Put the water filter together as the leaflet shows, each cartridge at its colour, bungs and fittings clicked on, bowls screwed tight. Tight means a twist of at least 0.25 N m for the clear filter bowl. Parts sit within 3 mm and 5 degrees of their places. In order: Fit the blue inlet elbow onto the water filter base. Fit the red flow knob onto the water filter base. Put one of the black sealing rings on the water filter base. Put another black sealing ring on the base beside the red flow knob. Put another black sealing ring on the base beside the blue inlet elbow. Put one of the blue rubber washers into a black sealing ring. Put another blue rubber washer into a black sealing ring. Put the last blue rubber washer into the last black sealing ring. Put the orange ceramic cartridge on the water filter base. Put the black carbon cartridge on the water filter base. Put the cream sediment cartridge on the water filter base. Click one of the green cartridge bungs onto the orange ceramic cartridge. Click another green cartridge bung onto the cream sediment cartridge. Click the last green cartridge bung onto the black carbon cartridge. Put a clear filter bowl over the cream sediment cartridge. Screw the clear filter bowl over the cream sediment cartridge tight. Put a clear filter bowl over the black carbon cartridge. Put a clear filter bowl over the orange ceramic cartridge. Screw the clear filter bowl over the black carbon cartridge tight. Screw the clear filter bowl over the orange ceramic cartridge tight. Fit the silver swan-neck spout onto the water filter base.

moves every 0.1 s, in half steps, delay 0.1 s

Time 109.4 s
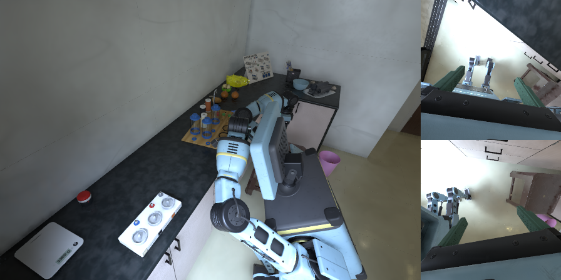C538 R614685509500600500515500599110e545645477 L529663404500600500515500599110e519644337

hold
R500496500 L500496500
R500488500e500502512 L502486500e504486499
R502474500e499496518 L502472500e506470499
R502462500e501484516 L502460500500500502500e508458499
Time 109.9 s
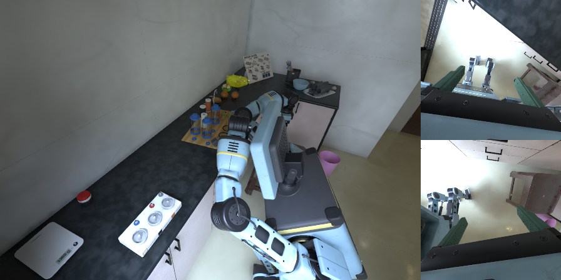C538 R614683508500600500515500599110e545645478 L529661404500600500515500599110e520643337

R500452500500500502500e504476511 L502450500e510454500
R500446500e506472511 L500444500e513452502
R502452500e505468507 L500450500e510454500
R502456500e505466503 L500456500e508456499
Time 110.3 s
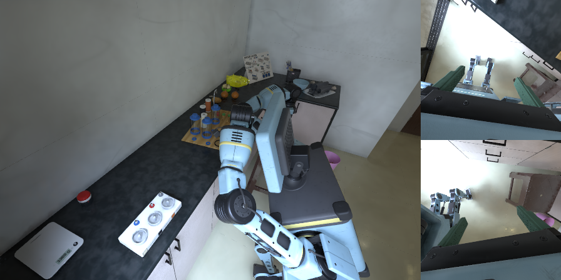C538 R614672508499600500515500599110e545640481 L530650404499600500515500599110e522633337

R500458500e504468501 L500458500e508456499
R500458500e504466501 L502456500e510456498
R500458500e504466501 L502458500e508458499
R500460500e504466499 L500460500e508460499
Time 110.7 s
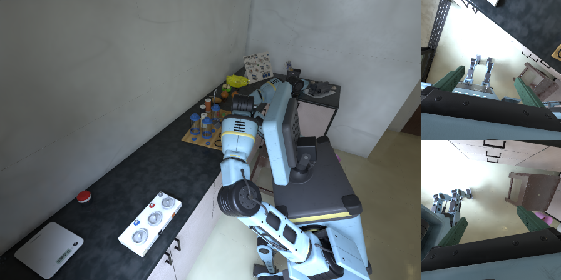C538 R614663508499600500515500599110e546633481 L530640404499600500515500599110e524623337

R500462500e504466499 L500460500e508460499
R500458500e506466499 L500458500500500502500e508458501
R500458500e506466499 L500458500e510458500
R500462500e504470497 L500462500500500500500e510460500
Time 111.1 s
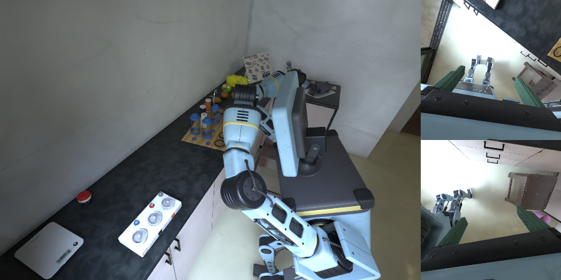C538 R614654508499600500515500599110e547625481 L530631404498600500515500599110e526614336

R498468500e504474497 L498470500e508464499
R498476500e501482496 L496480501500500498500e505470495
R496490501500500498500 L494496501
L496504501500500498500
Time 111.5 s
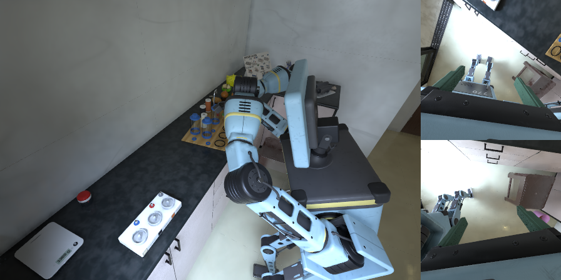C538 R614648509499600500515500599110e548620480 L530625404499600500515500599110e528607336

L498502500
hold
L502496500
hold
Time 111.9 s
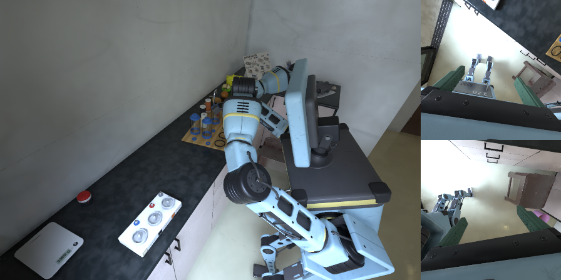C538 R614648509500600500515500599110e547620480 L529626404500600500515500599110e527607336

B500499500
B501497499
B502494498
B503491497
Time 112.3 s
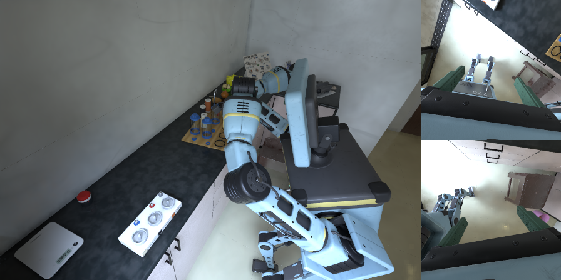C538 R614648509500600500515500599110e547620481 L529626405500600500515500599110e527607336

B504489496
B505486495
B506484494
B507481493
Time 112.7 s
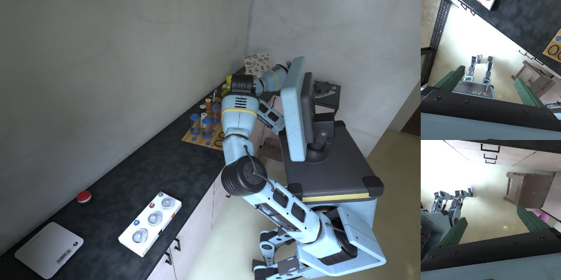C538 R614648515500600500516500599110e548620486 L528626411500600500516500599110e526607342

B507479492
B508477491
B509475491
B510472490
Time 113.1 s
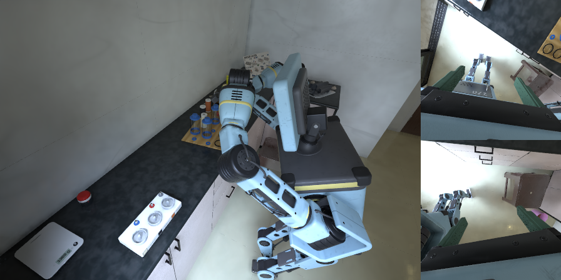C538 R616648525500600500519500598110e549620497 L527626424500600500519500598110e523607354

B510470489
B511469489
B511468489
B512466488
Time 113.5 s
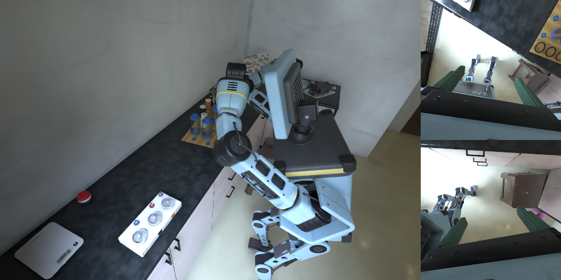C538 R618648539500600500522500598110e550620513 L526626440500600500522500598110e520607370

B512464487
B513463486
B513462486
B513461486
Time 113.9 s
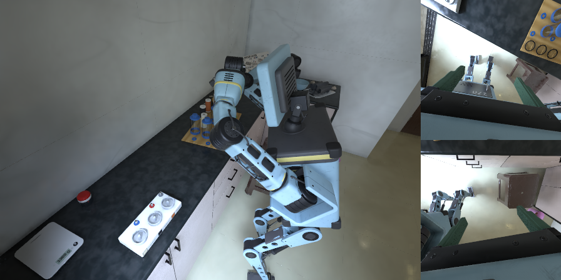C538 R622648555500600500526500597110e553620531 L526626460500600500526500597110e517607390

B513461486
B514461485
B514460485
B514459485
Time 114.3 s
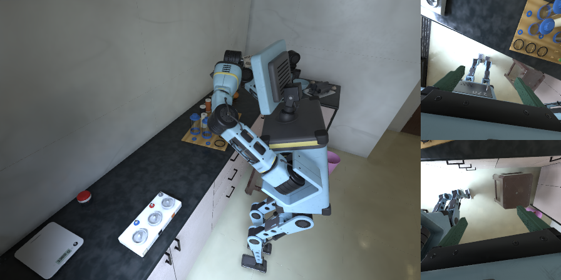C538 R627648572499600500530500595110e556620552 L527626482500600500530500595110e515607412

B513460486
B514460486
B514461486
B513461486
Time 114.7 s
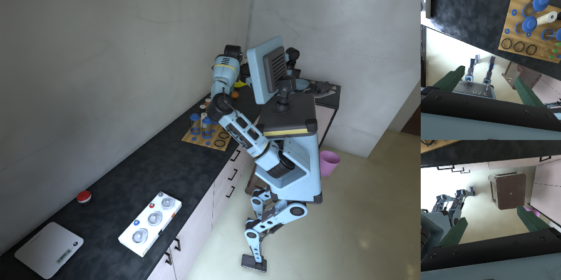C538 R632648590499600500534500594110e561620572 L529626504500600500534500594110e513607435

B513462486
B513463486
B512464487
B512465487
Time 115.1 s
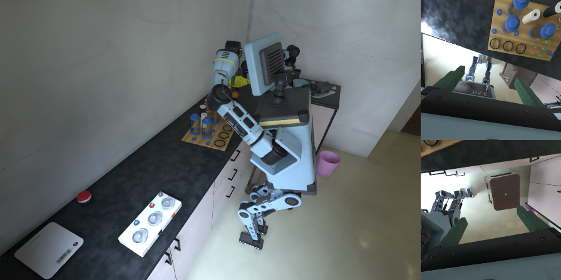C538 R638648606499600500538500592110e566620592 L531626525500600500538500592110e513607456

B512466488
B511468489
B510470489
B510472489
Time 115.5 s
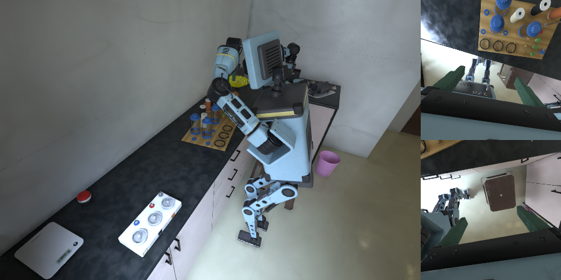C538 R644648620500600500541500591110e572620609 L534626543500600500542500591110e513607475

B509474490
B508476492
B507478493
B507481493
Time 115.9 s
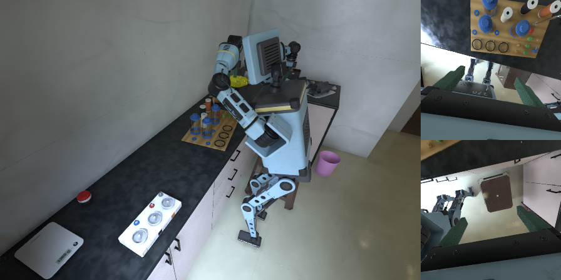C538 R649648631500600500544500590110e576620622 L536626557500600500544500590110e514607490

B506483493
B505486494
B504488496
B504490497
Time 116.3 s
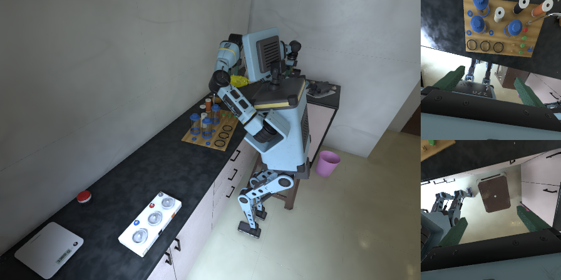C538 R652648637500600500546500589110e580620631 L538626565500600500546500589110e515607500

B503493498
B501496498
hold
hold
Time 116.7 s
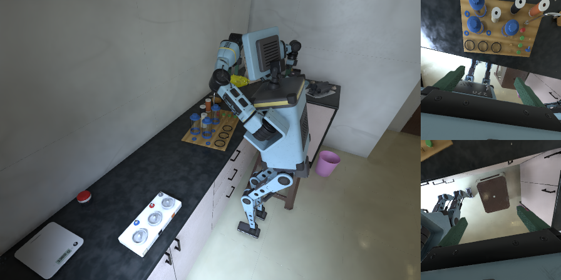C538 R653648640500600500546500589110e581620634 L539626569500600500546500589110e515607504

hold
hold
hold
hold
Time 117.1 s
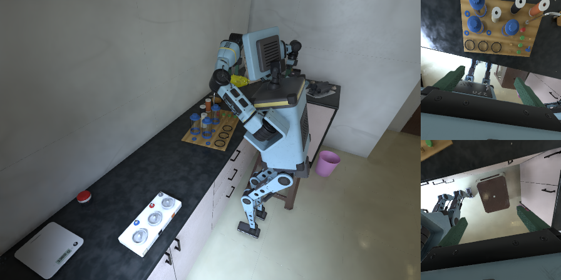C538 R653648639500600500546500589110e581620634 L539626568500600500546500589110e515607504

hold
L496508487e491496481
L489520472e480490459
L479534453e472484434
L472544438e469484416
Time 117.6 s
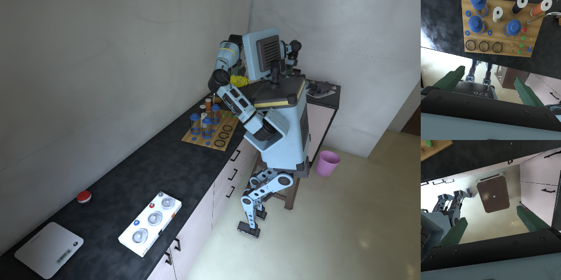C538 R653648640500600500546500589110e581620634 L538628566500600500546500589110e513606500

L469550430
L468554426e455520421
L468554426
L466554427
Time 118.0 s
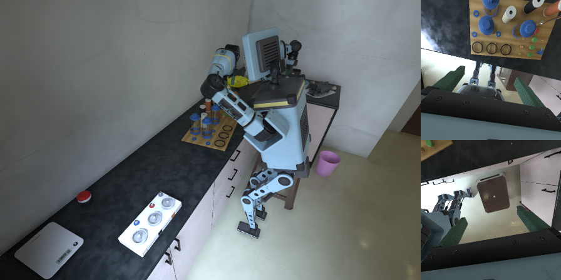C538 R653648639499600500546500589110e581620634 L532639551500600500546500589110e505606482

L464558427
L467552429e474536421
L466554427
L466554427
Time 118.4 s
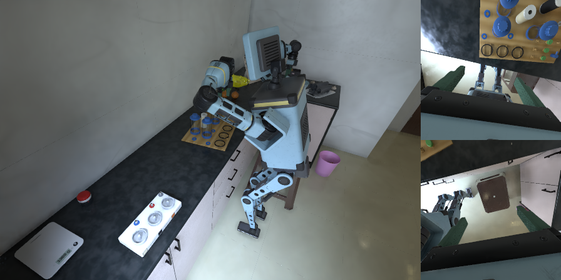C538 R653648640499600500546500589110e581620634 L524651535500600500546500589110e497614465

L466556425
L468554426
L469552428e503540418
L470546436
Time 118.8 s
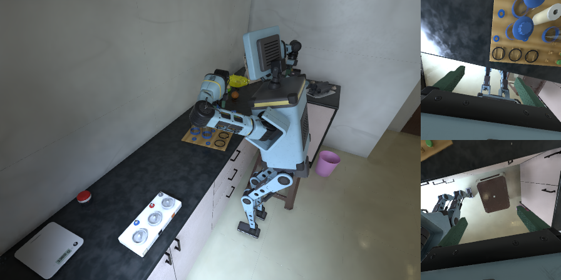C538 R653648640499600500546500589110e581620634 L517663519500600500546500589110e494625447

L477536449
L484524466
L491514483
hold
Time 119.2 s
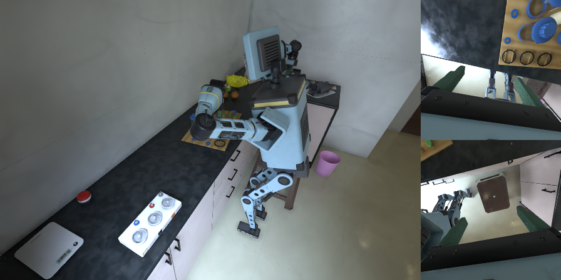C538 R653648639499600500546500589110e581620634 L512671508500600500546500589110e496632434

hold
hold
hold
R501500496498502500500
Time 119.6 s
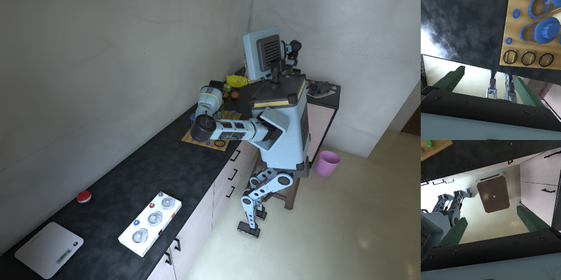C538 R653648640500600500546500589110e581620634 L511672507500600500546500589110e496632433

R503502491496504499500
R504502487493504497500
R505502481489506498500
R506502477487510496500e506518513
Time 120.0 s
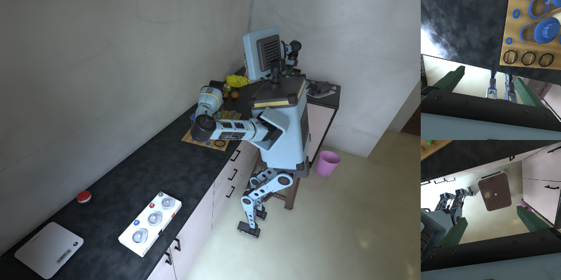C538 R654648637501600496549503587110e581621635 L511672507500600500546500589110e496632433

R507504470485514495500
R508502464481516495500
R507500458479516496500e511524518
R504498455477520494500 Le502494500
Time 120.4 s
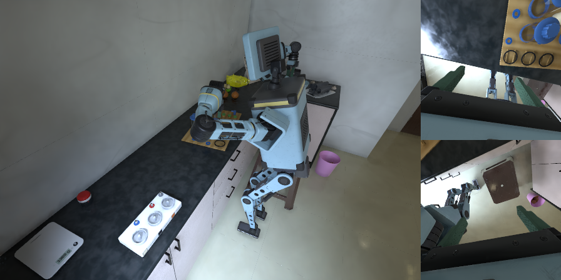C538 R655648630503599483558512581110e583625637 L511672507500600500546500589110e496632433

R501494451474522492500e512534520
R500490445472526493500
R496488442470528491500e518540523
R491482441468532492500
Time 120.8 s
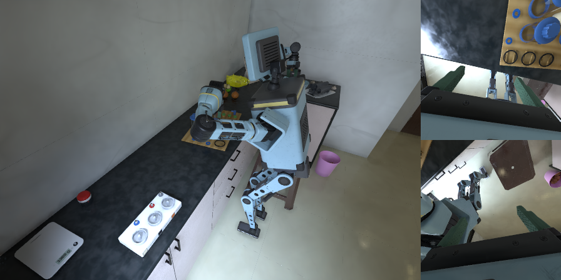C538 R655647619503593464572523566110e585632642 L511672507500600500546500589110e496632433

R487478441466534492500e523544524
R479474439466536490500
R471470442466540490500e529548523
R462464446466544490500e537550524
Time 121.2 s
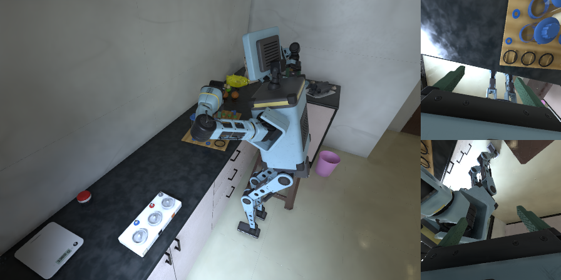C538 R652642606497582442588530538110e590640646 L511671507500600500546500589110e496631433

R455462451465548488500
R445460457465550488500e540546519
R435460465465552488500e546550520
R429460476467554488500e548546520
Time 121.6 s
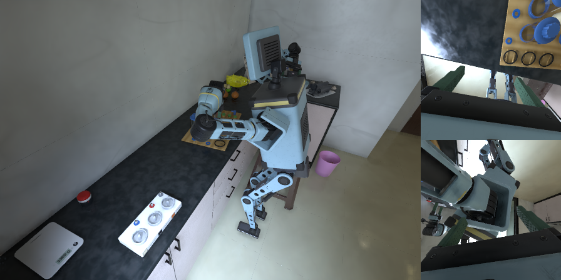C538 R641634596480566427597526497110e598650651 L511672507500600500546500589110e496631433

R423464488469558487500e552542515
R417468501472560489500e555540512
R411472514474564489500e559536510
R407480527475566486500e561536509
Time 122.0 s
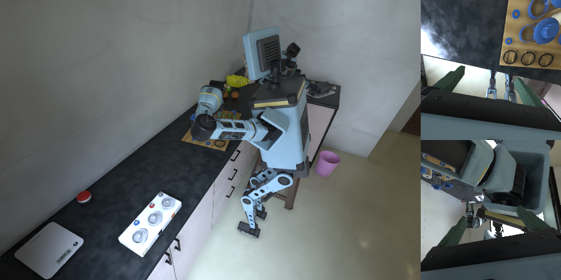C538 R624626594454553429587511452110e609660654 L511671507500600500546500589110e496631433

R412490530485558486500e558524508
R422512518510536486500e546508506
R436534504530510484500e533494504
R446546496540490483500e523492504
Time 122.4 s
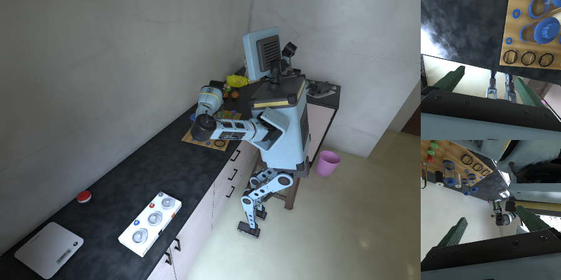C538 R606626599438558447566502425110e621665656 L511671507500600500546500589110e496631433

R456554494541480480500e521492502
R464558494539474479500e519490503
R473562497535470477500e517492503
R479566498533468478500e519494503
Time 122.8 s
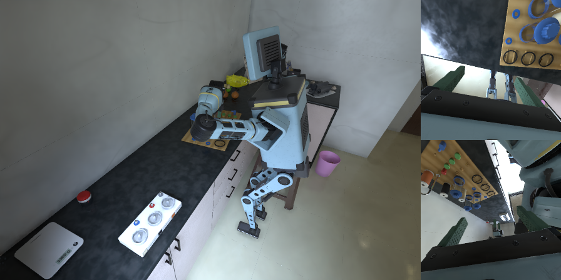C538 R596639598456580459578511438110e625663657 L511672507500600500546500589110e496631433

R484564499531464478500e519492503
R478546502524462487500e514488501
R465524508518460501500e509484503
R457512512516460509500e507480503
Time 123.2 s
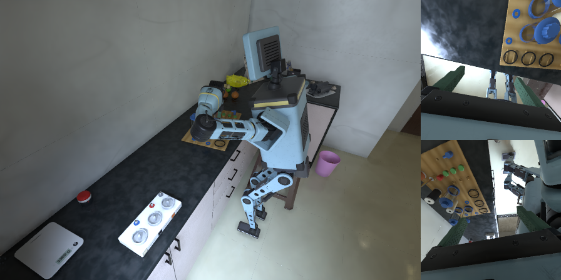C538 R593649598475591467591510460110e629661657 L511672507500600500546500589110e496631433

R457512512514460510500e507480503
R458514514514460510500e506480501
R459518518516460507500e508480501
R461522521516462507500e510482500
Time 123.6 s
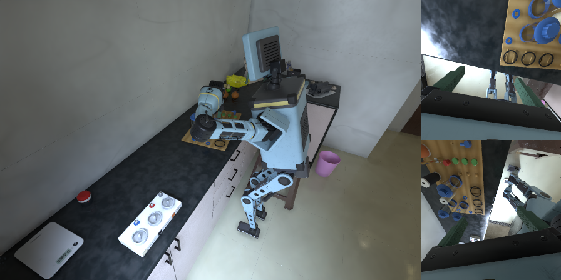C538 R583652601479593471598519491110e629657657 L511672507500600500546500589110e496631433

R464526523514464508500e510484500
R466530526515464505500e511486502
R470528528515464505500e508486501
R473528529513464506500e510486498
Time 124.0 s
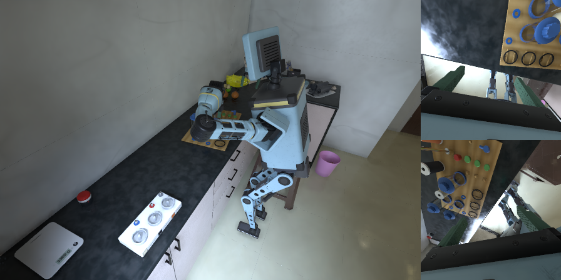C538 R574659607484596477594522524110e631653658 L511672507500600500546500589110e496632433

R475532531513466504500e512488500
R477534533514468501500e510488500
R481534532514468501500e508490501
R484532533513468502500e512490500
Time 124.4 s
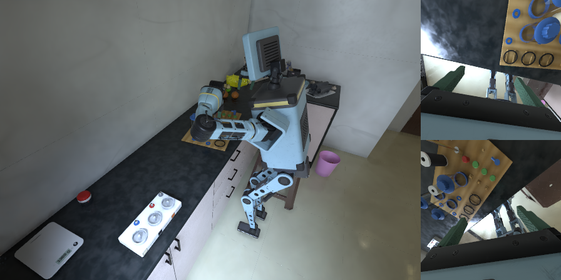C538 R569666613487598483584520550110e633651658 L511671507500600500546500589110e496632433

R488534535510470500500e514494499
R490532534510470500500e512492498
R492534534512472498500
R494532534510474498500e508494499
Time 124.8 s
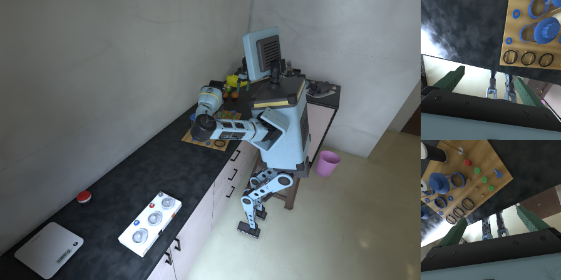C538 R566673621491599488571515569110e636649657 L511671507500600500546500589110e496631433

R496532531510474498500
R499528531510476498500e512494500
R501526528508478497500
R501524526506480497500e508496499
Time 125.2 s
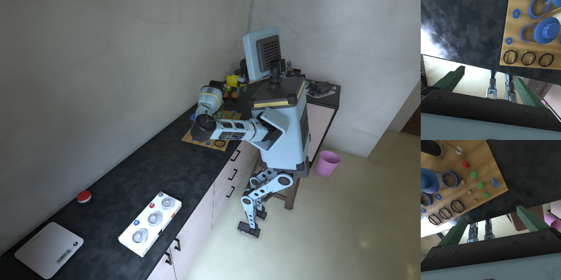C538 R566680627494600494556508582110e637648657 L511672507500600500546500589110e496631433

R502524524506482497500
R502522522506484499500e508494499
R504522520506484497500
R503514518504486497500
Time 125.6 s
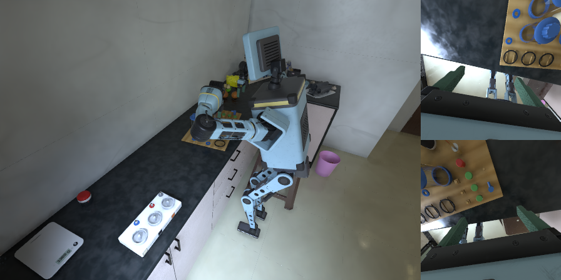C538 R566685633497600497545504589110e639647657 L511672507500600500546500589110e496631433

R503512516504490497500
R503514514504492497500e504494499
R504510509502492498500
R501506506502494500500
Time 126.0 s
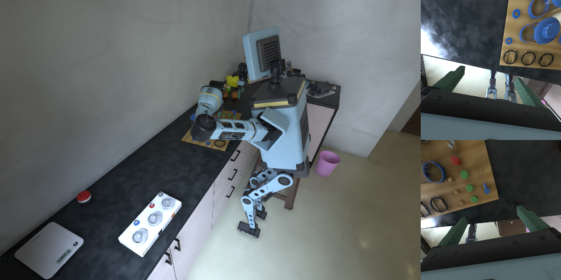C538 R567688636499600499537501593110e640647657 L511671507500600500546500589110e496631433

R501506504502496500500
hold
hold
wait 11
R498510500500500500460
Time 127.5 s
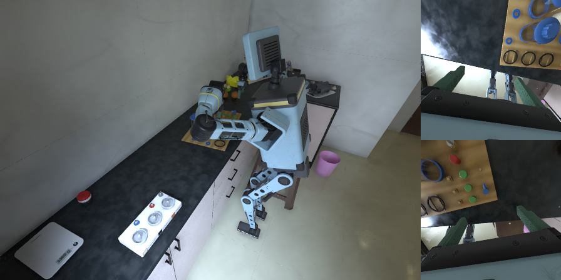C538 R567689636500600500535500594110e640647657 L511672507500600500546500589110e496631433

R494524501500500500460
R490540502500498500460
R486552501500498500460
R484562501
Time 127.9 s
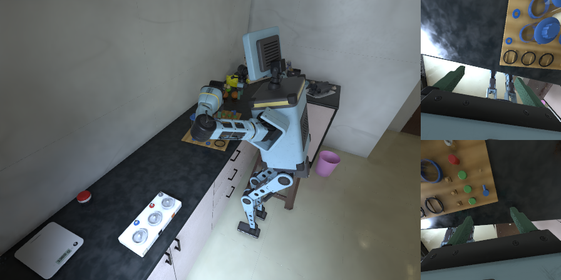C538 R566694637500600500535500594076e640649657 L511672507500600500546500589110e496631433

R482564501
R482564501500498502500
R484564499e484512501
R484562499500498500500
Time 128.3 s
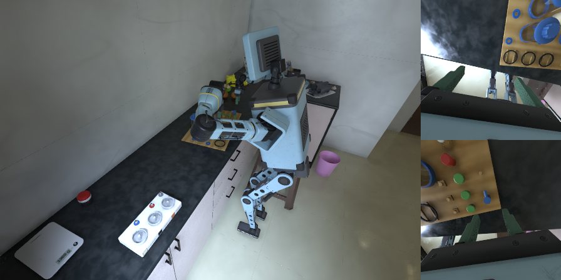C538 R562707637500600500534500594050e636653657 L511672507500600500546500589110e496631433

R484556501
R488544500
R492530499
R496514501
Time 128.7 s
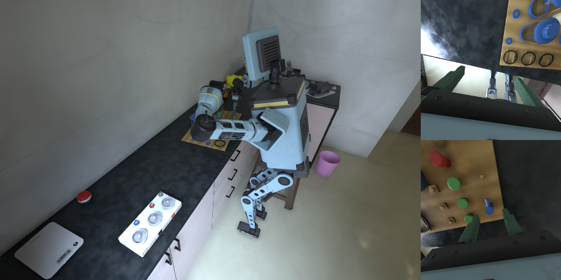C538 R559719637500600500533500594050e632655658 L511672507500600500546500589110e496632433

hold
hold
R500500500500498500490
R500506500
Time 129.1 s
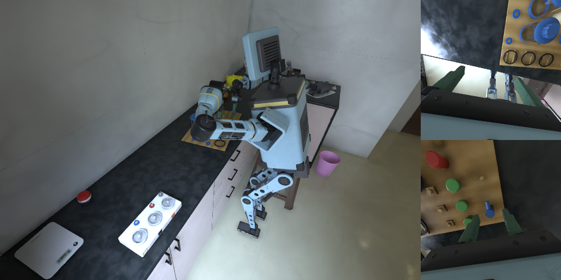C538 R558721637500600500533500595050e632656657 L511672507500600500546500589110e496632433

R500510498
R500512498
R500512498
R500512500
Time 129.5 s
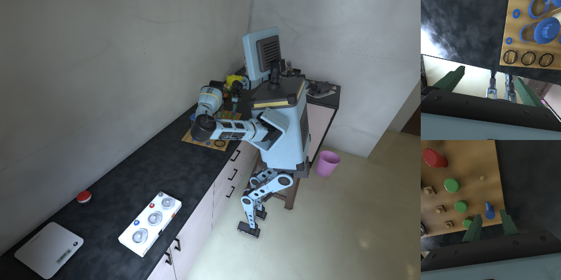C538 R558723637500600500532500595040e632657657 L511672507500600500546500589110e496632433

R500510500
R500510498
R500512498500502500500
R500512498
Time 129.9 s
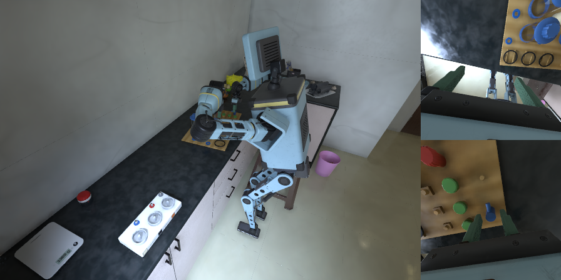C538 R558726636500600500532500595040e631657657 L511672507500600500546500589110e496632433

R500512500
R500510500
R500510500
R500512500
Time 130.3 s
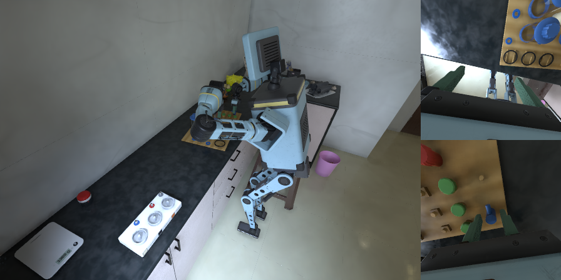C538 R558728636500600500533500594040e631658657 L511672507500600500546500589110e496632433

R502512498
R502510498
R500510500
R500512500
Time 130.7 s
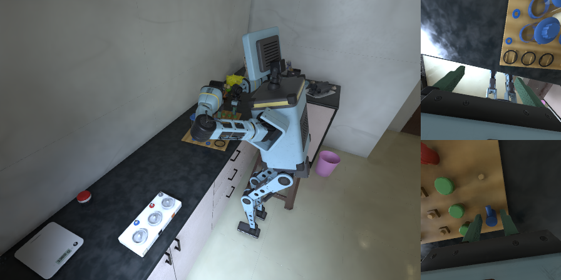C538 R558731636500600500533500594040e631659657 L511672507500600500546500589110e496632433

R500512500
R500510500
hold
hold
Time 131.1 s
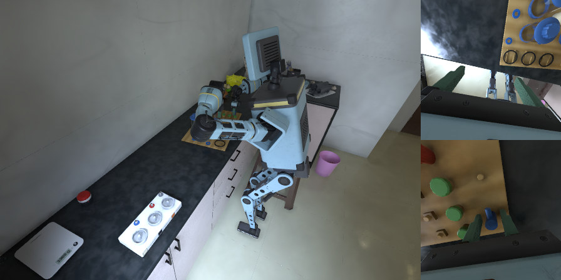C538 R558733636500600500533500594040e630660657 L511672507500600500546500589110e496632433

hold
R500500500500500502460
R500500502
hold
hold
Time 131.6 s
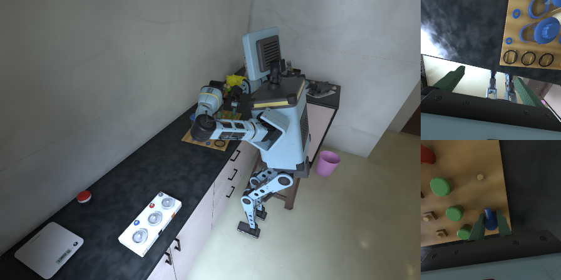C538 R558733636499600500533500594023e631660657 L511672507500600500546500589110e496632433

hold
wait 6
R500490500
R500478500
R500460500
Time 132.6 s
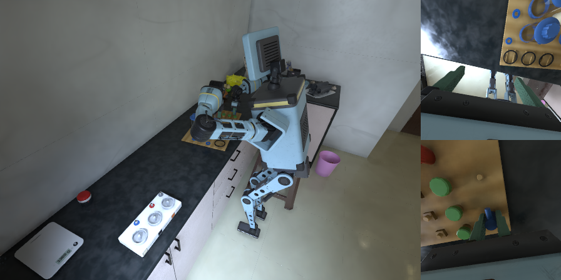C538 R558732636499600500533500594022e631660657 L511672507500600500546500589110e496632433

R500448498
R499442496500502498500e502476502
R501442492
R499442486500504500500 L500500500
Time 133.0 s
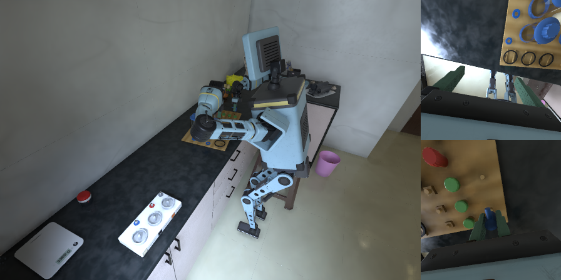C538 R558722636499600500533500594022e632656657 L511672507500600500546500589110e496631433

R501444482500506500500
R503442481500506500500
R503442481498506500500
R503442481498508498500
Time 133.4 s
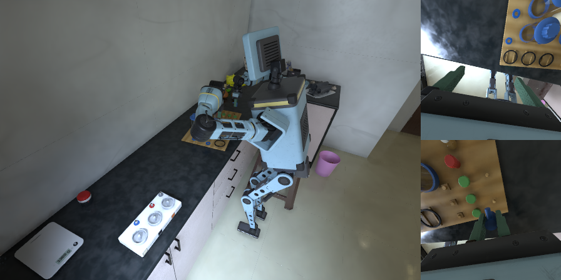C538 R558709632499600500537500593022e632653658 L511672507500600500546500589110e496631433

R501440482500508498500
R498442480500506500500
R500442480500506500500e490476500
R501444482500506500500
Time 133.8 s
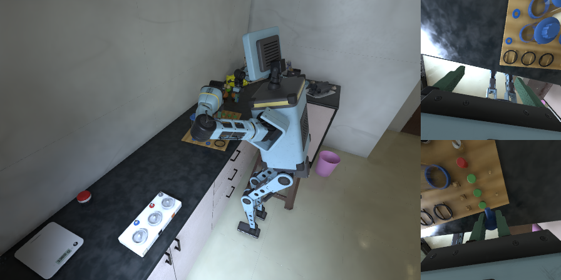C538 R559696628499600500542501591022e630649658 L511672507500600500546500589110e496631433

R501448484500506498500
R502460487500504498500
R501474492500504500500
R499486496
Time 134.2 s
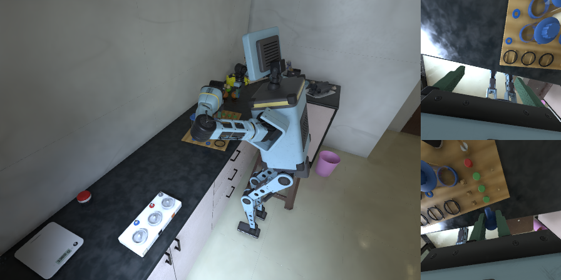C538 R559685625500600500545500589022e628645657 L511671507500600500546500589110e496632433

hold
R500500500
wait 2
B500501500
B500503500
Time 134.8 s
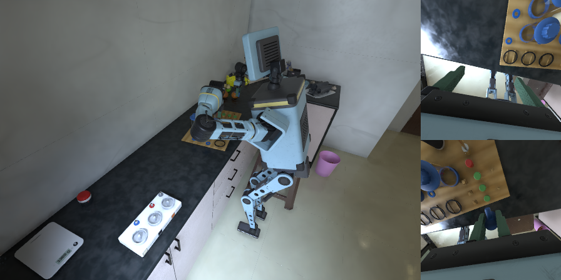C538 R559684624499600500546500589022e627644657 L511672507500600500546500589110e496632433

B500505500
B500507500
B500510500
B500512500
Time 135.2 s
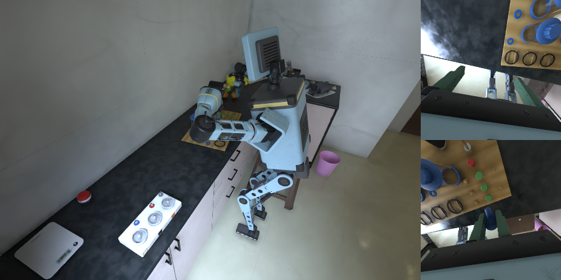C538 R558684622499600500546500589022e626644656 L510671505500600500546500589110e495632432

B500514500
B500515500
B501517500
B501519500
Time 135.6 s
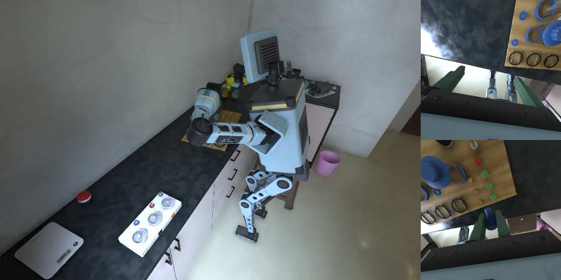C538 R555684616499600500546500589022e624644650 L507672500500600500546500589110e493632426

B500521499
B500523499
B500525500
B500527500
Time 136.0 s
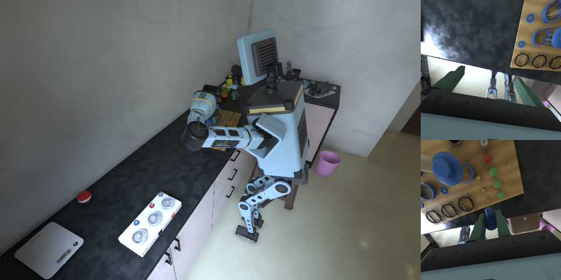C538 R551684608499600500547500588022e620644642 L503671492500600500547500588110e488632419

B500528500
B501529500
B501531500
B500533500
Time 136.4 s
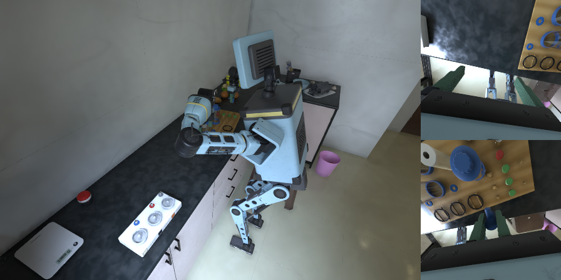C538 R545684597499600500547500588022e614644632 L497671481500600500547500589110e482632408

B500534499
B500534499
B501536500
B501537500
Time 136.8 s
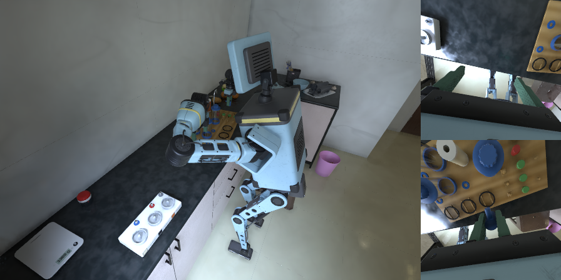C538 R538684584499600500547500588022e607644619 L490671468500600500547500588110e475632395

B501537500
B500538500
B500539500
B500540499
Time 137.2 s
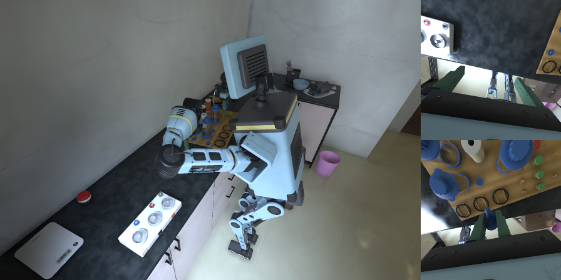C538 R530684570499600500547500588022e599644605 L482672453500600500547500588110e468632381

B501540499
B501540500
B500540500
B500541500
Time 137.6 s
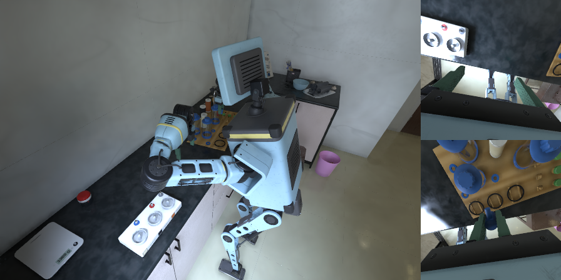C538 R523684556499600500547500588022e591644589 L475672440500600500547500588110e459632366

B501541499
B501541499
B500540500
B500539500
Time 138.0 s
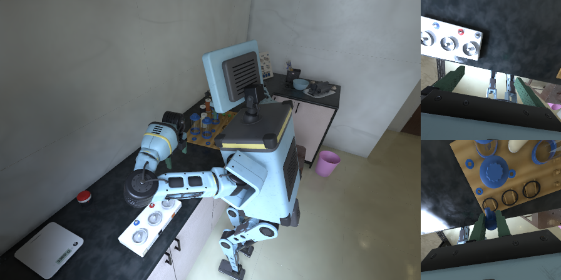C538 R513684539499600500547500588022e583644574 L465672422500600500547500588110e450632350

B501539500
B501539499
B500539500
B500538500
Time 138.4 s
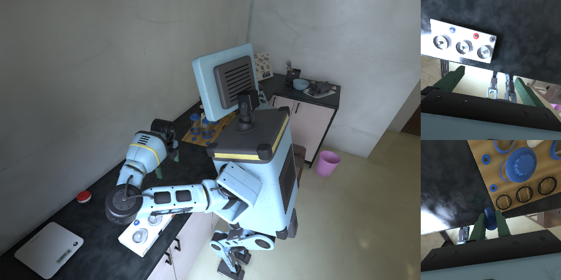C538 R506684524499600500547500588022e575644559 L457672408500600500547500588110e442632336

B501537500
B501535499
B500534499
B500533500
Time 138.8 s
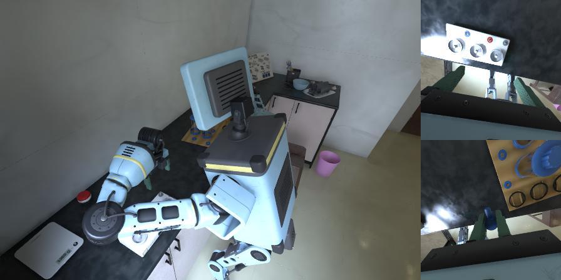C538 R498684510499600500547500588022e567644544 L449672394500600500547500588110e435632322

B500532500
B501531500
B501529500
B500528500
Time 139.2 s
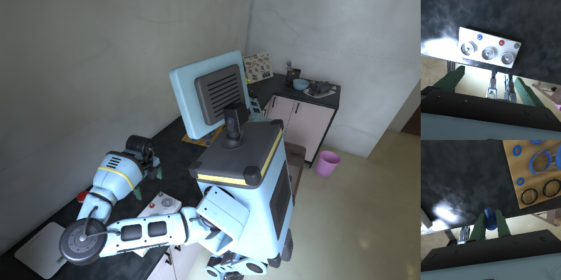C538 R492684498499600500547500588022e561644532 L443671381500600500547500588110e428632309

B500526499
B500524499
B500523500
B500521500
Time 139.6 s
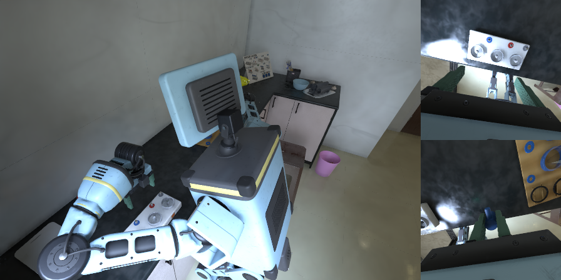C538 R487684488499600500547500588022e556644522 L438671372500600500547500588110e422632299

B501519500
B501517500
B500515500
B500513500
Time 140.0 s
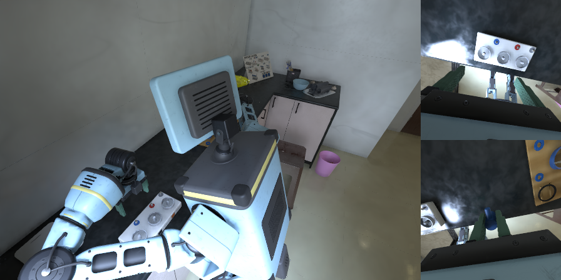C538 R482684481499600500547500588022e551644514 L433672365500600500547500588110e418632292

B500511500
B500509500
B500507500
B500504500
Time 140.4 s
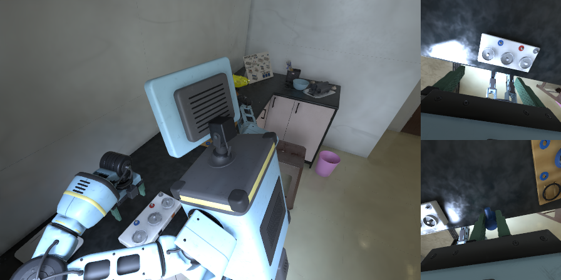C538 R480684477499600500547500588022e549644510 L431672361500600500547500588110e416632287

B500502500
hold
B500501500
B500502500
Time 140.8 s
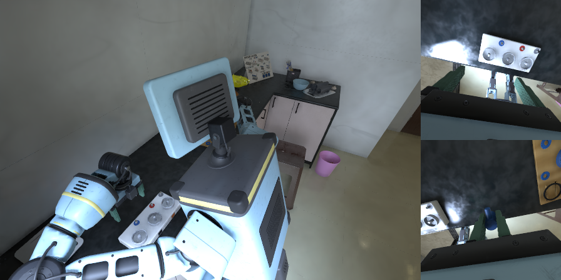C538 R480684477499600500547500588022e548644509 L431671360500600500547500588110e415632286

B500503500
B500504500
B500504500
B500505500
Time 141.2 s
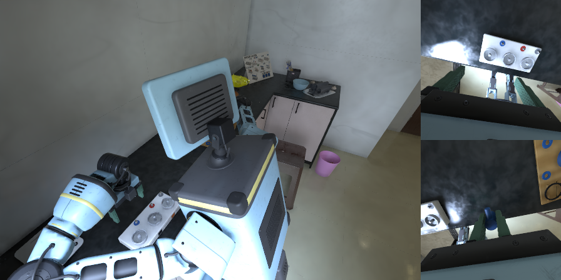C538 R479684475499600500547500588022e548644508 L430672359500600500547500588110e415632285

B500506500
B500507500
B500508500
B500509500
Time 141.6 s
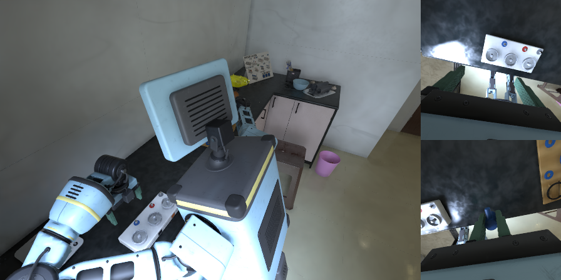C538 R478684473499600500547500588022e547644506 L429672357500600500547500588110e413632283

B500509500
B500509500
B500509499
B501510499
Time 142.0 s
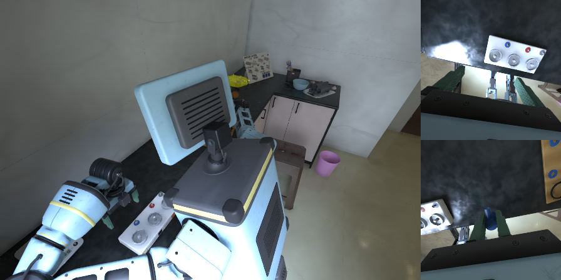C538 R476684469499600500547500588022e545644502 L427672353500600500547500588110e412632280

B501511500
B500511500
B500511500
B500511500
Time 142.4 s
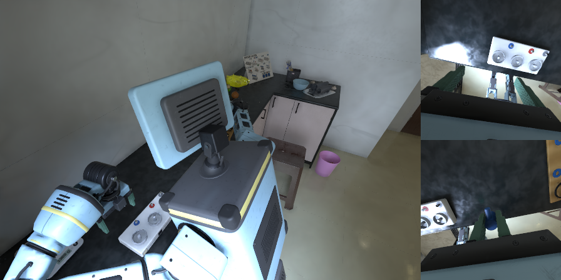C538 R474684465499600500547500588022e543644498 L425672349500600500547500588110e409632276

B500510500
B500510500
B500510500
B500510500
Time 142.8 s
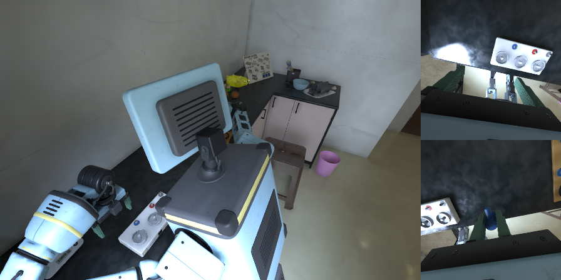C538 R472684462499600500547500588022e541644494 L423672345500600500547500588110e407632272

B500510500
B500510500
B500509500
B500508500
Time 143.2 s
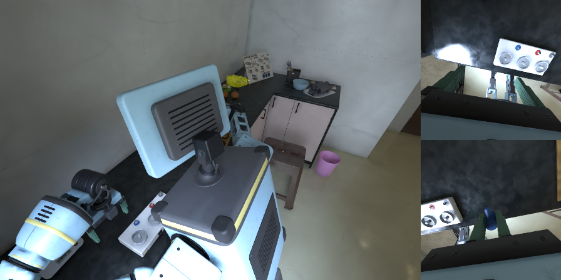C538 R470684458499600500547500588022e539644491 L421672341500600500547500588110e405632268

B500507500
B500507500
B500506500
B500505500
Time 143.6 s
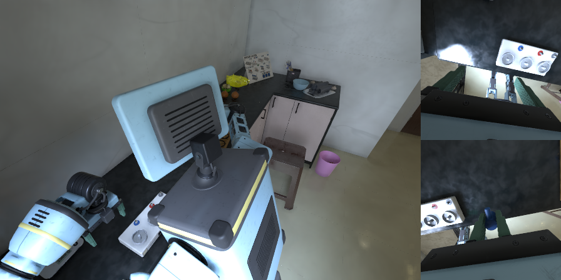C538 R468684455499600500547500588022e537644488 L419671339500600500547500588110e403632265

B500505500
B500504500
B500502500
B500501500
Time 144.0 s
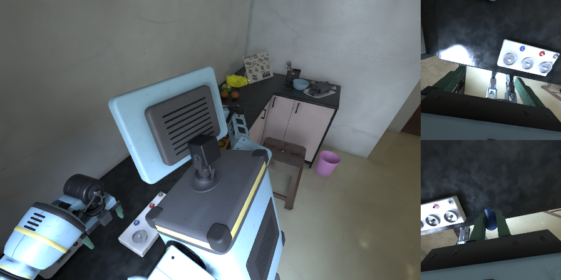C538 R467684453499600500547500588022e536644486 L418672337500600500547500588110e402632263

hold
hold
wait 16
R494502489 L494502503
R487504476 L485502507
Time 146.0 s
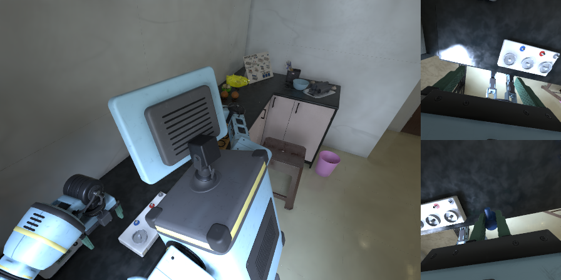C538 R467684453499600500547500588022e536644486 L418672337500600500547500588110e402632263

R478506459 L474504513
R470508447 L466506516
R465510439 L463508519
R464510435 L461506519
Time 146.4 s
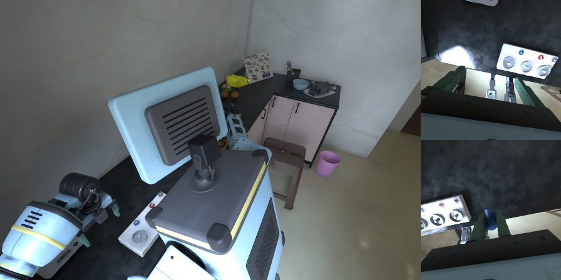C538 R464685447499600500547500588022e528644485 L414672339500600500547500588110e401633265

R464510435e432490484 L461506521
R464510435 L459506522
R463510433 L459508520e495500517
R463510433 L459508520
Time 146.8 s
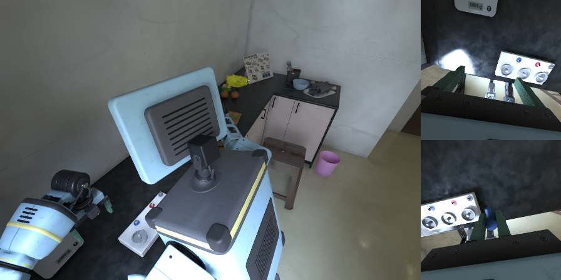C538 R456687433500600500547500588022e512642482 L406674343500600500547500588110e400634269

R464510435 L461506519
R464508435e435492465 L460504517500498500500
R464512435 L460508513
R464512437 L459508509
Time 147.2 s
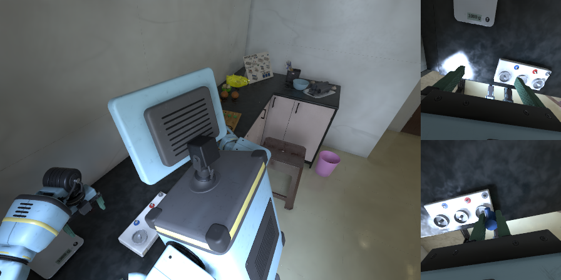C538 R447689417500600500548500588022e497642475 L396675348500600500547500588110e399635273

R466518437500500500500 L458510506
R465522439 L460508503
R463526442 L459508499
R463530444 L458508495
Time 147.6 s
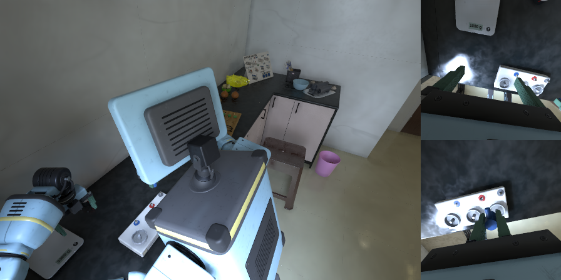C538 R440692405500600500548500588022e484643466 L388677350501600500547500588110e398636275

R463534444 L460510491
R461536444 L459510487
R462536446e460512448 L459510485
R464536446 L458508483
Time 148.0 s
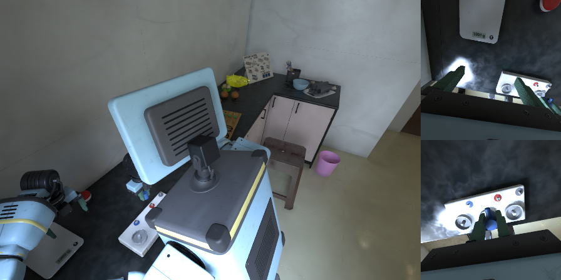C538 R431700391500600500548500588022e473647455 L378679348501600500547500588110e397638275

R466534447 L460508483
R469534453 L465512484
R473522464 L472506489
R481518475 L481502493
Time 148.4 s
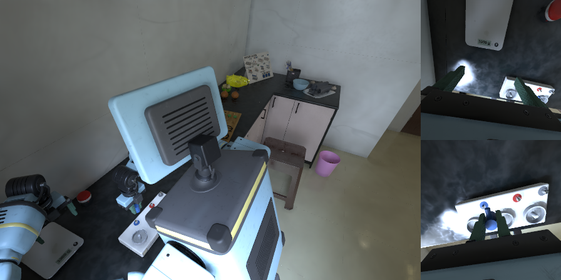C538 R423708380500600500548500588022e465650444 L370681344501600500547500588110e398639274

R492510487 L491502496
hold
hold
hold
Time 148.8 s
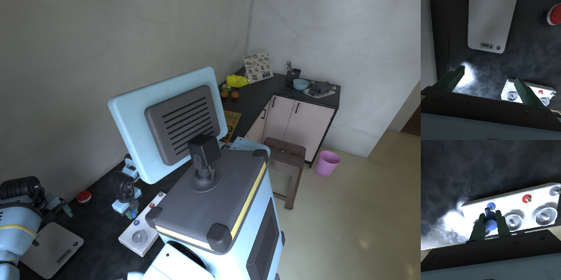C538 R421710376500600500548500588022e463652440 L367682343500600500547500588110e398639274

R500506500
R500514498
R502526498
R502534498500502500500
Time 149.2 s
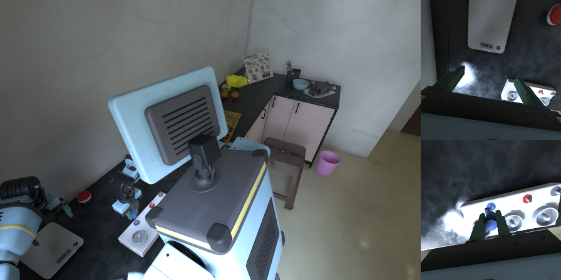C538 R421712376500600500548500588022e463652440 L367682343500600500547500588110e398639274

R502530500
R502520500
hold
hold
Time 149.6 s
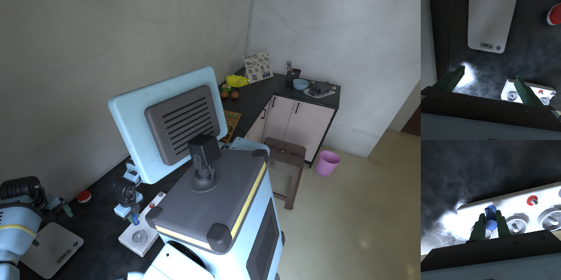C538 R421718376500600500548500588022e463656440 L367682343500600500547500588110e398639274

R500500500
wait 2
R500502500
R500504500
R500508500
R500510500
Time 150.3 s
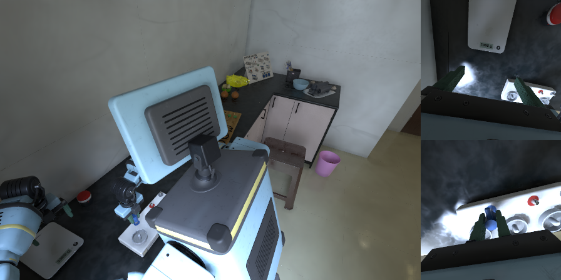C538 R421718376500600500548500588022e463656440 L367682343500600500547500588110e398639274

R500510500
R500510500
R500510500
R500510502
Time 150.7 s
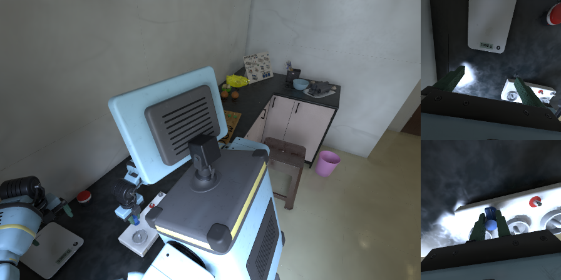C538 R421720376500600500548500588022e463657440 L367682343500600500547500588110e398639274

R502512500
R502512500
R502510498
R502510498
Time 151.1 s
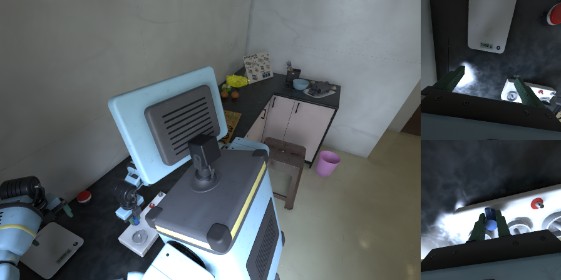C538 R421723376499600500548500588022e464658440 L367682343500600500547500588110e398639274

R502508500
R500506500
hold
hold
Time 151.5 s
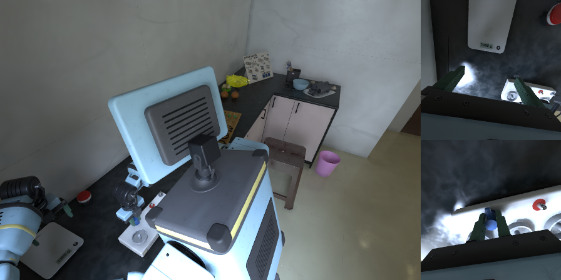C538 R421724376499600500548500588022e464659440 L367682343500600500547500588110e398639274

hold
R502504500
R502510500
R502514500
R502516498
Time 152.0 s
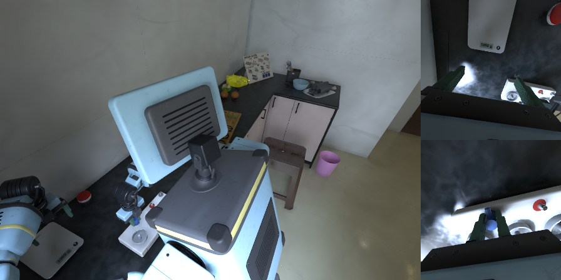C538 R421725376499600500548500588022e464660440 L367682343500600500547500588110e398639274

R502520498
L498500500
R502522500
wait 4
R502520498
hold
hold
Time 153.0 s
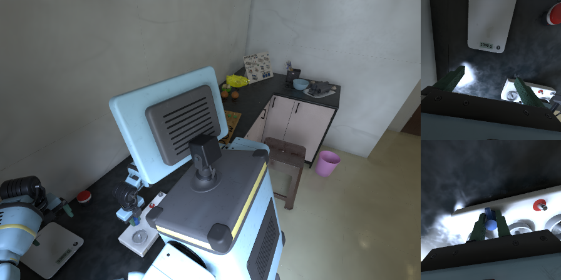C538 R421725376499600501548500588022e463660440 L367681343500600500547500588110e398639274

R502522498
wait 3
R500510500
R502518498
hold
hold
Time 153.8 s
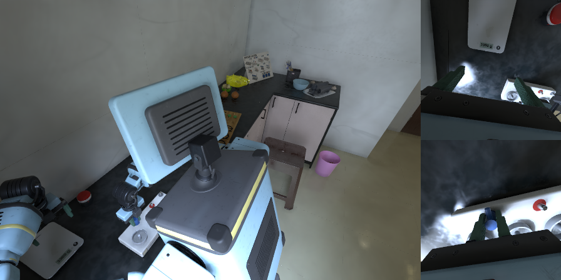C538 R421725376499600501548500588022e463660440 L367681343500600500547500588110e398639274

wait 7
R502516498
R502514498
hold
R502510498
hold
R502508498
R502504498
hold
hold
R502502498
hold
hold
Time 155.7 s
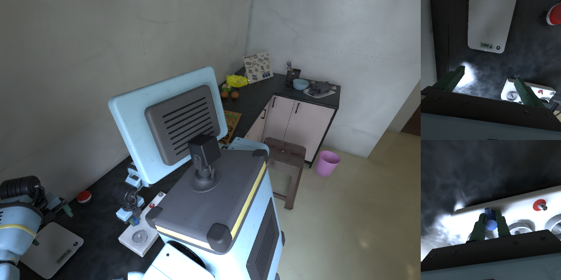C538 R421725376499600501548500588022e464660440 L367681343500600500547500588110e398639274

hold
hold
hold
hold
R502500498
R502498498
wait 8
R502498498500500498515
R502498498500500498514
hold
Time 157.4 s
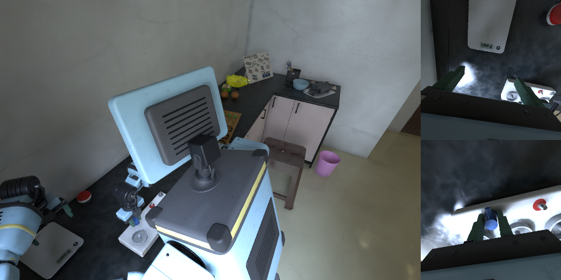C538 R421724376500600500548500588035e463660440 L367681343500600500547500588110e398639274

hold
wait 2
R500492500
R500478500
R500458502
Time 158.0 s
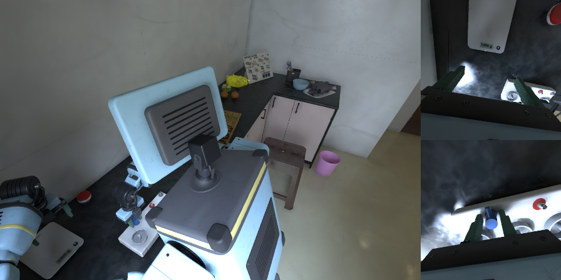C538 R421724376500600500548500588036e463659440 L367681343500600500547500588110e398639274

R503440504
R506430511
R512430522500498500500
R521436537
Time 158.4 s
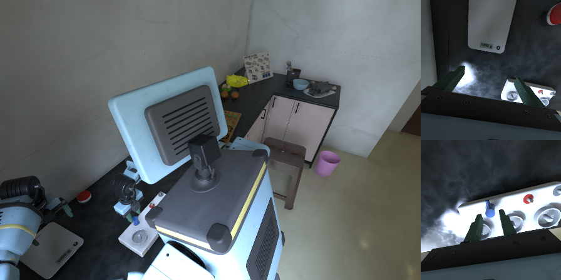C538 R422712377500600500548500588036e464653441 L367681343500600500547500588110e398639274

R529444548500496500500
R537450556
R539456560500496498500
R542460563500496498500
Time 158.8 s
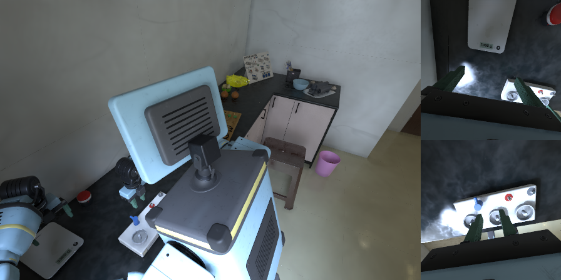C538 R428699387499600500546500589036e470646451 L367681343500600500547500588110e398639274

R542466565500496498500
R543472569500494498500
R543480571500494500500
R543486571500494500500e567492553
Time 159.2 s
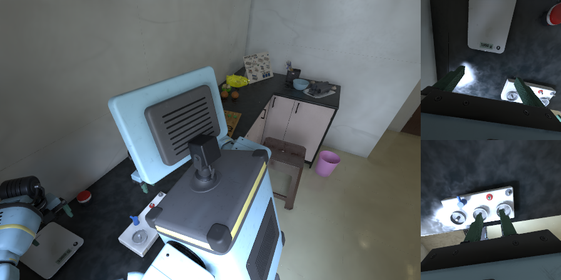C538 R437691401500600500543500590036e482643464 L367681343500600500547500588110e398639274

R544490573
R542492574502494498500
R542492574500494498500
R542492574500494500500
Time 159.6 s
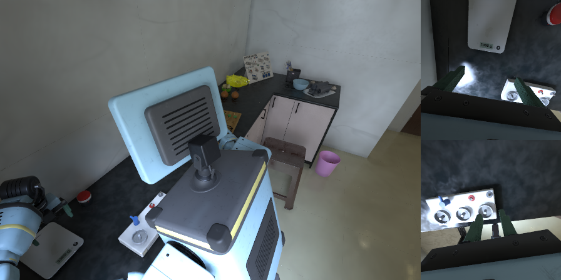C538 R447689417500600500539500592036e497643475 L367681343500600500547500588110e398639274

R542492574500494500500
R542494574502494500500e578500526
R539494570502496500500
R533494557500496500500
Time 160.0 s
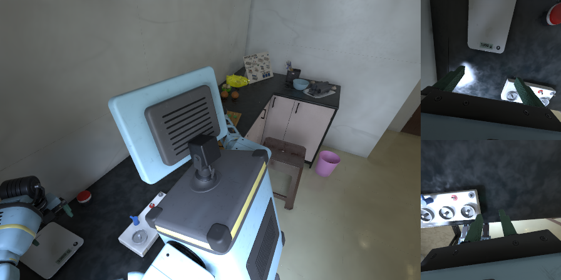C538 R456687433500600500535501594036e515644482 L367681343500600500547500588110e398639274

R526496542500496498500
R515498526
hold
R500500502
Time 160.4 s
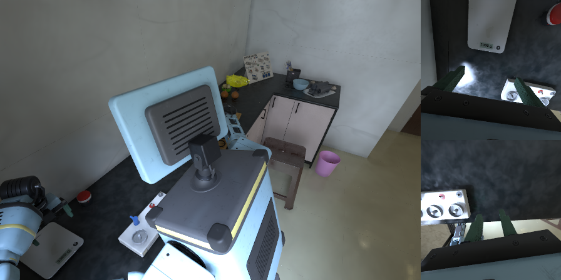C538 R462686443500600499532501595036e525645485 L367681343500600500547500588110e398639274

hold
hold
hold
B500498500
B500496500
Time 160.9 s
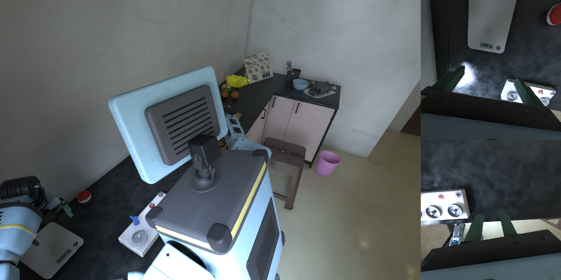C538 R462686443500600500532500595036e525645485 L367681343500600500547500588110e398639274

B500494500
B500493500
B500491500
B500489500
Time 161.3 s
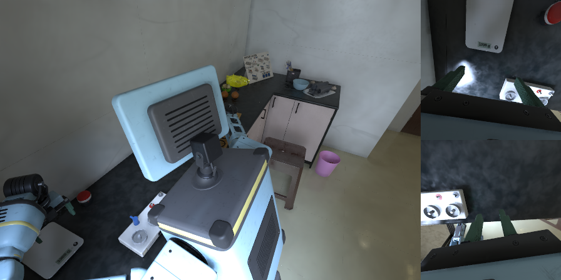C538 R463686446500600500532500595036e526645487 L368681346500600500547500588110e399639276

B500487500
B500485500
B500484500
B500482500
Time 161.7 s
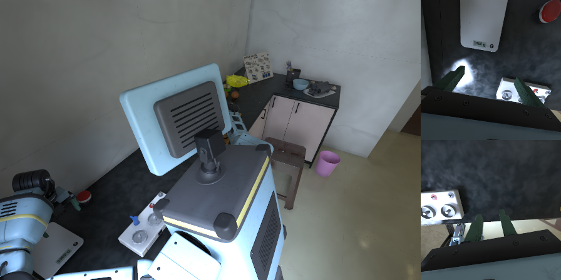C538 R466686451500600500532500595036e529645492 L371681351500600500547500588110e401639281

B500480500
B500479500
B500477500
B500475500
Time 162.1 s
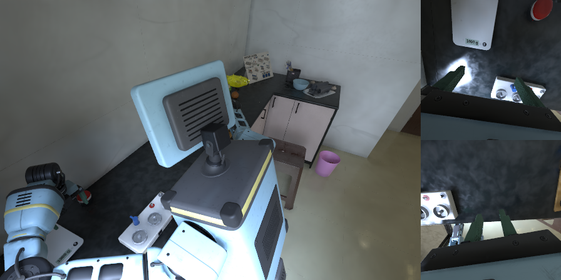C538 R469686457500600500532500595036e533645499 L375682358500600500547500588110e405639288

B500474500
B500473500
B500471500
B500470499
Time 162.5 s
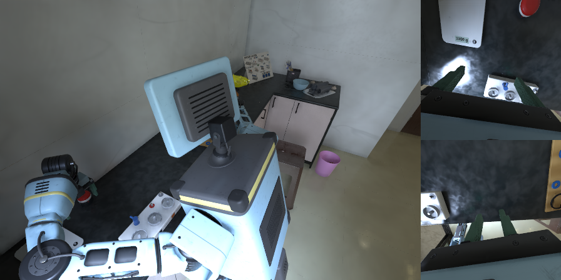C538 R476686469500600500532500595036e538645509 L381682369500600500547500588110e411639298

B500469499
B500467500
B499466500
B499466500
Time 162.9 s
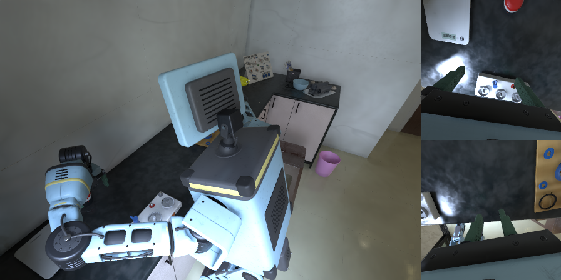C538 R482686481500600500533500595036e545645521 L387682381500600500547500588110e417639310

B500465500
B500463500
B500462500
B500462500
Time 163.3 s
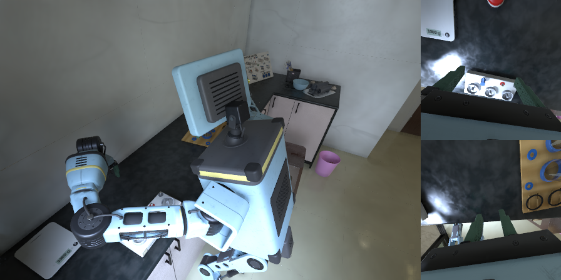C538 R490686495500600500533500595036e552645534 L395682395500600500547500588110e424639324

B500462500
B500461500
B500460500
B500460500
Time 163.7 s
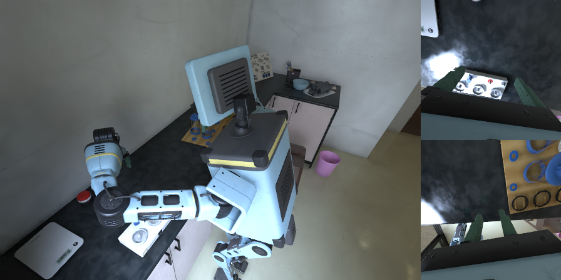C538 R498686509500600500533500595036e560645549 L403682410500600500547500588110e432639339

B500459500
B500459500
B500460499
B500459499
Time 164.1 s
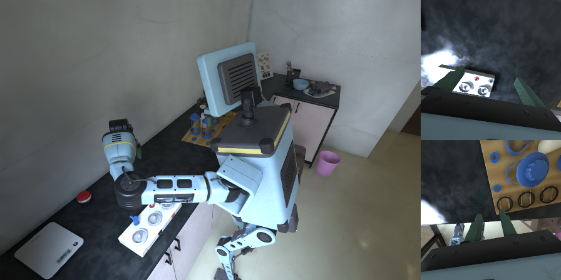C538 R506686525500600500533500595036e569645565 L411681426500600500547500588110e441639354

B500459500
B500459500
B500460500
B500460500
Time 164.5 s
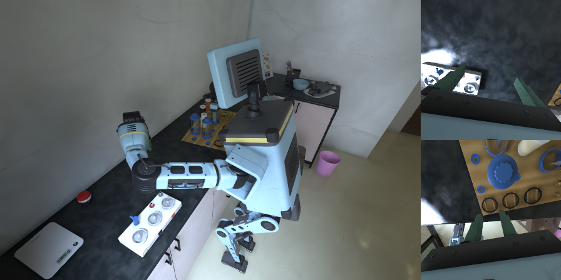C538 R515686541500600500533500594036e577645581 L420681442500600500547500588110e449639370

B499460500
B499461500
B500462500
B500462500
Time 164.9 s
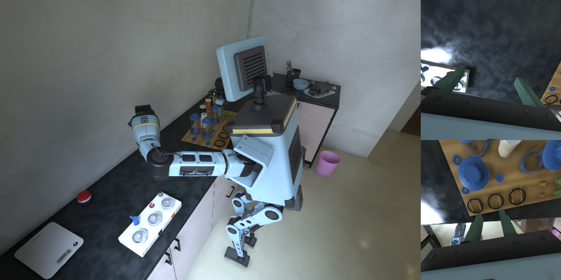C538 R523686556500600500533500594036e586645596 L428681457500600500547500588110e458639385

B500462500
B500463500
B500464500
B500465500
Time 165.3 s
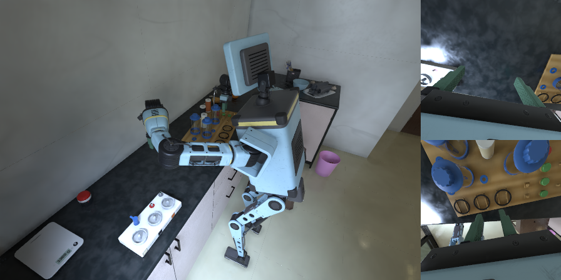C538 R531686571500600500533500594036e594645610 L436681471500600500547500588110e465639400

B500466500
B500467499
B500468499
B500470500
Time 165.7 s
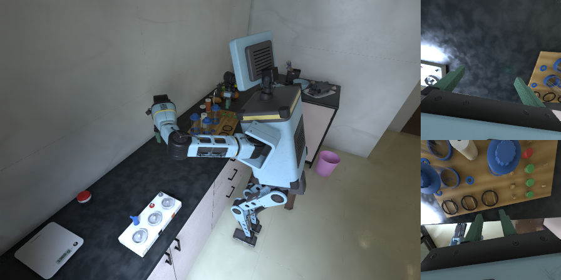C538 R538686584500600500533500594036e601645623 L443682484500600500547500588110e472639413

B500471500
B500472500
B500474500
B500476500
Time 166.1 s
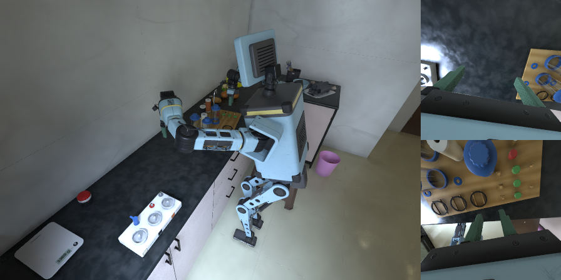C538 R544686595500600500533500594036e607645635 L449681495500600500547500588110e478639424

B500477500
B500478500
B500480500
B500482500
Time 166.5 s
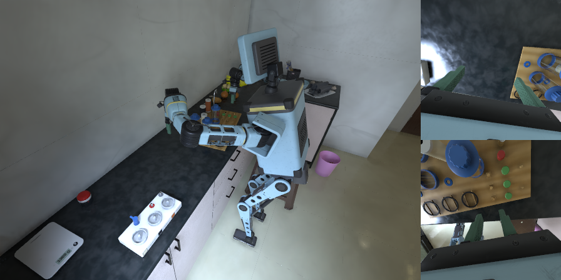C538 R549686603500600500533500594036e612645644 L453681504500600500547500588110e483639433

B500483500
B500485500
B500487500
B500488500
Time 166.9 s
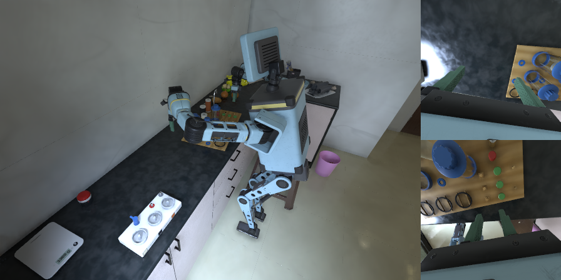C538 R552686610500600500533500594036e615645650 L457681510500600500547500588110e487639440

B500490500
B500492500
B500494500
B500496500
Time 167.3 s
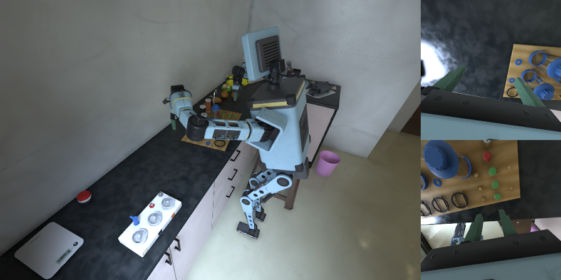C538 R554686613500600500533500594036e618645654 L459681514500600500547500588110e489639444

hold
hold
hold
R494504503500498502504 L511502502500500500480
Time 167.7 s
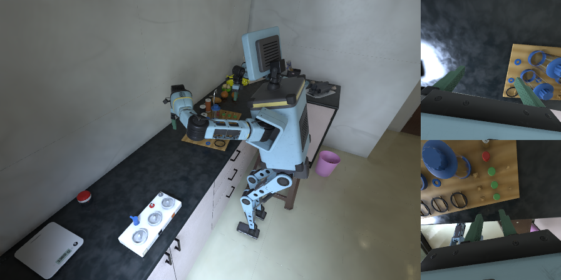C538 R554686614500600500533500594036e618645655 L459681514500600500547500588110e489639445

R489510506501496506500 L523506504500498500500
R484516511502496512500 L540508507
R478520514503494514500 L552510509500498500500
R475522517503492516500 L559510510500496500500
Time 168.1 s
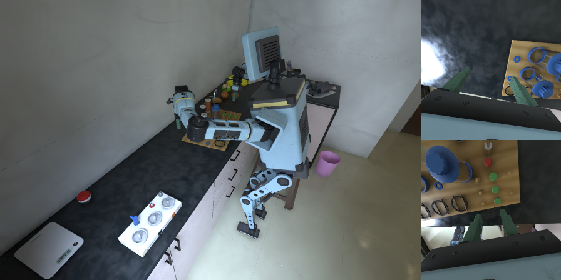C538 R551689615494600501530501595040e619646655 L465683515500600500546500589090e489640444

R470524516503492518500 L561512511500496500500
R470524516503492518500 L561512511500496500500
R473524517503492518500 L563512511500496500500
R473524517503492518500 L563512511500496498500
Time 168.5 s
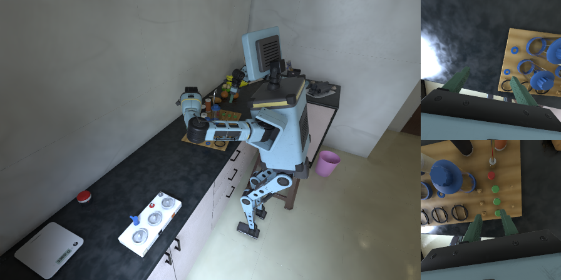C538 R546693618484599502525502597040e621649655 L477685517500600500544500590090e490640442

R473524517503492518500 L563512511500496498500
R473524517505492517500 L561512513e499496506
R473524517505492517500 L563514513502498500500
R473524517503492518500 L563512511502496500500
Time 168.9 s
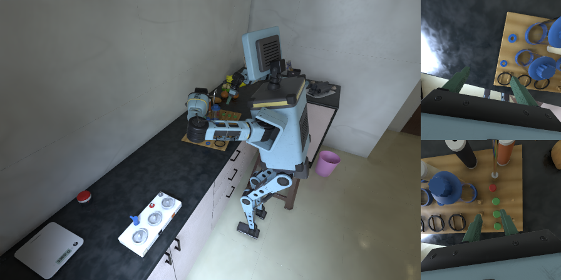C538 R539699622469595504518502598040e624652656 L492688520500600500541500591090e489641443

R472526515503492516500 L563516511500496498500
R470522516503492518500 L559514512500496500500
R471524518503492518500 L557520512500496500500
R473524517503492518500 L550530515
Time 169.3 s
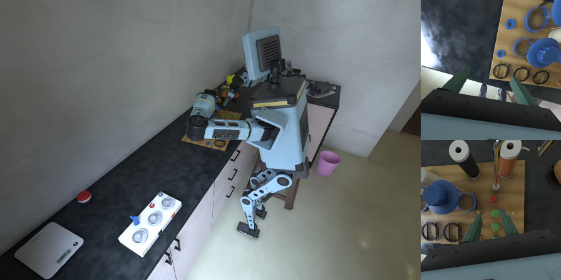C538 R533704626457590504511501599040e626655656 L506691523499600500538500592090e489641447

R474524515503492516500 L542540517500498498500e493510530
R476528513503494516500e506512501 L534548518500496498500
R481532509502496512500 L530552519500496500500
R487532506501498508500 L528552521
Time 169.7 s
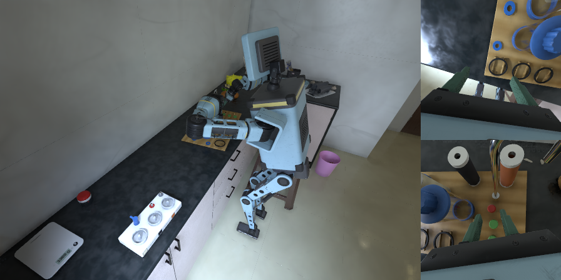C538 R528710629447585503506500600040e628659656 L514700526500600500536500593090e487644453

R494544501 L530556519500496500500
R496544501 L528552519
R498542500 L526548518502498500500
R500534500 L519538515502498500500
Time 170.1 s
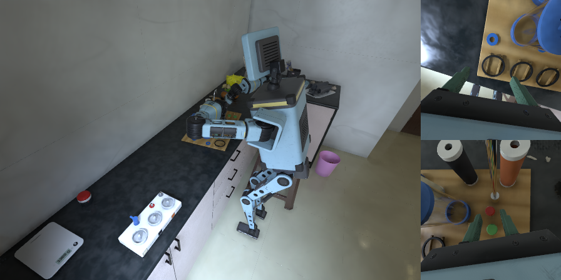C538 R526719630446584503505500600040e627662655 L520712531500600500534500594090e487650461

R500522500 L514526510
R500510500 L507512505
hold
hold
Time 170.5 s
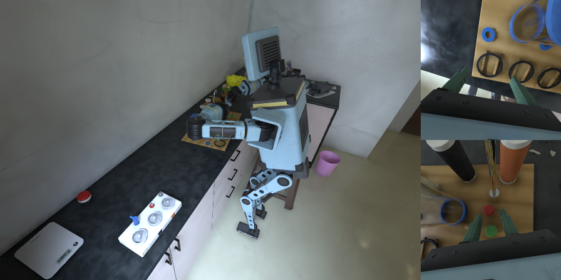C538 R526723630446584503506500600040e627664655 L523717532500600501533500594090e487654465

hold
L500504500
R498502498 L500508500
R496504499 L500510500
R496506499 L500510500
R496506499 L500512500
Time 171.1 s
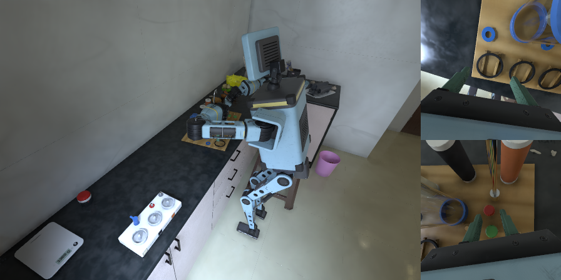C538 R526724629446584503506500600040e626664655 L523718532500600500533500594090e487654465

R496506499 L500512500
R496504499 L500510500
R496504499 L500510498500498500500
R496506501 L502512498
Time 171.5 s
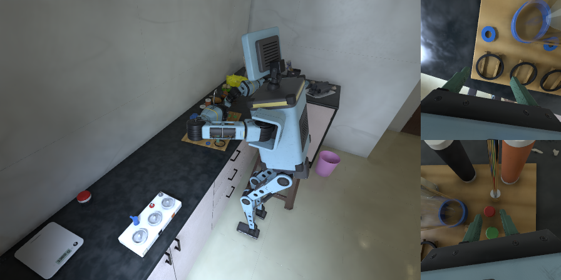C538 R525725629446584503506500600040e625665655 L523720532500600500533500594090e487656465

R496506501 L502512500
R496504501 L500512500
R496504499 L500512500
R496506499 L500512498
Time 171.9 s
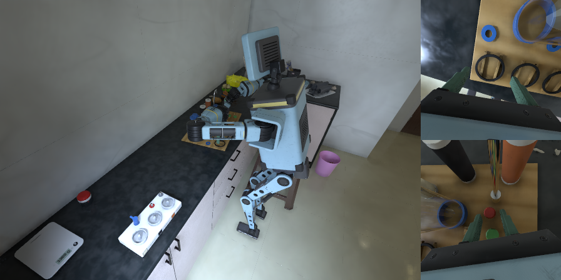C538 R524726629446584503506500600040e624665655 L523723532500600500532500595090e487657465

L500510500
R496504501 L500510500
R496506499 L500512500
R496506499 L500512500
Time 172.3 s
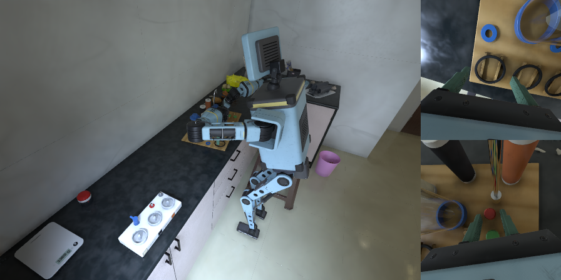C538 R523727629446584503506500600040e624666655 L523725532500600500532500595090e487659465

R496504501 L500512500e501498504
R496504501 L500512500
R498506500 L500510500
R498506500 L500512500
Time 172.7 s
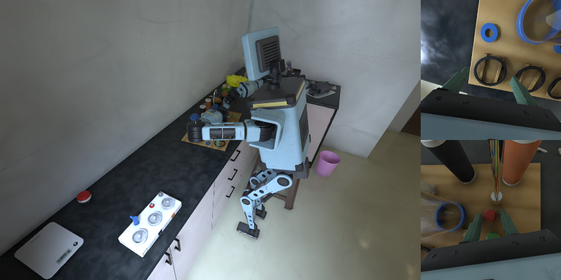C538 R522728629446584503506500600040e623666654 L523728532500600500532500595090e487659465

R496504501 L500512500
R496504499 L500512500
R498506498 L500510500
R498506500 L500510500
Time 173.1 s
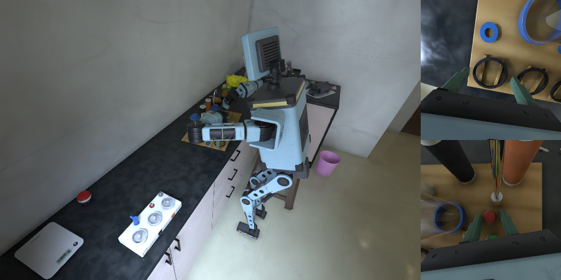C538 R522729629446584503506500600040e622667654 L523731532500600500532500595090e487661465

R496506501 L500512500
R496506501 L502512500
R496506501 L502512500
L500508500
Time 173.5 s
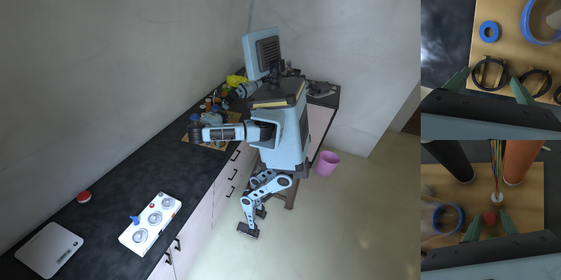C538 R521730629446584503506500600040e621668654 L523733532500600500532500595090e487662465

hold
hold
R500500500500498500460
hold
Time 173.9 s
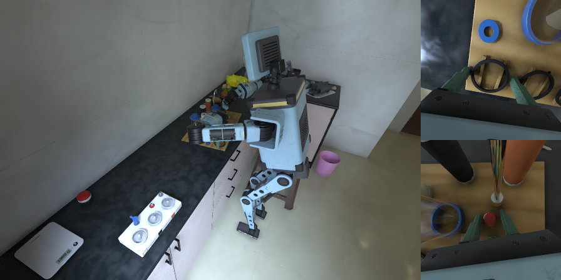C538 R521731629446584503505500600040e621668654 L523734532500600500532500595090e487663465

R500502498
hold
hold
hold
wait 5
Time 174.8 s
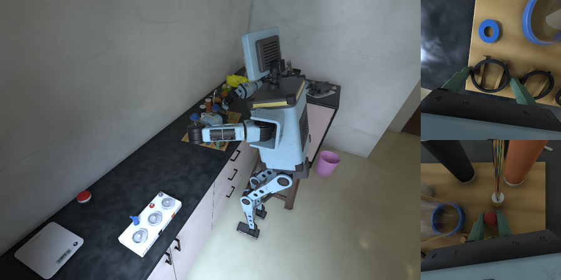C538 R521731629445584503505500600025e621668654 L523734532500600500532500595090e487663465

hold
L498500500498500500497
L496498501
L496498501500500500497
hold
L500500500500500500497
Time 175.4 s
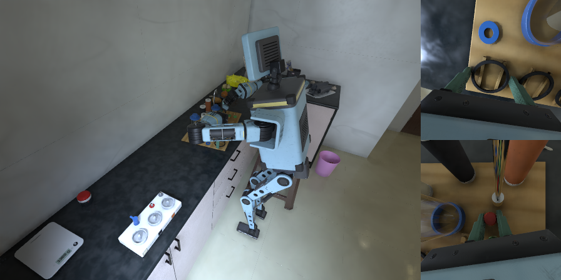C538 R521731629445584503505500600025e621668654 L523734532500600500532500595084e487663466

hold
L500500500500500500497
hold
L500500500500500500497
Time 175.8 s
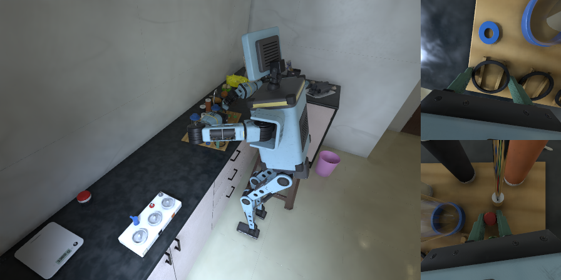C538 R521731629445584503505500600025e621668654 L523734532500600500532500595078e487663466

hold
hold
L500500500500500500497
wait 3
R500494500 L500492500
R500486500 L500480500
R498474502 L498466500
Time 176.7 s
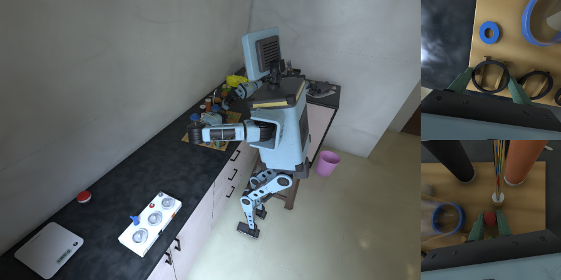C538 R521730629446584502505500600025e621668654 L523733532500600500532500595077e487662465

R500466500 L498458498
R502460500 L494460489
R506458499 L486464480500502500500
R512460498 L480470471500504500500
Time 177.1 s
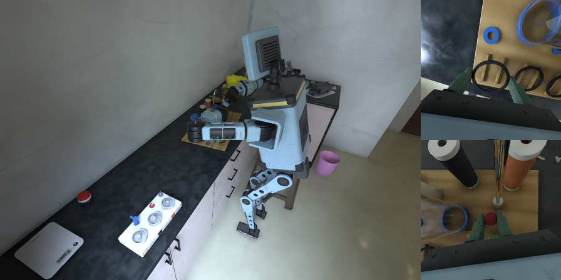C538 R521723629446584503505500600025e622665654 L522724530500600500532500595077e487658464

R514460499 L475474464500504500500
R516462499 L472478460500504500500
R516464499 L472478460500504500500
R516464497 L475476462500504500500
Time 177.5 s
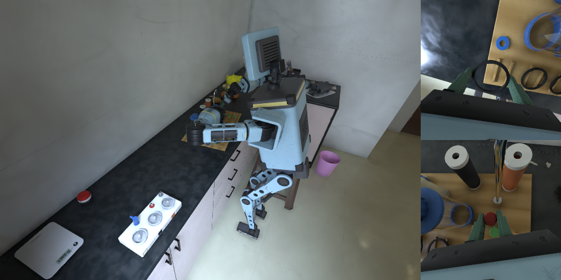C538 R524714629446584503505500600025e625662655 L516719523500600500535500594077e487654453

R513462496e513478502 L475478462500504500500
R511462494 L472478460500504500500
R508462490 L472478460498504500500
R506462489 L472478460498504500500
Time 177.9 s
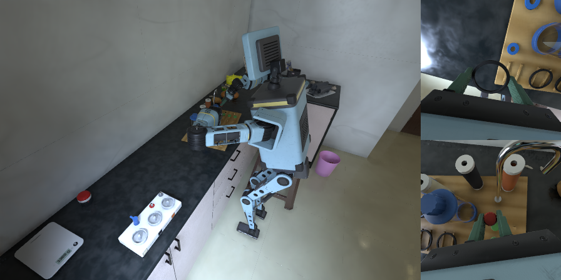C538 R527706627446584503505500600025e628658656 L510714514500600501538500592077e489651441

R506460489 L472476460500504500500
R508462488 L472476460500504500500
R508462488 L472476460500504500500e518484454
R508460488e500484502 L472478460498504500500
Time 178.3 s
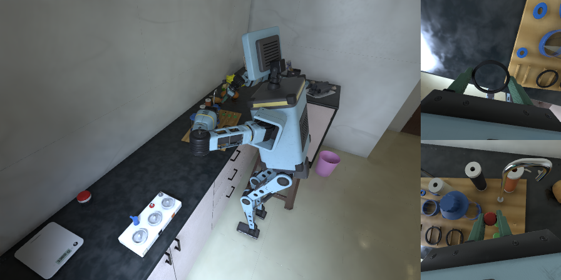C538 R529697625446584503505500600025e628655656 L504708505500600500541500591077e493649430

R508460488 L473478462498504500500
R506458491 L473474462500504500500
R508466488 L474478460500504498500
R506462489 L473478462500504500500
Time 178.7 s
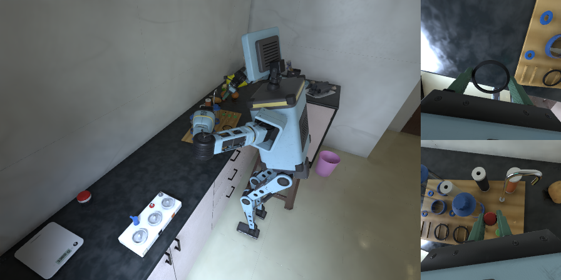C538 R530689623446584503505500600025e628652656 L499703497500600500544500590077e497646421

R506466491 L475480466500504500500
R505474493 L481484475500504500500
R503482495 L487488482
R502492498
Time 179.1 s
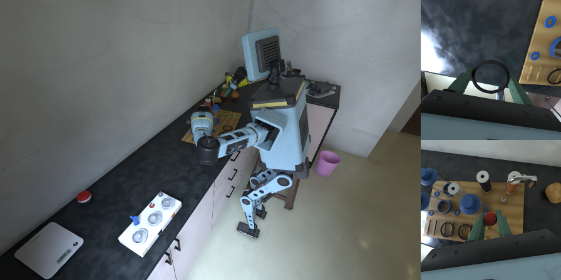C538 R532682621446584503505500600025e628650656 L494699490500600501547499588077e502646414

L498498498
hold
L500500500
hold
B500501500
B500503500
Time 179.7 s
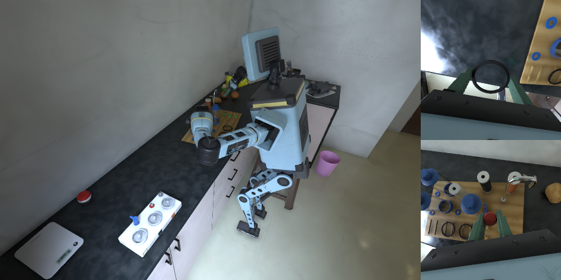C538 R532681620446584502505500600025e628649656 L493699490500600500547500588077e502646413

B500506500
B500508500
B500510500
B500513500
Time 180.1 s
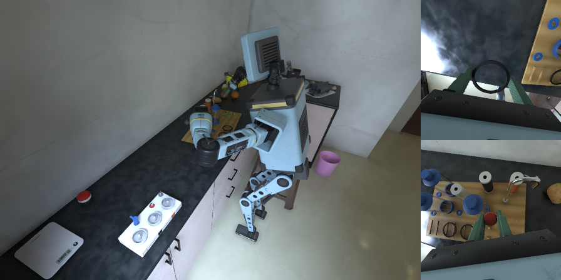C538 R531681618446584502505500600025e627649654 L492699487500600500547500588077e501646411

B500515500
B500517500
B500519500
B500522500
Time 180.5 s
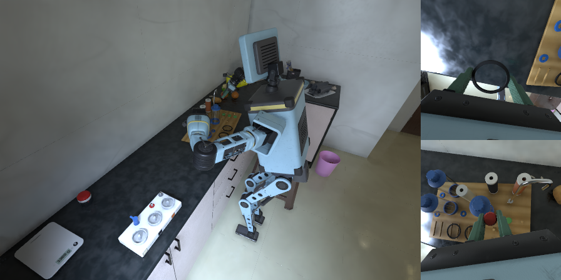C538 R527681612446584502505500600025e624649649 L489699481500600500547500588077e498646406

B500523500
B501525500
B501527500
B500529500
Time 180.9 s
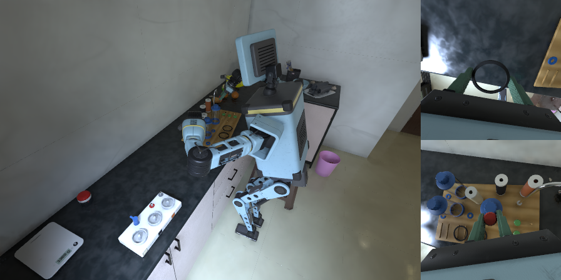C538 R522681603446584502505500600025e619649640 L484699472500600500547500588077e493646397

B500531500
B500532500
B500533500
B500534500
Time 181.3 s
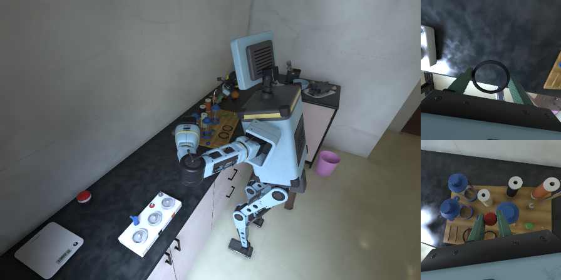C538 R516681591446584503505500600025e613649628 L477699460500600500547500588077e487646385

B500535500
B500537500
B501538501
B501539501
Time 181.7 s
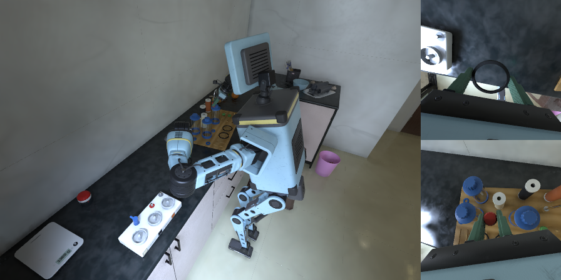C538 R508681577446584502505500600025e605649615 L470699446500600500547500588077e480646372

B500539500
B500539500
B500540500
B500541500
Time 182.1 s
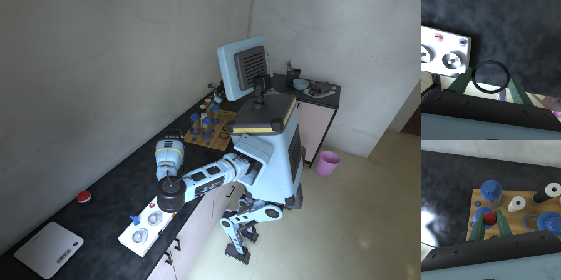C538 R501681564446584502505500600025e597649600 L462699433500600500547500588077e472646357

B500541500
B501541500
B501540500
B500539500
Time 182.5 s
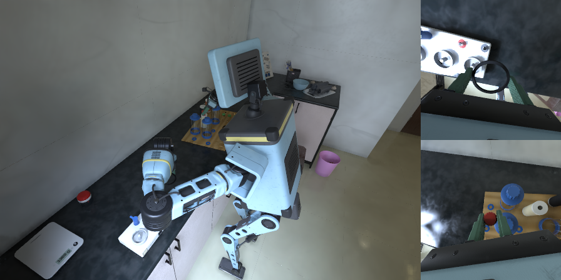C538 R491681546446584502505500600025e588649584 L453699415500600500547500588077e463646341

B500539500
B500539500
B500538500
B500537500
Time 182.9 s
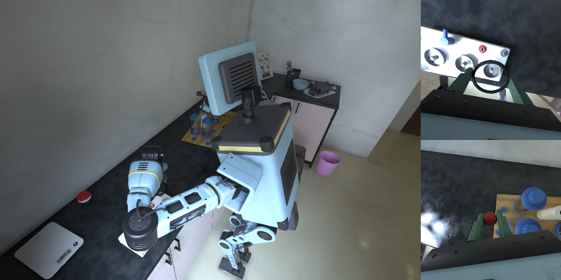C538 R483681531446584502505500600025e580649569 L445699400500600500547500588077e455646326

B501536500
B501535500
B500533500
B500533500
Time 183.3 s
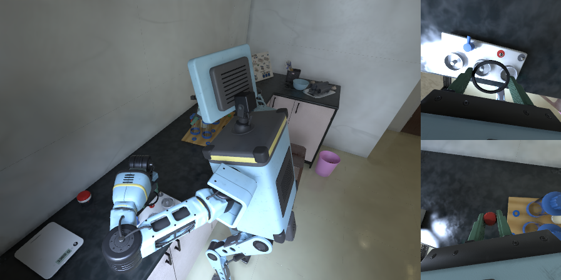C538 R475681518446584502505500600025e572649555 L437699387500600500547500588077e447646312

B500531500
B500529500
B500528500
B500526501
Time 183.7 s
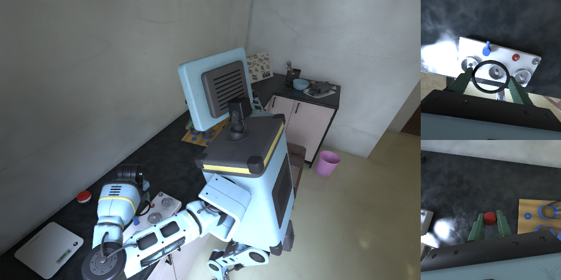C538 R470681507446584502505500600025e566649543 L431699377500600500547500588077e441646300

B500524501
B500521500
B501520499
B501518500
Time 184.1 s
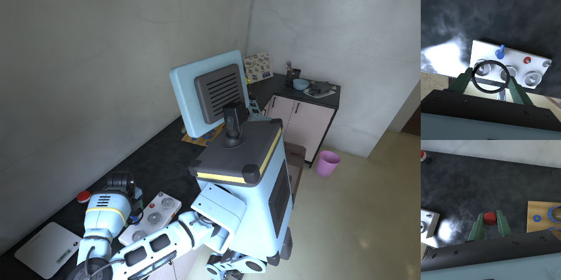C538 R464681497446584502504500600025e561649534 L426699366500600500547500589077e436646291

B500516500
B500514500
B500511500
B500509500
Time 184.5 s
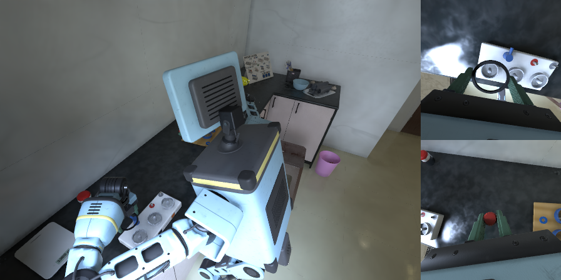C538 R461681491446584502504500600025e557649528 L423699360500600500547500588077e432646285

B500506500
B500504500
hold
hold
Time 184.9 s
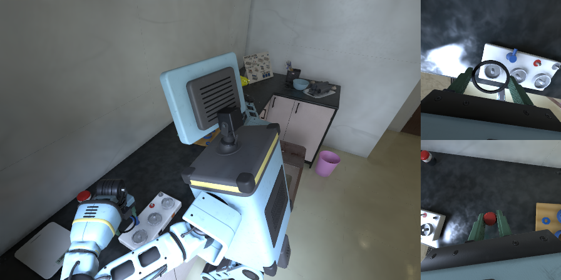C538 R460681489446584502504500600025e556649525 L421699358500600500547500589077e431646282

hold
hold
hold
hold
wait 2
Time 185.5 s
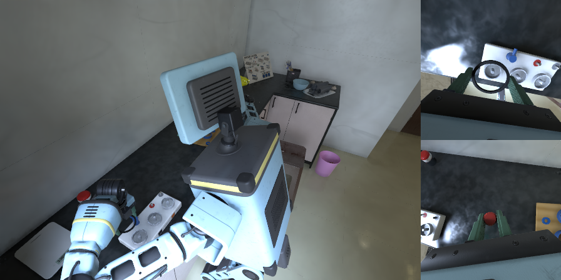C538 R460681489446584502504500600025e556649525 L421699359500600500547500588077e431646282

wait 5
R496502487
R493506473
R487512453
R483514440
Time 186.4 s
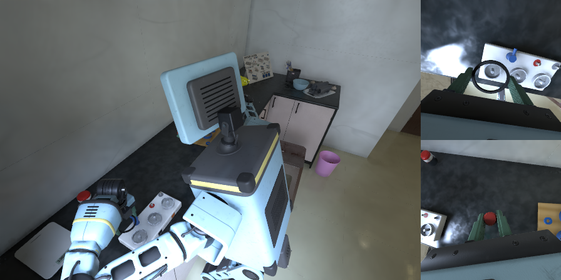C538 R459682487446584502504500600025e553649525 L422699359500600500547500589077e431646282

R479516431
R477518427
R477518427
R478518425e425498479
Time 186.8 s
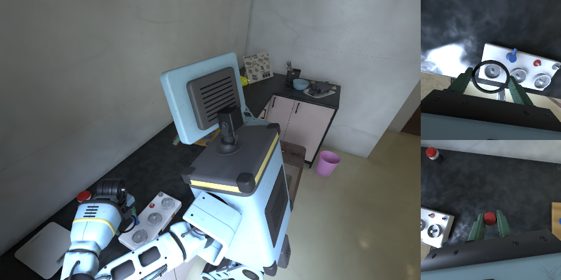C538 R455685472446584502505500600025e540650523 L421699358500600500547500589077e431646282

R478516425
R478516425
R478516425
R479518427500502500500
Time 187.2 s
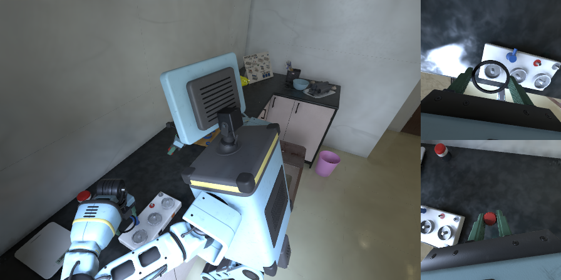C538 R450689456446584503505500600025e523651518 L421699358500600500547500589077e431646282

R479516427
R478516425
R478516425
R479516427
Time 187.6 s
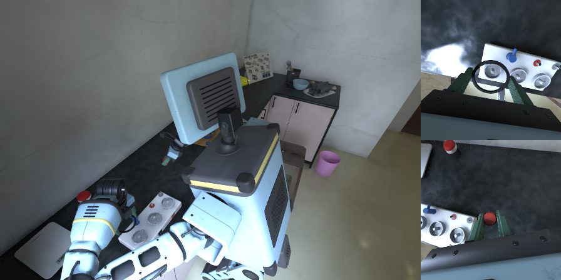C538 R446692442446584503506500600025e507652508 L421699359500600500547500588077e431646282

R479518427
R481520428
R483524428
R483528430
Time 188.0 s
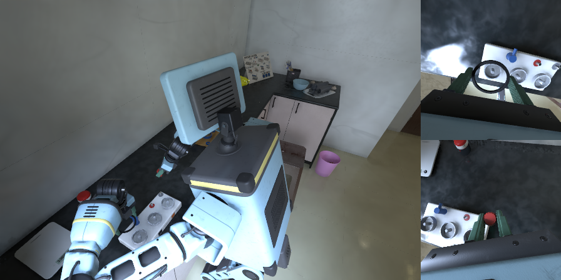C538 R440697424446584503506500600025e494654495 L421699358500600500547500589077e431646282

R482534434
R484538436
R487538437
R488538443
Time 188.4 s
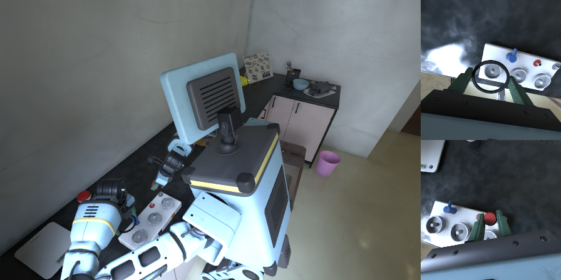C538 R437704409446584503506500600025e485658482 L421699358500600500547500589077e431646282

R490530457
R493520471
R497510484
hold
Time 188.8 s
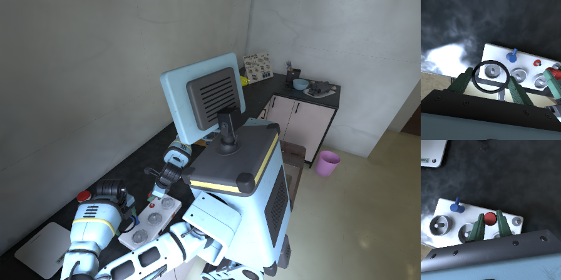C538 R434711399446584503506500600025e481662473 L421699358500600500547500588077e431646282

hold
R498506500
R498512498
R497520494
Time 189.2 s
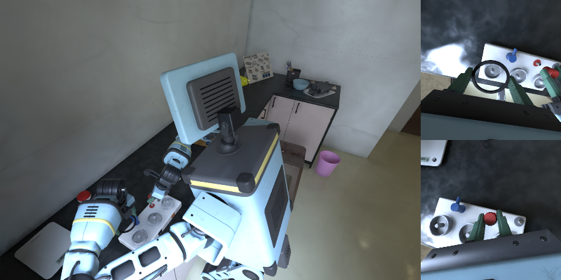C538 R434712399446584503505500600025e481663472 L421699358500600500547500588077e431646282

R497522492
R497520494
R497514496
R500508498
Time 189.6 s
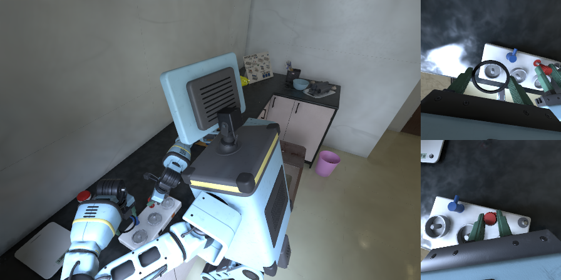C538 R433716397446584503505500600025e481665471 L421699358500600500547500589077e431646282

hold
hold
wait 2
R500502500
R500504500
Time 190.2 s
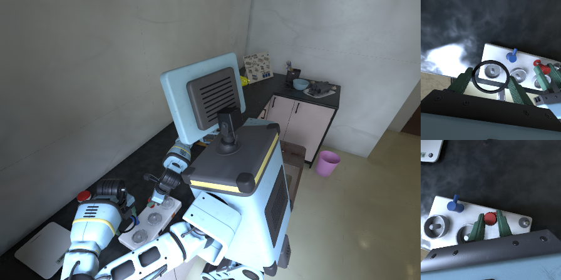C538 R433717397446584503505500600025e481665470 L421699358500600500547500588077e431646282

R500508500
R500508500
R500510500
R500510500
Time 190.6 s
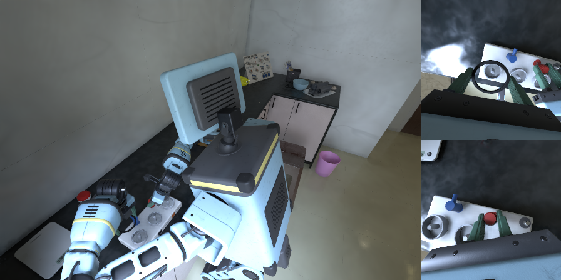C538 R433718397446584503505500600025e481666470 L421699358500600500547500589077e431646282

R500500500
hold
hold
hold
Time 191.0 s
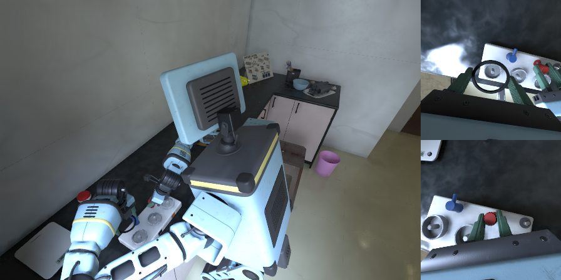C538 R433718397446584503505500600025e481666470 L421699358500600500547500589077e431646282

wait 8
R498498500
R498496502
R499496504
R499500506
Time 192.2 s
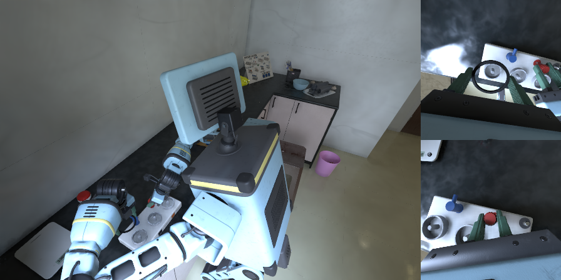C538 R433718397446584503505500600025e481666470 L421699358500600500547500588077e431646282

R499500506
R499500506
hold
hold
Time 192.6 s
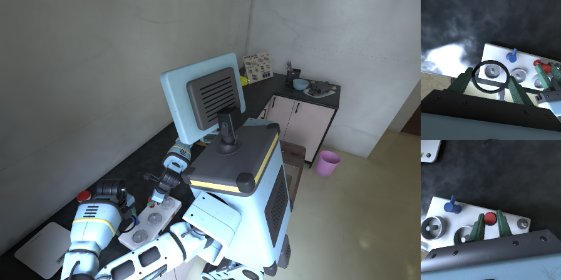C538 R433718399446584503505500600025e481666472 L421699358500600500547500588077e431646282

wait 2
R500502500
R500504500
R500506500
R500508500
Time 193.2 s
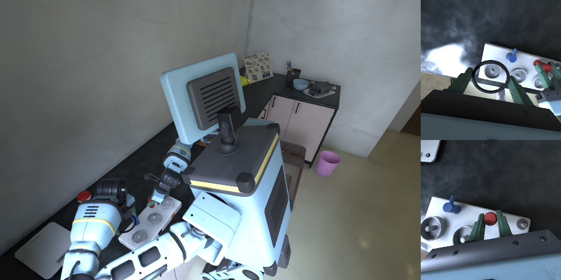C538 R433718399446584503505500600025e481666472 L421699358500600500547500589077e431646282

R500510500
R502510500
R502512502
R502510502
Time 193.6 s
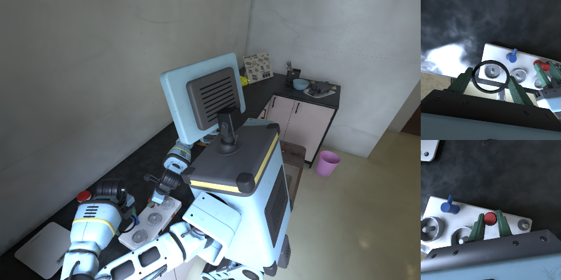C538 R433720399445584503505500600025e481667472 L421699358500600500547500589077e431646282

R502510502
R502510500
R502510500
R502508500
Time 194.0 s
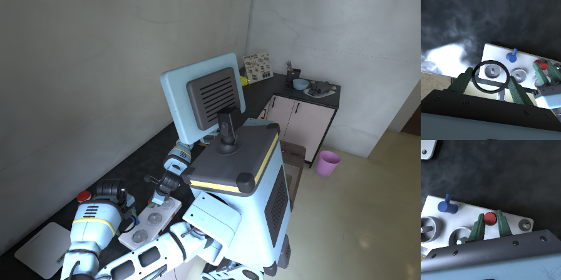C538 R433722399445584503505500600025e482668472 L421699358500600500547500588077e431646282

R504506501
hold
R500500500500500500500
R502500500
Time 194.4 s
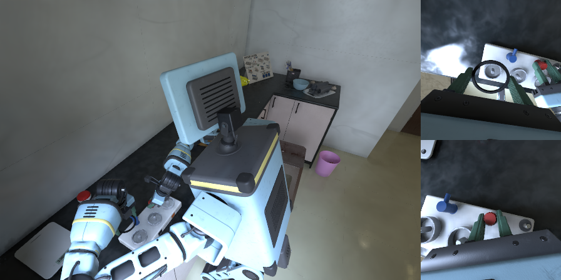C538 R432723399445584503505500600025e482668471 L421699358500600500547500589077e431646282

R502498500500500500500
hold
hold
hold
R504498501
hold
hold
hold
hold
R502500500
hold
hold
hold
R500500500
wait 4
R500500500500500500517
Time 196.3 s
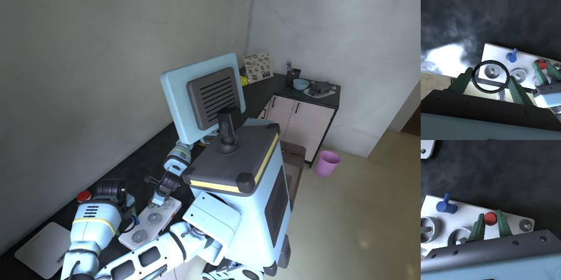C538 R432723399445584503505500600025e482668471 L421699358500600500547500588077e431646282

hold
hold
hold
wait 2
R504494499
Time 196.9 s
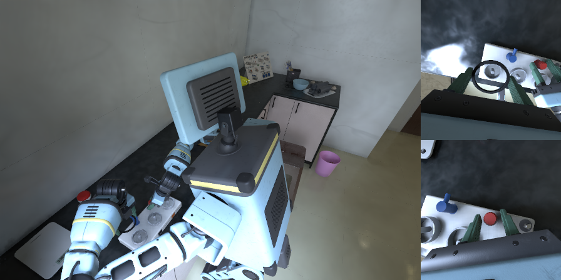C538 R432723399445584503505500600042e482668471 L421699358500600500547500588077e431646282

R510486500 L504504499
R516472501 L506506499
R522458500 L510510498
R525452504500502498500 L512512500
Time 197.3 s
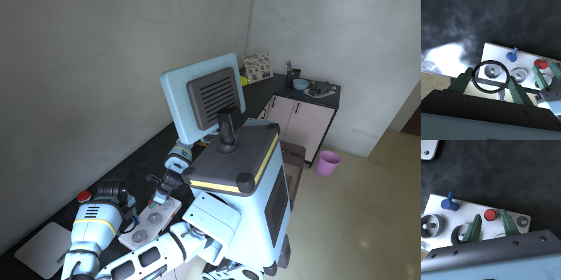C538 R435718399445584503505500600042e481666472 L422700358500600500546500589077e431647282

R528452511499504494500 L512514500
R529456523498506490500 L512514500
R531462535499508486500 L514516499
R534468543499510482500 L514516499
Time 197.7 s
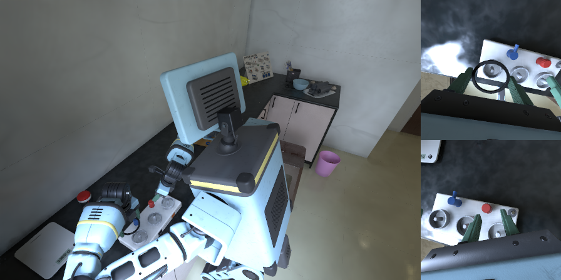C538 R441708402450586504509501600042e482661475 L425703358500600500547500589077e431648281

R533470547496512480500 L512514498500502500500
R532470551496512480500 L510514498
R534470551498512480500 L510516500
R534472551499512482500 L510518500
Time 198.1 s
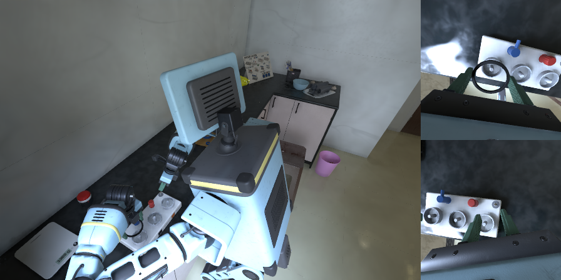C538 R449701413463593505517501598042e486657483 L428706358500600500547500588077e431649281

R534478551497508484500 L508516499
R534486553497506484500 L508516499
R534490555497506484500 L506516501
R534490555497506486500 L504518501
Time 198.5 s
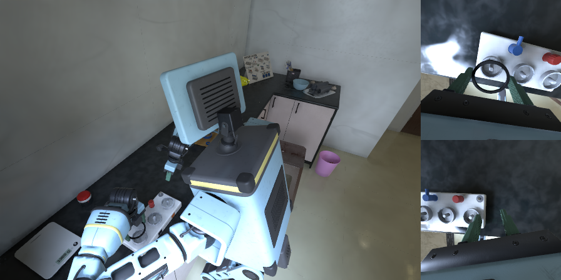C538 R456697424475597505523501597042e492655493 L430710358500600500547500588077e431650281

R534490555497506486500 L504518499
R534490555496506487500e545482547 L502518500
R537490556496506487500 L502518500
R536488554497506486500e548484542 L502518502
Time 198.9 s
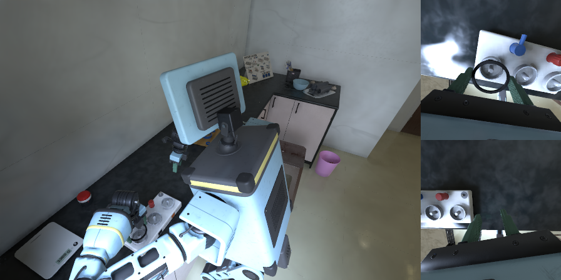C538 R464695436484599503528501596042e501654503 L430714358500600500547500588077e431652281

R534488555497506486500 L500518500
R534490553497506486500 L498520500
R534490551496504487500 L500520500
R528490544496504489500 L500516500
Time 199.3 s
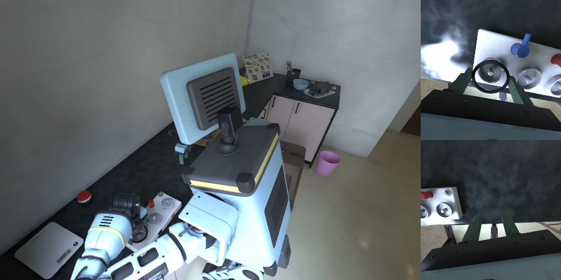C538 R471692448494600501532501595042e512652511 L430718358500600500547500588077e431653281

R520494531499504492500 L500510500
R512496520499502494500 L500508498
hold
L500500500
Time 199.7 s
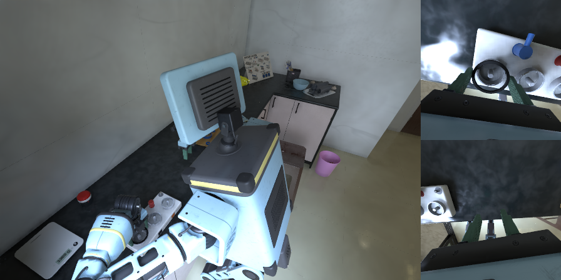C538 R475691454499600499534501594042e519652516 L430720358500600500547500588077e431654282

hold
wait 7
L500502500
L500504500
L500506500
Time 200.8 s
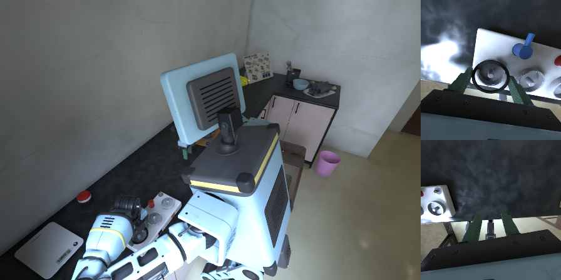C538 R475691454500600499534501594042e519652516 L430720358500600500547500588077e431654282

L500508500
L500508500
L500508500
L500508500
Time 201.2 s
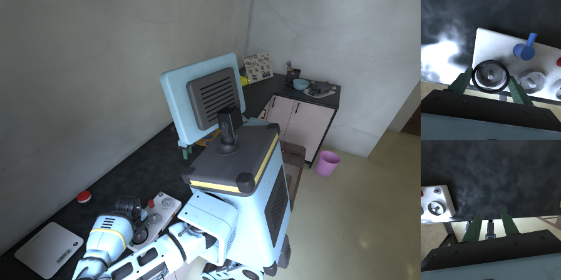C538 R475691454500600499534501594042e519652516 L430722358500600500547500588077e431655282

L500508500
L500508500
L500508500
L500508500
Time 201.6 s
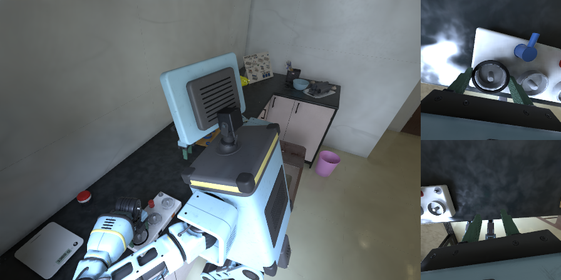C538 R475691454500600499534501594042e519652516 L430723358500600500547500588077e431656282

L500508500
L498508500e497496505
L498510500
L498508500
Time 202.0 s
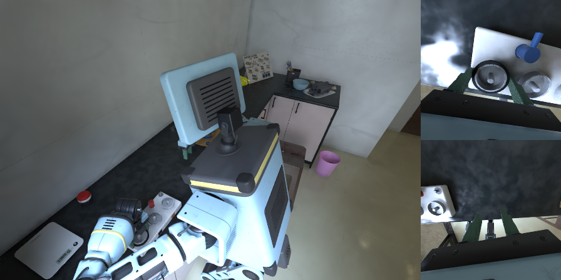C538 R475691454500600499534501594042e519652516 L430725358500600500547500588077e430656282

R500500500 L500500500
hold
hold
hold
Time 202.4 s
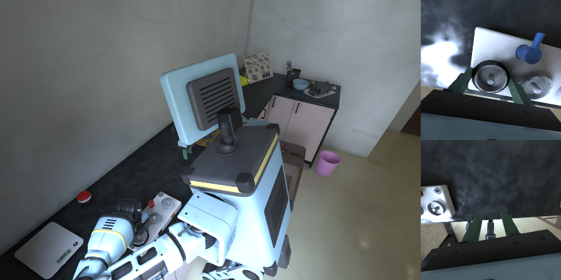C538 R475691454500600499534501594042e519652516 L430726358500600500547500588077e430656282

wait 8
L500500500498500500513
hold
hold
hold
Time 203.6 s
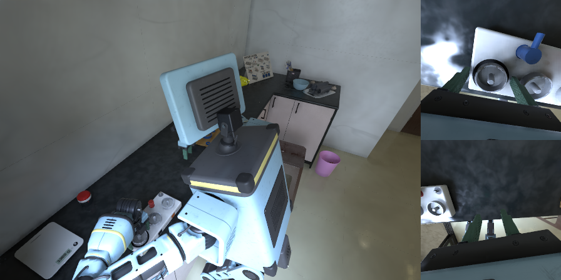C538 R475691454500600499534501594042e519652516 L430726358500600499547501588090e430656283

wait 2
L500496500
L500486500
L500472500
L500458500
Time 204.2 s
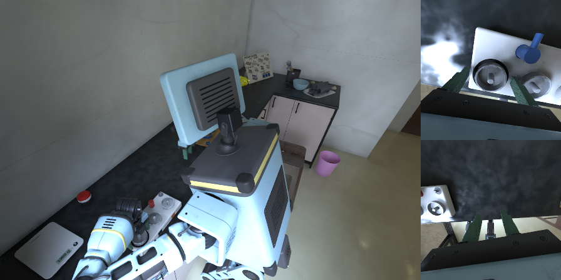C538 R475691454500600499534501594042e519652516 L430725358500600499547501588090e430655283

L501450504
L501446508500498500500
L504446513500496500500
L506448521500494500500
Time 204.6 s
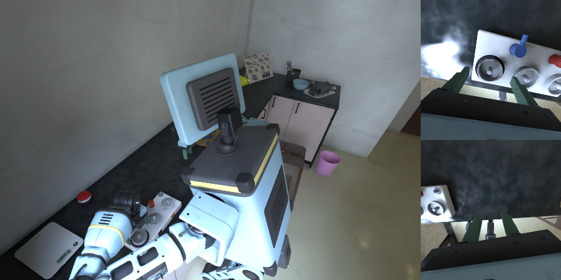C538 R475691454500600499534501594042e519652516 L430714359500600500547500588090e430652282

L507452525500492500500
L507452525500492500500
L504458522500494500500e488474525
L503472518500494500500
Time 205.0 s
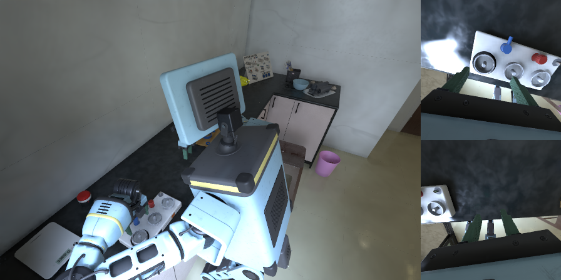C538 R475691454500600499534501594042e519652516 L432703364499600500542500591090e427648287

L502484510
L501494504
hold
hold
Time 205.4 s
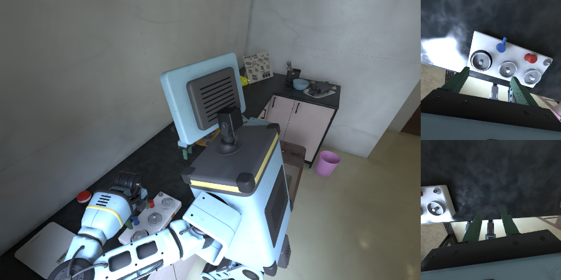C538 R475691454500600499534501594042e519652516 L432699366499600500540501592090e426645290

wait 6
B500499500
B500497500
B500494500
B500492500
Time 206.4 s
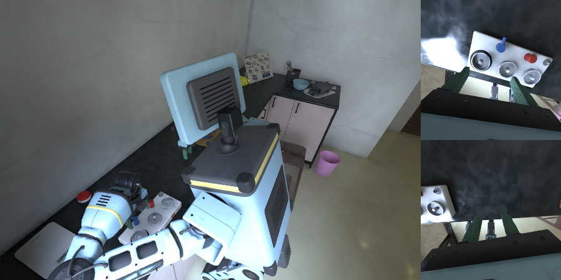C538 R475691454500600499534501594042e519652516 L432699366500600500540500592090e426645290

B500489500
B500487500
B500485500
B500483500
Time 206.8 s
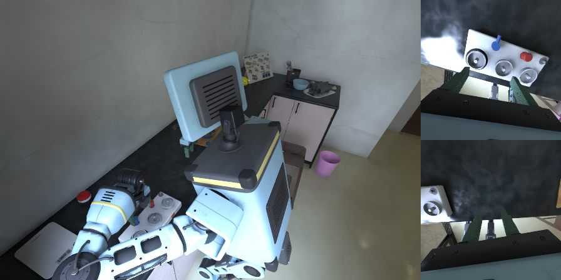C538 R477691458500600499534501594042e521652520 L434699370500600500540500592090e428645294

B499480500
B499478500
B500476501
B500474501
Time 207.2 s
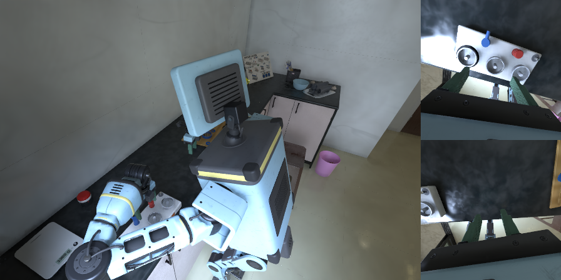C538 R481691464500600499534501594042e526652527 L438699377500600500540500592090e433645301

B500472500
B499471500
B499469500
B500467500
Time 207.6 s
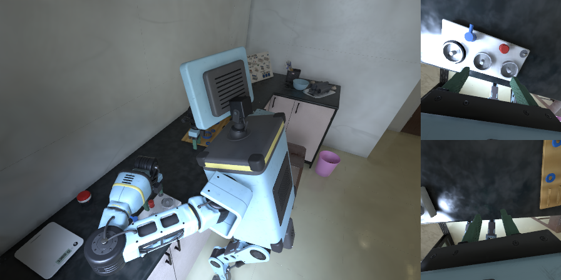C538 R487691476500600499534501594042e531652538 L444699388500600500540500592090e438645312

B500466500
B500465500
B499464500
B499462501
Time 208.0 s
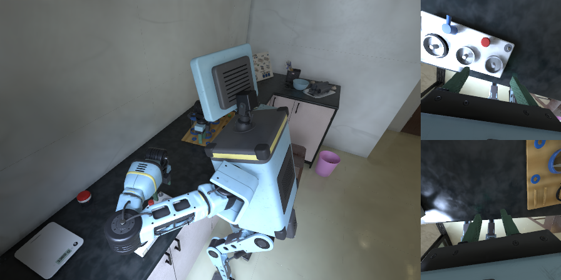C538 R494691489500600499534501594042e538652551 L451699401500600500540500592090e445645324

B499462501
B500461500
L500500500 B500461500
B500460500
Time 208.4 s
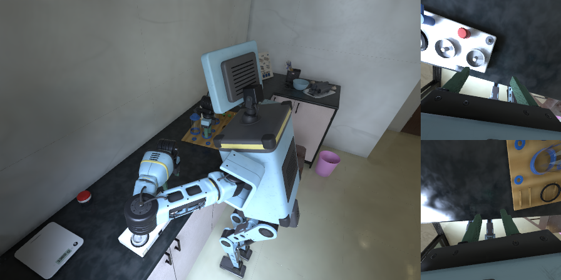C538 R503691503500600499533501594042e546652565 L460699415499600500539500592090e454645339

B499460500
B499460501
B499460501
B500460500
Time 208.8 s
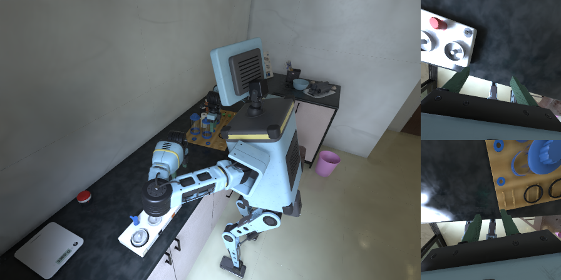C538 R511691519500600499533501594042e554652580 L468699431500600500539500592090e462645354

B500460500
B500460500
B499462500
B499462500
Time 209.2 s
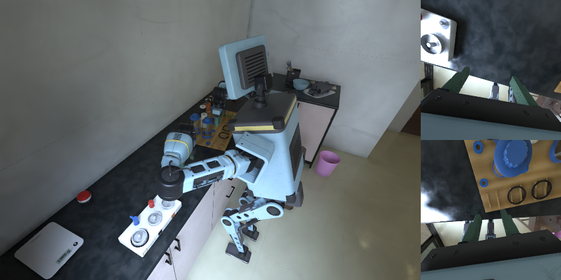C538 R519691534500600499533501594042e563652596 L476699446500600500539500592090e471645369

B499463501
B500465501
B500466500
B500467500
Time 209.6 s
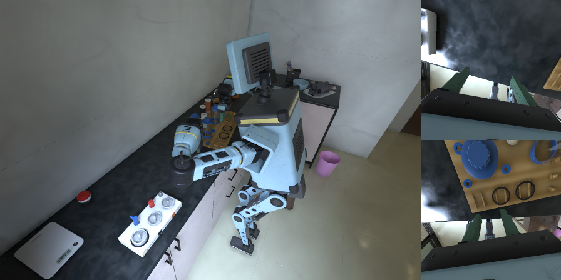C538 R527691548500600499533501594042e570652610 L484699460499600500539501592090e479645383

B499469500
B499470500
B500471500
B500473501
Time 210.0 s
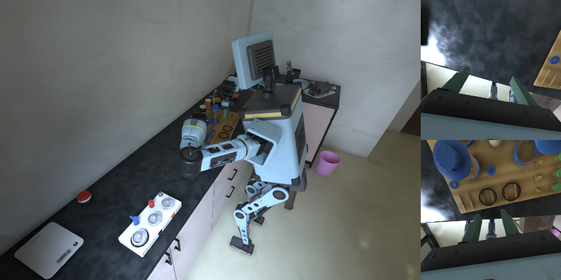C538 R533691560500600499533501594042e577652622 L491699472499600500539500592090e485645395

B500476501
B500478500
B500480500
B499482500
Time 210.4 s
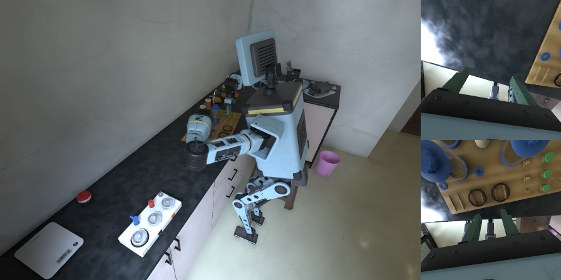C538 R538691569500600499533501594042e582652632 L496699481499600500539500592090e490645405

B499484500
B500486500
B500489500
B500491500
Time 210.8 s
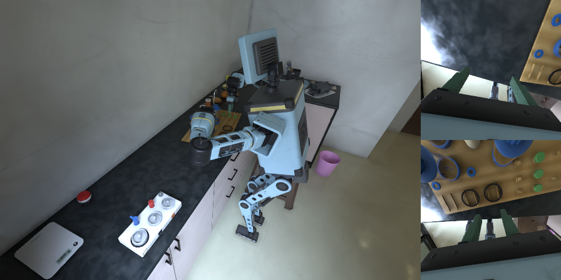C538 R542691576500600499533501594042e585652638 L500699488499600500539501592090e494645411

B500493500
B500496500
hold
hold
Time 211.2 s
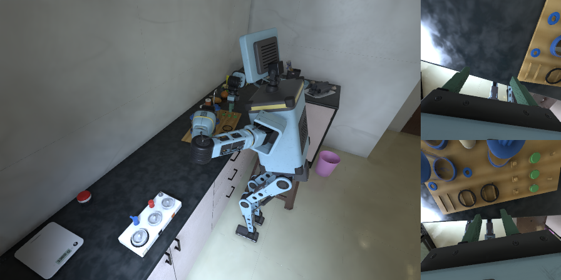C538 R543691579500600499533501594042e587652640 L501699490499600500539501592090e495645414

hold
hold
hold
hold
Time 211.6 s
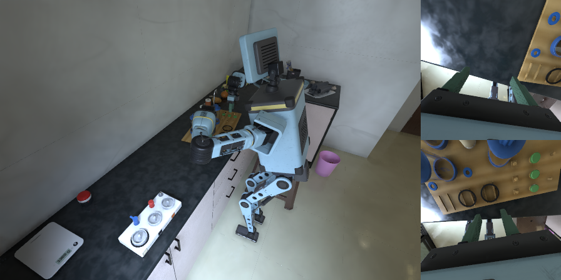C538 R543691578500600499533501594042e587652640 L501699490500600500539500592090e495645413

hold
hold
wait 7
R498510500500500500540
R496522501500500500540
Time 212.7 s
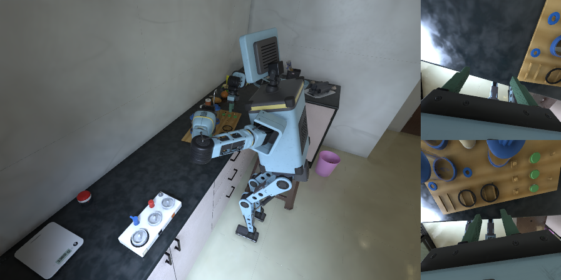C538 R543691578500600499533501594042e587652640 L501699490500600500539500592090e495645414

R496538503500500500540
R494550503
R492558501
R492558501
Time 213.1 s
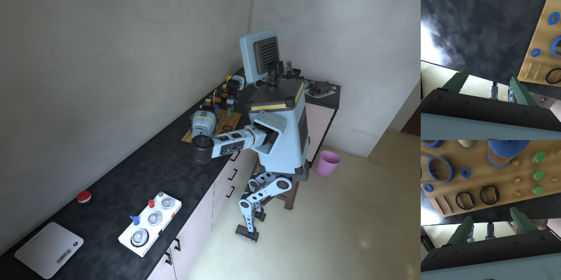C538 R542699579500600499533501594088e587656640 L501699490500600500539500592090e495645414

R492560501
R492562501
R492564501
R492560503502500502500
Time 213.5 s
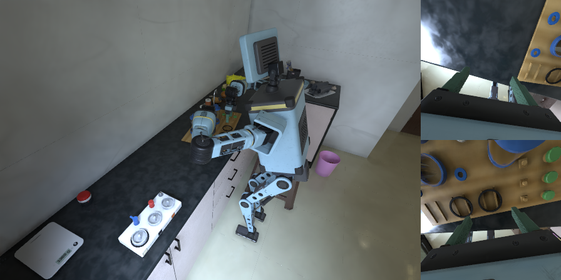C538 R541712579500600499533501594088e588664640 L501699490499600500539500592090e495645414

R494558501
R498554500
R498542500
R498528500
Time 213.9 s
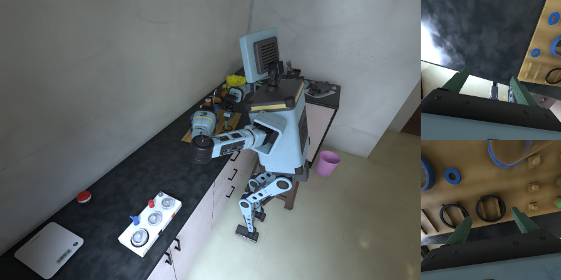C538 R539725579500600500533500594088e588670639 L501699490500600500539500592090e495645414

R500514500
R500504500
hold
hold
R500502500
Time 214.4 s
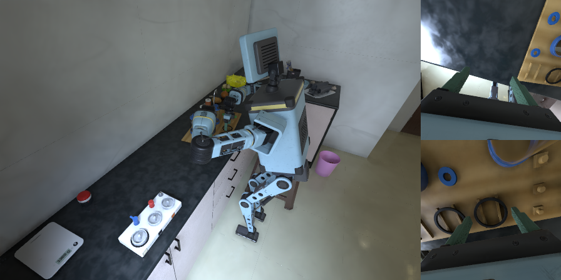C538 R539729579499600500533500594088e589672639 L501699490499600500539500592090e495645414

R500506500
R502510500
R502512500e500498500
R500512500
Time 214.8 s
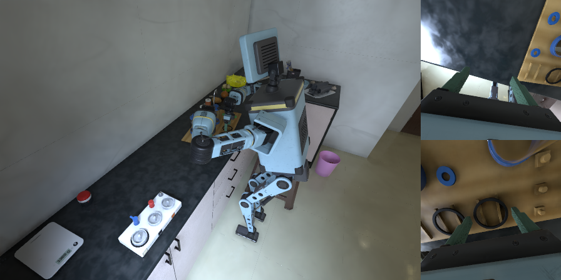C538 R539730579500600500533500594088e589673638 L501699490500600500539500592090e495645414

R498510500
R500512500
R500510500
R500508500
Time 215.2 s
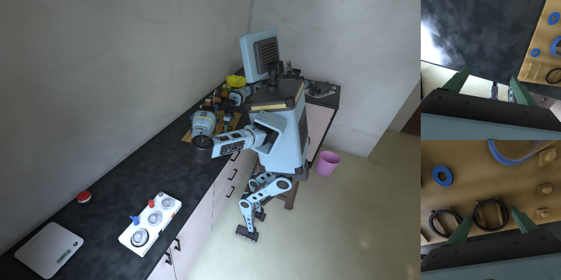C538 R539733579499600500533500594088e589673638 L501699490500600500539500592090e495645413

hold
R500502500
hold
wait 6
R500500500500498500497
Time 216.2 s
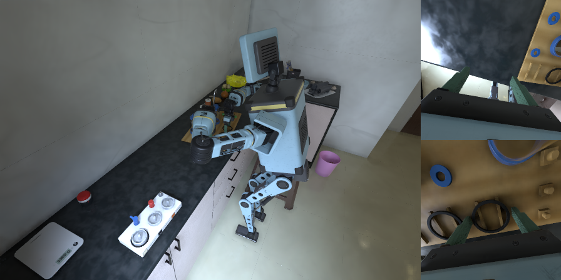C538 R539734579499600500533500594088e589673638 L501699490500600500539500592090e495645414

hold
R500500500500500500497
hold
R500500500500500500497
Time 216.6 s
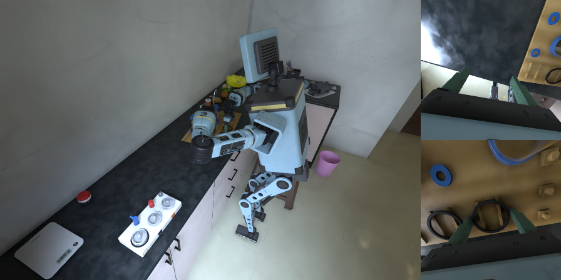C538 R539734579499600500532500595083e589673638 L501699490500600500539500592090e495645414

hold
R500500500500500500497
hold
R500500500500500500497
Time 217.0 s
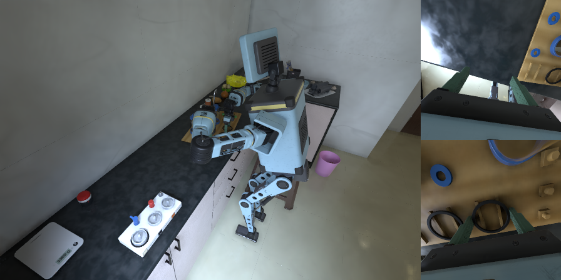C538 R539734579499600500532500595078e589673638 L501699490500600500539500592090e495645414

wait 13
R500492500 L504502509500500500503
R500484500 L510502521
R500472500 L517504536500498500497
R500464500 L521508547
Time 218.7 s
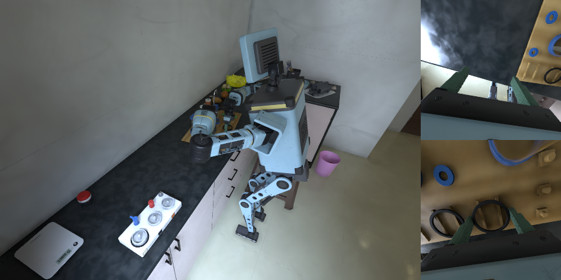C538 R539731579500600500532500595078e589673638 L502699493499600500539500592093e494645416

R500458502 L524508555500498500500
R503458506 L526508556500496500500
R506460511498502500500 L527510558
R509464519500504500500 L526512556502498500500e482496568
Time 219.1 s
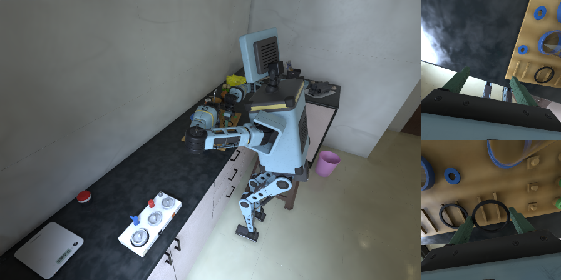C538 R540722580499600500532500595078e588669639 L508701505499600499537501593090e488645429

R513466524500504498500 L526510556502498500500
R515468528500504498500 L526508556
R516468530500504500500 L527508558502498500500
R516472530500504500500 L526512556500496500503
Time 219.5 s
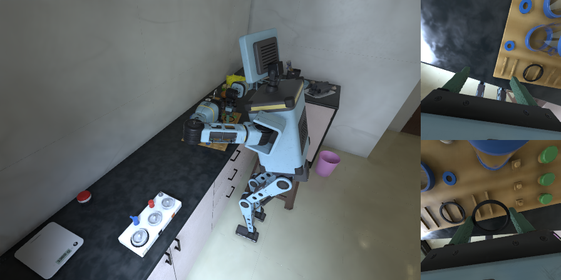C538 R543715585500600500535500594078e593665642 L513703517500600500535500594090e485644444

R516472530500506500500 L526510554
R516472530500506500500 L526510554500498500500e502500565
R518470529500504500500 L526512554502498500500
R518470529500504500500 L526514554502498500503
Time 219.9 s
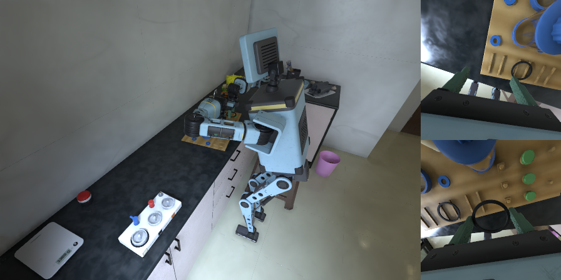C538 R546708592499600500539500592078e600661646 L519705529499600500533501594090e484645459

R520472531500504498500 L526520554500498498503
R516470532500504500500 L524518555500500500497
R516472530500506500500 L522522553
R516470530500506500500 L522524553
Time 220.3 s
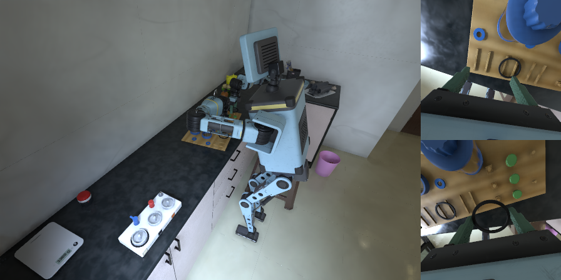C538 R550702599499600500542501591078e608657648 L525710541500600499532501595090e486648473

R518470531500504500500 L523524551
R518470531500504500500 L523526551e518510552
R515472528500504500500 L520530543
R515472526500504498500 L514532532502500500503
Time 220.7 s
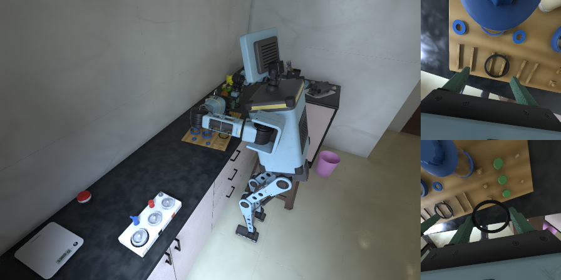C538 R554696605499600500545501589078e615654649 L530715552500600500533501595090e490651486

R512478520502504498500 L507530517
R506486513 L501524506500500500496
R503494508500502500500 L500514500500500500500
hold
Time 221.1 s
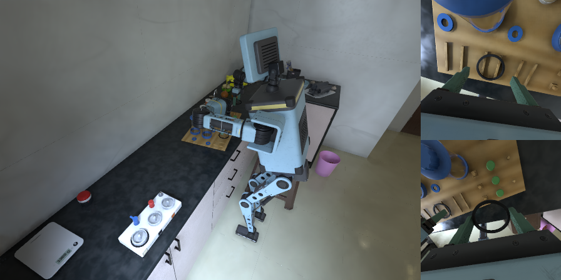C538 R556692609500600500547500588078e619652650 L531721555500600500532500595088e492654490

hold
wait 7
L500502500
L500504500
L500506500
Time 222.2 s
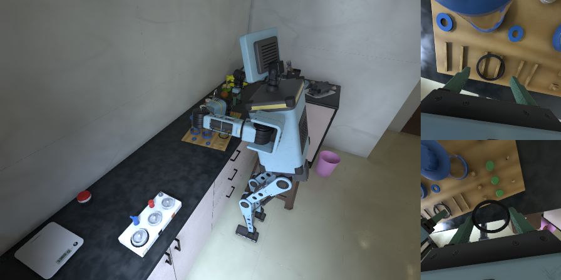C538 R556692609500600500548500588078e620652650 L531721555500600500533500595088e492655490

L500510500
L500512500
L500512500
L500510500
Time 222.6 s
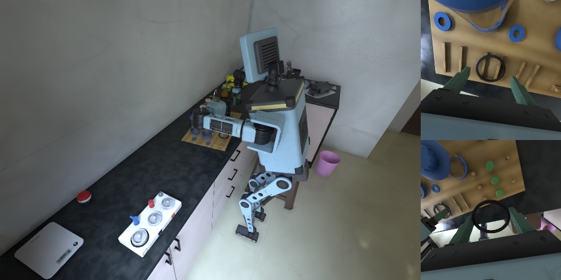C538 R556692609500600500547500588078e620652650 L531723555500600500533500595088e492656490

L500510500
L500512500
L500512500
L498512502
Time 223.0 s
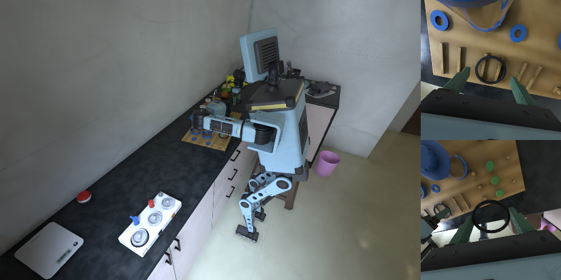C538 R556692609500600500548500588078e620652650 L531726555500600500533500595088e492657490

L498510502
L500510500
L500512500
L500512500
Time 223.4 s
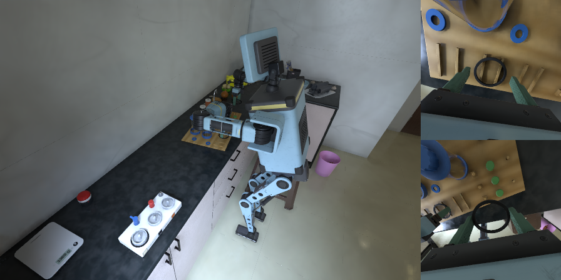C538 R556692609500600500548500588078e620652650 L531728556500600500533500595088e492659491

L500512500
L500512500
L500510498
L500510498
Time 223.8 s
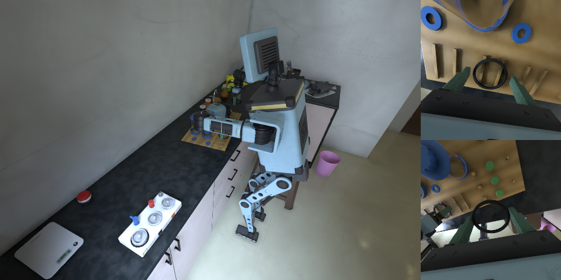C538 R556692609500600500548500588078e620652650 L531731556500600500532500595088e492660491

L500512500
L500512502
L500508500
hold
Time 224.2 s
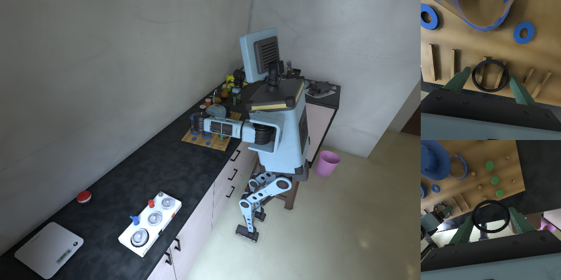C538 R556692609500600500548500588078e620652650 L531733556500600500533500595088e493661491

hold
L500500500500500500497
hold
L500500502500500500497
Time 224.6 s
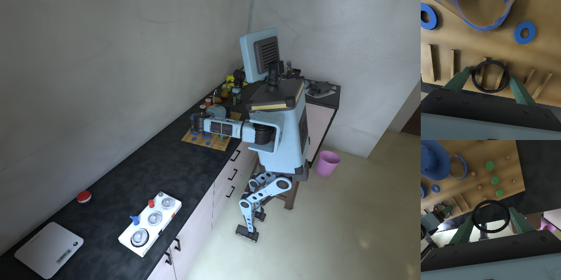C538 R556692609500600500548500588078e620652650 L531734555500600500533500595087e493662491

L500500502500500500497
hold
L500500500500500500497
hold
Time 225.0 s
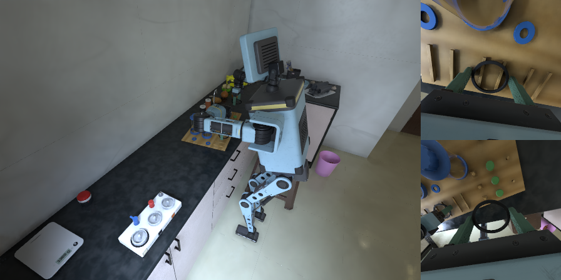C538 R556692609500600500548500588078e620652650 L531734556500600500533500595082e493662491

L500500500500500500497
hold
L500500500500500500497
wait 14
L502486498
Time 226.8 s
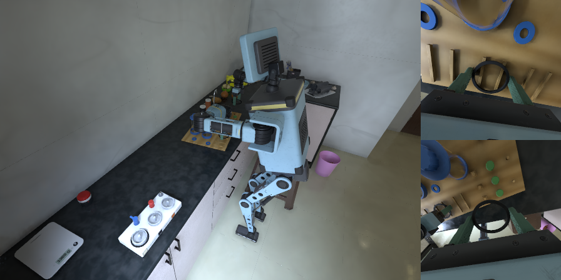C538 R556692609500600500548500588078e620652650 L531734556500600500533500595077e493662491

L502470498
L500454498
L497446492
L489448475500502500500
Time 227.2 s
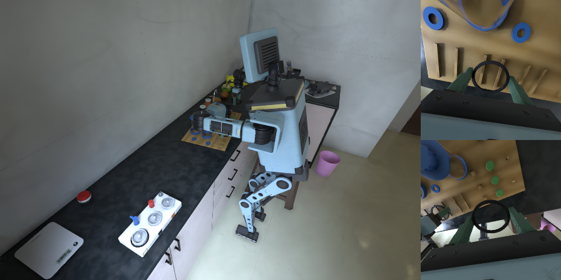C538 R556692609500600500548500588078e620652650 L531728555500600500533500595077e492659490

L480458459500504500500
L475470443500506500500
L474476436500508500500
L474478434500508500500e479478429
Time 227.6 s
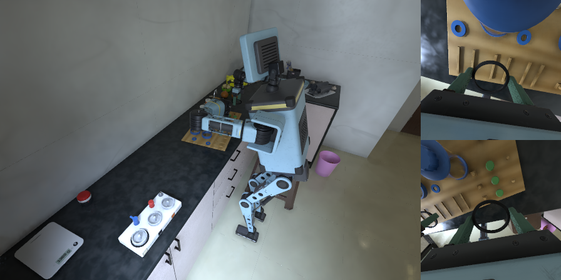C538 R556692609500600500548500588078e620652650 L527719547500600500535500594077e488653482

L471476432500508500500
L471478432498506500500
L469476432498506500500
L471480432500508498500
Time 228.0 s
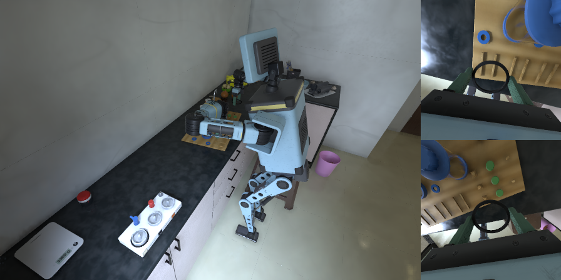C538 R556692609500600500548500588078e620653650 L522714534500600501540499592077e484649465

L474480434500508498500
L474480436498506500500
L475480440498506500500e509484427
L479484453
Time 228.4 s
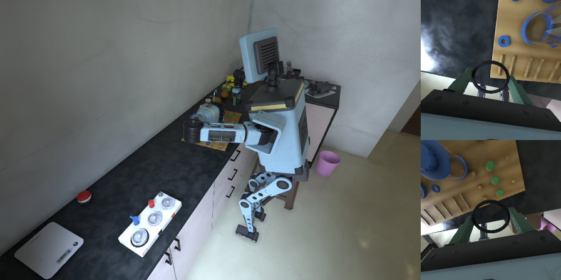C538 R556692609500600500547500588078e620653650 L515709518500600501545499589077e484647448

L484490470500502500500
L493498485
hold
L500500500
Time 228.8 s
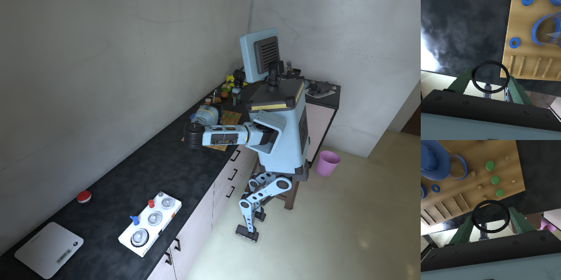C538 R556692609500600500548500588078e620652650 L512707511500600501547499588077e486645438

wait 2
B500501500
B500504500
B500506500
B500508500
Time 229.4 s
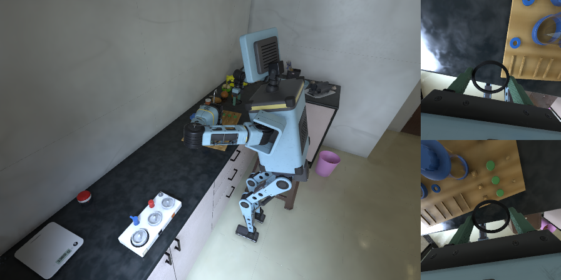C538 R556692608500600500548500588078e619652649 L512707510500600500547500588077e486645437

B500511500
B500513500
B500515500
B500518500
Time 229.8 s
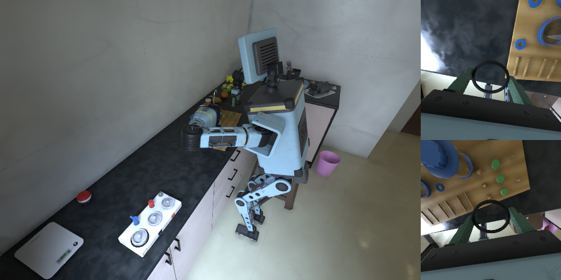C538 R553692604500600500547500588078e617652645 L509707505500600500547500588077e484645434

B500520500
B500522500
B500524500
B500526500
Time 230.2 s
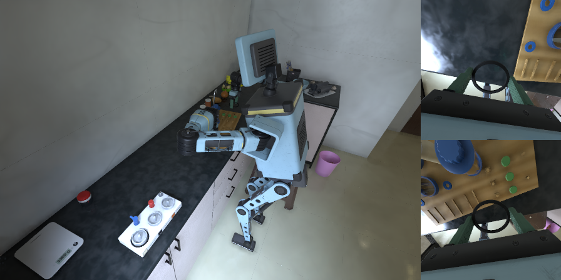C538 R549692596500600500548500588078e613652638 L505707498500600500547500588077e480645426

B500527500
B500529500
B500531500
B500532500
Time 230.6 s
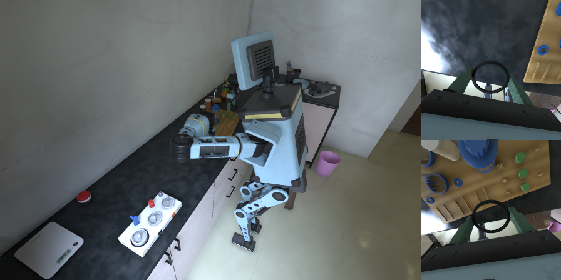C538 R543692585500600500548500588078e608652627 L499707487500600500547500588077e474645416

B500534500
B500535500
B500536500
B500537499
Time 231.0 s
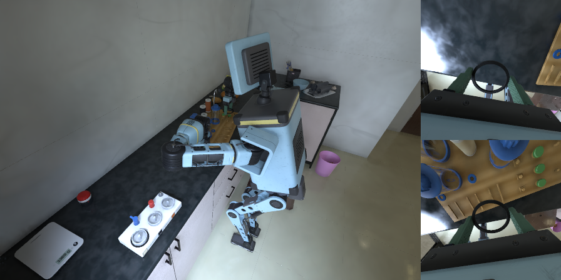C538 R537692574500600500548500588078e601652615 L493707475500600500547500588077e467645403

B500538499
B500539500
B501539500
B501540500
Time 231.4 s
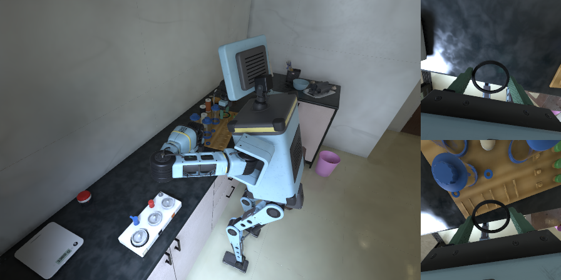C538 R530692559500600500548500588078e593652600 L485707461500600500547500588077e459645388

B500540500
B500540500
B500540500
B500540500
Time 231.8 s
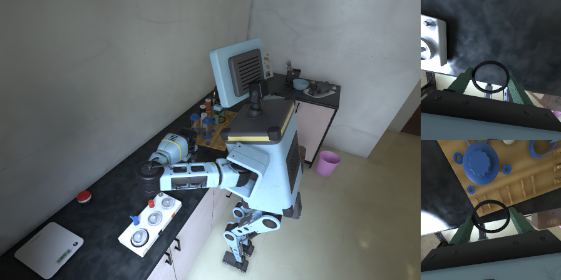C538 R520692542500600500548500588078e585652585 L476707443500600500547500588077e451645373

B500540500
B500540500
B500539500
B500538500
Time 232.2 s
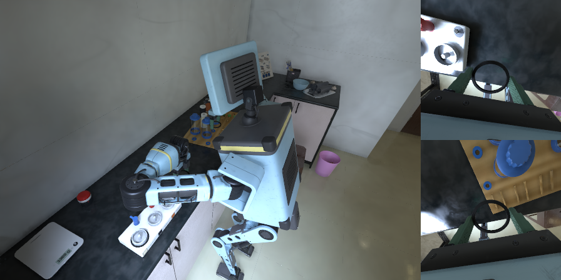C538 R512692527500600500548500588078e577652569 L468707428500600500547500588077e443645357

B500537500
B500536500
B500535500
B500534500
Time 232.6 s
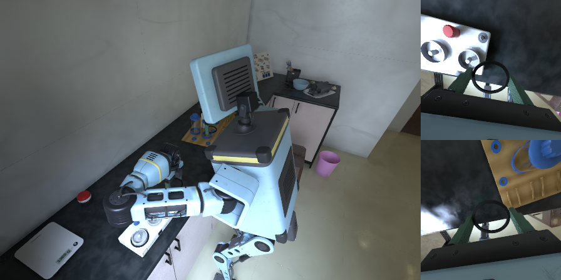C538 R505692512500600500548500588078e569652555 L460707414500600500547500588077e435645343

B500533500
B500531500
B500530499
B500528499
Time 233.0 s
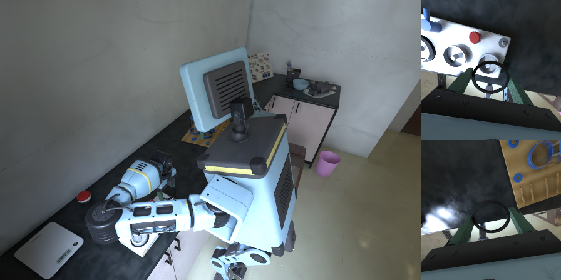C538 R498692500500600500548500588078e563652542 L454707401500600500547499588077e429645330

B500526500
B500524501
B500522500
B500520500
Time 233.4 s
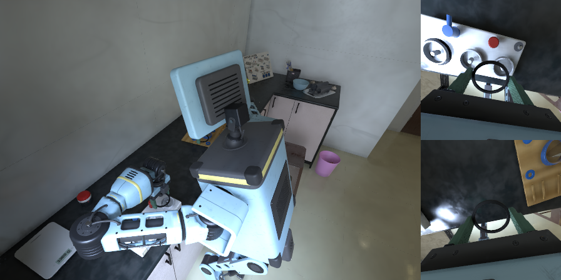C538 R493692490500600500548500588078e557652532 L449707392500600500547499588077e423645320

B500517500
B500515500
B500513500
B500511500
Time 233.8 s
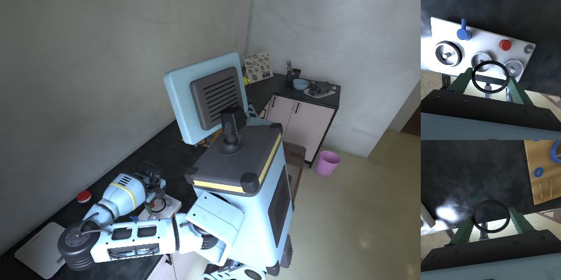C538 R490692484500600500548500588078e554652525 L445707385500600500547500588077e420645314

B500509500
B500506500
B500504500
hold
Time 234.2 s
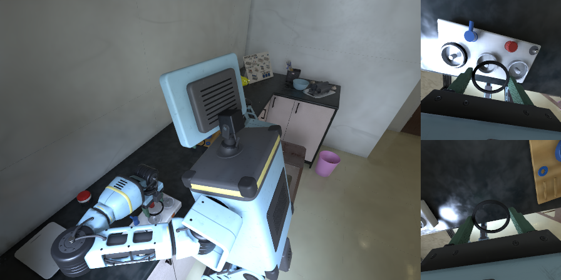C538 R488691481500600500548500588078e552652522 L444707382500600501547499588077e418645310

hold
hold
hold
hold
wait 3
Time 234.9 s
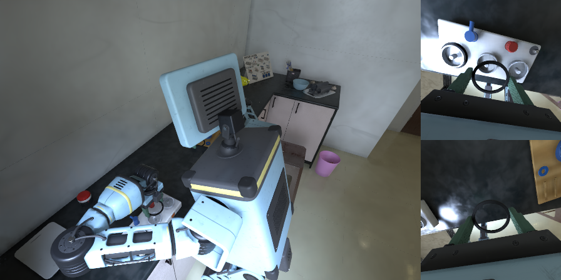C538 R488692481500600500548500588078e552652521 L443707382500600500547500588077e417645310

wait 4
L500502500
L497508496
L495516493
L492528491500502500500
L492538491
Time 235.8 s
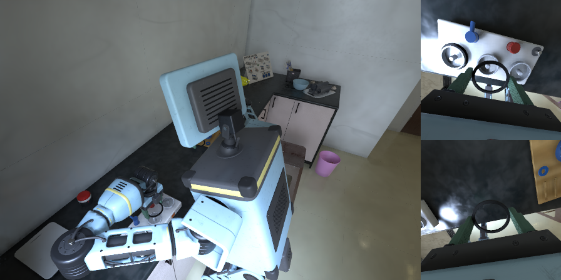C538 R488692481500600500548500588078e552652521 L443709381500600500548500588077e418646309

L493542493
L495542497
L498534498
L500522500
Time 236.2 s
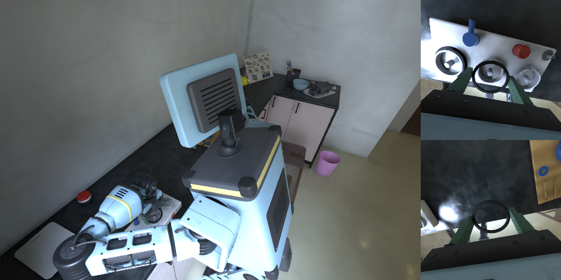C538 R488692481500600500548500588078e552652521 L441718380500600500548500588077e418651307

L500512500
hold
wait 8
L500502500
L500504500
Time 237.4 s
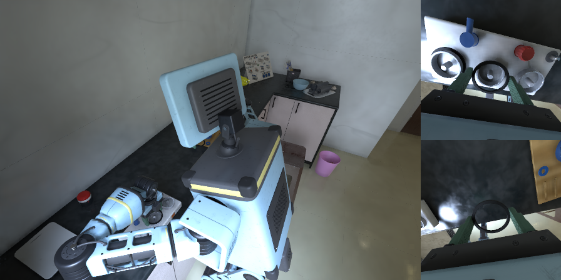C538 R488692481500600500548500588078e552652521 L441720380500600500548500588077e418653307

L500506500
L500508500
L500508500
L500508498
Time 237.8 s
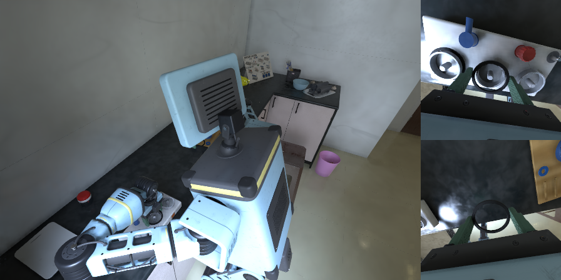C538 R488692481500600500548500588078e552652521 L441722380500600500548500588077e418654307

L500508498
L500508500
L500508500
L500508500
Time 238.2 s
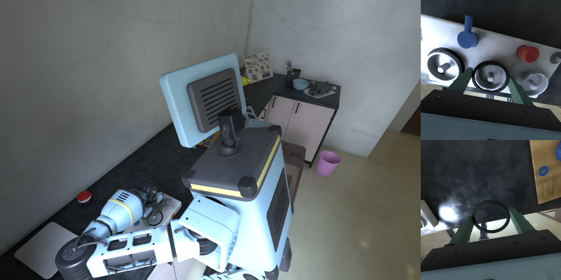C538 R488692481500600500548500588078e552652521 L441723380500600500548500588077e418655307

L500508500
L502508500
L502508500
L500508500
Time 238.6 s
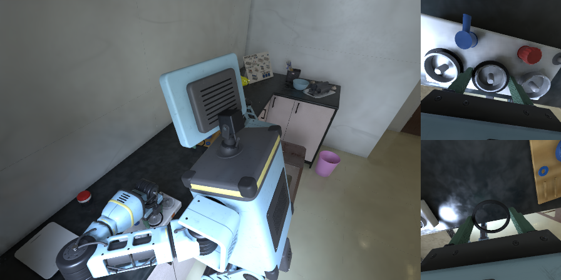C538 R488692481500600500548500588078e552652521 L441725380500600500548500588077e418656308

L500508500
L500506500
L500500500
hold
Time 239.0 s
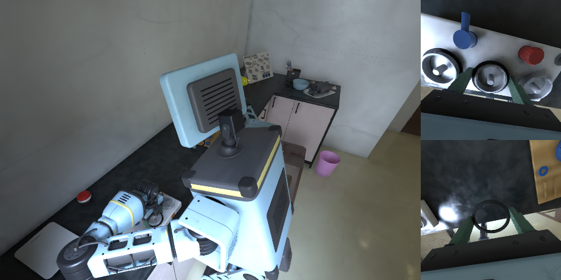C538 R488691481500600500548500588078e552652521 L442726380500600500548500588077e418656308

hold
hold
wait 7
L500500500500502500512
hold
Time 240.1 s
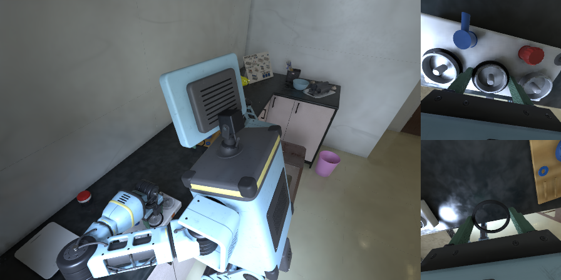C538 R488692481500600500548500588078e552652521 L441726380500600500548500588077e418656308

L500500500500500500500
hold
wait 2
R497500496 L500498500
R493504485 L500492500
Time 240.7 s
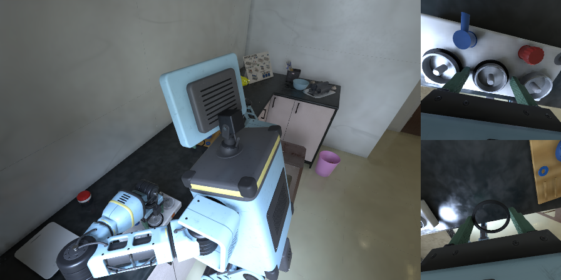C538 R488692481500600500548500588078e552652521 L442726380500600500549500587089e418656308

R487506472 L500482500
R480510455 L500472500
R473514442 L500466498
R470516434 L498462498
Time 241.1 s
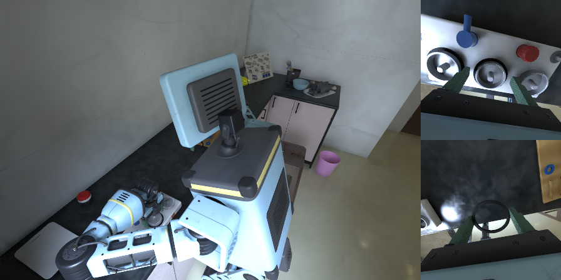C538 R486692476500600500548500588078e545653520 L442723380500600500549500587089e418655307

R469516432 L495464497
R469516430 L490466492500502500500
R469516430e428502472 L485472486500504500500
R469516432 L480476481500506500500
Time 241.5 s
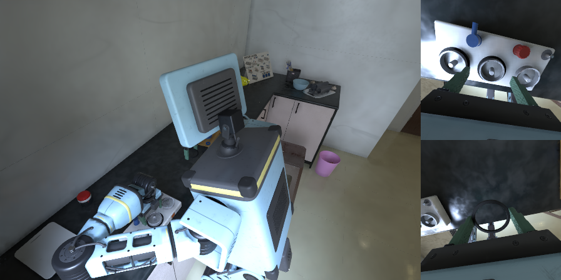C538 R478696460500600500548500588078e529656516 L440714379500600500549500587089e418651305

R469516432 L477480476500508500500
R469518432 L473484474498508500500
R469516432 L473484474498508500500
R470516434 L473482474500508500500
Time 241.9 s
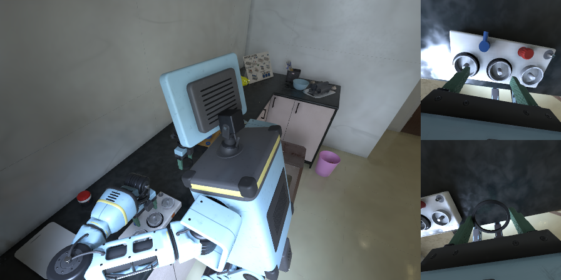C538 R472700445500600500548500588078e514657508 L436710374500600500554500584089e420649299

R469518432 L473482472500508500500
R469516432 L473482474500508500500
R470516434 L473482474500508500500
R472518434500502502500 L473484474500508500500
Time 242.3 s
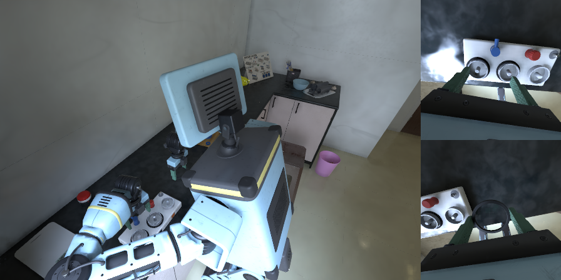C538 R465704430500600500548500588078e501659498 L430706368500600500559500581089e423648291

R473520432 L473484474500508500500e514488475
R473522432e457506443 L473482474500508500500
R474522434 L475482472500508500500
R476522433 L473482472500508500500
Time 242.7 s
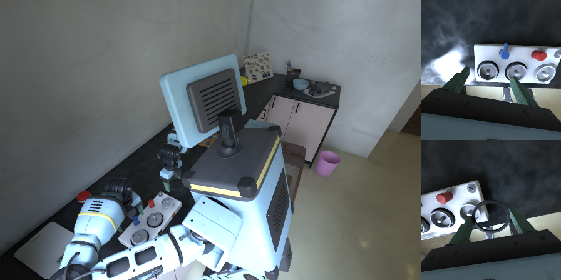C538 R459708416500600500549500587078e490661486 L424702363500600500564500577089e426646286

R478532437 L473484474498508500500
R481536453 L473482476498508500500
R488538470 L478486478500508500500
R496534487 L485490482
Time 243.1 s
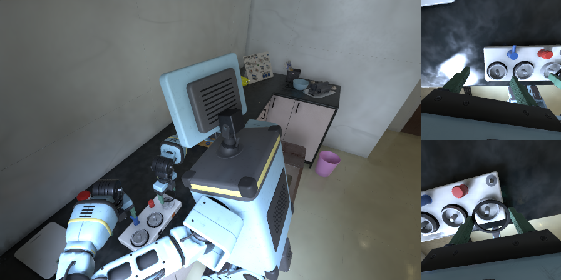C538 R454715403500600501549500587078e484664474 L418698357500600500568500573089e429645281

R499528496 L490492490500504500500
hold
hold
R500500500
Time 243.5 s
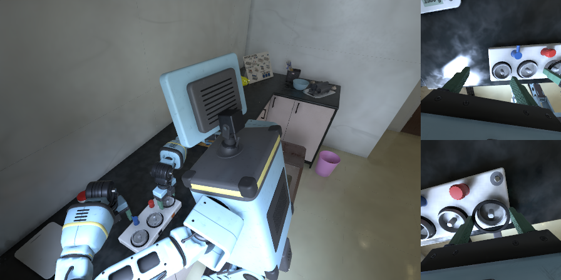C538 R453720401499600500549500587078e484667472 L415697354501600500571499571089e431645279

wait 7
R500502500
hold
R498506502
R498508502
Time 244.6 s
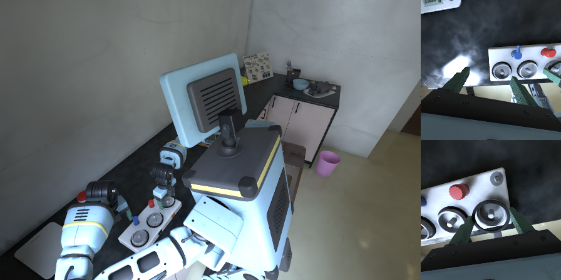C538 R453720401499600500549500587078e484667472 L415697355500600500571500571089e431645279

R500508502
R500508502
R500508500
R500508500
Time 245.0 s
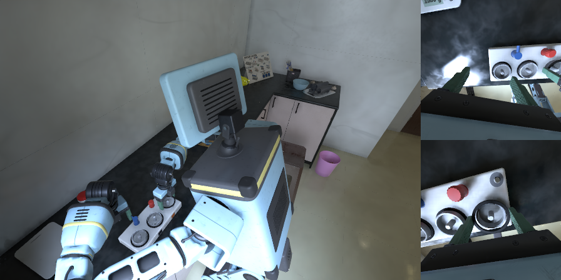C538 R453722402499600500549500587078e484668472 L415697355500600500571500571089e431645279

R500508500
R500510500
R500508500
R500508500
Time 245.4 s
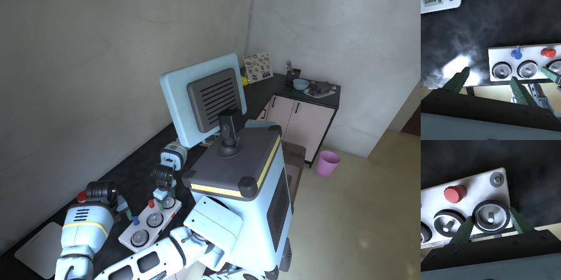C538 R453724402499600500549500587078e484669472 L415697355500600500571500571089e431645279

R500508500
R500508500
R498508500
R498508500
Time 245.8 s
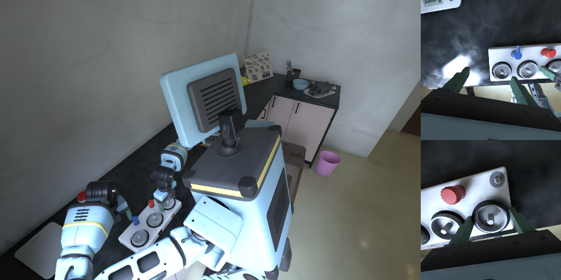C538 R453726402499600500549500587078e484670472 L415697355500600500571500571089e431645279

R500500500
hold
hold
hold
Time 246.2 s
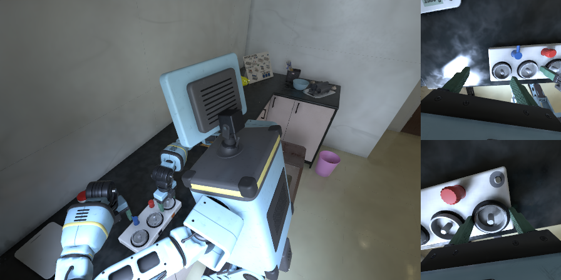C538 R453726402500600500549500587078e484670472 L415697355501600500571500571089e431645279

hold
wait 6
R498500500500500500512
hold
hold
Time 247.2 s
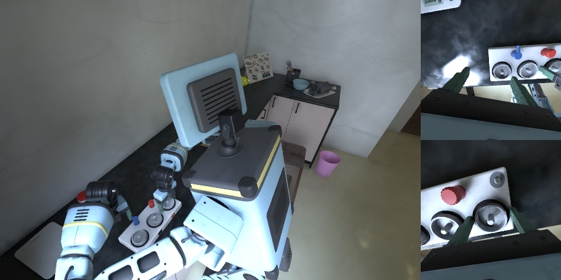C538 R453726402499600500549500587088e484670472 L415697355500600500571500571089e431645279

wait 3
R500496500
R502488500
R502476500
R500460500
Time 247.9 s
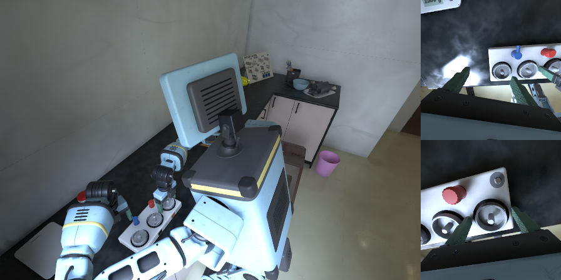C538 R453725402499600500549500587090e484669472 L415697355500600500571500571089e431645279

R498450502500498500500
R502450510500494500500
R504454520500488500500
R506460531500480502500
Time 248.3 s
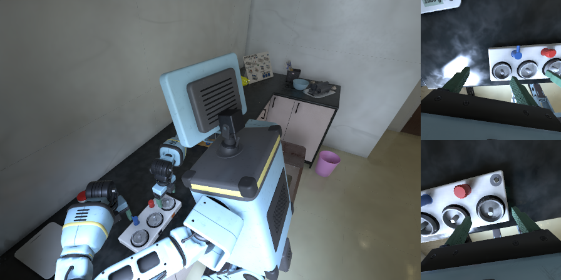C538 R453715402499600500547500588090e484664473 L415697354500600500571500571089e431645279

R505462540501474504500
R506466544500472502500
R506466544500470502500
R508468543500472502500
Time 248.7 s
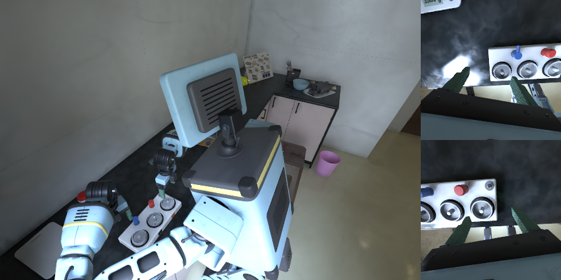C538 R454706410497600500530501595090e487659481 L415697355500600500571500571089e431645279

R506466544501472504500
R506466544501472504500
R506468544501472504500
R506466544501472504500
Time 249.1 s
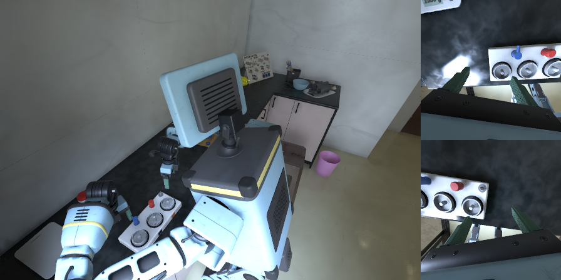C538 R456699420494600499509501600090e492655489 L415697355500600500571500571089e431645279

R506468542500472502500
R506468542500474502500
R507472537500476502500
R505478528500482502500
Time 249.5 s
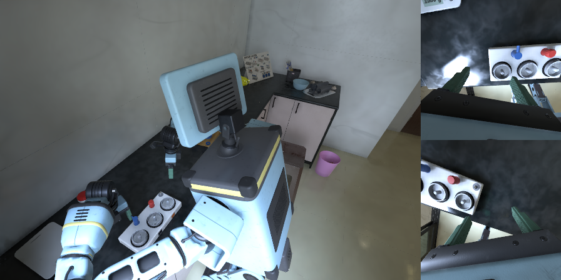C538 R457692429492600498488501599090e498652496 L415697355500600500571500571089e431645279

R501488518502488502500
R499494508
hold
hold
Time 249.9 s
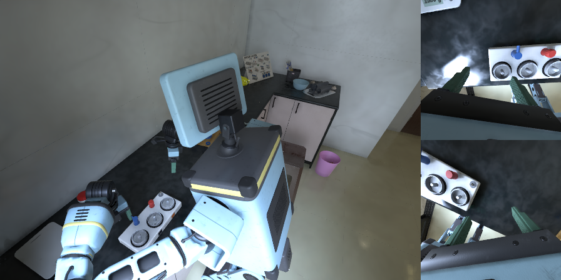C538 R458689433491600498478500598090e501650499 L415697355500600500571500571089e431645279

hold
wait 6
B500498500
B500495500
B500493500
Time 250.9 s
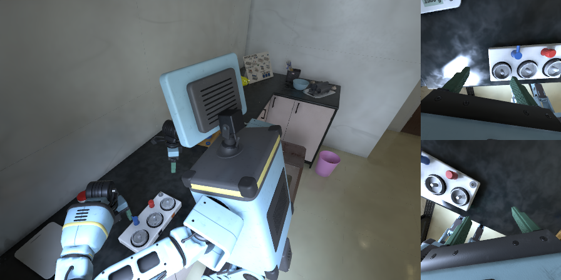C538 R458689433491600498478500598090e501650499 L415697355500600500571500571089e431645279

B500490500
B500488500
B500486500
B500484500
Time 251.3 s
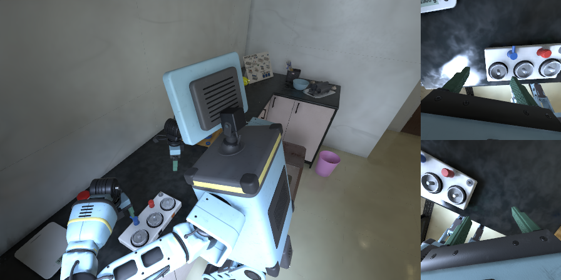C538 R459689436491600498478500598090e503650503 L417697358500600500571500571089e433645283

B500482499
B501480499
B501478500
B500476500
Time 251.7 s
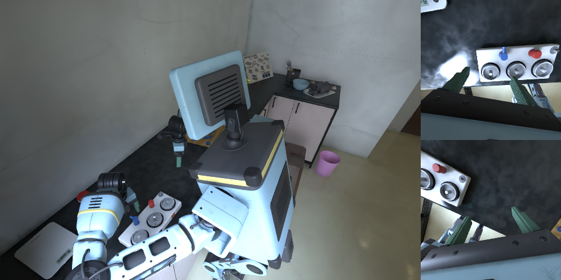C538 R463689444491600498478500598090e507650510 L421697365500600500571500571089e436645290

B500474500
B500472499
B500471499
B500469500
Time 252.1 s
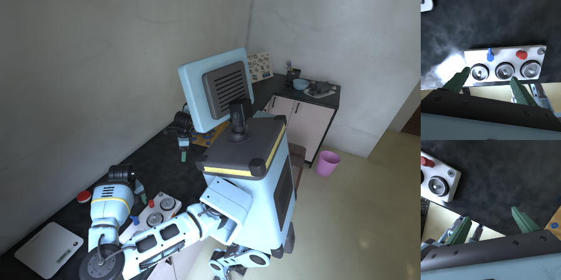C538 R469689454491600498478500598090e512650520 L426697375500600500571500571089e441645300

B501468500
B501466500
R500500502 B500465499
B500464499
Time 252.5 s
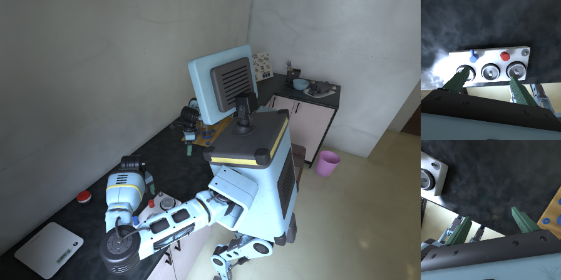C538 R475689467491600498479500598090e519650532 L432697388500600500571500571089e447645312

B500463499
B501462500
B501461500
B500460500
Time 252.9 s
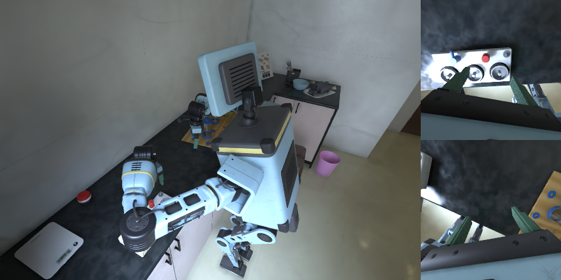C538 R483689481491600498479500598090e527650546 L440697402500600500571500570089e455645327

B500460499
B500460499
B501459499
B501459500
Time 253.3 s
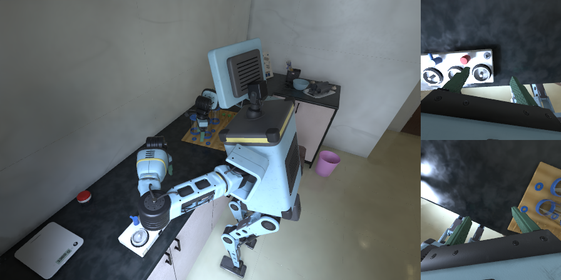C538 R491688497491600498479500598090e535650562 L448697418500600500571500570089e463645342

B500460500
B500460499
B500460499
B501461500
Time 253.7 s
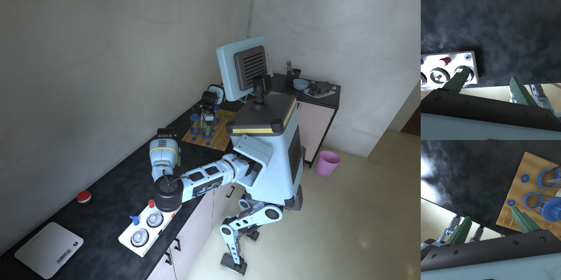C538 R499689512491600498479500598090e543650578 L456697434500600500571500570089e471645358

B501461500
B500462499
B500463499
B500464499
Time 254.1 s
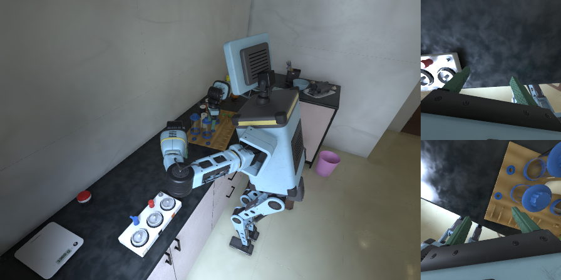C538 R507689528491600498479500598090e551650593 L464697449501600500571500570089e479645373

B501465500
B501466500
B500467500
B500469499
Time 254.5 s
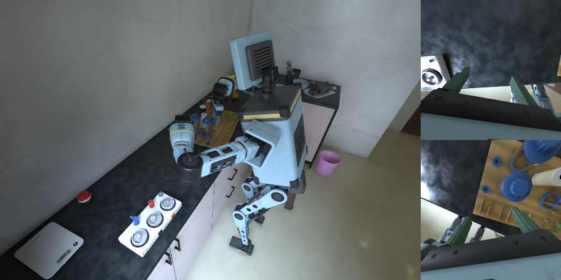C538 R514689541491600498479500598090e559650606 L471697463500600500571500570089e485645387

B500470499
B500472500
B500473500
B501475500
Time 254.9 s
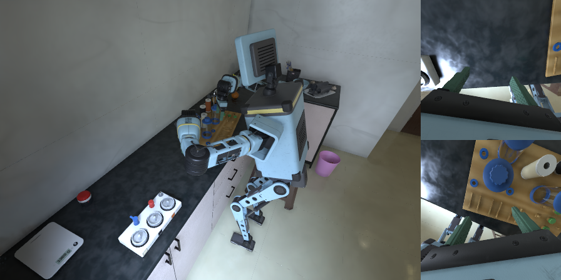C538 R521689553491600498479500598090e565650618 L477697474500600500572500570089e492645399

B501478499
B500480500
B500482500
B500483500
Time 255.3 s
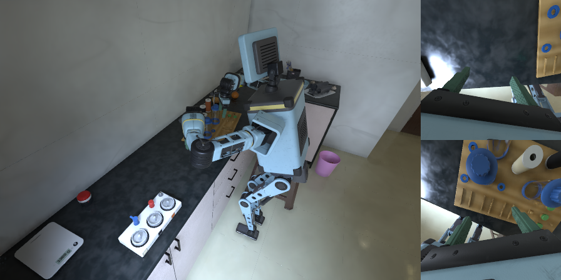C538 R525689562491600498480500598090e570650627 L482697484500600500572500570089e496645408

B500486499
B500488500
B500490500
B500493500
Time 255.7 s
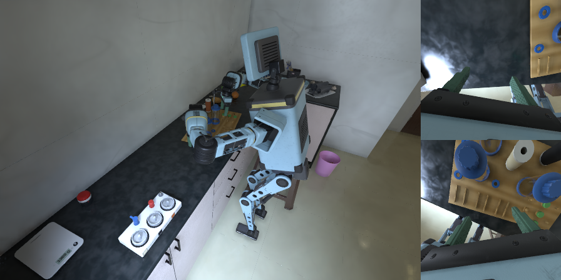C538 R529689568491600498480500598090e573650633 L485697489500600500572500570089e499645413

B500495500
hold
hold
hold
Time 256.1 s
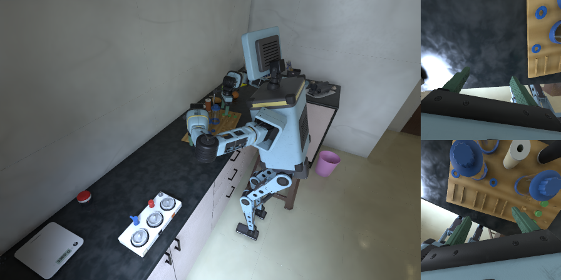C538 R530689569491600498480500598090e574650635 L486697491500600500572500570089e500645415

hold
hold
hold
hold
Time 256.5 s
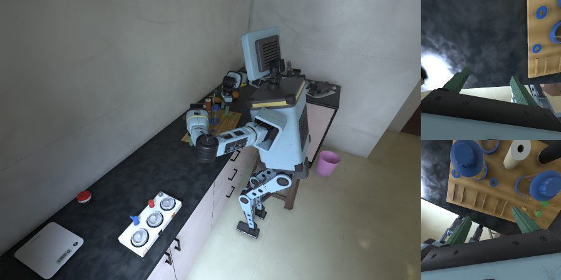C538 R530689569491600498480500598090e574650634 L486697491500600500572500570089e500645415

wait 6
R496506501498498502497
R492514503499496504500
R487524506497494509497
R483532509496490513497
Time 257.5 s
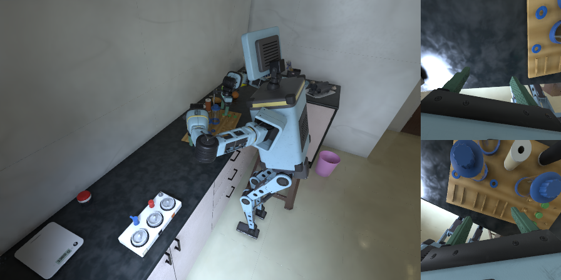C538 R529690570490599497478500598087e575651635 L486697491500600500572500570089e500645415

R481538509496488513500
R481540509496488513497
R479538510495490515500
R480538512495490515497
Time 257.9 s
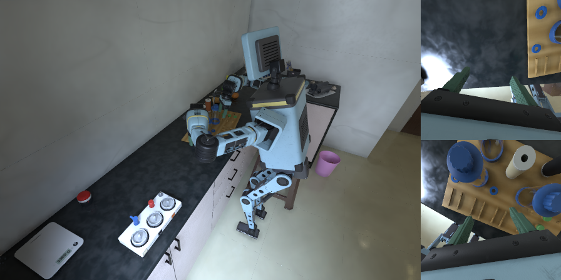C538 R525698572481598493470501595081e578657638 L486697491500600500572500570089e500645415

R481540509497488515500
R481540508497488515497
R481538506496490513500
R483540505496492511497
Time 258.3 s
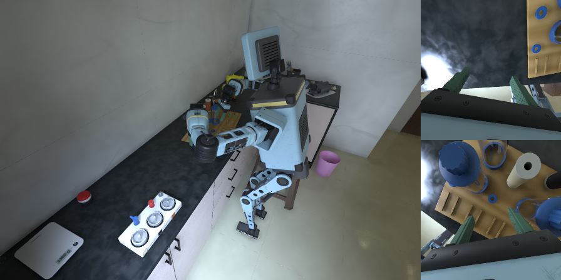C538 R521706574471595488462500593075e583664641 L486697491500600500572500570089e500645415

R484540501
R486542499498498502497
R485542495
R485542495500500500497
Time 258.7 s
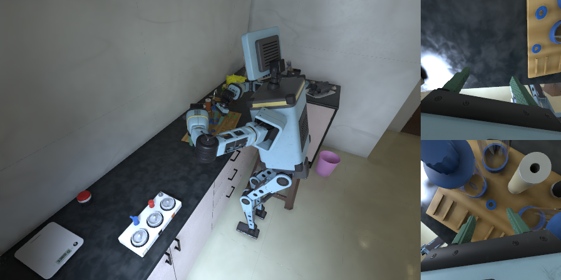C538 R517715574467593485459500591069e585669641 L486697491500600500572500570089e500645415

R487540494
R487536494500500500497
R491528494
R493518497500500500497
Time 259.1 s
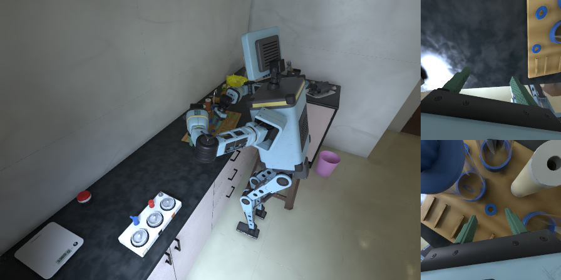C538 R514724573467593485459500591063e584674638 L486697491500600500572500570089e500645415

R496510501
R500504500500502500497
hold
R500498498500500500497
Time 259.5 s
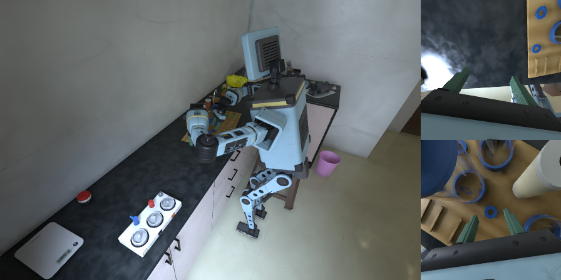C538 R513727573467593485459500591057e583675637 L486697491500600500572500570089e500645415

hold
R500500500500500500497
hold
R500500500500500500497
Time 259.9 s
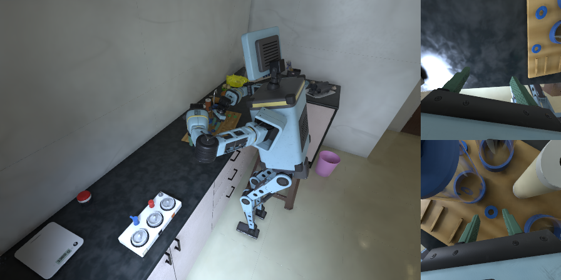C538 R513726572467593485459500591051e583675637 L486697491500600500572500570089e500645415

hold
hold
hold
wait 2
R500502500500500500503
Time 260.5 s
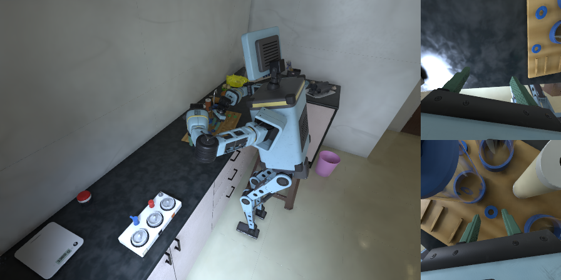C538 R513726572467593485459500591048e583675637 L486697491500600500572500570089e500645415

hold
R498506500500500500497
R496508499
R495508497
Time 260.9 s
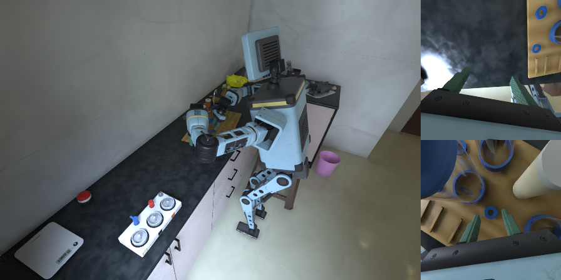C538 R513727572467593485459500591048e583675637 L486697491500600500572500570089e500645415

R495508497
R496510499
R496510499
R496508499500500500503
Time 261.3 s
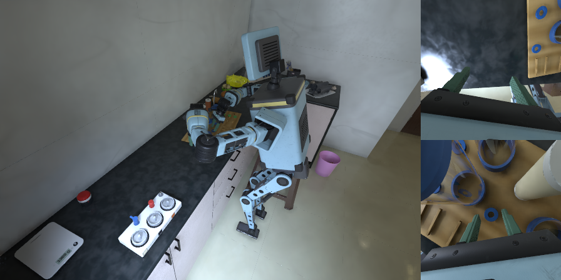C538 R512729572467593485459500591048e582676636 L486697491500600500572500570089e500645415

R496508499
R496510499500500500497
R496510499
R496510499
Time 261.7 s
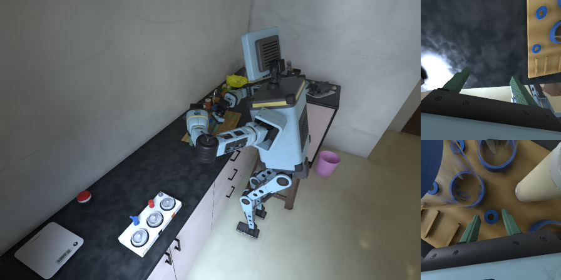C538 R511731571467593485459500591048e582677635 L486697491500600500572500570089e500645415

R498510498
R500510498
R500508498
R500508498500500500503
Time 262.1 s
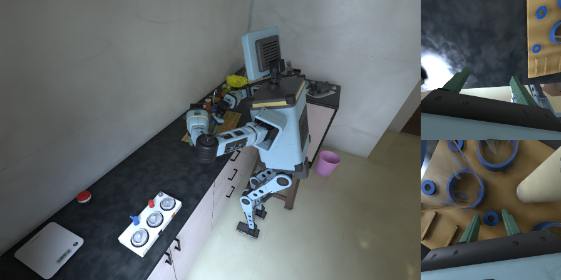C538 R510733571467593485459500591048e582678635 L486697491500600500572500570089e500645415

R500500500500500500503
R500500500500500500497
hold
hold
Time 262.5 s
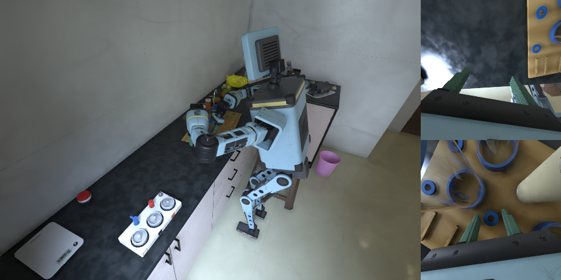C538 R510733571467593485459500591047e582678635 L486697491500600500572500570089e500645415

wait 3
R500500500500500500503
hold
R500500500500500500497
hold
R500500498500500500495
hold
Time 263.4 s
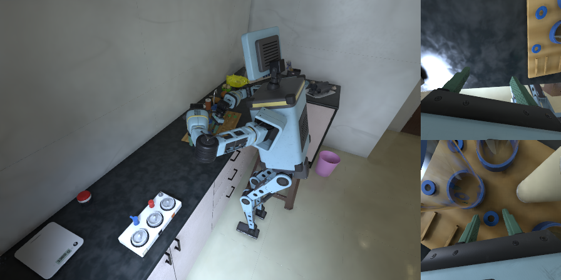C538 R510733571467593485459500591050e582678635 L486697491500600500572500570089e500645415

R498500498
R498500498500500500495
hold
R500500500500500500495
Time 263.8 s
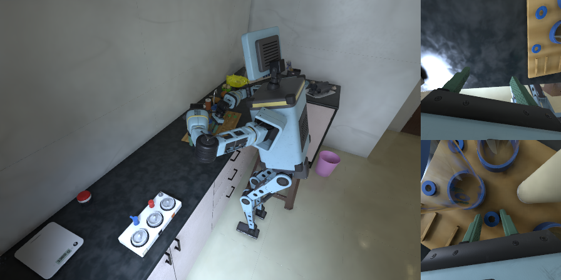C538 R510733571467593485459500591040e581678635 L486697491500600500572500570089e500645415

hold
R500500500500500500495
hold
R500500500500500500495
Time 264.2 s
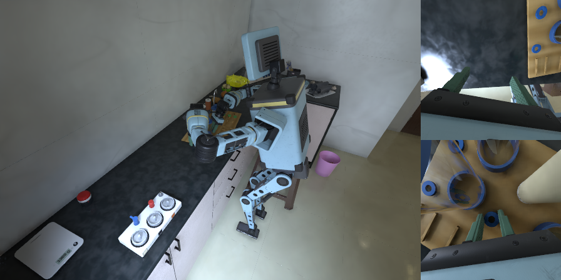C538 R510733571467593485459500591032e581678635 L486697491500600500572500570089e500645415

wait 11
R500492500 L503502508500504500497
R502482500 L507502517500508500500
R507470503 L513504528500514500497
R511464506 L517508536500518500500
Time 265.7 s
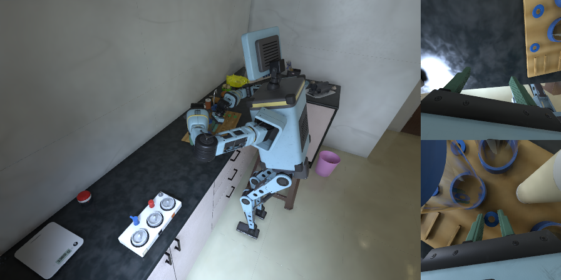C538 R510731571467593485459500591031e581677635 L487697493500600500574500568086e499645417

R516458507 L518508541500520500497
R518456507 L518508543500520500500
R518454509 L520508543500522500497
R516456509 L520508543500522500500
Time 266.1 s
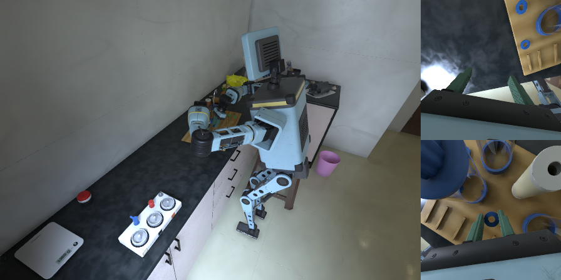C538 R514721572467593485459500591031e583673638 L491699502500600500584500555077e495645424

R518456509 L520508545500522500497
R518456509 L520508543502522500500e484494544
R521460513500502500500 L520510543502522500497
R525464516500506500500 L518510543500520502500
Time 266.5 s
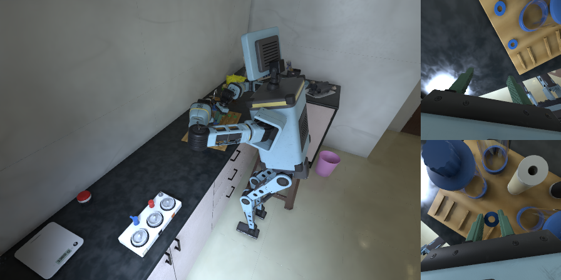C538 R518712574467593485459500591031e585668641 L496701512500600500592500540071e491645434

R531468523500510500500 L516516542500518502497
R533474526500512500500 L513524538500516500500
R533476526500512500500 L511530537500514500497
R533474525500512498500 L508532535500512500500
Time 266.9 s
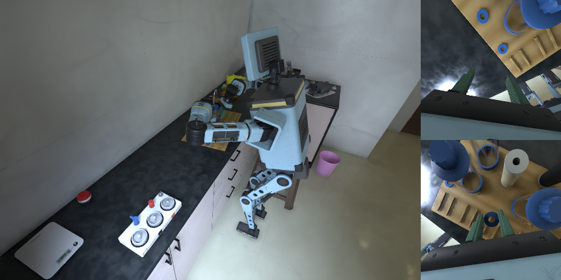C538 R524705579465593488466500594031e590665645 L499705521500600500596500527065e488646443

R533474525500514498500 L508532535500512500497
R531474527500514500500 L508532535502512500500
R533474526500512500500 L510534535502512500497
R531474527500514500500 L508534533500510500500
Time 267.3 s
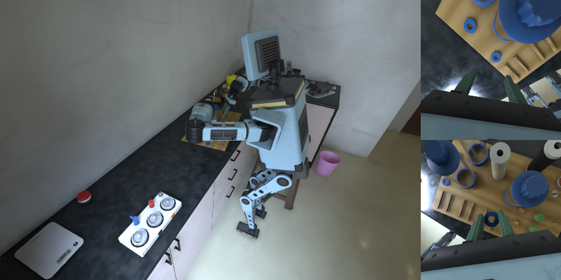C538 R532699585464593491476500597031e597662649 L501712528500600500598500519059e486649452

R528472530500518500500 L507538525500508500497
R522470531500520498500 L505540515500506500500e502514520
R518470529500522498500 L501542508500504500497
R515470528500524500500 L501540504
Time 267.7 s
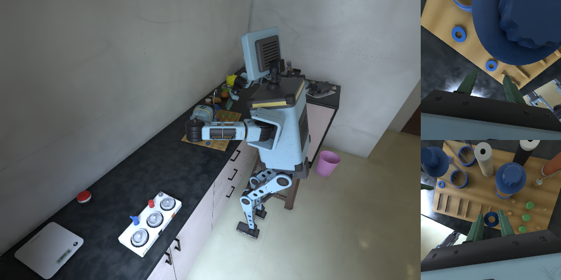C538 R537694591464593495487500599031e604658652 L502719533500600500599500513056e486653459

R512480522500520500500 L502538500500500500497
R507482517500514500500 L500520500
R503492508 L500510500500500500497
R500498502502502500500
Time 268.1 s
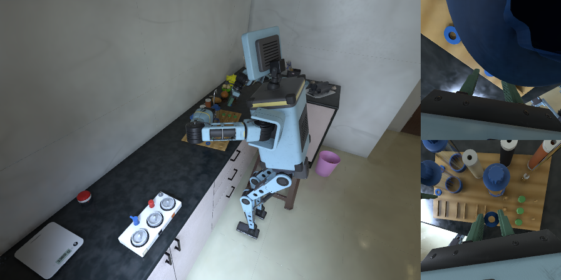C538 R540688596464593500502501600031e608655653 L502727533500600500599500513047e486657460

hold
R500500500
hold
hold
L500500500502500500503
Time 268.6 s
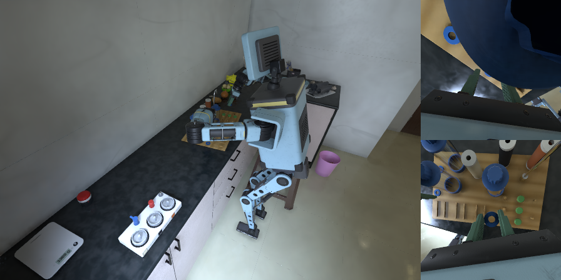C538 R540688596464593501503500600031e608654653 L502727534500600500599500512047e486657460

hold
L500500500500500500497
L500500500
L500502500
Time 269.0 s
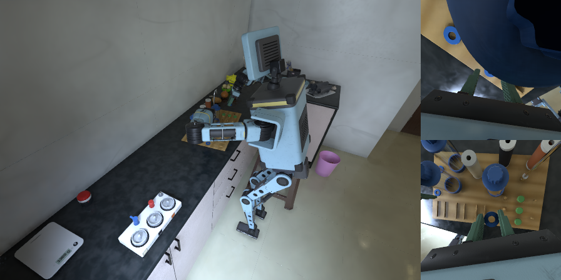C538 R540688596464593501503500600031e608654653 L502727534500600500599500512047e486657459

L500504500
L500506498
L500508498
L500510500500500500503
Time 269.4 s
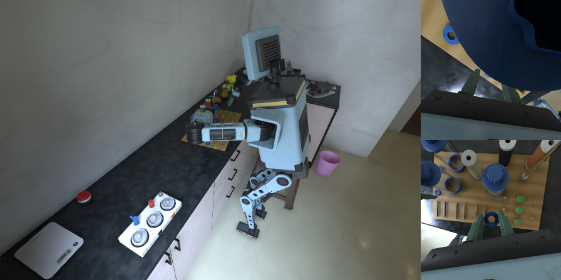C538 R540688596464593501503500600031e608654653 L502728533500600500599500512047e486657459

L502510500
L502510500500500500497
L500510500
L500510500
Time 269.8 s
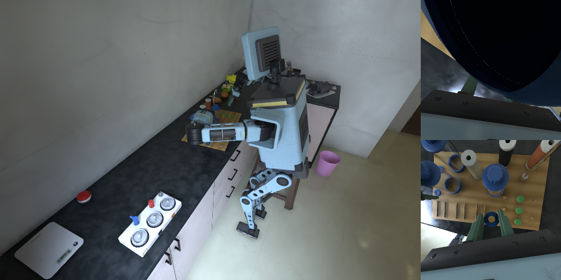C538 R540688596464593501503500600031e608654653 L502730533500600500599500512048e486659460

L500510500
L500510500
L500510500
L500510500500498500503
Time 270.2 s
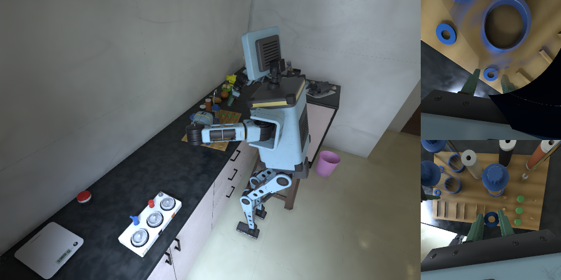C538 R540688596464593501503500600031e608654653 L502732533500600500599500512048e486660460

L500510500
L500508500
L500508498500502500497
L500508498
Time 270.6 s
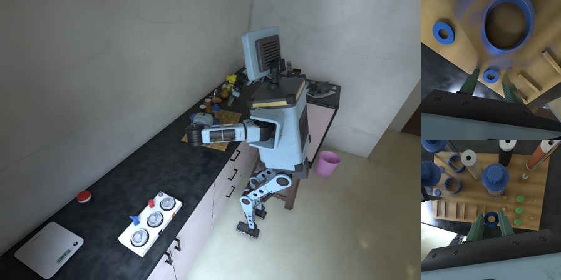C538 R540688596464593501503500600031e608654653 L502734533500600500599500513049e487661460

L500500500500500500500
hold
L500500500
hold
L500500500500500500503
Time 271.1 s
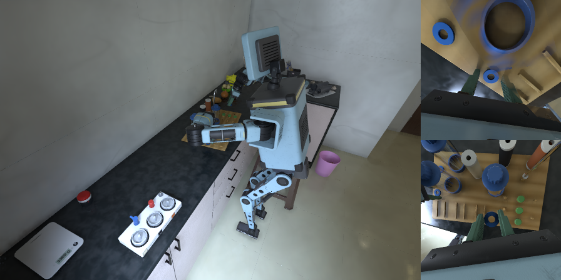C538 R540688596464593501503500600031e608654653 L502734533500600500599500513048e487661460

hold
L500500500500500500495
L500500500500500500495
L500500500500500500495
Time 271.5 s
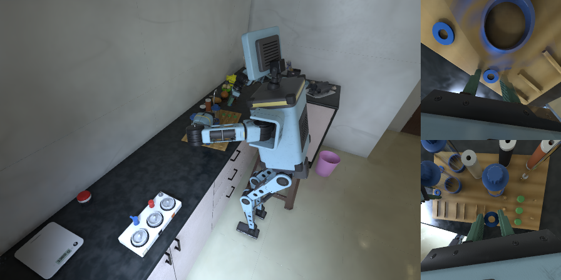C538 R540688596464593501503500600031e608654653 L502734533500600500599500513043e487661460

hold
L500500500500500500495
hold
L500500500500500500495
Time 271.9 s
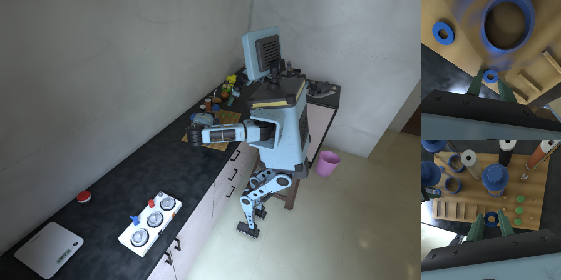C538 R540688596464593501503500600031e608654653 L502734533500600500599500513033e487661460

hold
L500500500500500500495
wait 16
L502490498
L501478494
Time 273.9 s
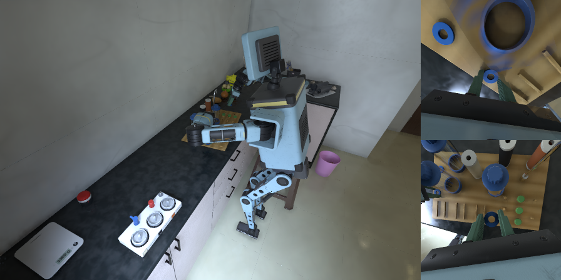C538 R540688596464593501503500600031e608654653 L502734533500600500599500513031e487661460

L500464490500498500500
L501456482500496500500
L499456470500490500500
L496460458500484500500
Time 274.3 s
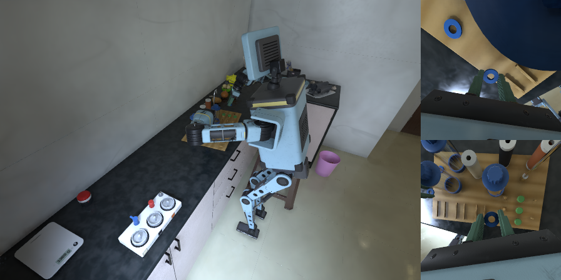C538 R540688596464593501503500600031e608654653 L502726530500600500599500515031e486657457

L495462452500482498500
L495462452500480498500
L498464454498480500500
L498468456498478500500
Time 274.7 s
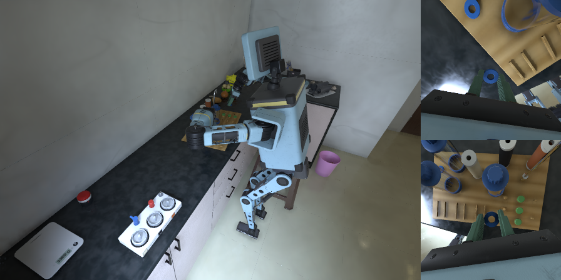C538 R540688596464593501503500600031e608654653 L502718520500600501596500529031e488653446

L499476462500476500500
L498484468500472500500
L499488470500470500500
L499488472500470498500
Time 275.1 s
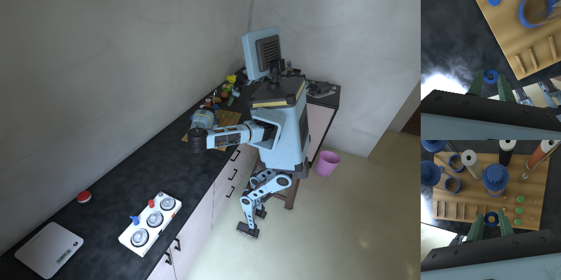C538 R540688596464593501503500600031e608654653 L501713512500600500588500547031e490651436

L501490471500472498500e511490472
L501490471498472500500
L501490471498470500500
L501490471500472500500
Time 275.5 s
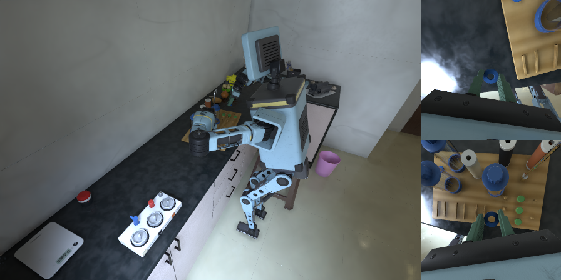C538 R540688596464593501503500600031e608654653 L501710505500600500576500565031e492649430

L501490469500472500500
L501488469500470500500
L501490473500472500500
L502492475500474500500
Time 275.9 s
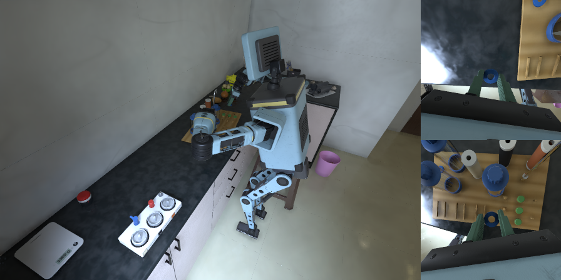C538 R540688596464593501503500600031e608654653 L501708499500600500559500580031e496649423

L500494480500480500500
L499494486500486500500
hold
hold
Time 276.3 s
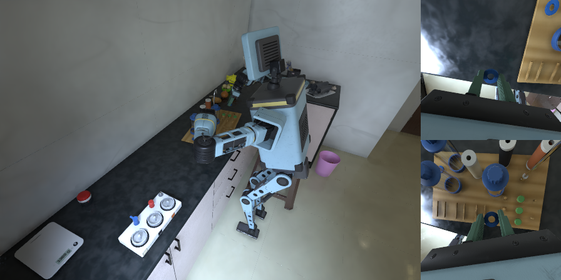C538 R540688596464593501503500600031e608654653 L502707495500600500548500588031e498649418

L500500500
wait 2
B500501500
B500503500
B500506500
B500508500
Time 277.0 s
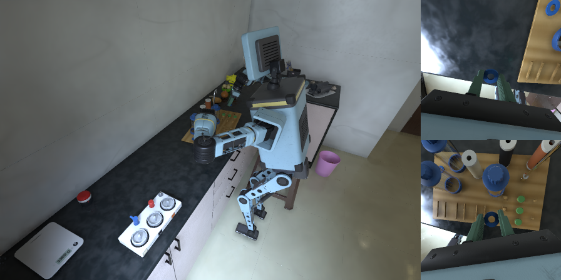C538 R539688595464593501503500600031e607654652 L501706494500600500548500588031e498649418

B500510500
B500513500
B500515500
B499517500
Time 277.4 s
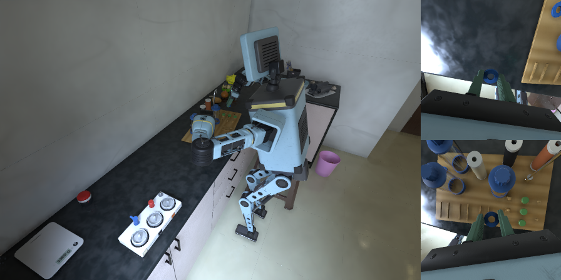C538 R537688591464593501503500600031e605654648 L499706490500600500548500588031e496649414

B499519500
B500521500
B500523500
B500525500
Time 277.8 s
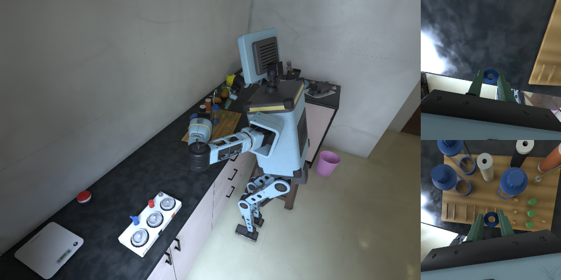C538 R533688583464593501503500600031e602654641 L495706482500600500548500588031e492649407

B499527500
B499529500
B499530500
B500532500
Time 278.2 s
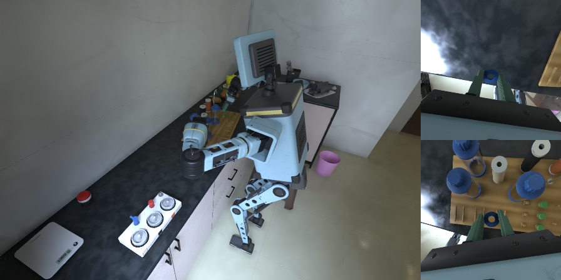C538 R528688574464593501503500600031e596654631 L490707473500600500548500588031e487649396

B500533500
B500534501
B499535501
B499536500
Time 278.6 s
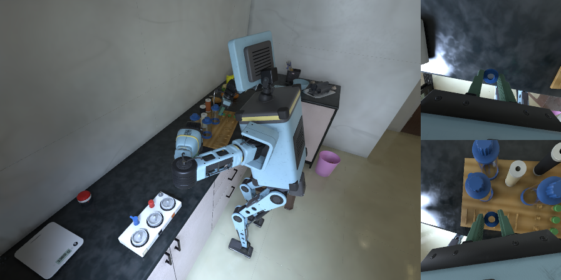C538 R520688560464593501502500600031e589654618 L482707459500600500548500588031e480649384

B499537500
B499538500
B500539500
B500540500
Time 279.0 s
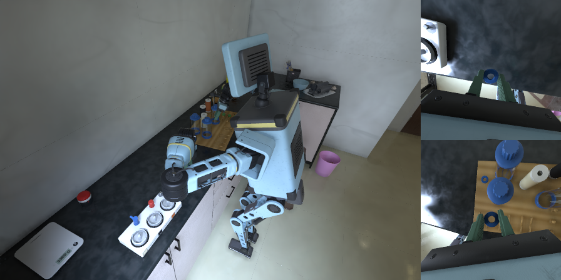C538 R513688545464593501503500600031e582654604 L475707444500600500548500588031e473649369

B499540500
B499540500
B499540500
B499540500
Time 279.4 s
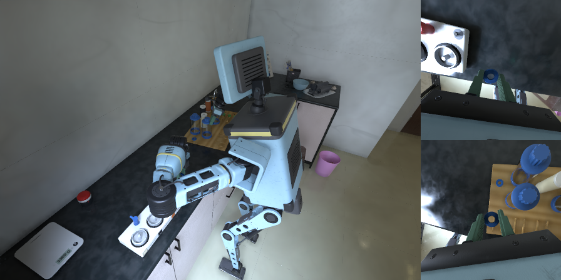C538 R505688530464593501503500600031e574654589 L467707429500600500548500588031e465649354

B500540500
B500540500
B499540500
B499539500
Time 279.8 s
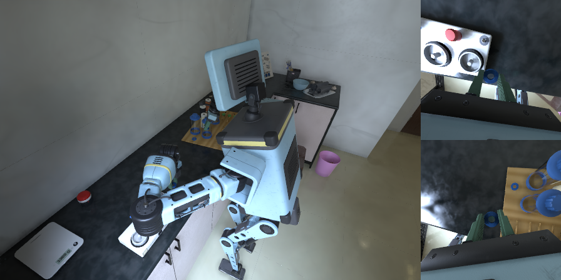C538 R496688514464593501503500600031e565654573 L458707413500600500548500588031e456649338

B499538501
B500538501
B500537500
B499536500
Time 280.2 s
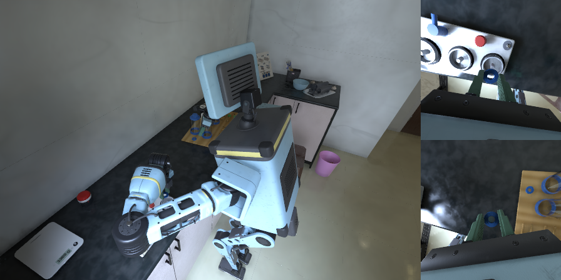C538 R489688499464593501502500600031e557654558 L451707398500600500548500588031e449649323

B499534500
B499533500
B500532500
B500530500
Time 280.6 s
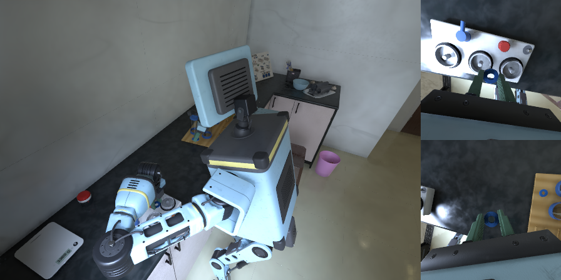C538 R482688486464593501502500600031e551654545 L444707385500600500548500588031e442649310

B500529500
B499527500
B499525500
B500523500
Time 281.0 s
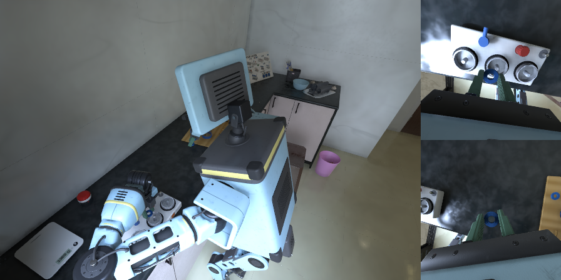C538 R476688475464593501502500600031e545654534 L438707374500600500548500588031e436649298

B500521500
B500519500
B500517500
B500515500
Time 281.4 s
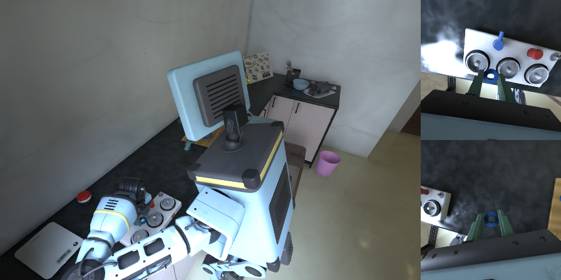C538 R472688467464593501502500600031e540654525 L434707366500600500548500588031e432649290

B499513500
B499511500
B500508500
B500506500
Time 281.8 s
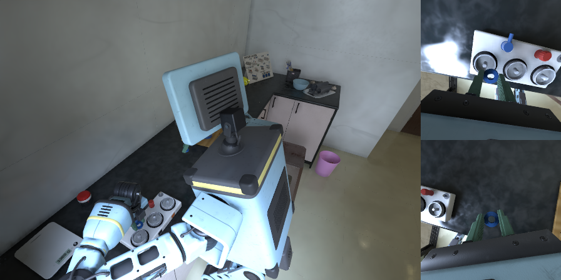C538 R469688462464593501502500600031e538654520 L432707361500600500548500588031e429649285

B500504500
hold
hold
hold
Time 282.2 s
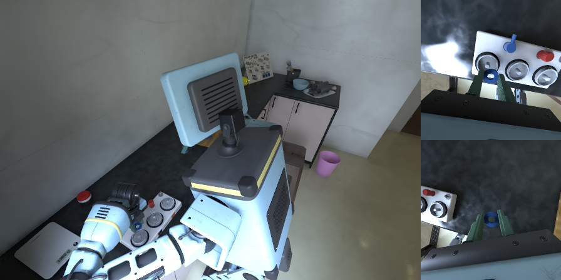C538 R469688461464593501502500600031e537654518 L431707360500600500548500588031e428649283

hold
hold
hold
hold
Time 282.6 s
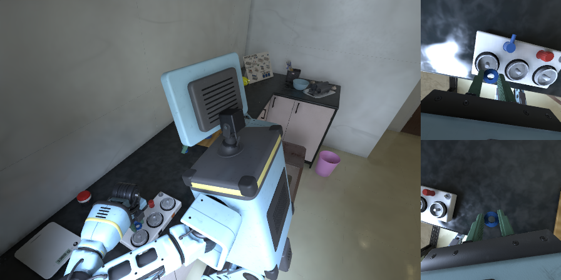C538 R469688461464593501502500600031e537654519 L431707360500600500548500588031e428649283

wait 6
R498504490 L500502500
R494508479 L500504498
R491512463 L499506496
R487514452 L499508496
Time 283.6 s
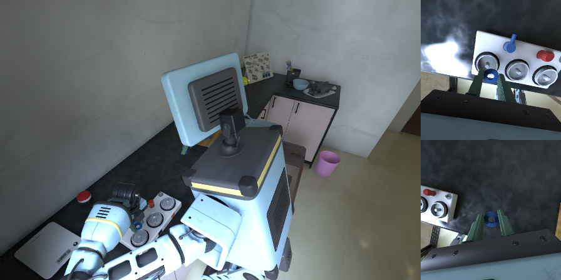C538 R468689459464593501502500600031e534655518 L431707360500600500548500588031e428649283

R486516446 L497510494
R486518444 L497510494
R487518441 L499510496
R487518441 L500510498
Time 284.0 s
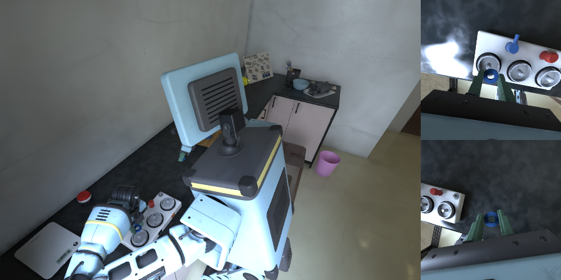C538 R465693448464593501502500600031e523657513 L431709359500600500548500588031e429650282

R487518441 L500510498
R485518442 L499510496
R485518442 L499510496
R487518441 L500510498
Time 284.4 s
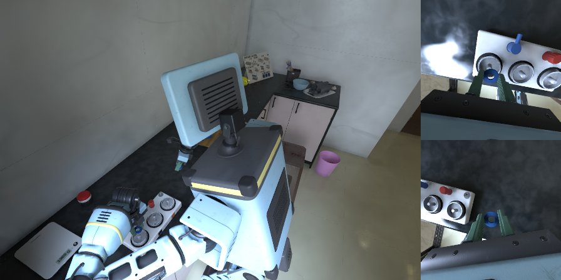C538 R463696437464593501502500600031e510659505 L431711359500600500548500588031e429651282

R487518439 L500510498
R487518441 L500510498
R487518441498502500500 L500512498
R487520441 L500512498
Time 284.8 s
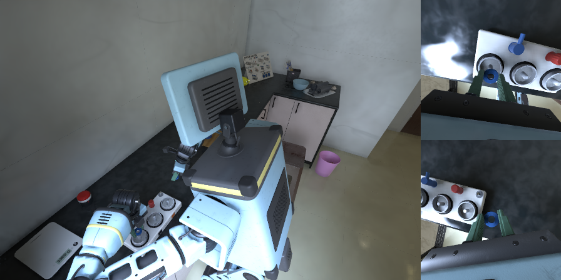C538 R459700422464593501502500600031e499662495 L430713358500600500548500588031e429652281

R486522444 L500510498
R484526446 L500510498
R481532453 L500510500
R480538457 L500512500
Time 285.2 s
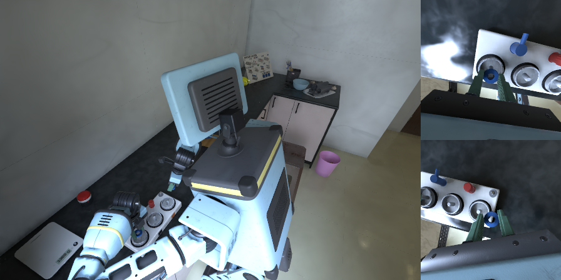C538 R456705410464593501504500600031e491664484 L430716358500600500548500588031e430653281

R481540465 L498510500
R485540472 L498508500
R491534483 L500506500
R497526494 L500506502
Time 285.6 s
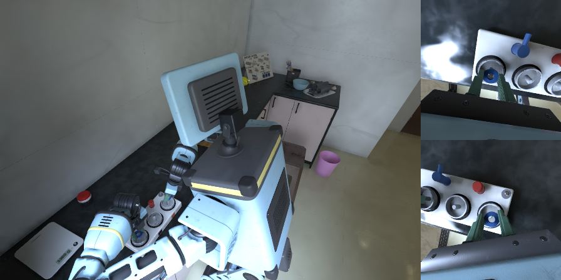C538 R452714402464593501503500600031e487669477 L430718358500600500548500588031e429653281

R500514500
hold
hold
hold
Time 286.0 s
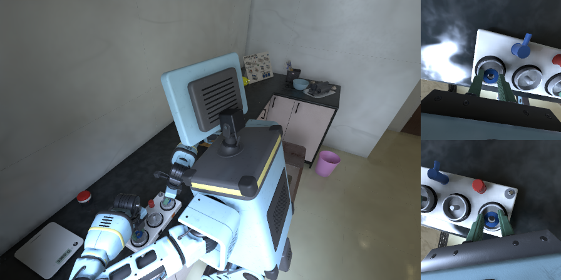C538 R452718401464593501503500600031e488671476 L430719358500600500548500588031e429654282

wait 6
R500502500 L500502498
hold
R500504500 L502504500
R498504500 L502506500500502500500
R498506500 L500506500
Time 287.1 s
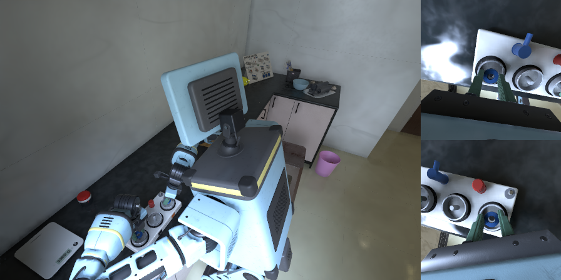C538 R452718401464593501503500600031e488671476 L430719358500600500548500588031e429654281

R500506500 L500504500
R500506498 L500504500
R500506498 L500506500
R500506500 L500506500
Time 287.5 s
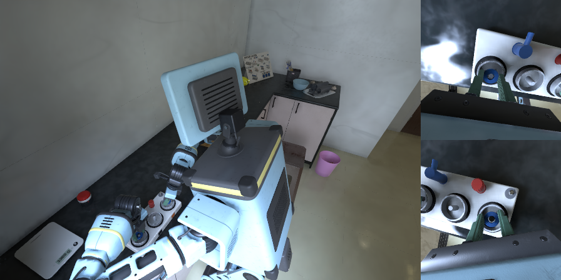C538 R452719401464593501503500600031e488671476 L430720358500600500549500587031e429654281

R500500500 L500500500
hold
hold
hold
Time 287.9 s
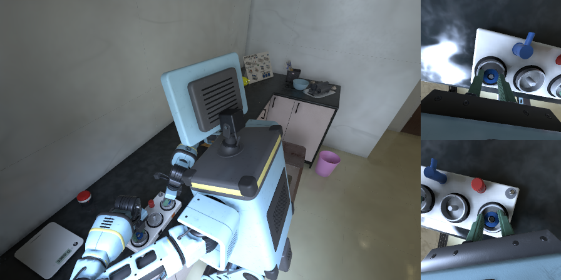C538 R452720401464593501503500600031e488672476 L430721358500600500549500587031e429655281

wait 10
R500502500 L500502500
hold
R500504500 L500504500
R500506500 L500504500
R500504500502500500500 L500504500500498500500
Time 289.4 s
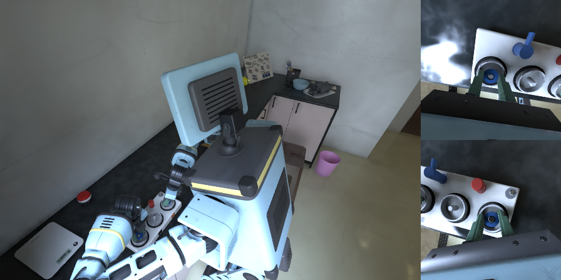C538 R452720401464593501503500600031e488672476 L430721358500600500549500587031e429655282

R500502500
R500502500 L500502500
L500502500
L500502500
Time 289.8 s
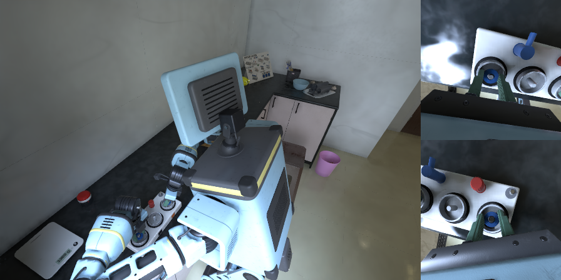C538 R452721401464593502503499600031e488672476 L430722358500600500548500588031e429655282

hold
hold
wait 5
R500500500500500500514 L500500500500500500514
R500500500500500500508 L500500500500500500507
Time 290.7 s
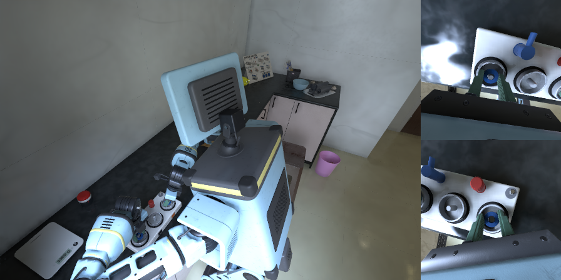C538 R452721401464593502503499600031e488672476 L430722358500600500548500588031e429655282

hold
hold
R500502498
hold
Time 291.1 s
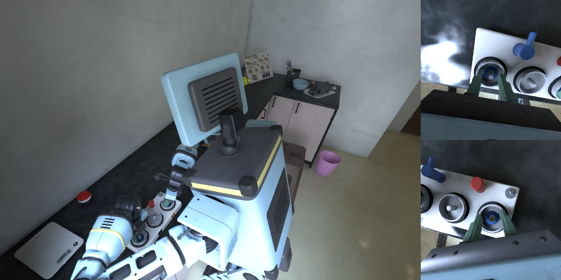C538 R452721401464593502503500600039e488672476 L430722358500600500548500588034e429655282

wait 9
R500492500 L500488500
R500480500 L500472500
R500462502 L498450500
R503454508 L498442498500496500500
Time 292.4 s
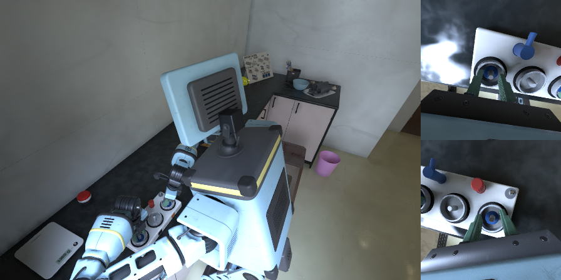C538 R451719401464593502503500600039e487671476 L430720358500600500548500588038e429655282

R504456520500502498500 L492460501499484496500
R502460534499504494500 L487472504499474494500
R504468546499506492500 L483482505499470494500
R508472553499508492500 L483484505499470494500
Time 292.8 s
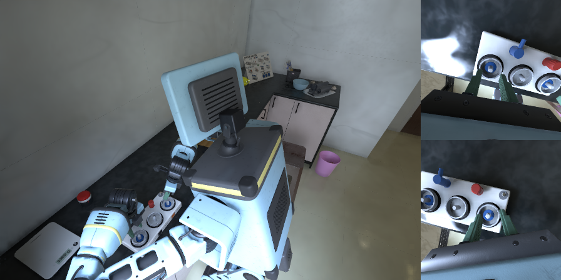C538 R452709405466594502505500600039e488665479 L429710358502600500538499592038e429651281

R510476555499508492500 L483486505501470494500
R508476555499508492500 L483486505501468494500
R506476556501508494500 L483486505499468494500
R506474556501508494500 L483484505499470494500
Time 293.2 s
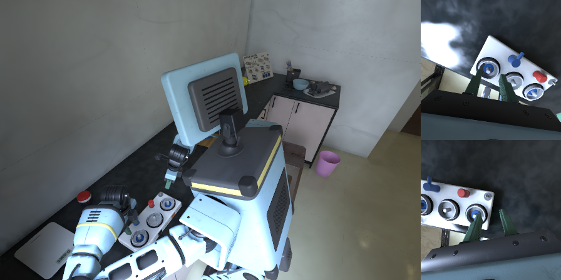C538 R454703417471596502511501599039e493662488 L425707359507600501516498599038e429651282

R508474555499506492500 L485486505499470494500e498488502
R508474555499506492500 L482486503499470494500
R508474555499508492500 L483486505501470496500
R506476556501508492500 L483486505501470494500
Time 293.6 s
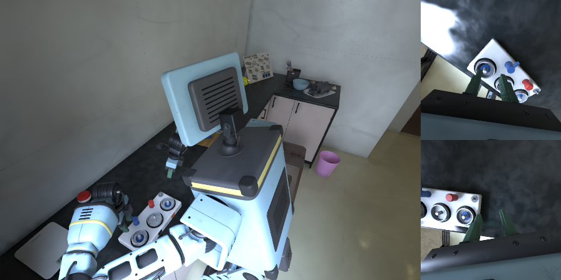C538 R456698429476597503516501599039e500659496 L421704360511599502493499600038e428649283

R506474556501508492500 L482484503499468494500
R506474556499508492500e532468531 L483486505499470494500
R504476556499506494500 L483486507499470496500
R503478558499506494500 L483486507501470496500
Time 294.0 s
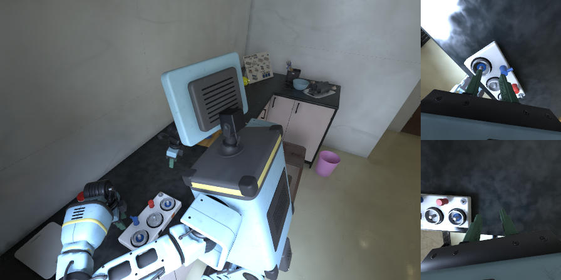C538 R457692441482598504522500598039e507654503 L417701361514599505470499595038e428648284

R500480557499506494500 L481486508503470495500
R498480557499506496500 L479490508503468495500
R498480557499506496500 L479492510503470495500
R499480559499506494500 L478492512506470497500e500492500
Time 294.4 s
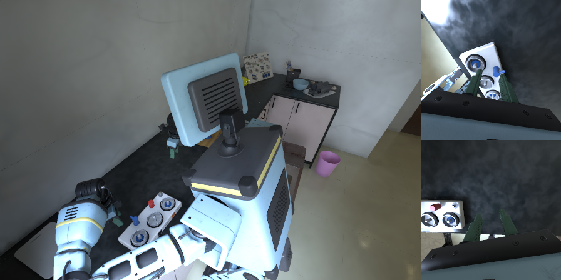C538 R457688454486599503526500597039e514651509 L413698363516598510448500586038e428648284

R499480559499506494500e530486517 L478492512506470497500
R499480559499506496500 L479492510504470497500
R499480559499506496500 L479492510504470497500
R498484557499504494500e525482512 L479494510506468497500
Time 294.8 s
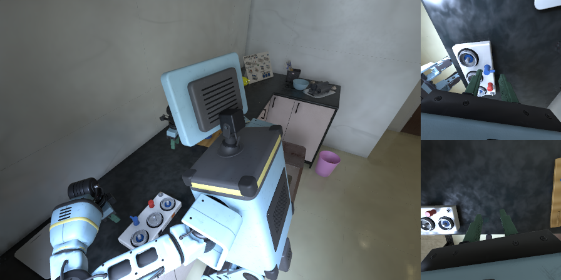C538 R457683467490599503530500595039e521649512 L409696365515597517430499572038e428647284

R498480557499504494500e524470510 L478490512506468497500
R500478557499506496500 L477490510504470497500
R500480557497506496500 L477492510506470497500
R500482557499506496500 L477492510506470497500
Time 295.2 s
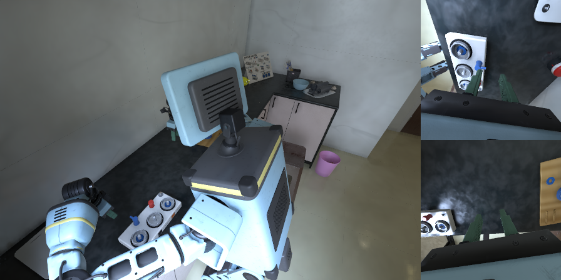C538 R457679479494600502534500594039e526644514 L404694368513596523415499553038e428647284

R498482557499506496500e515474503 L477492510504470497500
R498480557499506494500 L477492510504470497500
R500480555499506494500 L479492508506470497500
R499484549499504496500e506486501 L481492508506472497500
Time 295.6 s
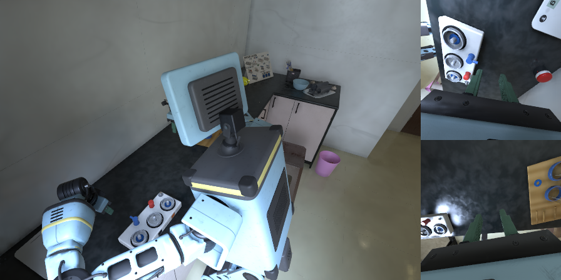C538 R457675491496600501537501593039e529641515 L400693370510595529406499535038e427646285

R499486539500504498500 L485494507504480497500
R501490526e504486499 L489496504502486500500
R501494514 L494496503
L498500500500498500500
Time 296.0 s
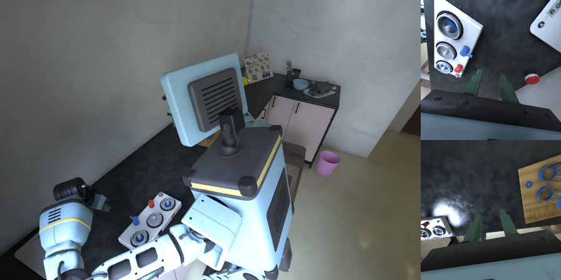C538 R457672501500600500540500592039e530638515 L396691371506594533401500517038e427647285

hold
hold
hold
hold
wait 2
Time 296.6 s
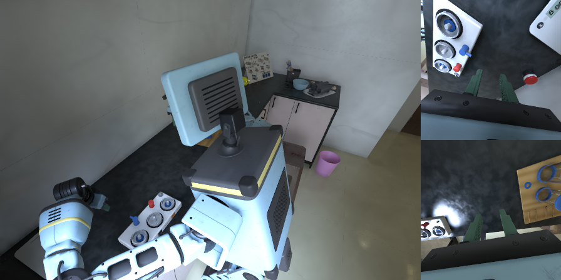C538 R457672501499600500540500591039e530638515 L396691371505594533401500516038e427646285

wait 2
B500499500
B500497500
R500500500 B500495500
B501492500
B501489500
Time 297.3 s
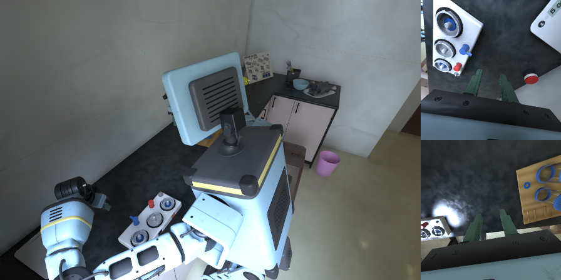C538 R457671502499600500540500591039e530638516 L396691373506594533401500516038e428646286

B501487500
B501486500
B501484500
B501481501
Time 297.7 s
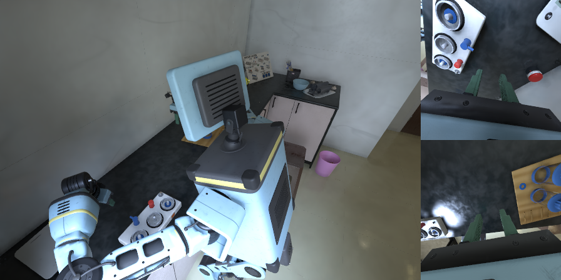C538 R459672507499600500540500591039e533638521 L398691377505594533401500516038e430646291

B501479501
B502477500
B502475500
B502473500
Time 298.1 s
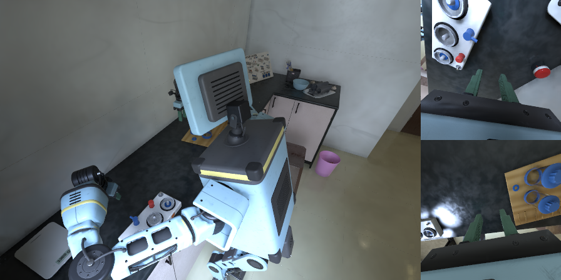C538 R464671516499600500540500592039e536638529 L403691386505594533401500516038e434646299

B502471501
B502470501
B502468500
B502467500
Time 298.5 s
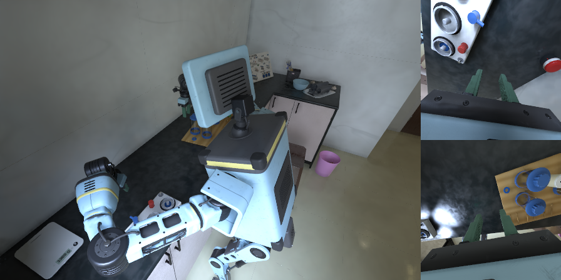C538 R469671528499600500540500592039e541638540 L408691398505594533401500515038e439646310

B502466500
B502465501
B502463501
B503462501
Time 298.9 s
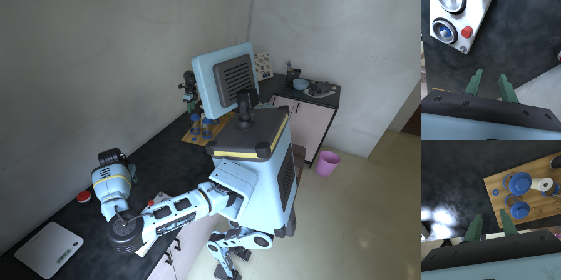C538 R475671541499600500540500592039e547638554 L414691411505594533401500515038e446646323

B503462500
B503461500
B502460500
B502460501
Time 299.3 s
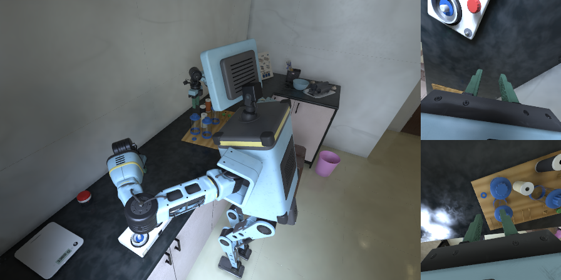C538 R481672557499600500540500592039e554638569 L421691427505594533401500515038e453646338

B503460501
B503459501
B503459500
B503460500
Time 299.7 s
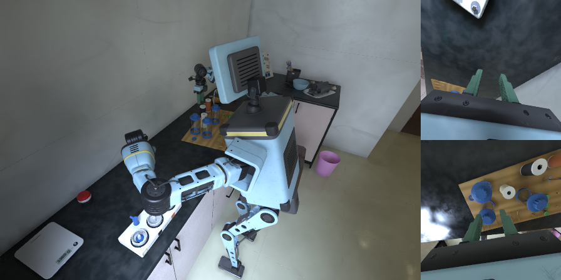C538 R489672572499600500540500592039e561638585 L428691442505594533401500515038e460646354

B502460500
B502461501
B503461501
B503462501
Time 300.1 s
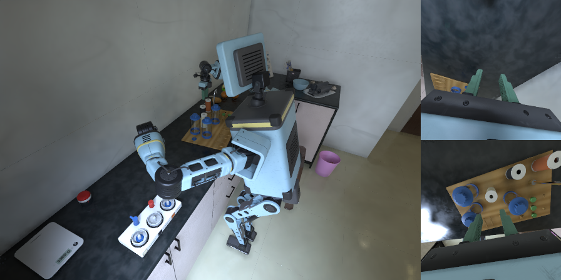C538 R496671588499600500540500592039e568638601 L436691458505594533401500515038e468646370

B502463500
B502464500
B502464501
B503466501
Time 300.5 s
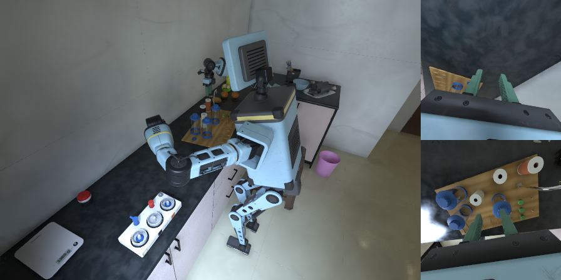C538 R502671603499600500539500592039e575638616 L443691472505594533401500515038e474646385

B503467500
B502469500
B502470501
B502472501
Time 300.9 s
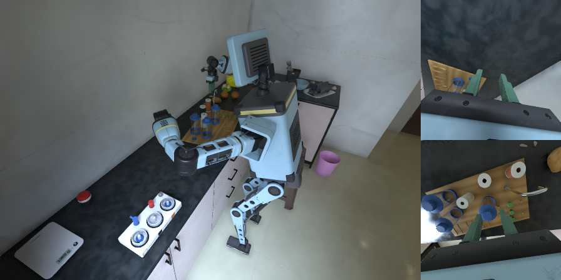C538 R507672614499600500539500592039e580638629 L447691484505594533401500515038e480646398

B501473500
B501475500
B502477500
B502479500
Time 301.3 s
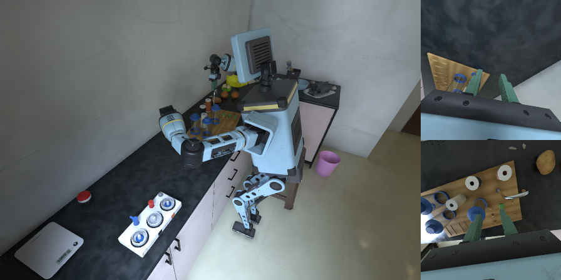C538 R513672626499600500539500592039e585638640 L453691496505594533401500514038e485646408

B501482500
B501484500
B501486500
B501488501
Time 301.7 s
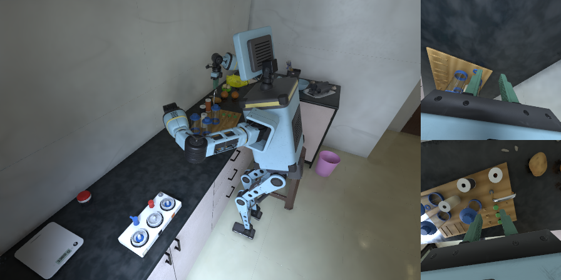C538 R516671633499600500539500592039e588638647 L456691503505594533401500514038e489646416

B501490501
B500492500
B500494500
hold
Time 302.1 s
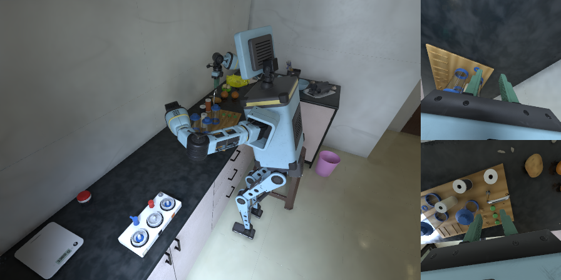C538 R517672637499600500539500592039e590638651 L458691506505594533401500514038e491646420

hold
hold
hold
hold
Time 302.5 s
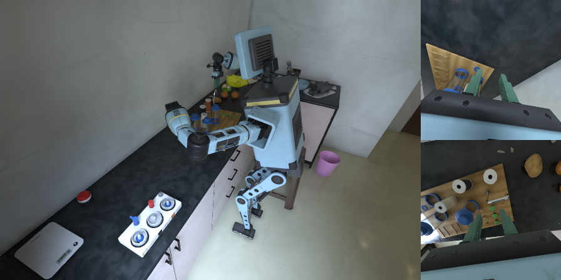C538 R517671637499600500539500592039e590638652 L458691506505594533401500514038e491646420

hold
hold
hold
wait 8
R494502503500500498525 L505504507500500500508
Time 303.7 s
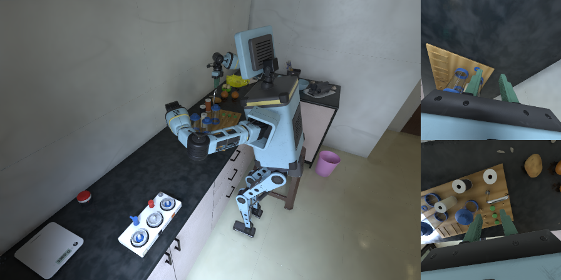C538 R517671637499600500539500592039e590638652 L458691506505594533401500514038e491646420

R489506506497500496500 L511510516
R480512512497500492500 L517516527502498500500
R475516517496502489500e467494484 L521520535
R471516520496502487500e462486479 L524524540504498499500
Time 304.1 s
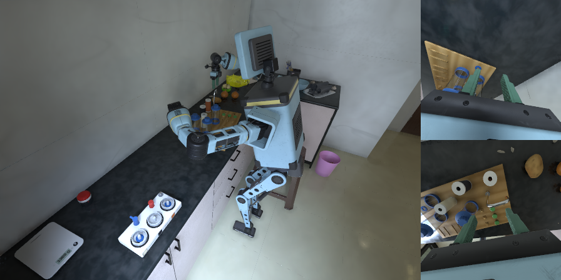C538 R514673639504600498539500592064e587638651 L461693511505594534401500513046e490647422

R471514521496502489500 L526526540
R471514521496502489500 L528522540504498499500
R471518520494502489500 L528522542504498499500e489502520
R469518520494502489500 L526526542504498501500
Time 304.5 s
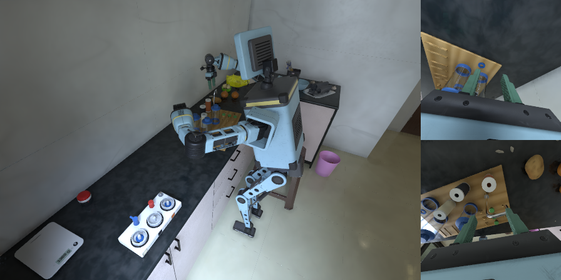C538 R508677643513599494541500591064e578637646 L467699520505593536401500512046e488649426

R473520519496502489500 L526526542
R478524514498500490500 L526526542502498500500
R485528509499500492500 L524522542504498499500
R489534506 L526526540504498499500
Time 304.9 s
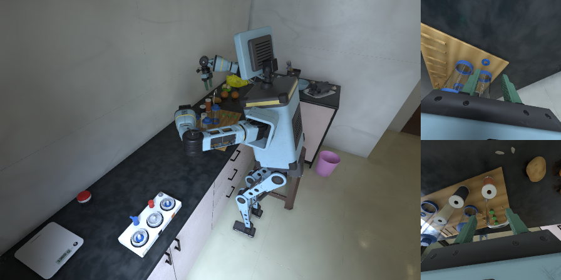C538 R502681647521597490542500591064e567638638 L472704529504592538401500511046e485651431

R493538505 L521532537504498499500
R496540503 L516536534
R500542502 L509542529
R500542500 L505548526e495514527
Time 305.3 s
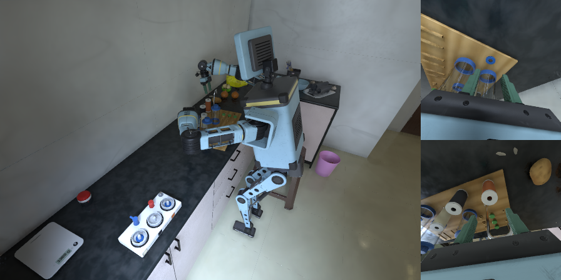C538 R501690648522597490542500591064e564642637 L476712537504591540400500510046e483654437

R502542500 L502550522
R500540498 L502548520
R502544500 L505550517
R500528500 L501532516
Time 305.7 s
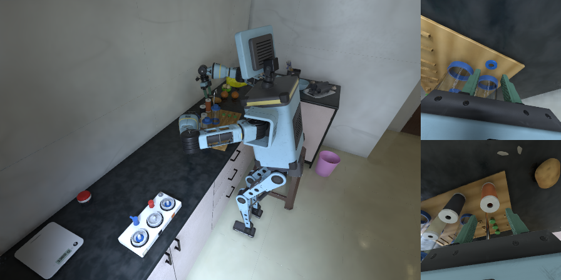C538 R501699648522597490542500591064e565646637 L477723541504592540400500510046e482658443

R500518500 L500522512
L499512504
R500502500
hold
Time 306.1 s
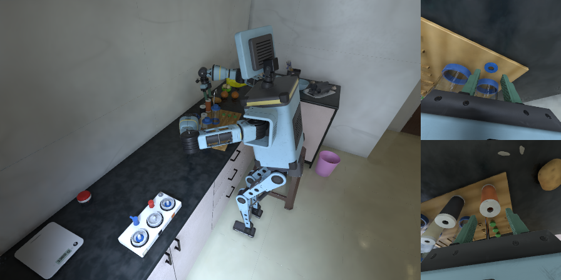C538 R501702648522597490542500591064e565649638 L477727543504591540400500510046e481661446

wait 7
R500504500 L500502502
R500506500
R500510500 L502504502
R500510500 L500506502
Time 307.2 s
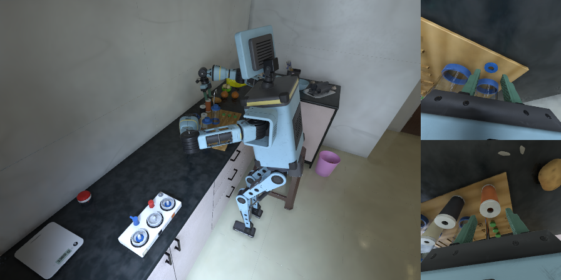C538 R501703648522597490542500591064e565649638 L477727544504591540400500510046e481661446

R500512500 L501508504
R500512500 L501506504
R500512500 L501506504
R498510500 L500508502
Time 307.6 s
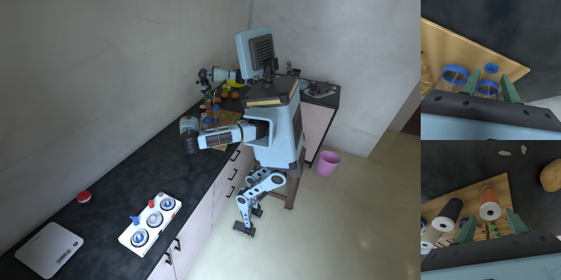C538 R501706648522597490542500591064e565650638 L477728544504591540400500510046e481662447

R498512500 L500508502
R500512498 L499506504
R500512500 L499506504
R500512500 L501506504
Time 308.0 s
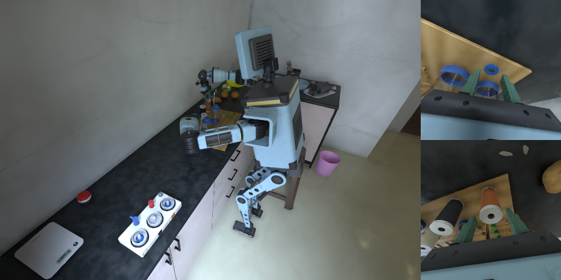C538 R501708648522597490542500591064e565652637 L477730545504591540400500510046e481662448

R500512500 L503506504
R500510500 L503506504
R500510500 L501506504
R500510500 L501506504
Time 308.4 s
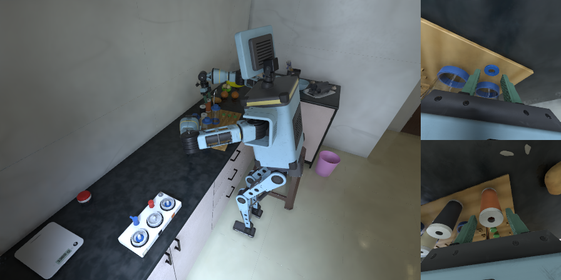C538 R501710648522597490542500591064e565653637 L477731546504591540400500510046e481663449

R500510500 L500506502
R500508500
L500502500
hold
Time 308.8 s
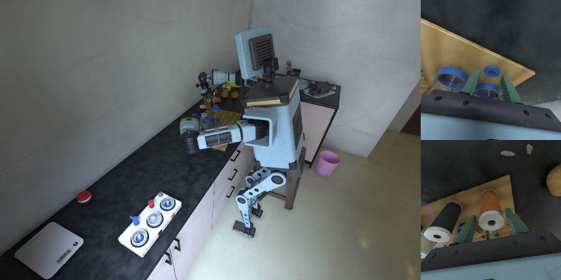C538 R501713648522597490542500591064e565654637 L478732546504591540400500510046e481664449

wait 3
L500502500
L498504500
L498506500
L500504500
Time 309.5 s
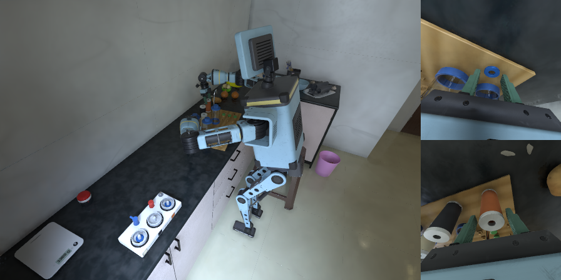C538 R501713648522597490542500591064e565654637 L477733546504591540400500510046e481664449

L500504500
L500504500
L500504500
L500506500
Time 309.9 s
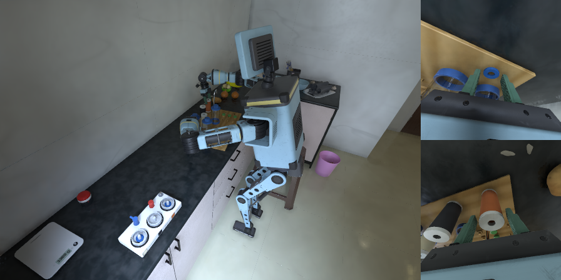C538 R501713648522597490542500591064e565654637 L477733546504591540400500510046e481665450

L500500500
hold
hold
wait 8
L500500500500500500495
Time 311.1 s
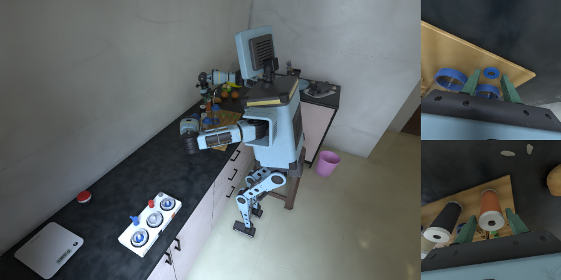C538 R501713648522597490542500591064e565654637 L477733546504591540400500510046e481665450

hold
L500500500500500500495
hold
L500500500500500500495
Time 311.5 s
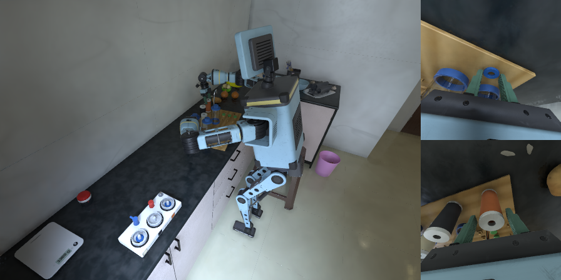C538 R501713648522597490542500591064e565654637 L477733546504591540400500510036e481665450

hold
L500500500500500500495
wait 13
R500500500500500500460
R500500500500500500460
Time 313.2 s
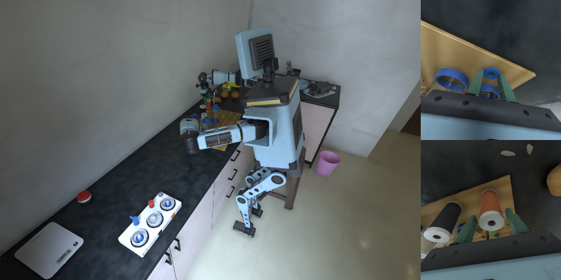C538 R501713648522597490542500591064e565654637 L477733546504591540400500510033e481665450

R500500500500500500460
R500500500500500500490
R500500500500500500490
R500500500500500500490
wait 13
R500488500 L500496500
R500476500 L500492500
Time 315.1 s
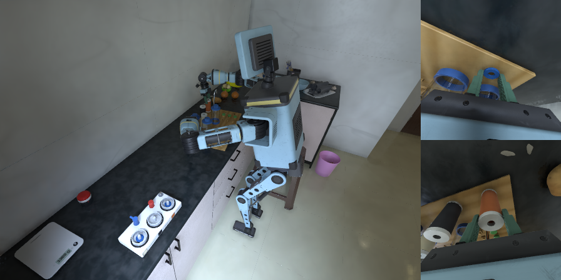C538 R501713648522597490542500591048e565654637 L477733546504591540400500510033e481665450

R500458500 L500486498
R500448500 L501484494
R503442506 L501480492
R508448511 L499480492
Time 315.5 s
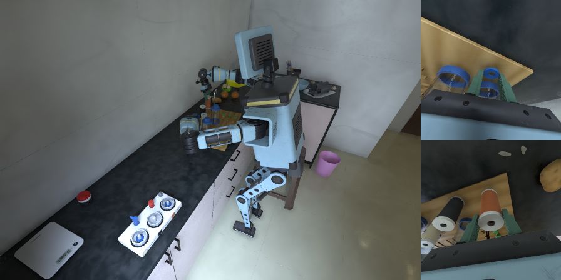C538 R501703648522597490542500591048e565650638 L477730546504591540400500510033e481663449

R519460525 L499480492
R527474538 L501480492
R533482547 L500480490
R535484548 L500480490
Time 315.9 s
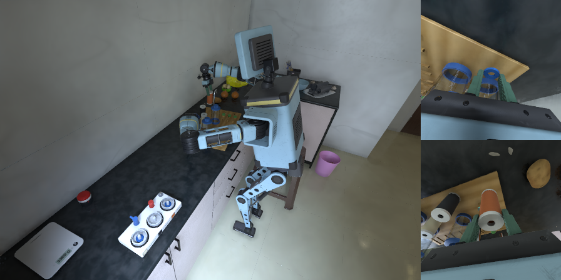C538 R506696654522597490542500591048e568646640 L477726544504591540400500510033e481661446

R539484546 L498480490
R542486541 L498480490
R548490540 L500480488
R550490538 L500480488
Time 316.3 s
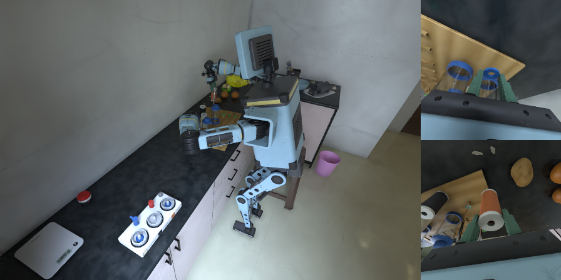C538 R515693664522597490542500591048e575644645 L477721541504591540400500510033e482659444

R550490531 L502480489
R551490523 L502482489500500500495
R552492507 L502482489
R551492489 L504484489
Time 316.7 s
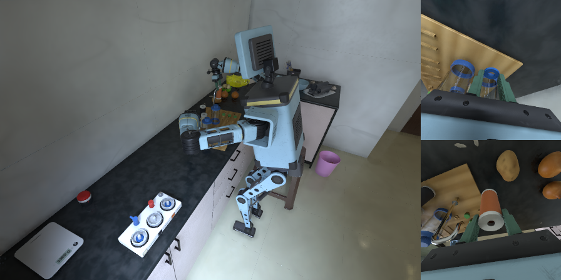C538 R524691670521597490542500591048e586644651 L477718539504591540400500510031e482658441

R552492474 L508486488
R553492468 L508486486
R551492466 L510486486
R551492466e555494512 L510488488
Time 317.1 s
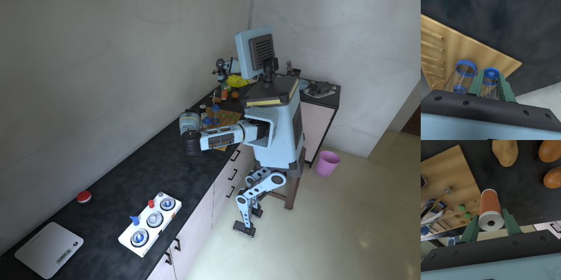C538 R537690664521597491542500591048e600644656 L479714536504591540400500510031e483656438

R546492463 L512488488e504488487
R539492456 L514488485
R531490450500502498500 L514488485
R526492444500504498500 L514490485
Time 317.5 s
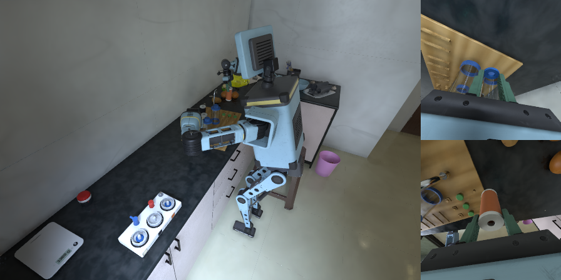C538 R546688657521597491542500591048e611643658 L481711534504591541400500510031e484654435

R520492443498504500500 L514488487
R520494442498504500500 L514488487
R522494441 L514488485
R522492441500502500500 L512488486
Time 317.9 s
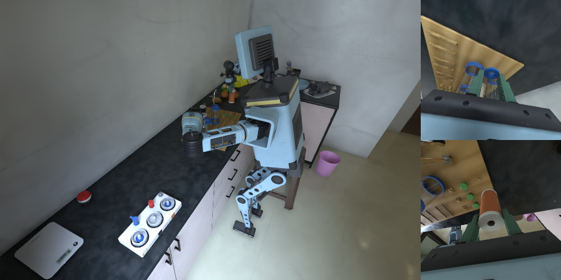C538 R552687643521597490544500590048e615644659 L484709531504591540400500510031e485653432

R522490441500504500500 L514490487
R522492441 L514490487
R520492442498502500500 L514488485
R522492441498504500500 L514488485
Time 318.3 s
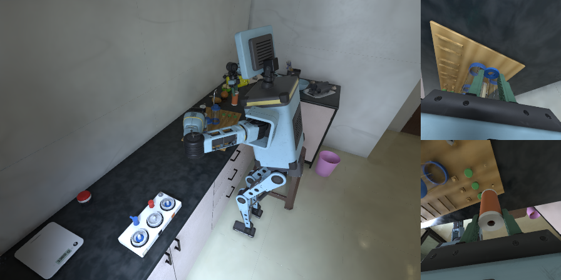C538 R556685630521597490546500589048e618644659 L487706528504591540400500510031e487652429

R520492443 L514488487
R519492448500502498500e496488499 L512490490
R515494459 L509492492
R509496472500502500500 L505496493
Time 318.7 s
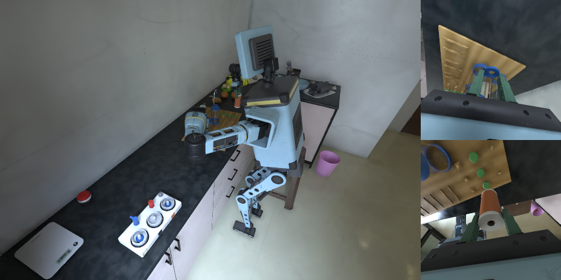C538 R561684618521597489548500588048e618642659 L490704525504591541400500510030e488651426

R506498487
hold
L500498500
R498498500
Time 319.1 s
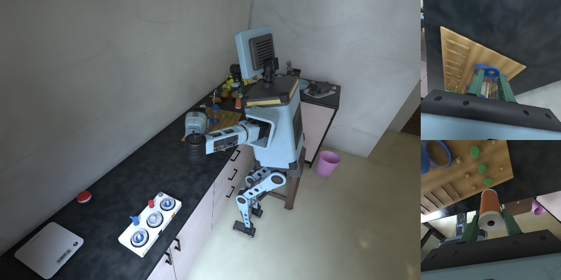C538 R562684616521597489549500587048e617642658 L490703524504591540400500510030e488651425

hold
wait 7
B500502500
B500504500
B499507500
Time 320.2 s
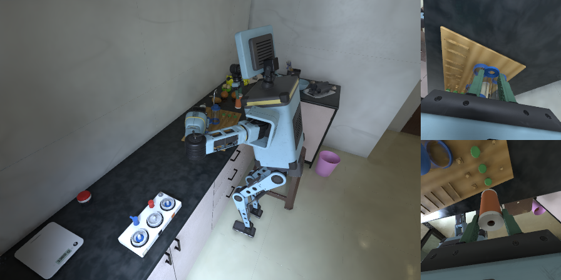C538 R562684616521597489549500587048e617642658 L490703524504591540400500510030e488651425

B499509500
B499512500
B499514500
B499516500
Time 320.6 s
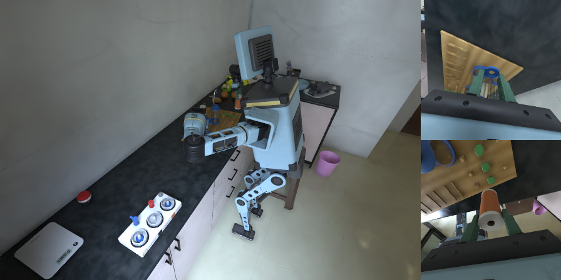C538 R560684612521597489549500587048e616642655 L489703521504591540400500510030e487651421

B499518500
B499520500
B499522500
B499524500
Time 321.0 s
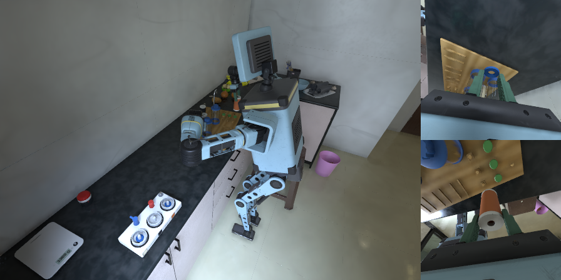C538 R557684605521597489549500587048e612642648 L486703514504591540400500510030e484651414

B498526500
B498528500
B498530500
B498531500
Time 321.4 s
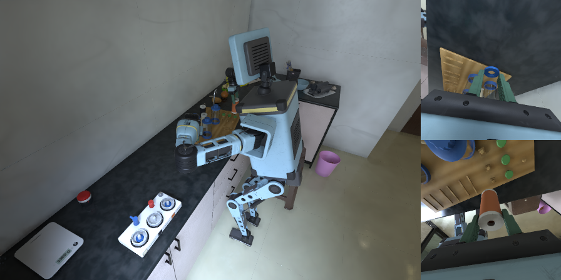C538 R552684595521597489549500587048e608642637 L481703503504591540400500510030e479651404

B498533500
B498534500
B498535500
B498536501
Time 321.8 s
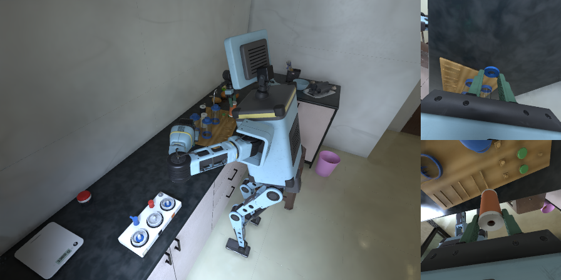C538 R546684582521597489549500587048e602642624 L475703490504591540400500510030e473651391

B498537501
B498538500
B498539500
B497539500
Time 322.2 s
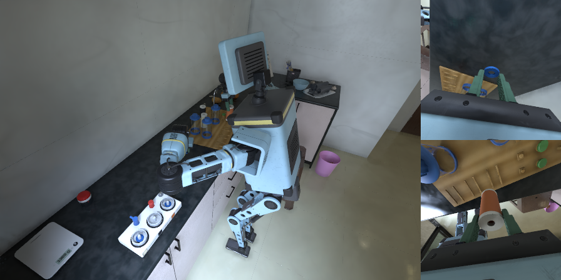C538 R540684567521597489549500587048e595642610 L468703476504591540400500510030e467651376

B497539500
B497540500
B498541500
B498541500
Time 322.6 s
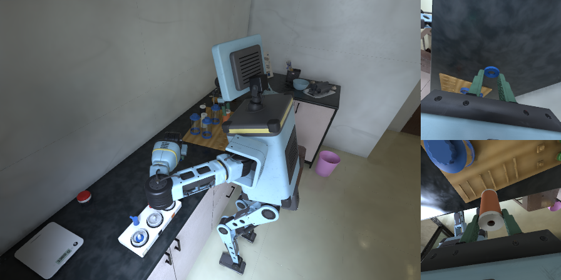C538 R533684551521597489549500587048e588642594 L462703460504591540400500510030e460651360

B498541500
B497540500
B497539500
B498539500
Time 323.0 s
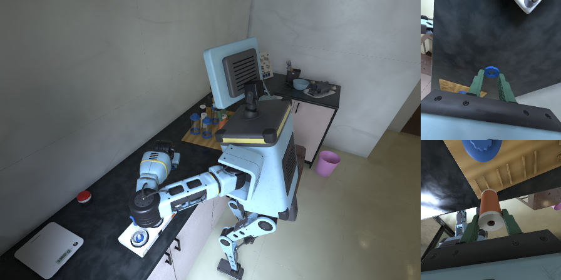C538 R525684535521597489549500587048e581642578 L454703443504591540400500510030e452651344

B498539500
B498537500
B498536500
B498535500
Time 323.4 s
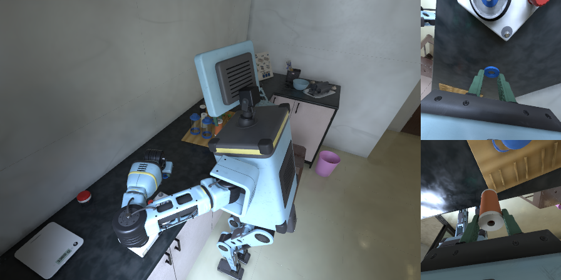C538 R518684520521597489549500587048e574642562 L447703428504591540400500510030e445651329

B497534500
B498533500
B498531500
B498530500
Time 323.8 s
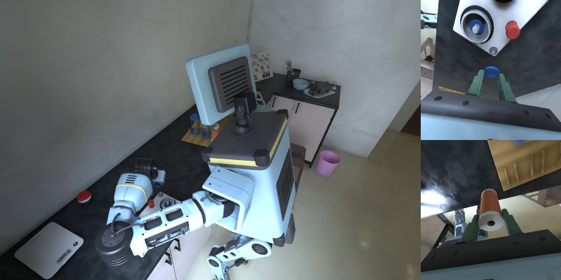C538 R512684506521597489549500587048e568642549 L441703414504591540400500510030e439651315

B498528500
B499526500
B499524501
B498522501
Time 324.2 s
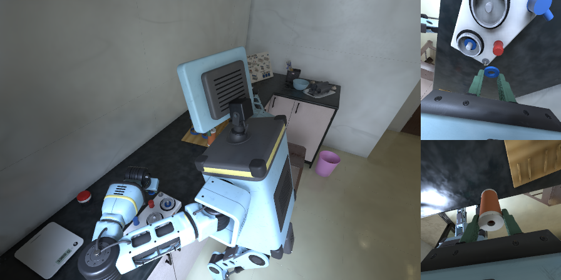C538 R507684495521597489549500587048e563642537 L436703403504591540400500510030e434651304

B498520500
L502500500 B499518499
B499517500
B499514500
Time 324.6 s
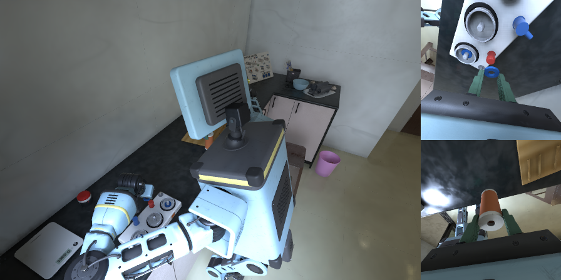C538 R504684486521597489549500587048e559642529 L433703395504591541400500510030e431651296

B500512500
B500509500
B499507500
B499504500
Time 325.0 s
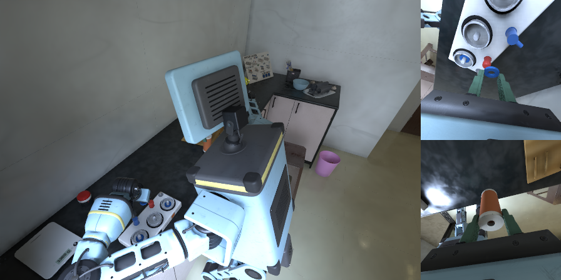C538 R501684482521597489549500587048e557642524 L430703390504591540400500510030e428651291

B500502500
hold
hold
hold
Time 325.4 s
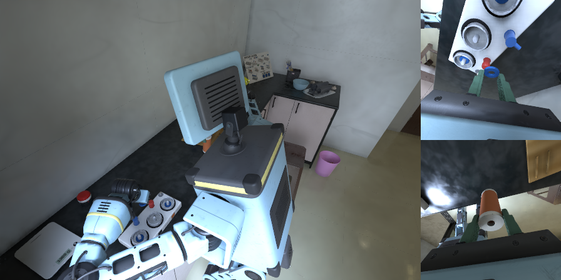C538 R501684481521597489549500587048e556642523 L430703389504591540400500510030e428651290

hold
hold
hold
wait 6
L506502497
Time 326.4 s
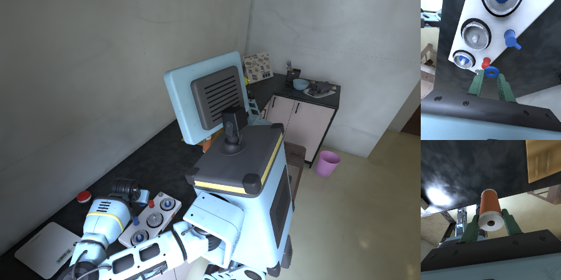C538 R501684481521597489549500587048e556642523 L430703389504591540400500510030e428651290

L511506492
L518510487
L523514484
L527516481500502500500
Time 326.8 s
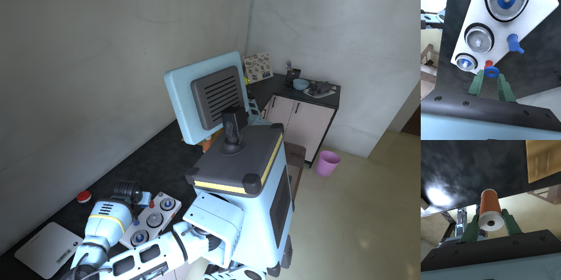C538 R501684481521597489549500587048e556642523 L433705387504591540400500510030e429651288

L529518480
L529518480
L527518481
L523520484
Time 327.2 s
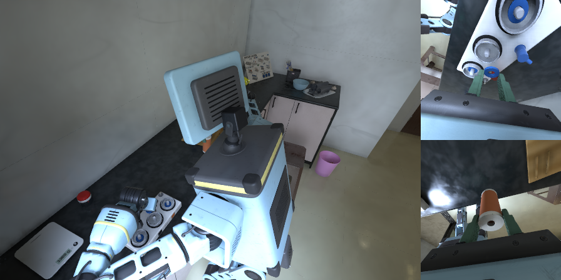C538 R501684481521597489549500587048e556642523 L439709383504591540401500510030e431653284

L518524489
L511528492
L507530495
L504526497
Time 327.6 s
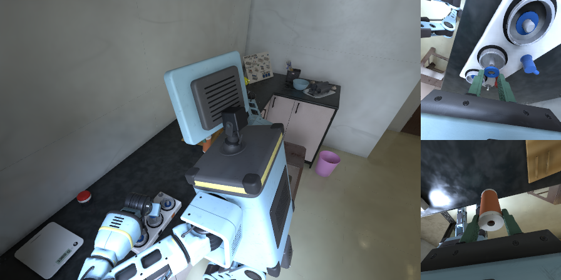C538 R501684481521597489549500587048e556642523 L442714380504591540401500510030e433655282

L500518500
hold
L500502500
hold
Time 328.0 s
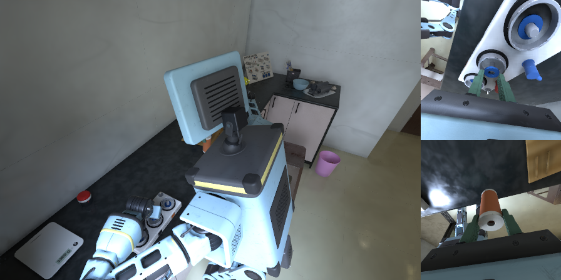C538 R501684481521597489549500587048e556642523 L442717380504591540401500510030e433657282

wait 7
L500502500
L500504500
L500504500
L500504500
L500506500
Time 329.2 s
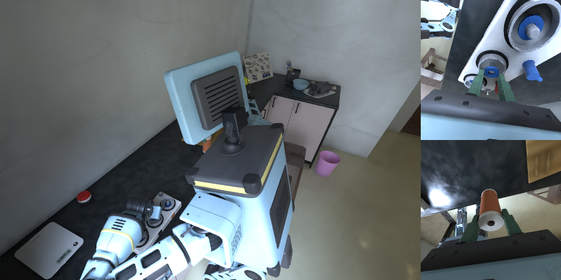C538 R501684481521597489549500587048e556642523 L442718380504591540401500510030e433657282

L500508500
L500506500
L500506500
L500506500
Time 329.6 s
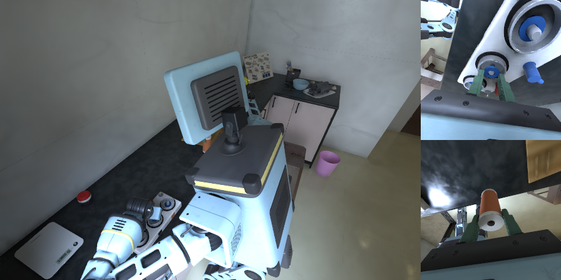C538 R501684481521597489549500587048e556642523 L442719380504591540401500510030e433658282

L500506500
hold
hold
hold
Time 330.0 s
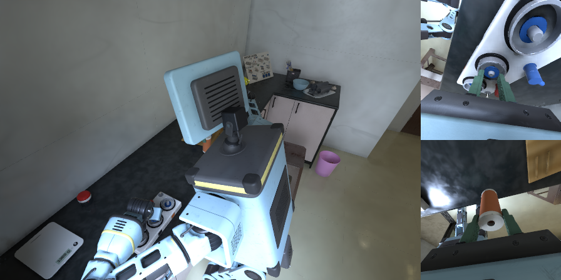C538 R501684481521597489549500587048e556642523 L442721380504591540401500510030e433659282

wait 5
L500500500500500500514
L500500500500500500508
hold
hold
hold
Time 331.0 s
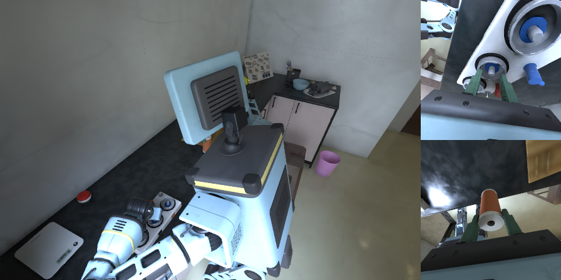C538 R501684481521597489549500587048e556642523 L442721380504591540401500510038e433659282

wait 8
R494500491 L500492500
R488500480 L500480500e500484498
R481500465 L498468498
R473502454 L495460497500502500500
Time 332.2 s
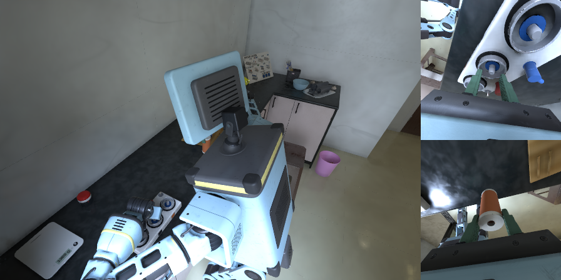C538 R500684479521597489549500587048e554641523 L442719380504591540401500510038e433657282

R470504447 L491460494498506500500
R468502445 L486464492496510503500
R468502445 L482468491495516505500
R467502443e438490483 L477474488493522505500
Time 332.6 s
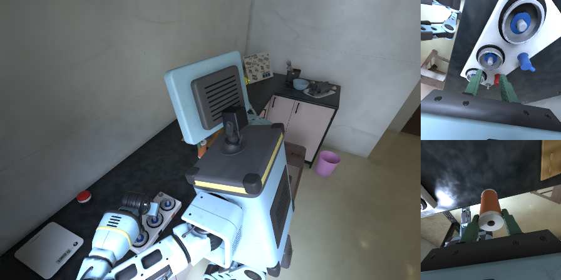C538 R493684468521597489549499587048e542640521 L441710379505592539401499514038e433653281

R468502445 L475478486493524505500e498486500
R468502445 L475480484493524505500
R466500447 L472480483493524505500
R468504447 L472486483491524506500
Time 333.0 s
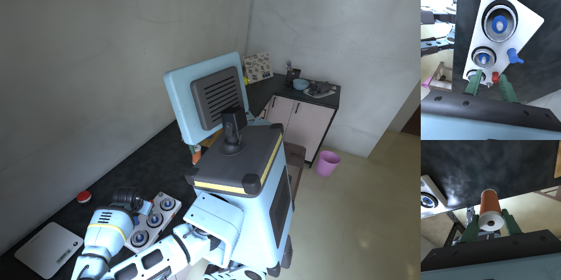C538 R486685456521597489549499587048e528638517 L435705376507594533405496531038e433650281

R468502445 L470482483491524508500
R467504443 L472482483491524506500
R468504445e449492465 L472482481493524505500
R467502443 L470482483493524507500
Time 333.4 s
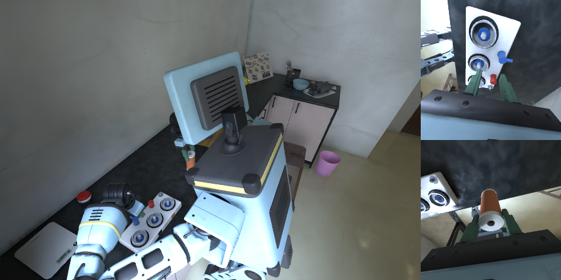C538 R479686444521597489549499587048e515638510 L429701372508596526413495548038e433649282

R468500445 L472482483493524507500
R468504445 L472484483491524506500
R468502445 L470482483491524506500
R470502445 L470482483491524506500
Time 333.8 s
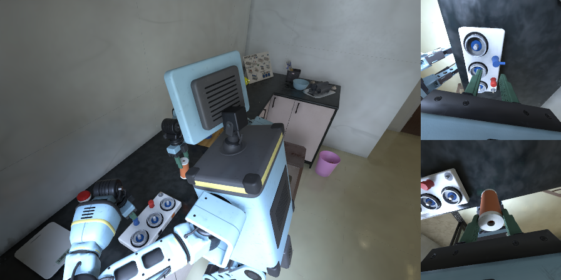C538 R472687432521597489549500587048e504637501 L423697368508598519423494564038e432647282

R468504445e459494455 L470482483491524506500
R468504445 L470482483493524507500
R468506447 L470482483493524507500
R470508447 L470482483491524506500
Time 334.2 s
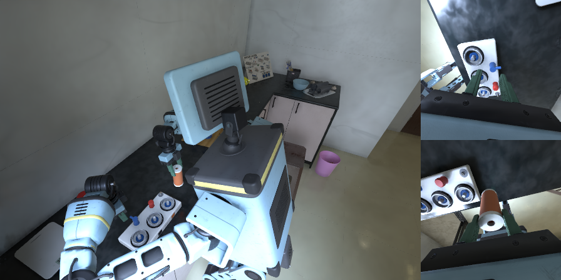C538 R465688420521597489549499587048e495637490 L416694365506599512437495577038e431646284

R470514448 L470484483491524506500
R471518450 L470482483493524507500
R473522452 L472482483493524507500e499486504
R476524456 L475484484493522505500
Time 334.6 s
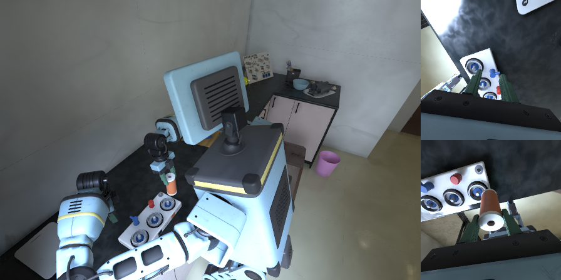C538 R458691408521597489549500587048e487639480 L410689361503600505452497588038e431644285

R482520467e484506466 L482488489494516503500
R487514476 L486492492494510503500
R494506489 L493496497496506503500
hold
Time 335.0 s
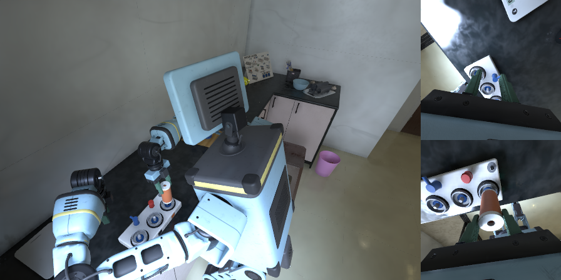C538 R454695401521597489549500587048e483641472 L405687358500600500464500593038e430642286

hold
hold
hold
R500500500
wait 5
R500500500
R500502502
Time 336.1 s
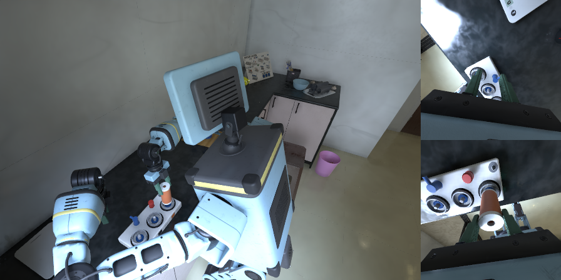C538 R454696400521597489549500587048e483641472 L405687358500600500465500594038e430642286

R500504502
R500504502
R502506502
R502506502
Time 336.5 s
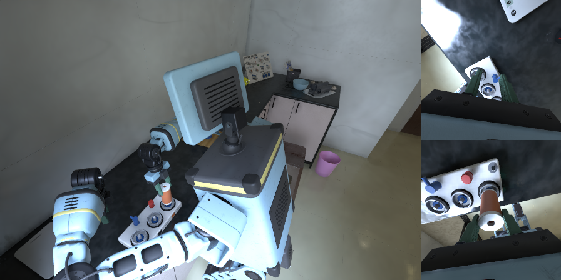C538 R454697401521597489549500587048e483641472 L405687358500600500465500594038e430642286

R500506500
R500506500
R500506498
R500504500
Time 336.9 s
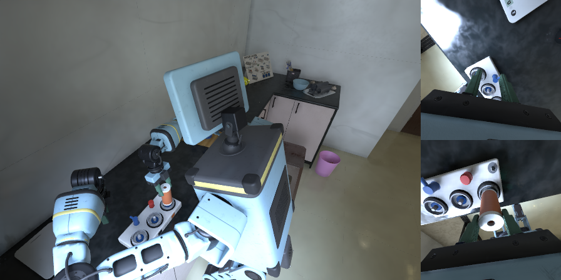C538 R454699401521597489549500587048e483642472 L405687358500600500465500594038e430642286

R500504500
R500506500
R500506500
R500504500
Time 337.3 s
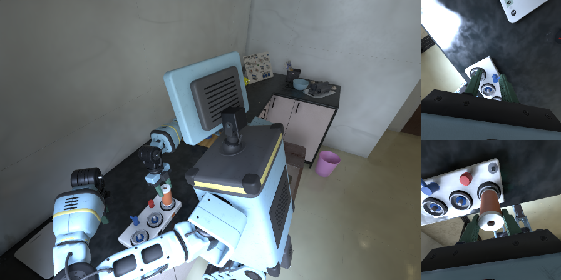C538 R454700401521597489549500587048e483643472 L405687358500600500465500594038e430642286

R500506500
R500506500
R500506500
R500506502
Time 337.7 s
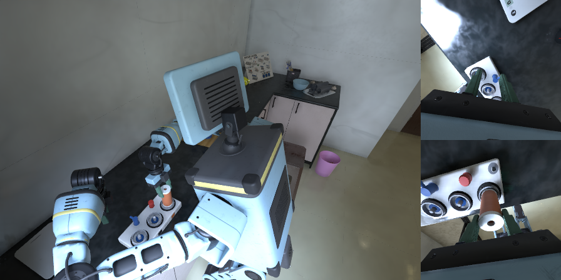C538 R454701401521597489549500587048e483644472 L405687358500600500465500594038e430642286

R500506502
R500504500
R500504500
R500506500
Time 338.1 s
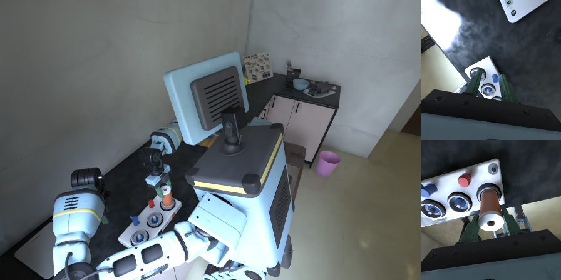C538 R454703401521597489549500587048e483645472 L405687358500600500465500594038e430642286

R500506500
R500498500
hold
hold
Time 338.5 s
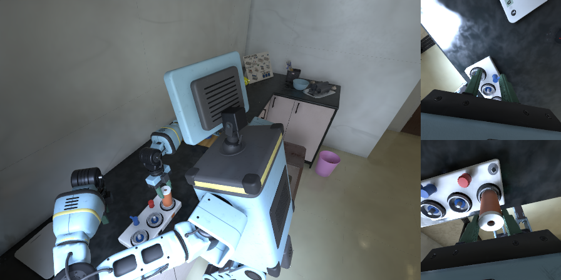C538 R454703401521597489549500587048e483645472 L405687358500600500465500594038e430642286

hold
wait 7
R500500500500500500522
hold
hold
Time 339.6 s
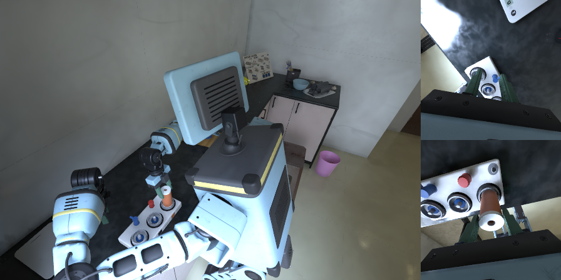C538 R454703401521597489549500587058e483645472 L405687358500600500465500594038e430642286

hold
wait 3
R500490498
R500474500
R499458504
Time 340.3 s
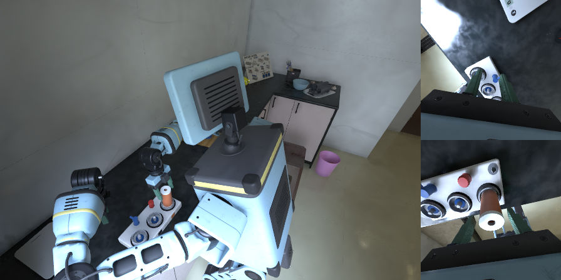C538 R454702401521597489549500587070e483645472 L405687358500600500465500594038e430642286

R496448513
R492450526500502502500
R491458538501504504500
R485468553503506504500
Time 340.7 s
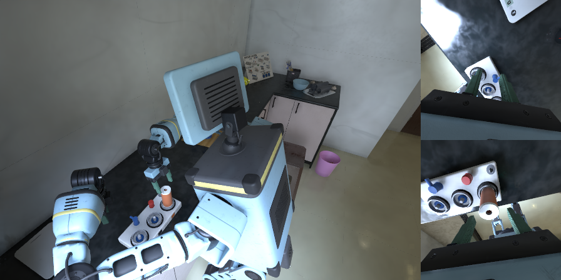C538 R453692404520597489549500587070e485639474 L405687358500600500465500594038e430642286

R481478564505506503500
R478486571505506505500
R477488573503508506500
R477490575503508506500
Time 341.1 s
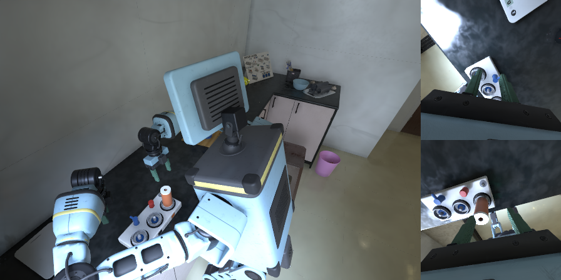C538 R449687417516598490553500585070e489637482 L405687358500600500465500594038e430642286

R479492575505506505500
R479490575505506505500e526488532
R479490575505508505500
R479490575505508505500
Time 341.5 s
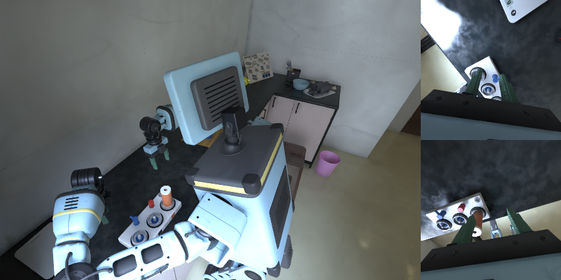C538 R445685433512599492557500582070e495635490 L405687358500600500465500594038e430642286

R479492575503506506500
R479490573503506506500
R479490573505506505500
R479488575505508505500
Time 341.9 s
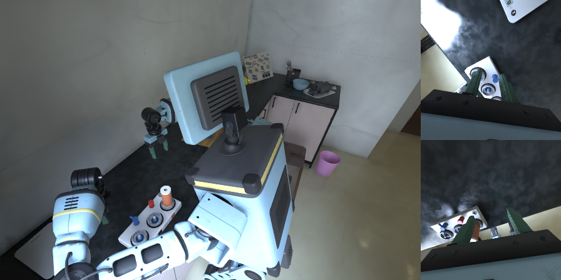C538 R440683449508600494562500579070e500634496 L405687358500600500465500594038e430642286

R479488575505508505500
R479490575505506505500
R479490575505506505500
R481490573503508506500
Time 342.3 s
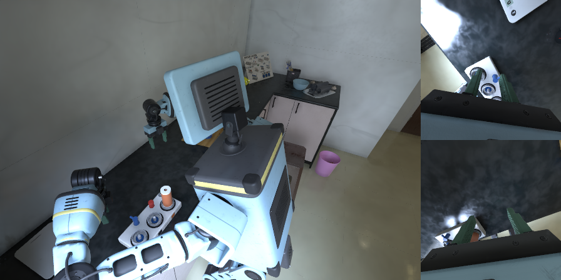C538 R436680466504600497566500575070e503634499 L405687358500600500465500594038e430642286

R482490568503506506500
R483492554503504504500
R488494537503504504500
R495498517
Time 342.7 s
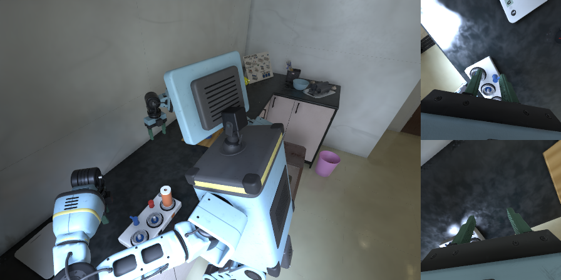C538 R432678480500600499569501572070e505634501 L405686358500600500465500594038e430642286

R499500506
hold
R500500500
hold
B500499500
B500497500
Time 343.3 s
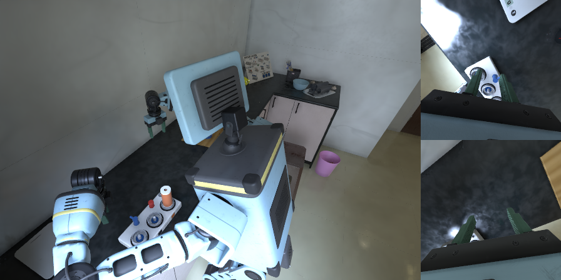C538 R431678483499600500570501572070e506634501 L405687358500600500465500594038e430642286

B500494500
B500492500
B501490500
B501488500
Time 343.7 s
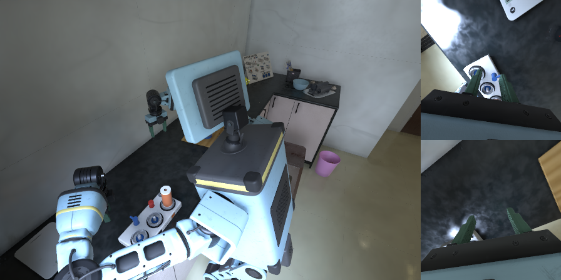C538 R432678485499600500570501572070e507634503 L407687361500600500465500594038e431642288

B501485500
B501483500
B501481500
B501479500
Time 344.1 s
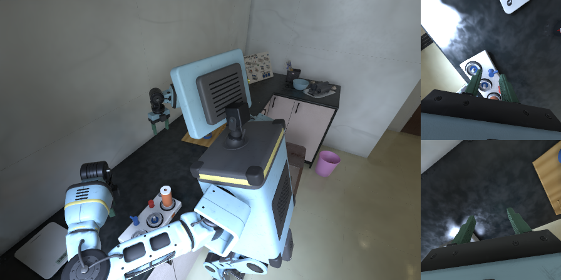C538 R435678491499600500570501572070e509634509 L409687367500600500465500594038e434642294

B501477500
B501475500
B501473500
B501471500
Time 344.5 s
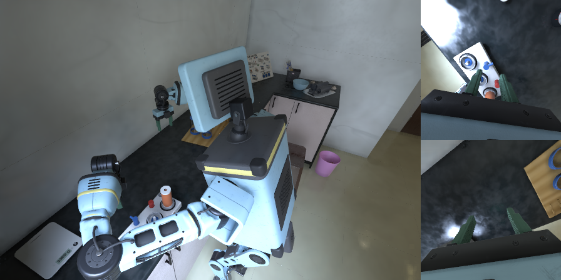C538 R439678500499600500570501572070e513634518 L414687376500600500465500594038e438642303

B501469500
B502468500
B502467500
B502466500
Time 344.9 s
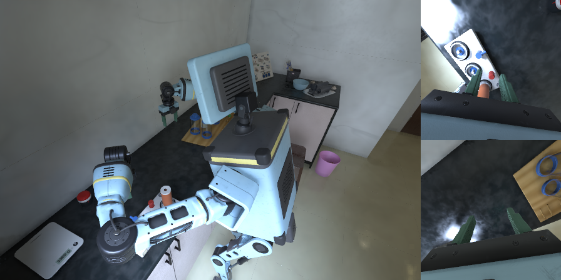C538 R445678513499600500570501572070e519634530 L419686389500600500465500594038e444642315

B502464500
B502463501
B501462501
B501462500
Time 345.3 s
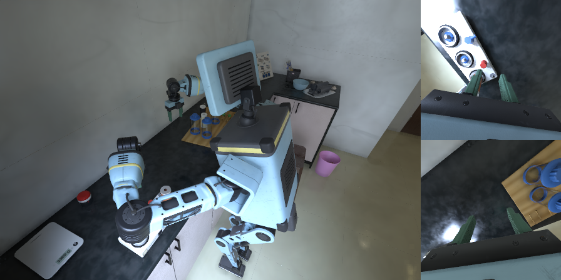C538 R452678527499600500570501572070e525634544 L426687403500600500465500594038e450642329

B502461500
B502460500
B502460500
B502459500
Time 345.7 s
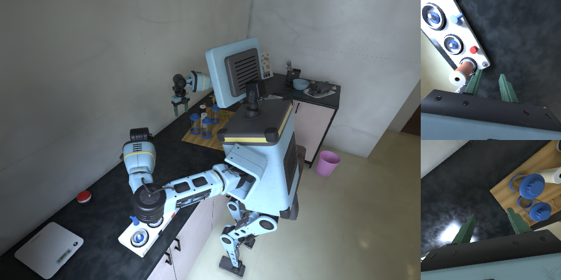C538 R459678542499600500570501572070e532634559 L433687418500600500465500594038e457642344

B502459500
B502460500
B502460500
B502460500
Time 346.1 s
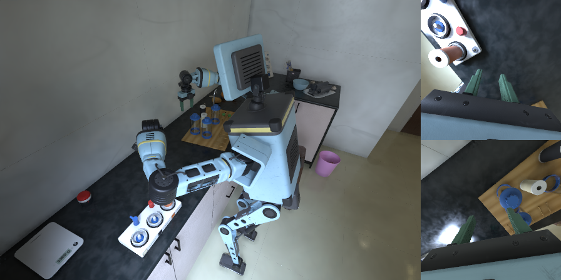C538 R466678559499600500570501572070e540634575 L441686434500600500465500594038e465642360

B502461500
B502461500
B502462500
B502463500
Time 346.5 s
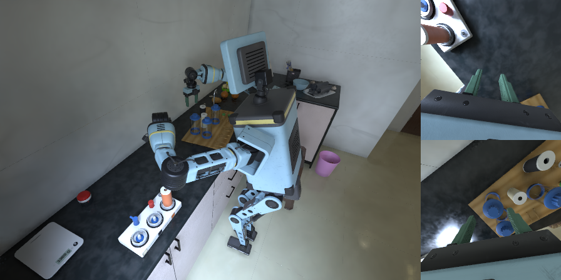C538 R473678574499600500570501572070e547634591 L448687450500600500465500594038e472642376

B501465500
B501466500
B502466500
B502467500
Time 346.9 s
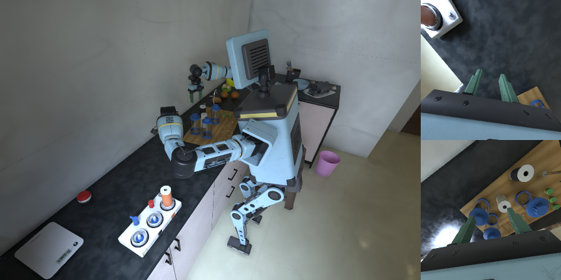C538 R480678588499600500570501572070e554634605 L454687464500600500465500594038e479642390

B501469500
B501471500
B501473500
B502475501
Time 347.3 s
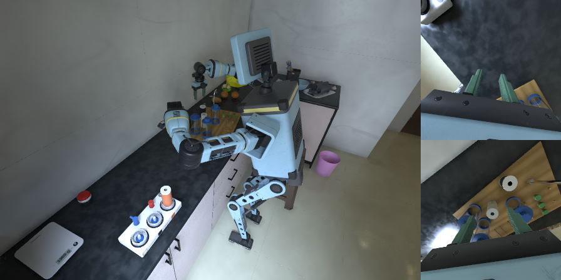C538 R486678600499600500570501572070e559634618 L460687476500600500465500594038e484642403

B502477500
B501478500
B500480500
B501483500
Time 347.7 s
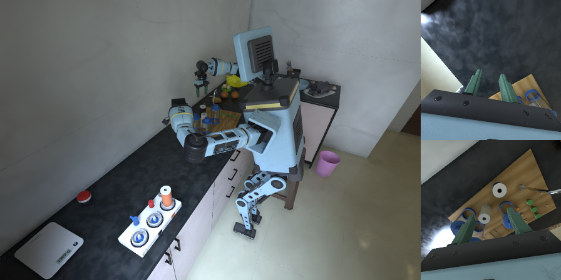C538 R489678608499600500570501572070e564634627 L463687484500600500465500594038e489642412

B501485500
B501487500
B500489500
B500492500
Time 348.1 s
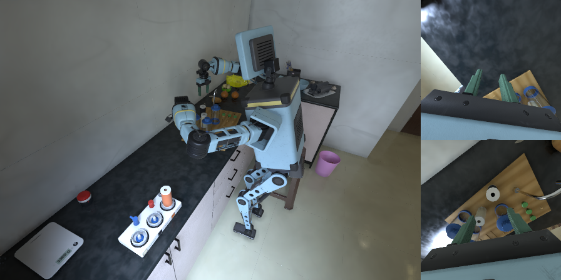C538 R492678615499600500570501572070e566634633 L466687491500600500465500594038e492642418

B500494500
B500496500
hold
hold
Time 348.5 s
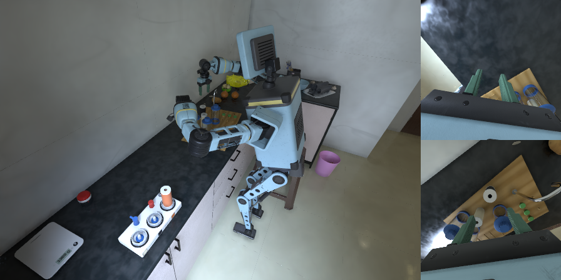C538 R493678617499600500570501572070e568634636 L468687493500600500465500594038e493642421

hold
hold
hold
hold
hold
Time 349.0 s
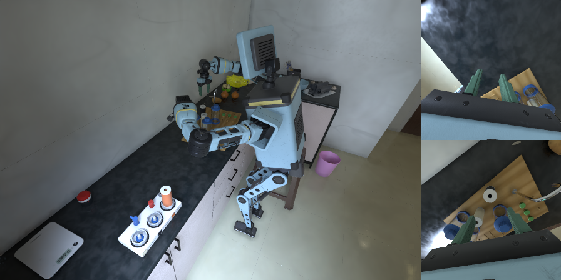C538 R493678617499600500570501572070e568634636 L468687493500600500465500594038e493642421

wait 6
R498508502
R496520503
R493534505
R491542508
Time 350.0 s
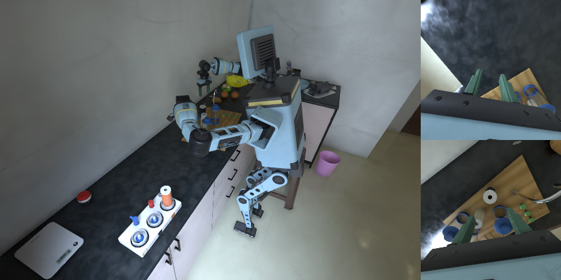C538 R493681617499600500570501572070e568635636 L468687493500600500465500594038e493642421

R491546508
R493550507502500500500
R495550505
R496550503
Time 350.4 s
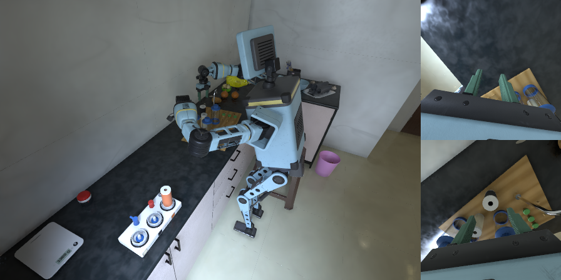C538 R491691619500600501570500572070e566639636 L468687493500600500465500594038e493642421

R497550505
R497554505
R498552502
R498550500
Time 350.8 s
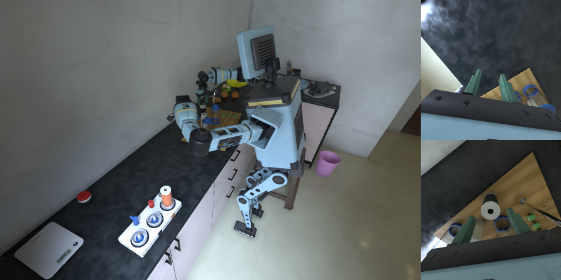C538 R490702620500600501570500572070e566645636 L468687493500600500465500594038e493642421

R500548500
R500546500
R500536500
R500524500
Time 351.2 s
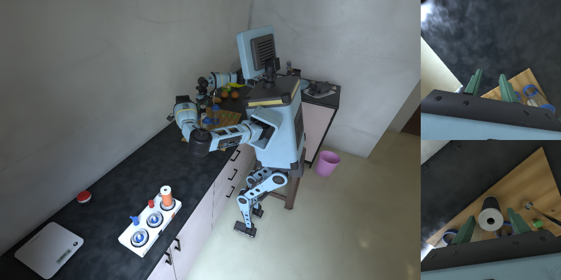C538 R490712620500600501570500572070e565650636 L468687493500600500465500594038e493642421

R502512500
hold
R500500500
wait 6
R500500500500500500460
R500500500500500500460
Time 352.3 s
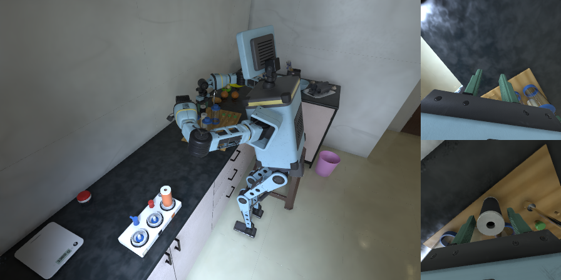C538 R490715620499600501570500572070e565652636 L468687493500600500465500594038e493642421

R500500500500500500460
R500500500500500500460
R500500500500500500490
R500500500500500500490
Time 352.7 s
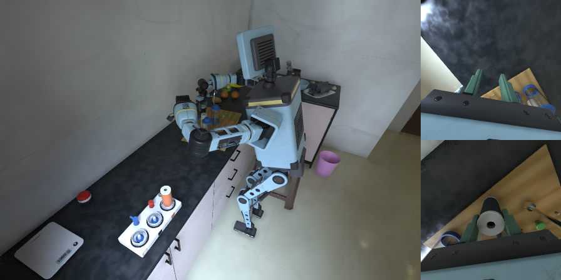C538 R490715620499600501570500572048e565652636 L468687493500600500465500594038e493642421

R500500500500500500490
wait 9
R500488500 L502500510500500500532
R500474500 L504500524
R500456500 L509500539
R500444500 L511500551
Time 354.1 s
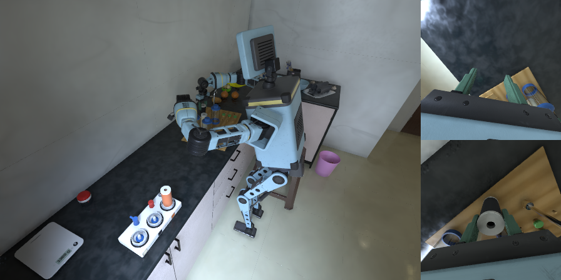C538 R490711620499600501570500572048e566651636 L468686496500600500465500594068e492642423

R500432500 L512500557
R500430500 L513500561
R500430498 L513500561
R500430498e499460492 L513498561
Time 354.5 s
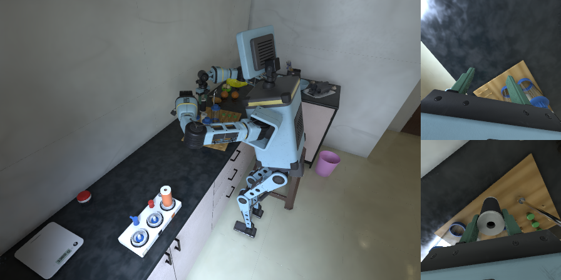C538 R490697620499600501570500572048e566645636 L471687509500600500465500594070e487641433

R500430500 L515498560
R500430500 L515498560
R508440501 L513502561
R514444501 L511498561e490490557
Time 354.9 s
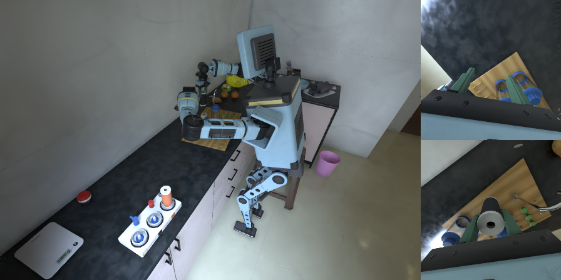C538 R491682619499600501570500572048e566637635 L474686522500600500465500594070e484639445

R525454504 L513498561
R537466503 L515498560
R547476504 L515498560
R558488504 L513500561
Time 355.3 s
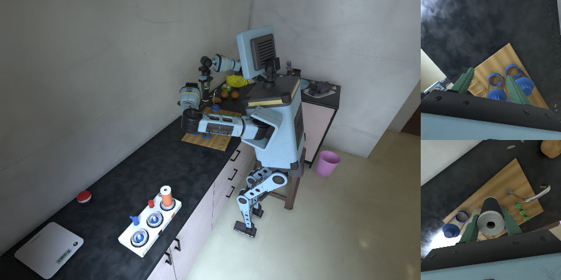C538 R497673620499600501570500572048e570632637 L477686535500600500465500594070e482638457

R564494505 L513498561
R568496504e555496535 L513498563
R570498504 L513500563
R570498504 L513500563
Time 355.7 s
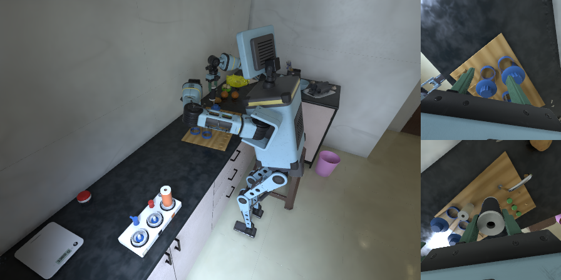C538 R509672621499600501570500572048e581632645 L480686547500600500465500594070e482637470

R568498506 L513500561
R568496506 L513500561
R568498504 L515500560
R568498504 L515502560
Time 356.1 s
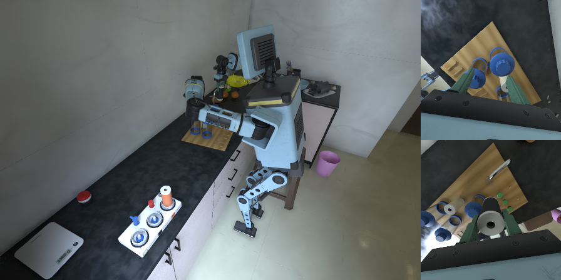C538 R526672622499600501570500572048e594633652 L483686562500600499465501594070e485637484

R570498504e560502518 L517504560
R570498504 L519506558e523496557
R570498504 L522510555
R568496506 L524512553
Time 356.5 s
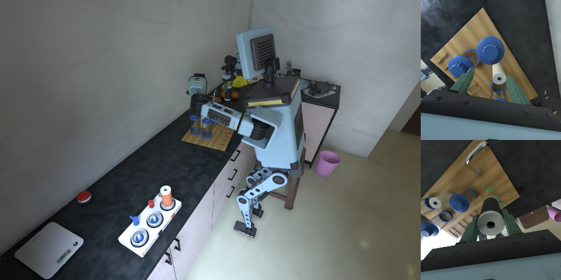C538 R541671623499600501570500572048e607634655 L487687575500600500464500593070e489637497

R566500504 L525520550
R560498503 L523516547
R547498504 L519514535
R533498502 L513510524
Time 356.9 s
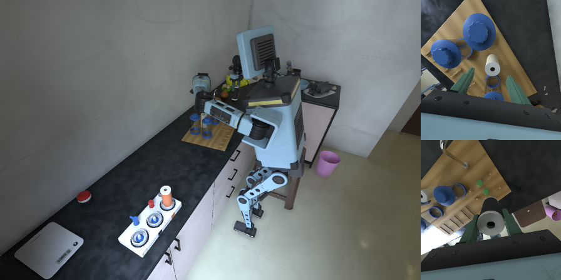C538 R555671624499600501570500572048e620636657 L492690585500600499465500594070e495639508

R516498499 L506506511
hold
hold
L500500500
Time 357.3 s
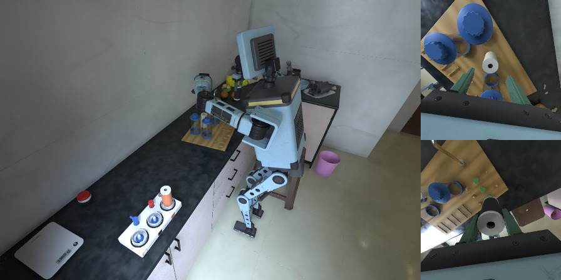C538 R558671624499600501570500572048e624637657 L493691587500600500465500594070e496640511

hold
hold
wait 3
L500506500
L500514500
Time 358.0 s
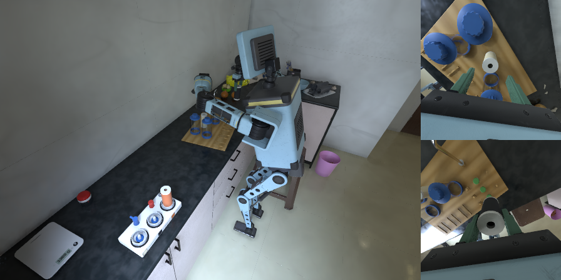C538 R558671624499600501570500572048e624637657 L493691588500600500465500594070e496640511

L500524500
L500530500
L500534500
L500536498
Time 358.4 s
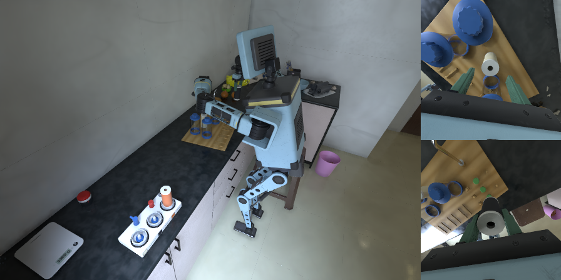C538 R558671624499600501570500572048e624637657 L493697588500600500465500594070e496642511

L500538498
L500538500
L500538500
L500538500
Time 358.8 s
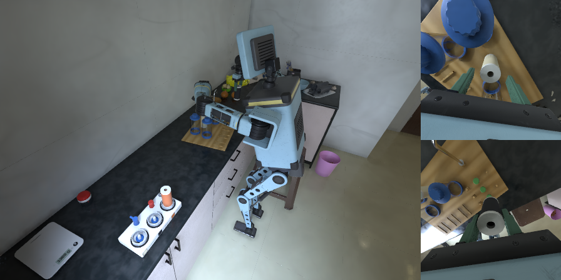C538 R558671624499600501570500572048e624637657 L493705587500600500465500594070e496646511

L500536500
L502534500
L500526500
L500518500
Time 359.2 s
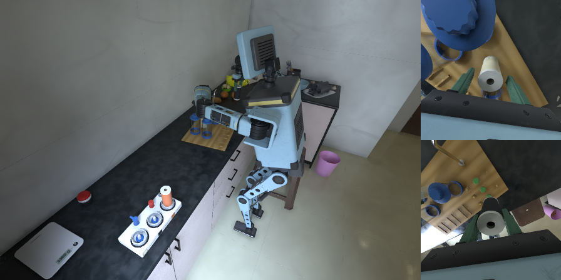C538 R558671624499600501570500572048e624637657 L493713587500600500465500594070e496651511

L500510500
hold
hold
hold
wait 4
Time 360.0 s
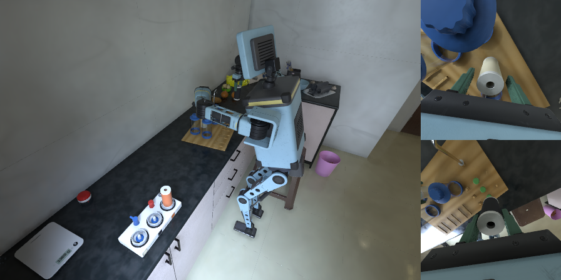C538 R558671624499600501570500572048e624637657 L493715587500600500465500594070e496652511

hold
L500500500500500500460
L500500500500500500460
L500500500500500500460
L500500500500500500460
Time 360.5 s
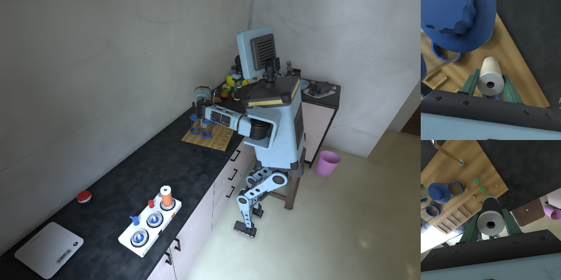C538 R558671624499600501570500572048e624637657 L493715587500600500465500594049e496652511

L500500500500500500490
L500500500500500500490
L500500500500500500490
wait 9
L500488500
L502474500
L500456500
L500444500
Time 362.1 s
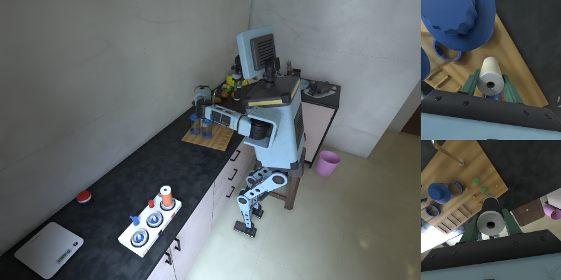C538 R558671624499600501570500572048e624637657 L493713587500600500465500594048e496651511

L500434500
L500432500
L498430500
L498430502
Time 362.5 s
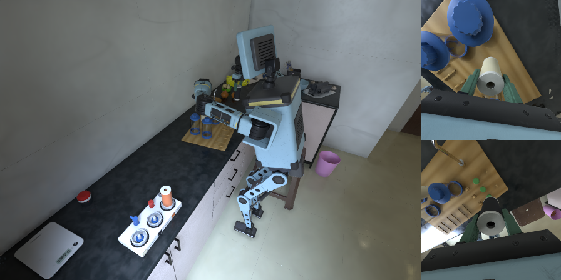C538 R558671624499600501570500572048e624637657 L493699587500600500465500594048e496644510

L500432500
L502430498
L500432498
L499436496
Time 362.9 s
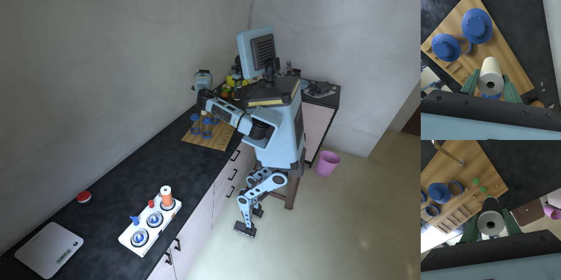C538 R558671624499600501570500572048e624637657 L493685587500600500465500594048e497636511

L501446486
L499456474
L499468464
L500478453
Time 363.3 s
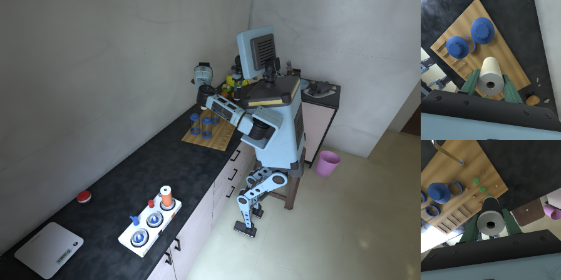C538 R558671624499600501570500572048e624637657 L493673585500600500465500594048e497630509

L499490441
L498496435
L500500431e471496432
L502502431
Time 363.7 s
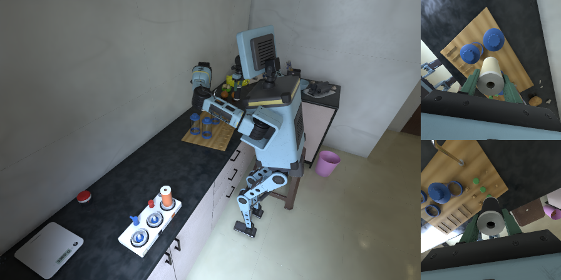C538 R558671624499600501570500572048e624637657 L493669573499600500465500594048e491628497

L502502431
L500504431
L499502429
L500502431
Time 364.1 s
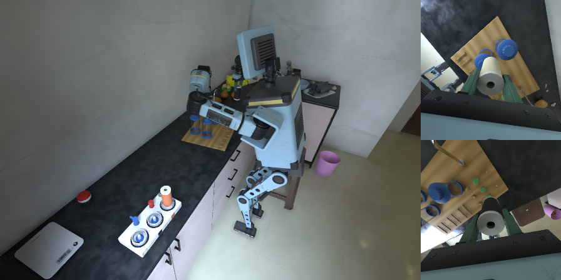C538 R558671624499600501570500572048e624637657 L493669557499600500465500594048e486629482

L500502433
L500502433
L500502431e496502432
Re500498500 L499502429
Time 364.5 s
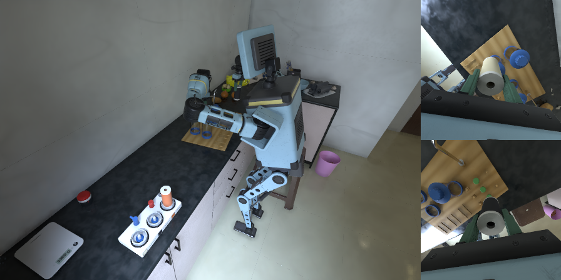C538 R558671624499600501570500572048e624637657 L493670542500600500465500594048e483630468

L499502429
L500498431
L498506431
L498502431
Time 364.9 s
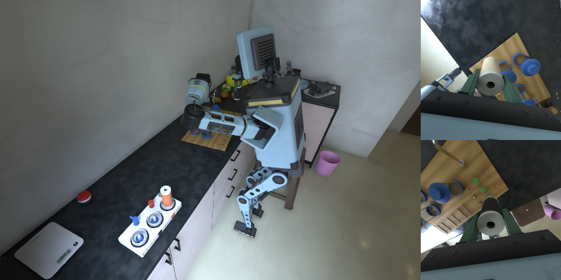C538 R558671624499600501570500572048e624636657 L493670527500600500465500594048e484631452

L500502431
L500502431
L498502431
L498502431
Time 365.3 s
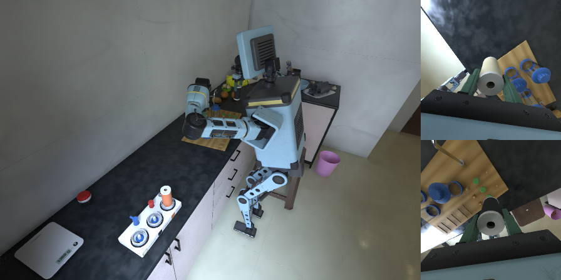C538 R558671624499600501570500572048e624636657 L492671512500600500465500594048e487634437

L500502433
L501502439
L500500453e524504453
L500500467
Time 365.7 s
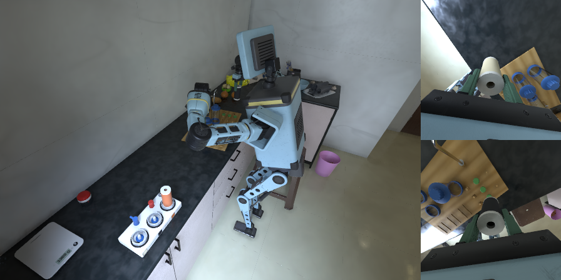C538 R558671624499600501570500572048e624636657 L492671498500600500465500594048e492637424

L499500484
hold
hold
hold
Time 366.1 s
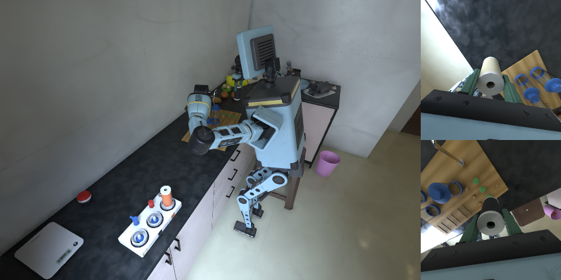C538 R558671624499600501570500572048e624637657 L492671493500600500465500594048e495637419

hold
B500501500
B500503500
B500506500
B500508500
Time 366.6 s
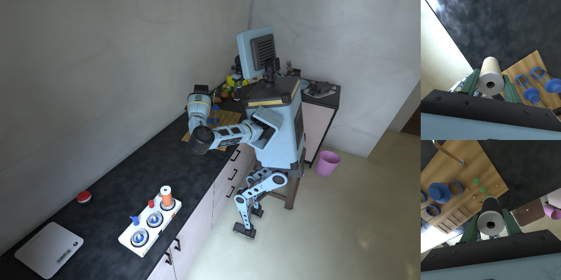C538 R558671623499600501570500572048e624636657 L492671493500600500465500594048e494637419

B499511500
B499513500
B500515500
B500517500
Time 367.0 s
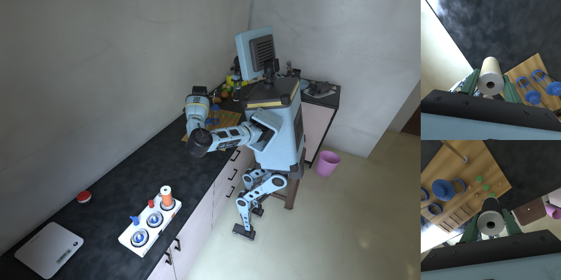C538 R556671619499600501570500572048e622637653 L490671488500600500465500594048e492637415

B499519500
B499522499
L502498498 B499524499
B499525500
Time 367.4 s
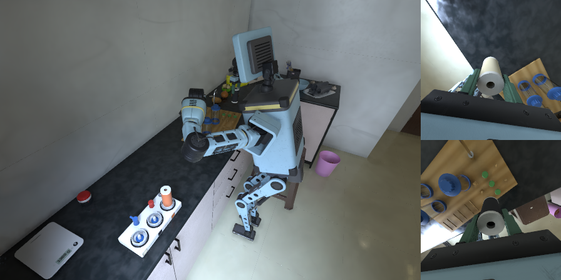C538 R552671611499600501570500572048e619637645 L486671481500600500465500594048e489637408

B499527500
B499529500
B499530500
B499532500
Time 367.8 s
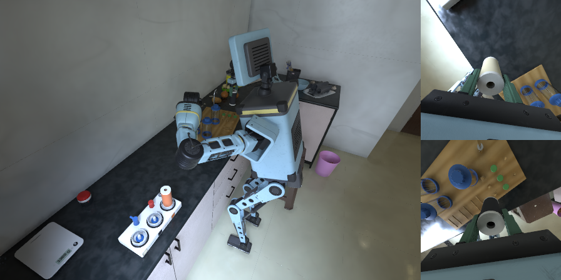C538 R547671600499600501570500572048e614637635 L481671470500600500465500594048e484637397

B499534499
B499535499
B499536500
B499537500
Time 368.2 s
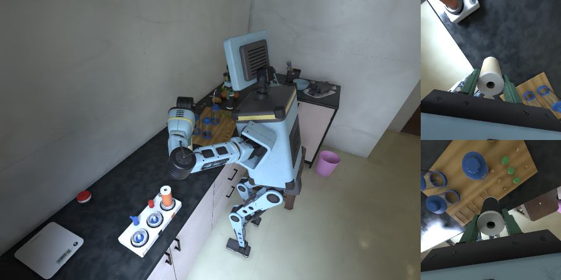C538 R541671588499600501570500572048e608637622 L475671458500600500465500594048e477637384

B499538500
B499539499
B499539499
B499539500
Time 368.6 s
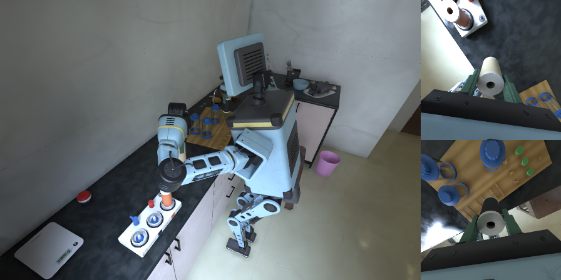C538 R533671572499600501570500572048e601637607 L467671442500600500465500594048e470637369

B498540500
B498540500
B499540499
B499541499
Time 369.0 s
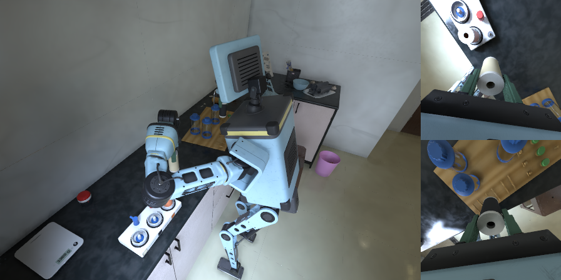C538 R526671556499600501570500572048e593637591 L459671426500600500465500594048e462637354

B499541500
B499540500
B499539500
B498538499
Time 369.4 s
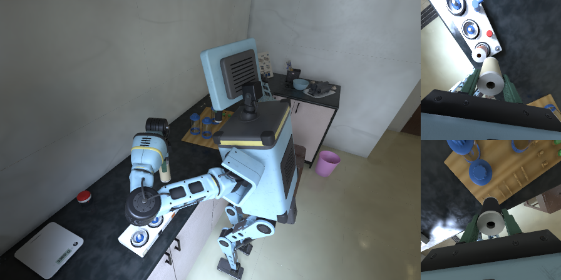C538 R518671540499600501570500571048e585637575 L451671410500600500465500594048e454637338

B498538499
B499537500
B499536500
B499534500
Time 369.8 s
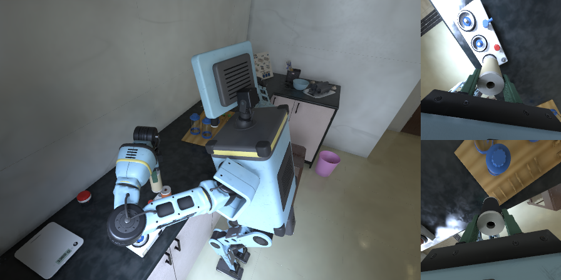C538 R511671525499600501570500571048e579637560 L444671395500600500465500594048e447637323

B499533500
B499532500
B499531499
B499529499
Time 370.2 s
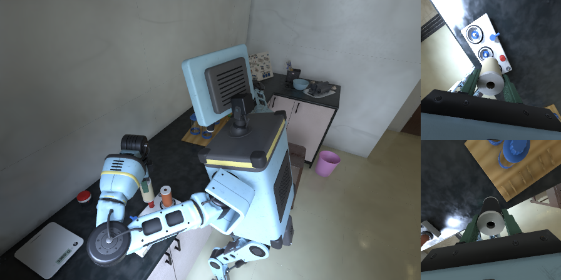C538 R505671513499600501570500571048e572636547 L438671383500600500465500594048e440637310

B499527500
B499525500
B499523500
B499521500
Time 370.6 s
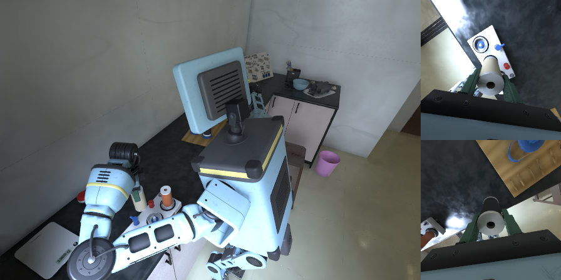C538 R500671502499600501570500571048e567636537 L433671373500600500465500594048e435637300

B500519500
B500517500
R500500502 B500515500
B499513500
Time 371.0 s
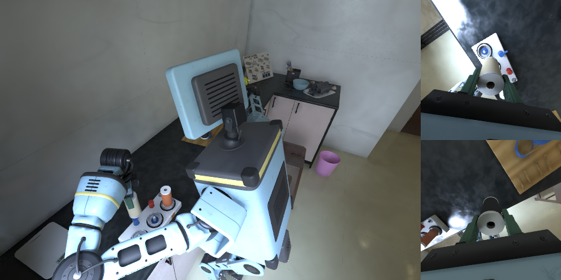C538 R496671495499600501570500571048e563636529 L429671365500600500465500594048e431637292

B499511499
B500508499
B500505500
B500503500
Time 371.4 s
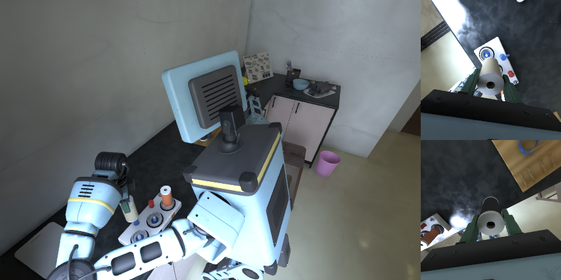C538 R495671491499600501570500571048e562637525 L427671361500600500466500594048e429637288

hold
hold
hold
hold
hold
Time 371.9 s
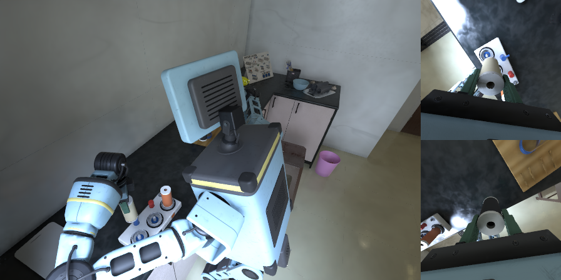C538 R494671491499600501570500571048e561637524 L427671361500600500466500594048e429637287

hold
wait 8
R494500489 L502504498
R487500474 L502510498
R480498455 L503516495
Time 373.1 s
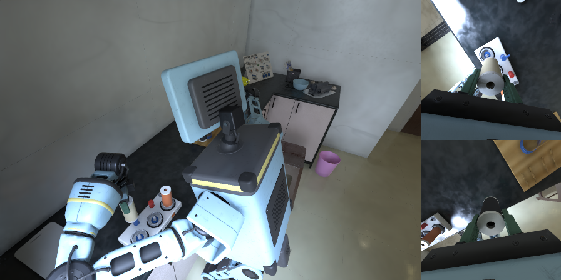C538 R494671489499600501570500571048e560636524 L428672361500600500466500594048e429637287

R471498442 L503522495
R467500433 L505526493
R467500429e430476486 L505528493
R467498429 L505526493
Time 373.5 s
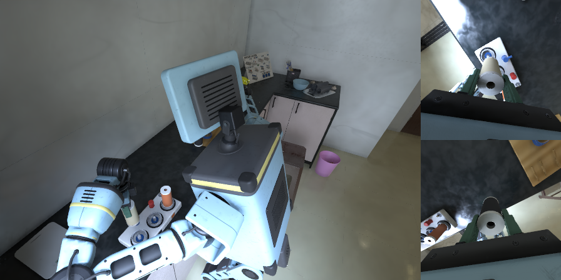C538 R487671477500600501570500571048e549633523 L428677360500600500466500594048e429639285

R465498431 L505526495
R465498431 L505526495
R465500431e431478470 L503528495
R465498431 L503528495
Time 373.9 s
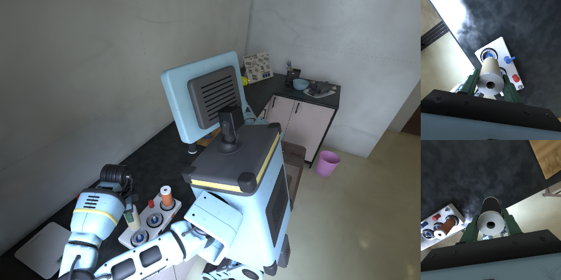C538 R480671461500600501570500571048e533629518 L429683359500600500466500594048e430642284

R465498429 L503528495
R467504429 L503530495
R467500429e437482457 L501526496
R465498429 L502526498
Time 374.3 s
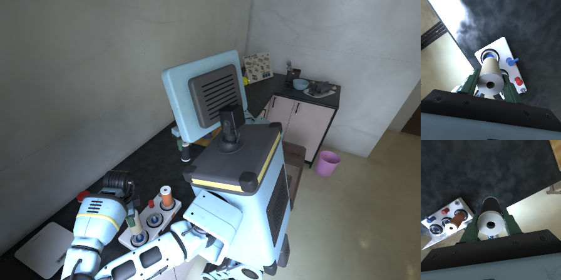C538 R472671446500600501570500571048e518625510 L430689358500600500466500594048e431644282

R467498431 L502526498
R467496433 L502524500
R470500438 L500526500
R477500451e466488459 L500520500
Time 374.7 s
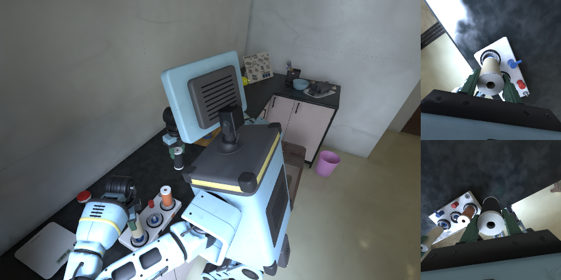C538 R465671431500600501570500571048e505622499 L430695358500600500466500594048e432647281

R484498466 L500514500
R491498485
hold
R500500500
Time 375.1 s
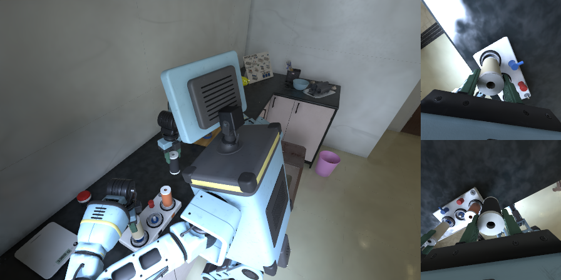C538 R462671425499600501570500571048e499620492 L430698358500600500466500594048e432648281

hold
L500500500
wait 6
L500502500
L500504500
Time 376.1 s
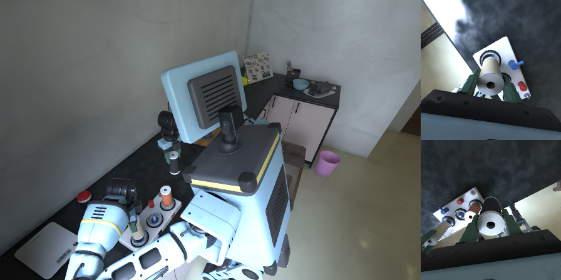C538 R462671425499600501570500571048e499620492 L430698358500600500466500594048e432648281

L500504498
L500504498
L500506500
L500506500
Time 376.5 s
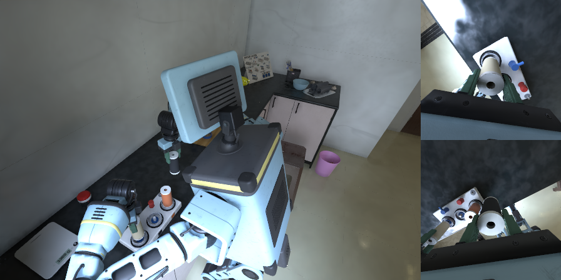C538 R462671425499600501570500571048e499620492 L430699357500600500466500594048e432648281

L500506500
L500506500
L500506502
L500506502
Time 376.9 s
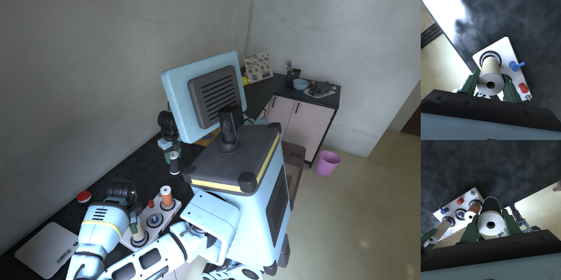C538 R462671425499600501570500571048e499620492 L430700357500600500466500594048e432649281

L500506500e500494500
L500506500
L500504500
L500504500
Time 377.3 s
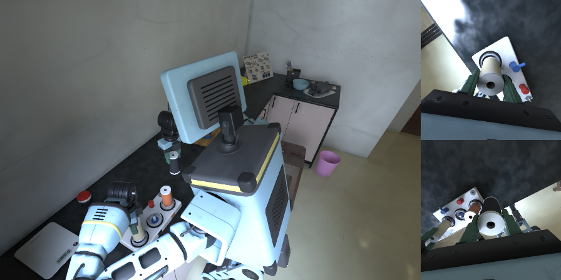C538 R462671425500600501570500571048e499621492 L430702358500600500466500594048e432649281

L500506500
L500506500
L500506500
L500506500
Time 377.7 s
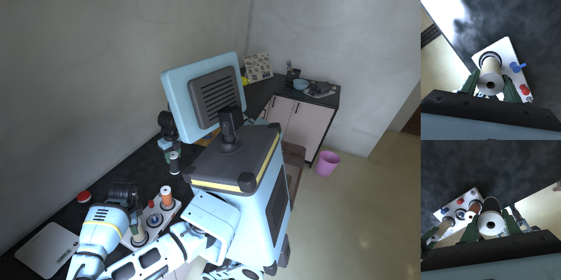C538 R462671425499600501570500571048e499621492 L430703358500600500466500594048e432649281

L500506500
L500506500
L500506500
L500506500
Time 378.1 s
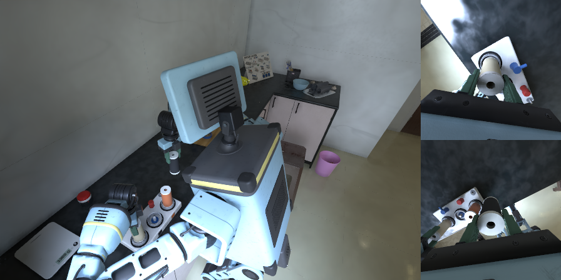C538 R462671425499600501570500571048e499621492 L430704358500600500466500594048e432649281

L500506500
L500506500
L500506500
L500500500
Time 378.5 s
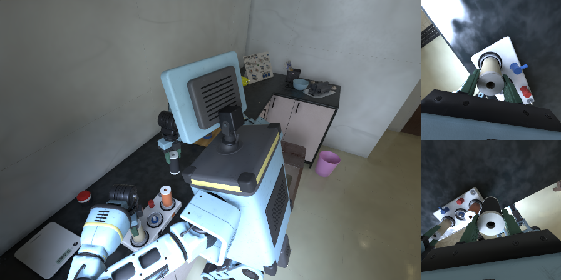C538 R462671425499600501570500571048e499621492 L430705358500600500466500594048e432650281

hold
hold
hold
hold
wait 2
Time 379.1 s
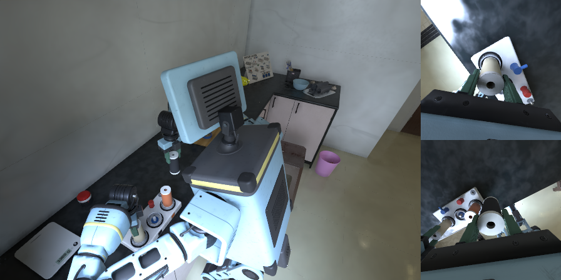C538 R462671425499600501570500571048e499621492 L430705358500600500466500594048e432650281

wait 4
L500500500500500500516
hold
hold
hold
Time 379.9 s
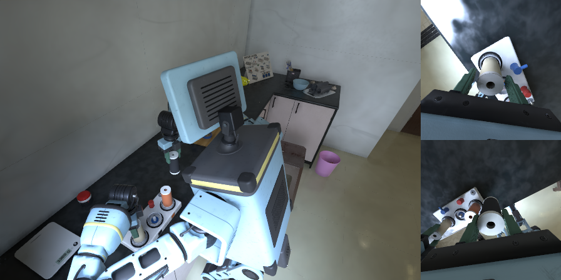C538 R462671425499600501570500571048e499621492 L430705358500600500466500594064e432650281

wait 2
L500498500
L500488500
L500474500
L496460501
L494450501
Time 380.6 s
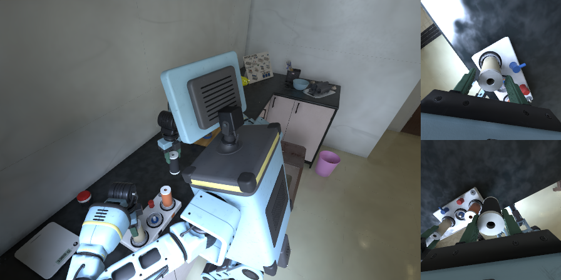C538 R462671425499600501570500571048e499621492 L430701358500600500466500594064e432649281

L486450501502496498500
L478456500503490495500
L467468498507484493500
L457480500508478490500
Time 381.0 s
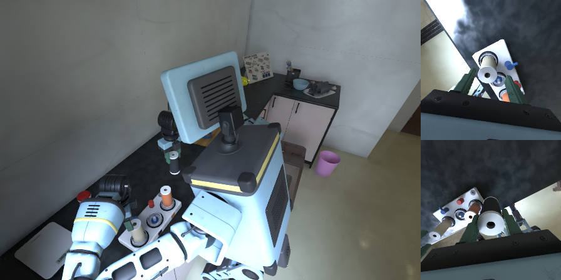C538 R462671425499600501570500571048e499621492 L426691358502600502461499592064e432646281

L449488499510476488500
L447492499510476488500
L445494500508474490500
L443494502508474490500
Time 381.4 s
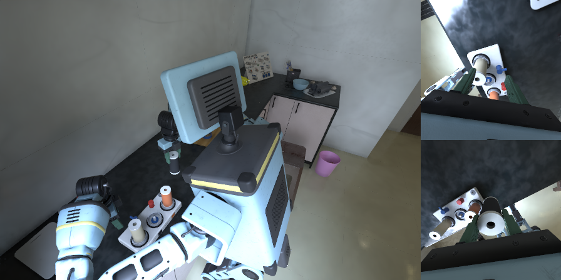C538 R462671425499600501570500571048e499621492 L415689358510599510445497583064e433647280

L443492500510474490500
L443492500510476490500e497496505
L443494498510476490500
L441494501510474490500
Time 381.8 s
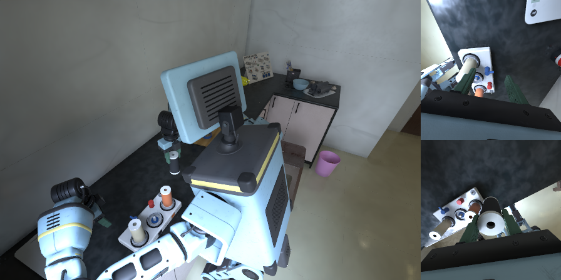C538 R462671425499600501570500571048e499621492 L403687358515597520430496571064e432647281

L443496500508474490500
L443494500508476490500
L445494500510476490500
L449492499510478490500
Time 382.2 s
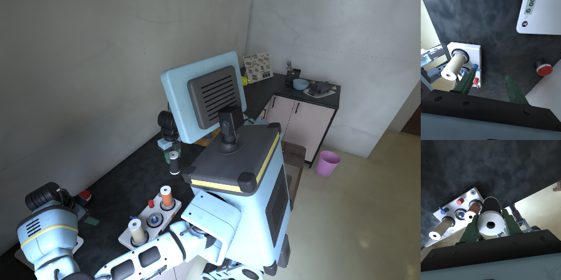C538 R462671425499600501570500571048e499621492 L392686358518594528419498558064e430647284

L460494501507482493500
L472496501504488497500
L486498501502494500500
hold
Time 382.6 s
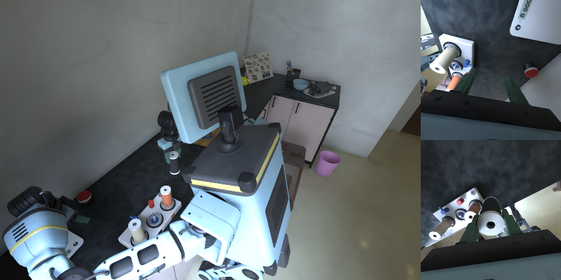C538 R462671425499600501570500571048e499621492 L382685358519591536411500546064e428647286

hold
hold
B499505500
B498514501
B496521502
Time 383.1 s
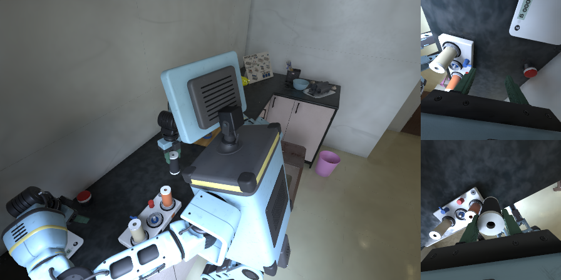C538 R462671425499600500570500571048e499621492 L382684357518591536411500546064e428647286

B496523502
B497518501
B498510501
hold
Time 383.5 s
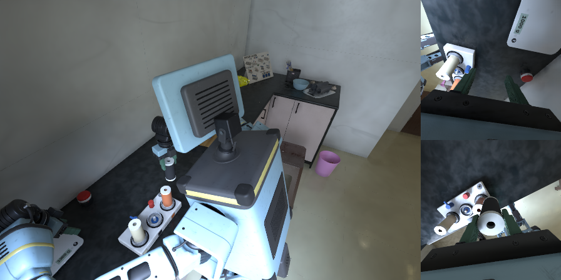C538 R458671414500600501570500571048e495621483 L379685346518591537411500545064e425647277

hold
hold
hold
hold
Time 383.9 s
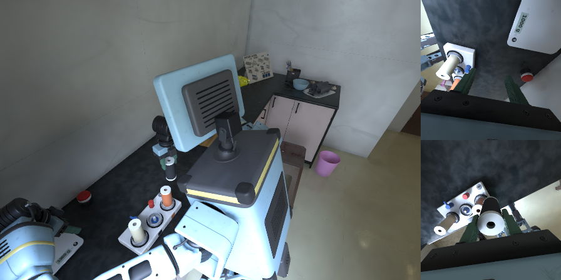C538 R459671415499600501570500571048e495621482 L379684347518591536411500545064e425647276

hold
hold
hold
hold
hold
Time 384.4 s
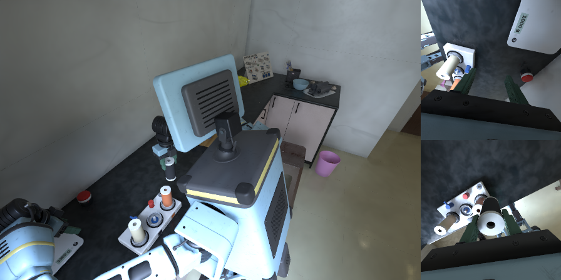C538 R459671415499600501570500571048e495621482 L379684347518591536411500545064e425647276

hold
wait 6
R496500491
R490500479
R483500464
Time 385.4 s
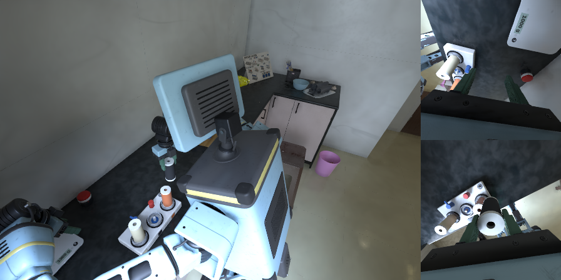C538 R458671414499600501570500571048e495621482 L379684347518591536411500545064e425647276

R477498453
R476498445
R475500443
R473500442
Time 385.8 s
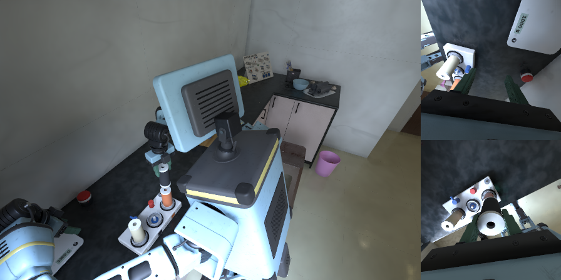C538 R453671403500600501570500572048e489620473 L379685347518591536411500545064e425647276

R473498442
R475498442e477494443
R475498443
R476502447
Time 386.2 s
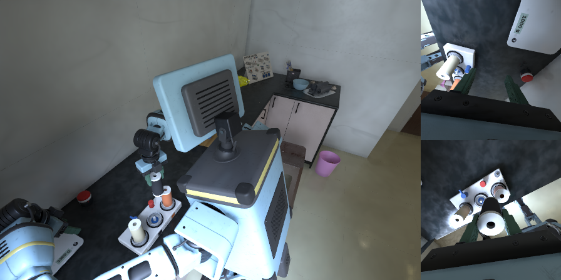C538 R447671391500600501570500571048e483620461 L379684347518591536411500545064e425647276

R477508451
R480518459
R486528470
R491540483
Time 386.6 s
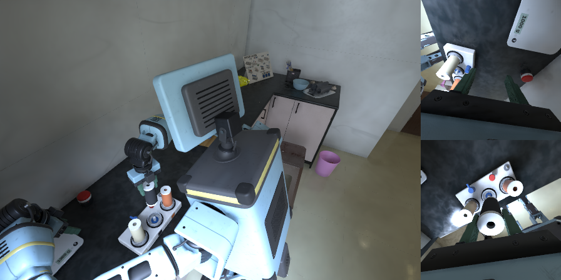C538 R443674381500600501570500571048e479621450 L379685347518591536411500545064e425647276

R494550491
R499558496
R502560498
R500558500
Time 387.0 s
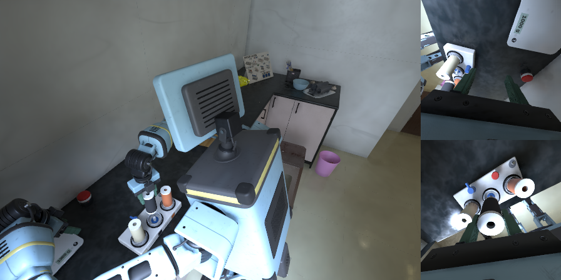C538 R442686379499600501570500571048e476627448 L379685347518591536411500545064e425647276

R498554502e494520501
R500542502
R502528500
R500510500
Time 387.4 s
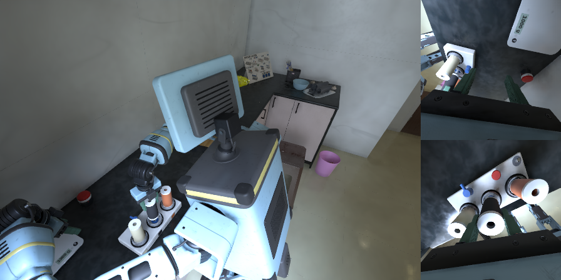C538 R442696379499600501570500571048e475632448 L379685347518591536411500545064e425648276

hold
R500500500
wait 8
R500500500
R500502502
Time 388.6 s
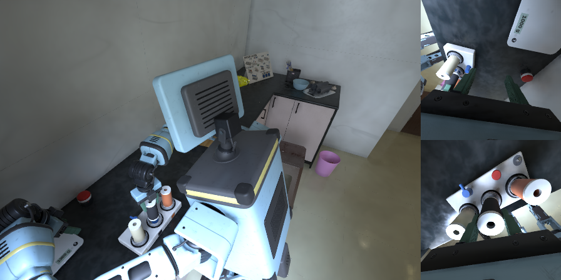C538 R442697379499600501570500571048e475633448 L379685347518591536411500545064e425648276

R500506502
R500506502
R500506502
R500506502
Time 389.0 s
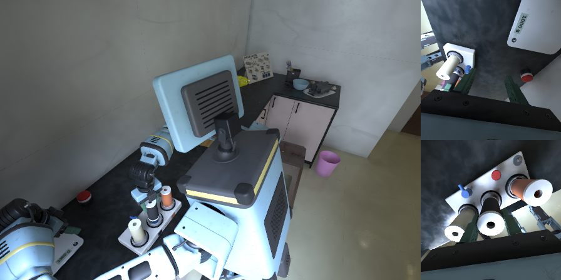C538 R442698380499600501570500572048e475633448 L379685347518591536411500545064e425648276

R500506502
R500506500
R500506500
R500506500
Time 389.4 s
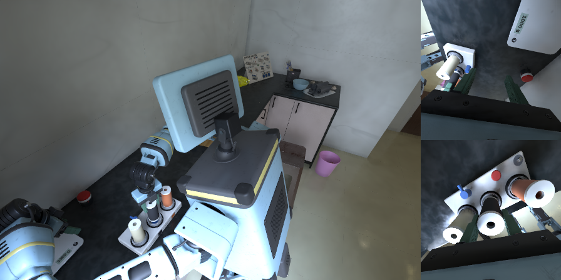C538 R442700380499600501570500571048e475634448 L379684347518591536411500545064e425648276

R500506500
R500506500
R500506500
R502506500
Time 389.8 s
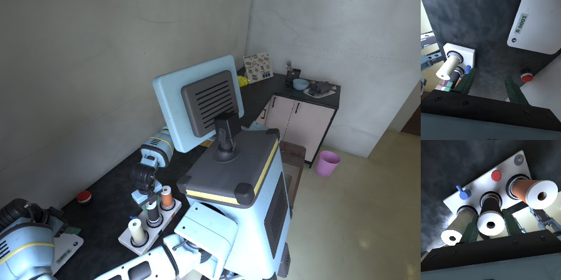C538 R442702380499600501570500571048e474635448 L379685347518591536411500545064e425648276

R502506500
R500506500
R500506500
R500504500
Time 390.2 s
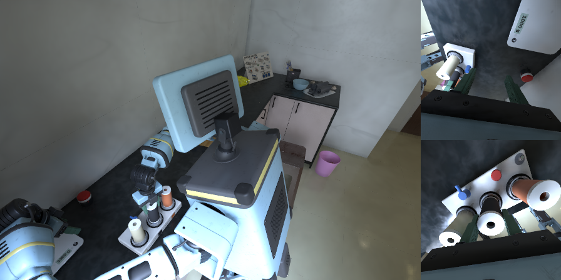C538 R442703380499600501570500571048e474635448 L379685347518591536411500545064e425648276

R500506500
R500506500
R500506500
R500506500
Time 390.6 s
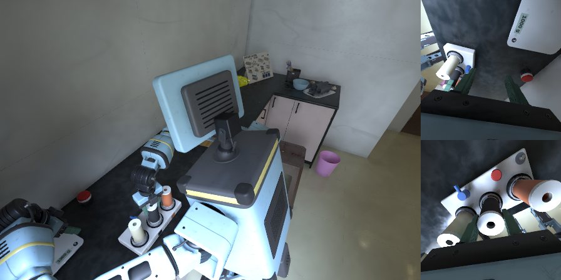C538 R442704380499600501570500571048e474636448 L379685347518591536411500545064e425648276

R500506500
R500506500
R500506500
R500500500
hold
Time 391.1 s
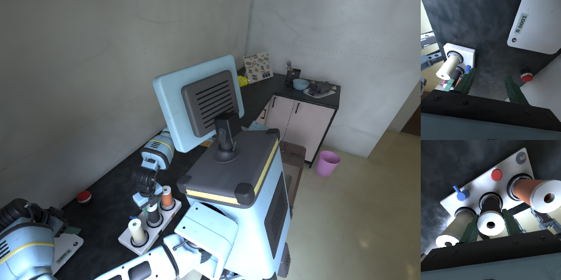C538 R442705380499600501570500571048e474637448 L379684347518591536411500545064e425648276

hold
hold
hold
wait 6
R500500500500500500514
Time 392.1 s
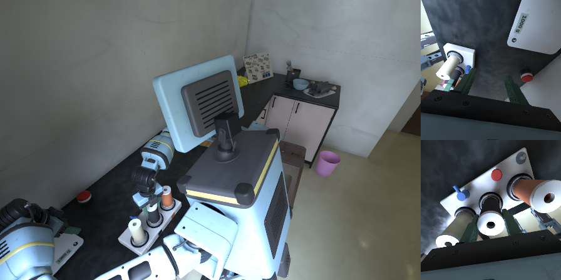C538 R442705380499600501570500571048e474637448 L379684347518591536411500545064e425648276

hold
hold
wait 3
R500498500
R500488502
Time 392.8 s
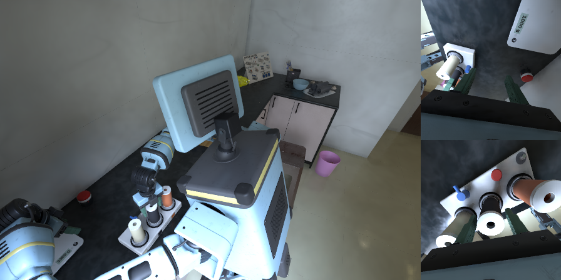C538 R442705380499600501570500571062e474637448 L379685347518591536411500545064e425648276

R500474502
R500456502
R501442504
R505442515
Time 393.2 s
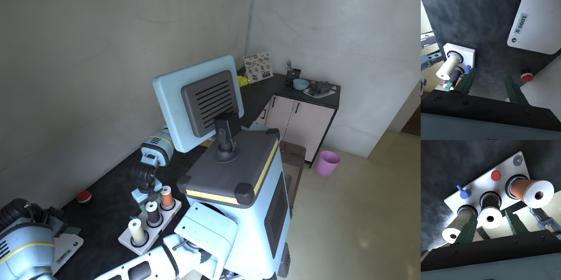C538 R442698380499600501570500572062e475634449 L379685347518591536411500545064e425648276

R509452529
R515470548
R517486562
R521494571
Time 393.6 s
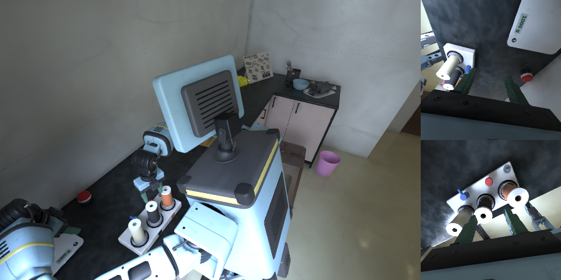C538 R445689388499600501570500571062e478629455 L379685347518591536411500545064e425648276

R523496573
R524498575e535494567
R522500575
R522500575
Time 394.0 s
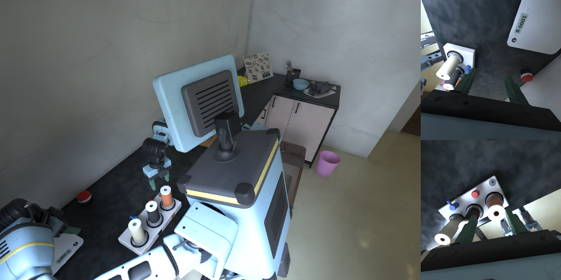C538 R450688404499600501570500572062e484628470 L379684347518591536411500545064e425648276

R524500575
R524496575
R523498573
R522500575e550500554
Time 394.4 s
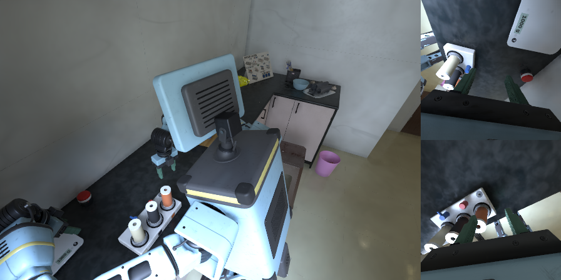C538 R455688420499600500570500571062e494629484 L379685347518591536411500545064e425647276

R522500577
R524496575
R522492575
R522498577
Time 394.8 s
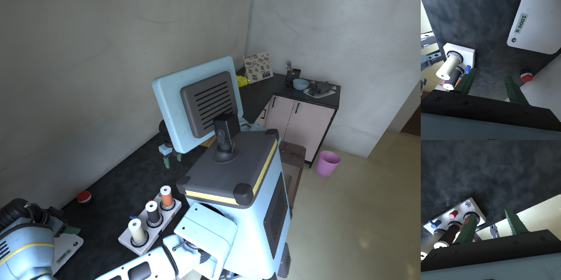C538 R459688437499600500570500572062e506630496 L379684347518591536411500545064e425648276

R524500575e562506540
R524498575
R524498575
R524500575
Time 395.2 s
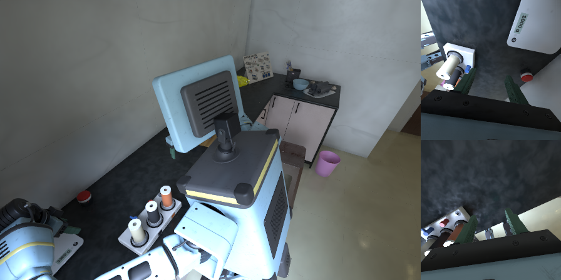C538 R465687454499600500570500572062e519631505 L379684347518591536411500545064e425648276

R522498575
R519498572e558506520
R518498568
R516498554
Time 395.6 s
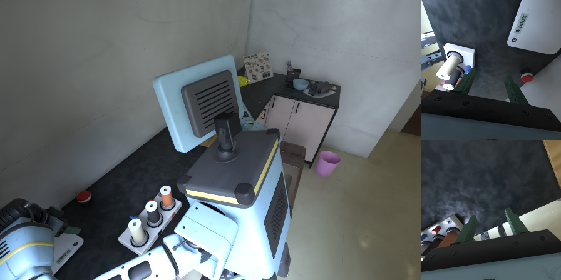C538 R469687469499600500570500572062e533635511 L379684347518591536411500545064e425648276

R513504536
R505498517
R501498506
hold
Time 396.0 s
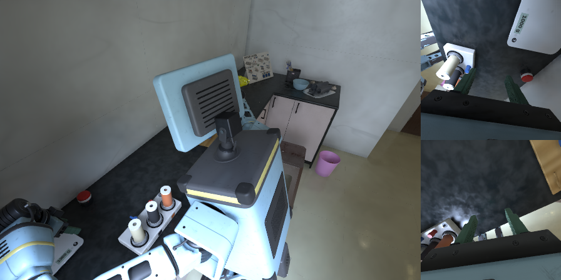C538 R472687476499600500570500572062e539636513 L379685347518591536411500545064e425647276

R500500500
hold
B500499500
B500497500
B500494500
B500491500
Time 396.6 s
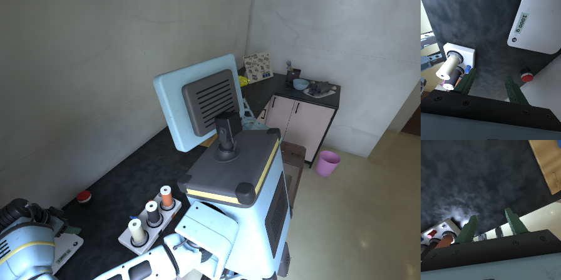C538 R472687477499600501570500571062e540636513 L379685348518591536411500545064e426647277

B500488500
B500486500
B500484500
B500482500
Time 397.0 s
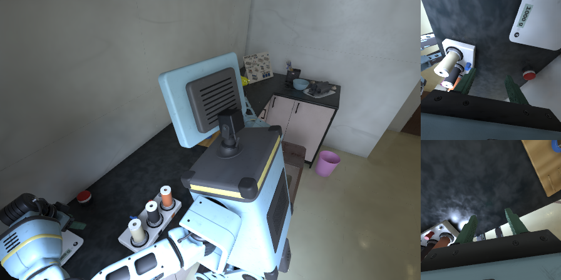C538 R474687482499600501570500571062e542636517 L382684353518591536411500545064e428647281

B500479500
B500477500
B500475500
B500473500
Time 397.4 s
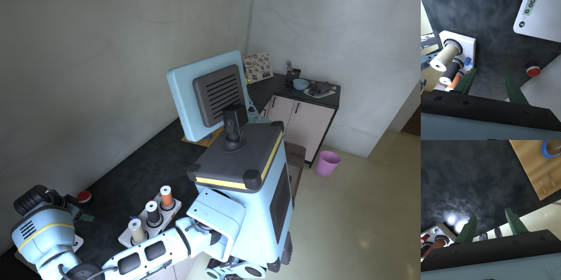C538 R479687490499600501570500571062e546636525 L386685361518591536411500545064e432647289

B500471500
B500469500
B500468500
B500467500
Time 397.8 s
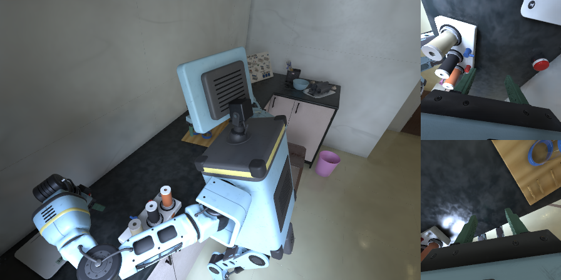C538 R485687501499600501570500571062e552636536 L392685372518591536411500545064e438647300

B500465500
B500464500
B500462500
B500461500
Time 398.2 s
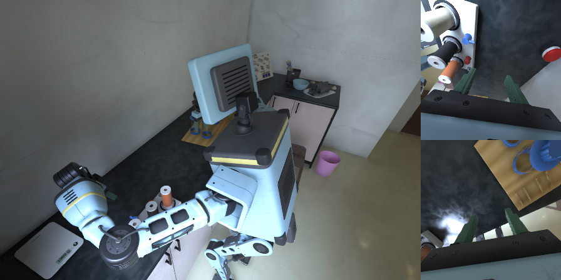C538 R492687515499600501570500571062e559636550 L400685386518591536411500545064e445647313

B500461500
B500461500
B500460500
B500460500
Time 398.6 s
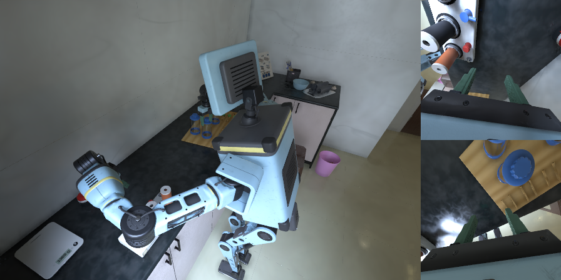C538 R500687530499600501570500571062e567636565 L408685401518591536411500545064e453647328

B500460500
B500460500
B500460500
B500461500
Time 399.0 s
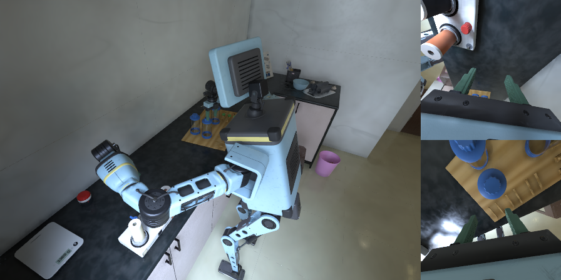C538 R508687546499600501570500571062e575636580 L416684417518591536411500545064e461647344

B500461500
B500462500
B500463500
B500465500
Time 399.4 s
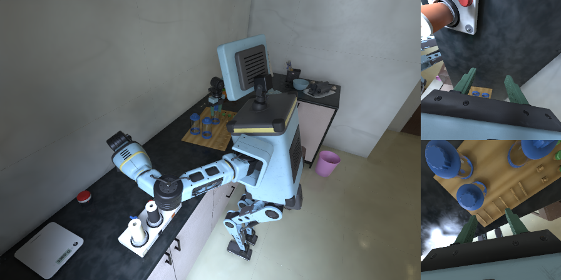C538 R516687560499600501570500571062e583636595 L424684431518591536411500545064e469647359

B500466500
B500467500
B500468500
B500470500
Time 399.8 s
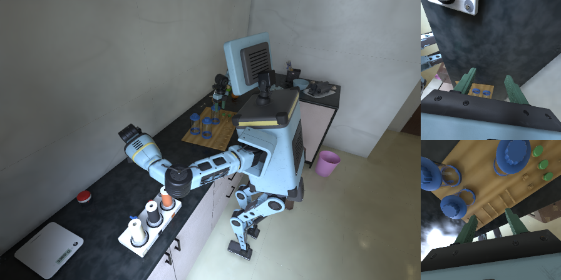C538 R523687573499600501570500571062e590636608 L430684444518591536411500545064e476647372

B500472500
B500474500
B500476500
B500478500
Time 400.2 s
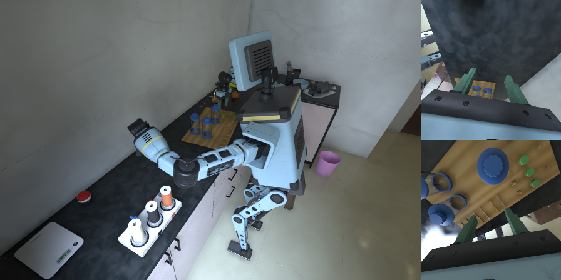C538 R528687584499600501570500571062e596636620 L436684455518591536411500545064e482647383

B500480500
B500483500
B500486500
B500488500
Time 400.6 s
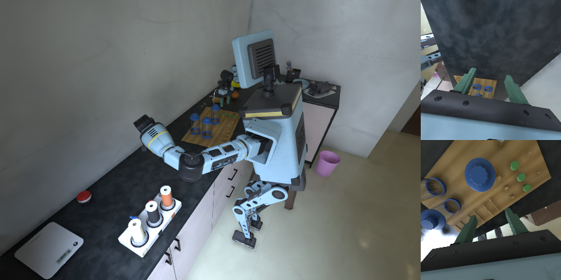C538 R532687591499600501570500571062e600636627 L440684462518591536411500545064e486647391

B500490500
B500492500
B500495500
hold
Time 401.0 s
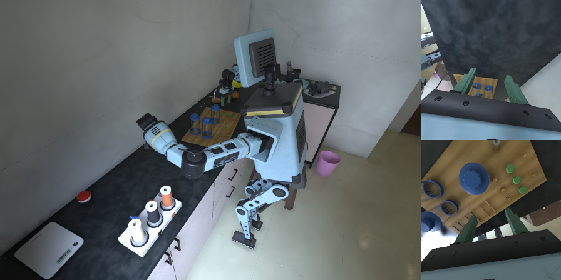C538 R534687595499600501570500571062e602636631 L442684466518591536411500545064e488647395

hold
B500499500
B500498500
B500496500
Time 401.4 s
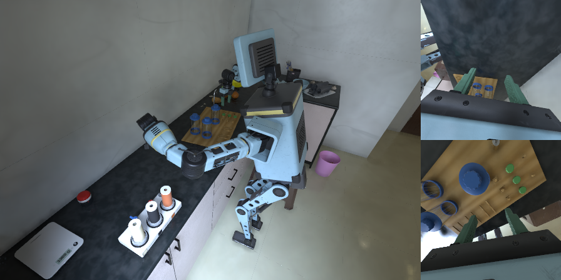C538 R534687595499600501570500572062e602636632 L442685466518591536411500545064e488647395

B500496500
B500495500
B500494500
B500493500
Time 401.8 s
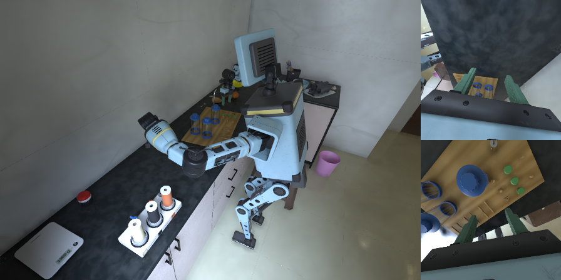C538 R535687597499600501570500571062e603636633 L443685468518591536411500545064e489647397

B500493500
B500492500
B500492500
B500491500
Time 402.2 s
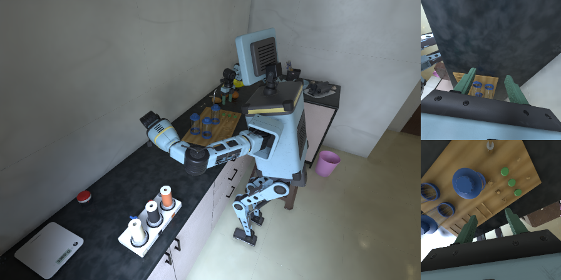C538 R537687600499600501570500571062e604636636 L444685471518591536411500545064e490647400

B500491500
B500490500
B500490500
B500489500
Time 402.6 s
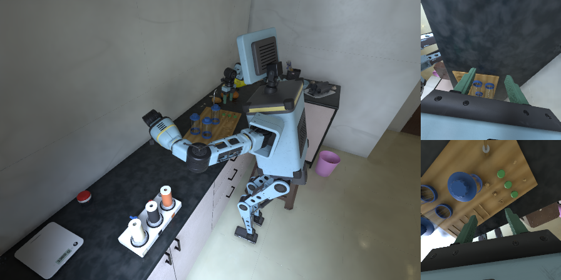C538 R539687603499600501570500571062e606636640 L446685474518591536411500545064e492647403

B500489500
B500489500
B500490500
B500490500
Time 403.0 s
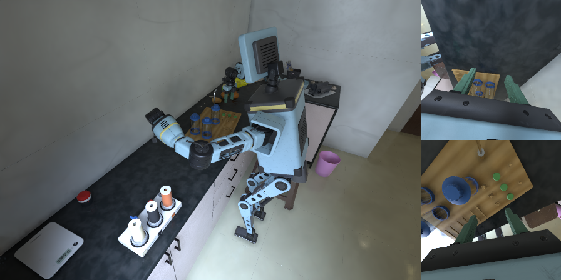C538 R541687608499600501570500571062e608636644 L449684479518591536411500545064e494647407

B500490500
B500489500
B500489500
B500490500
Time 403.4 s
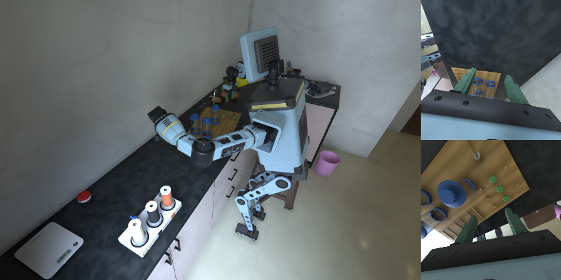C538 R543687612499600501570500571062e610636648 L451685483518591536411500545064e497647411

B500491500
B500492500
B500492500
B500493500
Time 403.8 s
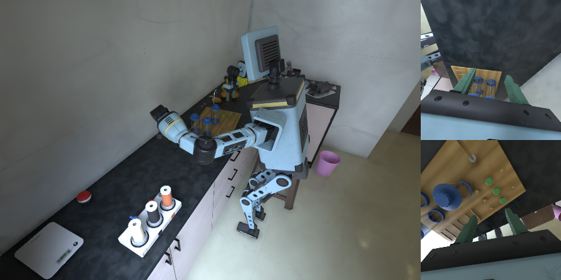C538 R545687615499600501570500571062e612636651 L452685486518591536411500545064e498647415

B500494500
B500494500
B500495500
B500496500
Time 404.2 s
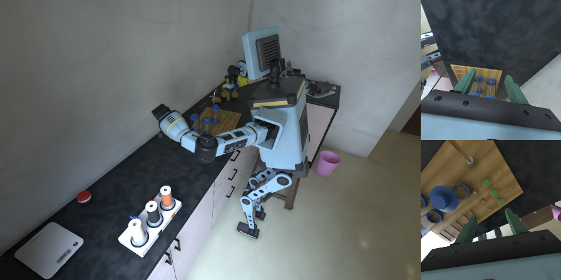C538 R546687618499600501570500571062e614636654 L454685488518591536411500545064e500647417

B500497500
B500498500
B500499500
hold
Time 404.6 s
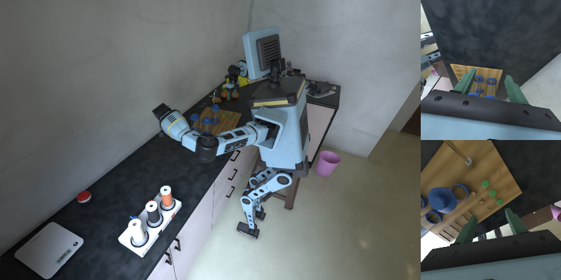C538 R547687619499600501570500571062e614636655 L454684490518591536411500545064e500647419

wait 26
R500510502500500500482
R501522504
R501538508
R500550510
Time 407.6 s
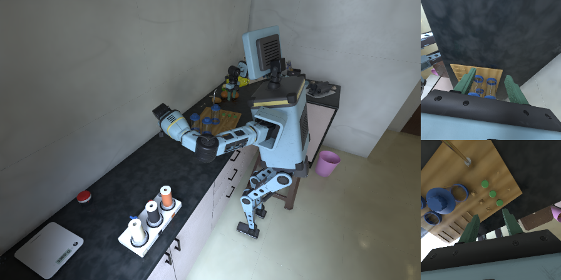C538 R547689619499600501570500571045e615637655 L454685490518591536411500545064e500647419

R500558512
R500560512
R500562510
R499560506
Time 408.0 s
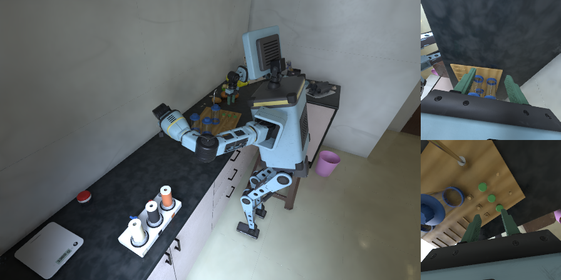C538 R547701621500600501570500572044e615642656 L454685490518591536411500545064e500647419

R499560504e496518501
R499560504
R500558502
R500554500
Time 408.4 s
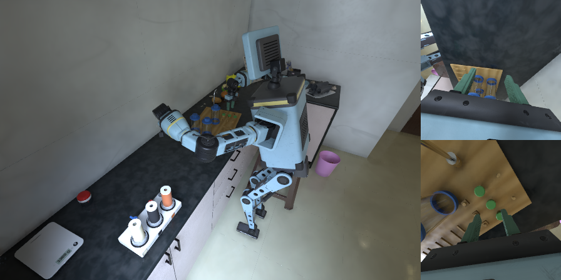C538 R547714623500600501570500571044e615647657 L454685490518591536411500545064e500647419

R500544500
R500530500
R500514500
hold
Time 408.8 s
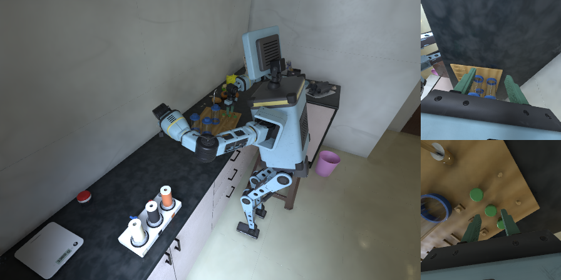C538 R547724623500600501570500571044e614651656 L454684490518591536411500545064e500647419

hold
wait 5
R500502500
R500506500
R500510502
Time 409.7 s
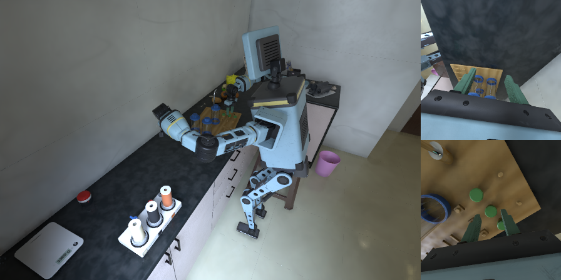C538 R547725623499600501570500571044e614652656 L454685490518591536411500545064e500647419

R498512502
R498514500
R500514500
R500514500
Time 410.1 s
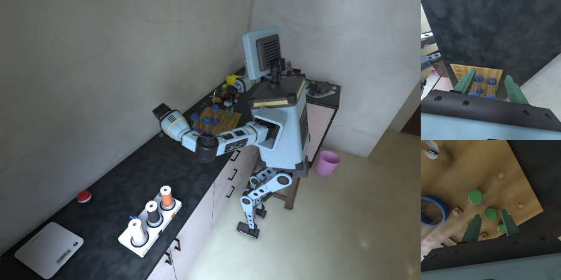C538 R546728623499600501570500572044e613653656 L454685490518591536411500545064e500647419

R500514500
R500510500
R498506502
hold
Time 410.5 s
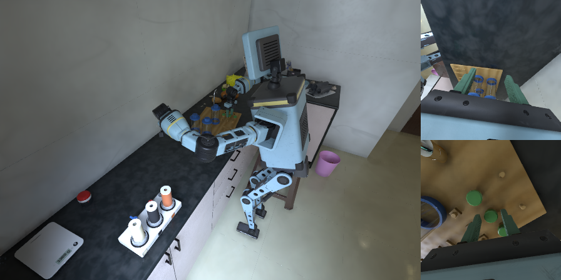C538 R546730623499600501570500571044e613654656 L454685490518591536411500545064e500647419

R500502500
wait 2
R500500500498500500460
R500500500498500500460
R500500500500500500460
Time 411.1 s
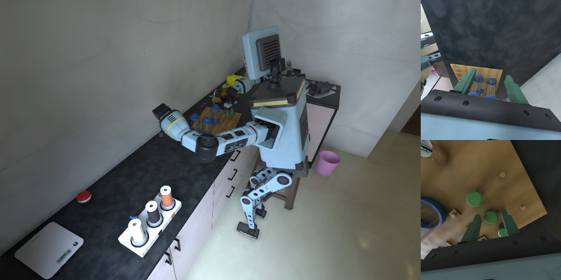C538 R546730623499600500570500572041e613654656 L454684490518591536411500545064e500647419

hold
hold
hold
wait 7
R500494500 L510500512500500500480
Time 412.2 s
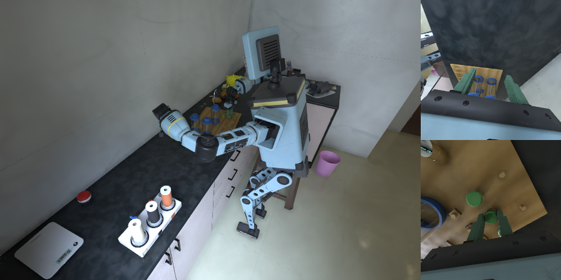C538 R546730623499600500570500572029e613654656 L454684490518591536411500545064e500647419

R500486500 L523500526
R500476500e500484500 L538500542502500500500
R500470502 L549500556502498500500
R502468502 L557500565502498500500
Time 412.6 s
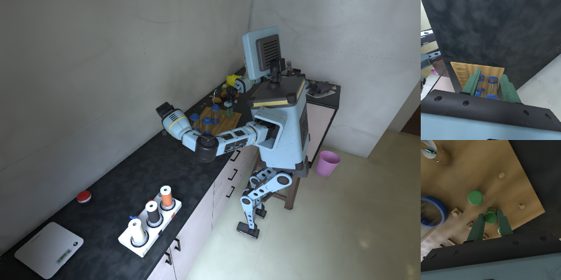C538 R546727623499600500570500572029e613652656 L459685495518591537411500545044e500648419

R502468502500500498500 L559502569502498498500
R503470506 L559500567
R504470509 L561500566504498499500e489494520
R506472513 L561500568
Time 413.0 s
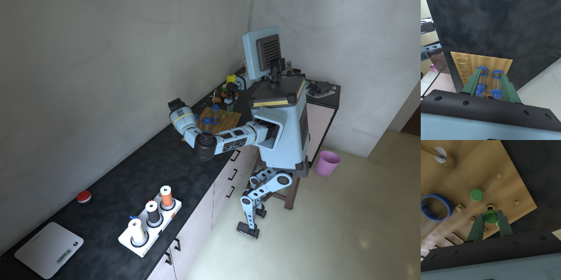C538 R547721624500600500570500571029e614650657 L472685509518591538410500544044e498648422

R507474515 L561500568
R507478517 L561502568502500498500
R508478519 L559500569504498497500
R510478521 L561500568e482492544
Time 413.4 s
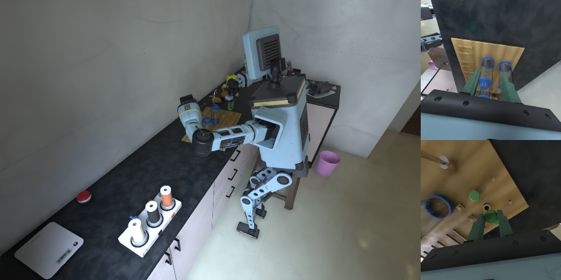C538 R548715627500600500570500572029e618647657 L485685524518590539410500543044e495647429

R512478522 L563500568
R515480526 L561500568502498500500
R515482528 L559498567504498499500
R514484530 L561500568e487490561
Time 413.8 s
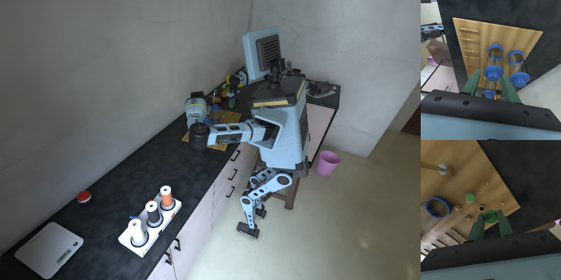C538 R551710632500600500570500572029e623647658 L498685539518589541409500542044e491646440

R514484530 L561500568504498497500
R516484530 L559500569
R515486528 L561502568
R513482528 L561498568502498500500
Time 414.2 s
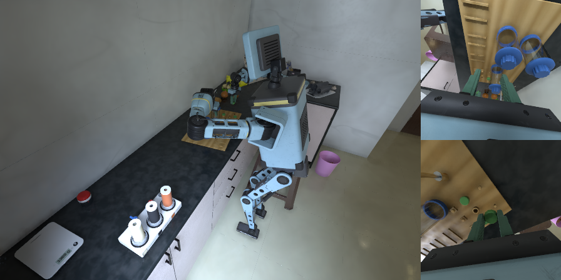C538 R554707638500600500570500572029e628646658 L511685553519588543409500541044e488644454

R515484528 L559500569504498499500e501486575
R515484528 L559502569
R515484528 L559502567502498500500
R516484530 L559502569502498500500
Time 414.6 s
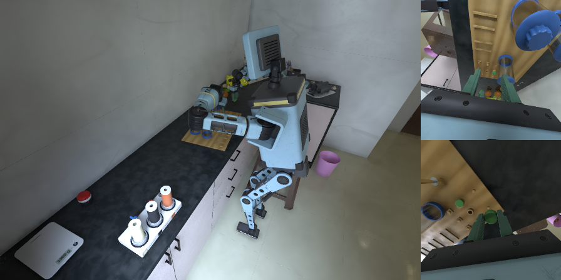C538 R557703644500600500570500572029e633645658 L525685568519588544408500540044e489642472

R514484530 L559504569504498499500
R513484528 L557514567
R515484528 L551524568
R515484528 L545534567e528510574
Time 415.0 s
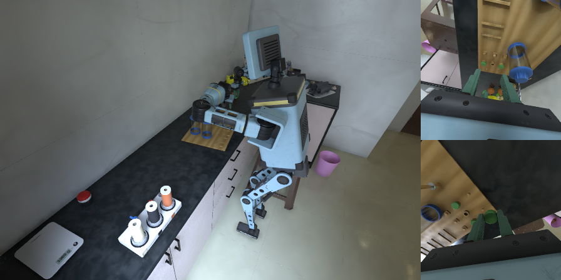C538 R560700651500600500570500572029e637645657 L537687583519587546408500539044e493642489

R513484528e516494499 L542542565
R513484528 L538548566
R515482528 L536550565
R515482528 L536550565
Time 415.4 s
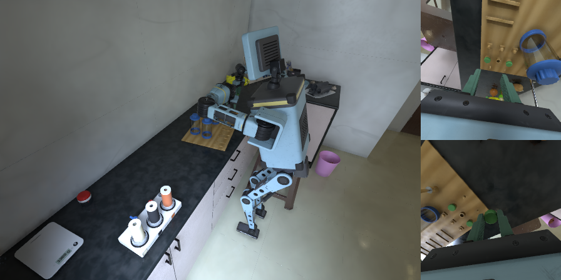C538 R563696657500600500570500571029e640645657 L547696598519587545408500539044e499646505

R515484528 L536554565
R515484528 L533556561
R515484528 L530562555
R513486528 L524564544
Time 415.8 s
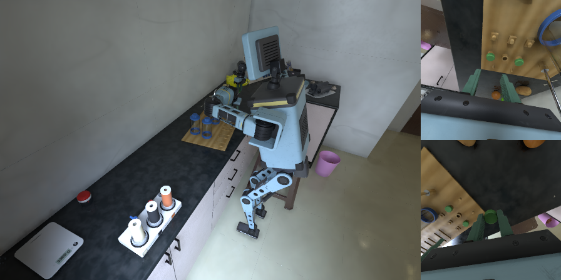C538 R566693662500600500570500572029e643645657 L554706610519587545408500539044e509653519

R513486524 L516566534e535534526
R509488519 L510554521
R506492513 L506540509
L500524502
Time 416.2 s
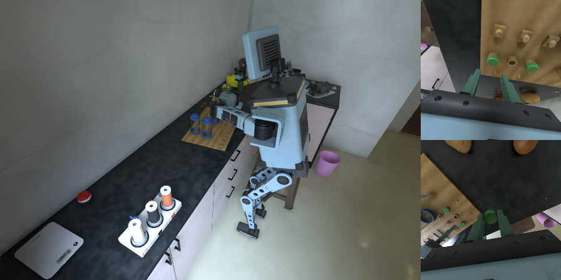C538 R570689668500600500570500572029e645644656 L559720620519587546408500539044e517660525

R500498502
hold
hold
hold
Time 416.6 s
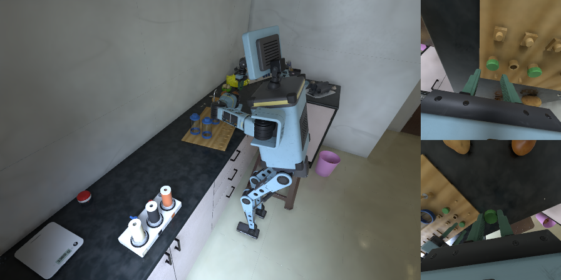C538 R570689669500600500570500572029e645644656 L559723620519587546408499539044e517662526

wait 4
L500502500
L500504500
L500510500500500498500
L500512500
L500514500
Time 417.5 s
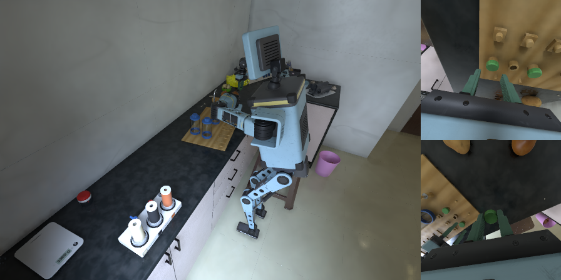C538 R570689669500600500570500572029e645644656 L559724620519587546408500539044e517663526

L500514500
L500516500
L500514500
L500510500
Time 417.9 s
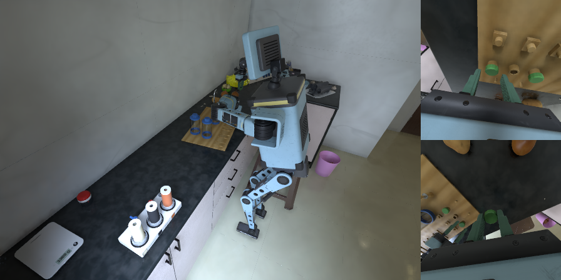C538 R570689669500600500570500572029e645644656 L559728620519587546408500539044e518665526

L500506500
hold
hold
hold
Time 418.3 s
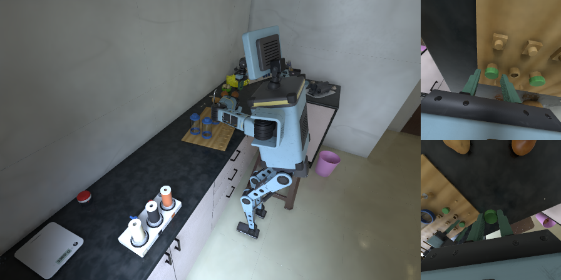C538 R570689669500600500570500572029e645644656 L559729620519587546408500539044e518666526

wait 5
L500500500500500500460
L500500500500500500460
L500500500500500500461
hold
hold
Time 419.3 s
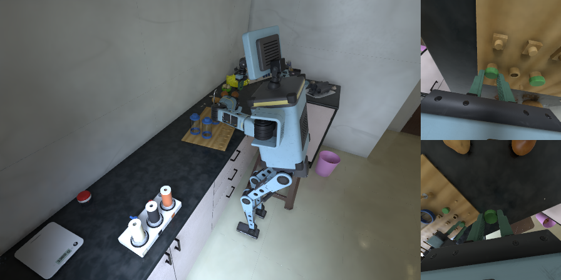C538 R570689669500600500570500572029e645644656 L559729620519587546408500539028e518666526

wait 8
R497500492 L500486500
R493500483 L500470498
R488500470 L497452494
R486500458 L494440487500500500500
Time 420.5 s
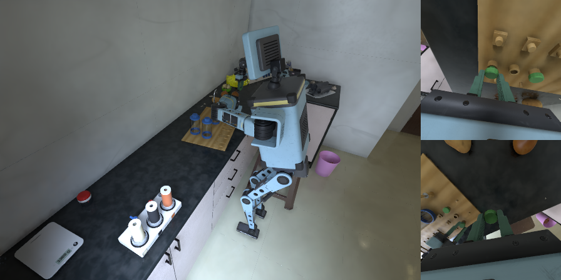C538 R569689667500600500570500571029e645644656 L559726620519587546408500538028e517664525

R485498452 L488432478
R483498452 L482432469
R483498450 L481436463
R483498450 L480444457
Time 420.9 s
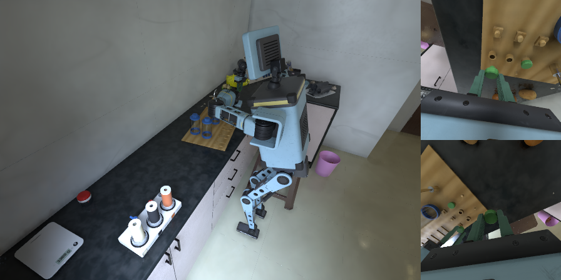C538 R566689658500600500570500571029e642643657 L557712615519587546408500538028e512656521

R483498450 L476456447
R481498451 L474464438
R481498451 L473470432e459474440
R483498450 L471474430
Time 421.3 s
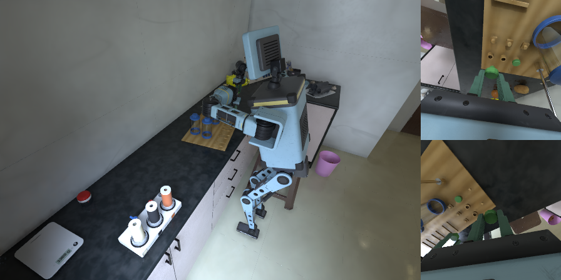C538 R562688647500600500570500571029e638642657 L552702604519587546408500538028e503650512

R483498450e476486500 L471476430
R483500450 L473476430
R483498450 L473474430
R483500450 L473476430
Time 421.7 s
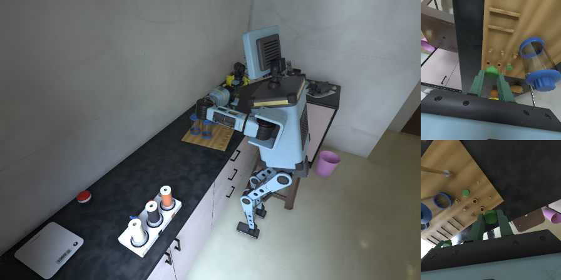C538 R558688636500600500570500571029e632640657 L545696589519586547408500538028e495645497

R483498450 L471476432
R483500450 L471476430
R483498450 L473476430
R483498450e464484494 L473478430e488486423
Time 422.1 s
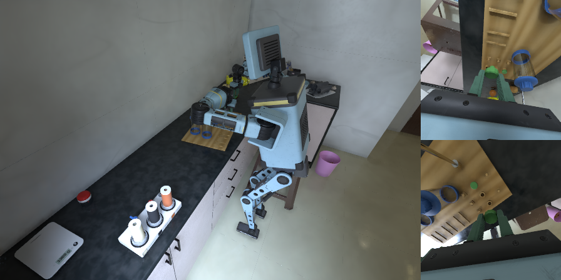C538 R555688625500600500570500571029e624639657 L539690573519587546408500538028e490643481

R483498450 L471484428
R483498452 L467490429
R483498452 L465494431
R483500450 L465498429
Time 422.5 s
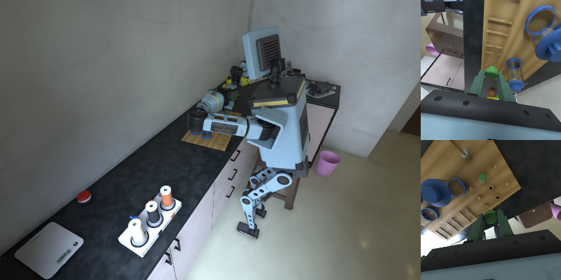C538 R551687614500600500570500571029e616636655 L533687558519586546408500538028e488641463

R483498450 L464498427e510504411
R483498450 L462498428
R483498450e456486484 L465498429
R481498451 L465498429
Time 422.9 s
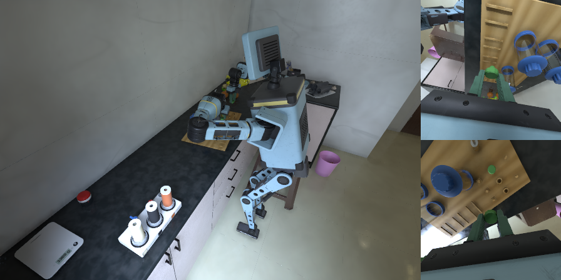C538 R547687604500600500570500572029e606634653 L525686542519587546408500538028e490643444

R481498453 L465500429
R483500450 L463500430
R485498450 L465498429
R485498452 L464498427e545502425
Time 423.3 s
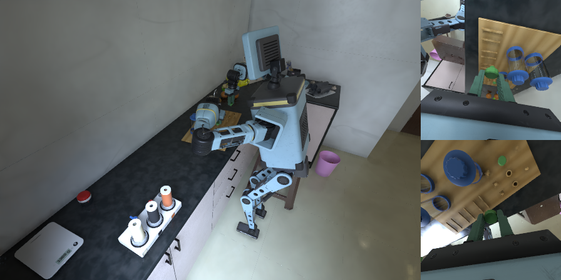C538 R543687593500600500570500571029e596632649 L517686527519586546408500538028e497646425

R483500452 L465498429
R481500451 L465498429
R483502450 L465500429
R483498450 L463496430
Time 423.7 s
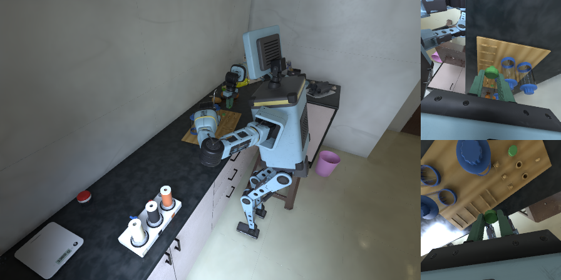C538 R539687582500600500570500571029e587630643 L509685511519587546408500538028e507647410

R483498452e461486466 L465496431
R484498456 L470498438
R488498466 L477498453
R492498477 L486498468
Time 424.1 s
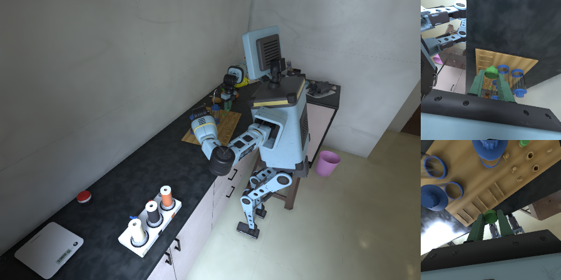C538 R536687572500600500570500571029e578628636 L502685496519586546408500538028e517649399

R496500489 L491500485
hold
hold
hold
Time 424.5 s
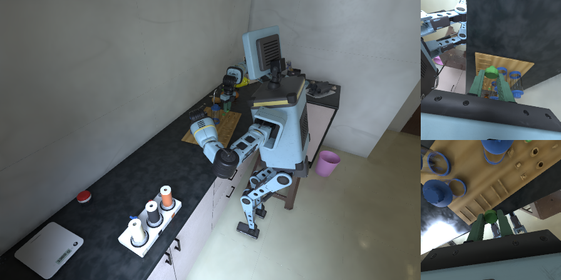C538 R535686568500600500570500572029e575628634 L500684492519587546408500539028e520649397

hold
B500501500
B500503500
B500506500
L500500498 B500509500
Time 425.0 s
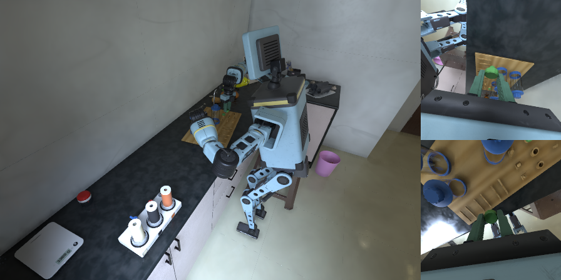C538 R535686568500600500570500572029e575628633 L500684492519587546408500538028e519649397

B500511500
B500513500
B500515500
B500517500
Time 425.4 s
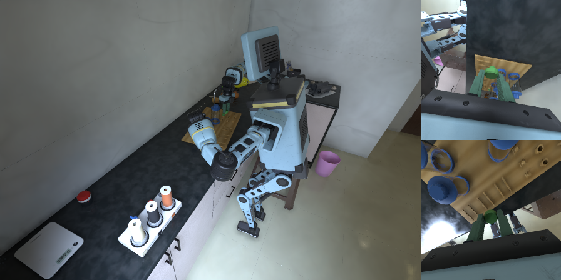C538 R532686564500600500570500572029e573628629 L497684488519587546408500538028e517649393

B500519500
B500522500
B500524500
B500525500
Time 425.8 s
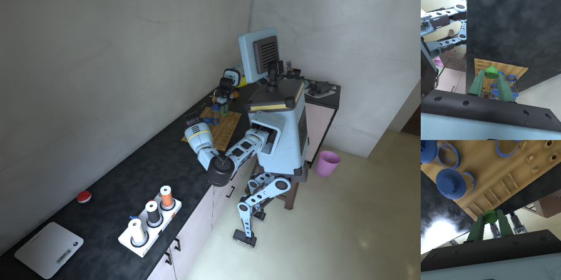C538 R529686557500600500570500572029e569628622 L494684481519587546408500538028e513649385

B500527500
B499529500
B499531501
B500533501
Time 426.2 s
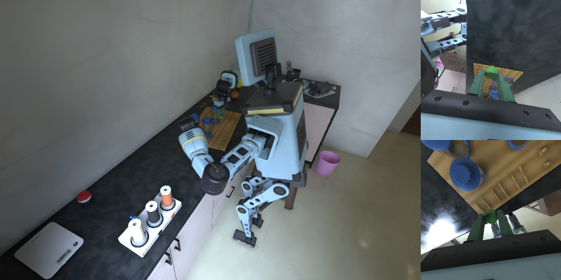C538 R523686547500600500570500572029e564628611 L488684470519587546408500538028e508649375

B500534500
B500535500
B500536500
B500537500
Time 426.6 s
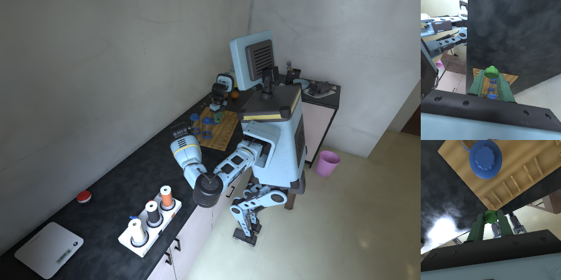C538 R516686533500600500570500572029e557628598 L481685457519587546408500538028e502649362

B500538500
B500539500
B500540500
B500540500
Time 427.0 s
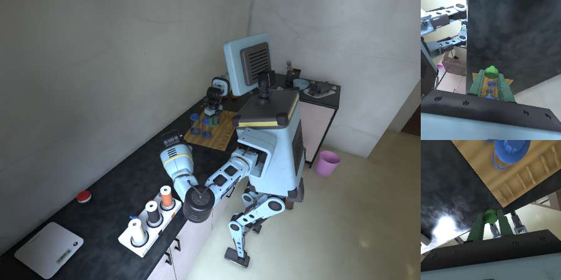C538 R509686519500600500570500572029e549628584 L474684442519587546408500538028e494649347

B499540500
B499540500
B500540501
B500540501
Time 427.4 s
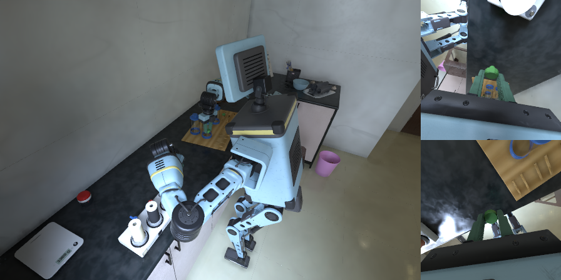C538 R501686503500600500570500572029e542628568 L466684426519587546408500538028e486649332

R498500500 B500540500
B500539500
B500539500
B500539500
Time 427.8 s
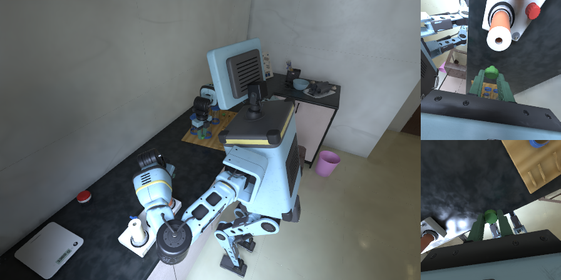C538 R492686487500600500570500572029e533628553 L458684411519587546408500538028e478649316

B500538500
B500537500
B500535500
B499534500
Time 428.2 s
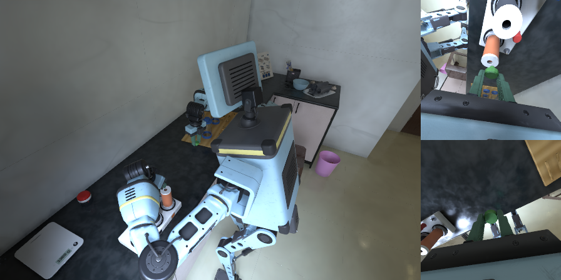C538 R485686473500600500570500572029e526628538 L450684396519587546408500538028e470649301

B499533500
B500532500
B500530501
B500528501
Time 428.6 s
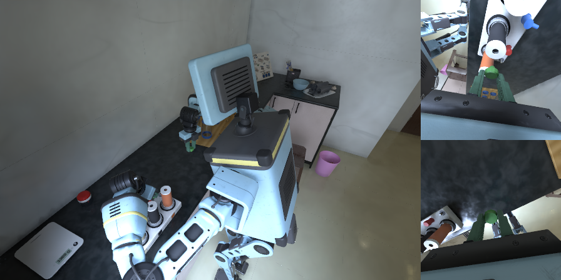C538 R479686461500600500570500572029e519628525 L445684385519587546408500538028e464649288

B500526500
B500525500
B500523500
B500521500
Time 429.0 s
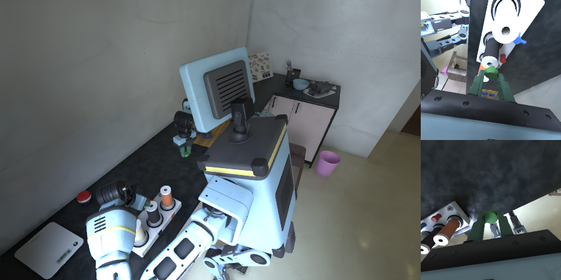C538 R473686449500600500570500572029e513628515 L438684373519587546408500538028e459649278

B500519500
B500516500
B500514500
B500511500
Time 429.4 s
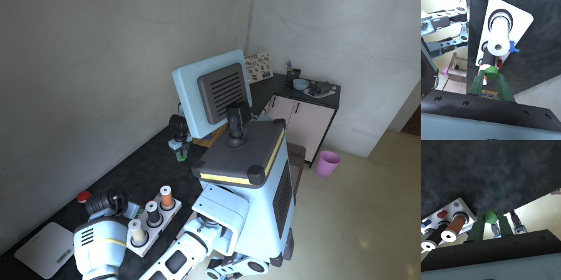C538 R469686443500600500570500572029e510628507 L435684366519587546408500538028e455649271

B500509500
B500507500
B500505500
hold
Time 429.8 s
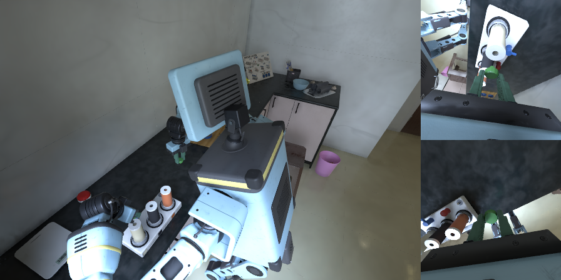C538 R467686438500600500570500572029e508628503 L433684362519587546408500538028e453649267

hold
hold
hold
hold
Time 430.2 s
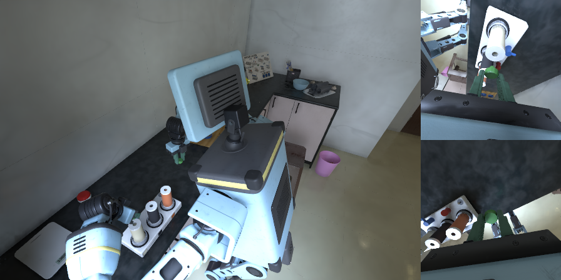C538 R467686438500600500570500572029e507628503 L432684361519587546408500538028e453649266

hold
hold
hold
hold
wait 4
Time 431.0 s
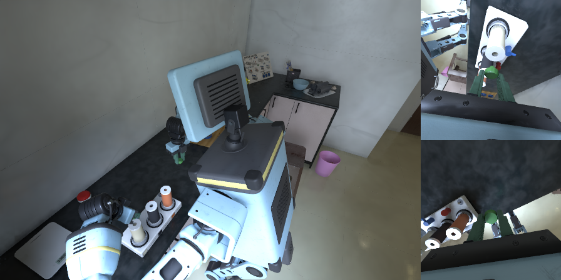C538 R467686438500600500570500572029e507628503 L432684361519587546408500538028e453649266

R496500491 L500502498
R492500479
R489500463 L497504496
R485500452 L497508494
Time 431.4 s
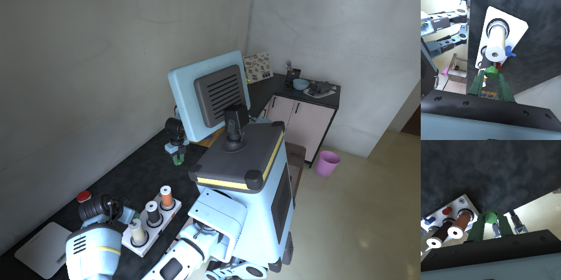C538 R466686435500600500570500572029e506628501 L432685361519587546408500538028e453649266

R480500445 L497508494
R479500443 L497508494
R479500443 L497508496
R479500443 L500510498
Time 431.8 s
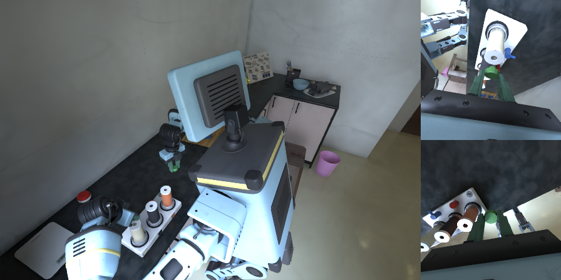C538 R461686423500600500570500572029e498627492 L432687360519587546408500538028e454649266

R479500441e470492447 L500508498
R479500441 L499508496
R479500443 L497508496
R480504447 L497510496
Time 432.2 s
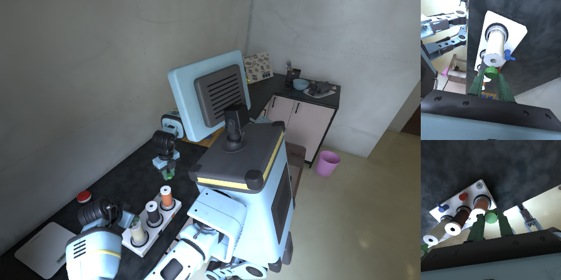C538 R457686410500600500570500572029e491626481 L431688359519587546408500538028e454649265

R484510454500500502500 L500510498
R488516466 L500510500
R492522481 L500506502
R497522494 L500504502
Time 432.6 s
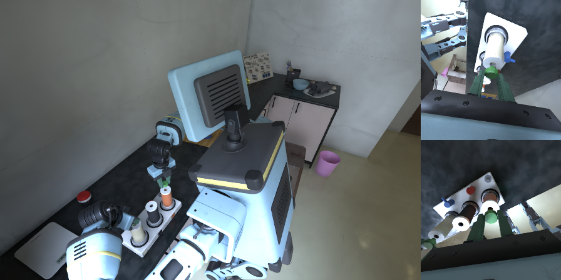C538 R454689401500600501570500572029e486628471 L431691359519587546408500538028e455650265

R500514502
L500500500
hold
hold
hold
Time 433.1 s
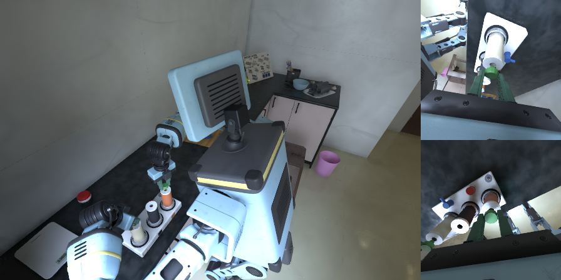C538 R454691401499600501570500572029e486629471 L431691359519587546408500538028e455650265

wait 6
L500502500
L500504500
L500506502
L500506502
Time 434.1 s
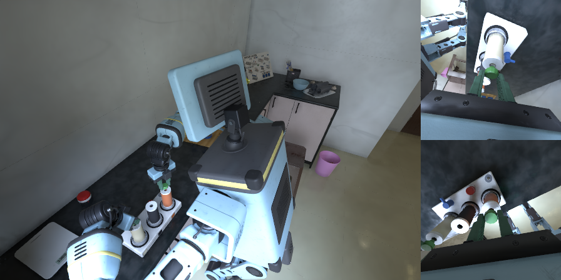C538 R454691401499600500570500572029e486629471 L431691359519587546408500538028e455650265

L500504500
L500504500
L500506500
L500506500
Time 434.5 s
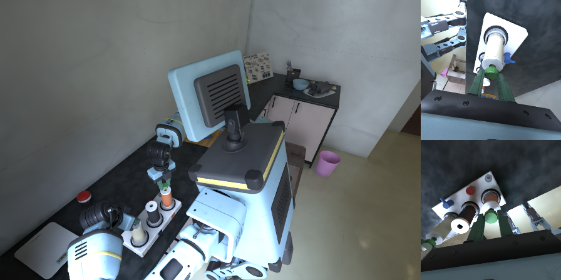C538 R454691401499600500570500572029e486629471 L431692359519587546408500538028e454650265

L500506500
hold
L500506500
L500506500
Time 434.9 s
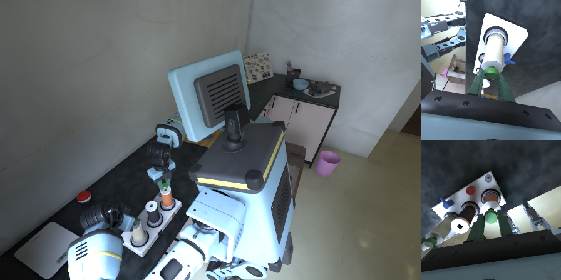C538 R454691401499600500570500572029e486629471 L431693359519587546408500538028e454650265

L500508500
L500508500
L500508500
L500500500
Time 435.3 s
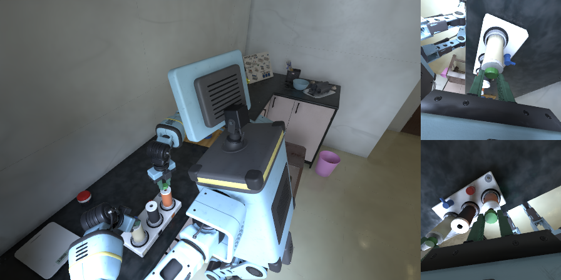C538 R454691401499600500570500572029e486629471 L431694359519587546407500538028e455650265

hold
hold
hold
hold
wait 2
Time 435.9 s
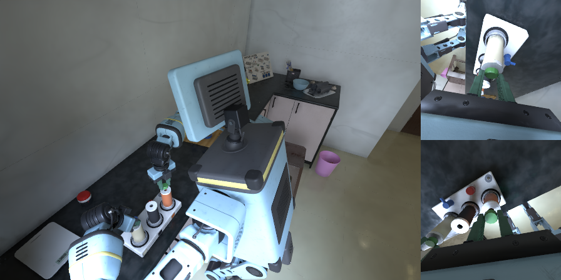C538 R454691401499600501570500572029e486629471 L431694359519587546408500538028e455650265

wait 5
L500504500
L498510500
L500516500
L500518500
hold
L500512500
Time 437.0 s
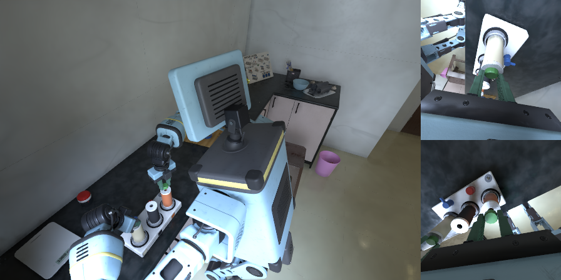C538 R454691401499600500570500572029e486629471 L431695359519586547408500538028e455650265

L500512500
L500514500
L500516500
hold
hold
L500518500
hold
hold
L500516500
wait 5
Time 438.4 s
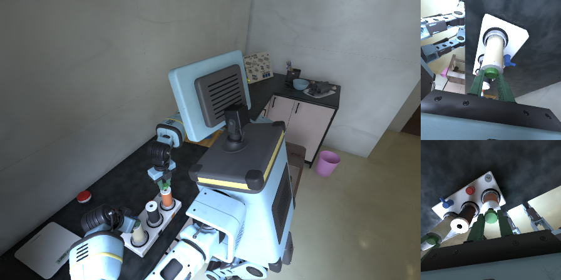C538 R454691401499600500570500572029e486629471 L431696359519586547408500538028e455650265

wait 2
L498502500500500500500
L500508500
L500510500498500500500
L500508500
L500506500
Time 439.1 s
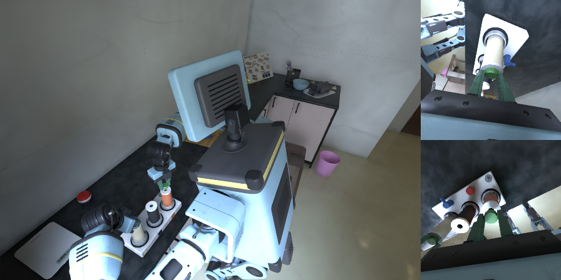C538 R454691401499600501570500572029e486629471 L431696359519586547408500538028e455650265

L500502500
L500500500
L500498500
L500496500
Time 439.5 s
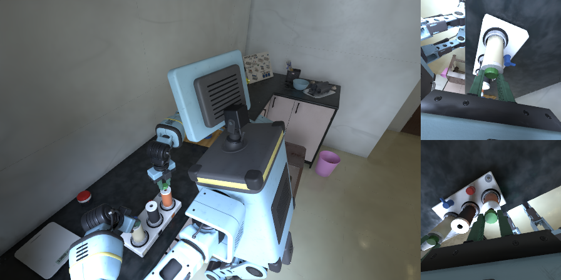C538 R454691401499600501570500572029e486629471 L431696359519587546408500538028e454650265

L500496500
hold
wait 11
L500502500
L500504500
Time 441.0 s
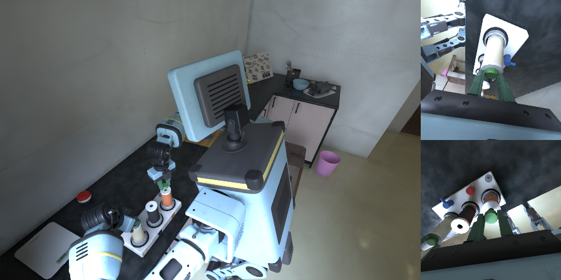C538 R454691401499600501570500572029e486629471 L431695359519587546408500538028e454650265

hold
hold
hold
L500500500500500500528
hold
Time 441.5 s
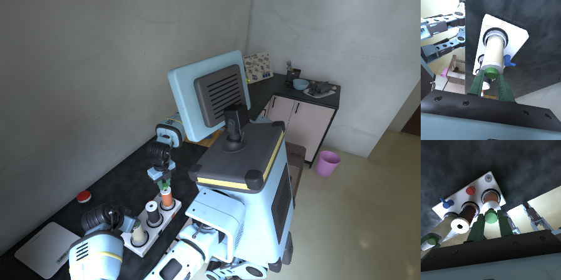C538 R454691401499600501570500572029e486629471 L431696359519587546408500538028e454650265

hold
hold
hold
hold
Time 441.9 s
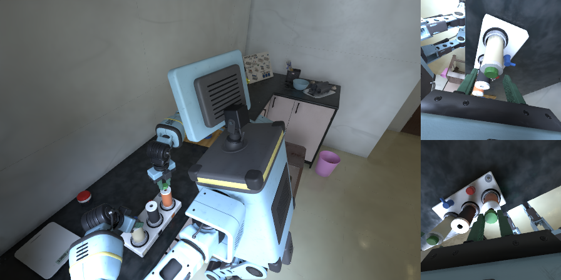C538 R454691401499600500570500572029e486629471 L431696359519587546408500538056e454650265

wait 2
L500494500
L500484500
L500472500
L498464500500502500500
L494464501498508502500
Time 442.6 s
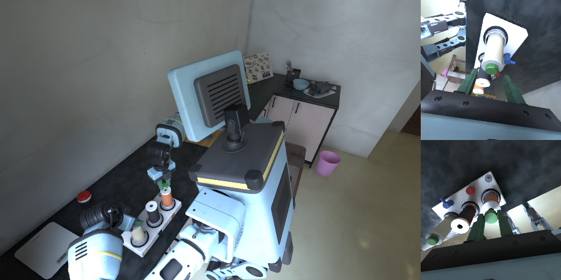C538 R454691401499600500570500572029e486629471 L431692359519587546408500538056e454650265

L486474501495516507500
L482486501494524509500
L480494502494528511500
L480496500492528512500
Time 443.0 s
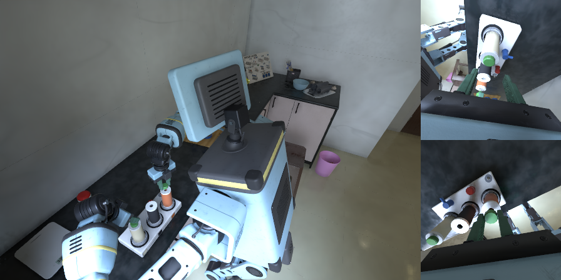C538 R454691401499600501570500572029e486629471 L428686360520589541413497548056e450649268

L480496500492526512500
L478496500492526512500
L478496500492526510500
L478496500494526509500
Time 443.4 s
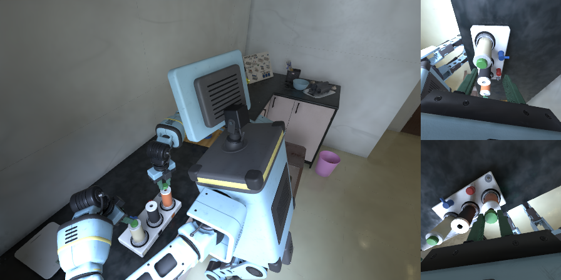C538 R454691401499600501570500572029e486629471 L424685359520593532425493566056e445649273

L478496502494526511500
L478496502492526512500
L478496500492526512500e482488522
L478494500492526512500
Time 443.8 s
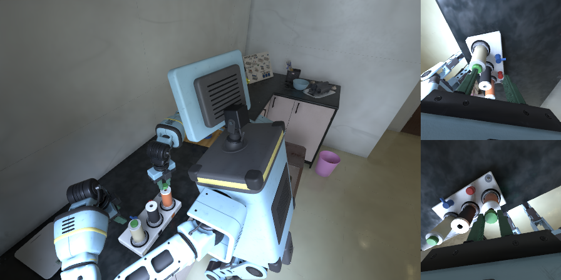C538 R454691401499600501570500572029e486629471 L419685360518596523440492579056e440648278

L478494500492526512500
L478496500494526511500
L478498500494528509500
L478496500492526510500
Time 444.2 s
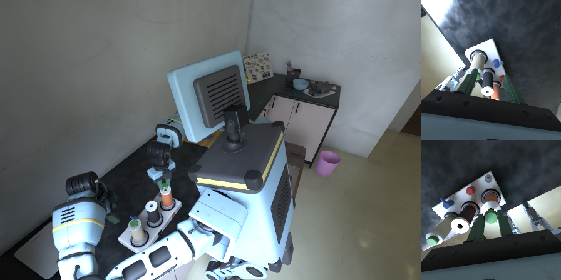C538 R454691401499600501570500572029e486630471 L414683360514598515458492590056e437646283

L478494502492526512500
L476494502494526511500
L476496500492526512500
L476496500492526512500
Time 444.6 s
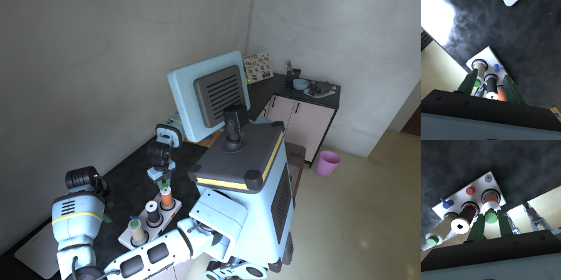C538 R454691401499600501570500572029e486630471 L409682360508599507477495597056e434646287

L478496500494526509500
L482494501496522509500
L486496503495514507500
L492498501497508505500
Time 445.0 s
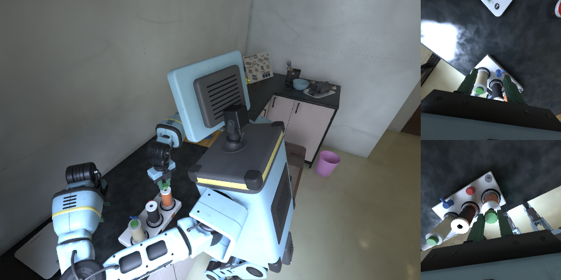C538 R454691401499600501570500572029e486630471 L404681360502600502496499600056e432645290

hold
hold
L500500498500500500500
hold
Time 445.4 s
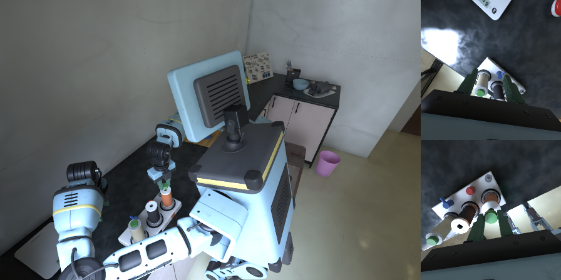C538 R454691401499600500570500572029e486630471 L403681360500600500499500600056e432645291

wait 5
R500502500
R500504500
R500504502
R500504502
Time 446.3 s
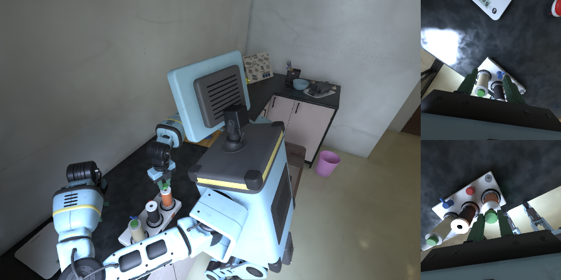C538 R454692401499600500570500572029e486630471 L403681360500600500500500600056e432645291

R498504500
R500506500
R500506500
R500506502
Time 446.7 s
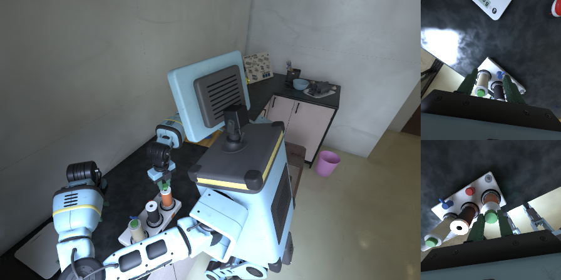C538 R454693401500600500570500572029e485630471 L403681360500600500500500600056e432645291

R500504502
R500504500
R500506500
R500506500
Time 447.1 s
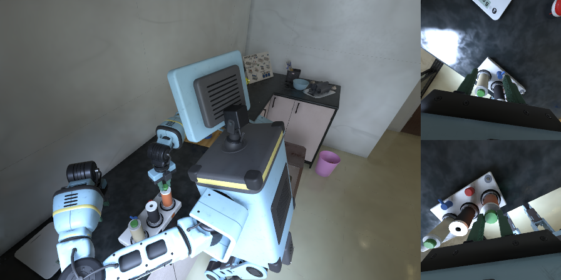C538 R454694402499600500570500572029e485631471 L403681360500600500500500600056e432645291

R500506500
R500506500
R500508500
R500508500
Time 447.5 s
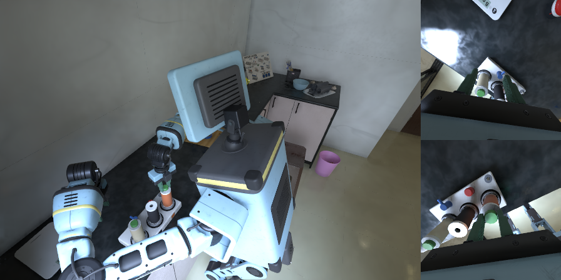C538 R454695401499600500570500572029e485631471 L403681360500600500500500600056e432645291

R500510500
R500508500
R500500500
hold
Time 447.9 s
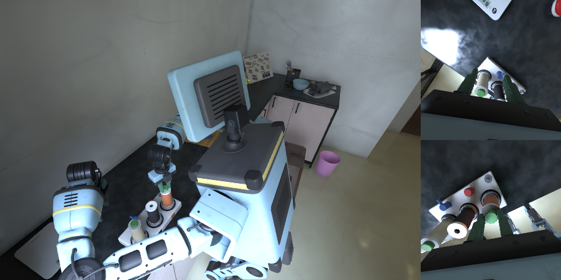C538 R454696401499600500570500572029e485632471 L403681360500600500500500600056e432645291

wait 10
R500504500
R500510500
R500516500
R500518500
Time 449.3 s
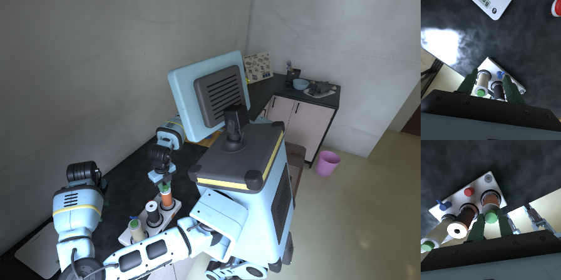C538 R454696401499600500570500572029e485632471 L403681360500600500500500600056e432645291

hold
R500512500
hold
R500514500
R500516500
hold
R500518500
hold
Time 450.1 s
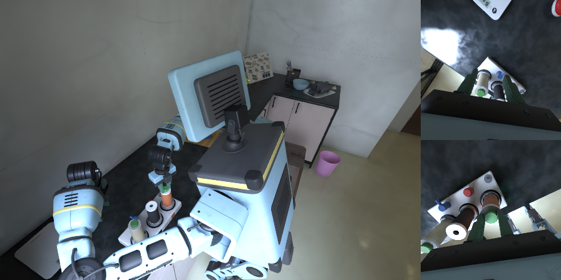C538 R454697401499600500570500572029e485633471 L403681360500600500500500600056e432645291

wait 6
R498502500
R500506500
R500510500
R500506502
R500504502
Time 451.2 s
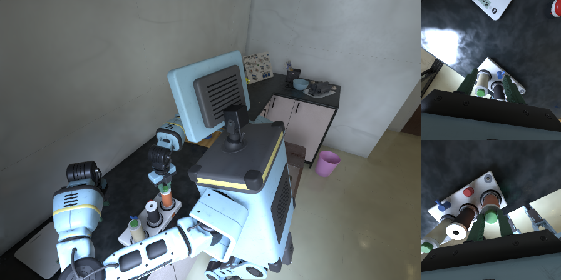C538 R454697401499600500570500572029e485633471 L403681360500600500500500600056e432645291

R500500500
R500496500
R500494500
R500492500
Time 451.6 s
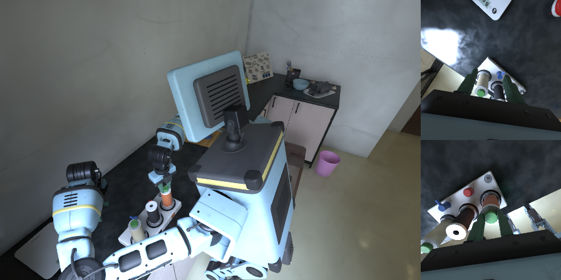C538 R454697401500600501570500572029e485633471 L403681360500600500500500600056e432645291

hold
hold
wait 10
R500500500
R500502500
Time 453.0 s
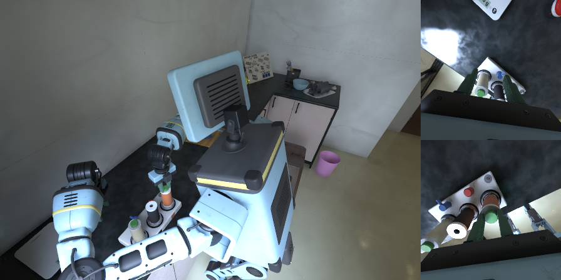C538 R454696401499600500570500572029e485632471 L403681360500600500500500600056e432645291

R500504500
R500504500
R500504500
hold
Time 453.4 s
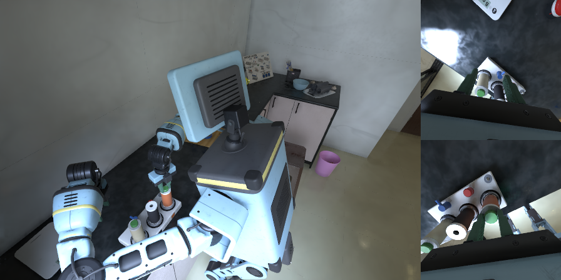C538 R454697401500600500570500572029e485633471 L403681360500600500500500600056e432645291

R500502500
hold
hold
R500502500500500500516
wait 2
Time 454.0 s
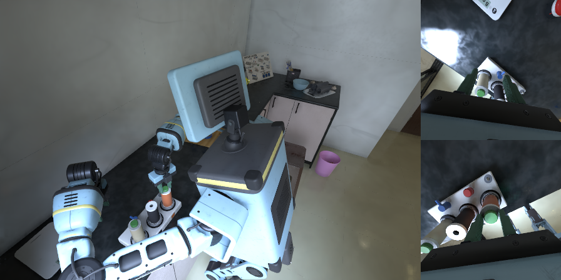C538 R454697401500600500570500572042e485633471 L403681360500600500500500600056e432645291

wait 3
R500494500 L503500506
R500480500 L506500513500502500500
R501462504 L513500526500504500500
R504450513 L518500541500506500500
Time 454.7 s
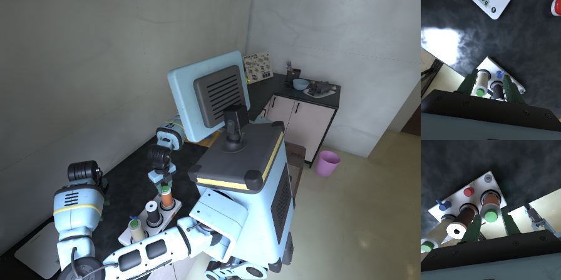C538 R454695401499600500570500572045e485632471 L404681361500600500500500600056e431645292

R508456531 L522500553500506500500
R512472555 L525500557500506500500
R513488573 L527500558500508500500
R515496583 L529500558500508500500
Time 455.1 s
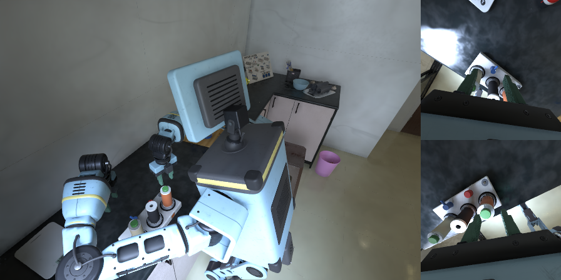C538 R455686408499600500570500572045e489628477 L408681371500600500504500600056e427644299

R517502584e541500570 L526500556500508500500
R517502584 L526500554500508500500e486490545
R517502584 L526500554500506500500
R518500586 L525500557500506500500
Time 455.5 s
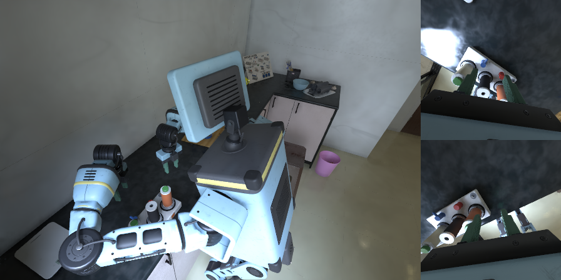C538 R459686426499600500570500572045e498628493 L414681384500600500511500599056e424643309

R520502586 L527502558500508500500
R517500584 L527500558502508500500
R517500584e558504548 L526500556502508500500
R515502585 L524500555500506500500
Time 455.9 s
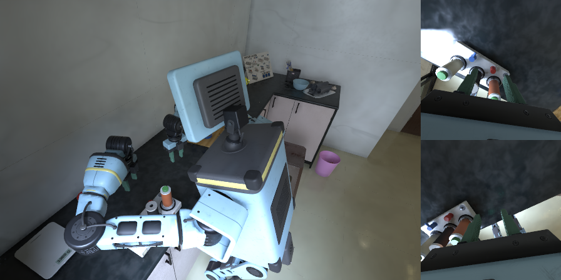C538 R463686445499600500570500572045e510631506 L420681396500600500516500599056e421642321

R516502587 L525500557500506500500
R518504586 L526502556500508500500
R518498586 L527500558500508500500
R517498584 L526500556500508500500
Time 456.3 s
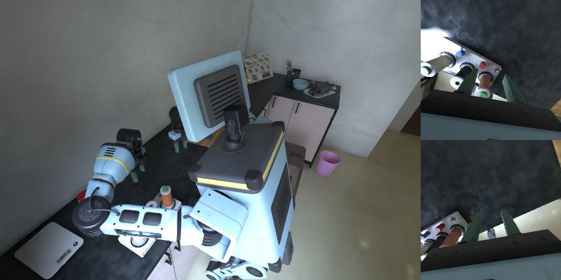C538 R466687464499600500570500572045e523633516 L426681409500600500521500598056e421641333

R518500586e560508528 L525500557500508500500
R517502584 L525500557500506500500e508492555
R517502582 L526500556500506500500
R517500584 L529498558502508500500
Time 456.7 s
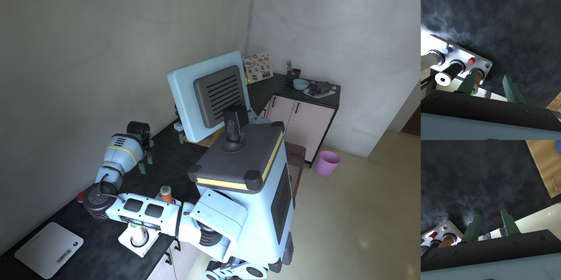C538 R470687482499600500570500572045e536635522 L431682421500600499526501596056e422641346

R518502586 L526504556502508500500
R517498580 L524500553500508500500
R515500569 L520500543500506500500
R509500551 L516500532
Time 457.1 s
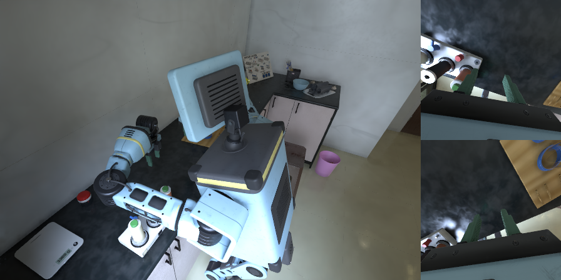C538 R474687500499600500570500572045e547638525 L437681433500600500532500595056e425640358

R505500528 L507500517502502500500
R502500510 L501500506
L500500500
hold
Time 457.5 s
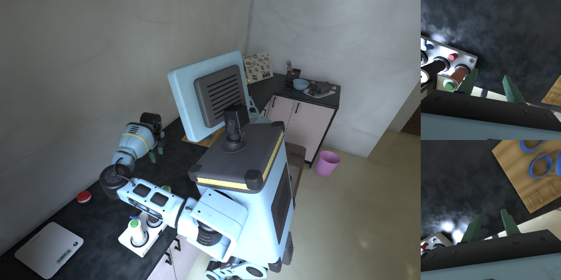C538 R476687508499600500570500572045e550639526 L439681438500600500534500594056e427639363

hold
hold
B500498500
B500495500
B500492500
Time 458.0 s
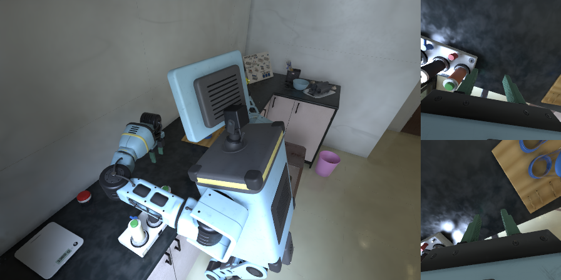C538 R476687508500600501570500572045e550639526 L439681438500600500534500594056e427640363

B500489500
B500487500
B500485500
B500482500
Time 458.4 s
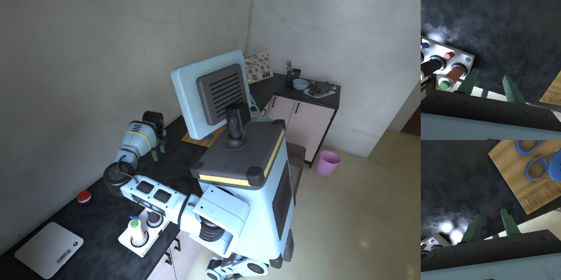C538 R478687512500600501570500572045e552639530 L441681442500600500534500594056e429640367

B500480500
B500478500
B500475500
B500473500
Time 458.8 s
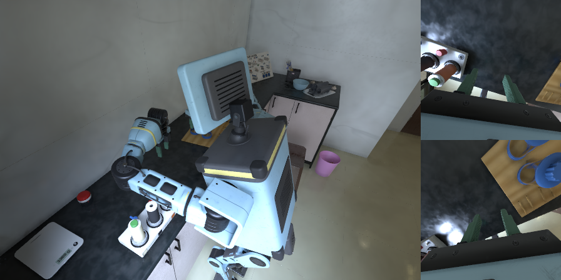C538 R482687519499600501570500572045e556639538 L445681449500600500534500594056e433640374

B501471500
B501470500
B500468500
B500467500
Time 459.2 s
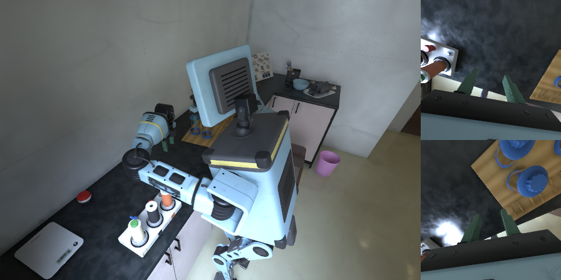C538 R487687530499600501570500572045e562639549 L451681460500600500534500594056e438639385

B500465500
B500464499
B500463499
B500462500
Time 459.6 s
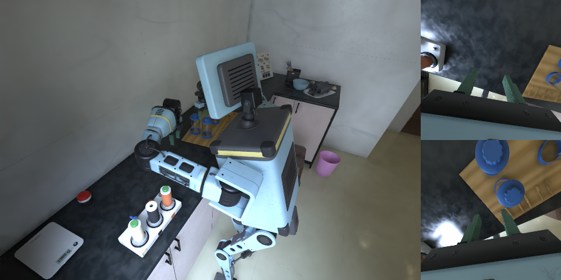C538 R494687544499600501570500572045e569639562 L458681474500600500534500594056e445639399

B500461500
B500461500
B501461500
B501460500
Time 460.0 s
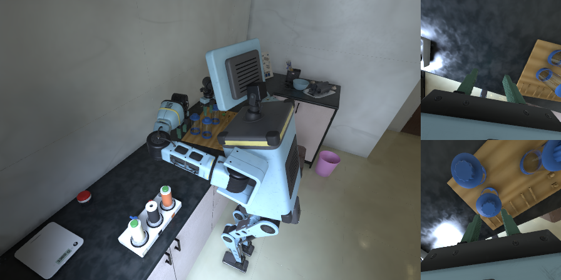C538 R502687559499600500570500572045e577639577 L466681489500600500534500594056e453640414

B500460500
B500460500
B500460500
B500461500
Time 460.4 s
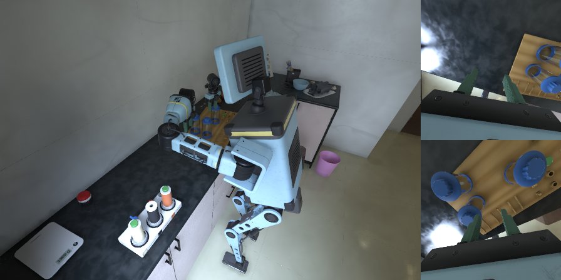C538 R509687572500600500570500572045e585639593 L472681502500600500534500594056e461640429

B500461500
B500462500
B501463500
B501464500
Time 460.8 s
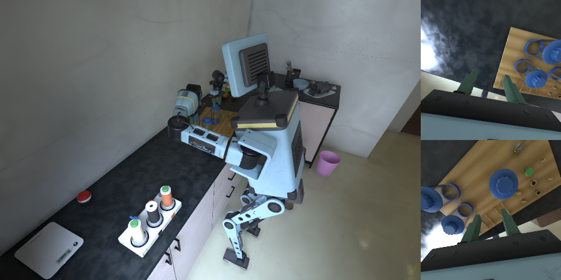C538 R518687589499600500570500572045e593639608 L481681519500600500534500594056e469640444

B500466500
B500467499
B500469499
B500471500
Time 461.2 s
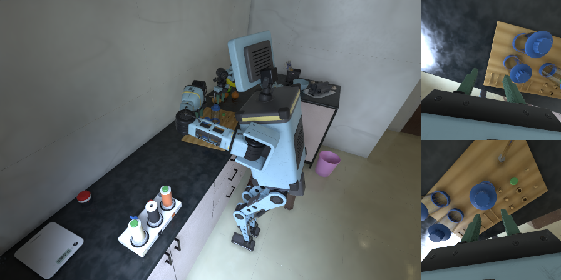C538 R525687603499600500570500572045e600639621 L488681533500600500534500594056e476640458

B500473500
B500475500
B500476500
B500478500
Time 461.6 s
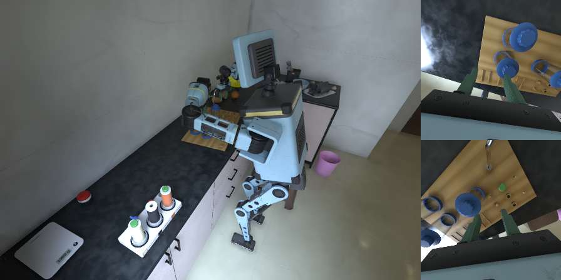C538 R531687614499600500570500572045e605639632 L494681544500600500534500594056e481640469

B500481500
B500484500
B500486500
B500488500
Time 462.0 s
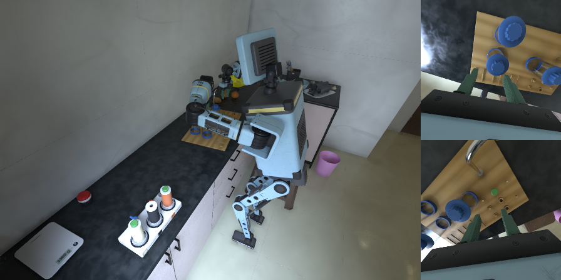C538 R535687621499600500570500572045e609639639 L498681551500600500534500594056e485640476

B500491500
B501494500
B501497500
hold
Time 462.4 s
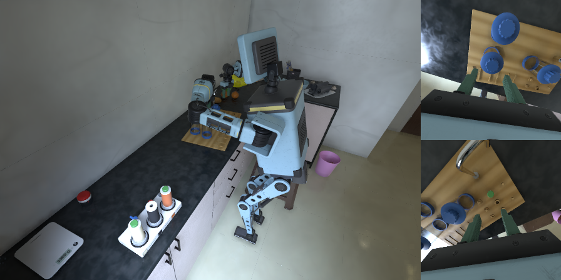C538 R537687625499600500570500572045e611639643 L500681555500600500534500594056e487640480

hold
hold
hold
hold
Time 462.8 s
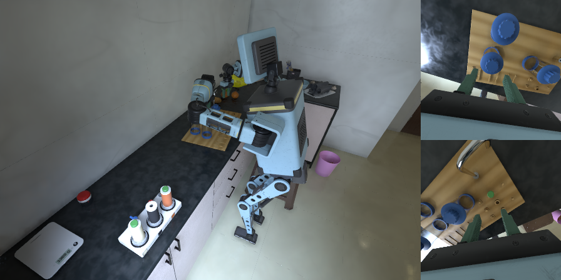C538 R536687625499600500570500572045e611639643 L500681555500600500534500594056e487639480

hold
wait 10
R498506502 L500502500
R497514505 L500506500
R497526505 L500512502
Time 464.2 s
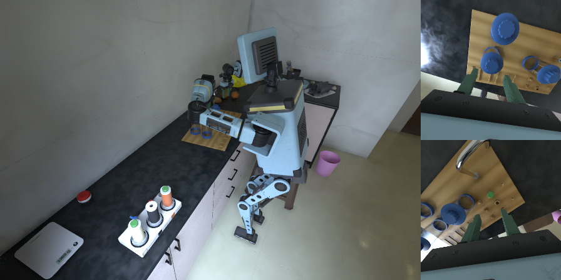C538 R536688625499600500570500572045e611639643 L500682555500600500534500594056e487640480

R495534507 L500514502
R495538507 L500516502
R496540503 L500516502
R498542502 L500516502
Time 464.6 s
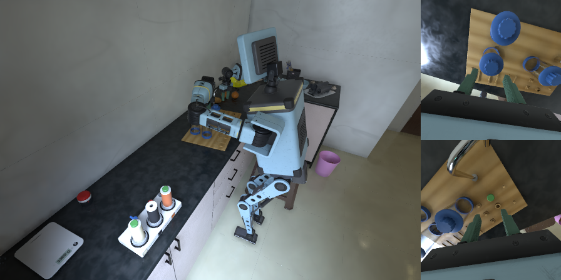C538 R535695627500600500570500572045e610642644 L500685556500600500534500594056e487641480

R498542502 L500516502
R499540504 L500518502
R498540502 L500518502
R498540500 L500516500
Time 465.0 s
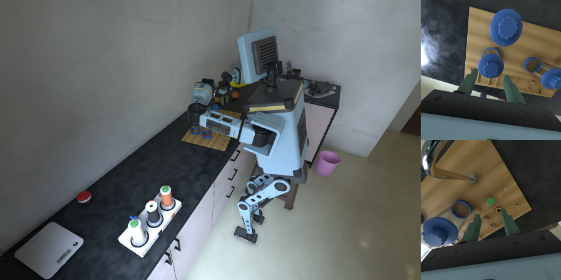C538 R535704627500600500570500572045e610646644 L500689556500600500534500594056e487643480

R498540500 L500516500
R500540500 L500518500
R500540498e496508499 L500518502
R500540498 L500516500
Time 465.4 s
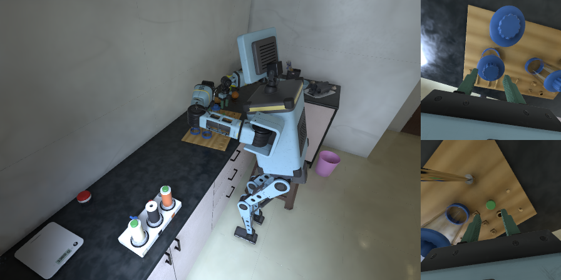C538 R535713627500600500570500572045e609649644 L500692556500600500534500594056e486645480

R500542500 L500516500
R500544500 L500518500
R500542500 L500516500
R500538502 L500516500
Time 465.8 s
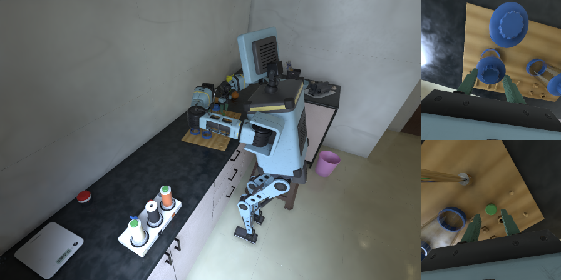C538 R534722627500600500570500572045e608652644 L500696556500600500534500594056e486647480

R500536500 L500516500
R500528500 L500512500
R500520500 L500508500
R500508500 L500504500
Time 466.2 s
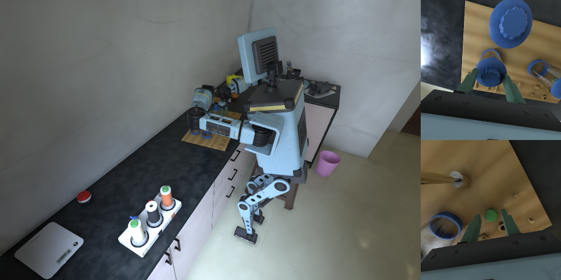C538 R535729627500600500570500572045e607655643 L500699556500600500534500594056e486649480

hold
hold
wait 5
R500500500500500500460 L500500500500500500460
R500500500500500500460 L500500500500500500460
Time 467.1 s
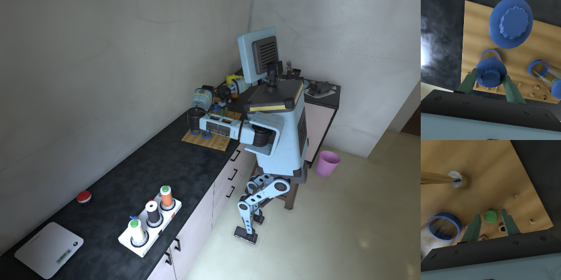C538 R535730627499600500570500572045e607655643 L500699556500600500534500594056e486649480

R500500500500500500464 L500500500500500500460
L500500500500500500461
hold
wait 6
R500488500 L500490500
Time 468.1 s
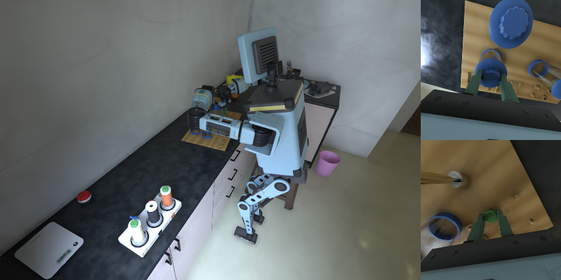C538 R535730627499600500570500572028e607655643 L500699556500600500534500594039e486649480

R500472500 L500480500
R500450500 L500466500
R502434500 L500456498
R500424500e507466503 L497452492
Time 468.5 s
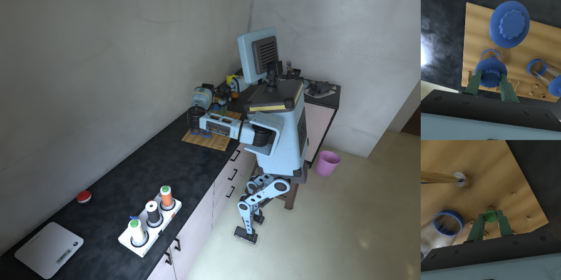C538 R535724627499600501570500571028e608653644 L500695556500600500534500594039e486647480

R500420500 L491456483
R500420500 L485466474
R500416500 L480468467
R500422500 L478480459
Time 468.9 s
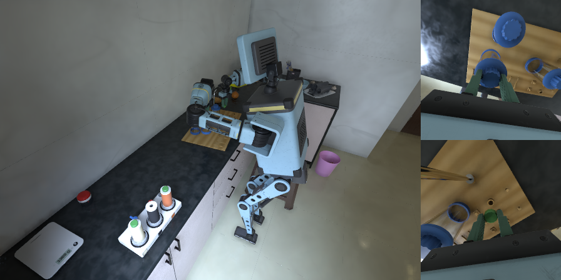C538 R535707627499600501570500572028e610647644 L498686553500600501534500594039e485643477

R497426496 L476482456
R495438483 L474482456
R492452467e482474493 L474482456
R488472447 L476482456
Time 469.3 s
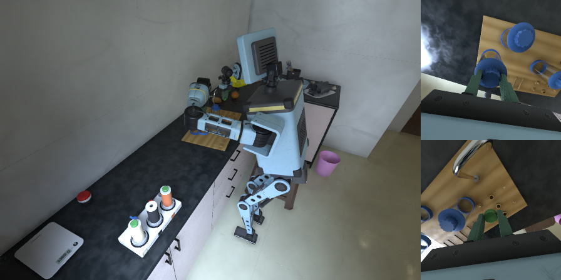C538 R534691626499600500570500571028e609641643 L493682544500600500534500594039e483641468

R485488431 L476482456
R484502424 L475486454
R482498422 L474480456
R483498420e452486484 L474480456e498480456
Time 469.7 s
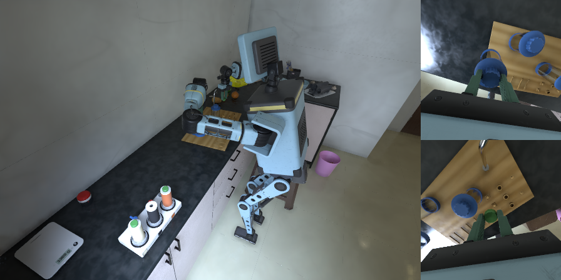C538 R532687614500600501570500572028e602638641 L488679535500600500534500594039e482640459

R483498420 L474482456e502470455
R484498422 L476482456
R482496422 L476478456
R484502422 L476486456
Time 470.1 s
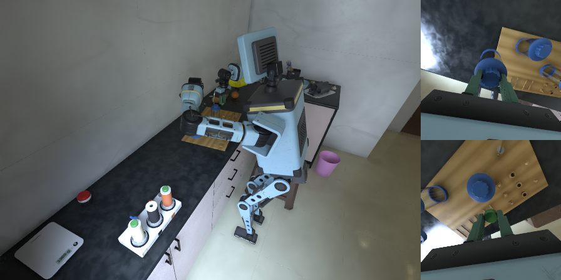C538 R527686595499600501570500571028e592635637 L481674524500600501534499594039e482636449

R481498420 L474482456
R484496422 L473482454
R484496422e447486463 L473482454e507490460
R484496422 L474482456e509480462
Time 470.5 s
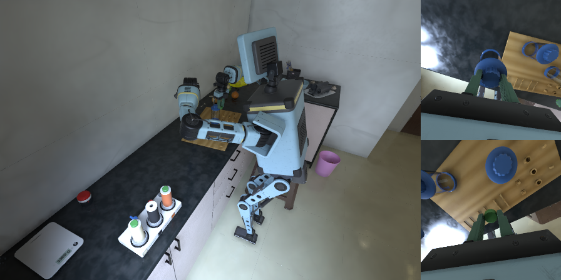C538 R524686578500600501570500572028e579634631 L476671515500600500534500594039e482636440

R484496422 L476482456e511478461
R483498420 L476482456
R480496422 L474478456
R482498422e452488446 L474480456
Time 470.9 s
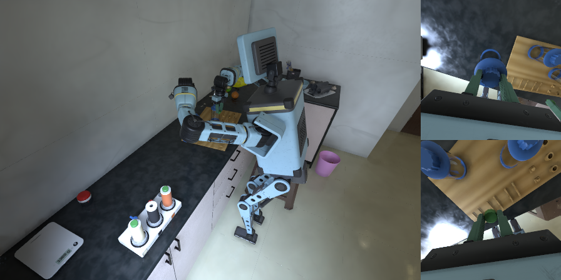C538 R520685561500600501570500571028e567631621 L470667505500600500534500594039e485632432

R484496422 L474482456e511492470
R484496424 L476484456e514484467
R484496422 L476480456e515480469
R484502422 L476486456
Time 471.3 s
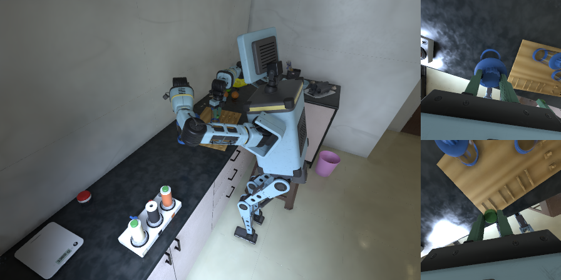C538 R516684544499600501570500572028e557628608 L465663495500600501534499594039e487630425

R482498422 L474480456
R482496422 L474480456
R484498422e485500462 L476484456e514488475
R484498424 L476484456e516480477
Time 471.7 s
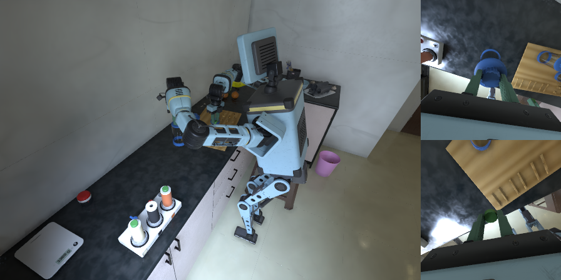C538 R512684527500600501570500572028e549628594 L459660486500600501534499594039e489630419

R485498430 L476482460
R490498445500500500500 L482488471
R494500465 L488492480
R495498485 L494494491
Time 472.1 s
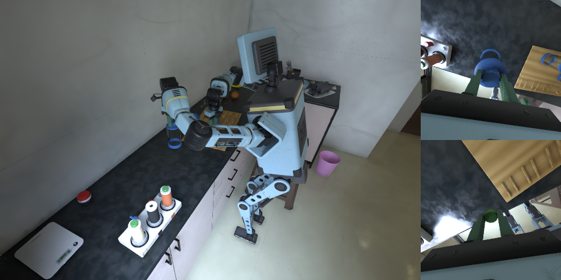C538 R509684512500600501570500572028e544628580 L454657477500600501534499594039e492628415

hold
hold
hold
hold
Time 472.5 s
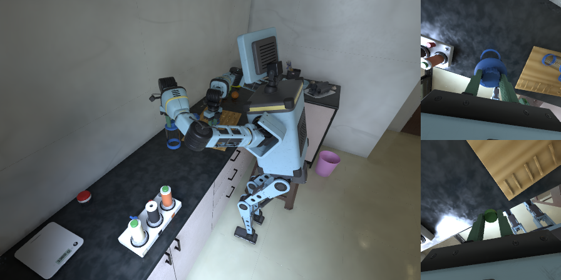C538 R509684510500600500570500571028e544628578 L453656476500600500534500594039e492628414

B500501500
B500504500
B500506500
B500508500
B500511500
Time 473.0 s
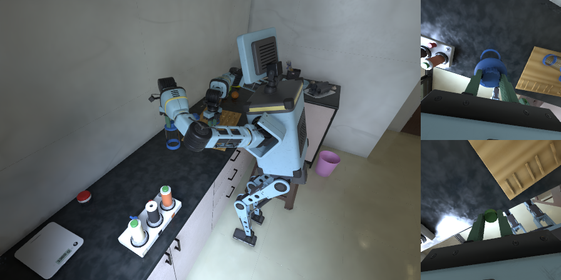C538 R508684508500600500570500571028e543628577 L453656474500600500534500594039e491628413

B500513500
B500516500
B500518500
B500520500
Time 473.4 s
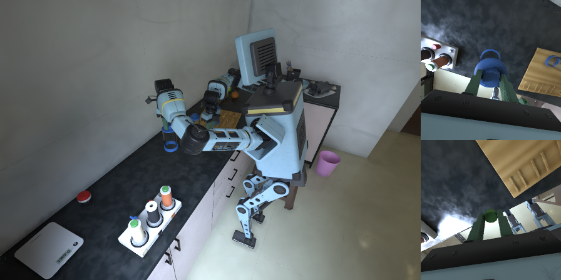C538 R505684503500600500570500571028e541628572 L450656469500600500534500594039e489628408

B500522500
B500524500
B500526500
B499527501
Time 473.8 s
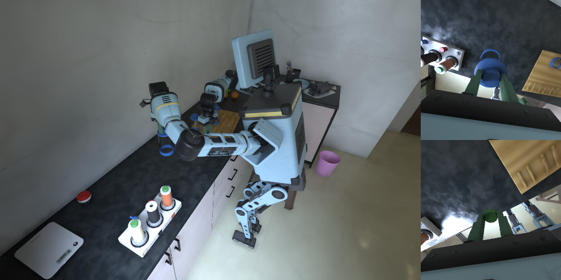C538 R500684494500600500570500571028e536628563 L445656460500600500534500594039e484628400

B499529501
B500531500
B500533500
B500534500
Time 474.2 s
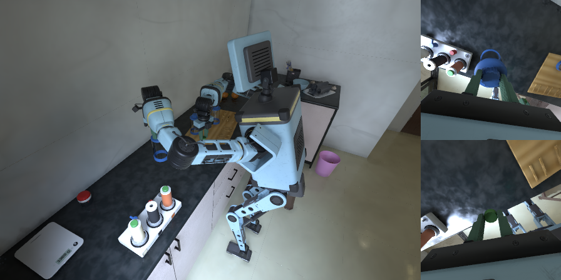C538 R495684482500600500570500572028e530628552 L440656448500600500534500594039e479628388

B500535500
R502500500 B500537500
B500538500
B500538500
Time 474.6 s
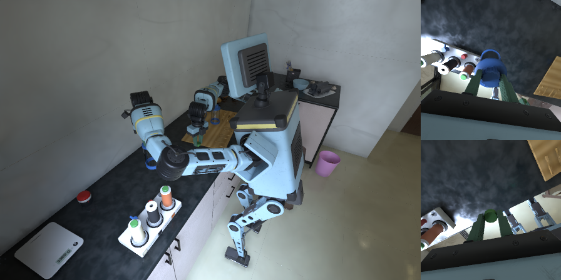C538 R487684468500600500570500572028e523628539 L432656434500600500534500594039e472628375

B500539500
B499539500
B499540500
B500540501
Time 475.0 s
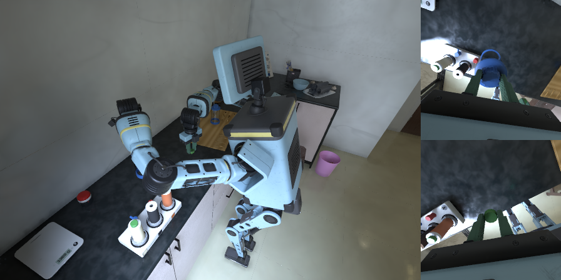C538 R480684455500600500570500572028e516628523 L425656421500600500534500594039e464628360

B500540501
B500540500
B500540500
B500540500
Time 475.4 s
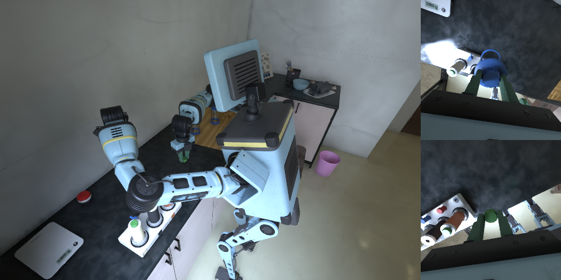C538 R471684437500600500570500572028e507628508 L416656403500600500534500594039e456628344

B500539500
B500538500
B499537500
B499537500
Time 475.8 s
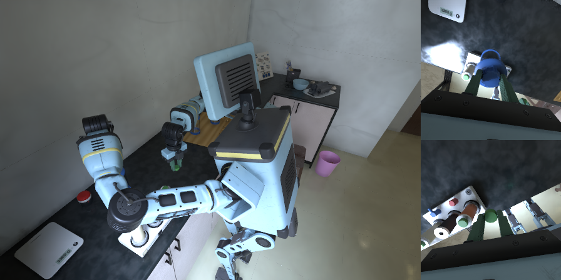C538 R464684422500600500570500572028e499628493 L408656388500600500534500594039e448628329

B500536501
B500534501
B500533500
B500532500
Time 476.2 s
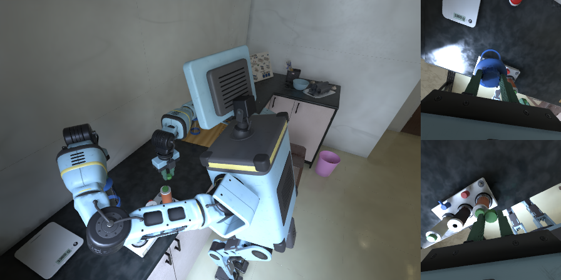C538 R457684408500600500570500572028e492628478 L401656374500600500534500594039e441628314

B500530500
B500528500
B500527500
B500525500
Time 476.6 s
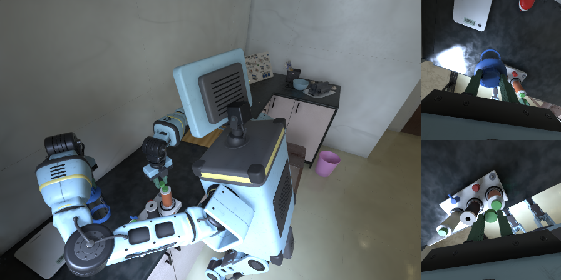C538 R451684397500600500570500572028e486628467 L396656363500600500534500594039e435628303

B500523500
B500521500
B500519500
B500516500
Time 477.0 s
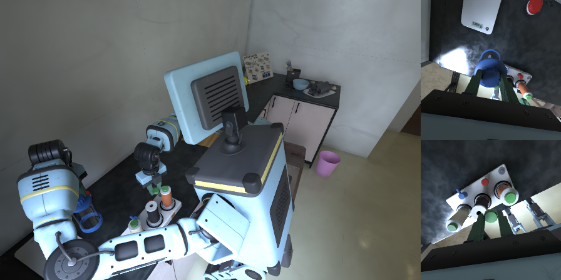C538 R446684388500600500570500572028e481628458 L391656354500600500534500594039e430628294

B499514500
B499512500
B500509500
B500507500
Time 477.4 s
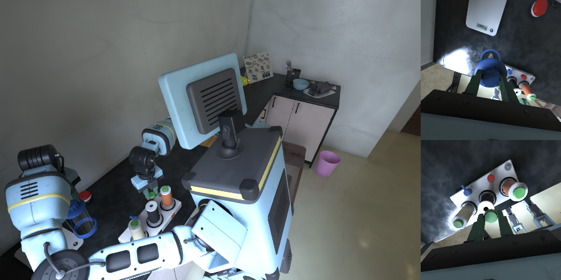C538 R444684383500600500570500572028e479628452 L389656349500600500534500594039e428628288

B500504500
hold
hold
hold
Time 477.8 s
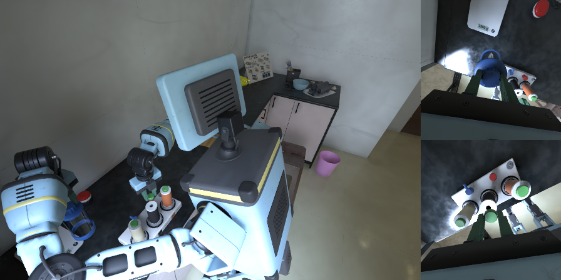C538 R443684381500600500570500572028e478628450 L388656347500600500534500594039e427628286

hold
hold
hold
hold
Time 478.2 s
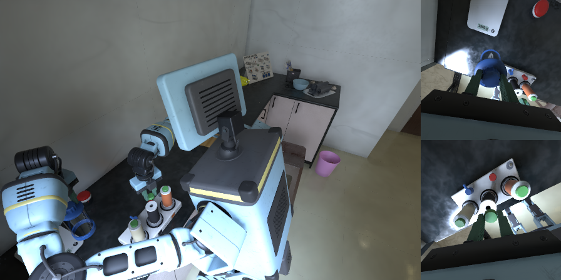C538 R443684382500600500570500572028e478628450 L388656348500600500534500594039e427628286

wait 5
R500504498
R497510496
R497518494
R497522492
R497524492
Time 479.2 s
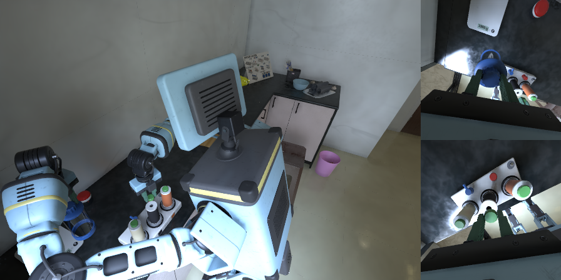C538 R443686381500600500570500572028e477629450 L388656348500600500534500594039e427628286

R497524494
R497520496
R500514498
R500506500
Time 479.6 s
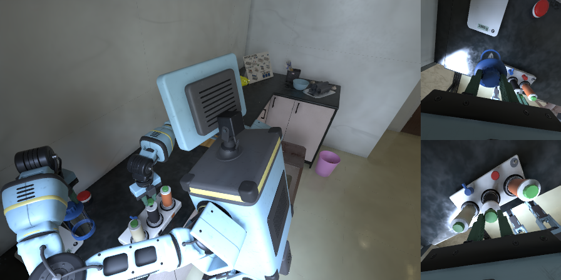C538 R442691380500600500570500572028e476632448 L388656348500600500534500594039e427628286

hold
hold
R500500500
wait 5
R500502500
hold
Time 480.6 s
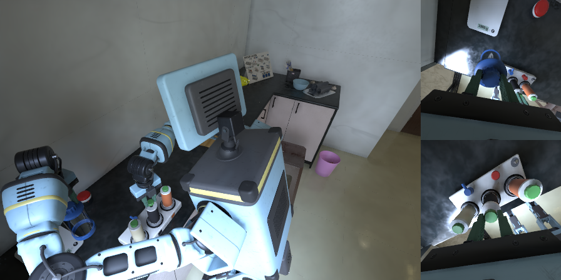C538 R442692380500600500570500572028e476633448 L388656348500600500534500594039e427628286

R500504500
R500504500
R500506500
R500506500
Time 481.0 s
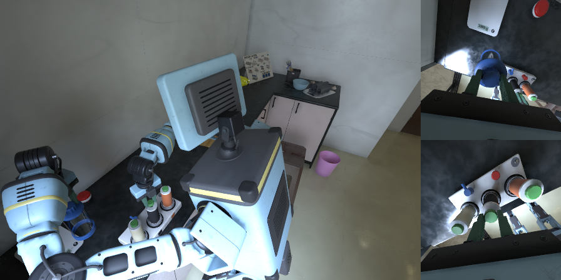C538 R442693380500600500570500572028e476633448 L388656348500600500534500594039e427628286

R500506500
R500504500
R502504500
R500506500
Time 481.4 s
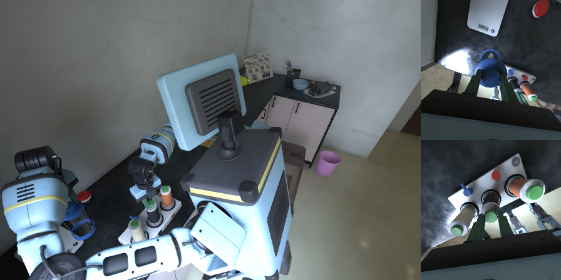C538 R442694380500600500570500572028e476634448 L388656348500600500534500594039e427628286

R500508502
R500508502
R500508500
R500508500
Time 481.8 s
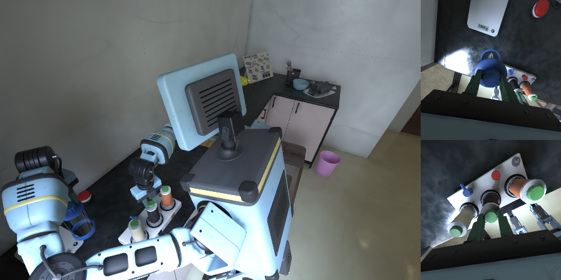C538 R442695380500600500570500572028e476634448 L388656348500600500534500594039e427628286

R500508500
R500498500
hold
hold
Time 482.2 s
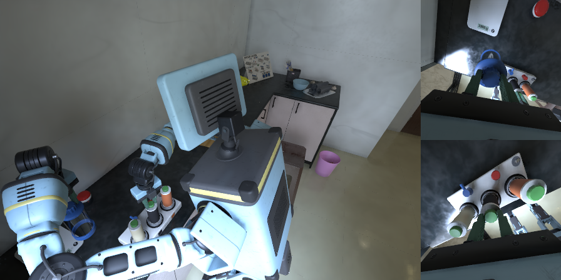C538 R442695380500600500570500572028e476634448 L388656348500600500534500594039e427628286

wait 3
R500502500
R500508500
R500512500
R500518500
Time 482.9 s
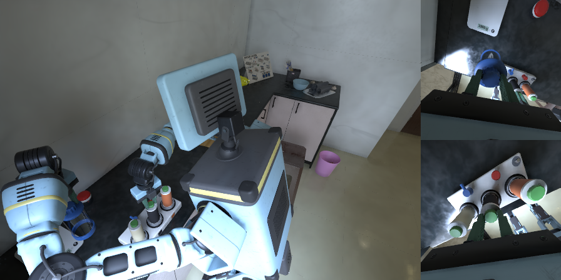C538 R442695380500600500570500572028e476634448 L388656348500600500534500594039e427628286

hold
R500514500
R500512500
R500514500
R500516500
hold
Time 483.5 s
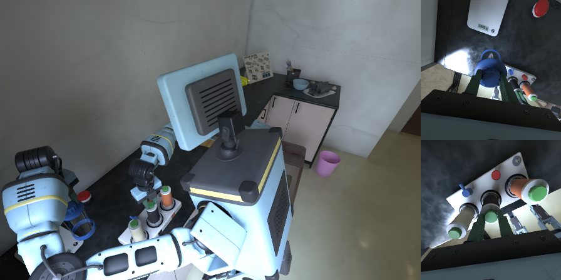C538 R442696380499600500570500572028e476635448 L388656348500600500534500594039e427628286

hold
hold
R500518500
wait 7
R498502500
R500508500
R500510500
R500508502
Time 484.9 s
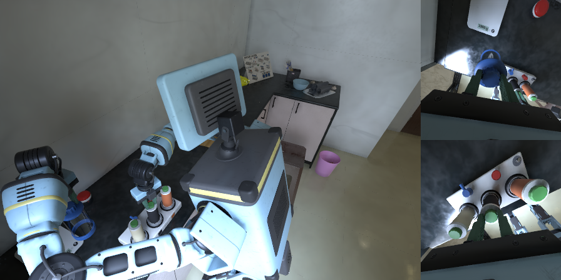C538 R442696379500600500570500572028e476635448 L388656348500600500534500594039e427628286

R500504502
R500502500
R500498500
R500496500
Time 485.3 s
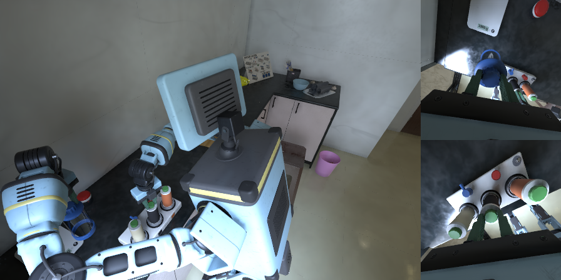C538 R442696380500600500570500572028e476635448 L388656348500600500534500594039e427628286

R500494500
hold
hold
hold
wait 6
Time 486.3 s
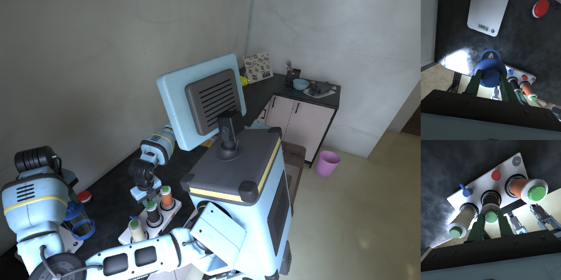C538 R442696380500600500570500572028e476635448 L388656348500600500534500594039e427628286

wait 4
R502502500
hold
R500502500
hold
hold
hold
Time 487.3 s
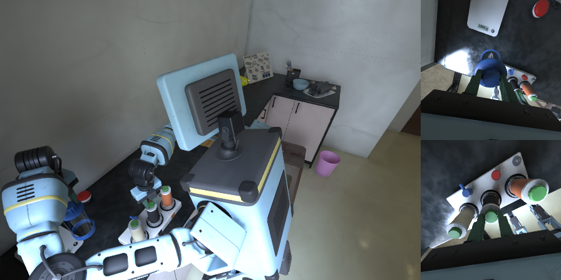C538 R442696380500600500570500572028e476635448 L388656348500600500534500594039e427628286

R500500500500500500528
hold
hold
hold
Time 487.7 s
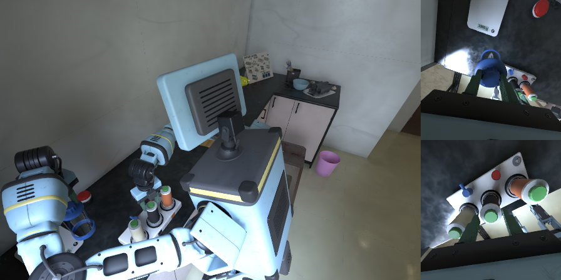C538 R442696380500600500570500572056e476635448 L388656348500600500534500594039e427628286

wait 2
R502494500 L502500502500496500500
R502482500 L506500501500492500500
R500468502 L514498501500484500500
R501456504 L521498504500476500500
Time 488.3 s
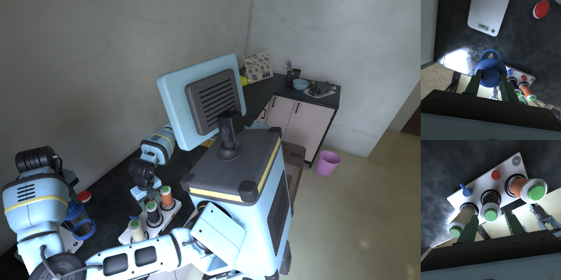C538 R442694379500600500570500572056e476634448 L388656348500600500531500595039e427628286

R500452512 L523500506500470500500
R503460528500502500500 L526500508500468500500
R504474542 L528500509500466500500
R504486556500502500500 L528500509500466500500
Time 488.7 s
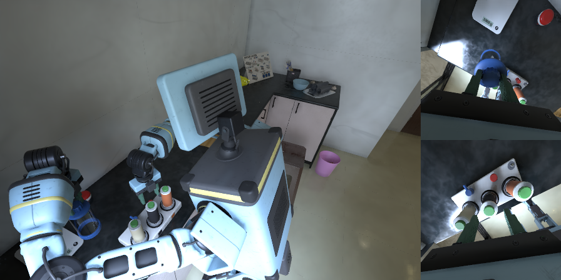C538 R442685382500600500570500571056e478630451 L393656349500600500510500599039e427628285

R504494566 L528500507500466498500
R504498568500502500500 L528498507500466498500
R506500566 L528498507500466500500
R506500566500502500500 L525498506500466500500e507488495
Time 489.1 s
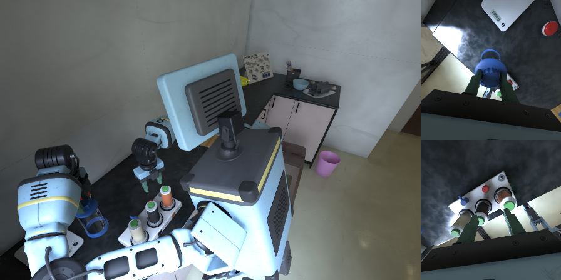C538 R443683396499600500571501570056e481629463 L400657351500600500484500599039e428627284

R504500568 L525498506500466500500
R505498570502502500500 L528498507500466500500
R506498568502504498500e529496548 L528500507500466500500
R506498568 L525500506500466500500
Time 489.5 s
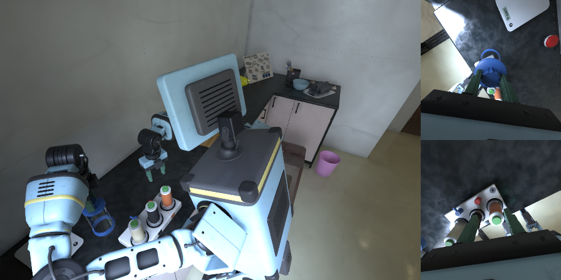C538 R444683411499600500572501569056e487630475 L405656352500600500459500591039e429626283

R506496566500502500500 L525500506500466500500
R506496566 L526496508500466500500
R504498568500502500500 L528498507500466500500
R504500568 L528500507500466500500
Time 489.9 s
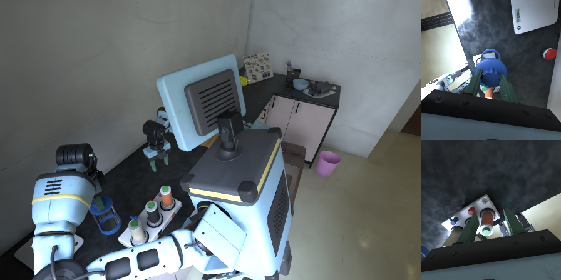C538 R446682425499600500573500568056e494630485 L411656353500600500437500578039e430625282

R504500566500502500500 L526500508500466498500e506488497
R504498568 L526500508500466498500
R504498568502502500500 L528500507500466500500
R504500568502504500500 L528500507500466500500
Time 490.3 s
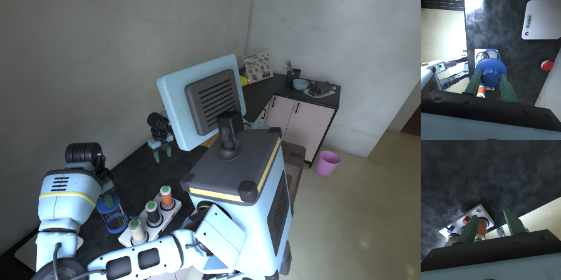C538 R447682440499600500574501567056e502631494 L417657355500600500419500559039e431623282

R506498568e536500528 L525498506500466500500
R506498566500502500500 L525498506500466500500
R506498566500502500500 L527500505500466500500
R506500568 L528500507500466500500
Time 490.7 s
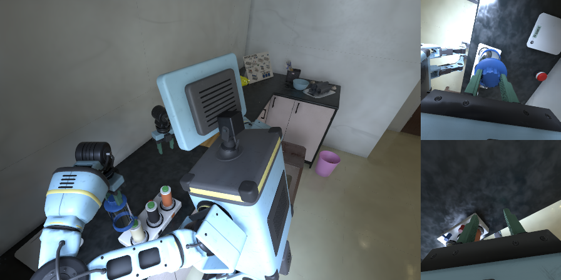C538 R448682455499600500575500566056e510632500 L423657356500600500407500536039e431621282

R506498566500502500500 L526498508500468500500
R506498564 L523498506500468500500
R505498552500502500500 L521500504500472500500
R503498538 L515500503500480500500
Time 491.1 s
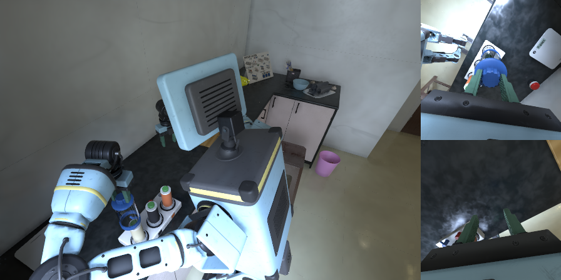C538 R449682469500600500576500565056e517634505 L428657358500600500401500512039e432620283

R502498524 L509498503500490500500
L504498501500496500500
hold
hold
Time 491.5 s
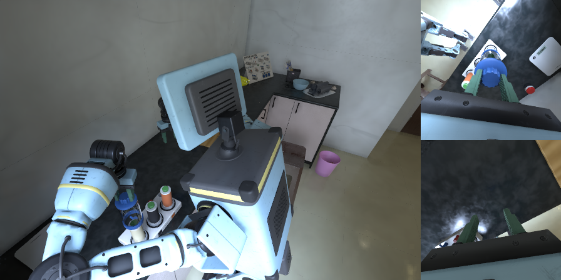C538 R450681475499600500576500564056e520635507 L431657358500600500400500502039e432619283

hold
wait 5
L500504500
L500512500
L500520500e501504496
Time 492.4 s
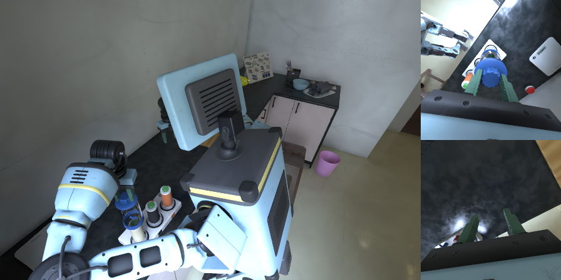C538 R450681475499600500576500564056e519635507 L431657358500600500400500502039e432619283

Re500492498 L500526500
R500500500 L500530500
L498530500
L500534498
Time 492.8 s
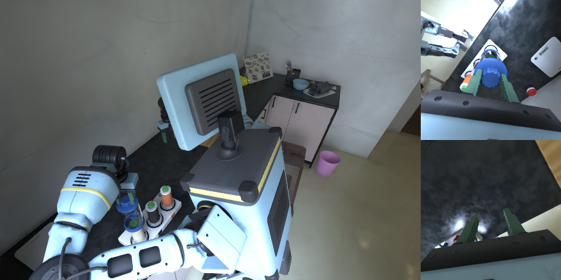C538 R450681475499600500576500564056e520633507 L431663358500600500400500502039e432620282

L500530500
L500532500
L500532500
L502532500
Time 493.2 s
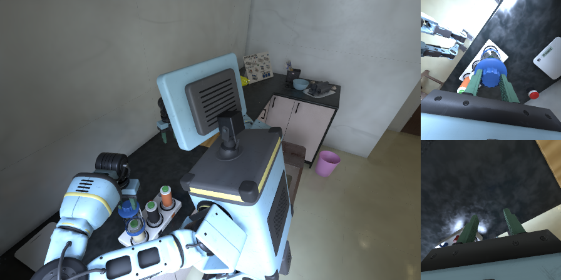C538 R450681475499600500576500564056e519634507 L430670358500600500400500502039e431624282

L502532500
L502532500
L500532500
L500530500
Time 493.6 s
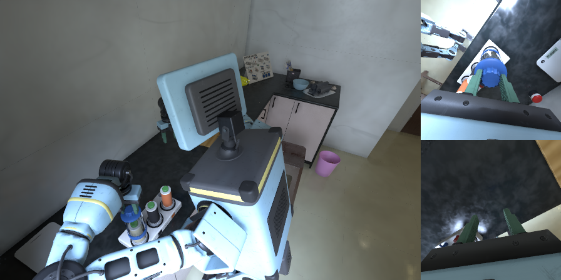C538 R450681475499600500576500564056e520634507 L431677358500600500400500502039e430627281

L500528502
L500522500
L500514500e500500500
L500506500
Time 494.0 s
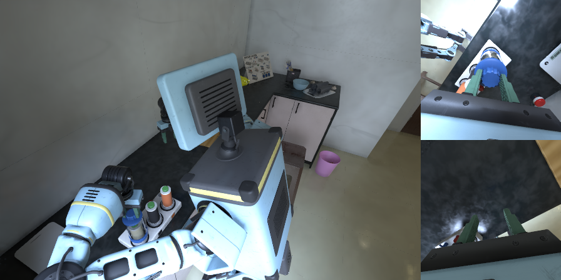C538 R450681475499600500576500564056e520634507 L431683358500600500400500502039e429629281

hold
hold
hold
hold
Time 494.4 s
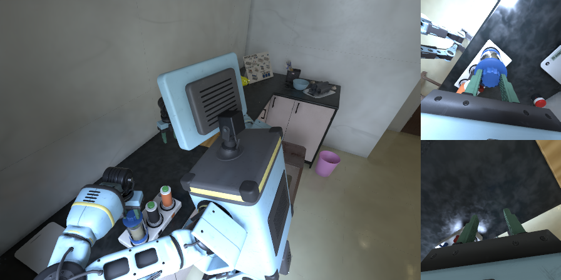C538 R450681475500600500576500564056e520633507 L431685358500600500400500502039e429629281

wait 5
L500500500
hold
L498502498
L498502498
L498504498500498500500
L498504498
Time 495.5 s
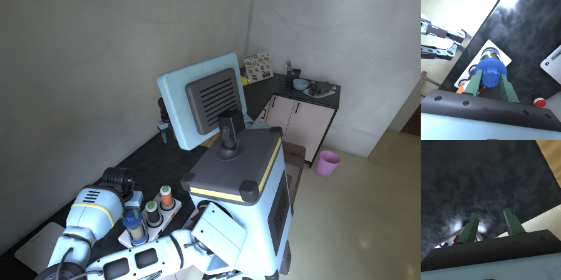C538 R450681475499600500576500564056e520633507 L430685358500600500400500502039e429629281

L500504500
L500504500
L500504500
L500504500
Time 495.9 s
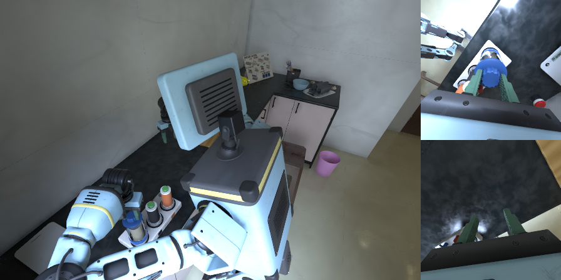C538 R450681475499600500576500564056e520633507 L430686358500600500400500501039e429630281

L500504500
L500504500
L500506500
L500498500
hold
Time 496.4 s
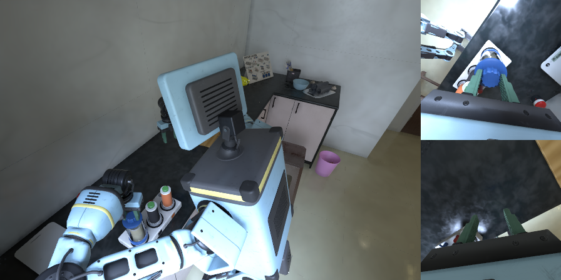C538 R450681475499600500576500564056e520633507 L430687358500600500400500501039e429630281

hold
hold
hold
L500500500
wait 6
L500502500
L500504500
hold
L500506500
hold
hold
L500504498
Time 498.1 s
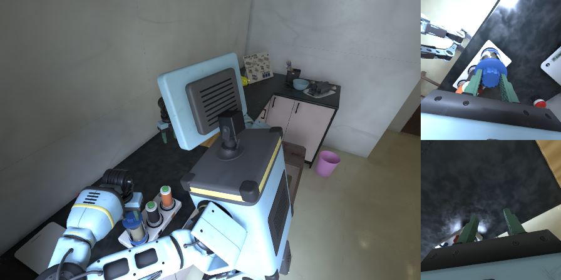C538 R450681475499600500576500564056e520633507 L430687358500600500400500501039e429630281

hold
L500504502
L502506502
hold
L502504498
L504504497
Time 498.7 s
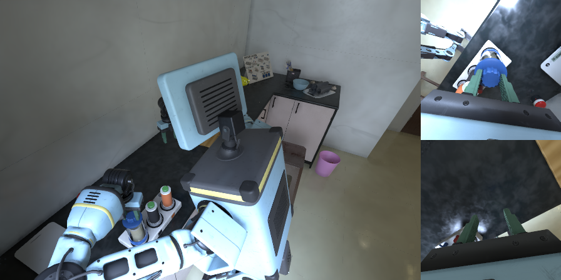C538 R450681475499600500576500564056e520633507 L430687358500600499400500501039e429630281

hold
L502506498
L499506496
L497504496500500498500
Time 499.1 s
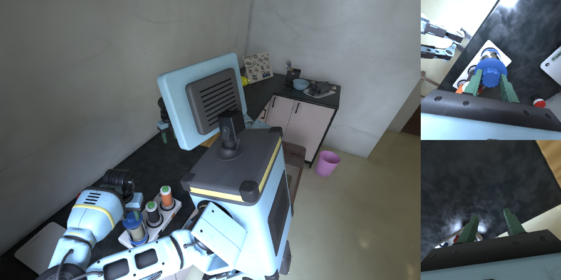C538 R450681475499600500576500564056e520633507 L430687358499600500400499501039e429630281

L498506498
hold
L498504500
hold
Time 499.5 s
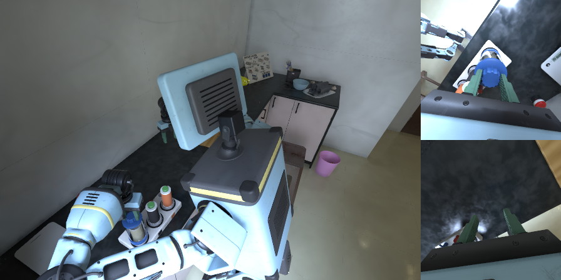C538 R450681475499600500576500564056e520633507 L430687358500600500400500501039e429631281

L498506502
hold
L500504502
hold
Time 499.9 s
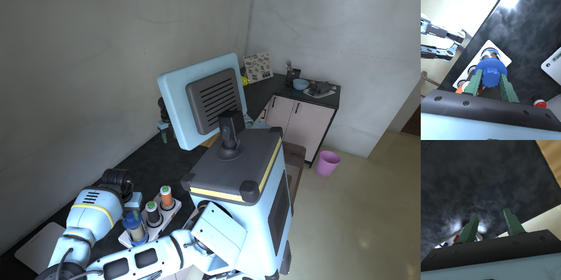C538 R450681475499600500576500564056e520633507 L430687358501600499400501501039e428630282

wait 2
L498506502
hold
L500504502
L502504502
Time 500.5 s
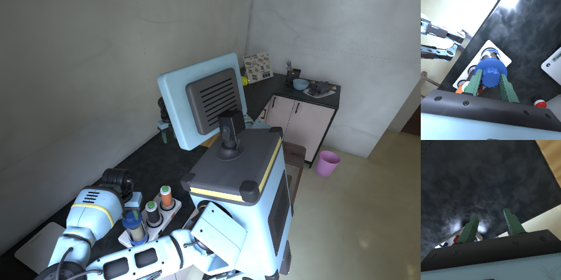C538 R450681475499600500576500564056e520633507 L430687358501600499400501501039e428630282

L505504503
L506504501
hold
L504506501
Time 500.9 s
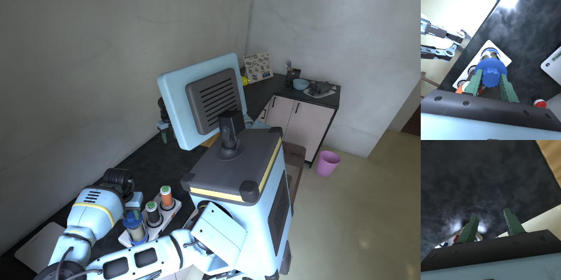C538 R450681475499600500576500564056e520633507 L430687358499600499400499501039e428630282

L506506499
hold
L504504497
L502500498502502498500
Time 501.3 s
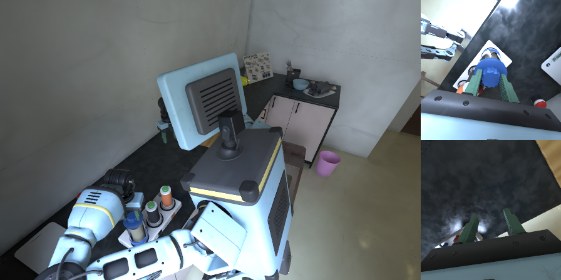C538 R450681475500600500576500564056e520633507 L431687358499600499400499501039e428630281

L502500502
L500502502500500500500
L500506502500500502500
L500506500498500502500
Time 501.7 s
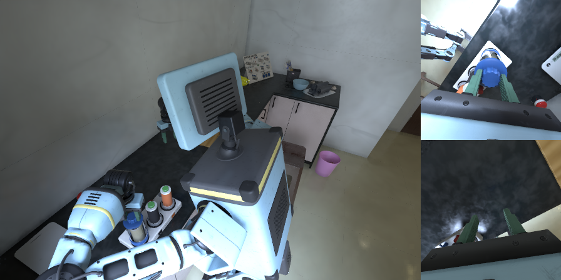C538 R450681475499600500576500564056e520633507 L431687358499600500400500502039e429631281

L498508500
hold
L500506500498500500500
L500504500500500498500
L500504500499500496500
L502504500501500496500
hold
L500506500
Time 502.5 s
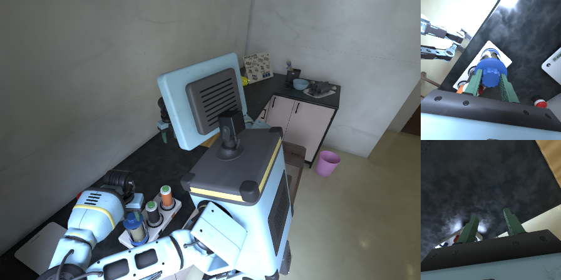C538 R450681475499600500576500564056e520633507 L431687358500600500400500502039e429631281

hold
L500506502
L503506504
L502506502
L504504499
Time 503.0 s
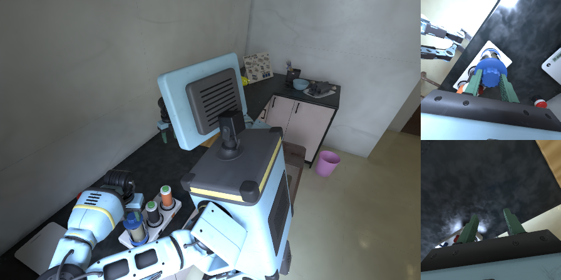C538 R450681475499600500576500564056e520633507 L431687358500600500400500502039e429631281

hold
hold
L504506499
L504506497
L501506496
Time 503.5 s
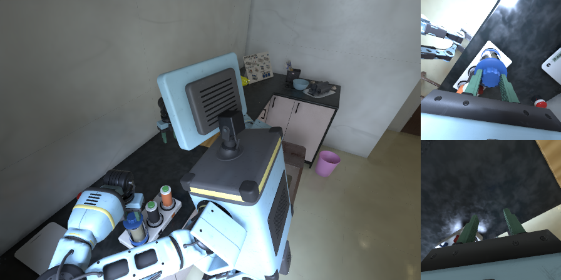C538 R450681475499600500576500564056e520633507 L431687358500600500400500502039e429631281

L500506498
hold
hold
L498506498
L496506501
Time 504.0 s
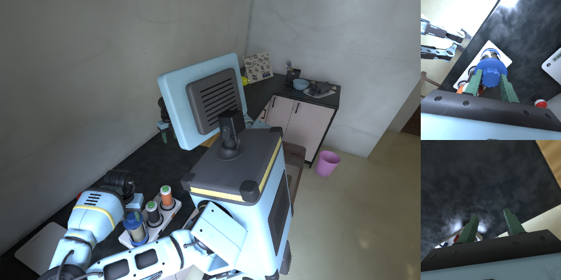C538 R450681475499600500576500564056e520633507 L431687358500600500400500502039e429631281

L498506500
L498506502
L497506505
L499506504
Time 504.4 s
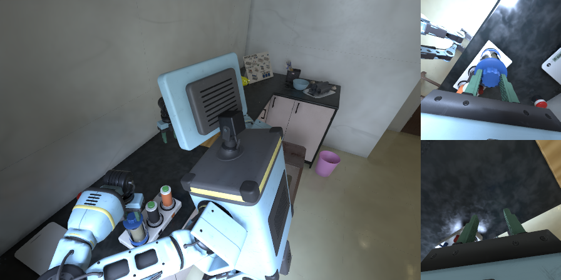C538 R450681475499600500576500564056e520633507 L431687358500600500400500502039e429631281

L501506506
hold
L503504508
hold
L505504505
L500498502500500500500
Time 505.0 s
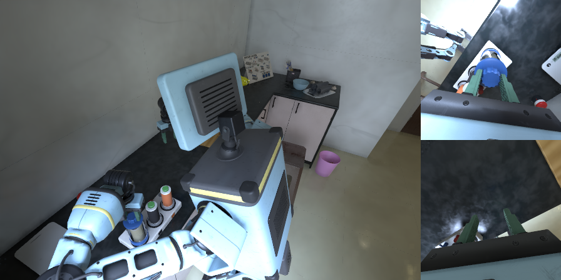C538 R450681474500600500576500564056e520633507 L431687358500600500400500502039e428631281

hold
hold
hold
hold
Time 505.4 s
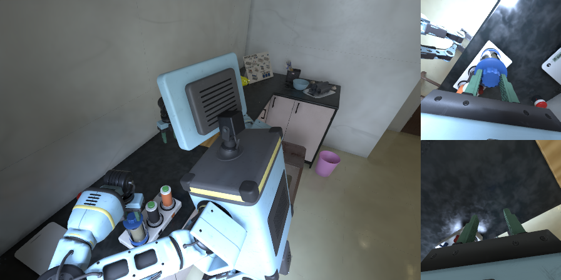C538 R450681475499600500576500564056e520633507 L431687358500600500400500502039e429631281

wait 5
L500500502500516500500
L500502502500546500500
L500504502500570500500
L500506502500580500500
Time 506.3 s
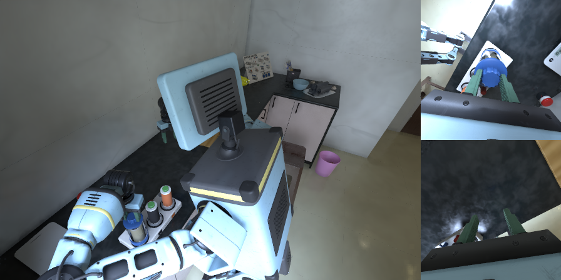C538 R450681475499600500576500564056e520633507 L431687358500600500401500517039e428632281

L500504502500582500500
L500504502500580500500
L500502502500580500500
L500502502500582500500
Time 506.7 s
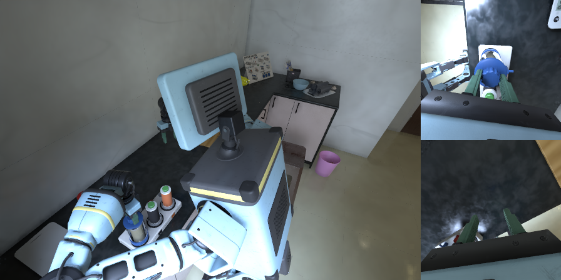C538 R450681475499600500576500564056e520633507 L430688358500600500427500569039e428634281

L500502502500582500500
L500504502500582500500
L500504502500580500500
L500502502500580500500
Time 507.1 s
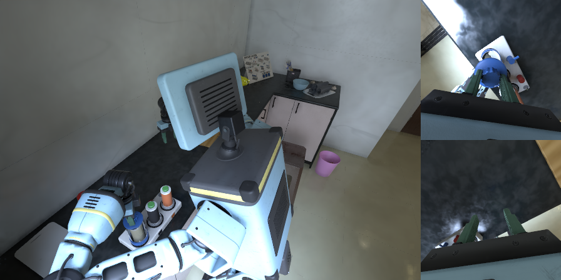C538 R450681475499600500576500564056e520633507 L430688358500600500480500598039e427636281

L500502502498580500500
L500502502498580500500
L500504502498580500500
L500502500498580500500
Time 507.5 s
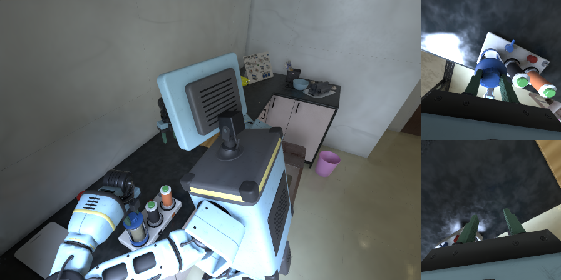C538 R450681475499600500576500564056e520633507 L430688358500600500538500592039e427638281

L500502500498582500500
L500504500498580500500
L500504500498580500500
L500502500498562500500
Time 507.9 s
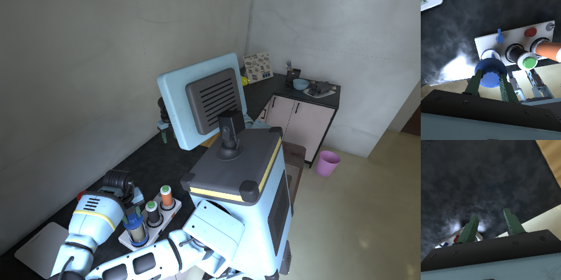C538 R450681475499600500576500564056e520633507 L430688358500600500584500555039e427640281

L500502500498530500500
hold
L500504500
hold
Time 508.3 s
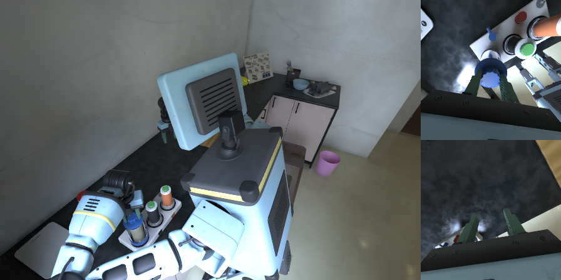C538 R450681475499600500576500564056e520633507 L430688358500600500596500529039e426641282

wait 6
L500498500500500500500
hold
hold
hold
hold
L500498500498500500504
hold
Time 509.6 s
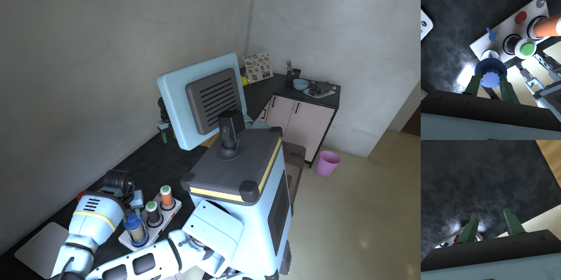C538 R450681475499600500576500564056e520633507 L430688358500600500596500529039e426641282

hold
hold
L500498500500500500500
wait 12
L500500500500500500520
hold
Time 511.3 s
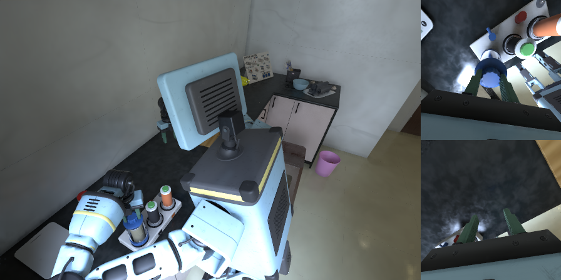C538 R450681475499600500576500564056e520633507 L430688358500600500596500529039e426641282

hold
hold
hold
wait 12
L500500500500486500500
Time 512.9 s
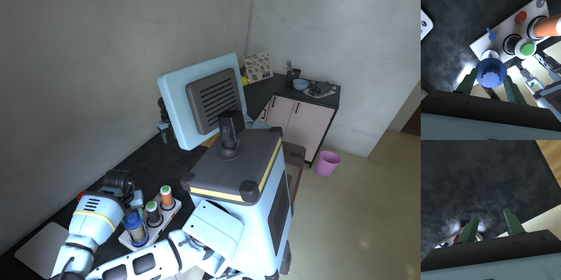C538 R450681475499600500576500564056e520633507 L430688358500600500596500529059e426641282

L500500500500462500500
L500500500500444500500
L500500500500438500500
L500500500500438500500
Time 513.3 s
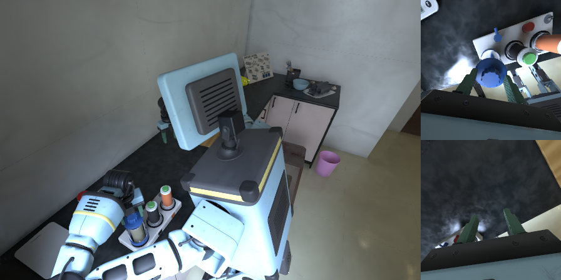C538 R450681475499600500576500564056e520633507 L430688358500600500586500551059e426641282

L500500500500440500500
L500500500500438500500
L500500500500438500500
L500500500500438500500
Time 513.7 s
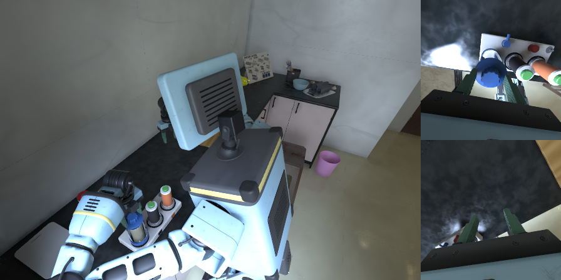C538 R450681475499600500576500564056e520633507 L430688358500600500548500588059e426641282

L500500500500438500500
L500500500500438500500
L500500500500440500500
L500500500500440500500
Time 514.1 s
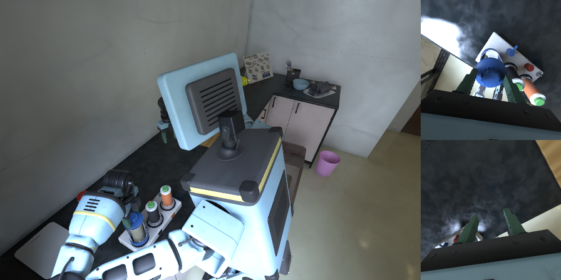C538 R450681475499600500576500564056e520633507 L430688358500600500504500600059e426642282

L500500500500438502500
L500500500500438502500
L500500500500438500500
L500500500500438500500
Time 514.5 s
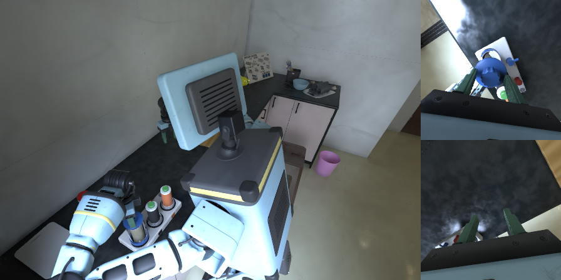C538 R450681475499600500576500564056e520633507 L430688358499600500459500591059e426642282

L500500500500438500500
L500500500500440500500
L500500500500440500500
L500500500500438500500
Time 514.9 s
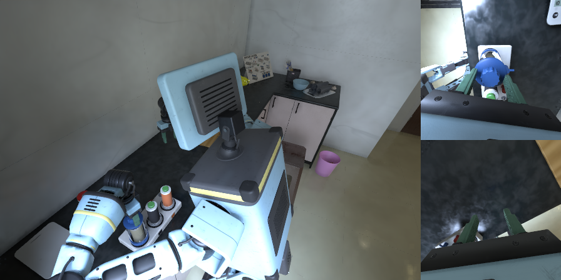C538 R450681475499600500576500564056e520633507 L430688358499600500422500563059e426642282

L500500500500438500500
L502500500500440500500
L502500500500438500500
L500500500500438500500
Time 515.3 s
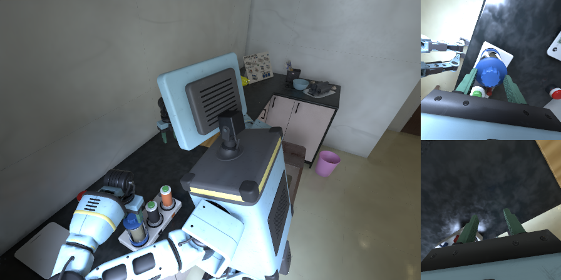C538 R450681475499600500576500564056e520633507 L431688358500600499402500522059e426642282

L500500500500438500500
L500500500500438502500
L500500500500454502500
L498500500500478500500
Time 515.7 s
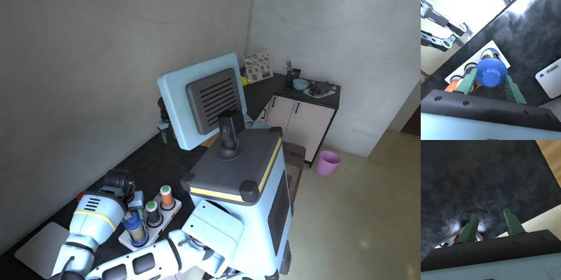C538 R450681475499600500576500564056e520633507 L431688358499600499403499476059e426642282

hold
hold
hold
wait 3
L502500500500500500495
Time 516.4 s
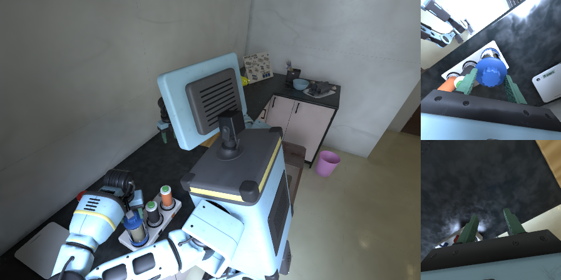C538 R450681475499600500576500564056e520633507 L431688358500600499404499471059e426642282

hold
L500500500500500500495
L498500500500500500495
L500500500500500500495
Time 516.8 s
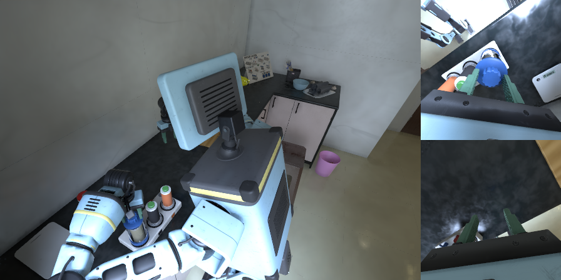C538 R450681475499600500576500564056e520633507 L431688358500600499404499471049e426642282

L500500500500500500495
L500500500500500500495
L500500500500500500495
L500500500500500500495
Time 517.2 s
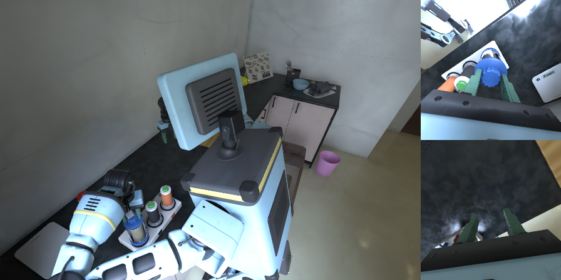C538 R450681475499600500576500564056e520633507 L431688358500600499404499471039e426642282

L500500500500500500495
hold
L500500500500500500495
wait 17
L500500500500506500500
L500500500500520500500
L500500500500528500500
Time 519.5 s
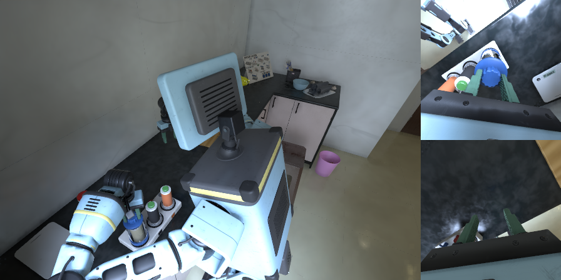C538 R450681475499600500576500564056e520633507 L431688358500600499404499473039e426642282

L500500500500530500500
L500500500500530500500
L500500500500532500500
L500500500500532500500
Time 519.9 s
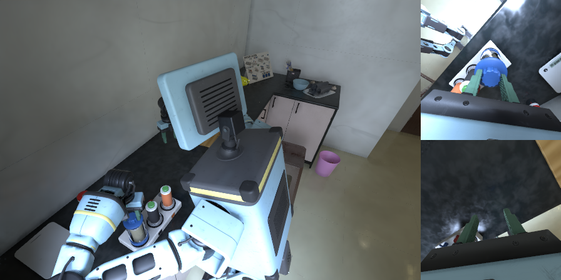C538 R450681475499600500576500564056e520633507 L431688358499600499400499494039e426642282

L500500500500530500500
L500500500500530500500
L500500500500530500500
L500500500500530500500
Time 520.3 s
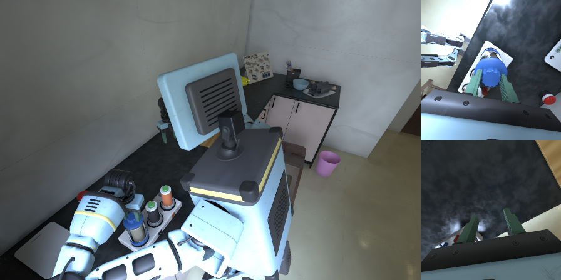C538 R450681475499600500576500564056e520633507 L431688358499600499402499518039e426643282

L500500500500530500500
L500500500500530500500
L500500500500532500500
L500500500500532500500
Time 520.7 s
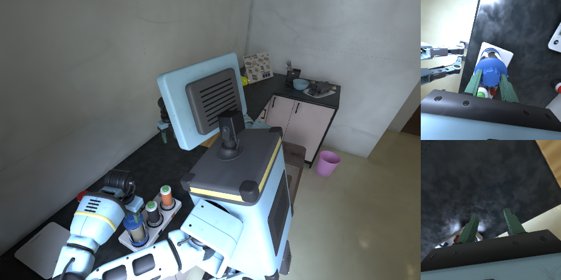C538 R450681475499600500576500564056e520633507 L431688358499600500408499540039e426644282

L500500500500530500500
L500500500500530500500
L500500500500532500500
L500500500500524500500
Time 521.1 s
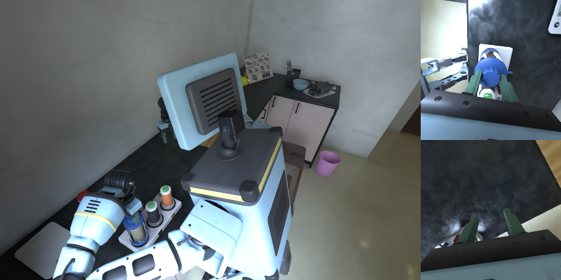C538 R450681475499600500576500564056e520633507 L431688358499600500420499560039e426644282

hold
L498500500500502500500
hold
hold
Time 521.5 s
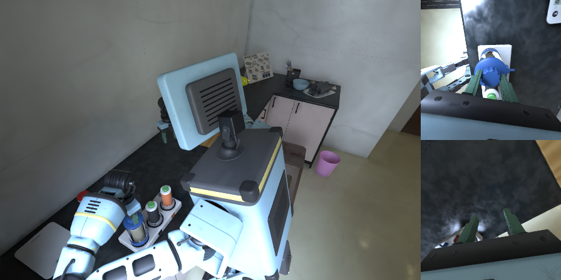C538 R450681475499600500576500564056e520633507 L431688358499600500427499568039e426645282

L500500500500516500500
L500500500500546500500
L500500500500568498500
L500500500500574498500
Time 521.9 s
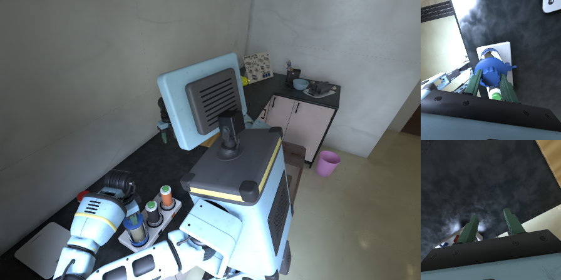C538 R450681475499600500576500564056e520633507 L431688358499600500444499583039e426645282

L500500498500574500500
L500500498500574500500
L500500498498574500500
L500500500498574500500
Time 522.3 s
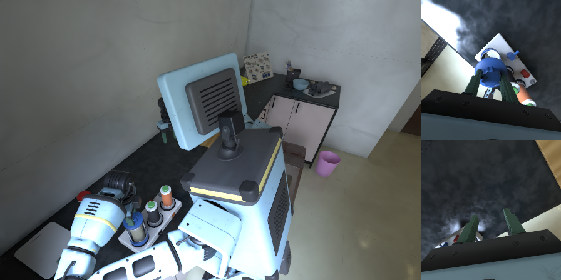C538 R450681475499600500576500564056e520633507 L431688358499600501497499600039e426647282

L500500500498574500500
L500500500498574500500
L500500500498574500500
L500500500498574500500
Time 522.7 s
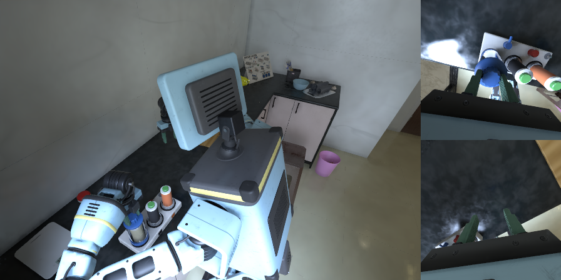C538 R450681475499600500576500564056e520633507 L431688358500600501550499587039e425648282

L498500500498576500500
L498500500498574500500
L498500500498574500500
L500500498500558500500
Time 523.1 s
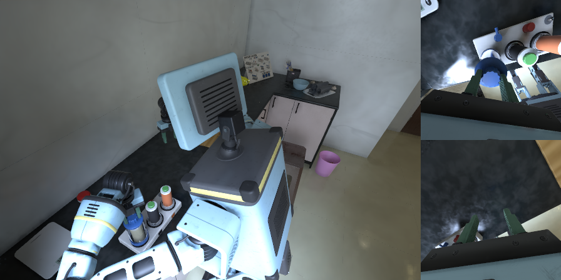C538 R450681475499600500576500564056e520633507 L430688358500600500588499547039e425650283

L500500500500528500500
hold
hold
hold
L500500500500500500520
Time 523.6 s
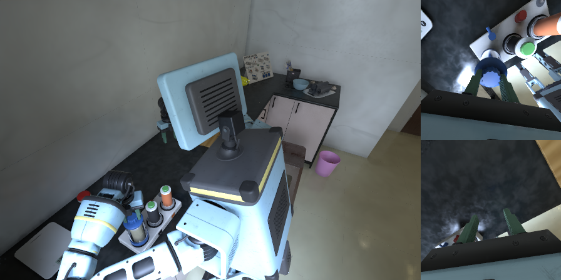C538 R450681475499600500576500564056e520633507 L430688358500600500596500529039e425651283

hold
hold
hold
hold
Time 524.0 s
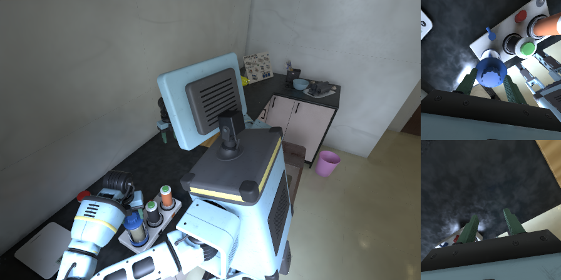C538 R450681475499600500576500564056e520633507 L430688358500600500596500528059e425651283

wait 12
L500500500500486500500
L500500500500462500500
L500500500500444500500
L500500502500438500500
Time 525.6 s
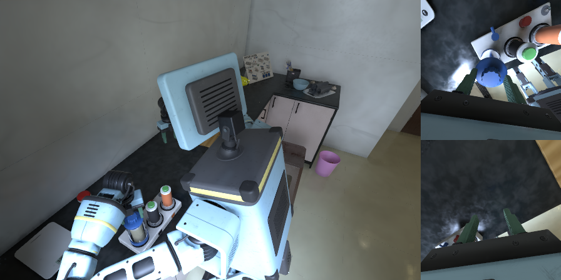C538 R450681475499600500576500564056e520633507 L430688358500600500589500546059e425651283

L500500502500438500500
L498500500500440500500
L498500500500438500500
L500500500500438500500
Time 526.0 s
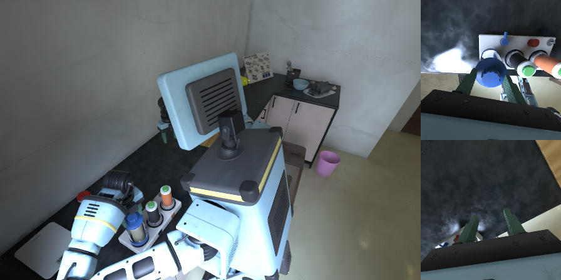C538 R450681475499600500576500564056e520633507 L430688358500600500559500581059e425651283

L502500500500440500500
L500500500500440500500
L500500500500438500500
L500500500500438500500
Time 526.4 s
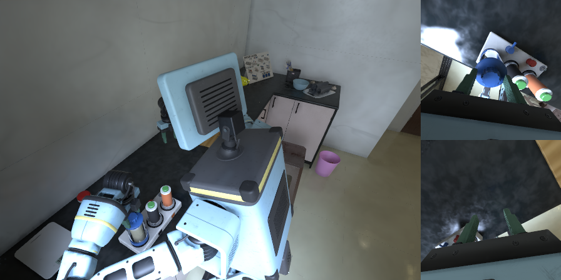C538 R450681475499600500576500564056e520633507 L430688358500600500516500599059e425651283

L500500500500440502500
L500500500500438502500
L500500500500438500500
L500500500500438500500
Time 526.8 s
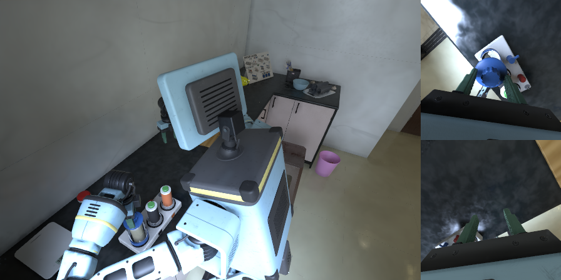C538 R450681475499600500576500564056e520633507 L431688358499600500470499595059e425651283

L500500500500438500500
L500500500500440500500
L500500500500438500500
L500500500500438500500
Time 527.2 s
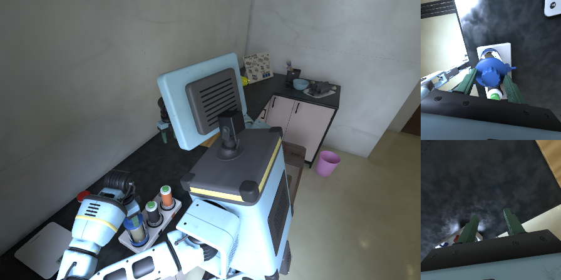C538 R450681475499600500576500564056e520633507 L431688358499600500431500572059e425651283

L500500500500438500500
L500500500500440500500
L500500500500440500500
L500500500500438500500
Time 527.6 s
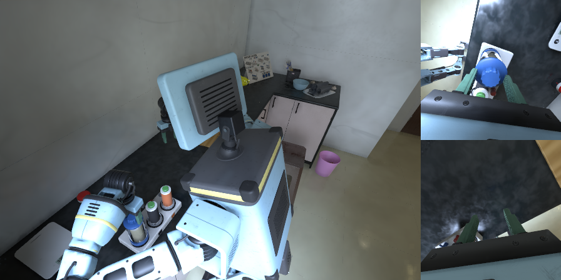C538 R450681475499600500576500564056e520633507 L431688358499600499408500538059e425651283

L500500500500438500500
L500500500500438502500
L500500500500440502500
L500500500500454500500
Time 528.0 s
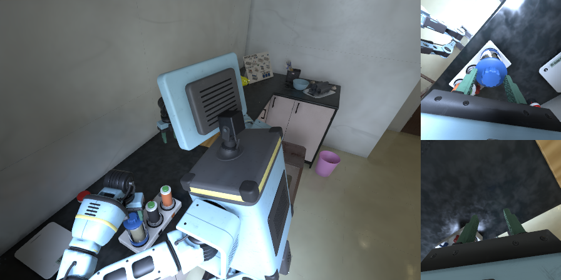C538 R450681475499600500576500564056e520633507 L431688358499600499401499487059e425651284

L500500500500478500500
L500500500500494500500
hold
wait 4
L500500498500500500495
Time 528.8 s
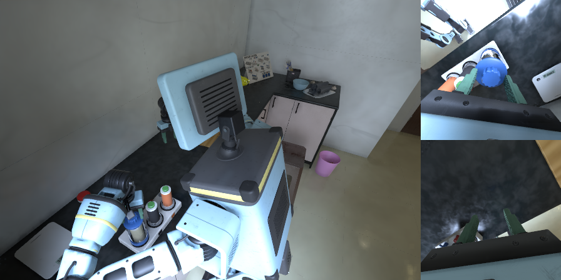C538 R450681475499600500576500564056e520633507 L431688358499600499404499472059e425651284

hold
L500500500500500500495
hold
L500500500500500500495
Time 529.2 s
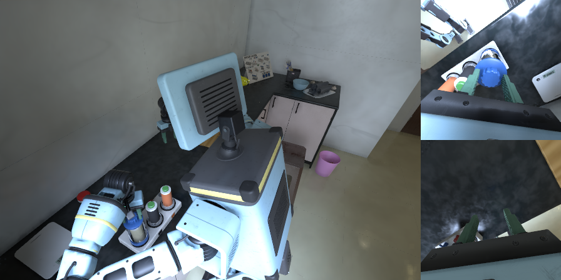C538 R450681475499600500576500564056e520633507 L431688358499600499404499472049e425651283

hold
L500500500500500500495
hold
L500500500500500500495
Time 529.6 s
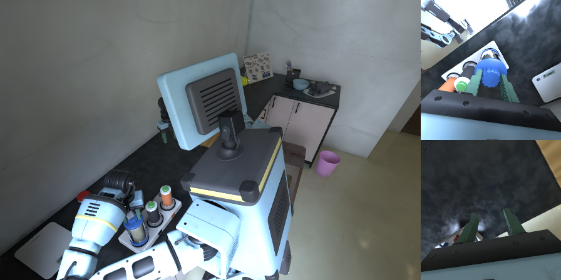C538 R450681475499600500576500564056e520633507 L431688358499600499404499472039e425651283

hold
hold
hold
hold
L500500500500500500504
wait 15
L500500500500518500500
L498500500500550500500
L498500500500572500500
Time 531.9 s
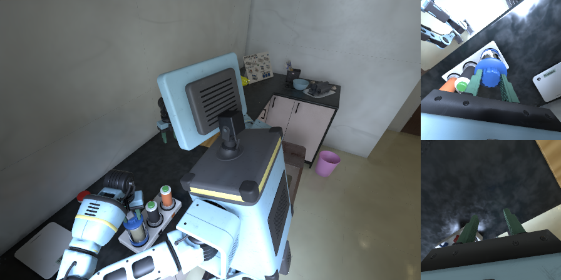C538 R450681475499600500576500564056e520633507 L431688358499600499403499476039e425651283

L498500500500578500500
L500500500500580500500
L500500500500580500500
L500500500500578500500
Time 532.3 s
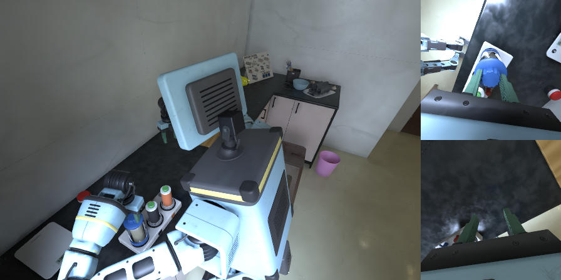C538 R450681475499600500576500564056e520633507 L431688358499600500405499532039e425652283

L500500500500580500500
L500500500500580500500
L500500500500580500500
L500500500500580500500
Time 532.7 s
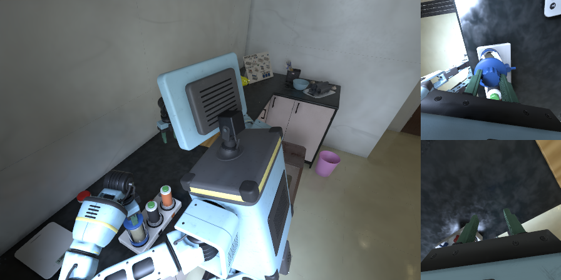C538 R450681475499600500576500564056e520633507 L430688358499600500440499580039e425654284

L500500500500578500500
L500500500498578500500
L500500500498580500500
L500500500498580500500
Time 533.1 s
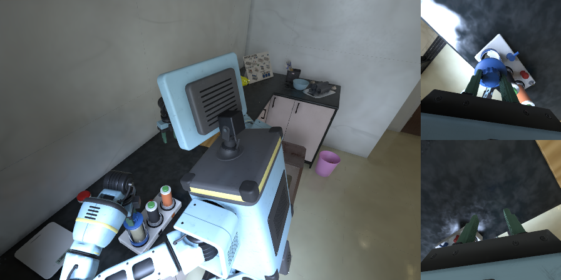C538 R450681475499600500576500564056e520633507 L430688358499600501495499600039e425655284

L500500500498580500500
L500500500498580500500
L500502500498580500500
L500502500498580500500
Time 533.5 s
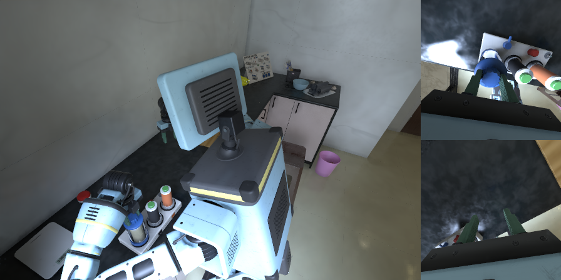C538 R450681475499600500576500564056e520633507 L430688358500600501552499585039e425656284

L500502500498580500500
L500500500498578500500
L500500500498562500500
L500500500498530500500
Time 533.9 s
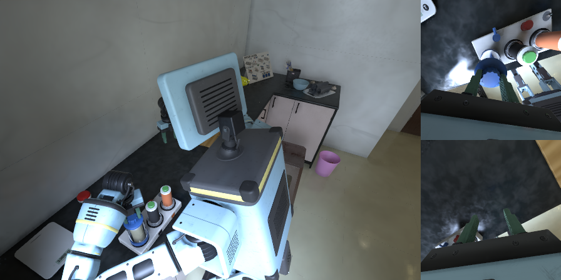C538 R450681475499600500576500564056e520633507 L430688358501600501591499541039e425658285

hold
hold
L500500500500500500520
hold
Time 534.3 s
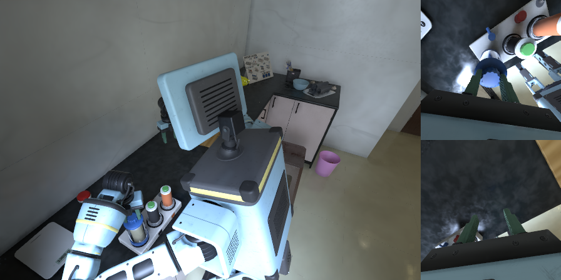C538 R450681475499600500576500564056e520633507 L430688358501600501596499528039e424658285

hold
hold
hold
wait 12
L500500500500486500500
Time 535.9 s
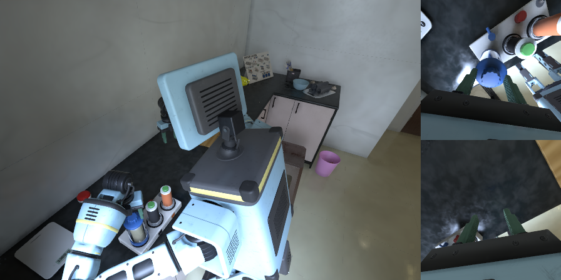C538 R450681475499600500576500564056e520633507 L430688358501600501596499528059e424658285

L500500500500462500500
L500500500500444500500
L500500500500438500500
L500500500500438500500
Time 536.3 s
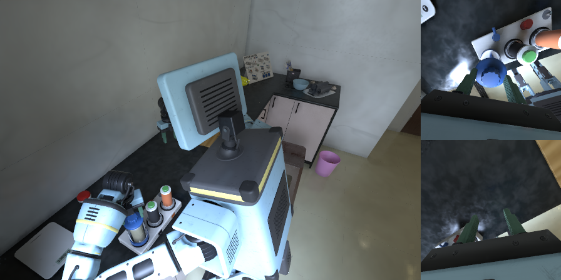C538 R450681475499600500576500564056e520633507 L430688358501600501586499551059e424658285

L500500500500440500500
L500500500500440500500
L500500500500438500500
L500500500500438500500
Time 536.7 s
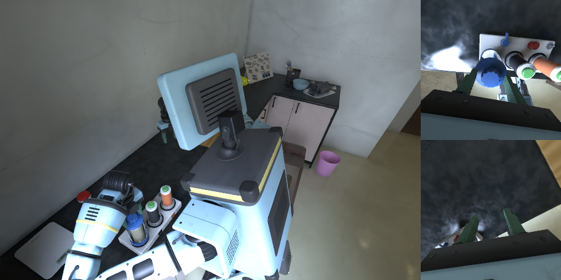C538 R450681475499600500576500564056e520633507 L430688358500600501554499584059e425658285

L500500500500438500500
L500500500500438500500
L500500500500440502500
L500500498500440502500
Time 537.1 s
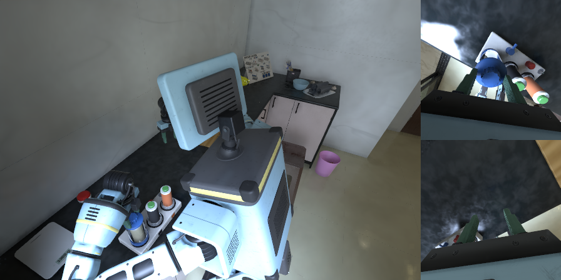C538 R450681475499600500576500564056e520633507 L430688358500600501510499599059e425658285

L500500498500438500500
L500500500500438500500
L500500500500438500500
L500500500500438500500
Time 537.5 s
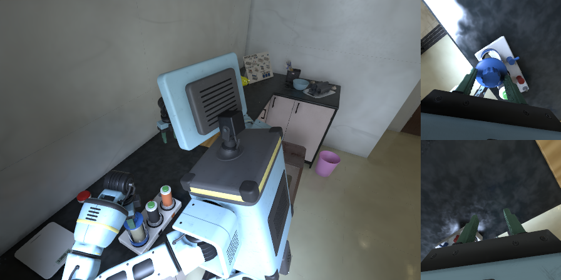C538 R450681475499600500576500564056e520633507 L431688358499600500465499594059e424658285

L500500500500438500500
L500500500500440500500
L498500500500440500500
L500500500500438500500
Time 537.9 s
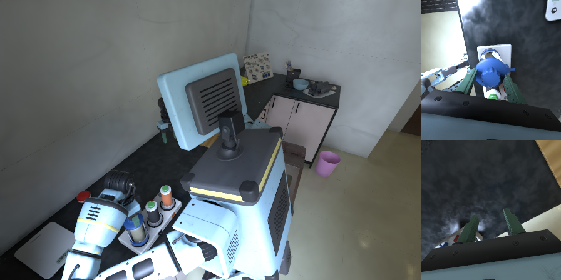C538 R450681475499600500576500564056e520633507 L431688358499600500427499568059e424658285

L500500500500438500500
L500500500500438500500
L500500500500438500500
L500500500500438502500
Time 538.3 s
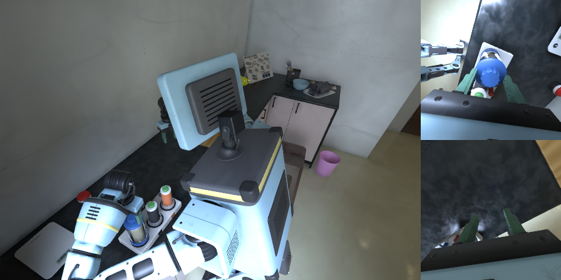C538 R450681475499600500576500564056e520633507 L430688358499600499404499527059e424658285

L500500500500440502500
L500500500500438500500
L500500500500452500500
L500500500500478500500
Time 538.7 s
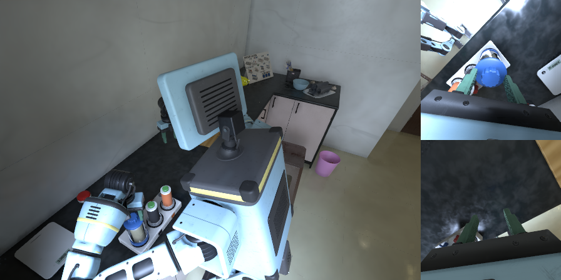C538 R450681475499600500576500564056e520633507 L431688358499600499402499481059e424657286

hold
hold
L502500500
hold
hold
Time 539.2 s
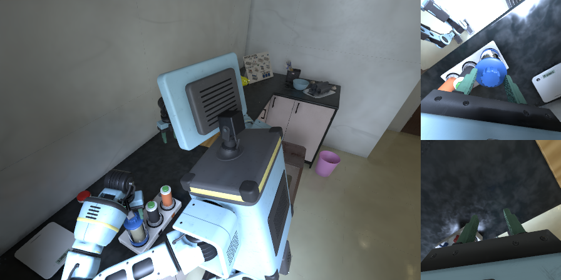C538 R450681475499600500576500564056e520633507 L431688358499600499404499472059e424657286

hold
L500500500500500500495
hold
L500500500500500500495
L500500500500500500495
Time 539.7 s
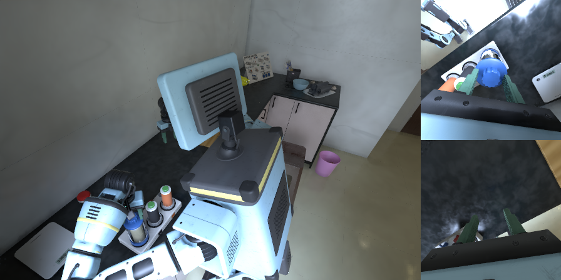C538 R450681475499600500576500564056e520633507 L431688358499600499404499472054e424657286

L500500500500500500495
L500500500500500500495
L500500500500500500495
L500500500500500500495
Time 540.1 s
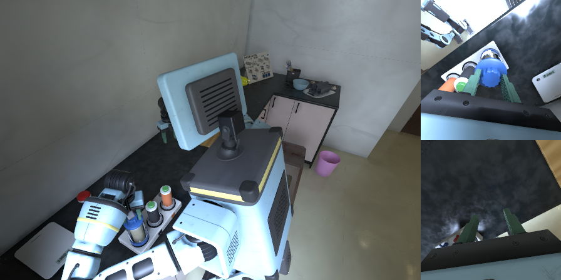C538 R450681475499600500576500564056e520633507 L431688358499600499404499472044e424657286

L500500500500500500495
L500500500500500500495
hold
L500500500500500500495
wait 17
L500500500500518500500
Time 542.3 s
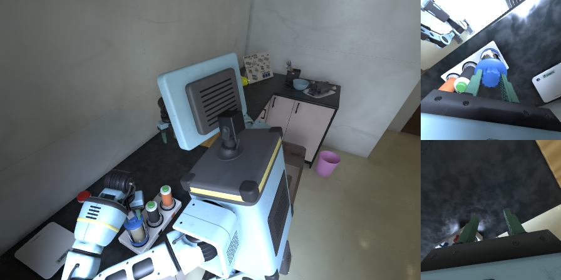C538 R450681475499600500576500564056e520633507 L431688358499600499404499472039e424657286

L500500500500550500500
L500500500500572500500
L500500500500578500500
L500500500500578500500
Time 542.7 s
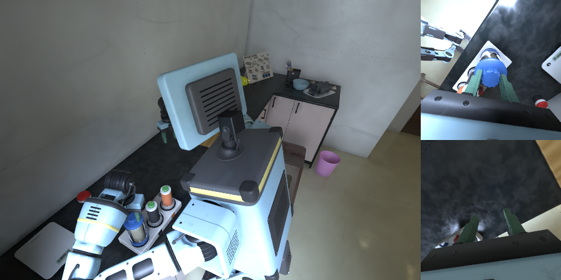C538 R450681475499600500576500564056e520633507 L431688358498600499401499511039e424658286

L500500500500578500500
L500500500500580500500
L500500500500580498500
L500500500500580498500
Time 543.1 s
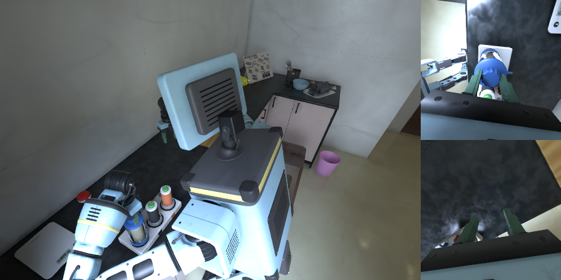C538 R450681475499600500576500564056e520633507 L430689358498600500424499565039e424659285

L500500500500578500500
L500500500500578500500
L500500500500580500500
L500500500498580500500
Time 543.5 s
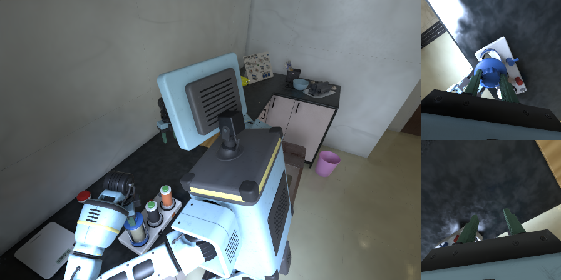C538 R450681475499600500576500564056e520633507 L430689358499600501473499596039e425660285

L500500500498578500500
L500500500498580500500
L500500500498580500500
L500500500498580500500
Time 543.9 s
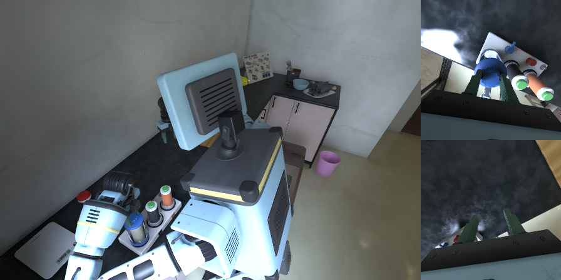C538 R450681475499600500576500564056e520633507 L430689358499600501532499595039e425662286

L500500500498580500500
L500500500498578500500
L500500500498578500500
L500500500498580500500
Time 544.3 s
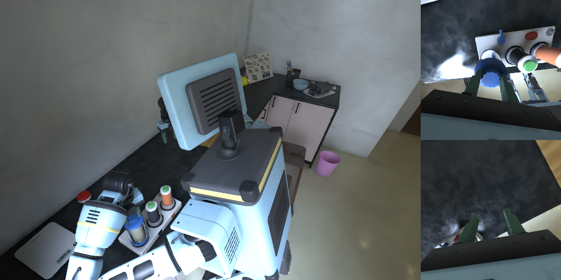C538 R450681475499600500576500564056e520633507 L430689358500600501580499560039e425663286

L500500500498562500500
L500500500500530500500
hold
hold
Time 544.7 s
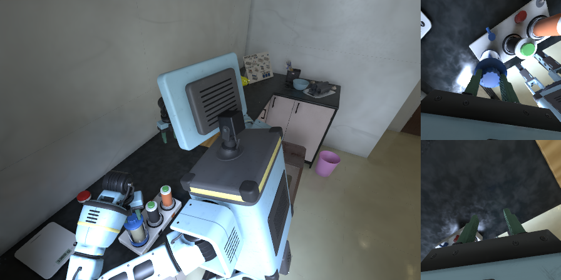C538 R450681475499600500576500564056e520633507 L430689358501600501596499528039e424664287

L500500500500500500520
hold
hold
hold
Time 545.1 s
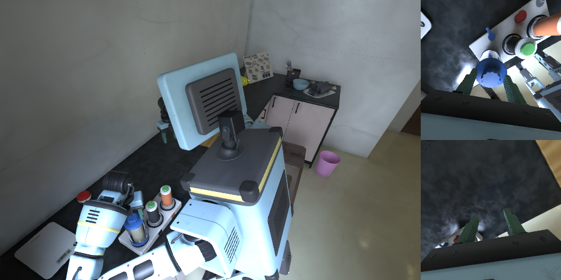C538 R450681475499600500576500564056e520633507 L430689358501600501596499528059e424664287

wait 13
L500500500500486500500
L500500500500462500500
L500500500500444500500
L500500500500438500500
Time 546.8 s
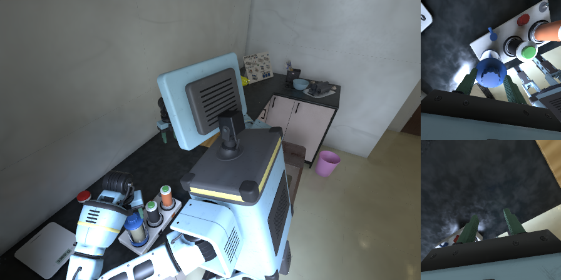C538 R450681475499600500576500564056e520633507 L430689358501600501591499541059e424664287

L500500500500438500500
L500500500500438500500
L500500500500438500500
L500500500500438500500
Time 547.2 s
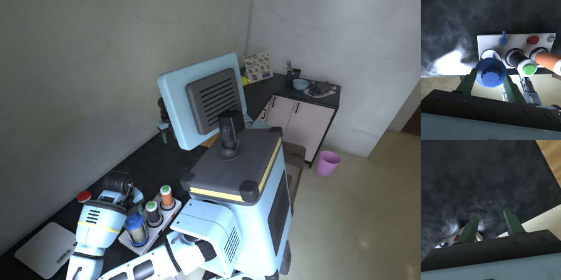C538 R450681475499600500576500564056e520633507 L430689358500600501563499577059e424664287

L500500500500440500500
L500500500500440500500
L500500498500438500500
L500500498500438500500
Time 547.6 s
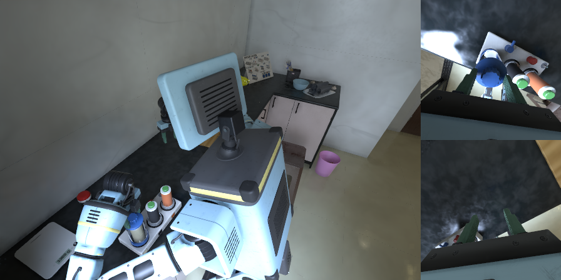C538 R450681475499600500576500564056e520633507 L430689358500600501522499597059e424663287

L500500500500438502500
L500500500500438502500
L500500500500440500500
L500500500500440500500
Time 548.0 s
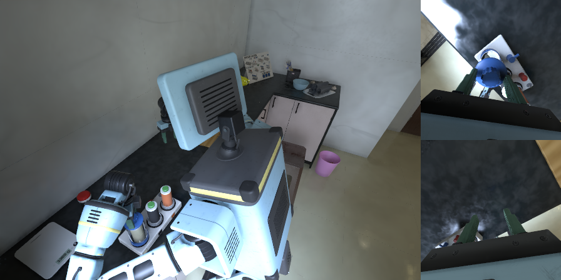C538 R450681475499600500576500564056e520633507 L431689358498600501476499597059e424663286

L500500502500438500500
L500500500500438500500
L500500500500438500500
L500500500500438500500
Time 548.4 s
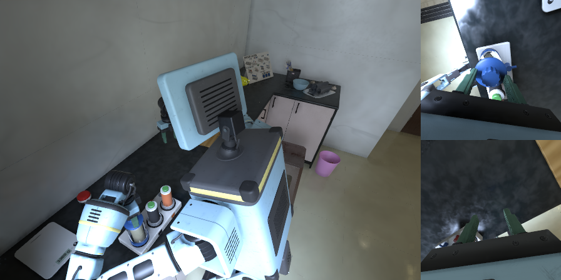C538 R450681475499600500576500564056e520633507 L431689358498600500435499576059e424663287

L500500500500438500500
L500500500500438500500
L500500500500438500500
L500500500500440500500
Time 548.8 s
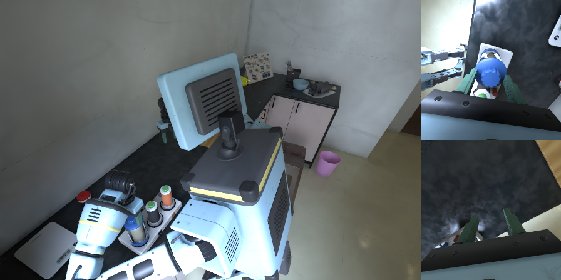C538 R450681475499600500576500564056e520633507 L431689358498600499408499538059e424663287

L500500500500440500500
L500500500500440502500
L500500500500438502500
L500500500502452500500
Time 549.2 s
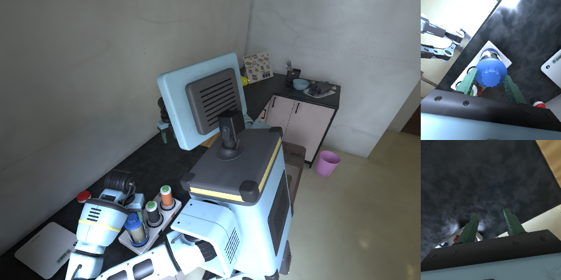C538 R450681475499600500576500564056e520633507 L431689358499600498400498493059e424663288

L500500500502478500500
L500500500500494500500
hold
hold
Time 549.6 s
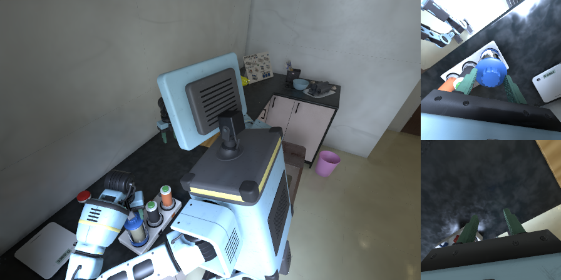C538 R450681475499600500576500564056e520633507 L431689358499600499404499471059e424663287

L500500498
hold
hold
hold
L500500500500500500495
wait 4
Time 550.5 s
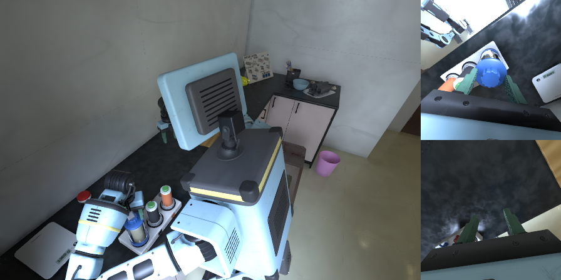C538 R450681475499600500576500564056e520633507 L431689358499600499404499471059e424663287

hold
L500500500500500500495
hold
L500500500500500500495
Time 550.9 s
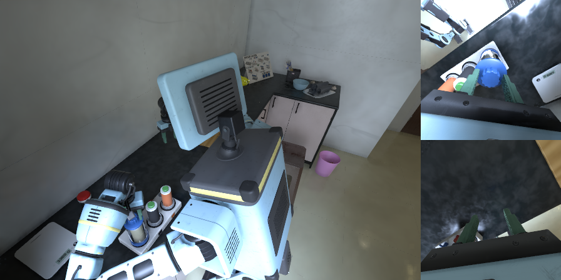C538 R450681475499600500576500564056e520633507 L431689358499600499404499471050e424663287

hold
L500500500500500500495
hold
L498500500500500500495
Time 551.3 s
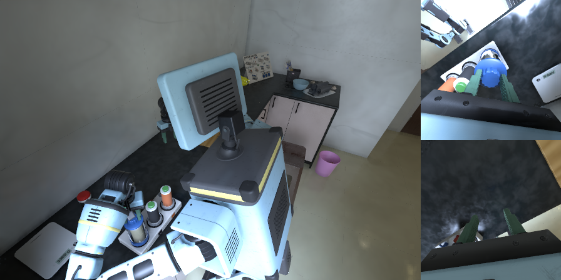C538 R450681475499600500576500564056e520633507 L431689358499600499404499471040e424663287

hold
L498500500500500500495
hold
hold
L500500500
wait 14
L500500500500518500500
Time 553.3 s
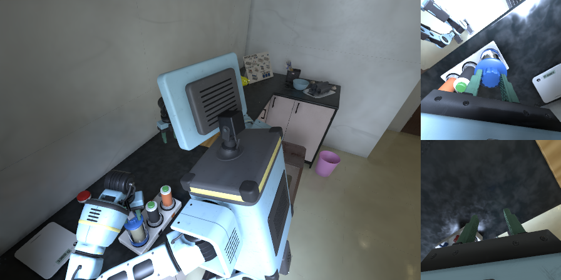C538 R450681475499600500576500564056e520633507 L431689358499600499404499472039e424663287

L500500500500550500500
L498500500500572500500
L498500500500580500500
L498500500500580500500
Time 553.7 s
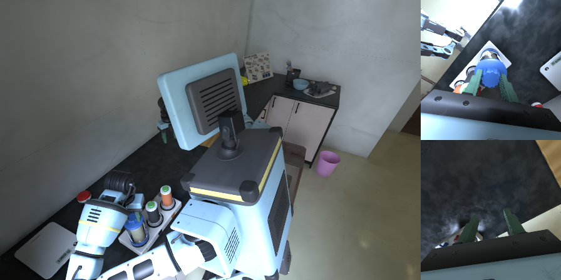C538 R450681475499600500576500564056e520633507 L431689358499600499400499503039e424663287

L500500500500580500500
L500500500500578500500
L500500502500580500500
L500500502500580500500
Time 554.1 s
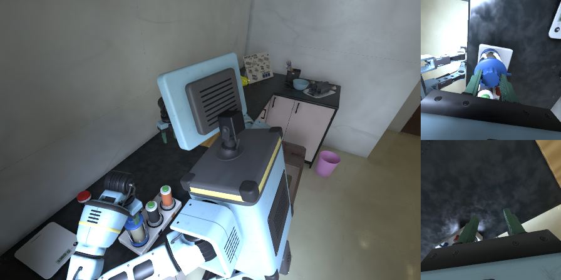C538 R450681475499600500576500564056e520633507 L430689358498600500419499559039e424664287

L500500502500578500500
L500500500500578500500
L500500500500580500500
L500500500500580500500
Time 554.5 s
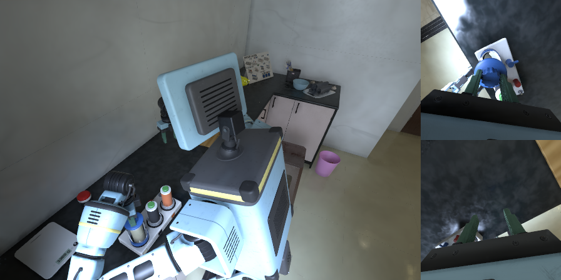C538 R450681475499600500576500564056e520633507 L430689358499600501466499594039e425665287

L500500500500580500500
L500500500500580500500
L500500500500578500500
L500500500500578500500
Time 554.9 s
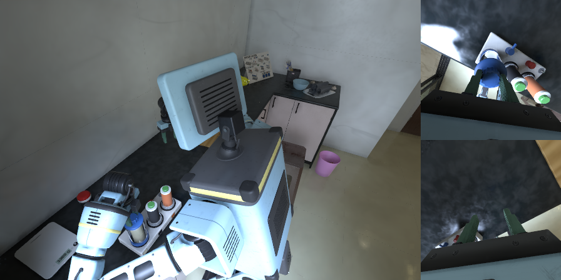C538 R450681475499600500576500564056e520633507 L430689358499600501526499597039e425666287

L500500500500580500500
L500500500498580500500
L500500500498580500500
L500500500500580500500
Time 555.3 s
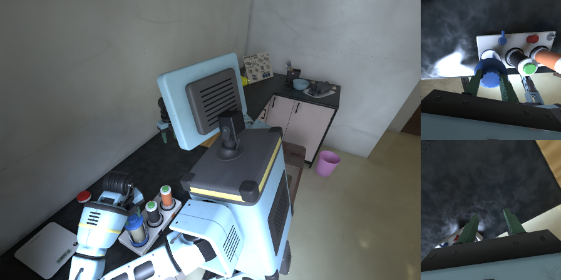C538 R450681475499600500576500564056e520633507 L430689358500600501575499566039e425667288

L500500500500562500500
L500500500500530500500
hold
hold
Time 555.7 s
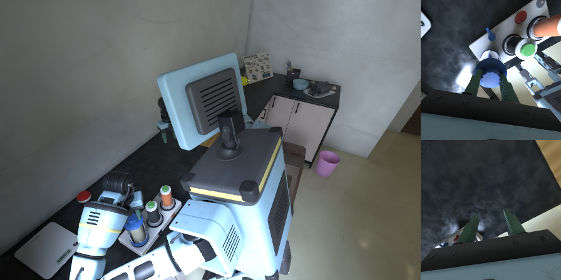C538 R450681475499600500576500564056e520633507 L430689358501600501596499529039e425668288

L500500500500500500520
hold
hold
hold
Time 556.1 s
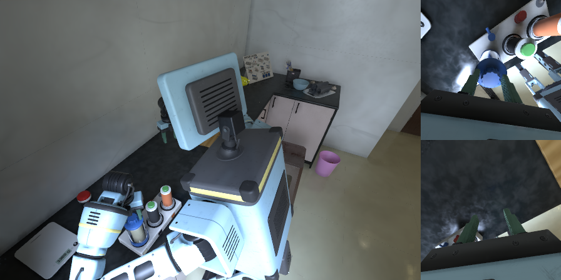C538 R450681475499600500576500564056e520633507 L430689358501600501596499528054e425668288

hold
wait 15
Le500474490
Le499454482
Le501452482
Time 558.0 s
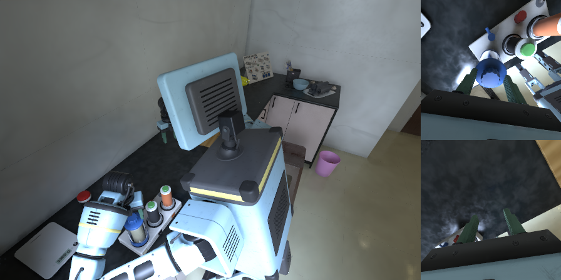C538 R450681475499600500576500564056e520633507 L430689358501600501596499528059e424666288

Le501458486
Le503456485
Le504458487
Le504458489
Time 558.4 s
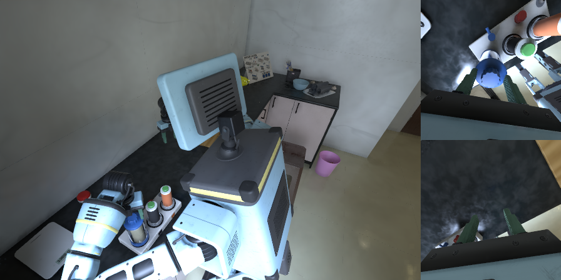C538 R450681475500600500576500564056e520634507 L430689358501600501596499528059e425656284

Le504460491
Le505462493
Le505466493
hold
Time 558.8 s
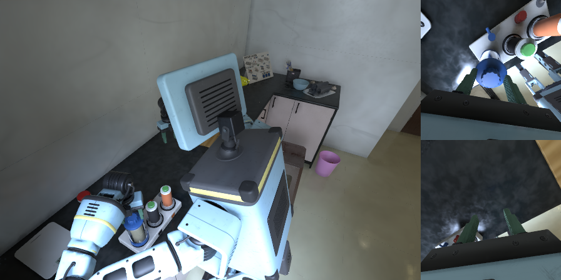C538 R450681475499600500576500564056e520634507 L430689358501600501596499528059e426647282

hold
hold
L500500500498488500500
L500500500496472503500
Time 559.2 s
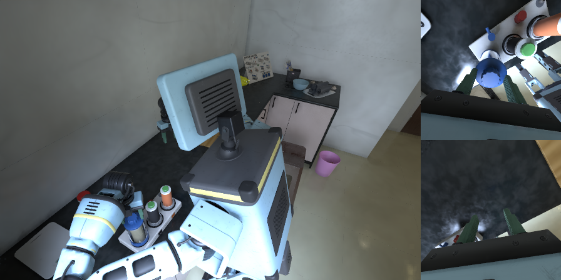C538 R450681475499600500576500564056e519634507 L430689358501600501596499528059e426645281

L500500500498438502500
L500500498500406500500e504492497
L500500498500390500500
L498500500500388500500
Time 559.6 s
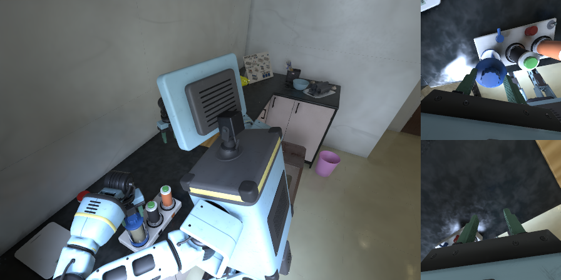C538 R450681475500600500576500564056e520634507 L430689358500600500575500567059e426644282

L500502500500390500500
L500500502500388500500e500492500
L500500500500388500500
L500500500500388500500
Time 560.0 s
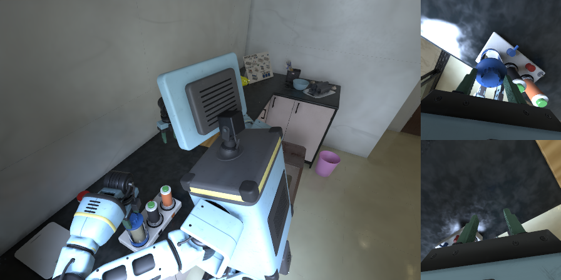C538 R450681475499600500576500564056e520634507 L430689358500600500501500600059e426643282

L500498500500388500500e502492498
L500500500500390500500
L500500500500390500500
L502500500500388500500e502492500
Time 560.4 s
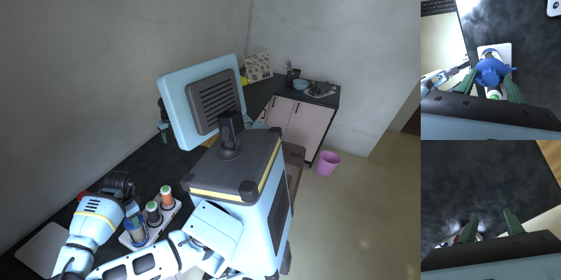C538 R450681475500600500576500564056e519634507 L430689358500600500426500567059e426642282

L502500500500388500500
L500500500500388502500
L500500500498388500500
L500500500500388500500e502492500
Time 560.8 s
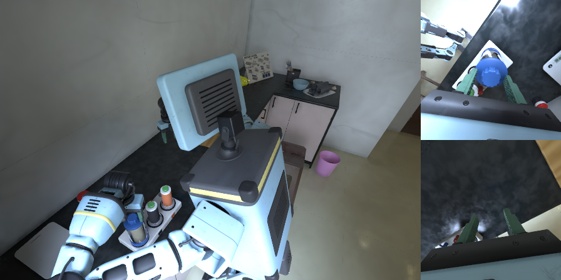C538 R450681475499600500576500564056e519634507 L431689358500600500400500490059e426641281

L500500500500390500500
L500500500500390500500
L500502500500390500500e500494502
L500500500498390500500
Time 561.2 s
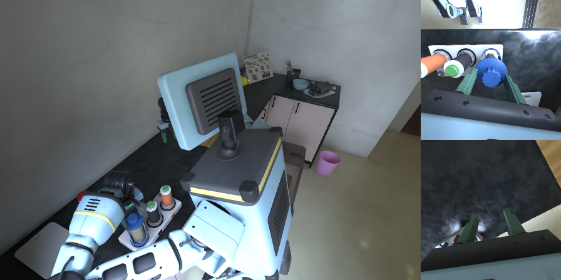C538 R450681475499600500576500564056e520634507 L431689358501600500441500419059e427640281

L500498500498388500500
L498498500500394502500
L500500500500434502500e503492495
L500500500500476500500
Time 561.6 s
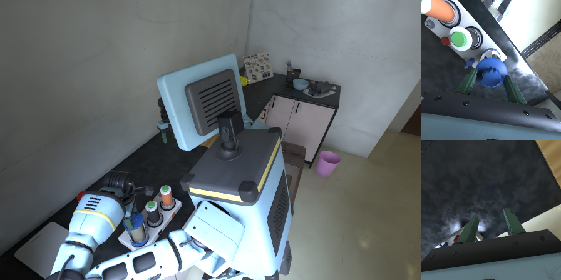C538 R450681475499600500576500564056e519634507 L430689358500600500518500402059e427639281

hold
hold
hold
hold
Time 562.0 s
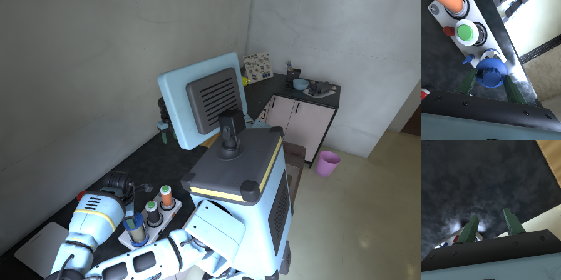C538 R450682475500600500576500564056e520633507 L430689358500600500529500404059e427638281

hold
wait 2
L502500500500500500460
L504500497500500500460
L504500497500500500460
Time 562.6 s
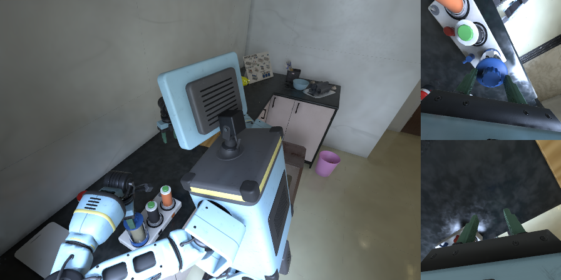C538 R450681475499600500576500564056e520633507 L431689358500600500528500404055e427638281

L500500500500500500460
hold
hold
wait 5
L502500500500512500500
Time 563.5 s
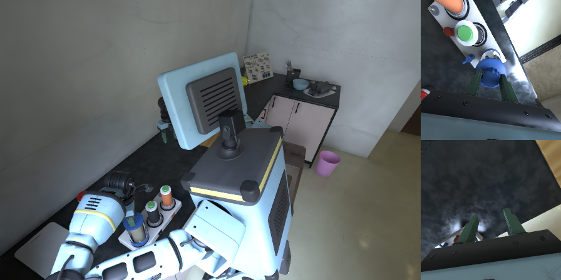C538 R450681475499600500576500564056e520633507 L431689358500600500528500404039e427638281

L502500500500524500500
L502500500500528500500
L500500500500528500500
L502500500500528500500
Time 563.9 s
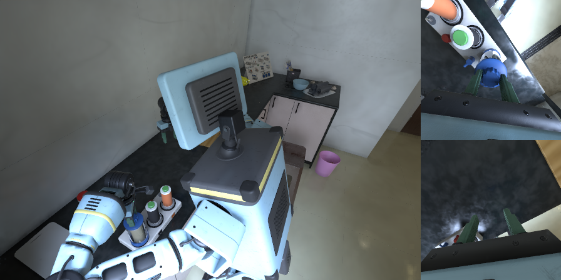C538 R450681475500600500576500564056e520633507 L431689358500600500515500401039e427639281

L502500500500528500500
L502502500500528500500
L502502500500528500500
L502502500500528500500
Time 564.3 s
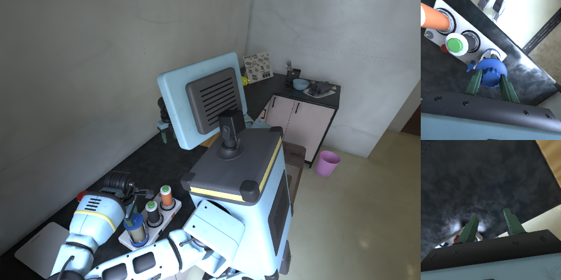C538 R450681475499600500576500564056e520633507 L431689358500600500491500400039e427639281

L502502500500528500500
L502502500500528500500
L500502500500528500500
L500502500500528500500e500494500
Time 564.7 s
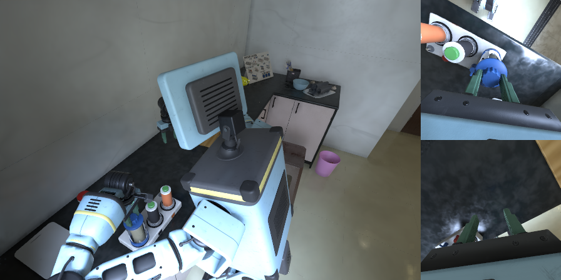C538 R450681475500600500576500564056e520633507 L431689358500600500471500404039e427640281

L500502500500528500500
L500502500500528500500
L500502500500528500500
L500502500500528500500
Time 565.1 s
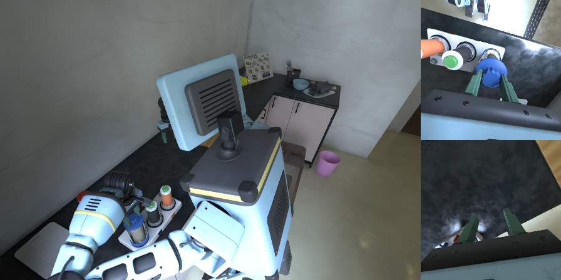C538 R450681475499600500576500564056e519634507 L431689358500600500452500413039e427639281

L500502500500528500500
L500502500500528500500
L500502500500528500500
L500502500500528500500
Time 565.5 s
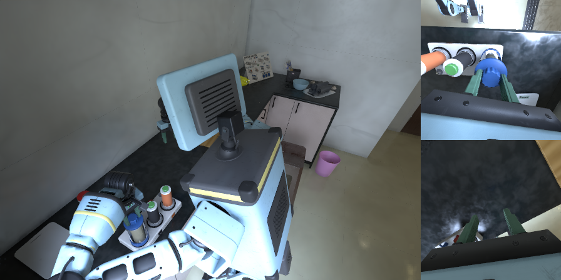C538 R450681475499600500576500564056e519634507 L431689358500600500434500425039e427640281

L500502500500526500500
L500502500500526500500
L500502500500528500500
L500502500500528500500
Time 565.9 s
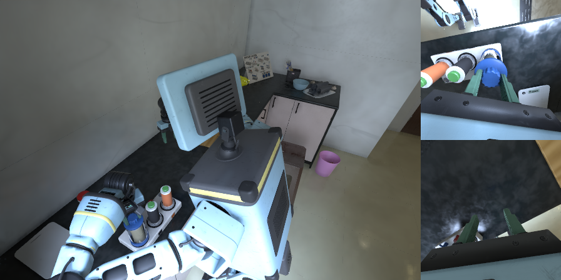C538 R450681475499600500576500564056e519634507 L431689358500600500420500440039e427641281

L500502500500528500500
L502502500500528500500e502496502
L502502500500528500500
L502502500500528500500
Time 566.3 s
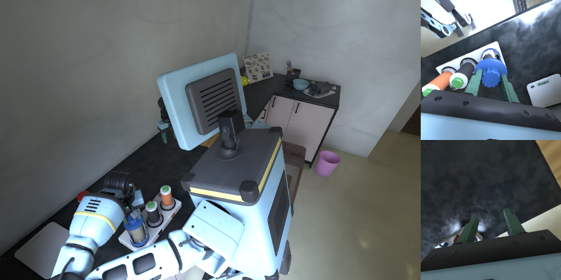C538 R450681475500600500576500564056e520633507 L431689358500600500410500455039e427641281

L502502500500528500500
L502502500500528500500
L502502500500528500500
L502502500500528500500
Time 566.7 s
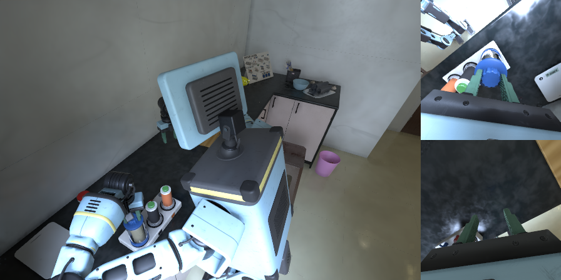C538 R450681475500600500576500564056e520633507 L431689358500600500403500478039e427641281

L502502502500528500500
L502502500500528500500
L502502500500526500500
L502502500500528500500
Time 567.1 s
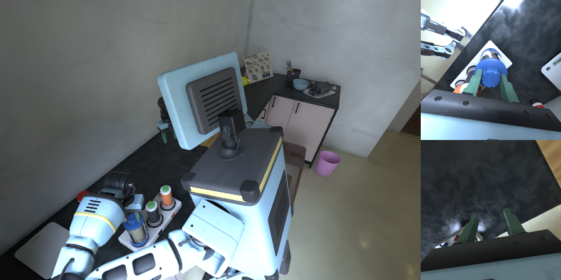C538 R450681475500600500576500564056e520633507 L431689358500600500400500498039e427641281

L502502500500528500500
L502502500500528500500
L502502500500528500500e500494502
L502502500498528500500
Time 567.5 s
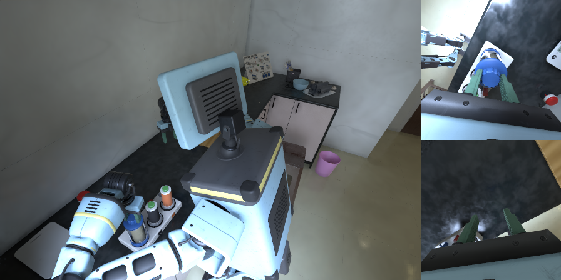C538 R450681475499600500576500564056e520633507 L431689358500600500402500519039e427642281

L504502499498528500500
L504502499500528500500
L504502499500528500500
L502502500500528500500
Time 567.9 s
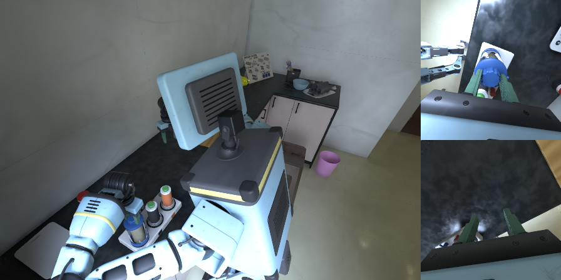C538 R449681475499600500576500564056e520633507 L431689358500600500408500539039e427641281

L502502500500528500500
L504502499500528500500
L504502499498528500500
L504502499498528500500
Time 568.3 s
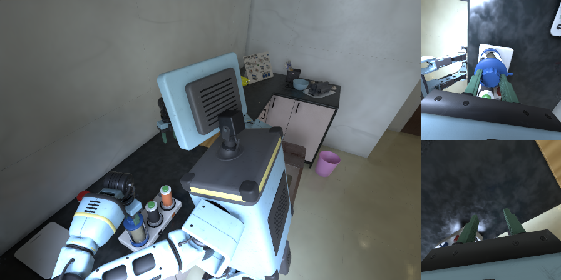C538 R449681475500600500576500564056e520633507 L431690358500600500418500557039e427642281

L504502499500528500500
L504502499500528500500
L504502499500528500500
L504502499500528500500
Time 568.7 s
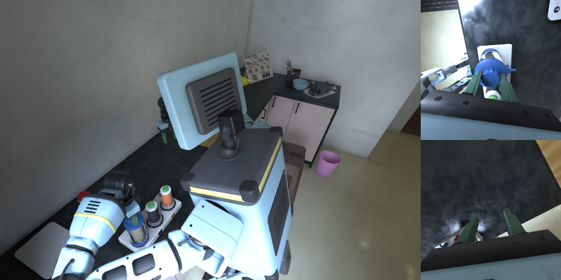C538 R449681475500600500576500564056e520633507 L430690358500600500432500573039e426643281

L504502499500528500500e500496502
L504502499500528500500
L504502499500528500500
L504502499500528500500
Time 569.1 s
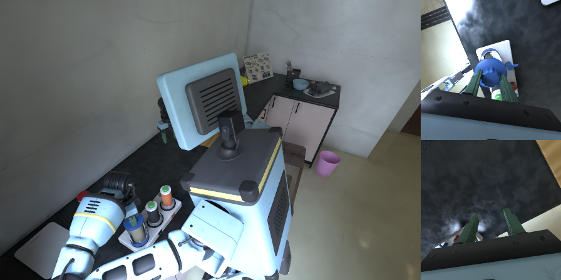C538 R450681475500600500576500564056e520633507 L430690358500600500448500586039e426642281

L504502499500528500500
L504504499500528500500
L504504499500526500500
L504504499500516500500
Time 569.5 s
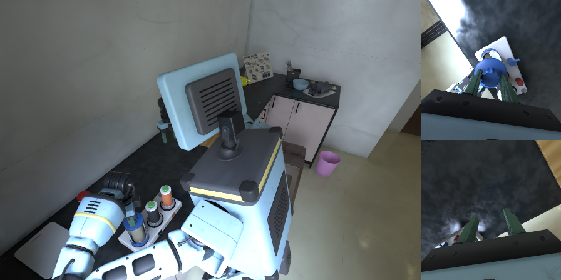C538 R450681475499600500576500564056e520633507 L430690358500600500467500594039e426643281

hold
hold
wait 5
L502502500500512500500
L502500500500524500500
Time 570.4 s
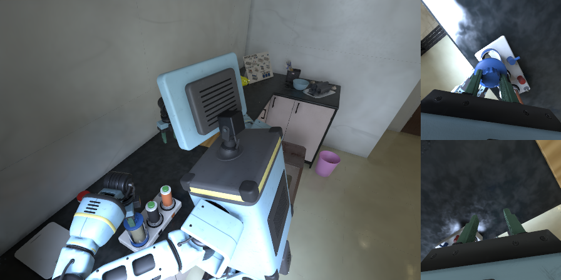C538 R450681475500600500576500564056e520633507 L430690358500600500472500596039e426643281

L502500500500528500500
L502500500500528500500
L502500500500528500500
L502500500500528500500e500494500
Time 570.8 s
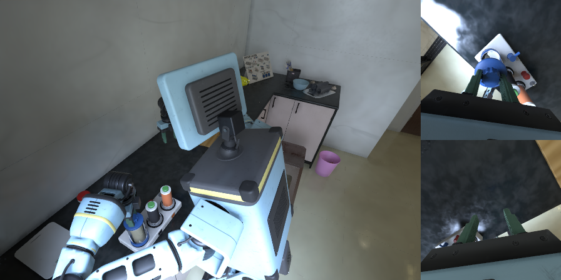C538 R450681475499600500576500564056e520633507 L430690358500600500490500600039e426644281

L502500500500528500500
L502500500500528500500
L502500498500528500500
L500500500500500500500
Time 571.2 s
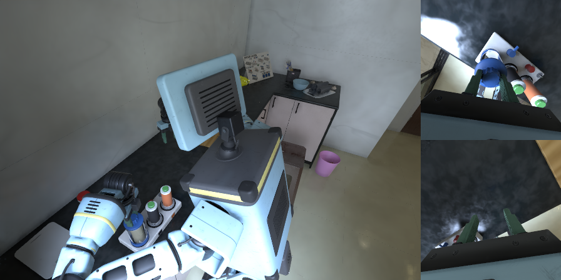C538 R450681475500600500576500564056e519634507 L430690358500600500509500600039e426643281

hold
hold
hold
hold
hold
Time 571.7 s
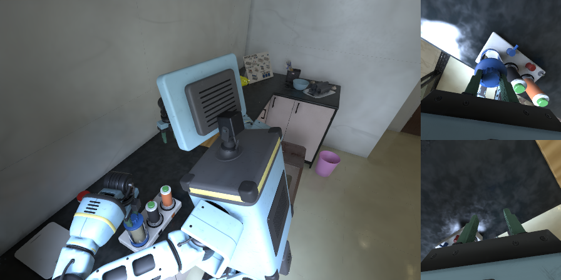C538 R450681475499600500576500564056e519634507 L430690358500600500513500599039e426644281

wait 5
L500500500500498500500
L500500500500500500500
L500500500500502500500
hold
L500500500500504500500
hold
hold
hold
hold
L500500500500502500517
hold
hold
L500500500500502500500
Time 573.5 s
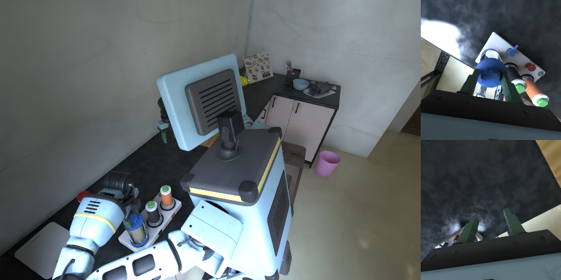C538 R450681475499600500576500564056e519634507 L430690358500600500513500599056e426644281

hold
hold
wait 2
L500492500
L500480500
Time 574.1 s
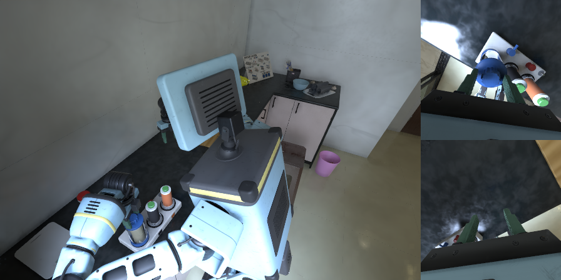C538 R450681475499600500576500564056e519634507 L430690358500600500513500599056e426644281

L500464500
L500448502
L497442509500496500500
L495452517500488500500
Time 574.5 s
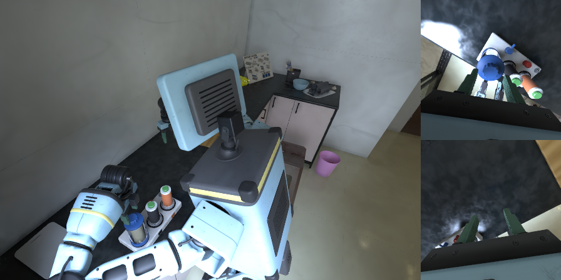C538 R450681475499600500576500564056e519634507 L430680358500600500513500599056e426641282

L493470530500480500500e488476533
L492488544500472500500
L491498552500466500500
L490500555500464500500
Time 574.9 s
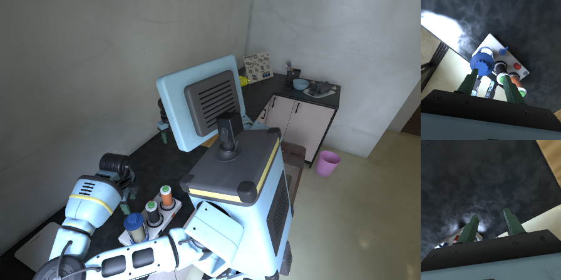C538 R450681475500600500576500564056e519635507 L429675366500600500496500600056e423636289

L489506553500464500500
L489506553500464500500
L487504553500466500500
L489502553500466500500
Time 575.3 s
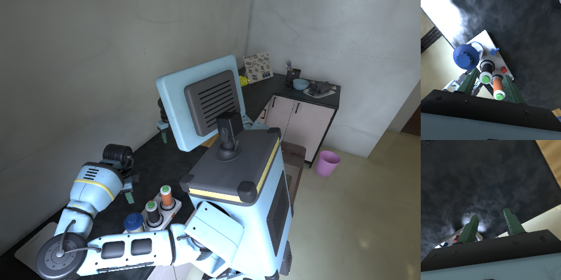C538 R450681475499600500576500564056e519634507 L426676377500600500469500595056e419634301

L489502553500464500500e494486548
L489502553502464502500
L489502553502466502500
L489508551500466500500
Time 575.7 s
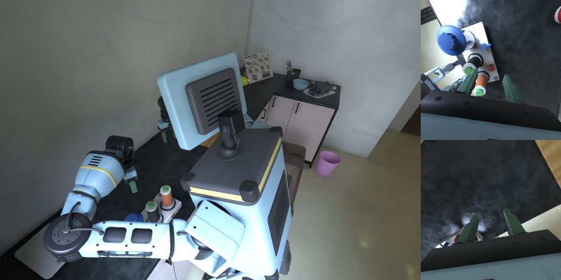C538 R450681475499600500576500564056e520633507 L424676389500600500445500584056e418632312

L487502553500464500500
L487502553500464500500
L489502553500466500500
L490502555500466502500
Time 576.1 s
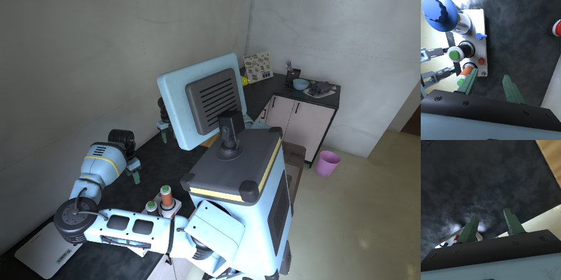C538 R450681475500600500576500564056e520634507 L421677400500600499425501566056e417631323

L489504553500466502500
L489504553502464500500
L489502553502464500500
L490502555500464502500
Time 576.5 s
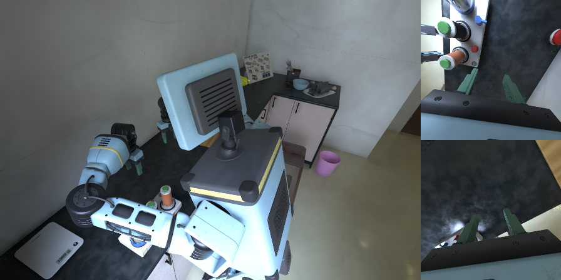C538 R450681475499600500576500564056e520634507 L419678412501600500410501544056e418631334

L490502555500466502500e514490554
L489502553500466500500
L489502553500464500500
L489500553502464502500
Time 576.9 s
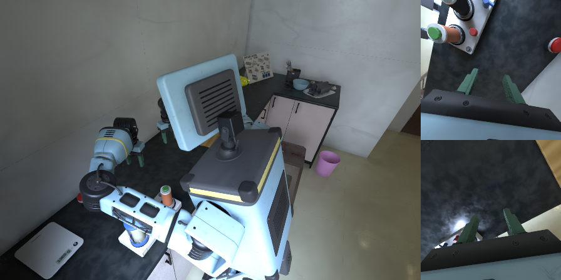C538 R450681475500600500576500564056e519634507 L417678424500600499402501518056e421630346

L489504551500466502500
L488504547500468500500
L489504543500472500500
L493504530500480502500
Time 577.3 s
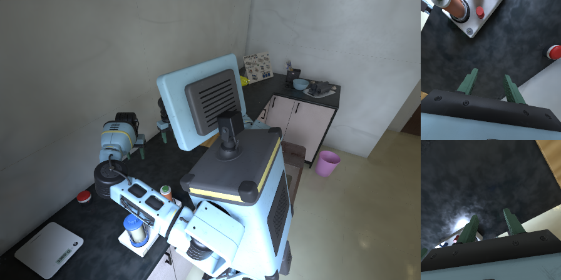C538 R450681475500600500576500564056e519634507 L415679435500600499400500493056e426630358

L497502517500488502500
L499500508
hold
L500500500
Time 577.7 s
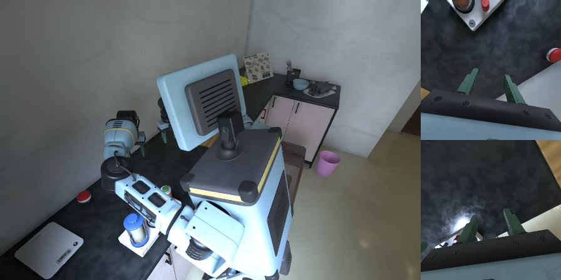C538 R450681475499600500576500564056e519634507 L414679438500600499401500485056e428631363

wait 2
B500498500
B500495500
B500493500
B500491500
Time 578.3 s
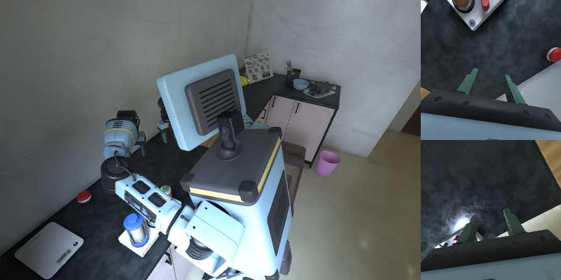C538 R450681475500600500576500564056e520634508 L414679438500600500401500485056e429631364

B500488500
B500486500
B500483500
B500481500
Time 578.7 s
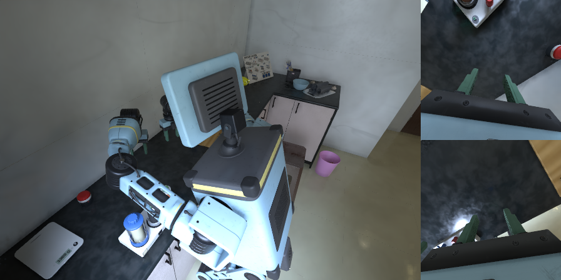C538 R452681480500600500576500564056e522634512 L416679443500600500401500485056e431631368

B500479500
B500478500
B500476500
B500474500
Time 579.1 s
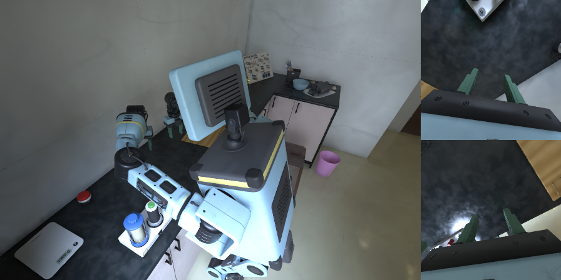C538 R456681487499600500576500564056e526634520 L420679450500600499401500485056e435631376

B500472500
B500470499
B500468499
B500467500
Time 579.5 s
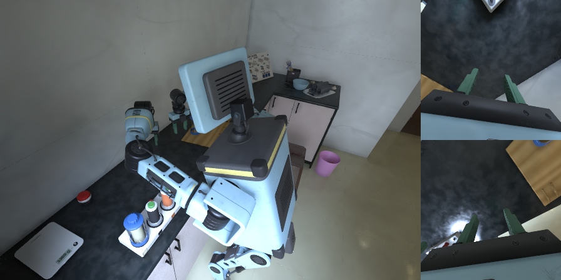C538 R462681499500600500577500564056e532634531 L426679462500600499401500485056e441631387

B500466500
B500465500
B500463500
B500462500
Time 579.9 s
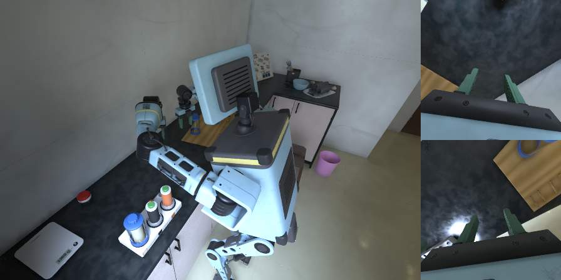C538 R469681512499600500577500564056e539634544 L433679475500600499401500486056e448631400

B500462500
B500461500
B500461500
B500460499
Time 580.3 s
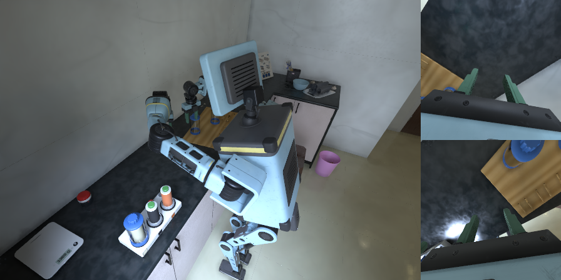C538 R477681527499600500577500564056e547634559 L441679490500600499401500486056e455631415

B500460499
B500459500
B500460500
B500460500
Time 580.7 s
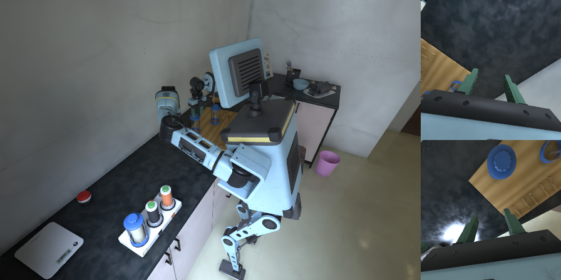C538 R485681542499600500577500564056e555634574 L449679506500600499401499486056e463631430

B500460500
B500461500
B500462500
B500462500
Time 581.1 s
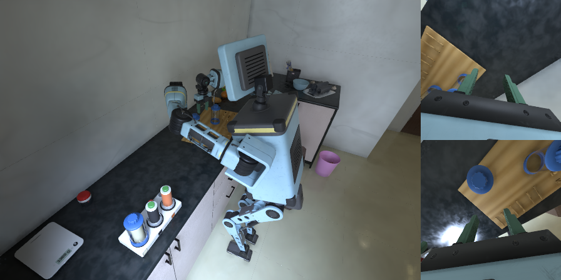C538 R492681556499600500577500564056e563634590 L456679519500600499401500486056e471631446

B500463499
B500464499
B500465500
B500466500
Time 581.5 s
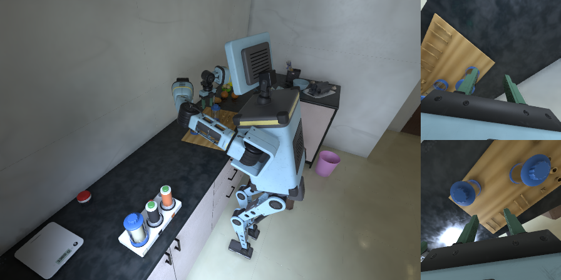C538 R501681572499600500577500564056e571634604 L465679536500600499401499486056e479631460

B500468500
B500470500
B500471500
B500473500
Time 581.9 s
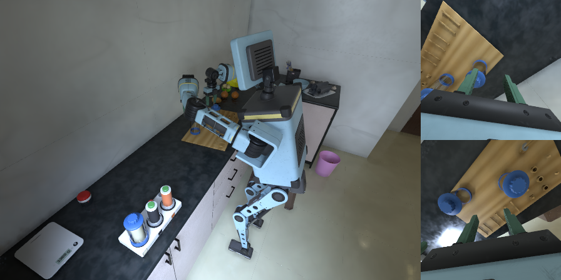C538 R507681585499600500577500564056e577634617 L471679548500600499401499486056e485631473

B500475500
B500476500
B500478500
B500481500
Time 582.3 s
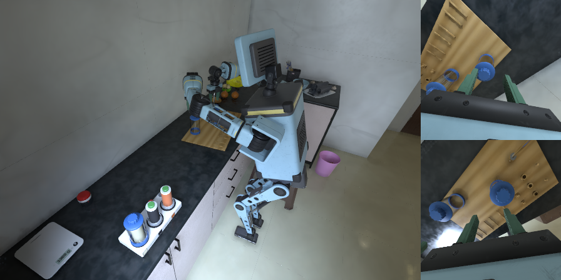C538 R512681595499600500577500564056e582634626 L477679558500600499401499486056e491631483

B500483500
B500485500
B500487500
B500490499
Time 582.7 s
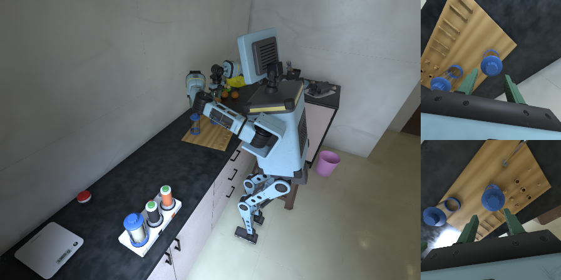C538 R516681602499600500577500564056e586634633 L480679565500600499401499486056e494631490

B500492499
B500494500
hold
hold
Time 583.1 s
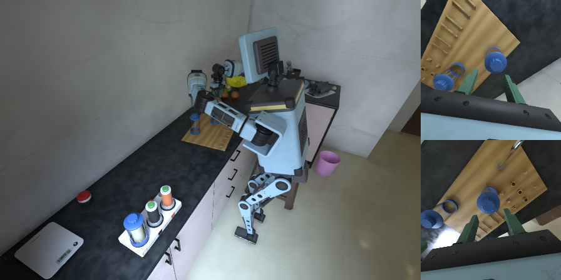C538 R518681605499600500577500564056e588634637 L482679568500600499401499486056e496631493

hold
hold
hold
hold
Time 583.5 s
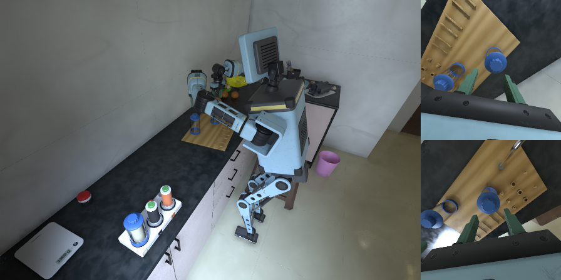C538 R518681605499600500577500564056e588634637 L482679568500600499401500486056e496631493

hold
hold
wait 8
R500504500 L498504498
R498510498 L496510499
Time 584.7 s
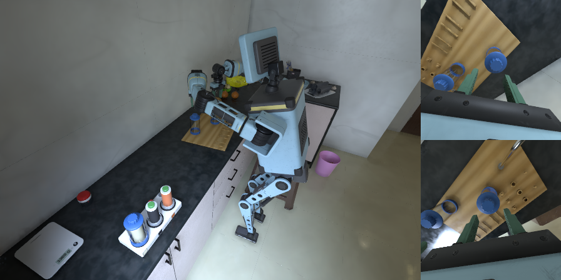C538 R518681605499600500577500564056e588634637 L482679568500600499401500486056e496631493

R496516499 L493518497
R494520499 L491522496
R495522497 L489524496
R495524497 L489526498
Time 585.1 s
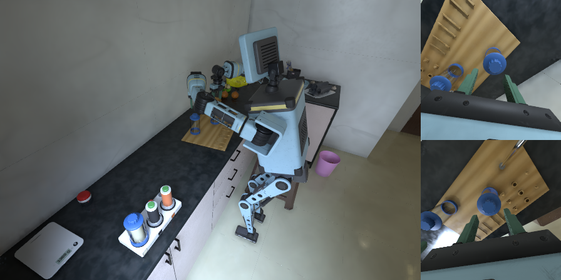C538 R517684605499600500577500564056e587635637 L481682568500600499401500486056e495632492

R496524499 L491526497
R496524499 L493528497
R498524498 L493528497
R500524498 L496528499502498500500
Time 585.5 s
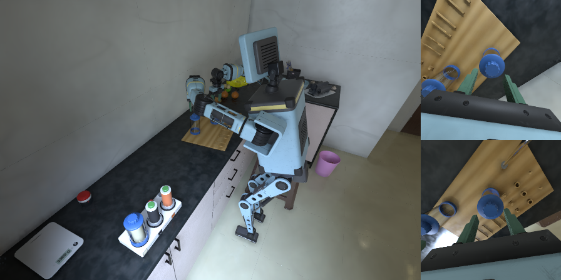C538 R516690604500600500577500564056e586638637 L479688567500600499401500486056e494635492

R500524500 L496528499
R500524500 L498530500500500500500
R500524500 L500528500
R500522500 L500526500
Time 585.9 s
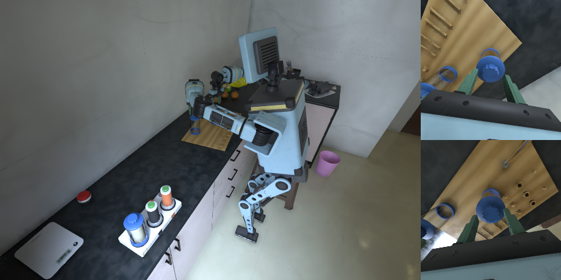C538 R516694604500600500577500564056e586640637 L478694567500600500401500485056e493639491

R500518500 L500520500
R500512500 L500514500
R500506500
hold
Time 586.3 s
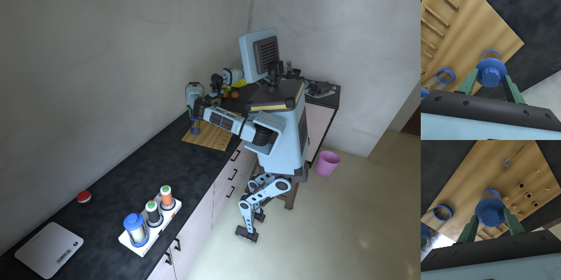C538 R516699604499600500577500564056e586642637 L478699567500600500401500485056e493641491

hold
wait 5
R500500500500500500460 L500500500500500500460
R500500500500500500460 L500500500500500500460
R500500500500500500460 L500500500500500500460
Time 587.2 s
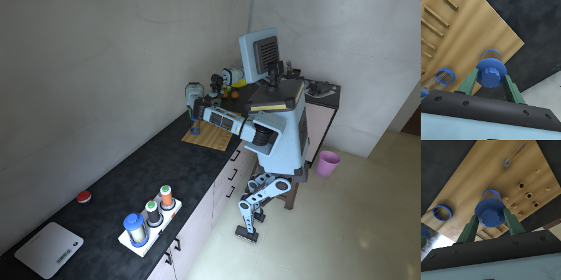C538 R516699604499600500577500564056e586642637 L478699567500600500401500485049e493641491

R500500500500500500460 L500500500500500500490
L500500500500500500490
L500500500500500500490
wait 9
R500490500 L500488500
R500480500 L500474500
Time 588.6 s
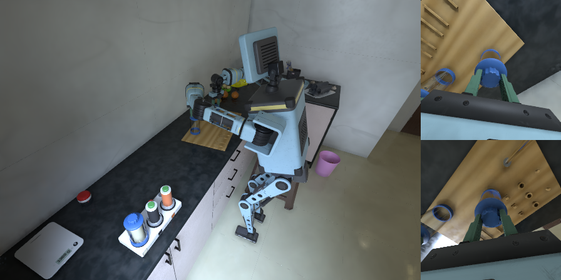C538 R516699604499600500577500564039e586642637 L478699567500600500401500485039e493641491

R500466500 L500456498
R500456500 L503446495500498500500
R501452496e499472496 L506446489500490500500
R503456491500496500500 L511456480500482500500
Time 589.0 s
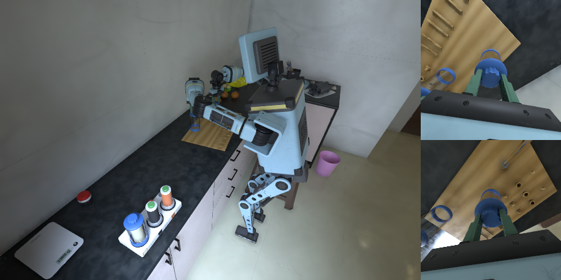C538 R516691604499600500577500564039e586640637 L478689566500600500401500484039e493637491

R506466487500488500500 L513468471500474500500
R507468482500480500500 L517472469500470500500
R512474477500478500500 L520480466500468498500
R512478475500476500500 L522482464500468500500e491476461
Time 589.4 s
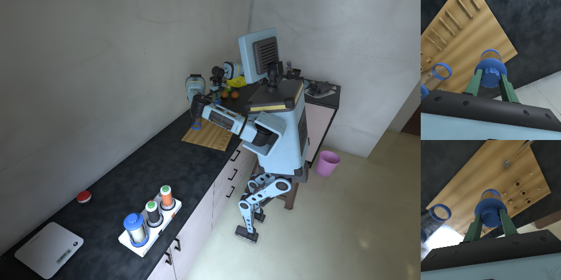C538 R517684601499600500570500572039e586636636 L481683560500600500407500464039e491632485

R512480475500476500500 L520480464500468500500
R512478475500476500500 L520478464500468500500
R512478475500476500500 L520480464500468498500
R512478475500478500500 L520480466500468498500
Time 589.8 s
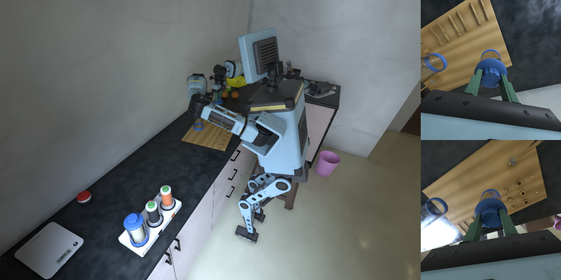C538 R520679596499600500556500583039e586634636 L486679552499600500418500443039e489628476

R512480475500478500500 L520482466500468500500
R512480475500476500500 L520480466500468500500
R512480475500476498500 L520480464500468500500
R512480475500476500500 L520478464500468500500
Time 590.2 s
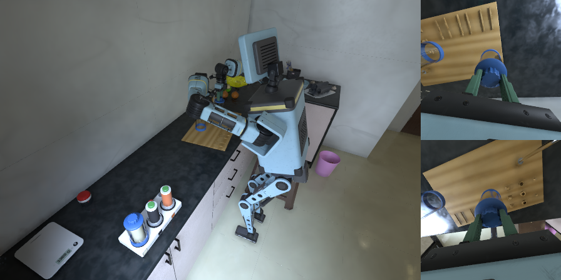C538 R522675590499600500540500592039e585632635 L490675545500600500434500425039e488624468

R512480475500476500500 L520480464500468500500
R512478475500476500500 L520480466498468498500
R512478475500478500500e497484492 L520480464498468498500
R514480475500478500500 L518480464500468500500
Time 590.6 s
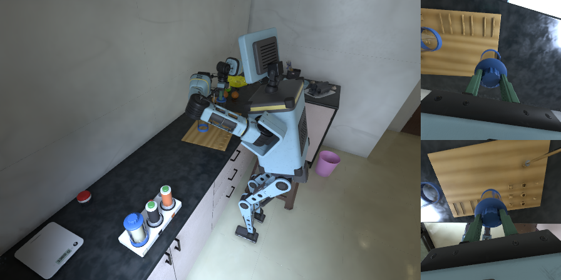C538 R525671585499600500523500597039e584630633 L494671537500600500455500411039e489621461

R513480473500476500500 L518478464500468500500
R513484473500476498500 L520484464500468500500
R512478475500476500500 L520480466500468500500
R512478475500476500500 L520480466500468500500
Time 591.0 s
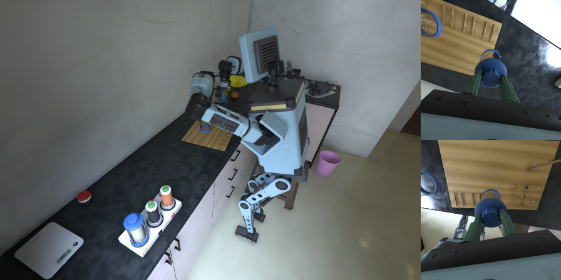C538 R528667579500600500505500600039e582627632 L498666529500600500478500403039e490617453

R512478475500476500500 L520480464500468500500
R512478475500478500500 L520480464500468500500
R512480475500478500500 L520480464500468500500
R512478475500476500500 L520480464500468498500
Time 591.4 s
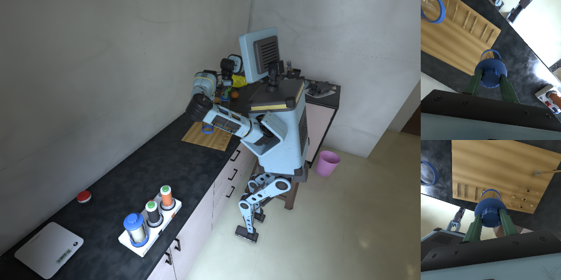C538 R530662574500600500488500599039e581626630 L503662522500600500502500400039e491613446

R512478475500476500500e494484491 L520480464500468498500
R512478475500476500500 L520480466498468500500e517482469
R512480475500478500500 L518480466498470500500
R510482478500480500500 L517482469500472500500
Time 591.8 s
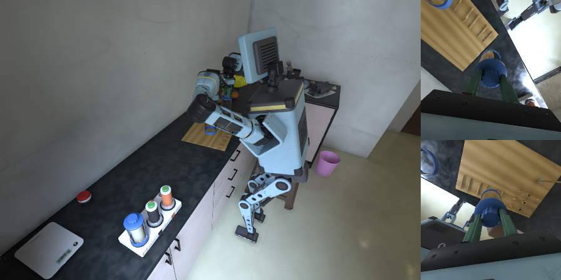C538 R533658568500600500470500595039e579623628 L507658514500600500526500404039e494610439

R507486482500484500500 L512486475500478500500
R504490487500488500500 L509490484500484500500
L505494493
R502498500
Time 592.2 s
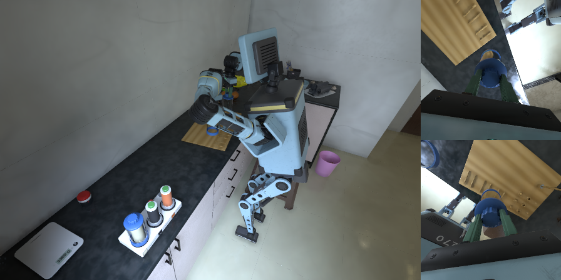C538 R534655565500600500460500591039e577622626 L509656509500600500540500409039e497609434

hold
hold
hold
B500502500
B500504500
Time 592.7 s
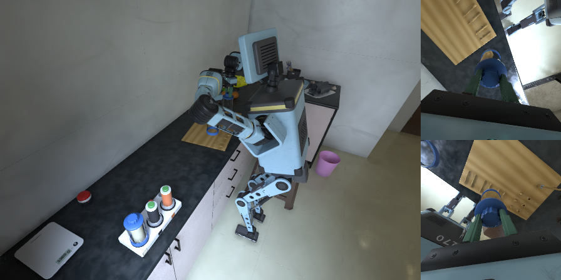C538 R534655565500600500460500591039e577622626 L509656509500600500540500409039e497608433

B500506500
B500508500
B500511500
B500514500
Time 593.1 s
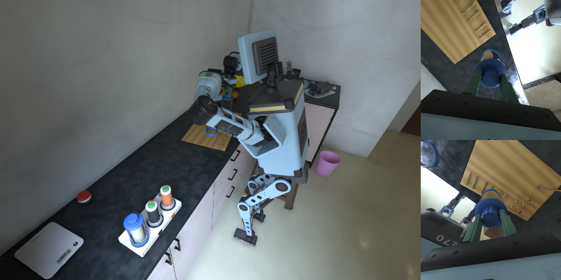C538 R533655562500600500460500592039e576622624 L508656507500600500540500408039e496608431

B500516500
B500518500
B500520501
R500498500 B500523501
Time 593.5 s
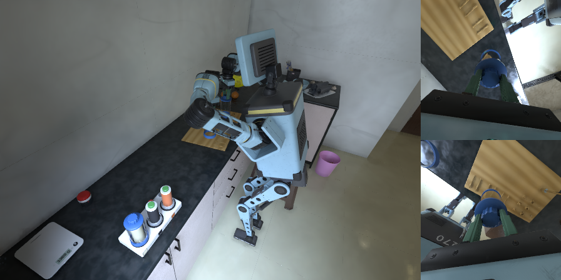C538 R529655556500600500460500592039e573622618 L505656500500600500540500408039e492608425

B500525500
B500527500
B500528500
B500530500
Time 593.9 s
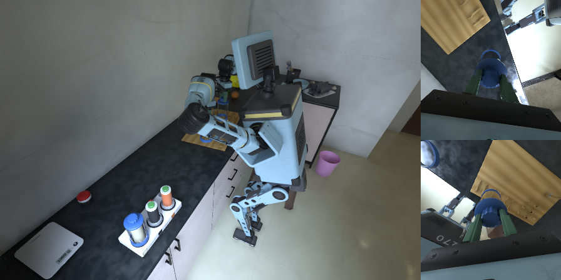C538 R524655546500600500460500591039e568622608 L499656490500600500540500409039e488608416

B500532500
B500533501
B501535501
B501536500
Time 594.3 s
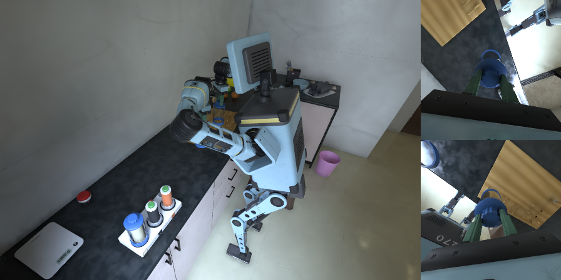C538 R517655534500600500459500591039e561622596 L493656477500600500541500409039e481608403

B500537500
B500538500
B500539501
B500539501
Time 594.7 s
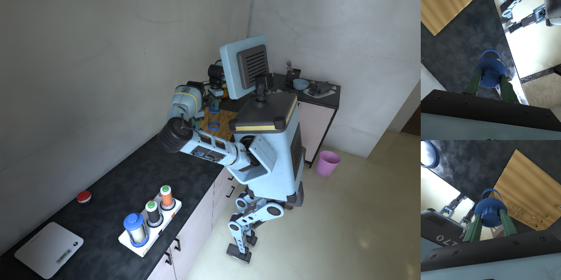C538 R510655519500600500459500591039e553622582 L485656463500600500541500409039e474608389

B500539500
B500540500
B500540500
B500540501
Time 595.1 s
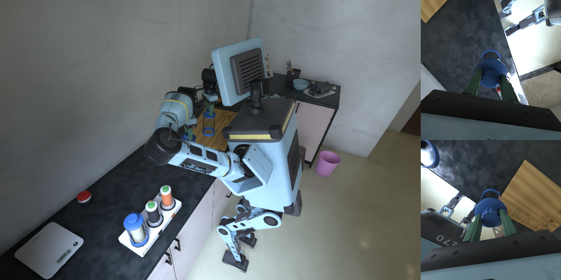C538 R502655504500600500459500591039e545622567 L477656448500600500541500409039e466608374

B500540501
B500540500
B500539500
B500539500
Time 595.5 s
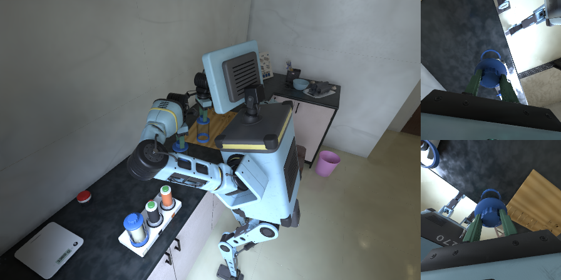C538 R494655488500600500459500591039e537622551 L469656432500600500541500409039e458608358

B501538501
B501536500
B500535500
B500534500
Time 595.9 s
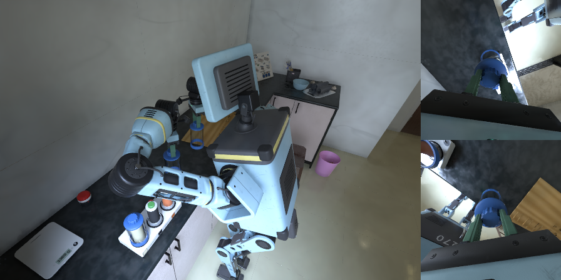C538 R486655473500600500459500591039e529622536 L461656417500600500541500409039e450608343

B500533501
B500531501
B500530500
B500528500
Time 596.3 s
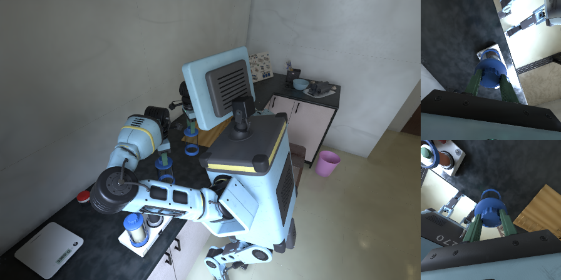C538 R479655461500600500459500591039e522622523 L455656405500600500541500409039e444608330

B500526500
B500524500
B500522500
B500520501
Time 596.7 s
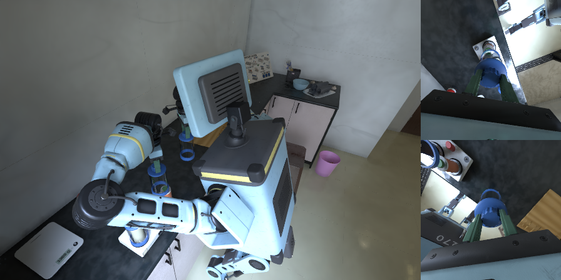C538 R474655451500600500459500591039e517622513 L450656395500600500541500409039e438608320

B500518501
B500515500
B500512500
B500510500
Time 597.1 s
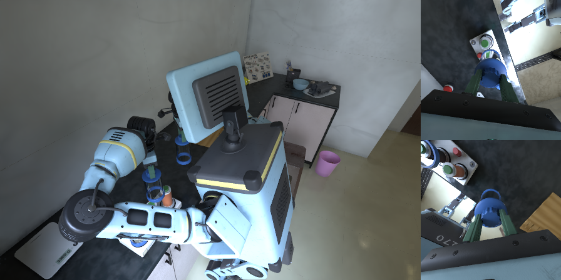C538 R471655444500600500459500591039e513622506 L446656388500600500541500409039e435608313

B500508500
B500506500
hold
hold
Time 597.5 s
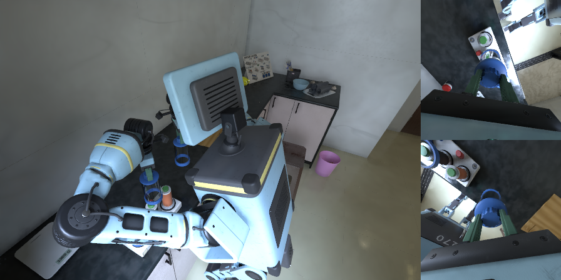C538 R469655441500600500459500591039e512622503 L445656385500600500541500409039e433608310

hold
hold
hold
hold
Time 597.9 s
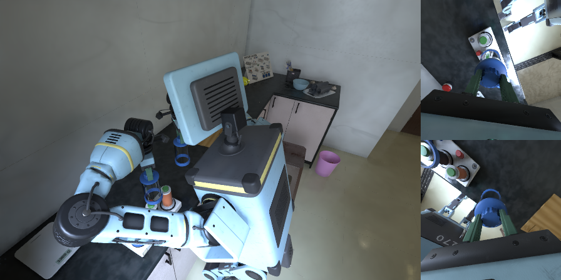C538 R469655442500600500459500591039e512622503 L445656386500600500541500409039e433608310

hold
hold
hold
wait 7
L499500494
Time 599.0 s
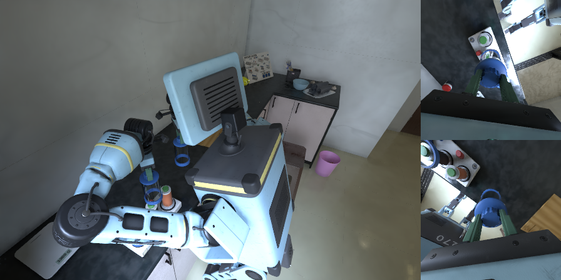C538 R469655442500600500459500591039e512622503 L445656386500600500541500409039e433608310

L496500489
L492498481
L492500477
L492508479
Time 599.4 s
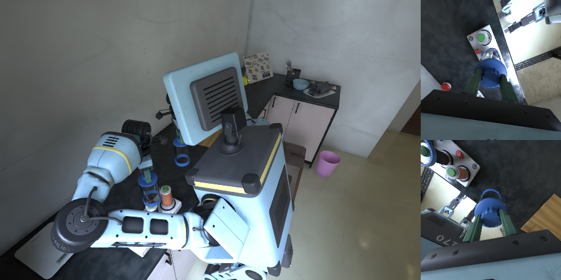C538 R469655442500600500459500591039e512622503 L444656383500600500541500409039e433609307

L493516483
L496522491
L500528498
L500532502
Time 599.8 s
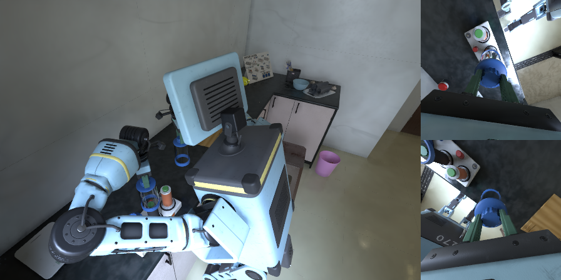C538 R469655442500600500459500591039e512622503 L443660380500600500541500409039e433612303

L500532500
L500530498
L500532498
L500532500
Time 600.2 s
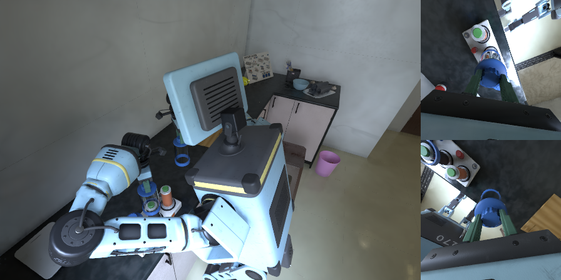C538 R469655442500600500459500591039e512622503 L443667380500600500541500409039e431615303

L500532500
L500532500
L502532498e496508501
L500532500
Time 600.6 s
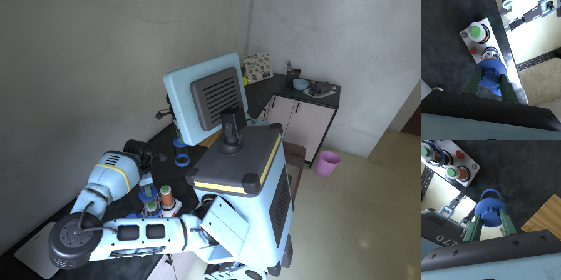C538 R469655442500600500459500591039e512622503 L443674380500600500541500409039e430618303

L500532500
L500532500
L500526500
L500520500
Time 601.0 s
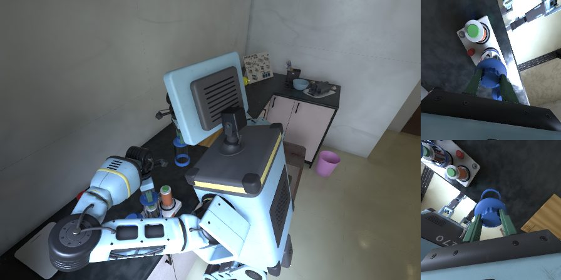C538 R469655442500600500459500591039e512622503 L442682380500600500541500409039e429621304

L502514500
L502508500
hold
hold
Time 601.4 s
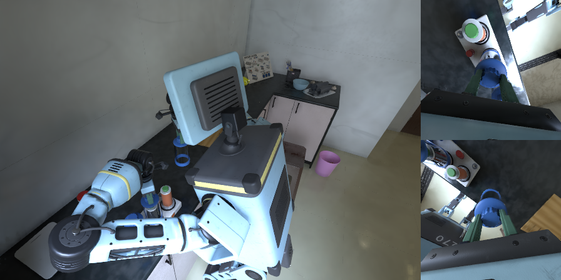C538 R469655442500600500459500591039e512621503 L443685380500600500541500409039e428622304

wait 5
L500498500
hold
L500500500
hold
L500502500
L500504500
L500506500
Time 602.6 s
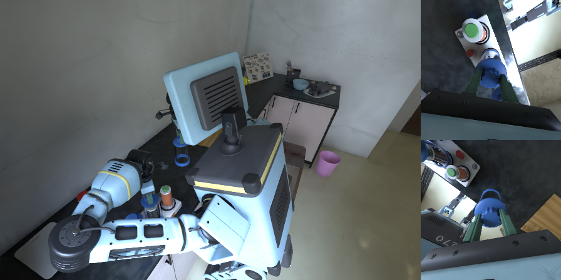C538 R469655442500600500459500591039e512621503 L443685380500600500541500409039e428623304

L500504500
L502504502
L502504502
L500506500
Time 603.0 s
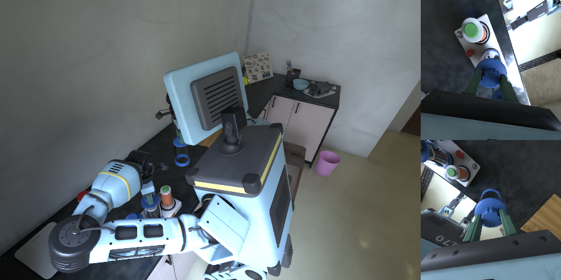C538 R469655442500600500459500591039e512621503 L443686380500600500541500409039e427623304

L500504500
L500504500
L500504500
L500504500
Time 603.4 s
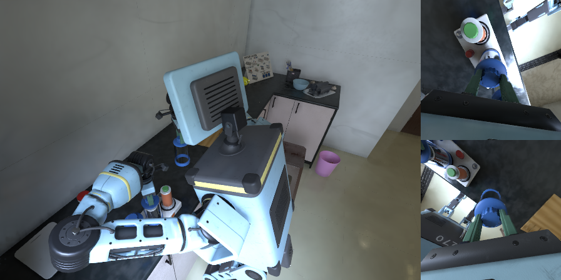C538 R469655442500600500459500591039e512621503 L443687380500600500541500409039e427624305

L502498500
hold
hold
hold
hold
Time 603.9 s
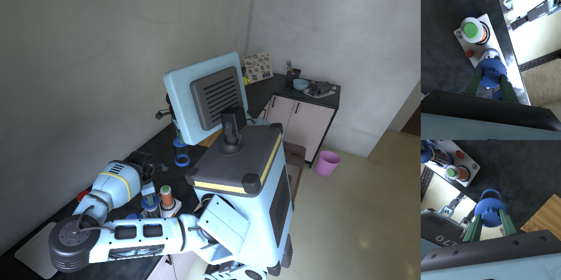C538 R469655442500600500459500591039e512622503 L443687380500600500541500409039e427624305

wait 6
L502500500500516500500
L502500500500546500500
L502502500500570500500
L502502500500580500500
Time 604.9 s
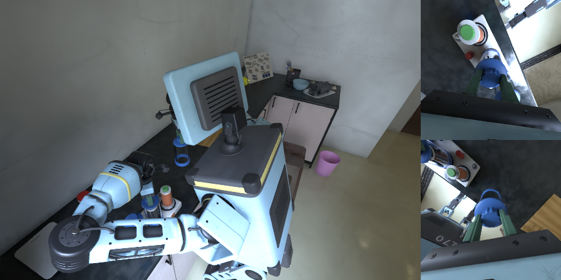C538 R469655442500600500459500591039e512621503 L443687380500600500527500404039e427625305

L502502500500580500500
L502502502500580500500
L502500502500580500500
L502500502500582500500
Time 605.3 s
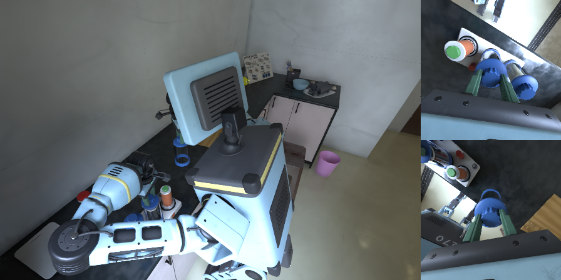C538 R469655442500600500459500591039e512622503 L443687380500600500469500405039e426628305

L502502502500582500500
L502500502500580500500
L503500504500580500500
L503500504500582500500
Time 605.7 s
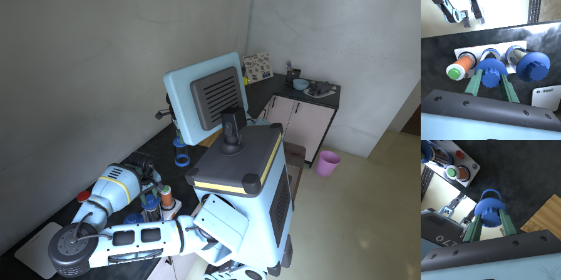C538 R469655442500600500459500591039e512622503 L443687379500600500421500439039e425631304

L503502504500582500500
L503502504500582500500
L505500503500580500500
L505500503500580500500
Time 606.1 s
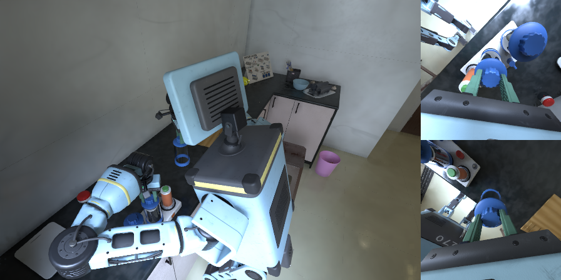C538 R469655442500600500459500591039e512621503 L442688379500600500400500495039e424634304

L505500503500582500500
L505500503500582500500
L505500503500582500500
L507502503500582500500
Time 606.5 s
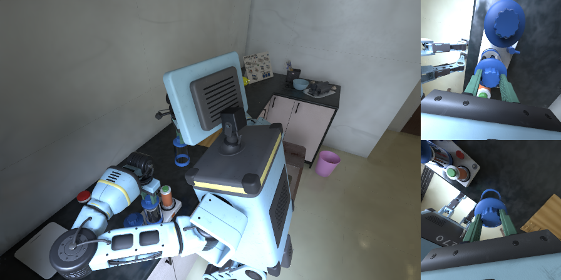C538 R469655442500600500459500591039e512621503 L442688379500600500414500551039e423637305

L507500503500582500500
L507500503500582500500
L507502503500582500500
L507502503500582500500
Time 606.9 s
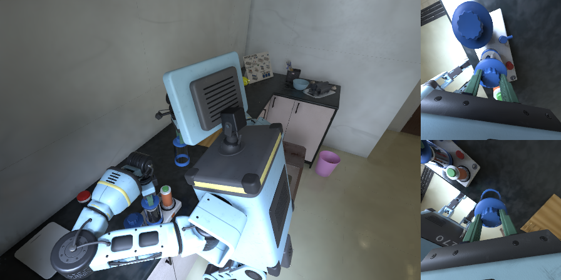C538 R469655442500600500459500591039e512622503 L442688379500600500458500591039e423640305

L507500503500582500500
L508500501500582500500
L508500501500582500500
L506502501500580500500
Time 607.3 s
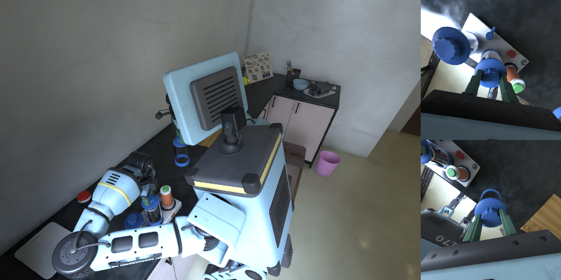C538 R469655442500600500459500591039e512622503 L442688380500600500517500599039e422643306

L506502501500580498500
L506500501500582498500
L508500499500582500500
L508502499500582500500
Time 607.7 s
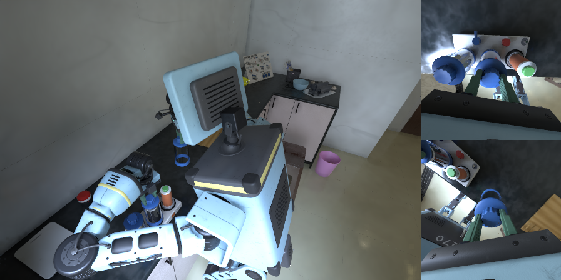C538 R469655442500600500459500591039e512621503 L442688380500600500569500572039e422645306

L506502499498582500500
L506502499498580500500
L506500499500554500500
L506502497500522500500
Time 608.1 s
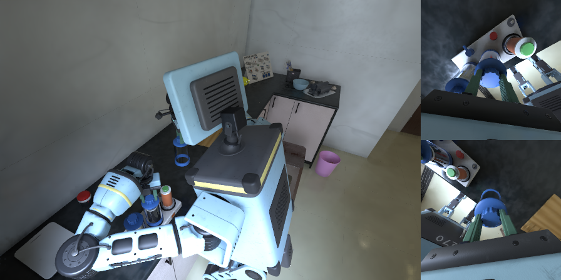C538 R469655442500600500459500591039e512621503 L442688380500600501598500521039e422648307

hold
hold
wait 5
L504502499498502500514
L502500500498502500513
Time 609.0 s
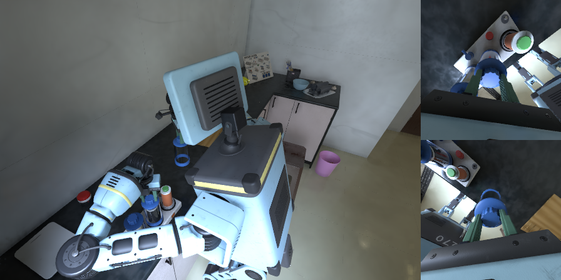C538 R469655442500600500459500591039e512622503 L442688380500600501599500512039e422648307

L502500500500500500500
hold
hold
hold
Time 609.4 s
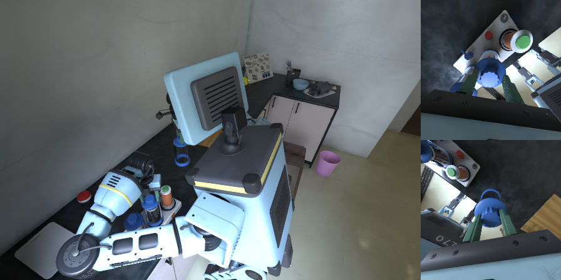C538 R469655442500600500459500591039e512621503 L443688380500600500599500511052e422648307

hold
L500500500500456500500
L498500500500412500500
L498500500500396500500e501486496
L500498500500392500500
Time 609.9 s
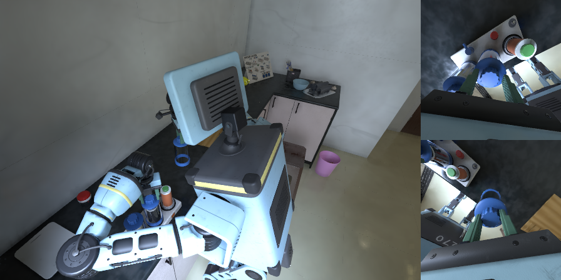C538 R469655442500600500459500591039e512621503 L442688380500600500591500542052e422648307

L502498498500392500500
L502500498500394500500
L500502500500392500500e502488498
L500500500500392500500
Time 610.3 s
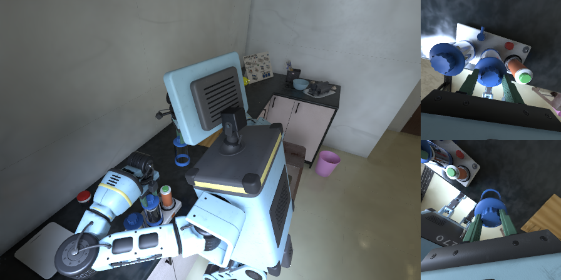C538 R469655442500600500459500591039e512622503 L442688380500600500534500594052e422646307

L500500500500394500500
L500500500500394500500e502490498
L500500500500394500500
L500500500500392500500
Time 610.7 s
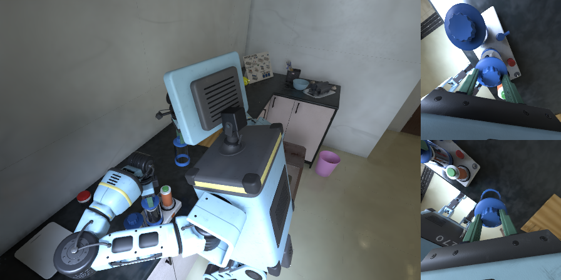C538 R469655442500600500459500591039e512621503 L442688380500600500456500590052e422644306

L500502500500392500500e502490498
L500500500500394500500
L500498500500394500500
L500500500500394500500e502488498
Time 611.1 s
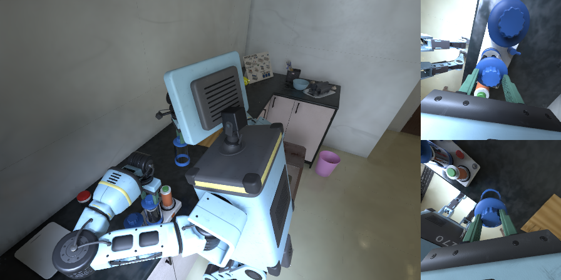C538 R469655442500600500459500591039e512621503 L443688380500600500405500530052e423641306

L500500500500394500500
L500500500500394500500
L500498500500394500500e502488498
L500500500500394500500
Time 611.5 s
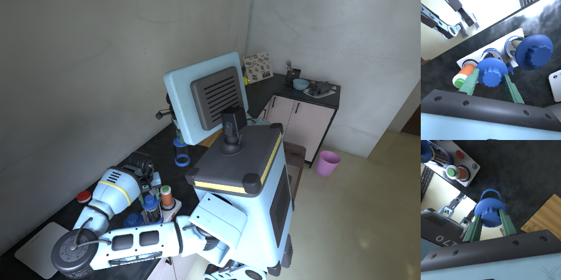C538 R469655442500600500459500591039e512621503 L443688380500600500412500453052e423639305

L502500500500394500500
L500498500500394502500e504484499
L500500500500394500500
L500500500500392500500
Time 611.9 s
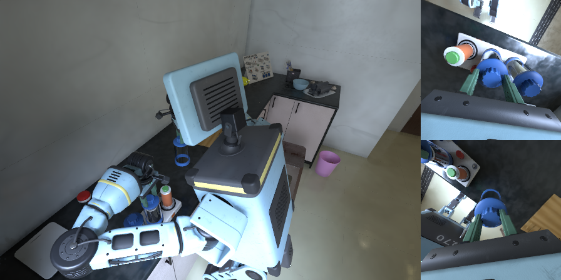C538 R469655442500600500459500591039e511622503 L443688380500600500472500404052e423637305

L500500500500392500500
L500500500500400500500e504486501
L500500500500438500500
L500500500500478500500
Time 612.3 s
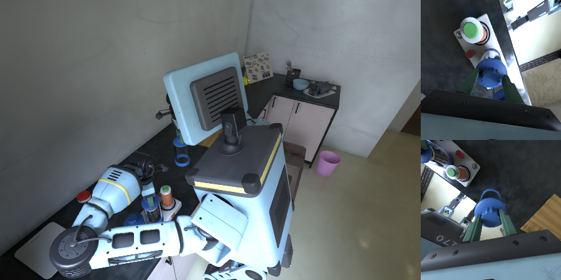C538 R469655442500600500459500591039e512621503 L442688380500600500548500412052e424635305

hold
hold
hold
hold
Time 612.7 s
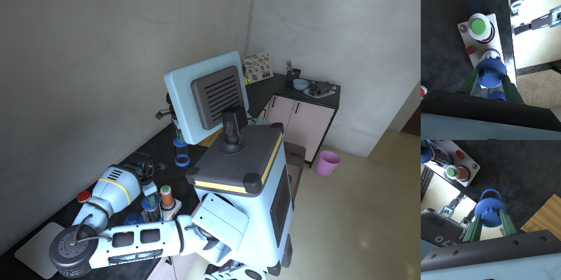C538 R469655442500600500459500591039e512621503 L442688380500600500556500417052e424634305

L500500500500500500460
L500500500500500500460
L500500500500500500460
L500500500500500500490
L500500500500500500490
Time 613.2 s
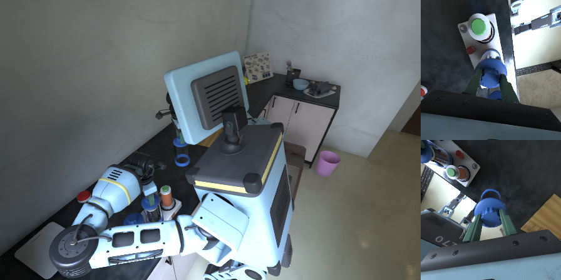C538 R469655442500600500459500591039e512621503 L442688380500600500556500417039e424634305

L500500500500500500490
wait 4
L500500500500518500500
L500502500500550500500
L500502500500572500500
L500502500500578500500
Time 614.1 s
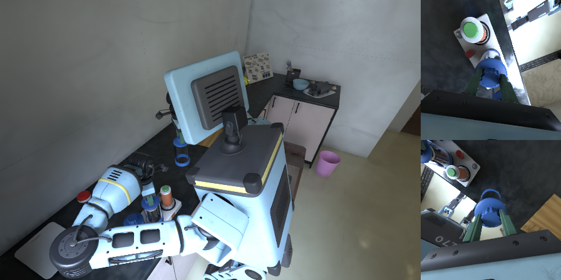C538 R469655442500600500459500591039e512621503 L443688380500600500535500406039e424635305

L500502502500580500500
L500502502500580500500
L500502502500580500500
L500502502500578500500
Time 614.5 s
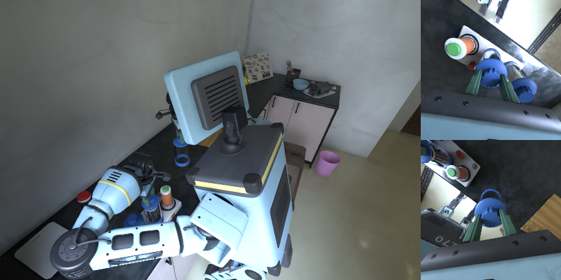C538 R469655442500600500459500591039e512621503 L443688380500600500476500403039e423638305

L500502502500580500500
L500502502500582500500
L501502504500580500500
L501502504500580500500
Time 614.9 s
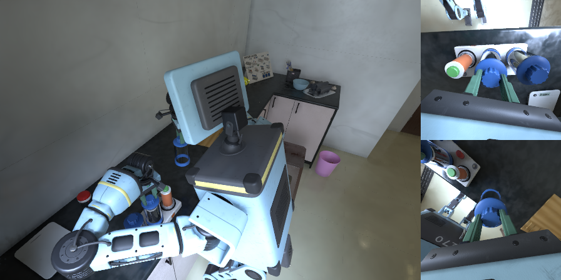C538 R469655442500600500459500591039e512621503 L443688379500600500426500433039e423640305

L501500504500580500500
L501500504500580500500
L501502504500580500500
L501502504500580500500
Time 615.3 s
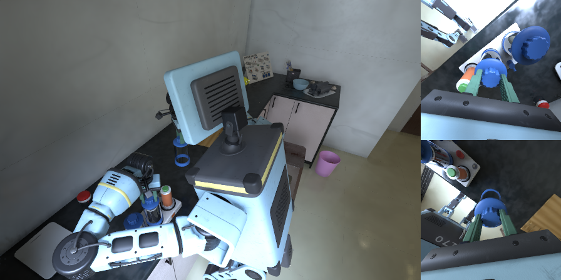C538 R469655442500600500459500591039e512621503 L442688379500600500401500486039e423643305

L503502506500580500500
L503500506500582500500
L503502506500580500500
L503502506500580500500
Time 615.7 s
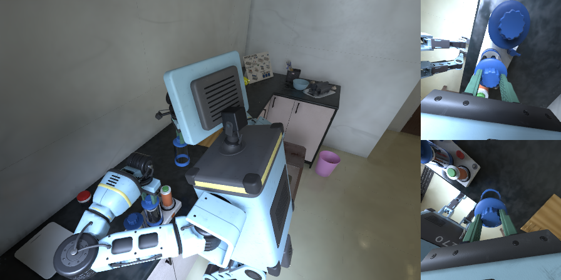C538 R469655441500600500459500591039e512621503 L442688379500600500407500538039e422645306

L503500504500580500500
L505500503500580500500
L505502503500580500500
L505502503500582500500
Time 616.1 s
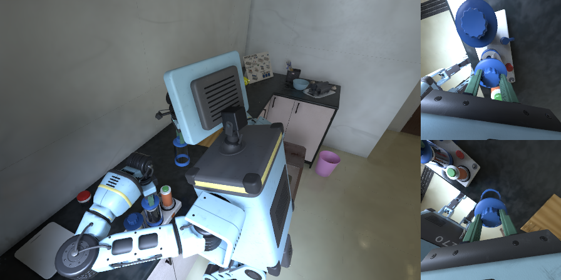C538 R469655442500600500459500591039e512621503 L442688379500600500451500587039e422647306

L505502503500582500500
L505502503500580500500
L505502503500580500500
L505502503500580500500
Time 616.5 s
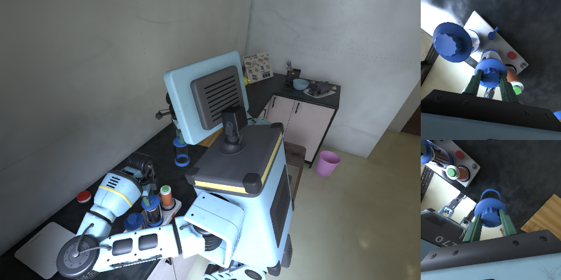C538 R469655442500600500459500591039e512621503 L442688380500600500509500600039e422649307

L504502501500580500500
L504502501500580500500
L504500501500580500500
L504502501500574500500
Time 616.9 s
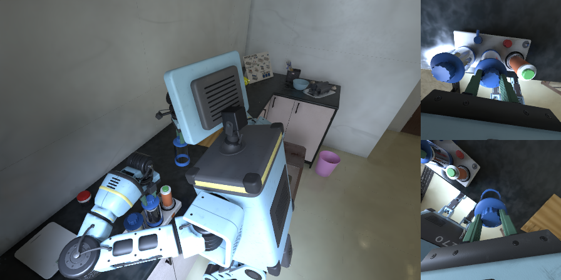C538 R469655442500600500459500591039e512621503 L442689380500600500557500582039e422651308

L504502501500548498500
hold
L504502499
hold
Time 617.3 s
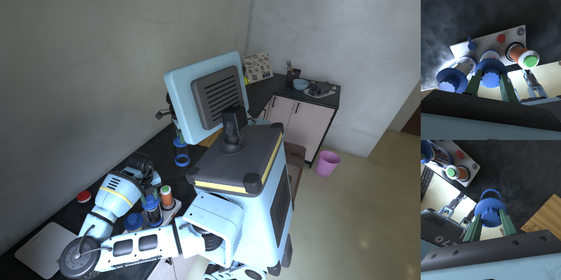C538 R469655442500600500459500591039e512621503 L442689380500600500582500557039e422653308

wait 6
L502500500500500500514
Le502488498
hold
hold
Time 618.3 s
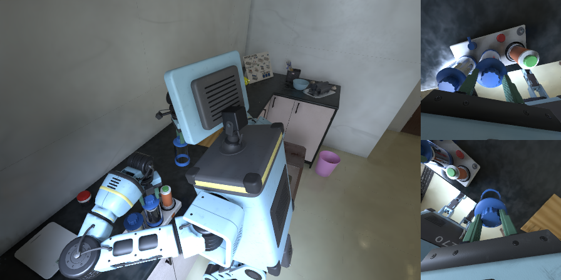C538 R469655442499600500459500591039e512621503 L442688380499600500583500556053e422652308

L500500500500500498500
hold
L500500500
hold
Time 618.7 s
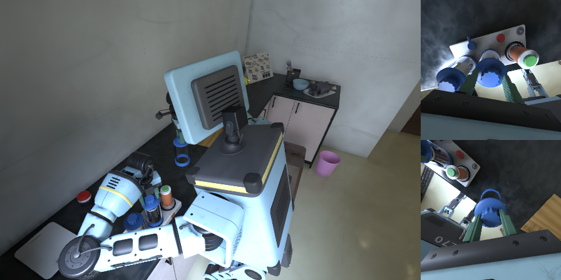C538 R469655442500600500459500591039e512621503 L442688380500600500583500556053e422651308

hold
L500500500500456500500
L500500500500410500500
L500500500500394500500
L502500500500394500500e499488496
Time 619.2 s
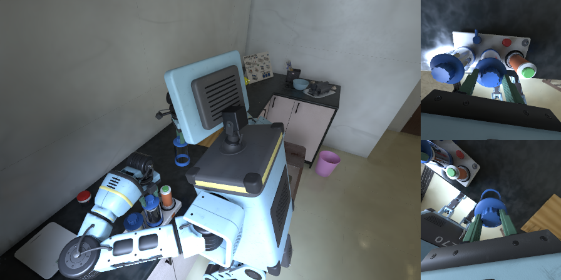C538 R469655442500600500459500591039e512621503 L442689380500600500552500585053e422651308

L500500500500394500500
L500500500500394500500
L500498500500392500500
L500500500500394500500e502488498
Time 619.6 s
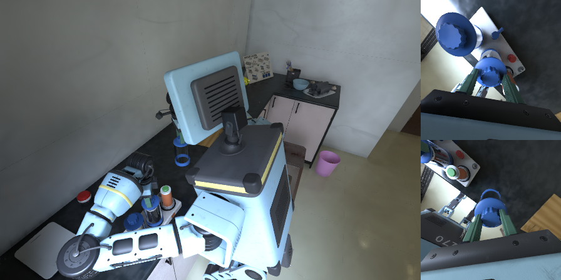C538 R469655442499600500459500591039e512621503 L442688380500600500475500597053e422649307

L500500500500394500500
L500500500500392500500
L500500500500392500500
L500500500500394500500e502488498
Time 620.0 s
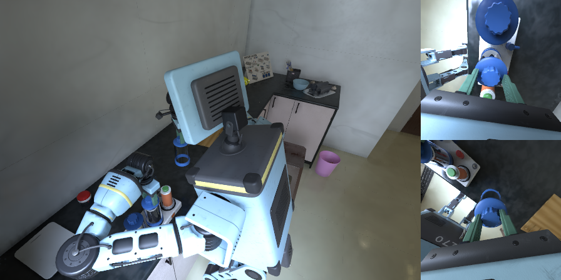C538 R469655442500600500459500591039e512621503 L442689380500600500413500549053e422647307

L500500500500394500500
L500500500500396500500
L500500500500394500500
L500500500500392500500e502486498
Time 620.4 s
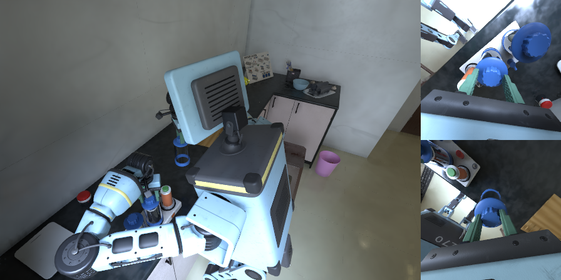C538 R469655442500600500459500591039e512621503 L442689380500600500404500473053e422646306

L500500500500394500500
L500500500500394500500
L500500500500394500500
L500500500500394500500
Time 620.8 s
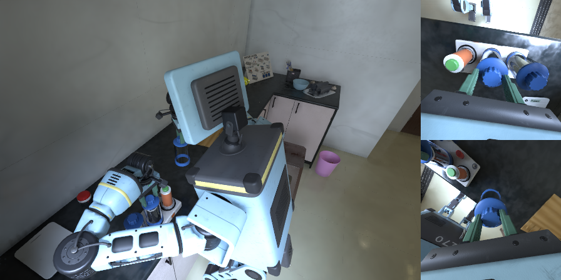C538 R469655442500600500459500591039e512621503 L442689380500600500453500412053e422644306

L502500500500394500500e502486498
L502500498500394500500
L500498498500394500500
L500500500500400500500
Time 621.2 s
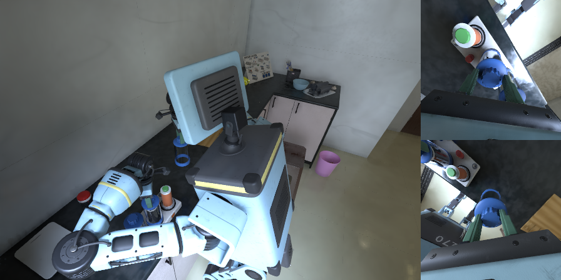C538 R469655442500600500459500591039e512621503 L442689380500600500530500405053e423642305

L500500502500438500500
hold
L500500500500496498500
hold
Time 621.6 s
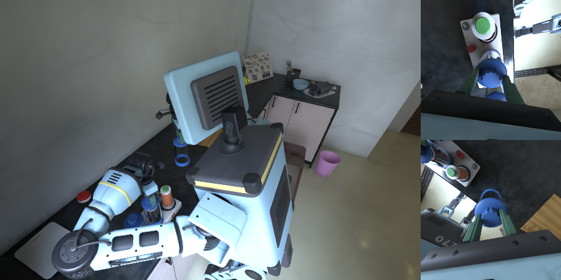C538 R469655442500600500459500591039e512621503 L442688380500600500563500423053e423641305

L500500500500500500460
L500500500500502500460
L500500500500502500460
L500500500500500500490
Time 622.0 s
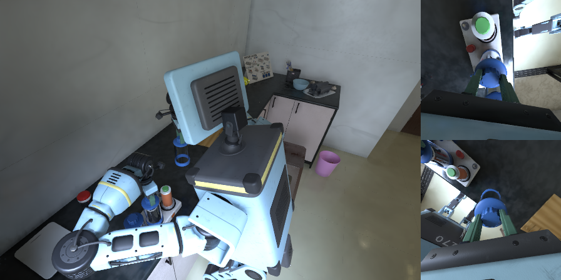C538 R469655442500600500459500591039e512621503 L442689380501600500563500423039e423641305

L500500500500500500490
L500500500500500500490
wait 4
L500500500500518500500
L500502500500550500500
L500502500500572500500
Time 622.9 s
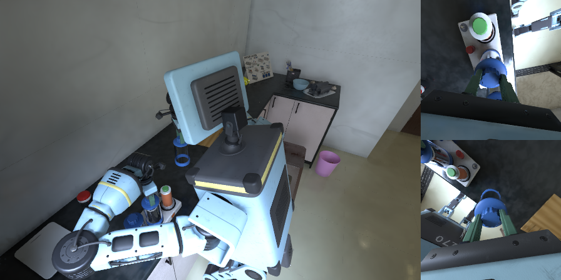C538 R469655442500600500459500591039e512621503 L442689380501600500555500417039e423641305

L498502500500578500500
L498504500500578500500
L498502502500578500500
L498502502500580500500
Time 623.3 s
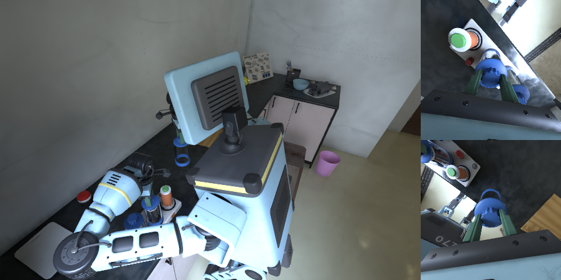C538 R469655442499600500459500591039e512621503 L443689380501600500500500400039e422643306

L498502502500580500500
L498502502500580500500
L498502502500580500500
L498502502502580500500
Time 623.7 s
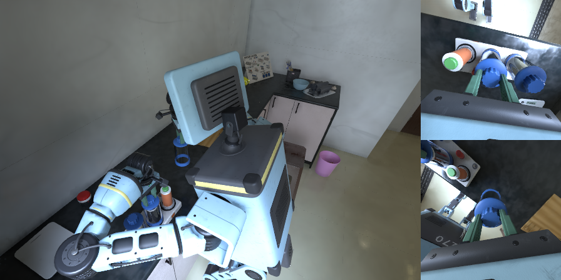C538 R469655442500600500459500591039e512621503 L443689380500600499443500418039e422646306

L499502504502578500500
L499502504502578500500
L501502504502580500500
L501502504502580500500
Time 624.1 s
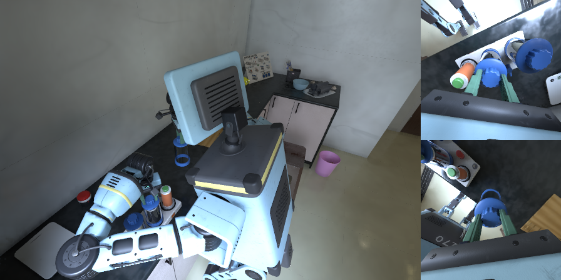C538 R469655442500600500459500591039e512621503 L442689379500600499410500457039e422648307

L501502504502580500500
L501500504502580500500
L501502504502580500500
L501502504502580500500
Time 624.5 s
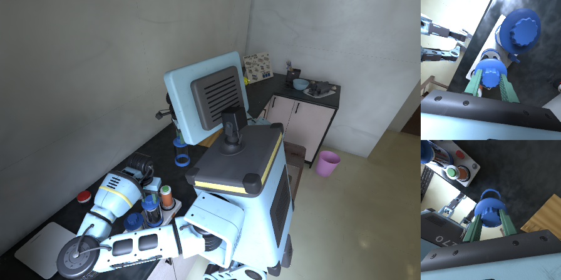C538 R469655442500600500459500591039e512621503 L442689379500600500403500523039e422650307

L503502504502580500500
L503502504502580498500
L503502504500580498500
L503500504500578498500
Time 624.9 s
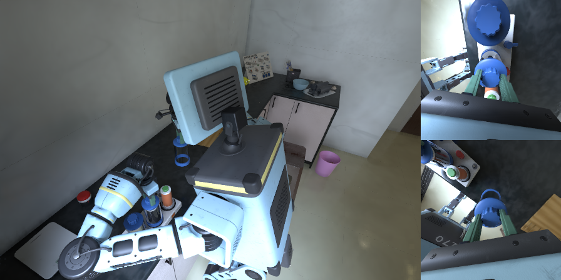C538 R469655442500600500459500591039e512621503 L442689379499600500432500574039e422652307

L503502504500580498500
L503502504500580498500
L505502503500580498500
L505502503500580498500
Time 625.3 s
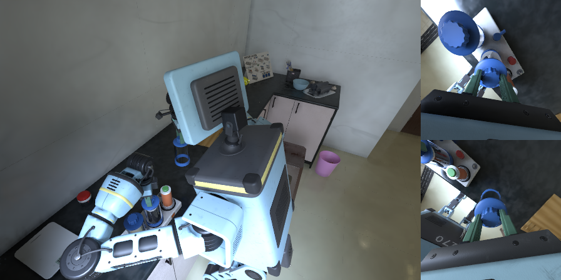C538 R469655442500600500459500591039e512621503 L442689379499600500485500599039e422654308

L504502501500578498500
L504502501500578498500
L504502501500580498500
L504502501500580498500
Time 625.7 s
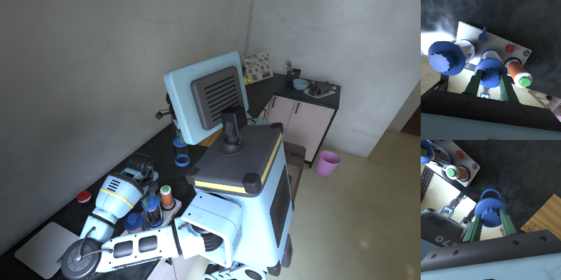C538 R469655442500600500459500591039e512621503 L442689380500600500543500590039e422656308

L504502501500574498500
L504502501500548500500
hold
hold
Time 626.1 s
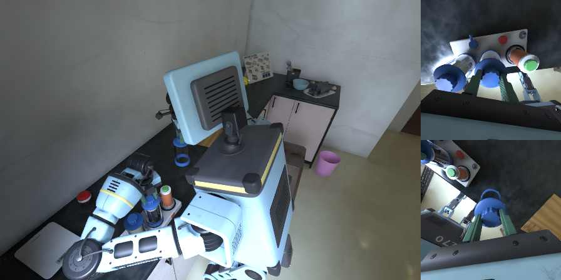C538 R469655442500600500459500591039e512621503 L442689380500600501577500564039e422657309

hold
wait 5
L502502500500500500515e502492498
L502500500500500500513
hold
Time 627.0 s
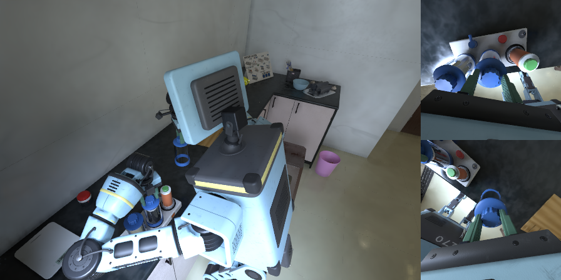C538 R469655442500600500459500591039e512621503 L442689380500600500578500563054e422657309

hold
hold
hold
hold
L500500500500454500500e501468492
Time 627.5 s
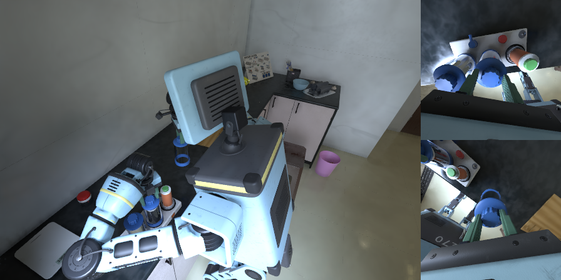C538 R469655442500600500459500591039e512621503 L442689380500600501577500563052e422656309

L500500500500410498500
L500500498500392498500e501478494
L500502500500392500500
L500500500500390500500
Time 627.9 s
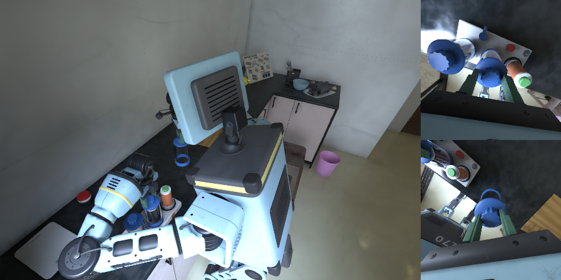C538 R469655442500600500459500591039e512621503 L442689380500600500525500597052e422651307

L500498500500392500500
L500500500500392500500e502488498
L500500500500392500500
L500500500500390500500
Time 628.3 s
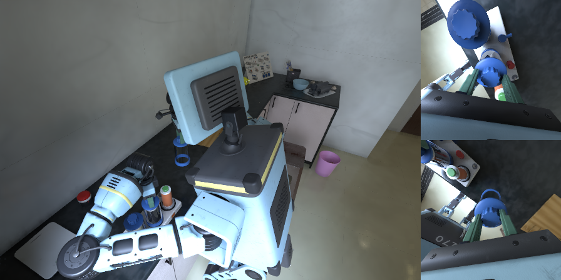C538 R469655442499600500459500591039e512621503 L442689380500600500447500585052e422650307

L500502500500390500500
L500500500500392500500e502490498
L500500500500392500500
L500500500500392500500
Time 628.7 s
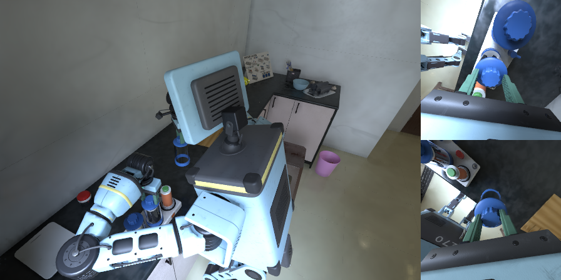C538 R469655442500600500459500591039e512621503 L442689380500600500402500519052e422648307

L500500500500392500500
L500498500500392500500e502488498
L500500500500390500500
L500500500500390500500
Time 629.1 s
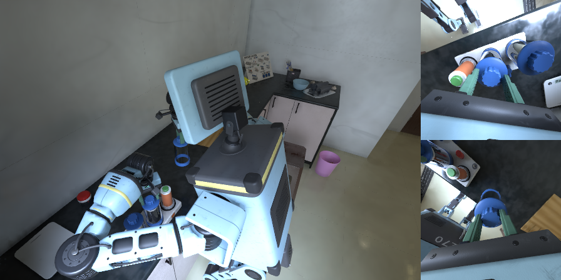C538 R469655442500600500459500591039e512621503 L442689380500600500419500442052e422646306

L500500500500392500500e500490498
L500500500500392500500
L502500498500392500500
L500498500500390500500
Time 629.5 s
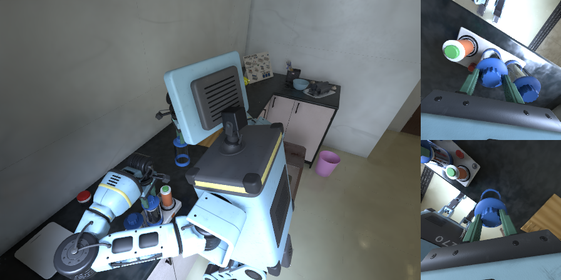C538 R469655442500600500459500591039e512621503 L442689380500600500486500401052e422645306

L500500500500392500500e502488500
L500500500500392500500
L500500500500398500500
L500500500500436500500
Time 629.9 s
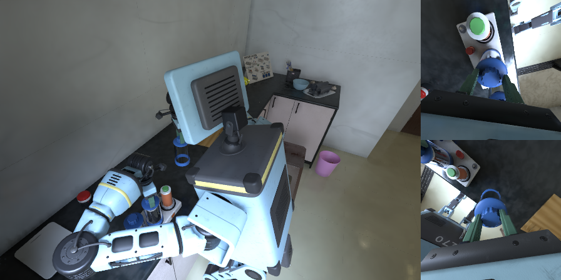C538 R469655442500600500459500591039e512621503 L442689380500600500562500421052e423643305

L500500500500476500500
hold
hold
L500500500500502500460
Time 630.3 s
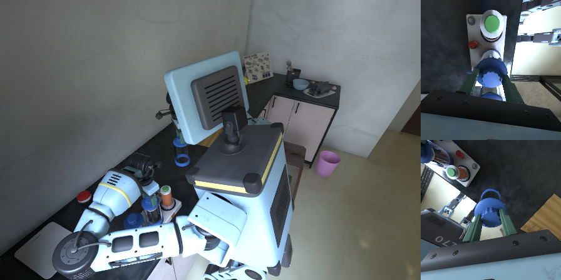C538 R469655442500600500459500591039e512621503 L442689380500600500576500435052e423642305

L500500500500500500460
L500500500500500500460
L500500500500500500490
L500500500500500500490
L500500500500500500490
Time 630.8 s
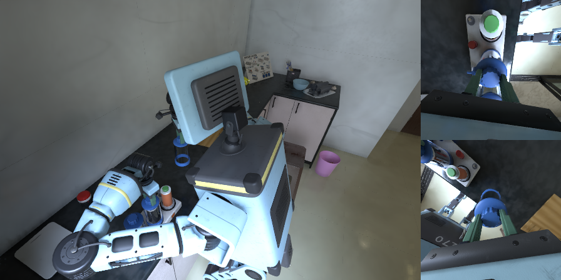C538 R469655442500600500459500591039e512621503 L442689380500600500576500435039e423642305

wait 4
L500500502500516500500
L500502500500544500500
L500502500500564500500
L500502500500570500500
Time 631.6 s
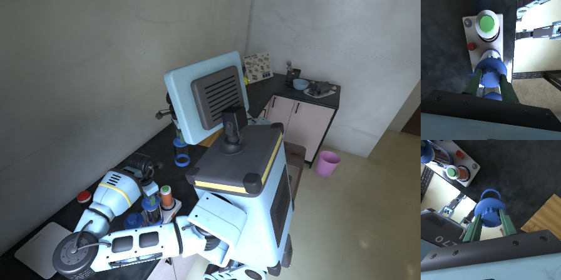C538 R469655442500600500459500591039e512621503 L442689380500600500566500425039e423643305

L500502500500570500500
L500502502500570500500
L498502502500570500500
L498502502500570500500
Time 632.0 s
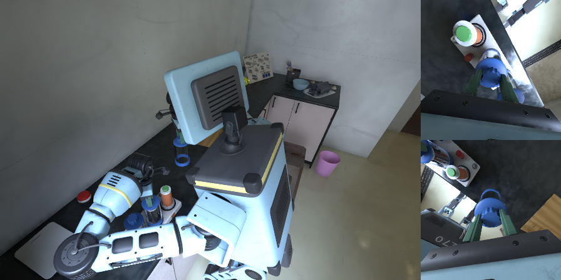C538 R469655442500600500459500591039e512621503 L442689380500600500526500403039e422645306

L498502500500568500500
L500500500500570500500
L500500502500570500500
L500502502500570500500
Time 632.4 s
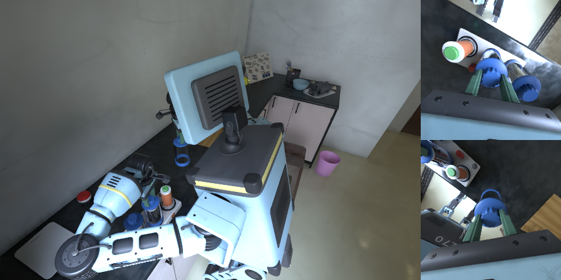C538 R469655442500600500459500591039e512621503 L442689380500600500467500406039e422647306

L498502502500570500500
L498502502500568500500
L498502502500568500500
L500502502500570500500
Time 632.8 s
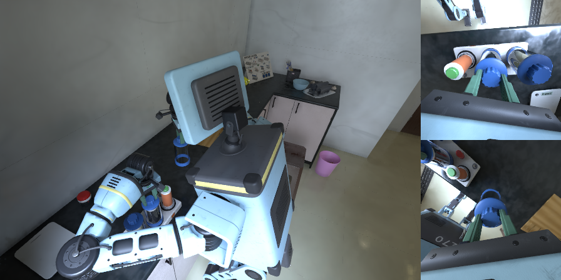C538 R469655442500600500459500591039e512621503 L442689380500600500424500434039e422648306

L500500502500570500500
L500502502500568500500
L500502502500570500500
L498500502500570500500
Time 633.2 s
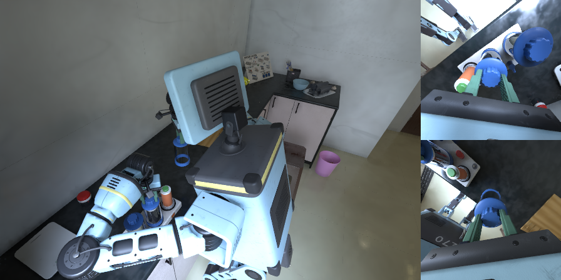C538 R469655442500600500459500591039e512621503 L442689380500600500402500481039e422650307

L500500502500570500500
L500502502500570500500
L500502502500570500500
L500502502500570500500
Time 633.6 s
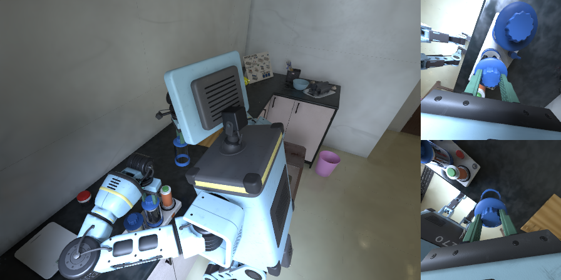C538 R469655442500600500459500591039e512621503 L442690379500600500406500533039e422652307

L500502502500564500500
L500502502500552500500
L500502502500544500500
L500500502500542500500
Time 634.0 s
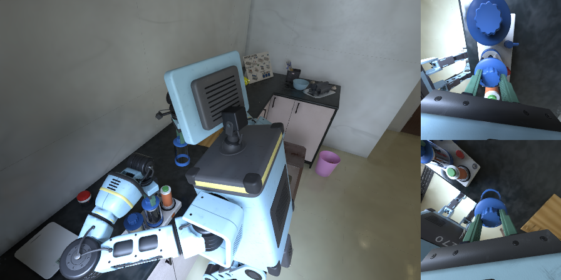C538 R469655442500600500459500591039e512621503 L442690379500600500430500572039e422653308

L500502502500542500500
L500502502500540500500
L500502502500536500500
L500500502500528500500
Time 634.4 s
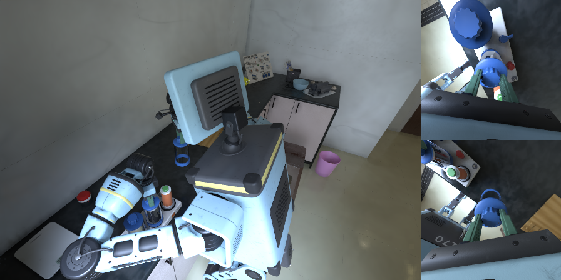C538 R469655442500600500459500591039e512621503 L442690379500600500456500590039e422654308

L500502502500522500500
L500502502500522500500
L500502502500520500500
L500500502500520500500
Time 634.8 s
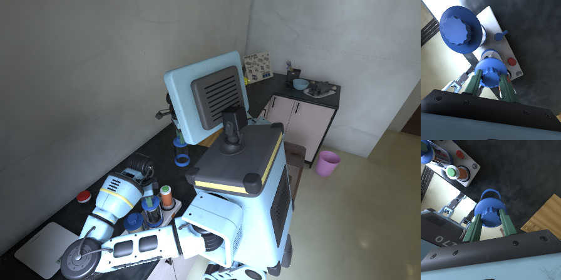C538 R469655442500600500459500591039e512621503 L442690379500600500474500597039e422655308

L500502502500520500500
L500502502500520500500
L500502502500520500500
L500500502500520500500
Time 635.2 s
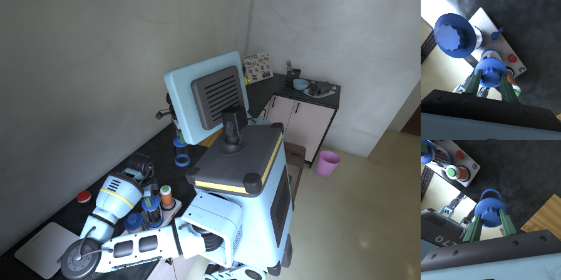C538 R469655442500600500459500591039e512621503 L442690379500600500489500599039e422655308

L500502502500520500500
L500502502500520500500
L500502502500520500500
L500502502500520500500
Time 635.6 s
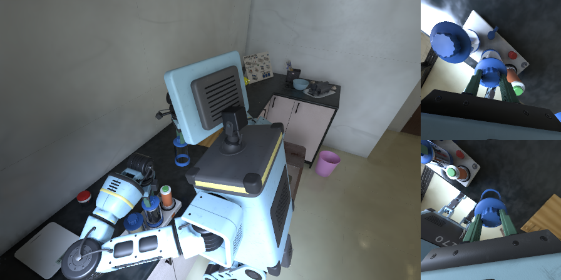C538 R469655442500600500459500591039e512621503 L442690379500600500503500600039e422656308

L500502502500520500500
L500500502500520500500
L500502502500520500500
L500502502500522500500
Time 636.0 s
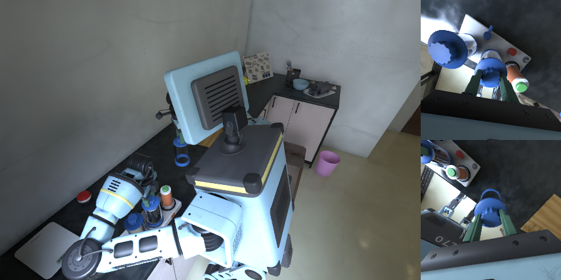C538 R469655442500600500459500591039e512621503 L442690379500600500520500598039e422656309

L500502502500520500500
L500502502500520500500
L500500502500520500500
L500502502500520500500
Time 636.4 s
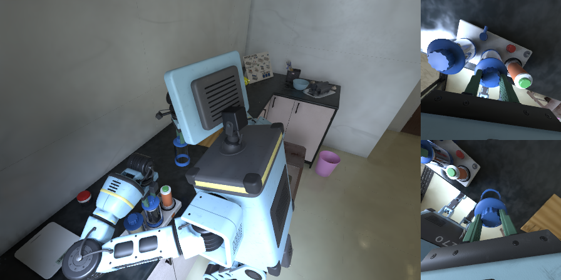C538 R469655442500600500459500591039e512621503 L442690380500600500536500593039e422657309

L500502502500520500500
L500500500500500500500
hold
hold
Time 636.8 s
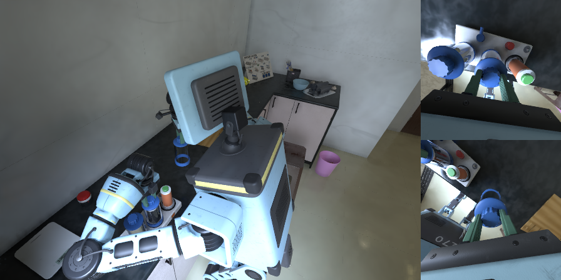C538 R469655442500600500459500591039e512621503 L442690380500600500545500590039e422657309

hold
hold
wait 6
L500500500500500500500
Le499486496
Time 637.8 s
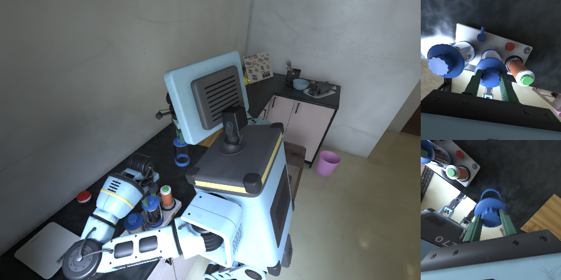C538 R469655442500600500459500591039e512621503 L442690380500600500543500590039e422657309

L500500500500502500500
L500500500500504500500e501484496
hold
hold
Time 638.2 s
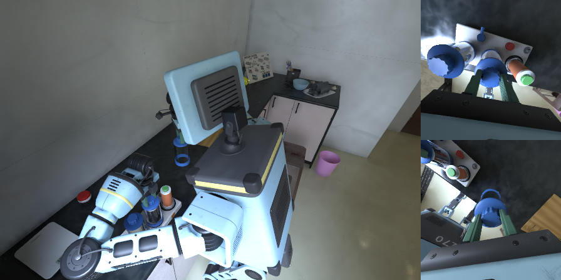C538 R469655442499600500459500591039e512621503 L442690380500600500544500590039e422654308

hold
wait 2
L500500500500504500500
Le500486498
L500500500500506500500
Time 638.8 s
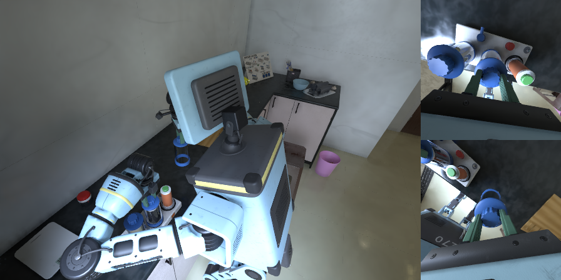C538 R469655442500600500459500591039e512621503 L442690380500600500544500590039e422654308

L500500500500506500500e502484498
L500500500500506500500
hold
hold
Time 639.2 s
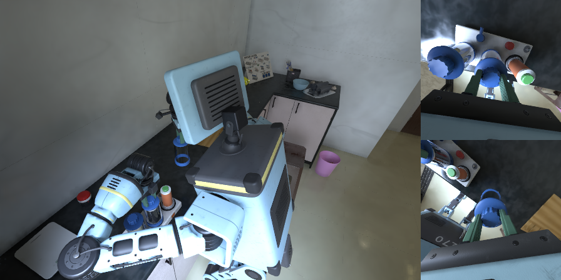C538 R469655442499600500459500591039e512621503 L442690380500600500546500589039e422651307

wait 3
L500500500500504500500
hold
L500500500500506500500
hold
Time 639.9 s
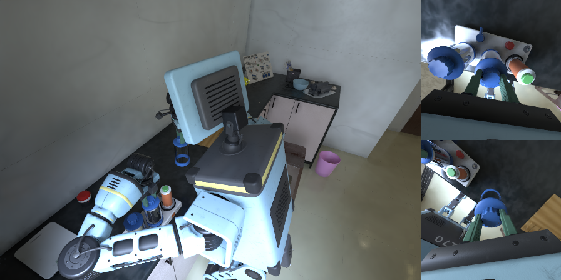C538 R469655442500600500459500591039e512621503 L442690380500600500547500588039e422651307

hold
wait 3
L500500500500502500517
hold
hold
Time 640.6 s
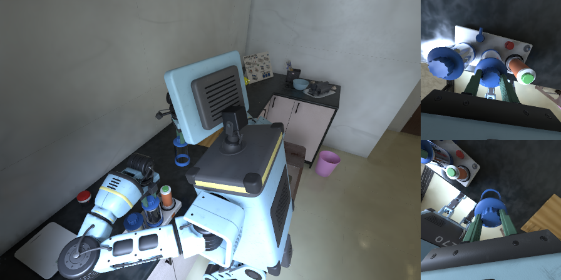C538 R469655442500600500459500591039e512621503 L442690380500600500548500588047e422651307

L500500500500502500500
hold
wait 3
R499498496 L500494500
R496500491500498500500 L500484500
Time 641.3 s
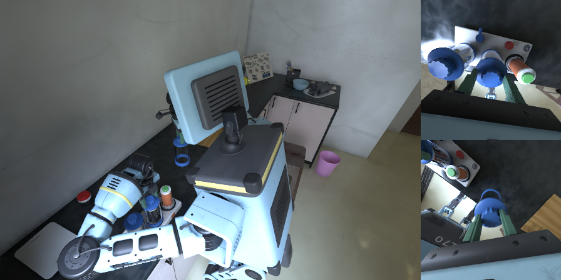C538 R469655442500600500459500591039e512621503 L442690380500600500549500587056e422651307

R494500481500496500500 L500468500
R491500471500494500500 L500454500e499468504
R487498464500492500500 L495450497e502454498
R487498460500490500500 L490452492
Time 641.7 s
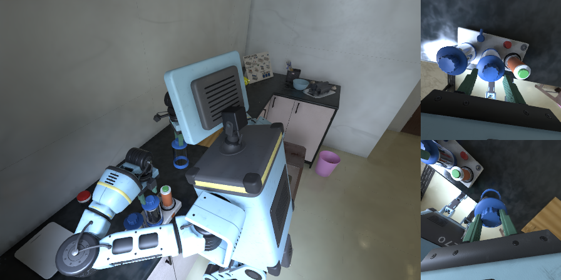C538 R468655437500600500456500590039e509621500 L442682380500600500549500587056e422647308

R486498458500490500500 L479462486e509474482
R484500458500492500500 L467474475
R484500458500492500500 L455488467
R484502458500492500500 L451498464e516496456
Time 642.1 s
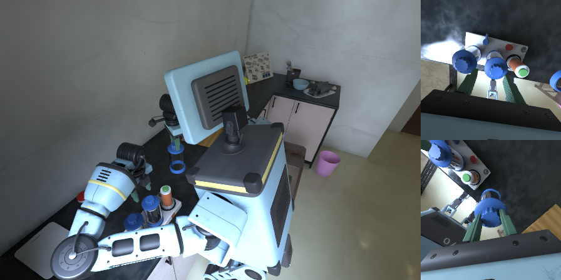C538 R464655428500600500450500586039e503619493 L436675376500600500549500587056e424640304

R484498458500492502500 L448496463
R486498458500490500500 L448496463e517494460
R487500460500490500500e477496465 L448498463
R487498460500492500500 L447496463
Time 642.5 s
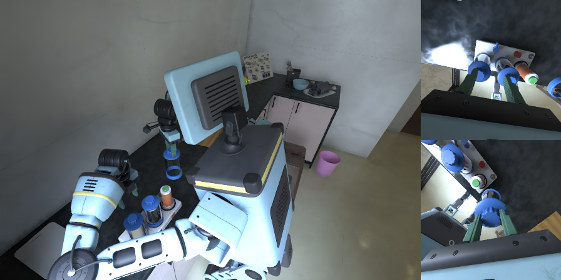C538 R461656419500600500444500583039e497619486 L425674368500600500549500587056e427640294

R484496458498492502500 L447494463
R484502458498492500500 L448500463
R487500460500492500500 L449496465
R487500462500492500500 L453498466
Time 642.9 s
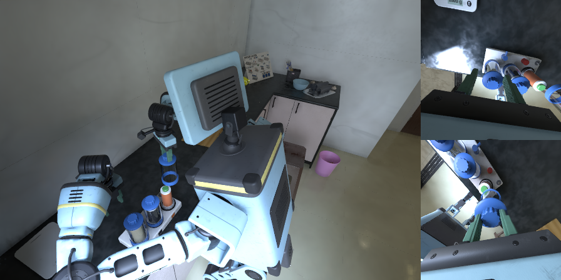C538 R458655411500600499439500580039e492618478 L415673361500600500549500587056e430641288

R490500467500492500500 L460498471
R494498477500494500500 L469500477
R496498487 L481500487
hold
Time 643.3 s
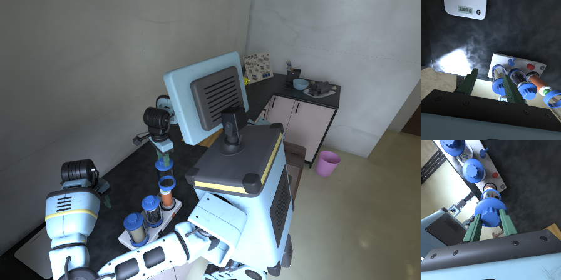C538 R456655403500600500435500576039e489618472 L406673354500600500549500587056e432642285

hold
hold
hold
hold
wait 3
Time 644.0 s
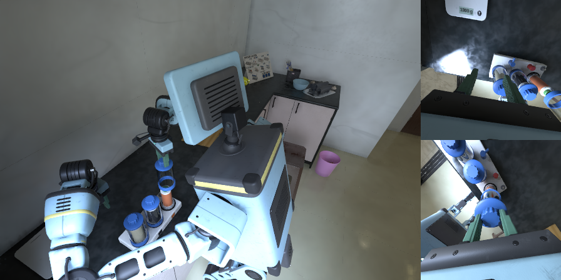C538 R456655403500600500435500576039e489618471 L405673354500600500549500587056e432643285

R497500496
R493504493
R490510492
R492516491
R495524495e495506497
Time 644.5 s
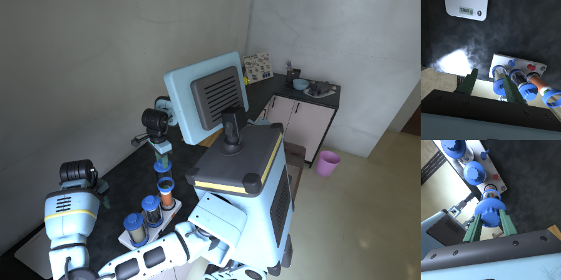C538 R455656402500600500435500576039e488619470 L405673354500600500549500587056e432643285

R498530498
R500530500
R500532500
R500532500
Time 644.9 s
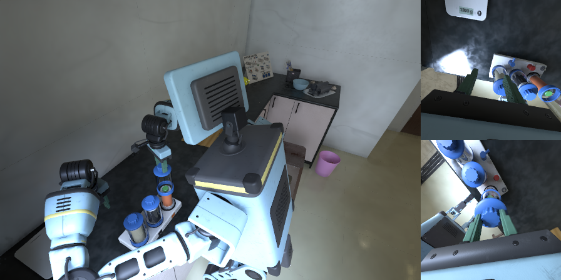C538 R454663401500600500435500576039e487621470 L405673354500600500549500587056e432642285

R500532500
R500532500
R500532500
R500532500
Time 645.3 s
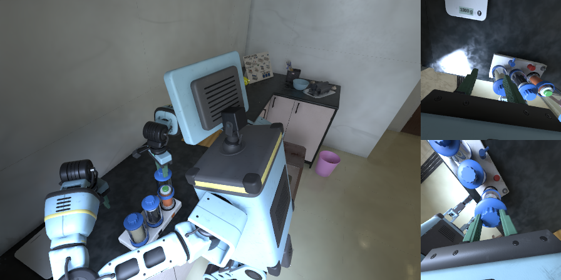C538 R453670401500600500435500576039e486625471 L405673354500600500549500587056e432642285

R500530500
R500530500
R500532500
R500530502e498510502
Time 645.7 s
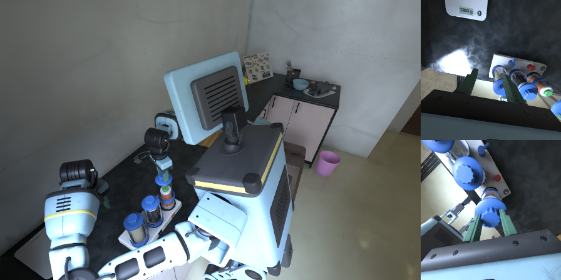C538 R453677401500600500435500576039e485629472 L405673354500600500549500587056e432642285

R502528502
R500520500
R500514500
R500506500
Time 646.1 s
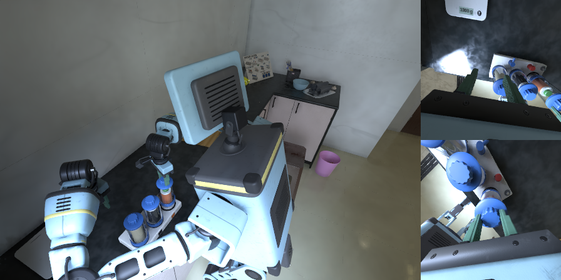C538 R454683402500600500435500576039e485632472 L405673354500600500549500587056e432642285

hold
hold
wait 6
R500500498
hold
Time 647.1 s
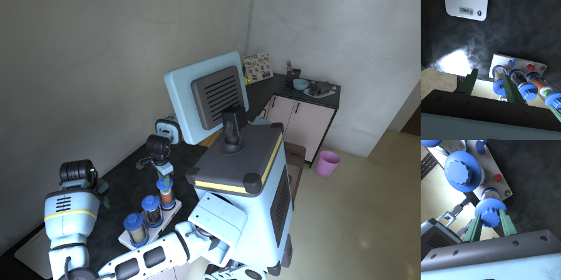C538 R454684402500600500435500576039e485632472 L405673354500600500549500587056e432642285

hold
R500502500
R502504498500498500500
R502504498
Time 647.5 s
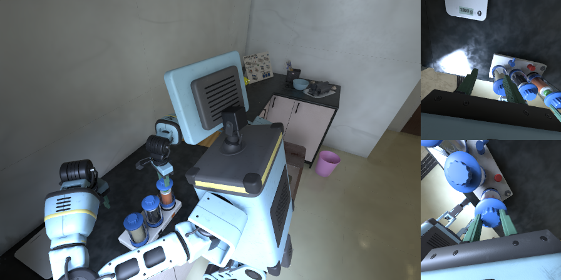C538 R453685401500600500435500576039e485632472 L405673354500600500549500587056e432642285

R500504498
R500504500
R500504500
R500504500
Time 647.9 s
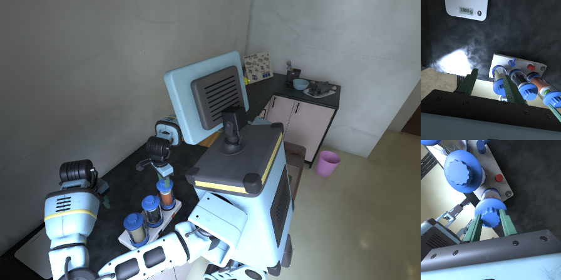C538 R454686401500600500434500575039e484633472 L405673354500600500549500587056e432642285

R500504500
R500504500
hold
R500504500
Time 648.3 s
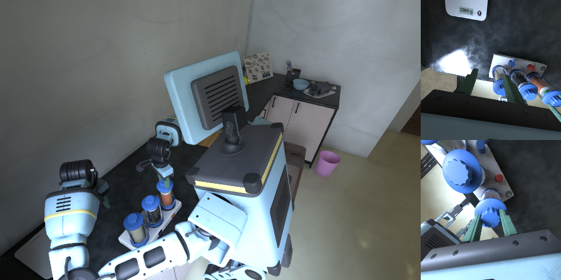C538 R454687401500600500434500575039e484633472 L405673354500600500549500587056e432642285

R500498500
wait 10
R500498500500504500500
R500500500500530500500
R500502500500562500500
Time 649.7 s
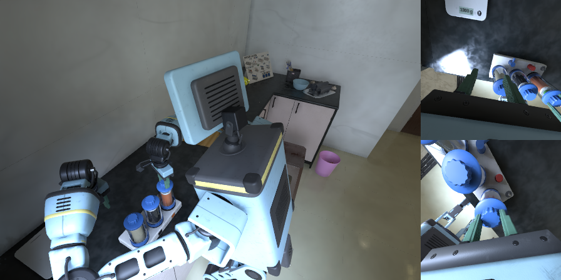C538 R454687401500600500435500576039e484634472 L405673354500600500549500587056e432642285

R500504500500576500500
R500504500500578500500
R500504500500580500500
R500504500500580500500
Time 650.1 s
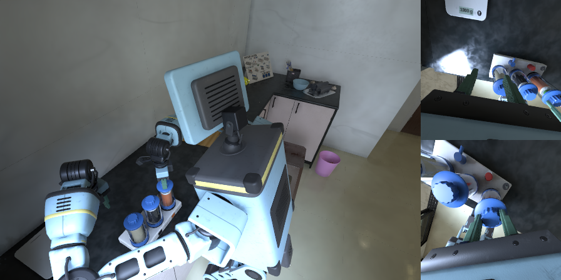C538 R453687401500600500481500598039e484632472 L405673354500600500549500587056e432642285

R500502498500580500500
R500502498500580500500
R500502498500578500500
R500502498500580500500
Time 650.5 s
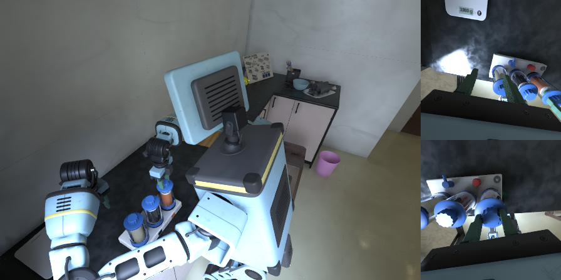C538 R454687401500600500540500592039e485630472 L405673354500600500549500587056e432642285

R500502498500580500500
R500502498500580500500
R500502498500578500500
R500502498500578500500
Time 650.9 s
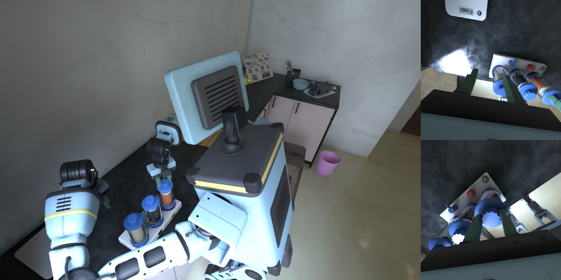C538 R454687401500600500585500553039e486627471 L405673354500600500549500587056e432642285

R500502498500580500500
R500502498500580500500
R500502498500578500500
R500502498500580500500
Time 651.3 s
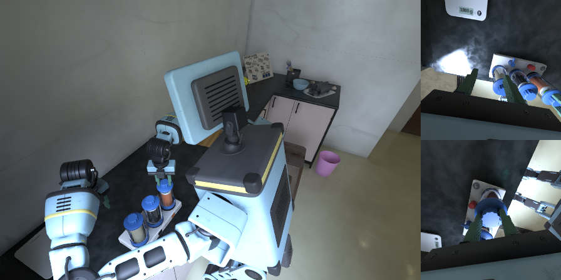C538 R454687401500600500600500496039e486625471 L405673354500600500549500587056e432642285

R500502498500580500500
R500502498500578500500
R500502498500578500500
R500502498500580500500
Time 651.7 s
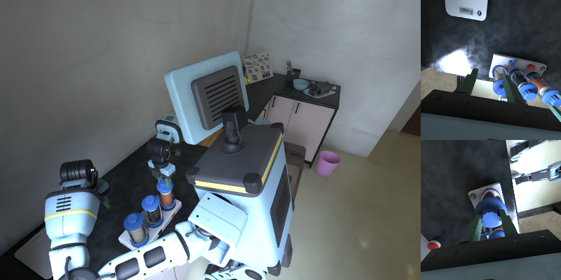C538 R454688401500600500581500441039e487621470 L405673354500600500549500587056e432642285

R500500498500580500500
R500502498500580500500
R500502498500580500500
R500502498500580500500
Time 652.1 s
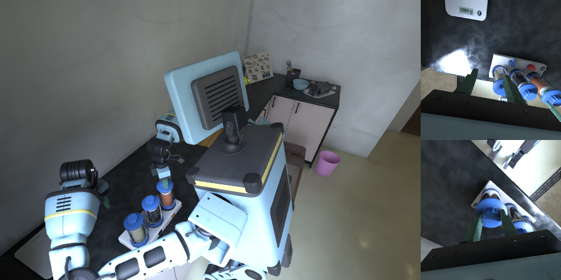C538 R454688401500600500533500406039e488618468 L405673354500600500549500587056e432642285

R500500498500578500500
R500502498500578500500
R500502498500580500500
R500502498500580500500
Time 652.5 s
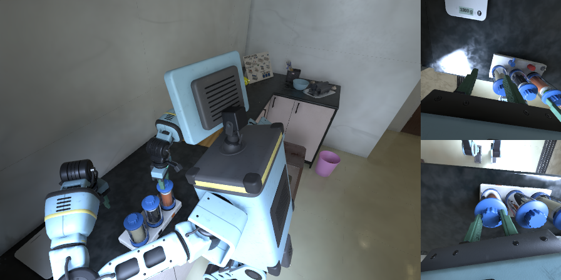C538 R454688401500600500474500403039e489614467 L405673354500600500549500587056e432642285

R500500498500578500500
R500502498500578500500
R500502500500580500500
R500502500500568500500
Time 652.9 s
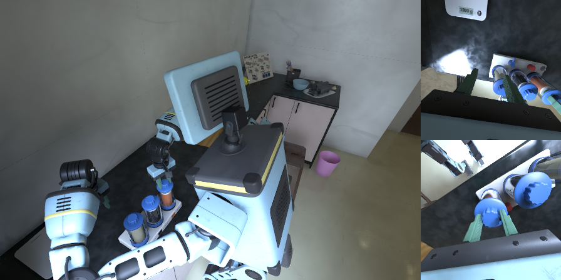C538 R454688401500600500425500434039e491609464 L405673354500600500549500587056e432642285

R500500500500536500500
hold
hold
R500500500500500500500
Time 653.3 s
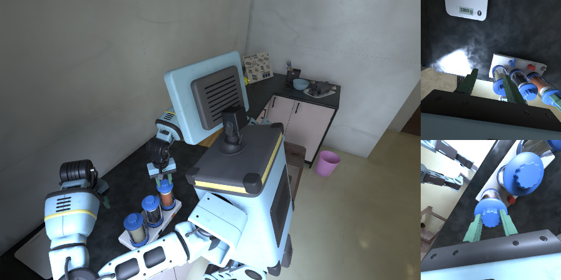C538 R454688401500600500408500461039e492606462 L405673354500600500549500587056e432642285

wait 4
R500502500500500500514
hold
hold
hold
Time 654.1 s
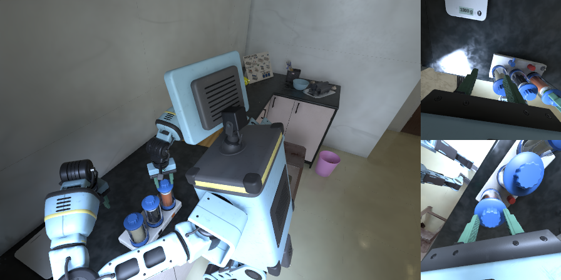C538 R454688401500600500408500461053e492607462 L405673354500600500549500587056e432642285

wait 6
R500500500500454500500
R500500500500408500500
R498500500500392500500
R498500500500390500500
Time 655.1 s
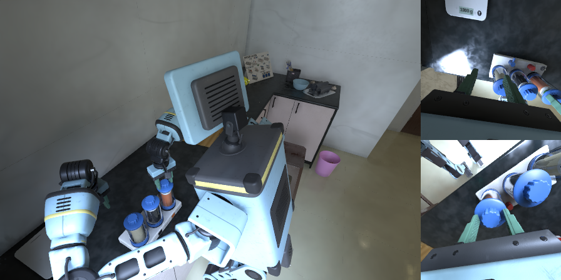C538 R454688401501600500433500426053e491610464 L405673354500600500549500587056e432642285

R500500500500388500500
R500500500500390500500e492526512
R500500500500390500500
R500500500500390500500
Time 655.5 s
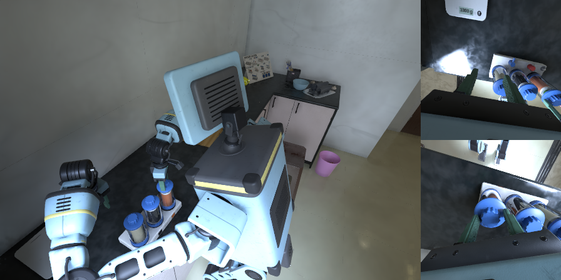C538 R454688401501600500509500400053e488617468 L405673354500600500549500587056e432643285

R500500500500390500500
R500502500500390500500e493524505
R500500500500390500500
R500500500500390500500
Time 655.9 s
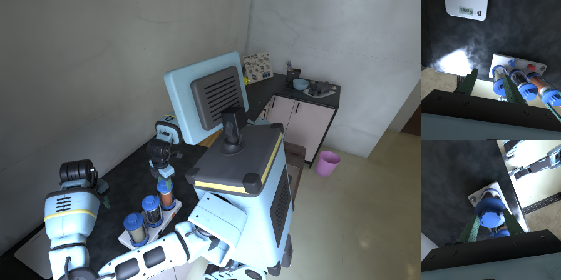C538 R454688401500600501580501440053e486623470 L405673354500600500549500587056e432642285

R500504500500390498500
R498498500500390500500
R500500500500388500500
R502502500500388500500e496516503
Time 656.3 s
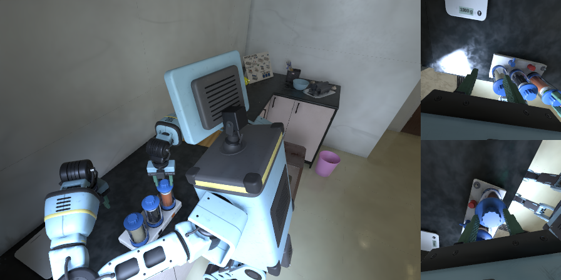C538 R454688401500600501600500507053e485628471 L405673354500600500549500587056e432642285

R500500500500390500500
R500500500500390500500
R500500500500390500500
R500500500500390500500
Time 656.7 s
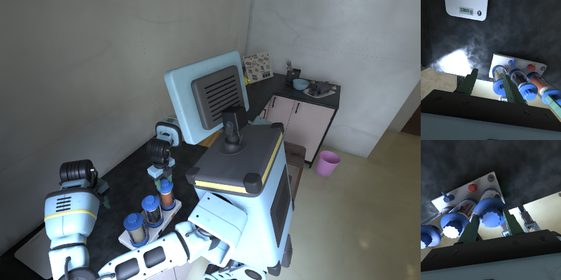C538 R454688401499600500553500585053e484632472 L405673354500600500549500587056e432642285

R500500500500390500500
R500502500502390500500e498510498
R500500498500392500500
R498498498500398500500
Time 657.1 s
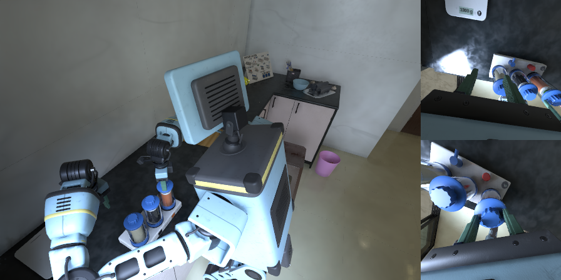C538 R454688401499600500473500596053e484636472 L405673354500600500549500587056e432642285

R500500500500434500500
hold
R500500500
hold
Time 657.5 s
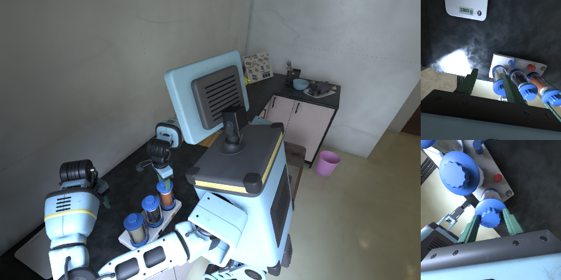C538 R453688401500600499439500579053e484638472 L405673354500600500549500587056e432642285

R500500500500500500460
R500500500500500500460
R500500500500500500460
R500500500500500500490
R500500500500500500490
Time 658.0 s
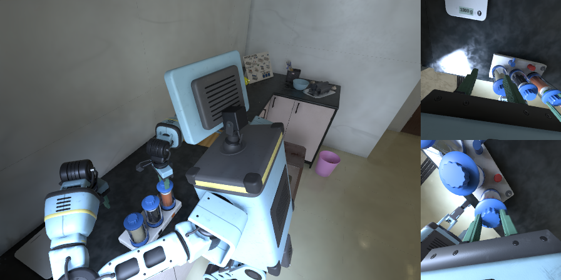C538 R453688401500600499439500579039e484638472 L405673354500600500549500587056e432642285

R500500500500500500490
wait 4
R500502500500518500500
R500502500500550500500
R500502500500572500500
R500504500500578500500
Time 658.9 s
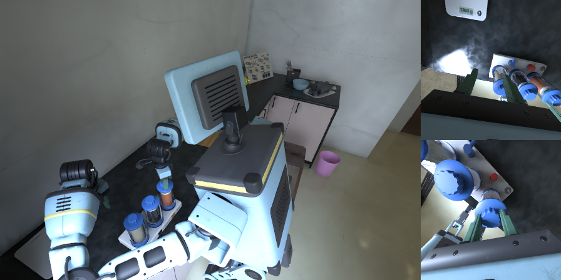C538 R453688401499600500453500588039e484637472 L405673354500600500549500587056e432642285

R500502500500580500500
R500502500500580500500
R500502500500578500500
R500502498500578500500
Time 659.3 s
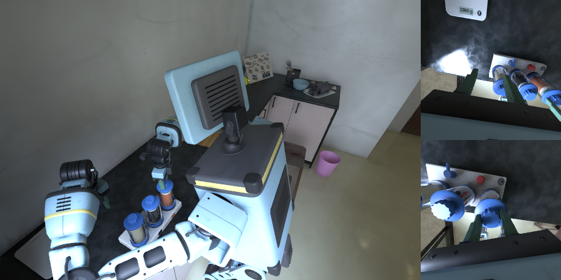C538 R453688401499600500518500598039e484636472 L405673354500600500549500587056e432642285

R500502498500580500500
R500502498500580500500
R500502498500580500500
R500502498500578500500
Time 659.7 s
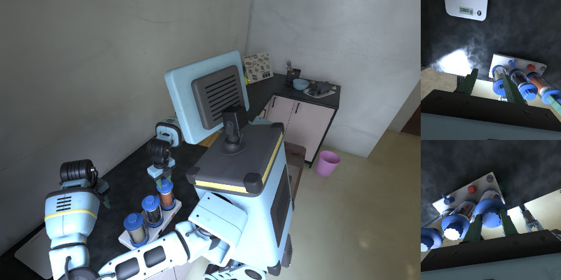C538 R454688402499600500570500571039e484634472 L405673354500600500549500587056e432642285

R500502498500580500500
R500502498500580500500
R500502498500578500500
R500502498500580500500
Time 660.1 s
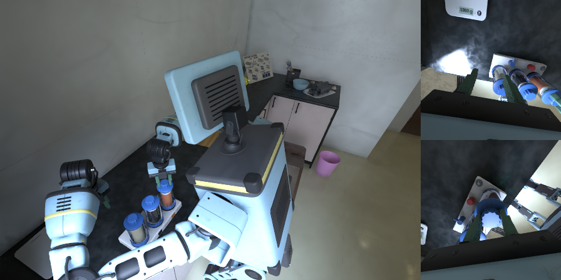C538 R454688402500600501598500520039e485632472 L405673354500600500549500587056e432642285

R499502496500580500500
R499502496500580500500
R497502496500580500500
R497502496500580500500
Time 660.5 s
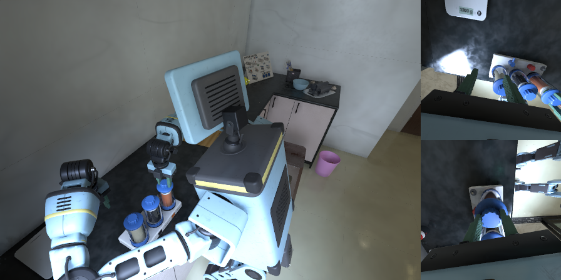C538 R454688402500600501595500468039e485630471 L405673354500600500549500587056e432642285

R498502498500580500500
R498502498500580500500
R498502498500580500500
R498502498500578500500
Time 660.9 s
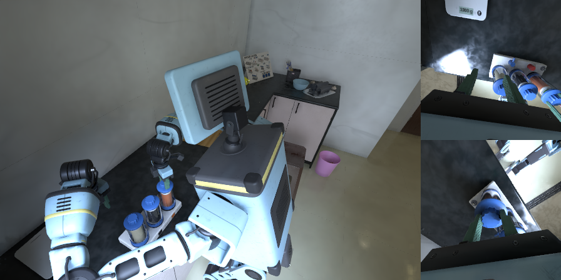C538 R454688401501600500554500416039e486627471 L406673354500600500549500587056e432642285

R498502498500580500500
R498502498500580500500
R498502498500578500500
R496502499500580500500
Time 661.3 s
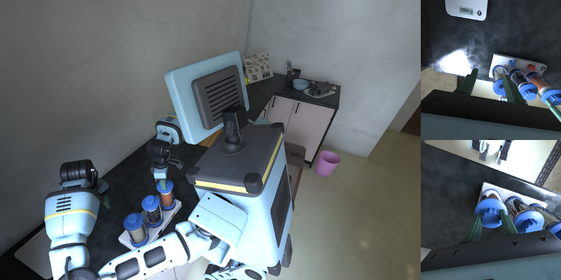C538 R454688401501600500497500400039e486624470 L406673354500600500549500587056e432642285

R496502499500580500500
R496502499500580500500
R498502500500580500500
R498502500500574500500
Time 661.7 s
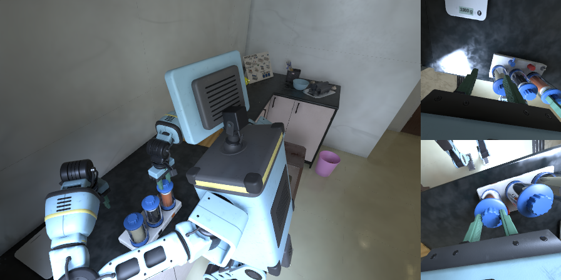C538 R454689401501600500441500419039e487621469 L406673354500600500549500587056e432642285

R498502500500546500500
hold
hold
hold
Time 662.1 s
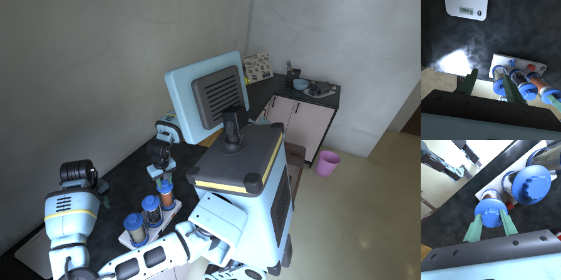C538 R454689401501600499421500439039e488618469 L405673354500600500549500587056e432642285

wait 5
R500500500500500500514
R498500500500500500513
hold
hold
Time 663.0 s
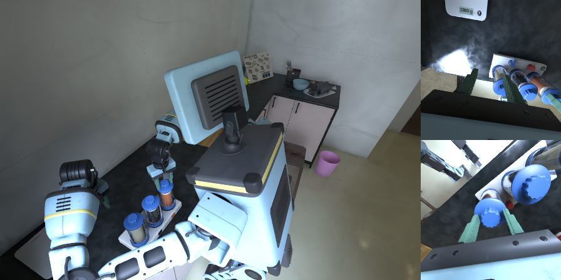C538 R454689401500600499421500439052e488618469 L405673354500600500549500587056e432642285

hold
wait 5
R500500500500456500500
R500500500500412500500
R500500500500396500500
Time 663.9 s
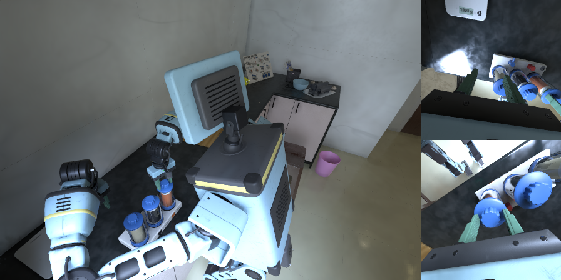C538 R454689401501600500437500423052e488619469 L405673354500600500549500587056e432642285

R500500500500394500500
R500500500500396500500
R500500500500396500500
R500502500500394500500
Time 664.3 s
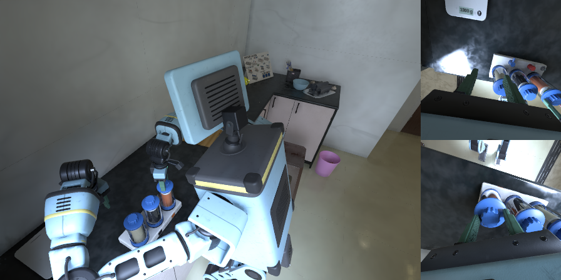C538 R454688401501600500510500400052e486625470 L405673354500600500549500587056e432642285

R500502500500394500500e497516505
R500500500500394500500
R500498500500394500500
R500500500500394500500
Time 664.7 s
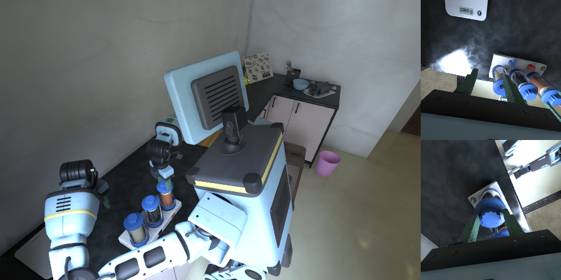C538 R454688401500600501578500438052e485629471 L405673354500600500549500587056e432642285

R500502502500396500500
R500500500498394500500
R500500500500394500500e498512502
R500500500500394500500
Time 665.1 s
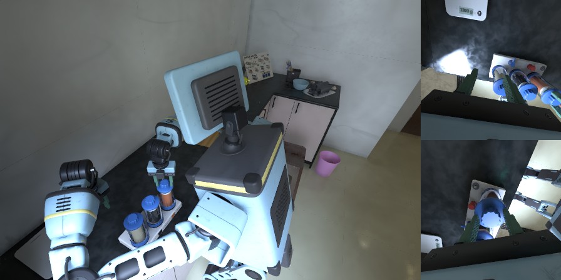C538 R454689401500600500599500511052e484634472 L405673354500600500549500587056e432642285

R500500498500394500500
R500502500500396500500
R500500500500394500500
R500500500500396500500
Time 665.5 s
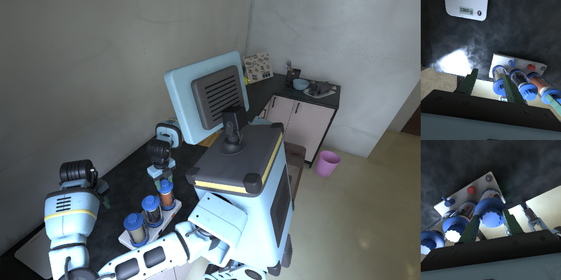C538 R454689401499600500561500579052e484637472 L405673354500600500549500587056e432642285

R500500500500396500500
R500500500500396500500e500504498
R500500500500396500500
R500500500500394500500
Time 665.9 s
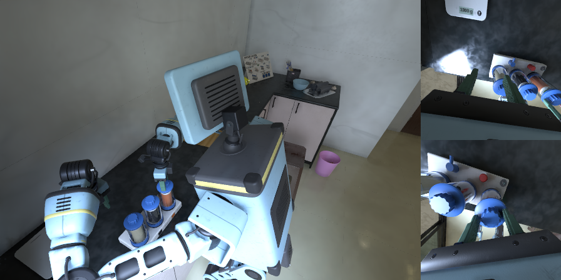C538 R454688401499600500487500599052e483639472 L405673354500600500549500587056e432642285

R500502500502402500500
R500500500502440500500
R500500500500478500500
hold
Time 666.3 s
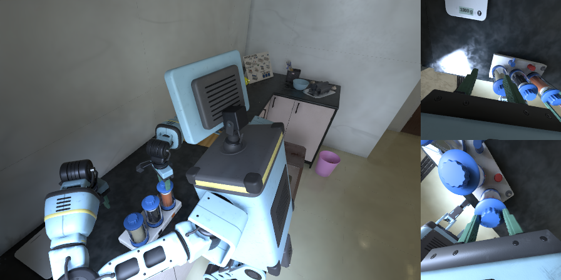C538 R454689401500600500436500577052e483641472 L405673354500600500549500587056e432642285

R500500500
R500500500500502500460
R500500500500502500460
R500500500500500500460
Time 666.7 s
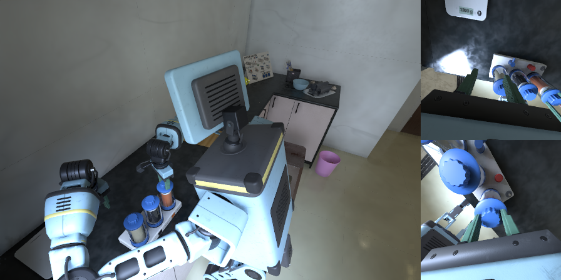C538 R454689401500600500436500577040e483641472 L405673354500600500549500587056e432642285

R500500500500500500490
R500500500500500500490
R500500500500500500490
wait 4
R500500500500518500500
R500502500500550500500
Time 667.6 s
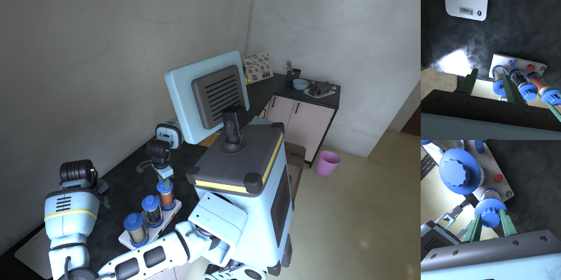C538 R454689401500600500437500578039e483641472 L405673354500600500549500587056e432642285

R500502500500572500500
R500504500500580500500
R500504500500580500500
R500502500500580500500
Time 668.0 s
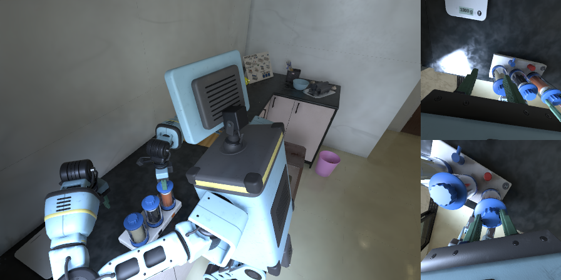C538 R454689401500600500485500599039e483640472 L405673354500600500549500587056e432642285

R500502500500578500500
R500502500500580500500
R500502500500580500500
R500502498500580500500
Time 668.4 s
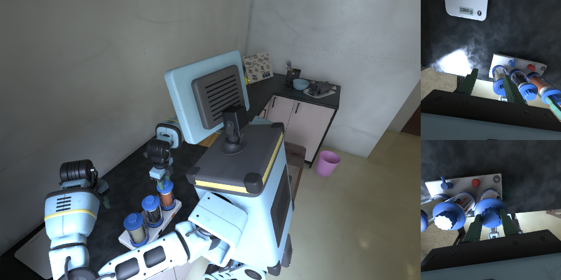C538 R454689401500600500536500593039e483639472 L405673354500600500549500587056e432642285

R500502498500580500500
R500502498500580500500
R500502498500580500500
R500502498500578500500
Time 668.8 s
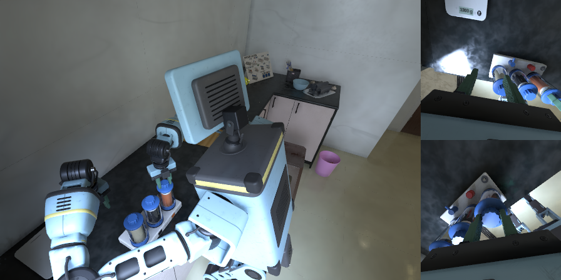C538 R454689401500600500587500550039e484637472 L405673354500600500549500587056e432642285

R500502498500578500500
R500502498500580500500
R500502498500580500500
R500502498500580500500
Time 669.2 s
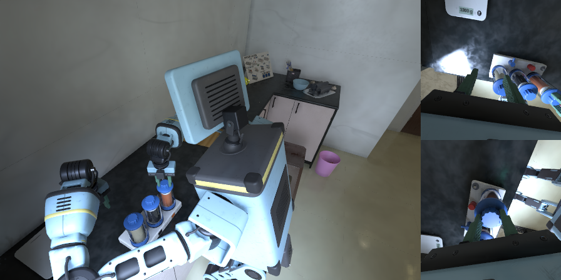C538 R454689401500600500600500493039e484636472 L405673354500600500549500587056e432642285

R500502498500578500500
R500500498500580500500
R500502498500580500500
R500502498500580500500
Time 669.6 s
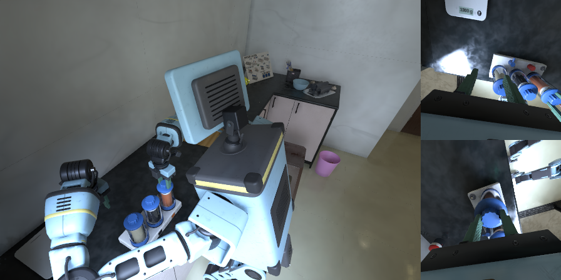C538 R454689401500600500578500438039e484634472 L405673354500600500549500587056e432642285

R500502498500580500500
R500502498500578500500
R500500498500578500500
R500502498500580500500
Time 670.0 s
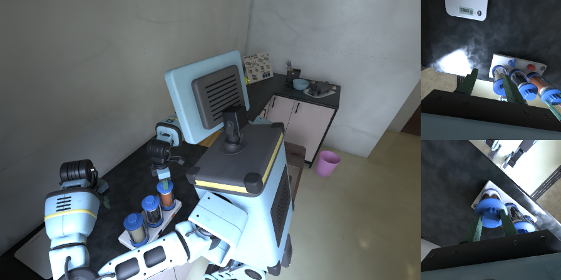C538 R454689401500600500531500405039e485632472 L405673354500600500549500587056e432642285

R500502498500580500500
R500502498500580500500
R500502500500580500500
R500502500500580500500
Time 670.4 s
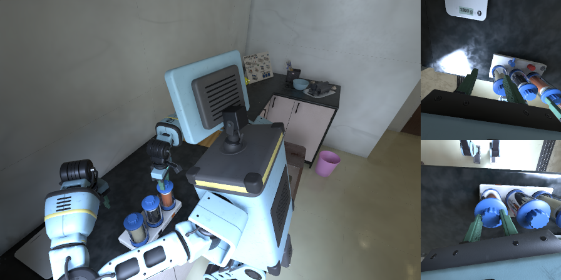C538 R454689401500600500471500404039e485629471 L405673354500600500549500587056e432642285

R500502500500578500500
R500502500500574500500
R500502500500546500500
R500502500500516500500
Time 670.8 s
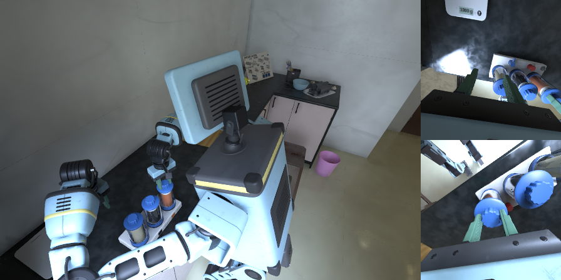C538 R454689401500600500428500431039e486626471 L405673354500600500549500587056e432642285

hold
hold
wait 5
R500500500500500500515
R498500500500500500513
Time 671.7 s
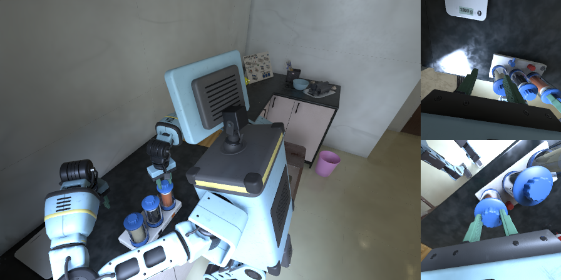C538 R454689401500600500423500436039e486626471 L405673354500600500549500587056e432642285

hold
R500500500500498500500
hold
hold
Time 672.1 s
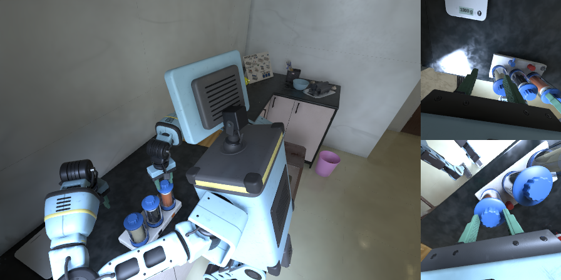C538 R454689401500600500423500436052e486626471 L405673354500600500549500587056e432642285

hold
R500500500500456500500
R500500500500412500500
R500500500500394500500
R500500500500394500500
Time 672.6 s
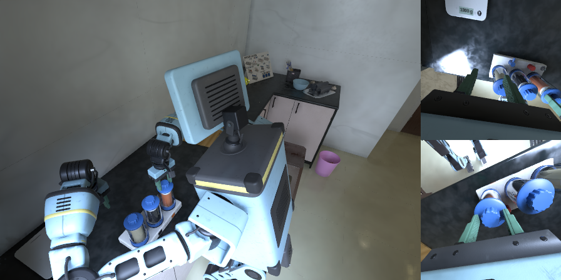C538 R454689401500600500448500415052e485628471 L405673354500600500549500587056e432642285

R500500500500394500500
R498500500500394500500
R500500500500392500500
R500500500500392500500
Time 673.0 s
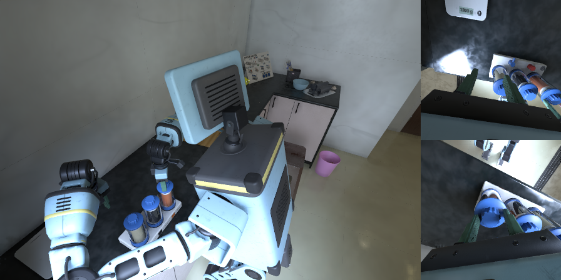C538 R454689401500600500524500403052e484632472 L405673354500600500549500587056e432642285

R500500500500394500500
R500500500500394500500
R500500500500396500500
R500500500500394500500e498506500
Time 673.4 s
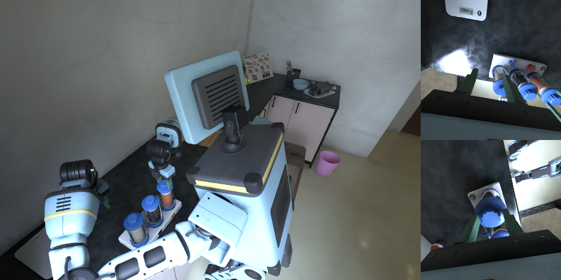C538 R454689401500600501587500451052e484636472 L405673354500600500549500587056e432642285

R500500500500394500500
R500500500500394500500
R500500500500394500500
R500502500500394500500
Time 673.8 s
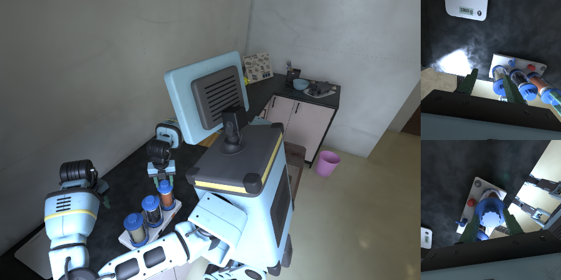C538 R454689401500600500596500528052e483638472 L405673354500600500549500587056e432642285

R500500500500392500500
R500500500500392500500
R500500500500394500500
R500500500500394500500
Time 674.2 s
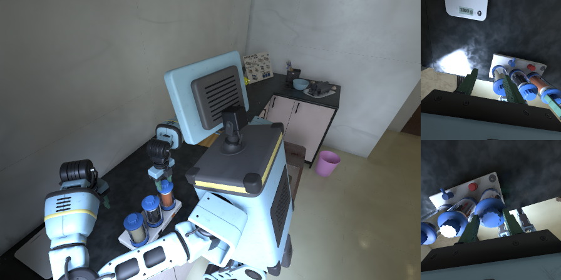C538 R454689401499600500556500583052e483641472 L405673354500600500549500587056e432642285

R500500500500394500500
R500500500502394500500e500502498
R500500500502394500500
R500500500500402500500
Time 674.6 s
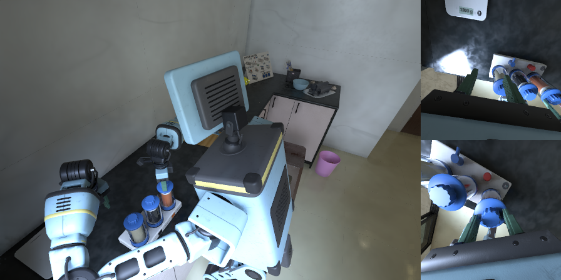C538 R453689401500600500470500595052e483643472 L405673354500600500549500587056e432642285

R500502500500438500500
R500500500500476500500
hold
hold
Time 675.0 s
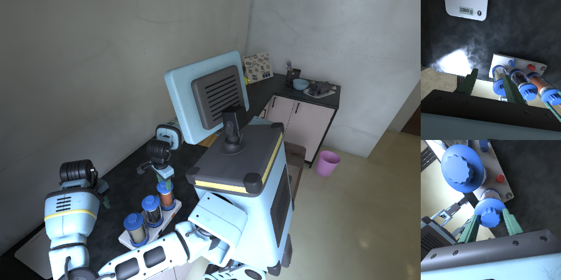C538 R453689401500600500430500571052e483644472 L405673354500600500549500587056e432642285

R500500500500502500460
R500500500500502500460
R500500500500500500460
R500500500500500500490
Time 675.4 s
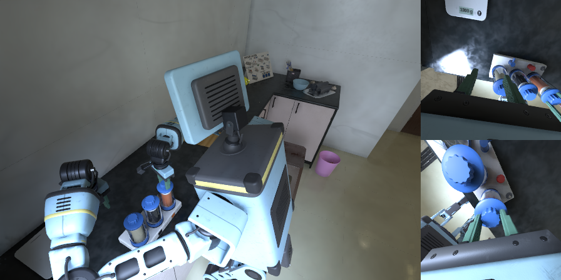C538 R454689401500600500429500571039e483644472 L405673354500600500549500587056e432642285

R500500500500500500490
R500500500500500500490
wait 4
R500500500500516500500
R500502500500544500500
R500502500500562500500
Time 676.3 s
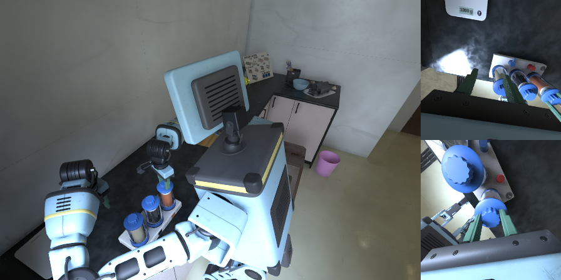C538 R454689401500600500432500574039e483644472 L405673354500600500549500587056e432642285

R500504500500568500500
R500502500500570500500
R500502500500570500500
R500502500500568500500
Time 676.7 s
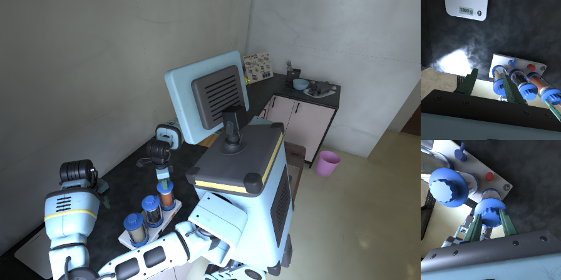C538 R454689401500600500476500597039e483643472 L405673354500600500549500587056e432642285

R500502500500568500500
R500502500500570500500
R500502500500570500500
R500502500500568500500
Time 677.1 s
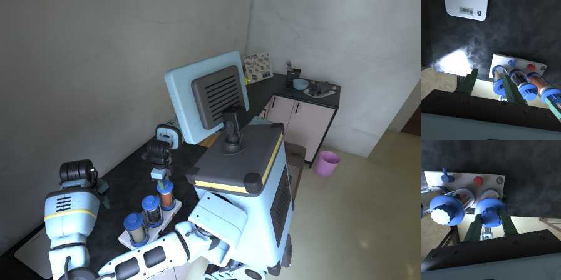C538 R454689401500600500528500596039e483642472 L405673354500600500549500587056e432642285

R500500500500570500500
R500500500500570500500
R500502500500568500500
R500502500500570500500
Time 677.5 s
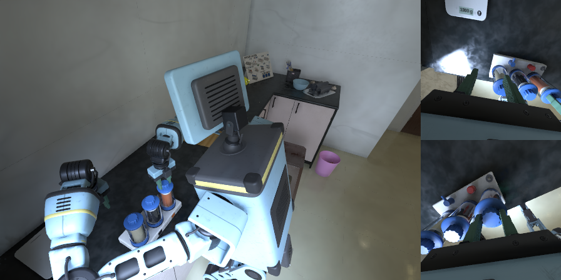C538 R454689401500600500572500570039e483641472 L405673354500600500549500587056e432642285

R500502500500570500500
R500502500500570500500
R500502500500570500500
R500502500500570500500
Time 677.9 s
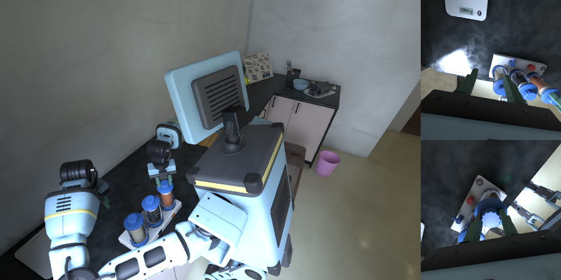C538 R454689401500600500597500524039e483640472 L405673354500600500549500587056e432642285

R500502500500570500500
R500502498500568500500
R500502498500570500500
R500502498500570500500
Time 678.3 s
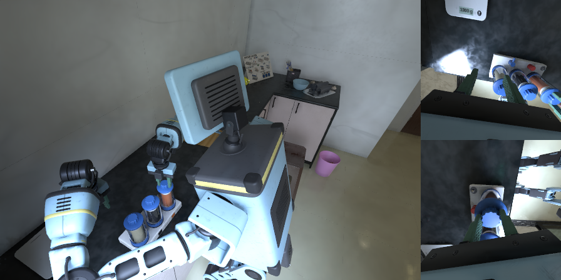C538 R454689401500600500596500473039e483639472 L405673354500600500549500587056e432642285

R500500500500568500500
R500502500500568500500
R498502500500570500500
R498500500500564500500
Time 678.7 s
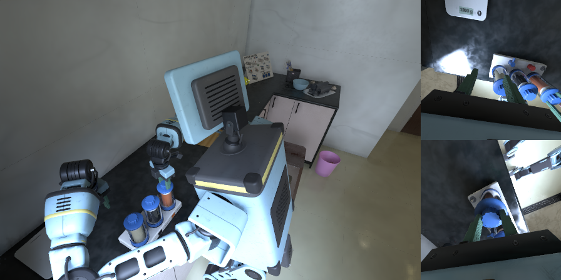C538 R454689401500600500570500429039e484637472 L405673354500600500549500587056e432642285

R498500500500552500500
R498502500500544500500
R498502500500542500500
R498502500500542500500
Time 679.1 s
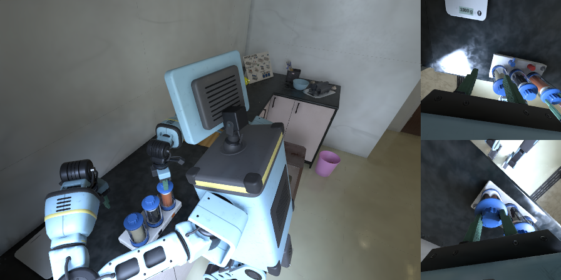C538 R454689401500600500535500406039e484636472 L405673354500600500549500587056e432642285

R498502500500542500500
R498502500500536500500
R498502500500528500500
R498502500500522500500
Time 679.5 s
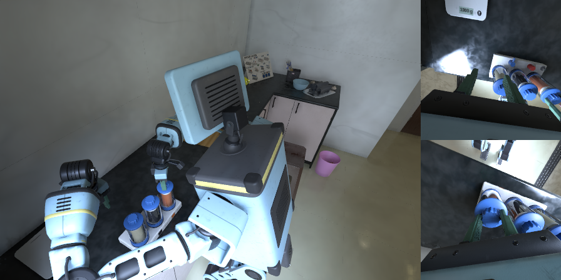C538 R454689401500600500506500400039e484635472 L405673354500600500549500587056e432642285

R498502500500520500500
R498502500500520500500
R498502500500522500500
R498502500500520500500
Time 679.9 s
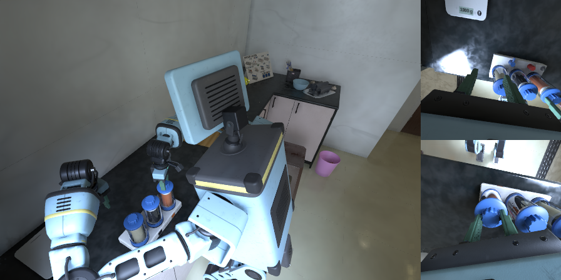C538 R454689401500600500489500401039e484634472 L405673354500600500549500587056e432642285

R498502500500520500500
R498502500500520500500
R498502500500520500500
R498500500500520500500
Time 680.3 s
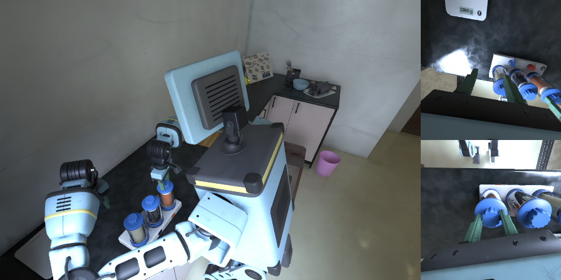C538 R454689401500600500474500404039e484634472 L405673354500600500549500587056e432642285

R498502500500520500500
R498502500500520500500
R498502500500520500500
R498502500500520500500
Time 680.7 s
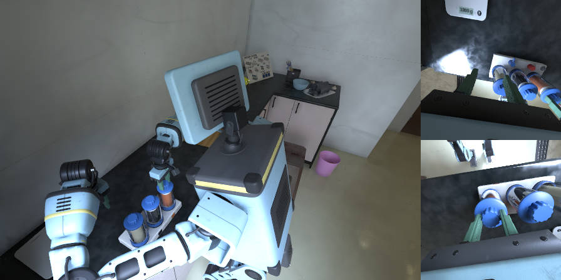C538 R454690401500600500459500409039e484633472 L405673354500600500549500587056e432642285

R498502500500522500500
R498502500500522500500
R500500500500494500500
hold
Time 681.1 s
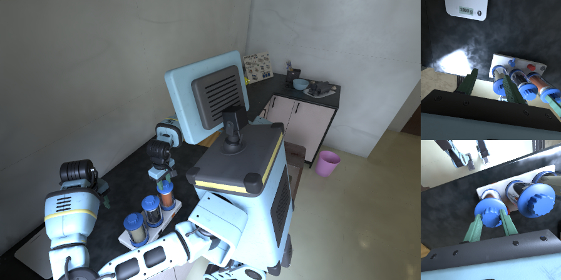C538 R454690401500600500446500416039e484633472 L405673354500600500549500587056e432642285

hold
hold
hold
hold
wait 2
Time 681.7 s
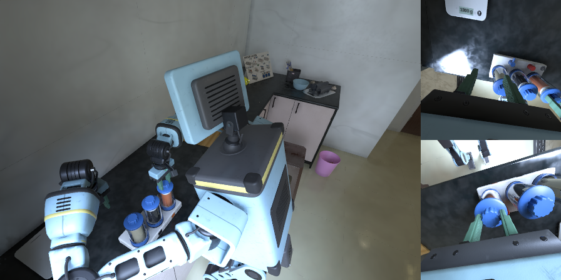C538 R454690401500600500450500413039e484633472 L405673354500600500549500587056e432642285

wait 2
R500500500500500500500
R500500500500502500500
R500500500500504500500
R500500500500506500500
R500500500500506500500
R500500500500506500500
R500500500500508500500
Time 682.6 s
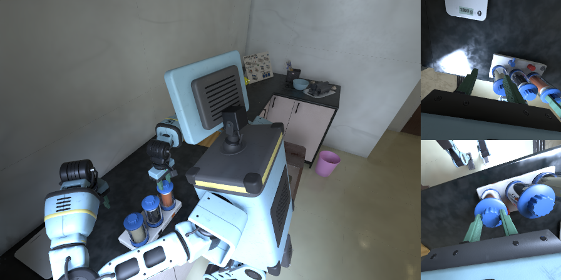C538 R454690401500600500448500414039e484633472 L405673354500600500549500587056e432642285

R500500500500508500500
hold
hold
hold
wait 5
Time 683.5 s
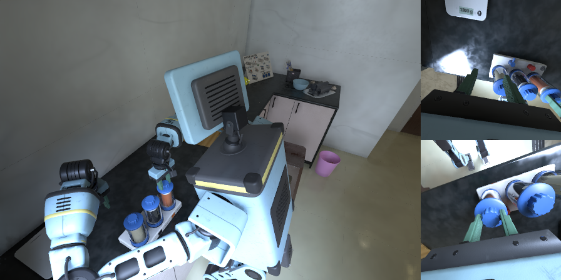C538 R454690401500600500446500416039e484633472 L405673354500600500549500587056e432642285

hold
hold
R500500500500504500514
hold
R500500500500502500500
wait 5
R500494500
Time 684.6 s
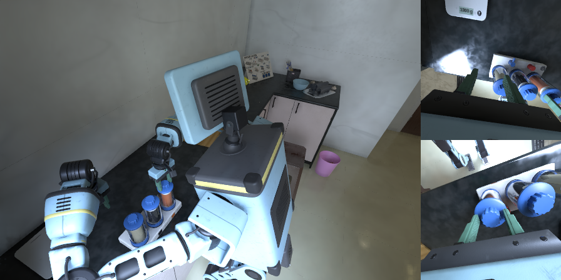C538 R454690401500600500445500416053e484633472 L405673354500600500549500587056e432642285

R498480500
R498462500
R500444500
R501438508500496500500
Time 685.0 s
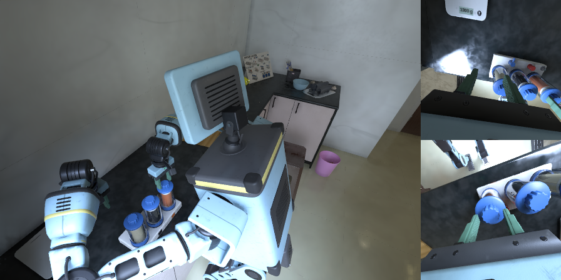C538 R454685401500600500445500416053e485630472 L405673354500600500549500587056e432642285

R500446524500490500500
R500462543500482500500
R499482559500472500500
R498496569500466500500
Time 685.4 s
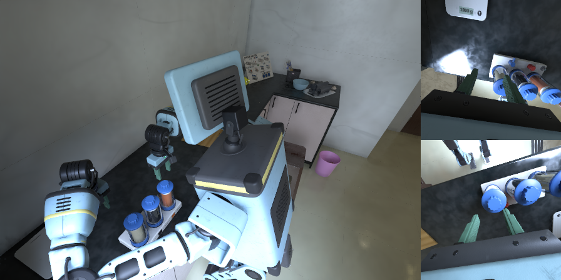C538 R454674404500600500450500414053e488626475 L405673353500600500549500587056e432642285

R499500575500466500500
R499498575500466500500
R500498577502464500500
R498500578502464498500
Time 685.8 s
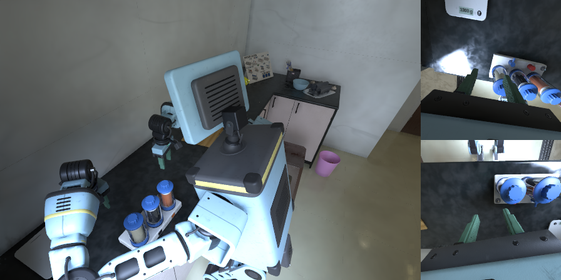C538 R454673422500600500475500403053e494629487 L405673354500600500549500587056e432642285

R498500576500466498500
R498500576500466500500
R498500578500466500500
R498500578500464500500
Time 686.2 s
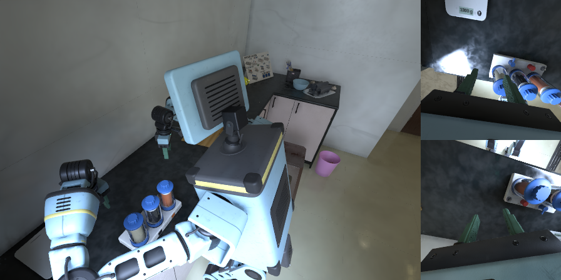C538 R453673436501600500498500400053e501632497 L405673354500600500549500587056e432642285

R498498576500464500500
R498498576502466500500
R498500578502466500500
R499500575500464500500
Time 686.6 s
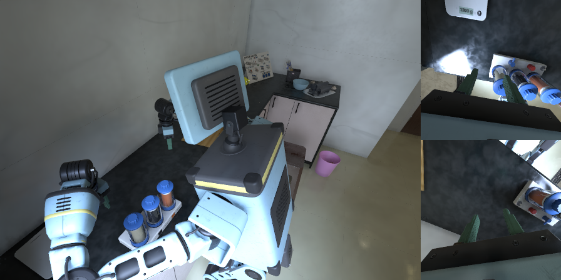C538 R453673455501600500528500404053e509635505 L405673354500600500549500587056e432642285

R500500577500464500500e537500526
R499500575500466500500e538484521
R498498576500466500500
R498500576500464500500
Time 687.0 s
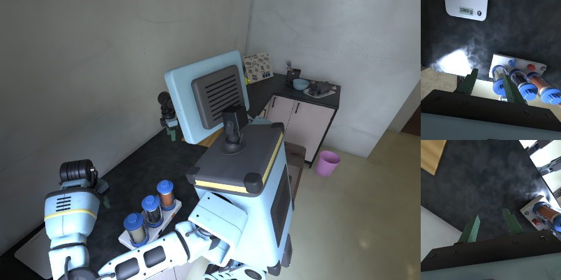C538 R453673472501600500552500415053e517635511 L405673354500600500549500587056e432642285

R498500576500464500500
R500498577500464500500
R499498575500466502500
R499498575502466502500e520498511
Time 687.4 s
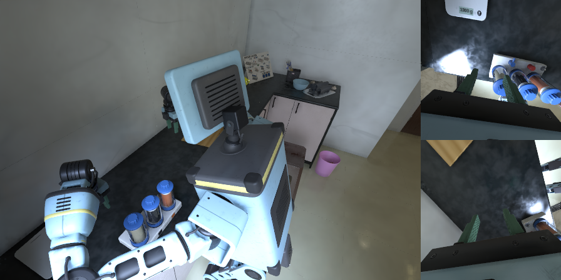C538 R452672489501600500573499431053e522636514 L405673354500600500549500587056e432642285

R499498575502464500500
R499500573500466500500
R499500571500468500500
R499502563500470500500
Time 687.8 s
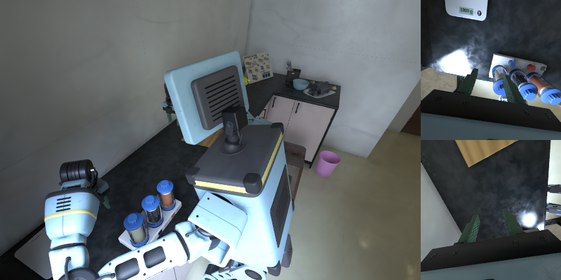C538 R452672505500600500588500452053e526637516 L405673354500600500549500587056e432642285

R498500547502478500500
R499500529502486500500
hold
R500500502
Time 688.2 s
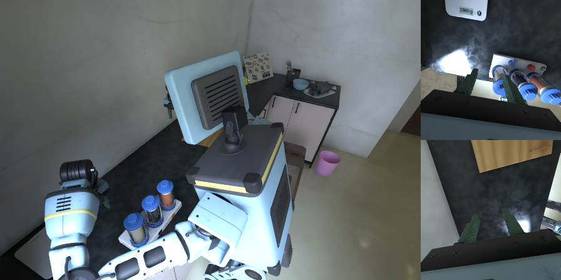C538 R452672515501600500595500468053e526637516 L405673354500600500549500587056e432642285

hold
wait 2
B500498500
B500495500
B500493500
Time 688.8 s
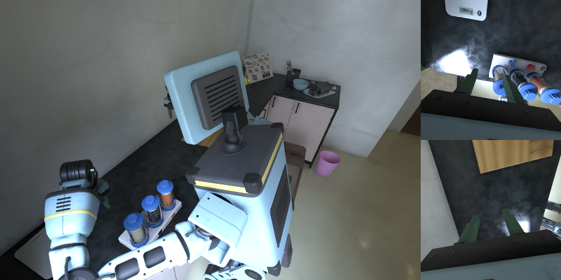C538 R452672516501600501595500468053e527637517 L405673354500600500549500587056e432642285

B500490500
B500487500
B500485500
B500483500
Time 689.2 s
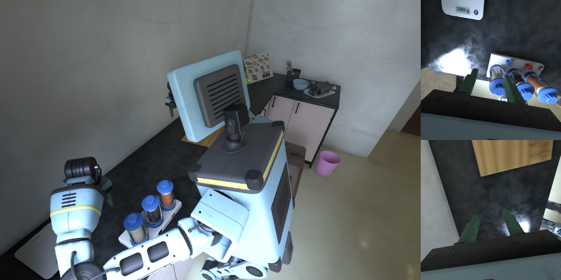C538 R454672520501600501595500468053e528637520 L407673357500600500549500587056e434642289

B500481500
B500478500
B500476500
B500474500
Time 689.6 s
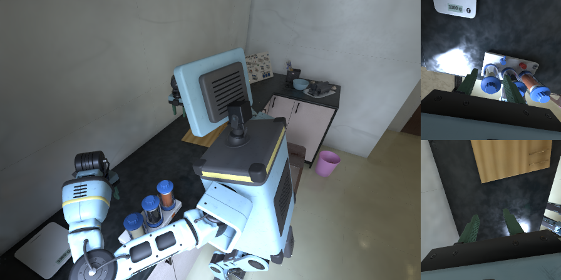C538 R458672527501600501595500468053e532637528 L411673365500600500549500587056e438642296

B500473500
B500471500
B500469499
B500467499
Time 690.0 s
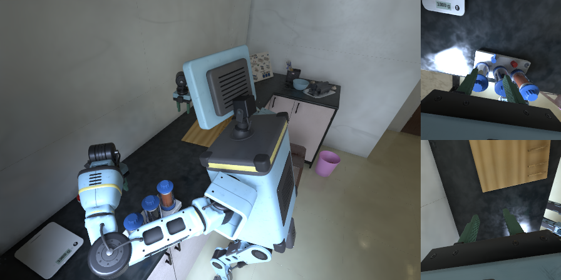C538 R463672537501600501595500468053e538637538 L417673375500600500549500587056e443642307

B500465500
B500464500
B499464500
B499463500
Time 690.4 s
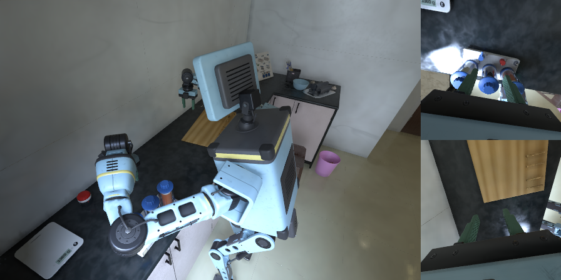C538 R470672551500600501595500468053e545637552 L423673389500600500549500587056e450642321

B500462500
B500461500
B500460500
B500460500
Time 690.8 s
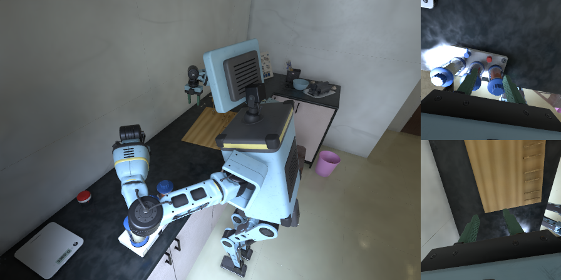C538 R478672566500600501595500468053e553637566 L431673404500600500549500587056e457642335

B500460500
B500460499
B500460499
B500461500
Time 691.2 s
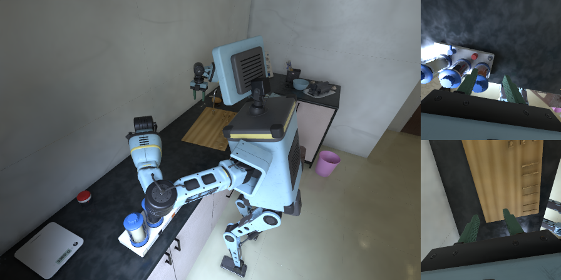C538 R487672581500600501595500468053e561637582 L439673419500600500549500587056e465642351

B500461500
B500461500
B500463500
B500463500
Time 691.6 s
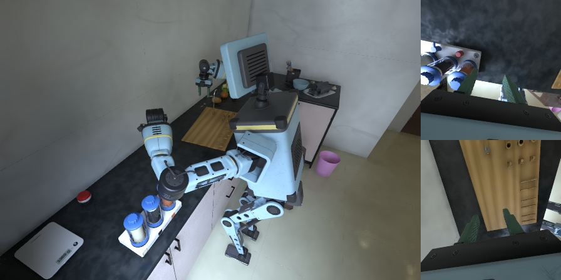C538 R494672597500600501595500468053e569637597 L447673435500600500549500587056e473642366

B500464500
B500466500
B500468500
B500469500
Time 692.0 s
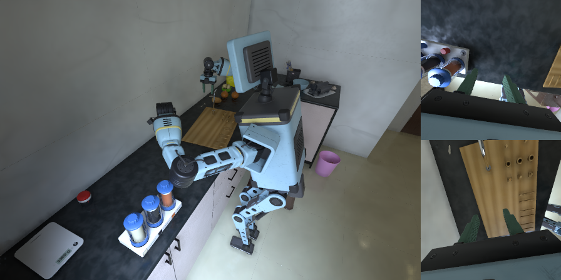C538 R502672611500600501595500468053e576637611 L454673449500600500549500587056e480642380

B500470500
B499472499
B499475499
B500477500
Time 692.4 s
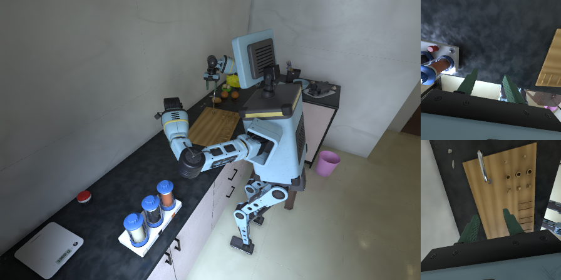C538 R508672622500600501595500468053e582637623 L460673460500600500549500587056e486642392

B500478500
B500480500
B500483500
B500485500
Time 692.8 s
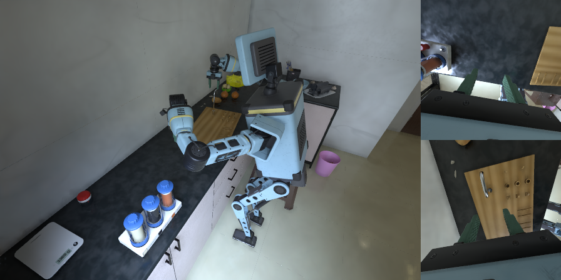C538 R512672630500600501595500468053e587637631 L464673468500600500549500587056e491642400

B500488500
B500490500
B500493500
B500495500
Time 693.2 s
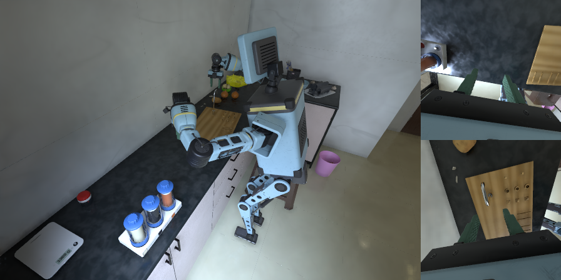C538 R515672636500600501595500468053e589637636 L467673474500600500549500587056e493642405

hold
hold
hold
hold
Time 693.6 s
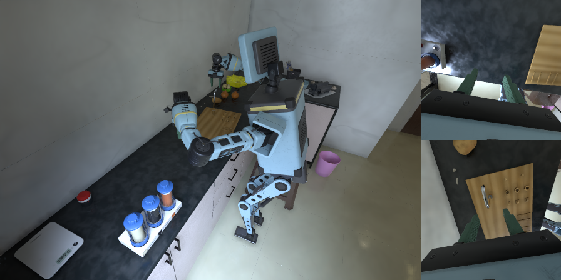C538 R516672637500600501595500468053e590637637 L468673475500600500549500587056e494642406

hold
hold
hold
hold
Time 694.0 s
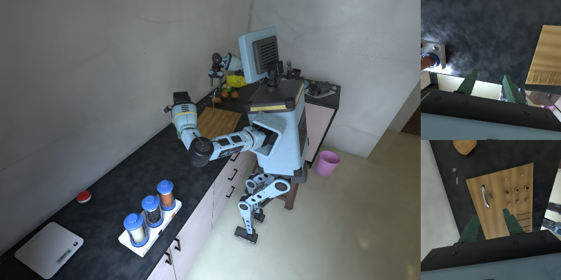C538 R516672637500600501595500468053e590637637 L468673475500600500549500587056e494642406

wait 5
R498506500498500500483
R498512500
R496518503498500500500
R494522503496502501500
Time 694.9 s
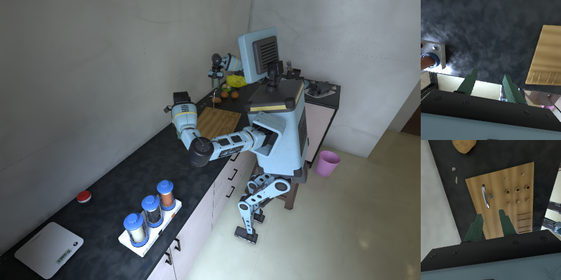C538 R515674637500600500595500468036e590638637 L468673475500600500549500587056e494642406

R494526503494502501500
R494528503494502501500
R496530503
R498530502498500500500
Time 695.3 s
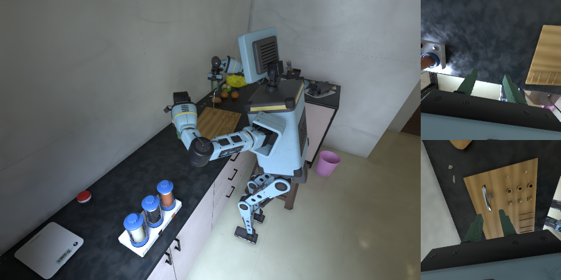C538 R514680638500600496594499466036e589641638 L468673475500600500549500587056e494642406

R500530500
R500530500
R500530498
R500530498
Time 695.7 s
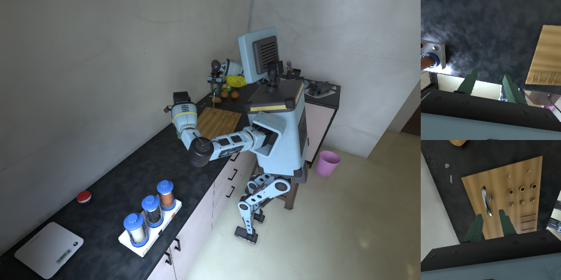C538 R514686638500600495594499467036e590644638 L468673475500600500549500587056e494642406

R500528498
R500526498
R500520498
R500514500
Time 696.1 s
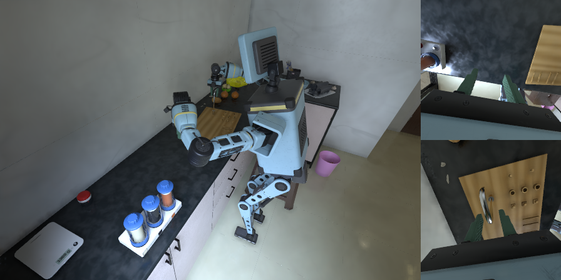C538 R514692637500600495594499467036e590646638 L468673475500600500549500587056e494642406

hold
R500502500
hold
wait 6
R500500500500500500464
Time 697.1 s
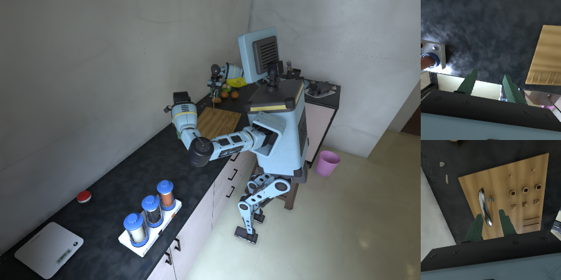C538 R514693637500600495594499467036e590647638 L468673475500600500549500587056e494642406

hold
hold
hold
hold
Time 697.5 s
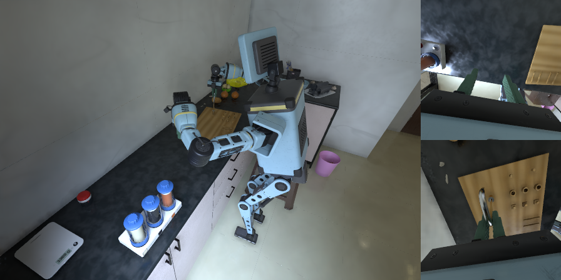C538 R514693637500600495594499467009e590647638 L468673475500600500549500587056e494642406

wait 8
R500490500
R500476502
R500458502
R500450498
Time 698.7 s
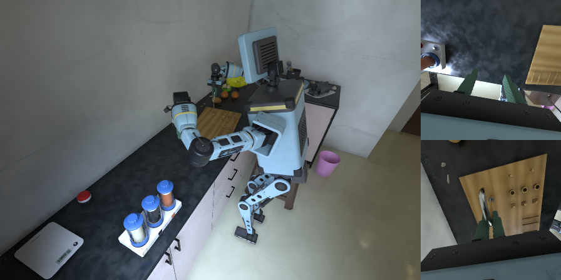C538 R514690637500600495594499467009e590646638 L468673475500600500549500587056e494642406

R496456480502500500500
R496468464
R495482448500502500500
R493490440500504500500
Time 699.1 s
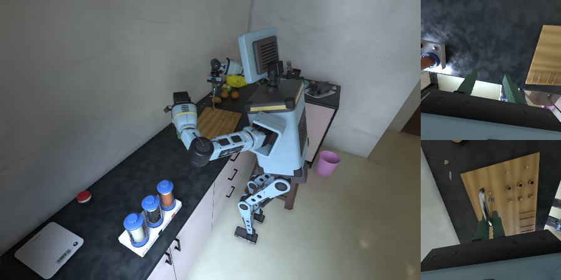C538 R513682632500600496594499466009e589643637 L468673475500600500549500587056e494642406

R492492436
R494492436500504498500e484488491
R494494434
R494496434502502500500
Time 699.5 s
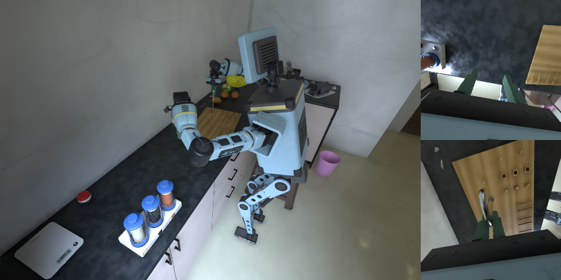C538 R512680618500600496593498464009e586641636 L468673475500600500549500587056e494642406

R494496436502502500500
R494492436500504500500
R494492436
R494492436500502500500
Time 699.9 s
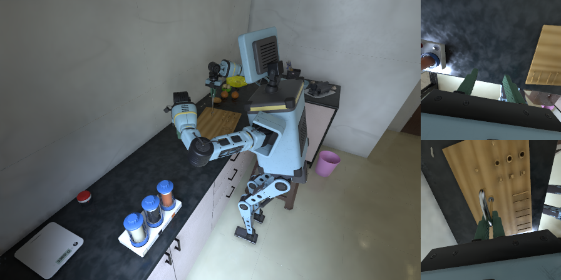C538 R511679606500600497592499462009e581640633 L468673475500600500549500587056e494642406

R494492436500502500500
R492494436500504500500
R492494436
R494494434502502500500
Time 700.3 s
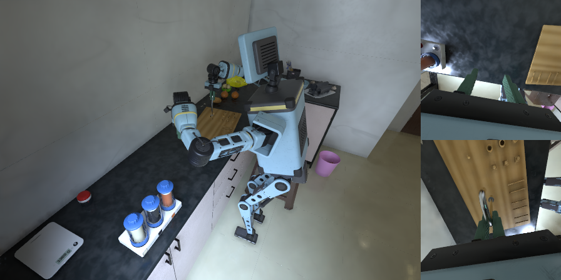C538 R509678590500600498591499460009e575639629 L468673475500600500549500587056e494642406

R494492436502502500500
R494492436500504500500
R494494436e472484470
R494494436500502502500
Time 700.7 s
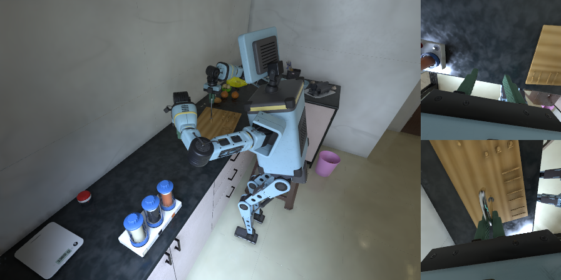C538 R508676576500600498591499458009e568637624 L468673475500600500549500587056e494642406

R492494436502502502500
R492496436502504500500
R492492436
R492492436500502500500
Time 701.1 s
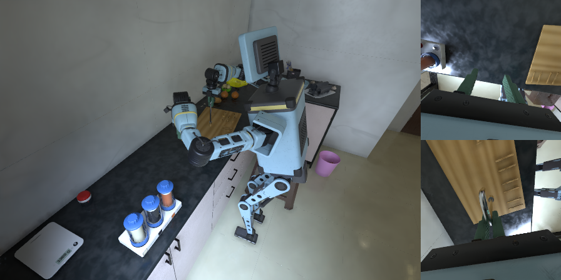C538 R506675562500600500590500456009e562634616 L468673475500600500549500587056e494642406

R492494436500502500500
R492494436500502500500
R495494438500504500500
R494494444
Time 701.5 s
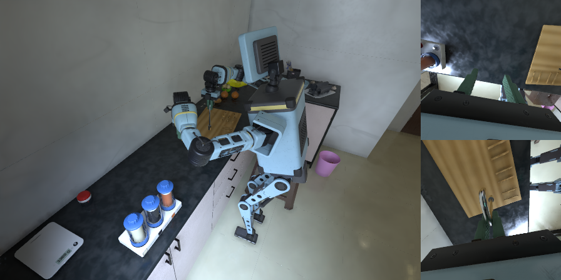C538 R505673548500600500589500454009e555632607 L468673475500600500549500587056e494642406

R496494456
R499496470
R499498486500502500500
R499500496
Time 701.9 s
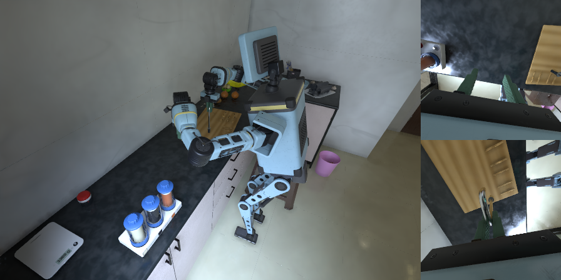C538 R504673540500600500588500453009e551631600 L468673475500600500549500587056e494642406

hold
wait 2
B500502500
B500505500
B500508500
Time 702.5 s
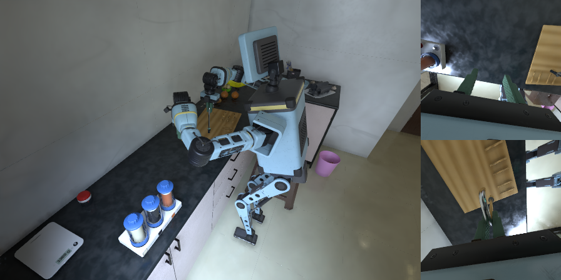C538 R504673539500600500588500452009e551631599 L468673475500600500549500587056e494642406

B500511500
B500513500
B500516500
B500518500
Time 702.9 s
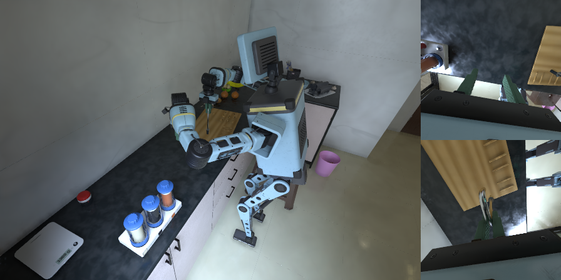C538 R502673536500600500588500452009e549631595 L466673471500600500549500587056e492642402

B500520500
B501522500
B501525500
B500527500
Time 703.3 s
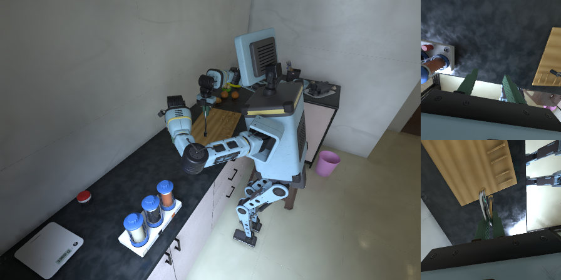C538 R498673528500600500588500452009e545631587 L462673463500600500549500587056e488642394

B500529500
B500531500
B500532500
B500534500
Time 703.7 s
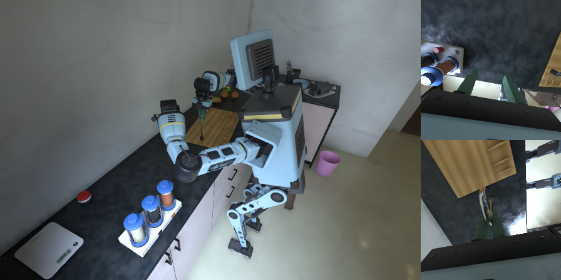C538 R492673517500600500588500452009e539631576 L456673452500600500549500587056e482642383

B501535500
B501536500
B500537500
B500538500
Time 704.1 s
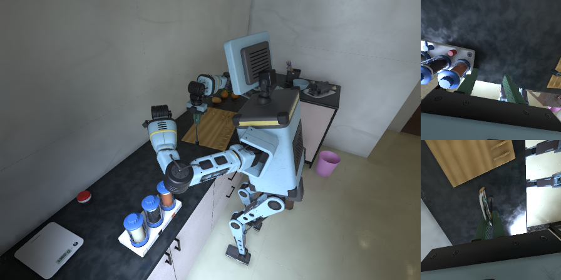C538 R485673503500600500588500452009e532631563 L449673439500600500549500587056e475642370

B500539500
B500540500
B501541500
B501540500
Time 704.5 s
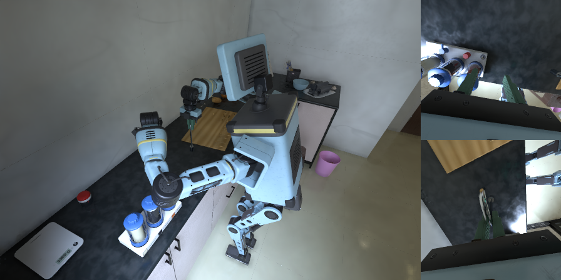C538 R477673488500600500588500452009e524631548 L441673424500600500549500587056e467642355

B500540500
B500540500
B500539500
B501539500
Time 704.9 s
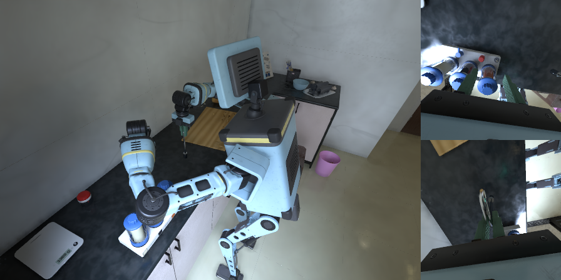C538 R469673473500600500588500452009e516631532 L433673408500600500549500587056e459642340

B501538500
B500537500
B500536501
B500535501
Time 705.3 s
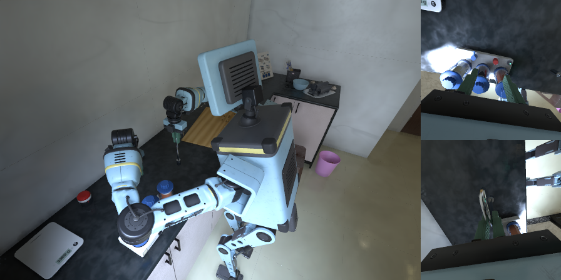C538 R460673458500600500588500452009e508631518 L425673393500600500549500587056e451642325

B500534500
B500532499
B501530500
B501528500
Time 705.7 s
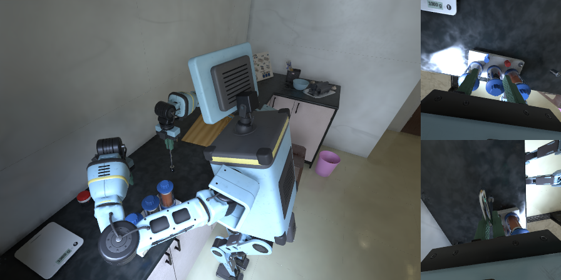C538 R454673445500600500588500452009e501631505 L418673380500600500549500587056e444642312

B500526500
B500524500
B500522500
B500520500
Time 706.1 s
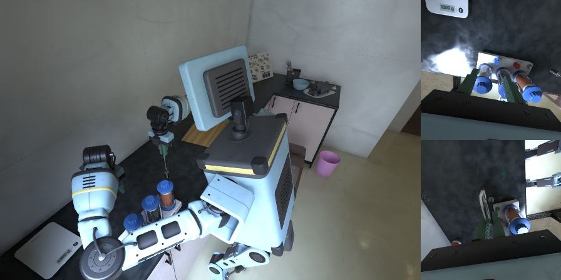C538 R448673435500600500588500452009e495631494 L412673370500600500549500587056e439642302

B500517500
B500515500
B500512500
B500509500
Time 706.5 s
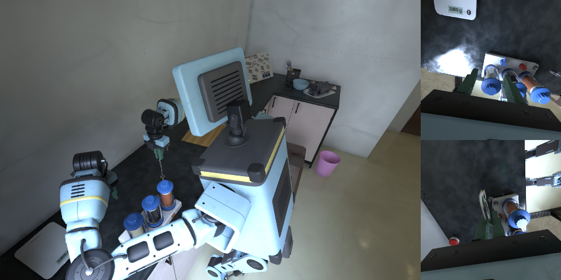C538 R445673428500600500588500452009e492631488 L409673363500600500549500587056e435642295

B500507500
B500505500
hold
hold
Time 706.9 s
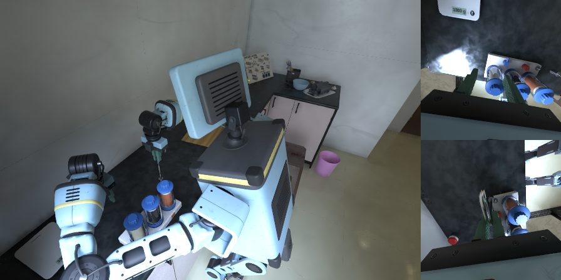C538 R443673425500600500588500452009e490631485 L407673360500600500549500587056e434642292

hold
hold
hold
hold
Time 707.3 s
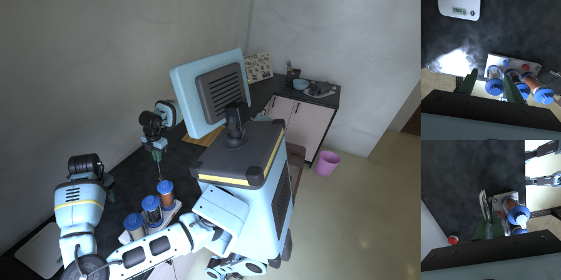C538 R443673425500600500588500452009e490631485 L407673360500600500549500587056e434642292

hold
hold
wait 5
R499502496
R499502492
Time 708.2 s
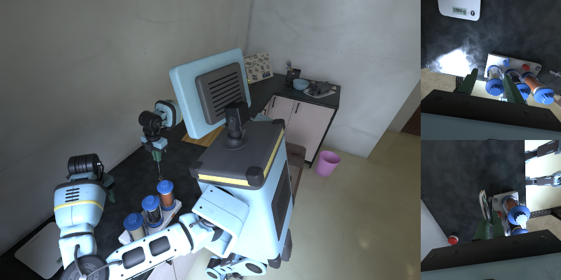C538 R443673425500600500588500452009e490631485 L407673360500600500549500587056e434642292

R499506486
R500506480
R500508478
R498508476
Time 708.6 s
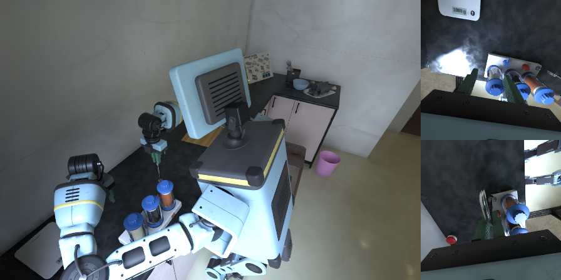C538 R443674422500600500588500452009e489631483 L407673360500600500549500587056e434642292

R498510476
R498510480
R499514486
R501516492
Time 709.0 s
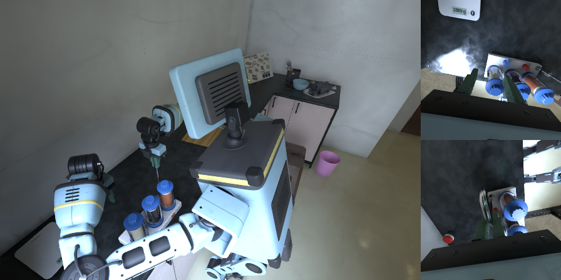C538 R443676417500600500588500453009e487632479 L407673360500600500549500587056e434642292

R499514496
R500510498
hold
hold
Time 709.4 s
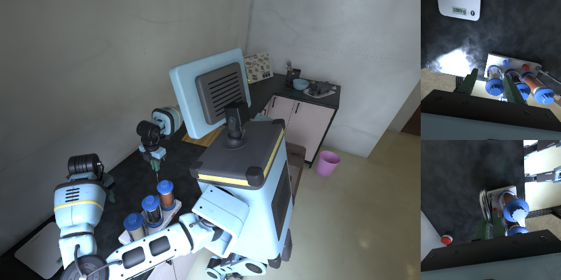C538 R443678416500600500588500452009e487634478 L407673360500600500549500587056e434642292

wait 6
R500500500
R500502500
hold
R498504502
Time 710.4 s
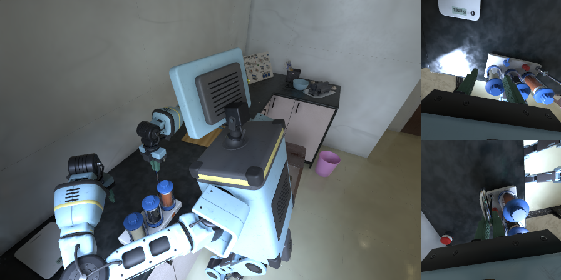C538 R443679416500600500588500452009e487634478 L407673360500600500549500587056e434642292

R498504502
R498506500
R500506500
R500506500
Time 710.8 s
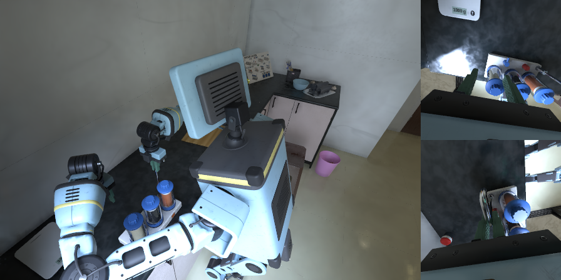C538 R442680416500600500588500452009e487634479 L407673360500600500549500587056e434642292

R500504500
R500504500
R500506500
R500506500
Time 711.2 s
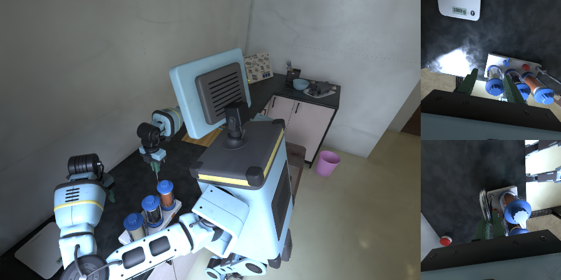C538 R442681416500600500588500452009e487635479 L407673360500600500549500587056e434642292

R500506500
R500506500
R500506502
R500504502
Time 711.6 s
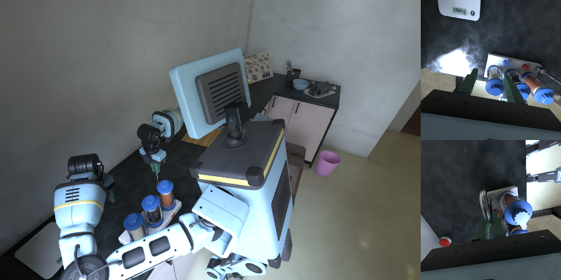C538 R442683416500600500588500452009e487636479 L407673360500600500549500587056e434642292

R500504500502502502500
R500504500
R500506500
R498506502500500500500
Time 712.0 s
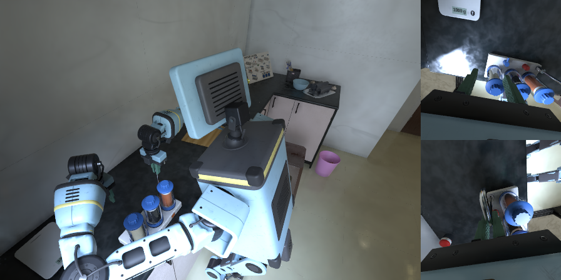C538 R443684416500600501588500452009e487636479 L407673360500600500549500587056e434642292

R498506502
R500504500
R500506500
R500506500
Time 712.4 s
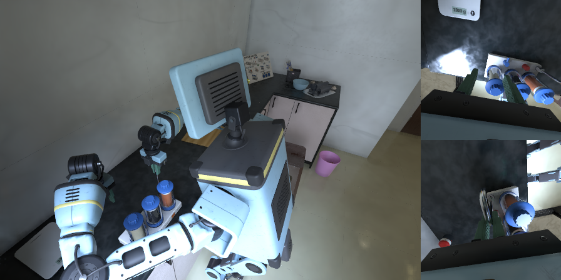C538 R442685416500600500588500452009e487637479 L407673360500600500549500587056e434642292

hold
R498506500
hold
R498500500
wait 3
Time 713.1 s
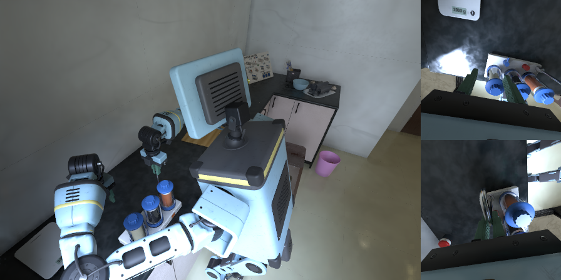C538 R443685416500600500588500452009e486637479 L407673360500600500549500587056e434642292

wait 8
R498498500
hold
R498496500
hold
hold
hold
hold
hold
hold
hold
R500500500
hold
hold
hold
R500500500500500500527
hold
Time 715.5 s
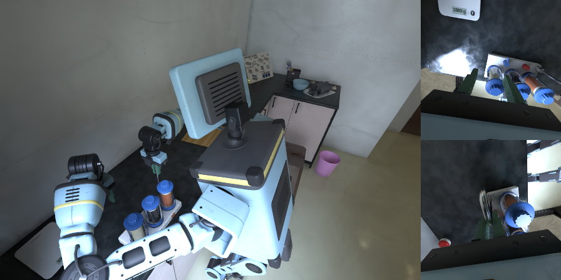C538 R443685416500600500588500452009e487637479 L407673360500600500549500587056e434642292

hold
hold
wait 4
R498496500
R498484500
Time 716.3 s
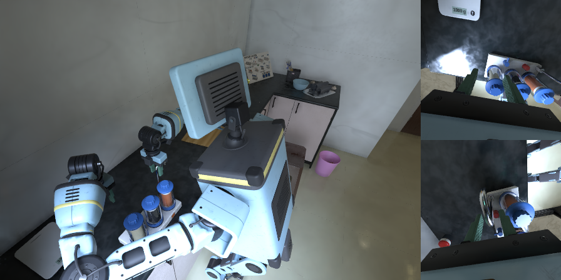C538 R443685416500600500588500452036e487637479 L407673360500600500549500587056e434642292

R498472500
R500458500
R502452500
R505450503
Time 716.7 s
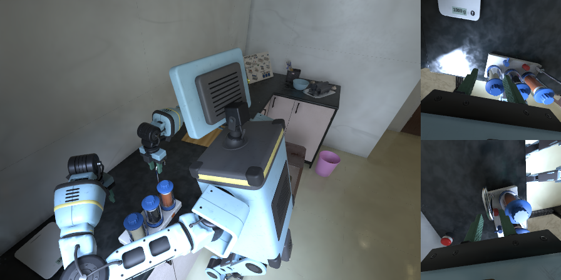C538 R442680416500600500588500452036e487634479 L407673360500600500549500587056e434642292

R510454510
R515458518
R520464521
R525472526
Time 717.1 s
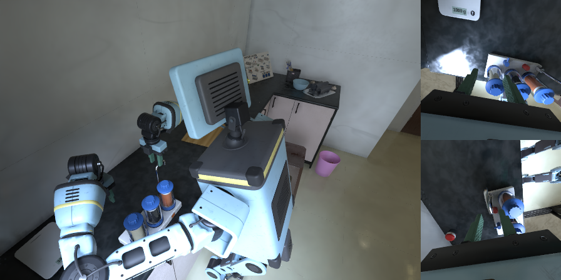C538 R444669418500600500588500452036e489629480 L407673360500600500549500587056e434642292

R528476533e522480533
R535480538e531468539
R538484540
R537486538
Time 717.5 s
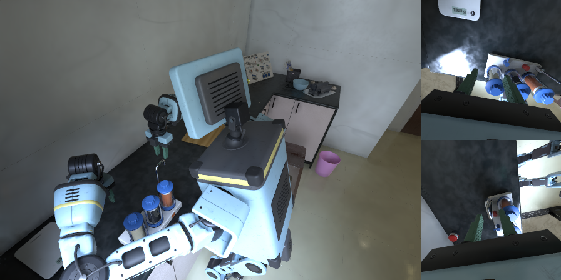C538 R451664425500600500588501452036e494624487 L407673360500600500549500587056e434642292

R530486533
R523490526
R515494516
hold
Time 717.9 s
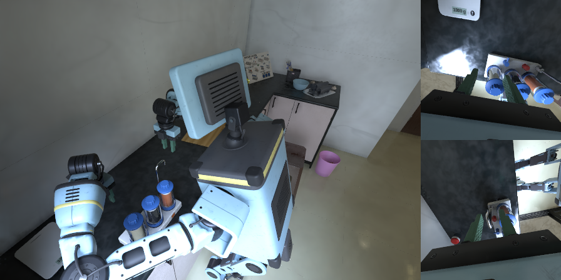C538 R457661432499600500588501452036e500623495 L407673360500600500549500587056e434642292

hold
hold
hold
hold
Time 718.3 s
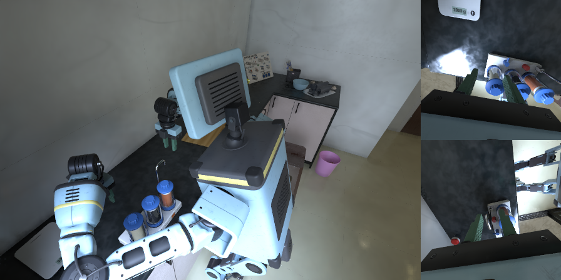C538 R458661433500600500588500452036e500623496 L407673360500600500549500587056e434642292

hold
hold
hold
hold
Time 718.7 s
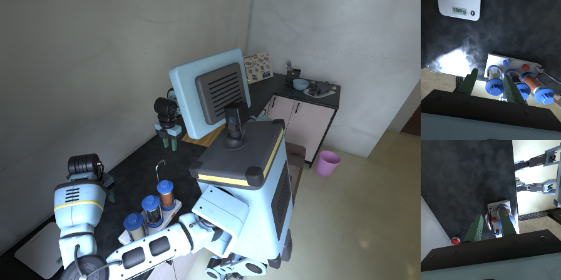C538 R458661433500600500588500452036e500623496 L407673360500600500549500587056e434642292

hold
hold
hold
hold
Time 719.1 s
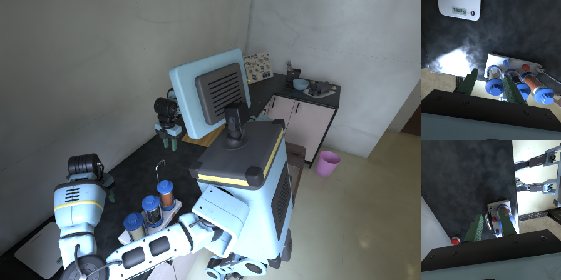C538 R458661433500600500588500452036e500623496 L407673360500600500549500587056e434642292

done
